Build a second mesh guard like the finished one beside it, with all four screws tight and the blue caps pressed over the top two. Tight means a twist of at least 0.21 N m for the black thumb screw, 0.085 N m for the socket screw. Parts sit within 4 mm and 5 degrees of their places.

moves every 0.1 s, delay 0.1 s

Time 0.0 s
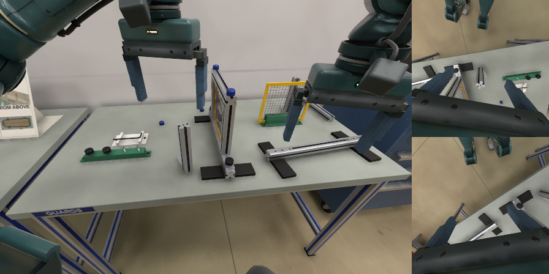C537 R553550311500600500404500528110e609528273 L483536325499600500404499528110e417515316 E516537

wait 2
L500500500500499500500e498496498
L500500500500497500500
L500501501500495500500e497493495
L500501502500492500500e497491494
L500500502500488500496e496488492
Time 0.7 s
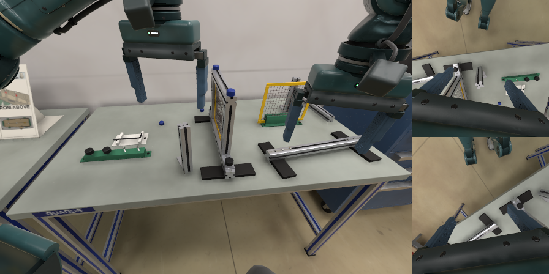C537 R553550311500600500404500528110e609528273 L483537325499600500403499523110e416513315 E516537

L501500502500485500500e497486492
L501500502500483500495e497486491
L502500503500482500500e498485491
L501501503500481500500e498486490
L501501503500481500500
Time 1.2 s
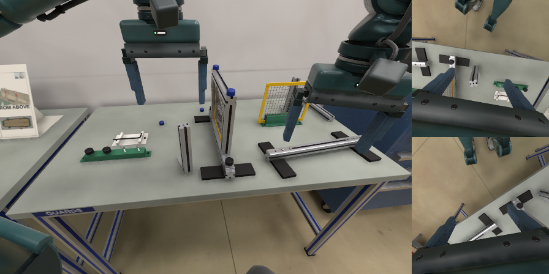C537 R553550311500600500404500528110e609528273 L483537327499600499400499494104e415507311 E516537

L501500503500481500496
L501500503500481500500e500494497
L500500503501482500500
L500501503501482500500
L500502503500482500497
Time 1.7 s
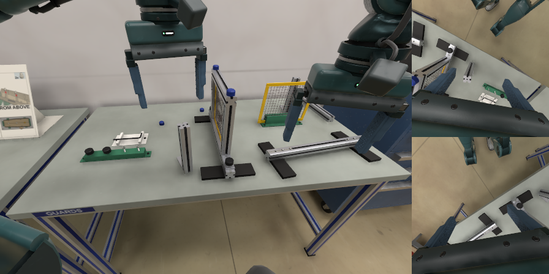C537 R553550311500600500404500528110e609528273 L484537328499600500408499460100e415503308 E516537

L500501503500481499507
L501501502500481499500
L501501502500481500500
L501501503500482500496e502494497
L501501503500482500500
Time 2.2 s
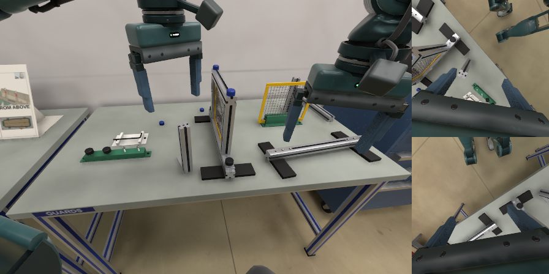C537 R553550311500600500404500528110e609528273 L484538329500600499427500431097e415502308 E516537

L501501503500481500497
L501501503500481499500
L501501503500482499500
L501502503500482498500
L501502503500482498496
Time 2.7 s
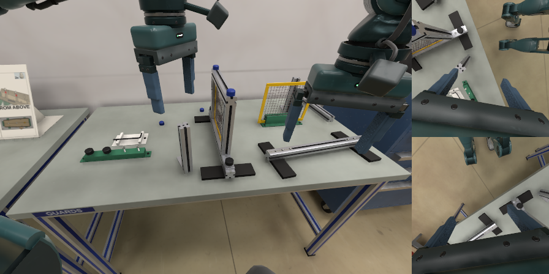C537 R553550311500600500404500528110e609528273 L485539331501600499454500411092e415500307 E516537

L501502503500481498500
L501502503500481498500e498496495
L501502503501482498500
L501502502501482498497
L502502503500481498500
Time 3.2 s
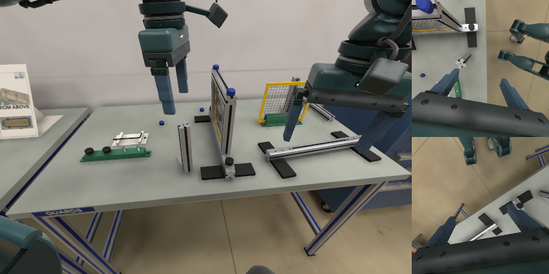C537 R553550311500600500404500528110e609528273 L485539332505600501487502401085e414499305 E516537

L501501503500481498500
L501501503500482497500
L501502503501482497496
L501503503500482498500
L501503503500481498500
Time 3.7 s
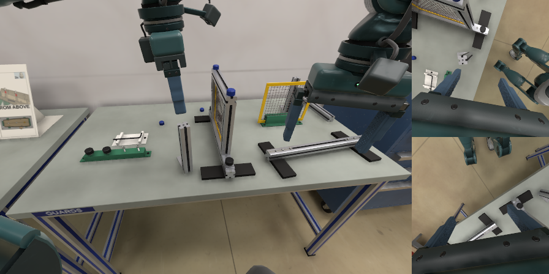C537 R553550311500600500404500528110e609528273 L486540334509600504521502402081e413498304 E516537

L501502504500481498500e499495496
L501502504501481498497
L501502503501482498500
L501503503500482498500
L501503503501482498500
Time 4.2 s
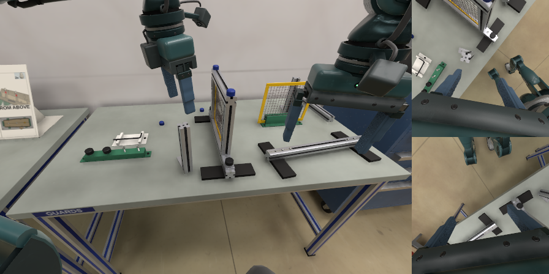C537 R553550311500600500404500528110e609528273 L487542336510599508553501415078e413497303 E516537

L501504504502481498496
L501504504502481498500
L500506505502482499500e502494495
L500507505503482499500
L501507505504482499497
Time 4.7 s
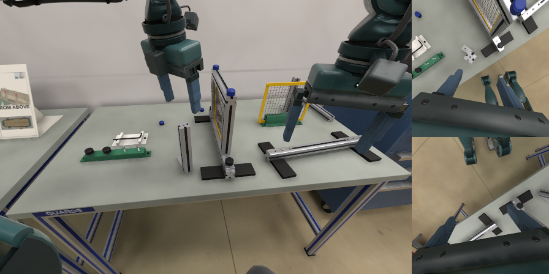C537 R553550311500600500404500528110e609528273 L487544338510599514578501438074e413495301 E516537

L501508505504482499507
L500508505504482499500
L500508504504482500500
L500507505504482500497
L500507505503481499500
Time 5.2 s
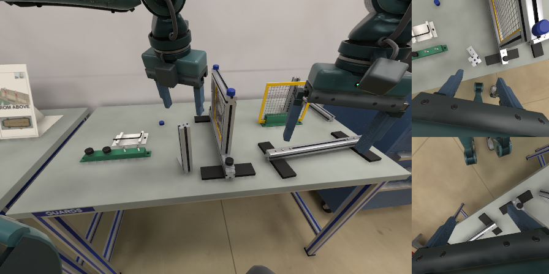C537 R553550311500600500404500528110e609528273 L487548341504597524594504467071e415492300 E516537

L500508505503481499505e506500504
L501508505504482499500
L501508505504482499490
L500507504504482499500
L500508504504482500495
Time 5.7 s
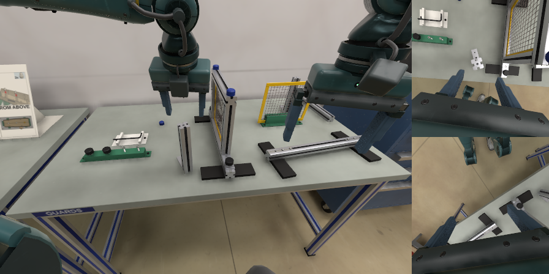C537 R553550311500600500404500528110e609528273 L488553343497595530600503501063e419491301 E516537

L500508504503482500500e510499504
L499508504503482499500e508504507
L499507503503483499500
L500506503503484499500
L500505502503487500500
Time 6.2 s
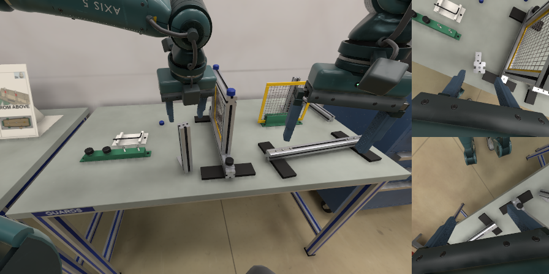C537 R553550311500600500404500528110e609528273 L487556345488593533595501532063e424490302 E516537

L499505502502490500503
L500503501501495500500
L500501500501497500496
L500500500
L500500500500500500500
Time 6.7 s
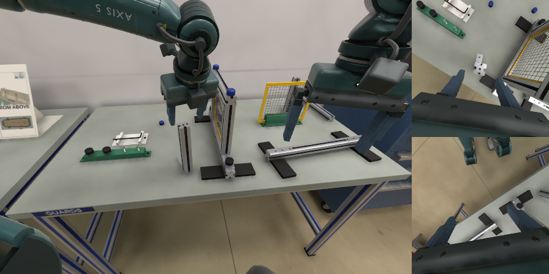C537 R553550311500600500404500528110e609528273 L487558346483592534589500545061e428489303 E516537

hold
L500500500
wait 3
L500501500500500500503
L499504502
L498508503500500500496
L497513505e497508507
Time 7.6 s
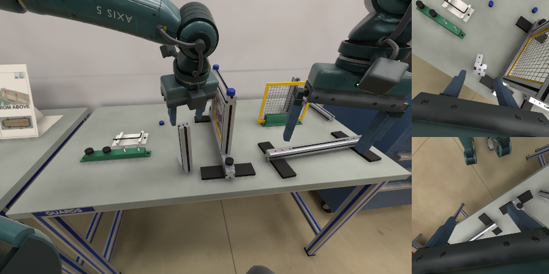C537 R553550311500600500404500528110e609528273 L487559347483592534590500545060e428489303 E516537

L497517506500500500493e496513511
L496521508
L496524509e496516512
L496523508
L496519507500501500496e495516510
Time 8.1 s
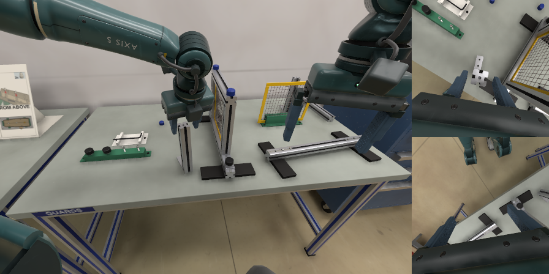C537 R553550311500600500404500528110e609528273 L485569350483593534590500545053e426495308 E516537

L497514505
L498511504
L499507503
hold
hold
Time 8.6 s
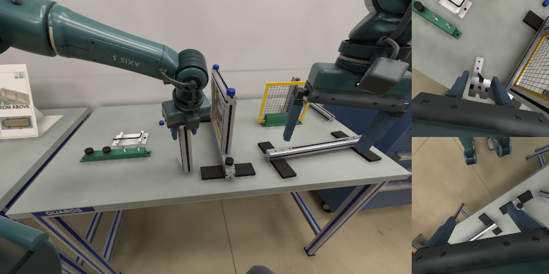C537 R553550311500600500404500528110e609528273 L484575353484592534590500544049e425501312 E516537

L500500500
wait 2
L500500500500500500460
L500500500500500500460
L500500500500500500460
L500500500500500500465
hold
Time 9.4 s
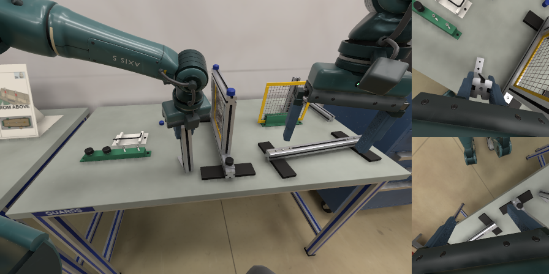C537 R553550311500600500404500528110e609528273 L484575353484592534590500544030e425501312 E516537

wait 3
L500499500
R501500500500501500500e502494497 L500497500
R502498499500503500500 L500493500
R503497498500505500496e504489493 L500487500
R505496497500508500500e505486489 L500481499
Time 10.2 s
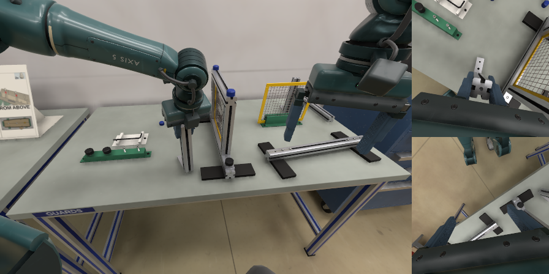C537 R553550310500600500405500531110e610527272 L484574353484593534590500544030e425500312 E516537

R508494496500511500494e507484486 L501475497500502499500
R509493495500514500500e507484485 L502474493500505500500
R510493495500516500496e508483484 L503475489501508500500
R511493494500517500500e507483483 L504480485500511500500
R512492494500517500497e507483482 L505483482500514500500
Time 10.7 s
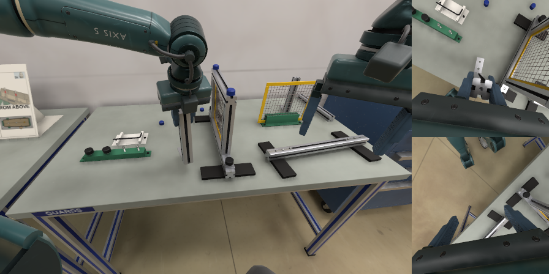C537 R558546308500600500415500552099e613518265 L485562349487592536593499536030e422497307 E516537

R511492494500517500500e506484482 L506486480500515500500
R511492494500517500496e505484482 L506487479500516500500
R511492494500517500500e504485482 L506488479500516500500
R511492494500517500496e503486482 L506488479500516500500
R511492494500518500500 L506488480500516500500
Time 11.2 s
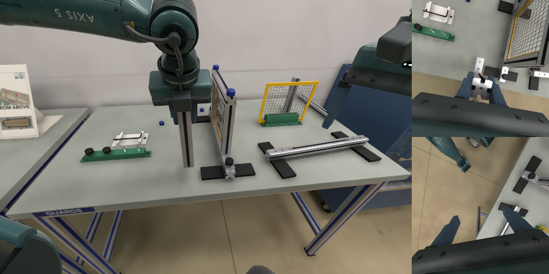C537 R564542304500600500437500578088e616508254 L488554337499592538600499505030e416494302 E516537

R511492494500518500497 L506489481500516500500
R511493495500517500500 L506492484500516500500
R510493495500517500496 L506494487500517500500
R509494495500517500500 L506495489500517500500
R509495496500517500500e502495490 L505497490500516500500
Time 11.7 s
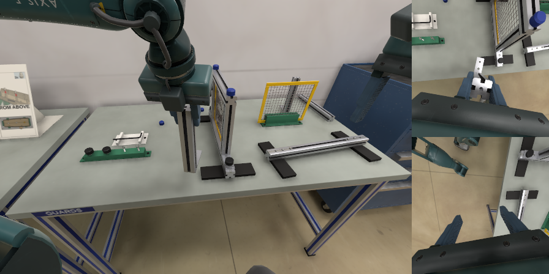C537 R569538302500600500463500593081e617507250 L491550330509592537598500478030e412495301 E516537

R508496497500517500500 L505498491500516500500
R507497497500517500495 L505498491499516500500
R507498498500517500500 L505498491499516500500
R507499498500517500497 L505498491500516500500
R506499498500518500500 L505498491500516500500
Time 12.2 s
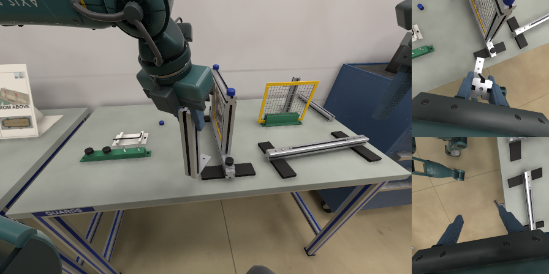C537 R573536300499600500493500600073e619505245 L494549325519593533587499450030e408498301 E516537

R505499498500517500497 L504498491500516500500e495503499
R505499498500517500500 L504498490500516500500
R505499498500517500497 L504497490500516500500
R506499498500517500500 L504498490500516500500
R506499499500517500497 L504498491500516500500
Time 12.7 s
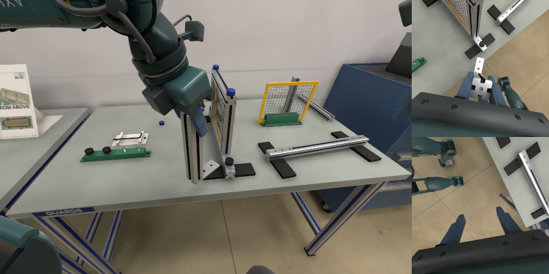C537 R576536299499600500525500597067e620505243 L496548320528593526569500427030e406501302 E516537

R506499499500518500500e500496494 L505498490500516500500
R506499499500517500497 L504498491500516500500
R506498498500517500500 L504498491500516500500
R506498498499517500500 L504498490500516500500
R506499498499517500500 L504498490500516500500
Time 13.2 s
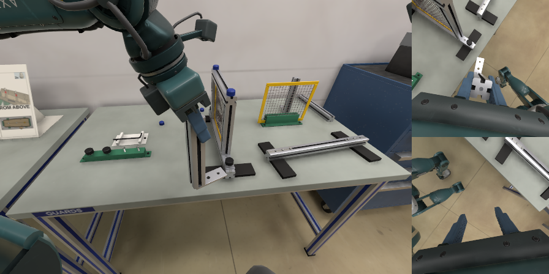C537 R580535298499600500557500582061e620504240 L498548314534593516542500409030e405505303 E516537

R506499498500516500495 L504499491500516500500
R505499498500515499500 L504499492500514500500
R504499499500513499500 L503499493500512500500e501501501
R503499499500510500500 L502498495500510500500
R502499499500506500500 L501498496500507500500
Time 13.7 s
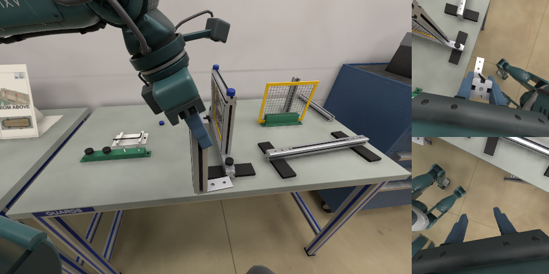C537 R582535297500600500575500566056e621504238 L500547310537593508520500402030e405506305 E516537

R501500500500503500500 L501499497500504500500
R500500500
hold
R500500500500500500500
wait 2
E493508
E476531
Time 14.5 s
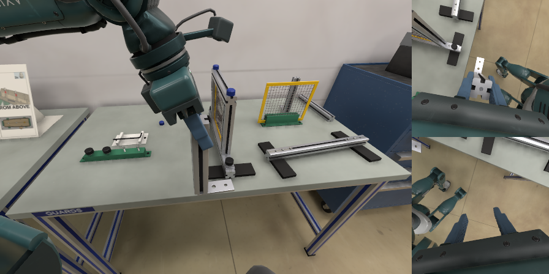C537 R583535297500600500578500563056e621504238 L500547309537593506515500401030e405506305 E516537

E454558
E440576
E443572
E462549
hold
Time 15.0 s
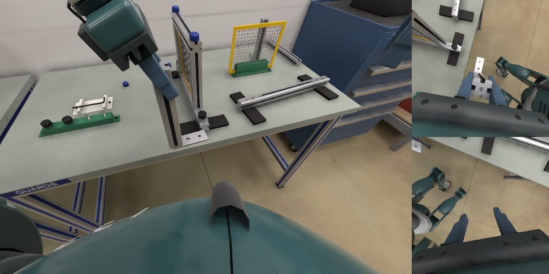C552 R566529316500600500563500578056e616499266 L483542310535593513535500406030e391501286 E504552

hold
hold
hold
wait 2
R500499500 L500498500
R500494500e500492498 L500494500e500494499
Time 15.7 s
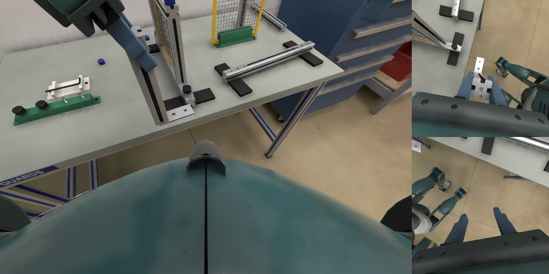C557 R560528322500600500557500582056e614497275 L478540310534593516542500409030e388499280 E500557

R500486500e500483498 L500486500e500485499
R500478499e500477499 L500478499e500479499
R500474499e500477500 L500474499e500477500
R500474500e499477500 L500473500e500477500
R500478501e500478500 L500477500e500478500
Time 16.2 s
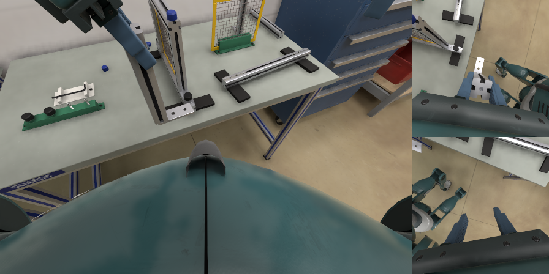C557 R560526321500600500557500582056e613497274 L478539310534593516542500409030e388500280 E500557

R500485500e502481499 L500484500e499481500
hold
hold
hold
hold
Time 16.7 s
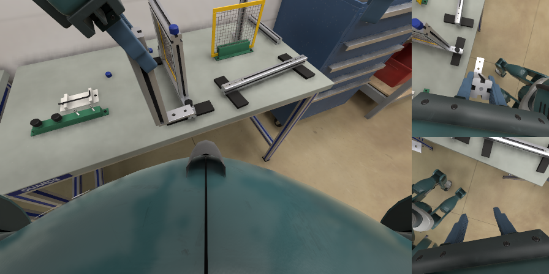C557 R560528321500600500557500582056e613496274 L478540310534593516542500409030e388499280 E500557

R500499500
B500500501
B502501506
B505503516
B508506529
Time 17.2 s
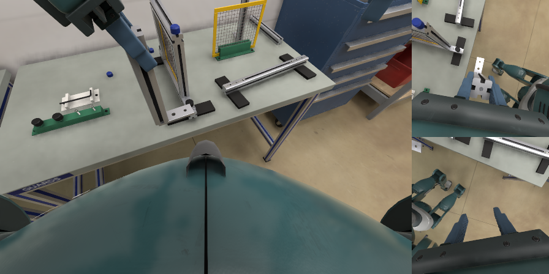C557 R560528322500600500557500582056e613496274 L478540310534593516542500409030e388499280 E500557

B511509540
B514511549
B516512558
B518514566
B519515572
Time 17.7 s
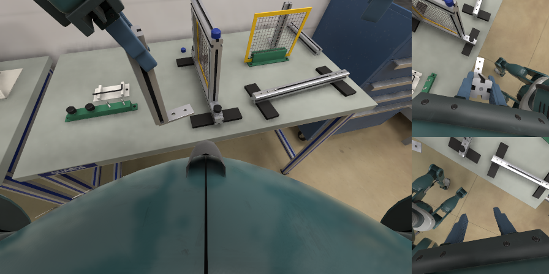C558 R560528322500600500557500582056e615496270 L478540310534593516542500409030e390499281 E500557

B521516576
B522517580
B522518581
B521518580
B521517578
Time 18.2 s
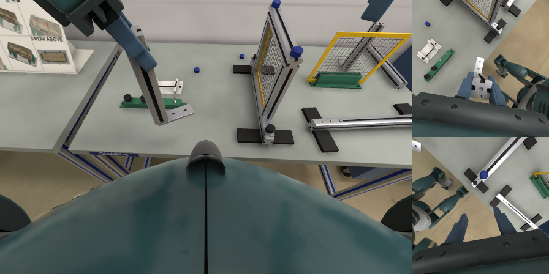C558 R560528322500600500557500582056e616496269 L478540310534593516542500409030e390499282 E500557

B520516575
B519515569
B517513562
B515511554
B512509546
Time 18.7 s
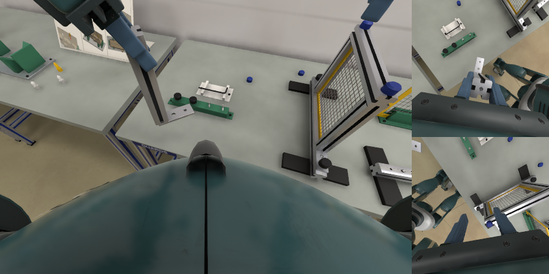C558 R560528321500600500557500582056e615496271 L478540310535593516542500409030e390499281 E500557

B509507535
B506505523
B504502512
hold
hold
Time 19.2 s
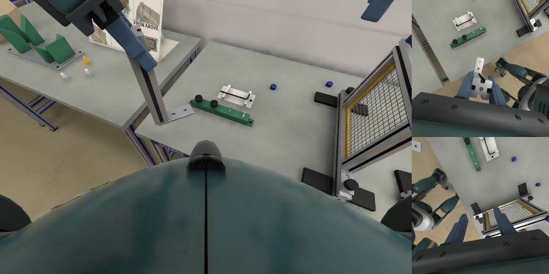C558 R560528321500600500557500582056e613496274 L478540310535593516542500409030e388499280 E500557

hold
hold
hold
hold
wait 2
R499501501500501500503
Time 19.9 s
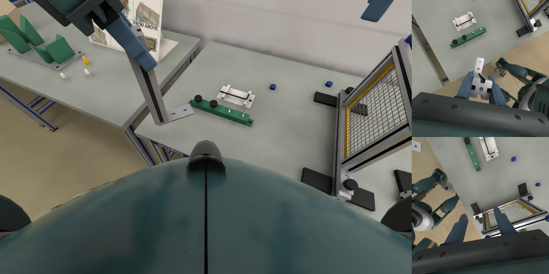C557 R560528322500600500557500582056e613496274 L478540310534593516542500409030e388499280 E500557

R497502502500504500500
R495504502499506500496
R492506504499510500500
R490509506499513499494
R487510507499516499500
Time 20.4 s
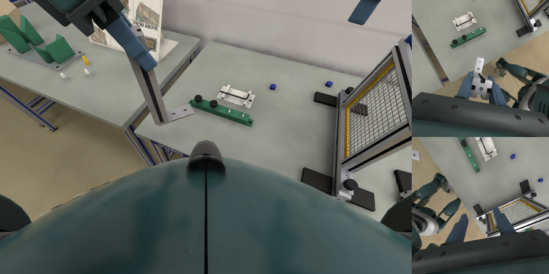C557 R558530323500600499566501575053e612496276 L478540310534593516542500409030e388499280 E500557

R486511508499518499500
R485511509499519500500
R486512509499519500500
R485512509499519500500
R485511509499518499497e486493509
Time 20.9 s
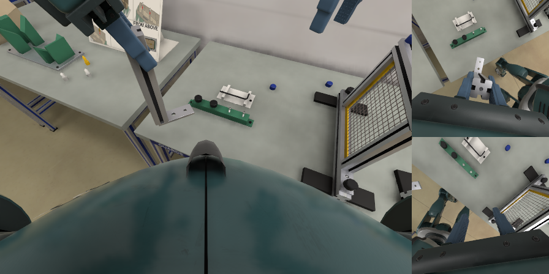C557 R550536327501600496587501549053e607494281 L478540310534593516542500409030e388499280 E500557

R485511509499518499500
R484511508499519500500
R485511508498519500500
R486510509499519499500
R486511509499518499500
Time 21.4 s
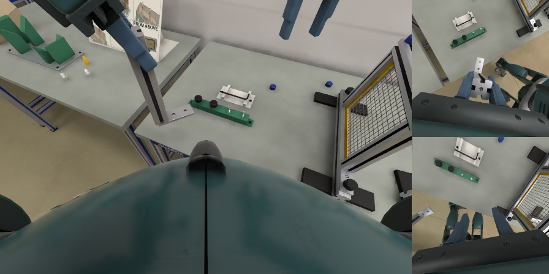C557 R542542332500600493599501517050e599492286 L478540310534593516542500409030e388499280 E500557

R486512509499518500497
R485513509498519500500
R485513509498519500500
R483513509499518501500e485499508
R482514509499518502500
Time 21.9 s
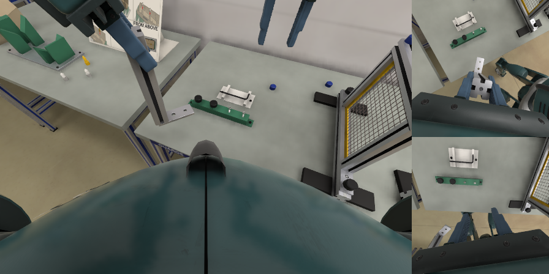C557 R534548337498600490599500483047e592492292 L478540310534593516542500409030e388499280 E500557

R482516510498518502500
R482518510498518502500
R482519510498518502500
R482518510498519502500
R483518510498519503500
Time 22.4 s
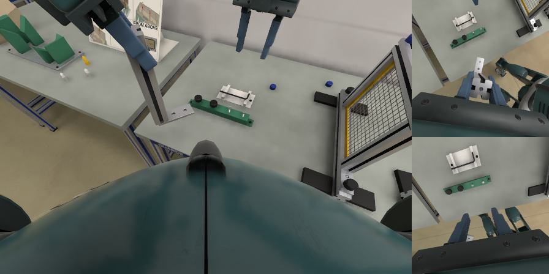C557 R525557342491599489587502451047e585493297 L478540310534593516542500409030e388499280 E500557

R483518511498518503500
R483518511498518503500
R482517510498518502500
R483518510498518502500
R483519510498518502500
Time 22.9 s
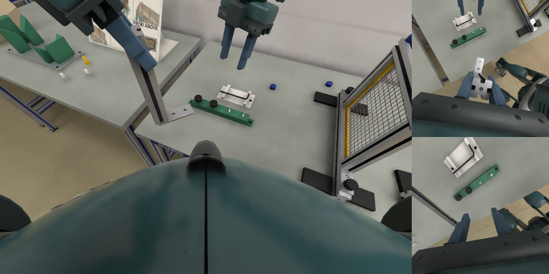C557 R515566347483598489566503425047e578498302 L478540310534593516542500409030e388499280 E500557

R483518510498519503500
R482517510498519503500
R482518510498518503500
R483519511498518502500
R483519511498518502500
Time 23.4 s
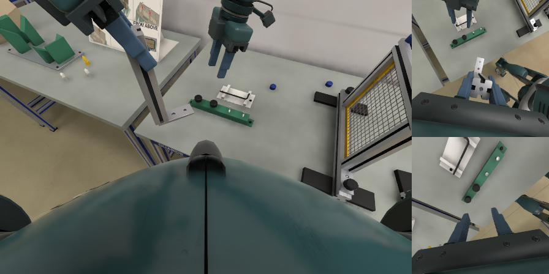C557 R506576353475597492537501407047e572502307 L478540310534593516542500409030e388499280 E500557

R482520511499518503500
R483525511499518503500
R485529511499518503500e490517508
R487529510500517503500
R488528507500515503500
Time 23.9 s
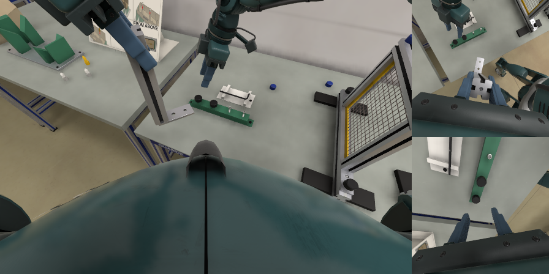C557 R497589359469595498504500400047e565509310 L478540310534593516542500409030e388499280 E500557

R491523505500512503500
R494517504500508502500
R497510503501504501500
R498505501501502500500
hold
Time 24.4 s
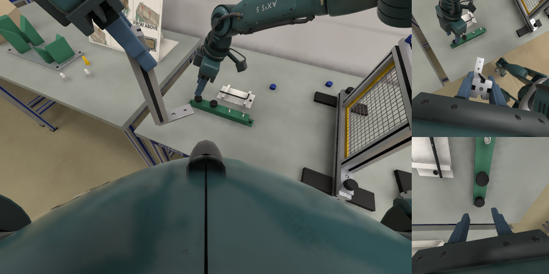C557 R493599361466594504488500401047e561515313 L478540310534593516542500409030e388499280 E500557

R499500500500500500500
hold
hold
R500500499
R500501499500500500503
R500503500
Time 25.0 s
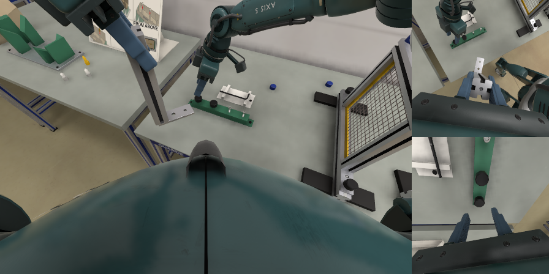C557 R493599361466594504488500401047e561515313 L478540310534593516542500409030e388499280 E500557

R500507500500500500493
R499512500
R499515501500500500495
R499517501
R499517500
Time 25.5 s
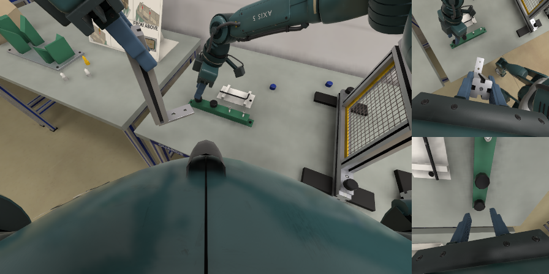C557 R493603361466594504488500401040e560517313 L478540310534593516542500409030e388499280 E500557

R499514499
R500510499
R501505500
R501502500
R500501500
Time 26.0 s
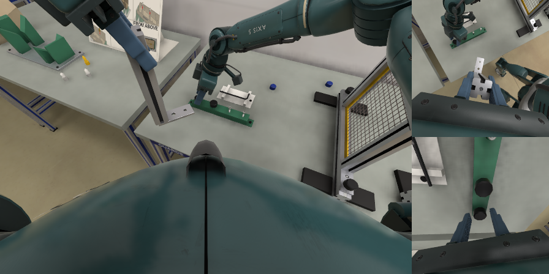C557 R493610361466594504488500401040e559521314 L478540310534593516542500409030e388499280 E500557

hold
hold
hold
R501499499500499500493
R501499498500499500460
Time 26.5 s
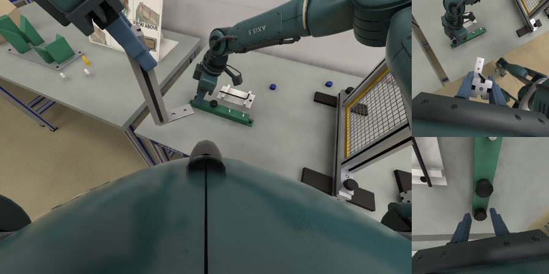C557 R493610361466594504488500401040e559522314 L478540310534593516542500409030e388499280 E500557

hold
hold
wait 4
R500499499
R500497499
R500494500
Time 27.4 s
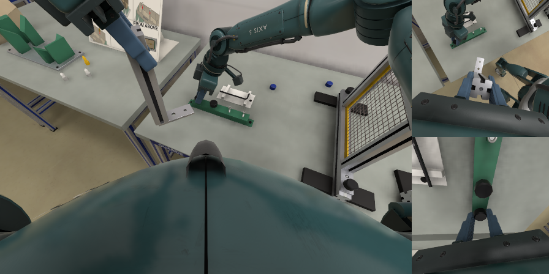C558 R493609361466594504489500401026e560521314 L478540310534593516542500409030e388499280 E500557

R500490499
R499488499
R499486499
R500485500
R501486501
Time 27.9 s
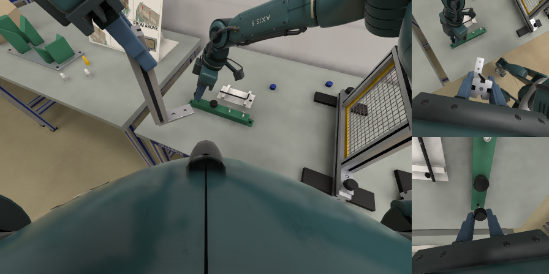C557 R493603361466594504489500401026e561517313 L478540310534593516542500409030e388499280 E500557

R500487500
R500490500
R500493501
R500497500
R500498500
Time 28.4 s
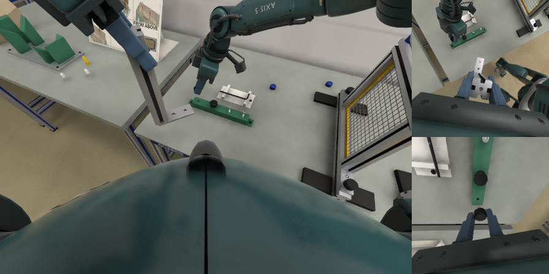C557 R493599361466594504489500401026e561515313 L478540310534593516542500409030e388499280 E500557

hold
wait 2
R501499500
R502498499
R506492497500499500500
R510486495500497500500
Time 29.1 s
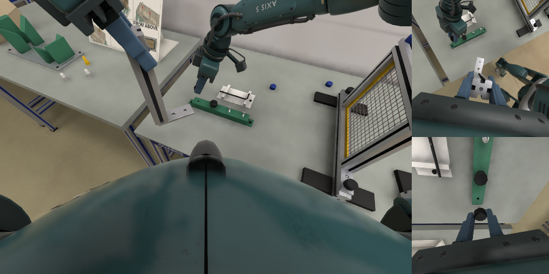C557 R493598361466594504489500401026e562514312 L478540310534593516542500409030e388499280 E500557

R515476491500495500500
R519469487500494500500
R523462484500493500500
R525459482499492500500
R527458481499492500500
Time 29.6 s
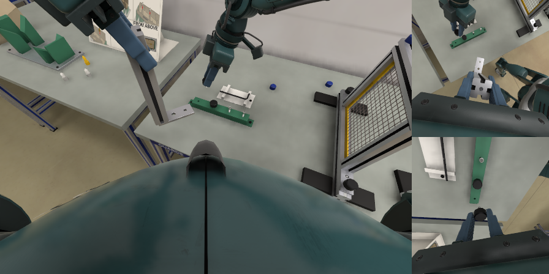C557 R502585355466594501497500400026e572505308 L478540310535593516542500409030e388499280 E500557

R528458481499491500500
R530458481499490500500
R532460481500489500500
R533462480500488500500
R534463478499487499500
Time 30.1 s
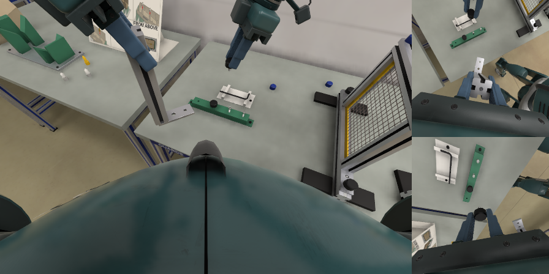C557 R517563345466594495514500401026e589496297 L478540310535593516542500409030e388499280 E500557

R535463477499487499500
R535463477499487500500
R535465478499487500500
R537468478500486500500
R538474477500486500500
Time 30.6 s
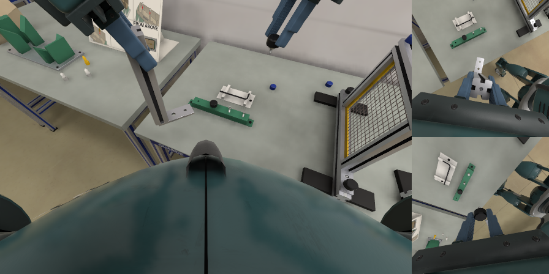C557 R535544334468594488536500407026e603493284 L478540310535593516542500409030e388499280 E500557

R541478475499486500500
R543485473499486499500
R544489472499486499500
R542493474499486499500e521511477
R538494477500487500500
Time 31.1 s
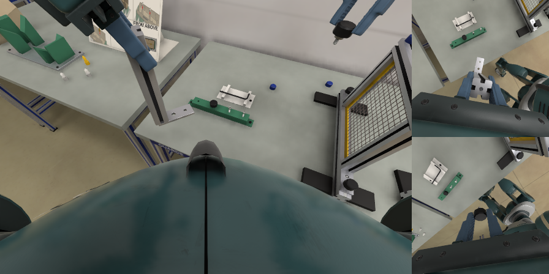C557 R556533320472594480558500419026e616497272 L478540310535593516542500409030e388499280 E500557

R530496482500490500500
R523497487499494500500
R514498493499496499500
R506499497
R502499499
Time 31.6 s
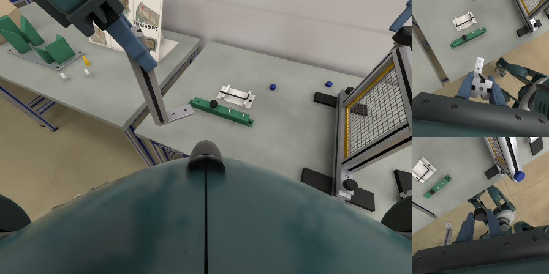C557 R571531311476594476571500429026e622503264 L478540310534593516542500409030e388499280 E500557

hold
hold
hold
B500499499
B498497498
B497493496
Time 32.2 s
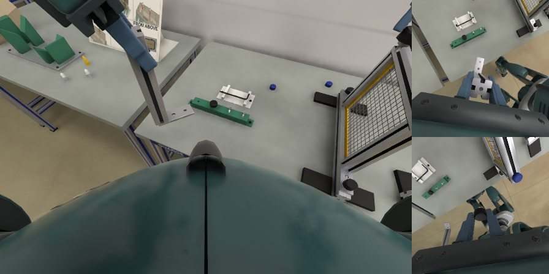C557 R571531311476594476571499429026e622503264 L478540310534593516542500409030e388499280 E500557

B495490493
B494486491
B492482488
B491479487
B489476484
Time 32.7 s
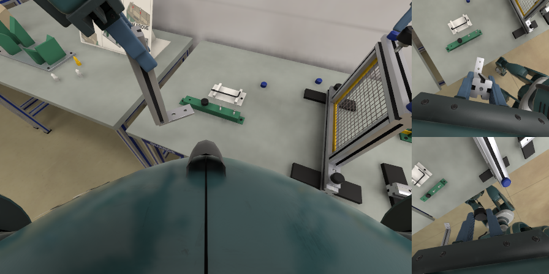C558 R571531311476594476571499429026e623503264 L478540310535593516542500409030e388499280 E500557

B488474483
R500500500 B486471481
B485469479
B485467478
B484464476
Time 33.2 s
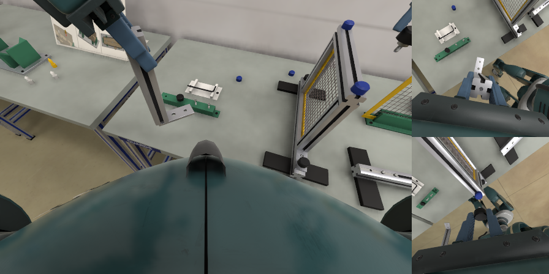C557 R571531311476594476571500429026e622503264 L478540310534593516542500409030e388499280 E500557

B483463476
B482462475
B482461474
B481461474
B481460474
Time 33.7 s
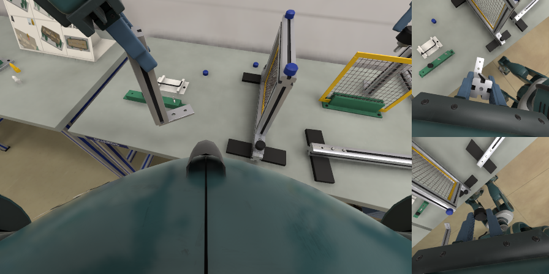C557 R571531311476594476571500429026e622503264 L478540310534593516542500409030e388499280 E500557

B481460474
B482460474
B482462474
B482463475
B483464476
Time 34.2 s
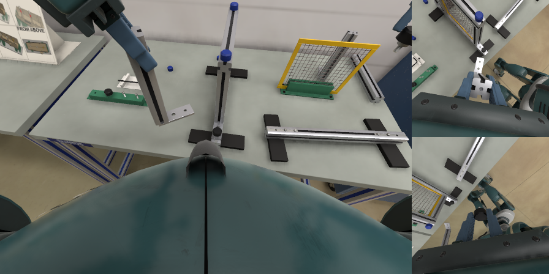C558 R571531311476594476571500429026e622503264 L478540310534593516542500409030e388499280 E500557

B484465477
B485468478
B486470480
B488472482
B489475484
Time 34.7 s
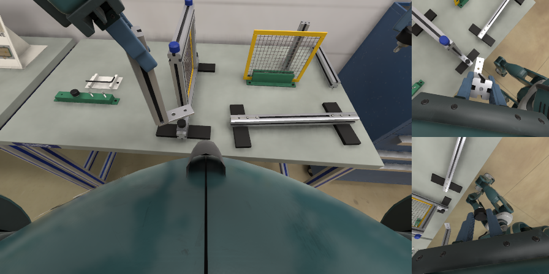C557 R571531311476594476571500429026e622503264 L478540310534593516542500409030e388499280 E500557

B490478486
B491481487
B493484490
B494488492
B496492495
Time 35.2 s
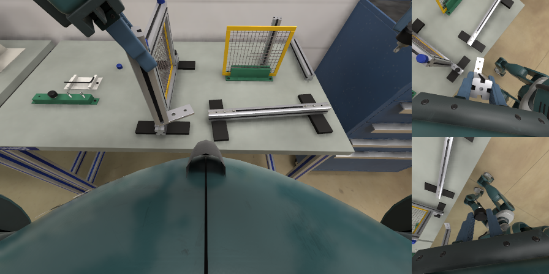C557 R571531311476594476571500429026e622503264 L478540310534593516542500409030e388499280 E500557

B498495497
B501497499
B506495499
B513488500
B521480500
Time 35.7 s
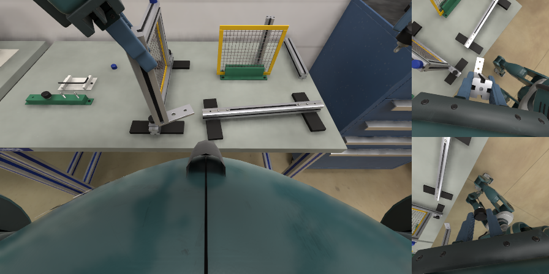C557 R571531311476594476571500429026e623503265 L478540310535593516542500409030e388499280 E500557

B529474500
B534469499
B537467499
B538465500
B538466500
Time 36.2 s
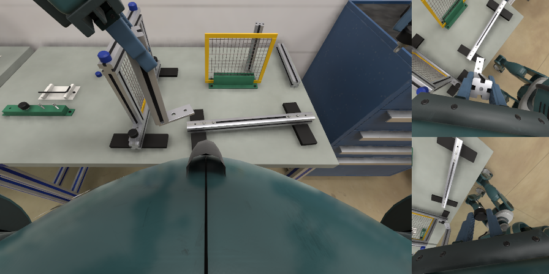C557 R571531311476594476571499429026e622503264 L478540310534593516542500409030e388499280 E500557

B535468500
B531472499
B524477499
B517484500
B509492500
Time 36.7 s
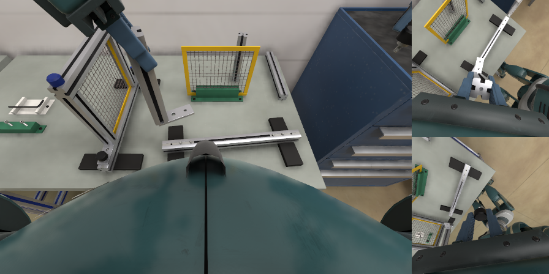C558 R571531311476594475571499429026e622503264 L478540310534593516542500409030e388499280 E500557

hold
hold
hold
hold
hold
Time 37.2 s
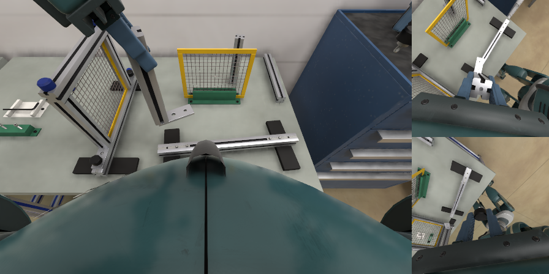C557 R571531311476594476571500429026e622503264 L478540310534593516542500409030e388499280 E500557

L501500500
R501501501 L502500500
R503504504500499500500 L507502501500501500500
R505506507 L513504502500502500500
R508510511500498500500 L522506503500503500500
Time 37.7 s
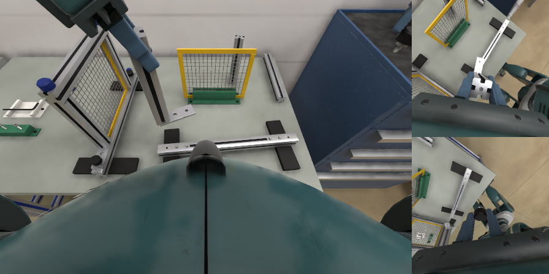C557 R572532312476594475571500430026e622503265 L479540311535593516541500409030e389499281 E500557

R511515514500497500500 L529508503500504500500
R514519518500496500500 L536512504500505500500
R516522521501496500500 L541514505500505500500
R515526521501496500500 L543514505500506500500e538493523
R513529519500496500500 L544513505500506500500
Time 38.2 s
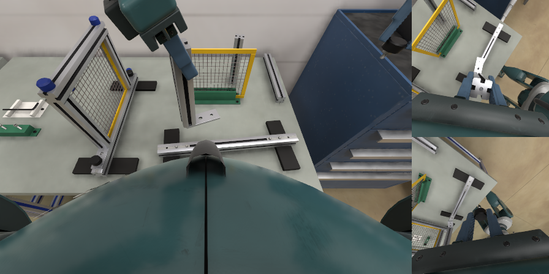C557 R579541321477594474575500434026e622506270 L497547313535593512533500406030e406495294 E500557

R509531515500496499500 L544512505501506499500
R506534512500496499500 L544513505501506499500
R503537508501497500500e501508505 L543512505500506500500
R501538505501498500500 L542512505500505500500
R500539504501498500500 L541512504500505500500
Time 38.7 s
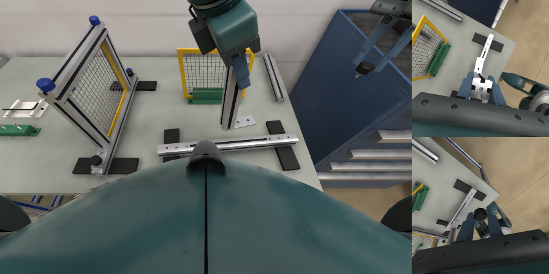C558 R582557328480594472579499439026e621510273 L518553315536593509523500403030e424496302 E500557

R498541503500498500500 L540513504500505499500
R498540503500497500500 L537512504500505499500
R497538503 L534512504500504500500
R497532502500498500500e500515507 L532510504501504500500
R498527501 L530509503501503500500
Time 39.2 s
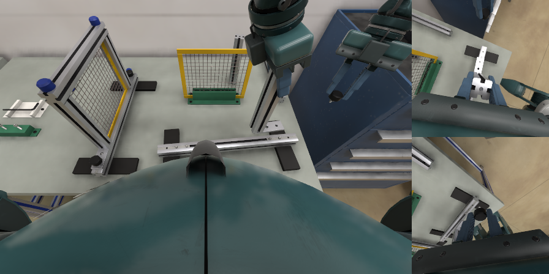C557 R581578329481594472582499443026e621517277 L539560317537593505515500401030e444501308 E500557

R499520501501499500500 L525509502500503499500
R499514501 L519511502e519506500
R499508501 L511511502500501500500
L506510501501501500500
L502509500
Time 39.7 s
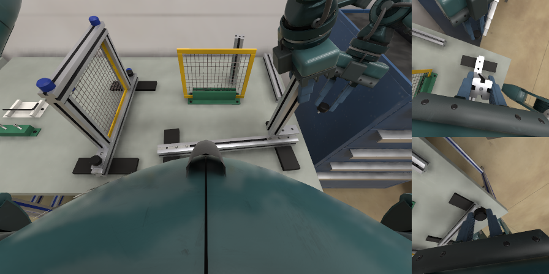C557 R581588330482594472583499444026e621521279 L551566318537593504510500401030e456505308 E500557

R500500500 L501506500
L501503500
hold
L500500500
hold
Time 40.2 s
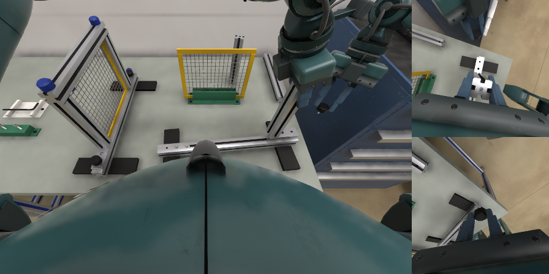C557 R581588330482594472583500444026e621521279 L551569319538593504510500400030e457506309 E500557

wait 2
L500500499
L500502499
L500505499
L499506498
L499505498
L499503499
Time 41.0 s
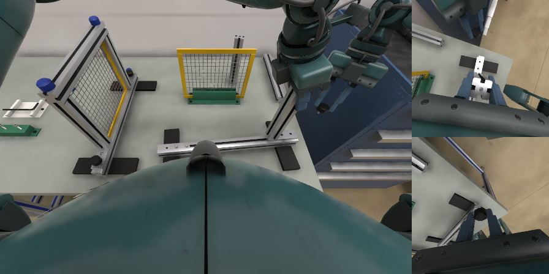C557 R581588330482594472583500444026e621521279 L551571318538593504510500400030e457507309 E500557

L500501499
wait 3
L500500500
L500501500
L500502500
L500503500
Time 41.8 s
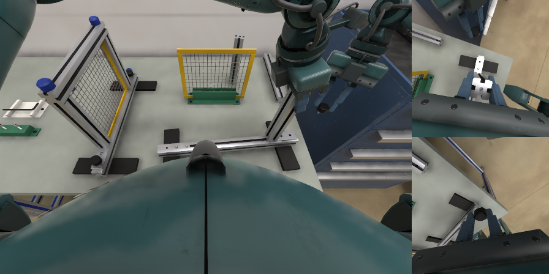C557 R581588330482594472583500444026e621521279 L551572318538593504510500400030e457507309 E500557

L500503500
L500503500
L500503500
L500503500
hold
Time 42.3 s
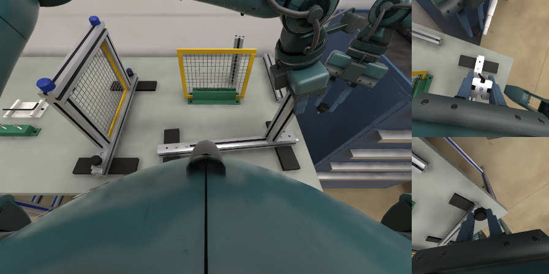C557 R581588330482594472583500444026e621521279 L551573318538592504510500400030e457508309 E500557

L500504500
hold
hold
L500502500
L500502500500500500523
L500501500
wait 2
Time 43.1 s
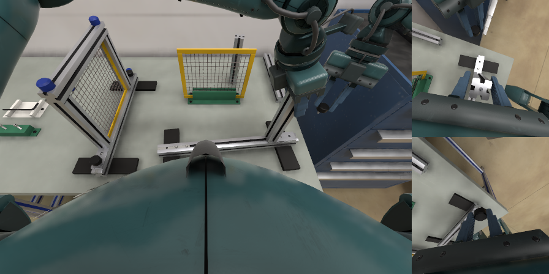C557 R581588330482594472583499444026e621521279 L551574318538592504510500400047e457508309 E500557

hold
hold
hold
hold
hold
hold
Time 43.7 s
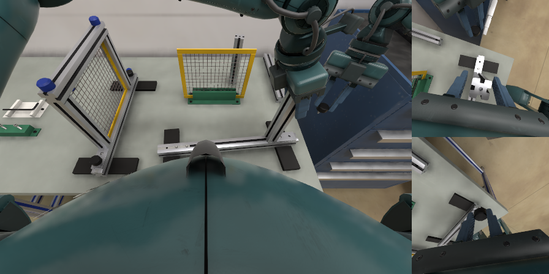C557 R581588330482594472583500444026e621521279 L551573318538592504510500400053e457508309 E500557

hold
L499499500
L499497500
L497492499
L494486499500500500503
L489478499500500501500
L484472499500500501494
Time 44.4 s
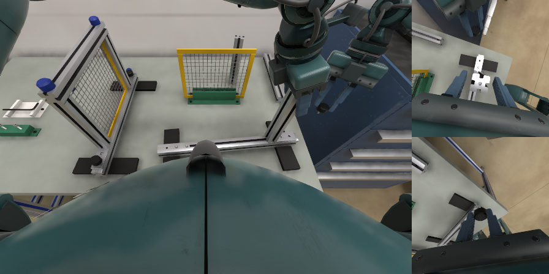C557 R581588330482594472583500444026e621521279 L549568317538593504510500400056e454505309 E500557

L476471495499500501500
L469474493499500502500
L462479491500500503500
R498500499500499500500 L457484491500500504500
R495500496 L454488490499500504500
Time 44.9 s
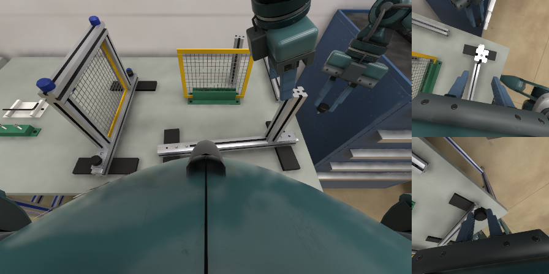C557 R581588330481594472583500444026e621521279 L534556314535594504510501400050e442499307 E500557

R491501494499499500500 L453490490499500504500
R486502491499498500500 L452491489499500505500e461492487
R480503488500497500500 L452491488499500505500
R476504486500497501500 L452491488499500505500
R475505486500497501500 L452491488499500505500
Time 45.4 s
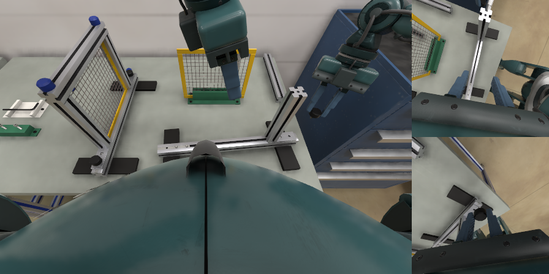C557 R573589326483594471585499447026e621521279 L509550308528596503510500401050e421495301 E500557

R477507487499497500500 L452491488499500505500
R480509489500497500500 L452491488499500505500e462501478
R486511492 L456491489499500505500
R492512495500499501500 L462493490499500504500
R496513497 L471495493499500503500
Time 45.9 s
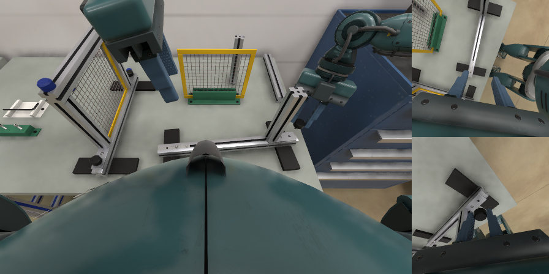C557 R564594320484594470587499451026e620521282 L485546302520598502510500401050e401496291 E500557

R498512499 L479496496
R500509500 L489498498500500502500
R500506501 L495499499
hold
R500502500
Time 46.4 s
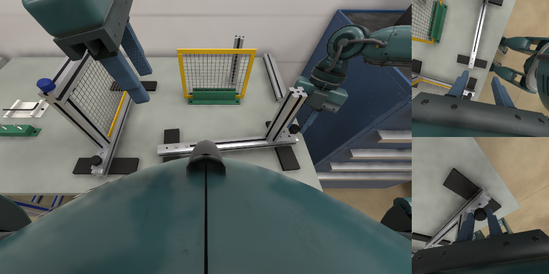C557 R563599319483594469587500451026e619523283 L477544301517598502510500401050e394498286 E500557

hold
hold
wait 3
R501502499
R501503499
R500504499
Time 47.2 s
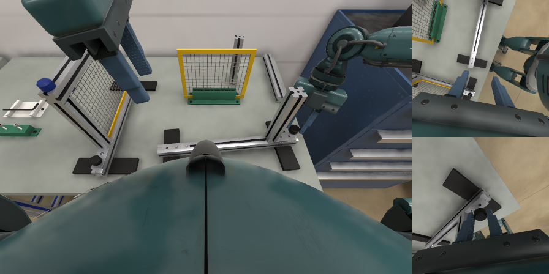C557 R563599319483594470587500451026e619524283 L477544301517598502510500401050e394498286 E500557

R500504499
R500503499
R501502500
hold
hold
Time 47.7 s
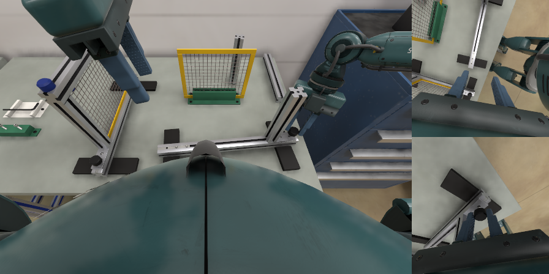C557 R563601319483594469587500451026e619524283 L477544301517598502510500401050e394498286 E500557

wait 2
R499500500
hold
R499501500
R500503500
R500505500
R500505500
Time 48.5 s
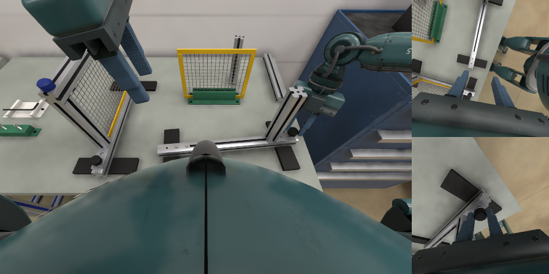C557 R563602319483594469587500451026e619525283 L477544301517598502510500401050e394498286 E500557

R500504500
R500503500
hold
R501503500
hold
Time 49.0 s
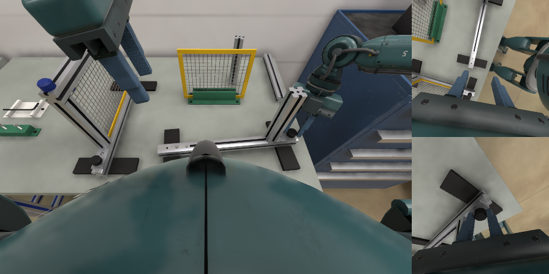C557 R563603319483594469587500451026e619525284 L477544301517598502510500401050e394498286 E500557

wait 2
R501503500500501499500
R501503500500505499500
R501503500500509500500e502498496
R501503500500513500500
R501503500500516499500e507505491
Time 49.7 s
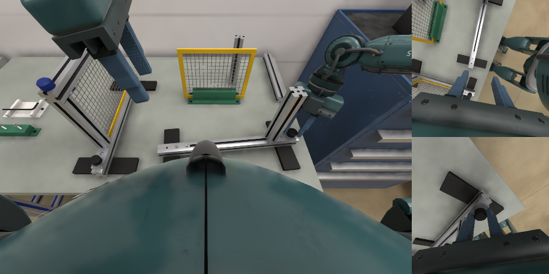C557 R563602319480594471583500444026e619524283 L477544301517598502510500401050e394498286 E500557

R501503500500518500500
R501503500500518500500
R501503500500518499500
R501503500500518499500
R501503500500518499500
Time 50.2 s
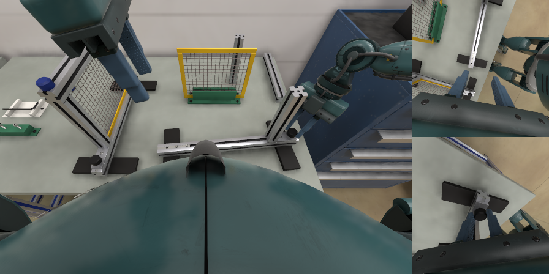C557 R563602319472594478562500421026e623526278 L477544301517598502510500401050e394498286 E500557

R501503500500518500500
R501503501500518500500
R501503501500518499500
R501503501500518499500
R501503501500518500500
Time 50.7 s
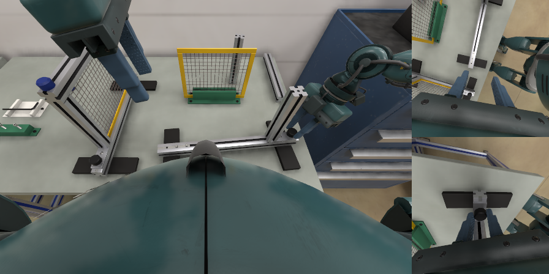C557 R562602319467594488534500406026e626527272 L477544301517598502510500401050e394498286 E500557

R501503501500518500500
R501503501500518500500
R501503501500518499500e505508490
R501503501500518499500
R501503501500518500500
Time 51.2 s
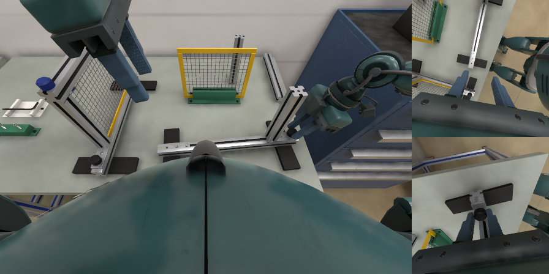C557 R562602319465594499503500400026e629529267 L477544301517598502510500401050e394498286 E500557

R501503502500518500500
R501504502500518500500
R501504501500519500500
R501504501500518500500
R501504501500517500500
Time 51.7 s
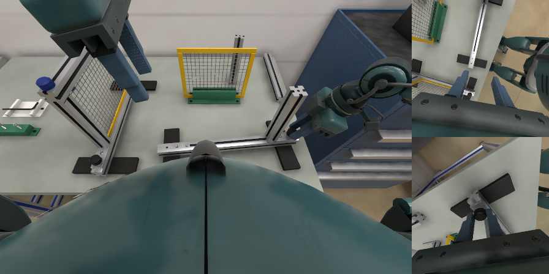C557 R562602319467594511469500405026e631531261 L477544301517598502510500401050e394498286 E500557

R501504502500515499500
R501504502500512499500
R501504501500508500500
R501504501500504500500
hold
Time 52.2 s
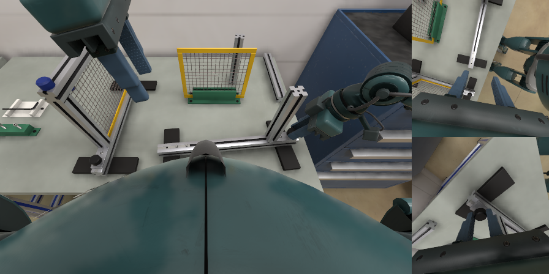C557 R562602319469594517453500412026e632532260 L477544301517598502510500401050e394498286 E500557

hold
R501503501
R501501501
R502500501
R502499501
R501498501
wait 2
R501498501500501500514
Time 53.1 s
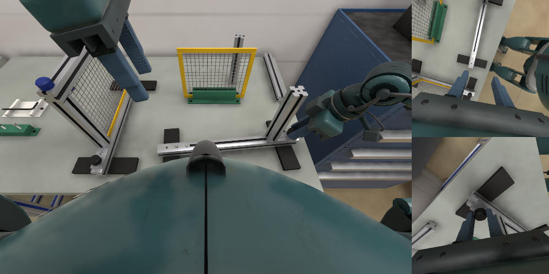C557 R562602319469594517452500412026e632532259 L477543301517598502510500401050e394498286 E500557

R502498501500501500510
hold
hold
R500501500500499500500
R499501501500498500500
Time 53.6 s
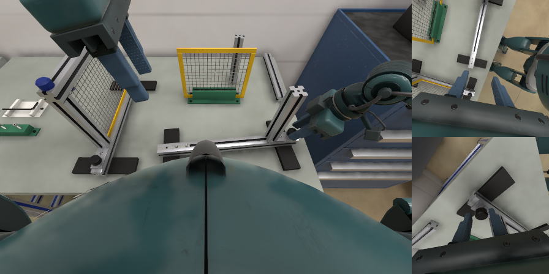C557 R563602320469594517452500412036e632532259 L477544301517598502510500401050e394498286 E500557

R499500500500495500500
R500500500500490500500
R500500500500485501500
R499500500501483501500
R499500500501482502500
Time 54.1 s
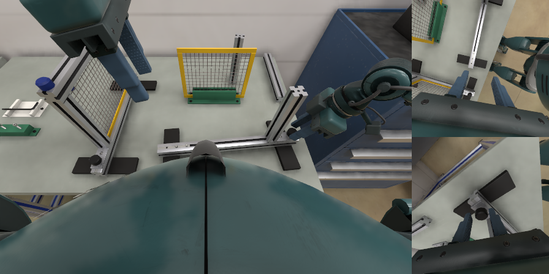C557 R563602320466593511468500405036e631531260 L477544301517598502510500401050e394498286 E500557

R500501500500482502500e497496508
R500501500500482501500
R500500500500482501500
R500501500500481501500
R500500500500481501500
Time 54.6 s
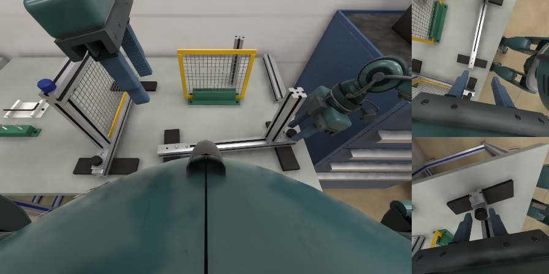C557 R563603320462592500500500400036e630531264 L477545301517598502510500401050e394498286 E500557

R500500500500481501500
R500500500500482501500
R499501500499482501500
R499500499499482501500
R500500499499482501500
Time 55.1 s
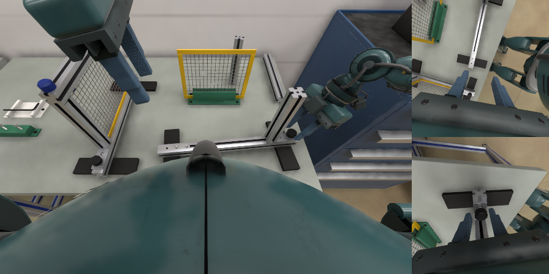C557 R562603319463591485537499407036e627531271 L477545301517598502510500401050e394498286 E500557

R500500499500482501500
R499501499499482501500e492497514
R500501500499482501500
R500500501499481501500
R500500500499481501500
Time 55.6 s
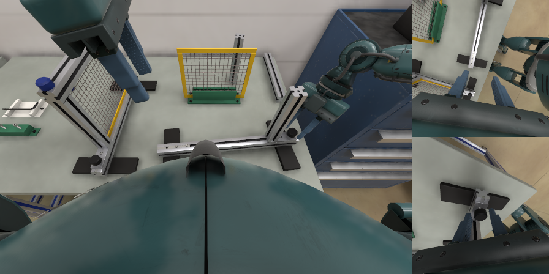C558 R562603319467591473563499422036e624530277 L477544301517598502510500401050e394498286 E500557

R500500499499482501500
R500501499499482501500
R500501500499482501500
R500500501499482501500
R500499500499481500500
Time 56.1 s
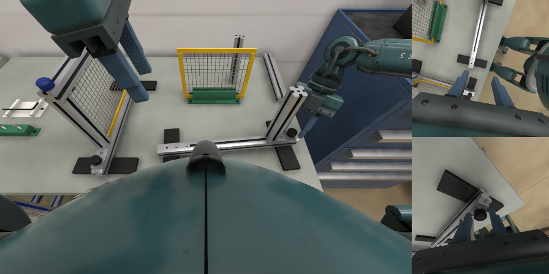C557 R562603319477589462585500447036e620530283 L477544301517598502510500401050e394498286 E500557

R501500500499481500500
R501501500499483500500
R500501500499484500500e490497511
R500500499499487500500
R500499499499493500500
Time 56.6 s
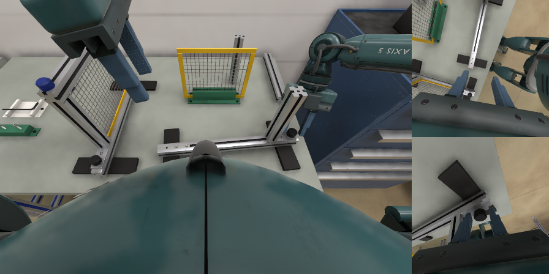C557 R563603319490589455597499477036e615530290 L477544301517598502510500401050e394498286 E500557

R500500500500497500500
hold
hold
R500500500500500500486
hold
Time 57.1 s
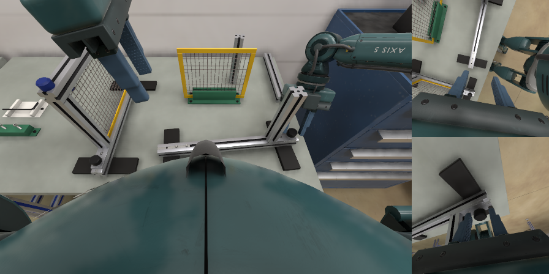C557 R563603319492588454598499481036e613529291 L477544301517598502510500401050e394498286 E500557

hold
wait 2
R501500499500501500495
R501500499500503500500
R500500500500508500500
R500500500500513500500
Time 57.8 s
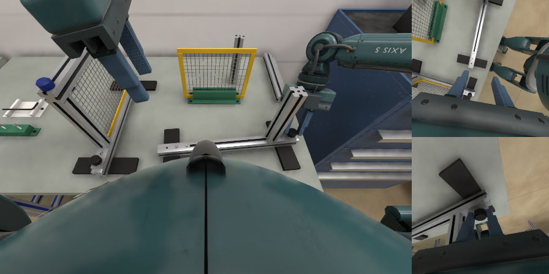C558 R563603319491588454598499480027e614529290 L477544301517598502510500401050e394498286 E500557

R500500500500516500500
R500500500500518500500
R500500500500518500500
R500500501500519500500
R499500501500519500500
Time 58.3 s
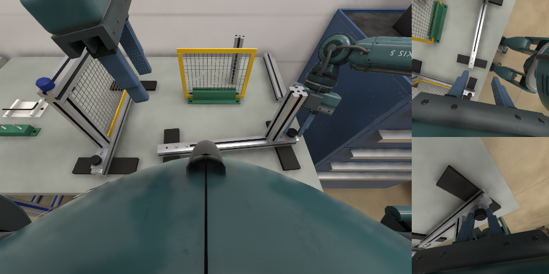C557 R562603319479588459588499453027e618530286 L477544301517598502510500401050e394498286 E500557

R499500501500518500500
R499501500500518500500
R499501500500519500500
R499501501500519500500e508498487
R499501501500518500500
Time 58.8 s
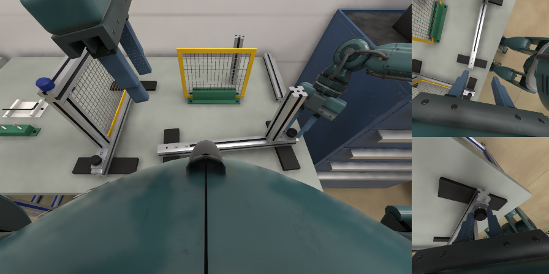C557 R562603319465588469565499424027e624531278 L477544301517598502510500401050e394498286 E500557

R499501501501518500500
R499501501501518500500
R499501501500519500500
R499501501500518500500
R499501501501518500500
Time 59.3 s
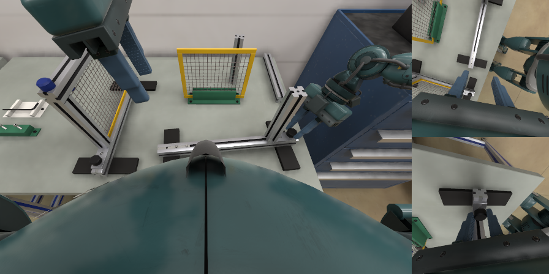C557 R562603319458589481539499408027e627531271 L477544301517598502510500401050e394498286 E500557

R500501501501518500500
R500501501500519501500
R500501501500519501500
R500501502501519500500
R500500502500518500500
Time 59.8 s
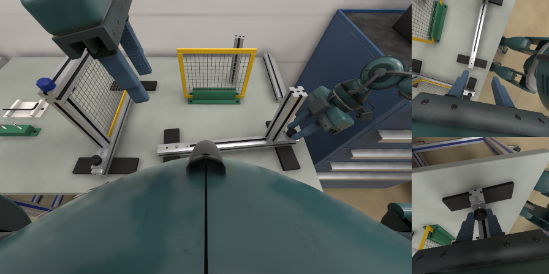C557 R562603319453588497506500400027e630533263 L477544301517598502510500401050e394498286 E500557

R500501502500518500500
R500501502501519500500
R500501502501519500500
R500501502500518500500
R500501502500517500500
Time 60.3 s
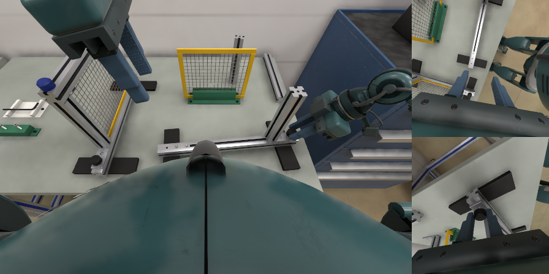C557 R562603319455588513473500404027e633534256 L477544301517598502510500401050e394498286 E500557

R500501502501515500500
R500500502500510500500
R500500502500505500500
hold
hold
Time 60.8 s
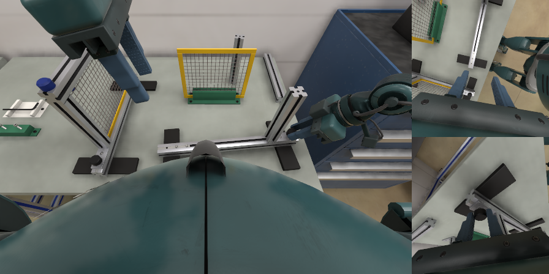C557 R562603319459588522452499412027e633535253 L477544301517598502510500401050e394498286 E500557

R500500502501500500515
R500500502501500500510
hold
R501501500
hold
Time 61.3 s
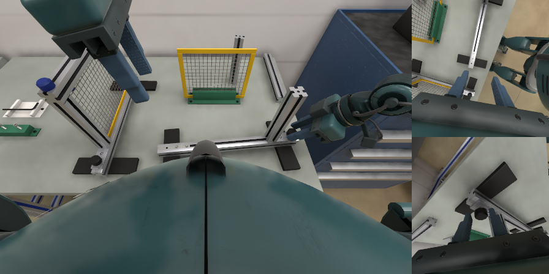C557 R562603320459588523452500412037e633535253 L477544301517598502510500401050e394498286 E500557

hold
R500500500500497499500
R500500499500492500500
R500500499500487500500e497495507
R499500500500484500500
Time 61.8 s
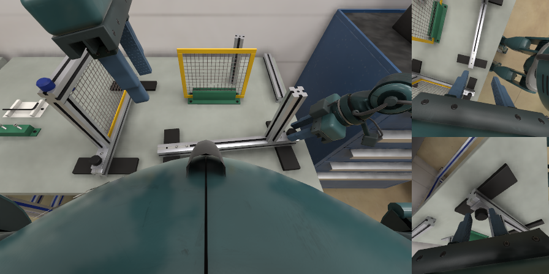C557 R562603320458588521457500410037e633535254 L477544301517598502510500401050e394498286 E500557

R499500500500482500500
R500500500499482500500
R500500499500482500500
R500500499500482500500
R499500499500481500500
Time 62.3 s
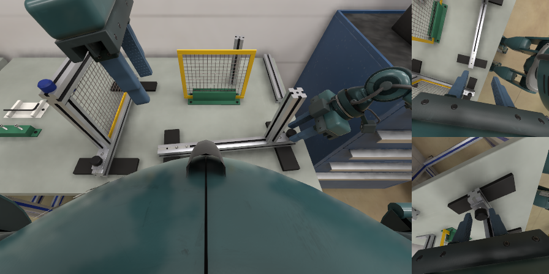C557 R562604320454588506486500401037e632533259 L477545301517598502510500401050e394498286 E500557

R499500500500481500500
R500500500500482500500
R501500500500482500500
R500500500500482500500e493495516
R500500500500481500500
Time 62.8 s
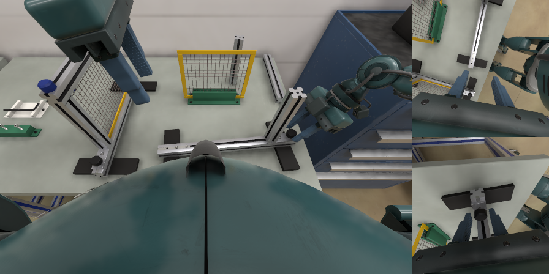C557 R562604319454588490520500402037e629533266 L477545301517598502510500401050e394498286 E500557

R500500500500481499500
R500501499500482500500
R500501499500482500500
R500500499500482500500
R500499500500482500500
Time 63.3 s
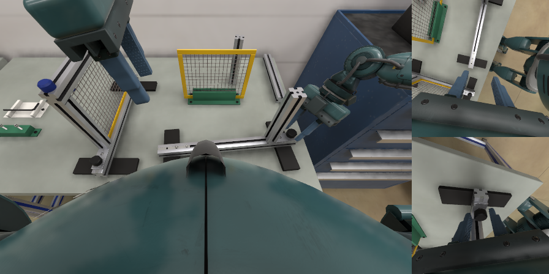C557 R562604319461588474555500416037e625531276 L477545301517598502510500401050e394498286 E500557

R500500500500482500500
R501500500500482500500
R500500499500481499500
R500500499500482499500
R500500500500482500500e490496513
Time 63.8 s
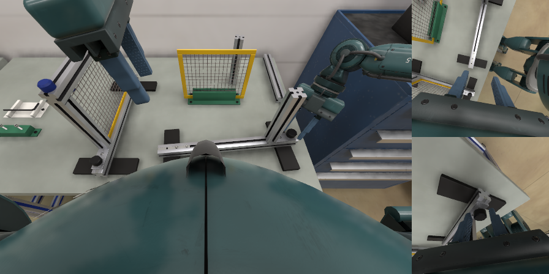C557 R562604319471588464577500437037e621531282 L477545301517598502510500401050e394498286 E500557

R501500500500482500500
R500499500500482500500
R500500500500482500500
R500500500500483500500
R500500500500485500500
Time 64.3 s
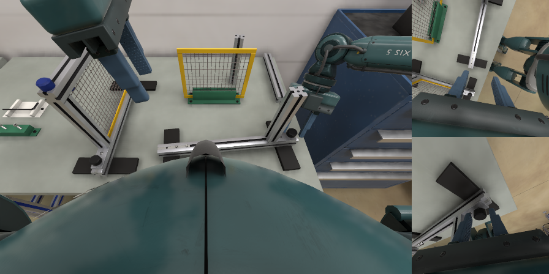C557 R562603318484588456594500466037e616529288 L477544301517598502510500401050e394498286 E500557

R500500500500490500500
R500500499500495500500
R500500500500498500500
R500500500
hold
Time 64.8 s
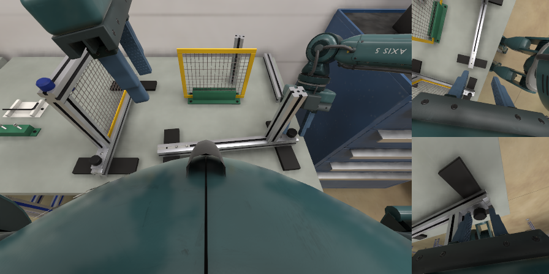C557 R563603318492588454598500481037e614529291 L477544301517598502510500401050e394498286 E500557

R500500500500500500485
hold
hold
hold
hold
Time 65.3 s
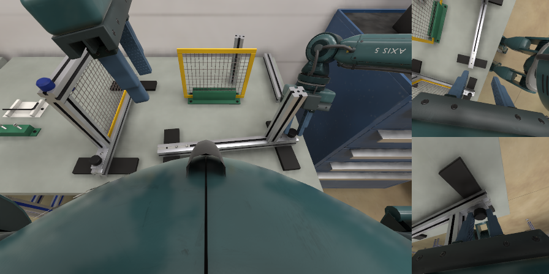C557 R563603318492588454598500481027e614529291 L477544301517598502510500401050e394498286 E500557

R500500500500501500500
R500500500500503500500
R500500500500508500500
R500500500500513500500
R500500501500516500500
R500500501500518500500
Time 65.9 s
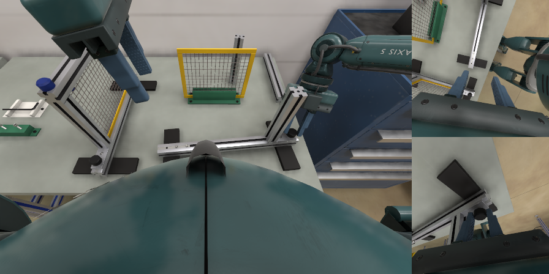C557 R562603318485588456595500468027e615530289 L477544301517598502510500401050e394498286 E500557

R500500501500519500500
R500500501500519500500
R500501501500518500500
R500501501500518500500e508499489
R500501501500519500500
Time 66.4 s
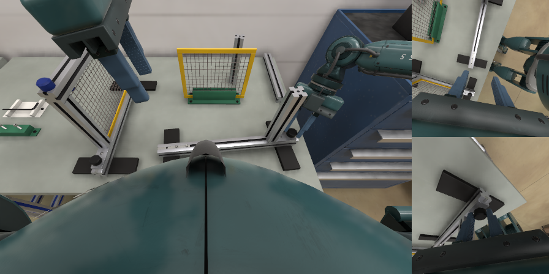C557 R562603319471588463579500439027e620531283 L477544301517598502510500401050e394498286 E500557

R500501501500519500500
R500501501500518500500
R500501501500518500500
R500501501500518499500
R500501501500519499500
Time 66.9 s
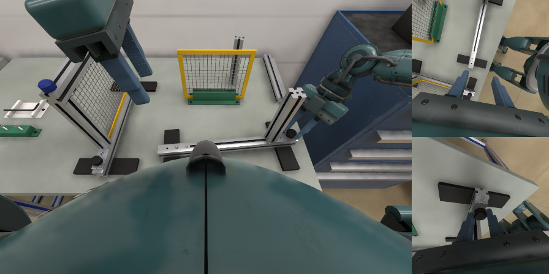C557 R562604319461588474554500416027e625532276 L477545301517598502510500401050e394498286 E500557

R500501501500519500500
R500501501500518500500
R500501501500518500500
R500501501500518500500
R500501501500518500500
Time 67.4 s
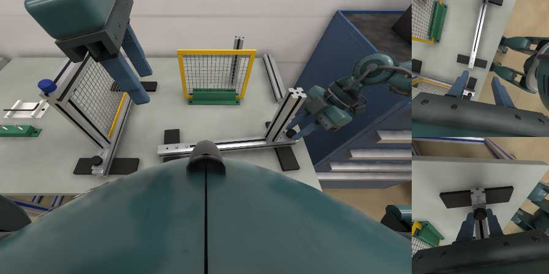C557 R562604319454588490520500402027e629533267 L477545301517598502510500401050e394498286 E500557

R501501501500519500500
R501501502500519500500
R501501502500518500500
R501501502501518500500
R501501502500518499500
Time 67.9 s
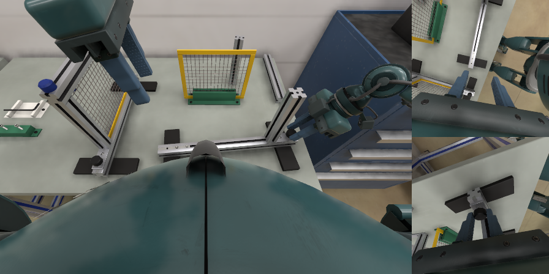C557 R562604319453588505490500401027e631534261 L477545301517598502510500401050e394498286 E500557

R501500502500519499500
R501500502500519500500
R501500502501517500500
R501500502501514500500
R502500502500510500500
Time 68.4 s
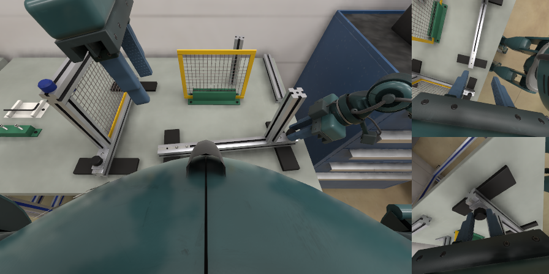C557 R562604320457588519459500409027e633535255 L477545301517598502510500401050e394498286 E500557

R502500502500506500500
hold
hold
R502500502500500499514
R502500502500500499510
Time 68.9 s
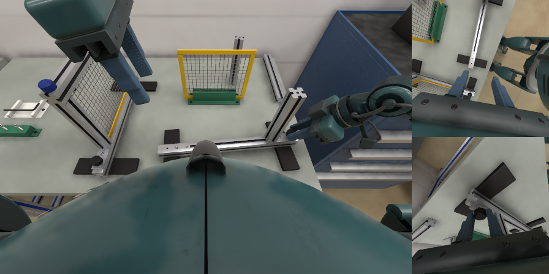C557 R562604320459588522452499412027e633535254 L477545301517598502510500401050e394498286 E500557

hold
hold
hold
R499500500500499500500
R499500499500497500500
R500500499500492500500
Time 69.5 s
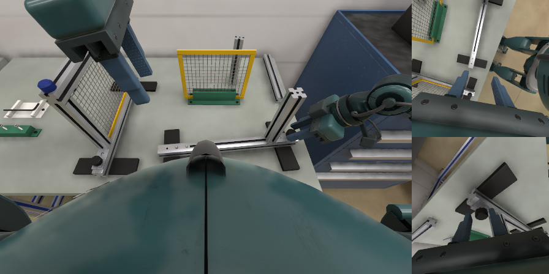C557 R562604320459589522453500412037e633535254 L477545301517598502510500401050e394498286 E500557

R500500500500487500500
R499500500500484500500e497496508
R499500499500482500500
R500500499500482500500
R500500499500482500500
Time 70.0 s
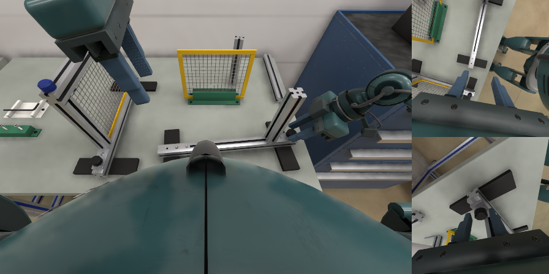C557 R562604320454589509480500402037e632534258 L477545301517598502510500401050e394498286 E500557

R500500499500482500500
R500500500500481500500e495495514
R500500500500481500500
R500500500500482500500
R500500500500482500500
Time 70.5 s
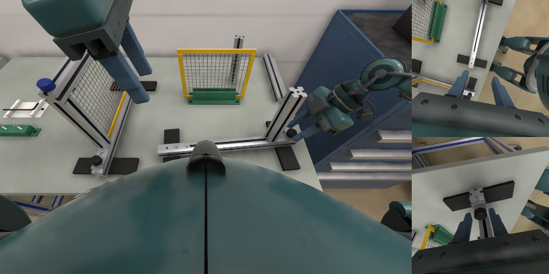C557 R562603319454588493514500401037e630532265 L477544301517598502510500401050e394498286 E500557

R500500500500482500500
R499500500500482500500
R500501499500482500500
R500500499500481500500
R500500500500482500500
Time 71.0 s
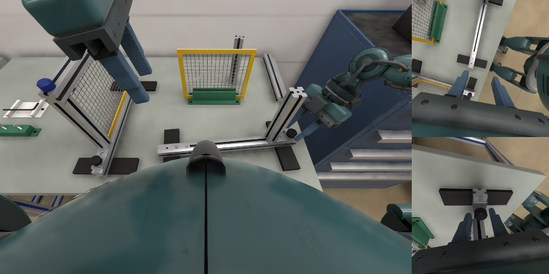C557 R562603319459588478546500411037e626531273 L477544301517598502510500401050e394498286 E500557

R500500500500482500500
R500501499500482500500e491496515
R500500499500482500500
R501500499500482499500
R501500499499482499500
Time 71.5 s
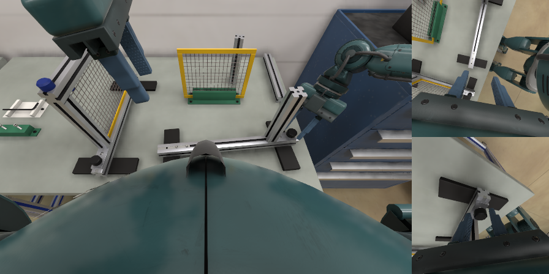C557 R562603319467588467570500429037e623530279 L477544301517598502510500401050e394498286 E500557

R500500499500481500500
R500500500500481500500
R500500500500482500500
R501500500500482500500
R501500500500482500500
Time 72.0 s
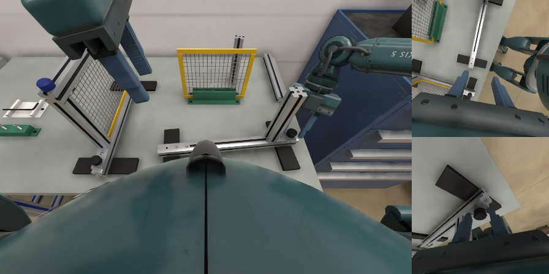C557 R562603318480588458590500456037e618530286 L477544301517598502510500401050e394498286 E500557

R500500500500483500500
R500500500500485500500
R500500500500490500500
R500500500500495500500
R500500500500498500500
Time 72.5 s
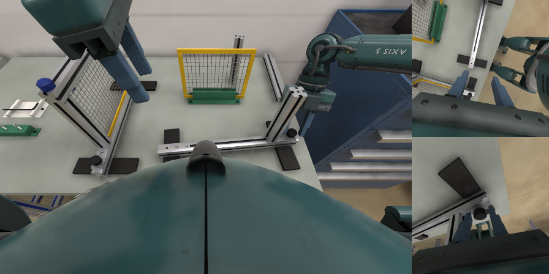C557 R563603318491588454598500480037e614530290 L477544301517598502510500401050e394498286 E500557

hold
hold
R500500500500500500485
hold
hold
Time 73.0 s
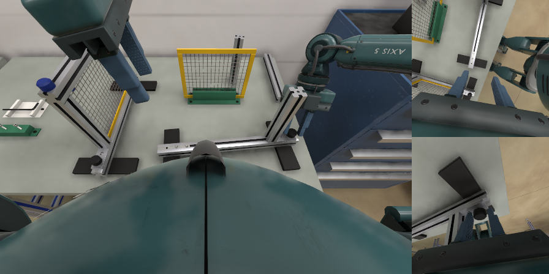C557 R563603318491588454598500481028e614530291 L477544301517598502510500401050e394498286 E500557

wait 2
R500500500500501500500
R500500500500503500500
R500501501500508500500
R500501501500513500500e505498494
R500501501500517500500
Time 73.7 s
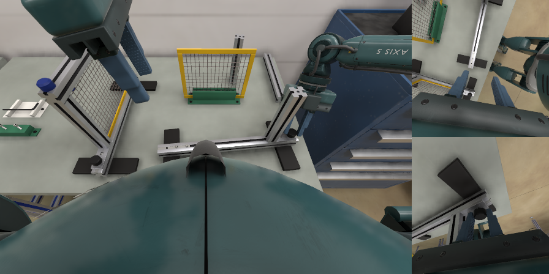C557 R562603318488588454597500474027e614530290 L477544301517598502510500401050e394498286 E500557

R501501501500518500500
R501500501500518500500
R501500501500519499500
R501500501501519499500
R501500501501519499500
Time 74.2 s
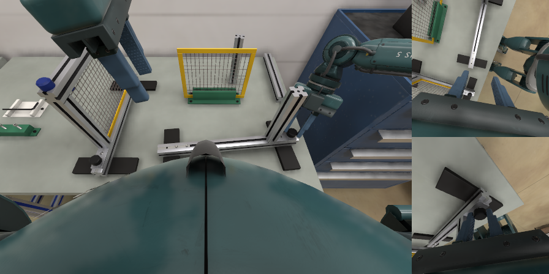C557 R562603318474588461583500444027e619529285 L477544301517598502510500401050e394498286 E500557

R501500501500519500500
R501500501500519500500
R501500501500519500500
R501500501500518499500
R500500501500518499500
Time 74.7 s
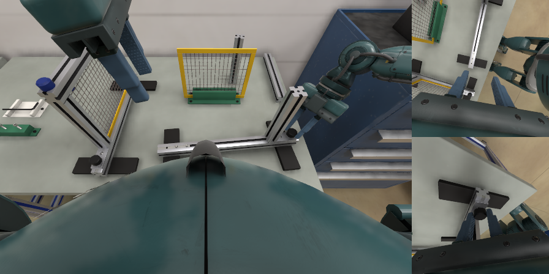C557 R562603319462588472560500420027e624530277 L477544301517598502510500401050e394498286 E500557

R500500501500519500500
R500500501500519500500e507498486
R501500501500519500500
R501500501500518500500
R501500501500518500500
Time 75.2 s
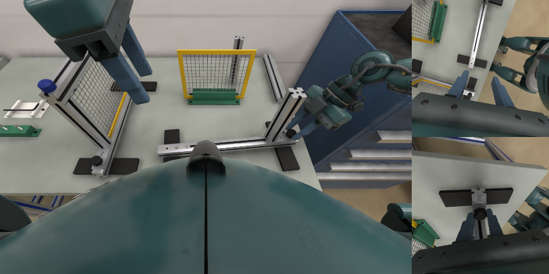C557 R562604319455588486529500404027e628531270 L477545301517598502510500401050e394498286 E500557

R501500501500518500500
R501500501500519500500
R501501501500519500500
R501501501500518500500
R501501501500518499500
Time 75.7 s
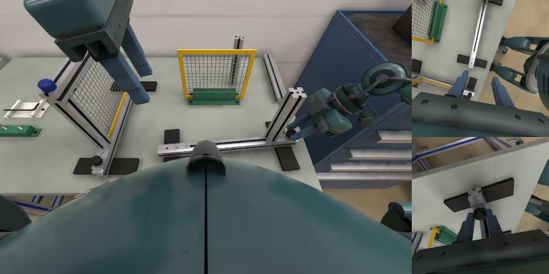C557 R562604319453588502496500400027e631533262 L477545301517598502510500401050e394498286 E500557

R502500501500519499500
R502500501500519500500
R502500501500518500500
R502500501500517500500
R502500501500515500500
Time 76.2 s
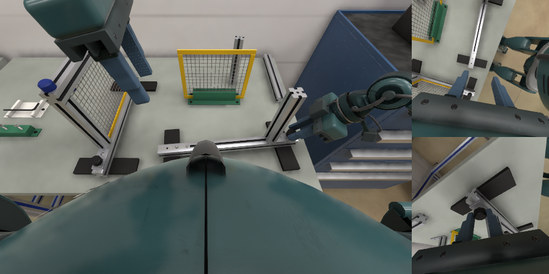C557 R562604320456588517464500407027e633534256 L477545301517598502510500401050e394498286 E500557

R502500501500510499500
R502500501500505499500
hold
hold
R502500501500500500514
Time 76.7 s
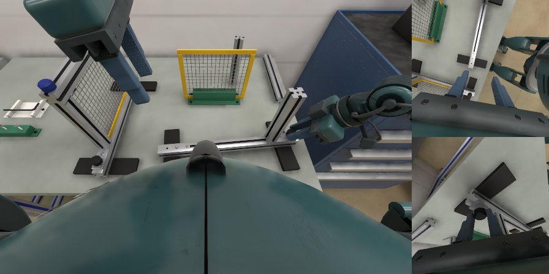C557 R562604320459588522452500412027e633534254 L477545301517598502510500401050e394498286 E500557

R502500501500500500510
hold
R500500499500500499500
hold
R500500500500499500500
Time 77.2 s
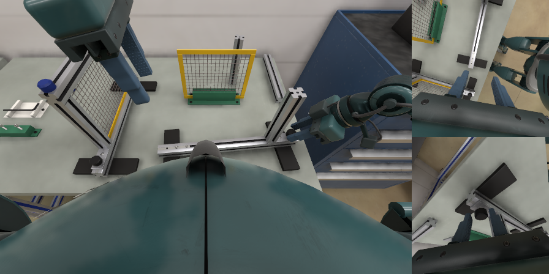C557 R562604320459588522452500412037e633535253 L477545301517598502510500401050e394498286 E500557

R500500500500497500500
R499500500500492500500
R499500499500487500500
R500500499500484500500
R500500499500482500500
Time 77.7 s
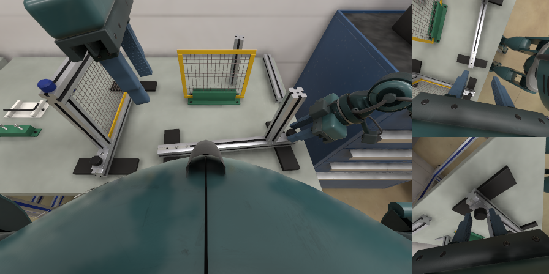C557 R562604319456588517464500407037e633534255 L477545301517598502510500401050e394498286 E500557

R500500500500482500500
R499500500500482500500
R500500500500481500500
R500500500500481500500
R500500500500482500500
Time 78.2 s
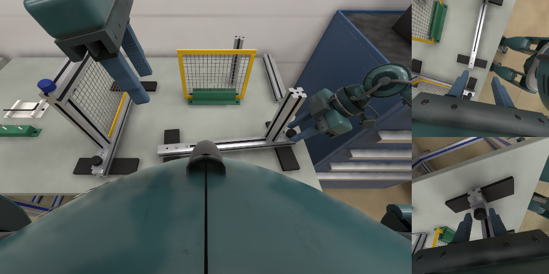C557 R562604319453588500501500400037e631533262 L477545301517598502510500401050e394498286 E500557

R500501500500482500500
R500500500500482500500
R500500500500482500500
R500500500500481500500
R500501500500481500500
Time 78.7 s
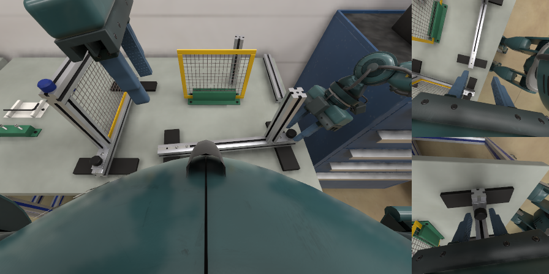C557 R562604319456588484534500406037e628533269 L477545301517598502510500401050e394498286 E500557

R500500500500482499500
R500500499500482499500e492496515
R500500499500482500500
R500500500500482500500
R500499499500482500500
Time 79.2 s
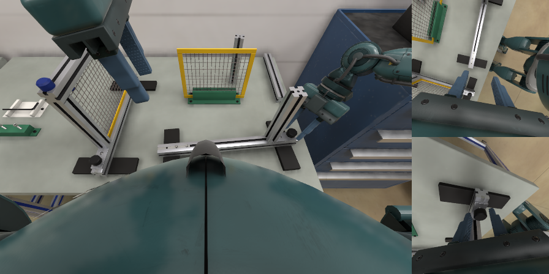C557 R562603319463588472560500420037e625531276 L477544301517598502510500401050e394498286 E500557

R501500499500482500500
R500500499499481500500
R500500500499482500500
R500500500500482500500
R500500500501482500500
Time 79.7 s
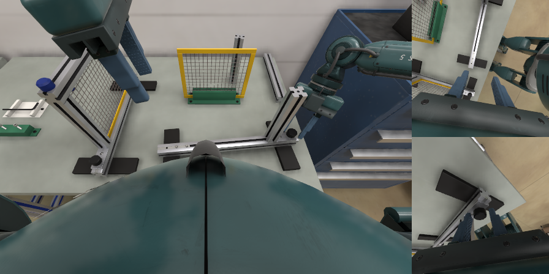C557 R562603318474588460583500444037e620531283 L477544301517598502510500401050e394498286 E500557

R500500500500481500500
R501500499500481500500e490496512
R501501499500483500500
R500500500500486500500
R500500500500490499500
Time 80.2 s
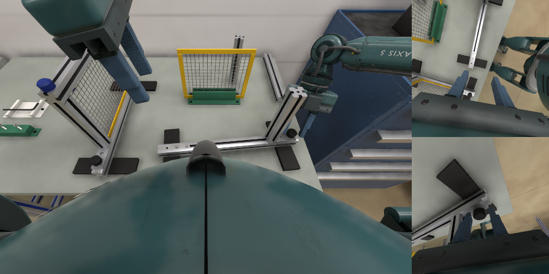C557 R563603318488588455597500474037e616531289 L477544301517598502510500401050e394498286 E500557

R501500500500495499500
R501500500500498500500
R500500500
hold
R500500500500500500485
R500500500
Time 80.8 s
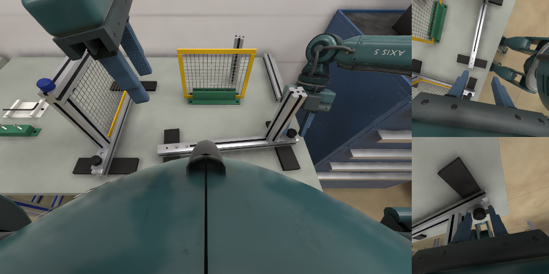C557 R563603318492588454598499481037e614530290 L477544301517598502510500401050e394498286 E500557

hold
hold
hold
R501500500500501500500
R501500500500503500500
R501500500500508500500
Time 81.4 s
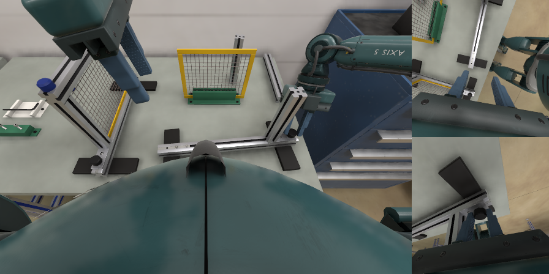C557 R563603318491588454598500481027e614531290 L477544301517598502510500401050e394498286 E500557

R500500500500513500500
R500500500500517500500
R500500500500518500500
R501500500500518500500
R501500500500519500500
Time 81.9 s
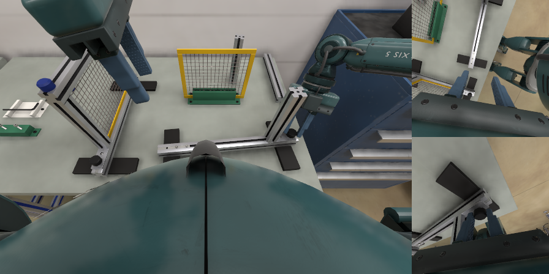C557 R562603318481588457591500459027e618531286 L477544301517598502510500401050e394498286 E500557

R501500500500519499500
R500500500500518499500
R500500500500518500500
R501500501500519500500
R501500501500519500500
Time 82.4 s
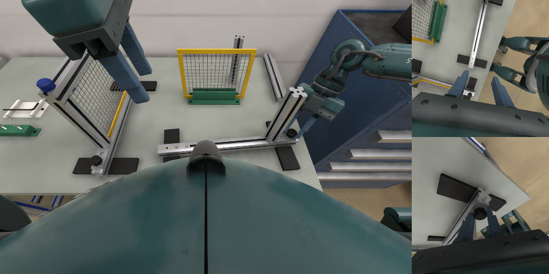C557 R562603318468588466572500431027e622532280 L477544301517598502510500401050e394498286 E500557

R501500501500518500500
R501500501500518500500e507498487
R501500501500519500500
R501500501500519499500
R500500501500518499500
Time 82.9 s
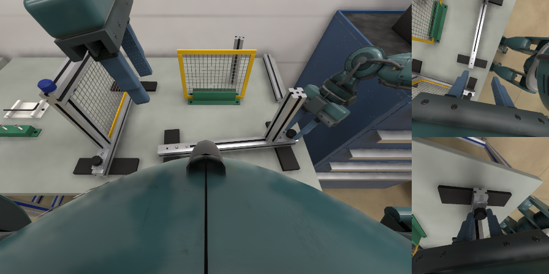C557 R562604319458588479545500411027e627533272 L477545301517598502510500401050e394498286 E500557

R500500501500518500500
R500500501500519500500
R501500501500519500500
R501500501500518500500
R501500501500518500500
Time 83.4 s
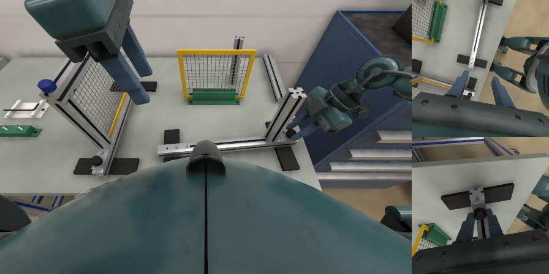C557 R562604319454588494513500401027e630533265 L477545301517598502510500401050e394498286 E500557

R501500501500518500500
R501500501500519500500
R502500501500519500500
R502500501500518500500
R502500501500518500500
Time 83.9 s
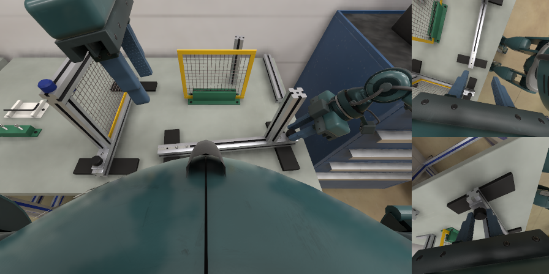C557 R562604319454588510479500402027e632535258 L477545301517598502510500401050e394498286 E500557

R502500501500517499500
R502500501500515499500
R502500501500510500500
R502500500500505500500
hold
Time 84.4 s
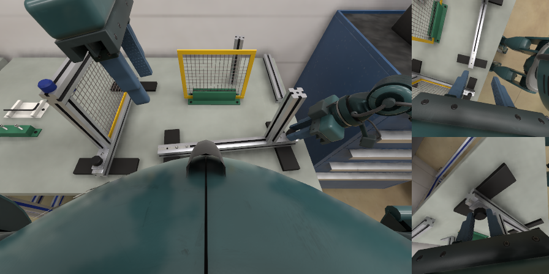C557 R562604320458588522454500411027e633535254 L477545301517598502510500401050e394498286 E500557

R502500500500501499500
hold
hold
R502500500500500499515
R502500500500500499510
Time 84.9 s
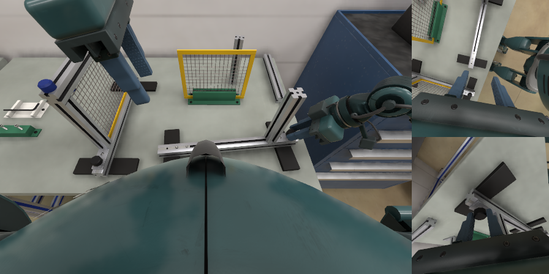C557 R562604320459588523452500412027e633535253 L477545301517598502510500401050e394498286 E500557

hold
R500500500
R500500500500499500500
R500500500500498500500
R500500500500497500500
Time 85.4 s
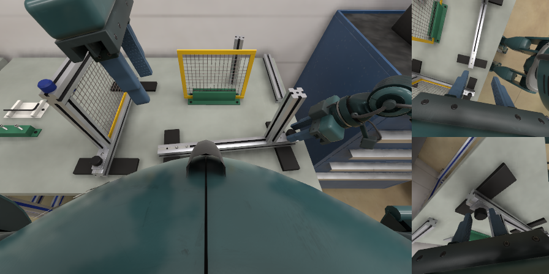C557 R562604320459588522452500412037e633535253 L477545301517598502510500401050e394498286 E500557

R500500500500492500500
R500500500500487500500
R500500500500484500500
R500500499500483500500
R500500499500482500500
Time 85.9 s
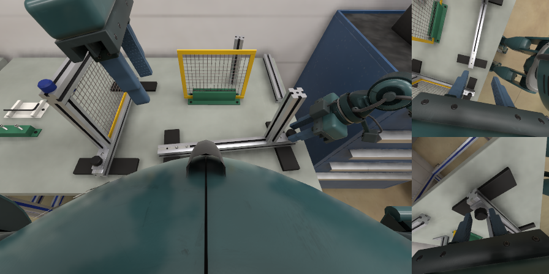C557 R562604320456588514471500404037e633535256 L477545301517598502510500401050e394498286 E500557

R500500500500481500500e496495514 Le500500499
R499500500500481500500
R500500500500482500500
R500500499499482500500
R500500500500482500500
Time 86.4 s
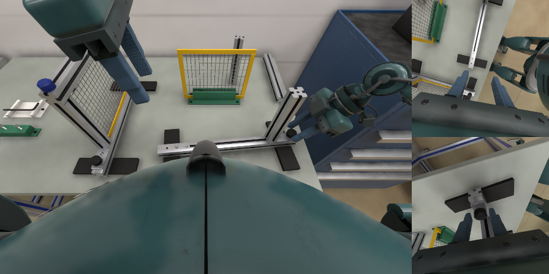C557 R562604319453588500501500400037e631533262 L477544301517598502510500401050e394498286 E500557

R500501500500482500500
R500501499500482500500
R499500500500481500500
R499500500500481500500
R500500500500482500500e492496516
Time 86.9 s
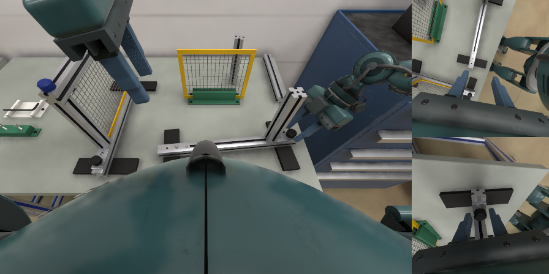C557 R562604319456588483537500407037e627533271 L477544301517598502510500401050e394498286 E500557

R500500499500482500500
R500500499500482500500
R500500500500482500500
R501500500500482500500
R501500499500481499500
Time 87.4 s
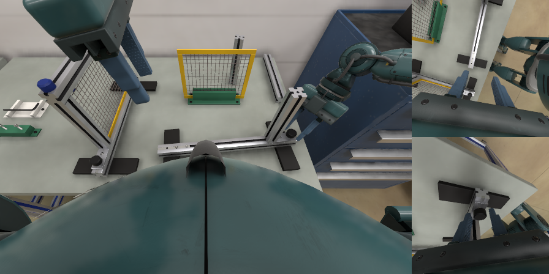C557 R562604319463588470563500422037e624532277 L477544301517598502510500401050e394498286 E500557

R500500499500481499500
R500500500500482500500
R500500500500482500500
R501500500500482500500
R500500500500482500500
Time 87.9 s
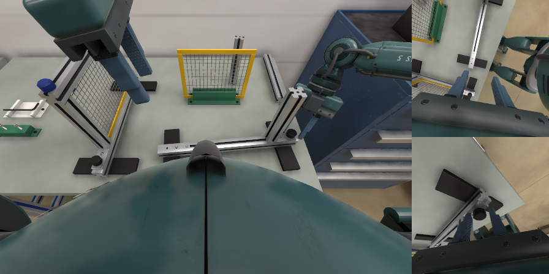C557 R562604318477588459587500451037e618532285 L477544301517598502510500401050e394498286 E500557

R500501500500482500500e490496512
R500501500500483500500
R500500500500485500500
R500500500500490500500
R501500500500495500500
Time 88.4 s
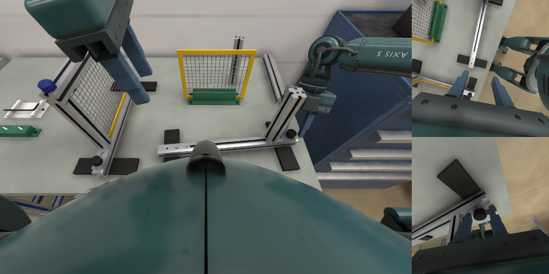C557 R563604318489588454597500477037e615531290 L477545301517598502510500401050e394498286 E500557

hold
hold
R500500500500500500485
hold
hold
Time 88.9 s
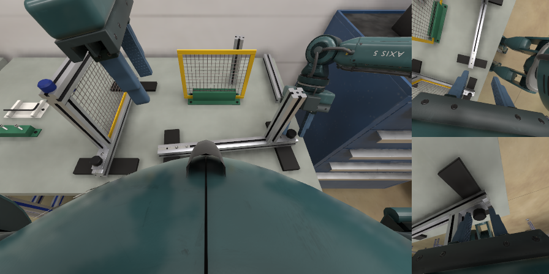C557 R563604318491588454598500481030e614531290 L477545301517598502510500401050e394498286 E500557

hold
hold
R501500499500501499500
R501500499500503499500
R501500499500508499500
R501500499499513500500
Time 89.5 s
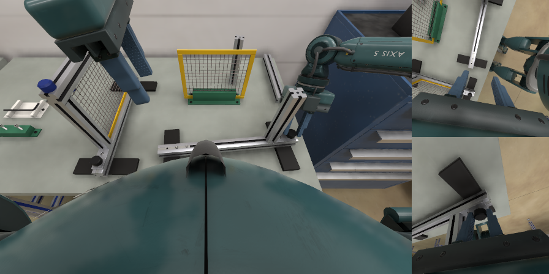C557 R563604318490589455598500478027e615531290 L477545301517598502510500401050e394498286 E500557

R501499499499516500500
R501499499500518499500
R501499500500519499500
R501499500499519500500
R501499500499518500500
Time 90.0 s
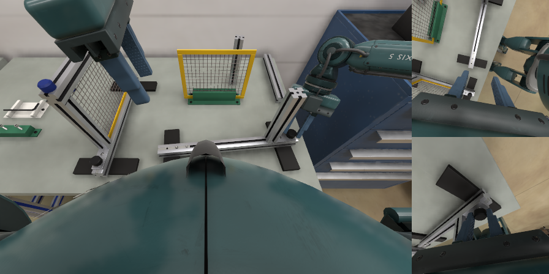C557 R562604318477588460586500450027e619532284 L477545301517598502510500401050e394498286 E500557

R501500500500519499500
R501500500500519499500
R501500500500519500500
R501500500500519500500
R501500501500519500500
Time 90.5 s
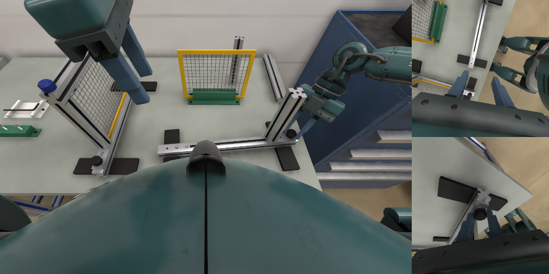C557 R562604319465588468568500426027e623532278 L477545301517598502510500401050e394498286 E500557

R501500501500519500500
R501500501500519500500
R501500501500519500500
R501500501500519499500
R501500501500519499500
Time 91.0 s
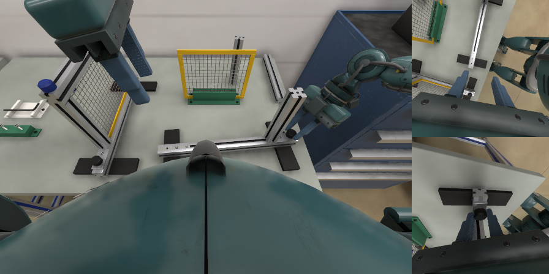C557 R562604319457588482539500408027e627533271 L477545301517598502510500401050e394498286 E500557

R502499501500518500500e505498486
R502499501500519500500
R502499501500519500500
R502499501500519500500
R502499501500519500500
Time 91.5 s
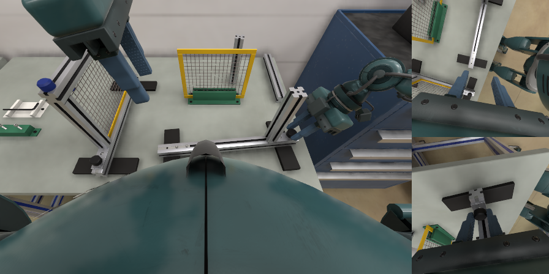C557 R562604319453588497507500400027e631533263 L477544301517598502510500401050e394498286 E500557

R502499501500519500500
R502499501500519500500
R502499501500519500500
R502499501500518500500
R502499501500517500500
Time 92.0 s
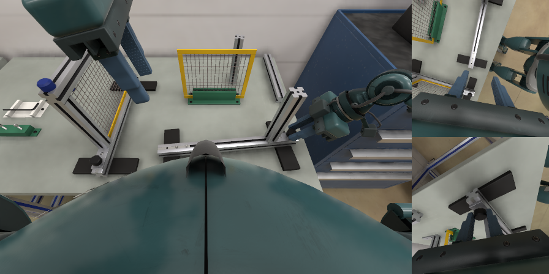C557 R562604319455588513473500404027e633534256 L477544301517598502510500401050e394498286 E500557

R502499501500515500500
R502499501500510500500
R502499501500506499500
hold
hold
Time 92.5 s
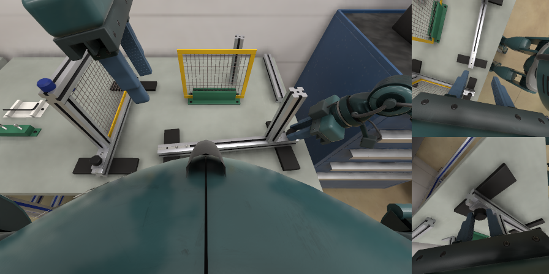C557 R562604320459588522453500412027e633535253 L477544301517598502510500401050e394498286 E500557

hold
R502499501500501500514
R502499501500501500510
hold
hold
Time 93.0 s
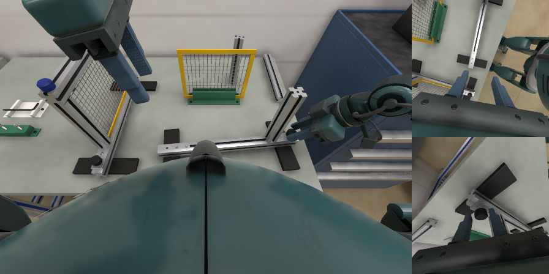C557 R562603320459588523451500413037e633535253 L477544301517598502510500401050e394498286 E500557

R500500500500499500500
R500500500500498500500
R500500500500495500500
R500500499500489500500
R500500499500485500500
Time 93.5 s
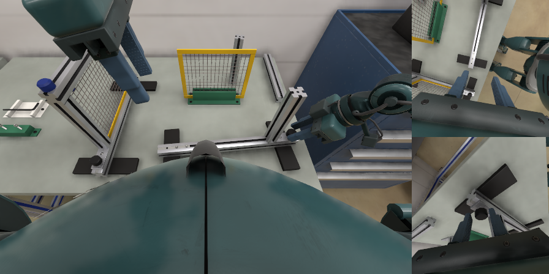C557 R562603320457588519459500409037e633535254 L477544301517598502510500401050e394498286 E500557

R500500500500483500500
R499500500500482500500
R499500500500481500500e496495513
R500501500500481500500
R501500500500482500500
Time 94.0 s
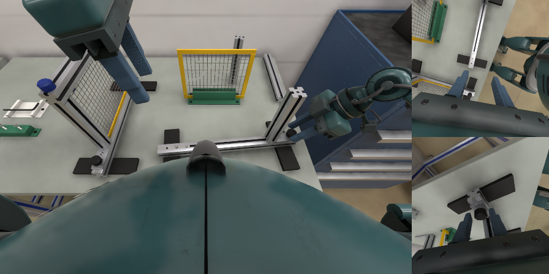C557 R562604319454588506487500401037e632534258 L477544301517598502510500401050e394498286 E500557

R500500499500482500500
R500500499500482500500
R500500500500482500500
R500500500500482499500
R500500500500482499500
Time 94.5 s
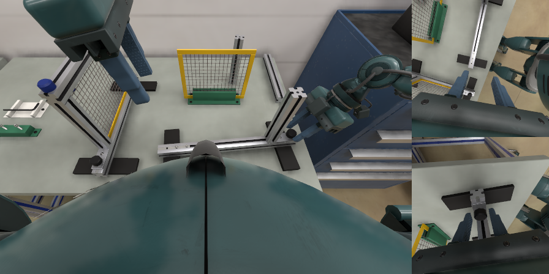C557 R562604319454588490520500402037e630533265 L477545301517598502510500401050e394498286 E500557

R500500500500481500500e493495515
R500500499500481500500
R501499500500482500500
R500499499499482500500
R500500499499482500500
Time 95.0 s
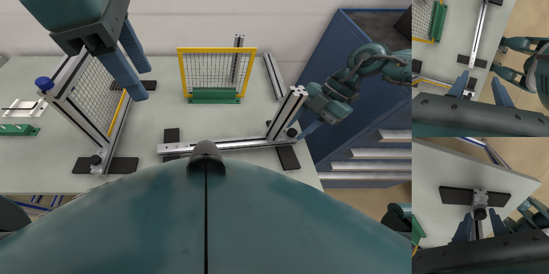C557 R563602319460588476552500415037e626530273 L477543301517598502510500401050e394497285 E500557

R499500500500482500500
R500501500500482500500
R500501499500482500500
R501500499500482500500
R500499500500481500500
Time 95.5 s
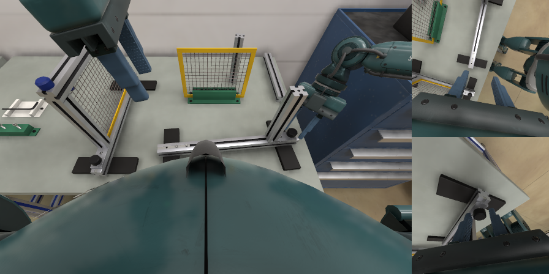C557 R563603318470588463577499436037e622530281 L477543301517598502510500401050e394497285 E500557

R500500500500481500500
R500500500500482500500
R500500499500482500500
R500500500500483500500
R501500500500484500500e491496510
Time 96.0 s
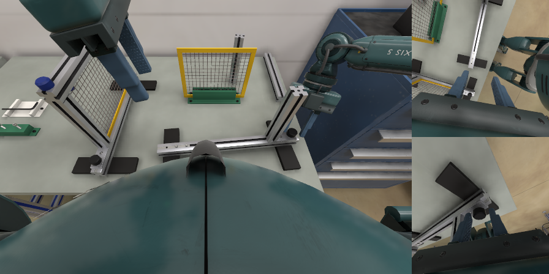C557 R563602318484588455594500466037e617530287 L477543301517598502510500401050e394497285 E500557

R501500500500488500500
R501500500500492500500
hold
R500500500
hold
R499500500500500500485
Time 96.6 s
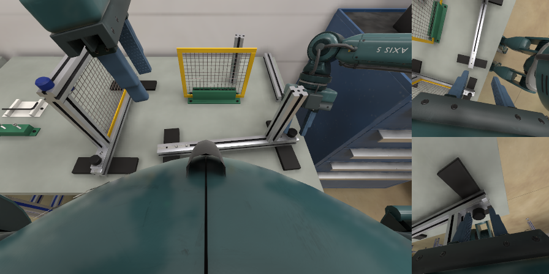C557 R563602318491588454598500481037e614529290 L477543301517598502510500401050e394497285 E500557

R500500500
hold
hold
hold
R502500499500501499500
R502500499500505499500
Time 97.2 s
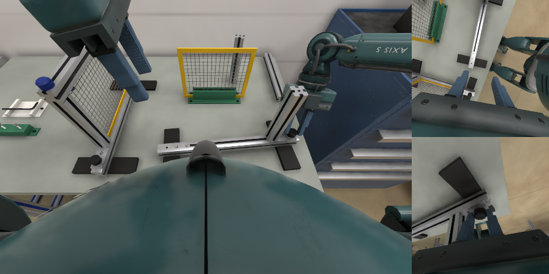C557 R563602318491588454598500481027e614529290 L477543301517598502510500401050e394497285 E500557

R502500499500511499500
R502500499500515499500
R502500500500517499500
R502500500500518499500
R502500500500519499500
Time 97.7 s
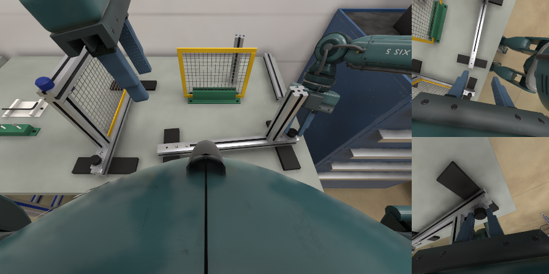C557 R562602318482588457593500462027e617530287 L477543301517598502510500401050e394497285 E500557

R502500500499519499500
R502500500499519500500
R502500500500519500500
R502500500500519499500
R502500500500519499500
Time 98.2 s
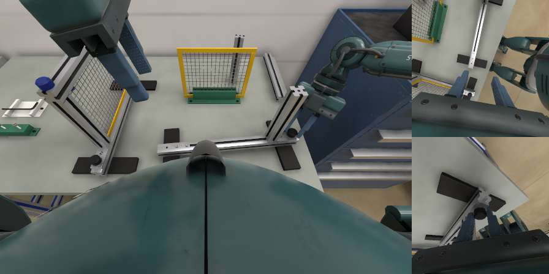C557 R562602319468588465575500434027e622531280 L477544301517598502510500401050e394497285 E500557

R502500500500519499500e508498486
R502500500500519499500
R502500500500518499500
R502500500499519500500
R502500500499519500500
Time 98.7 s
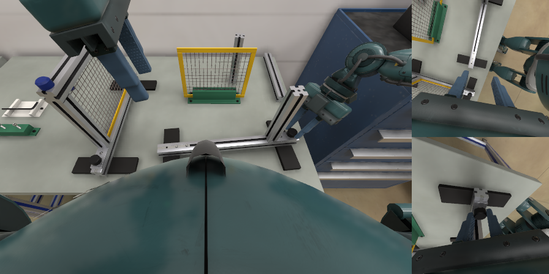C557 R562602319459588478549500413027e626531273 L477543301517598502510500401050e394497285 E500557

R502500500500519500500
R503500500500519499500
R503500501500519499500
R503500501500519499500
R503500501499519500500
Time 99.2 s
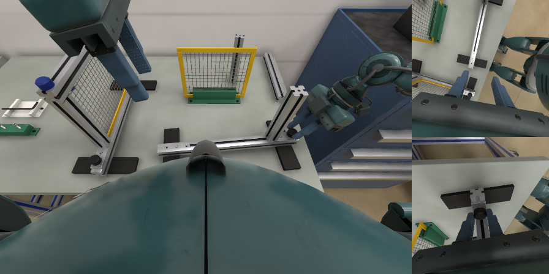C557 R562602319454588493517500401027e630532265 L477543301517598502510500401050e394497285 E500557

R503500501499519500500
R502500501500519499500
R502500501500519499500e504499488
R502499501500519500500
R502499501500519500500
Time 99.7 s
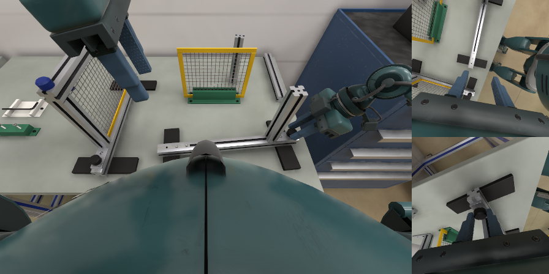C557 R562603319454588508483500401027e632533258 L477544301517598502510500401050e394498286 E500557

R502499501500519500500
R502499501500517500500
R502499501500513500500
R502499501500508500500
R502499501500504500500
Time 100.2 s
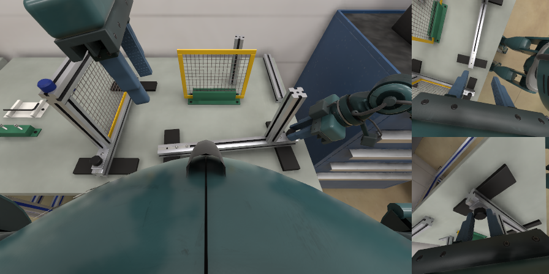C557 R562604320458588521455500411027e633535254 L477545301517598502510500401050e394498286 E500557

hold
hold
R502499501500501500514
R502499501500501500510
hold
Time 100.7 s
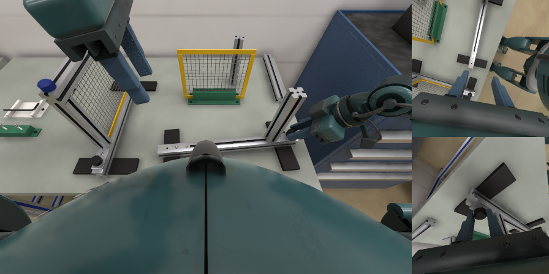C557 R562604320459588522452500412033e633535253 L477545301517598502510500401050e394498286 E500557

R501500500
hold
R500500500500499500500
R500500500500497500500
R500500500500492500500
R500500500500487500500
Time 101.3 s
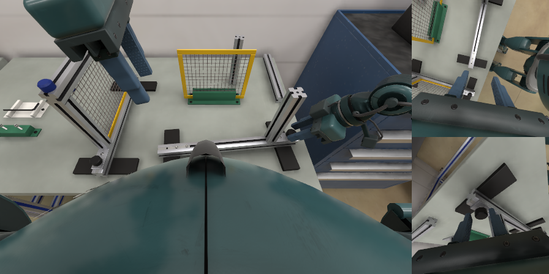C557 R562603320458588522454500411037e633535253 L477545301517598502510500401050e394498286 E500557

R500500500500484500500
R500500499500482500500
R500501499500482500500
R499501499500482500500
R499501499500482500500e495495514
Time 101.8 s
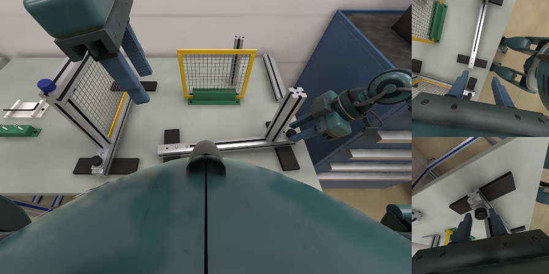C557 R563603319454588509480500402037e632534257 L477545301517598502510500401050e394498286 E500557

R500500499500481500500
R500499500500481500500
R500500500500482500500
R500500500500482499500
R500500499500482499500
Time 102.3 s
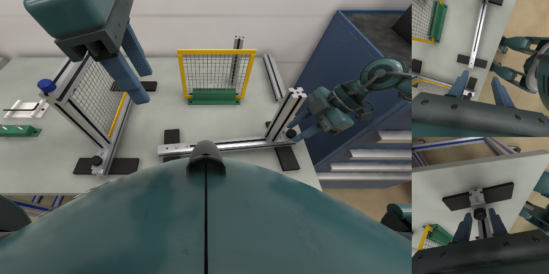C557 R562604319454588492517500402037e629532266 L477545301517598502510500401050e394498286 E500557

R500500499500482500500
R500500499500482500500
R500500500500481500500
R500500500500481500500e491496517
R501501500500482500500
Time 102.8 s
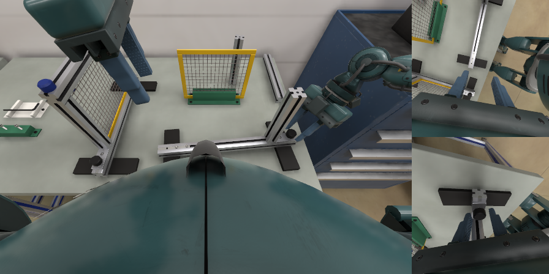C557 R562604319459588479546500411037e627532272 L477545301517598502510500401050e394498286 E500557

R501500500500482500500
R500500499500482500500
R500500500500482500500
R500500500500482500500
R500500500500482500500
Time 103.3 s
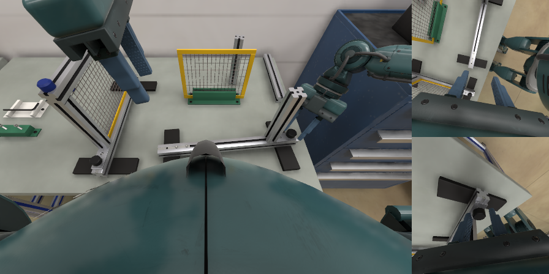C557 R563603318468588466573500431037e622531280 L477544301517598502510500401050e394498286 E500557

R500500499500481499500
R500500500500481499500
R500500500500482500500
R501500499500482500500
R501500500500483500500e491496510
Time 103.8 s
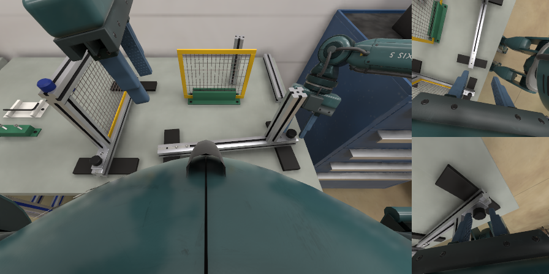C557 R563603318481588457591500460037e617531286 L477544301517598502510500401050e394498286 E500557

R500499500500485500500
R500499500500490500500
R500500500500495500500
hold
hold
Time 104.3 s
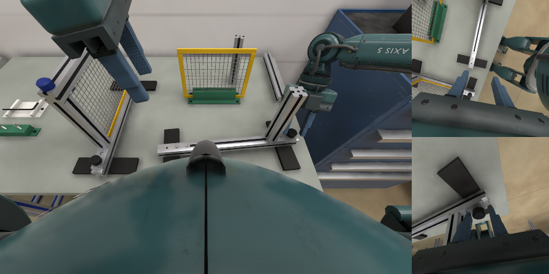C557 R563603318491588454598500481037e614529290 L477544301517598502510500401050e394498285 E500557

R500500500500500500485
hold
hold
hold
hold
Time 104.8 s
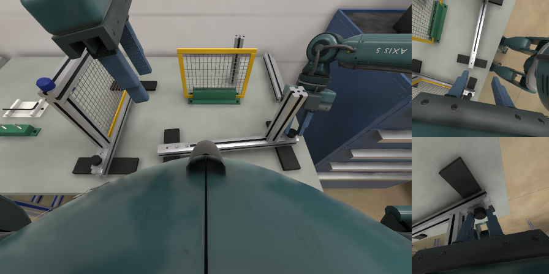C557 R563603318491588454598500481027e614529290 L477544301517598502510500401050e394498285 E500557

R502500499499501499500
R502500499499503499500
R502500499500508499500
R502500499500513499500
R501500500499516499500
R501499500499518499500
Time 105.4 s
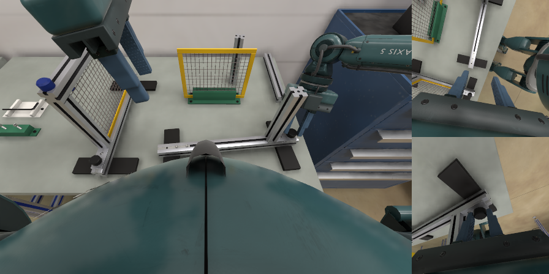C557 R562603318485588456595500468027e616530288 L477544301517598502510500401050e394498285 E500557

R501499500500519500500
R501499500500519500500
R501499500500519499500
R501499500500519499500
R501499500500519500500
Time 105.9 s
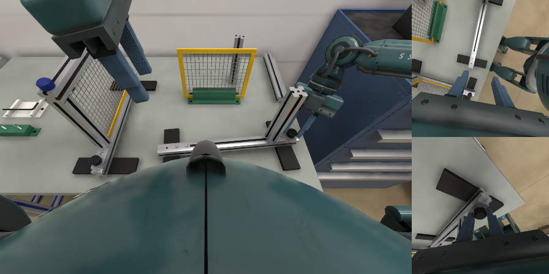C557 R562603318473588462581500441027e620530283 L477544301517598502510500401050e394498285 E500557

R501499500500519500500
R501499500499518500500
R502499500499518500500e508498486
R502499500500519500500
R502499500500519499500
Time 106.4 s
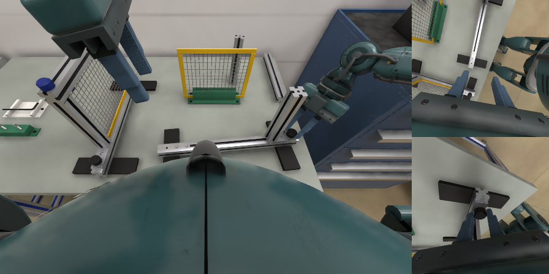C557 R562603319460588474555500416027e626531274 L477544301517598502510500401050e394498285 E500557

R502500500500519499500
R502500500500519500500
R502500500500519500500
R502500500500519500500
R502500500499519500500
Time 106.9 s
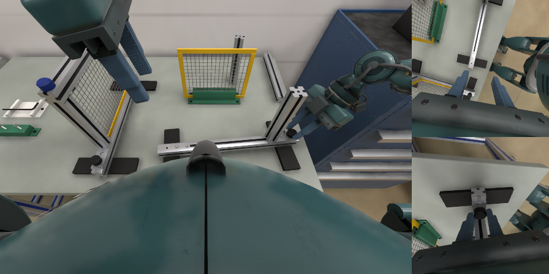C557 R562603319455588488527500404027e629532268 L477544301517598502510500401050e394498285 E500557

R502500500499519500500
R503500500500519499500
R503500500500519499500
R502500501499519500500
R502500501499519500500
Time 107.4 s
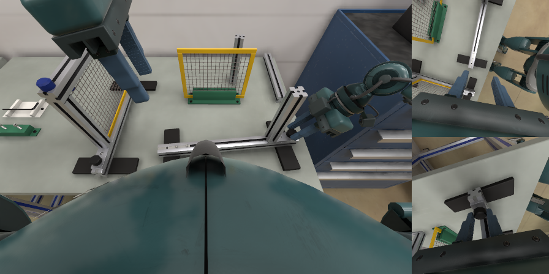C557 R562603319453588504493500400027e632533260 L477544301517598502510500401050e394498285 E500557

R503500501500519500500
R503500501500519499500
R503500501500518499500
R503499501500516500500
R503499501500511500500
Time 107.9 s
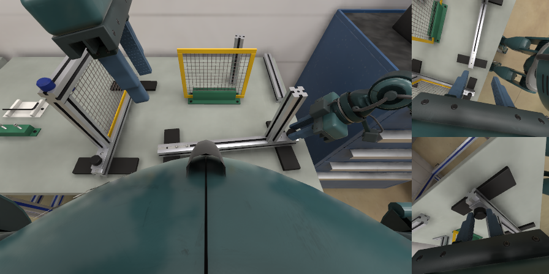C557 R562603320457588518461500408027e633534255 L477544301517598502510500401050e394498286 E500557

R503500500500506500500
hold
hold
R503500500500501499514
R503500500500501499510
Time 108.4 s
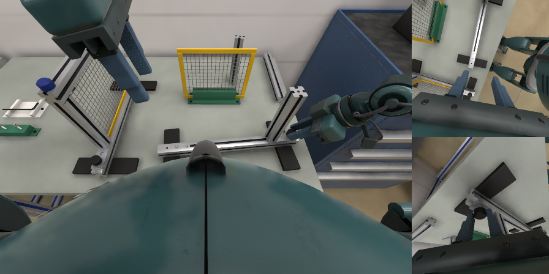C557 R562603320458588523452500412027e633535253 L477544301517598502510500401050e394498285 E500557

R502499500
hold
hold
R500500500500499500500
R499500500500496500500
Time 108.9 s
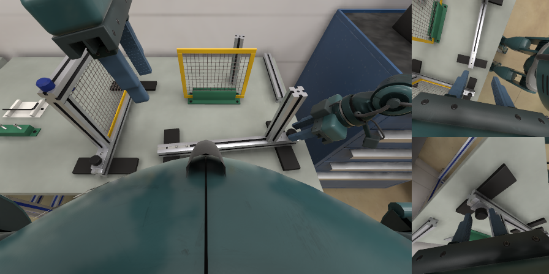C557 R563603320459588523452500412037e633535252 L477544301517598502510500401050e394498285 E500557

R499500500500492500500
R499500500499487500500e498495508
R500500500500484500500
R500500500500483500500
R500501499500482500500
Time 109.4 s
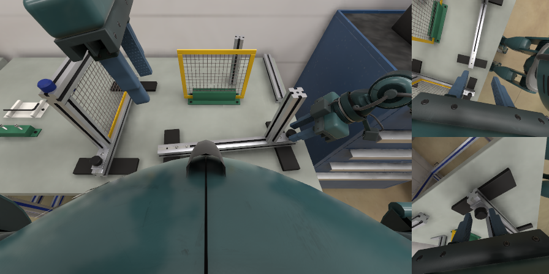C557 R563603320455588514470500405037e633534255 L477545301517598502510500401050e394498286 E500557

R499500500500481500500
R500500500500481500500
R500500499500482500500
R500500499500482500500e494495515
R500500500500481500500
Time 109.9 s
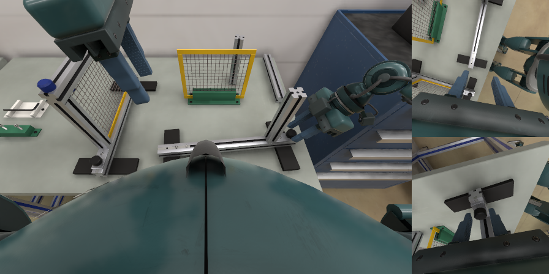C557 R562603319453588498503500400037e631533261 L477545301517598502510500401050e394498286 E500557

R500500500500481500500
R500501499500482500500
R500500499500482500500
R500500500500482500500
R500500500500481499500
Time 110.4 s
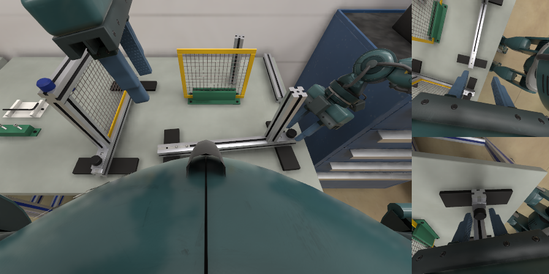C557 R562603319456588483537500407037e628531269 L477544301517598502510500401050e394498286 E500557

R500500500500481499500
R500500499500482500500
R500500499499482500500
R500500499499482500500
R500500500500482500500
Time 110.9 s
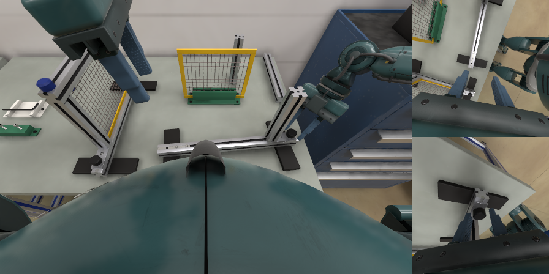C557 R562603318465588469566499425037e624531277 L477544301517598502510500401050e394498286 E500557

R500500500500482500500e491496513
R500500500500482500500
R500500500500481500500
R501500500500481500500
R501500499500482500500
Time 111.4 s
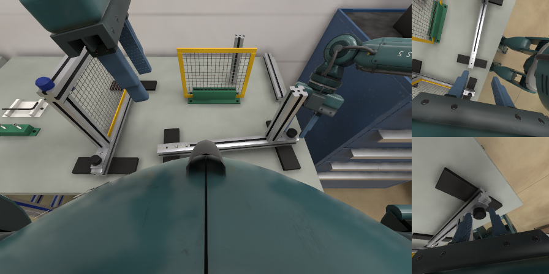C557 R563602318477588459587500451037e619529284 L477544301517598502510500401050e394497285 E500557

R500500499500482500500
R500500500500483500500
R501500500500486500500
R500500500500490500500
R500500500500495500500
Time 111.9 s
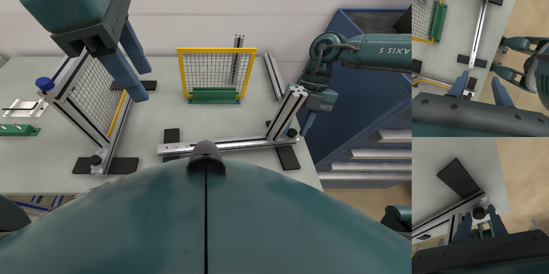C557 R563602318490588454598500478037e615529289 L477544301517598502510500401050e394497285 E500557

hold
hold
R500500500500500500485
hold
hold
hold
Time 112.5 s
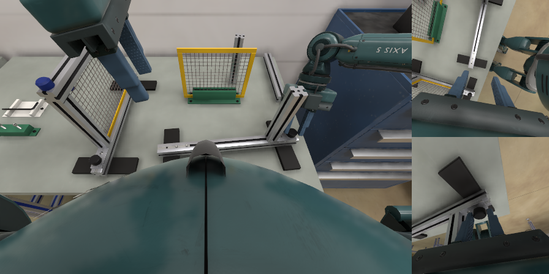C557 R563602318491588454598500481027e614529290 L477544301517598502510500401050e394497285 E500557

hold
R502500499500501499500
R502501499500503499500
R502500499500508499500
R502500499500512499500
R502500499500516499500
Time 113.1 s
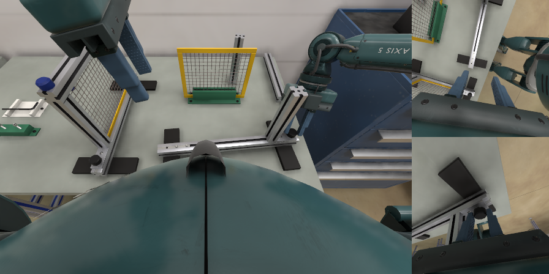C557 R563602318489588455597500476027e615529289 L477544301517598502510500401050e394497285 E500557

R502500499499518499500e508498490
R502500500499519500500
R502500500499519499500
R502500500500519499500
R502500500500518499500
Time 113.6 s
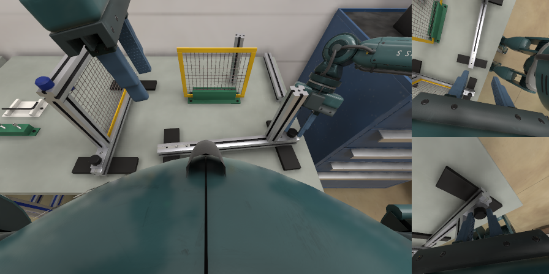C557 R562602318475588460585500447027e619529284 L477543301517598502510500401050e394497285 E500557

R502500500500519499500
R502500500500519499500
R502500500500519499500
R502500500500519500500
R502499500499519500500
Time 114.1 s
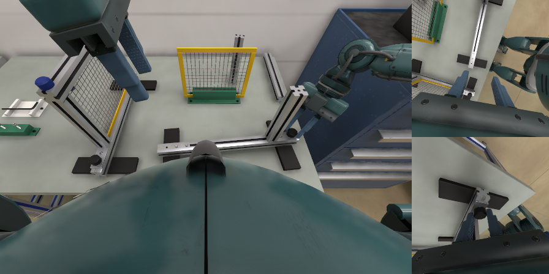C557 R562602319464589471563500422027e624530277 L477543301517598502510500401050e394497285 E500557

R502499500499519500500
R502500500500519499500e507498486
R502500500500519499500
R502500500500519500500
R502500500499518500500
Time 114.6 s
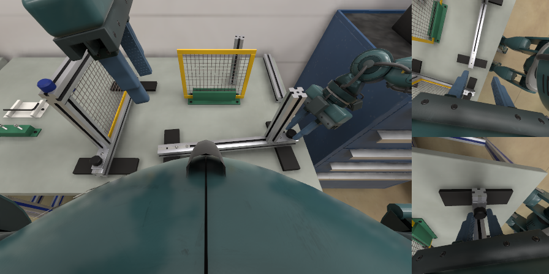C557 R562604319456588485533500406027e628532269 L477545301517598502510500401050e394498286 E500557

R502500501499518500500
R502500501500519499500
R502500500500520499500
R502500500500520500500
R502500500500519500500
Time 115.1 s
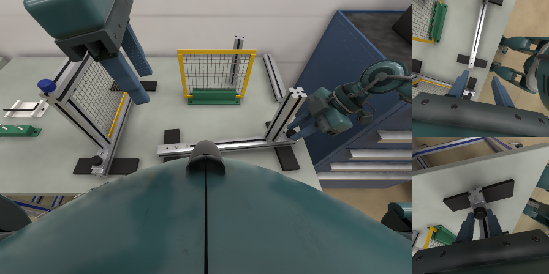C557 R562604319453588500500500400027e631533262 L477545301517598502510500401050e394498286 E500557

R502500500500519500500
R502500500499519500500
R502500500499518500500
R502500500500517500500
R502500500500516500500
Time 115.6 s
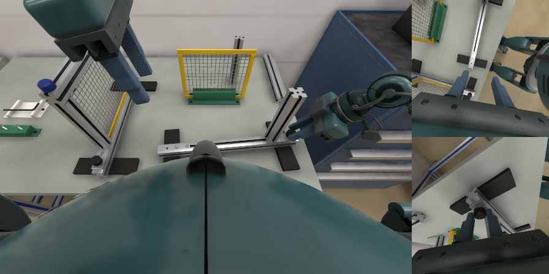C557 R562604319456588515467500405027e633534256 L477545301517598502510500401050e394498286 E500557

R502500500499511500500
R503500500499506499500
hold
hold
R502500500500501500500
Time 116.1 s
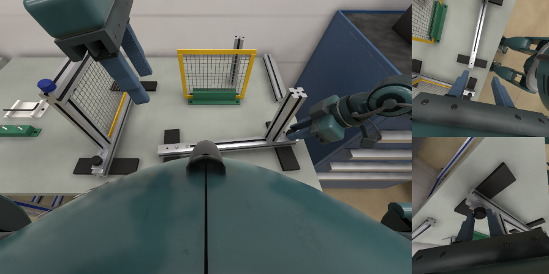C557 R562604320459588522452500412027e633535253 L477545301517598502510500401050e394498286 E500557

hold
hold
R503500500500501499514
R503500500500500499510
R502500500500500500500
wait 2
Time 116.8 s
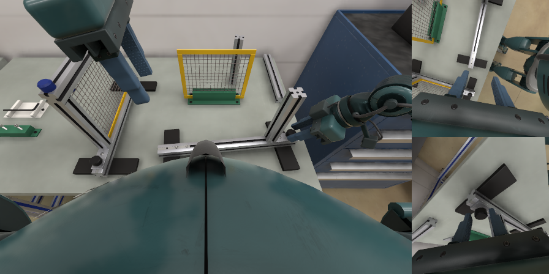C557 R562604320459588523452500412037e633535253 L477545301517598502510500401050e394498286 E500557

R500500500500499500500
R500500500500497500500
R500500500500492500500
R500500499500488500500
R500500499500484500500
R500500500500482500500
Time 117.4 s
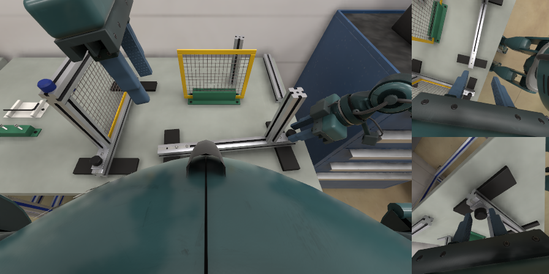C557 R562604319457588518461500408037e633535254 L477545301517598502510500401050e394498286 E500557

R500500500500481500500
R500500500500482500500e496494513 Le500500499
R499499499500482500500
R500499500500482500500
R500500500499482500500
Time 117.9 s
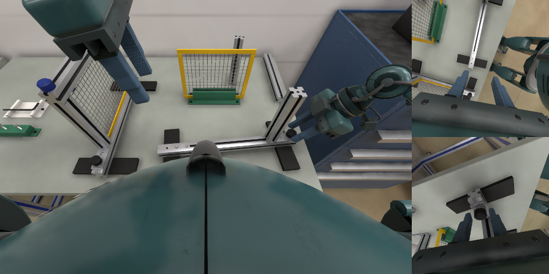C557 R562603319453588503494500400037e631532260 L477544301517598502510500401050e394497285 E500557

R500500500500481500500
R500500499500481500500
R500501499500482500500
R500501499500482500500
R500500499500482499500
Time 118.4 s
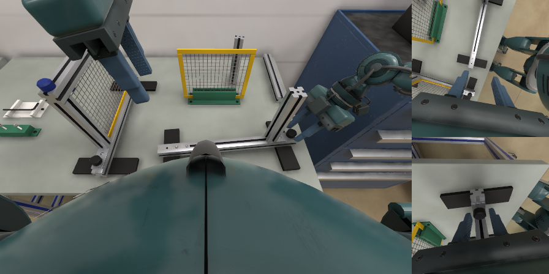C557 R562603319455588487527500404037e629531268 L477544301517598502510500401050e394497285 E500557

R500500500500481499500
R500500500500481500500
R500500500500482500500
R500500499500482500500e491496515
R500500499500482500500
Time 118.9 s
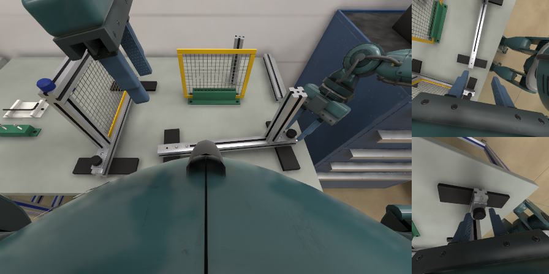C557 R562603318462588473558500418037e625531275 L477544301517598502510500401050e394497285 E500557

R501500500500482500500
R501500500500482500500
R500500500500482500500
R499500499500481500500
R500500500500481500500
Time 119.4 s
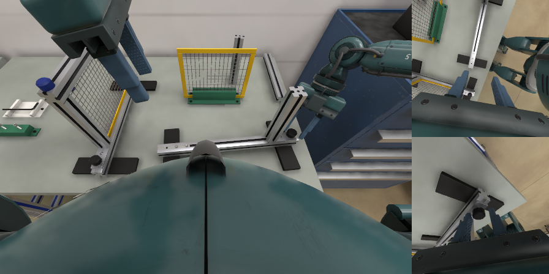C557 R563603318473588462581500442037e620529283 L477544301517598502510500401050e394497285 E500557

R501500500500482499500
R500500500500482499500
R500500500500484500500
R500500500500486500500
R500500500500490500500
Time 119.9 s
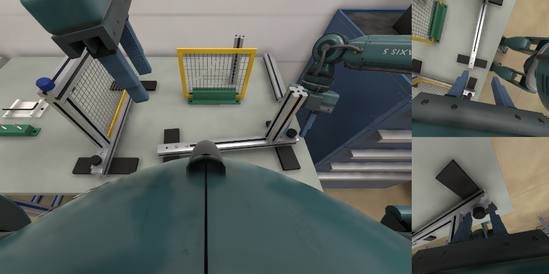C557 R563603318487588455596499471037e616529289 L477544301517598502510500401050e394497285 E500557

R500500500500494500500
hold
hold
R500500500500500500485
hold
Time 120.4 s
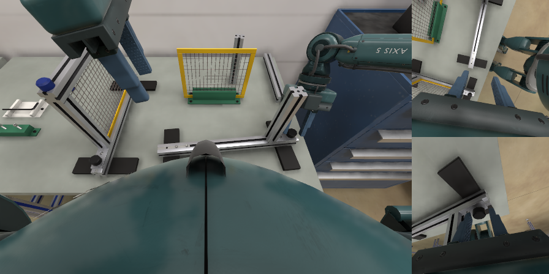C557 R563603318492588454598500481037e614529290 L477544301517598502510500401050e394497285 E500557

hold
hold
hold
R502500499500501500500
R502500499500503500500
R501500499499508499500e503497496
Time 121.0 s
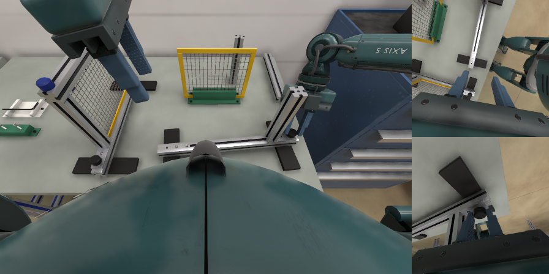C557 R563603318491588454598500481027e614529290 L477544301517598502510500401050e394497285 E500557

R501500500499513499500
R501500500500517500500
R502500500500518500500
R502500500500518499500
R502500500500519499500
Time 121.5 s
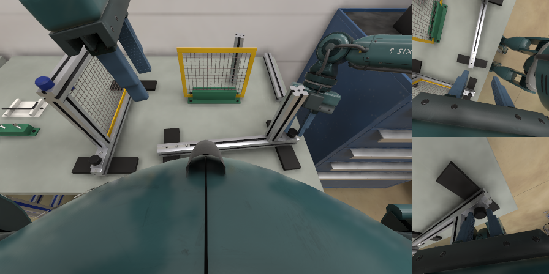C557 R562602318481588457591500459027e617529287 L477543301517598502510500401050e394497285 E500557

R502500500500519499500
R502500500499519499500
R502500500499519500500
R502500500500519500500
R502500500500519499500e508498487
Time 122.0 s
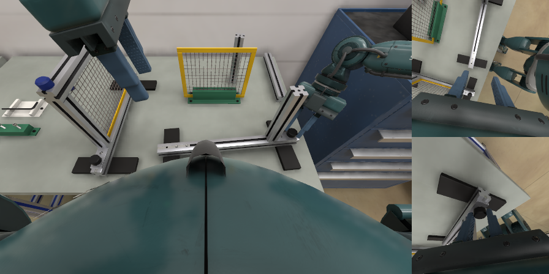C557 R562602318467588466572500431027e622530280 L477543301517598502510500401050e394497285 E500557

R502500500500519499500
R502500500500519500500
R502500500499519500500
R502500500499519499500
R502500500500519499500
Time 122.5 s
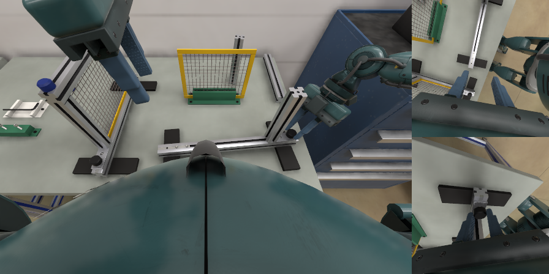C557 R562603319458588479546500411027e626531273 L477544301517598502510500401050e394497285 E500557

R503500500500519499500
R503500500499519500500
R503500500499519500500
R503500500500519500500
R503500500500519499500
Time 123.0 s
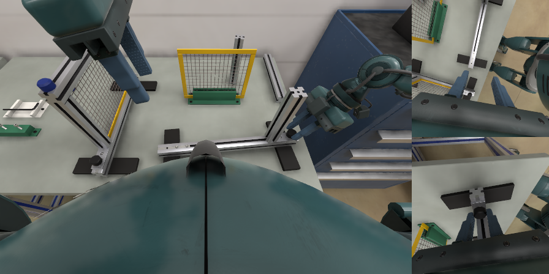C557 R562603319453588495510500401027e631532263 L477544301517598502510500401050e394497285 E500557

R503500500499519499500
R503500500499519499500
R503500500500519500500
R503501499500519500500
R503501499500519500500
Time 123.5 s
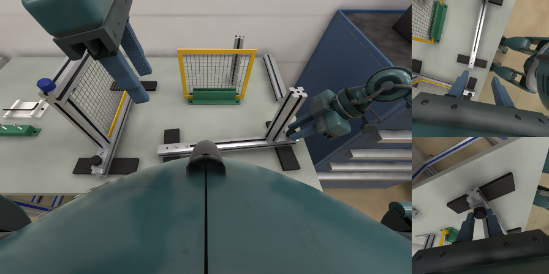C557 R562603319454588511477500403027e633534256 L477544301517598502510500401050e394497285 E500557

R503501500499517499500
R503500500499515499500
R503500500499511499500
R503500500499507500500
hold
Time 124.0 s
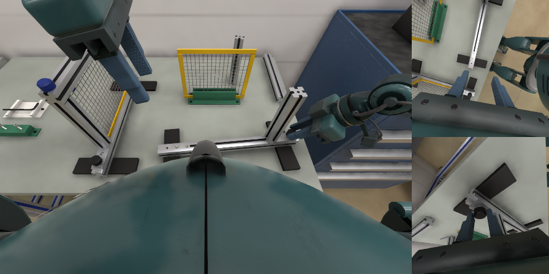C557 R562603320458588522454500411027e633534254 L477544301517598502510500401050e394497285 E500557

hold
R503500500500500499514
R503500500500500499510
hold
hold
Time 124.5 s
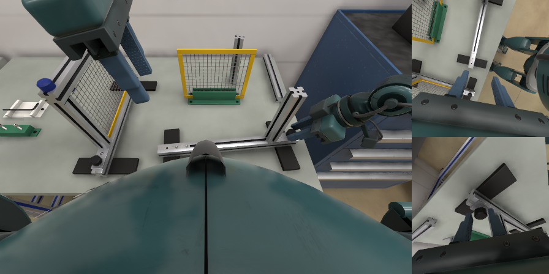C557 R562603320459588523452500412037e633535253 L477544301517598502510500401050e394497285 E500557

hold
R500500499
R500500499500497500500
R500500500500492500500
R501500500500487500500
R500500499500484500500
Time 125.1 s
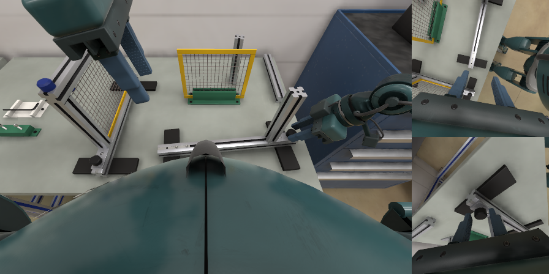C557 R563603319458589520457500410037e633534253 L477544301517598502510500401050e394497285 E500557

R500500499500483500500
R499500500500482500500
R499501500499481500500
R499500500500481500500
R500500500500482500500
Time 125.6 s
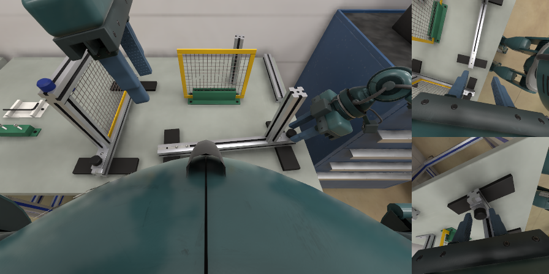C557 R562603319454589504491500400037e631534260 L477544301517598502510500401050e394497285 E500557

R500500500500482500500
R500500500500482500500
R500500499500482500500
R500500499500482500500
R500500499500481500500e493495516
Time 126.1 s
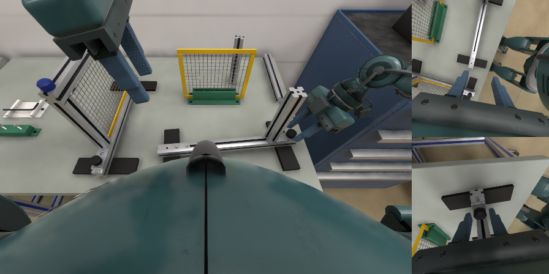C557 R562603319454588491520500402037e630533266 L477544301517598502510500401050e394497285 E500557

R500500500500481500500
R500500500500482500500
R500501500499482500500
R501500500500482500500
R500500499500482500500
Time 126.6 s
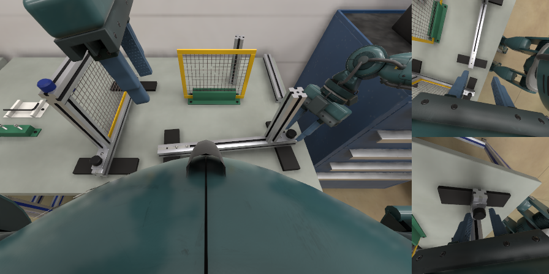C557 R562604319460588475552500415037e626532274 L477545301517598502510500401050e394497285 E500557

R500500499500482500500
R500501500500482499500
R500500500500481499500
R501500500500482500500
R501500500500482500500
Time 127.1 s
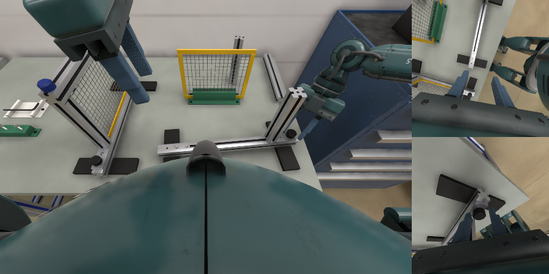C557 R563604318471588464577499437037e621532281 L477545301517598502510500401050e394497285 E500557

R501500500500482500500
R500500500500481500500e490496512
R500500499500482500500
R500500499500483500500
R500500500500485500500
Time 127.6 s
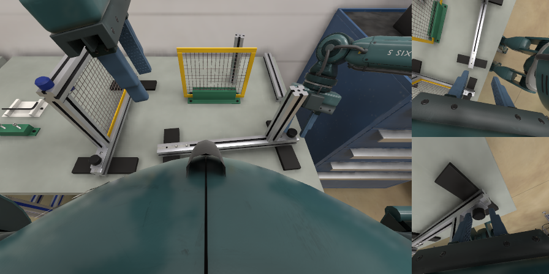C557 R563602318484588456594500466037e617530287 L477543301517598502510500401050e394497285 E500557

R500501500500490500500
R500500500500495500500
hold
hold
R500500500500500500485
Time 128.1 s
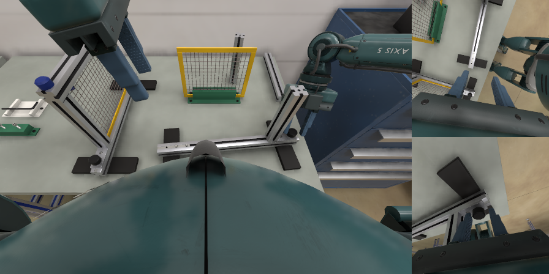C557 R563602318491588454598500481037e614530290 L477543301517598502510500401050e394497285 E500557

hold
hold
hold
hold
R503500499500501499500
R503501499500503499500
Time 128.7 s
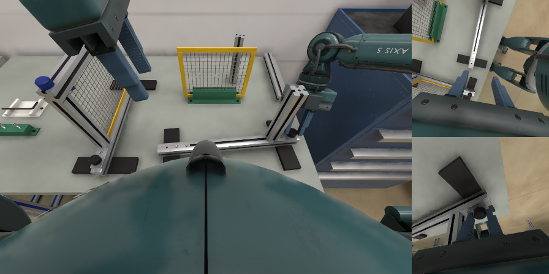C557 R563602318491588454598500481027e614530290 L477543301517598502510500401050e394497285 E500557

R502501499499508499500
R502501499499513499500
R502501499500516499500
R503501500500518499500
R502501500500519499500
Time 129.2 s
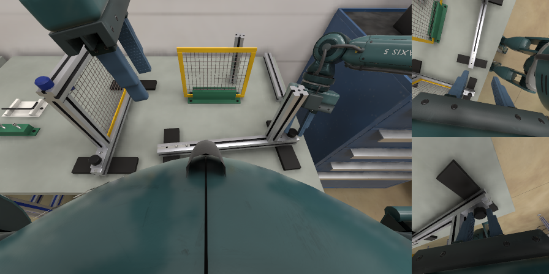C557 R562602318484588456594500465027e617530287 L477543301517598502510500401050e394497285 E500557

R502501500499519499500
R503501500499518500500
R503501500500519500500
R503501500500519499500e509498487
R503501500500519499500
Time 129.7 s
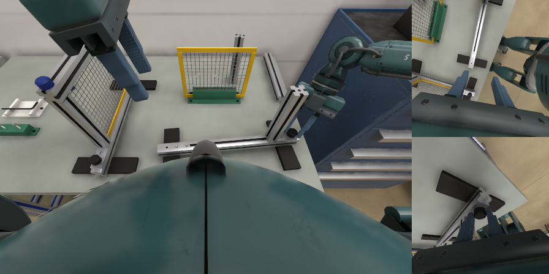C557 R562602318470588464577500436027e622531281 L477543301517598502510500401050e394497285 E500557

R503501500500519499500
R503501500500519499500
R503501500500518499500
R503501500500519499500
R503501500500519499500
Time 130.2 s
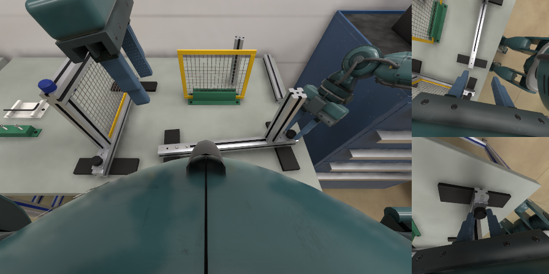C557 R562604319459588477549500413027e627533272 L477545301517598502510500401050e394498285 E500557

R503501500499519499500
R503501500499519500500
R503500500500519500500
R503500500500519499500
R503500500500519499500
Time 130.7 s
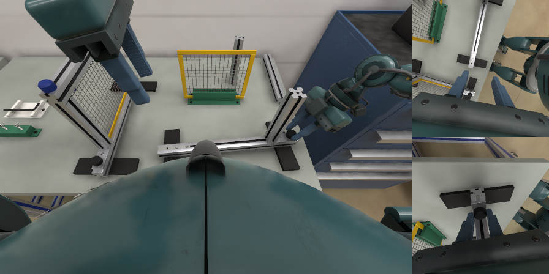C557 R562604319453588492517500401027e630534264 L477545301517598502510500401050e394498285 E500557

R503500500499519500500
R503500500499519500500
R503500500500519499500
R504500500500519499500
R504500500500519500500
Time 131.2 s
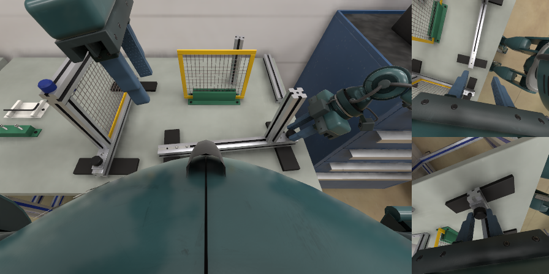C557 R562604319454588508484501401027e632535257 L477545301517598502510500401050e394498285 E500557

R503500500499519500500
R502500500499518500500
R502500500500516500500
R502500500500511500500
R502500500500506500500
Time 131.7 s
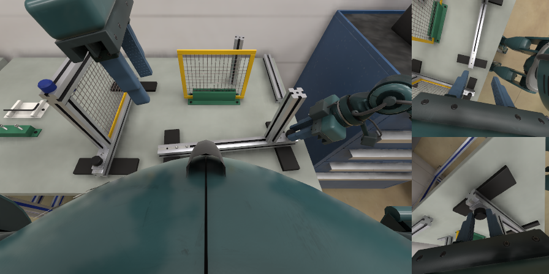C557 R562604319458588521456500410026e633535253 L477545301517598502510500401050e394498285 E500557

hold
hold
R501500500500500499515
R501500500500500499511
hold
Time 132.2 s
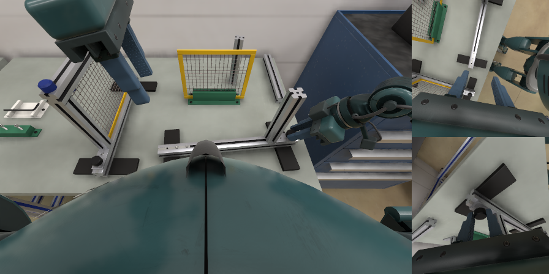C557 R562604319459588523452500412029e633536253 L477545301517598502510500401050e394498285 E500557

hold
hold
R501500500500499500500
R501500500500497500500
R500500500500493500500
R499500500499488500500
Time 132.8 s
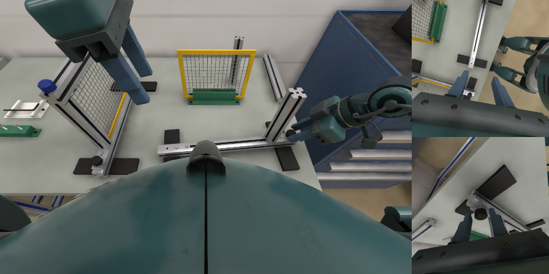C557 R563604319459588521455501411037e633536253 L477545301517598502510500401050e394498285 E500557

R499500500499484500500
R500500499500482500500
R500500499500481501500e497495511 Le500500499
R500501500500482500500
R500500501500482500500
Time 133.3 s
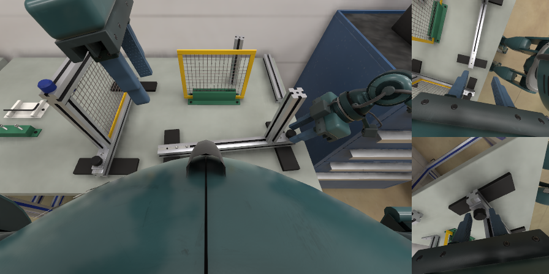C557 R562604319454588509480500402037e632534257 L477545301517598502510500401050e394497285 E500557

R500500499500482500500
R500500499500481500500
R500500500500481500500
R500500500500481500500
R500500500500482500500
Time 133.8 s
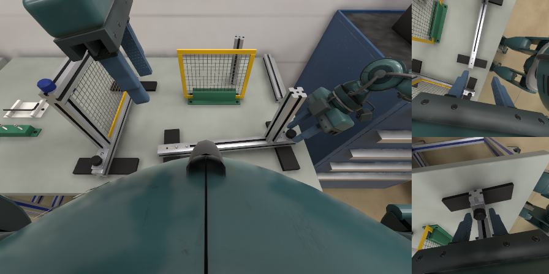C557 R563604319454588492518500402037e629533266 L477544301517598502510500401050e394497285 E500557

R500500499500482500500
R500500500500482500500
R500500500500482500500
R501500499500482500500e492496515
R501500499500481500500
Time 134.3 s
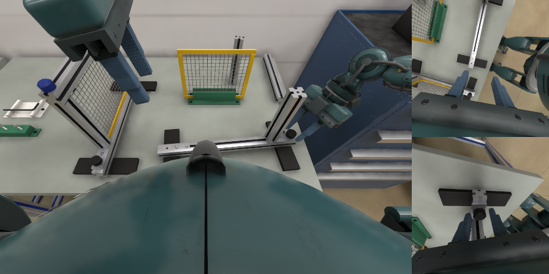C557 R563604319458588478546500411037e627533272 L477545301517598502510500401050e394497285 E500557

R500500500500481499500
R500501500500482499500
R500501500500482500500
R500500500500482500500
R500499500500482500500
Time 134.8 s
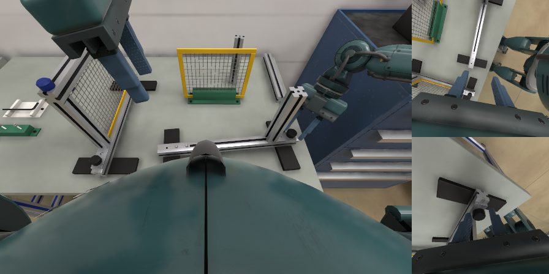C557 R563603318468588466573500432037e622531280 L477544301517598502510500401050e394497285 E500557

R500500499500482500500
R500500499500482500500
R500500500500482500500
R500500500500482500500
R500500500500483500500
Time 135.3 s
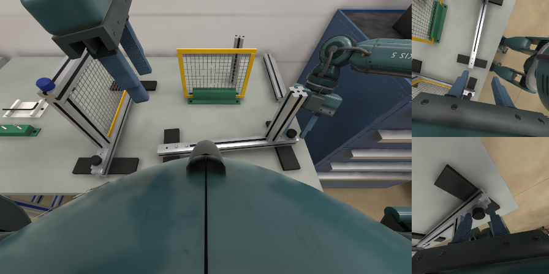C557 R563603318481588457591500459037e618531286 L477544301517598502510500401050e394497285 E500557

R501500500500485500500
R501500500500490500500
R500500500500495500500
R500500499500498500500
hold
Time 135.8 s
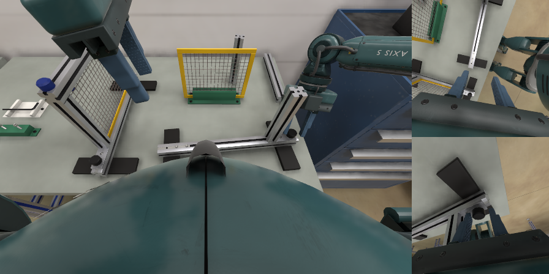C557 R563603318491588454598500481037e615531290 L477544301517598502510500401050e394497285 E500557

hold
R500500500500500500485
hold
hold
R502500500
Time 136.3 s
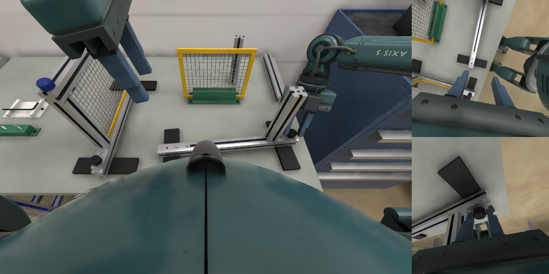C557 R563603318491588454598500482026e615531290 L477544301517598502510500401050e394497285 E500557

hold
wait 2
R503500500499501499500e500497500
R503500500499503499500
R503500500500508499500
R503500500500513499500
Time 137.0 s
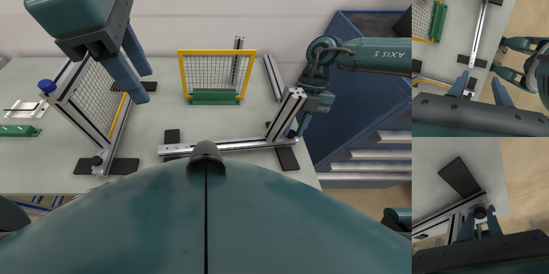C557 R563604318490588454598500478026e615531290 L477545301517598502510500401050e394497285 E500557

R503500500500516499500
R503500500500518499500
R503500500500519499500
R503500500500519499500
R503500501500518499500
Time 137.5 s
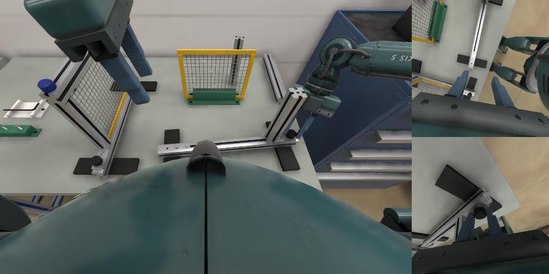C557 R562604318476588460587500450026e619532285 L477545301517598502510500401050e394497285 E500557

R503501501500519499500
R503500501500519499500
R504500500500519499500
R504500500500519499500
R504500500499519499500e508498485
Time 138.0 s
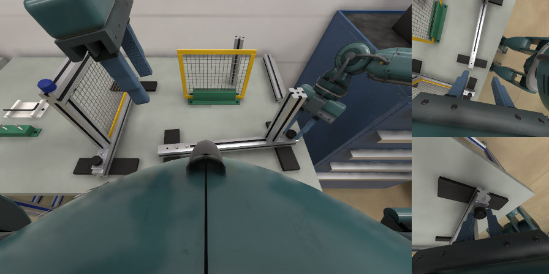C558 R562604318464588470565500424026e624532278 L477545301517598502510500401050e394497285 E500557

R504500501499519499500
R504500501500519499500
R504500500500519499500
R504500500500519499500
R504500500500518499500
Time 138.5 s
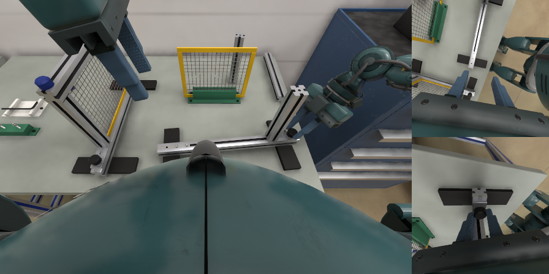C557 R562602319456588483536500407026e628531270 L477543301517598502510500401050e394497285 E500557

R504500500500518499500
R504500500499519499500
R505500500499519499500
R505500500500519499500e505499485
R505500500500519499500
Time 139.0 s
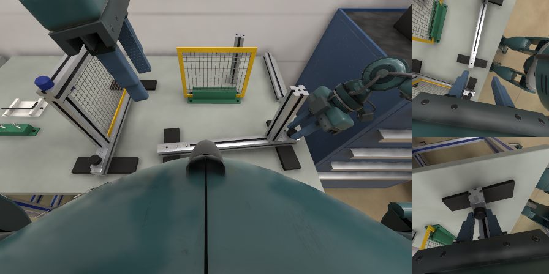C558 R562603319453588498504500400026e631532263 L477543301517598502510500401050e394497285 E500557

R505500500499519499500
R505500500499519499500
R505500500500519499500
R505500500500519499500
R505500500499518499500
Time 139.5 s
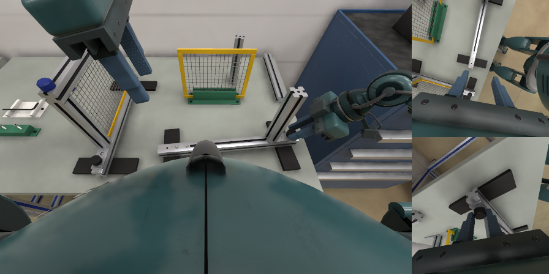C557 R562603319455588515470501405026e633534256 L477544301517598502510500401050e394497285 E500557

R505500499499516500500
R505500499499511500500
R505500499499506499500
hold
hold
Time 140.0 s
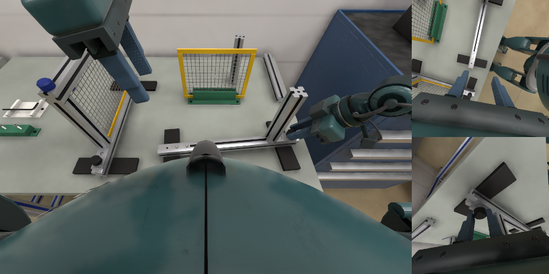C558 R562603320458588523452500412026e633535253 L477544301517598502510500401050e394497285 E500557

R504500499500501499515
R504500499500501499511
hold
hold
hold
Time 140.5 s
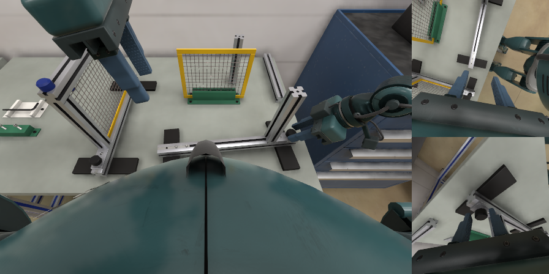C557 R563603319459588523452500412037e633535252 L477544301517598502510500401050e394497285 E500557

R500500500500499500500
R500500500500497500500
R500501500500492500500
R500501500500487500500
R500500500500484500500
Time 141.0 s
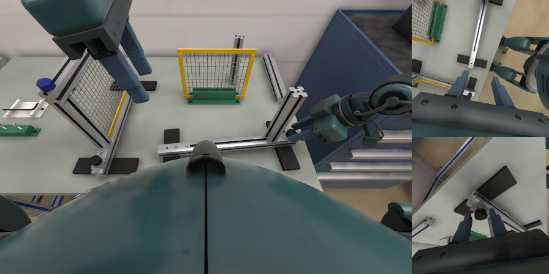C557 R563604319457588520459500409037e633535253 L477544301517598502510500401050e394497285 E500557

R500500500500482500500
R500500500500481500500
R500500500500482500500
R500500500500482500500e495494514
R500500499500482500500
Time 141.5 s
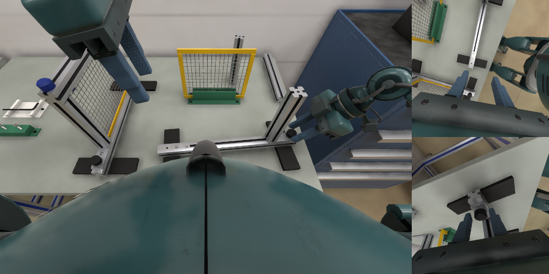C557 R563604319453588505490500400037e632534258 L477544301517598502510500401050e394497285 E500557

R499499500500482499500
R499500500500481499500
R500500500500481500500
R500500499499482500500
R500500499499482500500
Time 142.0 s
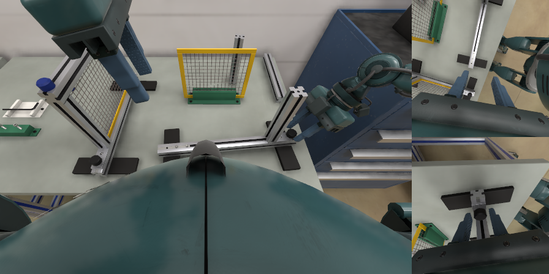C557 R563603319455588489524500403037e629532266 L477544301517598502510500401050e394497285 E500557

R500500500500482500500
R500500500500482500500
R500501499500481500500
R500501499500481500500
R500500499500482500500
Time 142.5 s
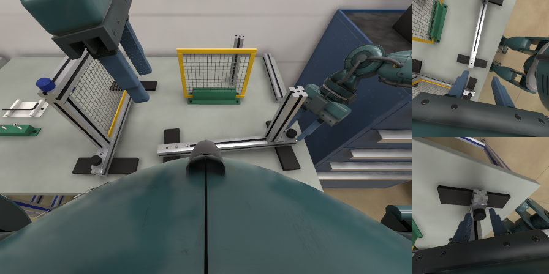C557 R563604318461588474555500417037e626531274 L477544301517598502510500401050e394497285 E500557

R500499500500482500500
R500500500500482500500
R500500500500482500500
R501500500500482500500e490496514
R501500500500481500500
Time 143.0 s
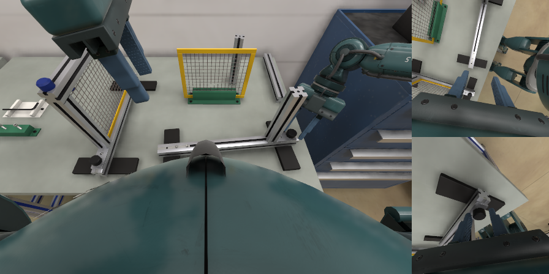C557 R563603318471588463579500439037e621531281 L477544301517598502510500401050e394497285 E500557

R501500500500481499500
R500500499500482499500
R500500499500483500500
R500501500500483500500
R501501500500485500500
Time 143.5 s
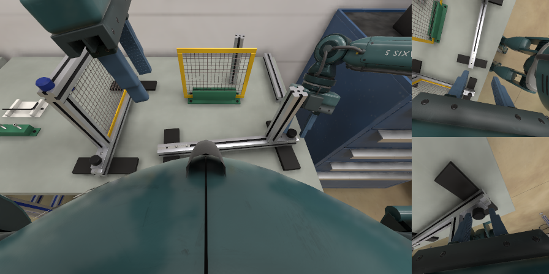C557 R563603318487588455596499472037e616530289 L477544301517598502510500401050e394497285 E500557

R500500500500490500500
R501499499500495500500
hold
R500500500
hold
R500500500500500500485
R500500500
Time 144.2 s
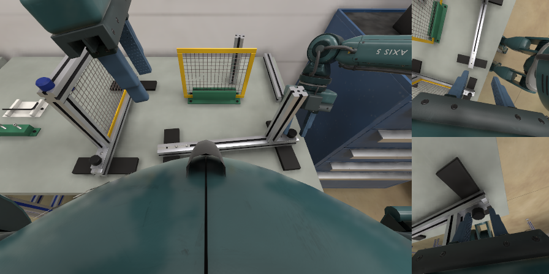C557 R563603318492588454598499481037e614530290 L477544301517598502510500401050e394497285 E500557

hold
hold
hold
hold
hold
R503500499500502499500
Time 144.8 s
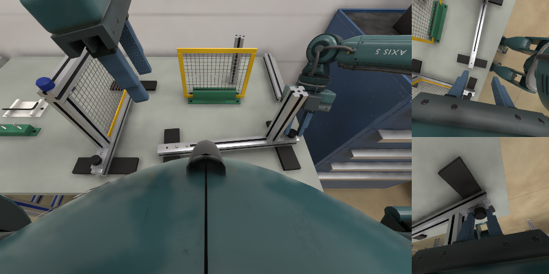C557 R563603318491588454598500481026e614530290 L477544301517598502510500401050e394497285 E500557

R503500499500505499500
R503500500500510499500
R503500500500515500500
R503500500500518500500
R503500500499518499500
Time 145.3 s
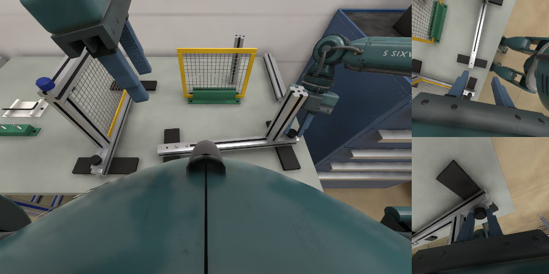C557 R563603318483588456594501465026e616530288 L477544301517598502510500401050e394497285 E500557

R503500500499518499500
R503500500500519499500
R503500500500519499500e509497487
R503500500500519499500
R504500500499519499500
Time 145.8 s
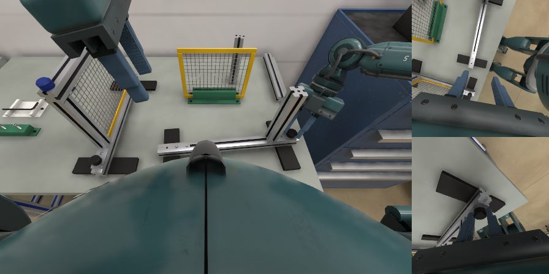C557 R562603318470588464577500436026e621531282 L477544301517598502510500401050e394497285 E500557

R504500500499519499500
R504500500500519499500
R504500500500518499500
R504500500500519499500
R504500500500519499500
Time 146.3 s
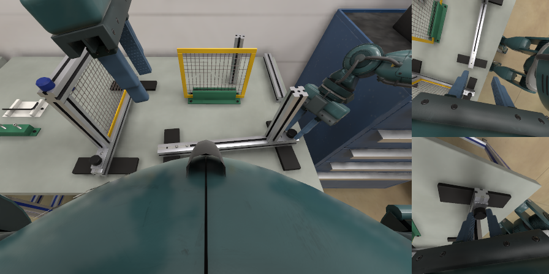C557 R562603319459588478548500412026e626531273 L477544301517598502510500401050e394497285 E500557

R504500500499519499500
R504500500499519499500
R504500500499519499500
R504500500500518499500
R504500500500519499500
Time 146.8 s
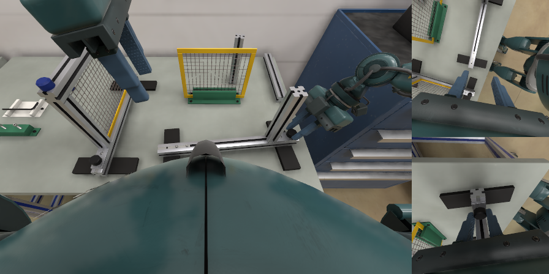C557 R562603319454588491520500402026e629532267 L477544301517598502510500401050e394497285 E500557

R504500500500519499500
R504500500499519500500
R504500500499519500500
R504500500500519499500
R504500500500519499500e503499487
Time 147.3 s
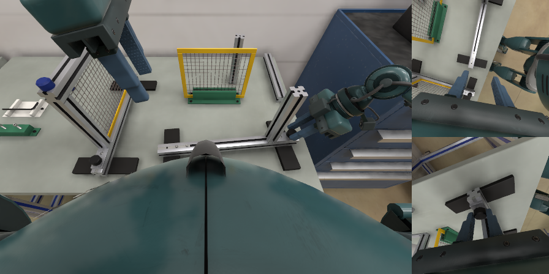C557 R562603319453588508483500401026e632534258 L477544301517598502510500401050e394497285 E500557

R504500500499519499500
R504500500499519500500
R505500499499517500500
R505500499499513499500
R504500499499508499500
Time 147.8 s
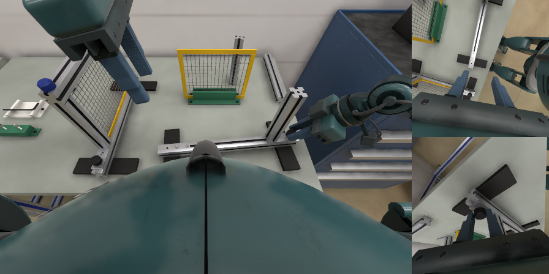C558 R562604319458588521455500411026e633535253 L477544301517598502510500401050e394497285 E500557

R504500499500504499500
hold
hold
R504500499499501499515
R504500499499501499511
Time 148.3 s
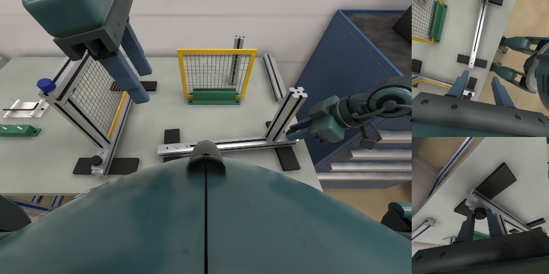C558 R562604319458588523453500412027e633535253 L477544301517598502510500401050e394497285 E500557

R502499500
hold
hold
R500500500500499500500
R500500500500497500500
R500500500500492500500
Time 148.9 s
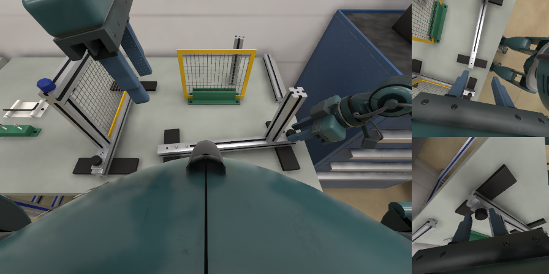C557 R563604319459588522453500412037e633535253 L477544301517598502510500401050e394497285 E500557

R500501499500487500500
R500501499500484500500
R500500500500483500500
R500500500500482500500
R500500499500481500500
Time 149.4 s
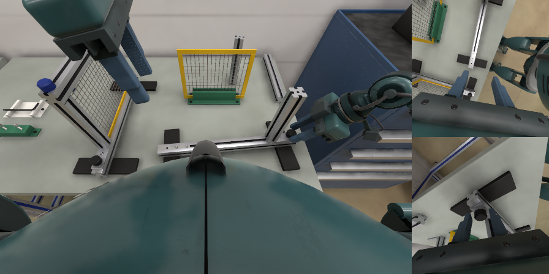C557 R563604319455588512473500404037e633534256 L477544301517598502510500401050e394497285 E500557

R499500499500481500500
R500500500500482500500e495495514
R500500500500482500500
R500499500500482500500
R500500499500482500500
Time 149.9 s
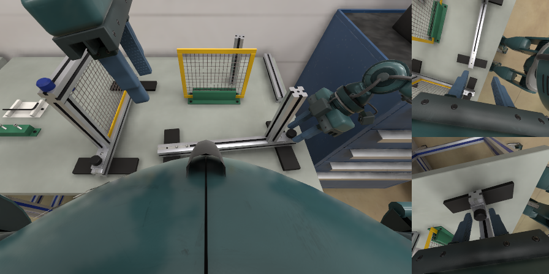C557 R563604319453588497507500400037e631532263 L477544301517598502510500401050e394497285 E500557

R500500499500482500500
R500500499500481500500
R500500500500481500500
R500500500500482500500
R500500500500482499500
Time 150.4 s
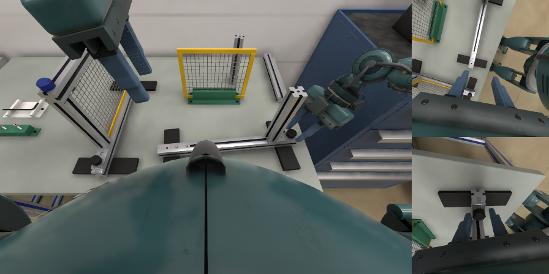C557 R563603318457588481540500409037e628532270 L477544301517598502510500401050e394497285 E500557

R500500499500482499500
R500500499499482500500
R501500500499482500500e491496515
R501500500500482500500
R500500500500481500500
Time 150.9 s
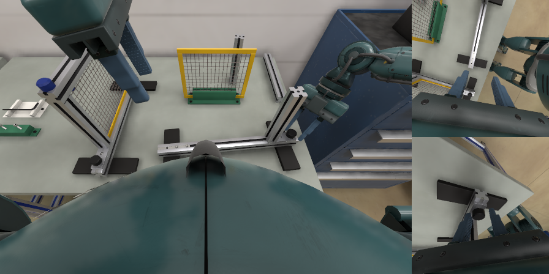C557 R563604318466588468568499427037e623531278 L477544301517598502510500401050e394497285 E500557

R500501500500482500500
R500500500500482500500
R501500499500482500500
R500500499500481500500
R500500500500482500500
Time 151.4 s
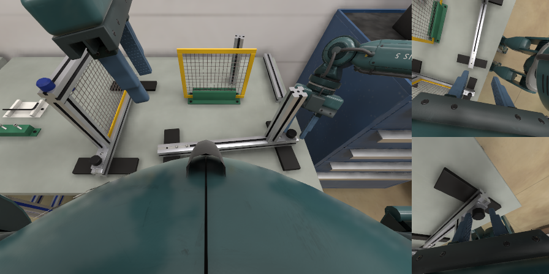C557 R563603318478588458588500453037e619530285 L477544301517598502510500401050e394497285 E500557

R500500500500484500500
R500500500500485500500
R500500500500490500500
R500500500500495500500
R501500499500498500500
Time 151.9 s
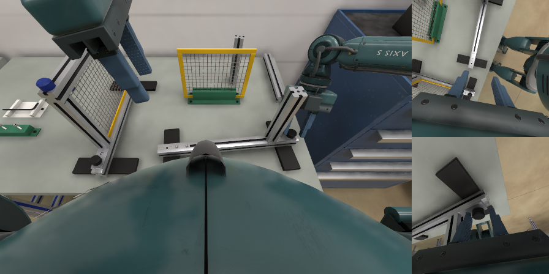C557 R563604318491588454598500480037e615530290 L477544301517598502510500401050e394497285 E500557

hold
hold
R500500500500500500485
hold
hold
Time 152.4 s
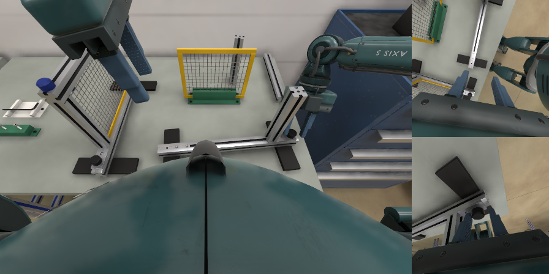C557 R563604318491588454598500481031e614530290 L477544301517598502510500401050e394497285 E500557

R503500500500500499500
hold
R504500500500501499500
R504500499500503499500
R504500499500508499500e504497495
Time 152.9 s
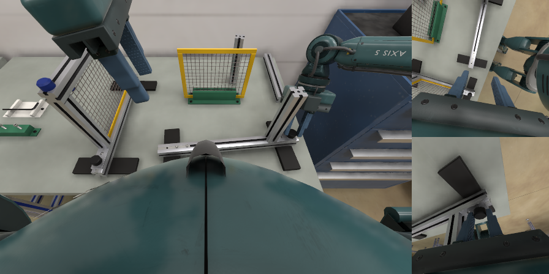C557 R563604318490588454598500480026e615530290 L477544301517598502510500401050e394497285 E500557

R504500499500513499500
R504500500500516499500
R504500500499518499500
R504500500499519499500
R504500500500519499500
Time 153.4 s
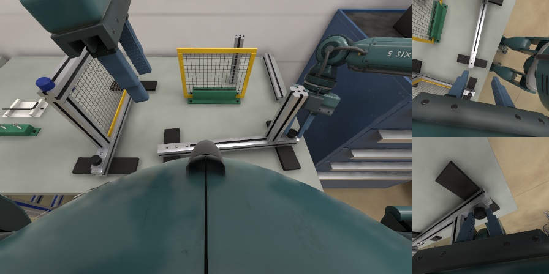C557 R562603318480588457591501459026e618530286 L477544301517598502510500401050e394497285 E500557

R504500500500519499500
R504500500500518499500
R504500500499518499500
R504500500499519499500
R505500500499519499500
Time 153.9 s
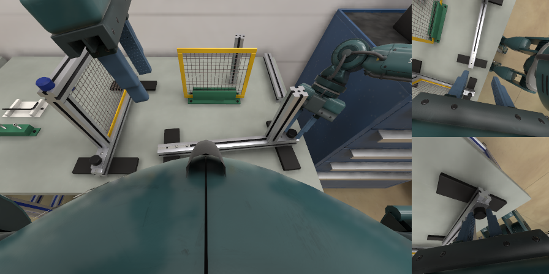C557 R562603318467588466573501431026e623531280 L477544301517598502510500401050e394497285 E500557

R505500500500519498500
R505500500500519498500e508497485
R505500500499519499500
R505500500499519499500
R505500500499519499500
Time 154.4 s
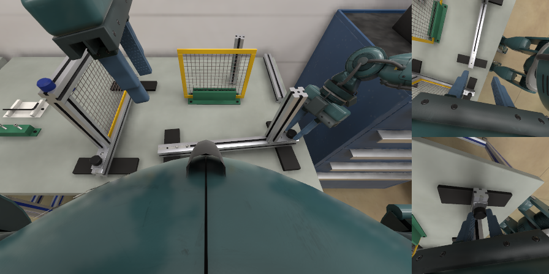C557 R562604318458588479545501411026e627531272 L477544301518598502510500401050e394497285 E500557

R505500500500519499500
R505500500500518499500
R505500500499518499500
R505500500499519499500
R506500500499520499500
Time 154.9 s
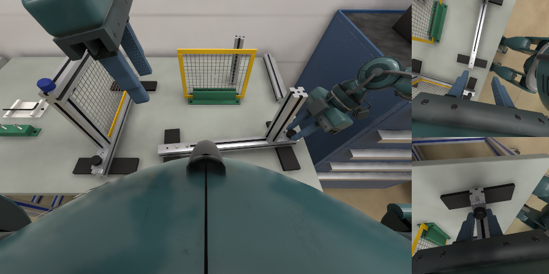C557 R562604319453588494514501401026e630532264 L477544301517598502510500401050e394497285 E500557

R506500500499519499500
R506500500499519498500
R505500500500519498500
R505500500500519499500
R505500500499519499500
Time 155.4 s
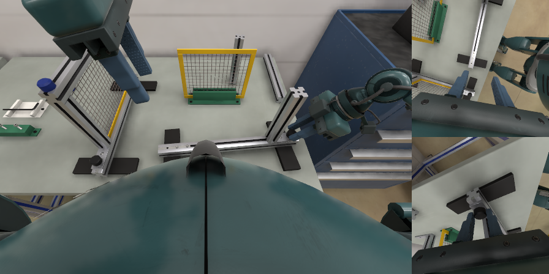C557 R562604319454588510480500402026e632534257 L477544301517598502510500401050e394497285 E500557

R505500500499518499500
R505500500499516499500
R505500500500511499500
R505500499500506499500
R505500499499503499500
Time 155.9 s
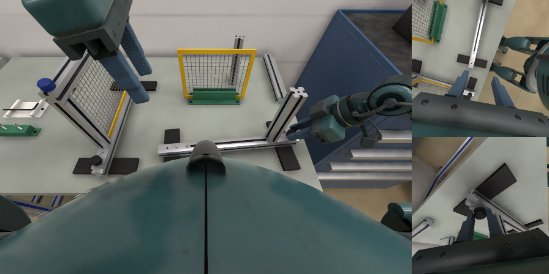C557 R562604320458588522454500411026e633535253 L477544301517598502510500401050e394497285 E500557

hold
hold
R505500499500501499515
R505500499500501499511
hold
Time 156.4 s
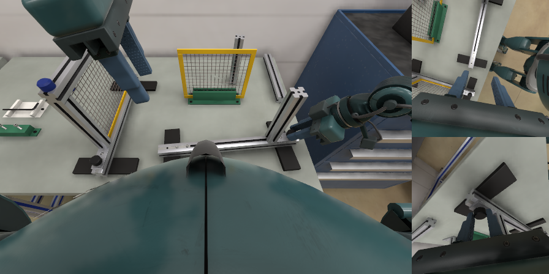C558 R563604319459588523452500412030e633535253 L477544301517598502510500401050e394497285 E500557

hold
hold
R500500500499499500500
R500500500499497500500
R500500500500492500500
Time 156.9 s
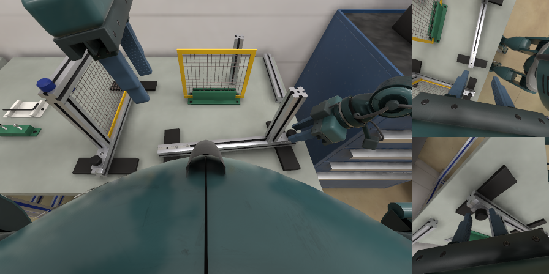C557 R563604319459589522452500412037e633535252 L477544301517598502510500401050e394497285 E500557

R499500500500487500500
R499500500500484500500
R500501500500482500500e497495510
R500501500500481500500
R500500500500482500500
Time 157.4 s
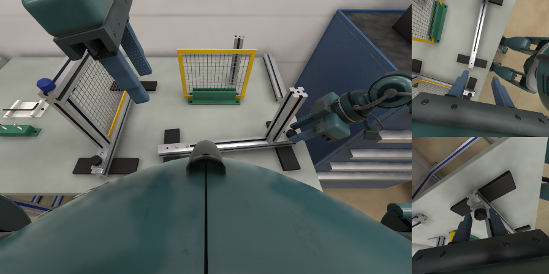C557 R563604319455589512474500404037e633534256 L477544301517598502510500401050e394497285 E500557

R499500499500482500500
R500500499500482500500
R500500500500482500500
R500500500500481500500
R500500500500481500500
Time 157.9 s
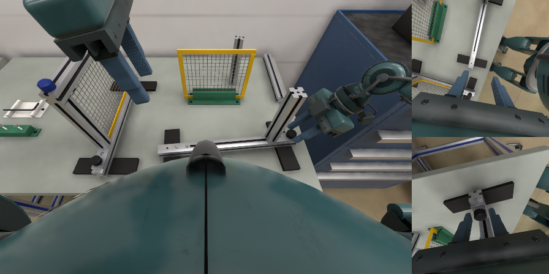C557 R563604319454588495510500401037e630533264 L477545301517598502510500401050e394497285 E500557

R500500499500482500500e493495516
R500500499500482500500
R500499500500482500500
R500499500500482500500
R500500500500482500500
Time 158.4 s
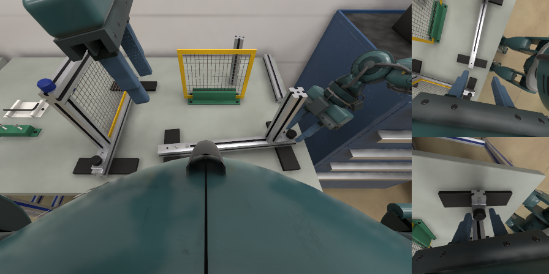C557 R563604319457588481540500408037e627531271 L477544301517598502510500401050e394497285 E500557

R500500499500482500500
R500500499500482500500
R500500500500481500500
R500500500500481500500
R500500499500482499500
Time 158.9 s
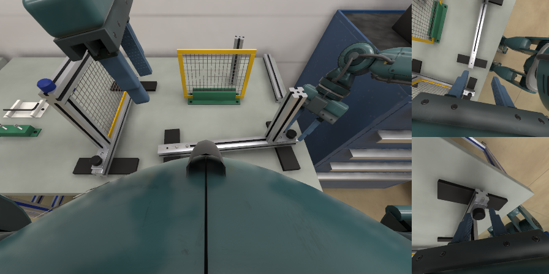C557 R563604318466588468568500427037e623531278 L477544301517598502510500401050e394497285 E500557

R501500499500482499500
R501501500500482500500
R500501500500482500500
R500500500500482500500e489495513
R500500500500482500500
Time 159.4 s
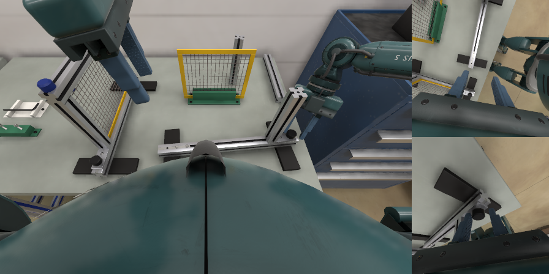C557 R563604318480588458590500457037e617530286 L477544301517598502510500401050e394498285 E500557

R501500500500483500500
R500500500500485500500
R500500499500490500500
R500500500500495500500
hold
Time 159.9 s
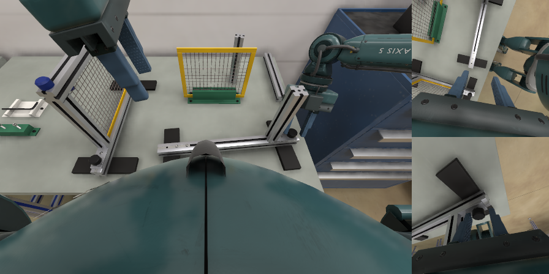C557 R563603318491588454598500480037e614528290 L477543301517598502510500401050e394497285 E500557

hold
hold
R500500500500500500482
hold
hold
R503500499
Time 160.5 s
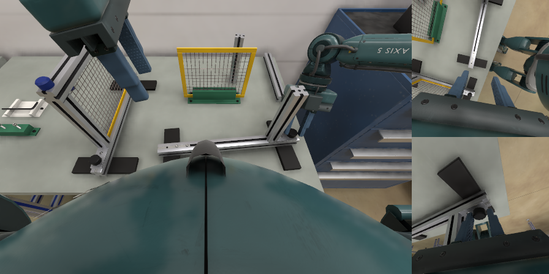C557 R563603318491588454598500481026e614528290 L477543301517598502510500401050e394497285 E500557

hold
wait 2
R503500499499501499500
R503500499499505499500
R503500499500511499500
R503500499500515499500
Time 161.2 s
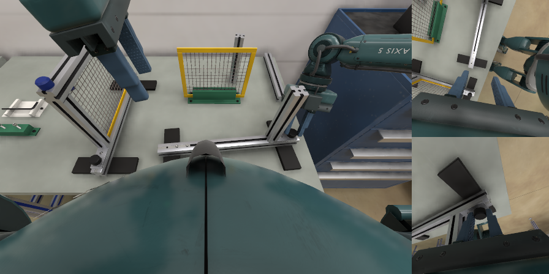C558 R563603318487588455596500473026e615529289 L477543301517598502510500401050e394497285 E500557

R503500499499517499500
R503500499499518499500
R503500499499519499500
R504500499500519499500
R504499499500518499500
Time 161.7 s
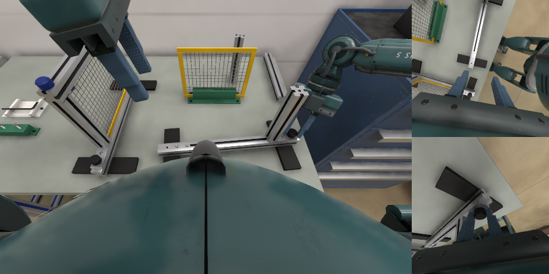C557 R562603318475588461585500447026e619529284 L477543301517598502510500401050e394497285 E500557

R504499499499518499500
R503499500499519499500
R503499500499519499500
R503499500500519499500
R503499500500519500500e509498484
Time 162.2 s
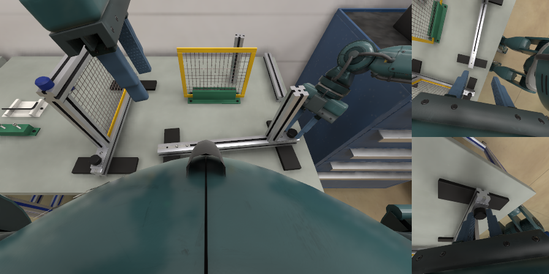C558 R562603318462588472560500420026e625531276 L477543301517598502510500401050e394497285 E500557

R504499500499519500500
R504499500499519499500
R503499500500519499500
R504499499500519499500
R504499499500519499500
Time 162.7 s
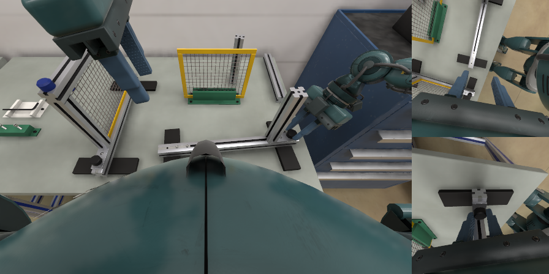C558 R562604319456588485533500406026e628531270 L477544301517598502510500401050e394497285 E500557

R504499499500518499500
R504499500500518500500
R504499500500519500500
R504499500500519499500
R504499500499519499500
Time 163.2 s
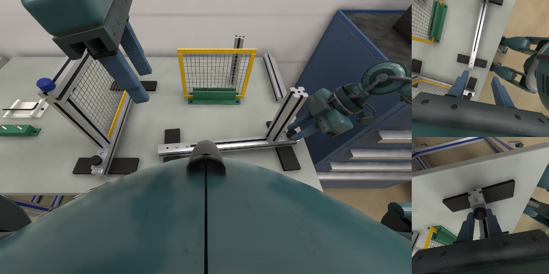C557 R562604319453588500500500400026e631533262 L477544301517598502510500401050e394497285 E500557

R504499500500519499500
R504499500500519500500
R504499500500519500500
R504499500499518499500
R504499500499517499500
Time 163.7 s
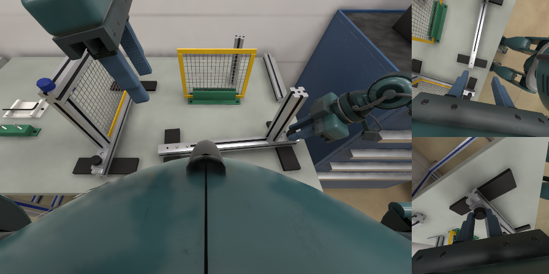C557 R562604319455588516467500405026e633534256 L477544301517598502510500401050e394497285 E500557

R504499500500514500500
R504499500500509500500
hold
hold
hold
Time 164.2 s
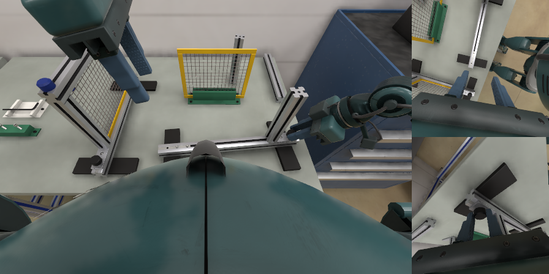C558 R562604319458588522453500412026e633535253 L477544301517598502510500401050e394497285 E500557

R504499500499501499514
R504499500499501499511
R502499499500501500500
hold
hold
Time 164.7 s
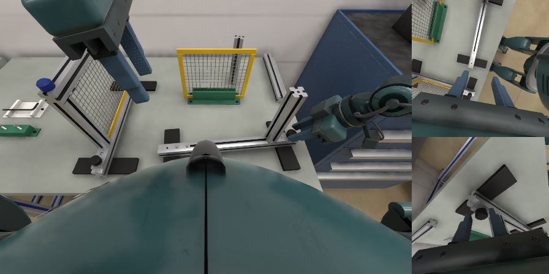C557 R563604319459588523452500412037e633535252 L477544301517598502510500401050e394497285 E500557

R500501500500498500500
R500501500500494500500
R499500500500490500500
R499500500500486500500
R500500500500483500500
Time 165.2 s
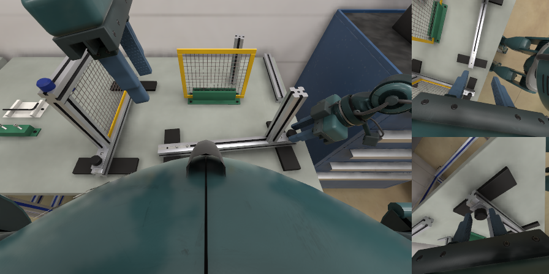C557 R563604319457588518461500408037e633535253 L477544301517598502510500401050e394497285 E500557

R500500500500482500500
R500499500500482500500
R500500499500481500500
R500500499500481500500
R500500500500482500500
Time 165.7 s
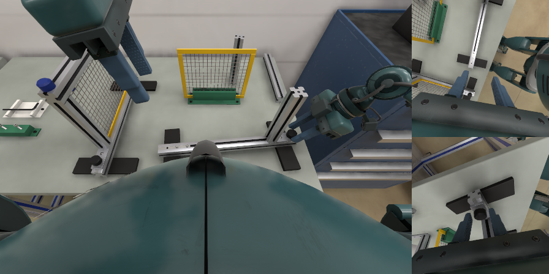C557 R563604319453588501497500400037e631534260 L477544301517598502510500401050e394497285 E500557

R500500500500482500500
R500500499500481500500
R500500499500481500500
R500500499499482500500
R500500500500482499500
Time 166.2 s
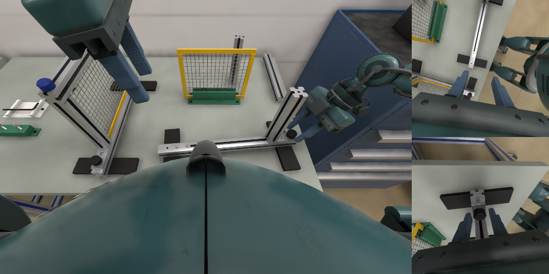C557 R563604318455588486530500405037e629533268 L477544301517598502510500401050e394497285 E500557

R500500500500482499500e492495517
R500500500500482500500
R500500500500482500500
R500501499500482500500
R500500499500482500500
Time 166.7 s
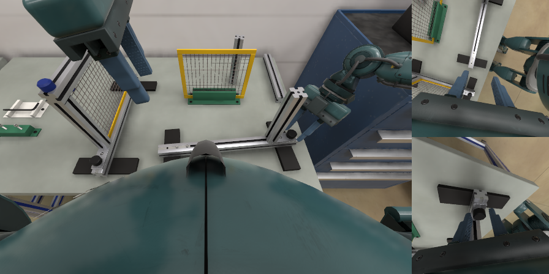C557 R563604318462588473557500418037e626532274 L477544301517598502510500401050e394497285 E500557

R500500499500481500500
R500500500500481500500
R500500500500482500500
R500500500500482500500
R501500500500482500500
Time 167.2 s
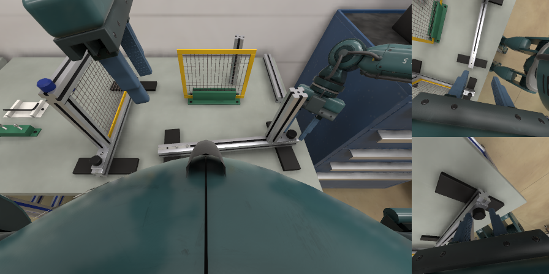C557 R563604318474588461583500445037e620532283 L477544301517598502510500401050e394497285 E500557

R501500500500482500500
R500500499500482500500e490496512
R500500499500482499500
R501499500500484499500
R500499500500488500500
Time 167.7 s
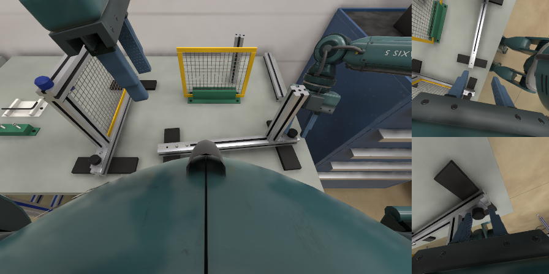C557 R564603318489588455597499474037e616530289 L477543301517598502510500401050e394497285 E500557

R500501500500492500500
hold
hold
hold
R500500500500500500483
hold
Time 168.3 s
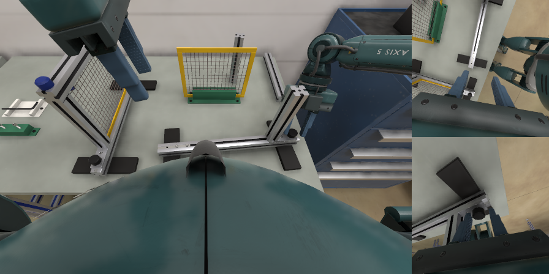C557 R563603318492588454598499481037e615530290 L477543301517598502510500401050e394497285 E500557

hold
hold
hold
R503500499500500500493
R503500499500501500504
R503500499499502500500
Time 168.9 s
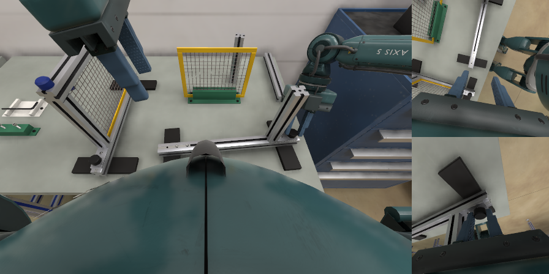C558 R563603318491589454598500481026e615530290 L477543301517598502510500401050e394497285 E500557

R503500500499505499500
R503499500500510499500
R503499500500515499500
R503500499500517499500
R503500499500518499500
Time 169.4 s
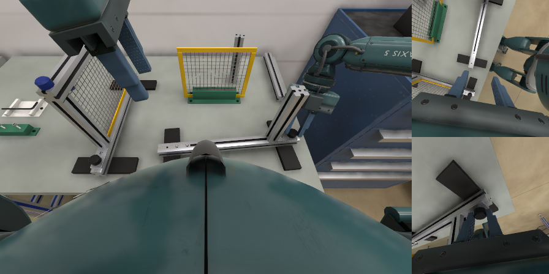C558 R563603318483588456594500465026e617530288 L477543301517598502510500401050e394497285 E500557

R503500500500519499500
R503500500500519499500
R503500500500518499500
R503500500500518499500
R503500500500519500500
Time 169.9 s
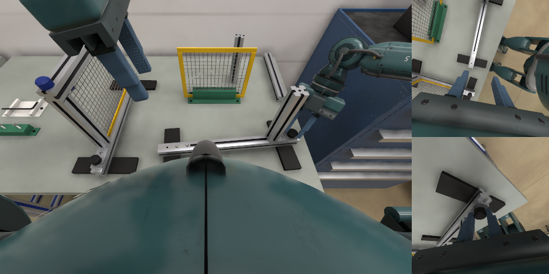C557 R562603318470588464577500436026e621531281 L477543301517598502510500401050e394497285 E500557

R503500500500519500500e509498485
R503500500500519499500
R503500500499519499500
R504500500499519499500
R504500500500519499500
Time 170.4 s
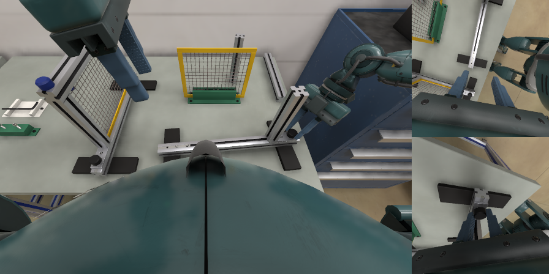C557 R562603318459588476551500414026e626531274 L477543301517598502510500401050e394497285 E500557

R504500500500519499500
R504500500500518499500
R504500500500518499500
R504500500500519499500
R504500500500519499500
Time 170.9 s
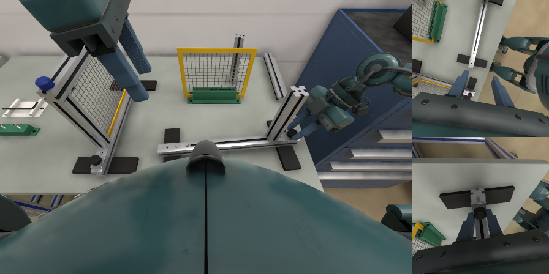C557 R562603319454588491520500402026e629533266 L477543301517598502510500401050e394497285 E500557

R504500500500519500500
R504500500499519500500
R504500500499519499500
R504500499499519499500e504498486
R504499499500519499500
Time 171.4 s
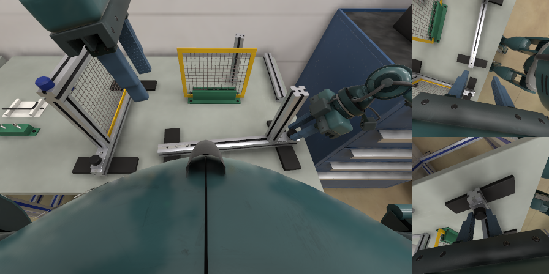C557 R562603319453588507486500401026e632534259 L477543301517598502510500401050e394497285 E500557

R504499499500519499500
R504499499499518499500
R504500499499516499500
R504500499500513500500
R504500499500508500500
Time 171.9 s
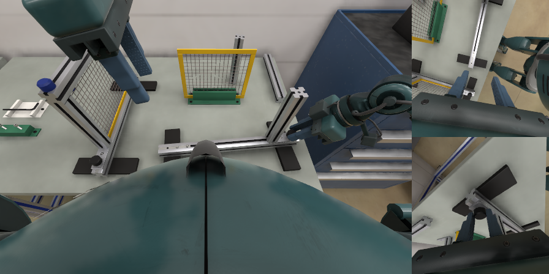C557 R562604319458588521455500411026e633535253 L477544301517598502510500401050e394497285 E500557

R504500499499504499500
R504500499499502499500
hold
hold
R504500499499501499514
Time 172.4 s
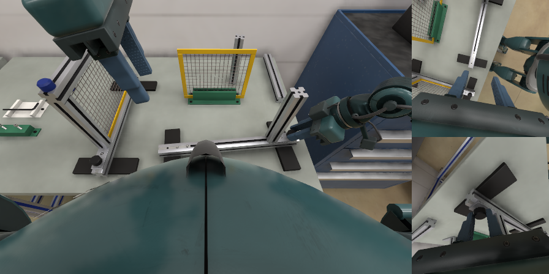C558 R562604319458588523452500412026e633535253 L477544301517598502510500401050e394497285 E500557

R504500499499501499511
hold
hold
R500500500500499500500
R500500500500498500500
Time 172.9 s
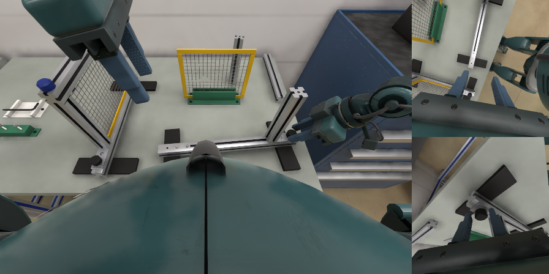C557 R563604319459589522452500413037e633535252 L477544301517598502510500401050e394497285 E500557

R500500500500495500500
R499500500500490500500
R499500500500485500500
R500500500500482500500
R500500500500482500500
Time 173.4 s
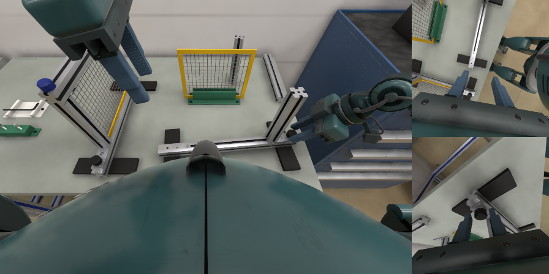C557 R563604319456589514471500404037e633535255 L477544301517598502510500401050e394497285 E500557

R500500500500482500500
R500500500500481500500
R500500500500481500500
R500500500500482500500
R500500499500482500500e495495514
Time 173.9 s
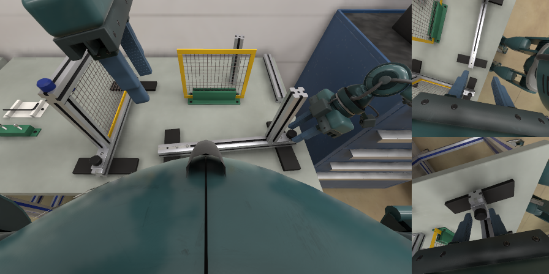C557 R563604319453588500501500400037e631534260 L477544301517598502510500401050e394497285 E500557

R500500499500481500500
R500500500500482500500
R500500499500482500500
R500500499500481500500
R500500500500481500500
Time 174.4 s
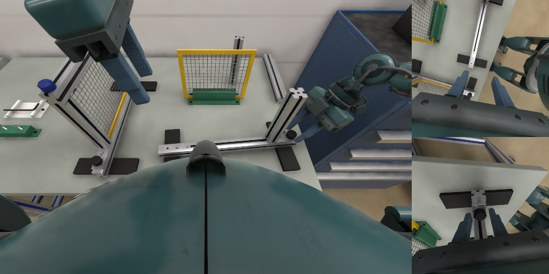C557 R563604318456588484534500406037e629533268 L477545301517598502510500401050e394497285 E500557

R500500500500482500500
R500500500500482500500
R500500499500482499500
R500500499500482499500
R500500499500482500500e491496514
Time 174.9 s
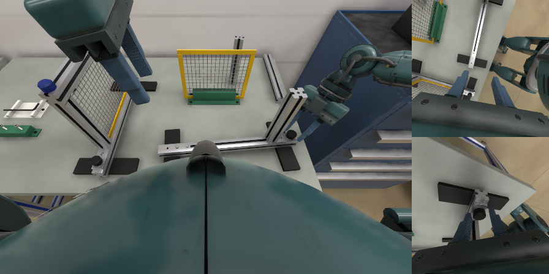C557 R563604318464589471563500422037e625533276 L477545301517598502510500401050e394497285 E500557

R501501500500482500500
R501500500500482500500
R501499500500481500500
R500500500499481500500
R500500500500482500500
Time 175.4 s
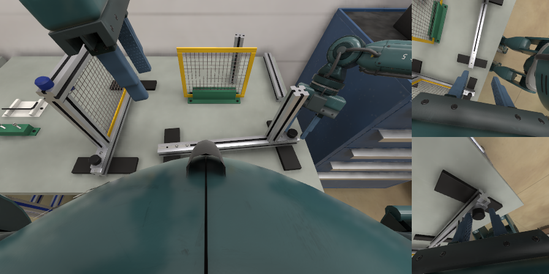C557 R564603318476588460585500448037e620530283 L477543301517598502510500401050e394497285 E500557

R500500500500482500500
R500500499500483500500
R500501500500484500500
R500501500500487500500
R501500500500492499500
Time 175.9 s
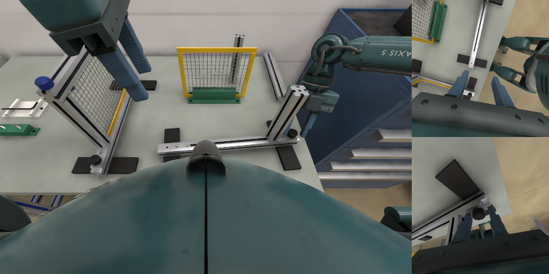C557 R564603318489588454597500476037e616530288 L477543301517598502510500401050e394497285 E500557

hold
R500500500500499500500
hold
R500500500500500500483
hold
hold
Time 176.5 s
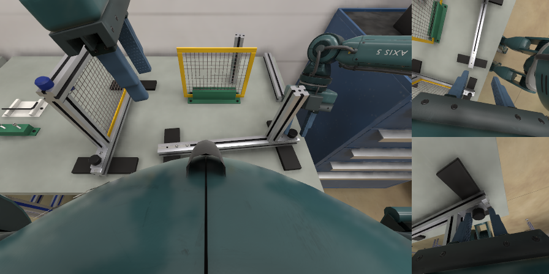C557 R564603318492588454598499482033e615530290 L477543301517598502510500401050e394497285 E500557

hold
hold
R503500499500500500493
R503500499500501500504
R503500499500502500500
R503499499499505499500
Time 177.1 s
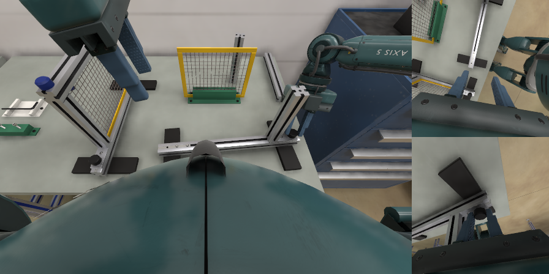C558 R563603318491588454598500480026e615530290 L477543301517598502510500401050e394497285 E500557

R503499499499510499500
R503499499500515499500
R503499499500517499500
R503499499499518500500e509497489
R503499499499519500500
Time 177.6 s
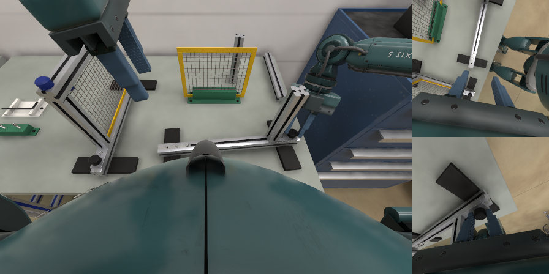C558 R563603318481589458591500459026e618531286 L477543301517598502510500401050e394497285 E500557

R503499499500519499500
R503499499500518499500
R503499499499518499500
R503499499499519499500
R503499499499519500500
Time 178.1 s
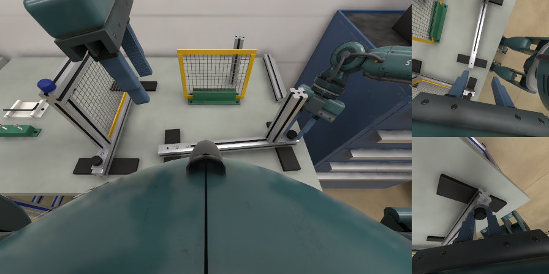C558 R563604318468588466573500431026e622532280 L477545301517598502510500401050e394497285 E500557

R503499500499519500500
R503499500500519499500
R503499500500519499500
R503499500500519499500
R503499499499519500500
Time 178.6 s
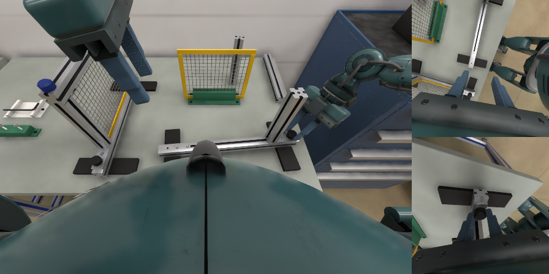C558 R562604318458588479545500411026e627533272 L477545301517598502510500401050e394497285 E500557

R503500500499519500500
R503500500500518499500
R504500500500518499500
R504500500499519499500
R504500500499519500500
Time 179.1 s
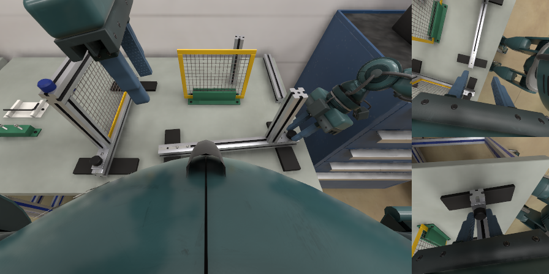C557 R562604319453588494514500401026e630534265 L477545301517598502510500401050e394497285 E500557

R504499500500519500500
R504499500500519499500
R503499500500520499500
R503499500500519499500
R503499500499519500500
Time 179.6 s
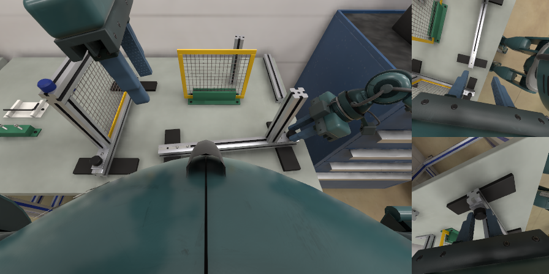C557 R562604319454588510480500402026e632535257 L477545301517598502510500401050e394497285 E500557

R504499500500518500500
R504499500500517500500
R504499500499513499500
R504499500499508499500
R504499500500505499500
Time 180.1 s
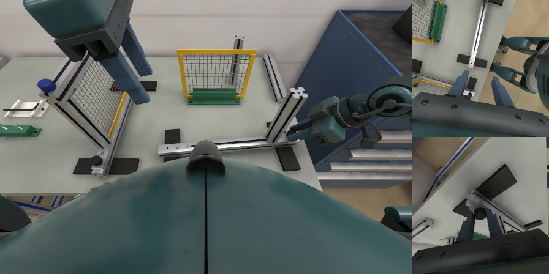C557 R562604319458588521455500411026e633536253 L477545301517598502510500401050e394497285 E500557

hold
hold
R504499500500501500515
R504499500500501500511
hold
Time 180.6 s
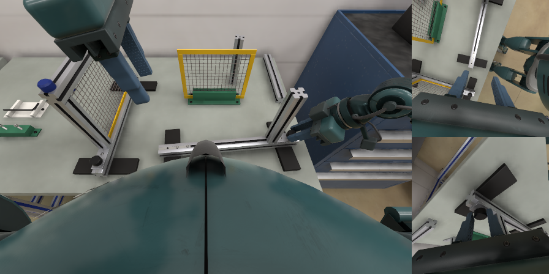C557 R563604319459588523452500413037e633536252 L477545301517598502510500401050e394497285 E500557

hold
hold
R500500500500498499500
R500500500500496500500
R499500500500492500500
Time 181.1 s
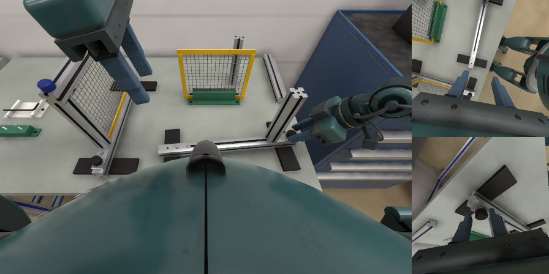C557 R563604319459589522453500412037e633536252 L477545301517598502510500401050e394497285 E500557

R499500500500488500500
R500500500500484500500
R501500500500482500500e498495511 Le500500499
R500500499500482500500
R500500499500482500500
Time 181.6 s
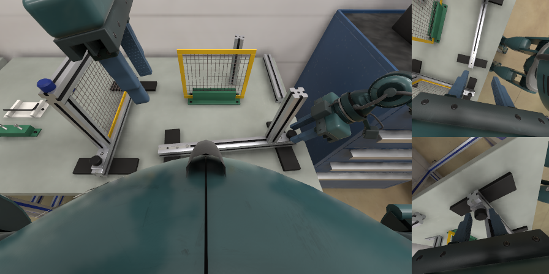C557 R563604319455588511477500403037e633534255 L477544301517598502510500401050e394497285 E500557

R499501499499481500500
R500500500500482500500
R500500500500482500500
R500500499500482500500
R500500499500481500500
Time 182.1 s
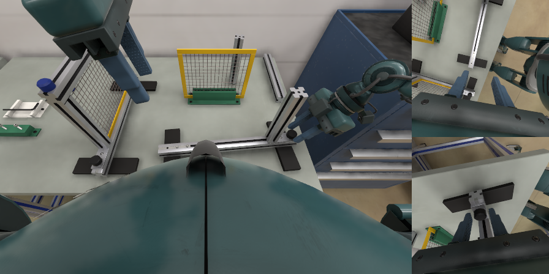C557 R563604319453588495510500401037e631533262 L477544301517598502510500401050e394497285 E500557

R500500499500481500500
R501500500500482500500
R500499500500482500500
R500500500500482500500
R500501500500482500500e492497516
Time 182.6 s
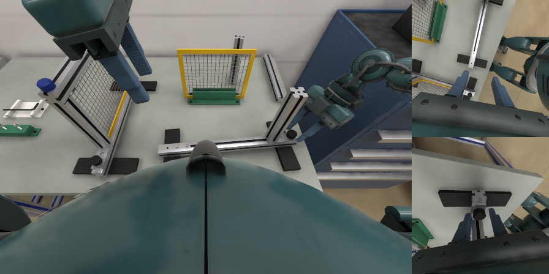C557 R563604318458588480543500410037e628533270 L477544301517598502510500401050e394497285 E500557

R501501500500482499500
R500500500500482499500
R500500499500482500500
R500500500500481500500
R500500500500481500500
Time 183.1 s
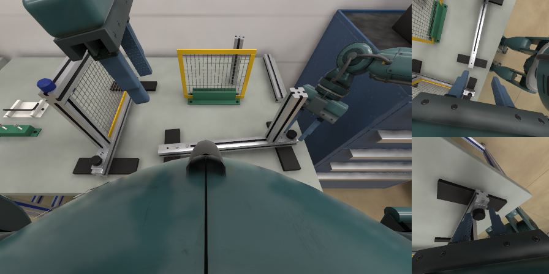C557 R564604318467588467570500429037e624532278 L477544301517598502510500401050e394497285 E500557

R500500500500482500500
R500500499500482500500
R500500499500482500500e490496513
R500500499500482500500
R501500500500482500500
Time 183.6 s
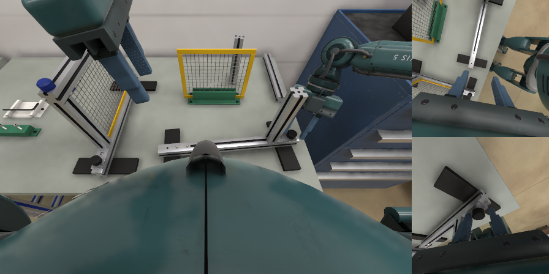C557 R564604318480588458590500457037e619531285 L477544301517598502510500401050e394497285 E500557

R501500500500483500500
R500500500500485500500
R500500500500490500500
R500500500500495499500
hold
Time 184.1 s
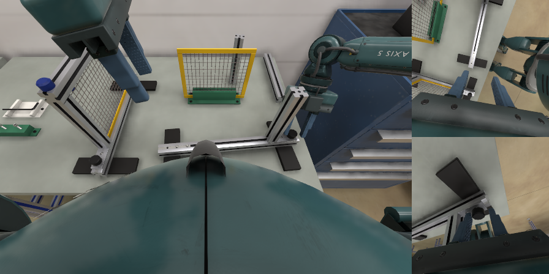C557 R564604318491588454598500481037e615530290 L477544301517598502510500401050e394497285 E500557

hold
hold
R500500500500500500483
hold
hold
hold
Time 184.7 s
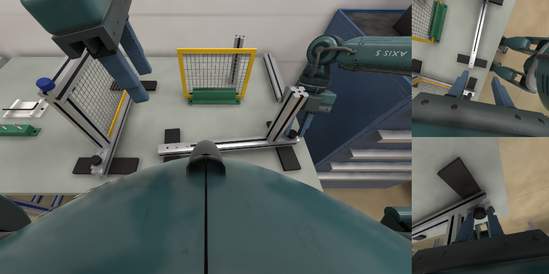C558 R563604318492588454598500481026e615530290 L477544301517598502510500401050e394497285 E500557

hold
R504500499500500500493
R504500499500500500504
R504500499499502499500
R503500499499505499500
R503500500500510499500
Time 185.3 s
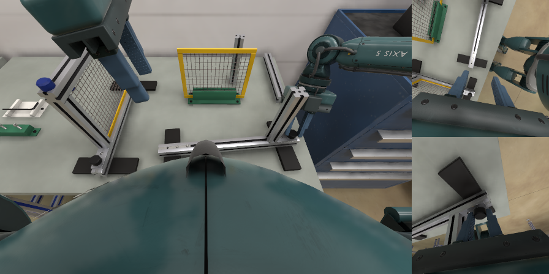C558 R563604318491588454598500480026e615530290 L477544301517598502510500401050e394497285 E500557

R503500500500515499500
R503500500500517499500
R503500500500518499500
R503500500500519499500
R503500500500520499500
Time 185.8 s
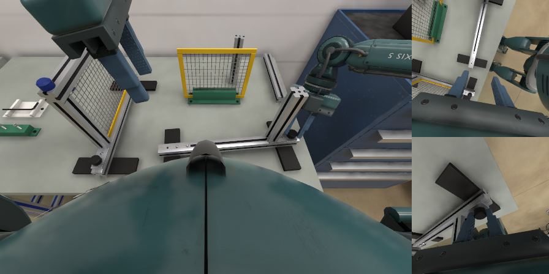C557 R563604318480588458590500457026e618531286 L477544301517598502510500401050e394497285 E500557

R503500500499520499500
R504500500499519500500
R504500501500519499500
R504500501500520499500e509497485
R504500500500521499500
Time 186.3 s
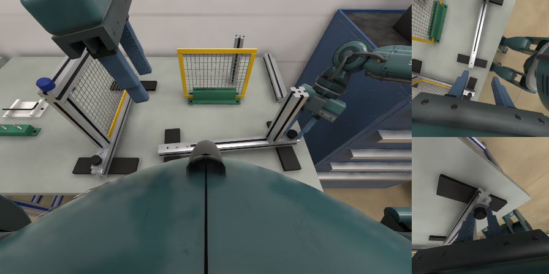C557 R563604318467588467571500430026e623532279 L477544301517598502510500401050e394497285 E500557

R503500500499520499500
R503500500499520499500
R503500499499520499500
R502500499499520499500
R502500499499519499500
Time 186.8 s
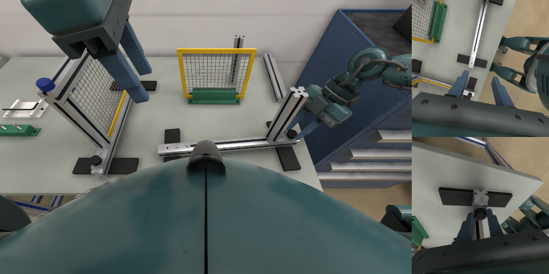C558 R563604319457588480543500410027e627532271 L477544301517598502510500401050e394497285 E500557

R502500499500519500500
R501500499500519500500
R501500499499519500500
R501500499499519500500
R501500499499520500500
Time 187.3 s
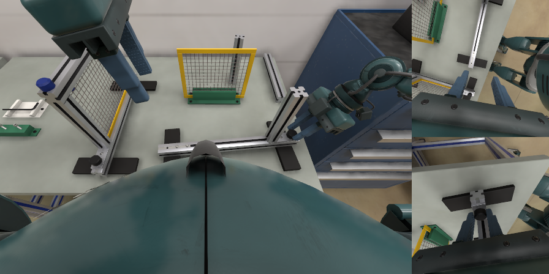C557 R563604319454589496508500400026e631533262 L477544301517598502510500401050e394497285 E500557

R501500499500520500500
R501500500500520500500
R501500500499520500500
R501500500499520500500
R500500501500518501500
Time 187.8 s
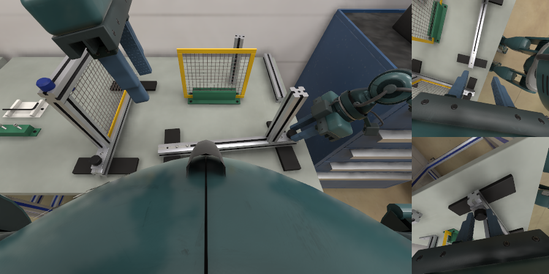C557 R563604319455589511477500403027e633534256 L477544301517598502510500401050e394497285 E500557

R500500501500517501500
R500499501500513500500
R500500501500508500500
hold
R500500501501502500500
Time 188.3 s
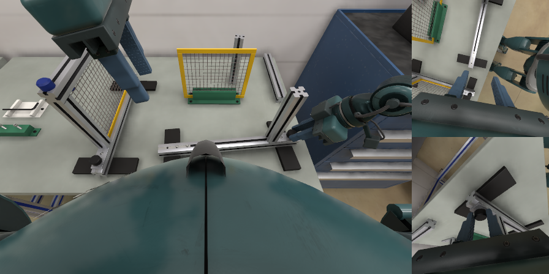C557 R563604319459589521453500412026e633535252 L477544301517598502510500401050e394497285 E500557

hold
hold
R500500501500501500515
R500500501500501500511
R500500501500500500500
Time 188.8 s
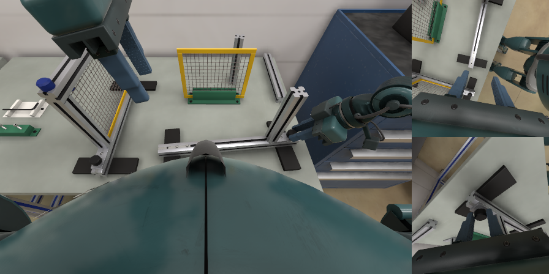C557 R563604319459588523452500412036e633535252 L477544301517598502510500401050e394497285 E500557

hold
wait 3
R500500499
hold
R500500499
hold
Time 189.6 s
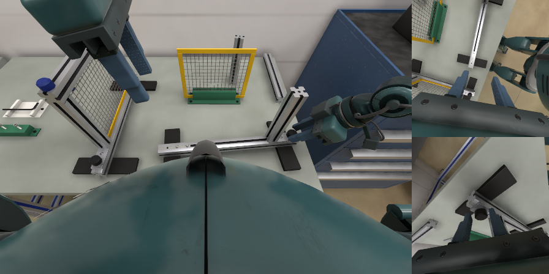C557 R563604319459588523452500412037e633535252 L477544301517598502510500401050e394497285 E500557

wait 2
R500500500500499500500
R500500501500496500500
R499500501500491500500
R498501501500487500500e498496510
R497501501500484500500
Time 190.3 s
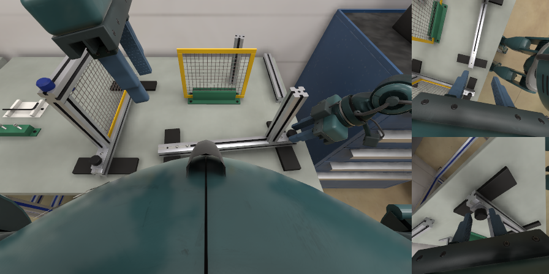C557 R563604319457588518462500407037e633535254 L477544301517598502510500401050e394497285 E500557

R497501501500482500500
R498501501500481500500
R498501501500481500500
R499501500500481500500e495496514
R500500499500481500500
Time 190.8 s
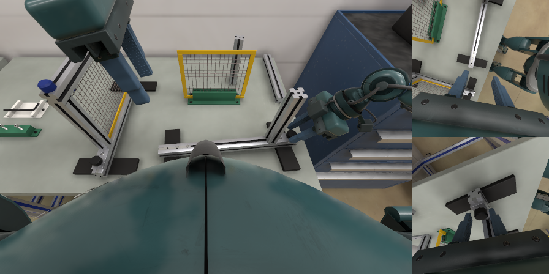C557 R562605319453588502495500400037e631534261 L477545301517598502510500401050e394497285 E500557

R500500500500482500500
R500501499500484500500
R500500500500489500500
R501500500500495500500
R500500500500498500500
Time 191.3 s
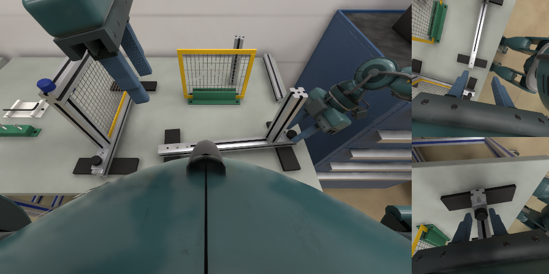C557 R562605319454588491519500402037e629533266 L477544301517598502510500401050e394497285 E500557

hold
hold
R500500500500500500463
hold
hold
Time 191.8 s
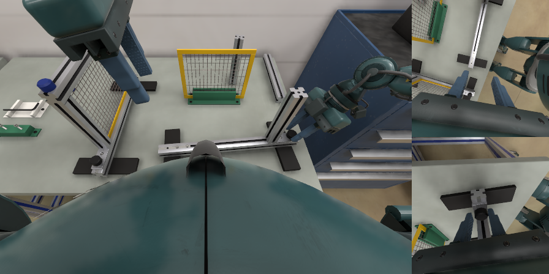C557 R562605319454588490520499402026e629533267 L477544301517598502510500401050e394497285 E500557

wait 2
R500500502500501500500
R500500502500502500500
R500500502500505500500
R500500502501508500500
R500500502501510500500
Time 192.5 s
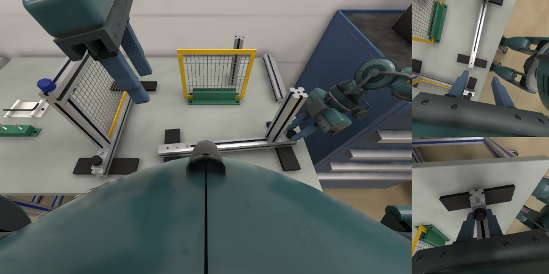C557 R562605319454588491517499401026e629533266 L477544301517598502510500401050e394497285 E500557

R500500502500512500500
R500500502500512500500
R500500502500512500500
R500500502500513500500
R500500502500513500500
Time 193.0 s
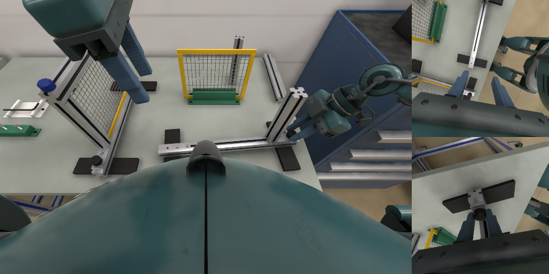C557 R562605319453588500500500400025e631534262 L477544301517598502510500401050e394497285 E500557

R500500502500512500500
R500500502500512500500
R500500502501512500500
R500500502501511500500
R500500502500508500500
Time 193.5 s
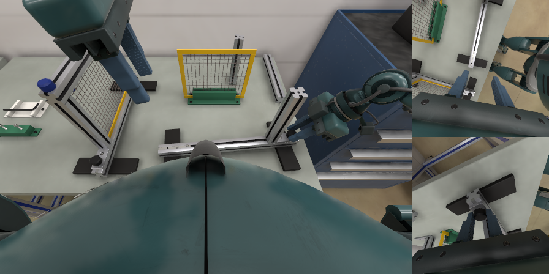C557 R562605319454589509481500402026e632534258 L477544301517598502510500401050e394497285 E500557

hold
hold
R500500502500503500516
hold
hold
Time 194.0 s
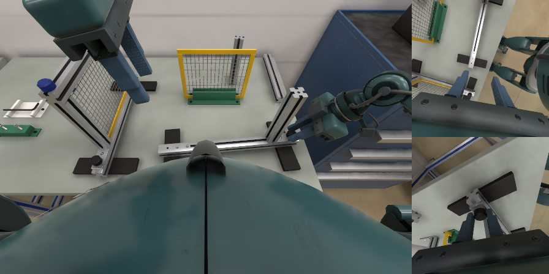C557 R562605320455589511477500403032e632534258 L477544301517598502510500401050e394497285 E500557

hold
hold
hold
R500499500
R501497499 L498500500500499500500
R503492499500500500504 L495499499500497500500
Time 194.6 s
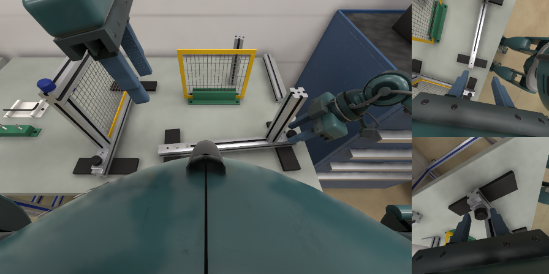C557 R562605320455589511476500403042e632534258 L477544301517598502510500401050e394497285 E500557

R504487499500500500503 L491498499500493500503
R506480499 L486497498500489500500
R508475498500499500500 L482497497501486500496
R510471499500497499500 L478497497501483500500
R510472500500494498503 L475497497501481500496
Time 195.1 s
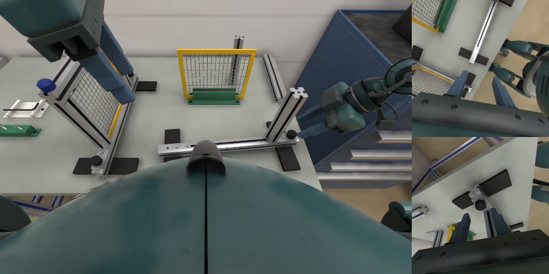C557 R565595319455589511477500403045e633534253 L470543300517598506528501404049e389498280 E500557

R509475504500492496500 L473497498501480500500
R507479506500490495500 L472497497501480500500
R506481507500488494500e496488514 L472497497501480500500
R507482509500487494503 L472497497501480500500
R507482510500487494500 L473497497501480500503
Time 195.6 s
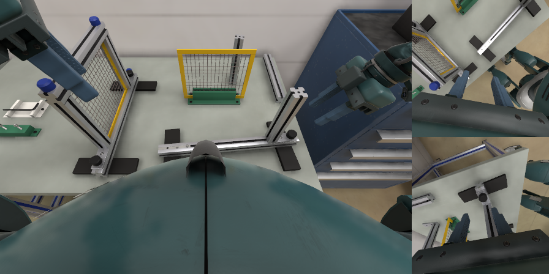C557 R569583321461592504494502400051e633531256 L456541298514598513561502421048e379503269 E500557

R507483509500486494500 L473497497501480500500
R507482509501487494500 L474497497501480501496
R507482509501487494503 L474497497501480501495
R507482509500487494500 L474498497501480500500
R506483509500486494500 L474500498501480499500
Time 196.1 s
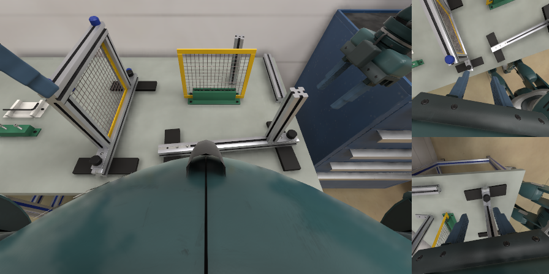C557 R573573326471596496519502402054e629525264 L442540297508598520585504448046e373509260 E500557

R503483511501487494500 L474502498501480499500
R500485513502487494500 L475504499502480499500
R495488517503487493500e487485519 L477506500502480499500
R491491520504488493503 L478507501502480498500
R486492523505488493500 L478507502502480498500
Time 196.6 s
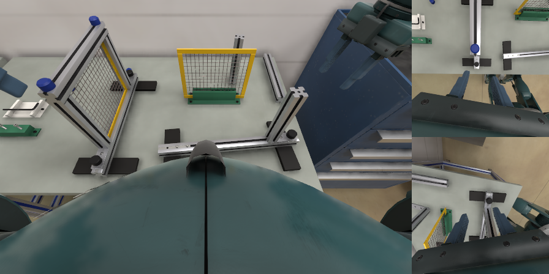C557 R573565333484598494542501409054e624518273 L429541296502597524598502482046e368519251 E500557

R483494523505488494500 L478508501503481498500
R482495524506489494500 L478508501503481498500
R482496525506489494500 L478508501503480498500
R482496526506488494500 L478507501503480498500
R481496527506488494505 L478507501503480498500
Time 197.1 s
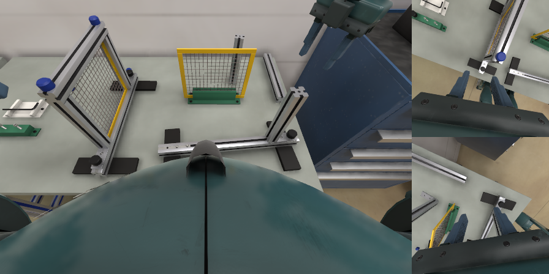C557 R564562346496600501561503421057e614512285 L417546297497596529598498518046e365529244 E500557

R480496528507488494500 L477507501502481498500
R480497528507488494500 L476508501502480498500
R481497527506488493500e474491517 L477508501503480498500
R482496527506489493500 L478507501503480498500
R481494527506489494500 L477508502503481498500e502516492
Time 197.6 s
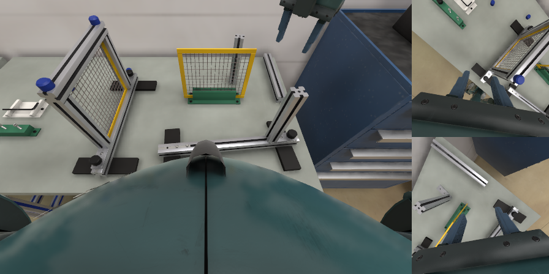C557 R554560360506599512577503436062e601509296 L405549298490594532585492552046e365537238 E500557

R480495527506488494503 L477508503503481498500
R478497526507488494500 L477509504503481497500
R478501526507488495496 L477511506503480496500
R477505526507488496500 L477512508503481495500e502506488
R476509526507488497500 L477512510503481495500
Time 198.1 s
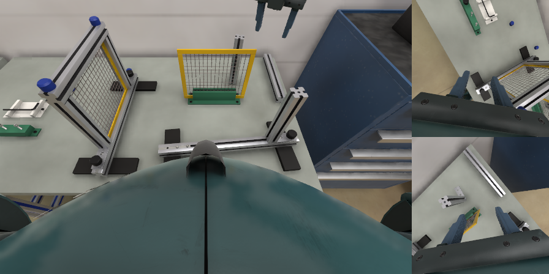C557 R543560374512596525589500455061e588507304 L393555300484593532561484578046e366545233 E500557

R476512524507488497500 L477512510504481495500
R477514524507488497500 L477512510505481495500
R478514522507488498500 L477513511504481495500
R481513519506490498500 L477514512504482494500
R485509514505493499500 L477514511504482494500
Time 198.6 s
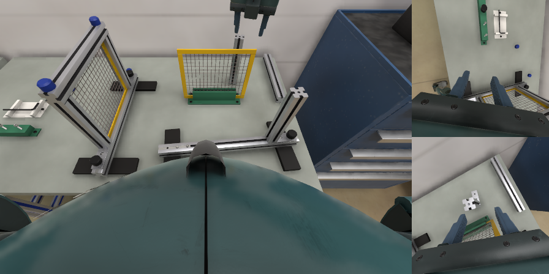C557 R531567387510591539597500476061e575513310 L379562307483593532526473593046e367548227 E500557

R489506510504495499500 L476514510504481495500
R493503506502497500500 L476512510504481495500
R497502504501498500500 L476512510504481495500
L476513510504481494500
L476513511504481494500
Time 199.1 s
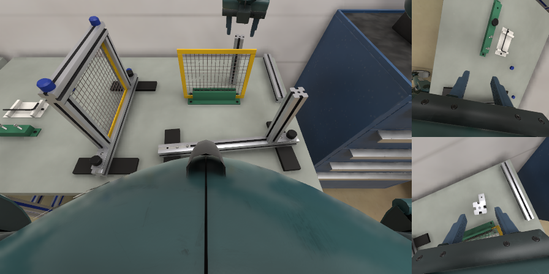C557 R527569391508590543598499482061e572515311 L366569312481593532489465593046e367548226 E500557

L477513511504482495500
L477514511504481495500
L477513511504481494500
L477513510504481494500
L478514510504482493500e499499507
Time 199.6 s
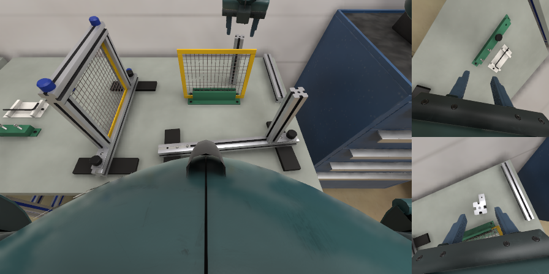C557 R527569391508590543598500482061e572515311 L355576317480593532458463583046e366546227 E500557

L479514509503483492500
L479513510503483491500
L480514510502482491500
L481514510502482491500
L481514509503483491500
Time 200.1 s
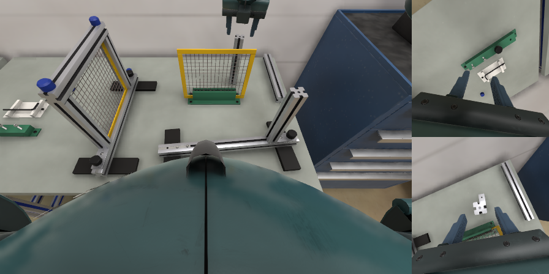C557 R527569391508590543598500482061e572515311 L344583322484594530429468562046e366544232 E500557

L481514509503483490500
L480513509503483490500
L480514509503483490500
L480515509503483490500
L480515509502483491500
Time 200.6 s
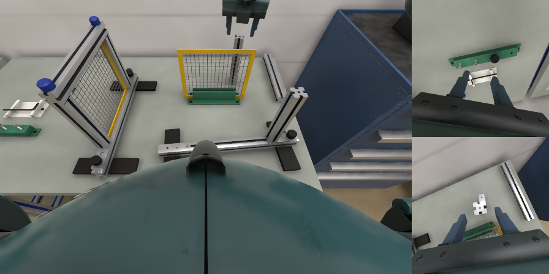C557 R527569391508590543598500482061e572515311 L334591327492595531408481535046e365539239 E500557

L480514509502483491500
L482513508502484491500
L483512508502486492500e503496521
L487509506502489494500
R500500500 L492506504502492496500
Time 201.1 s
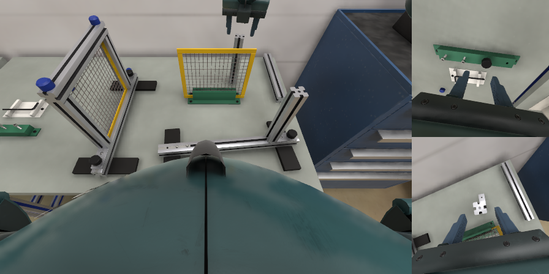C557 R527568391508590543598500482061e572514311 L324597332498594533400496507046e366533250 E500557

L496503502501496498500
L498502501500498499500
hold
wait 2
L500500500
R500501500500500500503
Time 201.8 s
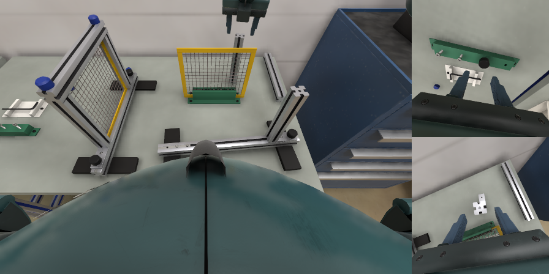C557 R527568391508590543598500482061e572514311 L322598332499594534400499501046e366533254 E500557

R500504501 L499502500
R501507503500501500494 L499504500500500500503
R501510505 L499506500
R501514506500501500493 L499509500500500500493
R502518508 L499512500
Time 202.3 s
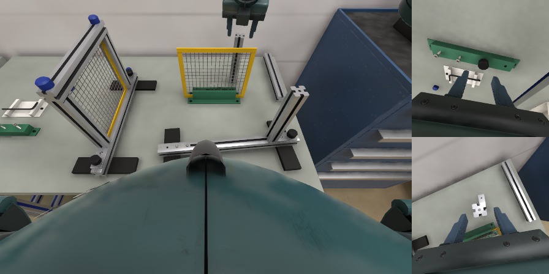C557 R528571392509590543598500481053e572516312 L322600332499594534400499501048e367533254 E500557

R502520509500501500497 L498515500
R502519509500502500500 L498516499
R501516508 L498516499
R501512505 L498513499500501500500
R501508504 L499510500500501500503
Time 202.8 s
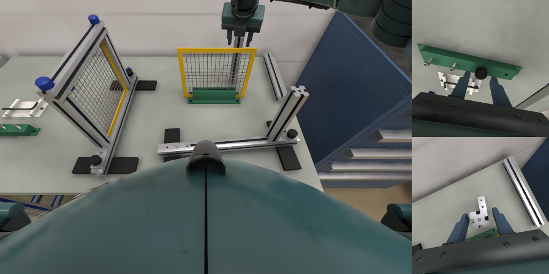C557 R528580396510590543598499479050e568522314 L321608332500594534400499501042e367535257 E500557

R500505502 L500507500
R500502501 L500505500500500500495
hold
L500501500
hold
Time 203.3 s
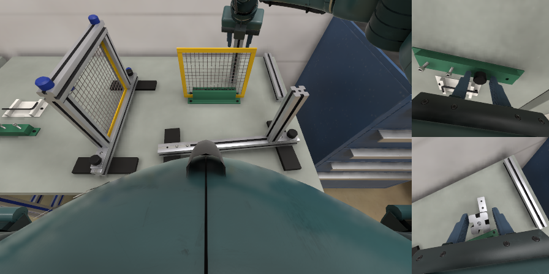C557 R528582397510590543598500479050e568523314 L321611332500594534400499502040e368536259 E500557

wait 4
R500500500500501501460 L500500500500500500460
R500500500500501501460
R500500500500500500460
R500500500500500500464
hold
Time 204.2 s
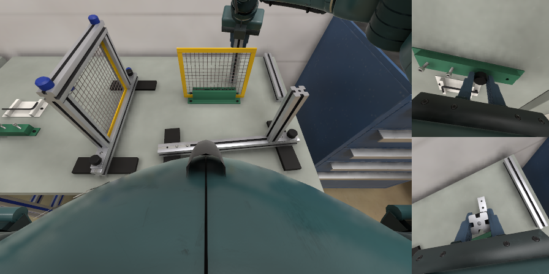C557 R528582397509590543598500478030e568523314 L321611332500594534400499502027e368536259 E500557

R500500500500500500500
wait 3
R500499500 L500499500
R500495500 L500497500
R500490500 L500494500
R500482500 L500491500
R499476499 L500489499
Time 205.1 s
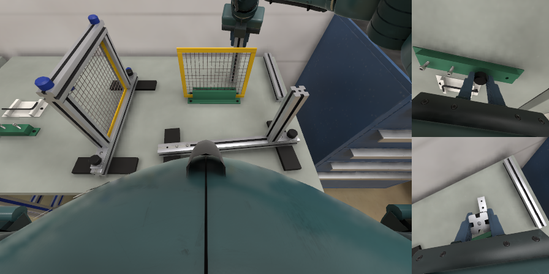C558 R528580397509590543598500478030e568522314 L321610332500594534400499502026e368535258 E500557

R499471499 L501487499
R498468499 L501485499
R499464499 L502483498
R499459499 L503482495
R499455498 L507481491
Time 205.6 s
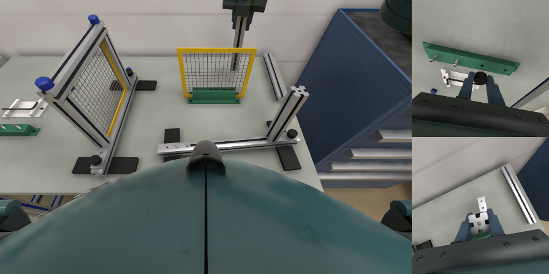C558 R528565397510590543598500478030e567516312 L321603331500594534400499502026e367534255 E500557

R499452496 L511480488
R499451495 L514480485
R498451495 L515479483
R497455493500498500500 L516479481
R496460491500496500500 L518480479
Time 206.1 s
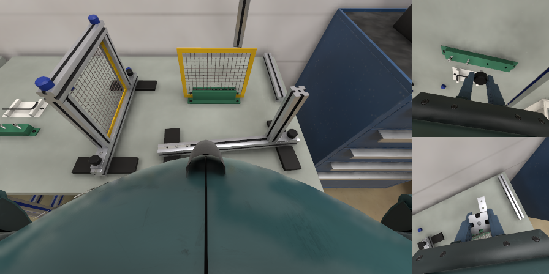C557 R527541395509590543598500478030e562506310 L327592325499594534400499502026e365537241 E500557

R494468486500493500500 L520482477
R490477481500490500500 L520484477
R487487476501486500500 L521486477499502499500
R485493472501483500500 L522487477499503499500
R484496468500482500500 L522489476500503500500
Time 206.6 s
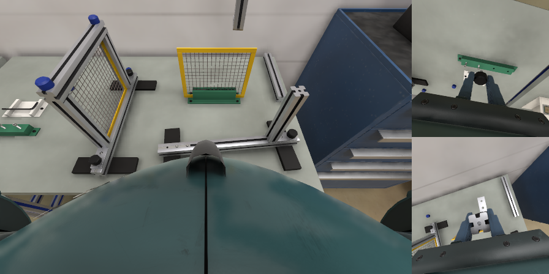C557 R523526386503590544600500493030e566499306 L337583313500594534400499502026e366545226 E500557

R483497466499481500500e522493491 L521490475500503500500
R482498466499481500500 L521491475500503499500
R482498468500481500500 L521491475500503499500
R482497469500481500500 L522491475500503500500
R482497469499482500500 L522491475499503500500
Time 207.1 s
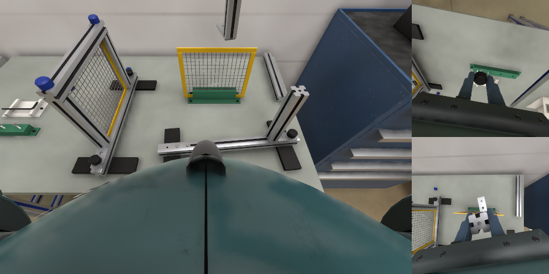C557 R514525369488590543596500527030e577496301 L348577300501594535400499507026e370551214 E500557

R482499469499481500500 L522491475499503499500
R483501469500481500500 L522491476
R485503470500481500500 L520491477500502499500
R484505470500481500500 L518492479500502500500e510498481
R484506472500482500500 L513494485500502500500
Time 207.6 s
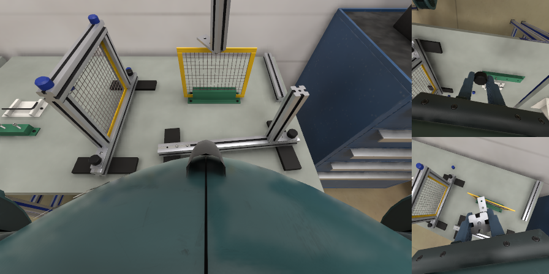C557 R505525353475590536581499558030e583497300 L360572287503594534401499511026e376555204 E500557

R484507472499482500500 L508496490e504492489
R484508473499481500500 L504498495
R484508472500481500500 L502499498500501500500e501492495
R484506472500481500500
R485507472500481500500
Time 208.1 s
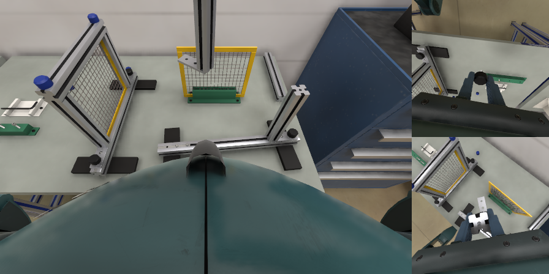C558 R497528338464590525557499582030e584500301 L364570282503594534401499514026e378551198 E500557

R485509472500481500500
R486512473500482500500 L500500500
R488516475499483500500
R490520476499483500500e499510506
R491525479500484500500
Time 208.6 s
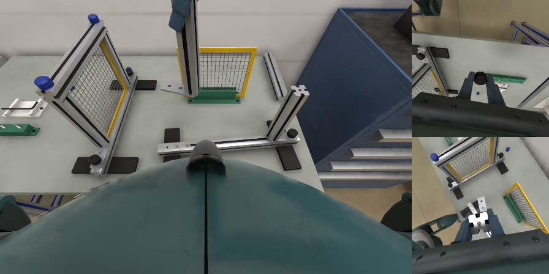C557 R489534324458590512527499596030e583504304 L364570282504594534401499514026e378551198 E500557

R493531482500486500500
R494534484500487500500
R494535486499487500500
R494534487499488500500
R494531488500491500500
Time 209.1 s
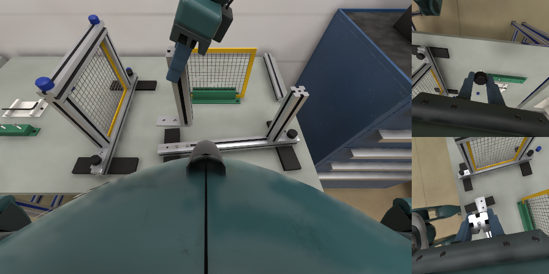C557 R485551315457590500501500600030e583514308 L364570282504594534401499514026e378551197 E500557

R497526491500494500500
R499522495500496500500
R500518498
R500515499
R500510499
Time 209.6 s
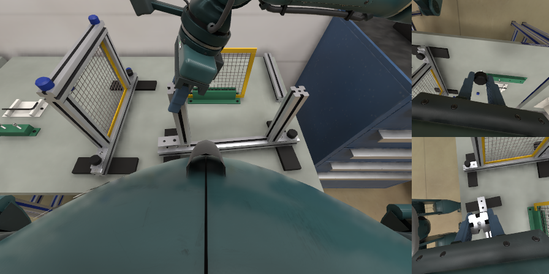C557 R484565311457590496490500599030e582521310 L364570282504594534401499514026e378551197 E500557

R500507500
Re500498499
R500501500
hold
hold
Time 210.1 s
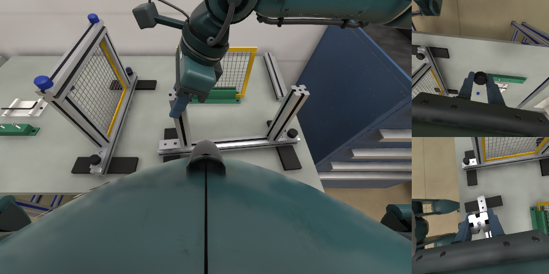C557 R483568311457590496490500599030e582521310 L364570282503594534401499514026e378551198 E500557

hold
R500500500
R500501500
R501503500
R501504501
R501503501
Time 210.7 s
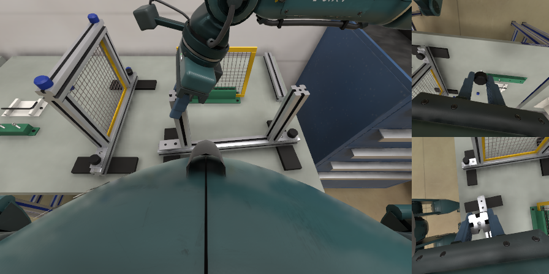C557 R484569311457590496490500599030e582522310 L364570282504594534401499514026e378551198 E500557

R501502501
hold
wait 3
R500500500
R500501500
R500502500
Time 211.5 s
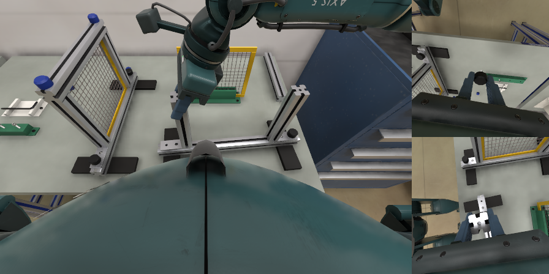C557 R484570311457590496490500599030e582522310 L364570282504594534401499514026e378551198 E500557

R500503500
R501504500
R501503500
R501502500
R500502500
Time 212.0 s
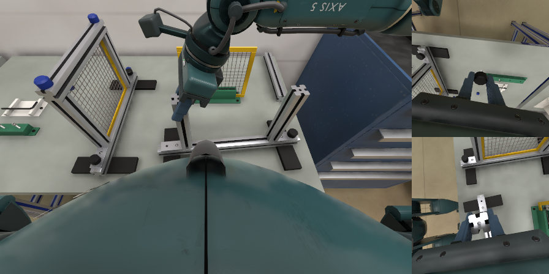C557 R484571311456590496490500599030e583523310 L364570282504594534401499514026e378551198 E500557

hold
hold
R500501500
R500500500500500500523
hold
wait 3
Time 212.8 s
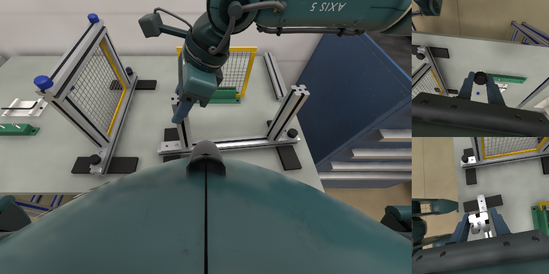C557 R484571311456590496490500599048e583523310 L364570282504594534401499514026e378551198 E500557

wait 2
R500499500
R501498500
R503494500
R506488500
R510480501
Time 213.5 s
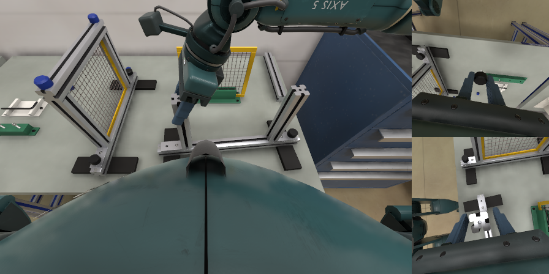C557 R485570311456590496490500599053e583523310 L364570282504594534401499514026e378551198 E500557

R514474502
R518468502
R521464502
R525465502500500499500
R529468502500500499491
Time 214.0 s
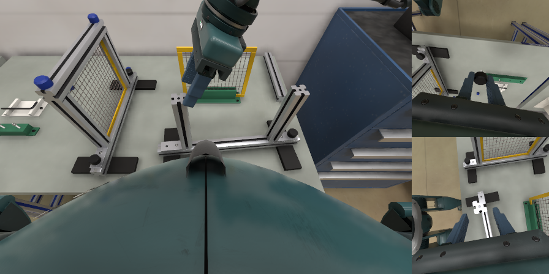C557 R492556312456590496490500599053e590518306 L364570282504594534401499514026e378551198 E500557

R533473501500501498500e522489484
R536477499500501496500
R539483498500502494500
R540488497500503493500
R543491496500504492500
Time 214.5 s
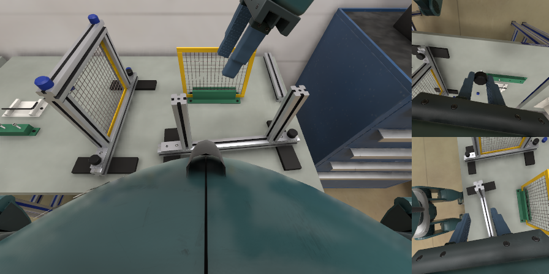C557 R510542312461592497492500600044e601513298 L364570282504594534401499514026e378551198 E500557

R544494495500504492500
R545494494500504491500e522497478
R544493494500504491500
R540492495500504492500
R536493496500503493500
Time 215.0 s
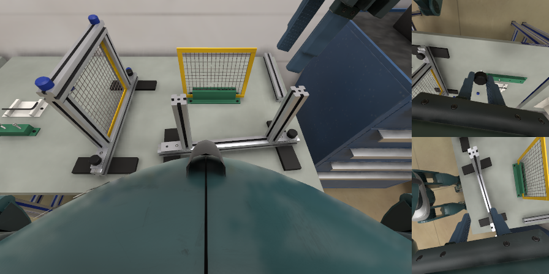C557 R533538309474597500499500600044e613513287 L364570282504594534401499514026e378551197 E500557

R526495497500502494500
R518498498500501496500
R509499500500501498500
R505500501
hold
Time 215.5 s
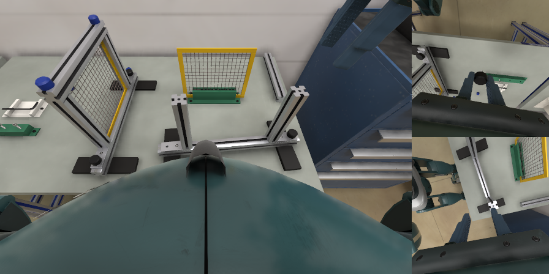C557 R546536308482598501503500600044e618514281 L364570282504594534401499514026e378551197 E500557

hold
hold
B499499500
B498496499
B496491497
B494485496
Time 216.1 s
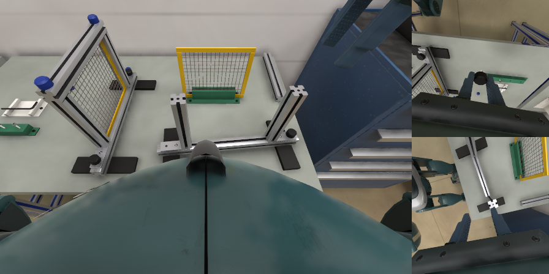C557 R546536308483598501503500600044e618514281 L364570282504594534401499514026e378551197 E500557

B492480495
B490476494
B489472493
B487469492
B486466491
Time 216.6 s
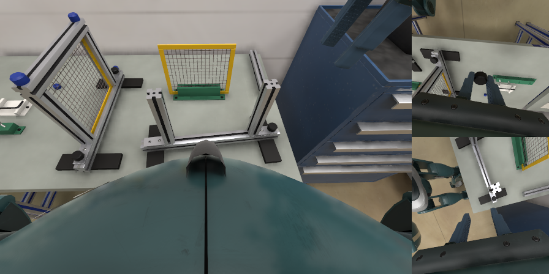C557 R546536308483598501503500600044e616514282 L364570282504594534401499514026e377551198 E500557

B485464491
B485463490
B484462490
B484462490
B485463491
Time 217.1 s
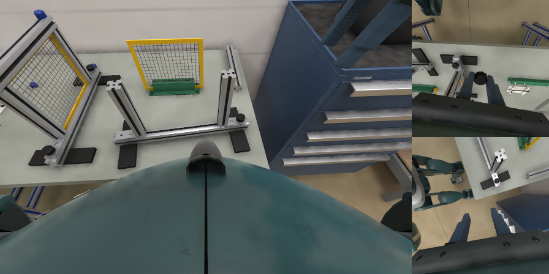C558 R546536308483598501503500600044e616514282 L364570282504594534401499514026e376551198 E500557

B486465491
B486466491
B487469492
B488472493
B490476494
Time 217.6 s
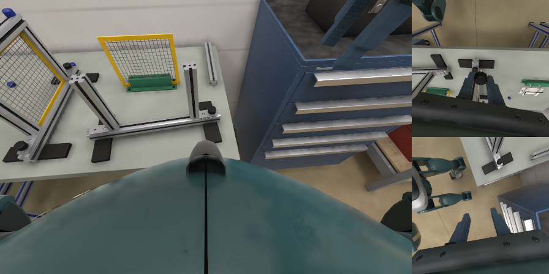C557 R546536308482598501503500600044e616514282 L364570282503594534401498514026e377551198 E500557

B492481494
B494486496
B496490497
hold
B501495494
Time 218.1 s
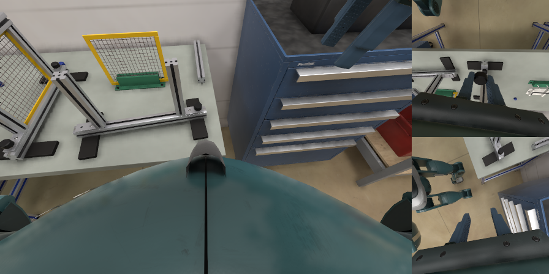C557 R546536308482598501503500600044e618514281 L364570282503594534401498514026e378551198 E500557

B502490482
B503481466
R503500500500500500500 B503474454
B503470447
R500500500 B503469446
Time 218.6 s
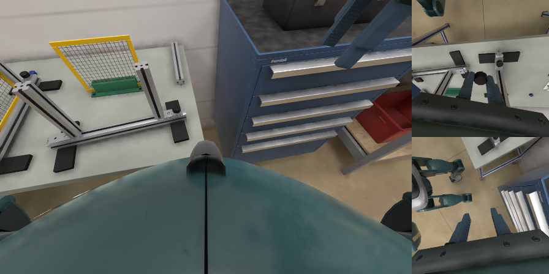C558 R546536308483599501503500600044e615514283 L364570282504594534401499514026e377551195 E500557

B503472451
B503478461
B502486475
B501494489
hold
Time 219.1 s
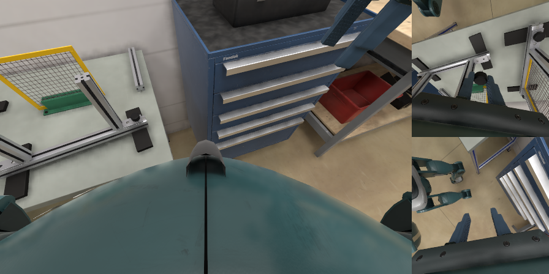C558 R546536308483598501503500600044e617514281 L364570282503594534401498514026e378551197 E500557

hold
hold
hold
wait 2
E503499
E519494
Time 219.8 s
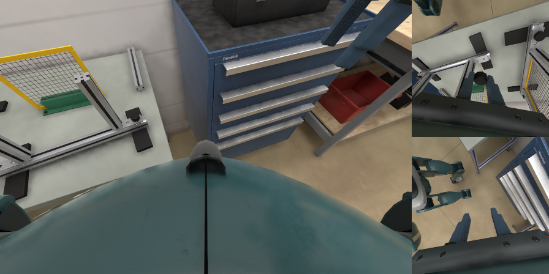C557 R546536308483599501503500600044e618513281 L364570282504594534401499514026e378551197 E500557

E548486
E584475
E615466
E634461
E638460
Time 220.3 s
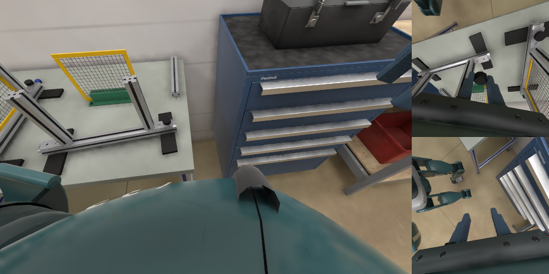C553 R566538291484599506531500595044e627515245 L383572317513594532409499541026e373552232 E516552

E626463
E601470
E566480
hold
hold
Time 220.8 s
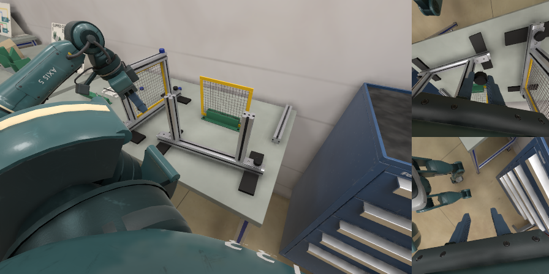C542 R588541240490599514580500560044e611518167 L454575367529594518450499586026e397556303 E552542

hold
hold
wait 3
L501501501
L502504504500501500500
L504508507
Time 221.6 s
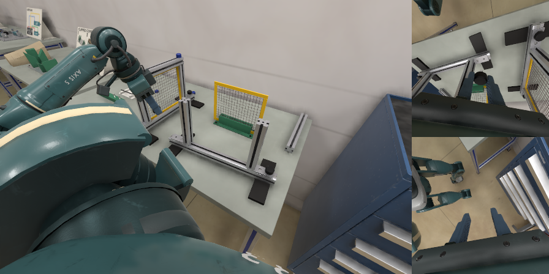C541 R588541235491599514583500556044e607519161 L461576369530594517454499589026e400556308 E554541

L507513511500502500500
L509516514500503500500
L511519515500503500500
L511522515500503500500
L511524512e504501508
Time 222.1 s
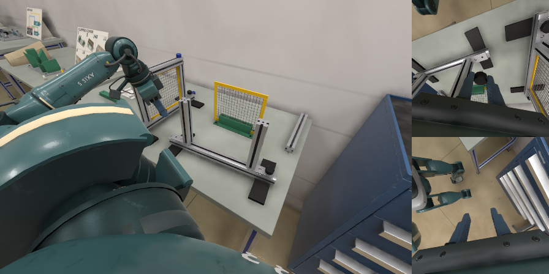C541 R588541235491599514583500556044e607519161 L465583375530594515458499591026e402555312 E554541

L511526508
L510526504501501500500
L508525501
L505523500e501503500
L503520500
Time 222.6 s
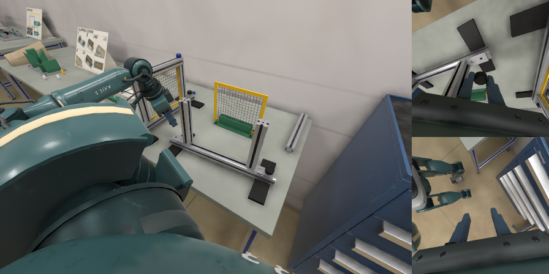C541 R588542235491599514583500556044e607519161 L471596379531594515460498592026e403554315 E554541

L501516500
L500513499
L500509499
L500507500
hold
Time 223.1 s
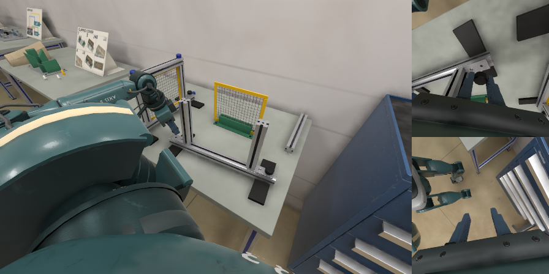C541 R588542235491599514583500556044e607519161 L471605378531594515460498592026e403555315 E554541

hold
L500500500
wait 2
L500501500
hold
L500502500
L500504500
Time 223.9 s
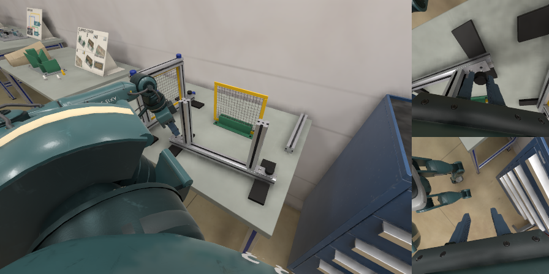C541 R588542235491599514583500556044e607519161 L471606379531594515460498592026e403555315 E554541

L500505500
L500504499
L500502499
hold
L500501500
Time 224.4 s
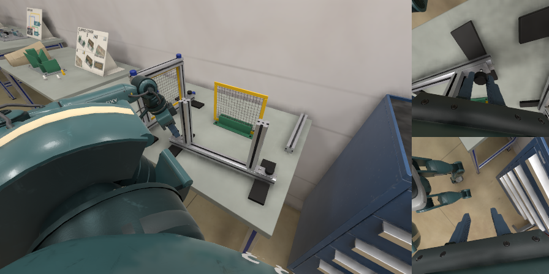C541 R588542235491599514583500556044e607519161 L471608378531594515460498592026e403555315 E554541

hold
hold
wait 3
L500501500
L500502500
L500504500
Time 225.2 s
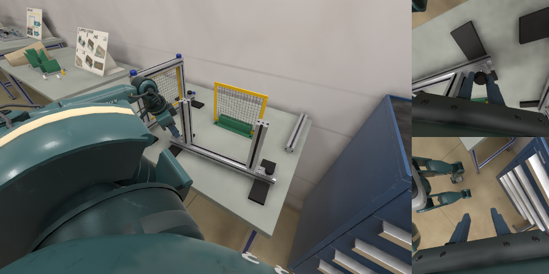C541 R588542235491599514583500556044e607519161 L471608378531594515460498592026e403555315 E554541

L500504500
L500504500
L500503500e500504500
hold
hold
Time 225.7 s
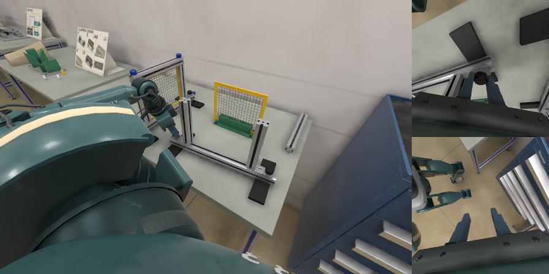C541 R588541235491599514583500556044e607518161 L471609379531594515460498592026e403555315 E554541

hold
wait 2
L500504500500502500500
L500504500500506500500
L500504500500509500500
L500504500500513500500
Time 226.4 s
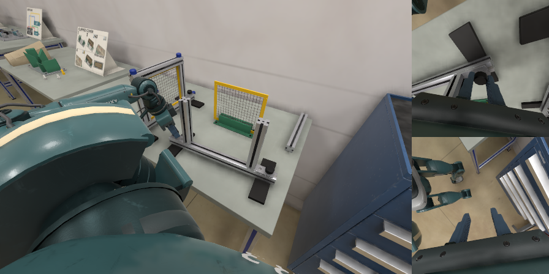C541 R588541235491599514583500556044e607519162 L471609379532594514464498593026e403555315 E554541

L500503500500516500500
L501503500500518500500
L501503500500518501500e505501507
L501503500500518500500
L501504501500518500500
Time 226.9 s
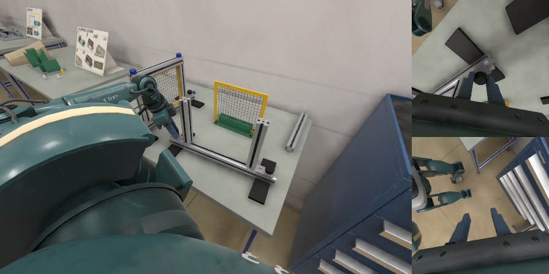C541 R588541235491599514583500556044e607519161 L471609378534594505491499600026e405555318 E554541

L501503501500518501500
L501503501500518500500
L501503501500518500500
L501503501500518500500e506499510
L501503501500518500500
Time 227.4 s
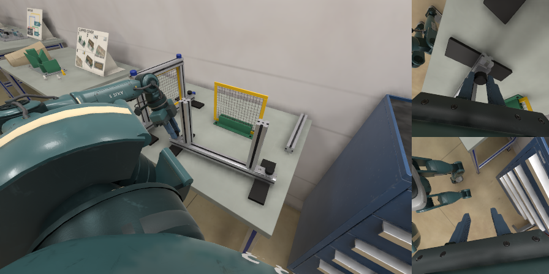C541 R588542235491599514583500556044e607519161 L471610378533594493523499597026e407554322 E554541

L501503501500519500500
L501504501501519500500
L501504501501518500500
L501504501500518500500
L501504501501518500500e508499510
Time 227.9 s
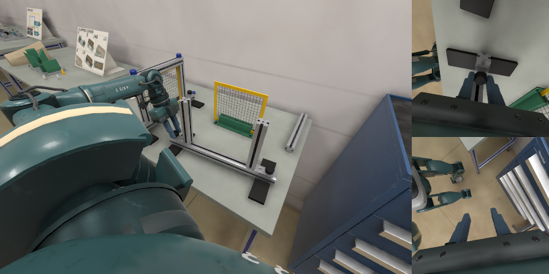C541 R588541235491599514583500556044e607519162 L471609378529594483554499584026e411551327 E554541

L501503502501518500500
L501503502501518500500
L501503502501518500500
L501503502501518500500
L501503502501518500500
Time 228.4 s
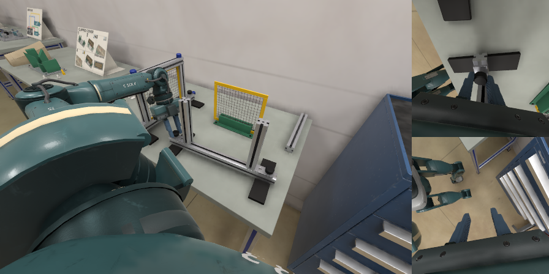C541 R588541235491599514583500556044e607519162 L471609377521594473580499560026e415549333 E554541

L501503502501518500500
L501503502501518500500
L501503502501518500500
L501503502501518500500
L501503502501517500500
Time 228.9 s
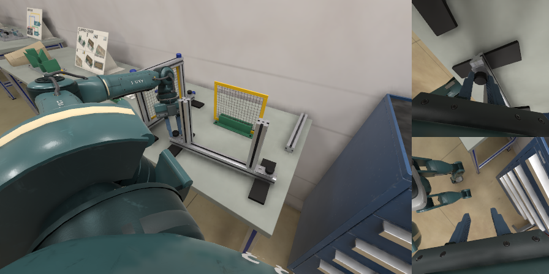C541 R588541235491599514583500556044e607519162 L471609377512594468594499534026e418547336 E554541

L501503502501515500500
L501503503501512500500
L502503503501507500500
L502503503501503500500
hold
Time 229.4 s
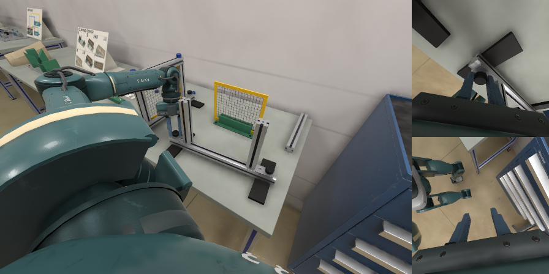C541 R588541235491599515583500556044e607519162 L471609377504594466599499511026e421545339 E554541

L502503503501501500500
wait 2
L502502503
L502501503
L502499503
L502498503
hold
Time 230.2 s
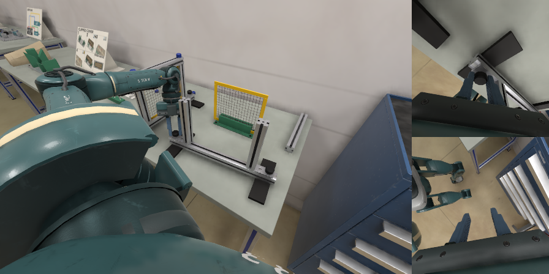C541 R588541235491599514583500556044e607519161 L471609377504594466600499509026e421545339 E554541

hold
L502498503501500500515
L502498503501500500510
hold
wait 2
L500500500500498500500
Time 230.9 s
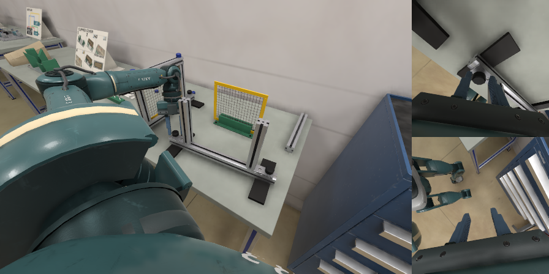C541 R588541235491599514583500556044e607519161 L471608378504594467600499509036e422545339 E554541

L500500499500497500500
L500500499500493500500
L500500500500487500500e495506495
L500500501500483500500
L500500501500482500500
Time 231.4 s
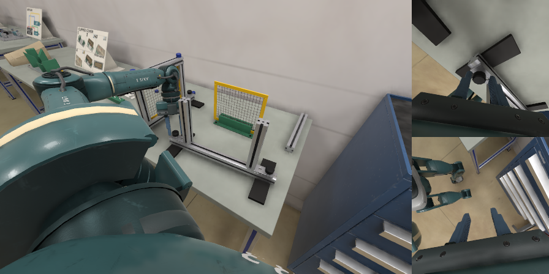C541 R588541235491599514583500556044e607519161 L471608377507594468598499520036e420546338 E554541

L500500500500482500500
L500500500500481500500
L500500500500481500500
L500501500500482499500e492507490
L500501500500482499500
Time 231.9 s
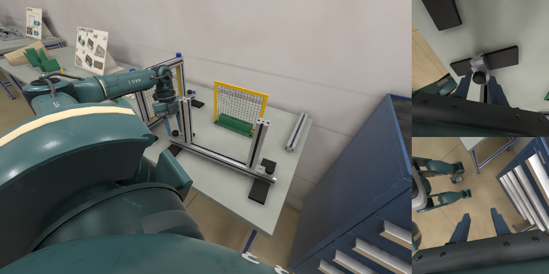C541 R588541235491599514583500556044e607519161 L471608378518594472586499552036e416548334 E554541

L500500500500482500500
L500501500500481501500
L500500500500481500500
L500500500500481500500
L500500500500482500500e492507489
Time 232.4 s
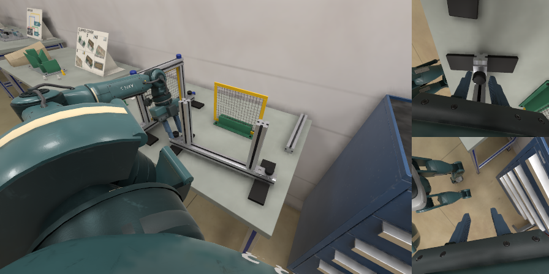C541 R588542235491599514583500556044e607519161 L471610378526594480563499577036e412552329 E554541

L500500501501482500500
L500500501500481500500
L500500500500481500500
L500500500500481500500
L500500500500482500500e494506490
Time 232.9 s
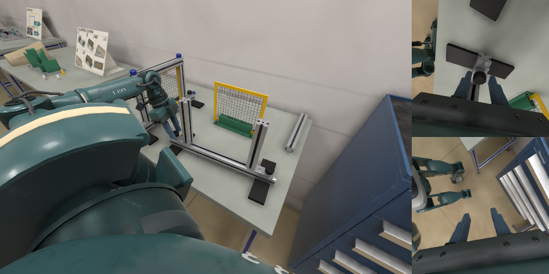C541 R588541235491599514583500556044e607519161 L471609378532594490533499594036e408553324 E554541

L500500500500482500500
L500500500500482499500
L500500500500482500500
L500500500500481500500
L500500501500481500500e496504492
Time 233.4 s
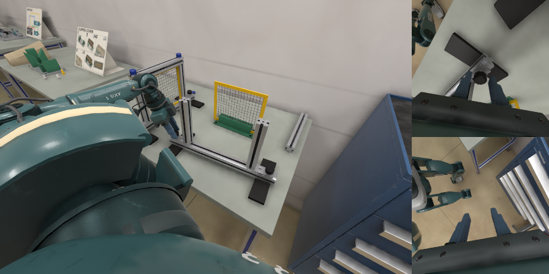C541 R588541235491599514583500556044e607519161 L471608378533594501500499600036e406554319 E554541

L499500500500481500500
L500500500500482500500
L500500500500483500500
L500500500500484500500
L500500500500489500500
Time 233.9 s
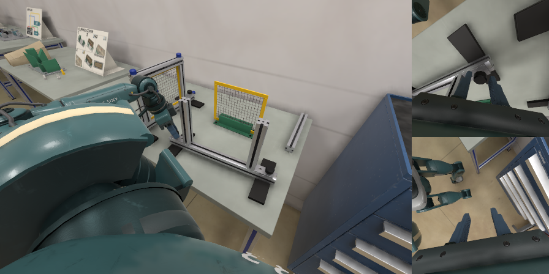C541 R588541235491599514583500556044e607519161 L471608378531594512467498594036e404555316 E554541

L500500500500494500500
hold
hold
L500500500500500500483
hold
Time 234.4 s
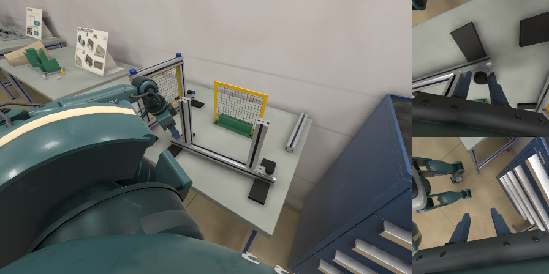C541 R588541235491599514583500556044e607519161 L471608378529594516457498590036e403555315 E554541

hold
hold
hold
L500500500500501500492
L500500500500503500500e501504500
L500500500500508500500
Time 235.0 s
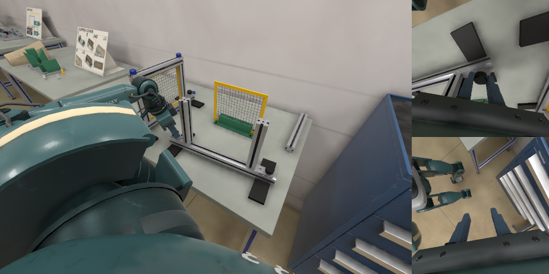C541 R588541235491599514583500556044e607519161 L471608378529594515458498591027e403555315 E554541

L500500500500513500500
L500500500500516500500
L500500500500518500500
L500500500500519500500
L500500500500519500500e504501507
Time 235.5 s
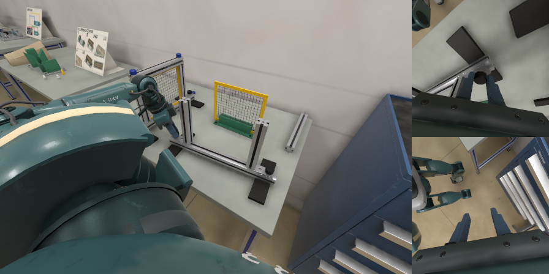C541 R588541235491599514583500556044e607519161 L471609378532594507483499599027e404555317 E554541

L500500500500518500500
L500500501500518500500
L500500501500518500500
L500500501500519500500
L500500501500519500500
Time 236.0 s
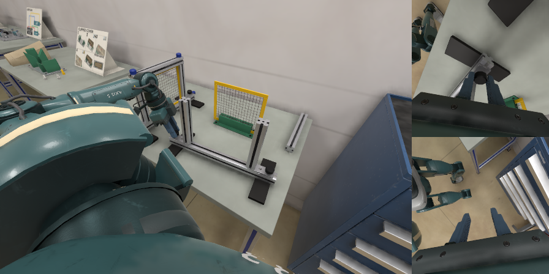C541 R588541235491599514583500556044e607519161 L471608378533594496517499599027e406554321 E554541

L500500501500518500500e507499509
L500500501500518501500
L500500501500518501500
L500500501500519500500
L500500501500519500500
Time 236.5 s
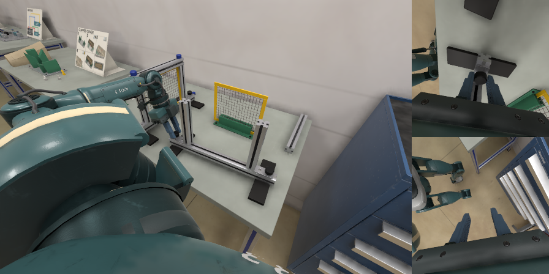C541 R588542235491599514583500556044e607519161 L471609378529594485549499587027e410553326 E554541

L500500501500518500500e507498510
L500500501501518500500
L500500501501519500500
L500500501500519500500
L501500502501518501500
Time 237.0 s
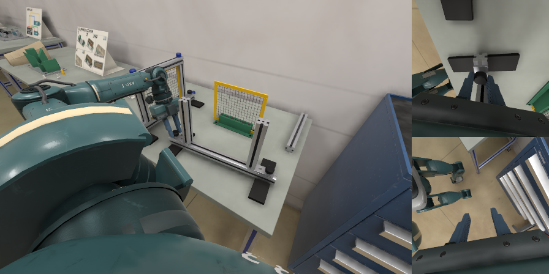C541 R588541235491599514583500556044e607519161 L471608377523594475576499565027e413550331 E554541

L501500502501518501500
L501500502501519500500
L501500502501519500500
L500500502501518500500
L501500502501518500500
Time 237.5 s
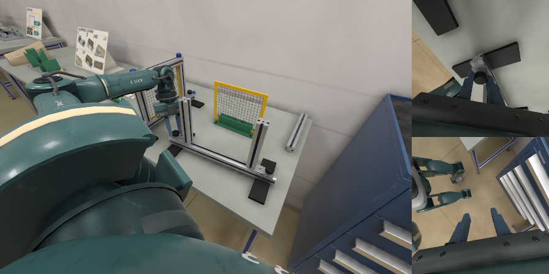C541 R588541235491599514583500556044e607519161 L471608377513594470593499536027e418547335 E554541

L501500502501517500500
L501500502501516500500
L501500502501511500500
L501500502501505500500
L501500502501502500500
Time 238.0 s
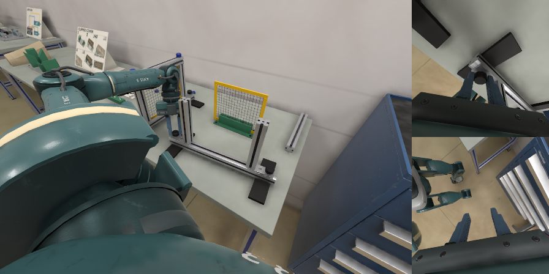C541 R588541235491599514583500556044e607519161 L471608377504594467599499510027e421545338 E554541

hold
hold
L501500502501499500514
L501500502501499500510
hold
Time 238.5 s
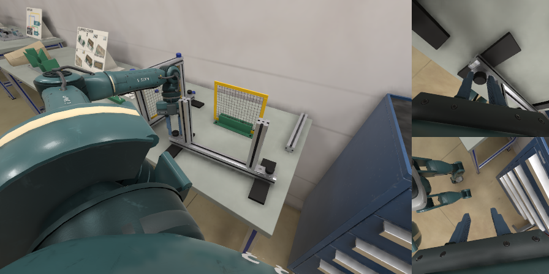C541 R588541235491599514583500556044e607519161 L471608377504595468600499509034e421545339 E554541

hold
hold
L500500500500498500500
L501500500500495500500
L500500500500490500500
L500500500500486500500e495506494
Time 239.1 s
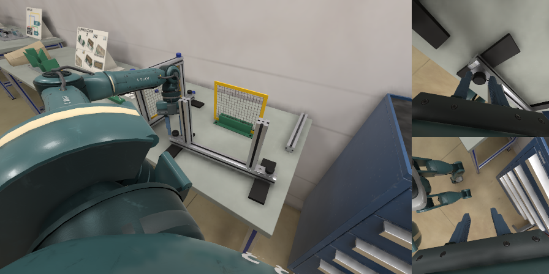C541 R588541235491599514583500556044e607519161 L471608378505595468599499513037e421545338 E554541

L500500500500483500500
L501501500500482500500
L499501500500481500500
L500500500500481500500
L500500500500481499500
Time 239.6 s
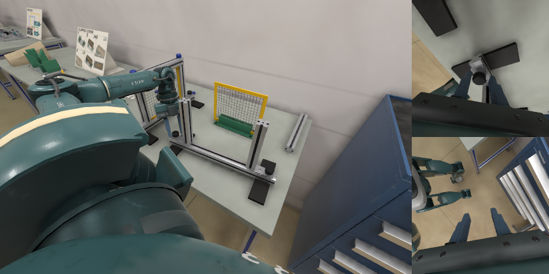C541 R588542235491599514583500556044e607519161 L471609378514595471591499542037e417548335 E554541

L501500500500481499500
L500500500500481500500
L500500500499482500500e493507491
L500500500500482500500
L500500500500481500500
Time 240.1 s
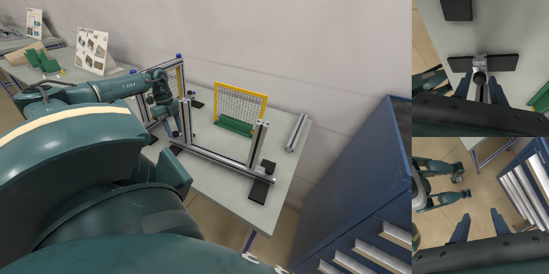C541 R588542235491599514583500556044e607519161 L471609378524595477571499570037e413550330 E554541

L500500500500481500500
L500500501500482500500
L500500500500482500500
L500500500500481500500e493506489
L500500500500481499500
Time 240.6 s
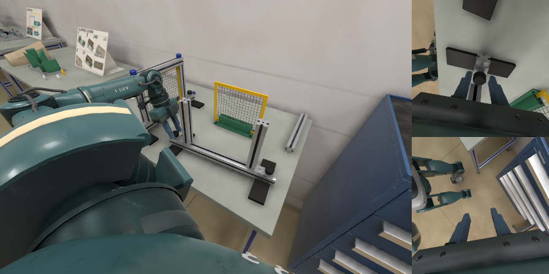C541 R588541235491599514583500556044e607519161 L471609378530595487543499590037e409552325 E554541

L500500500500482499500
L499500501500482500500
L500500500500481500500
L500500500500481500500e495505491
L500499500500482500500
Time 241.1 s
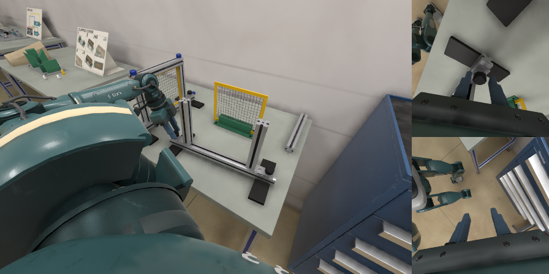C541 R588542235491599514583500556044e607519161 L471609378533594499507499600037e406555319 E554541

L500499500500481500500
L500500500500481500500
L500501500500481500500
L500501500500482500500e498503494
L501500500500484500500
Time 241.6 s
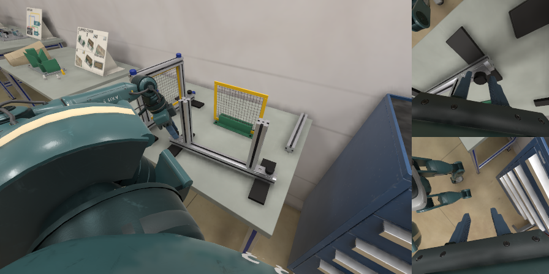C541 R588541235491599514583500556044e607519161 L471609378531594510473498596037e404555316 E554541

L500500501500487499500
L500500500500492500500
L500500500500496500500
hold
hold
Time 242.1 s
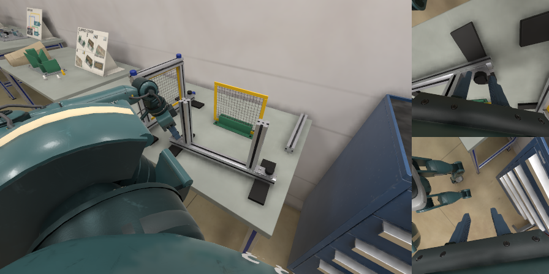C541 R588542235491599514583500556044e607519161 L471609378530594516457499590037e403556315 E554541

L500500500500500500483
hold
hold
hold
hold
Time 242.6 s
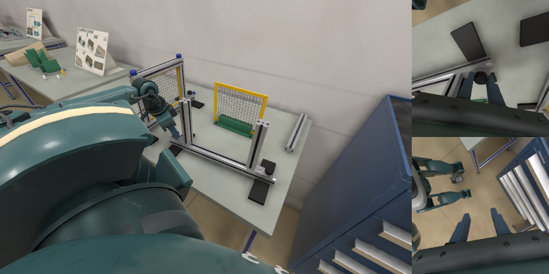C541 R588542235491599514583500556044e607519161 L471609378530594516457499590027e403556315 E554541

L500500500500501500500
L500500500500503500492
L500499500500508500500
L500499500500513500500
L500500500500516500500e502501505
L500500500500517500500
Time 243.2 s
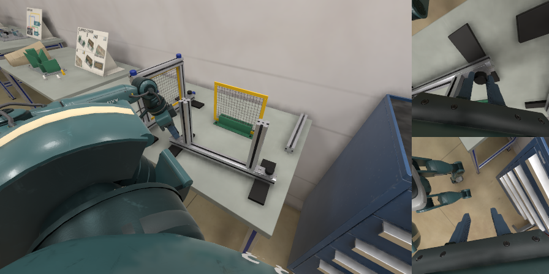C541 R588542235491599514583500556044e607519161 L471609378531594511470499595026e404555315 E554541

L499500500500518500500
L499500500500519500500
L499500501500519501500
L500500501500518501500e506500509
L500500501500518500500
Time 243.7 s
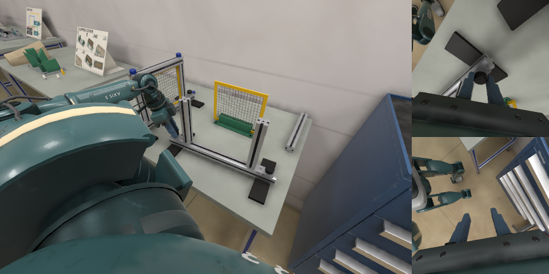C541 R588541235491599514583500556044e607519161 L471608378533594500503499600026e405553319 E554541

L500500501500519500500
L500500501500519500500
L500500501501519500500
L500500501501519501500
L500500501500519501500e507499510
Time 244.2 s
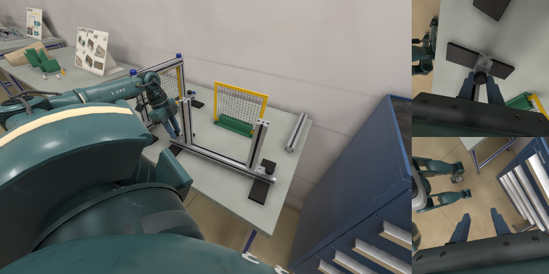C541 R588541235491599514583500556044e607519161 L471609378531594489537499593026e408553324 E554541

L500500502501518500500
L500500502500518500500
L500500502500518500500
L500500502501518500500
L500500502501519500500
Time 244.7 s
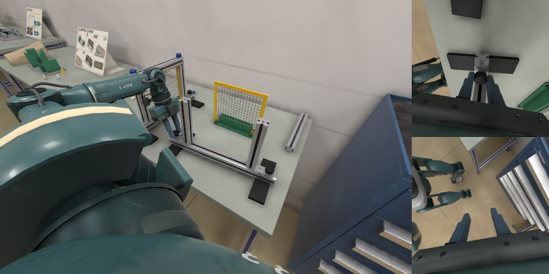C541 R588541235491599514583500556044e607519161 L471609378526594479566499575026e412551329 E554541

L500500502501519500500
L500500502501519500500
L501500502501519500500
L501500502501518500500
L501500502501518500500
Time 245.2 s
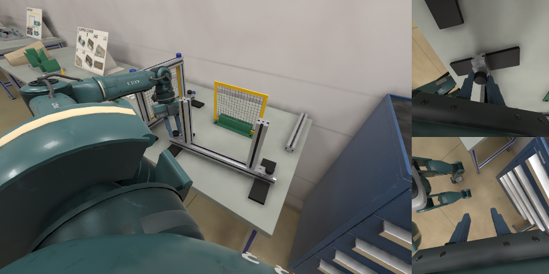C541 R588541235491599514583500556044e607519161 L471609377516594471589499546026e417547335 E554541

L501500502501519500500
L501500502501519500500
L501500502501517500500
L501500502501515500500
L501500502501511500500
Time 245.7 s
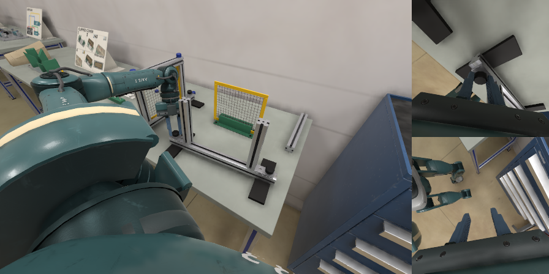C541 R588541235491599514583500556044e607519161 L471609377507594467598499518026e420545338 E554541

L501500502501506500500
hold
hold
L501500502501500500514
L501500502501500500510
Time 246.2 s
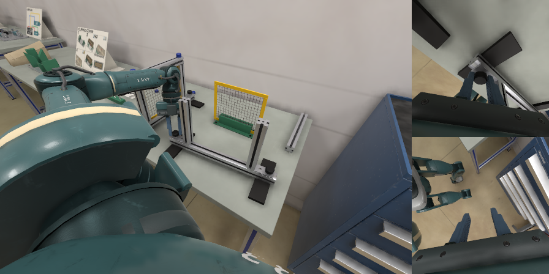C541 R588541235491599514583500556044e607519161 L471609377504594467600499509031e421545339 E554541

hold
hold
hold
L500500500500498500500
L500500500500497500500
L500500500500493500500
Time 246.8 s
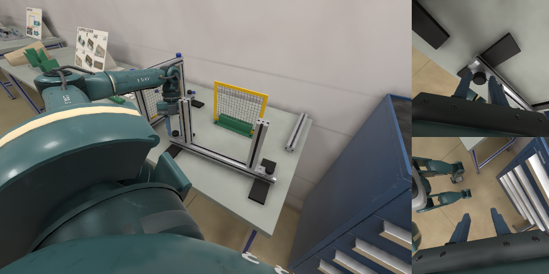C541 R588541235491599514583500556044e607519161 L471609377504595468599499511036e421545339 E554541

L501500500500488500500e496506495
L501500500500484500500
L500500500500482500500
L499501500500481500500
L500500500500481500500
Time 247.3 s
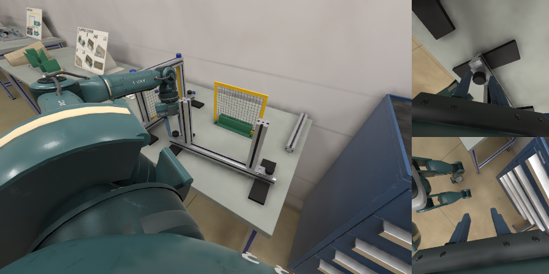C541 R588541235491599514583500556044e607519161 L471609378513595470592499539036e418548336 E554541

L500500500500481500500
L501500500500481500500
L500500500500481499500
L500500500500481499500e492507490
L500500500500482500500
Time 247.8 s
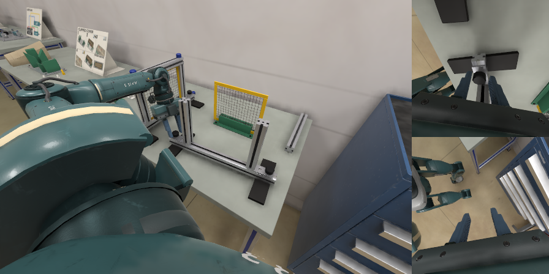C541 R588541235491599514583500556044e607519161 L471609378522594476576499566036e414549332 E554541

L500500501500482500500
L500500500500481500500
L500500500500481500500
L500500500500482500500e493506490
L500500501500482500500
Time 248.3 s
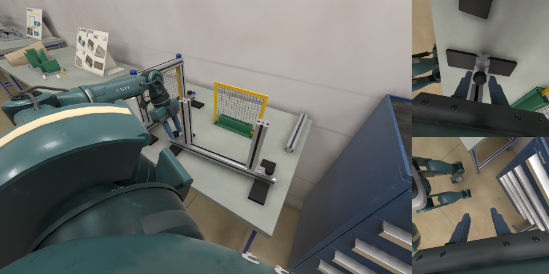C541 R588542235491599514583500556044e607519161 L471609378529595485549499587036e411552327 E554541

L500500501500481500500
L500500500500481500500
L500500500500482499500e494505490
L500500500500482500500
L500500500500481500500
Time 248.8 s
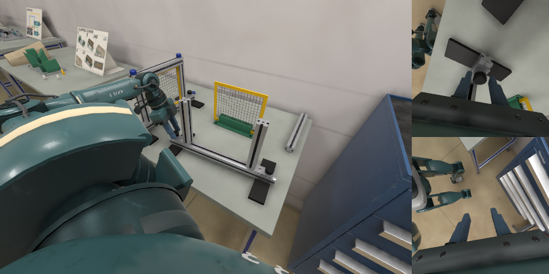C541 R588541235491599514583500556044e607519161 L471609378533594496517499598036e407553322 E554541

L500500500500481500500
L500500500500481500500e496504491
L499500501500481500500
L500500501500482499500
L499501500500482500500
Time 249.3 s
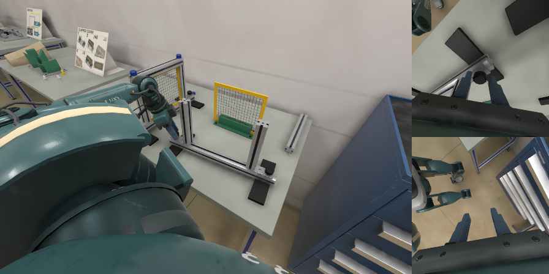C541 R588542235491599514583500556044e607519161 L471610378532594508479499598036e404555317 E554541

L500500500500483500500
L500500500500485500500
L500500500500489500500e499503497
L500500500500494500500
hold
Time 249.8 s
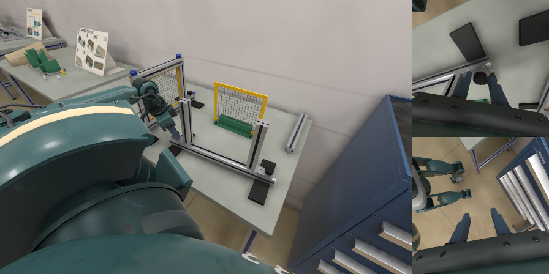C541 R588542235491599514583500556044e607519161 L471610378530594515458499591036e403555315 E554541

hold
L500500500500500500483
hold
hold
hold
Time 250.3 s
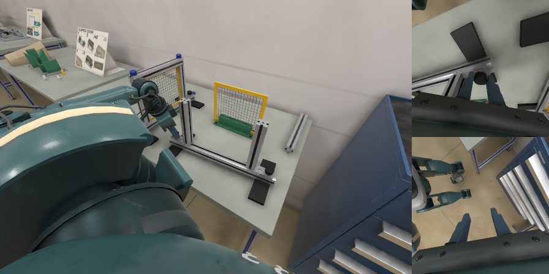C541 R588542235491599514583500556044e607519161 L471610378530594515457499590027e403556315 E554541

hold
L500500501500501500492
L500500501500503500500
L500500500500508500500
L500500500500512500500
L500500500500516500500
L500500500500518500500
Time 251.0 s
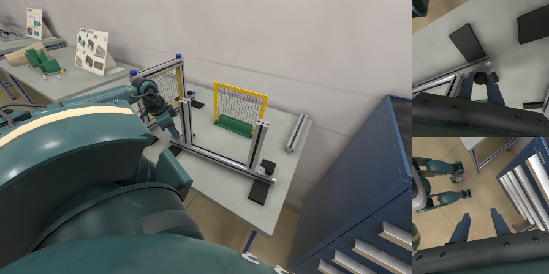C541 R588542235491599514583500556044e607519161 L471610378531594512467499594026e404555315 E554541

L500500500500519500500e504501507
L500500500500518500500
L500500500500518500500
L500500501500519500500
L500500501500519500500
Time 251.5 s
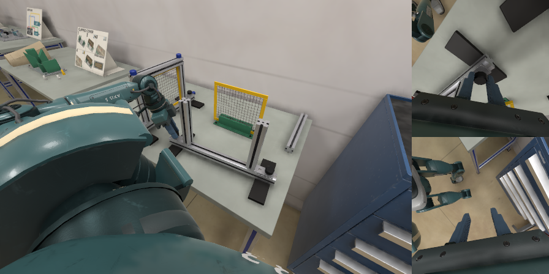C541 R588542235491599514583500556044e607519161 L471609378533594501499499600026e405554319 E554541

L499500501501518500500e506500509
L499500501501518501500
L500500501500519501500
L500500501501519500500
L500500501501518500500
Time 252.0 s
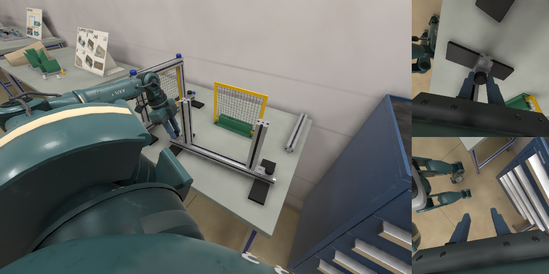C541 R588542235491599514583500556044e607519161 L471609378531594490534499594026e408553324 E554541

L500500501500519500500e507499510
L500500501501519500500
L500500501501518500500
L500500501501518500500
L500500501501519500500
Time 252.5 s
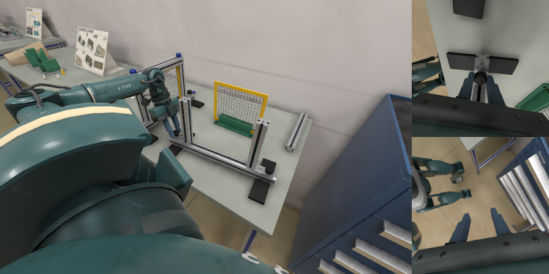C541 R588541235491599514583500556044e607519161 L471609377526594480563499578026e412551329 E554541

L500500501501519500500
L500500501501519500500
L500500501501519500500
L500500502501518500500
L500500502501518500500
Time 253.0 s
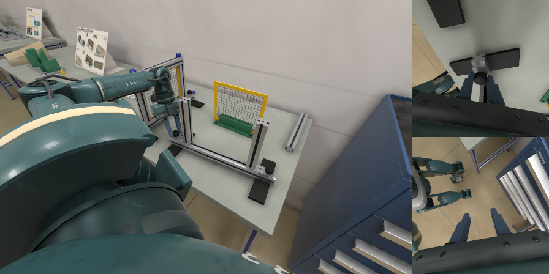C541 R588541235491599514583500556044e607519161 L471609377518594472586499551026e416548334 E554541

L501499502501519500500
L501499502501519500500
L501500502501517500500
L501500502501515500500
L501500502501511500500
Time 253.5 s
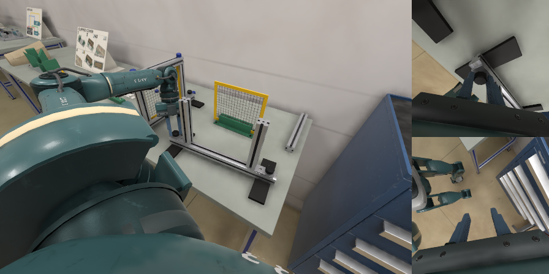C541 R588541235491599514583500556044e607519161 L471609377507594468598499520026e420545338 E554541

L501500502501506500500
hold
hold
L501500502501500500515
L501500502501500500510
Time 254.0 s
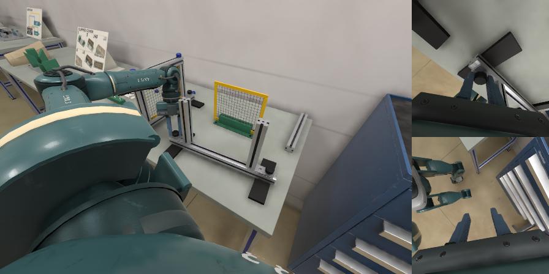C541 R588541235491599514583500556044e607519161 L471609377504594467600499509026e421545339 E554541

hold
hold
hold
L500500500500498500500
L500500500500497500500
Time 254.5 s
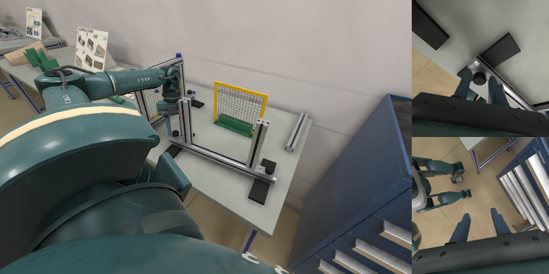C541 R588541235491599514583500556044e607519161 L471609378504595468600499509036e421545339 E554541

L500500500500493500500
L501500500500488500500e496505496
L501500500500484500500
L500500500500482500500
L499500500500481500500
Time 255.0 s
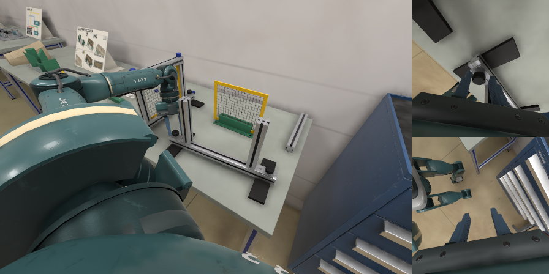C541 R588541235491599514583500556044e607519161 L471608378510595469596499529036e419546337 E554541

L500500500500481500500
L500500500500481500500e492506491
L500500500500481500500
L500500500500481500500
L501500500500481500500
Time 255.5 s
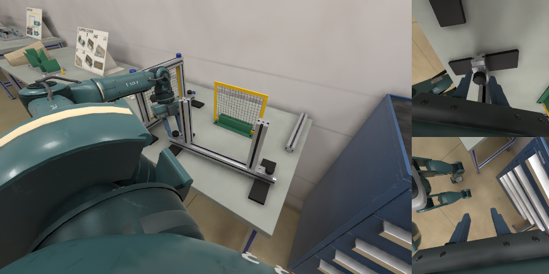C541 R588541235491599514583500556044e607519161 L471609378520595475580499560036e415549333 E554541

L500500500500482499500
L500500501500482499500e493507490
L500500500500481500500
L501500500500481500500
L500500500500481500500
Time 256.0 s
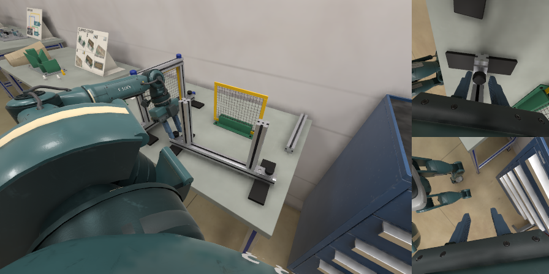C541 R588542235491599514583500556044e607519161 L471610378528595483555499584036e411552328 E554541

L500500500500482500500
L500500500500482500500e494505491
L500500500500482500500
L500500501500481499500
L500500500500481500500
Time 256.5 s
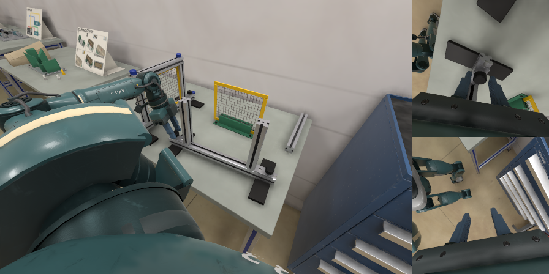C541 R588541235491599514583500556044e607519161 L471609378532594493524499597036e408553323 E554541

L500500500500481500500e495504491
L500500500500482500500
L500500501500482499500
L500500501500481500500
L500500500500481500500
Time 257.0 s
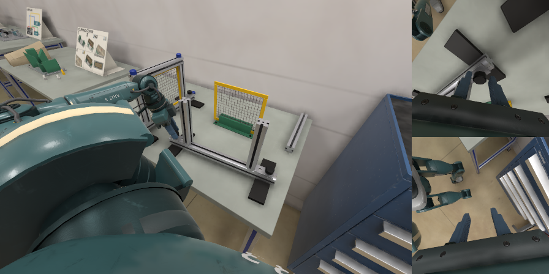C541 R588541235491599514583500556044e607519161 L471609378533594505490499599036e405554318 E554541

L500500500500482500500e497503493
L499500500500483500500
L500500500500485500500
L499501500500489500500
L499500500500494500500
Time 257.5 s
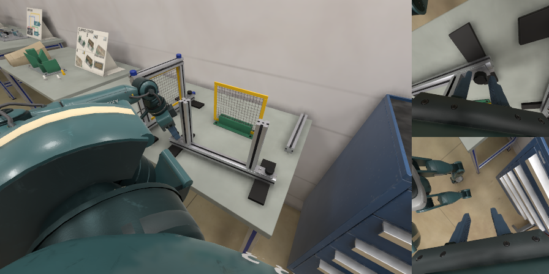C541 R588542235491599514583500556044e607519161 L471609378530594515460499592036e403555315 E554541

hold
hold
L500500500500500500483
hold
hold
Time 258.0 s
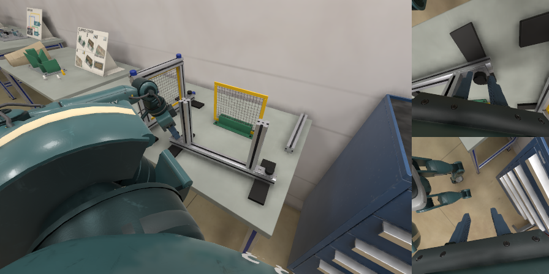C541 R588542235491599514583500556044e607519161 L471609378529594516457499590029e403555315 E554541

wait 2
L500500501500501500492
L500500501500503500500
L500500500500508500500
L500500500500512500500
L500500500500516500500e502502504
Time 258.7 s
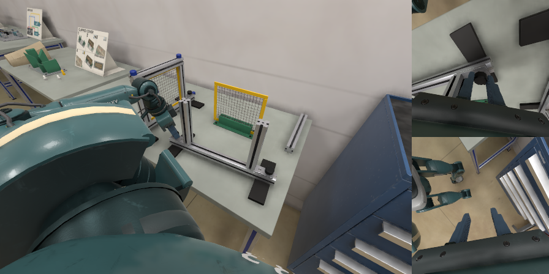C541 R588542235491599514583500556044e607519161 L471609378531594513464499593026e404554315 E554541

L500500500500518500500
L500500500500519500500
L500500500500519500500
L500500500500519500500
L500500500500518500500e505500508
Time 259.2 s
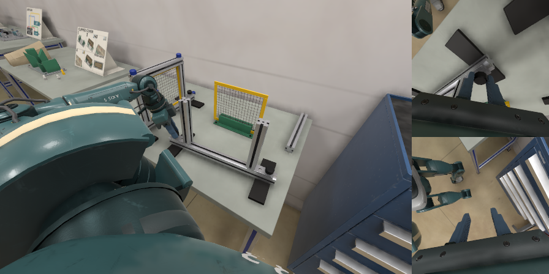C541 R588541235491599514583500556044e607519161 L471609378533594503493499600026e405554318 E554541

L500500500500518500500
L500500501500519500500
L500500501500519501500
L500500501501518501500
L500500501501518500500e507499510
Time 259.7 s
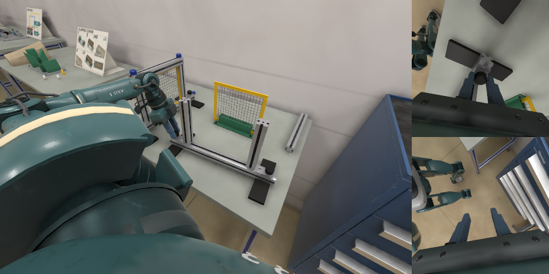C541 R588541235491599514583500556044e607519161 L471609378532594492527499596026e408552323 E554541

L500501501500518500500
L500501501500519500500
L501501501501519500500
L501500501501519500500
L501500501500518500500e508499509
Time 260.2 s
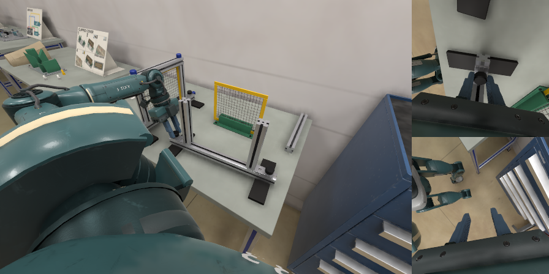C541 R588541235491599514583500556044e607519161 L471609378527594481558499581026e411551328 E554541

L501500501501518500500
L501501501501518500500
L501501501501519500500
L501501501501519500500
L501501501500518500500
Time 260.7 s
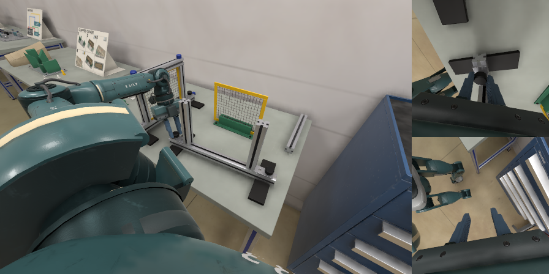C541 R588542235491599514583500556044e607519161 L471610378519594473582499557026e415549333 E554541

L501501501500518500500
L501501502501519500500
L501501502501519500500
L501501502501517500500e507500507
L501501502501515500500
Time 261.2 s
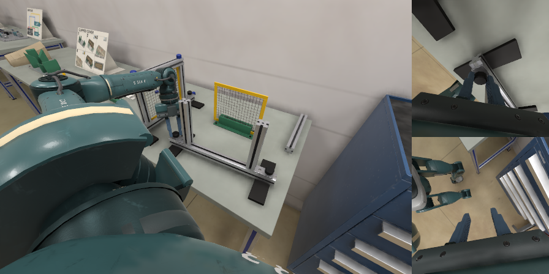C541 R588542235491599514583500556044e607519161 L471610377509594468597499526026e420547337 E554541

L501501502501510500500
L501501502501505500500
L502501502501502500500
hold
hold
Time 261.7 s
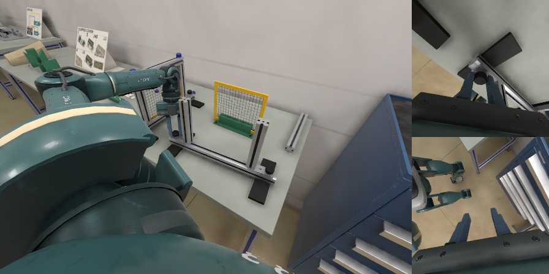C541 R588541235491599514583500556044e607519161 L471609377504594467600499510026e421545339 E554541

L501501502501500500515
L501501502501500500511
hold
hold
L500500499500499500500
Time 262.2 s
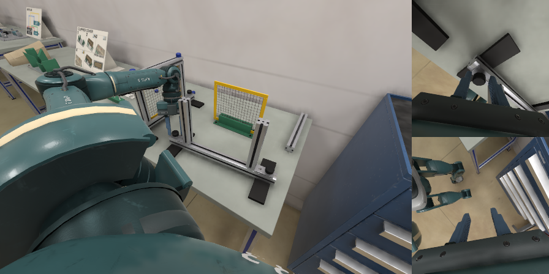C541 R588541235491599514583500556044e607519161 L471609378504595468600499509037e421545339 E554541

L500500500500498500500
L500500500500495500500
L500500500500490500500
L500500499500485500500
L501500500500483500500
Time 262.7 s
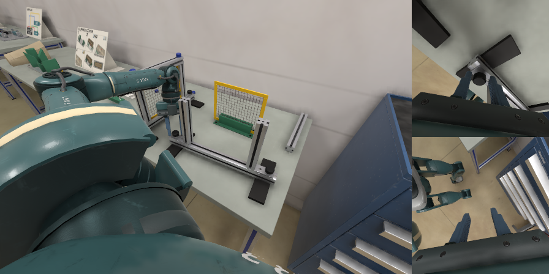C541 R588541235491599514583500556044e607519161 L471609378507595468598499520037e420546337 E554541

L501500501500482500500
L500500500500481500500
L500500500500481500500e492507491
L500500500500481499500
L500500500500481499500
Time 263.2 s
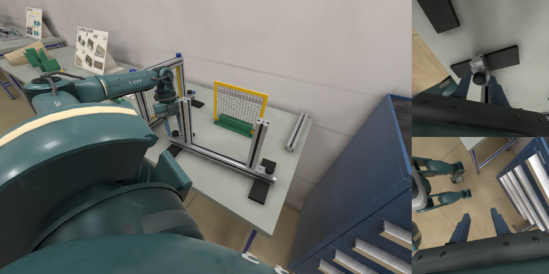C541 R588541235491599514583500556044e607519161 L471609378517595472586499551037e416549333 E554541

L499500500500481500500
L500500500500482500500
L501500500500482500500
L500500500500481500500
L500500500500481500500e493507490
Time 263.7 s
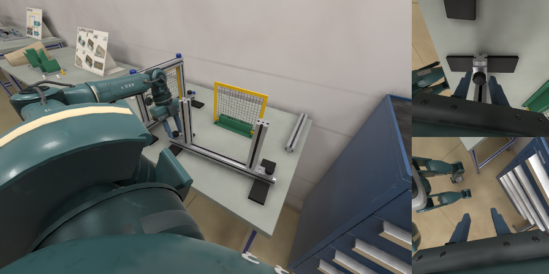C541 R588541235491599514583500556044e607519161 L471609378525594479566499575037e412550330 E554541

L499500500500481500500
L500500501500482500500
L500500500500482500500
L500500501500481500500
L500500500500481499500
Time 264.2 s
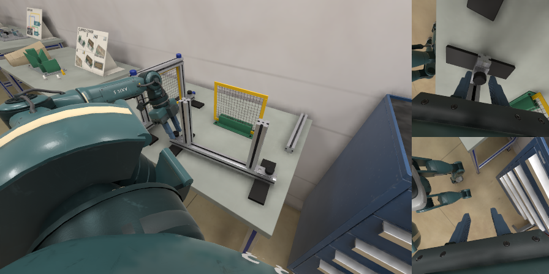C541 R588542235491599514583500556044e607519161 L471609378531595490534499594037e408553324 E554541

L500500500500481499500e494506490
L500500500500482500500
L500500500500482500500
L499500500500482500500
L500500500500481500500e496503492
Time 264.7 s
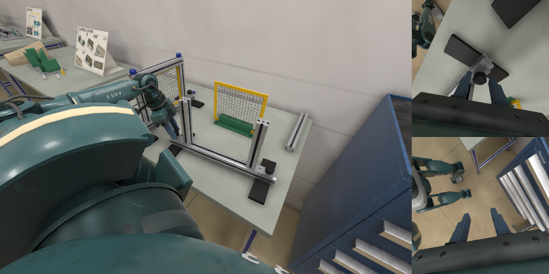C541 R588541235491599514583500556044e607519161 L471609378533594500504499600037e406553320 E554541

L500500501500481500500
L500500501500481500500
L500500500500482500500
L500500499500483500500
L500500500500487500500e498503496
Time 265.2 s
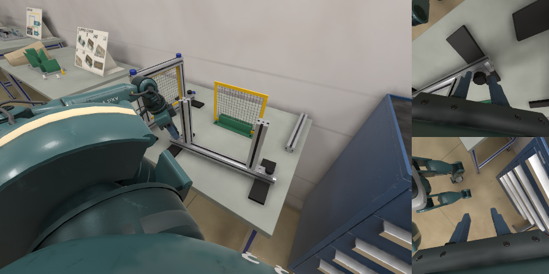C541 R588541235491599514583500556044e607519161 L471609378531594511470499595037e404554316 E554541

L500500500500492500500
hold
L500500500500499500500
L500500500500500500482
hold
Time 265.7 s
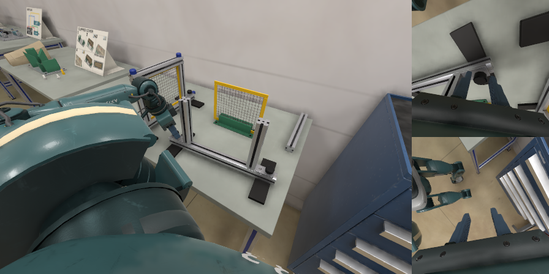C541 R588541235491599514583500556044e607519161 L471609378529594516457498590037e403554315 E554541

hold
hold
hold
L500500500500501500500
L500500500500503500493
L500500500500507500500
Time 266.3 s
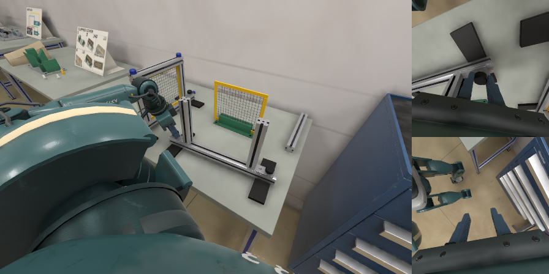C541 R588541235491599514583500556044e607519161 L471609378529594515458499591026e403554315 E554541

L500500500500512500500
L500499500500516500500
L500499500500518500500
L500499500500519500500e504501506
L500499500500519500500
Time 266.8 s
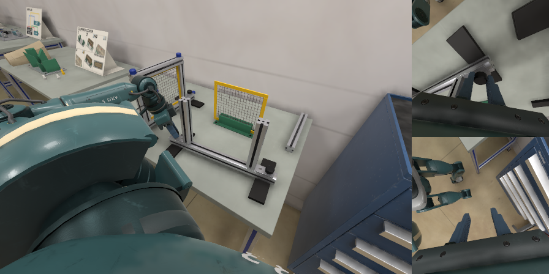C541 R588541235491599514583500556044e607518161 L471609378532594507483499598026e404554317 E554541

L500500500500518500500
L500500500500519500500
L500500500500519500500
L500500500500518500500e506500509
L500500501500518500500
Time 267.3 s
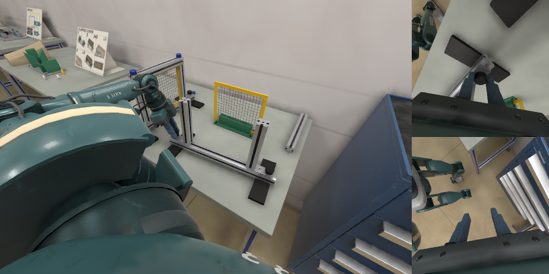C541 R588541235491599514583500556044e607519161 L471609378533594497514499599026e406553321 E554541

L500500501500519500500
L500500501501519501500
L500500501501519501500
L500500501500518500500
L500500501500518500500e507499509
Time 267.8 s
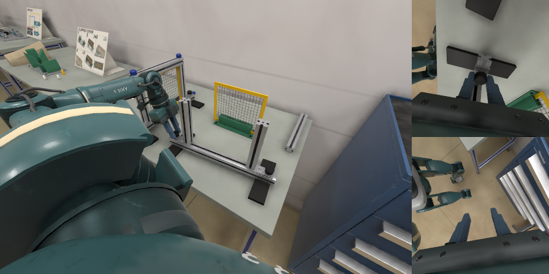C541 R588542235491599514583500556044e607519161 L471609378530594486547499589026e410551326 E554541

L500500501501518500500
L500500501501519500500
L500500501501519500500
L500500501501518500500
L500500501501519500500
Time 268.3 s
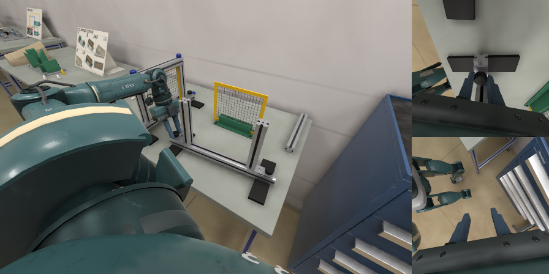C541 R588542235491599514583500556044e607519161 L471610377523594476573499568026e413550331 E554541

L500500501501519500500
L500500501501518500500
L501500502501518500500
L501500502501519500500
L501500502501519500500e508499507
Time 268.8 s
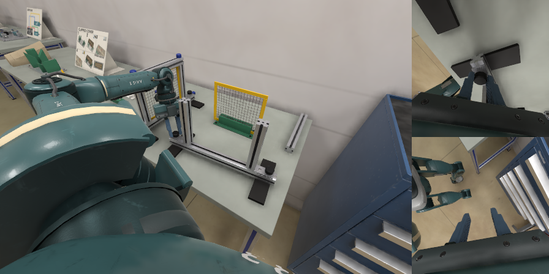C541 R588542235491599514583500556044e607519161 L471610377514594470592499540026e418547335 E554541

L501500502501517500500
L501500502501515500500
L501500502501511500500
L501500502501506500500
hold
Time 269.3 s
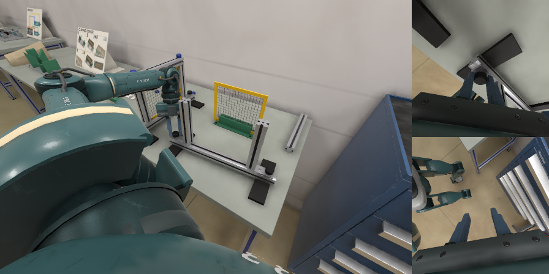C541 R588542235491599514583500556044e607519161 L471610377505594467599499512026e421546339 E554541

hold
L501500502501500500515
L501500502501500500511
L501500501
hold
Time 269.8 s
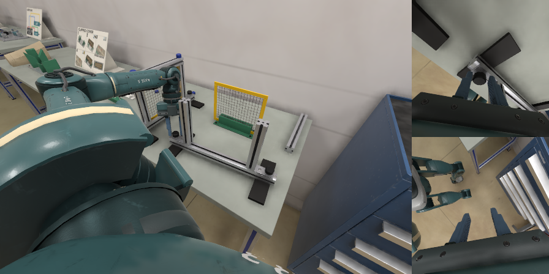C541 R588542235491599514583500556044e607519161 L471609378504594467600499509037e421546339 E554541

L500500499
L500500499500498500500
L500500500500497500500
L500500500500493500500
L500500501500487500500
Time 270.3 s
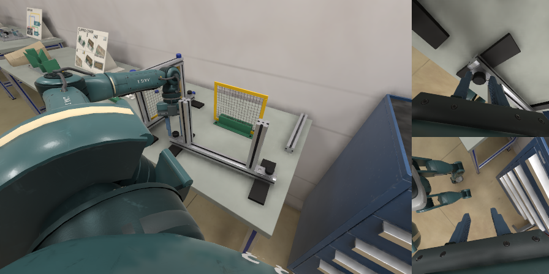C541 R588542235491599514583500556044e607519161 L471609378505595468599499512037e421546338 E554541

L500500500500484500500
L500500500500482500500
L500501500500481500500
L500501500500481500500e493507493
L500500500500481500500
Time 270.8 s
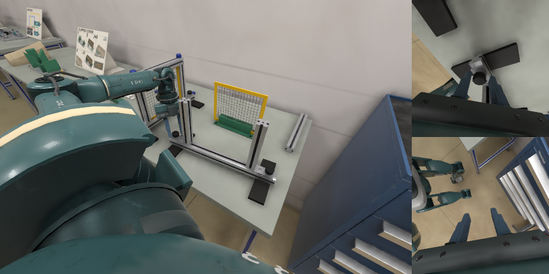C541 R588542235491599514583500556044e607519161 L471610378514595471591499542037e418547336 E554541

L500500500500481500500
L500500500500482500500
L501500500500482499500
L500500500500481499500
L500500500500481500500e492507489
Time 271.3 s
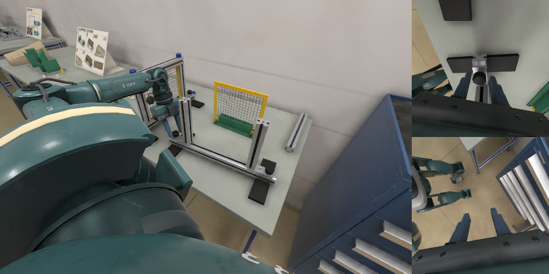C541 R588541235491599514583500556044e607519161 L471609378525594478569499573037e413549330 E554541

L500500500500482500500
L500500500500481500500
L499500500500481500500
L500500500500481500500
L500500501500482500500
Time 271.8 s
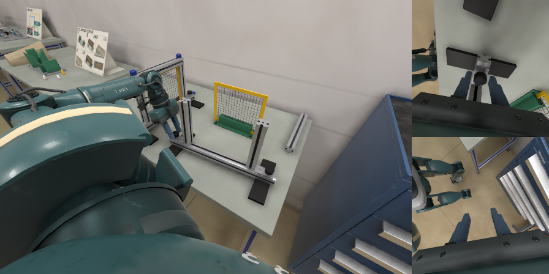C541 R588542235491599514583500556044e607519161 L471610378530594487543499590037e410552326 E554541

L500500501500482500500e494505491
L500500500500482499500
L500499500500481499500
L500499500500481500500
L500500500500481500500e496503492
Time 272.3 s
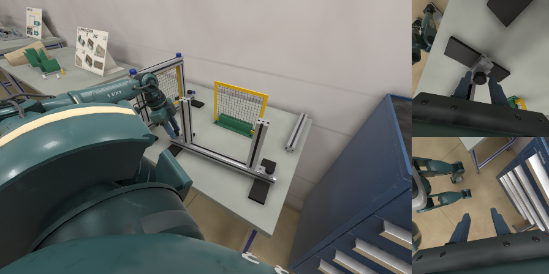C541 R588541235491599514583500556044e607519161 L471609378533594498510499599037e406553321 E554541

L500500501500482500500
L500500501500482500500
L501500500500481500500
L501500500500481500500e497503493
L500500500500483500500
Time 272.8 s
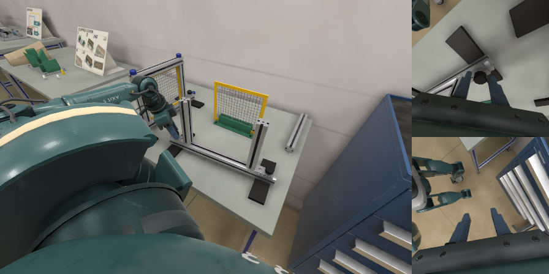C541 R588541235491599514583500556044e607519161 L471609378532594509476498597037e404553317 E554541

L500500500500485500500
L499501500500489500500
L499500500500494500500
L500500500
hold
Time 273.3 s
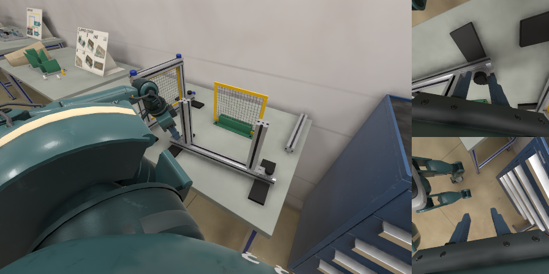C541 R588542235491599514583500556044e607519161 L471610378529594516457498590037e403555315 E554541

L500500500500500500482
hold
hold
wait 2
L500500500500501500500
L500500500500503500500
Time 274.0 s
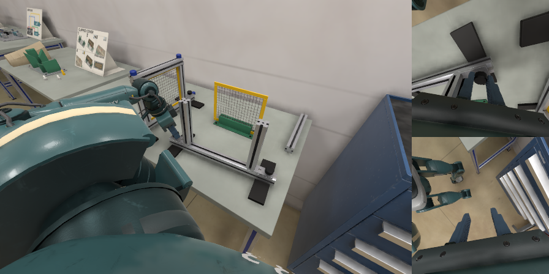C541 R588542235491599514583500556044e607519161 L471610378529594516457499590026e403555315 E554541

L500500500500507500504
L500500500500512500500
L500500500500516500500
L500501500500518500500e503502506
L500500500500519500500
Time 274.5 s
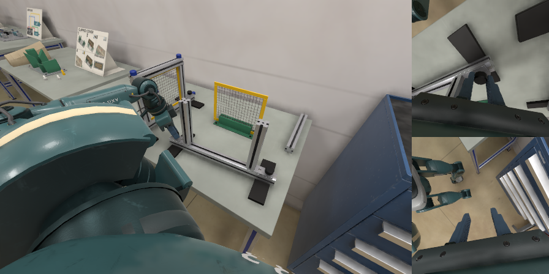C541 R588542235491599514583500556044e607519161 L471610378532594510472499596026e404554316 E554541

L500500500500519500500
L499500501500519500500
L499500501500519500500
L499500501500518501500
L499501501501518501500e506500509
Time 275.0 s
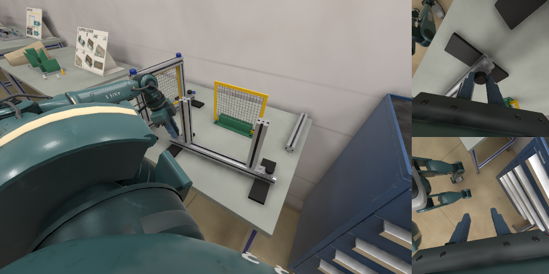C541 R588541235491599514583500556044e607519161 L471609378533594497510499599026e406552321 E554541

L500501501501519500500
L500500501501519500500
L500500501501518500500
L500501502501518500500
L500501502501519500500
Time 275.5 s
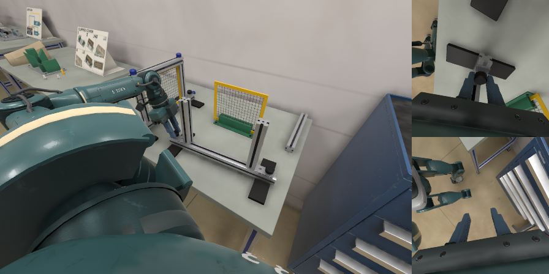C541 R588541235491599514583500556044e607519161 L471609378531594488540499592026e409551325 E554541

L500501502501519500500e508499510
L500501502501519500500
L500501502501518500500
L500501502501518500500
L500501502501518500500
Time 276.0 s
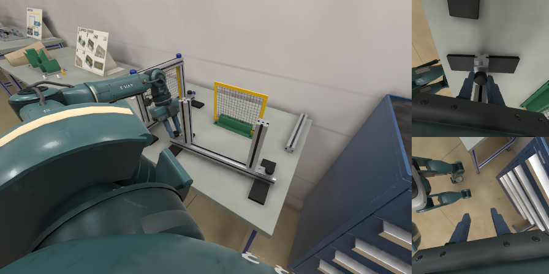C541 R588541235491599514583500556044e607519161 L471609378525594478569499573026e413550330 E554541

L500501502501519500500
L500501502501519500500
L500501502501519500500
L501501502501518500500
L501501502501518500500
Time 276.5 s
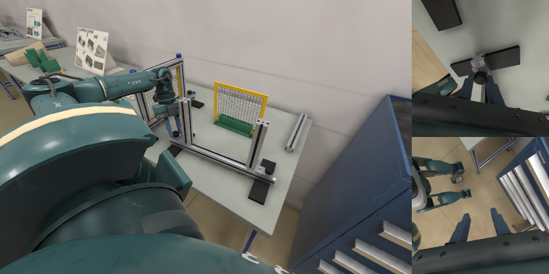C541 R588541235491599514583500556044e607519161 L471609377515594470591499542026e418547336 E554541

L501501502501518500500
L501501502501517500500
L501501502501516500500
L501501502501511500500
L501501502501506500500
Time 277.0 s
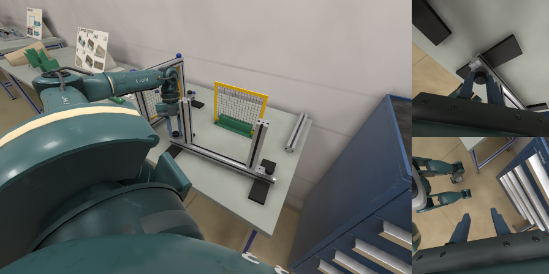C541 R588541235491599514583500556044e607519161 L471609377506594467599499515026e421545338 E554541

hold
hold
L501501502501499500515
L501501502501499500511
hold
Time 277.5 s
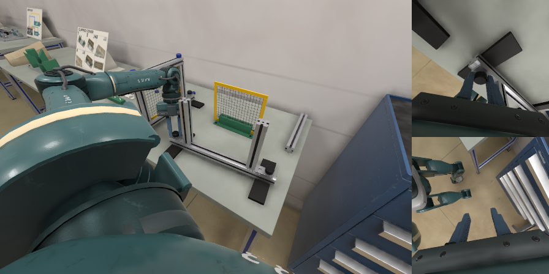C541 R588541235491599514583500556044e607519161 L471609377504594467600499510032e421545339 E554541

hold
hold
L500500500500499500500
L500500500500498500500
L500500500500493500500e497505497
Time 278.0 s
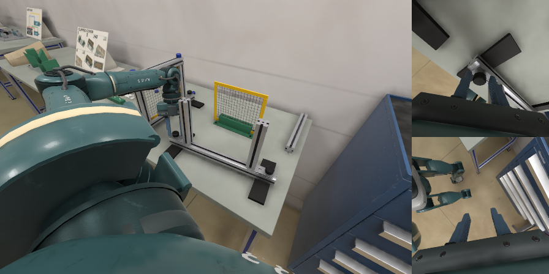C541 R588541235491599514583500556044e607519161 L471610377504595468599499511037e421545339 E554541

L500500500500487500500
L500500500500484500500
L501500500500482500500
L500501500500481500500
L500500500500481500500
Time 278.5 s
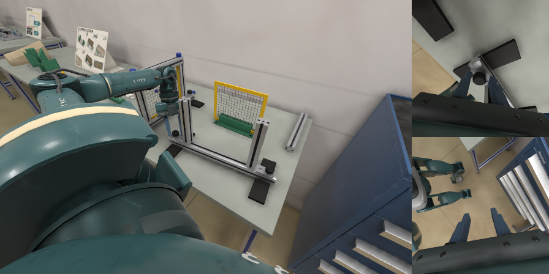C541 R588541235491599514583500556044e607519161 L471609378511595469595499532037e419546336 E554541

L500499500500481500500e492507491
L500499500500482500500
L500500501500482499500
L500500501500481500500
L501500500500481500500
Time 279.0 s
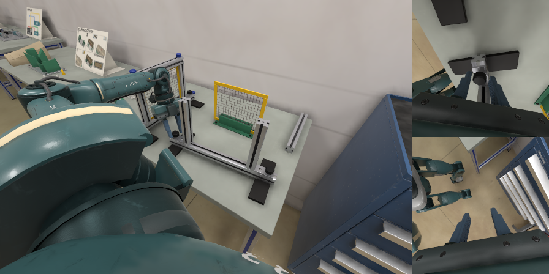C541 R588541235491599514583500556044e607519161 L471609378521594475578499562037e415549332 E554541

L501500500500482500500
L500500500500482500500
L500500501500481500500e493507490
L500501501500481499500
L500501500500481499500
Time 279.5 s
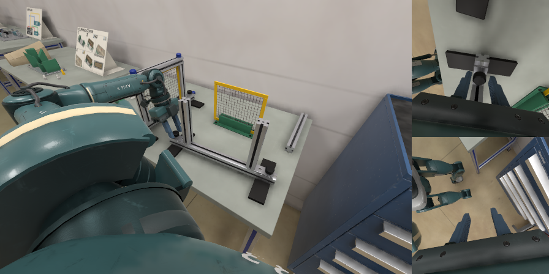C541 R588541235491599514583500556044e607519161 L471609378528595484552499585037e411551327 E554541

L500500500500482500500
L500500500500482500500
L500500500500481500500
L500500500500481500500e494505490
L500500500500482500500
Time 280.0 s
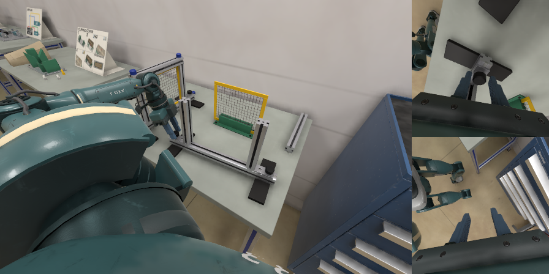C541 R588541235491599514583500556044e607519161 L471609378533594496517499599037e407553321 E554541

L500500500500482500500
L500499500500481500500
L500499500500481500500e496503492
L500500500500481500500
L500500501500482500500
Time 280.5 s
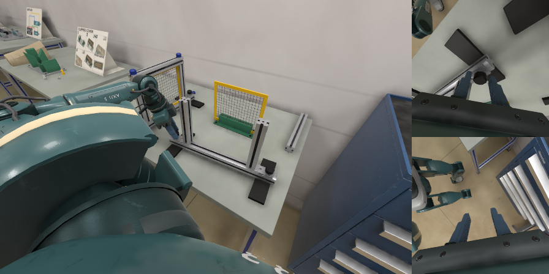C541 R588541235491599514583500556044e607519161 L471609378532594507483499598037e404554317 E554541

L499500500500483500500
L500500500500485500500
L500500500500489500500
L500501500500494500500
hold
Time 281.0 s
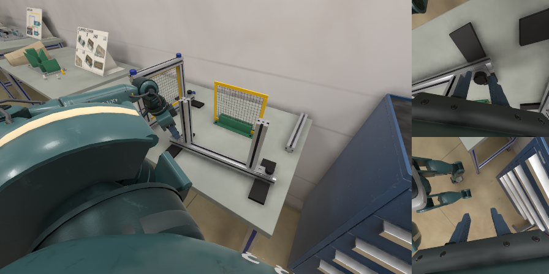C541 R588541235491599514583500556044e607519161 L471609378529594515459499591037e403553315 E554541

hold
L500500500500500500482
hold
hold
hold
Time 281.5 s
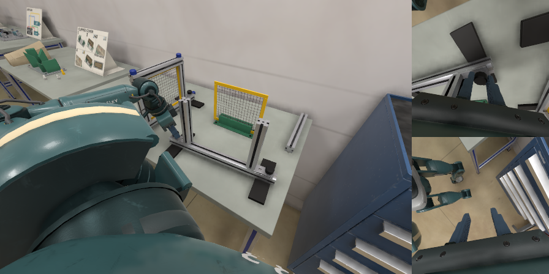C541 R588541235491599514583500556044e607519161 L471609378529594515457499590026e403553315 E554541

hold
L499500500500501500500
L500500500500503500504
L500499500500507500500e501504501
L500499500500512500500
L500499500500516500500
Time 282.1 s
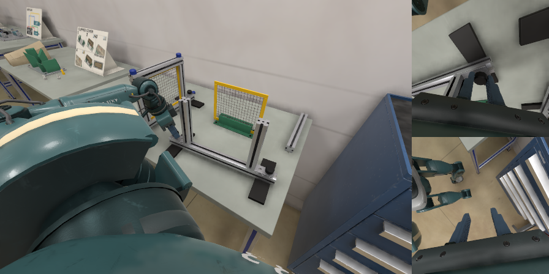C541 R588541235491599514583500556044e607518161 L471609378530594513464499593026e403553315 E554541

L500499500500518500500
L500499500500519500500
L499499500500519500500
L499499500500518500500e504501506
L500500500500518500500
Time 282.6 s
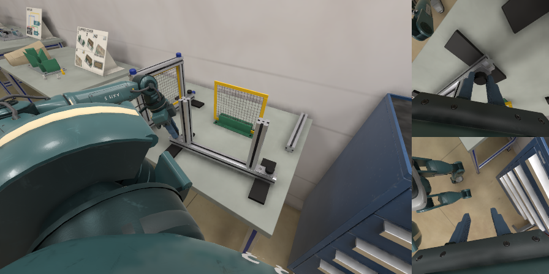C541 R588541235491599514583500556044e607519161 L471609378533594502497499600026e405552318 E554541

L500500500500519500500
L500500500500519500500
L500500500500518500500
L500500501501518500500
L499500501501519500500e507500509
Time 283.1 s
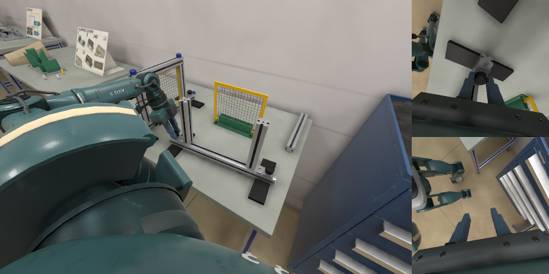C541 R588541235491599514583500556044e607519161 L471609378532594491530499595026e408552323 E554541

L499500501500519500500
L500500501501519500500
L500500501501518500500
L500500501501518501500
L500500502501519500500
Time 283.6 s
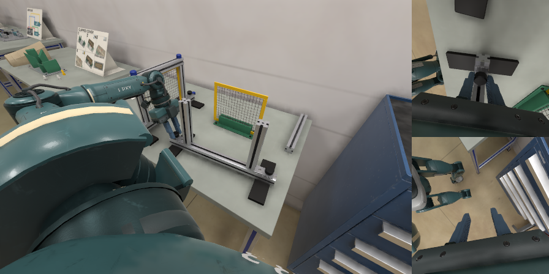C541 R588542235491599514583500556044e607519161 L471610377527594481560499580026e411551328 E554541

L500500502500519500500e508499510
L500500501501519500500
L500500502501518500500
L500500502501518500500
L500500502501518500500
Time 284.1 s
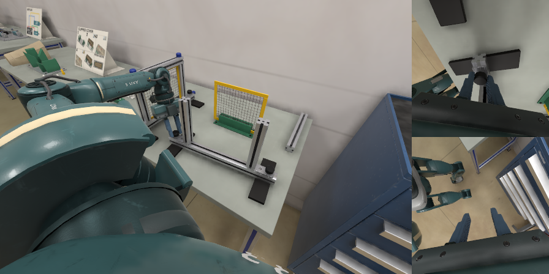C541 R588541235491599514583500556044e607519161 L471609377519594473584499554026e415548333 E554541

L500500502501519500500
L500500502501519500500
L501500502501518500500
L501500502501517500500
L500500502501515500500
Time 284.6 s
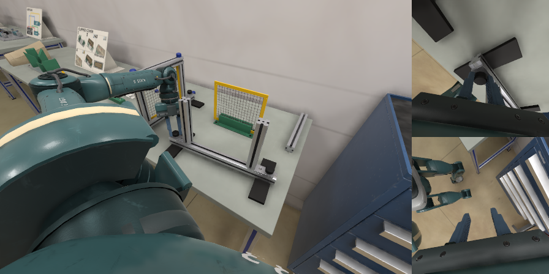C541 R588541235491599514583500556044e607519161 L471609377508594468598499520026e420545338 E554541

L501500502501511500500
L501500502501506500500
hold
hold
L501500502501500500515
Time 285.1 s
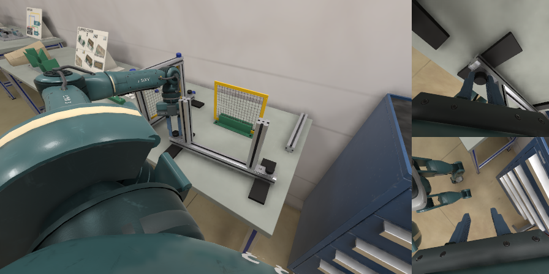C541 R588541235491599514583500556044e607519161 L471609377504594467600499509026e421545339 E554541

L501500502501500500511
hold
hold
hold
L500500500500498500500
L500500500500497500500
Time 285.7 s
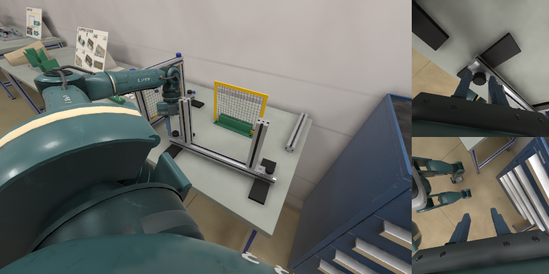C541 R588541235491599514583500556044e607519161 L471609377504595468600499509037e421545339 E554541

L500500500500492500500
L500500500500488500500
L500500500500484500500
L500500500500482500500
L500500500500481500500e493506493
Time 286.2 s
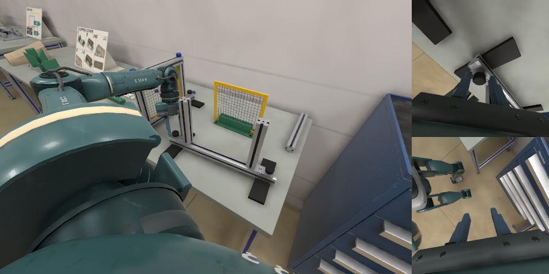C541 R588541235491599514583500556044e607519161 L471609378509595469597499526037e419545337 E554541

L501500501500481500500
L501500501500481500500
L500500500500482500500
L500500500500482500500e492506490
L500500500500481500500
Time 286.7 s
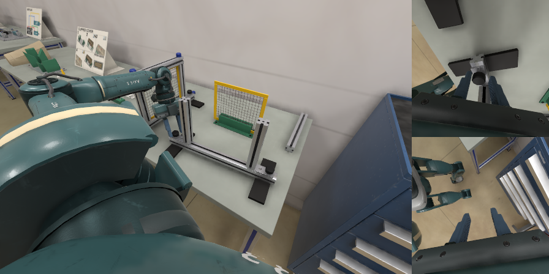C541 R588541235491599514583500556044e607519161 L471609378519595474582499557037e415547333 E554541

L500500500500481499500
L499501500500481500500
L500500500500481500500
L500500500500482500500
L500501500500482500500e493506490
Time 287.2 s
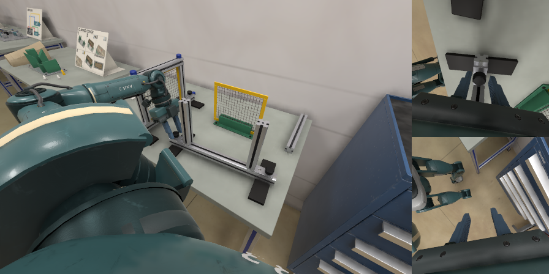C541 R588542235491599514583500556044e607519161 L471610378528595483555499584037e411551327 E554541

L500500501500481500500
L500500500500481499500
L499500500500482500500
L500500500500482500500
L501500501500481500500e495504491
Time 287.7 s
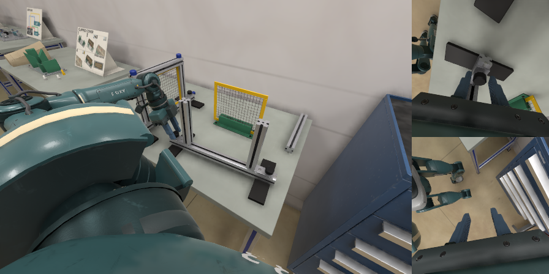C541 R588542235491599514583500556044e607519161 L471610378532594492527499596037e408552323 E554541

L500500500500481500500
L500500500500482499500
L500500500500482500500
L501500500500481500500
L501500500500481500500e496503493
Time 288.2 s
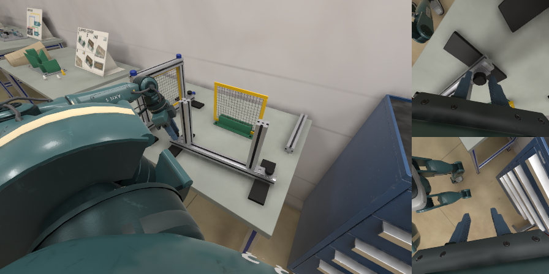C541 R588542235491599514583500556044e607519161 L471610378533594503493499600037e405554319 E554541

L499500500500482500500
L499500501500483500500
L499500500500484500500
L500500500500489500500
L500500500500494499500
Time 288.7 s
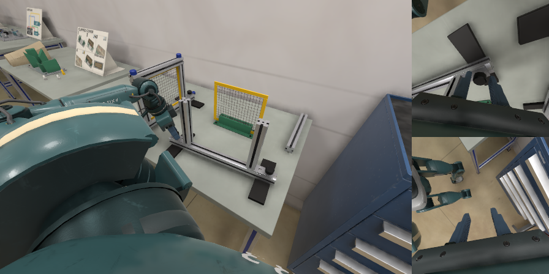C541 R588541235491599514583500556044e607519161 L471610378530594514462499592037e403553315 E554541

L500500500
hold
L500500500500500500483
L500500500
hold
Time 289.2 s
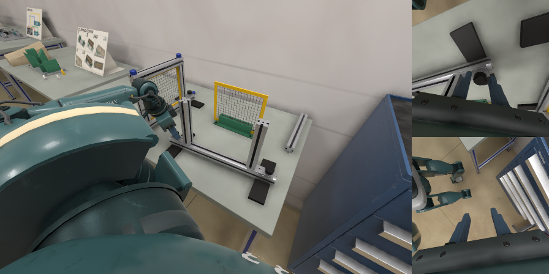C541 R588541235491599514583500556044e607519161 L471610378530594516457499590033e403553315 E554541

hold
hold
L500500501500501501493
L500500500500503501504
L500499500500508500500
L500499500500513500500e502503503
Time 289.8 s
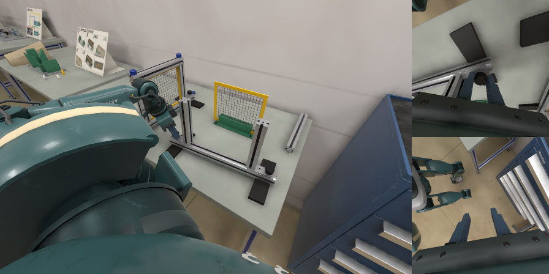C541 R588541235491599514583500556044e607519161 L471610378530594514462499592026e403553315 E554541

L500499500500516500500
L500499500500518500500
L500499500501518500500
L500499500501519500500
L500499501500519500500
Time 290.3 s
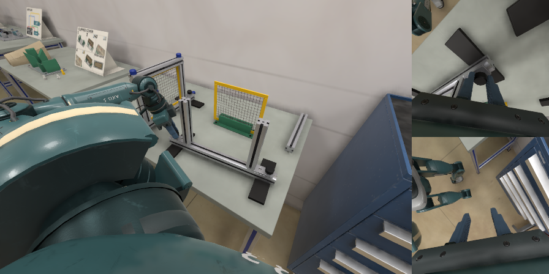C541 R588541235491599514583500556044e607519161 L471609378533594505489499599026e404553317 E554541

L500499501500519500500e505501508
L500499501501518500500
L500499501501519500500
L500499501501518500500
L500499501501518501500
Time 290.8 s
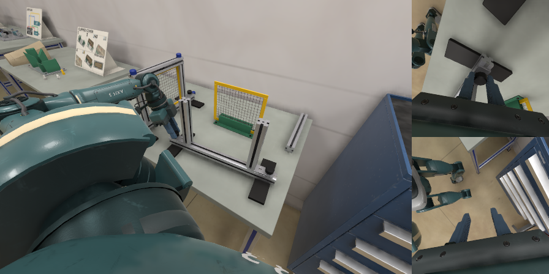C541 R588541235491599514583500556044e607519161 L471610378533594493524499597026e407552322 E554541

L500499501501519500500
L500499501501519500500e507499509
L500499501501519500500
L500499502501518500500
L500499502501518500500
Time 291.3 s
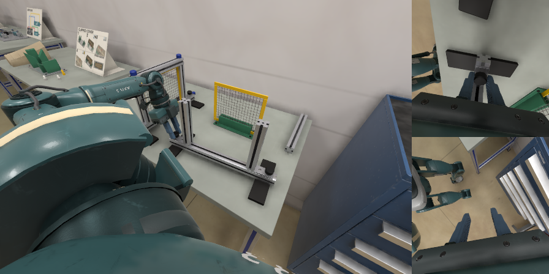C541 R588542235491599514583500556044e607519161 L471610378528594482555499583026e411551327 E554541

L500499502501518500500
L500499502501519500500
L500499502501519500500e508499509
L500499502501519500500
L500500502501518500500
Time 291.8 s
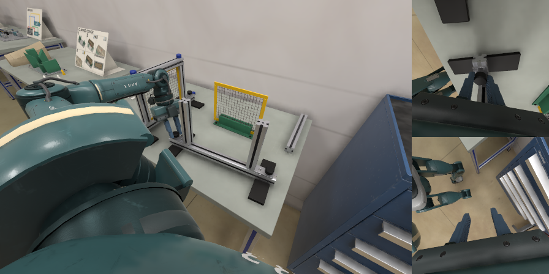C541 R588542235491599514583500556044e607519161 L471610377521594474580499560026e414549332 E554541

L501500502501518500500
L501500502501518500500
L501500502501519500500
L501500502501519500500
L501500502501517500500
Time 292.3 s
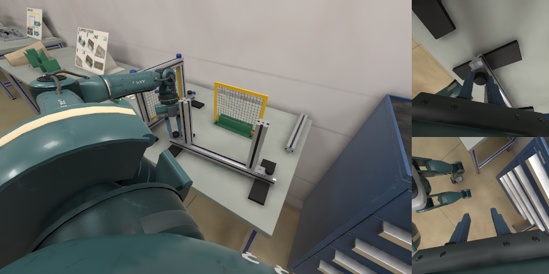C541 R588542235491599514583500556044e607519161 L471610377511594468596499530026e419547336 E554541

L501500502501515500500
L501500502501511500500
L501500502501506500500
hold
hold
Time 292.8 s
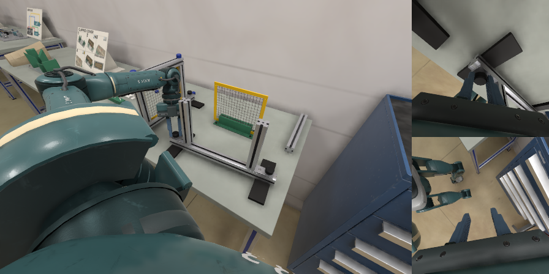C541 R588542235491599514583500556044e607519161 L471610377504594467600499510026e421545339 E554541

L501500503501500500515
L501500503501500500511
hold
hold
L500500499
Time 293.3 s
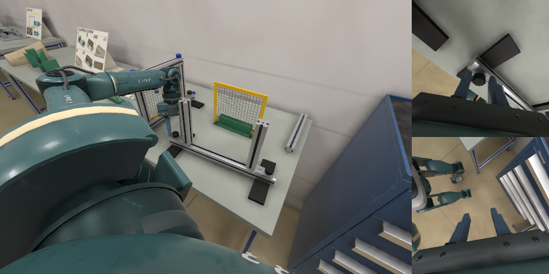C541 R588542235491599514583500556044e607519161 L471610378504595468600499509037e422545339 E554541

L500500499500498500500
L500500500500497500500
L500500500500493500500
L500500500500488500500
L500500499500484500500e493506493
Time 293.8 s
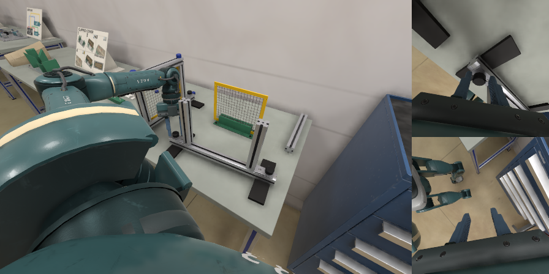C541 R588542235491599514583500556044e607519161 L471610378506595468599499517037e421545338 E554541

L500500500500482500500
L500500500500481500500
L500500500500481500500
L500500500500481500500
L500500500500481500500
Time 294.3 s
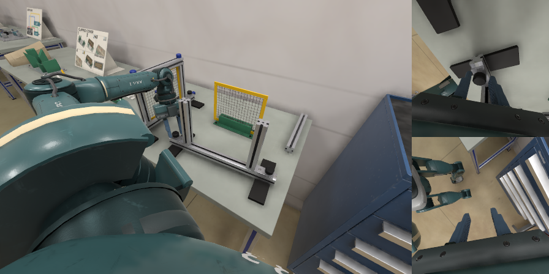C541 R588542235491599514583500556044e607519161 L471610378516595472587499548037e417547335 E554541

L500500501500482500500
L500500501500482499500e492507491
L500500500500481499500
L500500500500481500500
L500500500500482500500
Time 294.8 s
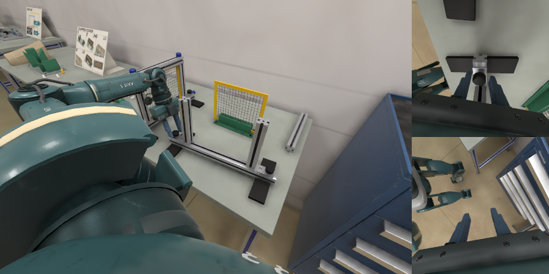C541 R588541235491599514583500556044e607518161 L471609378526594480563499577037e412549329 E554541

L500500500500482500500
L500500500500481500500e493506489
L501500500500481500500
L501500500500482500500
L499500500500482500500
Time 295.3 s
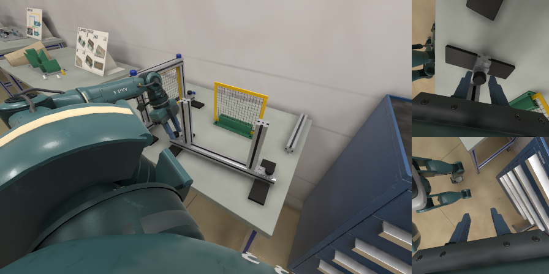C541 R588542235491599514583500556044e607519161 L471610378531595489537499593037e409552325 E554541

L499500500500482499500
L500500500500481499500e494505490
L500500500500481500500
L500500500500481500500
L500500500500481500500
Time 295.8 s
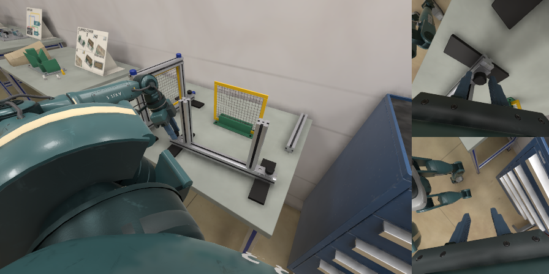C541 R588541235491599514583500556044e607519161 L471610378533594500503498600037e406553320 E554541

L500500500500482500500
L500500501500482500500e497503493
L500500501500482500500
L500500500500483500500
L500501499500485500500
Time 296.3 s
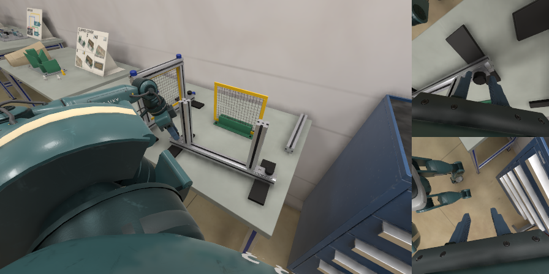C541 R588542235491599514583500556044e607519161 L471610378531594511470498595037e404554316 E554541

L500500500500489500500
L500500500500494500500
hold
hold
L500500500500500500483
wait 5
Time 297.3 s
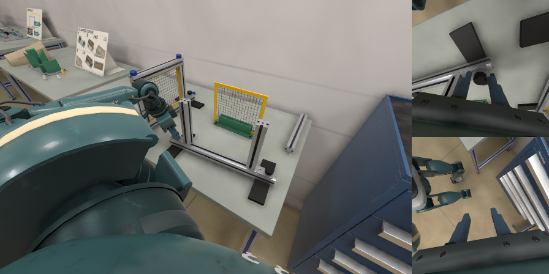C541 R588542235491599514583500556044e607519161 L471610378529594516457498590037e403553315 E554541

hold
hold
hold
L500500500500501500500
L500500500500503500493
L500500500500507500504
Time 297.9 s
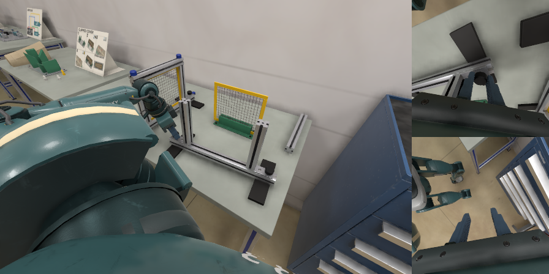C541 R588542235491599514583500556044e607519161 L471610378529594515457498591026e403553315 E554541

L500500500500512500500e502503503
L500500500500516500500
L500500500500518500500
L500500500500519500500
L500500500500519500500
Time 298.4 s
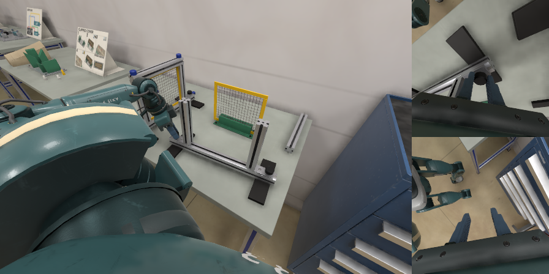C541 R588542235491599514583500556044e607519161 L471610378532594508479499598026e404553317 E554541

L500500500500518500500e505501508
L500500500500518500500
L500500500500519500500
L500500500500519500500
L500500501500519500500
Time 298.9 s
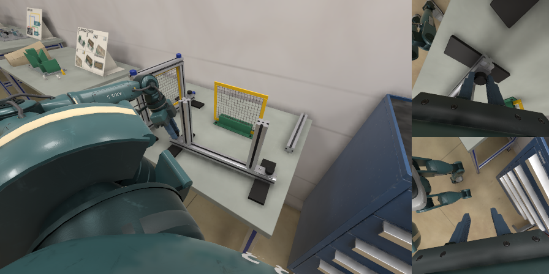C541 R588542235491599514583500556044e607519161 L471610378533594496517499599026e407552322 E554541

L500500501500518500500e507499510
L500500501500518500500
L500500501500519500500
L500500502500519501500
L500500502501518501500
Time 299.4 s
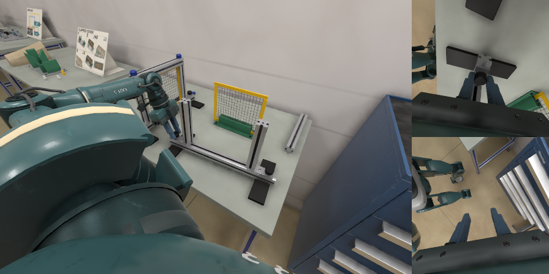C541 R588542235491599514583500556044e607519161 L471610378530594485546499589026e410551326 E554541

L500500502501518500500e507499509
L500501502501519500500
L500500502501519500500
L500500502501518500500
L500501502501518500500
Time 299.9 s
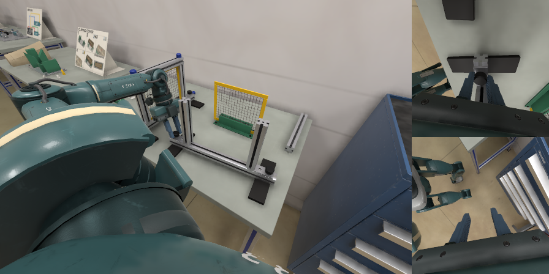C541 R588541235491599514583500556044e607519161 L471610378523594476574499568026e414549331 E554541

L500501502501518500500
L500501502501518500500
L500500502501519500500
L500500502501519500500
L500500502501518500500
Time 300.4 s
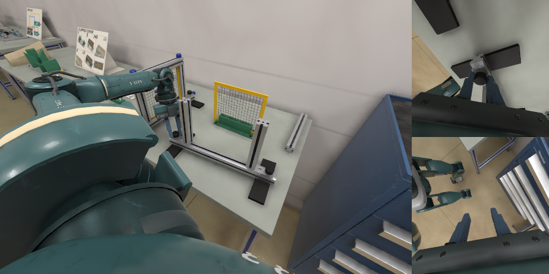C541 R588541235491599514583500556044e607519161 L471610377514594470592499539026e418546336 E554541

L500500502501517500500
L501500503501515500500
L501500502501511500500
L501500502501506500500
hold
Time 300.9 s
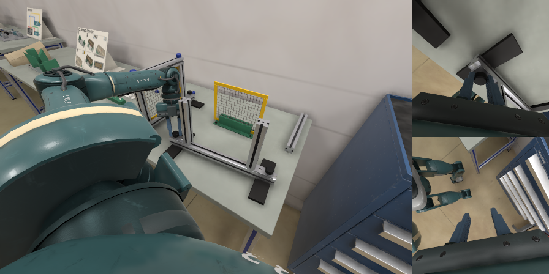C541 R588541235491599514583500556044e607519161 L471610377504594467599499510026e421545339 E554541

hold
L501500502501500500515
L501500502501500500511
hold
hold
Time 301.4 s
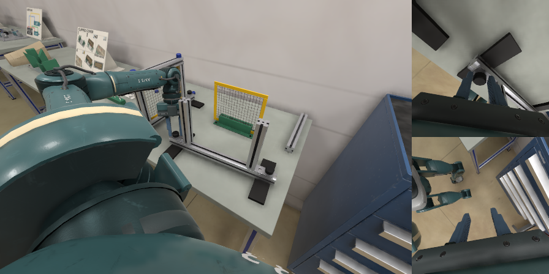C541 R588541235491599514583500556044e607519161 L471610377504595468600499509036e421545339 E554541

L500500500500499500500
L500501500500498500500
L500501500500497500500
L500500500500493500500
L500499500500488500500e495506495
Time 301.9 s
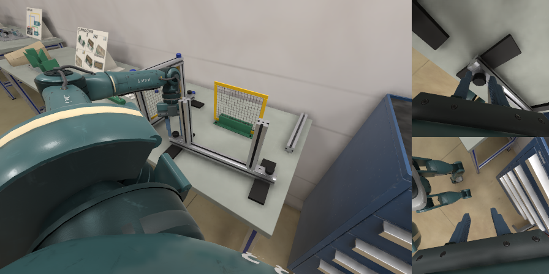C541 R588541235491599514583500556044e607519161 L471610378505595468599499512037e421545339 E554541

L500500500500484500500
L500500500500482500500
L500500500500481500500
L500499500500481500500
L500499500500481500500
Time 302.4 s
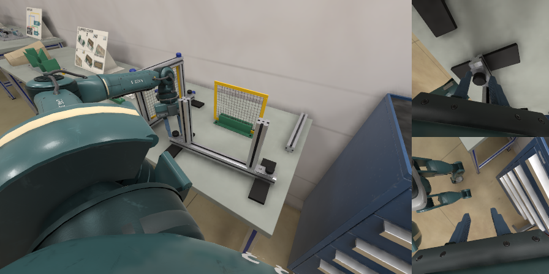C541 R588541235491599514583500556044e607519161 L471609378514595471591499542037e418546336 E554541

L500500500500482499500
L500500500500481499500e492507491
L500500500500481500500
L501500500500482500500
L500500501500482500500
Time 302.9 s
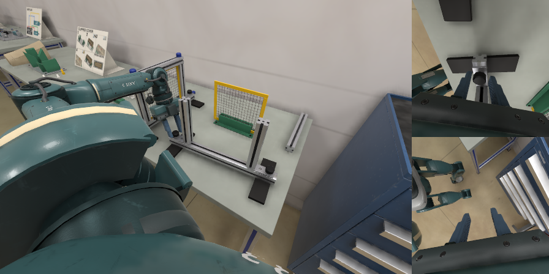C541 R588541235491599514583500556044e607519161 L471609378524595478571499570037e414548331 E554541

L500500501500481500500
L500500500500481500500e493506490
L500500500500481500500
L501500500500482499500
L500500500500482500500
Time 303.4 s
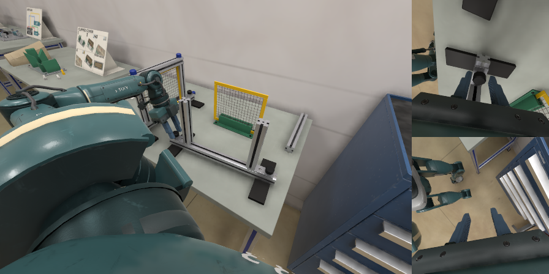C541 R588541235491599514583500556044e607519161 L471609378530595487543499590037e410551326 E554541

L500499500500482500500
L500499500500481500500e494504490
L500500500500481500500
L500500501500482500500
L500500500500482500500
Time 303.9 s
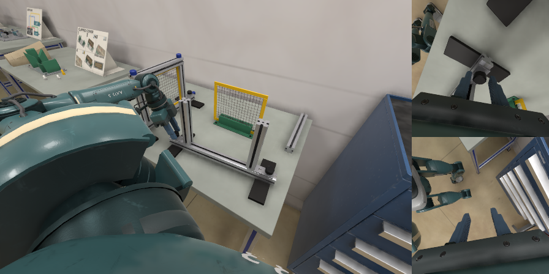C541 R588541235491599514583500556044e607519161 L471610378533594498510499599037e407552321 E554541

L500499500500481499500e495503491
L500499500500481499500
L500499500500481500500
L500500500500482500500
L500500501500483500500e497503494
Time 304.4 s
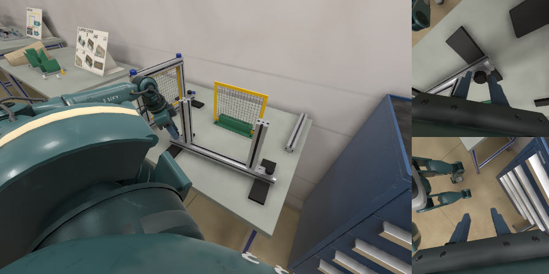C541 R588541235491599514583500556044e607519161 L471609378532594509476499597037e404553317 E554541

L500501500500485500500
L500500500500489500500
L500500500500494500500
hold
hold
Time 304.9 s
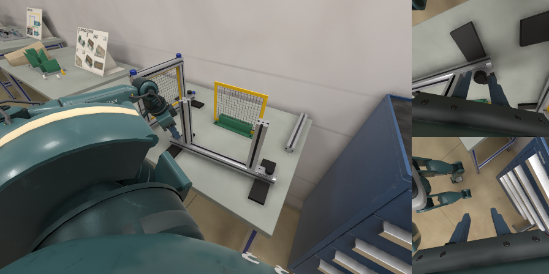C541 R588541235491599514583500556044e607519161 L471609379530594516457499590037e403553315 E554541

L499500500500500500482
hold
L500500500
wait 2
L500500501500501500500
L500500501500503500500
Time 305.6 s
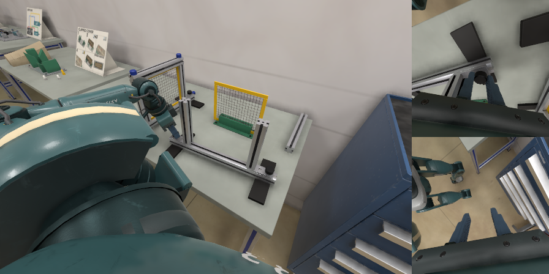C541 R588541235491599514583500556044e607519161 L471609378530594515457499590026e403553315 E554541

L500500501500508500504
L500500501500512500500
L500500501500516500500
L500500501501518500500e503501505
L500500501501519500500
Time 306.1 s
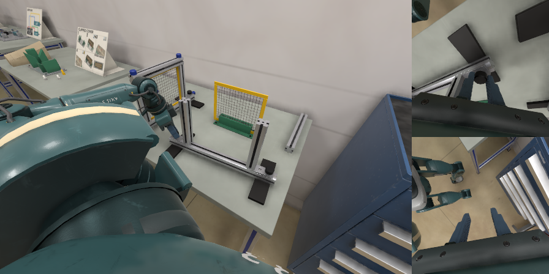C541 R588541235491599514583500556044e607519161 L471609378532594510472499596026e404553317 E554541

L500500501500519500500
L500500501500519500500
L500500501501519500500e505500508
L499501502501519500500
L499501502501519500500
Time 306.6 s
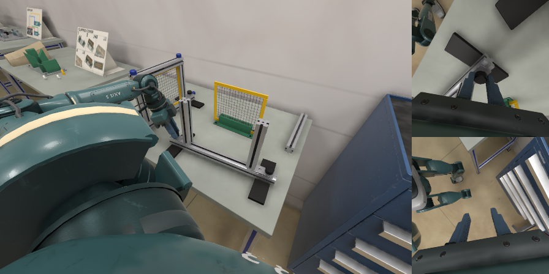C541 R588541235491599514583500556044e607519161 L471609378533594499506499600026e406552320 E554541

L499501502501519501500
L500500502501519501500
L500500501501519500500e507500510
L500500501501519500500
L500500502501519500500
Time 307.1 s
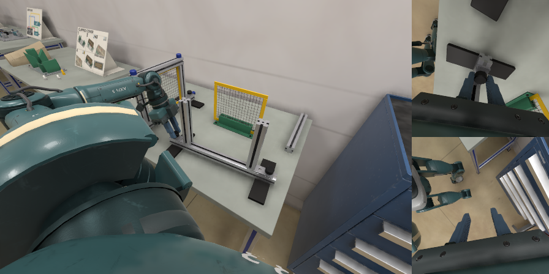C541 R588541235491599514583500556044e607519161 L471609378531594488540499592026e409551325 E554541

L500500502501519500500
L500500502501519500500
L500501502501519500500
L500500502501519500500
L500500502501519500500
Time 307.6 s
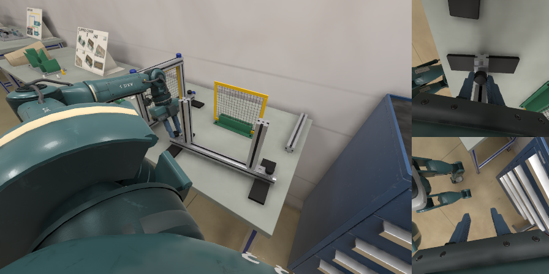C541 R588541235491599514583500556044e607519161 L471609378525594478568499573026e413549330 E554541

L500500502501519500500
L501500502501519500500e509499509
L501500502501519500500
L501500503501519500500
L501500503501519500500
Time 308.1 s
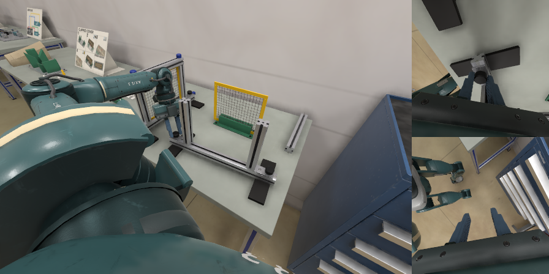C541 R588542235491599514583500556044e607519161 L471610377516594471589499546026e417548335 E554541

L501500503501519500500
L501500503501518500500
L501500503501516500500
L501500503501511500500
L501500502501506500500
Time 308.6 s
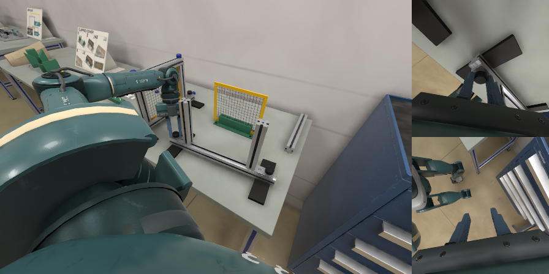C541 R588542235491599514583500556044e607519161 L471610377505594468599499515026e421545338 E554541

hold
hold
L502500502500500500514
L502500502500500500511
L500500501
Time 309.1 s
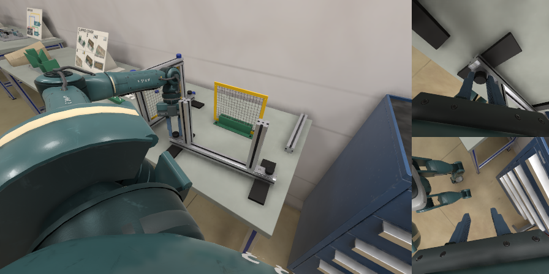C541 R588542235491599514583500556044e607519161 L471610377504595468600499510032e421545339 E554541

hold
hold
L500500500500499500500
L500500500500497500500
L500500499500493500500
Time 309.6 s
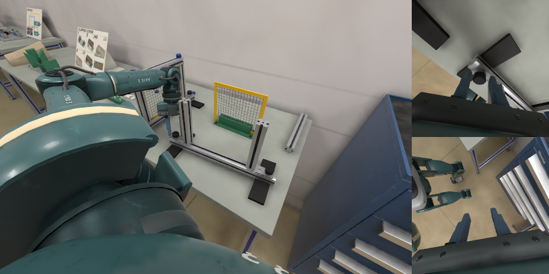C541 R588542235491599514583500556044e607519161 L471610378504594467599500511037e421545339 E554541

L500500499500488500500
L500500500500484499500e492506492
L500500500500482500500
L500500500500481500500
L500500500500481500500
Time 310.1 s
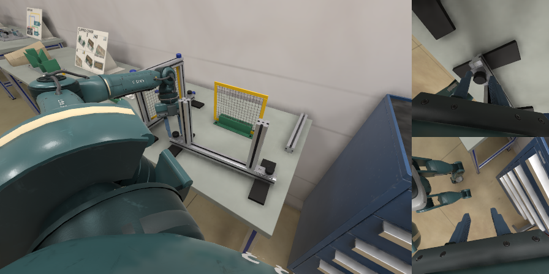C541 R588542235491599514583500556044e607519161 L471609377512594470593499536037e419547336 E554541

L500500501500481500500
L500500501500482500500
L500501500500482500500
L500500500500481500500e491507489
L501499500500481500500
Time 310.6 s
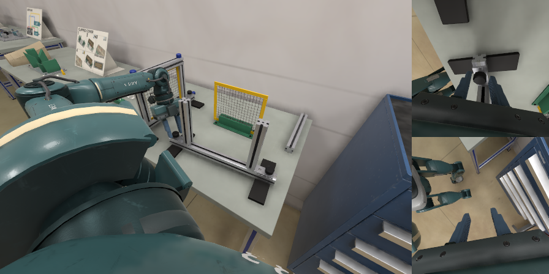C541 R588542235491599514583500556044e607519161 L471610378522595476576499565037e415548332 E554541

L501500500500482500500
L500501500500482500500
L500500501500481499500
L500499501500481499500
L500500500500482500500e493505490
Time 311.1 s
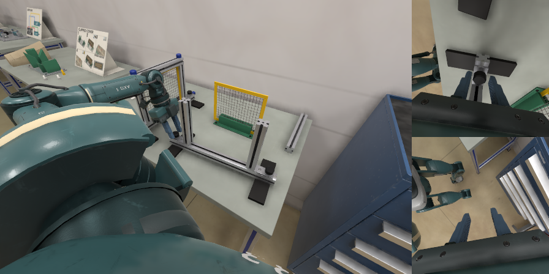C541 R588542235491599514583500556044e607519161 L471609378529594485549499587037e411550327 E554541

L500500500500482500500
L501500500500481500500
L500500500500481500500
L500500500500481500500
L500500501500482500500e495505491
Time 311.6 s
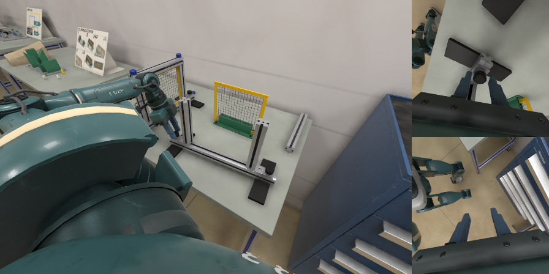C541 R588541235491599514583500556044e607519161 L471609378533594495517499599037e407551322 E554541

L500500501500482500500
L500500501500481500500
L499500500500481500500
L500500500500481500500
L500500500500482500500e497503493
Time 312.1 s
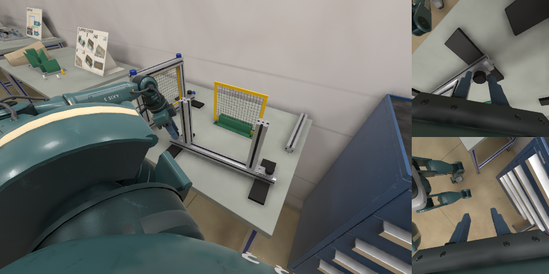C541 R588541235491599514583500556044e607519161 L471609379532594508479499598037e404552317 E554541

L500500500500483500500
L500500500500485499500
L500501500500489500500
L500501500500494500500
hold
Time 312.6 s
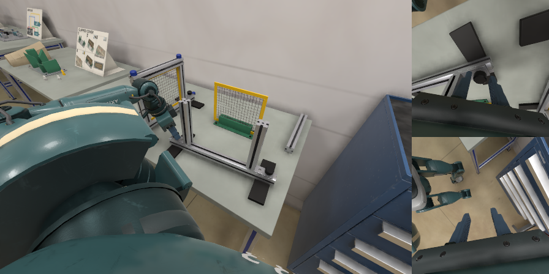C541 R588542235491599514583500556044e607519161 L471610379530594515458499591037e403554315 E554541

hold
L500500499500500500482
hold
hold
hold
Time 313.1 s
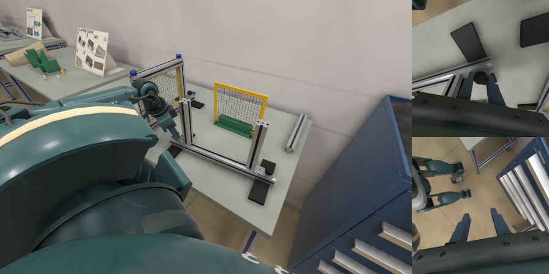C541 R588542235491599514583500556044e607519161 L471610378530594515457499590026e403554315 E554541

hold
L500500501500501500500
L500500501500503500504
L500500501500508500500
L500500501500512500500
L500499501500516500500
L500499501501518500500e503502505
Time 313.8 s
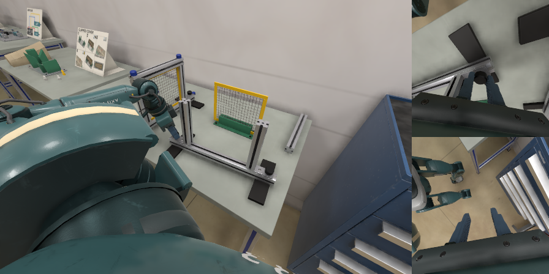C541 R588542235491599514583500556044e607519161 L471610378531594512466499594026e404553316 E554541

L500499501501519500500
L500499501501519500500
L500499501501519500500
L500499501501519500500
L500499501501519500500e506500509
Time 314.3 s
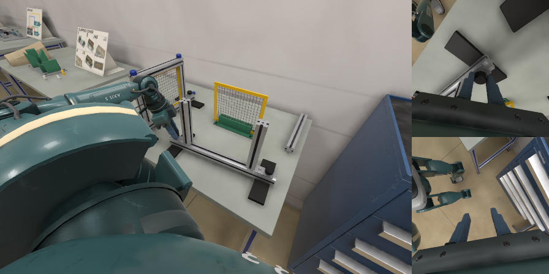C541 R588542235491599514583500556044e607519161 L471610378533594500503499600026e406552320 E554541

L500499501500519500500
L500499501500519500500
L500500501501519500500
L500500501501519500500e506499509
L500500501501519500500
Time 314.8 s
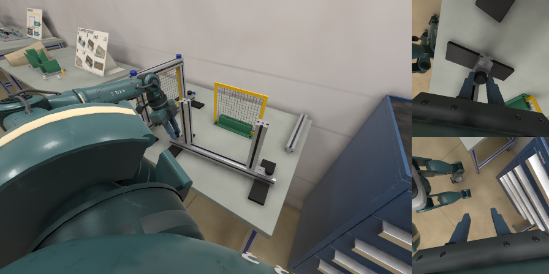C541 R588542235491599514583500556044e607519161 L471610378532594490533499594026e408551324 E554541

L500500501501519500500
L500500501501519500500
L500500502501519500500
L500500502501519500500
L500500502501519500500e508499510
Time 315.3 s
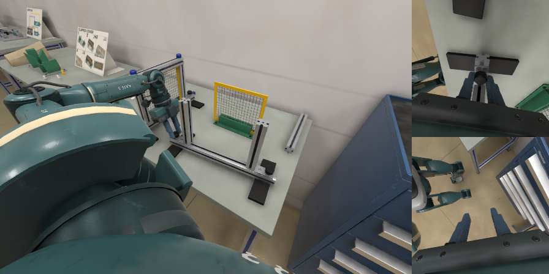C541 R588542235491599514583500556044e607519161 L471610378526594479566499575026e413549330 E554541

L500500502501519501500
L501500502501519500500
L501500502501519500500
L501500502501519500500
L501500503501519500500
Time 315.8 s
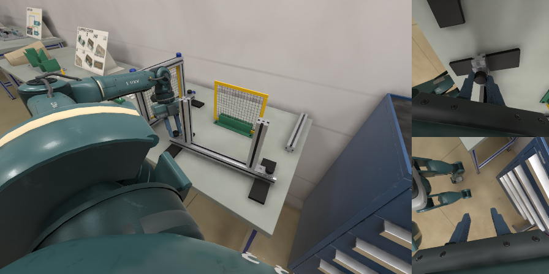C541 R588541235491599514583500556044e607518162 L471609377517594472587499549026e417546335 E554541

L501500502501519500500
L501500502501519500500
L501500502500517500500
L501500502500516500500
L501500502501511500500
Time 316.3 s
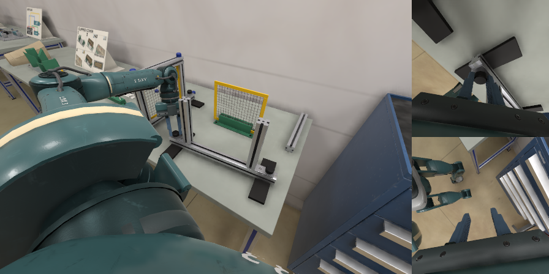C541 R588541235491599514583500556044e607519161 L471609377507594468598499521026e420545338 E554541

L501500502501506500500
hold
hold
L502500502501501500515
L502500502501501500511
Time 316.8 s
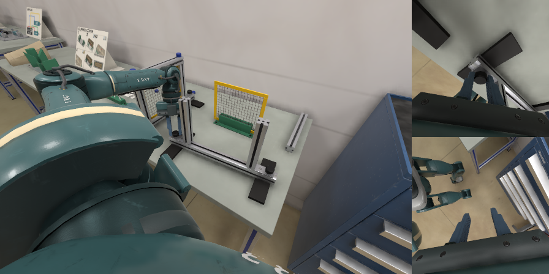C541 R588541235491599514583500556044e607519161 L471609377504594467599500510026e421544339 E554541

L501500501500500500500
hold
hold
L500500500500499500500
L500500500500497500500
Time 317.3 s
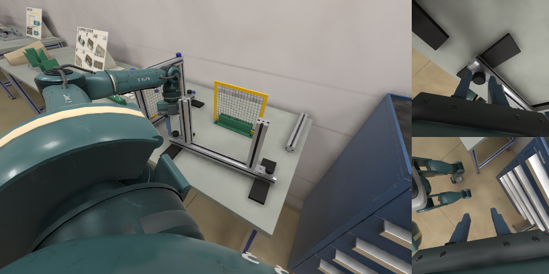C541 R588541235491599514583500556044e607518161 L471609378504595468600499510037e421544339 E554541

L500500500500493500500
L500500500500488500500
L500500500500484500500
L500500500500482500500
L500500500500482500500e493507492
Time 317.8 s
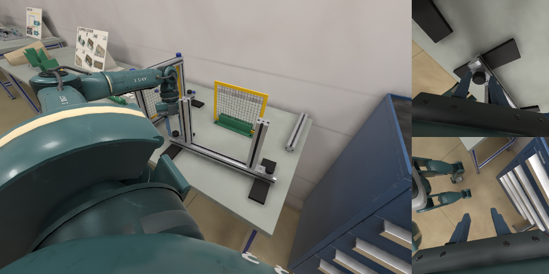C541 R588541235491599514583500556044e607518161 L471609378510595469596499529037e420545337 E554541

L500500500500482499500
L501500500500481499500
L499500500500481500500
L500499501500482500500
L500500500500482500500
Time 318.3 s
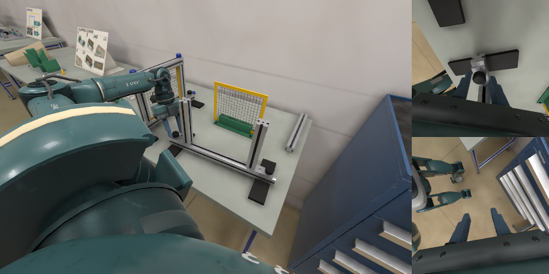C541 R588541235491599514583500556044e607519161 L471609378520595474580499560037e415548333 E554541

L501500500500481500500
L500500500500481500500
L500500501500482500500e493506491
L500500501500482500500
L501499500500481500500
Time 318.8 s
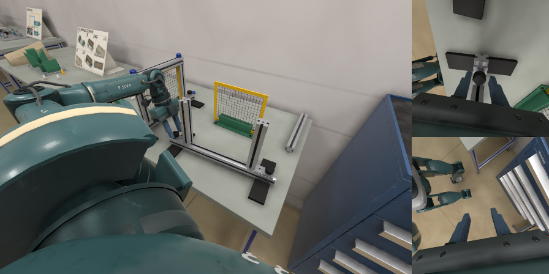C541 R588541235491599514583500556044e607519161 L471609378528595483556499583037e412549329 E554541

L500500499500482500500
L499500500500482499500
L500500500500482499500e494505490
L500500500500481500500
L500501500500481500500
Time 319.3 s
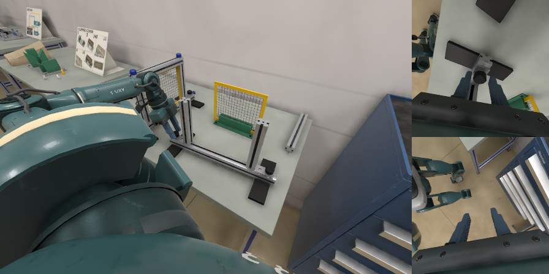C541 R588541235491599514583500556044e607519161 L471609378532594493525499597037e408552323 E554541

L500501500500482500500
L500500500500482500500
L500499501500482500500e496504492
L500500501500481500500
L500500500500481500500
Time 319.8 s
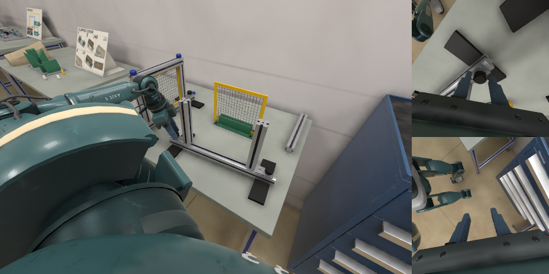C541 R588542235491599514583500556044e607519161 L471610379533594505487499599037e405553318 E554541

L500501500500482500500
L500500500500483500500
L500500500500485500500
L500500500500489500500e498503497
L500499500500494500500
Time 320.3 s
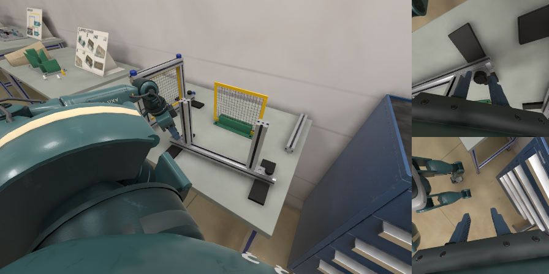C541 R588542235491599514583500556044e607519161 L471610378530594514461499592037e403552316 E554541

hold
hold
L500501500500500500482
hold
hold
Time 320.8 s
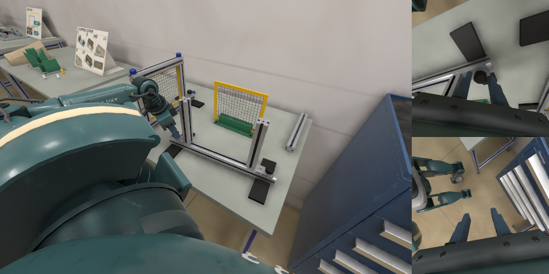C541 R588541235491599514583500556044e607519161 L471609379529594515458499591031e403552316 E554541

hold
hold
L500500501500502500500
L500500501500503500500
L500500501500507500504
L500500501500512500500
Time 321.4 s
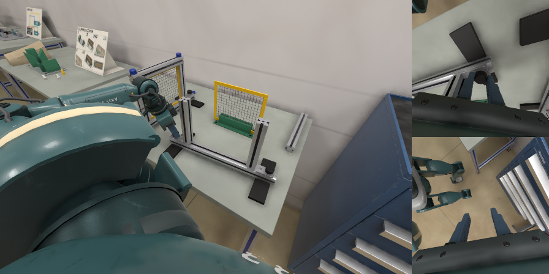C541 R588541235491599514583500556044e607519161 L471609378530594514460499592026e403552316 E554541

L500500500500516500500
L500500500500518500500
L500500501500518500500
L500500501500518500500e504502506
L500500501501519500500
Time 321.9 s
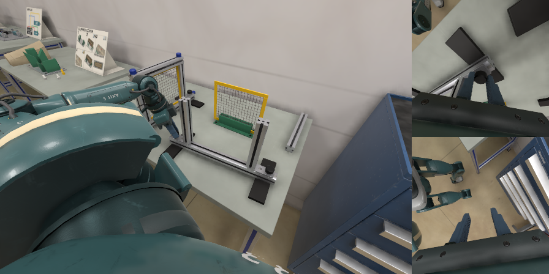C541 R588541235491599514583500556044e607518161 L471609378533594504490499600026e405551319 E554541

L500500501501519500500
L499500501500519500500
L499500501500518500500
L500500501501518500500
L500500501501518500500e506500509
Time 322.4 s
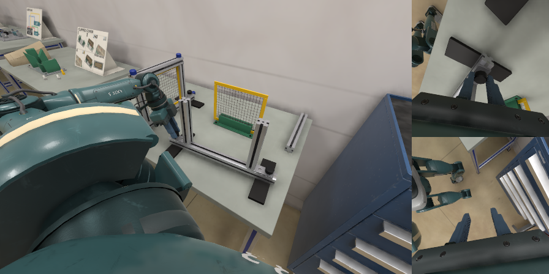C541 R588541235491599514583500556044e607519161 L471609378532594493524499597026e408551323 E554541

L500500501501519500500
L500500502501519500500
L500500502501518500500
L500501502501518500500
L500501502501518500500
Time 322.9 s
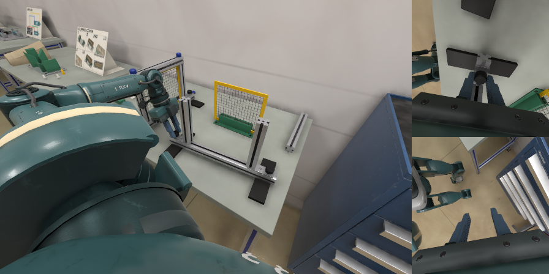C541 R588541235491599514583500556044e607519161 L471609378529594484552499585026e410549327 E554541

L500501502501518500500
L500501502501518500500
L500501502501519500500
L500501503501519500500
L500501503501518500500
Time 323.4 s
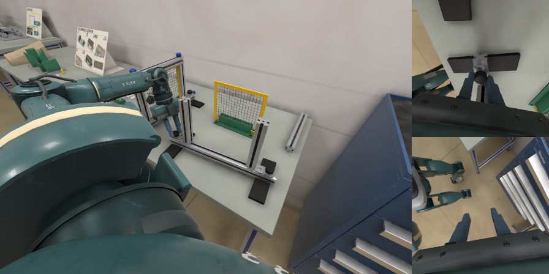C541 R588541235491599514583500556044e607519161 L471609377522594475577499563026e414547332 E554541

L500501503501518500500
L500501503501518500500
L501501503501518500500
L501501503501519500500
L501501503501517500500
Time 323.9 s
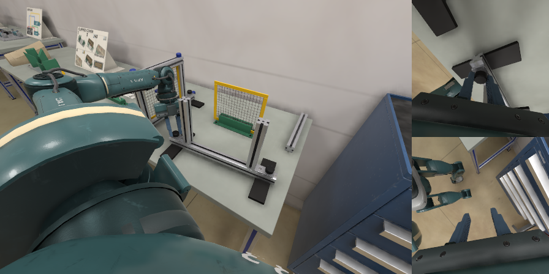C541 R588541235491599514583500556044e607519162 L471609377512594469594499534026e418545336 E554541

L501501503501515500500
L501501503501511500500
L501501503501506500500
hold
hold
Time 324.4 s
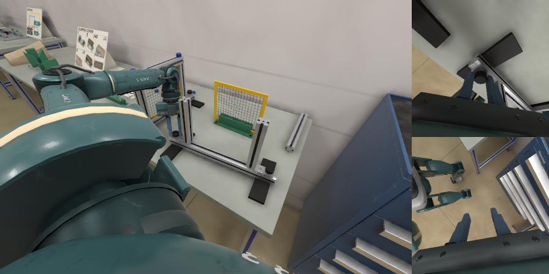C541 R588541235491599514583500556044e607519162 L471609377505594467599499512026e421544339 E554541

L502501503501500500515
L502501503501500500511
hold
L499500500
hold
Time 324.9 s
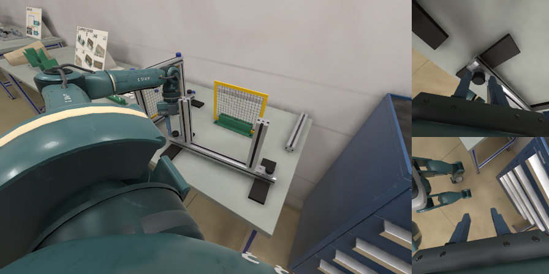C541 R588541235491599514583500556044e607518161 L471609378505594467599499511037e421544339 E554541

L500500500500499500500
L500500500500497500500
L500500500500493500500
L500500500500488500500
L500499500500484500500
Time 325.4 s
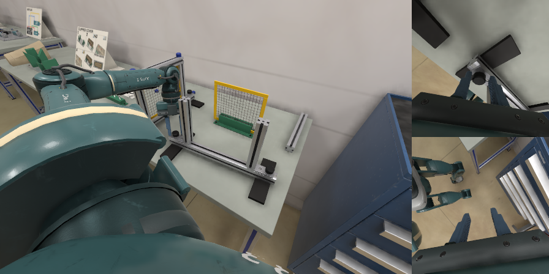C541 R588541235491599514583500556044e607518161 L471609378506595468599499516037e421544338 E554541

L500499500500482500500
L500500500500482500500
L500501500500482500500
L501500500500482500500
L500500500500481500500
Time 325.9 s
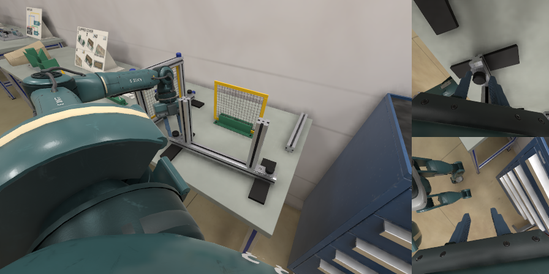C541 R588541235491599514583500556044e607519161 L471609378517595472587499549037e416545334 E554541

L500500500500481500500e492505491
L500501500500482500500
L501500501500482499500
L500500500500482500500
L500500500500482500500
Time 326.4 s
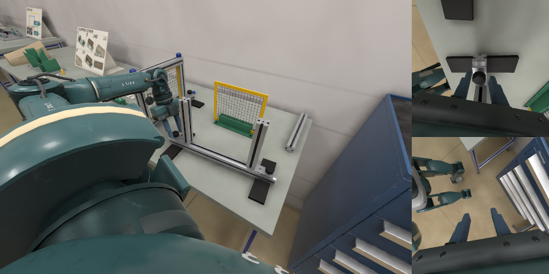C541 R588541235491599514583500556044e607519161 L471609378525594478568499573037e413546331 E554541

L500500500500482500500
L500500500500482500500
L500500500500481500500e493505490
L500500500500482500500
L500500500500482500500
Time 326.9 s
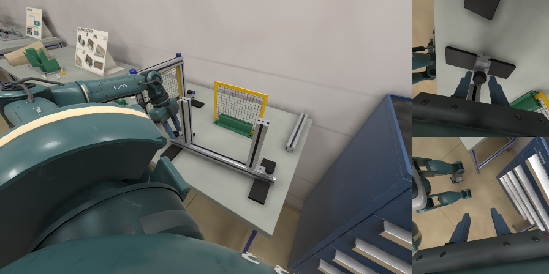C541 R588541235491599514583500556044e607519161 L471610378531595489537499593037e408548325 E554541

L500500500500482500500
L500500501500482499500
L500500501500482499500
L499500500500481500500
L500500500500481500500e495502492
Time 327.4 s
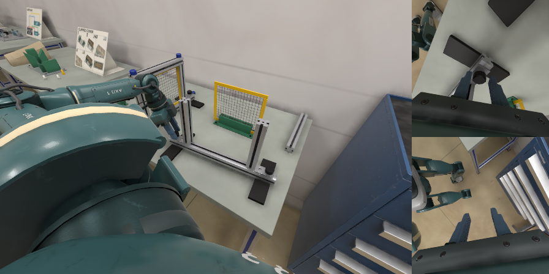C541 R588541235491599514583500556044e607519161 L471610378533594500504499600037e405548320 E554541

L500500500500482500500
L500500501500482500500
L500499501500482500500
L500500500500483500500
L500500500500485500500e497502495
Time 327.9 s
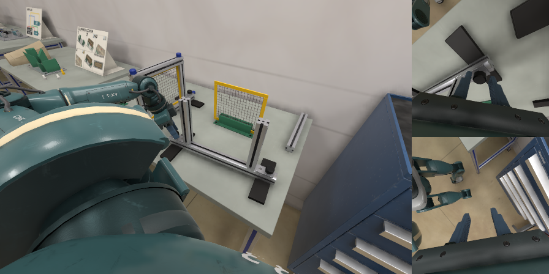C541 R588541235491599514583500556044e607519161 L471609379532594510474499597037e404547318 E554541

L500500500500489500500
L500500500500494500500
hold
hold
L500500500500500500482
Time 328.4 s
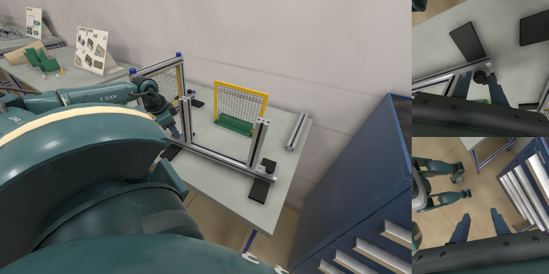C541 R588540235491599514583500556044e607518161 L471608379530594515458499591037e403547316 E554541

hold
hold
hold
hold
L499500501500502500500
L499500501500503500500
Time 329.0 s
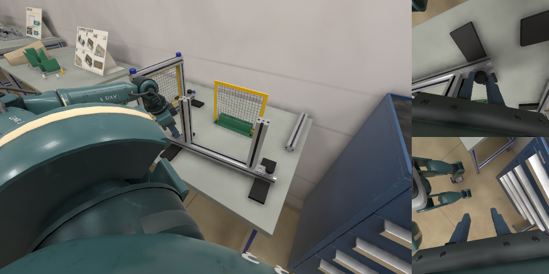C541 R588540235491599514583500556044e607518162 L471608379530594515458499591026e403547317 E554541

L499500501500507500504
L499500501500512500500
L499499501500516500500
L499499501500518500500
L499500501500518500500
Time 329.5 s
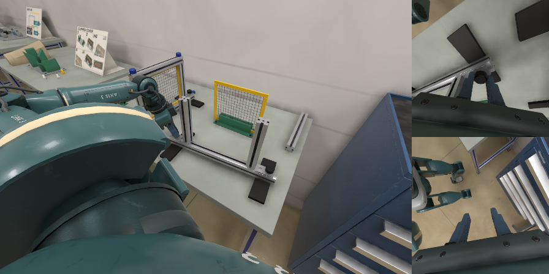C541 R588540235491599514583500556044e607518161 L471608378532594510474499596026e404547318 E554541

L499500501501518500500e504503506
L499500501501519500500
L499500501501519500500
L499500502501519500500
L500500502501519501500
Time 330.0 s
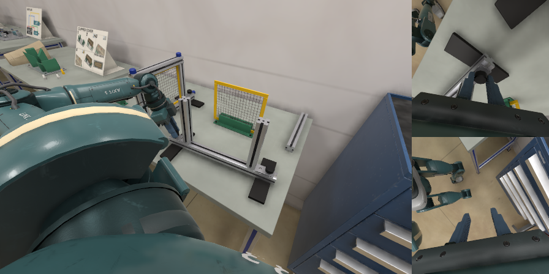C541 R588540235491599514583500556044e607518161 L471608378533594498507499600026e406547321 E554541

L500500502501519501500
L500501502501518500500
L499501502501518500500e507502509
L499501502501519500500
L500501502501519500500
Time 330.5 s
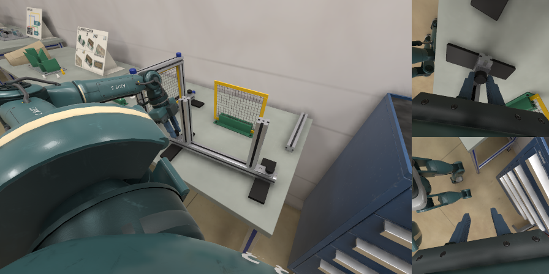C541 R588540235491599514583500556044e607518162 L471609378531594488539499592026e409547326 E554541

L500501503501519500500
L500500503501519500500
L500500503501518500500
L500500503501518500500
L500500503501519500500
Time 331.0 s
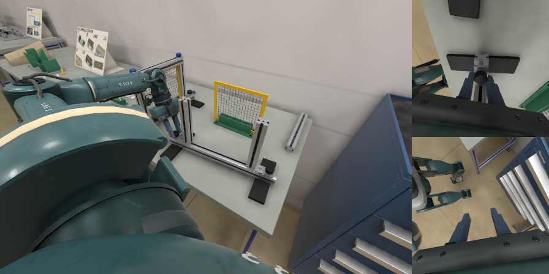C541 R588541235491599514583500556044e607519162 L471609377525594478568499573026e413546331 E554541

L500500503501519500500
L500500504501519500500
L500500504501519500500
L500500504501518500500
L500500504501518500500
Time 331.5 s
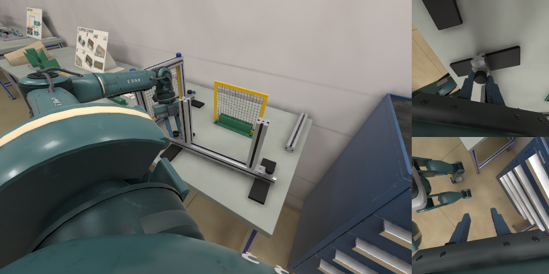C541 R588541235491599514583500556044e607519162 L471609377515594470590499544026e418544336 E554541

L500500503501518500500
L500500503501518500500
L500501503501516500500
L500500503501511500500
L500500503501506500500
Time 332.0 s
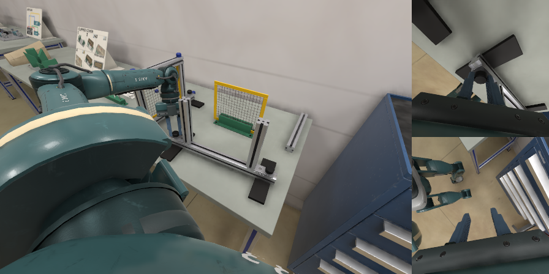C541 R588541235491599514583500556044e607519162 L471609377506594467599499517026e420543338 E554541

hold
hold
L500500503501500500514
L500500503501500500511
hold
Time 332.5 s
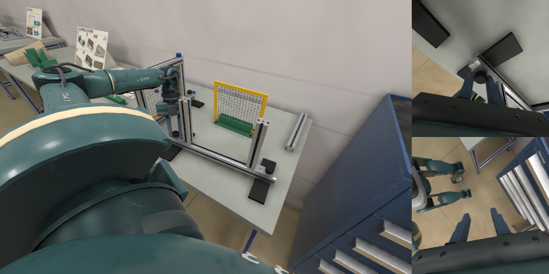C541 R588541235491599514583500556044e607519161 L471609377505594467599499512028e421543339 E554541

hold
L501500500
L501500500500499500500
L500501500500498500500
L500501500500493500500e497504497
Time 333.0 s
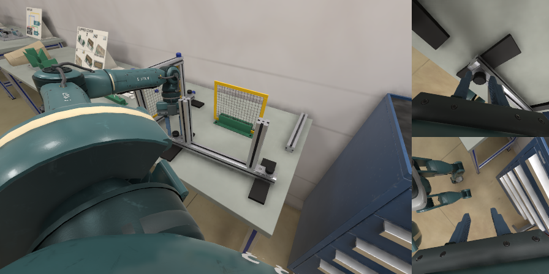C541 R588541235491599514583500556044e607519161 L471609378505595468599499512037e421543339 E554541

L500500500500488500500
L500500500500484500500
L501500500500482500500
L500500500500482500500
L500499501500482500500
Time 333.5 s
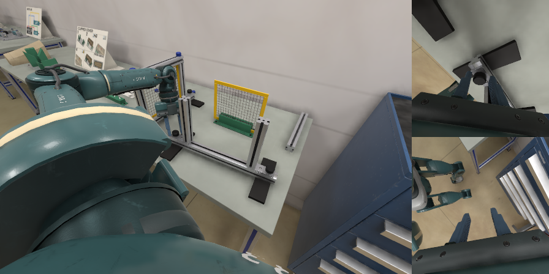C541 R588540235491599514583500556044e607518162 L471608378512595470594499534037e419543337 E554541

L501500500500482500500e493504492
L501500500500481500500
L501500500500481499500
L500500500500482499500
L500500501500482500500
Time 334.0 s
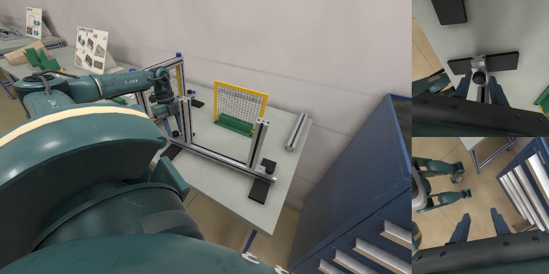C541 R588541235491599514583500556044e607518161 L471609378521595475577499563037e415545333 E554541

L500500501500482500500
L500500500500482500500e492505490
L500500500500482500500
L500500500500481500500
L500500500500482500500
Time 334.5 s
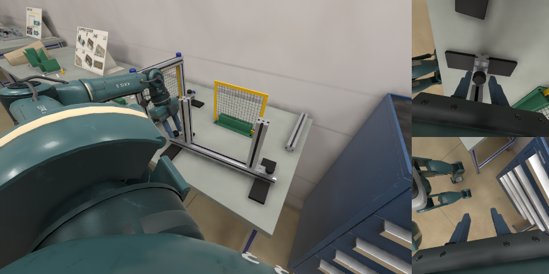C541 R588540235491599514583500556044e607518161 L471609378529594484552499585037e411547328 E554541

L500500501500482500500
L500500501500482500500
L500500500500481500500e494503491
L500500500500481499500
L500500500500482499500
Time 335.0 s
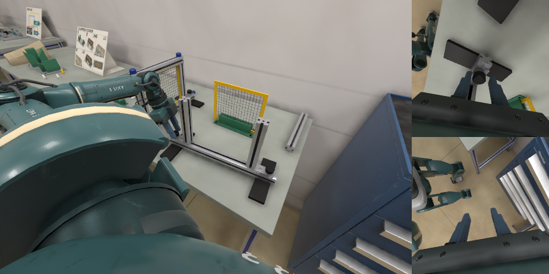C541 R588540235491599514583500556044e607518161 L471609378532594495517499598037e406547322 E554541

L500500500500482500500
L500500501500482500500
L500500501500482500500e496502493
L499500500500482500500
L500500500500482500500
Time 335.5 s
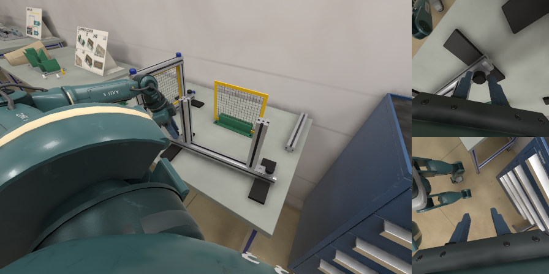C541 R588541235491599514583500556044e607518161 L471609379533594507484499599037e404548318 E554541

L499500500500483500500
L500500500500485500500
L499500500500489500500
L500500500500494500500
hold
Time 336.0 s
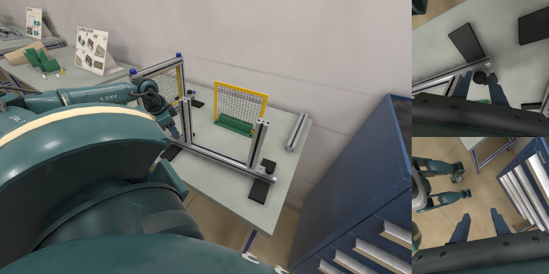C541 R588541235491599514583500556044e607519161 L471609379530594514460499592037e403547317 E554541

hold
L500500500500500500482
hold
hold
hold
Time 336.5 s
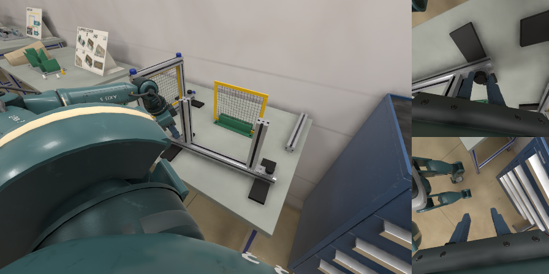C541 R588541235491599514583500556044e607519161 L471609378530594515458499591026e403546317 E554541

hold
L499500502500501500500
L499500502500503500504
L499500502500507500500
L500501501500512500500e502504503
L500501501501516500500
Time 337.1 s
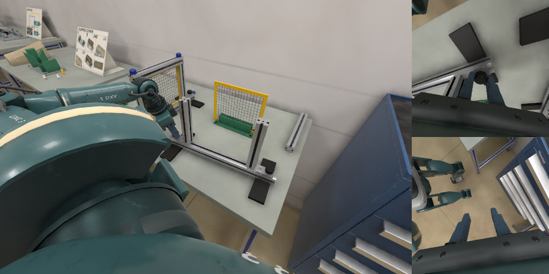C541 R588541235491599514583500556044e607519161 L471609379531594513463499593026e403546317 E554541

L500501501501518500500
L500501501500519500500
L499501501500519500500
L499500501501519500500
L500500502501519500500e505501508
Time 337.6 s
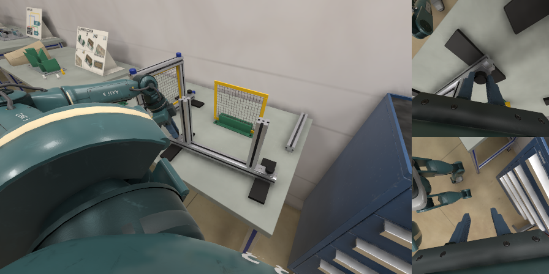C541 R588540235491599514583500556044e607518162 L471609378533594502497499600026e405546320 E554541

L500500502501518500500
L500501502501518500500
L499501502501519501500
L499501502501519501500
L499501502501519500500e507502509
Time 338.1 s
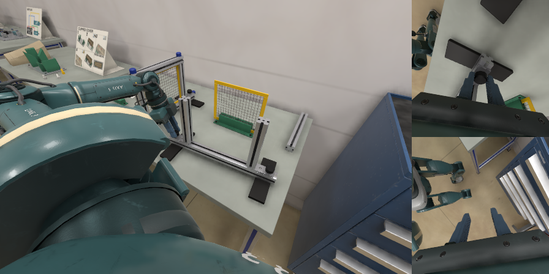C541 R588540235491599514583500556044e607518162 L471608378532594492527499596026e408546324 E554541

L499501502501518500500
L499501502501519500500
L499501502501519500500
L499501502501519500500
L499500502501518500500
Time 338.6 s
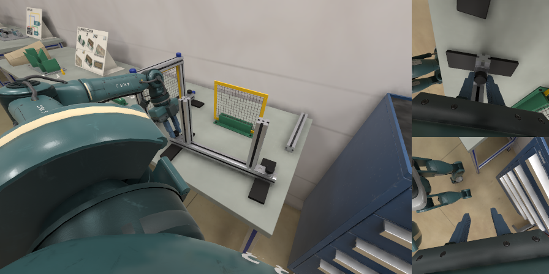C541 R588541235491599514583500556044e607518162 L471609378527594481560499580026e412546330 E554541

L499500502501518500500
L499500503501519500500
L500501503501519500500
L500501503501518500500
L500501503501519500500
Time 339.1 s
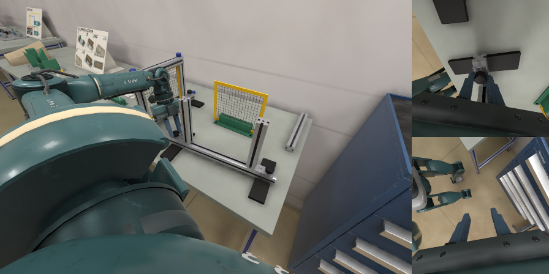C541 R588540235491599514583500556044e607518162 L471609377520594473581499558026e415545333 E554541

L500501503501519500500
L500501503501519500500
L500501503501518500500
L500501504501517500500
L501501504501516500500
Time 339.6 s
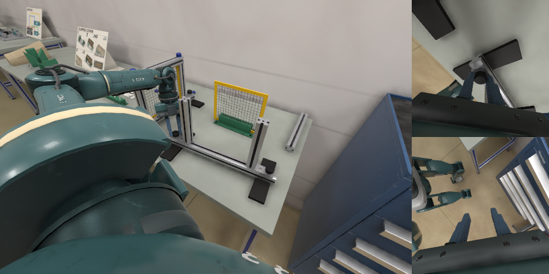C541 R588540235491599514583500556044e607518162 L471609377510594468596499528026e419543337 E554541

L501501503501511500500
L501500503501506500500
hold
hold
L501500503501501500515
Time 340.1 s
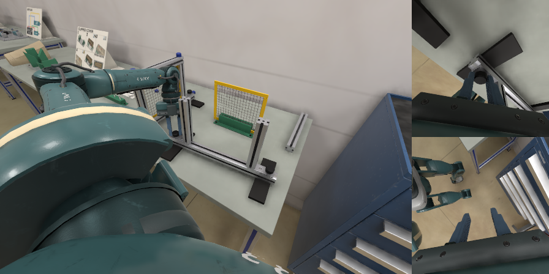C541 R588540235491599514583500556044e607518162 L471609377505594467599499512026e421543339 E554541

L501500503501501500511
hold
hold
L500500500
L500500500500499500500
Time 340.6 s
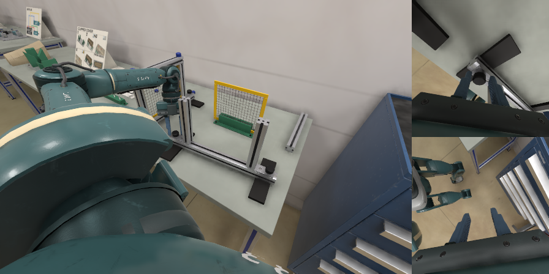C541 R588540235491599514583500556044e607518161 L471609378505594468599499511037e421543339 E554541

L500500500500497500500
L500500500500492500500
L500500500500488500500e495504495
L500500500500484500500
L500500500500482500500
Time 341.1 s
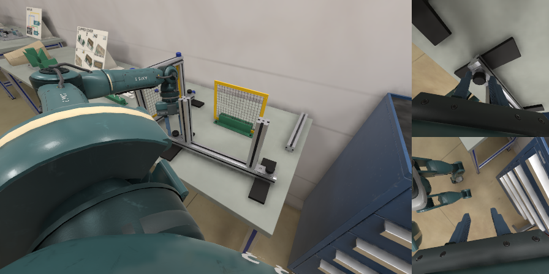C541 R588540235491599514583500556044e607518161 L471608378509594468597499524037e420543338 E554541

L500500500500482500500
L500500500500482500500
L500500501500482500500
L500500501500481500500e492505491
L500500500500482500500
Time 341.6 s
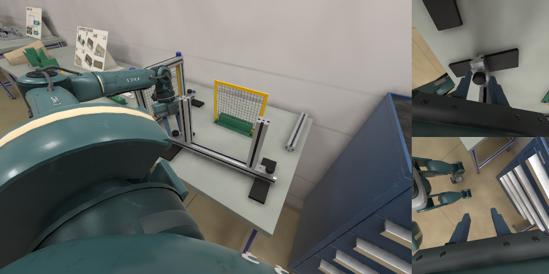C541 R588540235491599514583500556044e607518162 L471608378519595473584499555037e416544334 E554541

L500500500500482500500
L500500500500482500500
L500500501500481500500
L500500501500481500500
L500500500500482499500
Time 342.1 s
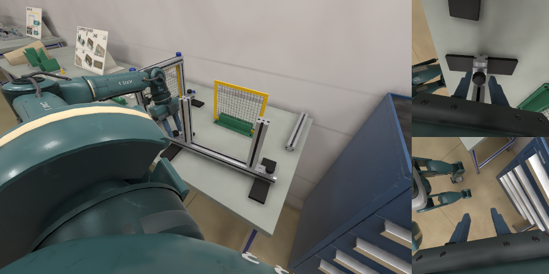C541 R588540235491599514583500556044e607518162 L471608378526595481560499580037e412545330 E554541

L501500500500482499500e492505489
L500500500500482500500
L501500500500482500500
L500501500500482500500
L500500501500482500500
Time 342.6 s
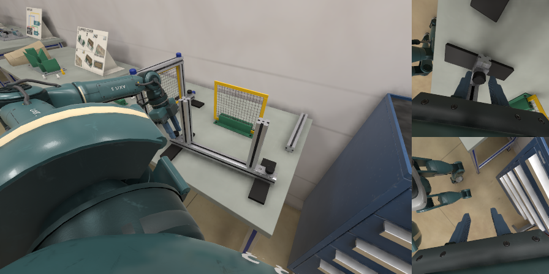C541 R588541235491599514583500556044e607519161 L471609378532594491531499595037e408547325 E554541

L500500501500482500500
L500500500500481500500e494503491
L500500500500482500500
L500500500500482500500
L500500500500482500500
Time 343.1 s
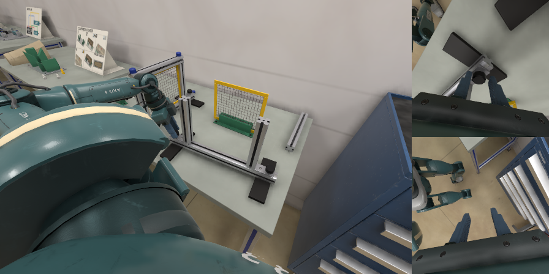C541 R588540235491599514583500556044e607518162 L471608379533594502498499600037e406547321 E554541

L500500500500482500500
L500500500500482500500e496501493
L500500500500482500500
L500500500500484499500
L499500500500489500500
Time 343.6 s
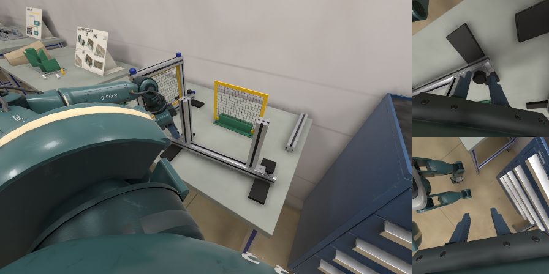C541 R588540235491599514583500556044e607518161 L471609379531594513465499594037e404547317 E554541

L499500500500495500500
L500500500500498500500
hold
hold
L500500500500500500483
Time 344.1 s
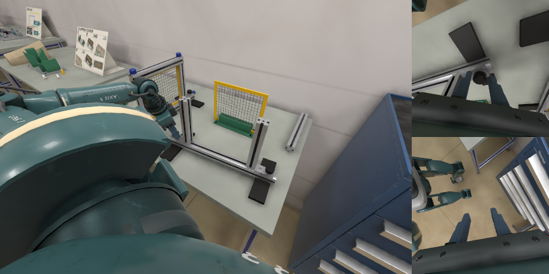C541 R588540235491599514583500556044e607518161 L471609379530594515458499591037e403546317 E554541

hold
hold
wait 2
L499500501500501500493
L499500501500503500504
L499500501500508500500
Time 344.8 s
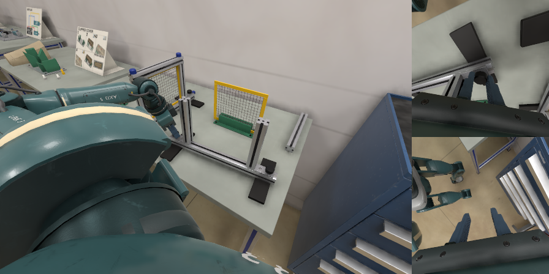C541 R588540235491599514583500556044e607518161 L471609378530594515459499591026e403546317 E554541

L499500501500512500500
L499500501501516500500
L499500501501518500500e503504504
L499500501500518500500
L499500501500518500500
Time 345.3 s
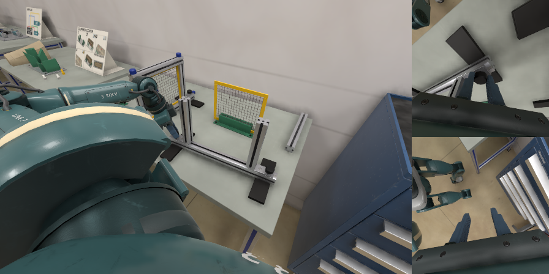C541 R588541235491599514583500556044e607519161 L471609378533594507480499598026e404547318 E554541

L499500501501519500500
L499500502501519500500
L499500502501519501500
L499500502501518501500e506502509
L499500502501519500500
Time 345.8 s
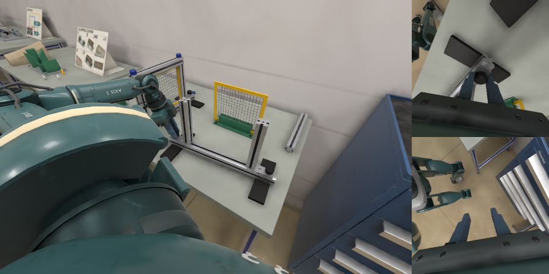C541 R588541235491599514583500556044e607519161 L471610378533594496514499599026e406547322 E554541

L499500502501519500500
L499500502501518500500
L499500503501518500500
L499500503501519500500
L499500503501519500500
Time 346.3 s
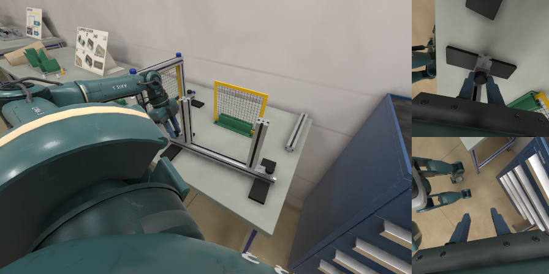C541 R588541235491599514583500556044e607518162 L471609378530594486546499589026e410546327 E554541

L499500503501518500500
L499500503501518500500
L499500503501519500500e508501509
L499500503501519500500
L499500503501519501500
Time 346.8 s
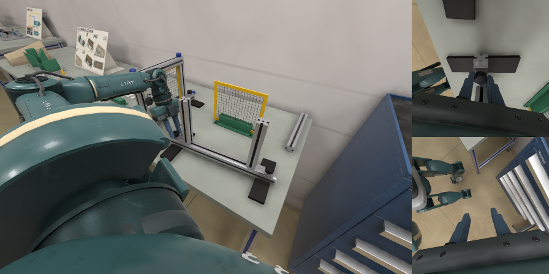C541 R588540235491599514583500556044e607518162 L471609378524594476573499569026e413545332 E554541

L500500503501518501500
L500500503501518500500
L500500504501519500500
L500500504501519500500
L500501503501518500500
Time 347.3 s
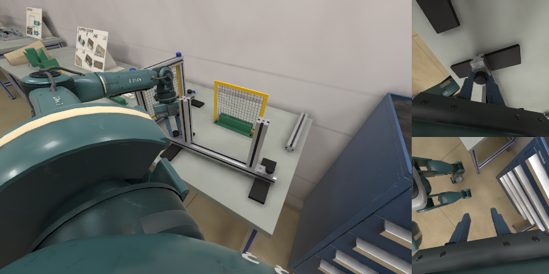C541 R588540235491599514583500556044e607518162 L471609377513594470593499537026e419544337 E554541

L500501503501517500500
L500501503501516500500
L500501503501511500500
L500501503501506500500
hold
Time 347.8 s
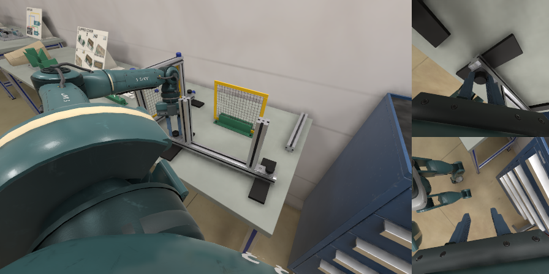C541 R588540235491599514583500556044e607518162 L471609377505594467599499514026e421543339 E554541

hold
L501501503501500500515
L501501503501500500511
hold
hold
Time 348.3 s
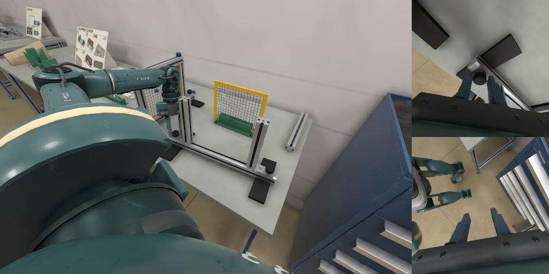C541 R588540235491599514583500556044e607518161 L471609378505595468599499512037e421543339 E554541

hold
L500500500500499500500
L500500501500498500500
L500500500500493500500
L500500500500488500500
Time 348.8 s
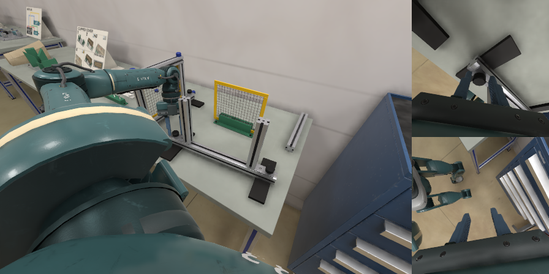C541 R588540235491599514583500556044e607518161 L471609378505595468599499514037e421543339 E554541

L500500500500484500500
L500500500500482500500
L500500500500482500500e493504492
L500500500500482500500
L501500500500482499500
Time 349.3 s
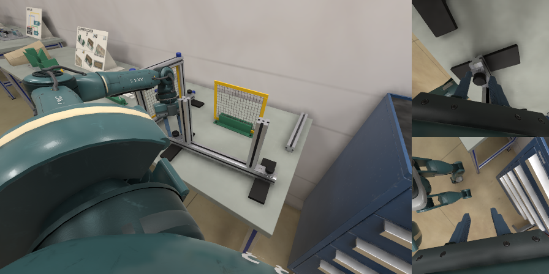C541 R588541235491599514583500556044e607519161 L471609378515595471590499543037e418544336 E554541

L500500500500481500500
L500499501500481500500
L500500501500482500500
L500500500500482500500
L500500500500482499500e492506490
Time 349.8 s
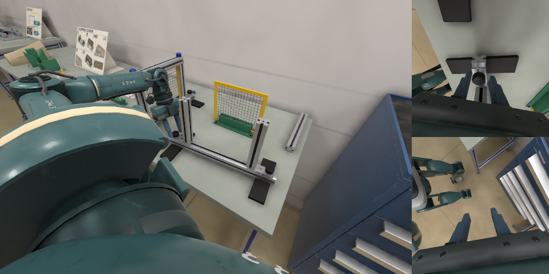C541 R588541235491599514583500556044e607519161 L471610378524595478571499571037e414545332 E554541

L500500500500482499500
L500500500500481500500
L500500500500481500500
L500500500500482500500
L500500501500482500500
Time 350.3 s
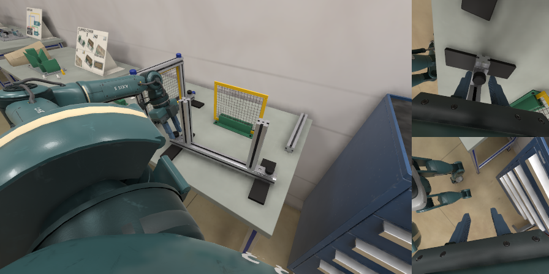C541 R588541235491599514583500556044e607519161 L471610378530594487543498590037e410547327 E554541

L500500501500482500500
L501500500500482500500
L500500500500482500500e494503491
L500500500500482500500
L500500500500481499500
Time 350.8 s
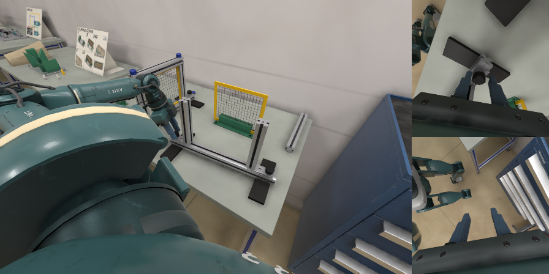C541 R588541235491599514583500556044e607519161 L471610379533595498511499599037e407547323 E554541

L500499501500482499500
L500499501500482500500
L500500500500482500500e496501493
L500500500500482500500
L500500500500483500500
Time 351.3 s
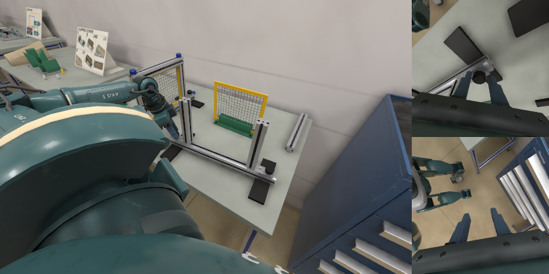C541 R588541235491599514583500556044e607519161 L471610379532594509478499597037e404547319 E554541

L500500500500485500500
L500501500500489500500
L500501500500494500500
L500500500
hold
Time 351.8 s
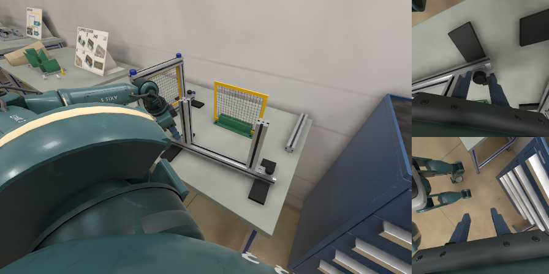C541 R588541235491599514583500556044e607519161 L471610379530594515458499591037e403546317 E554541

L500500500500500500483
hold
hold
hold
hold
L499500502500501500493
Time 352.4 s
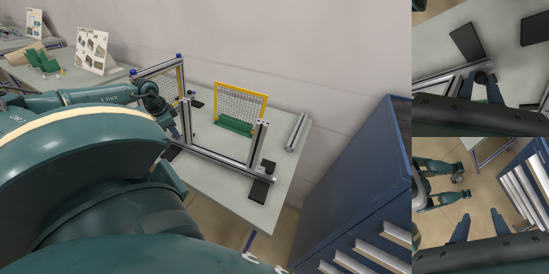C541 R588541235491599514583500556044e607519161 L471610379530594515458499591026e403546317 E554541

L499500501500503500504
L499500501500507500500
L499500501500512500500e501504502
L499500501500516500500
L499500501500518500500
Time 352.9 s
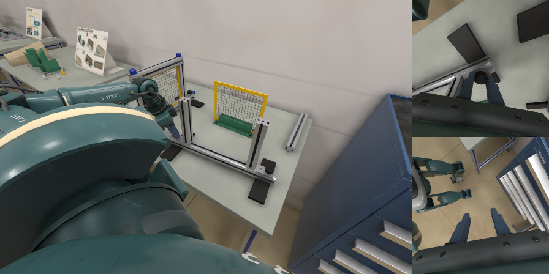C541 R588540235491599514583500556044e607518161 L471609378531594511470499596026e403546317 E554541

L499500501500518500500
L499500501500518500500
L499500501501519500500
L499500501501519500500
L499501501501519500500e505503507
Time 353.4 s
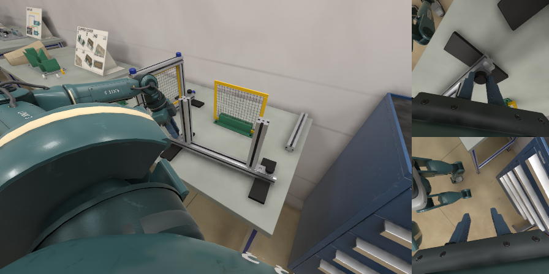C541 R588540235491599514583500556044e607518162 L471609378533594500504499600026e405546321 E554541

L499501502501519500500
L499501502501519500500
L499501502501519501500
L499501502501519501500
L499501503501519500500
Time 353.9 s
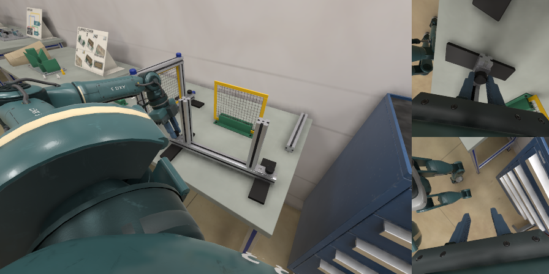C541 R588541235491599514583500556044e607519161 L471609378531594489537499593026e408546325 E554541

L499500503501518500500
L499500503501518500500
L499500503501519500500e508501509
L499500503501519500500
L499500504501519500500
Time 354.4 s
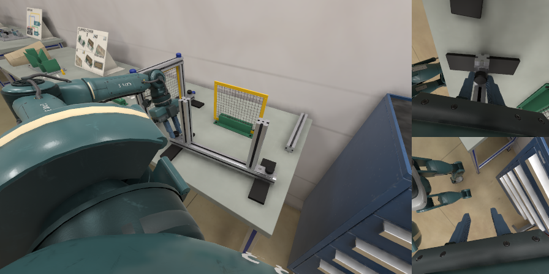C541 R588541235491599514583500556044e607519161 L471610377526594479565499576026e412546330 E554541

L499500504501519500500
L500500504501519500500
L500501504501519500500
L500501504502520500500
L500501504502520500500
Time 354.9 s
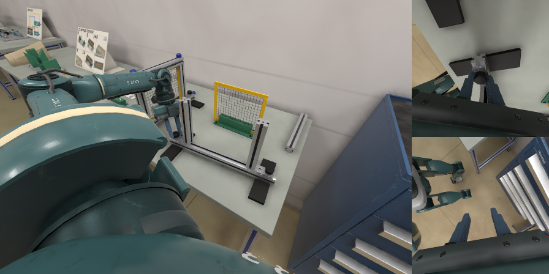C541 R588541235491599514583500556044e607519161 L471610377518594471586499551026e416545335 E554541

L500501504501520500500
L500500503501520500500
L501501503501519500500
L501501502501517500500e506502505
L501501501501512500500
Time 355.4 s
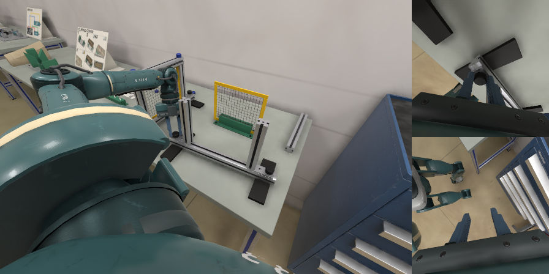C541 R588541235491599514583500556044e607519161 L471610378506594467598500518027e421544339 E554541

L501501501501507499500
L501501501501504499500
hold
hold
L501501501500501500514
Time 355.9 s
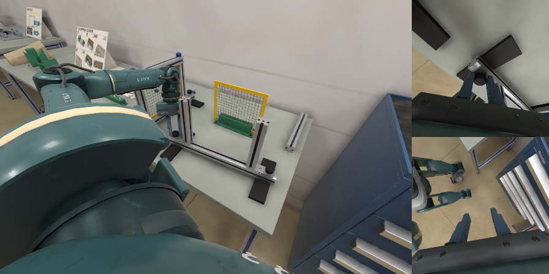C541 R588540235491599514583500556044e607518162 L471609378505595468599499512027e421543339 E554541

L501501500500501500513
hold
hold
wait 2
L500499501500499500500
L500499500500497500500
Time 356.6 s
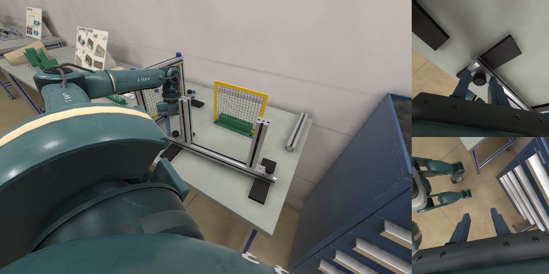C541 R588540235491599514583500556044e607518161 L471609378504595468599499511040e421543339 E554541

L500499499500493500500
L499500499500489500500
L499500499500486499500
L500500499500483499500
L501499499500482500500
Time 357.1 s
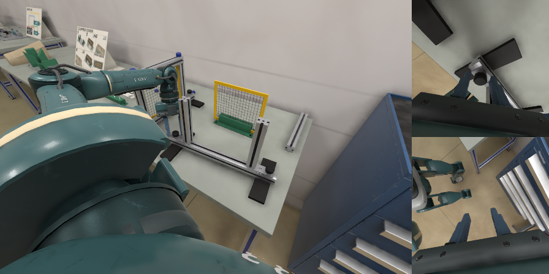C541 R588540235491599514583500556044e607518161 L471609378511595469596499529040e418544336 E554541

L501499500500483500500
L500500500500485500500
L500500500500486500500
L500500500500491500500
L500500500500496500500e498504497
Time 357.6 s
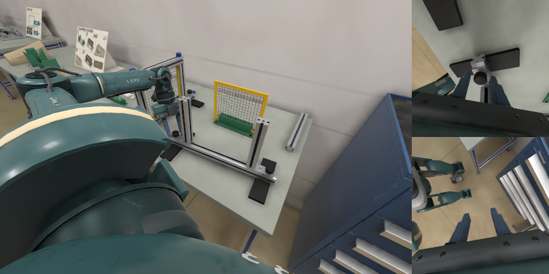C541 R588540235491599514583500556044e607518161 L471609378518595473585499553040e416544334 E554541

hold
L500500500500499500500
hold
L500500500500500500460
hold
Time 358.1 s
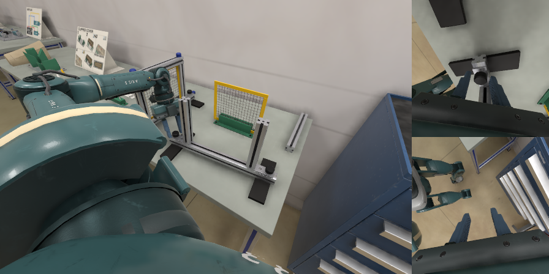C541 R588541235491599514583500556044e607519161 L471609377519595474582499557040e415545333 E554541

hold
hold
hold
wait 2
L499500500500501500500
L499500500500503500500
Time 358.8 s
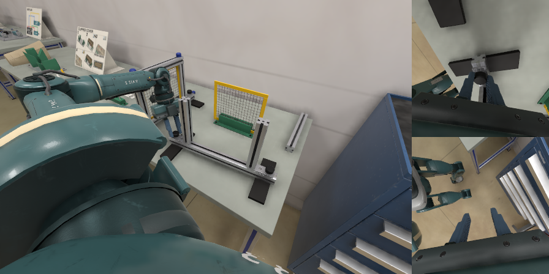C541 R588541235491599514583500556044e607519161 L471609378519595474582499557026e415545333 E554541

L499500499500506500500
L499500499500508500500
L500500500500510500500
L500500500500511500500
L500500500500511500500
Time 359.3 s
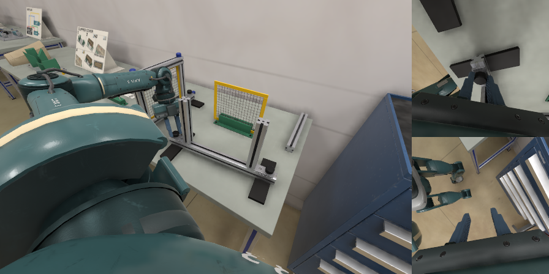C541 R588541235491599514583500556044e607519161 L471609378516595472588499547026e416545334 E554541

L500500500500512500500
L500500500500512500500
L500500500500512500500
L500500500500512500500
L500500500500511500500
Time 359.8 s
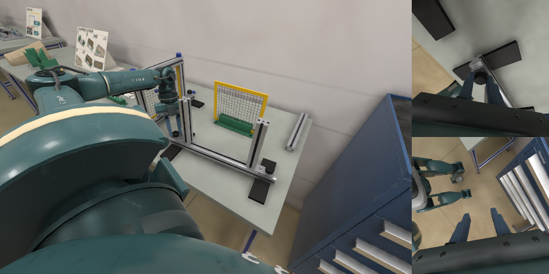C541 R588541235491599514583500556044e607519161 L471609377511594469595499530025e419544337 E554541

L500500500500510500500
L500500499500509500500
hold
L500500499500504500500
hold
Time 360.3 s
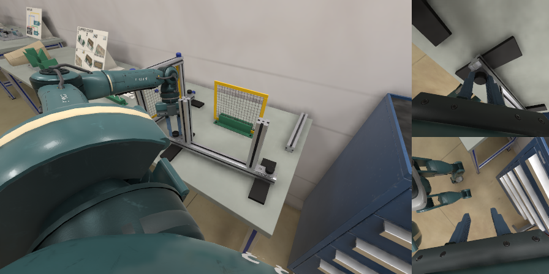C541 R588541235491599514583500556044e607518161 L471609377507594468598499519026e420544338 E554541

hold
L500500500500502500515
L500500500500502500513
hold
L499500500
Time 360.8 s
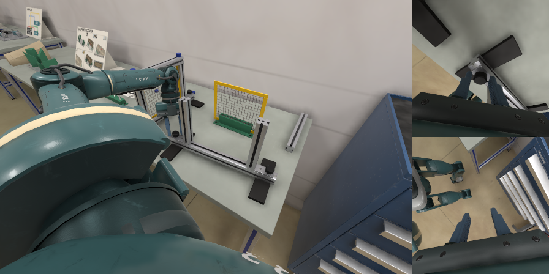C541 R588541235491599514583500556044e607519161 L471609377506594468599499517039e420544338 E554541

hold
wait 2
L500499500
L500498500
L500496500
L500494500
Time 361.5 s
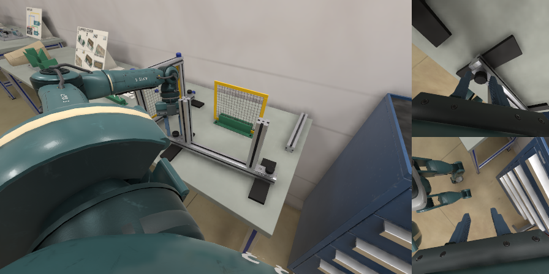C541 R588541235491599514583500556044e607519161 L471609377506594468599499516039e420544338 E554541

L500491499501498500500
L500488499501496500500
L499487499501493501500
L498488498502490501494
L497489498503487501500e490506490
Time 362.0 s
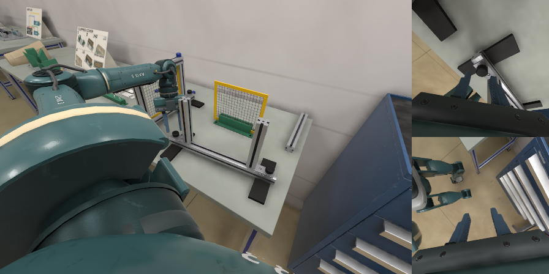C541 R588541235491599514583500556044e607519161 L470603377508595470597500524038e419544337 E554541

L496490498503484501500
L496492497503482501500
L495492496503482501500
L495492496503482502500
L495492496502482502500
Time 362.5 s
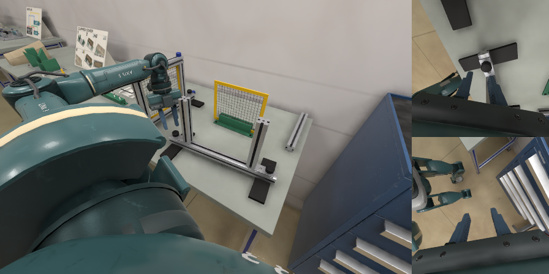C541 R588540235491599514583500556044e607518161 L468598375514597479586499552033e413545330 E554541

L495492496502482501500e491505488
L495493496501482501500
L495493496501481501500
L495492496501482502500
L494491495501482502500
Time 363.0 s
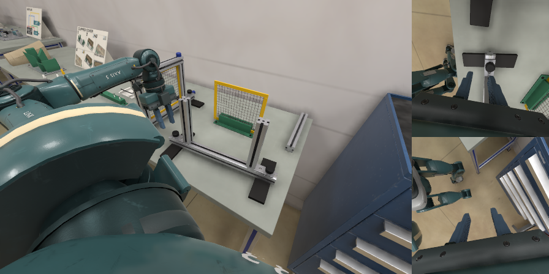C541 R588540235491599514583500556044e607518161 L465593373517598488561499579033e407547323 E554541

L494492495501482501500e494506489
L494492495501481501500
L495492496501481501500
L495492496500482502500
L496491496500482501500
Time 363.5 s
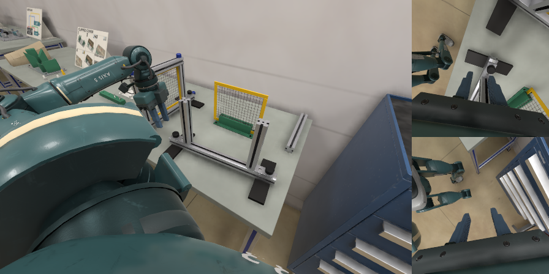C541 R588541235491599514583500556044e607519161 L462590371518598495534499594033e404550318 E554541

L497490497500482501500
L497489498500482500500
L498489499500482500500e498503496
L499489499500481500500
L500489499500482500500
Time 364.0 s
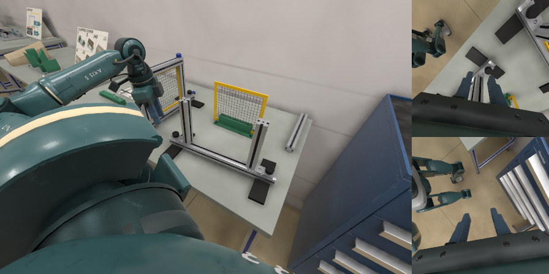C541 R588541235491599514583500556044e607519161 L461584370517598502498499600033e403550315 E554541

L499489499500482500500
L499489499500482500500
L499489499500482500500
L498490499500483500500e497492496
L498491499500485500500
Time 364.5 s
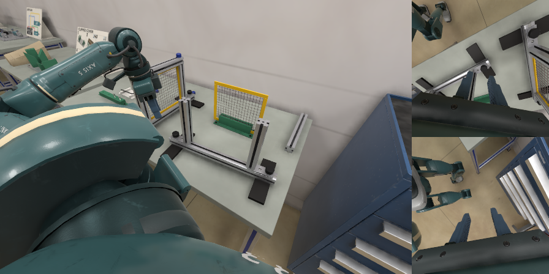C541 R588541235491599514583500556044e607519161 L460578369516598507465498594033e402548314 E554541

L499493499500489500500
L500496499500493500500e499493499
L500498500499496500500
Le499492499
hold
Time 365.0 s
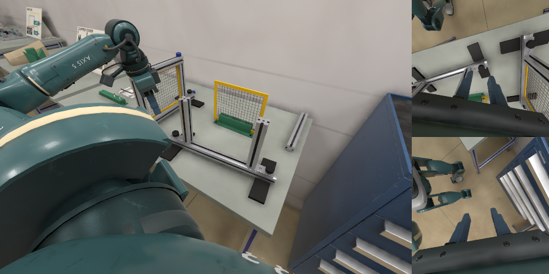C541 R588540235491599514583500556044e607518161 L460575369515599509454499589033e401544313 E554541

L500500500500500500500
L500500500
L500500500
hold
R500495500e500496500 L500496500e499495499
R500488500e500488500 L500488500e499487499
R500480500e500480500 L500479500e500480499
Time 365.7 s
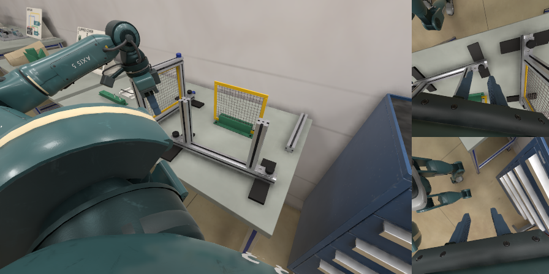C541 R588541235491599514583500556044e607517161 L460576369515599509454499589033e401542313 E554541

R500475500e500476501 L500474500e500477500
R500471500e500475502 L500471500e500476501
R500473500e500476501 L500474500e500477500
R500476500e500477500 L500477500e500477500
R500478500e500477500 L500478500e500477499
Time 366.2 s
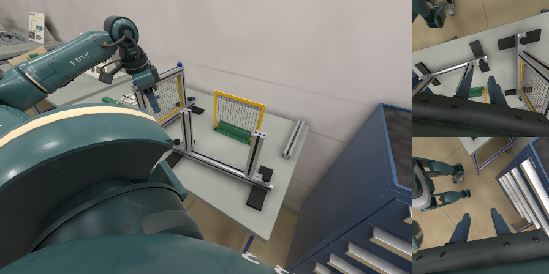C541 R588539235491599514583500556044e607518162 L460574369515599509454499589033e401543313 E554541

R500481500e500479499 L500481500e499478498
R500486500e500482498 L500486500e499480498
hold
hold
hold
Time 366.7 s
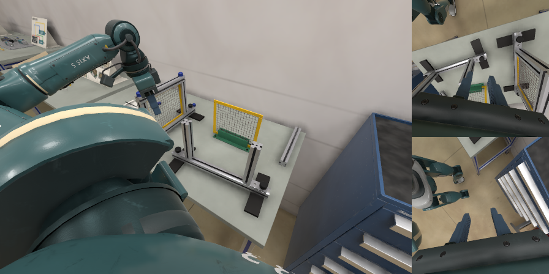C541 R588541235491599514583500556044e607519161 L460576369515599509454499589033e401543313 E554541

hold
hold
B500501501
B499506509
B497513523
B495521538
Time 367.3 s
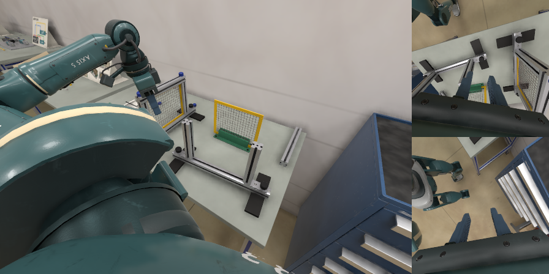C541 R588541235491598514583500556044e607519162 L460575369515599509454499589033e400543313 E554541

B493527548
B493530552
B493530552
B494526546
B495520535
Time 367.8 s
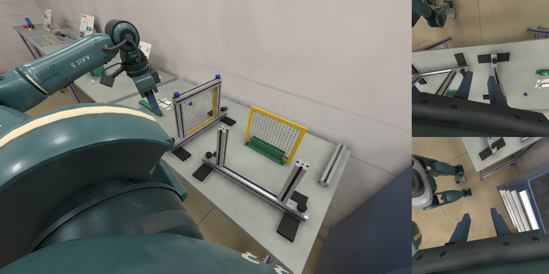C541 R588541235491599514583500556044e607518161 L460576369515599509454499589033e401543313 E554541

B497512520
hold
B502503501
B505508502
B508515504
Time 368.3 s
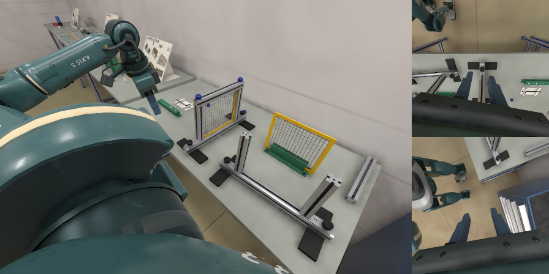C541 R588541235491599514583500556044e607518162 L460575369515598509454499589033e401543313 E554541

B510521506
B512525507
B514529509
B516532509
B518535510
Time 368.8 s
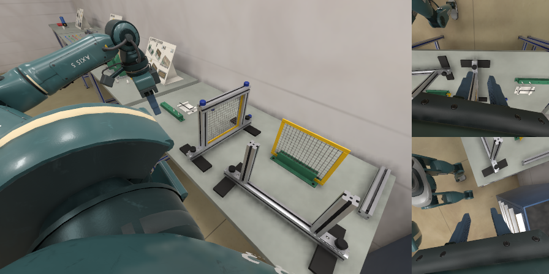C541 R588541235491599514583500556044e607519162 L460575369515599509454499589033e401543313 E554541

B518537510
B518538511
B518538511
B519537511
B518536510
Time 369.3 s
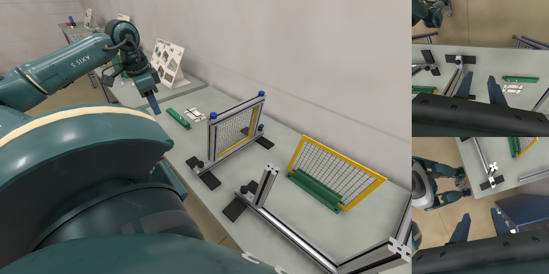C541 R588540235491599514583500556044e607518164 L460576369515599509454499589033e400543315 E554541

B517534510
B515532509
B514529508
B512524507
B510519506
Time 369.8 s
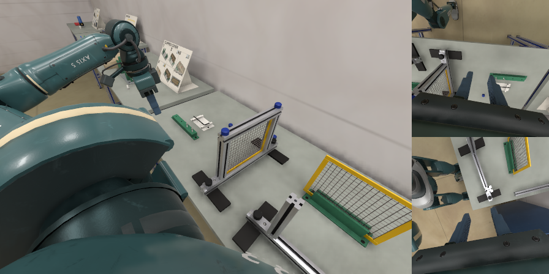C541 R588540235491599514583500556044e607518163 L460576369515599509454499589033e401543313 E554541

B507515504
B505510502
hold
hold
hold
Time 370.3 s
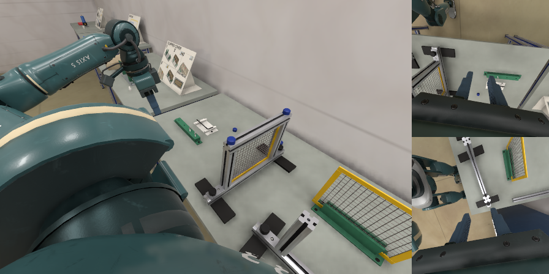C541 R588540235491599514583500556044e607518161 L460576369515599509454499589033e401543312 E554541

hold
hold
hold
hold
E498500
E485502
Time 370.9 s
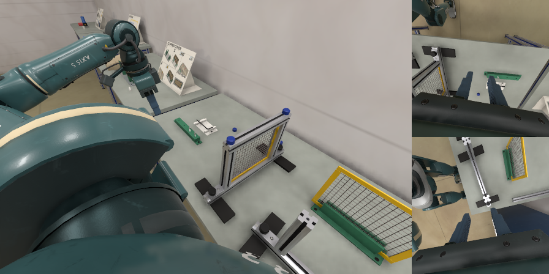C541 R588541235491599514583500556044e607518161 L460576369515599509454499589033e401543313 E554541

E458506
E423511
E391515
E369518
E361519
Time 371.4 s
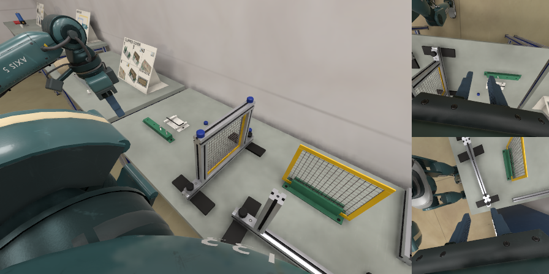C543 R584540258487599512566500575044e621518191 L426575355512599512433499574033e383542285 E540543

E369518
E392515
E427510
hold
hold
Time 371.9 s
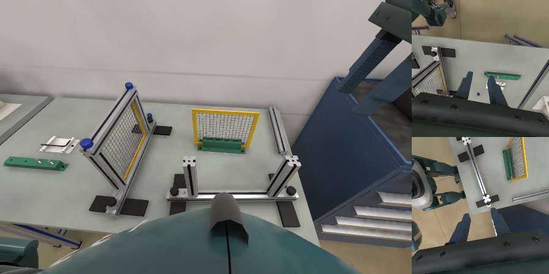C549 R549538304483599501506500600044e619516275 L365573284502599517402499517033e373540203 E502548

hold
hold
hold
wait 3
R499501502
R496504506500500501500
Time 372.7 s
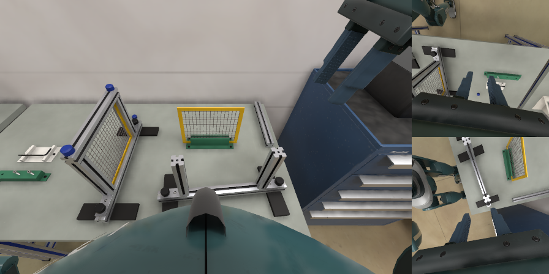C549 R546538306483599501503500600044e618516279 L363573279501599517401499514033e375540199 E500549

R492507510500500502503
R487512517500500503500
R483516523501499503497
R478519528501499504500
R476521531501499505495
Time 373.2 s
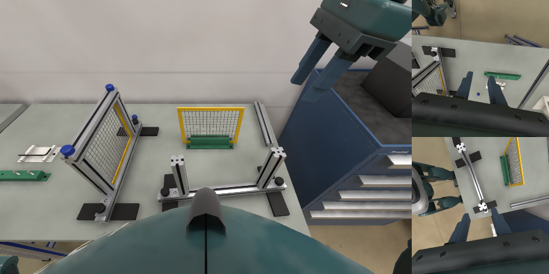C549 R540544315479598501502499600041e615518283 L363573279501599517401499514033e374540199 E500549

R476523532501499505500
R476523533501500506500
R475523533501500506500
R475522532501500505500e482508517
R475521532501499505503
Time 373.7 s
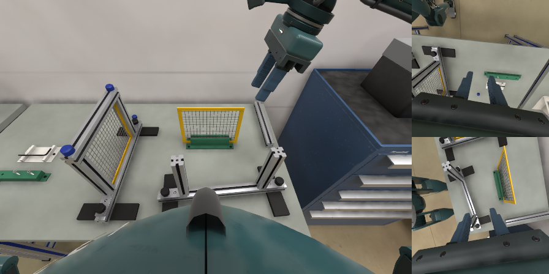C549 R527556332470595501501499600040e607524294 L363573279501599517401499514033e374540199 E500549

R475521532501499506497
R475522533501499506500
R476522533501500505496
R478523530501500504500
R479523526501500504500
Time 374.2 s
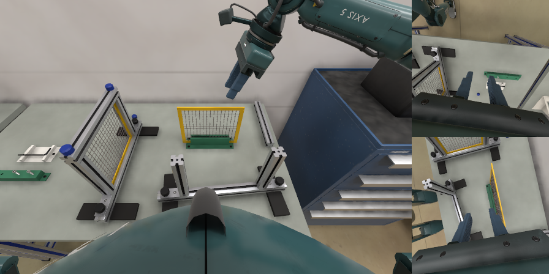C549 R514567349461592502500498600037e596529303 L363573279501599517401499514033e374540199 E500549

R483522521501500503500
R486522518501500502500
R488522516
R490521514
R492519512
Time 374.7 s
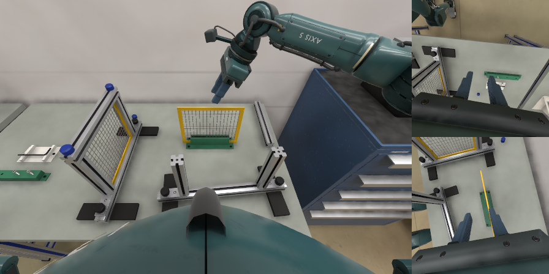C549 R506580359458591502500497600037e585537308 L363573279501599517401499514033e374540199 E500549

R493517510
R495513508
R496508505
R498504502
R499502501
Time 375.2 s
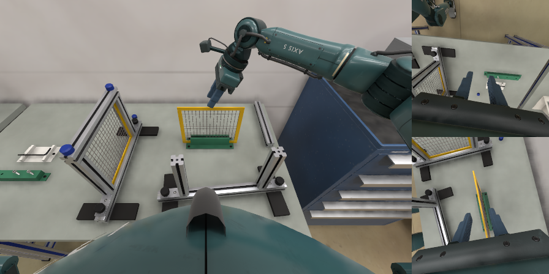C549 R503586363458591503500497600037e581540310 L363573279501599517401499514033e374540199 E500549

R500501500
hold
R500500500
hold
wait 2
R500501500500500500503
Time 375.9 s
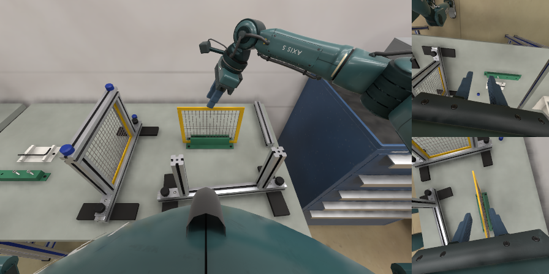C549 R503586363458591503500497600037e580540310 L363573279501599517401499514033e374540199 E500549

R500503500
R500505500500500500493
R500508501
R501512501500500500494
R501515501
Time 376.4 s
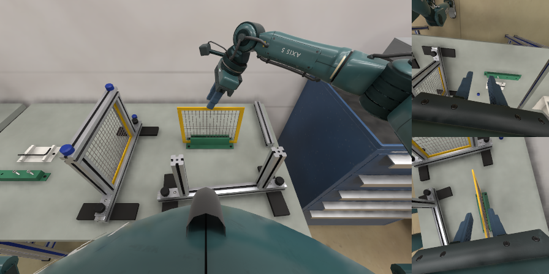C549 R503588363458591503500497600033e580541310 L363573279501599517401499514033e374540199 E500549

R501516501
R501516501
R500513501500500500497
R500510501500500500507
R500507500
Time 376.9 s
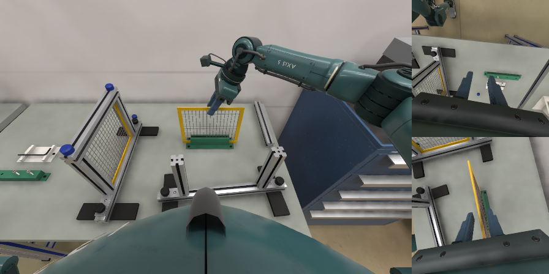C549 R504596364458591503500497600028e580545310 L363573279501599517401499514033e374540199 E500549

hold
R500501500
hold
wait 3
R501500500
hold
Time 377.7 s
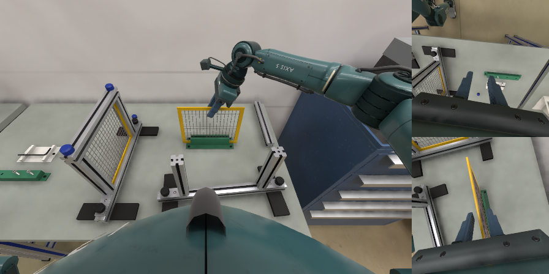C549 R504598364458591503500497600028e580546310 L363573279501599517401499514033e374540199 E500549

hold
hold
R500500500500500500472
hold
hold
hold
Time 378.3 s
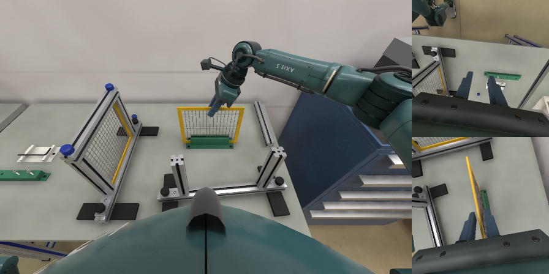C549 R504598364458591503500497600010e580546310 L363573279501599517401499514033e374540199 E500549

hold
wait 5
R500499500
R499498500
R500494500
R500490499
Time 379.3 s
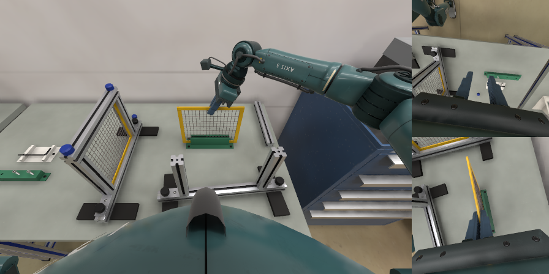C549 R504597364458591503500497600004e580545310 L363573279501599517401499514033e374540199 E500549

R500483499
R500477499
R501471498
R501469497e504482499
R501468494
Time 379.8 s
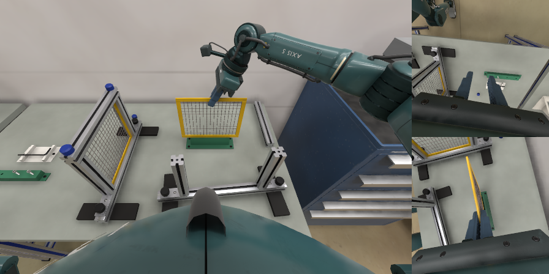C549 R504585363458591503500497600004e581539310 L363573279501599517401499514033e374540199 E500549

R501469491500499500500
R502470488
R503470486499499501500
R503471484499498501500
R503471484
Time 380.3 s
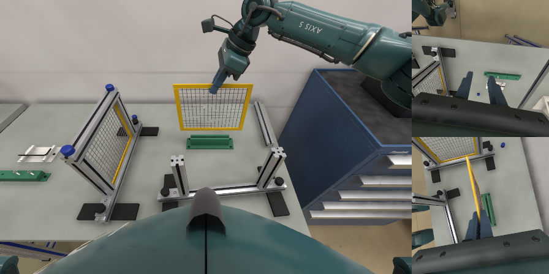C549 R505571357457590502499498600004e584533309 L363573279501599517401499514033e375540199 E500549

R503471483500498500500
R503471483
R502472481499499500500
R502475480499499500500
R503476478499498500500
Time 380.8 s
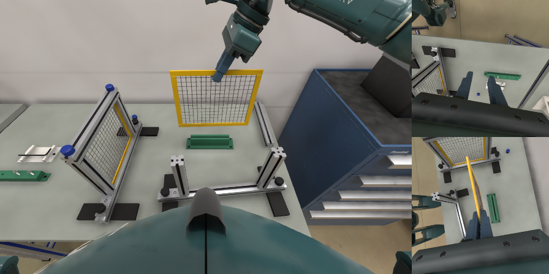C549 R506556348457590500496498600004e588527306 L363573279501599517401499514033e374540199 E500549

R505477476499498500500
R506479474
R505480472500498500500
R505481472
R504482472499498500500e510488491
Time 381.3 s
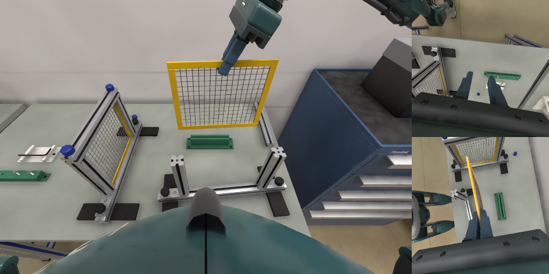C549 R509545335458591498493499600004e593522303 L363573279501599517401499514033e374540199 E500549

R505484471
R505487470
R505492470500499500500
R505496471
R505500473
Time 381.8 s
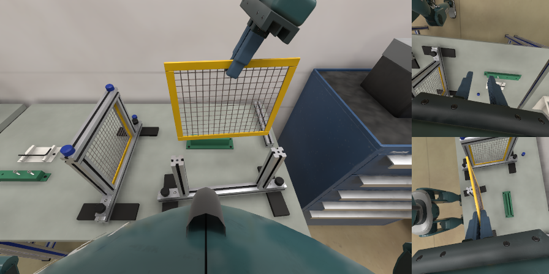C549 R511539319458591497491499600004e599517298 L363573279501599517401499514033e375540199 E500549

R505503476
R504504481
R502502487
R501501493
hold
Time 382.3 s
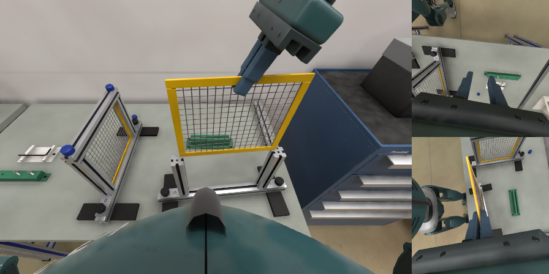C549 R513540309458590497491499600004e604518294 L363573279501599517401499514033e374540199 E500549

hold
R500500500
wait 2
R500500500
R500501500
R500502501
R501504501
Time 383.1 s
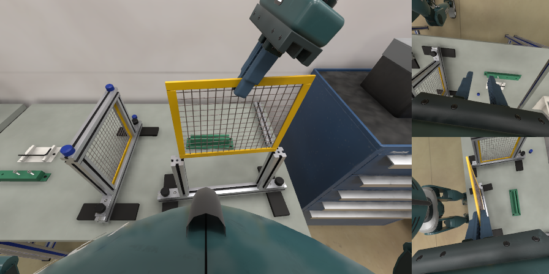C549 R513541309458591496491500600004e604518294 L363573279501599517401499514033e375540199 E500549

R501505501
R501504501
R500502500
R500501500
hold
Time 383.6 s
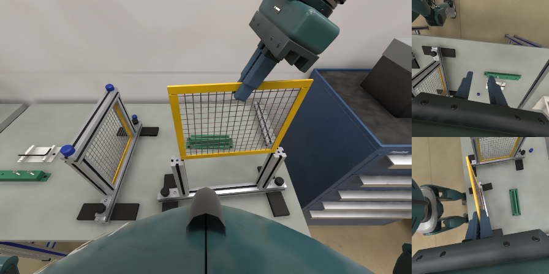C549 R514542309458590497491500600004e605519294 L363573279501599517401499514033e375540199 E500549

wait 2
R501500499
R501501499
R501502500
R500503500
R500504500
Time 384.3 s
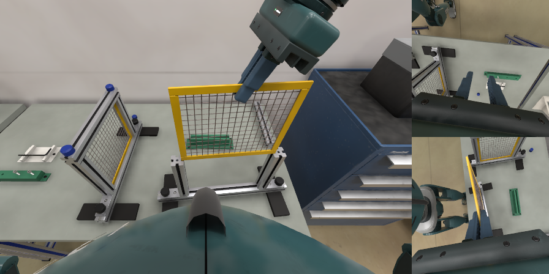C549 R514543309458590497491500600004e605520294 L363573279501599517401499514033e374540199 E500549

R501504500
R501504500
R500504500
hold
hold
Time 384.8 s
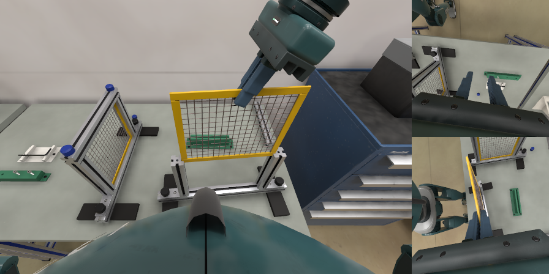C549 R514545309458590496491500600004e606521294 L363573279501599517401499514033e374540199 E500549

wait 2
R500500500
R500503500
R499506499
R499509499
R500512500
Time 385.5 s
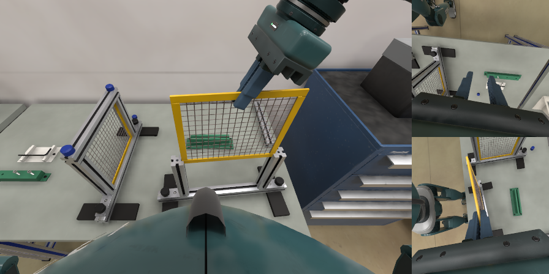C549 R514547309458591497491499600004e606522294 L363573279501599517401499514033e375540199 E500549

R501515500
R500516500500499499500
R500517500
R500518500e502505499
R500517500
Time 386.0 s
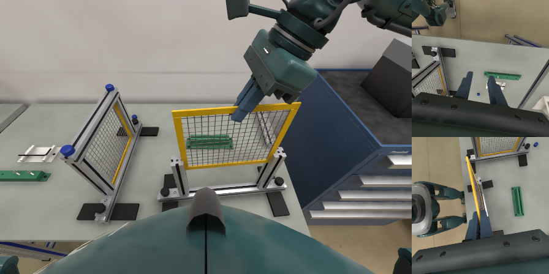C549 R514555309458591496490499599004e607525294 L363573279501599517401499514033e375540199 E500549

R500517500
R501517500
R501517500
R500517500
R500517500
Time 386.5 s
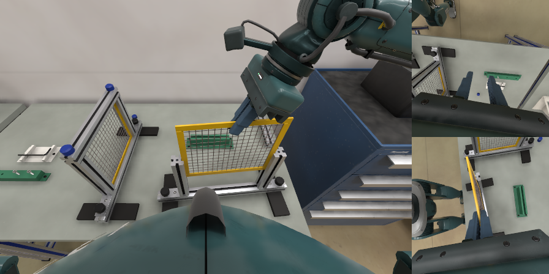C549 R514565309458591496490500600004e608530294 L363573279501599517401499514033e374540199 E500549

R500517500
R500517500
R500517500
R500517500
R500517500
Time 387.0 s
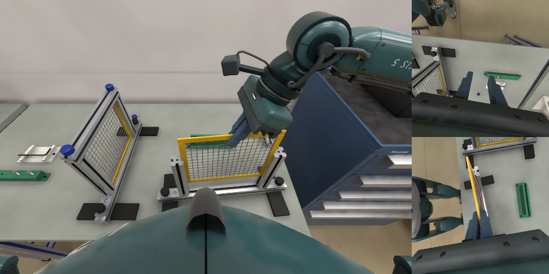C549 R514573309458591496490500599004e609533294 L363573279501599517401499514033e374540199 E500549

R500517500
R500517501
R501517500e501505499
R501515500
R500514500
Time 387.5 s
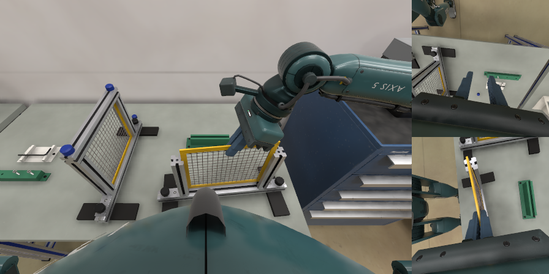C549 R514583309458591496490500599004e609538294 L363573279501599517401499514033e374540199 E500549

R500511500
R500507500
R500503500
R500501500
hold
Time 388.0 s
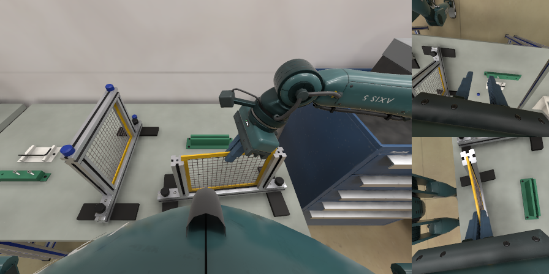C549 R514588309458591496490500599004e609540293 L363573279501599517401499514033e375540199 E500549

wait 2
R500500499
R500502499
R500504500
R500505500
R500505500
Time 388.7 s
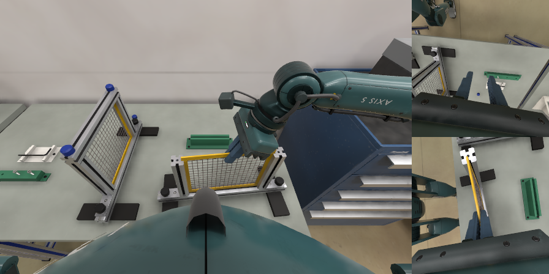C549 R514589309458591496490500600004e609540294 L363573279501599517401499514033e375540199 E500549

R500505500
R500504500
hold
R501502500
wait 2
R501501500
R501500500500500500518
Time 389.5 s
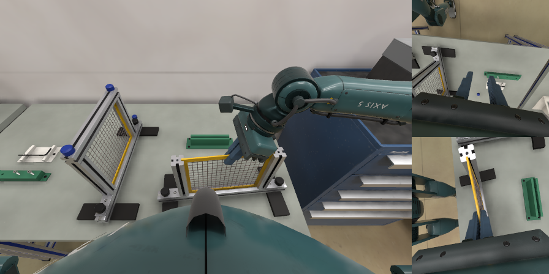C549 R513591309458591496490500599004e609541293 L363573279501599517401499514033e375540199 E500549

hold
hold
hold
hold
hold
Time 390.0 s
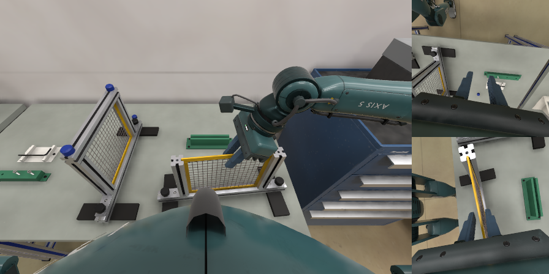C549 R514591309458591496490500599022e609541293 L363573279501599517401499514033e375540199 E500549

R500499500
R500497499500500500505
R500492499
R500487501500501500512
R502480504500503500500
R505476508500504500506
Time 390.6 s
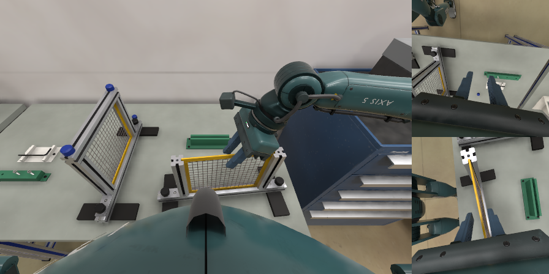C549 R514588309458591496490500600035e609540293 L363573279501599517401499514033e374540199 E500549

R509478514499508500500
R511484520500511500503
R514493526500515500500
R516498530500517500500e507495493
R517501531500519500500
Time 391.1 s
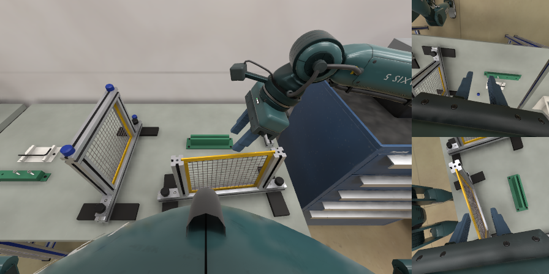C549 R519578317458591503507500600044e612536291 L363573279501599517401499514033e375540199 E500549

R517502530500519500505
R518503530500519500500
R517502531500518500503
R518502531500518500500
R518502531501518500500
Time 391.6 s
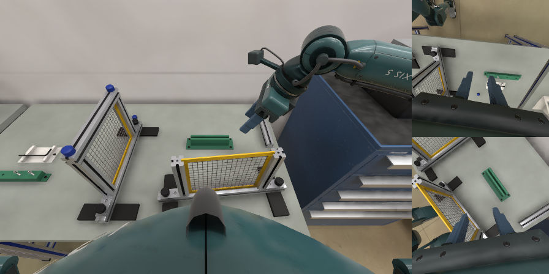C549 R528580334461591517540500592052e614536288 L363574279501599517401499514033e375540199 E500549

R519504531501519500500
R519506531500519500503
R519510531500519500500
R519514531500518499500
R519518530500519499500e495502505
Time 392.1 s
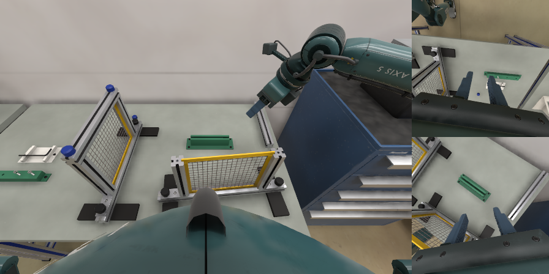C549 R538583350469591529569501573055e614537289 L363574279501599517401499514033e375540199 E500549

R518521529501519500500
R518523529501519500500
R518525529500518500504
R518524530500518500500
R519524530500519500500
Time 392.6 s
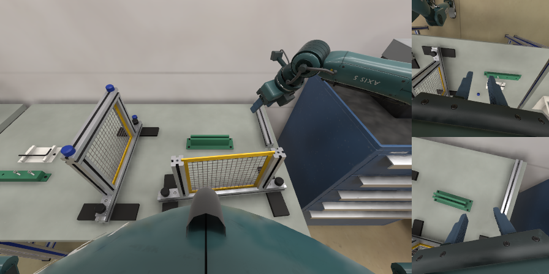C549 R547594366481591537589500546059e611540292 L363573279501599517401499514033e375540199 E500549

R519523529501519500500
R518524528501518500500
R519526529501517500500
R520529529500516500503
R519531527500512500500
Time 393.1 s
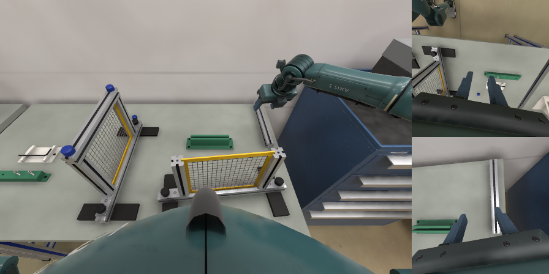C549 R557607381494591542599501514059e604546298 L363573279501599517401499514033e375540199 E500549

R515533524501508500495
R512533520501505499500
R510532517
R507525513
R505518508
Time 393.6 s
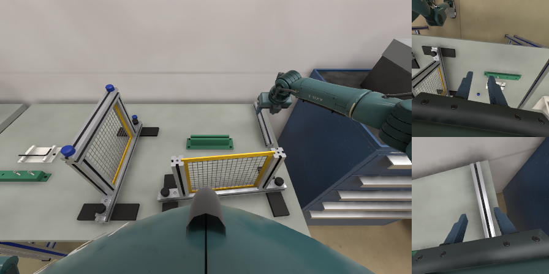C549 R565624393500591542600500500057e593555303 L363573279501599517401499514033e375540199 E500549

R503509505
R501504502500500500500
hold
hold
hold
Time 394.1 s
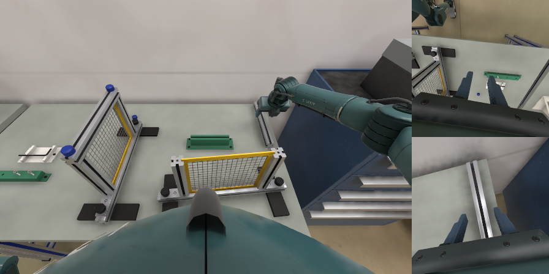C549 R566629395500591542600500500057e589558304 L363573279501599517401499514033e375540199 E500549

R501501500
R501501500500500500503
R500503500
R500505500500500500494
R500509501
R500512501500500500492
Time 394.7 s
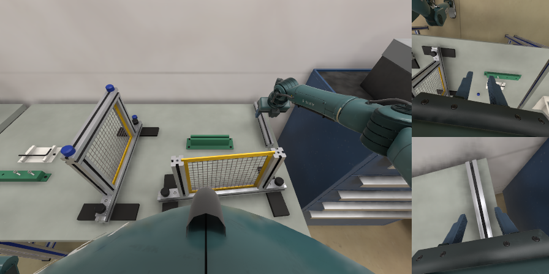C549 R567630395500591542600500500058e589558304 L363573279501599517401499514033e375540199 E500549

R500514501
R500514500
R500514499
R500513499500500500497
R500510500500500500507
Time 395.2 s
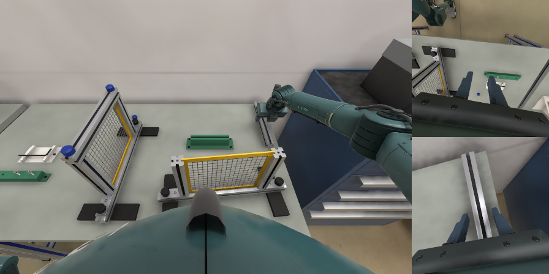C549 R567637395500591542600500500050e585562304 L363573279501599517401499514033e375540199 E500549

R501507500
R500504500
hold
R500500500
hold
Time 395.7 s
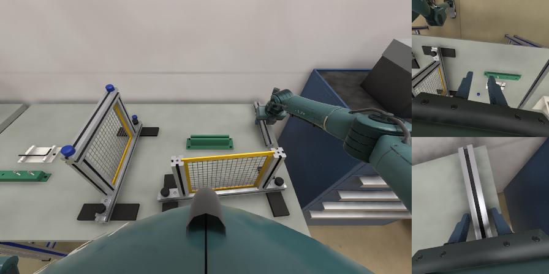C549 R567641395500591542600500500047e583564304 L363573279501599517401499514033e375540199 E500549

hold
R500500500500500500460
R500500500500500500460
R500500500500500500460
R500500500500500500463
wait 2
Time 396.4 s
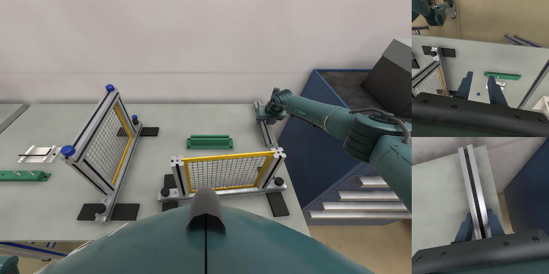C549 R567641395500591542600500500030e584564304 L363573279501599517401499514033e375540199 E500549

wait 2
R500499501
R500498501
R500493500
R500487499
R500480499
R499475498500498500500
R496469495500495500500
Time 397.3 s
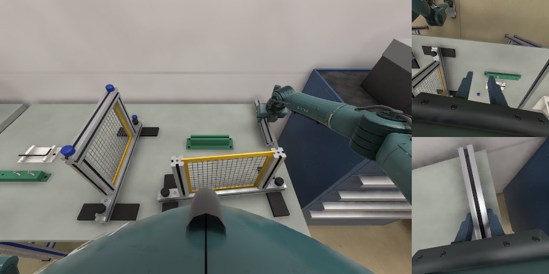C549 R567636395500591542600500500030e586561304 L363573279501599517401499514033e375540199 E500549

R494468491500492500500
R491469488500489501500e522481493
R489472485500487501500
R488472482500485500500
R487472481500485500500
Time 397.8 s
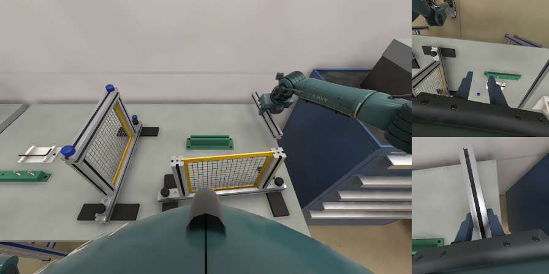C549 R563621390493591542599500516030e597553301 L363573279501599517401499514033e375540199 E500549

R487473481500484500500
R487474481500484500500
R488473481500484500500
R488473480500484500500
R488473481500485500500
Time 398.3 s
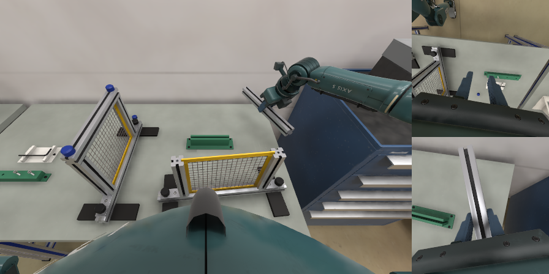C549 R556605379481591538589500546030e607546295 L363573279501599517401499514033e375540199 E500549

R487473481500484500500
R487475481500484501500
R488477481500484501500
R488480481499485500500
R487481480500485500500
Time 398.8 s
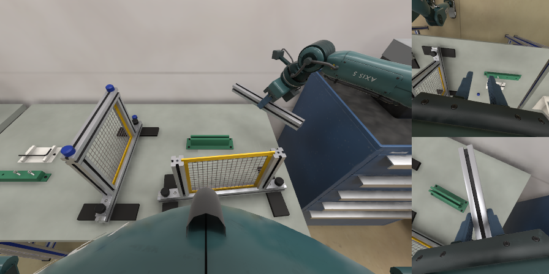C549 R550593369471590531572500569030e611542292 L363573279501599517401499514033e375540199 E500549

R487483479500485500500
R488485478500484500500
R488486479500484500500
R487486480500484500500
R488485480500484500500
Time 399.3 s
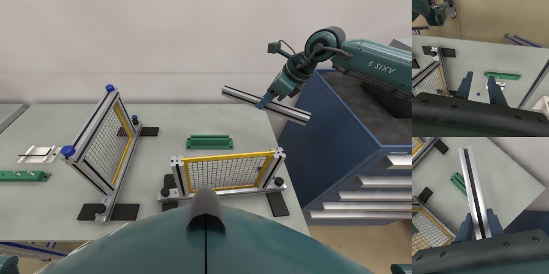C549 R544585359464590523552500585030e612540290 L363573279501599517401499514033e375540199 E500549

R488486479500485500500
R488486479500485500500
R488486479499485500500e499493500
R487486478499485500500
R486487477500485500500
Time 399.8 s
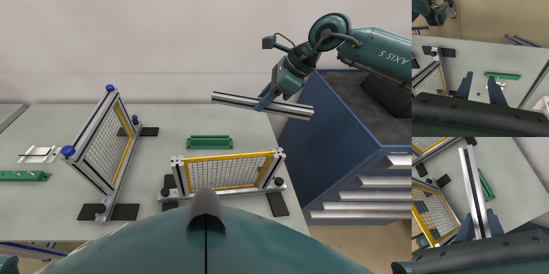C549 R537578348459591511526500596030e613538290 L363573279501599517401499514033e375540199 E500549

R485490475500486500500
R484494473500489501500
R483498470500491500500
R482500468500492500500
R480502466500492500500
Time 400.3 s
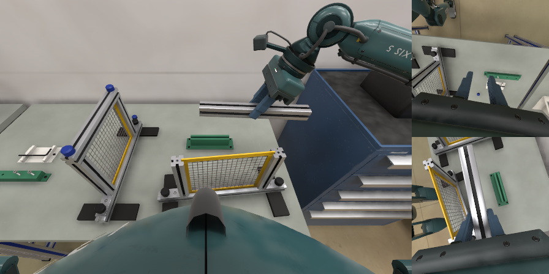C549 R529574335458591502504500600030e612536290 L363573279501599517401499514033e375540199 E500549

R480503466499493500500
R480504467499494500500e497497503
R481506469500496501500
R484508472500497500500
R487508476500498500500
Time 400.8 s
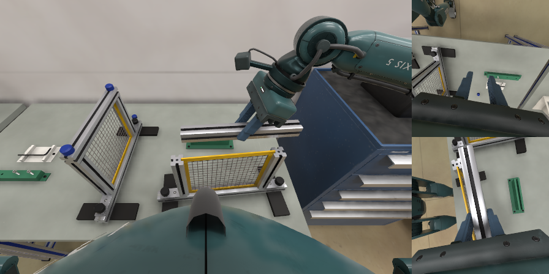C549 R519575317458591497493500600030e611535292 L363573279501599517401499514033e375540199 E500549

R490508482
R493506488
R496503493
hold
hold
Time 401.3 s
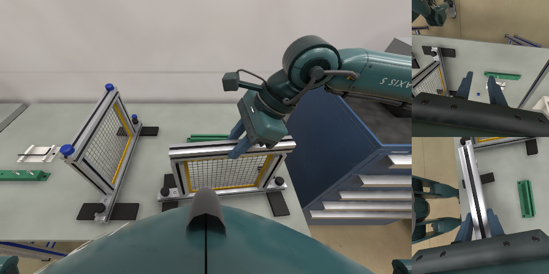C549 R514579309458591496491500600030e610536293 L363573279501599517401499514033e374540199 E500549

hold
R500500500
hold
R499501501
R498502501
R498503501500499500500
R499504501
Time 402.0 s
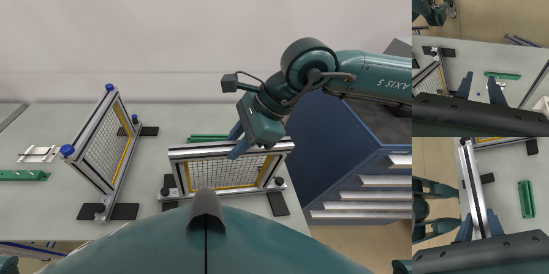C549 R514580309458591496491500600030e609537293 L363573279501599517401499514033e374540199 E500549

R500504501
R500504501
hold
R500501500
hold
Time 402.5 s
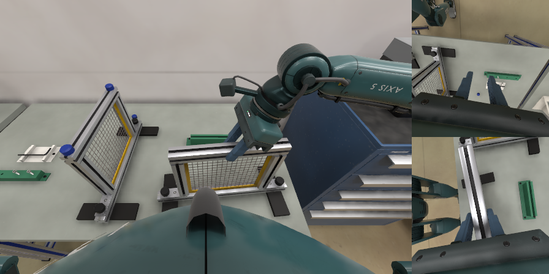C549 R513582310458591496490500599030e609538294 L363573279501599517401499514033e374540199 E500549

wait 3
R501499499
R501500499
hold
hold
R500501500500501500500
hold
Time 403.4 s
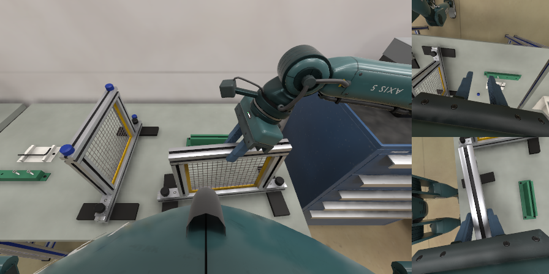C549 R513582309458591496490500600030e609538294 L363573279501599517401499514033e374540199 E500549

hold
R500500500
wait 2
R499501500500500500520
hold
R500500500
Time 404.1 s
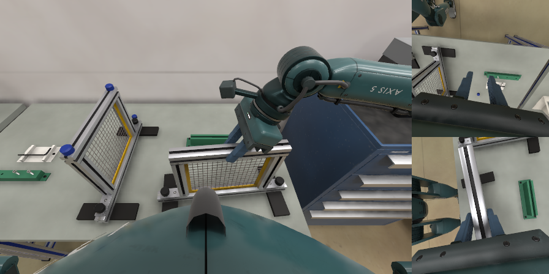C549 R513583309458591496491500600034e609538294 L363573279501599517401499514033e374540199 E500549

hold
hold
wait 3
R500499500
R500498500 L500501501
R500493500 L499503503
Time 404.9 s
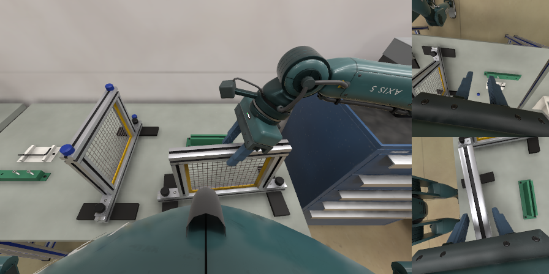C549 R513583309458591496491500600050e609538294 L363573279501599517401499514033e374540199 E500549

R500488499500499500500 L497505505
R503482500500498500500 L494509508501500500500
R506477500501497499503 L492513512501500500503
R514477501502495497500 L490516515501500500500
R522482502504492496496 L488519517501500500495
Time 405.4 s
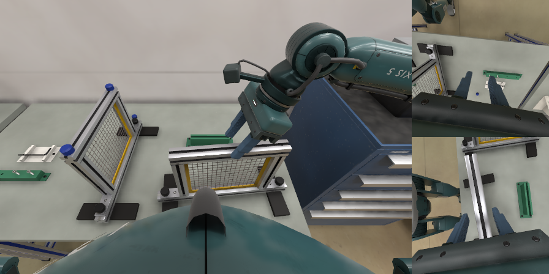C549 R515574309459591496488499599053e609535293 L360577284502598518401499514036e373540201 E500549

R530488504505489495500 L486521520502500500500
R535493504505486494492e516494483 L486521522
R538495504506485494500 L486522522502500500500
R540496503506485493500 L486522521
R541497502506485493500 L486522521502499500500
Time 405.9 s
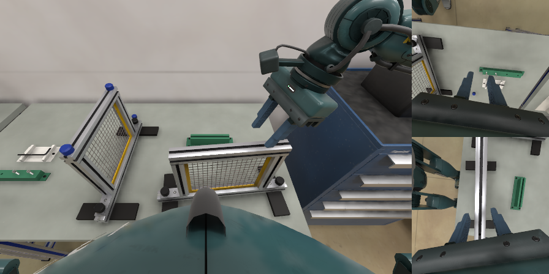C549 R532569311469595497465491593044e616531285 L353588294502598520401499514031e370539209 E500549

R540499503506485493496 L487522522
R540499504507484493500 L487523523502500500503
R540498504507484492497 L486524522502500501497
R540499504507485492500 L485524521502500501500
R539500504506485493500e512499477 L485523521
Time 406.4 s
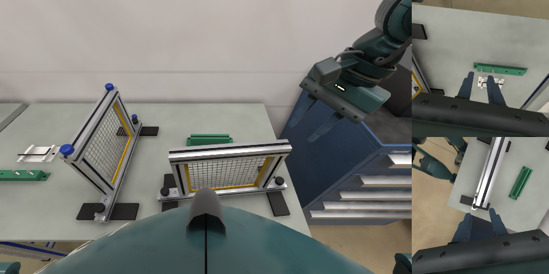C549 R554567313481598502439487578037e624533274 L346601306502597523401499514028e366539220 E500549

R540502504506485493500 L486523522501500500500e497501527
R540504504506484493495 L487523522502500500500
R540507504507484493500 L487524521
R540507505507485493500 L486523520
R539507504506485493500 L488524518
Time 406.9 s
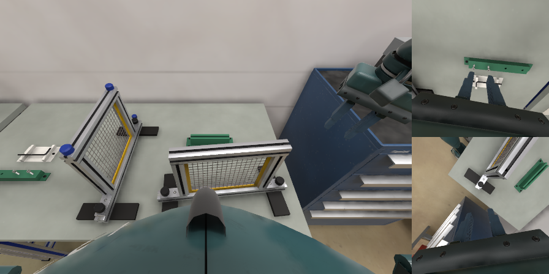C549 R575569315492599510418488557032e631535261 L338613317503597525401499514028e365539235 E500549

R538506504506485493496 L490522516
R535505504506486493500 L491520514e503502526
R530504504505488494500 L492518511
R522503503504491496500 L495513509
R515503502503494497500 L497508505
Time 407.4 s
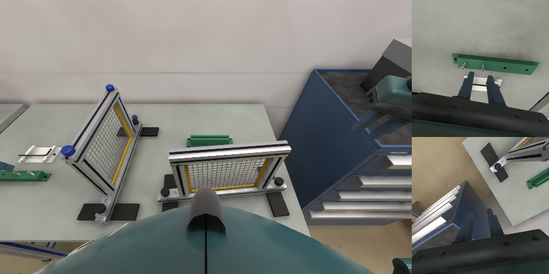C549 R592573317499598519406493534028e634537247 L334625325502597525401499514028e366542250 E500549

R509501501502497498500 L498503503
hold
hold
hold
R500500500500499500500 L500500500500499500503
hold
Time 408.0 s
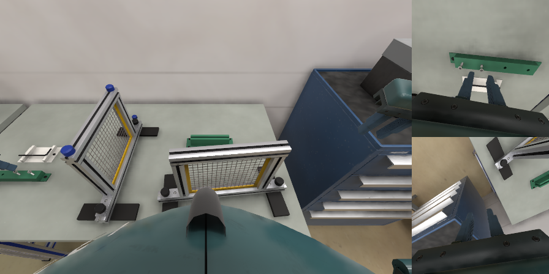C549 R596574317501598521405494530028e634537244 L333626326502597525401499514028e367543253 E500549

R500500500500500500500 L499500500500500500496
L499501501
L500503501500500500496
L500506500
L500508500
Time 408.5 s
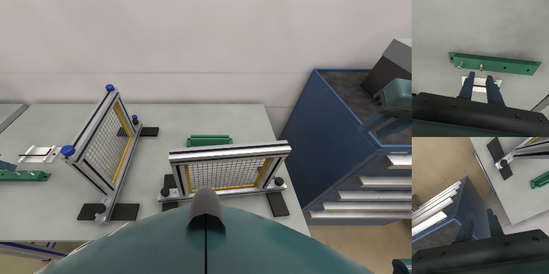C549 R596574317501598521405494530028e634537244 L333627326502597525401499513025e367543253 E500549

L499509500
L499510500501500500497
L499510500501500500507
L500509500
L500506500
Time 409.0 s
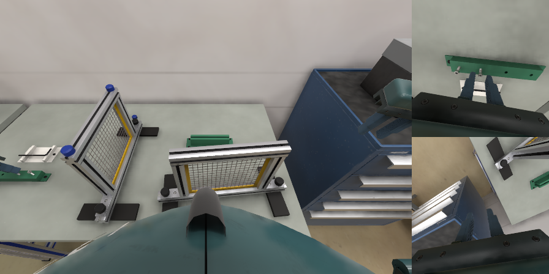C549 R596574317501598521405494529028e634537244 L332632326502597526401499513022e368545255 E500549

L499504500
hold
hold
hold
L501501500
L501501500500500500478
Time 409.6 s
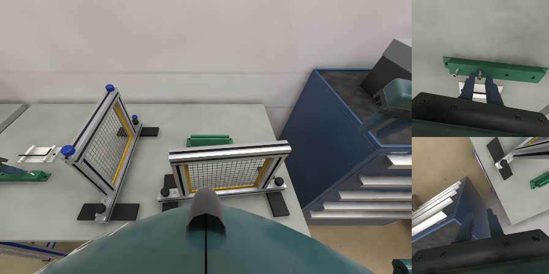C549 R596574317501598521405494529028e634537244 L332634326502597526401499513022e368546256 E500549

L501501499
hold
hold
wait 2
L500499500
L500496500
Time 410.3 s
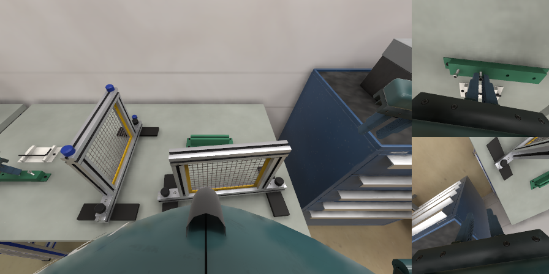C549 R596574317501598521405494529028e634537244 L333634326502597526401499513008e368546256 E500549

L500490500
L500484500
L500474500
L502465500500501499500
L507459499500502499500
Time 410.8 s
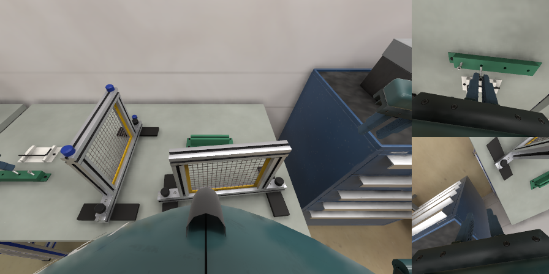C549 R596574317501598521405494529028e634537244 L333625326502597526401499513008e367543253 E500549

L514458498500504500500
L520458498499506500500
L525460499499508500500
L528462499500510500500
L531463498500511500500
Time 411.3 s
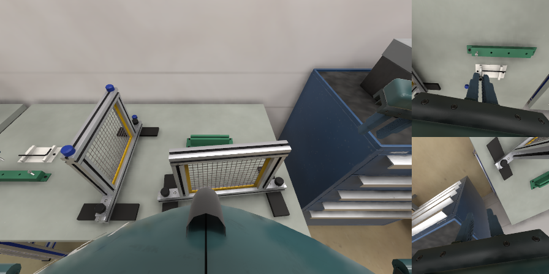C549 R596574317501598521405494529028e634537244 L342603326505597525403498523008e365539242 E500549

L533464497499511499500
L534465498499511499500
L536466499500512500500
L538469498500513500500
L540472497500514500500
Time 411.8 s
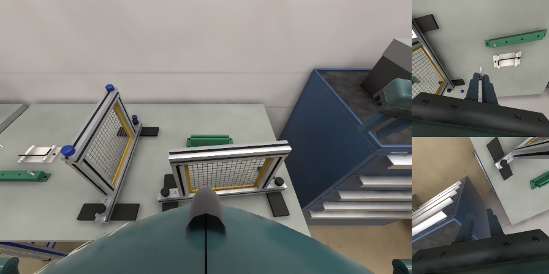C549 R596574317501598521405494529028e634537244 L360585324509597524410498543008e365538237 E500549

L543475498499514499500
L545476498499515499500
L544477498499515499500
L544477497500515500500
L544477497500515500500
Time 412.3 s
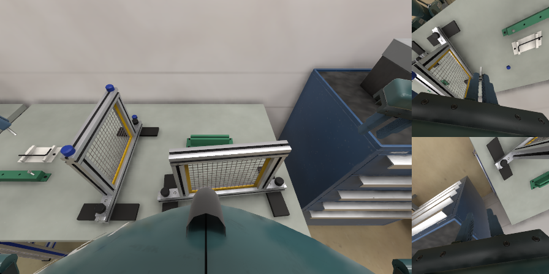C549 R596574317501598521405494529028e634537244 L382571323515597520424499565008e365537239 E500549

L543476497500515499500
L544476497499515499500
Re500501500 L543480497499515500500e503490520
L545483499500515500500
L547486499500515499500
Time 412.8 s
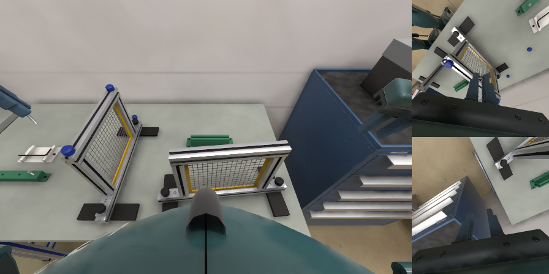C549 R596574317501598521405494529028e634537244 L408559321520597515447498585008e366533250 E500549

L549491498500515499500
L550495497500515500500
L550498496500515500500e510488527
L550499496500515499500
L550499496500515499500
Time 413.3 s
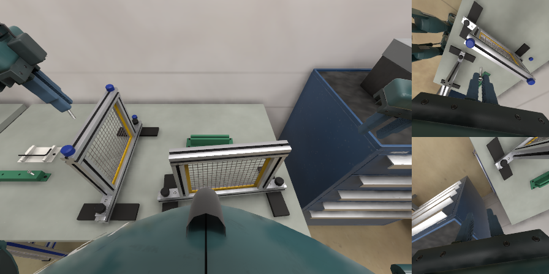C549 R596573317501598521405494529028e634537244 L431556320523597509469499595008e370529262 E500549

L549500496500515500500
L549501497500515500500
L550501497500514499500e523488533
L550500497500513499500
L548501497500512500500
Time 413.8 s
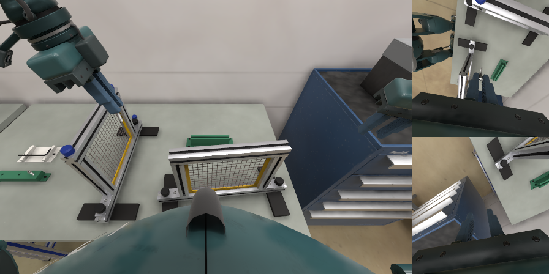C549 R596573317501598521405494529028e634537244 L458556318525597502495499600008e380523279 E500549

L547502497500511500500
L548503497500509499500
L547503497500508499500
L548503498500507499500
L549503497500506500500
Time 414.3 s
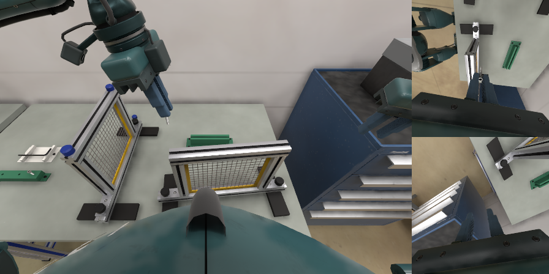C549 R596573317501598521405494529028e634537244 L483557316525597497513499599008e396518295 E500549

L549504497500506500500
L549505497500507500500e543493518
L549504497500507499500
L549503497501506499500
L549504497500506499500
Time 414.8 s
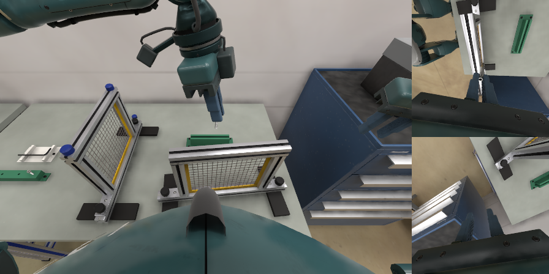C549 R596573317501598521405494530028e634537244 L509559315524597494525500597008e419514306 E500549

L548506496500506500500
L547508496500505500500
L546509497501504499500
L543510498500503499500
L537511499
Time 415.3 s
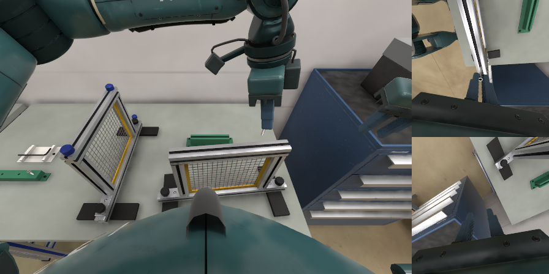C549 R596573317501598521405494530028e634537244 L534563313523597492534500594008e444515310 E500549

L529510500500501500500
L520508500
L511505500
L505502500
hold
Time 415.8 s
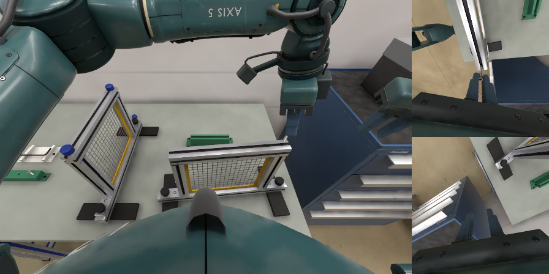C549 R596573317501598521405494529028e634537244 L546567312523597491535500594008e458517309 E500549

hold
L500500500
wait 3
L500501500501500499500
L500502499
L500504499501500499500
L500506500501500499500
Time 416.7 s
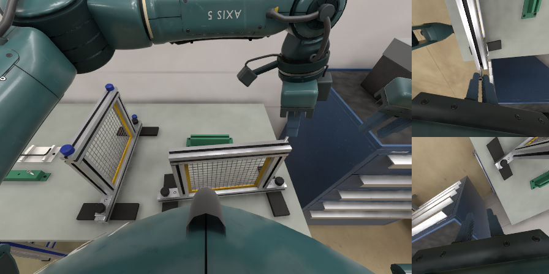C549 R596573317501598521405494529028e634537244 L546568312524597492535499594008e458518309 E500549

L500507500
L500506500
L500505499
L500503500
hold
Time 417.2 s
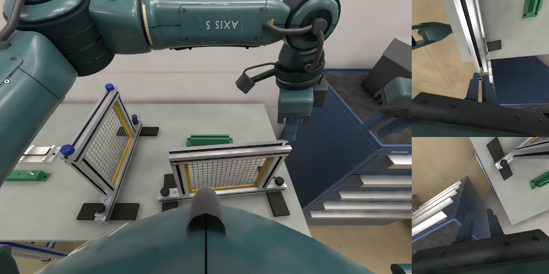C549 R596573317501598521405494529028e634537244 L546571312525597493535498594008e457519310 E500549

hold
hold
L500501500
hold
L500502499
L500504499
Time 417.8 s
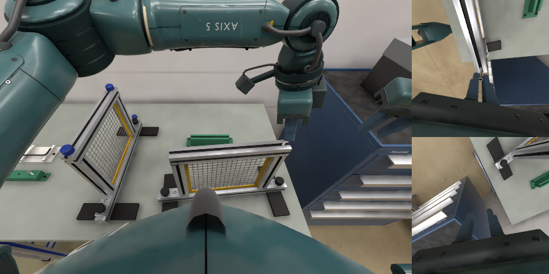C549 R596573317501598521405494529028e634537244 L546571312525597493535498594008e457519310 E500549

L500506500
L500506500
L500506500
L500506499
L500506500
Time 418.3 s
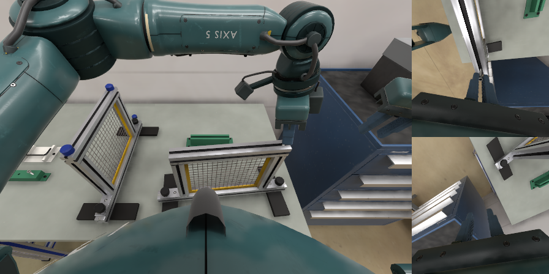C549 R596573317501598521405494529028e634537244 L546574312525597493535498594008e457521310 E500549

L500506500
L500505501
L500504500
L500503500
L500502500
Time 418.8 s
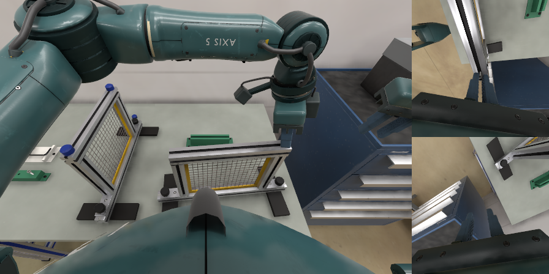C549 R596573317501598521405494529028e634537244 L546577312525597493535498594008e457522311 E500549

hold
hold
L500500500500500499516
hold
L500500500500500500500
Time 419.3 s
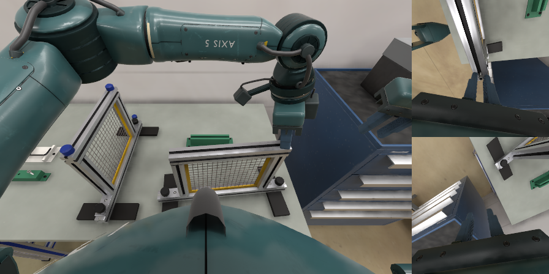C549 R596573317501598521405494529028e634537244 L546577312526596493535497594018e457522311 E500549

hold
hold
hold
L500498500
L500496500
L499492500
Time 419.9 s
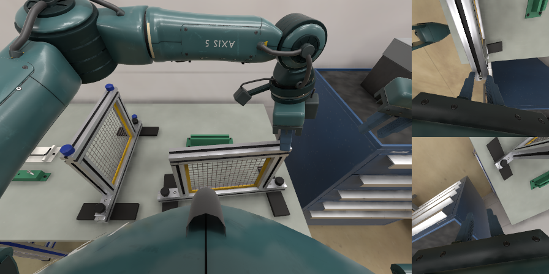C549 R596573317501598521405494529028e634537244 L546577312525596493535497594024e457522311 E500549

L497487500
L491481501
L484478502500499500500
L473480503500498501500
L464485503500497501500
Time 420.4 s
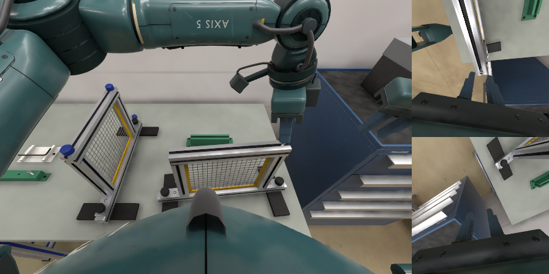C549 R596573317501598521405494529028e634537244 L542569312526596493535497594024e453518310 E500549

L457491503500496501500
L453496503499496501500
L450497503499496502500
L449497503500496502500
L449497503500496502500
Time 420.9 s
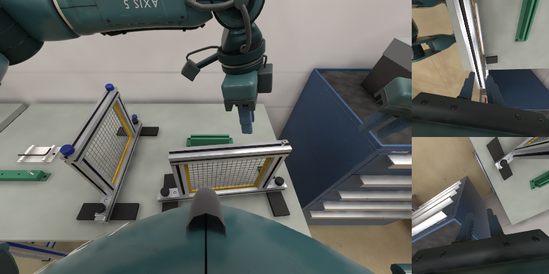C549 R596573317501598521405494529028e634537244 L520564314524597495528498596024e432515309 E500549

L448498503499495502500
L447499503499495502500
L447499503500495502500
L449498503500493502500
L448497504499491502500
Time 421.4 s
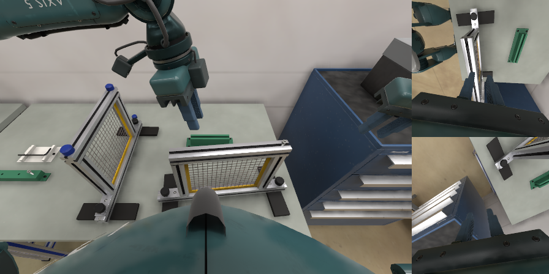C549 R596573317501598521405494529028e634537244 L490563316522598497519499598024e402517299 E500549

L449498504499489501500
L448499504500487501500
R497499500499498500500 L448498504500486502500
R493499500499496500503 L449497504500486502500
R489498499499494499500 L450498504500486502500
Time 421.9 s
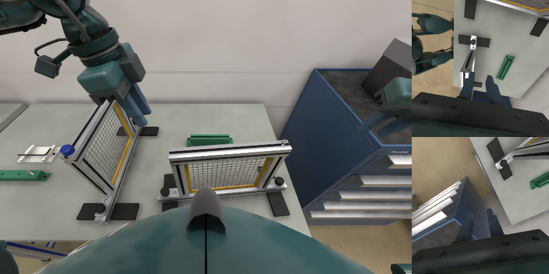C549 R595573317500598520404494528028e634537244 L465562318521598501499499600024e386520286 E500549

R485498498498492499496 L449500504500486501500
R481497497498489499500 L449500504499486501500
R480497497498488499500 L449499505499486502500
R479496498498488499500 L448499505500486502500
R478497498497488499500 L449500504500486502500
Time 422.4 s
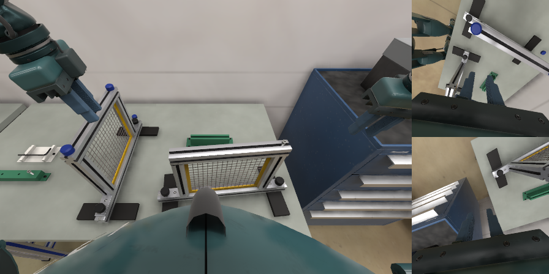C549 R587572316499598518401497513027e633537250 L438561320518598505473500596024e373526269 E500549

R478497497497488499500 L450502503499486501500
R478497497497488499503 L451505503499486502500
R478496498497488499500 L452510502499485502500
R478496499497488499500 L453515502499483502500
R478497499497487499495 L453520503499482503500
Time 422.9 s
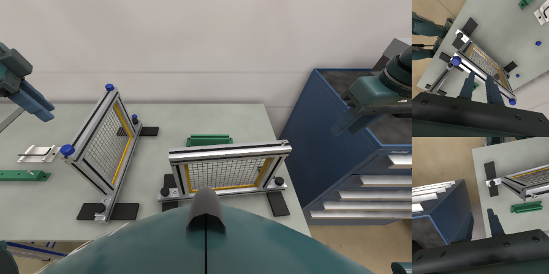C549 R575570315498599512400499491030e631537261 L412564322514599508449500586024e368532255 E500549

R479497498498487499494 L454523503498482503500
R479497498498488499500 L454524503498482502500
R478497498497488499500 L454524502498482502500
R477498498497488499500e488496522 L454524502498482503500
R477499497497488498500 L454526502498482503500
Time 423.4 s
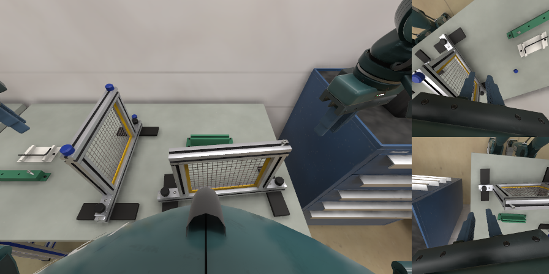C549 R564568314498600507405500468024e626536272 L387575323507599508424500565024e366536247 E500549

R476502497498488499500 L457528503498483502500
R475505498498488499500 L461530503498485502500
R476508498497489499500 L465534504498486502500
R478509498497491499500 L468539504498488502500
R483507498498493500500 L470541502498489502500
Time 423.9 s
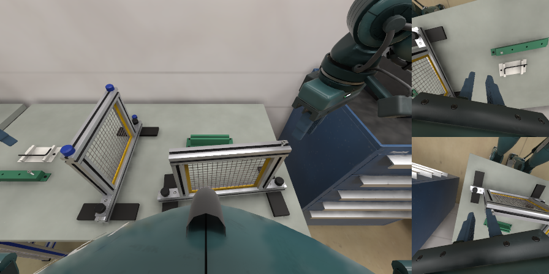C549 R551570313499600502414500449024e618536284 L365591324502600505408500540024e366538246 E500549

R488504498499495500500 L472542500498490501500
R493502499500497500500 L474542501498491501500
L477542501498492501500
L481540501498494501500
R500500500 L485535500499496501500
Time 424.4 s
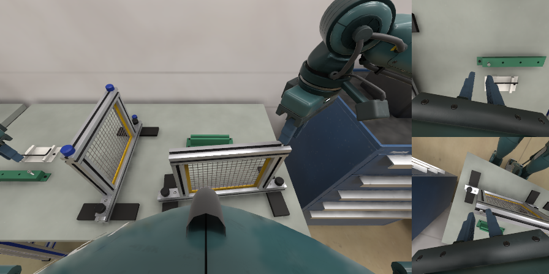C549 R545572312500600500419500442024e614537288 L350616325499600500402499522024e367541255 E500549

L489527500500498501500e503500513
L493520500
L497510502
L499506500500499500500
L500502500
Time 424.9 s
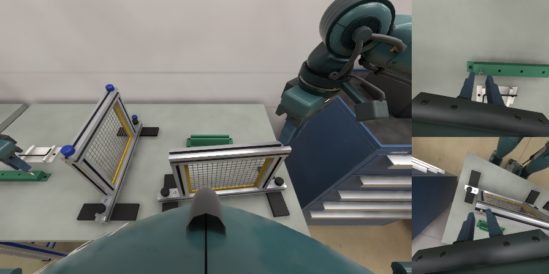C549 R545572312500600500418500442024e614537288 L345627325499600500402499519024e369542260 E500549

L500500500500500500500
hold
hold
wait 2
R500501500 L500501500
R499502500 L499503500
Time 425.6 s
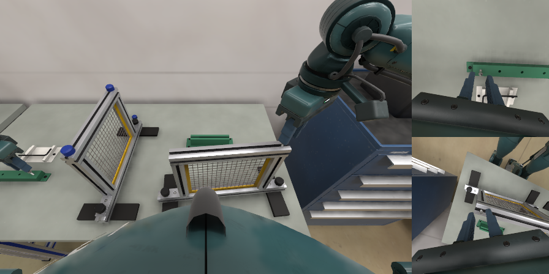C549 R545572312500600500418500442024e614537288 L345627325499600500402499519024e369543260 E500549

R499504500500500500503 L499506500500500500503
R499506500 L499508501
R499507500500500500494 L500509501500500500494
R499507500 L500510501
R499506500 L501509501
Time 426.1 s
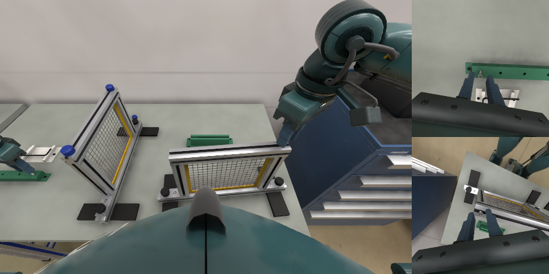C549 R545575312500600500418500442021e614538288 L345631326499600500402499519022e369544261 E500549

R499504500e501498500 L501507501
R500502500 L500504500
hold
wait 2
R500501500
hold
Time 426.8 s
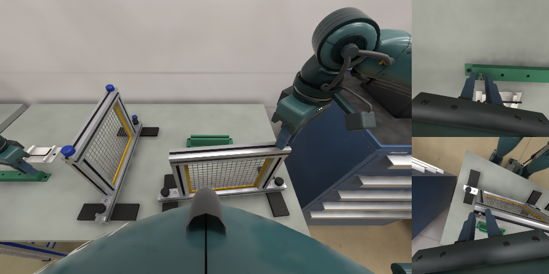C549 R545577312500600500418500442021e615538288 L345634326499600500402499519021e370545263 E500549

hold
hold
R500501500 L499502500
R500502500500500500479 L499503500500500500478
L500503500
hold
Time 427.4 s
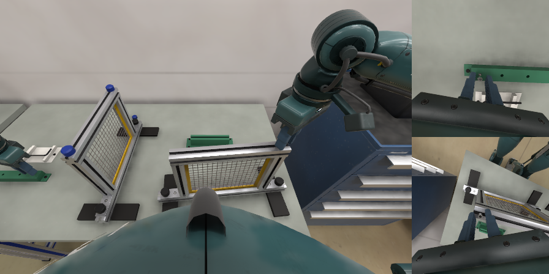C549 R545577312500600500418500442021e615539288 L345634326499600500402499519020e370545263 E500549

hold
hold
hold
hold
hold
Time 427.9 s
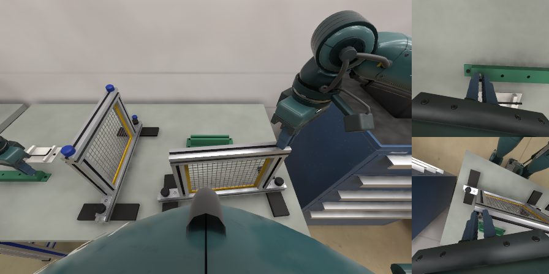C549 R545578312500600500418500442009e615539288 L345634326499600500402499519008e370545263 E500549

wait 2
R499500500
R499501500500503500500
R499501500500521500500
R499502500500540500500
R499502500500550501500
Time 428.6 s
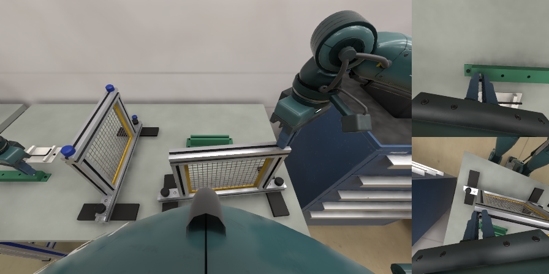C549 R545578312500600500412500452009e614539288 L345634326499600500402499519008e370545263 E500549

R500502500500552501500
R500501500500552500500e501496498 Le500499500
R500501500499553500500
R501501500499553500500
R501501500500552500500
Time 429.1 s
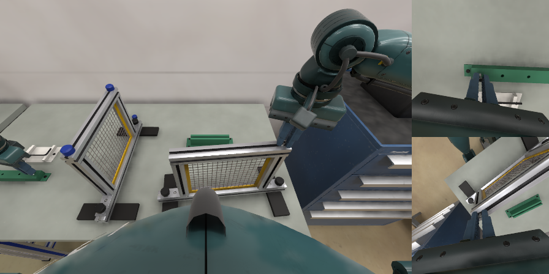C549 R545577312500600500409500541009e615537288 L345634326499600500402499519008e370545263 E500549

R501501500500552500500 L500500500
R502501500500552500500e501495498
R502501500500552500500
R502501500500553500500
R502501499499553500500
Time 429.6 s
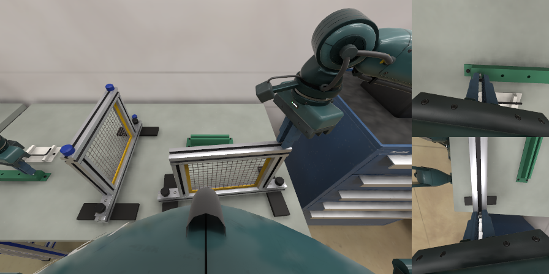C549 R545577312499600500480499598009e615535287 L345634326499600500402499519008e370545263 E500549

R502501499499552499500
R501501499499552499500e500495500
R501501499499552499500
R501501498500552500500
R501501498500552500500
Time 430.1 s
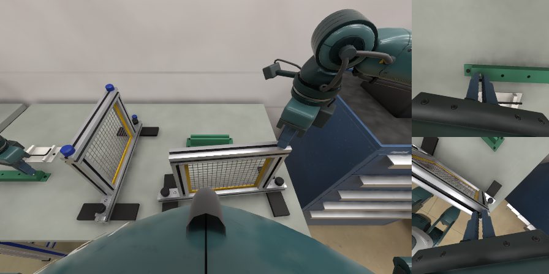C549 R545577312499600500568500573009e615534287 L345634326499600500402499519008e370545263 E500549

R501501498499553500500
R501501498498552500500e500495499
R501501498499552500500
R500501498499552499500
R500501498499552500500
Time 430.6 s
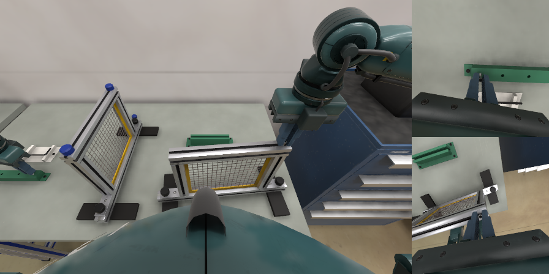C549 R545577312499600501599501487009e616532287 L345633326499600500402499519008e370544263 E500549

R500501498499552500500
R500501498499552500500e500495499
R500501498499552500500
R500501498499552500500
R500501498499549500500
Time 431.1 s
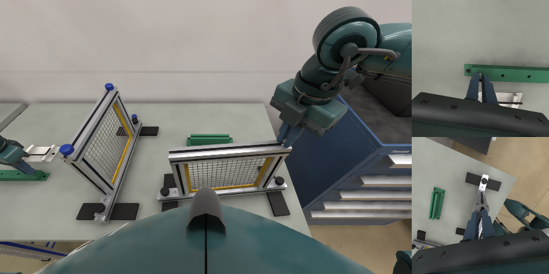C549 R545576312500600501548501412009e615530286 L345633326499600500402499519008e370544263 E500549

R500501499499530500500
R500501499499512500500
hold
hold
R500500499500499500500
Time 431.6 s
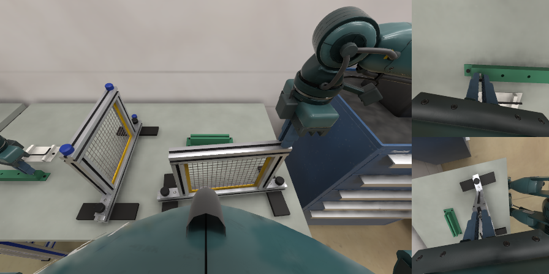C549 R545577312500600500502500400009e615529286 L345633326499600500402499519008e370544263 E500549

R500500498500499500514
R500500498500499500511
hold
hold
R500500501
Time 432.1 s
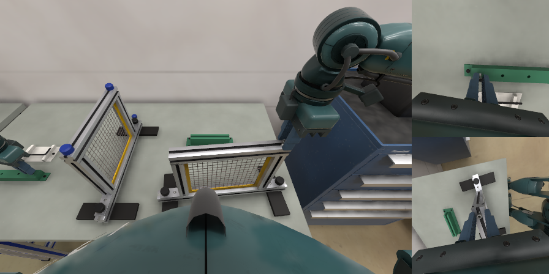C549 R545577312500600500503500400020e616529286 L345633326499600500402499519008e370544263 E500549

hold
hold
hold
R500500500500479500500 L500499500
R500500500500458500500 L500497500
R500500500500449500500e499501501 L500492500
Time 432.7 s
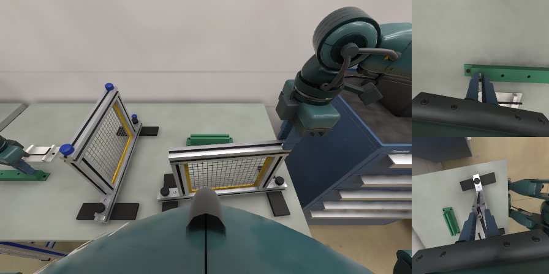C549 R545576312500600500514500401020e615530286 L345633326499600500402499519008e370544263 E500549

R500500500500448500500 L500486500
R500500500500448500500 L500477500
R500501500500448500500 L502470500500501500500
R500501500500448500500 L505463500500502500500
R500500500500447500500e500501500 L507460499500503500500
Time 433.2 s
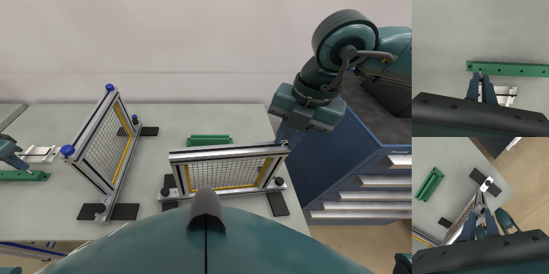C549 R545577312500600500592500462020e615533287 L346622326499600500402499520008e368540258 E500549

R500500500500448500500 L512459498500506500500
R500500500500448500500 L517460497499508500500
R500500500500448500500 L521461498499510500500
R500500500500448500500 L523463498499511499500
R500500500500447501500e499501500 L524463498500512499500
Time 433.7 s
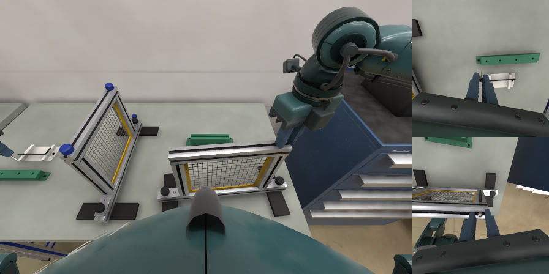C549 R545577312500600500590500544020e615533287 L352603325498600500405498531008e366538251 E500549

R500500500500448500500 L525464497500512500500
R500500500501448500500 L527465496500512500500
R500500500500447500500 L530467495499513500500
R500500500500448500500 L532471495499514499500
R500500500500448500500e500501500 L535473495499515499500
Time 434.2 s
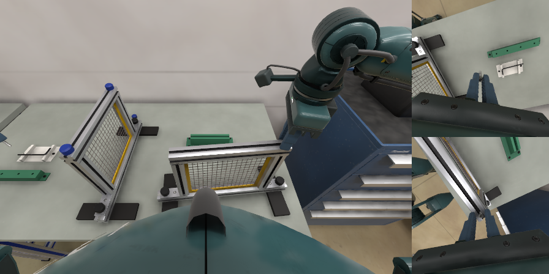C549 R545577312500600500516500599020e615535288 L366584323498600501414498551008e366536248 E500549

R500500500500448500500 L537475495499515500500
R500499500500447500500 L539475495500516500500
R500500500500448500500 L538476495500516500500
R500500500500447500500 L538476495500516499500
R500500500500447500500e500501500 L539476494499516499500e503489512
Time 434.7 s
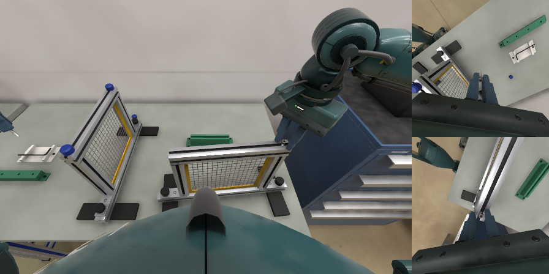C549 R545577312500600500429500571020e615537288 L386571320498600501432498573008e366534250 E500549

R500500500500448500500 L540477494499516499500
R500500500500448500500 L540479495500516500500
R500500500500447500500 L541483495500516500500
R500500500500447500500 L542487496500516500500
R500500500500448500500 L542492496499515499500e509487519
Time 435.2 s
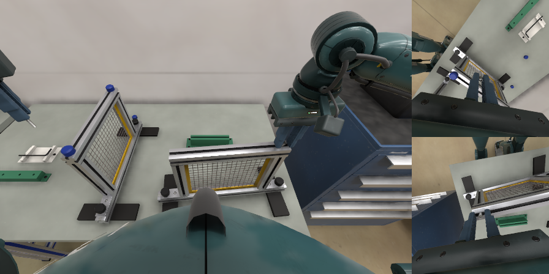C549 R545578312500600500401500483020e615539288 L407560317498600501456498590008e368530258 E500549

R500500500500448500500e500500500 L543496495499515499500
R500500501500451500500 L544497493500516500500
R500500501501469500500 L545499493500516500500
R500501500500488500500 L544502493500515499500
R500500500500498500500 L543502493500513499500
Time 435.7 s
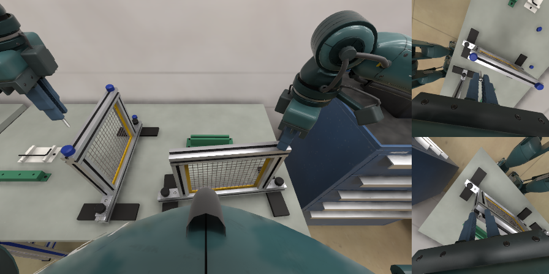C549 R545578312500600500446500416020e614540288 L430557314498600501483499599008e374522269 E500549

L543504492500512499500
L545505493500511500500
L545507495500511500500
L544507495500511499500
L542507495500510499500
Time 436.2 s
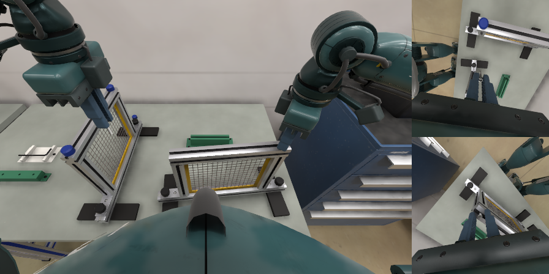C549 R545578312500600500447500415020e614540288 L453560311498600501505499600008e385517283 E500549

L542508495500509500500
L541509496500508500500
L538511495500507499500
L533512495500506499500
L524511496500504500500
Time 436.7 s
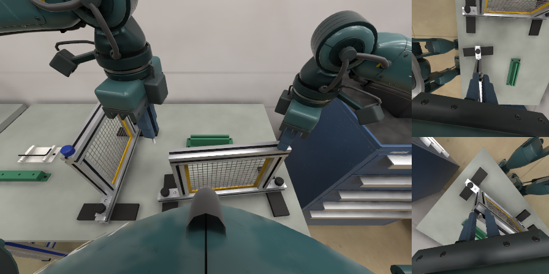C549 R545578312500600500447500415020e614540288 L476565308499600501522499597008e403514299 E500549

L517508498500503500500
L509505499e508498503
L504503499
hold
hold
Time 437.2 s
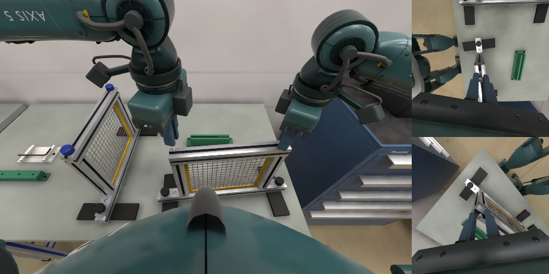C549 R545577312500600500447500415020e614539288 L483568307499600501526499597008e408514301 E500549

hold
L500500500
L501501500
L501502500
L501504501
L500505501
L500506500
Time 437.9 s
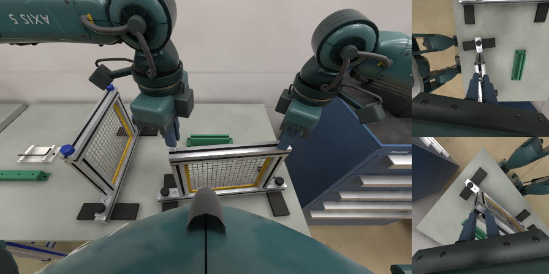C549 R545577312500600500447500415020e614539288 L483569307499600501526499597008e409514302 E500549

L500506500
L500505500
hold
L500501500
hold
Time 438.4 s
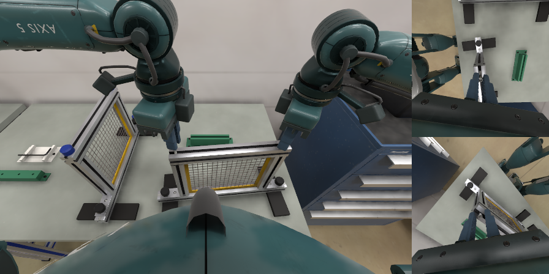C549 R545577312500600500447500415020e614539288 L483571307499600501526499597008e409515302 E500549

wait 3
L500501500
L500503500
L500505499
L500505499
L500506500
L500507500
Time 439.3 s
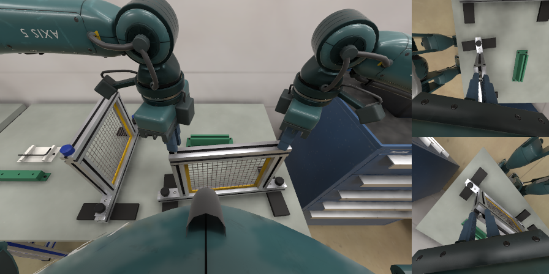C549 R545577312500600500447500415020e614539288 L483573307499600501526499597008e409516302 E500549

L501507500
L501507500
L500507500
L499506500
L499504500
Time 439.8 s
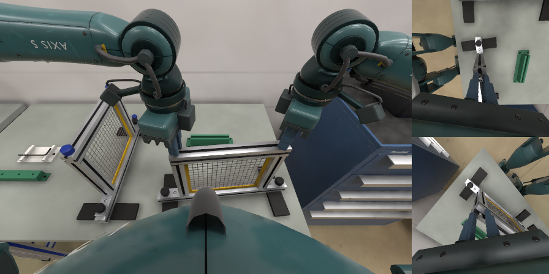C549 R545577312500600500447500415020e614539288 L483577307499600501526499597008e409518303 E500549

L500503499
hold
hold
L500501500499521500500
L500501500499542500500
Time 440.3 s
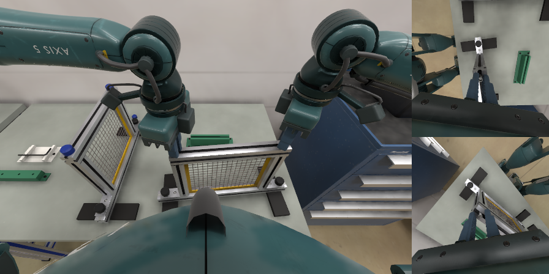C549 R545577312500600500447500415020e614539288 L483578307499600501526499597008e409518303 E500549

L500501500499551500500
L501501500500553500500
L501501500500553499500
L501501500499553499500e499506501
L501501500499552500500
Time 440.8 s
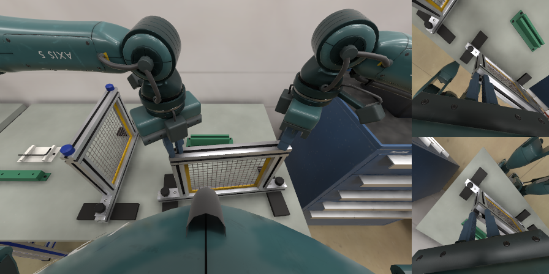C549 R545577312500600500447500415020e615539288 L483578306500600501590500543008e408523304 E500549

L501501500500552500500
L502501500500553500500
L502501500500553499500
L502501500499553499500
L502501500499552500500
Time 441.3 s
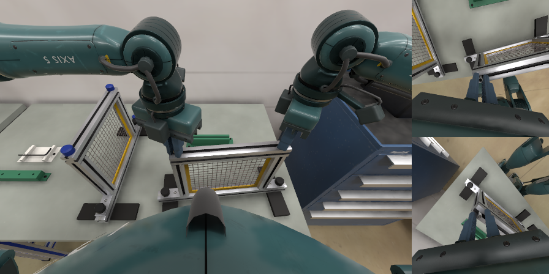C549 R545577312500600500447500415020e615540288 L483578306500600500588500452008e409526305 E500549

L502501500500553500500
L502501500500553499500e499504500
L502501500499552499500
L501501500499553499500
L501501500499553499500
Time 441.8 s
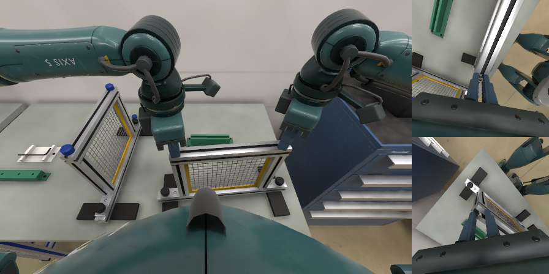C549 R545577312500600500447500415020e615539288 L483578306499600500513500401008e409529305 E500549

L501500500500553500500
L501500499500552500500
L501500499499553500500
L501500499499553500500e501504501
L501500499499553500500
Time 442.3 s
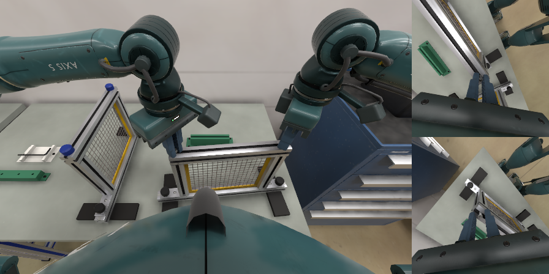C549 R545577312500600500447500415020e614539288 L483578306499600500427499432008e409533306 E500549

L501500499499553500500
L501500499499553500500
L501500499500552500500
L500500499500553500500
L500500499499553500500
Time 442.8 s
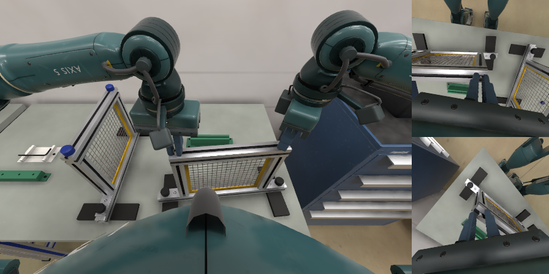C549 R545577312500600500447500415020e614540288 L483578307499600500402499520008e409536306 E500549

L500500499499552501500e502501501
L500500499500553501500
L500500499500549500500
L500500499500532500500
hold
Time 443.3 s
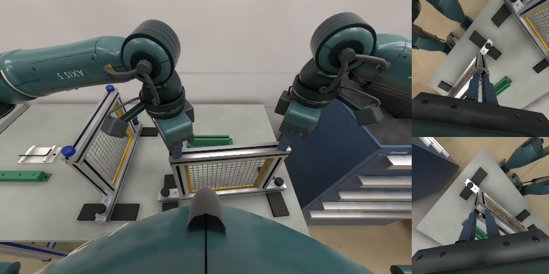C549 R545578312500600500447500415020e615540288 L483579307499600501464499593008e409538306 E500549

hold
hold
hold
L500499499499500500515
L500499499499500500511
L500500500500500500500
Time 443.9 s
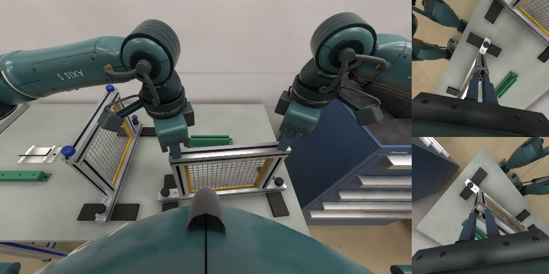C549 R545578312500600500447500415020e615540288 L483579306499600500468499595014e409538306 E500549

hold
L500500500
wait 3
R500501501
R500502501500500500480
hold
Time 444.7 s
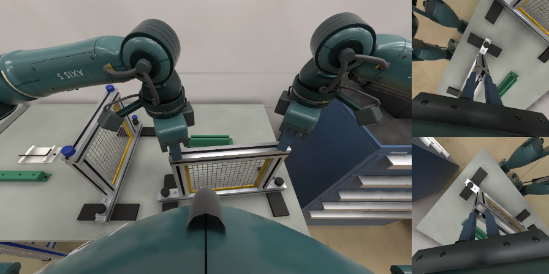C549 R545578312500600500447500415016e614540288 L483579306499600500468499595019e409538306 E500549

hold
hold
R500500500500503500500
R500500500500521500500
R500500500500540500500
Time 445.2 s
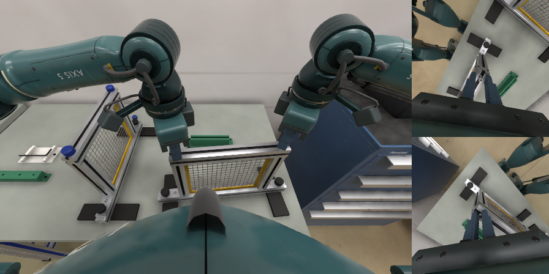C549 R545578312500600500438500422009e614540288 L483579306499600500468499595019e409538306 E500549

R500500500500550500500
R500500500500552500500
R500500500500552500500e501495500
R500500500500553500500
R500500500500553500500
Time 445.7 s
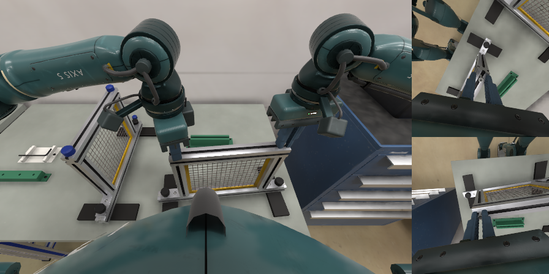C549 R545578313500600500400500494009e614539288 L483578306499600500468499595019e409538306 E500549

R500500500500552500500
R500500500500552500500
R500500500500552501500e501496498
R500500500500552501500
R500500500500552500500
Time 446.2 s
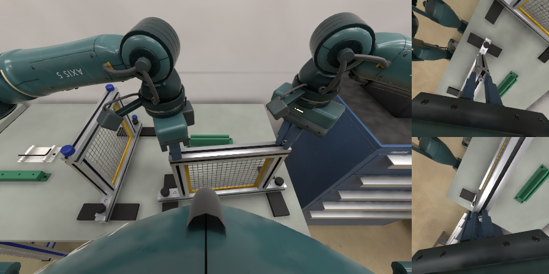C549 R545578313500600500437499577009e615537288 L483578306499600500468499595019e409538307 E500549

R500499500500552500500
R500499500500552500500e501495499
R500500500500553500500
R500500500500552500500
R500500501500552500500
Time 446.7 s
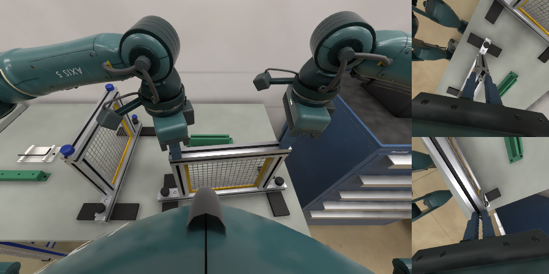C549 R545578312500600500526500597009e615535288 L483578306499600500468499595019e410538307 E500549

R500500501500553500500
R500500501500552500500e501495499
R500499501500553500500
R500499501500552500500
R500499501500553500500
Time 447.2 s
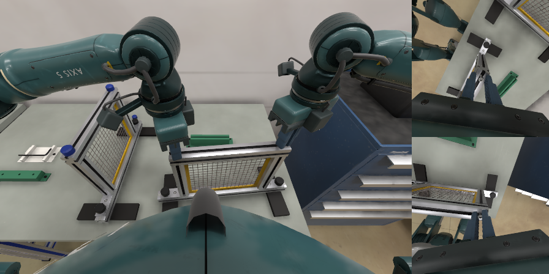C549 R545578312500600500594500535009e615534288 L483578306499600501468499595019e410538307 E500549

R500499501500553500500
R500499501500552500500e500494499
R500499501500552500500
R500500501501553500500
R500500501500552500500
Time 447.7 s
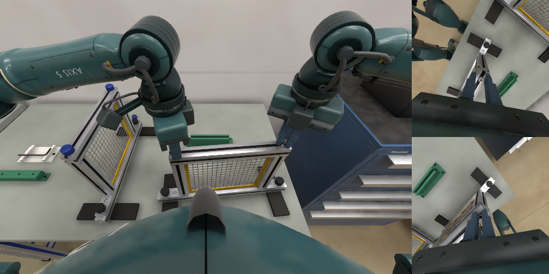C549 R545578312500600500577500437009e615532287 L483578306499600500468499595019e410538307 E500549

R500500501500553500500
R500500501500552500500
R500500501500549500500e500494499
R500500501500531500500
R500500501500512500500
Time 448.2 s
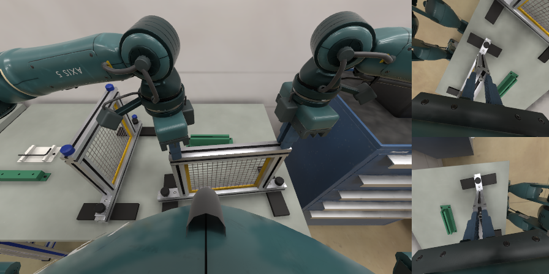C549 R545578312500600500508500400009e615531287 L483578306499600501468499595019e410538307 E500549

hold
hold
R500500501500500500515
R500500501500500500511
hold
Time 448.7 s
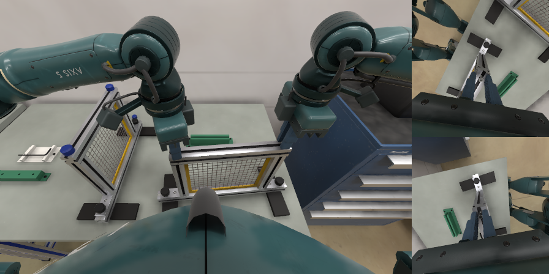C549 R545578313500600500503500400020e615530287 L483578306499600500468499595019e410538307 E500549

hold
R500500499500488500500
R499500499500468500500
R500500500500453500500
R500500501501448500500
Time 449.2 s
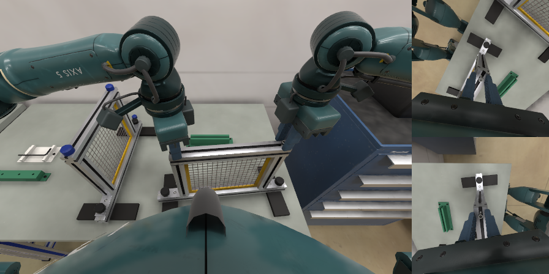C549 R545578312500600500532500405020e615531287 L483578306499600500468499595019e410538307 E500549

R500500500501448500500
R500500500500448500500
R500499500500448500500e498500501
R500500500500448500500
R500500499500447500500
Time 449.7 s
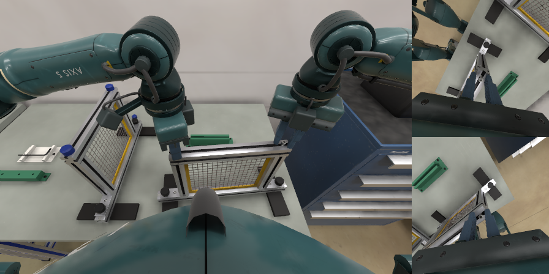C549 R545577312500600500598500480020e615533287 L483578306499600500468499595019e410538306 E500549

R500500500500448500500
R500500500500448500500
R500500500501448500500e499500500
R500500499500447500500
R501500500500447500500
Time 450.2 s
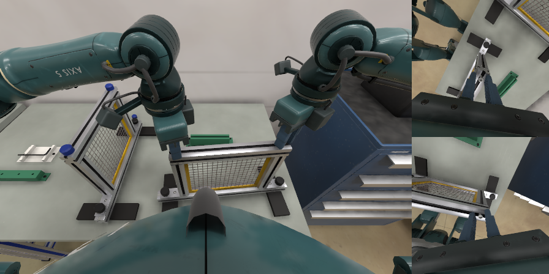C549 R545577312500600500579500561020e615534287 L483577306499600500468499595019e410538306 E500549

R500500501500448500500
R500500500500448500500
R500500499500448500500e500501500
R500500499500447500500
R500500500500448500500
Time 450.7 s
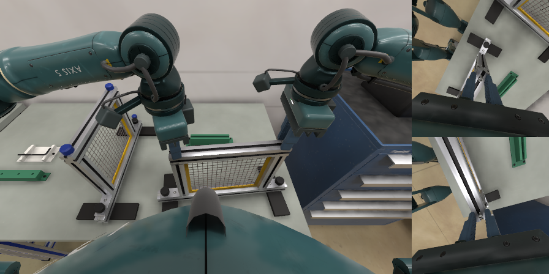C549 R545577312500600500497500600020e615535288 L483577306499600500468499595019e410538307 E500549

R500500500500448500500
R500500500500448500500
R500500500500448500500e500500500
R500500500500448500500
R500500500500448500500
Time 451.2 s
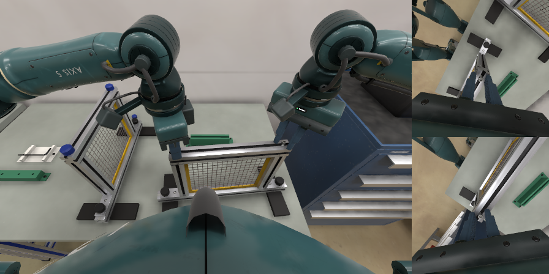C549 R545578313500600500417500556020e615537288 L483578306499600500468499595019e410538307 E500549

R500500500500447500500
R500500501500448500500
R500500500500448500500
R500500500500448500500e500500500
R500500500500448500500
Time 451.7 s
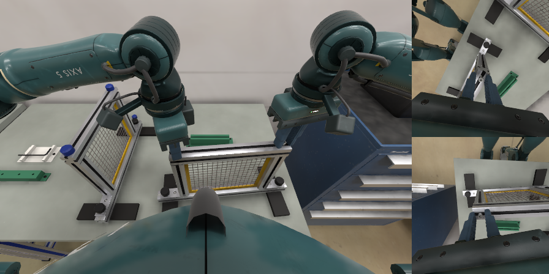C549 R545578313500600500410500456020e614539288 L483578306499600500468499595019e410538306 E500549

R500500500500448500500
R500501500500459500500
R501500501500480500500
R500500500
R500500500
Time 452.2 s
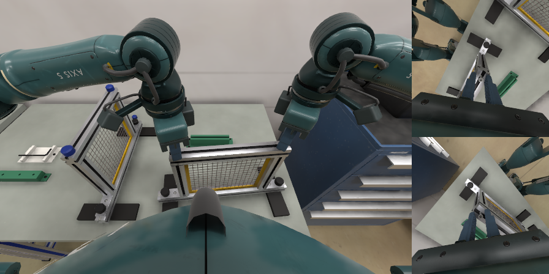C549 R545578313500600500448499415020e614540288 L483578306499600500468499595019e409538306 E500549

R500500500500500500480
hold
hold
hold
hold
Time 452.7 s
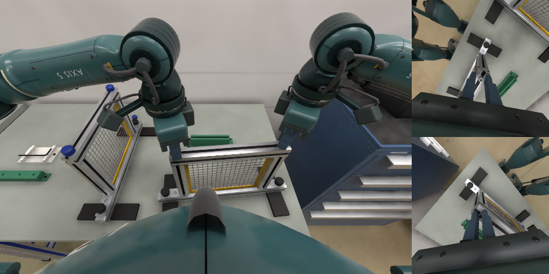C549 R545578312500600499448499415008e614540288 L483578306499600500468499595019e410538307 E500549

hold
R500500500501511500500
R500500500501532500500
R500500500500547500500
R500500500499551500500e501495500
R500500500500552500500
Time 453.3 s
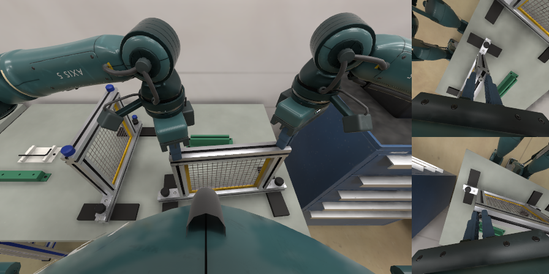C549 R545578313500600500414500449008e614540288 L483578306499600500468499595019e410538306 E500549

R500500500500552500500
R500500500500552500500
R500500500500553500500
R500500500500552500500e501496499
R500500500500552500500
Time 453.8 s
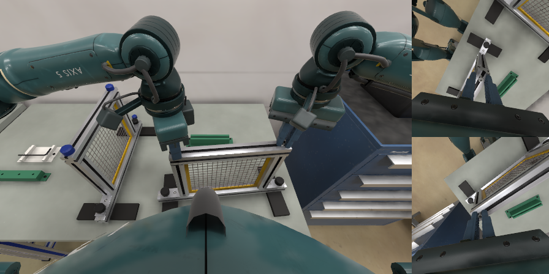C549 R545578313500600500408500540008e615538288 L483578306499600500468499595019e410538307 E500549

R500500500500552500500
R500499500500552500500
R500499500500553501500e501495498
R500499500500553500500
R500499500500552500500
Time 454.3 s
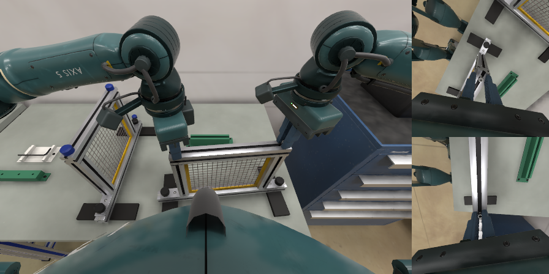C549 R545577312500600500480500598008e615536288 L483577306499600500468499595019e410537306 E500549

R500499500500552500500
R500500500500552500500
R500500500500552500500
R500500500500552500500e501495499
R500499501500552500500
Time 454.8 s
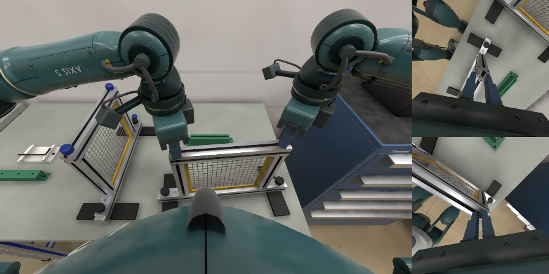C549 R545577312500600500568500573008e615535288 L483577306499600500468499595019e410538307 E500549

R500499501500552500500
R500499501500552500500
R500499501500552500500
R500499501500552500500e500494499
R500499501500553500500
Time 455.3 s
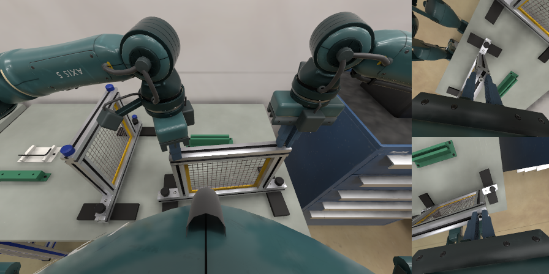C549 R545578312500600500598500479008e615533287 L483578306499600500468499595019e410538307 E500549

R500499501500553500500
R500499500500552500500
R500499500501552500500
R500499500500552500500
R500499501500552500500e500494499
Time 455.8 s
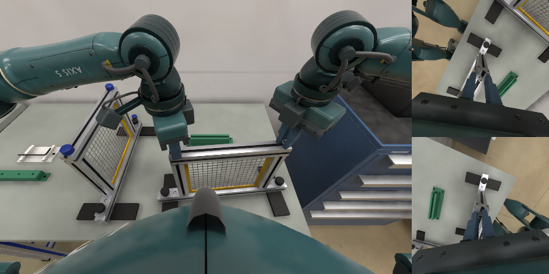C549 R545578312500600500548500412008e615532287 L483578306499600500468499595019e410538306 E500549

R500499500500542500500
R500499500500521500500
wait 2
R501499500500500500500
hold
R500499500500500500515
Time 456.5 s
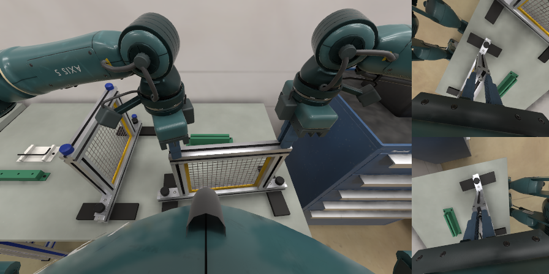C549 R545577312500600500503500400008e615530286 L483577306499600501468499595019e410537307 E500549

R500499500500500500511
R500500500
hold
R500500500500489500500
R500500500500469500500
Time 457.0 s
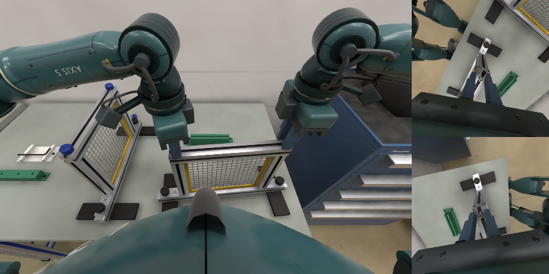C549 R545577312500600500503500400019e615530286 L483577306499600500468499595019e410538307 E500549

R500500500500453500500
R500500500500448500500
R500500500500448500500e499500501
R500500500500448500500
R500500500501448500500
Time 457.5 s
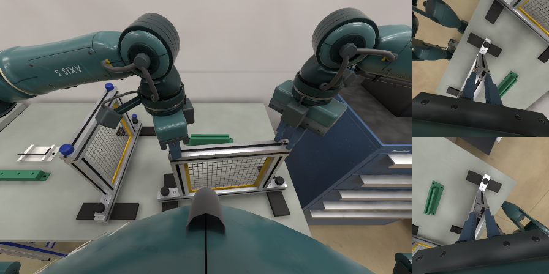C549 R545577312500600500571500430019e615532287 L483577306499600500468499595019e410538307 E500549

R500500500501448500500
R500500500500447500500
R500500500500448500500
R499500500500448500500e499500501
R500500500500448500500
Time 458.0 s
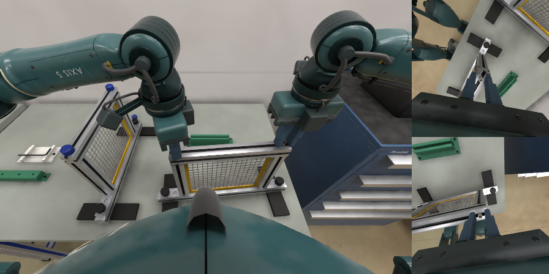C549 R545578312500600500598500518019e615534287 L483578306499600500468499595019e410538306 E500549

R500500500500448500500
R500500500501447500500
R500500500500447500500
R500500500500448500500
R500500500500448500500e500501500
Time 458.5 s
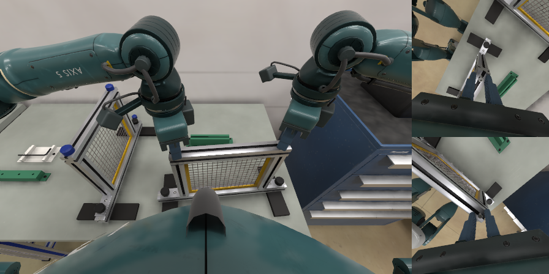C549 R545577312500600500534500594019e615536288 L483578306499600500468499595019e410538307 E500549

R500500500500448500500
R501500500500448500500
R501500500500448500500
R500500500500448500500
R500500500500448500500e500500500
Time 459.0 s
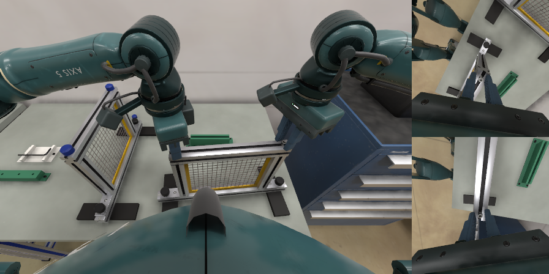C549 R545577313500600500452500587019e615537288 L483578306499600500468499595019e410538307 E500549

R500500500500447500500
R500500500500448500500
R499501499500447500500
R499500500500448500500
R500500500500448500500
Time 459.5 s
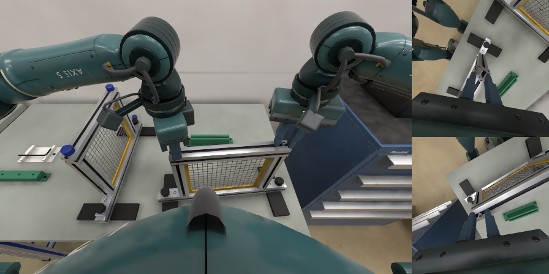C549 R545578313500600500401500511019e615538288 L483578306499600500468499595019e410538307 E500549

R500500500500448500500e501500500
R500500500500448500500
R500500500500447500500
R500500500500459500500
R500500500500480500500
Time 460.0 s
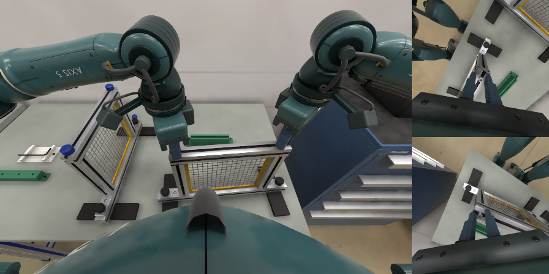C549 R545578312500600500433500426019e614539288 L483578306499600500468499595019e410538307 E500549

hold
hold
R500500500500500500481
hold
hold
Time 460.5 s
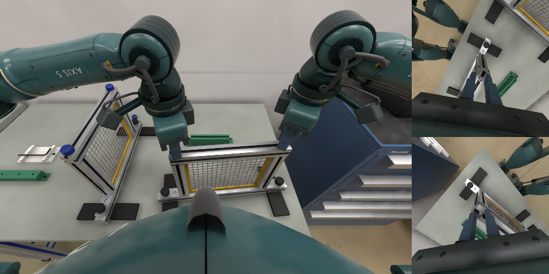C549 R545578312500600500448500415018e614540288 L483578306499600500468499595019e410538307 E500549

R500500500
hold
hold
R500500500500512500500
R500500500500532500500
R500500500500546500500
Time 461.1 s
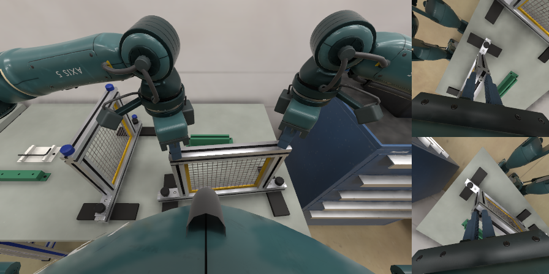C549 R545578312500600500443500418009e614540288 L483578306499600500468499595019e410538307 E500549

R500500500500551500500e501495500
R500500500500552500500
R500500500500552500500
R500500500500552500500
R500499500500553500500
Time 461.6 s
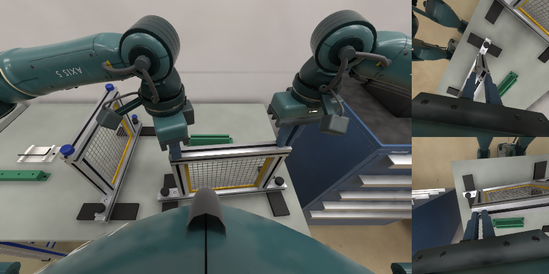C549 R545577313500600500400500493009e614538288 L483578306499600500468499595019e410538307 E500549

R500499500500553500500e501495499
R500499500500552500500
R500499500500552500500
R499499500500552500500
R499499500500552500500
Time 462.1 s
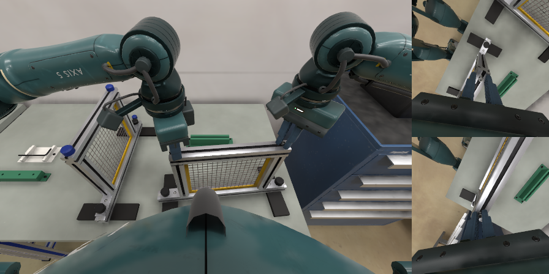C549 R545578313500600500437500578009e615537288 L483578306499600500468499595019e409538306 E500549

R499499500500552500500e501494499
R499499500500552501500
R499500500500552501500
R499500500500552500500
R499500500500553500500
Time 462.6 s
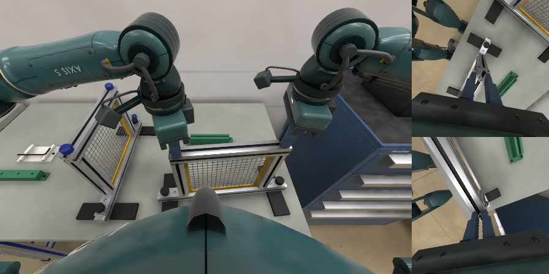C549 R545577312500600500526500597009e615535287 L483577306499600501468499595019e410537307 E500549

R499500500500552500500
R499500500500552500500e501494499
R499500500500552500500
R499500500500552500500
R500500500500552500500
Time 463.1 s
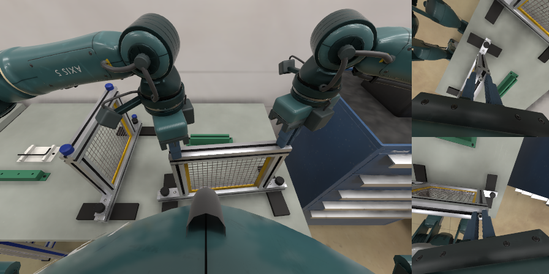C549 R545577312500600500594500535009e615533287 L483577306499600500468499595019e410538307 E500549

R500500501500552501500
R500500501500552500500
R500499500500552500500
R500499500500552500500e500494499
R500499501500552500500
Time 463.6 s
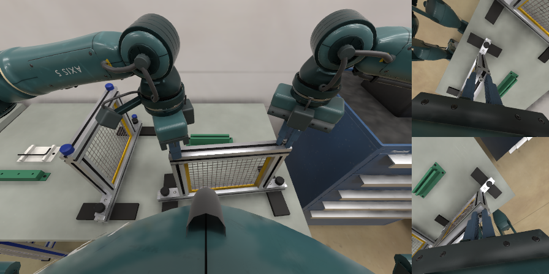C549 R545577312500600500583500444009e615532287 L483577306499600500468499595019e410538307 E500549

R500499501500553500500
R500499501500553500500
R500499500500541500500
R500499500500520500500
hold
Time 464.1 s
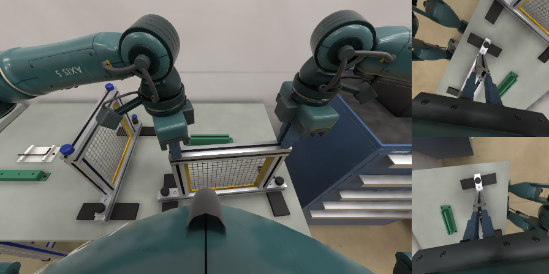C549 R545577312500600500508500400009e615531287 L483577306499600500468499595019e410538307 E500549

hold
R500499500500500500500
hold
R500499500500500500514
R500499500500500500511
hold
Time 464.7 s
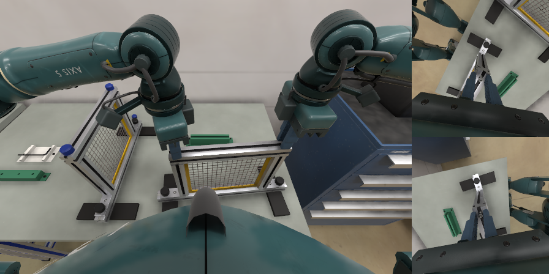C549 R545577312500600500503500400018e615531287 L483577306499600500468499595019e410538307 E500549

hold
R500500500500489500500
R500500500500468500500e500499500
R500500500500454500500
R500501500500448500500
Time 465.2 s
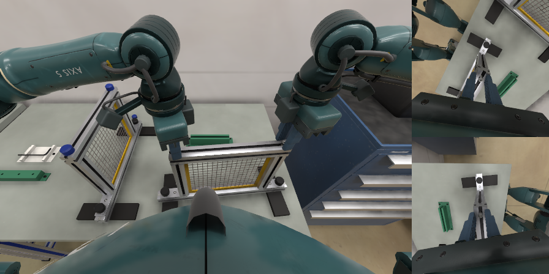C549 R545578312500600500541500409020e615531287 L483578306499600500468499595019e410538307 E500549

R500501500500448500500
R500500500500447500500
R500500500500448500500
R501500500500448500500e501501499
R501500500500447500500
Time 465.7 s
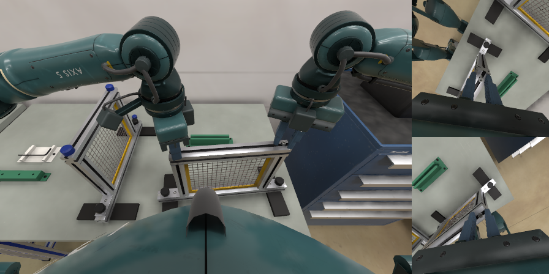C549 R545578312500600500596500470020e615533287 L483578306499600500468499595019e410538307 E500549

R500499500500448500500
R500500500500448500500
R500500501500447500500
R500500500500447500500e501501500
R499500500500448500500
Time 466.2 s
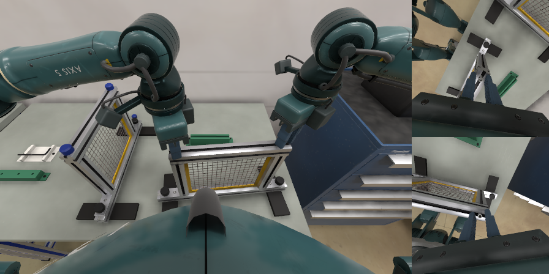C549 R545577312500600500573500568020e615534288 L483578306499600500468499595019e410538307 E500549

R500501500500448500500
R500501500500447500500
R500500500500447501500
R500500499500448501500
R500500500500448500500e500500500
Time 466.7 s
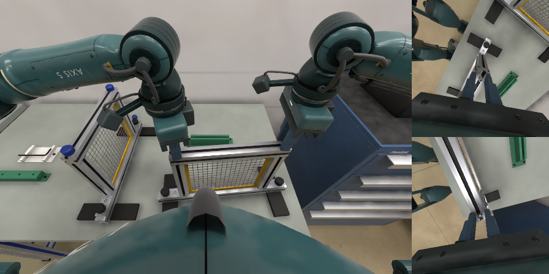C549 R545578312500600500497500600020e615536288 L483578306499600500468499595019e410538306 E500549

R500500500500448500500
R500499500500448500500
R500499500500448500500
R500500500500447500500
R500501500500448500500e500501500
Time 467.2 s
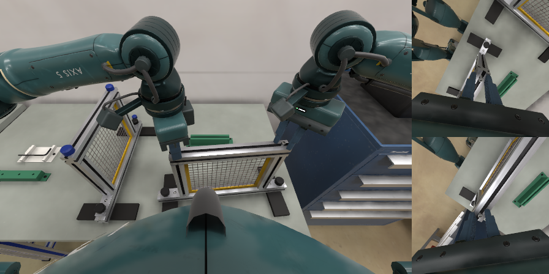C549 R545578313500600500417500555020e615537288 L483578306499600500468499595019e409538307 E500549

R500501500501448500500
R500500500501448500500
R500500499500447500500
R500500500500448500500
R500500500500448500500
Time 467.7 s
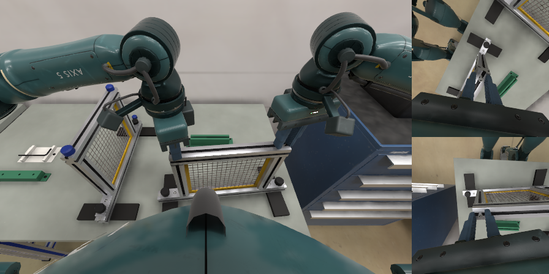C549 R545578312499600500407500464020e615539288 L483578306499600500468499595019e410538306 E500549

R500500500500448499500e500500501
R500500500500459499500
R500500500500479500500
R500500500
hold
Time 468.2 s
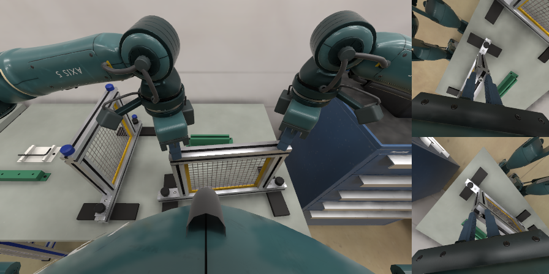C549 R545578312500600500448500415020e614539288 L483578306499600500468499595019e410538306 E500549

R500500500500500500480
hold
hold
hold
hold
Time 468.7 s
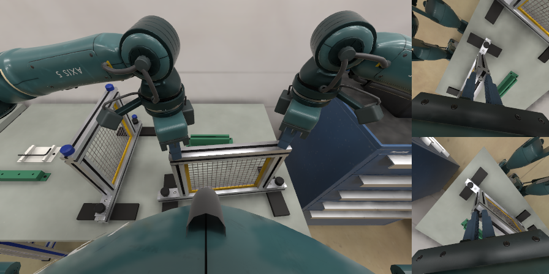C549 R545578312500600500448500415008e614539288 L483578306499600500468499595019e410538306 E500549

hold
R500500500500512500500
R500500500500532500500
R500500500500546500500
R500500500500551500500
R500500500500553500500e501495500
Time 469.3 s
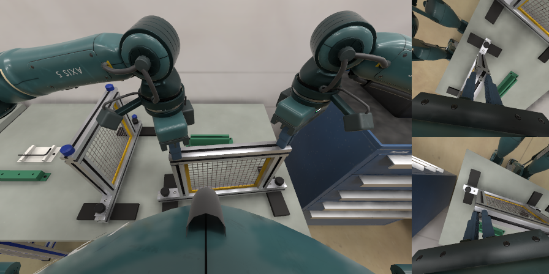C549 R545578313500600500414500449008e614539288 L483578306499600500468499595019e410538307 E500549

R500500500500552500500
R500499500500552500500
R500499500500552500500
R500499500500552500500
R500499500500553500500e501495499
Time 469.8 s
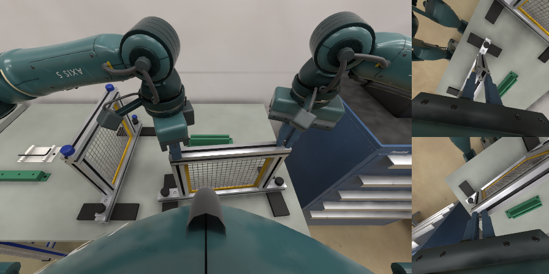C549 R545578313500600500408500540008e614538288 L483578306499600500468499595019e410538306 E500549

R500499500500552500500
R500499500500552500500
R500499500500553500500
R500499500500553500500
R500499500500553500500e501496499
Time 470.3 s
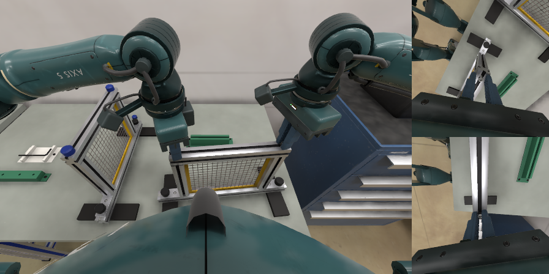C549 R545578312500600500479500598008e615537288 L483578306499600500468499595019e409538306 E500549

R500499500500552500500
R500499500500553500500
R500499501500552500500e501495499
R500499501500552500500
R500499500500552500500
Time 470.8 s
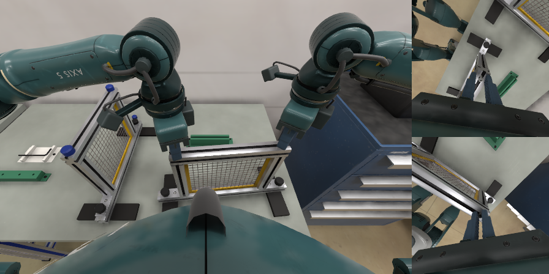C549 R545578312500600500567500574008e615535288 L483578306499600500468499595019e409538307 E500549

R500499500500553500500
R500499500500552500500
R500499500500553500500e500494499
R500499500500552500500
R500500500500553500500
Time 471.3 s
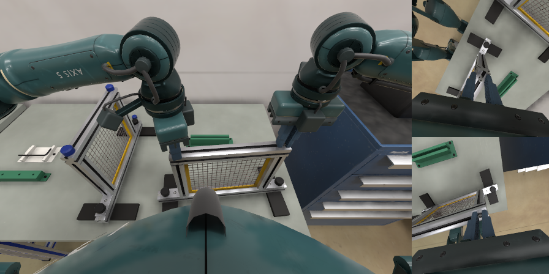C549 R545578312499600500599501488008e615534287 L483578306499600500468499595019e409538306 E500549

R499499500500552500500
R499499500500552500500
R499499500500552500500
R500499500500552500500e500494499
R500499500499552500500
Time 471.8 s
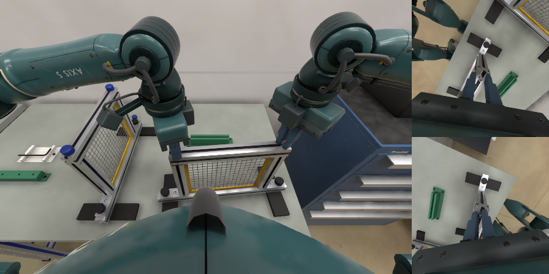C549 R545578312500600500548500412008e615532287 L483578306499600500468499595019e409538306 E500549

R500499501499541500500
R500499501500521500500
hold
hold
R500499501500500500514
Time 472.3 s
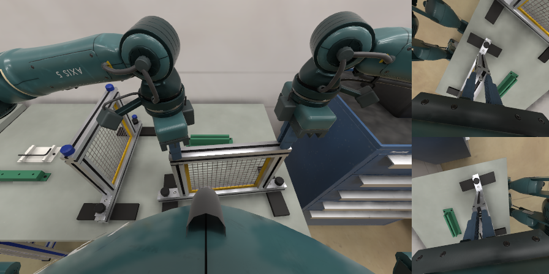C549 R545578312500600500503500400008e615531287 L483578306499600500468499595019e410538307 E500549

R500499501500500500511
R500500500
hold
R500501499500496500500
R500500499500479500500
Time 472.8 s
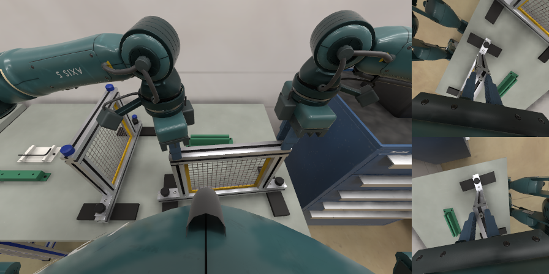C549 R545578312500600500505500400019e615531287 L483578306499600500468499595019e410538307 E500549

R500500500500460500500
R500500500500450500500
R500501500500448500500e500501500
R500500500501447500500
R500499500501447500500
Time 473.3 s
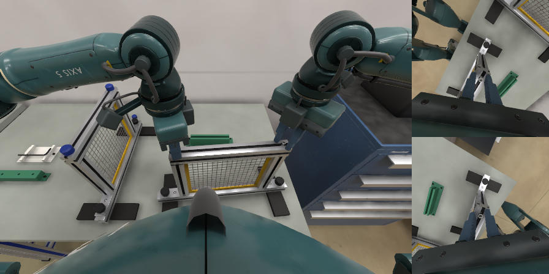C549 R545577312500600500571500430019e615532287 L483578306499600500468499595019e410538306 E500549

R500500499500447500500
R500500500500448500500
R500500500500448500500e500501500
R500500500500448500500
R500500500500447500500
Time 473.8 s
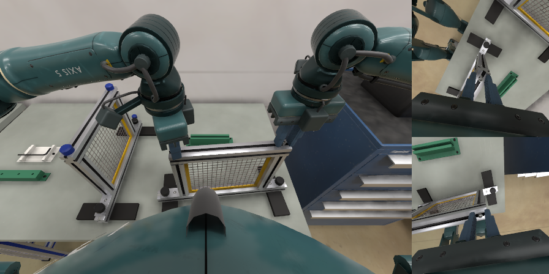C549 R545577312500600500598500517019e615533287 L483577306499600500468499595019e410538306 E500549

R500500500500448500500
R500500500500448500500
R500500500500447500500e500501500
R501500500500448500500
R501500500500448500500
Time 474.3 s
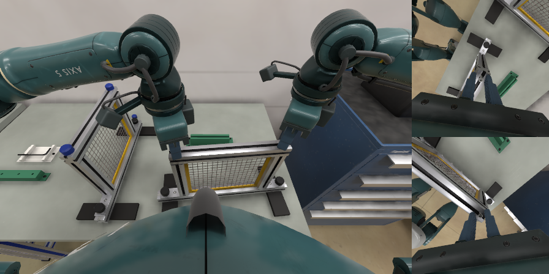C549 R545577312500600500543500591019e615535288 L483577306499600500468499595019e410538307 E500549

R500500500500448500500
R499500500500447500500
R499500500500448500500e501501500
R500500500500448500500
R501500500500448500500
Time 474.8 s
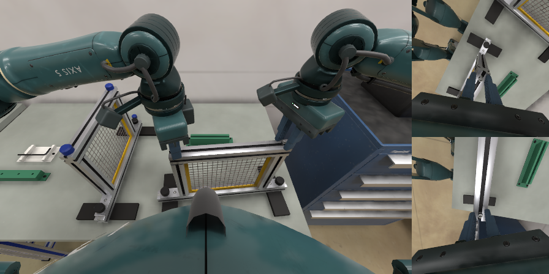C549 R545577312500600500452500588019e615536288 L483577306499600500468499595019e410538307 E500549

R500500500500447500500
R500500500500447500500
R500500500500448500500e500501500
R500501500500448500500
R500500501500448500500
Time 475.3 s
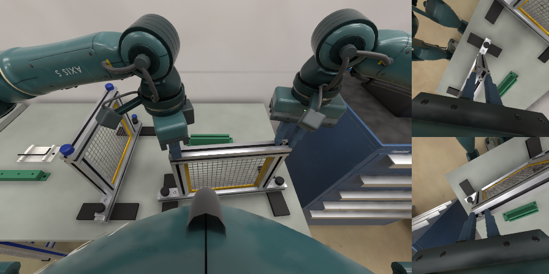C549 R545577313500600500401500511019e615538288 L483577306499600500468499595019e410538307 E500549

R500500500500448500500
R500500500500448500500
R500500500500448500500e500500500
R500500500500451500500
R500500500501469500500
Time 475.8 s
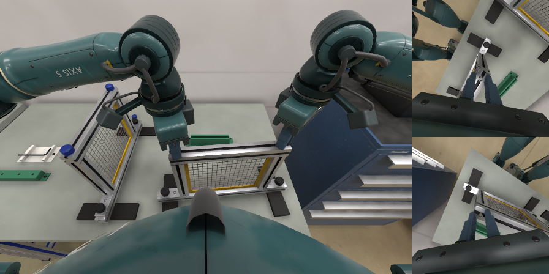C549 R545578313500600500432500426019e614540288 L483578306499600500468499595019e410538306 E500549

R500501500500487500500
R500500500500498500500
R500500500500500500481
hold
hold
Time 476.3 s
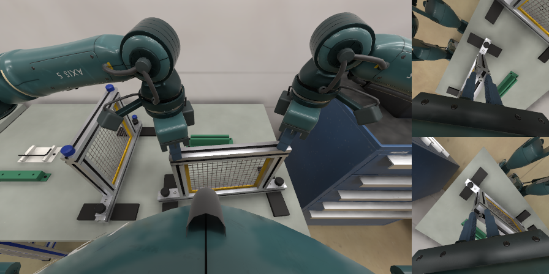C549 R545578312500600500448500415014e614540288 L483578306499600500468499595019e410538306 E500549

hold
hold
hold
R500500500500523500500
R500500500500545500500
R500500500500554500500
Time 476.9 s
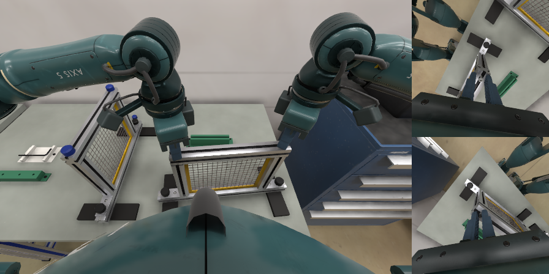C549 R545578312500600500438500422009e614540288 L483578306499600500468499595019e410538307 E500549

R500500500500554500500e501495500
R500499500500555500500
R500499500500556500500
R500499501500555500500
R500499501500555500500
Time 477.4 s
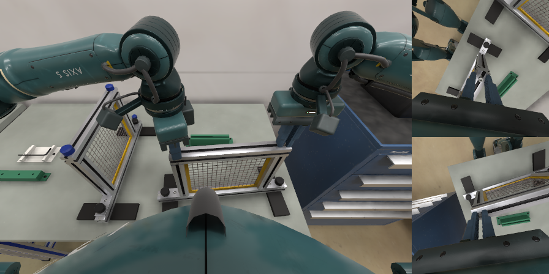C549 R545578313500600500400500509009e615538288 L483578306499600500468499595019e410538306 E500549

R500499501500555500500e501495499
R500499500500555500500
R500499500500555500500
R500499500500555500500
R500499500500555500500
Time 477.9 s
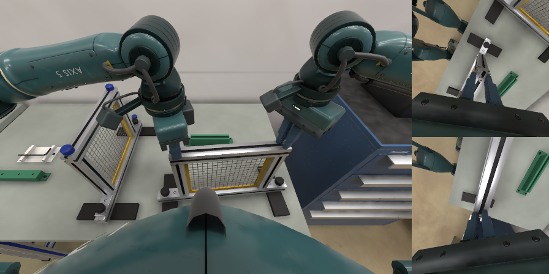C549 R545578312500600500454500589009e615537288 L483578306499600500468499595019e410538306 E500549

R500499500500555500500e501495499
R500499500500555500500
R500499500500551500500
R500499500500533500500
hold
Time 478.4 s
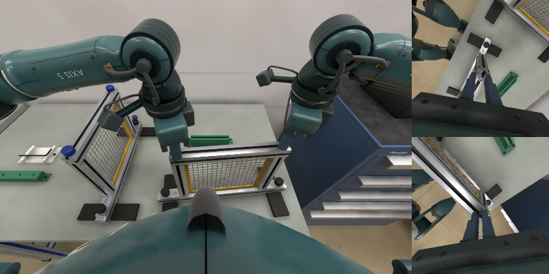C549 R545579312500600500547500588009e615536288 L483579306499600501468499595019e409538306 E500549

hold
hold
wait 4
R500499500500518500500
R500499500500536500500e500495499
R500499500500544500500
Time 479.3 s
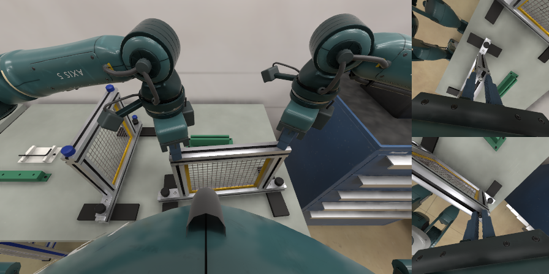C549 R545578312500600500564500577009e615536288 L483579306499600500468499595019e409538306 E500549

R500499500500544500500
R500499500500544500500
R500499500500544500500
R500499500500544500500
R500499500500544500500e499494500
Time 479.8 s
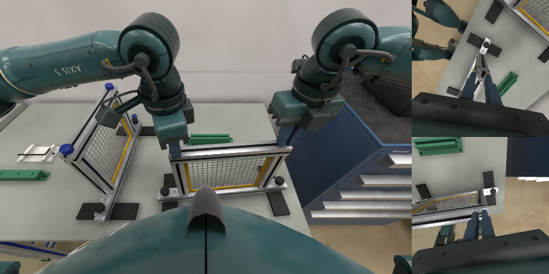C549 R545577312500600500600500500008e615533287 L483577306499600500468499595019e410537307 E500549

R500499500500544500500
R500499500500541500500
R500499500500527500500
hold
R500499500500502500500
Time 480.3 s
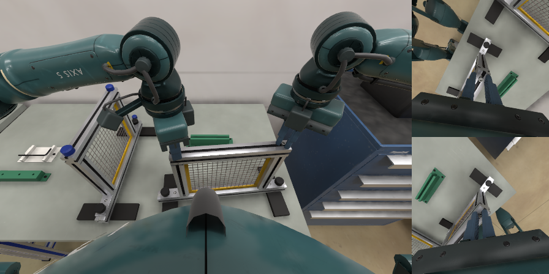C549 R545578312500600500581500442009e615532287 L483578306499600500468499595019e410538306 E500549

hold
hold
R499499500500516500500
R499499500500533500500
R500499500500541500500
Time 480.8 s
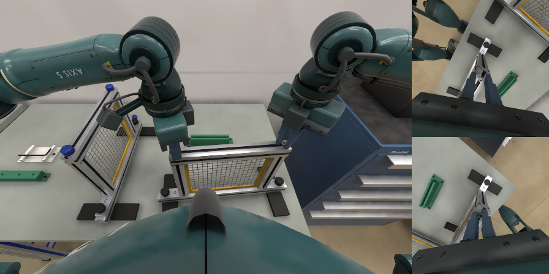C549 R545578312500600500570500428009e615532287 L483578306499600500468499595019e409538307 E500549

R500499500500541500500e500495499
R500499500500542500500
R500499500500539500500
R500499500500524500500
R500499500500510500500
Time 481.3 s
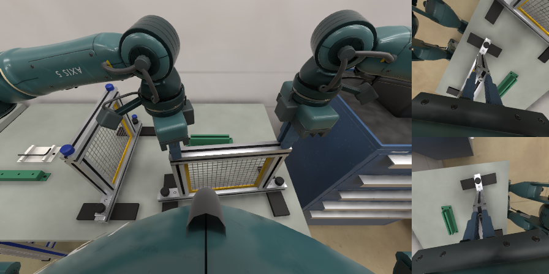C549 R545577312500600500507500400009e615530287 L483578306499600500468499595019e410538306 E500549

hold
hold
R500499500500500500515
R500499500500500500511
hold
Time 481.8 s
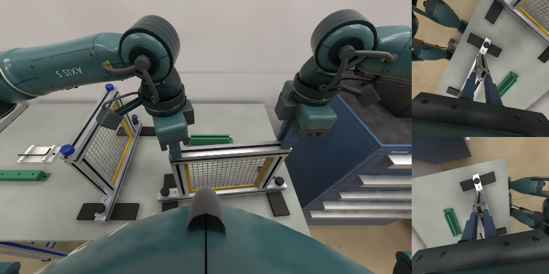C549 R545577312500600500503500400018e615530287 L483578306499600500468499595019e410538307 E500549

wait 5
R500501500
hold
R500501500
hold
hold
R500500500500478500500
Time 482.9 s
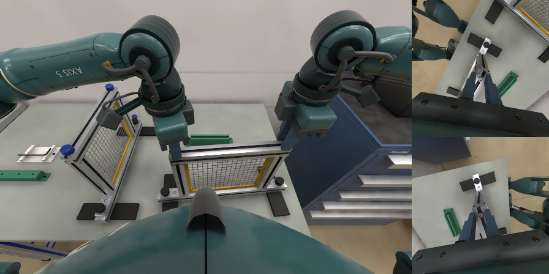C549 R545578312500600500503500400020e615530287 L483578306499600500468499595019e410538307 E500549

R500500500500455500500
R500500500500445500500e500502500
R500500500500449500500
R500500500500467500500
R500501500500487500500
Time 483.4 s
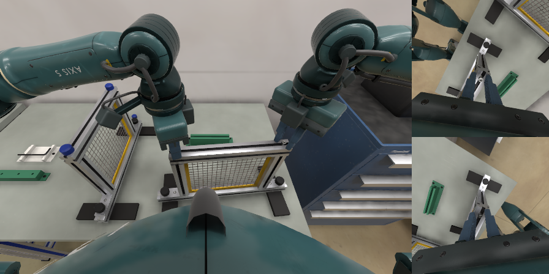C549 R545577312500600500573500431020e615531287 L483577306499600501468499595019e410538307 E500549

hold
hold
R500500500500500500480
hold
hold
hold
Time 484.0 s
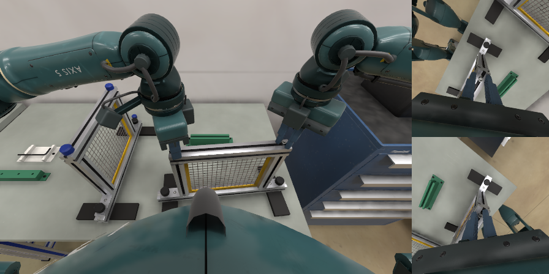C549 R545577312500600500574500433009e615532287 L483577306499600500468499595019e410538307 E500549

hold
hold
R500500500500506500500
R500500500500511500500
R500500500500514500500
R500500500500514500500
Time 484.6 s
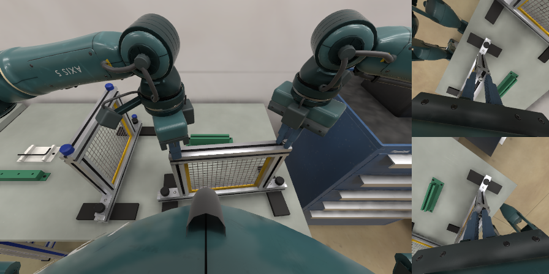C549 R545577312500600500569500427009e615532287 L483577306499600500468499595019e410538307 E500549

R500500500500514500500
R500500500500514500500
R500500500500514500500
R500500500500513500500
R500500500500514500500
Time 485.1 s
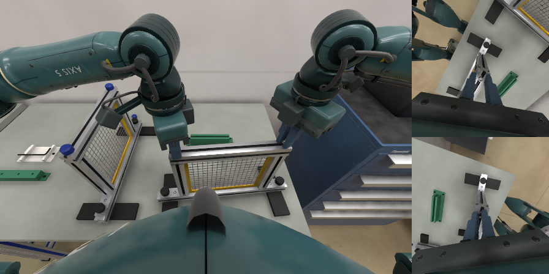C549 R545577312500600500548500412008e615531287 L483577306499600500468499595019e410538307 E500549

R500500500500513500500
R500500500500508500500
hold
hold
hold
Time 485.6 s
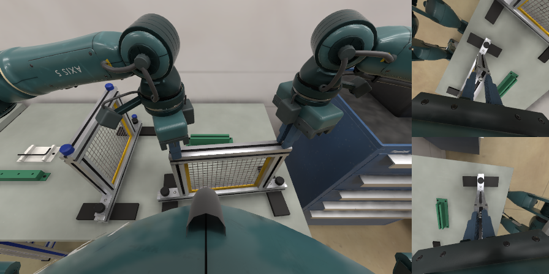C549 R545577312500600500533500406008e615531287 L483577306499600500468499595019e410538307 E500549

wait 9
R500500500500501500514
R500500500500501500511
R500500500500500500500
hold
hold
hold
R500500500500500500481
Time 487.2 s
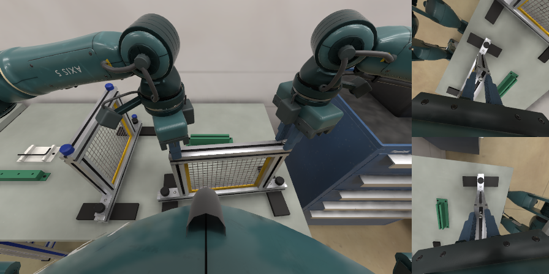C549 R545577312500600500533500405019e615531287 L483577306499600500468499595019e410538307 E500549

hold
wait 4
R500501500
R500503500
R500504501
R500505501
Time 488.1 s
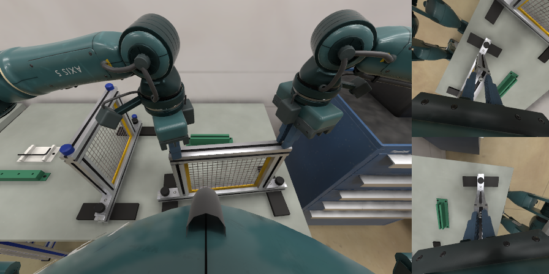C549 R545577312500600500533500405008e615531287 L483577306499600501468499595019e410538307 E500549

hold
hold
R500506501
R500507501
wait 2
R500506501
R499504501
R500502501
R500500501500500500515
R500500501500500500511
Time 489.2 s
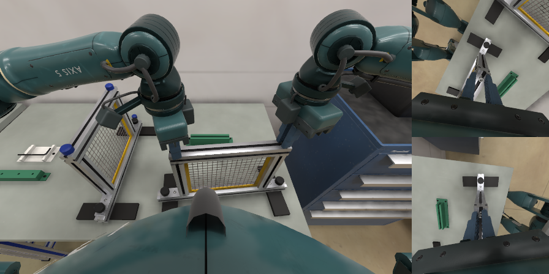C549 R545577312500600500533500405008e615531287 L483577306499600501468499595019e410538307 E500549

hold
hold
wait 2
R500499499
R500498499 L500500500500497500500
R500495500e501494499 L500500500500478500500
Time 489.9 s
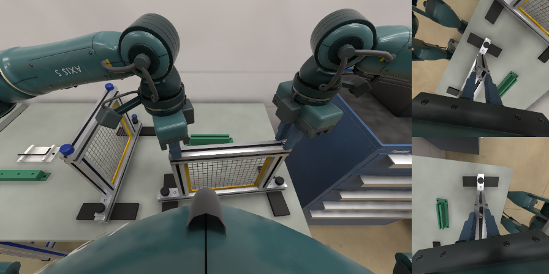C549 R545577312500600500533500405019e615531287 L483577306499600500468499595019e410538307 E500549

R501492500 L500500500500458500500
R503488499500501500500 L500500500500448500500
R506485497501501500500 L500501500500447500500e500493499
R512485496501502500500 L500500501500446500500
R518487495502503500500 L500500501500446500500
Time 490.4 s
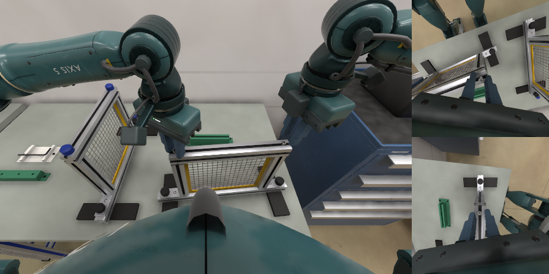C549 R547571311500600501532501405019e616528286 L483577306499600500410499544019e409535306 E500549

R524491494502503499500 L500500501500446500500
R528494493502504499500 L500500500500446500500
R530496492502504499500 L500500500501446500500
R531498491503504499500e518502468 L500501500500446500500
R530499491503504498500 L500501500500446500500
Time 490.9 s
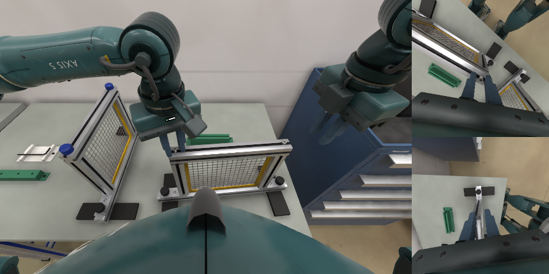C549 R562567307502600506525505403019e626529270 L483577306499600499419499442019e409532306 E500549

R530499491503505498500 L500500500500445500500
R530500492502505499500 L500500500500446500500
R530501492502505499500 L500500500500446500500
R530502491503504499500 L500500500501446500500e500491499
R531503491503504498500 L500500500501445500500
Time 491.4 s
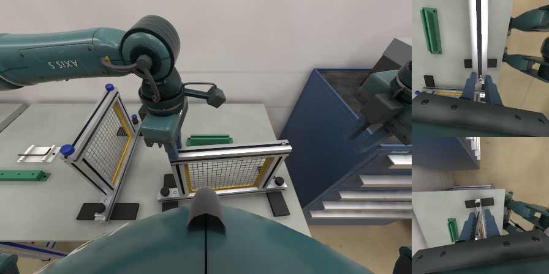C549 R576568303504599510517509402019e632533257 L483578306500600499494499400019e409531306 E500549

R531503492503504499500 L499499500500446500500
R531503492502504499500 L499500499500446500500
R528502492502504499500 L500500500500446500500
R525502493502504498500 L501500500500446500500e500491498
R519501496502503499500 L500500500500446500500
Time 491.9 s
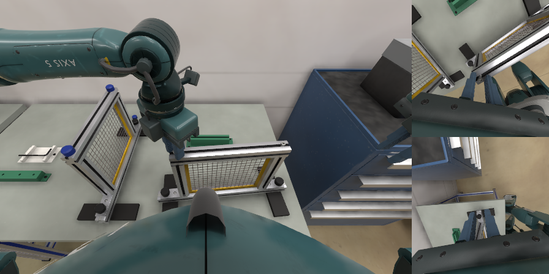C549 R591570299506599514510513401019e635537238 L483578306500600500580500439019e408528305 E500549

R512500498501502499500 L500500500500446500500
R506499499 L500500500501446500500
L500500500500445500500
R501500500 L500499500500446500500
L500499500500446500500
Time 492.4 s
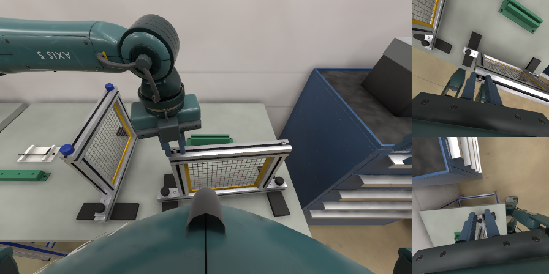C549 R596569298508599515508515401019e635538232 L483577306500600501594499533019e408523304 E500549

L500500500500446500500e501489498
L500500500500450500500
L500500500500467501500
hold
L500500500500498500500
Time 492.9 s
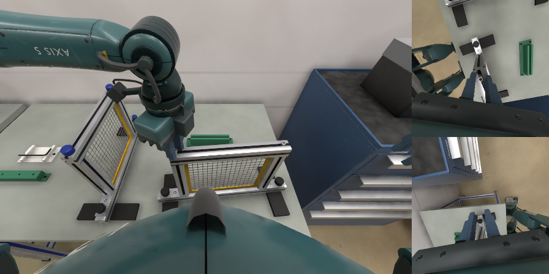C549 R596570298508599515508515401019e635538232 L483578307499600501544500590019e408519303 E500549

L500500500
hold
hold
L499500500500500500481
hold
hold
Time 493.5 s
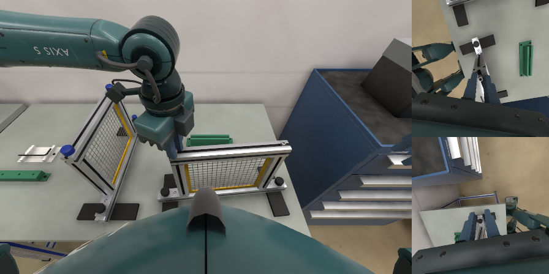C549 R596570298508599515508514401019e635538232 L483578307499600501544500590011e408519303 E500549

hold
L499500500500504500500
L500500500500522500500
L500500500500542500500
L500500500500552500500
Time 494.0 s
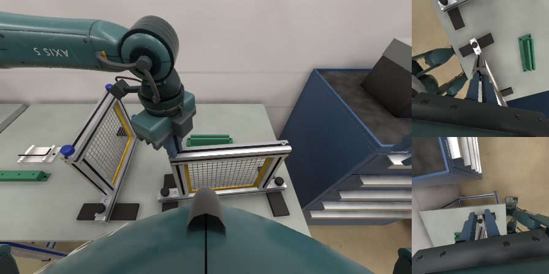C549 R596570298508599515508514401019e635538232 L483578307500600501562500579008e408520303 E500549

L500500500500554500500
L500500500500554500500
L500500500499554500500
L500501500500554500500e501505501
L500501500500554500500
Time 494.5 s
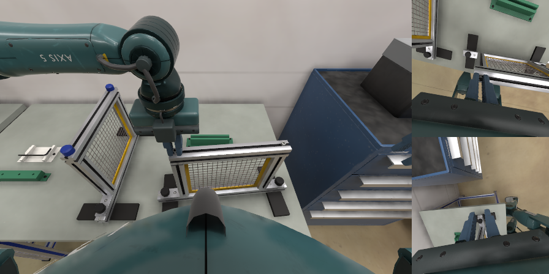C549 R596570298508599515508514401019e635538232 L483578306500600500600500493008e408525304 E500549

L500501500500554500500
L500501500499554500500
L500501500499555500500
L500501500500554500500
L500500500500554500500
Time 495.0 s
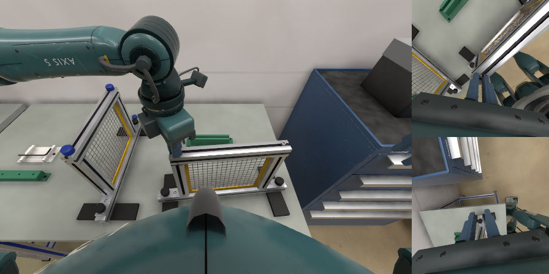C549 R596570298508599515508514401019e635538232 L483578306500600500549500413008e408528305 E500549

L500500500500554500500e501505501
L500500500499555500500
L500500500499554500500
L500500500500554500500
L500500500500554500500
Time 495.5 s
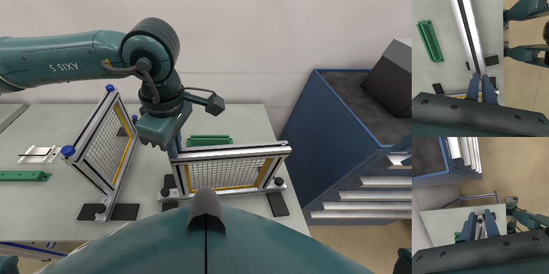C549 R596570298508599515508514401019e635538232 L483578306500600499447499415008e408533306 E500549

L500500500500554500500e501502500
L500500500499554500500
L500500500499554500500
L500500500500554500500
L500500500500554500500
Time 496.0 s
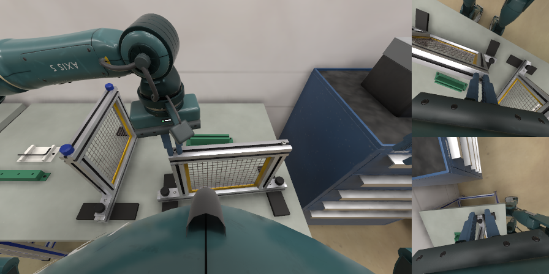C549 R596569298508599515508514401019e635538232 L483577306499600499401499488008e409534306 E500549

L500500500500554500500
L500500500500554500500
L500500500500554500500e500501500
L500500500500554501500
L500500500500550501500
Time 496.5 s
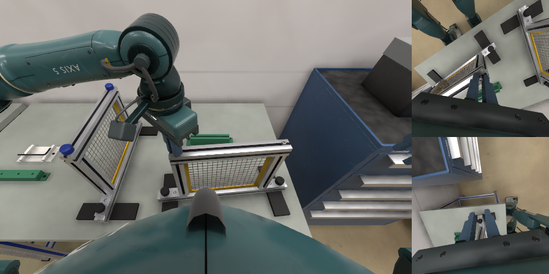C549 R596569298508599515508514401019e635538232 L483577307499600500435499576008e409536306 E500549

L500500500500533500500
hold
hold
hold
L500500500500500500514
L500500500500500500511
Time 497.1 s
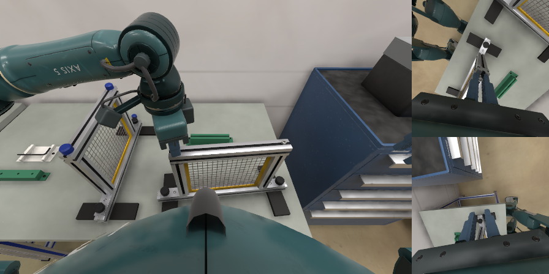C549 R596569298508599515508514401019e635538232 L483577307499600501468499595008e409537306 E500549

hold
hold
L500500500500488500500
L500500500500467500500
L500500500500452500500
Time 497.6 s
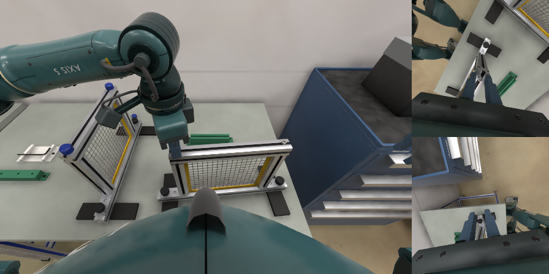C549 R596569298508599515508514401019e635538232 L483577307499600501457499590019e409536306 E500549

L499500500500447500500
L499500500500447500500
L500500500500446500500e498493499
L501500500500446500500
L501500500500445500500
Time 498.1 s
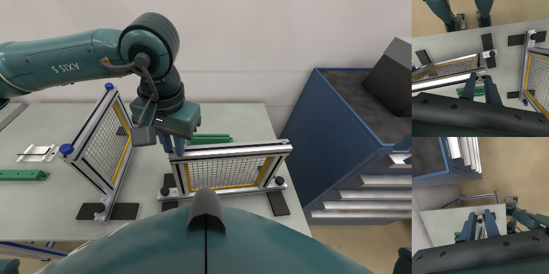C549 R596569298508599515508514401019e635538232 L482577306499600500403499526019e409534306 E500549

L500500499501446500500
L500500500501446500500
L500500500500446500500
L500500500500446499500
L500500500501446500500e498492499
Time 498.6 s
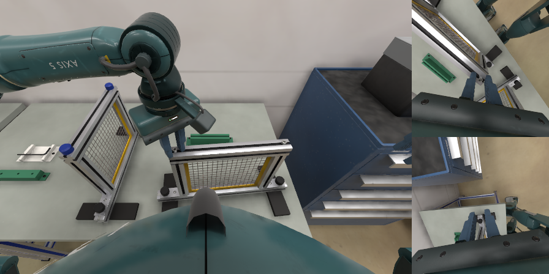C549 R596569298508599515508514401019e635538232 L483577306499600499425499434019e409532306 E500549

L500499500500446500500
L500499500500446500500
L500500500500445500500
L500500501501446500500
L500500500501446500500e499492498
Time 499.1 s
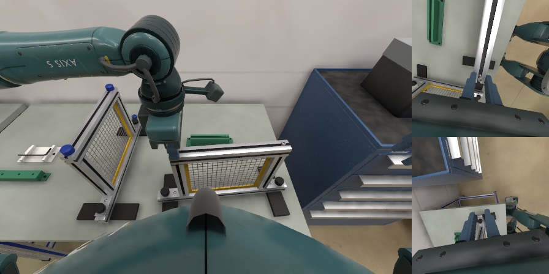C549 R596569298508599515508514401019e635538232 L483578306500600499513499401019e408530305 E500549

L500500500500446500500
L500500500500445500500
L500500500500445500500
L500500500500446500500
L500500500501446500500
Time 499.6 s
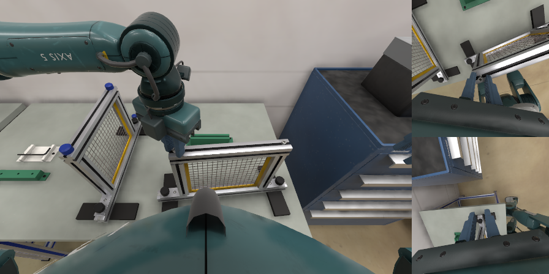C549 R596569298508599515508514401019e635538232 L483577306500600500594500465019e408525305 E500549

L500500500501446500500e500490498
L500500500500446500500
L500500500500446500500
L499501500500446500500
L500500500500447500500
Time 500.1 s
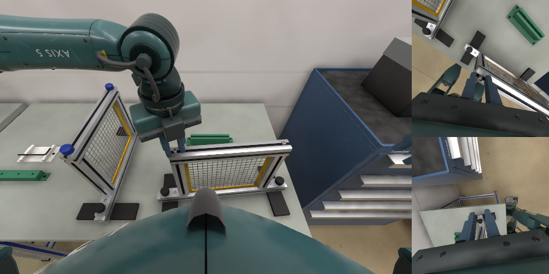C549 R596569298508599515508514401019e635538232 L483577306500600501586500551019e408522304 E500549

L500500500500458500500
L500500500500478500500
hold
hold
L500500500500501500481
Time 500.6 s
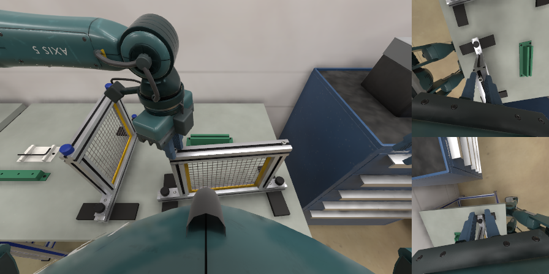C549 R596569298508599515508514401019e635538232 L483577307500600501544500590019e408520303 E500549

hold
hold
hold
hold
hold
L500500499500512500500
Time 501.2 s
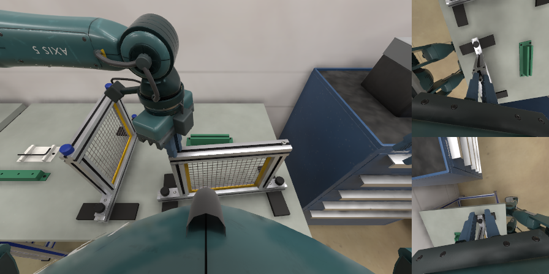C549 R596569298508599515508514401019e635538232 L483577307500600501544500590009e408520303 E500549

L500500499500532500500
L500500499500548500500e501504502
L500500499500553500500
L500500499500554500500
L500499500499555500500
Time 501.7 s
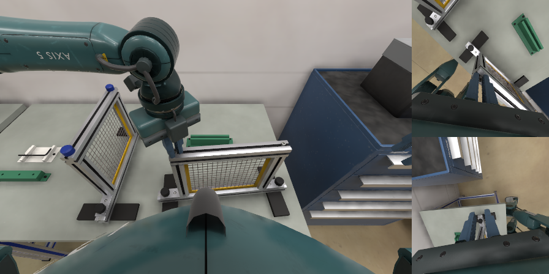C549 R596570298508598515508515401019e635538232 L483578306500600501587499550009e408522304 E500549

L500499500499554500500
L500499499500553500500
L500499499500554500500
L500499499500554500500
L500499500500554500500e501503500
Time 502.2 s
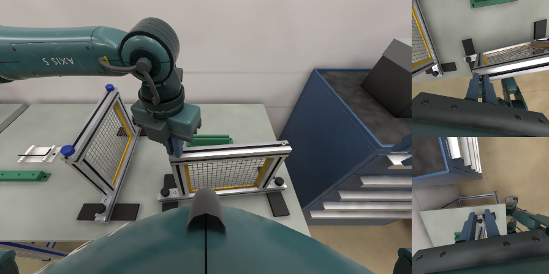C549 R596570298508599515508514401019e635538232 L483578306500600500584500446009e408528305 E500549

L500499500500554500500
L500499500500554500500
L500499500499554500500
L500499500499554500500
L500499500500554500500
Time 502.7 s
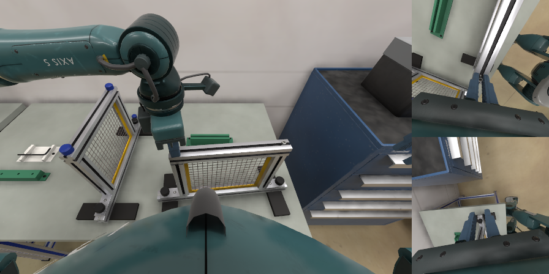C549 R596569298508599515508514401019e635538232 L483577306500600499512499401009e408529305 E500549

L500499500500554500500e501503501
L500499500500554500500
L500499500500554500500
L500499500500554500500
L500499500500554500500
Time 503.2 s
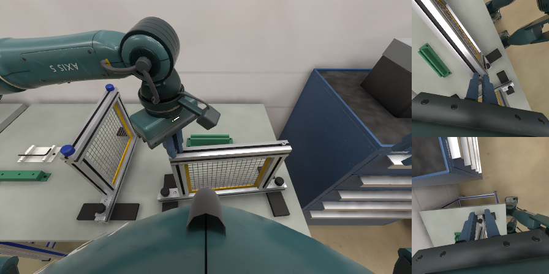C549 R596570298508599515508515401019e635538232 L483578306499600499424499435009e409533306 E500549

L500499500500554500500
L500499500499555500500
L500499500499555501500e501501501
L500499500500554501500
L500499500500554500500
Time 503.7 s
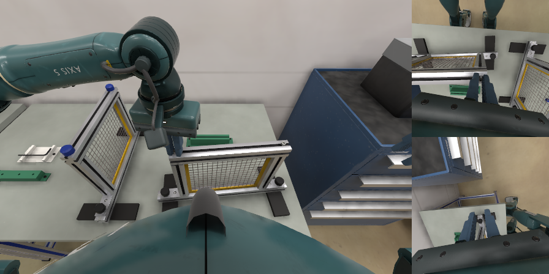C549 R596570298508599515508515401019e635538232 L483578306499600499404499526009e409536306 E500549

L500500500500554500500
L500500500500554500500
L500500500500543500500
L500500500500522500500
L500500500500506500500
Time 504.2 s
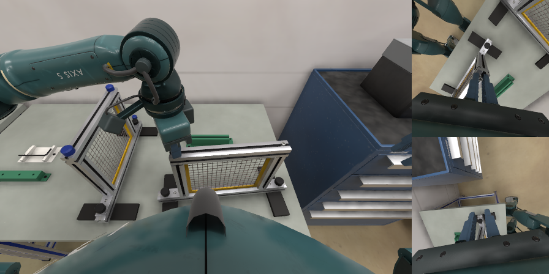C549 R596570298508599515508514401019e635538232 L483578307499600501463499593008e409538306 E500549

hold
hold
L500500500500500500514
L500500500500500500511
hold
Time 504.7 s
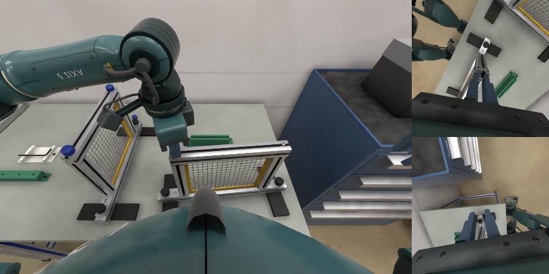C549 R596570298508599515508514401019e635538232 L483578307499600501468499595014e409539306 E500549

hold
L500500500500497500500
L500500500500480500500
L500500500500460500500
L500500500500449500500e498493499
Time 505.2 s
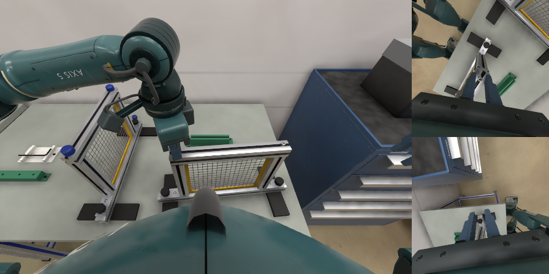C549 R596570298508599515508514401019e635538232 L483578307499600501451499587019e409538306 E500549

L500500500500446500500
L500500500500446500500
L500500501500446500500
L500500500500446500500
L500500500500446500500
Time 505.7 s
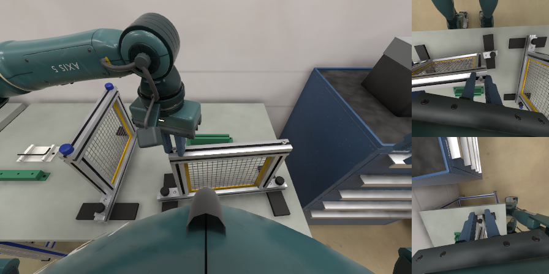C549 R596569298508599515508514401019e635538232 L483577306499600500402499518019e409534306 E500549

L500500500501445500500
L499500500501445500500
L500500500500446500500e498492499
L500500501500446500500
L500500501500446500500
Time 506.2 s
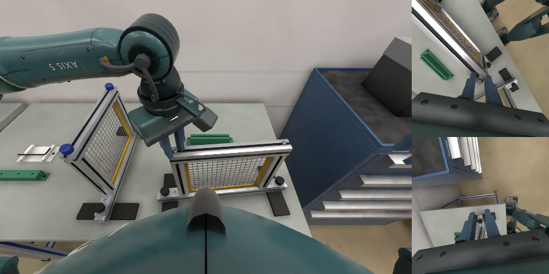C549 R596569298508599515508514401019e635538232 L483578306499600499431499428019e409532306 E500549

L500500500500447500500
L500500500501446500500
L500500500501445500500
L500499500500446500500e499492498
L500500500500447500500
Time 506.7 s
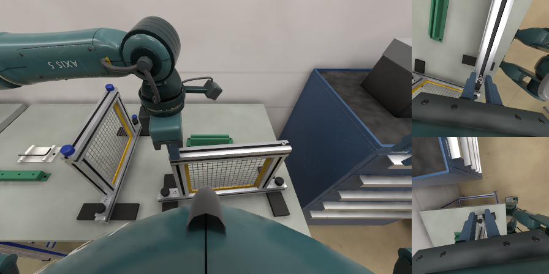C549 R596570298508599515508514401019e635538232 L483578306500600500522500402019e408530306 E500549

L500500500501446500500
L500500499501446500500
L500500499500446500500
L500500500500445500500
L500500500501446500500e499490498
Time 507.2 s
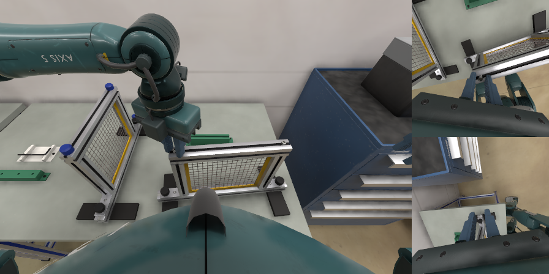C549 R596569298508599515508514401019e635538232 L483577306500600500593500463019e408526305 E500549

L500500500501446500500
L500500500500446500500
L500500500500446500500
L500500500500446500500
L500500500500449500500
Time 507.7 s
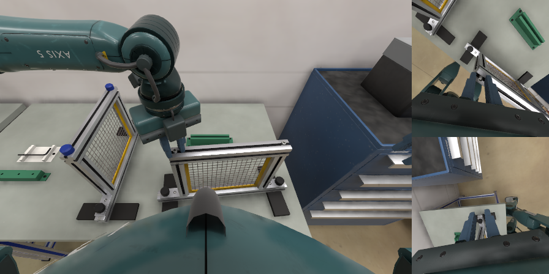C549 R596569298508599515508514401019e635538232 L483578307500600501582500558019e408522304 E500549

L500500500500465500500
L500499500500486500500
L500499500
hold
L500500500500500500480
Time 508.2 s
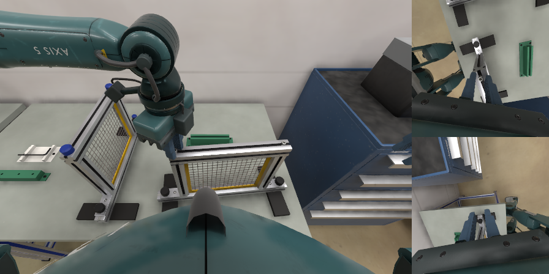C549 R596569298508599515508514401019e635538232 L483577307499600501544500590019e408520303 E500549

hold
hold
hold
L500500500500503500500
L500500500500520500500
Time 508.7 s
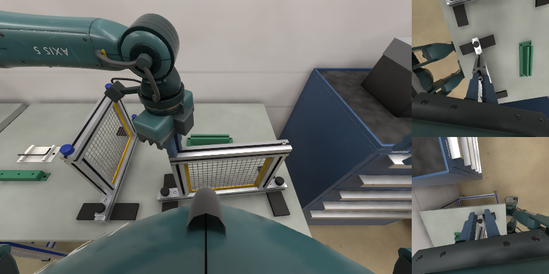C549 R596569298508599515508514401019e635538232 L483577307499600501544500590009e408520303 E500549

L500500500500540500500e500503501
L500500500500552500500
L500500500500554500500
L500500500500554500500
L500500500500554500500
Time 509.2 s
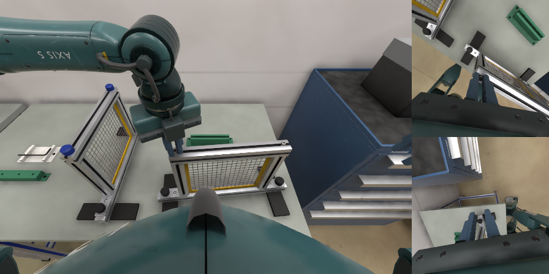C549 R596569298508599515508514401019e635538232 L483578306500600501594500533009e408523304 E500549

L500500500499554500500
L500500500499554500500
L500500500500554500500e500504501
L500499500500554500500
L500499500500553500500
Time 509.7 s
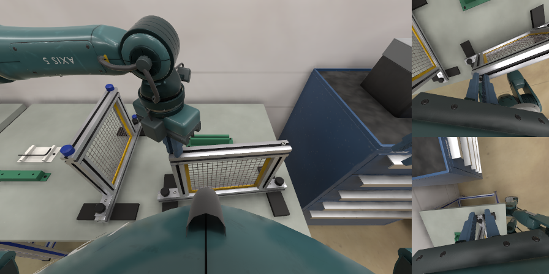C549 R596570298508599515508515401019e635538232 L483578306500600500580500440009e408527305 E500549

L500499500500554500500
L500499500500554500500
L500499500499554500500
L500499500499554500500
L500499500500554500500
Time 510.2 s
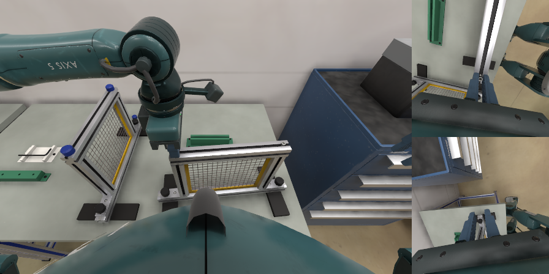C549 R596570298508599515508514401019e635538232 L483578306500600499495499400009e408531305 E500549

L500499500500554500500e500502500
L500499500500554500500
L500499500500554500500
L500499500499554500500
L500499500499554500500
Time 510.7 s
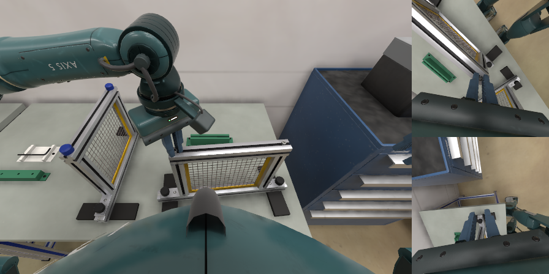C549 R596569298508599515508514401019e635538232 L483577306499600500414499449009e409533306 E500549

L500499500500555500500
L500499500500554500500e502502501
Re500500499 L500499500500554500500
L500499500500554500500
L500499500500554500500e501502500
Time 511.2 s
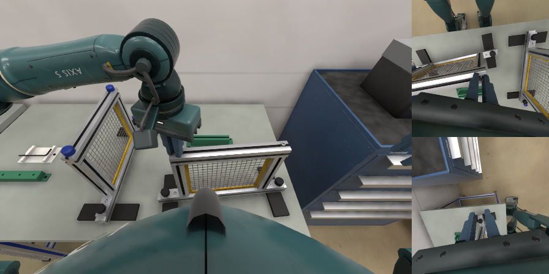C549 R596570298508599515508515401019e635537232 L483578307499600500410499544009e409536306 E500549

L500499500500554500500
L500499500500551500500
L500499500500534501500
L500499500500514500500
hold
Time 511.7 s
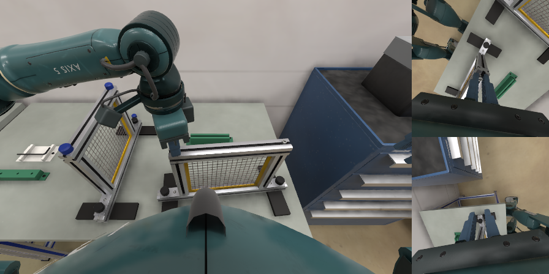C549 R596568298508599515508515401019e635538233 L483577307499600501468499595009e410537306 E500549

L500499500500500500500
L500499500500500500515
L500499500500500500511
hold
hold
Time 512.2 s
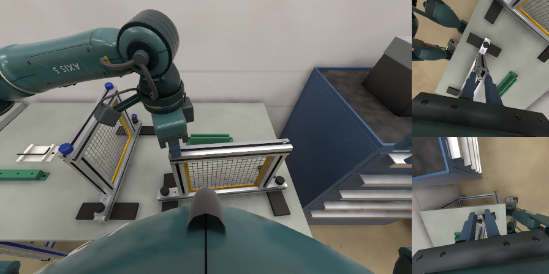C549 R596568298508599515508514401019e635538233 L483576307499600501468499595020e410537307 E500549

L500500500500497500500
L500500500500480500500
L500500500500460500500e498483498
L500500500500449500500
L499499500500447500500
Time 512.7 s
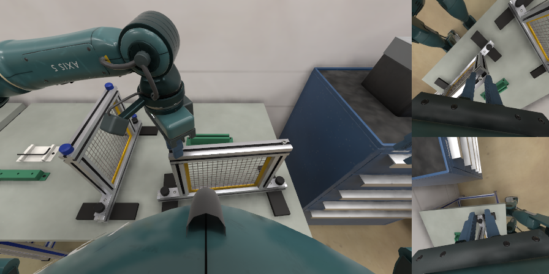C549 R596569298508599515508514401019e635538232 L483577307499600500435499576020e409535306 E500549

L500500500500446500500e498492498
L500500500500446500500
L500500500501446500500
L500500500501446500500
L500501500500445500500
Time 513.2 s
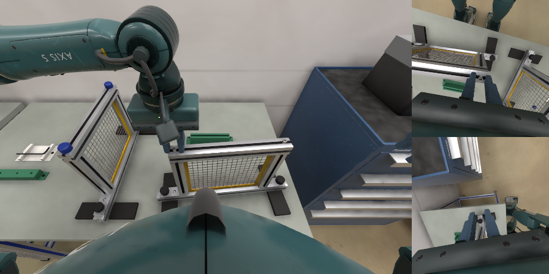C549 R596567298508599515508515401019e635538233 L483576306499600500401499489020e408529305 E500549

L500500500500445500500
L500500500500446500500e499491498
L500500500500446500500
L500500500501446500500
L500500500501446500500
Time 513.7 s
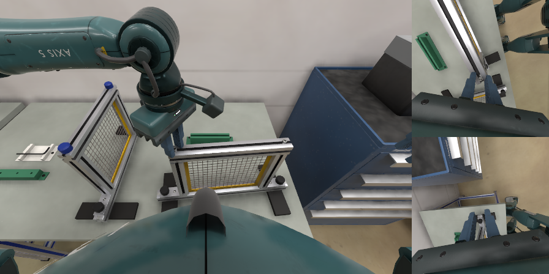C549 R596568298508599515508514401019e635538233 L483576306499600499455499411020e408525305 E500549

L500500499501446499500
L500500500500446499500e499490498
L499500500500446500500
L500500500500446500500
L500500500500446500500
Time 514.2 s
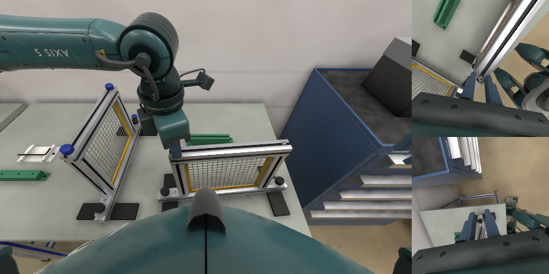C549 R596569298508599515508514401019e635538232 L483577306500600500549500413020e408522304 E500549

L500499500500447500500
L500500500500446500500e501490497
L500500500501446500500
L501500500501446500500
L500500500500446500500
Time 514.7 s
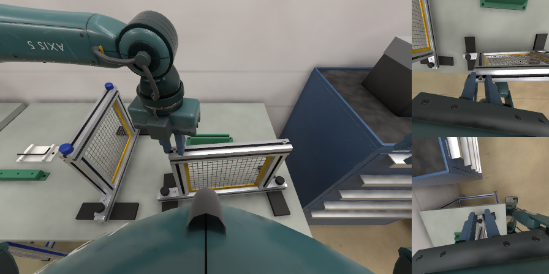C549 R596568298508599515508514401019e635538232 L483577306500600501600500493020e408517302 E500549

L500500500500447500500
L500499501500446500500e502487496
L500500500500446500500
L500500500500449500500
L500500499500465500500
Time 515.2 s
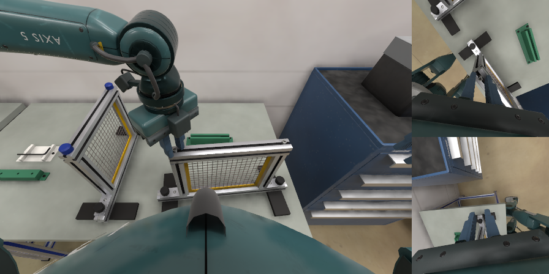C549 R596568298508599515508514401019e635538233 L483577307500600501555500583020e409511301 E500549

hold
L500500500
L500500500500500500480
hold
L500500500
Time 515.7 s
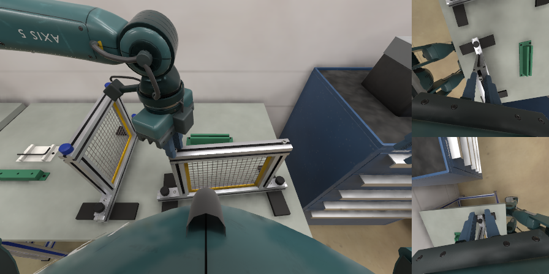C549 R596568298508599515508514401019e635538233 L483576306500600501544499590013e409510300 E500549

hold
L500500500500503500500
L500500500500520500500
L500500500500540500500
L500500500500551500500
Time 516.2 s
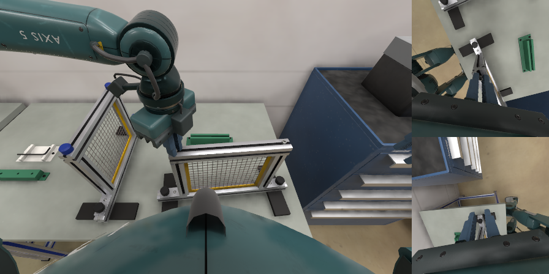C549 R596568298508599515508514401019e635538233 L483576307500600501560499580009e409511301 E500549

L500500500500554500500
L500500500499554500500e500507502
L500500500499554500500
L500500500500554500500
L500500500500553500500
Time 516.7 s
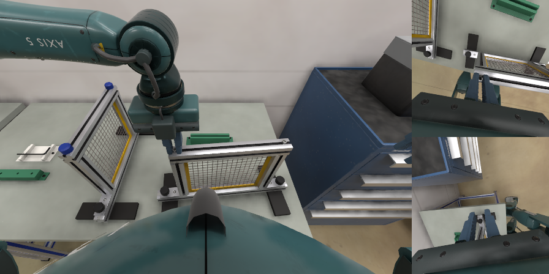C549 R596568298508599515508514401019e635538233 L483576306500600500600500494009e408516302 E500549

L500500500500554500500
L500500500500554500500
L500500500500554500500e500506502
L500500500500554500500
L500500500500554500500
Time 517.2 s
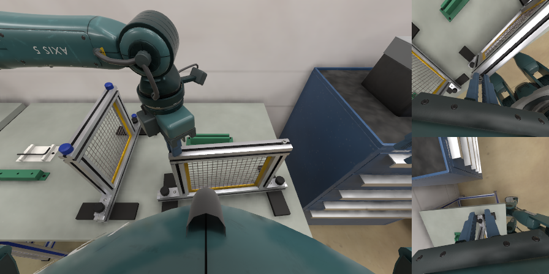C549 R596568298508599515508514401019e635538233 L483577306500600500551500414009e408521304 E500549

L500500500499554500500
L500500500499554500500
L500500500500554500500
L500500500500554500500e501505501
L500500500499554500500
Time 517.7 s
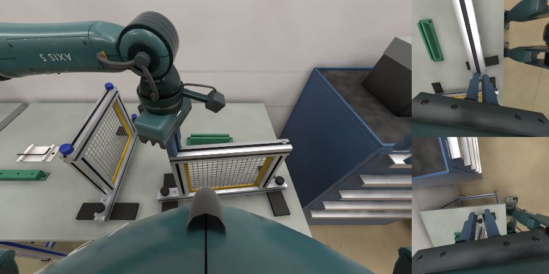C549 R596568298508599515508514401019e635538232 L483577306499600500448499415009e408526305 E500549

L501500500499554500500
L501500499500554500500
L501500499500554500500
L500500499499554500500e501504501
L500499499499555500500
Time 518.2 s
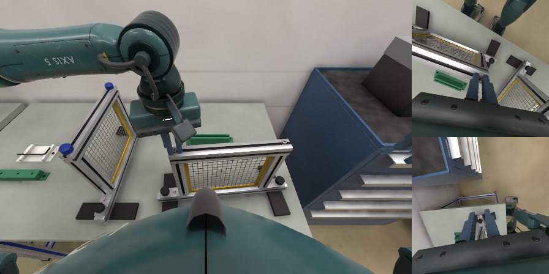C549 R596568298508599515508514401019e635538232 L483577306499600500401499486009e409529305 E500549

L500499499500554500500
L500499499500554500500
L500499500499553500500
L500499500499554500500
L500499500500551500500
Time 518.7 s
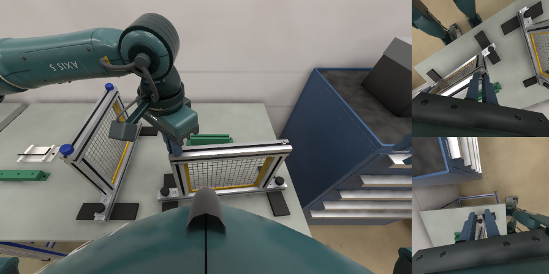C549 R596569298508599515508514401019e635538232 L483577307499600500441499581009e409534306 E500549

L500499500500534500500
L500499500500514500500
hold
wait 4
L500498500
hold
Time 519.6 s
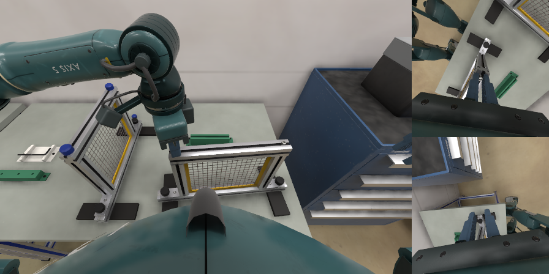C549 R596569298508599515508514401019e635538232 L483577307499600500468500595009e409535306 E500549

hold
L500498500500500500515
L500498500500500500511
hold
hold
L500500500500491500500e500495499
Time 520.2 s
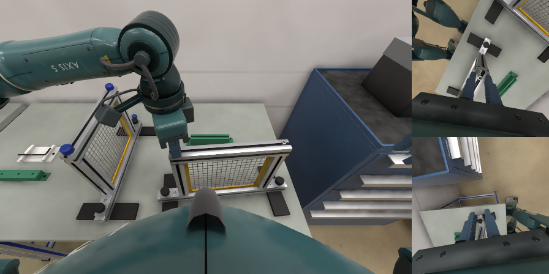C549 R596569298508599515508514401019e635538232 L483577307499600500468499595020e409535306 E500549

L500500500500471500500
L500500500500455500500
L500500500500449500500
L499500500500448500500
L500500500500448500500
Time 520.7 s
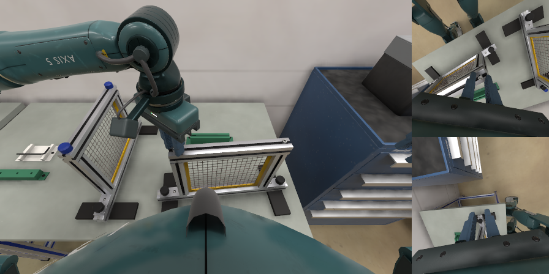C549 R596568298508599515508515401019e635538233 L483575307499600500417499556020e409531306 E500549

L500500500500448500500e499492499
L500500500500449500500
L500500500501449500500
L500501500500448500500
L500500500500448500500e499491498
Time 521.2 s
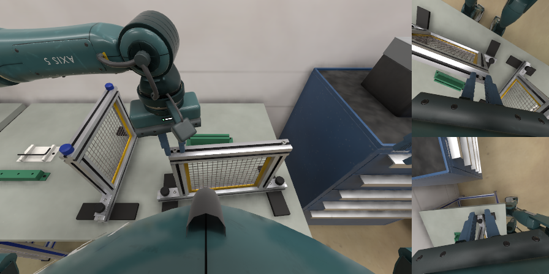C549 R596569298508599515508514401019e635538232 L483577306499600500409499458020e408529305 E500549

L499500500500448500500
L500500500500448500500
L500500500500448500500
L501500500500448500500
L500500499501448500500
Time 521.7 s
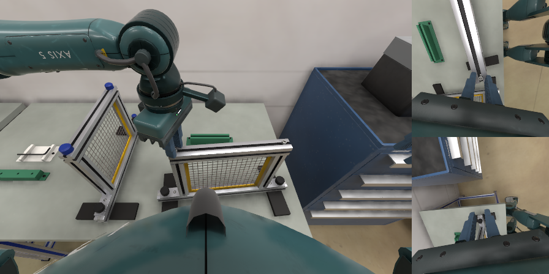C549 R596568298508599515508514401019e635538232 L483576306500600499473499404020e408525305 E500549

L500500499501448500500e500490498
L500500500500447500500
L500500501500457500500
L500500501500478500500
hold
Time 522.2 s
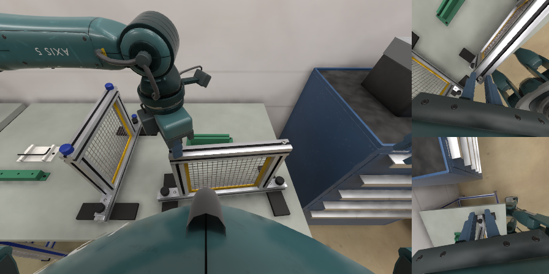C549 R596569298508599515508514401019e635538232 L483577306500600500554500416020e408522304 E500549

hold
L500500500500500500480
hold
hold
hold
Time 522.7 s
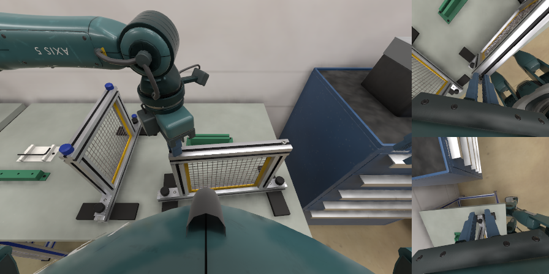C549 R596569298508599515508514401019e635538232 L483577306500600500555500417009e408522304 E500549

L500500500500503500500
L500500500500519500500
L500500500500537500500
L499500500500547500500e500505501
L499500500500549500500
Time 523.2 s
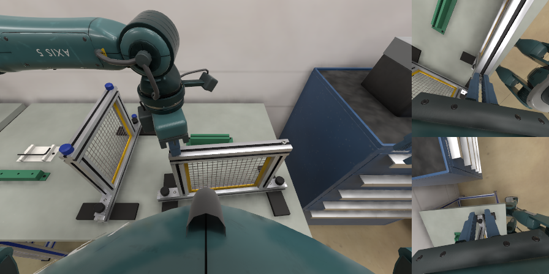C549 R596569298508599515508514401019e635538232 L483577306500600500523500403008e408523304 E500549

L499500500500550500500
L499500500500550500500
L499500500500550501500
L499500500500550501500
L500500500499549501500e501504501
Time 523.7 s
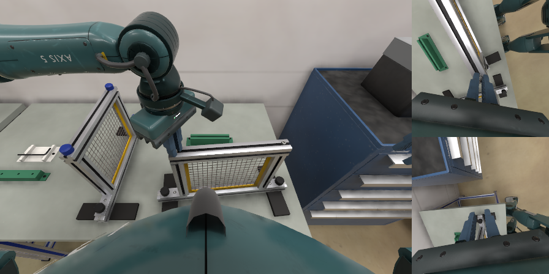C549 R596569298508599515508514401019e635538232 L483577306499600500437500422008e408527305 E500549

L500500500499549500500
L500500500500550500500
L500500500500550500500
L500500500500550500500
L501500500499550500500e501503501
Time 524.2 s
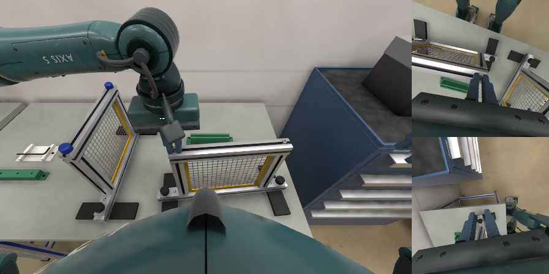C549 R596568298508599515508515401019e635538233 L483576306499600500400499510008e409530306 E500549

L501500500500550500500
L501499501500548500500
L501499501500532500500
L501499500500513500500
hold
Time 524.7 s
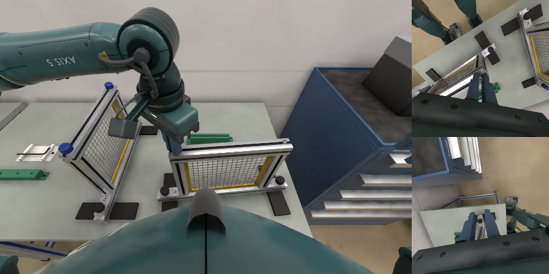C549 R596568298508599515508514401019e635538233 L483576307498600500427499568008e409532306 E500549

hold
L501499501500505500500
L501499501500510500500
L501499500500513500500
L501499500500514499500
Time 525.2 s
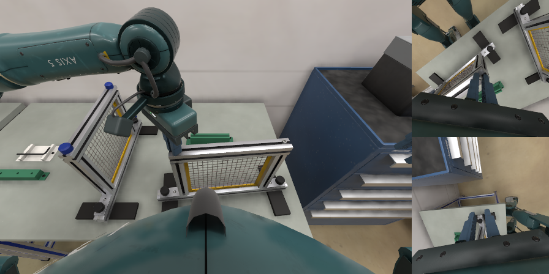C549 R596568298508599515508514401019e635538233 L483576307498600500434499575008e409532306 E500549

L501499500500514499500
L501499500500513500500
L501499500500513500500
L501499500500514500500
L501499500500514500500
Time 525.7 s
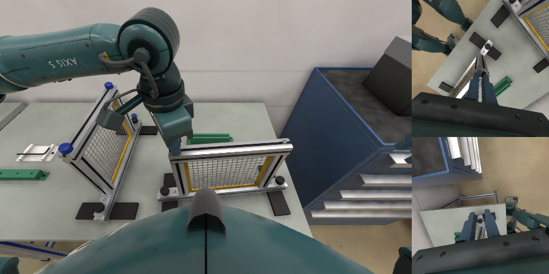C549 R596568298508599515508514401019e635538233 L483576307499600500454499589008e409533306 E500549

L501499500500513500500
L501499500500508499500
hold
hold
L501499500500500500515
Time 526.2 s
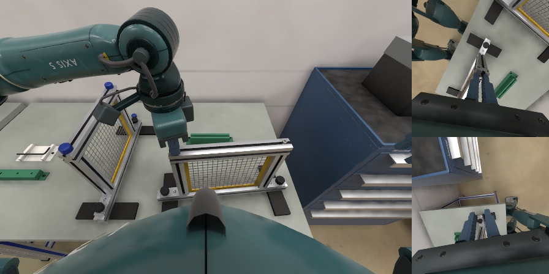C549 R596568298508599515508514401019e635538233 L483576307499600500468499595008e409534306 E500549

L501499500500500500512
hold
hold
L500500500500496500500
L500501500500478500500e499495499
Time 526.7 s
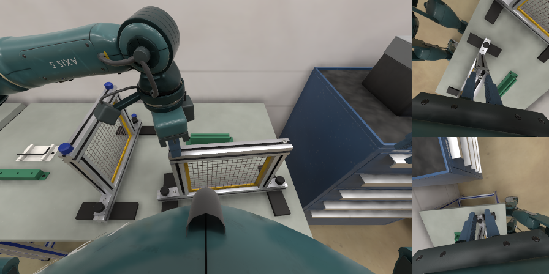C549 R596568298508599515508514401019e635538233 L483576307499600500468499595020e409534306 E500549

L500501500500458500500
L500500500500447500500
L500500500501445500500
L500500500501445500500
L500500500500444500500e498491498
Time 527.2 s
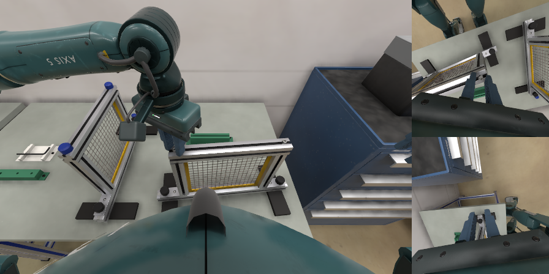C549 R596568298508599515508514401019e635538233 L483576307499600500410499543020e409531306 E500549

L500500500500445500500
L500499500500445500500
L500500499500445500500
L499500500501448500500
L500501500501467500500
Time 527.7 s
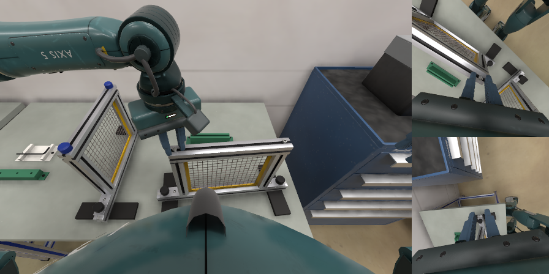C549 R596567298508599515508514401019e635538233 L483575306499600499415499447020e409527305 E500549

hold
hold
hold
L500500500500500500480
hold
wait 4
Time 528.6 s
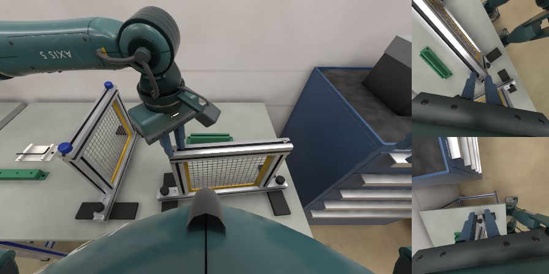C549 R596567298508599515508514401019e635538233 L483576306499600500427499431020e409526305 E500549

hold
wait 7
L500501501
hold
hold
L500502501500517500500
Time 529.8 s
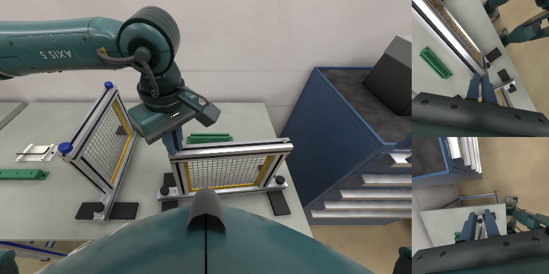C549 R596567298508599515508515401019e635538233 L483575306499600500427499431008e409526305 E500549

L500502501500533500500
L500502501499541500500e499504501
L500502501499542500500
L500501501500542500500
L500501501500542500500
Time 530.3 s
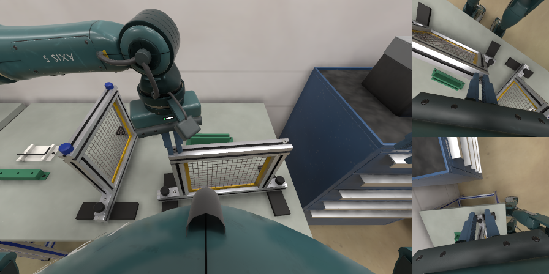C549 R596568298508599515508515401019e635538233 L483576306499600499403499477008e409529306 E500549

L500501501500542500500
L500501501500542500500
L500501501500543500500
L500502501500540500500e500503500
L500502500500526500500
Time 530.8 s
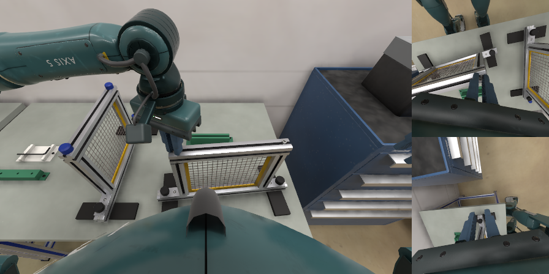C549 R596568298508599515508514401019e635538233 L483576307499600500417499555009e409532306 E500549

hold
hold
hold
L500502500499507500500
L500501499499512500500
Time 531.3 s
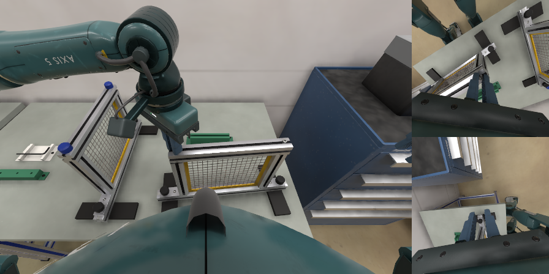C549 R596567298508599515508515401019e635538233 L483575307499600501426499567009e409531306 E500549

L500502500500514500500
L500502500500514500500
L500502500500514501500
L500502500500514501500
L500502500500514500500
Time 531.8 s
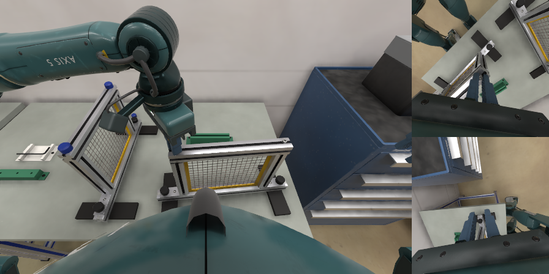C549 R596567298508599515508515401019e635538233 L483575307499600500443499582008e409532306 E500549

L500502500500514500500
L499502500500514500500
L499502500500513500500
L499502500500509500500
hold
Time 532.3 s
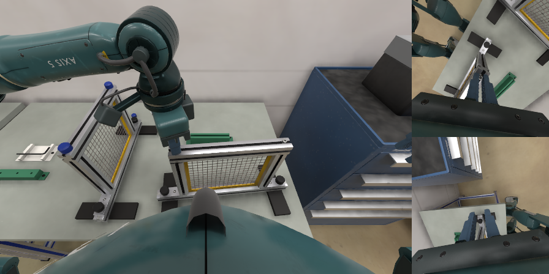C549 R596568298508599515508515401019e635538233 L483575307499600501465499594008e409533306 E500549

hold
L499502500500501501515
L499502500500501501512
hold
hold
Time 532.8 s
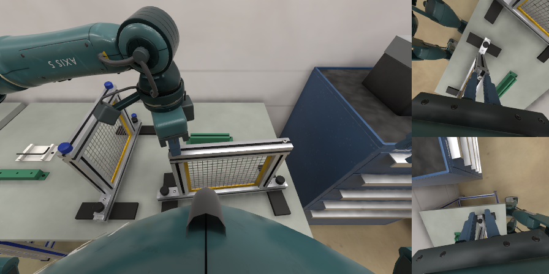C549 R596568298508599515508514401019e635538233 L483576307499600501468499595019e409533306 E500549

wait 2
L500499500
L500498500500500500505
L500495499
L500492499500499500500
L501488500500496499500
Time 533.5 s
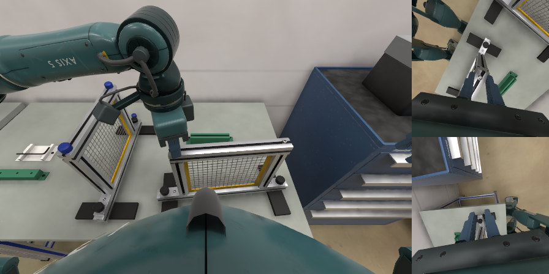C549 R596567298508599515508514401019e635538233 L483575307499600501468499595025e409533306 E500549

L501484500500494498506
L501482500501491498500
L500482501502488498505e497486497
L500483501501485497500
L500483501501483496504
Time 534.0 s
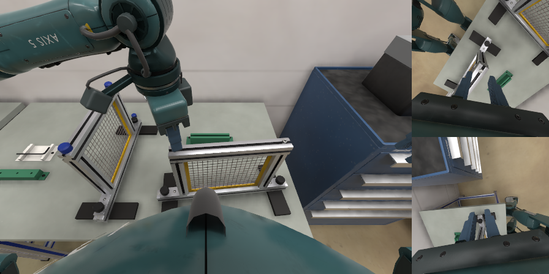C549 R596568298508599515508514401019e635538233 L483567307501600502456499590036e409528305 E500549

L500485500502484496500
L501487500502486497500
L501490500501490498500
L501493500501493498500
L500496500500496499500
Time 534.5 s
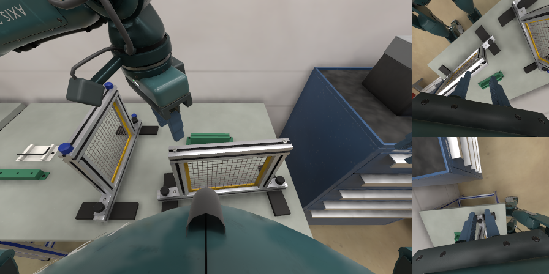C549 R596568298508599515508514401019e635538233 L483560307506600506434500575040e407524304 E500549

L500499500500498500505
hold
L501500500500500500497
hold
L500500500
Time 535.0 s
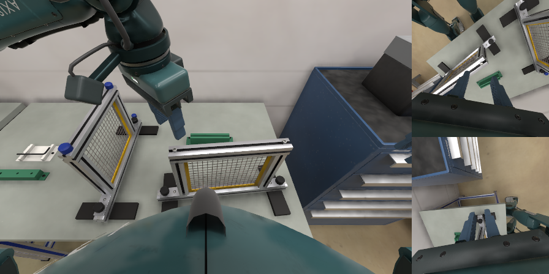C549 R596568298508599515508514401019e635538233 L483559307507600507431500572042e407523304 E500549

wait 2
B499501498
B497506490
B495514480
B493522469
B491527461
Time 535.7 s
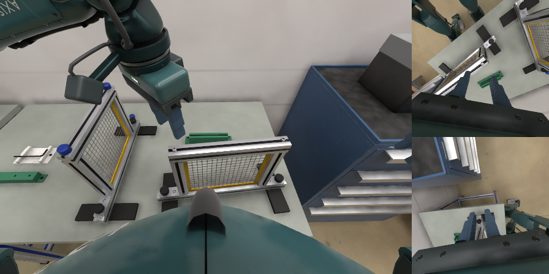C549 R596568298508599515508514401019e633538231 L483559307507600507431500572042e406523304 E500549

B489531454
B489534451
B489535449
B489534450
B489531454
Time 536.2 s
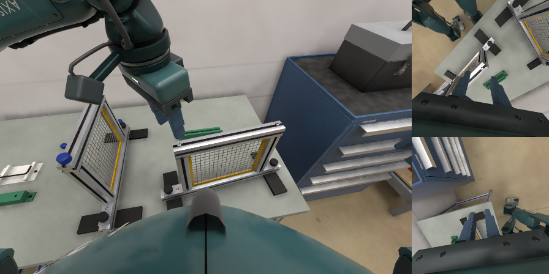C549 R596568298508599515508515401019e635538233 L483559307507600507431500572042e407523304 E500549

B491527461
B493522468
B495515478
B497507489
hold
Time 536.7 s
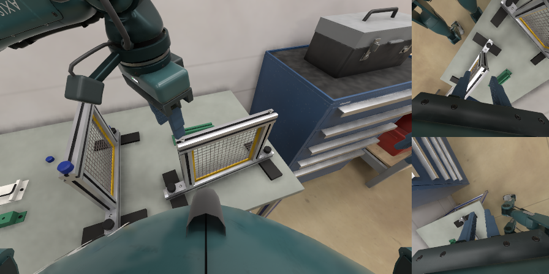C549 R596568298508598515508515401019e635538233 L484559307507600507431500572042e407523304 E500549

B500500499
B500501498
B499503496
B498504494
B498505493
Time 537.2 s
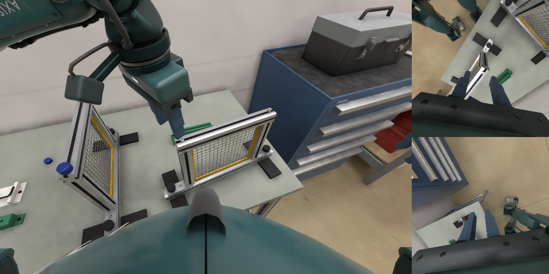C549 R596568298508599515508514401019e635538233 L483559307507600507431500572042e407523303 E500549

B498506492
B498507491
B497507490
B497507489
B497508488
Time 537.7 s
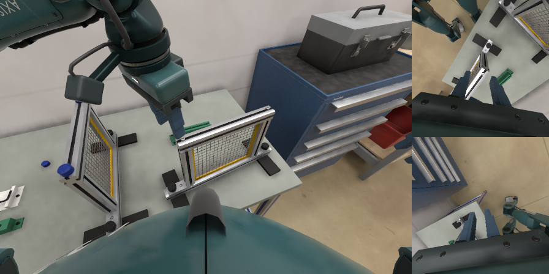C549 R596568298508599515508514401019e635538233 L484559307507600507431500572042e407523303 E500549

B497509487
B497509486
B497509486
B496510485
B496510485
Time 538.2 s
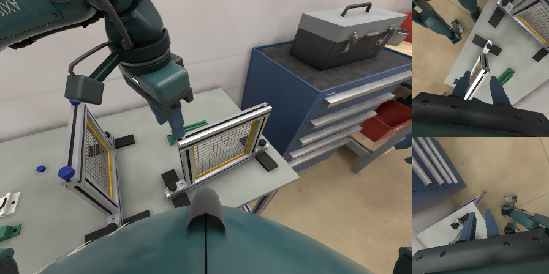C549 R596568298508599515508515401019e635538233 L483559307507600507431500572042e407523304 E500549

B496510485
B496511485
B496511485
B496511484
B497510485
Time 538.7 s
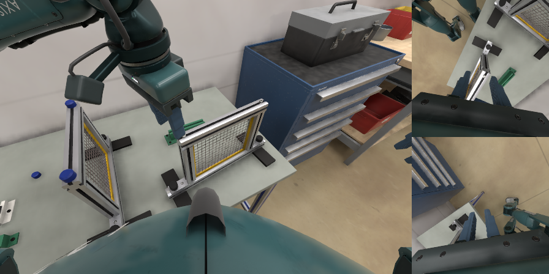C549 R596568298508599515508514401019e635538233 L483559307507600507431500572042e407523303 E500549

B497510485
B497509486
B496509486
B496509487
B497509488
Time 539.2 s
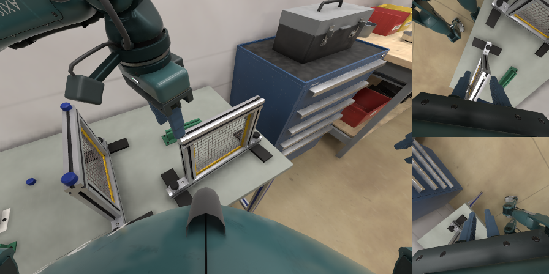C549 R596568298508599515508514401019e635538233 L484559307507600507431500572042e407523303 E500549

B497508488
B498507489
B498506490
B498505492
B498505493
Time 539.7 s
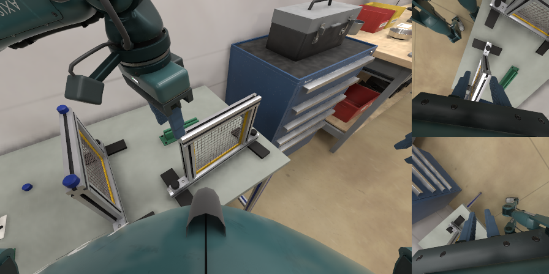C549 R596568298508599515508515401019e635538233 L483559307507600507431500572042e407523304 E500549

B498504494
B499503495
B499502497
B499502498
hold
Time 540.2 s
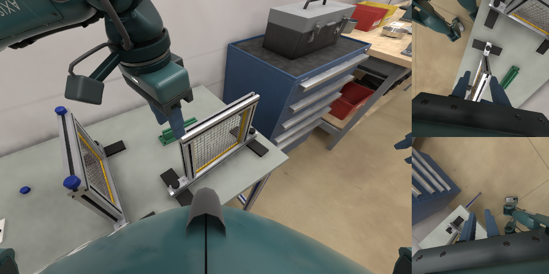C549 R596568298508599515508515401019e635538233 L483559307507600507431500572042e407523304 E500549

hold
hold
hold
hold
hold
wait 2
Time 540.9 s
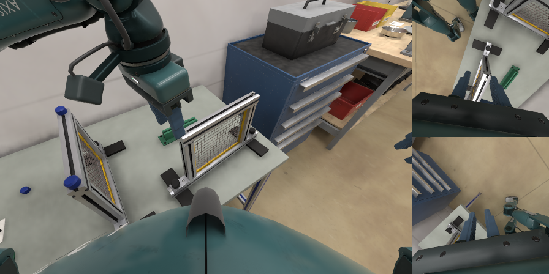C549 R596568298508599515508514401019e635538233 L483559307507600507431500572042e407523304 E500549

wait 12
L499500500500499500500
L497500501499496500500
L494499502499493500500
L490499504498490501500
L487498505498486501500
L485498506497483501500
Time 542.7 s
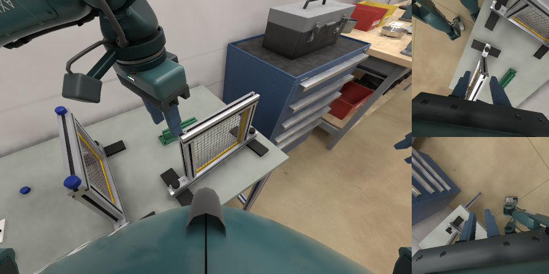C549 R596568298508599515508514401019e635538233 L481558308506600505425501566042e405523303 E500549

L483498506497482501500
L483498506497481501500
L483498506497481501500
L484498506496481501500
L484499506496481501504
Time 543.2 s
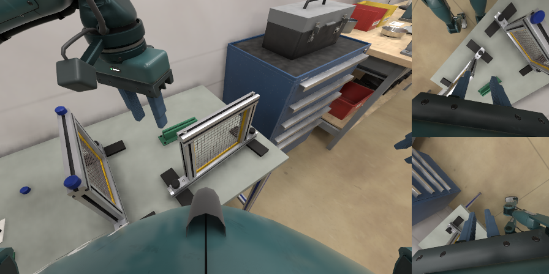C549 R596568298508599515508514401019e635538233 L472557311503600501406503534042e398523298 E500549

L484499506497481501500e489493490
L483498506497480502497e488487487
L483497506497480501500
L484498506497481501500
L483499507497481501500
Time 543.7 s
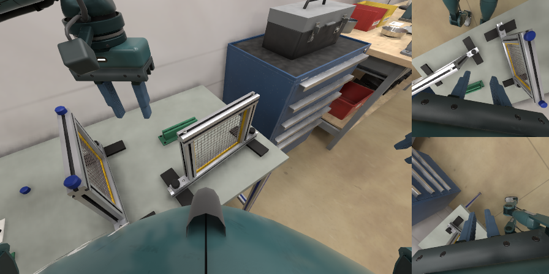C549 R596568298508599515508514401019e635538233 L464556314502600496400502503043e393520294 E500549

L482500506497481501500e490498491
L481500505497481500500
L480499506497481499500
L478500506497481499500
L476499507498481499500
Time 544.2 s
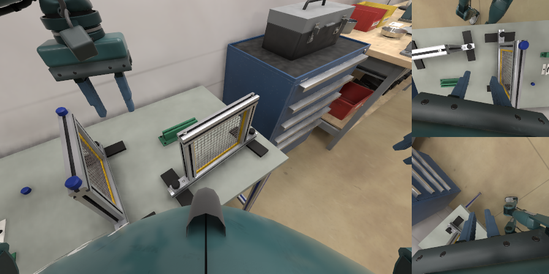C549 R596569298508599515508514401019e635538233 L454557317504600491405501468043e388522288 E500549

L476499507498481499500
L476499508499481498500
L476500508499481498500
L476500508498481498500
L475500508498481498500
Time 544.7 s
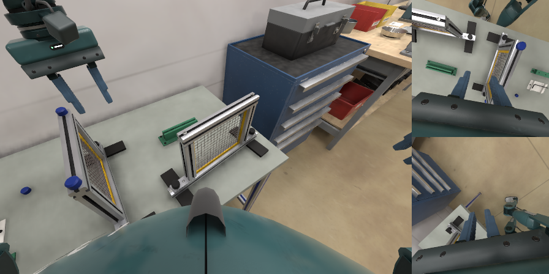C549 R596569298508599515508514401019e635538232 L442556321510599490422502437043e380524281 E500549

L475500509498481498500
L475499509499481498500
L476499508499480499500
L476499508498480499500
L475500508498481498500
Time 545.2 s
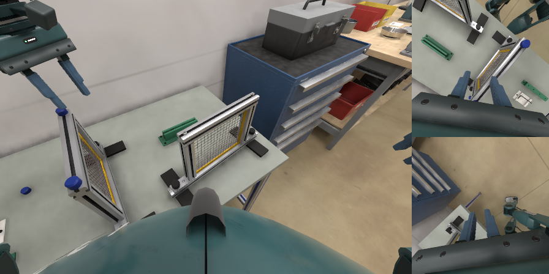C549 R596569298508599515508514401019e635538232 L429556325517598492449502414043e375527274 E500549

L475501508499481498500
L476502508499481498500
L476502508499481498500
L474503509499480498500
L472505510500481498500
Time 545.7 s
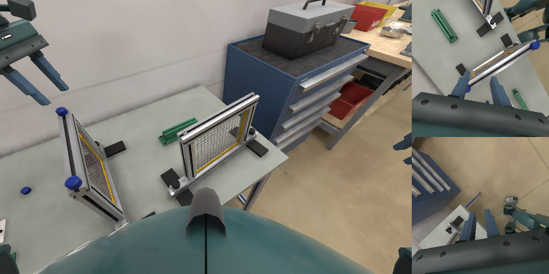C549 R596569298508599515508514401019e635538232 L416557329523597496482500402043e372529268 E500549

L471508510500481498500
L471510509500481498500
L470512509501481498500
L470512510501481498500
L472512509501482498500
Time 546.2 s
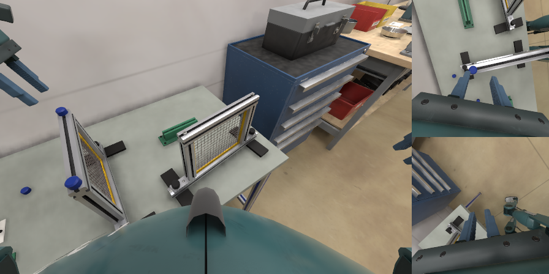C549 R596569298508599515508514401019e635538232 L401561334527596505518500402043e370532262 E500549

L482507505501488499500
L493503502
hold
hold
L488505505500492499500
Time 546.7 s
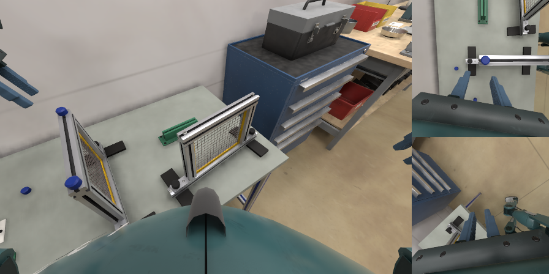C549 R596569298508599515508514401019e635538232 L393564337528595511535501406043e369533259 E500549

L476509509501484498500
L469513511501481498500
L469514511501481498500
L472516511501481498500
L475519511501481498500
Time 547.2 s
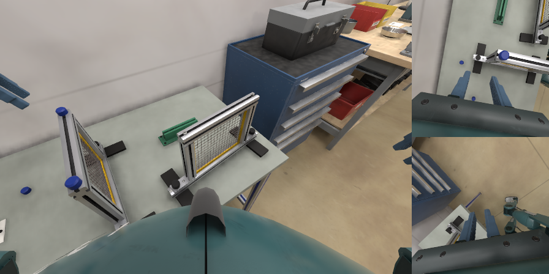C549 R596569298508599515508514401019e635538232 L382569341527595519557500418043e368535258 E500549

Re500501500 L480527513501482499500e500501499
L485535515501483499500
L491541519502485499500
L495547520502485499500
L496550521501486500500
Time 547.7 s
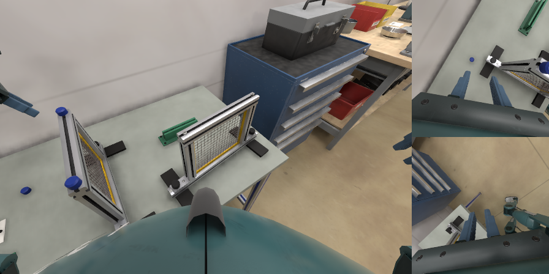C549 R596569298508599515508515401019e635538233 L372585349522593528580499440043e368537259 E500549

L497550520501488500500
L499550519501490500500
L502549517501492500500
L504545514501496500500e509512519
L505540511501498500500
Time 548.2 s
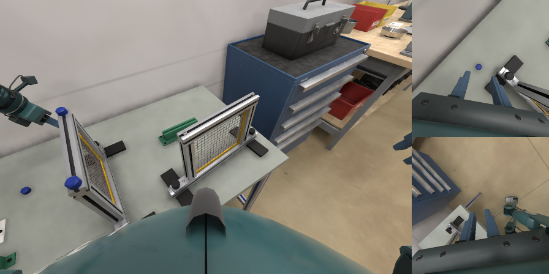C549 R596569298508599515508514401019e635538233 L371611359516593533590499457043e372543268 E500549

L503530509
L503522506
L502512503
L501505502
hold
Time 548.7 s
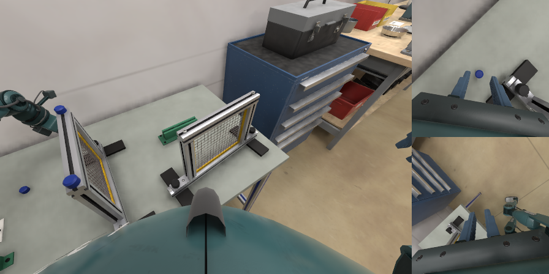C549 R596567298508599515508515401019e635538233 L373624363516593534591500459043e376547275 E500549

hold
hold
L500501500
L500502500
L501505500
L501508501500500500497
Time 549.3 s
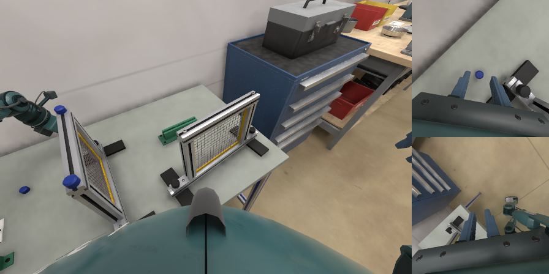C549 R596567298508599515508514401019e635538233 L373625363516593534591500459043e376547275 E500549

L501512501500500500507
L501514501500500500505
L501515501
L502516501500500500507
L501517501
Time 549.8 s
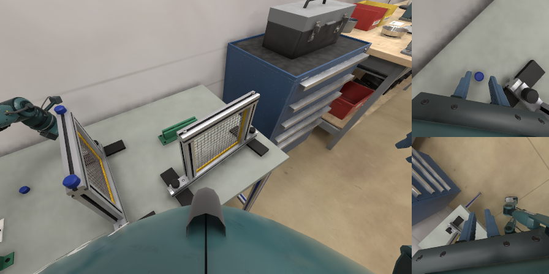C549 R596567298508599515508514401019e635538233 L373631364516593534591500459037e378550277 E500549

L501516501
L501513500
L500509500
L500505500
L500503500500500500503
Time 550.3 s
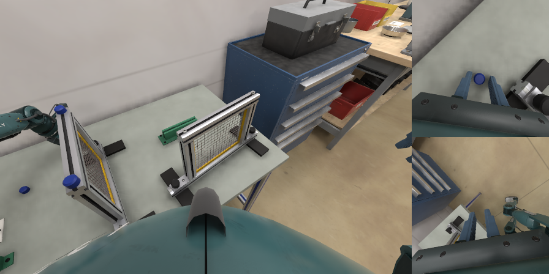C549 R596567298508599515508514401019e635538233 L374638364516593534591500459036e380554279 E500549

L500501500
L500500500500500500495
hold
hold
hold
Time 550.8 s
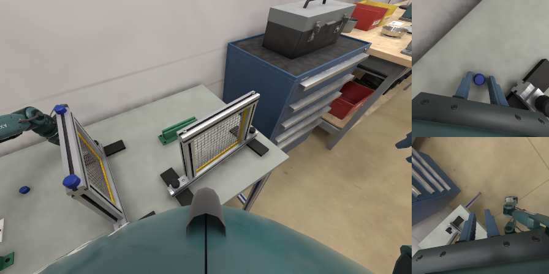C549 R596567298508599515508514401019e635538233 L374639364516593534591500459034e380555279 E500549

hold
L500500500500500500466
hold
hold
hold
hold
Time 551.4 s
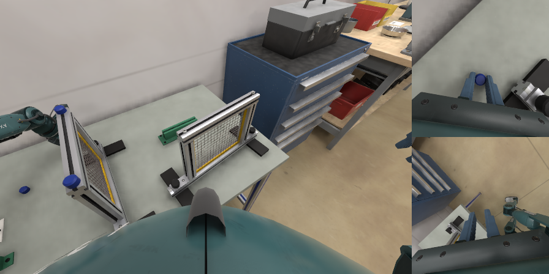C549 R596567298508599515508514401019e635538233 L374639364516593534591500459022e380555279 E500549

hold
L500499500
L500496500
L499490500
L499484499
L499479498
L499477498
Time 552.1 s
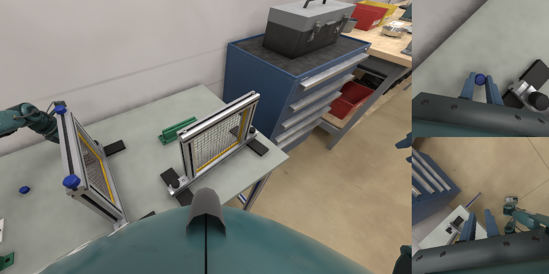C549 R596567298508599515508514401019e635538233 L374634364516593534591500459022e379553278 E500549

L499478499
L498480499
L499487499
L500493500
hold
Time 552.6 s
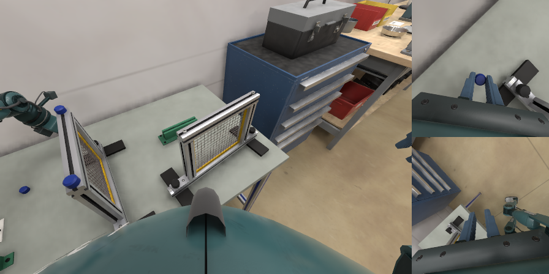C549 R596567298508599515508514401019e635538233 L373625363516593534591500459022e376548275 E500549

hold
hold
L500499499
L499497499
L498492497
L498485495
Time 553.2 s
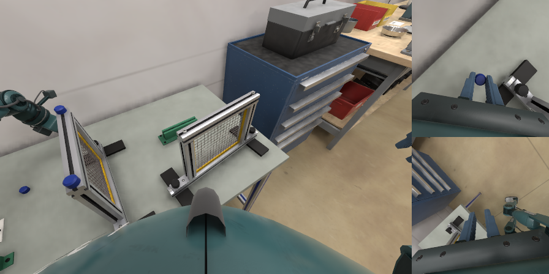C549 R596567298508599515508514401019e635538233 L373623363516593534591500459022e376547274 E500549

L497473492
L496464489
L495457487e490482480
L496454486
L499451486
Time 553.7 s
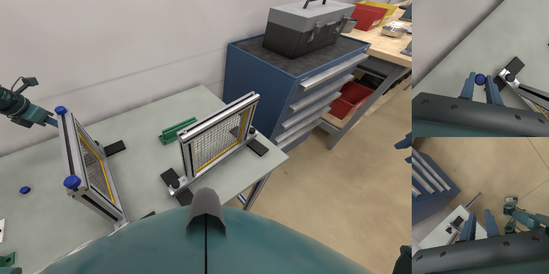C549 R596568298508599515508514401019e635539233 L371607358516593535591500459022e371542267 E500549

L502450486500501500500
L506450488
L508449488499502500500
L511451488499502500500
L513452488500502499500
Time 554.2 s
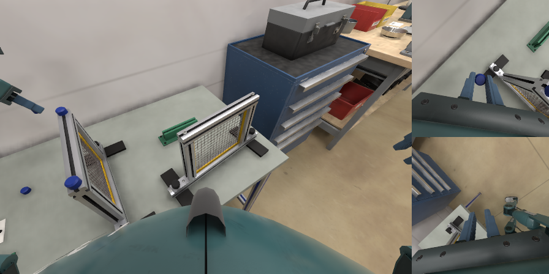C549 R596568298508599515508514401019e635538233 L374579350516593534590500457022e368536257 E500549

L515455488500502499500
L518458490499503500500
L526465493499503500500
L534474496
L542483497500502500500e503492506
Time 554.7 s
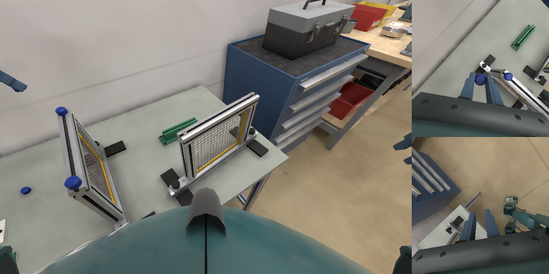C549 R596568298508599515508514401019e635538233 L384560346518593533589500454022e368533256 E500549

L548489498500503500500
L551493499500504500500
L552495499
L551497500500503499500
L551497501500503499500
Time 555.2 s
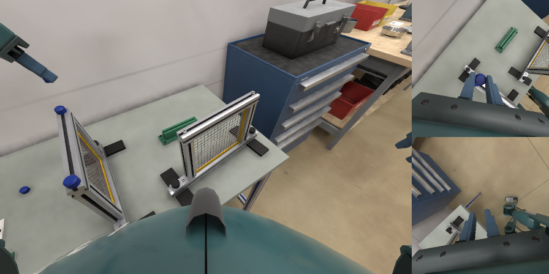C549 R596567298508599515508515401019e635538233 L409554345519593532586500450022e370528262 E500549

L552498502500503499500
L552498502500503500500
L552500503500503500500e515488525
L552502504500503500500
L552503505500503500500
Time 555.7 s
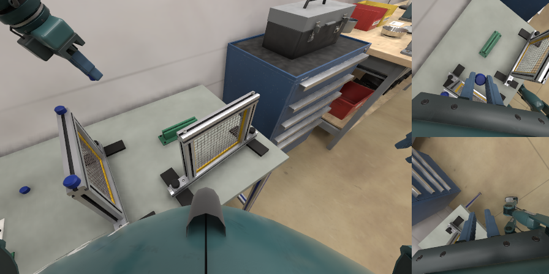C549 R596567298508599515508514401019e635538233 L436553346521593531584500445022e376524274 E500549

L552504506500504499500
L552504508500503499500
L552504508500503500500
L553503507501503500500e532490528
L552503506501503500500
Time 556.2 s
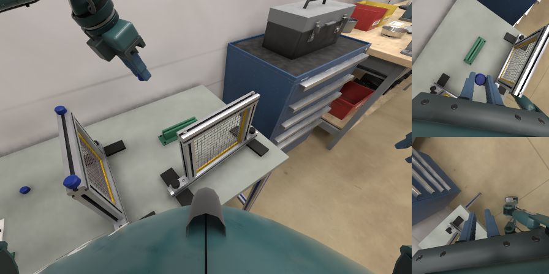C549 R596567298508599515508514401019e635538233 L464555349522593530580500440022e390520290 E500549

L551503506500503499500
L551504506500503499500
L550504506500503500500
L550505506500503500500
L550505507501503500500
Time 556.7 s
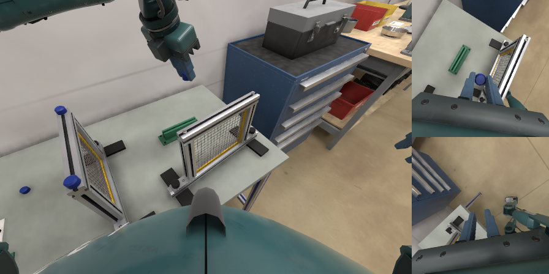C549 R596568298508599515508514401019e635538233 L491557352524593528577500436022e409517303 E500549

L550506508501502499500
L550507507500502499500e545499512
L549509507500503500500
L548510508501503500500
L546513508501502500500
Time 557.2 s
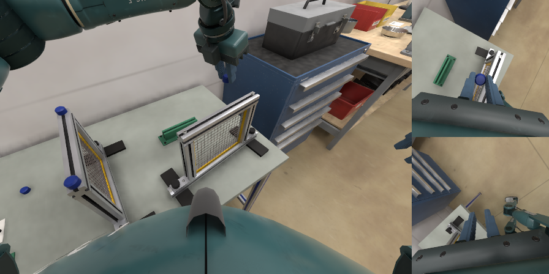C549 R596568298508599515508514401019e635538233 L517562356525593527574500432022e433517310 E500549

L541514508501502500500
L533515507
L523514504500501499500
L514511502
L506507501
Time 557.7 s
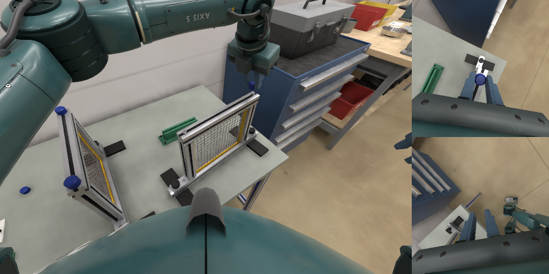C549 R596568298508599515508514401019e635538233 L535569359526593527572499431022e453522311 E500549

L502503501
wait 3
L500500500
L501501500
L501502500
L501504500
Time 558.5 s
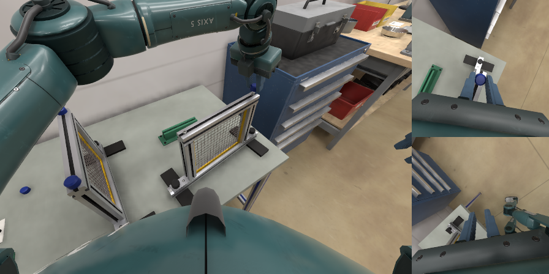C549 R596568298508599515508514401019e635538233 L536571359527593527572499430022e455523311 E500549

L500505500
L501505500
L500504501
L500504501
hold
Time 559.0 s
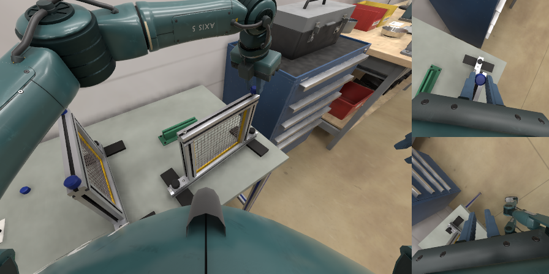C549 R596568298508599515508514401019e635538233 L537573360527593527572499430022e455524312 E500549

L500501501
hold
hold
hold
L500500499
hold
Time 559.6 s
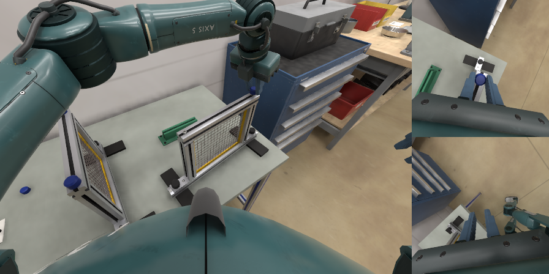C549 R596568298508599515508514401019e635538233 L536573360527593527572499430022e455525312 E500549

L500501499
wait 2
L500501500
L500502500
hold
L500503500
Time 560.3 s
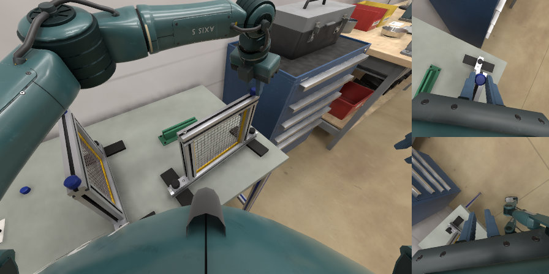C549 R596568298508599515508514401019e635538233 L537574360527593527572499430022e455525312 E500549

hold
L500504501
hold
hold
L500503501
hold
L500502501
hold
hold
L499502501
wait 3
L499501501
hold
hold
L500500501
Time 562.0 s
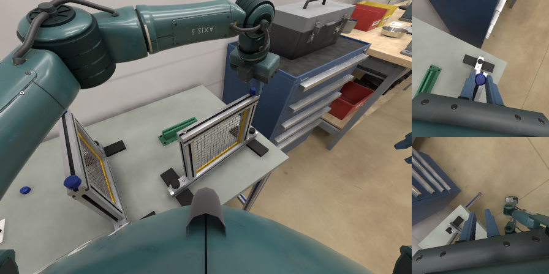C549 R596568298508599515508514401019e635538233 L536574360527593527572499430022e454525312 E500549

hold
hold
L500500500
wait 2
L500501500
hold
L500502500
L500502500
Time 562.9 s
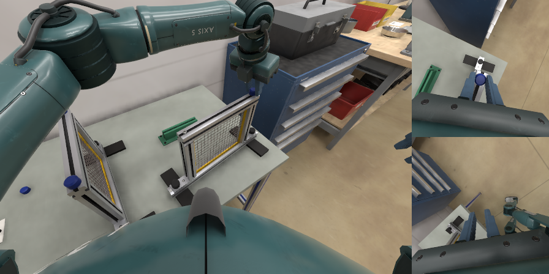C549 R596568298508599515508514401019e635538233 L536574360527593527572499430022e455525312 E500549

L500503500
L499503500
L499503500
L499502501
L499503501
L499504501
hold
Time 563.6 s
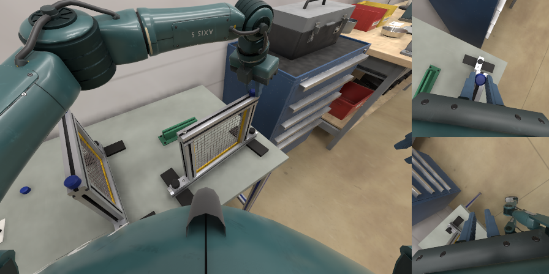C549 R596568298508599515508515401019e635538233 L536575360527592527572499430022e454525312 E500549

L499505501
L499505501500500501500
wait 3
L499506501
L499507501
hold
hold
L499507501
hold
hold
L499506501
L499505501
L499503501
L499502501
L499501501
L499500500
L498499500
L498498500
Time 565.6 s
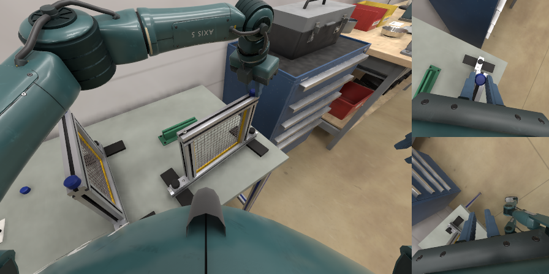C549 R596568298508599515508514401019e635538233 L536575360527592527572499430022e454525312 E500549

hold
L498497500
hold
hold
hold
L498497500500500500514
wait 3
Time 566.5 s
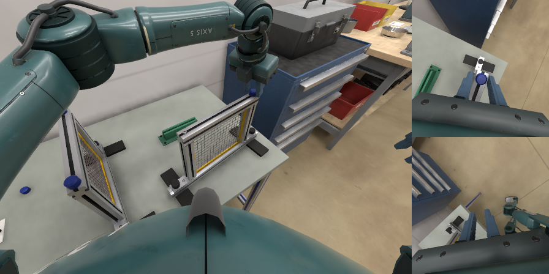C549 R596568298508599515508515401019e635538233 L536574360527592527572499431035e454525312 E500549

L501498500
L500494500
L500489499
L499484499
L499485499
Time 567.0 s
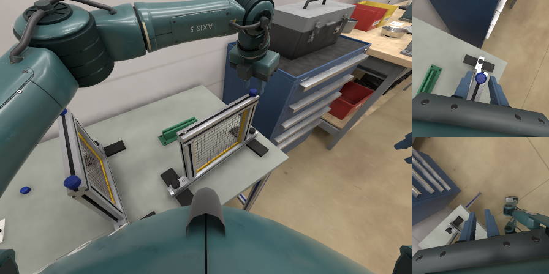C549 R596568298508599515508514401019e635538233 L536572360527593527572499430036e454524312 E500549

L499491499
L500498500
hold
hold
L501501500
L501502500500500500503
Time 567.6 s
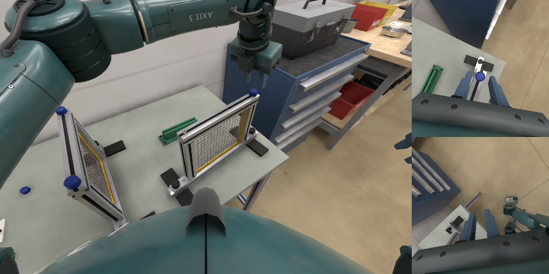C549 R596568298508599515508514401019e635538233 L536568359527593527572499430036e454522311 E500549

L501505501
L501508501500500500494
L502511501
L502511500500500500493
L501511500
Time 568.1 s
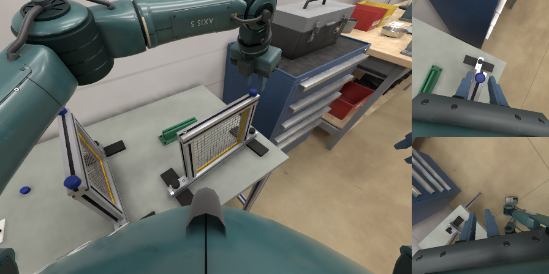C549 R596568298508599515508514401019e635538233 L536571360527593527572499430033e455523311 E500549

L501509500
L500506500
hold
L500501500
hold
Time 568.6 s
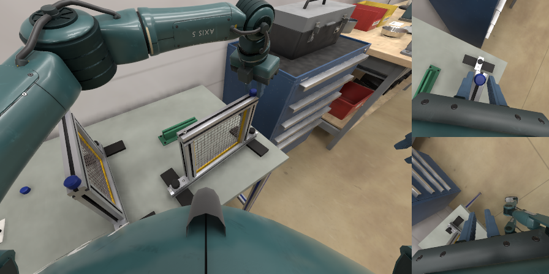C549 R596568298508599515508514401019e635538233 L537575360527593527572499430031e455525312 E500549

hold
L500500500500500500469
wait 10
L500499500
hold
L500498500
hold
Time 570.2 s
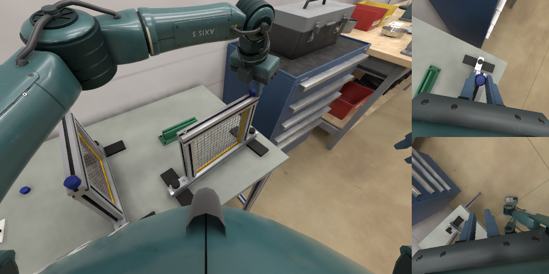C549 R596568298508599515508514401019e635538233 L537575360527593527572499430022e455525312 E500549

hold
hold
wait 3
L500499499
L500498499
L500498500
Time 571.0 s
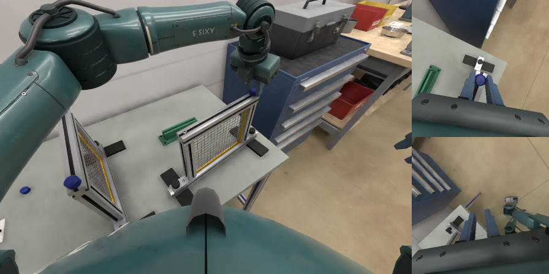C549 R596568298508599515508514401019e635538233 L537574360527593527572499431022e455525312 E500549

L500497500
L500497500
hold
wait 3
L500501500
hold
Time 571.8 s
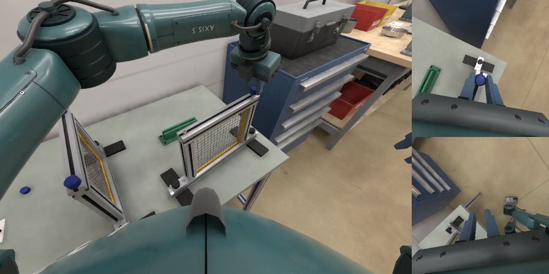C549 R596568298508599515508514401019e635538233 L537573360527593527572499430022e455525312 E500549

L499502500
L499502500
L500502500
hold
hold
hold
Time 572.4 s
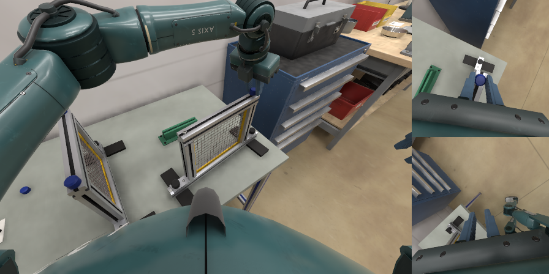C549 R596568298508599515508514401019e635538233 L536574360527592527572499431022e455525312 E500549

hold
hold
L500501501
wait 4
L500500500
L500501500
L500502500
L500503500
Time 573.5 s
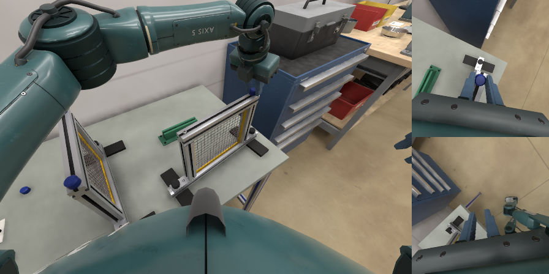C549 R596568298508599515508514401019e635538233 L536574360527593527572499430022e455525312 E500549

hold
L500503501
L500504501
hold
L500505501
L500506501
L500507501
L500508501
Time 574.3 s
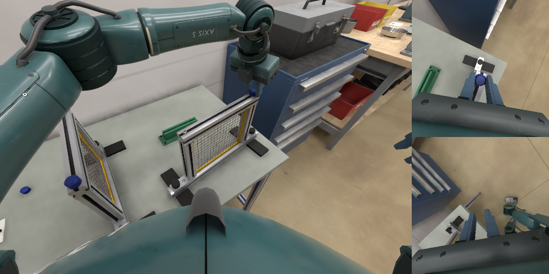C549 R596568298508598515508515401019e635538233 L537575360527592527572499430022e455526312 E500549

L500507502
hold
hold
hold
hold
L500508502
L500509502
L501510502
L501511502
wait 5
L501509502
L501507502
L500505501
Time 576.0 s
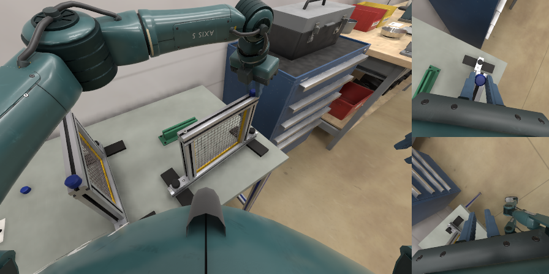C549 R596568298508598515508515401019e635538233 L537575360527592527572499431022e455526312 E500549

L500503501
L500502501
L500501501
L500500500
hold
L500499500
hold
L499499500
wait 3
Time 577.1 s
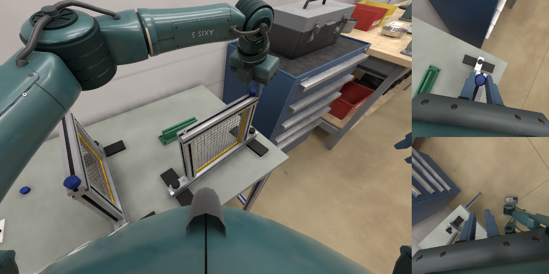C549 R596568298508599515508514401019e635538233 L537575360527592527572499431022e454526312 E500549

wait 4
L499500500
hold
L499500500500500501515
L499501501500500501513
L500501500
hold
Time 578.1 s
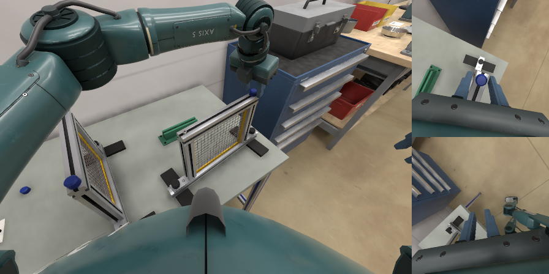C549 R596568298508599515508514401019e635538233 L536575360526593527572500431035e455525312 E500549

hold
hold
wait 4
Re500493497 L501497500e500495500
L501493500
L501490500
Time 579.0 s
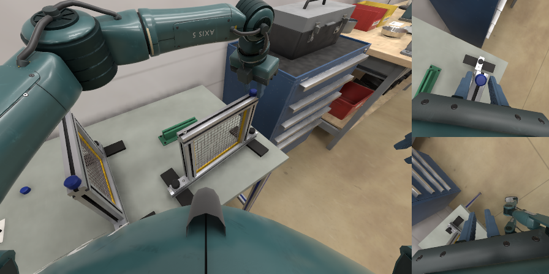C549 R596569298508599515508514401019e635538232 L536576360526593527572500430035e455526312 E500549

L501491500500500500487
L502492501
L503495502
hold
hold
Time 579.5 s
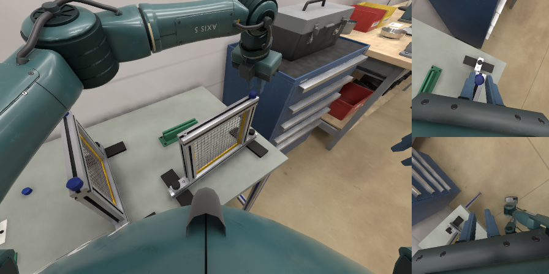C549 R596570298508599515508514401019e635538232 L537573360526593527572500430022e456525311 E500549

hold
L500499500500500500478
hold
L500500500
hold
hold
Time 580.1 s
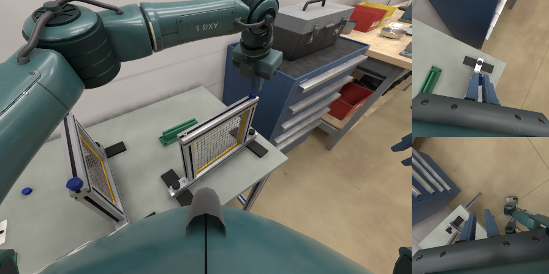C549 R596570298508599515508514401019e635538232 L538572361526593527572500431005e457524311 E500549

hold
hold
L500501500
L500502500
L500503499
hold
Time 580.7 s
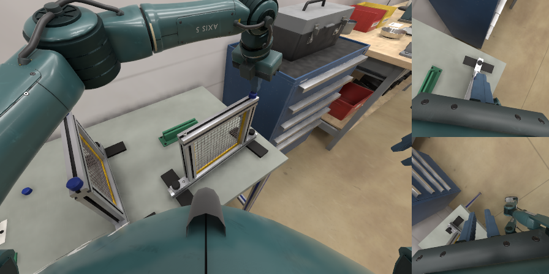C549 R596570298508599515508514401019e635538232 L538573360526593527572500431000e456525311 E500549

L500501500
hold
hold
L500501500
hold
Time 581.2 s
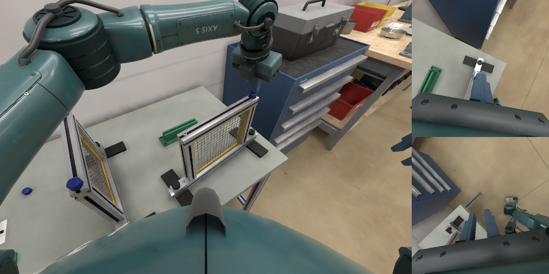C549 R596570298508599515508514401019e635538232 L538573360526593527572500431000e456525311 E500549

L500502500
hold
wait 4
L500503501
hold
L500504501
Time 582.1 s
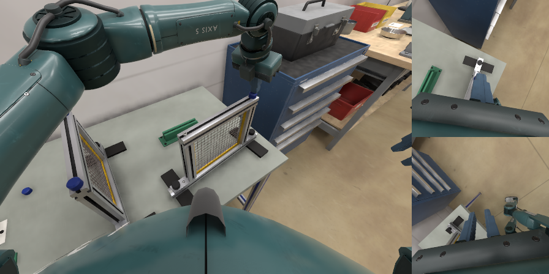C549 R596570298508599515508515401019e635538232 L538573360527593527572500431000e456525312 E500549

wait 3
L500505501
L501506501
L501507501
L501508502
hold
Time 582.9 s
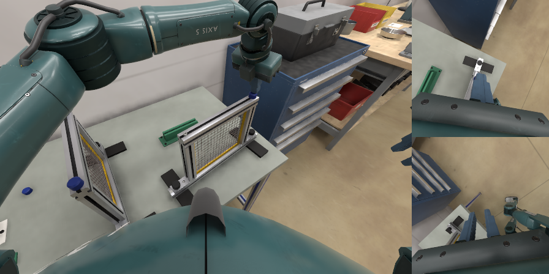C549 R596570298508598515508515401019e635538232 L538574361527592527572500431000e457525312 E500549

hold
hold
L501509502
L501511502
L501512502
hold
L501513502
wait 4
L501511502
L501509501
L501506501
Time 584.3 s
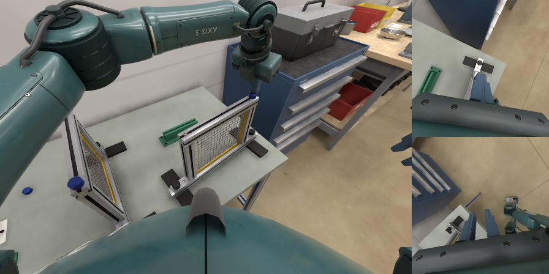C549 R596570298508598515508515401019e635538233 L538574361527592527572500431000e456525312 E500549

L500504501
L500503501
L500502501
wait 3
L500501501
L500500501
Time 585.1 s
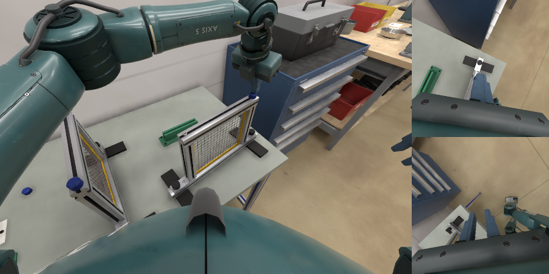C549 R596570298508599515508515401019e635538232 L538573360526593527572500431000e456525312 E500549

hold
L500500501
L500499500
L500498500
hold
L500498500
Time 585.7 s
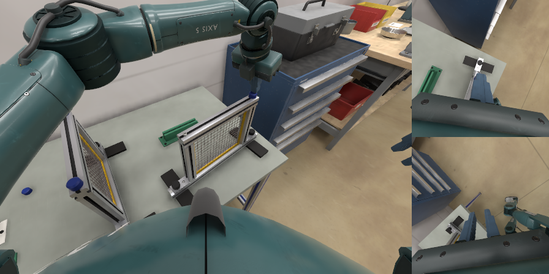C549 R596570298508599515508514401019e635538232 L537573361526593527572500431000e456525311 E500549

hold
hold
hold
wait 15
L500500500500500500531
L499500499
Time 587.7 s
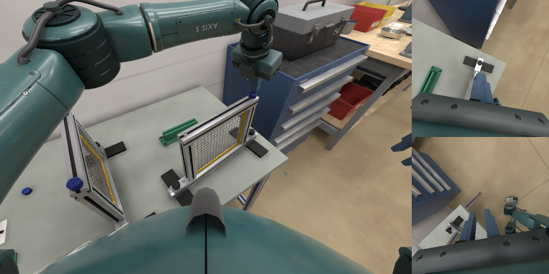C549 R596570298508599515508514401019e635538232 L537572361526593527572500431000e456525311 E500549

L498502498
L497503498
hold
L499501500
L500503500
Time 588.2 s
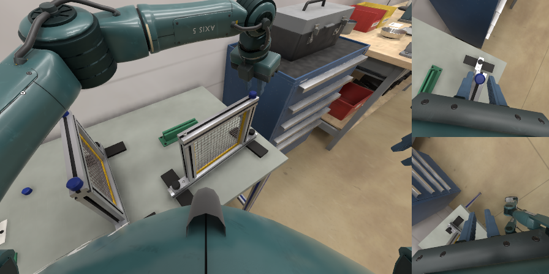C549 R596570298508599515508514401019e635538232 L537573360526593527572500431031e455525312 E500549

L500506500
L500507500
L500506500
L500505500
L500504500
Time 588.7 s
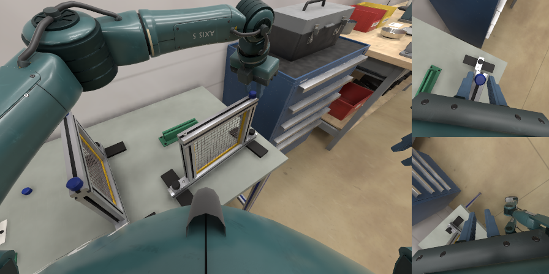C549 R596570298508599515508514401019e635538232 L537576360526593527572500431031e455526312 E500549

hold
L500501500
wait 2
L500500500500500500497
L500500500500500500496
hold
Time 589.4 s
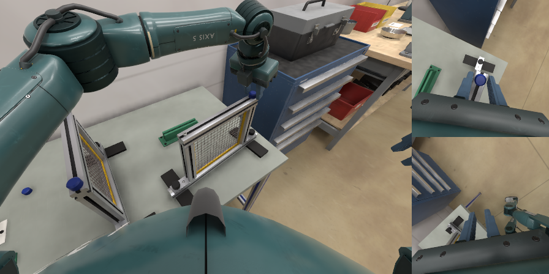C549 R596570298508599515508514401019e635538232 L537577360526593527572500431027e455526312 E500549

L500500500500500500497
hold
L500500500500500500497
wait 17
L500499500
hold
hold
hold
hold
hold
L500498500
hold
hold
hold
hold
hold
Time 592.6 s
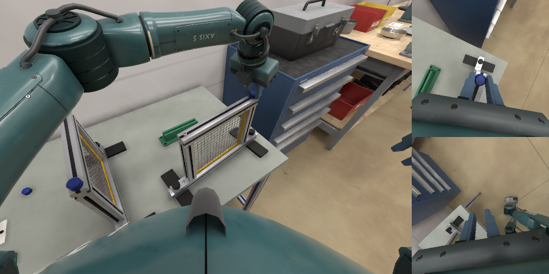C549 R596570298508599515508514401019e635538232 L537577360526593527572500431023e455526312 E500549

L500499500
hold
hold
L500500500
hold
L500500500500500500513
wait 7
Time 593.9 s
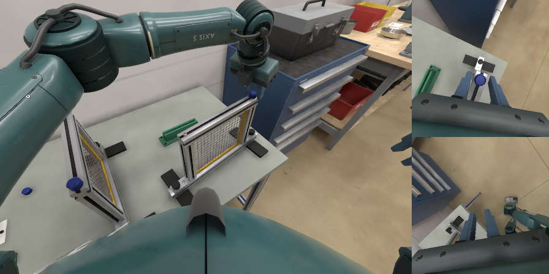C549 R596570298508599515508514401019e635538232 L537577360526593527572500431036e455526312 E500549

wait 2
L500496500500500500504
L500491500
L499485500
L499482499500500500497
L498486499
L498493498
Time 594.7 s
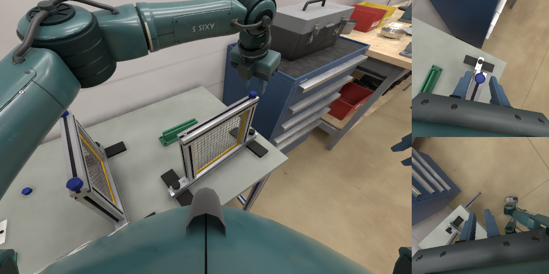C549 R596570298508599515508514401019e635538232 L536571360526593527572500431039e455524311 E500549

L494493497
L488489496500500500503
L477485494499498500500
L467484492499497501503
L458485490498496502500
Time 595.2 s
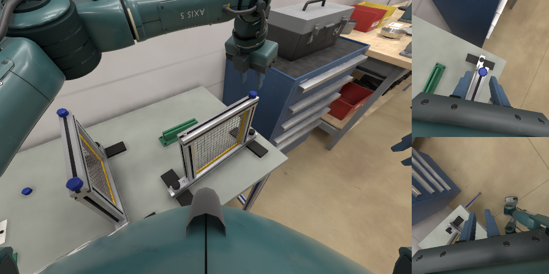C549 R596570298508599515508514401019e635538232 L531566358526593527573499431040e449521312 E500549

L454487488497495502500
L451491487496494502500
L449494486497493503500
L447497485497494503500
L447499484496494502500
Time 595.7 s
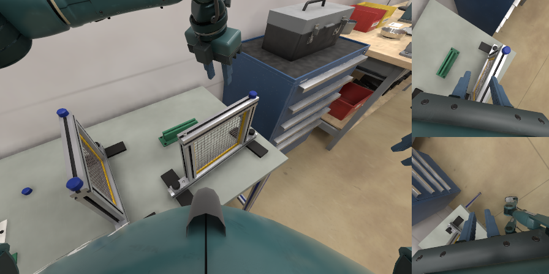C549 R596570298508599515508514401019e635538232 L507560352520595525579499439041e427516309 E500549

L446499484496495502500
L447498484497495502500e457498480
L447498483497495502500
L447498483497495502500
L447498483497495502500
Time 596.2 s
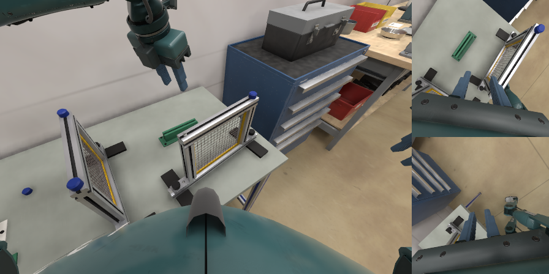C549 R596570298508599515508515401019e635538232 L479559343515596522585499447041e403516299 E500549

L447497483497495502500
L447497484496495502500
L448498485496496502500
L449499485497496502500
L449500485497495502500e474507465
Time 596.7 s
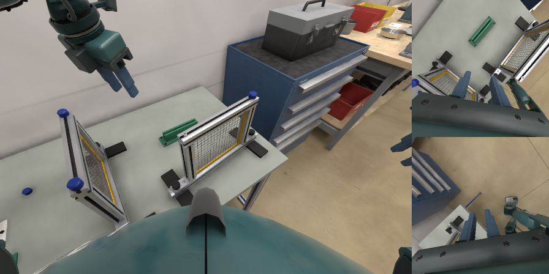C549 R596570298508599515508514401019e635538232 L451558335511598518589499454041e384520284 E500549

L448502484497494502500
L447505484497494502500
L447506484497494501500
L447507484496493501500
L448507485496493501500
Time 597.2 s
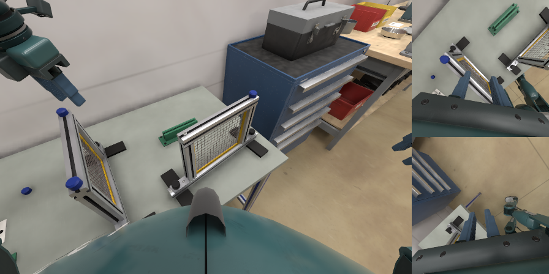C549 R596569298508599515508514401019e635538232 L424558326507599515593499463041e372526265 E500549

L449507486496493502500
L448506485497493502500
L448506485497493501500
L448508487497493501500
L450511489497493501500
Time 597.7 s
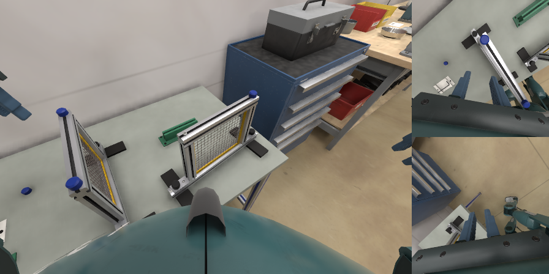C549 R596569298508599515508514401019e635538232 L396562318504599509597499476041e366533249 E500549

L453516491497493502500
L457522492497493501500
L460530494497493501500
L463536496498494501500
L465540497499494501500
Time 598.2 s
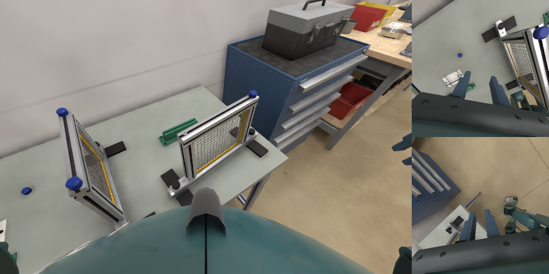C549 R596569298508599515508514401019e635538232 L372572314502600504599499488041e365537240 E500549

L467542497499494500500
L468543497499495500500
L471542497499495501500
L475544498499496501500
L479546499499497501500
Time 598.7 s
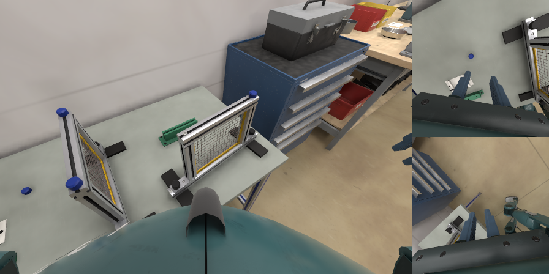C549 R596569298508599515508514401019e635538232 L355594312501600501600499498041e365539237 E500549

L485548501500498500500
L490549502500499500500
L493547501
L495542501e502501517
L496533501
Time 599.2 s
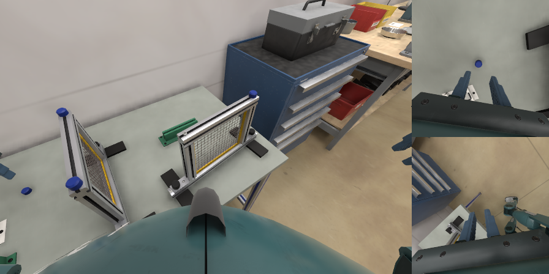C549 R596569298508599515508514401019e635538232 L347619312501600500600499501041e365540244 E500549

L498523501
R501500500 L500499500500500500500
hold
hold
R500500499
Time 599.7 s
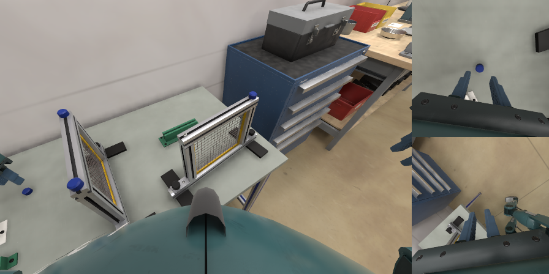C549 R596570298508599515508514401019e635538232 L346627312501600500600499501041e366541247 E500549

hold
R500502499 L500502500
R500506500e500506500 L500506499e500506499
R500510500e500510500 L500509499
R500508500 L500508500
hold
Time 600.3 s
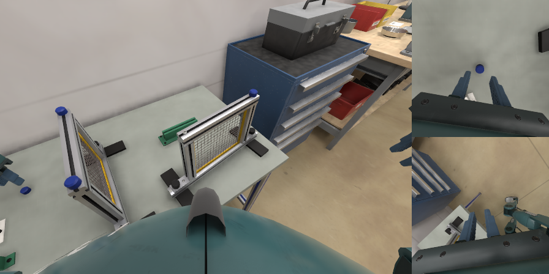C549 R596570298508599515508514401019e635538232 L346627312501600499600499501041e366541247 E500549

hold
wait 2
L500501500
L500502500500500500503
L500506499
L500510498500500500493
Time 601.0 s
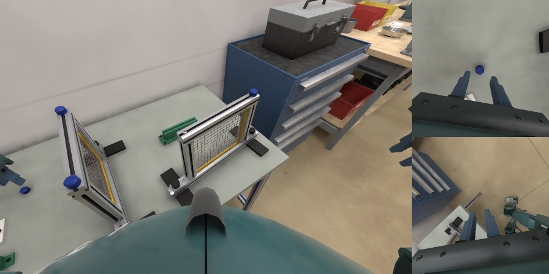C549 R596571298508599515508514401019e635538232 L346627312501600500600499501044e366541247 E500549

L499514498
L499517498501500500491
L499518498
L499517498
L500514499
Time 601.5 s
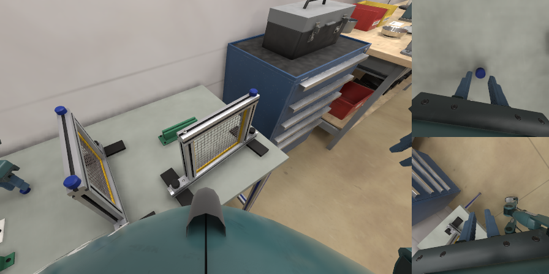C549 R596571298508599515508514401019e635538232 L346635311501600500600499501035e366543249 E500549

L500511500
L500507500
L500504500500500500503
hold
L500500500500500500495
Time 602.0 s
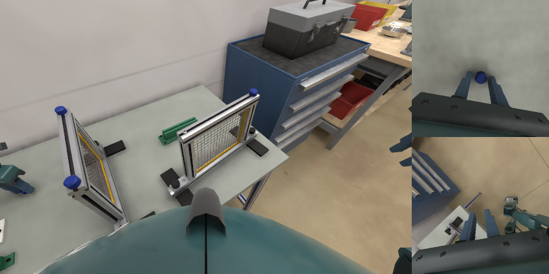C549 R596571298508599515508514401019e635538232 L346640311501600500600499501038e367544252 E500549

L500500500
hold
hold
hold
L500500500500500500467
hold
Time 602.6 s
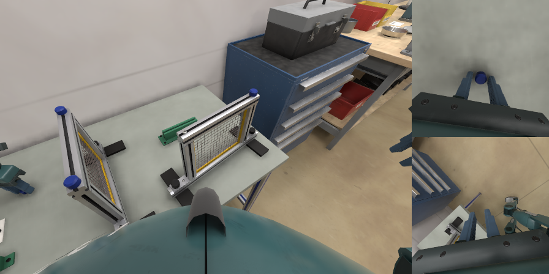C549 R596571298508599515508514401019e635538232 L346640311501600500600499501033e367544252 E500549

hold
hold
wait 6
L500499500
L500497500
L500492500
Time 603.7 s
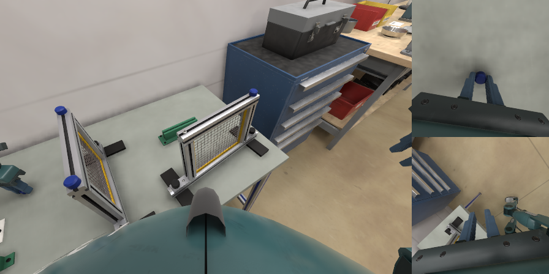C549 R596571298508599515508514401019e635538232 L346640311501600500600499501023e367544252 E500549

L499487500
L499481500
L500479500
L500480500
L500485500
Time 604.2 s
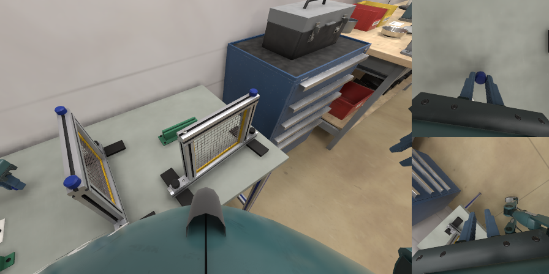C549 R596571298508599515508514401019e635538232 L346632311501600501600499501023e366542248 E500549

L500490501
L500495500
hold
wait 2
L501499500
L501496500
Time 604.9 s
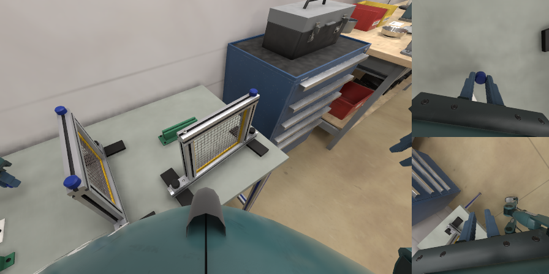C549 R596571298508599515508514401019e635538232 L346628311501600500600499501023e366541246 E500549

L501490500
L502483500
L504472500
L506463500
L507455499
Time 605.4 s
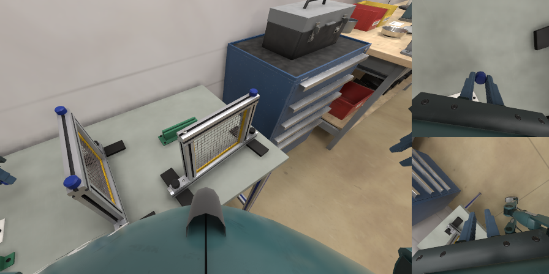C549 R596571298508599515508514401019e635538232 L347618311501600501600499501023e365540241 E500549

L509451498
L512451499
L516452501499501500500
L521454501499502500500
L526455501500502500500
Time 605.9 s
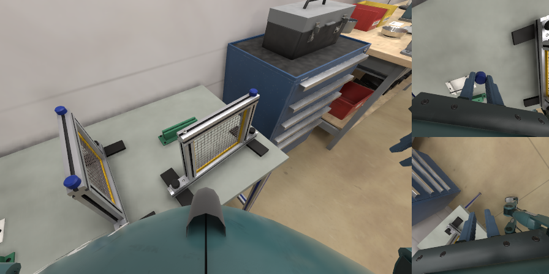C549 R596571298508599515508514401019e635538232 L352596311501600501600499501023e365538237 E500549

L528456501500502500500
L530456502500502500500
L532458503499502499500
L533461504499503499500
L537466503
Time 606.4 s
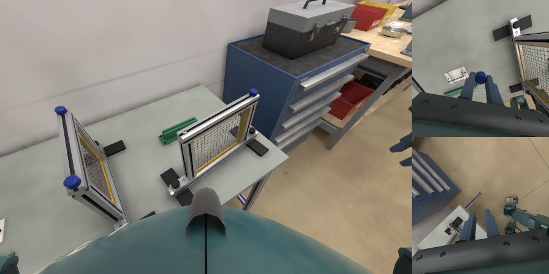C549 R596571298508599515508514401019e635538232 L367572311500600501600500497023e365537239 E500549

L540474502500503500500
L544481502500503500500
L547487502500503500500e503492518
L549492503499503499500
L551495503500503499500
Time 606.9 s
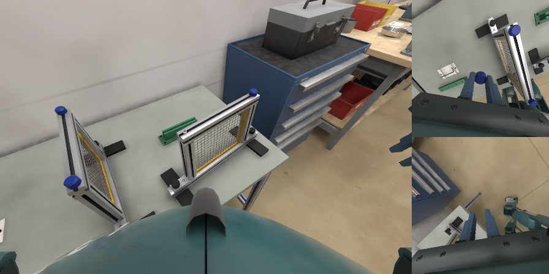C549 R596571298508599515508514401019e635538232 L389560313500600501600500492023e366535248 E500549

L552496504500503499500e507491525
L553495504500503500500
L552494504500502500500
L552495504500503499500
L552497504500503499500
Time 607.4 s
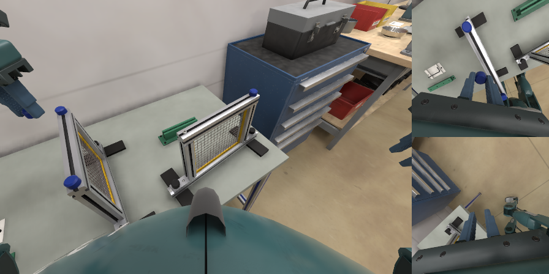C549 R596571298508599515508514401019e635538232 L417556314500600500599500487023e370530263 E500549

L553498504500503499500e521486536
L553500505500503499500
L552501505500503500500
L552503504500503500500
L553504503500503499500
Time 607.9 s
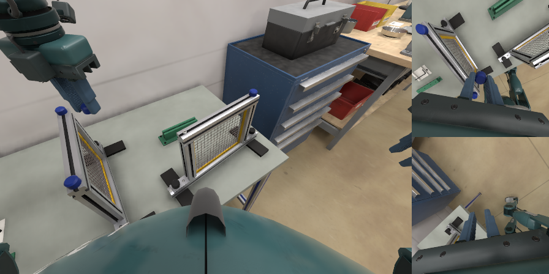C549 R596571298508599515508514401019e635538232 L447556317500600500598500481023e385523286 E500549

L552507503500503499500e534491531
L552509503
L550512503500502500500
L547516503
L540520502
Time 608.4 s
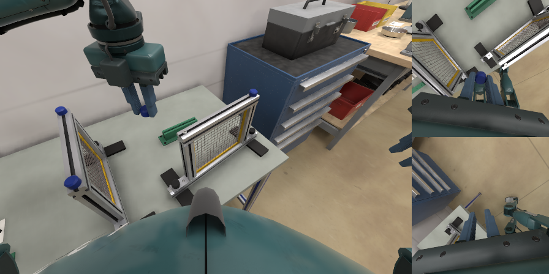C549 R596571298508599515508514401019e635538232 L472560318500600500597500477023e401520299 E500549

L532522501501501499500
L522520500
L514516501
L507509501
L502504501
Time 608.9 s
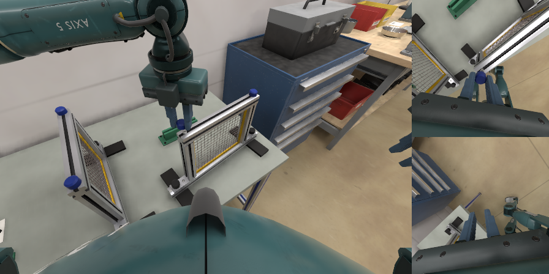C549 R596571298508599515508514401019e635538232 L487570319501600500597499475023e413523306 E500549

L500501500
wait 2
L500500500
L500501500
L500502500
L500503500
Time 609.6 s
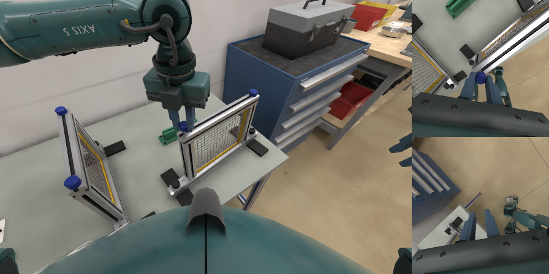C549 R596571298508599515508514401019e635538232 L488571319501600500597499476023e413524307 E500549

L499504500
L499505501
L499505501
L500504501
L500503500
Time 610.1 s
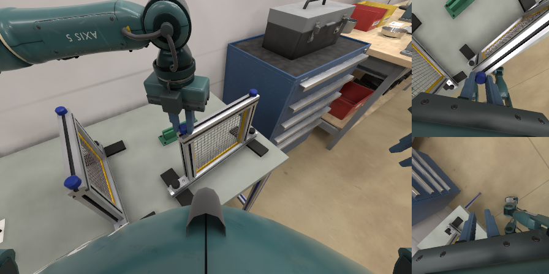C549 R596571298508599515508514401019e635538232 L487574319501600500597499476023e413525307 E500549

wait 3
L500500500
L500501500
L500502500
L500502500
hold
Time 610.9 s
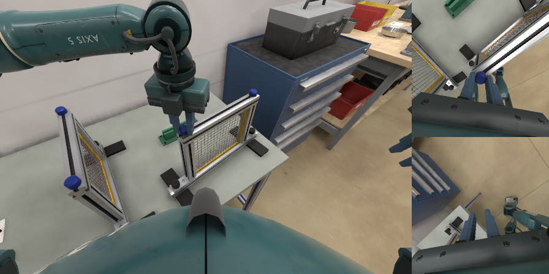C549 R596571298508599515508514401019e635538232 L487575319501600500597499476023e413525307 E500549

L500501500
L500502500
hold
hold
hold
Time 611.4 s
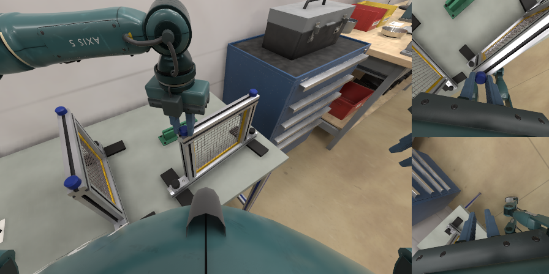C549 R596571298508599515508514401019e635538232 L487575319501600501597499476023e413526307 E500549

hold
L500500499
L500501499
hold
L500501499
L501502499
hold
L500502499
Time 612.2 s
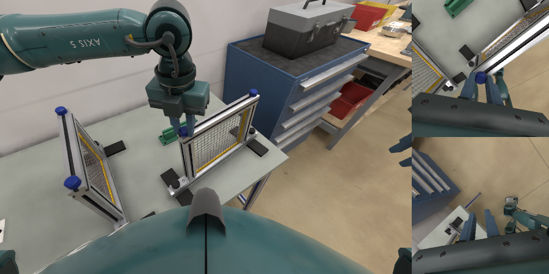C549 R596571298508599515508514401019e635538232 L487576319501600501597499476023e413526307 E500549

L500503499
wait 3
L500504499
L500506499
L500507499
L500508498
L500509498
hold
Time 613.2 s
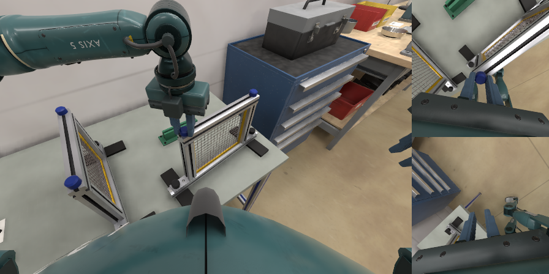C549 R596571298508599515508515401019e635538232 L487576320501600502597499476023e413526307 E500549

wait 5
L499508498
L500507498
L500505498
L500504498
L500503498
L500502498
L500501498
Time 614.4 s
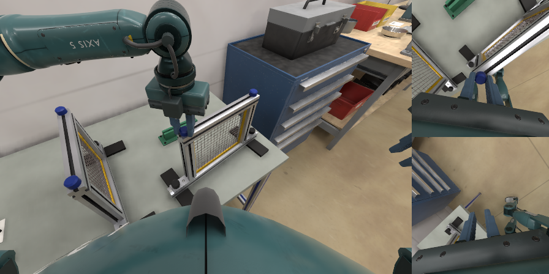C549 R596571298508599515508514401019e635538232 L487576319501600501597499476023e413526307 E500549

hold
hold
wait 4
L500500498499500500515
L500500498499500500506
hold
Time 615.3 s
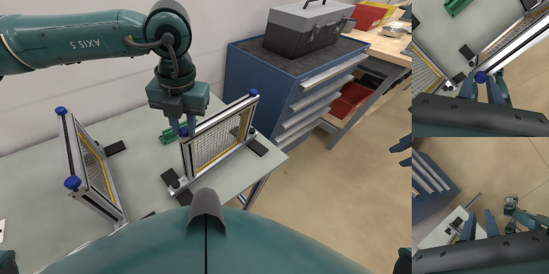C549 R596571298508599515508514401019e635538232 L487576319501600500597499476029e413526307 E500549

hold
hold
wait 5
L500500500500500500497
L500500500500500500508
L500501501500500500497
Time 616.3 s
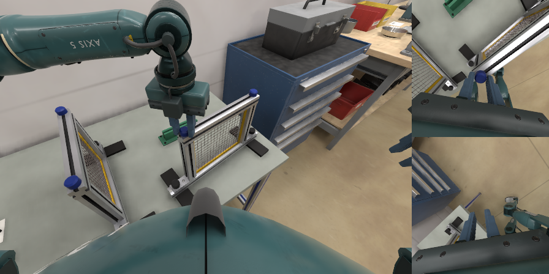C549 R596571298508599515508514401019e635538232 L487576319501600500597499476027e413526307 E500549

hold
L500500500
L500500500500500500497
hold
L500500500500500500496
L500500500500500500508
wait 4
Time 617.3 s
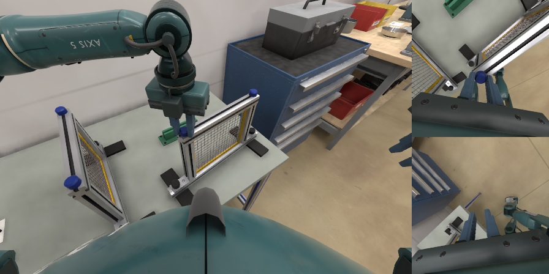C549 R596571298508599515508514401019e635538232 L487576319501600500597499476023e413526307 E500549

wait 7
L500499500
hold
hold
hold
hold
hold
L500498499
hold
hold
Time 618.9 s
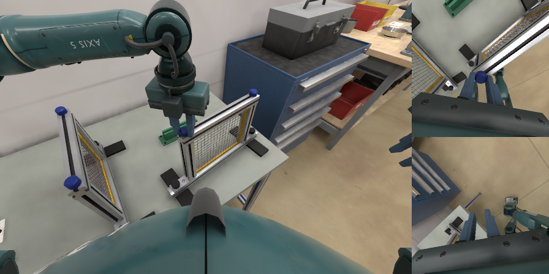C549 R596571298508599515508514401019e635538232 L487576319501600500597499476024e413526307 E500549

hold
hold
hold
hold
hold
L501498500
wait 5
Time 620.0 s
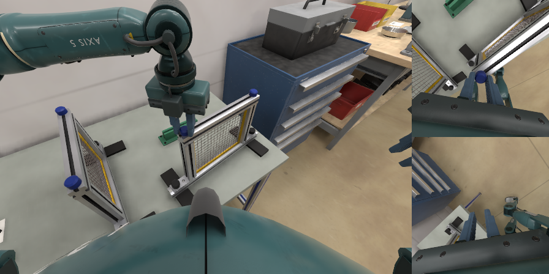C549 R596571298508599515508514401019e635538232 L487575319501600500597499476023e413526307 E500549

hold
L500499500500500500490
hold
L500498500
L500497500
L500496500
L500497500
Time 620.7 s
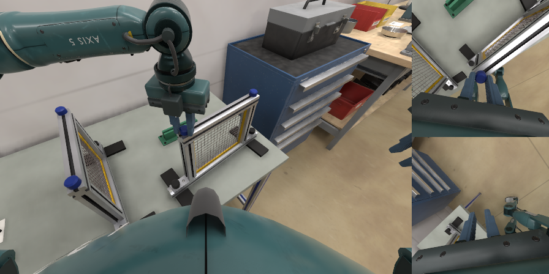C549 R596571298508599515508514401019e635538232 L487575319501600500597499476023e413525307 E500549

hold
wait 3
L500501500
hold
L499502500
L499502500
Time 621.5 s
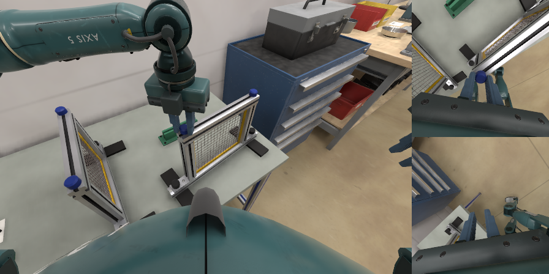C549 R596571298508599515508514401019e635538232 L487574319501600500597499476023e413525307 E500549

L500502500
hold
L500501500
hold
hold
hold
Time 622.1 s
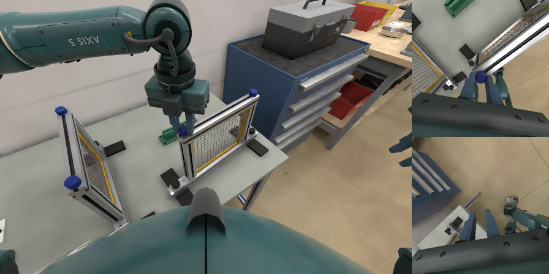C549 R596571298508599515508514401019e635538232 L487575319501600500597499476023e413526307 E500549

L500501499
L501502499
L501503500
L501503500
L501503500
L501504500
L501505500
L500506500
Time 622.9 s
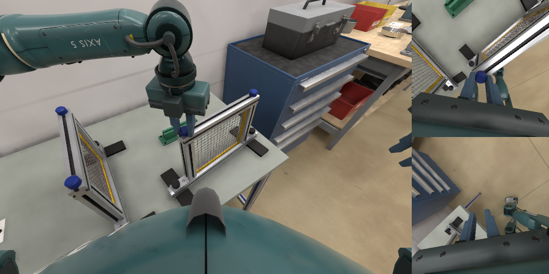C549 R596571298508599515508515401019e635538232 L487576319501600501597500476023e413526307 E500549

L500507500
L500508500
L500509500
L500510500
Le499502500
L500510500
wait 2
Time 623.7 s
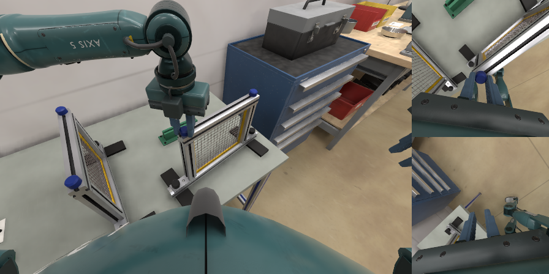C549 R596571298508599515508515401019e635538232 L487576319501600501597499476023e413526307 E500549

hold
L500508500
L500507499
L500505499
L501504499
L501503499
L501502499
L501501499
hold
L500500499
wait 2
L501500499500500500515
L501500499500500500506
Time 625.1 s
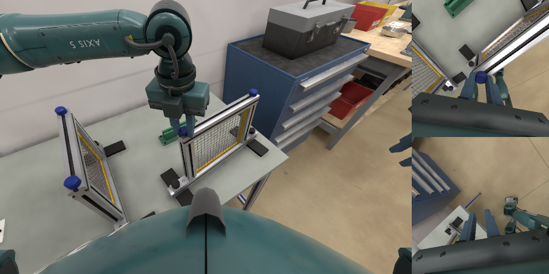C549 R596571298508599515508514401019e635538232 L487576319501600501597500476023e413525307 E500549

hold
hold
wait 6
L499500500
hold
L499499500
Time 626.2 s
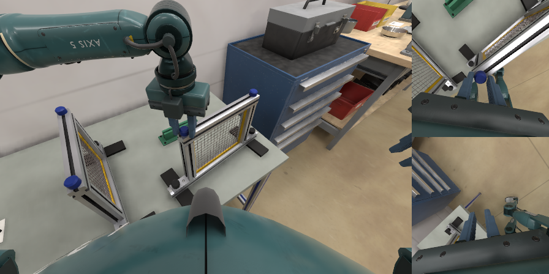C549 R596571298508599515508514401019e635538232 L487576319501600501597500476029e413525307 E500549

hold
hold
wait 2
L500500500500500500497
L500500500500500500496
L500500500500500500497
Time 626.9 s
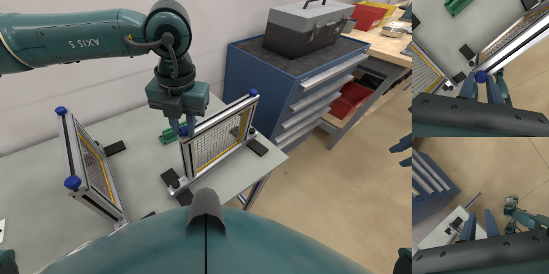C549 R596571298508599515508514401019e635538232 L487576319501600501597500476025e413525307 E500549

hold
L500500500500500500497
hold
hold
L500500500500500500496
L500500500500500500508
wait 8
L500499500
hold
L501499500
hold
hold
hold
L500499501
hold
hold
hold
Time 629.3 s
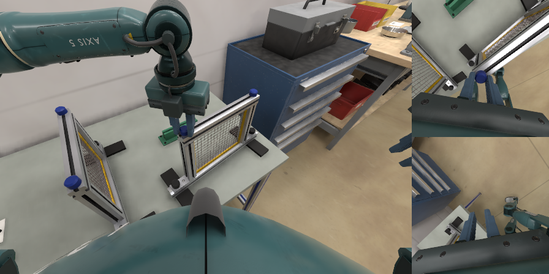C549 R596571298508599515508514401019e635538232 L487575319501600500597500476023e413525307 E500549

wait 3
L500498500500500500490
L500497500
L501497500
L501497500
L500496500
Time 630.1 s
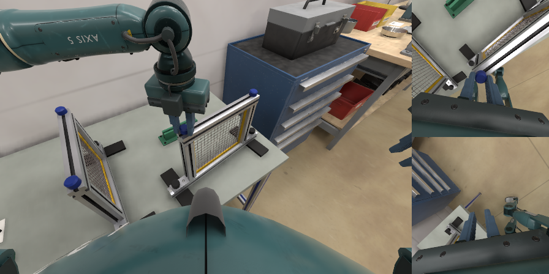C549 R596571298508599515508514401019e635538232 L487574319501600500597500476023e413524307 E500549

L499496500
hold
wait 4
L501501500
hold
hold
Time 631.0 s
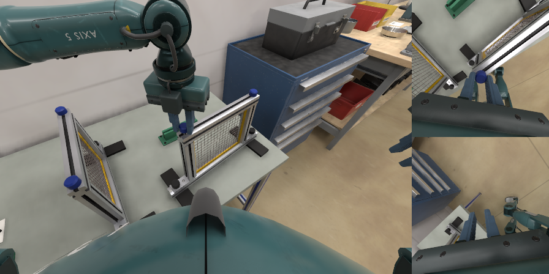C549 R596571298508599515508514401019e635538232 L487573319501600500597500476023e413524307 E500549

hold
hold
L499500500
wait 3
L500501500
hold
hold
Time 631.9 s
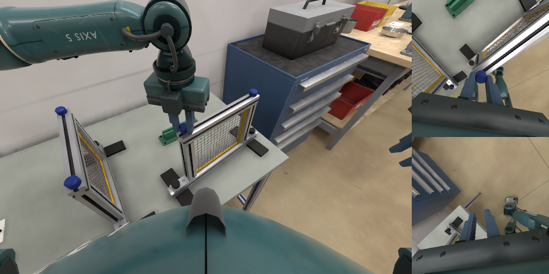C549 R596571298508599515508514401019e635538232 L487574319501600500597500476023e413524307 E500549

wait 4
L500501500
L500502500
L500503500
L500503500
L500502500
L500502500
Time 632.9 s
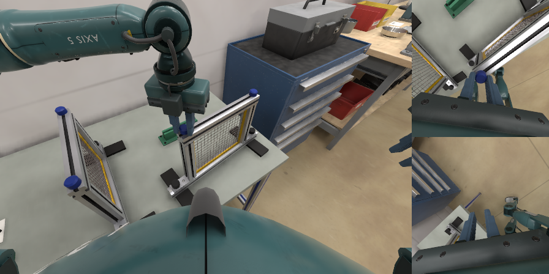C549 R596571298508599515508514401019e635538232 L487575319501600500597500476023e413525307 E500549

L500503500
hold
hold
hold
L500502500
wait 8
L500501500
hold
hold
hold
hold
hold
hold
L501502500
L501503501
hold
L500504501
L500505501
hold
hold
hold
L500504500
L500502500
hold
L500501500
L500500500
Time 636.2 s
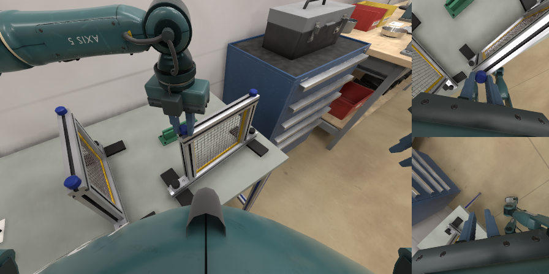C549 R596571298508599515508514401019e635538232 L487575319501600500597500476023e413525307 E500549

L500499500
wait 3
L500498500
L500497499
hold
hold
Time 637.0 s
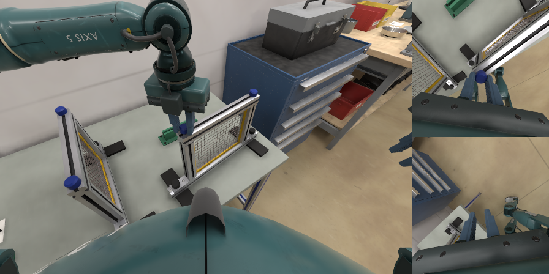C549 R596571298508599515508514401019e635538232 L487574319501600500597500476023e413524307 E500549

hold
L500502500
hold
L500502500
hold
hold
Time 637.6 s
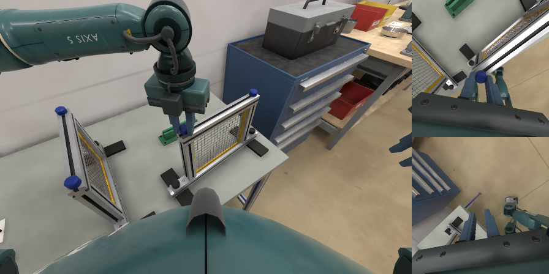C549 R596571298508599515508514401019e635538232 L487574319501600500597500476023e413525307 E500549

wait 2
L500501500
L500502500
L500502500
L500502500
hold
L500501500
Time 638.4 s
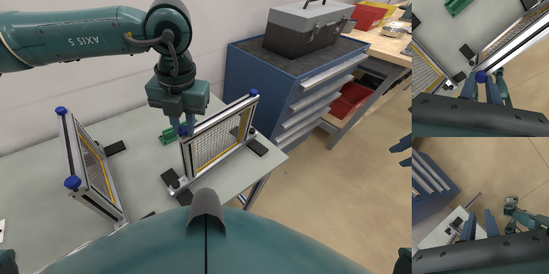C549 R596571298508599515508514401019e635538232 L487575319500600500597500476023e413525307 E500549

L500501500
hold
hold
hold
L500501500
L500502499
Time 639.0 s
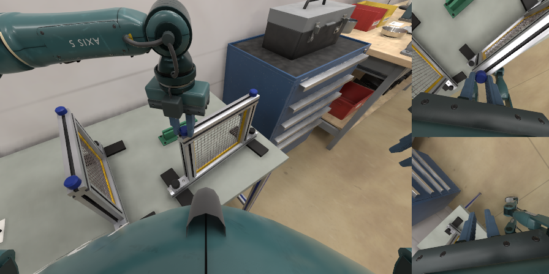C549 R596571298508599515508514401019e635538232 L487576319500600500597500476023e413525307 E500549

L500503499
L500503500
L500504500
hold
hold
L500505500
L500506499
L500507500
L500507500
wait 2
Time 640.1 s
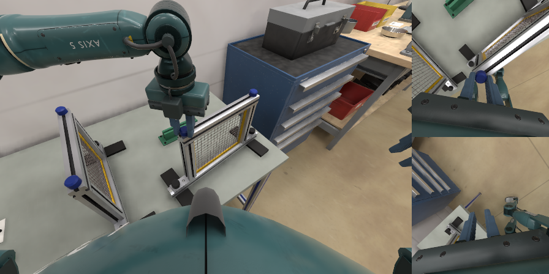C549 R596571298508599515508515401019e635538232 L487576319501600501597500476023e413526307 E500549

L500509500
hold
L500511500
hold
L500511500
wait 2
L500508499
L500507499
L500505499
L500503499
L500502499
L500502499499501500514
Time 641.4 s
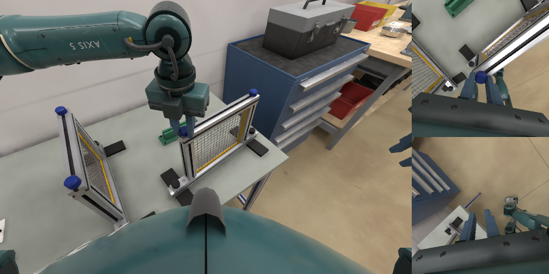C549 R596571298508599515508514401019e635538232 L487576319501600501597500476023e413526307 E500549

L500501499499501500508
hold
hold
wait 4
L501500500
L501499500
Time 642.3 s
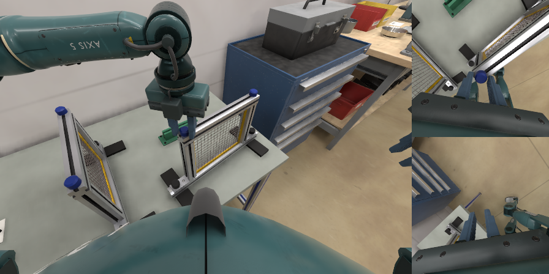C549 R596571298508599515508514401019e635538232 L487577319501600500597499475031e413526307 E500549

L500498501
hold
hold
hold
L500499500
L499498500500500500497
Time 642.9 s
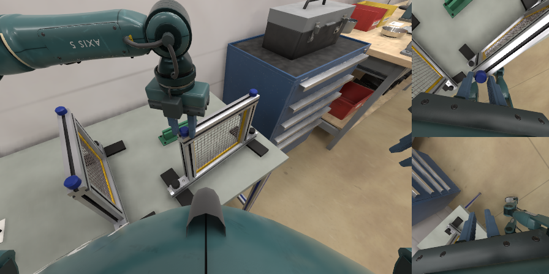C549 R596571298508599515508514401019e635538232 L487576319501600500597499475031e413526307 E500549

L499499500500500500509
L499500500500500500497
L500500500
hold
L500500500500500500497
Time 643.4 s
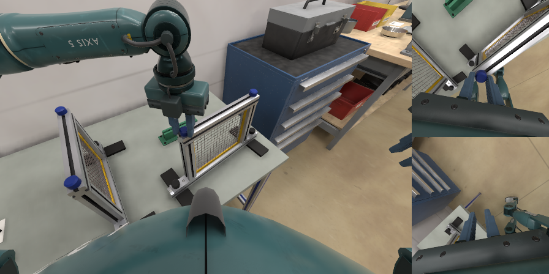C549 R596571298508599515508514401019e635538232 L487576319501600500597499475025e413526307 E500549

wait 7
L500499500
hold
hold
hold
hold
L499498500500500500509
hold
L500499500
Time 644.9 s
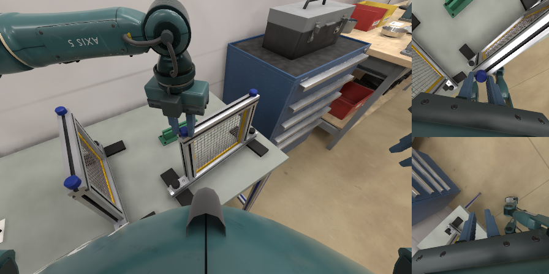C549 R596571298508599515508514401019e635538232 L487575319501600500597499475032e413525307 E500549

hold
hold
hold
R500499501
R499498502500500500505 L500498500500500500505
R496496505 L500492500
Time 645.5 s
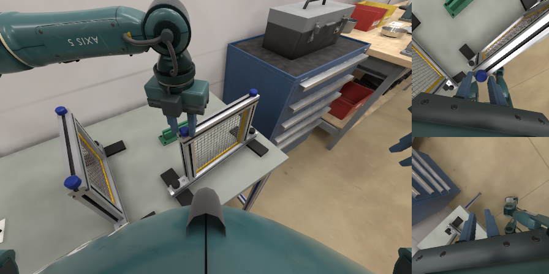C549 R596571298508599515508514401019e635538232 L487575319501600500597499475033e413525307 E500549

R493494509 L499486500500499500509
R489490515 L496478499501499500500
R484486519500499500500 L491473497502498500509
R480485523500497500500 L484472495503496499500
R477486526499495500505 L476474492504494499507
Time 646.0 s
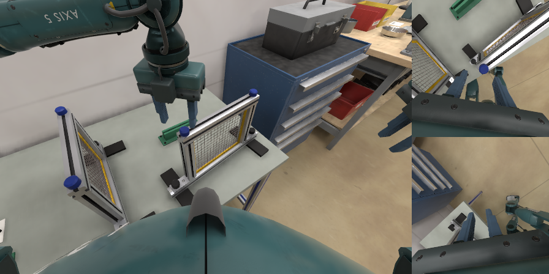C549 R589565307508599515510514402024e634535246 L483563318501600503598499479055e409520304 E500549

R475489527498492500500 L468478490505493499500
R473492528498489500506 L461482487506492500503e464491473
R473496526498486500500 L457488487507490500500
R473498525498484500500 L456492488507489500500
R473499525497483500500e484491533 L454494489506489500500
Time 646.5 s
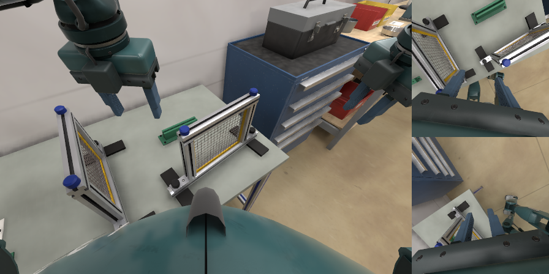C549 R577560319505599513527511404031e629531264 L466555312501599514600500493064e395516293 E500549

R473499525497483500503 L452496489506490501500
R473499526497483500500 L452498489506490502500
R473501526497483500500 L453499490506489502504
R473500526498483500500 L453500491506489502500
R472500526498483500503 L452500490506489502500
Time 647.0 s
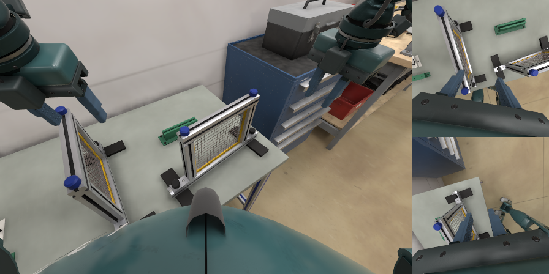C549 R563561333502600507556505417034e619528282 L441554307496597525599501512068e376522273 E500549

R472499526497483500500 L452499490506489501500
R473499526497483500500 L453498490505489501500
R472500527497483501500 L453497491506489502500
R472502526498484501500e470492521 L454497491506490502503
R474506525498487500500 L456497491505490502500
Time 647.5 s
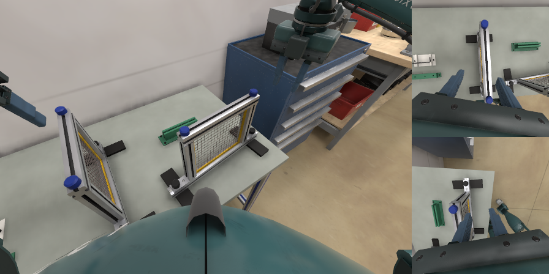C549 R548561347500600502578501438037e604527297 L416553302488593534595500531070e366532248 E500549

R477509522499490500505 L461498492504491501494
R479514520499493500500 L471499494504493501500
R482517517500496500500 L480500496503496501500
R487515512 L490500498501498501500
R491511508501499500500 L496501500
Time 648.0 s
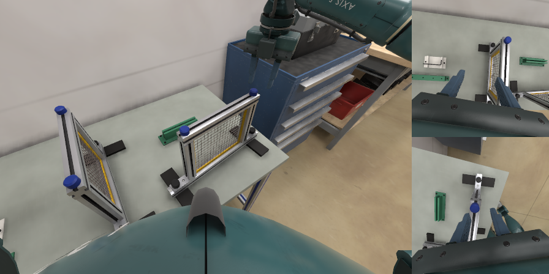C549 R537567357500600499586499450042e590526305 L400552298483591539591499543065e365539230 E500549

R495506504 L499500500500499500500
R498503502500500500503 L500500500
hold
R500500500500500500494
hold
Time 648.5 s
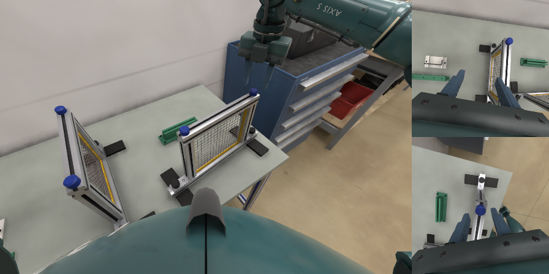C549 R535569359501600500587499450045e587527307 L399552298482591538590499544065e365540230 E500549

hold
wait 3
R500501500
R500502500500500500503
R501504500500500500496
R501506500
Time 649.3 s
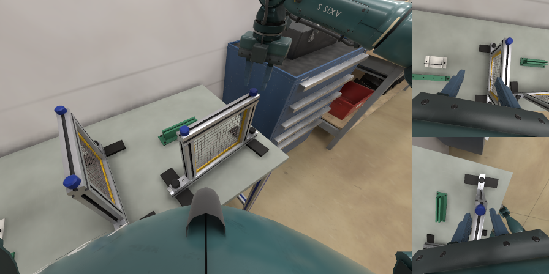C549 R535569359500600500587499450042e587528307 L399552298482591538590499544065e365540230 E500549

R501507500500500500491
R500508501
R500508501
R500507500
R501505500
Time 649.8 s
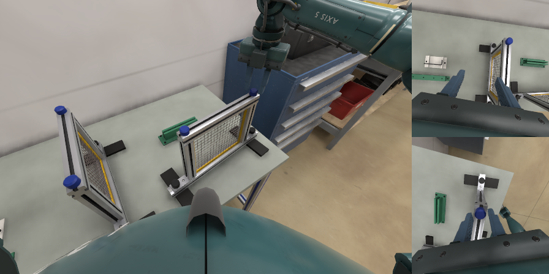C549 R536573359500600500587499450032e588529307 L399552298482591538590499544065e365540230 E500549

R501503500
R500502500500500500503
hold
R499500500500500500496
hold
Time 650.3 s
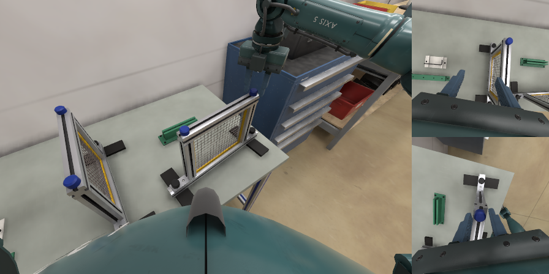C549 R536575359501600500587499450035e588530307 L399552298482591538590499544065e365540230 E500549

hold
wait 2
R500499500
R500498499500500500469
hold
hold
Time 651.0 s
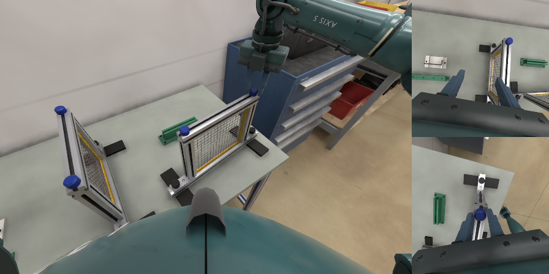C549 R536574359500600500587499450024e588530307 L399552298482591538590499544065e365540230 E500549

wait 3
R501500500
R501499500
R501498500
R501497500
R501496500
R500495500
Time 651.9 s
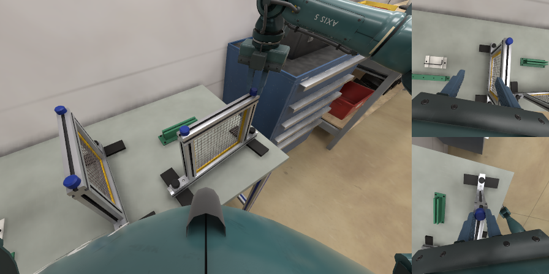C549 R536573359500600500587500450022e588530307 L399552298482591538590499544065e365540230 E500549

R500495501
R500496501
R500497500
R500497500
R500497500
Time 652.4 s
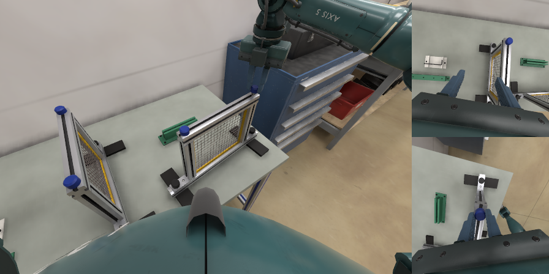C549 R536571359501600500587499450022e588529307 L399552298482591538590499544065e365540230 E500549

R500498500
hold
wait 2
R499501500
R498502500
R498503500
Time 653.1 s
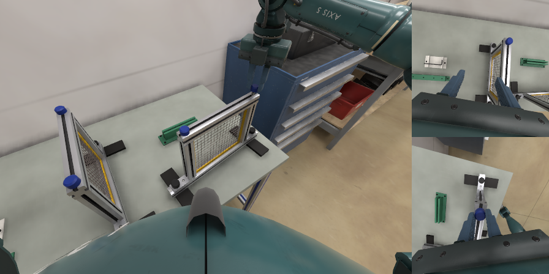C549 R536571359500600500587499450022e588528307 L399552298482591538590499544065e365540230 E500549

R499503500
R500503500
hold
R500502500
R500502500
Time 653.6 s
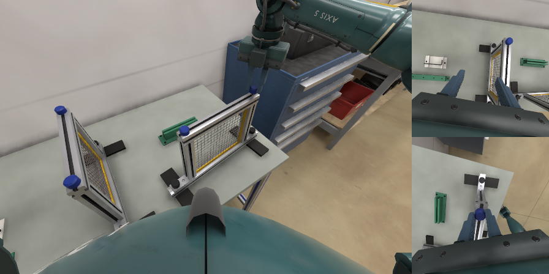C549 R535572359500600500587499450022e587529307 L399552298482591538590499544065e365540230 E500549

hold
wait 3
R501501499
R501502499
hold
R500501500
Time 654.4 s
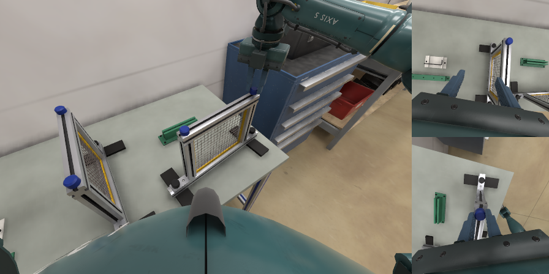C549 R535573359500600500587499450022e588529307 L399552298482591538590499544065e365540230 E500549

R499501500
hold
R500501500
R500501500
hold
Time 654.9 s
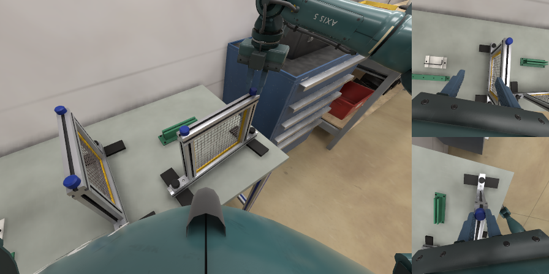C549 R535573359501600500587499450022e588530307 L399552298482591538590499544065e365540230 E500549

hold
R499501500
hold
R499502499
R499503499
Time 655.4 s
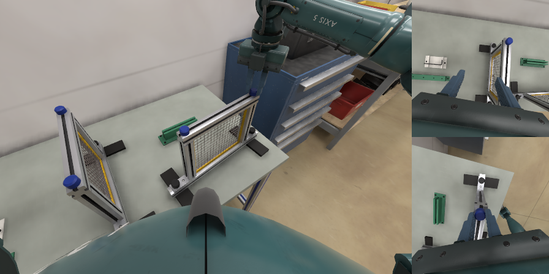C549 R535574359501600500587499450022e588530307 L399552298482591538590499544065e365540230 E500549

R500503500
R500504500
R499506500
R499507500
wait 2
R499508500
hold
R499510500
hold
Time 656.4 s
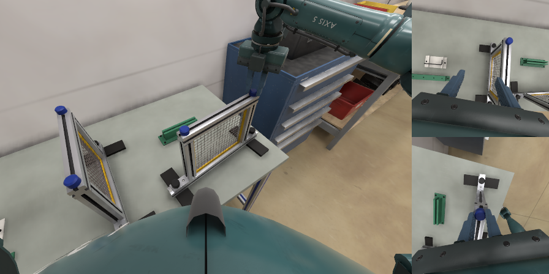C549 R535574359501600500587500450022e588530307 L399552299482591538590499544065e365540230 E500549

hold
R499509499
R499507499
R499505500
R499503500
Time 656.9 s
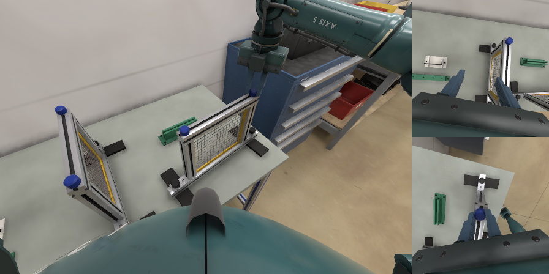C549 R535574359501600501587500450022e588530307 L399552298482591538590499544065e365540230 E500549

R499501500
R499500500
hold
R500499500500500501514
R500499500500500501509
hold
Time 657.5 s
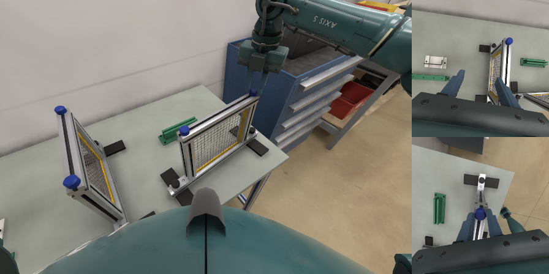C549 R535574359500600500587500450030e588530307 L399552298482591538590499544065e365540230 E500549

R500500500
hold
hold
R500501500500500500497
R500501500500500500496
hold
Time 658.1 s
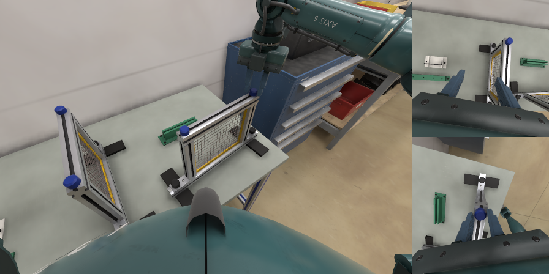C549 R535574359500600500587500450027e588530307 L399552298482591538590499543065e365540230 E500549

R500500500500500500497
hold
R500500500500500500497
hold
hold
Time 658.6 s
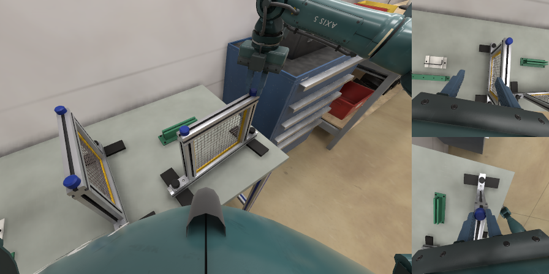C549 R535574359500600500587500450023e588530307 L399552298482591538590499544065e365539230 E500549

hold
hold
R500499500
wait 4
R500499499500500500490
R500499499500500500490
R500499500500500500490
hold
R500500500
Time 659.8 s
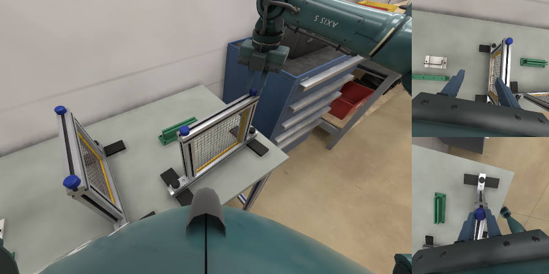C549 R535574359500600500587500450022e588530307 L399552298482591538590499544065e365540230 E500549

hold
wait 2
R500499500
R500497500
R500496501
R500495501
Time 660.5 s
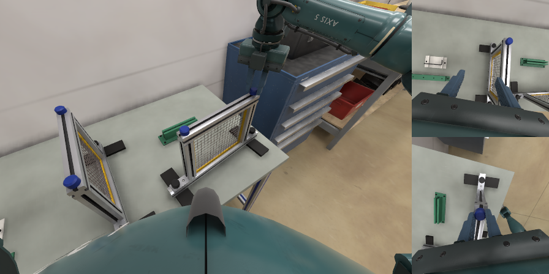C549 R535573359500600500587500450022e588530307 L399552298482591538590499544065e365540230 E500549

R500495500
R500495500
R500495500
R500495500
R500496500
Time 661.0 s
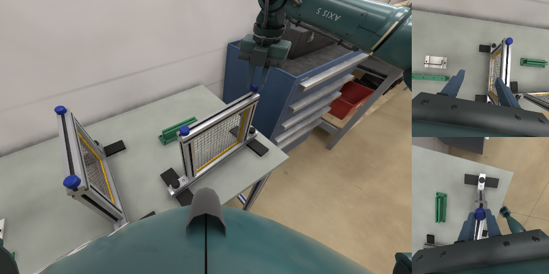C549 R535571359500600500587500450022e588529307 L399552298482591538590499544065e365540230 E500549

R500498500
R500499500
hold
R500501500
R500503500
R500505500
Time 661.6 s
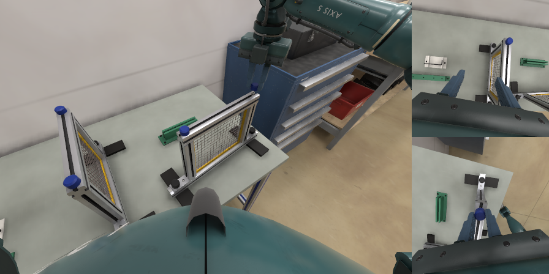C549 R535570359500600500587500450022e588528307 L399552298482591538590499544065e365540230 E500549

R500505500
R500504500
R500503500
R500503500
hold
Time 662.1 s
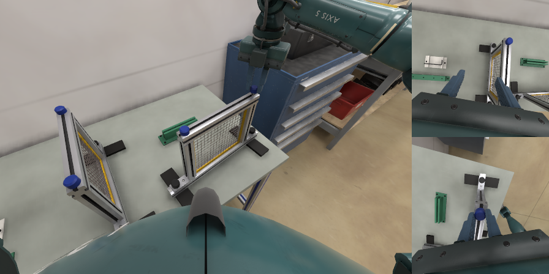C549 R535572359500600500587500450022e588529307 L399552298482591538590499544065e365540230 E500549

hold
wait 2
R500501500
hold
hold
R499501500
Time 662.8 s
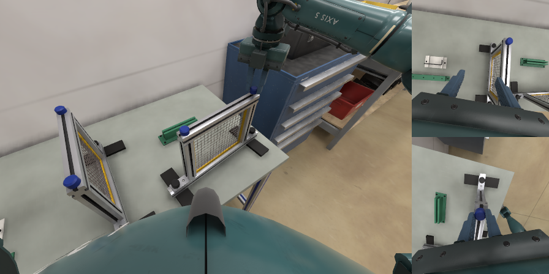C549 R535573359500600500587500450022e588529307 L399552298482591538590499544065e365540230 E500549

hold
R500502499
hold
R500501500
hold
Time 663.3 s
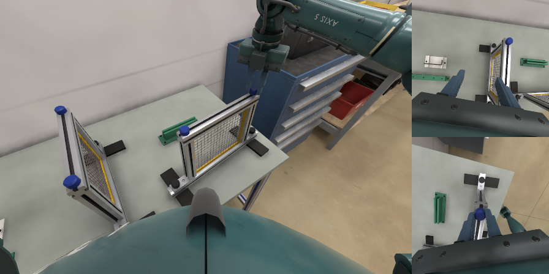C549 R535573358500600500587500450022e588530307 L399552298482591538590499544065e365540230 E500549

R500501500
R500501500
R500501500
hold
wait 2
R500501500
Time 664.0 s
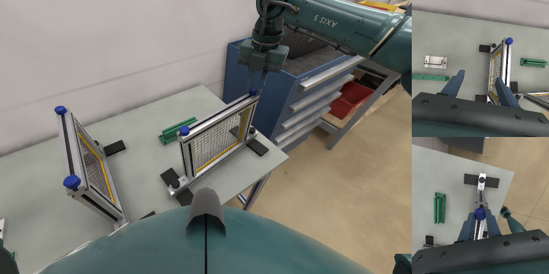C549 R535574359500600500587500450022e588530307 L399552298482591538590499544065e365540230 E500549

R500502500
R499502500
R499503500
R498504500
R498505500
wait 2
R499506501
hold
R498507501
R498508501
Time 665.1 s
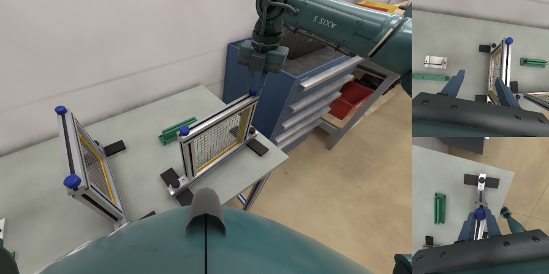C549 R535574359500600500587500450022e588530307 L399552299482591538590499544065e365540230 E500549

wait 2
R498509501
hold
R498511501
R498511502
hold
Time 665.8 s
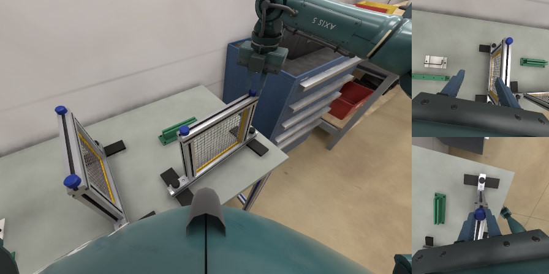C549 R535575359500600500587500450022e588531307 L399552299482591538590499544065e365540230 E500549

R498509502
hold
hold
R498508501
R498507501
R498505500
R498504500
R498503500
R499502500
hold
R499501500
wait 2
R499501500500500500515
R499501500500500500509
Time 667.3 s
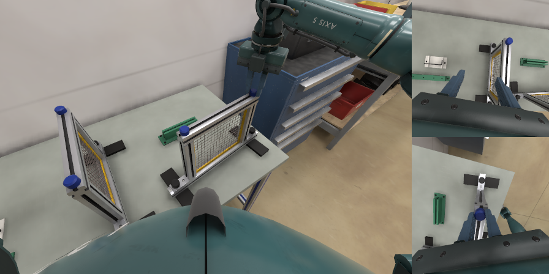C549 R535575359500600500587500450023e588530307 L399552298482591538590499544065e365540230 E500549

hold
hold
R500499500
hold
R500498500
hold
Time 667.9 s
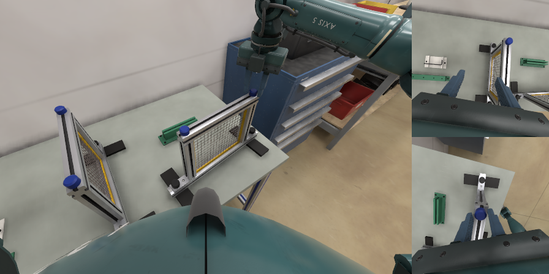C549 R535575359500600500587500450031e588530307 L399552298482591538590499543065e365540230 E500549

hold
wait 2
R500500500500500500497
R500499500500500500496
hold
R500500500500500500497
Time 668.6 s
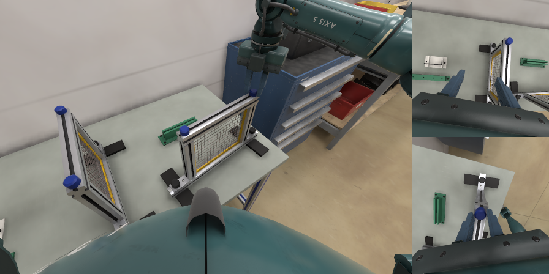C549 R535574359500600500587500450027e588530307 L399552298482591538590499544065e365540230 E500549

hold
R500501500500500500497
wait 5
R500500501
hold
R500499501
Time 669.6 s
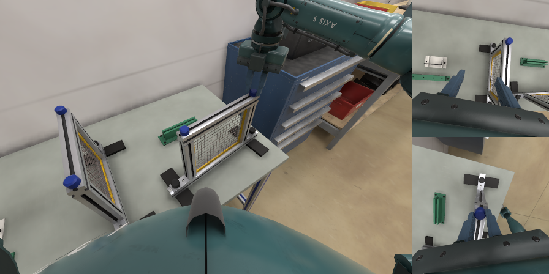C549 R535574359500600500587500450023e588530307 L399552298482591538590499544065e365540230 E500549

hold
hold
hold
hold
hold
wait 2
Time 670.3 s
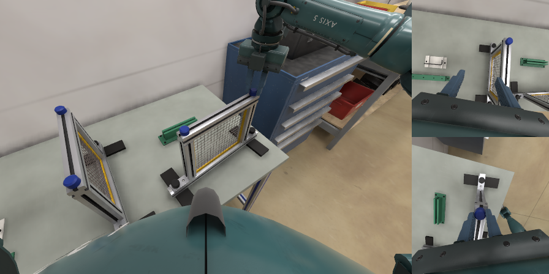C549 R535574359500600500587500450023e588530307 L399552298482591538590499544065e365540230 E500549

hold
R500500501500500500490
R500500500500500500507
hold
hold
hold
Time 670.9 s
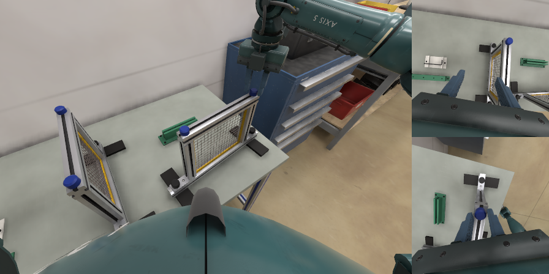C549 R535574359500600500587500450030e588530307 L399552298482591538590499544065e365540230 E500549

R500500500
hold
R500501501
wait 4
R501500500500500500470
hold
hold
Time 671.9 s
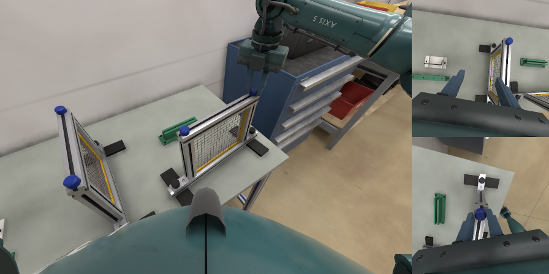C549 R536574359500600500587500450023e588530307 L399552298482591538590499544065e365540230 E500549

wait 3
R500499500
R500498500
R500496500
R500494500
R500494500
R500495500
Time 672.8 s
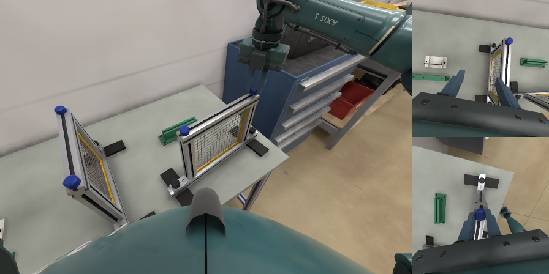C549 R536573359500600500587500450022e588529307 L399552298482591538590499544065e365540230 E500549

R499495500
R499495500
R499496499
hold
R500499500
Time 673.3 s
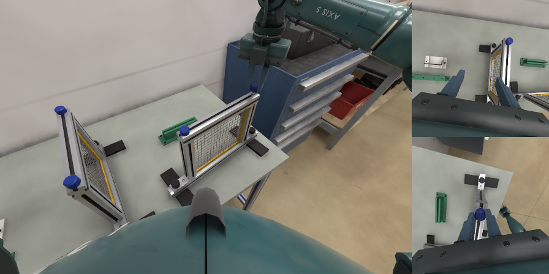C549 R535570359500600500587500450022e587528307 L399552298482591538590499544065e365540230 E500549

hold
R500501500
R501503499
R501504500
R500504500
R499504500
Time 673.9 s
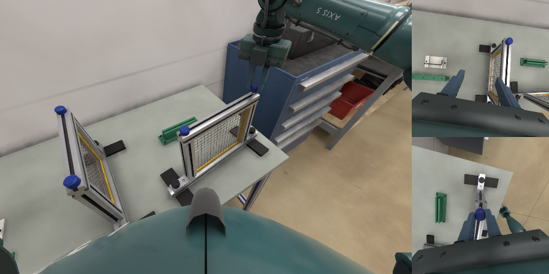C549 R535571359500600500587500450022e588529307 L399552298482591538590499544065e365540230 E500549

R500503500
R500503500
hold
hold
R500500500
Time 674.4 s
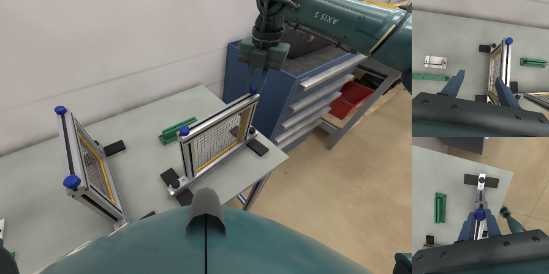C549 R535572359500600500587500450022e588529307 L399552298482591538590499544065e365540230 E500549

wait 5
R500501500
hold
R500501501
R500501501
R500502500
hold
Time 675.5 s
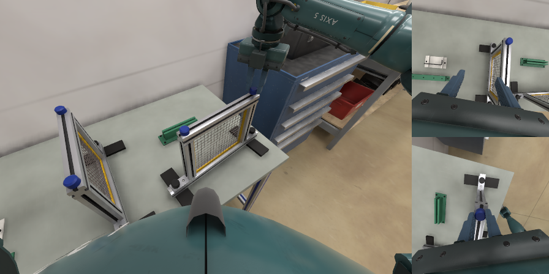C549 R535573359500600500587500450022e588530307 L399552298482591538590499544065e365540230 E500549

R501501500
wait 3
R499500500
hold
R499501500
hold
R500502500
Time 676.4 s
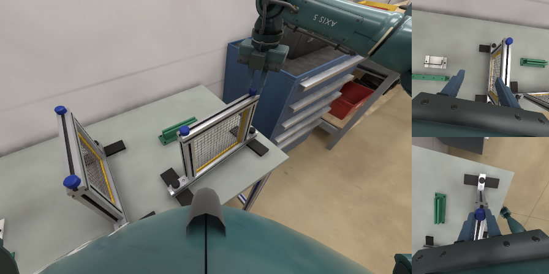C549 R535574359501600500586499450022e588530307 L399552298482591538590499544065e365540230 E500549

R499503500
R499503500
R499504500
R499505500
hold
hold
R498506500
R498507500
hold
R499508500
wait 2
R498509500
R498510500
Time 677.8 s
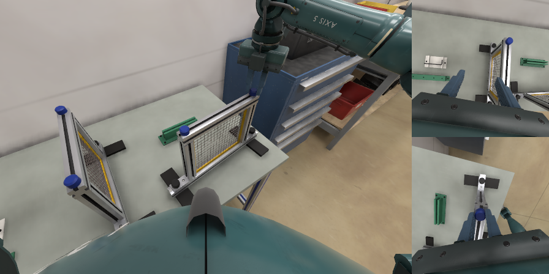C549 R535574359500600501586500450022e588530307 L399552299482591538590499544065e365540230 E500549

R498511500
hold
R498511501
hold
hold
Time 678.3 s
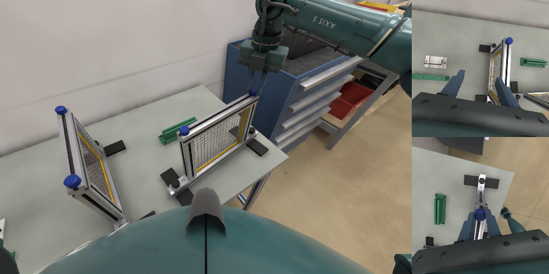C549 R535574359501600501586500450022e588530307 L399552299482591538590499544065e365540230 E500549

R498512501
R498513501
hold
R498511501
hold
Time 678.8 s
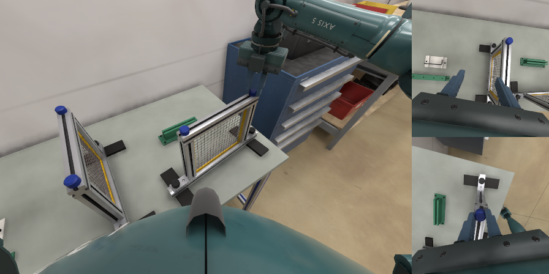C549 R535575359501600500586499450022e588531307 L399552299482591538590499544065e365540230 E500549

hold
R498509501
R498508501
R498506500
R498505500
R498503500
R499502500
hold
R499501500
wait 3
R499501500500499500515
R499501500500499500509
hold
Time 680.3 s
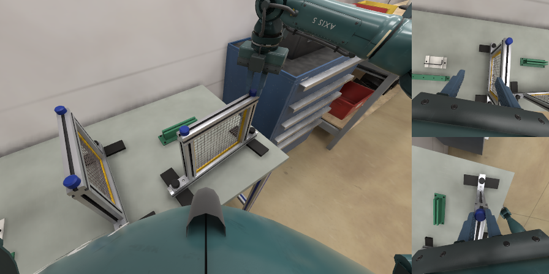C549 R535575359501600500587500450025e588531307 L399552298482591538590499543065e365540230 E500549

hold
hold
R500499500
R500498501
hold
R500499500
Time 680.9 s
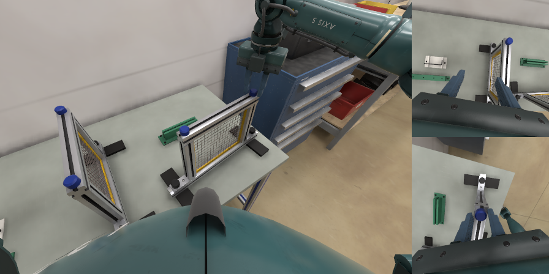C549 R535575359501600500587499450031e588530307 L399552298482591538590499544065e365540230 E500549

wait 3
R501499500
R501499499500500500497
R501499499500500500509
hold
R500500500500500500497
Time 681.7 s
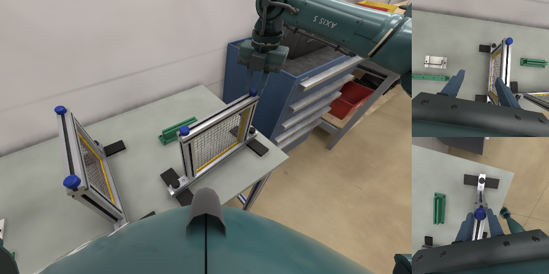C549 R536574359501600500587500451029e588530307 L399552298482591538590499544065e365540230 E500549

hold
hold
hold
hold
R500500500500500500497
R500500500500500500496
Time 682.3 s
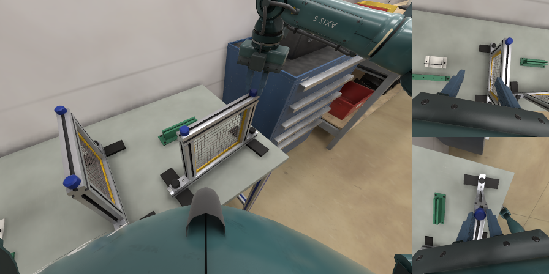C549 R535574359501600500587500451023e588530307 L399552298482591538590499544065e365540230 E500549

hold
hold
hold
hold
R500500500
hold
hold
hold
hold
R500499500
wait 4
R500500500500500500490
R500500500500500500490
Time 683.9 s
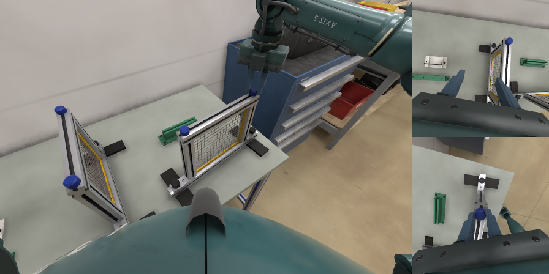C549 R535574359501600500587500450023e588530307 L399552298482591538590499544065e365540230 E500549

R500500500500500500490
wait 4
R500499500
R500497500
R500495500
R500494500
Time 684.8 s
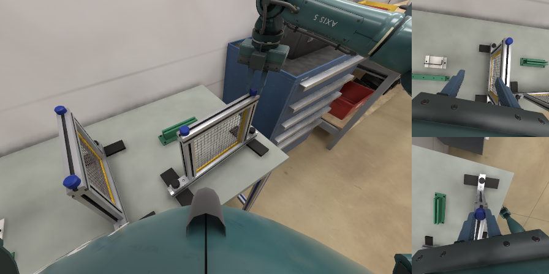C549 R535573359501600500587500450022e588530307 L399552298482591538590499544065e365540230 E500549

R500494500
R499494500
R499495500
R500496500
R500497500
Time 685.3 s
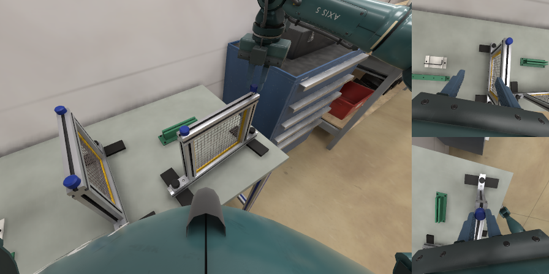C549 R535570359501600500587500451022e587528307 L399552298482591538590499544065e365540230 E500549

hold
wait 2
R500501499
R500503499
R501504500
R500504501
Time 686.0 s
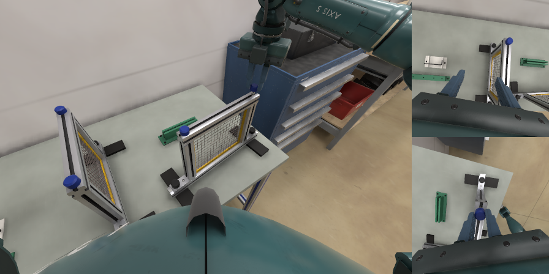C549 R535570358501600500587500450022e588528307 L399552298482591538590499544065e365540230 E500549

R500504500
R499504500
R500503500
hold
hold
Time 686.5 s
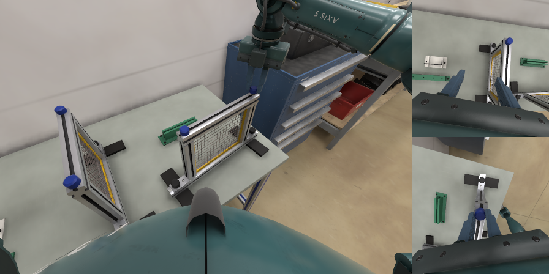C549 R535572359501600500587500450022e588529307 L399552298482591538590499544065e365540230 E500549

R500500500
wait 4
R500501500
hold
R500501500
R500501500
R500502500
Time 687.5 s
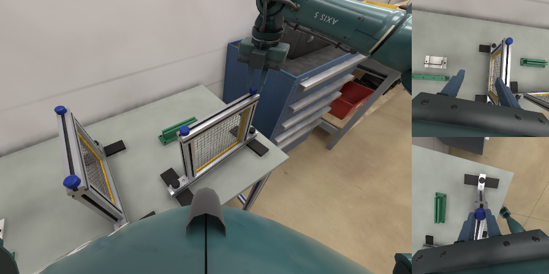C549 R535572359501600500587500450022e588529307 L399552298482591538590499544065e365540230 E500549

hold
R500502500
hold
R500503500
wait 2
R500501500
R500500501
R501499501
hold
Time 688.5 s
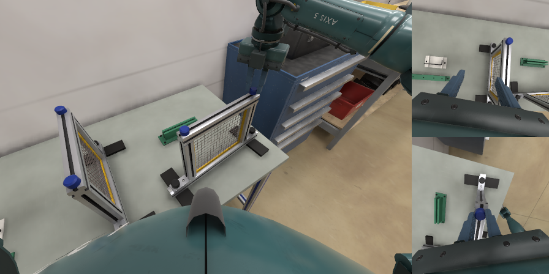C549 R535573359501600500587500450022e588530307 L399552298482591538590499544065e365540230 E500549

R501498500
hold
R500500500
hold
R500501500
R500501499
R500502500
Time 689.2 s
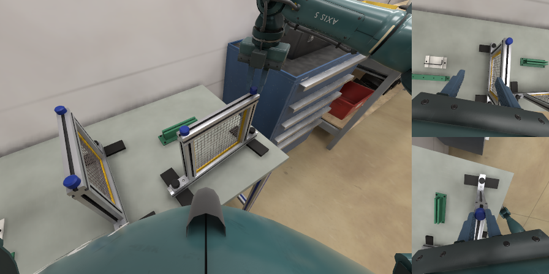C549 R536572359501600500587500450022e588529307 L399552298482591538590499544065e365540230 E500549

R500502500
R500502500
R500503500
hold
hold
hold
R500502500
R500501500
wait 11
R500502500
hold
hold
R500501500
R499500500
R499499500
R500498500
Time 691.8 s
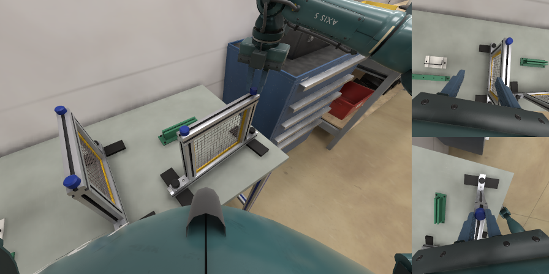C549 R535573359501600500587500450022e588530307 L399552298482591538590499543065e365540230 E500549

hold
hold
hold
R500501500
hold
hold
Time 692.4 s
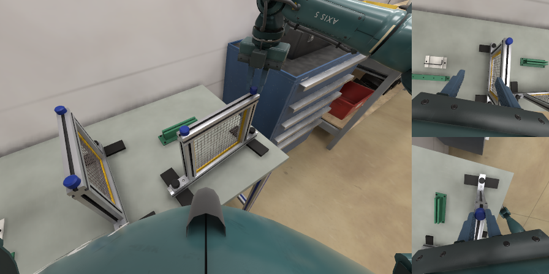C549 R535572359501600500587500450022e588529307 L399552298482591538590499544065e365540230 E500549

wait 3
R499501500
hold
R500501500
R500501500
hold
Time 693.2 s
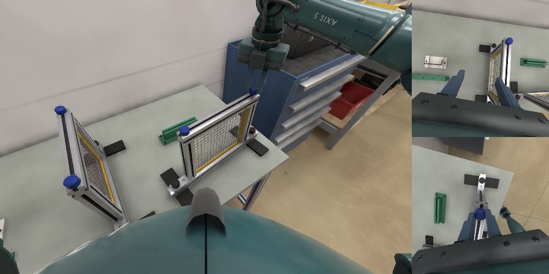C549 R535573359501600500587500450022e588530307 L399552298482591538590499544065e365540230 E500549

R500501500
hold
R500501499
hold
R500500500
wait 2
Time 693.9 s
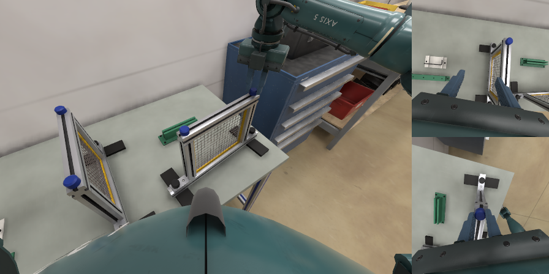C549 R535573359501600500587500450022e588530307 L399552298482591538590499544065e365540230 E500549

hold
R500501500
R499503501
R500504501
R499504500
R499504500
R499505501
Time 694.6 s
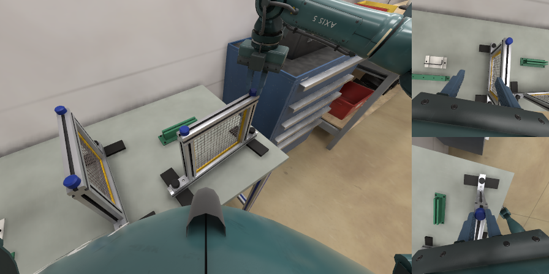C549 R535574359501600500587499450022e588530307 L399552299482591538590499544065e365540230 E500549

R499506501
R499507500
R499508500
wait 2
R498509500499500501500
R498510500
R499511501
hold
R499512501
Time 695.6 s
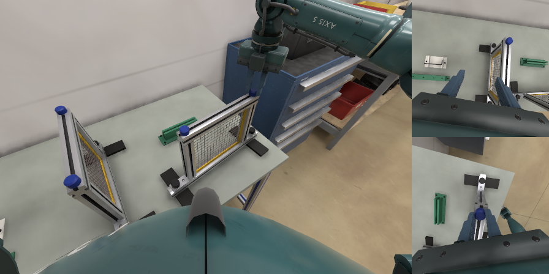C549 R535574359500600501587500450022e588531307 L399552299482591538590499544065e365540230 E500549

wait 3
R499509500
R499508500
R499506500
R499505500
R499503500
R499502500
hold
R499501500500500500515
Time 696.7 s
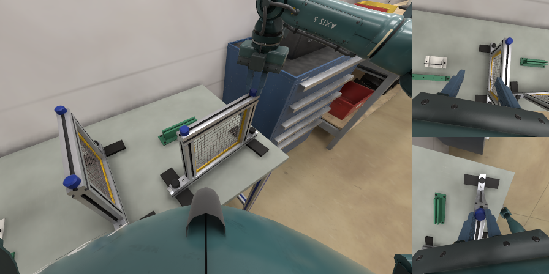C549 R535574359500600500587500450022e588531307 L399552298482591538590499544065e365540230 E500549

R499501500500500500509
hold
hold
hold
hold
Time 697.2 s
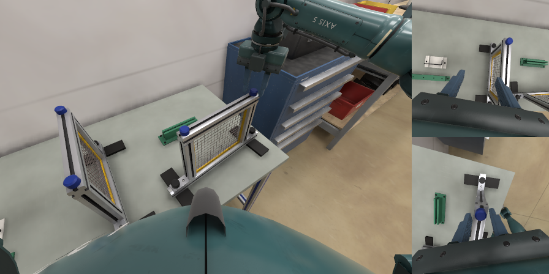C549 R535574359500600500587500450037e588531307 L399552298482591538590499544065e365539230 E500549

hold
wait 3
R500499500500500500497
R501498500500500500507
hold
hold
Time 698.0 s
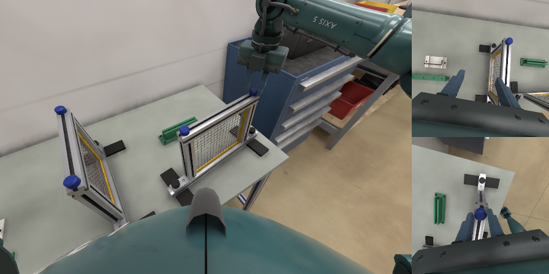C549 R535574359500600500587500450028e588530307 L399552298482591538590499544065e365540230 E500549

R500500500500500500472
hold
hold
hold
hold
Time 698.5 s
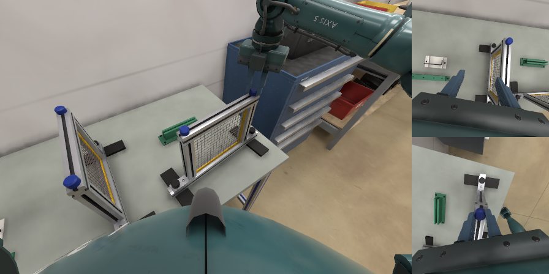C549 R535574359500600500587500450022e588530307 L399552298482591538590499544065e365540230 E500549

hold
R500499500
R500498500
R500496500
R500494500
R499493499
R499492499
R500493500
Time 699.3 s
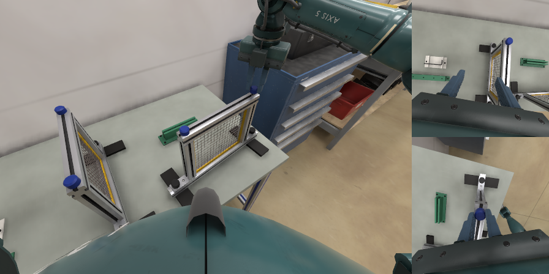C549 R535571359500600500587500450022e588529307 L399552298482591538590499544065e365540230 E500549

R500493500
R500495500
R500496500
R501499501
R500501501
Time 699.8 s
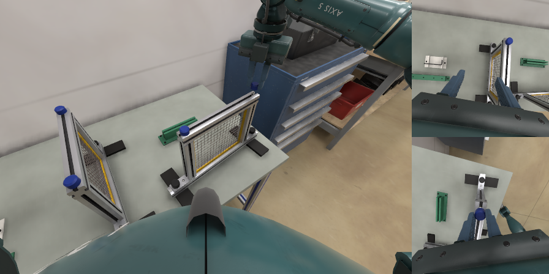C549 R535568359500600500587500450022e588528307 L399552298482591538590499544065e365540230 E500549

R500504500
R500506500
R500506500
R500505500
R500504500
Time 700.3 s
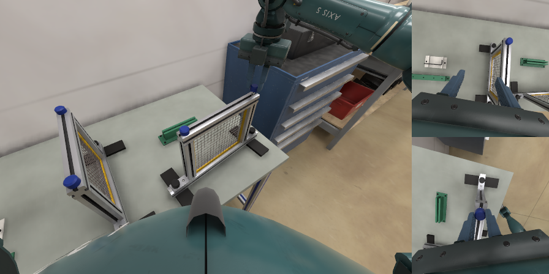C549 R535571359500600500587500450022e588529307 L399552298482591538590499544065e365540230 E500549

R500503501
R500502501
R500502500
hold
R500500500
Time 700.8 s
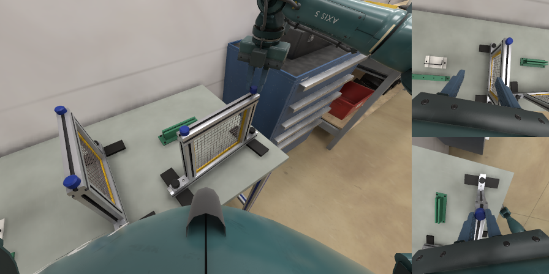C549 R535572359500600500587500450022e588529307 L399552298482591538590499544065e365540230 E500549

hold
hold
hold
hold
hold
R500501499
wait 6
R500501500
R500502500
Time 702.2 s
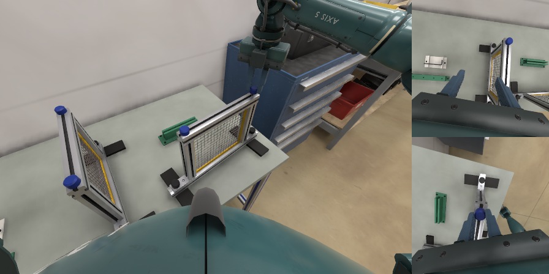C549 R535572359500600500587500450022e588530307 L399552298482591538590499544065e365540230 E500549

hold
R500501500
R500501500
R500502500
hold
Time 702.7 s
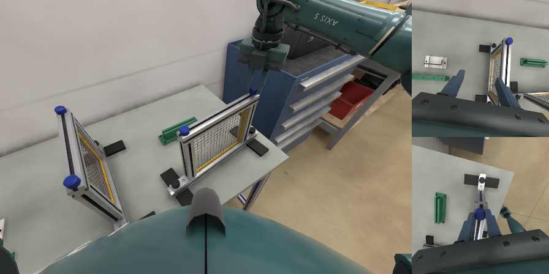C549 R535573359500600500587500450022e588530307 L399552298482591538590499544065e365540230 E500549

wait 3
R500501500
hold
hold
R500501500
hold
R500502500
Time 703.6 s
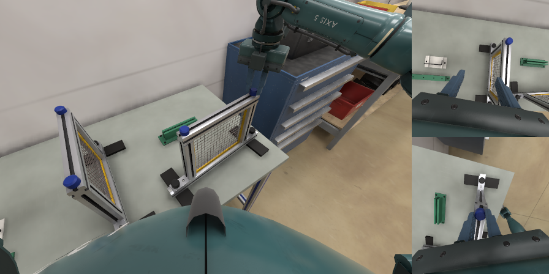C549 R535574359500600500587500450022e588530307 L399552298482591538590499544065e365540230 E500549

hold
R500502500
R499503500
R499504500
hold
R500505500
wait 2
R499506501
R499507501
hold
R499508500
R499509500
hold
R499510500
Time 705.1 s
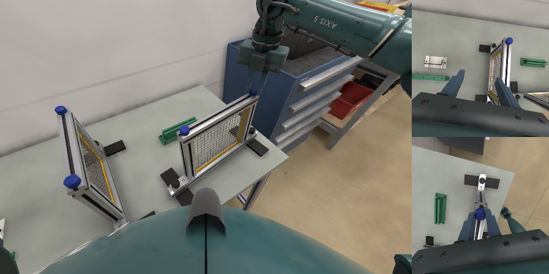C549 R535574359500600501587500450022e588531307 L399552299482591538590499544065e365540230 E500549

hold
hold
R499511501
R498511501
hold
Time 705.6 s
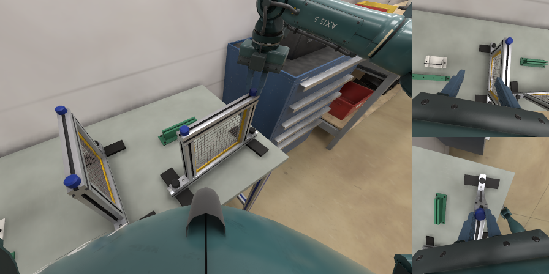C549 R535574359500600501587500450022e588531307 L399552299482591538590499544065e365540230 E500549

R498512501
hold
R498513501
hold
hold
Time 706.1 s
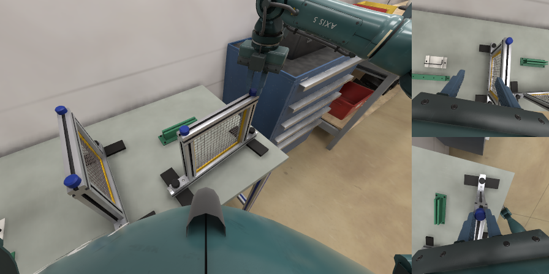C549 R535574359500600501587500450022e588531307 L399552299482591538590499544065e365540230 E500549

hold
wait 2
R498512502
R498513502
hold
hold
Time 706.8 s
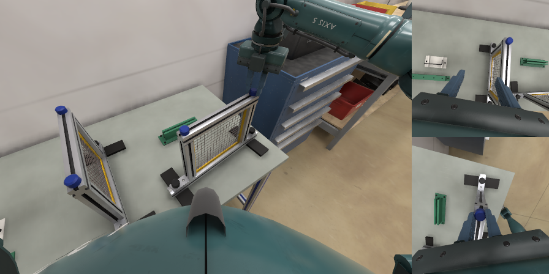C549 R535575359500600501587500450022e588531307 L399552299482591538590499544065e365540230 E500549

hold
hold
R497511501
hold
R496511501
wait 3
R497510501
R497508501
R498506501e500499500
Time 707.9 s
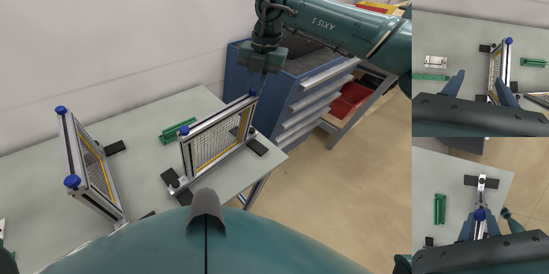C549 R535575359501600501586500450022e588531307 L399552299482591538590499544065e365540230 E500549

R498505500
R498503500
R499501500
hold
R499500500500500500515
R499500500500500500507
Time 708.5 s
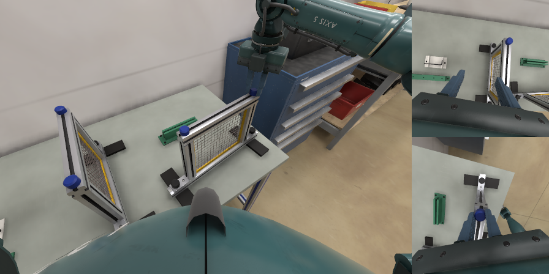C549 R535575359500600500587500450022e588530307 L399552298482591538590499544065e365540230 E500549

hold
hold
hold
R501499500
hold
hold
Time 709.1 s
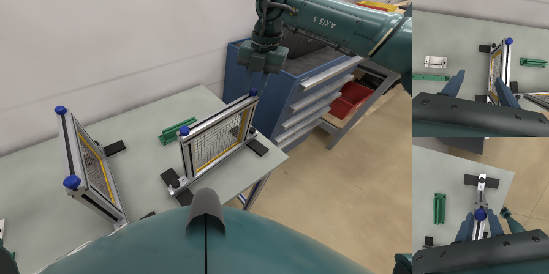C549 R535574359500600500587500450029e588530307 L399552298482591538590499543065e365540230 E500549

R500499499
hold
hold
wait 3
R500500501500500500471
hold
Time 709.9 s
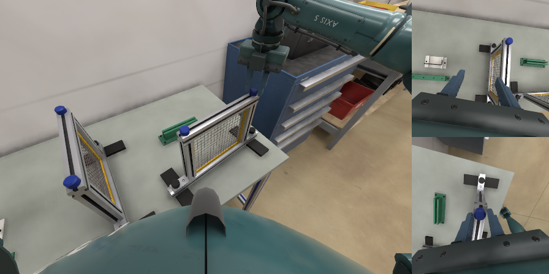C549 R536574358500600500587500450029e588530306 L399552298482591538590499544065e365540230 E500549

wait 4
R499500500
hold
hold
R498500500
R498501500
hold
hold
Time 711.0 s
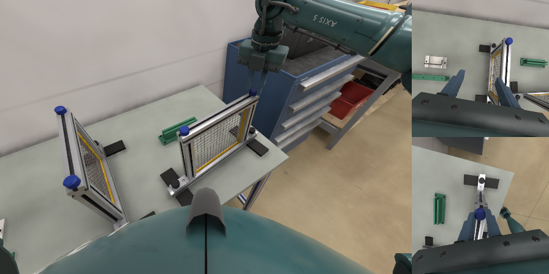C549 R535574359501600500587499450022e588530307 L399552298482591538590499544065e365540230 E500549

R498501500500500500500
R498501500499500499500
R498501500499500498500
R498501500500500498500
R499501500500500498500
R498502500
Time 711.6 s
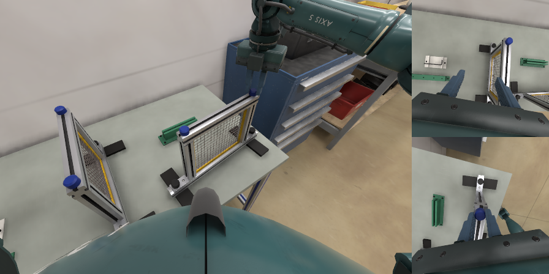C549 R535574359504600500586496450022e586529307 L399552298482591538590499544065e365540230 E500549

hold
R498502500500499500500
R498503500
R498504500
hold
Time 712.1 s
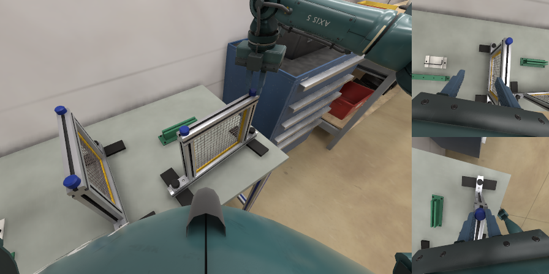C549 R535574359506600500587495450022e586529308 L399552298482591538590499544065e365540230 E500549

hold
hold
R498505500
hold
R498506500
hold
R498507500
hold
hold
R497507500
R497508500
hold
R497509500
R497510500
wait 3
R498509500
R498507500
R499506500
R499505500
R499504500
R499503500
R499502500
hold
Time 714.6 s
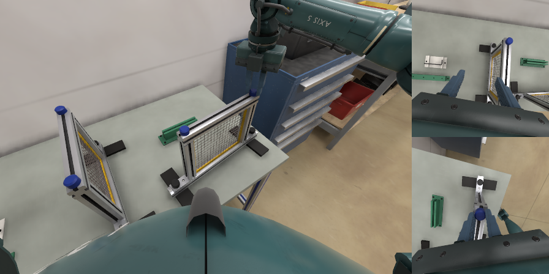C549 R535574359506600500587495450022e586529307 L399552298482591538590499544065e365540230 E500549

R499501500
hold
hold
hold
R499501500499500500515
R499501500499500500511
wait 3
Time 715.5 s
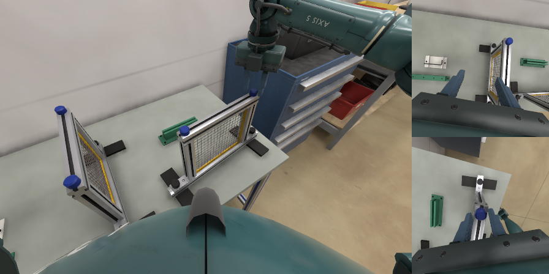C549 R535574359506600499587495450033e586529308 L399552298482591538590499543065e365540230 E500549

hold
R501500499501500502500
R501500499501500503500
R501500500500500503500
R500499500500500503500
hold
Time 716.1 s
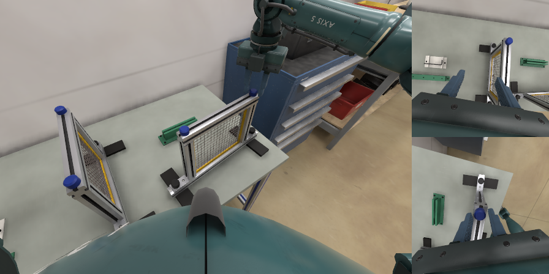C549 R535574359502600500587498450033e587530307 L399552298482591538590499544065e365540230 E500549

R500500500500500501500
R500500500
hold
hold
R500500500500500500495
hold
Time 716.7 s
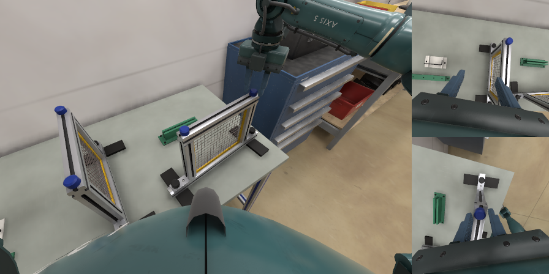C549 R535574358500600500587500450033e588530307 L399552298482591538590499544065e365540230 E500549

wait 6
R499500500
hold
hold
hold
R500499501500500500497
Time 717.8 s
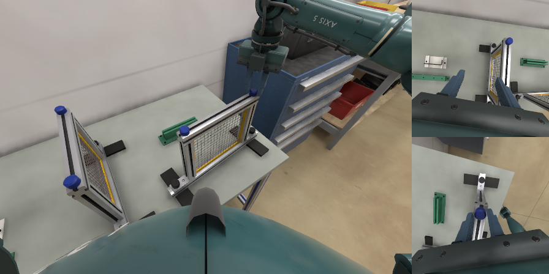C549 R535574358500600500587499450028e588530307 L399552298482591538590499544065e365540230 E500549

R500499501500500500496
R500500500
R500500500500500500497
hold
hold
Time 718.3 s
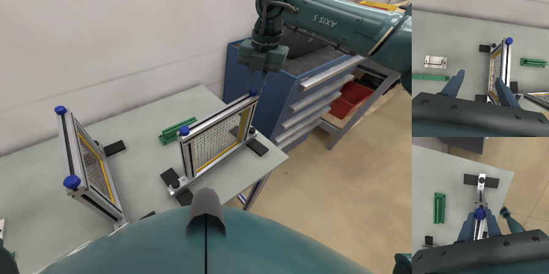C549 R535574359500600500587499450023e588530307 L399552298482591538590499544065e365540230 E500549

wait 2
R499500500500500500490
R499501500500500500490
R499501500500500500490
hold
R498501500
hold
R498502500
hold
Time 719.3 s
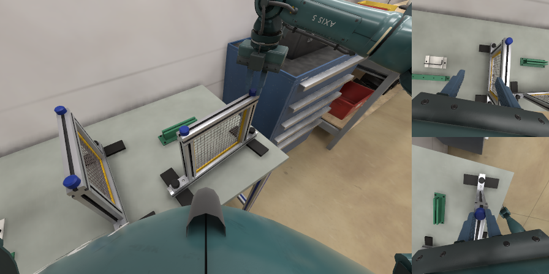C549 R535574359501600500587499450022e587530307 L399552298482591538590499544065e365540230 E500549

R498503501
R498504501500500501500
hold
hold
hold
R498505501
hold
R498506501
hold
R498507501
hold
hold
hold
R497505500
hold
R498504500
R498503500
R498502500
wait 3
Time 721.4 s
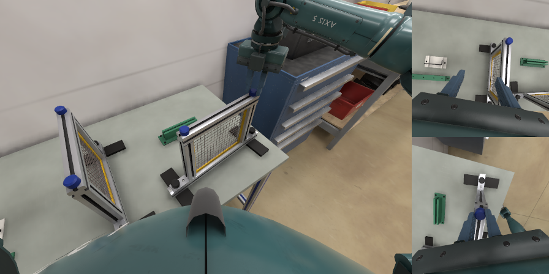C549 R535574359501600500587499450022e588530307 L399552298482591538590499544065e365540230 E500549

R498502500500500501500
hold
R498502500500500502500
hold
R497502500
hold
hold
hold
R498501499
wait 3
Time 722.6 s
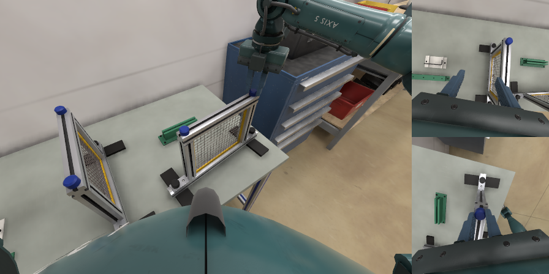C549 R535574359499600500586501450022e588530306 L399552298482591538590499544065e365540230 E500549

R498501499500499500514
R498501499500499500509
hold
hold
hold
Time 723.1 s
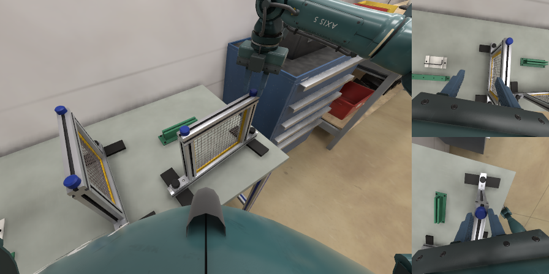C549 R535574358499600501587501451031e588530306 L399552298482591538590499544065e365540230 E500549

hold
hold
R501500501
R501499501
hold
R500499500
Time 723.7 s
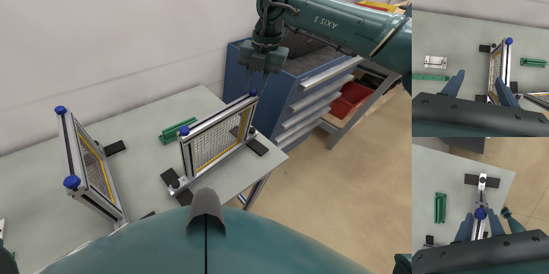C549 R535574359499600500587501450031e588530306 L399552298482591538590499544065e365540230 E500549

hold
hold
R501500500
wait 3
R500500500500500499497
R500500500500500499496
hold
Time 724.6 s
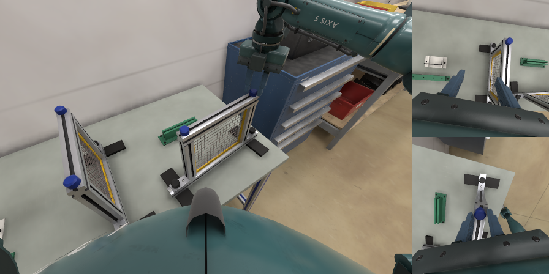C549 R535574359500600500587500450027e589530306 L399552298482591538590499544065e365540230 E500549

R500500500500500500497
hold
R500500499500500500497
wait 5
R500500500
hold
hold
hold
R500499500499500500521
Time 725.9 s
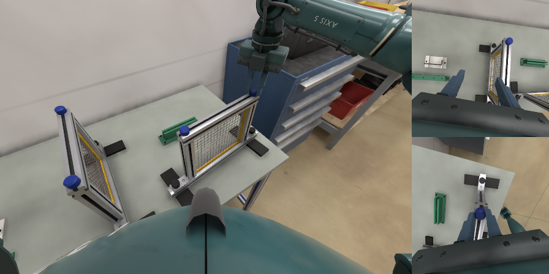C549 R535574359500600501587500450023e588530306 L399552298482591538590499544065e365540230 E500549

hold
hold
hold
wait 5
R500498500500500500504
R500492500
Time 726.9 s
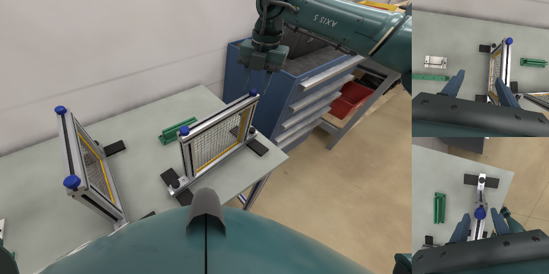C549 R535574359500600500587500450044e588530307 L399552298482591538590499544065e365540230 E500549

R500486500
R501478498
R503473497
R509472492
R515477487500500500505
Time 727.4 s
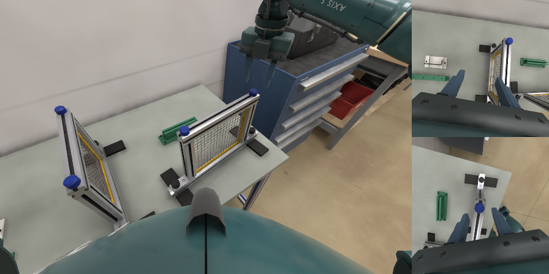C549 R536565358500600500587500450048e588526306 L399552298482591538590499544065e365540230 E500549

R522484481e525486484
R526491475
R532496471
R535500469500500500504
R536501468 L500500500
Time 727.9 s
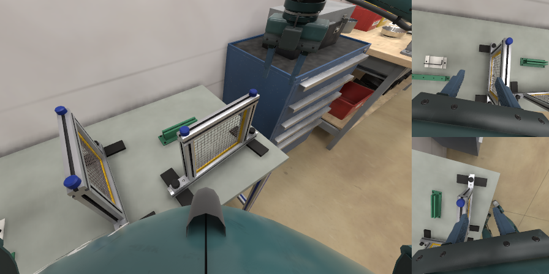C549 R548558347500600500587500451053e601521298 L399552298482591538590499543065e365540230 E500549

R536502468
R536502469499500500500e532504467
R535503470499500500504 Le501503502
R535503470
R535503470499500500503
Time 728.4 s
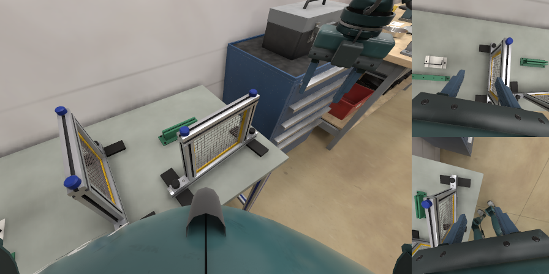C549 R568559329500600501587500450061e622526277 L399552298482591538590499543065e365540230 E500549

R535502468
R534503468
R530503471
R526502476
R520502482
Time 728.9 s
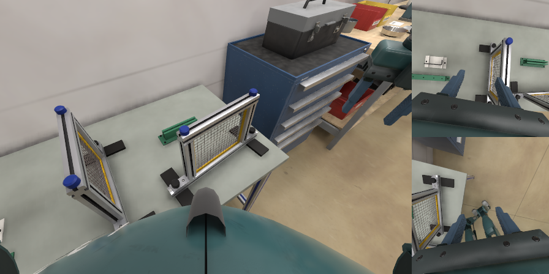C549 R585560313500600500587500450064e631531258 L399552298482591538590499543065e365540230 E500549

R514501488500500500505
R507501494
R503500498
R501500500500500500497
hold
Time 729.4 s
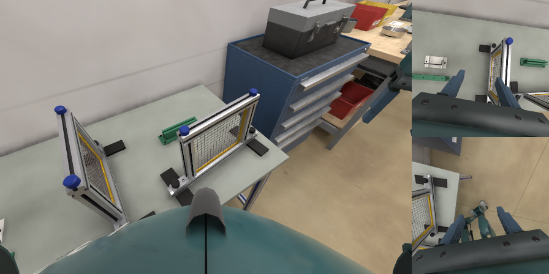C549 R590560309500600500587501450069e633532253 L399552298482591538590499544065e365540230 E500549

R500500500
hold
hold
hold
hold
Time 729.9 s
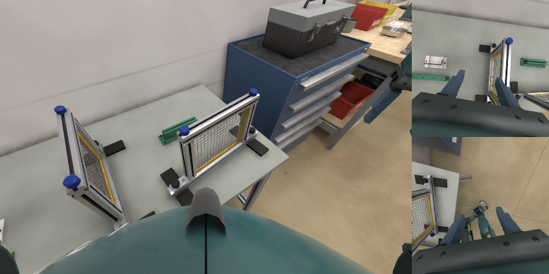C549 R591560309499600500587501450066e633533252 L399552298482591538590499544065e365540230 E500549

hold
hold
hold
hold
hold
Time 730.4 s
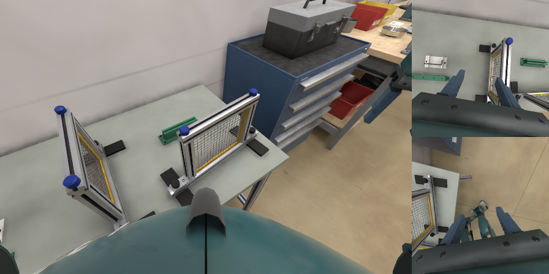C549 R591560309499600500587501450066e633533252 L399552298482591538590499544065e365540230 E500549

done
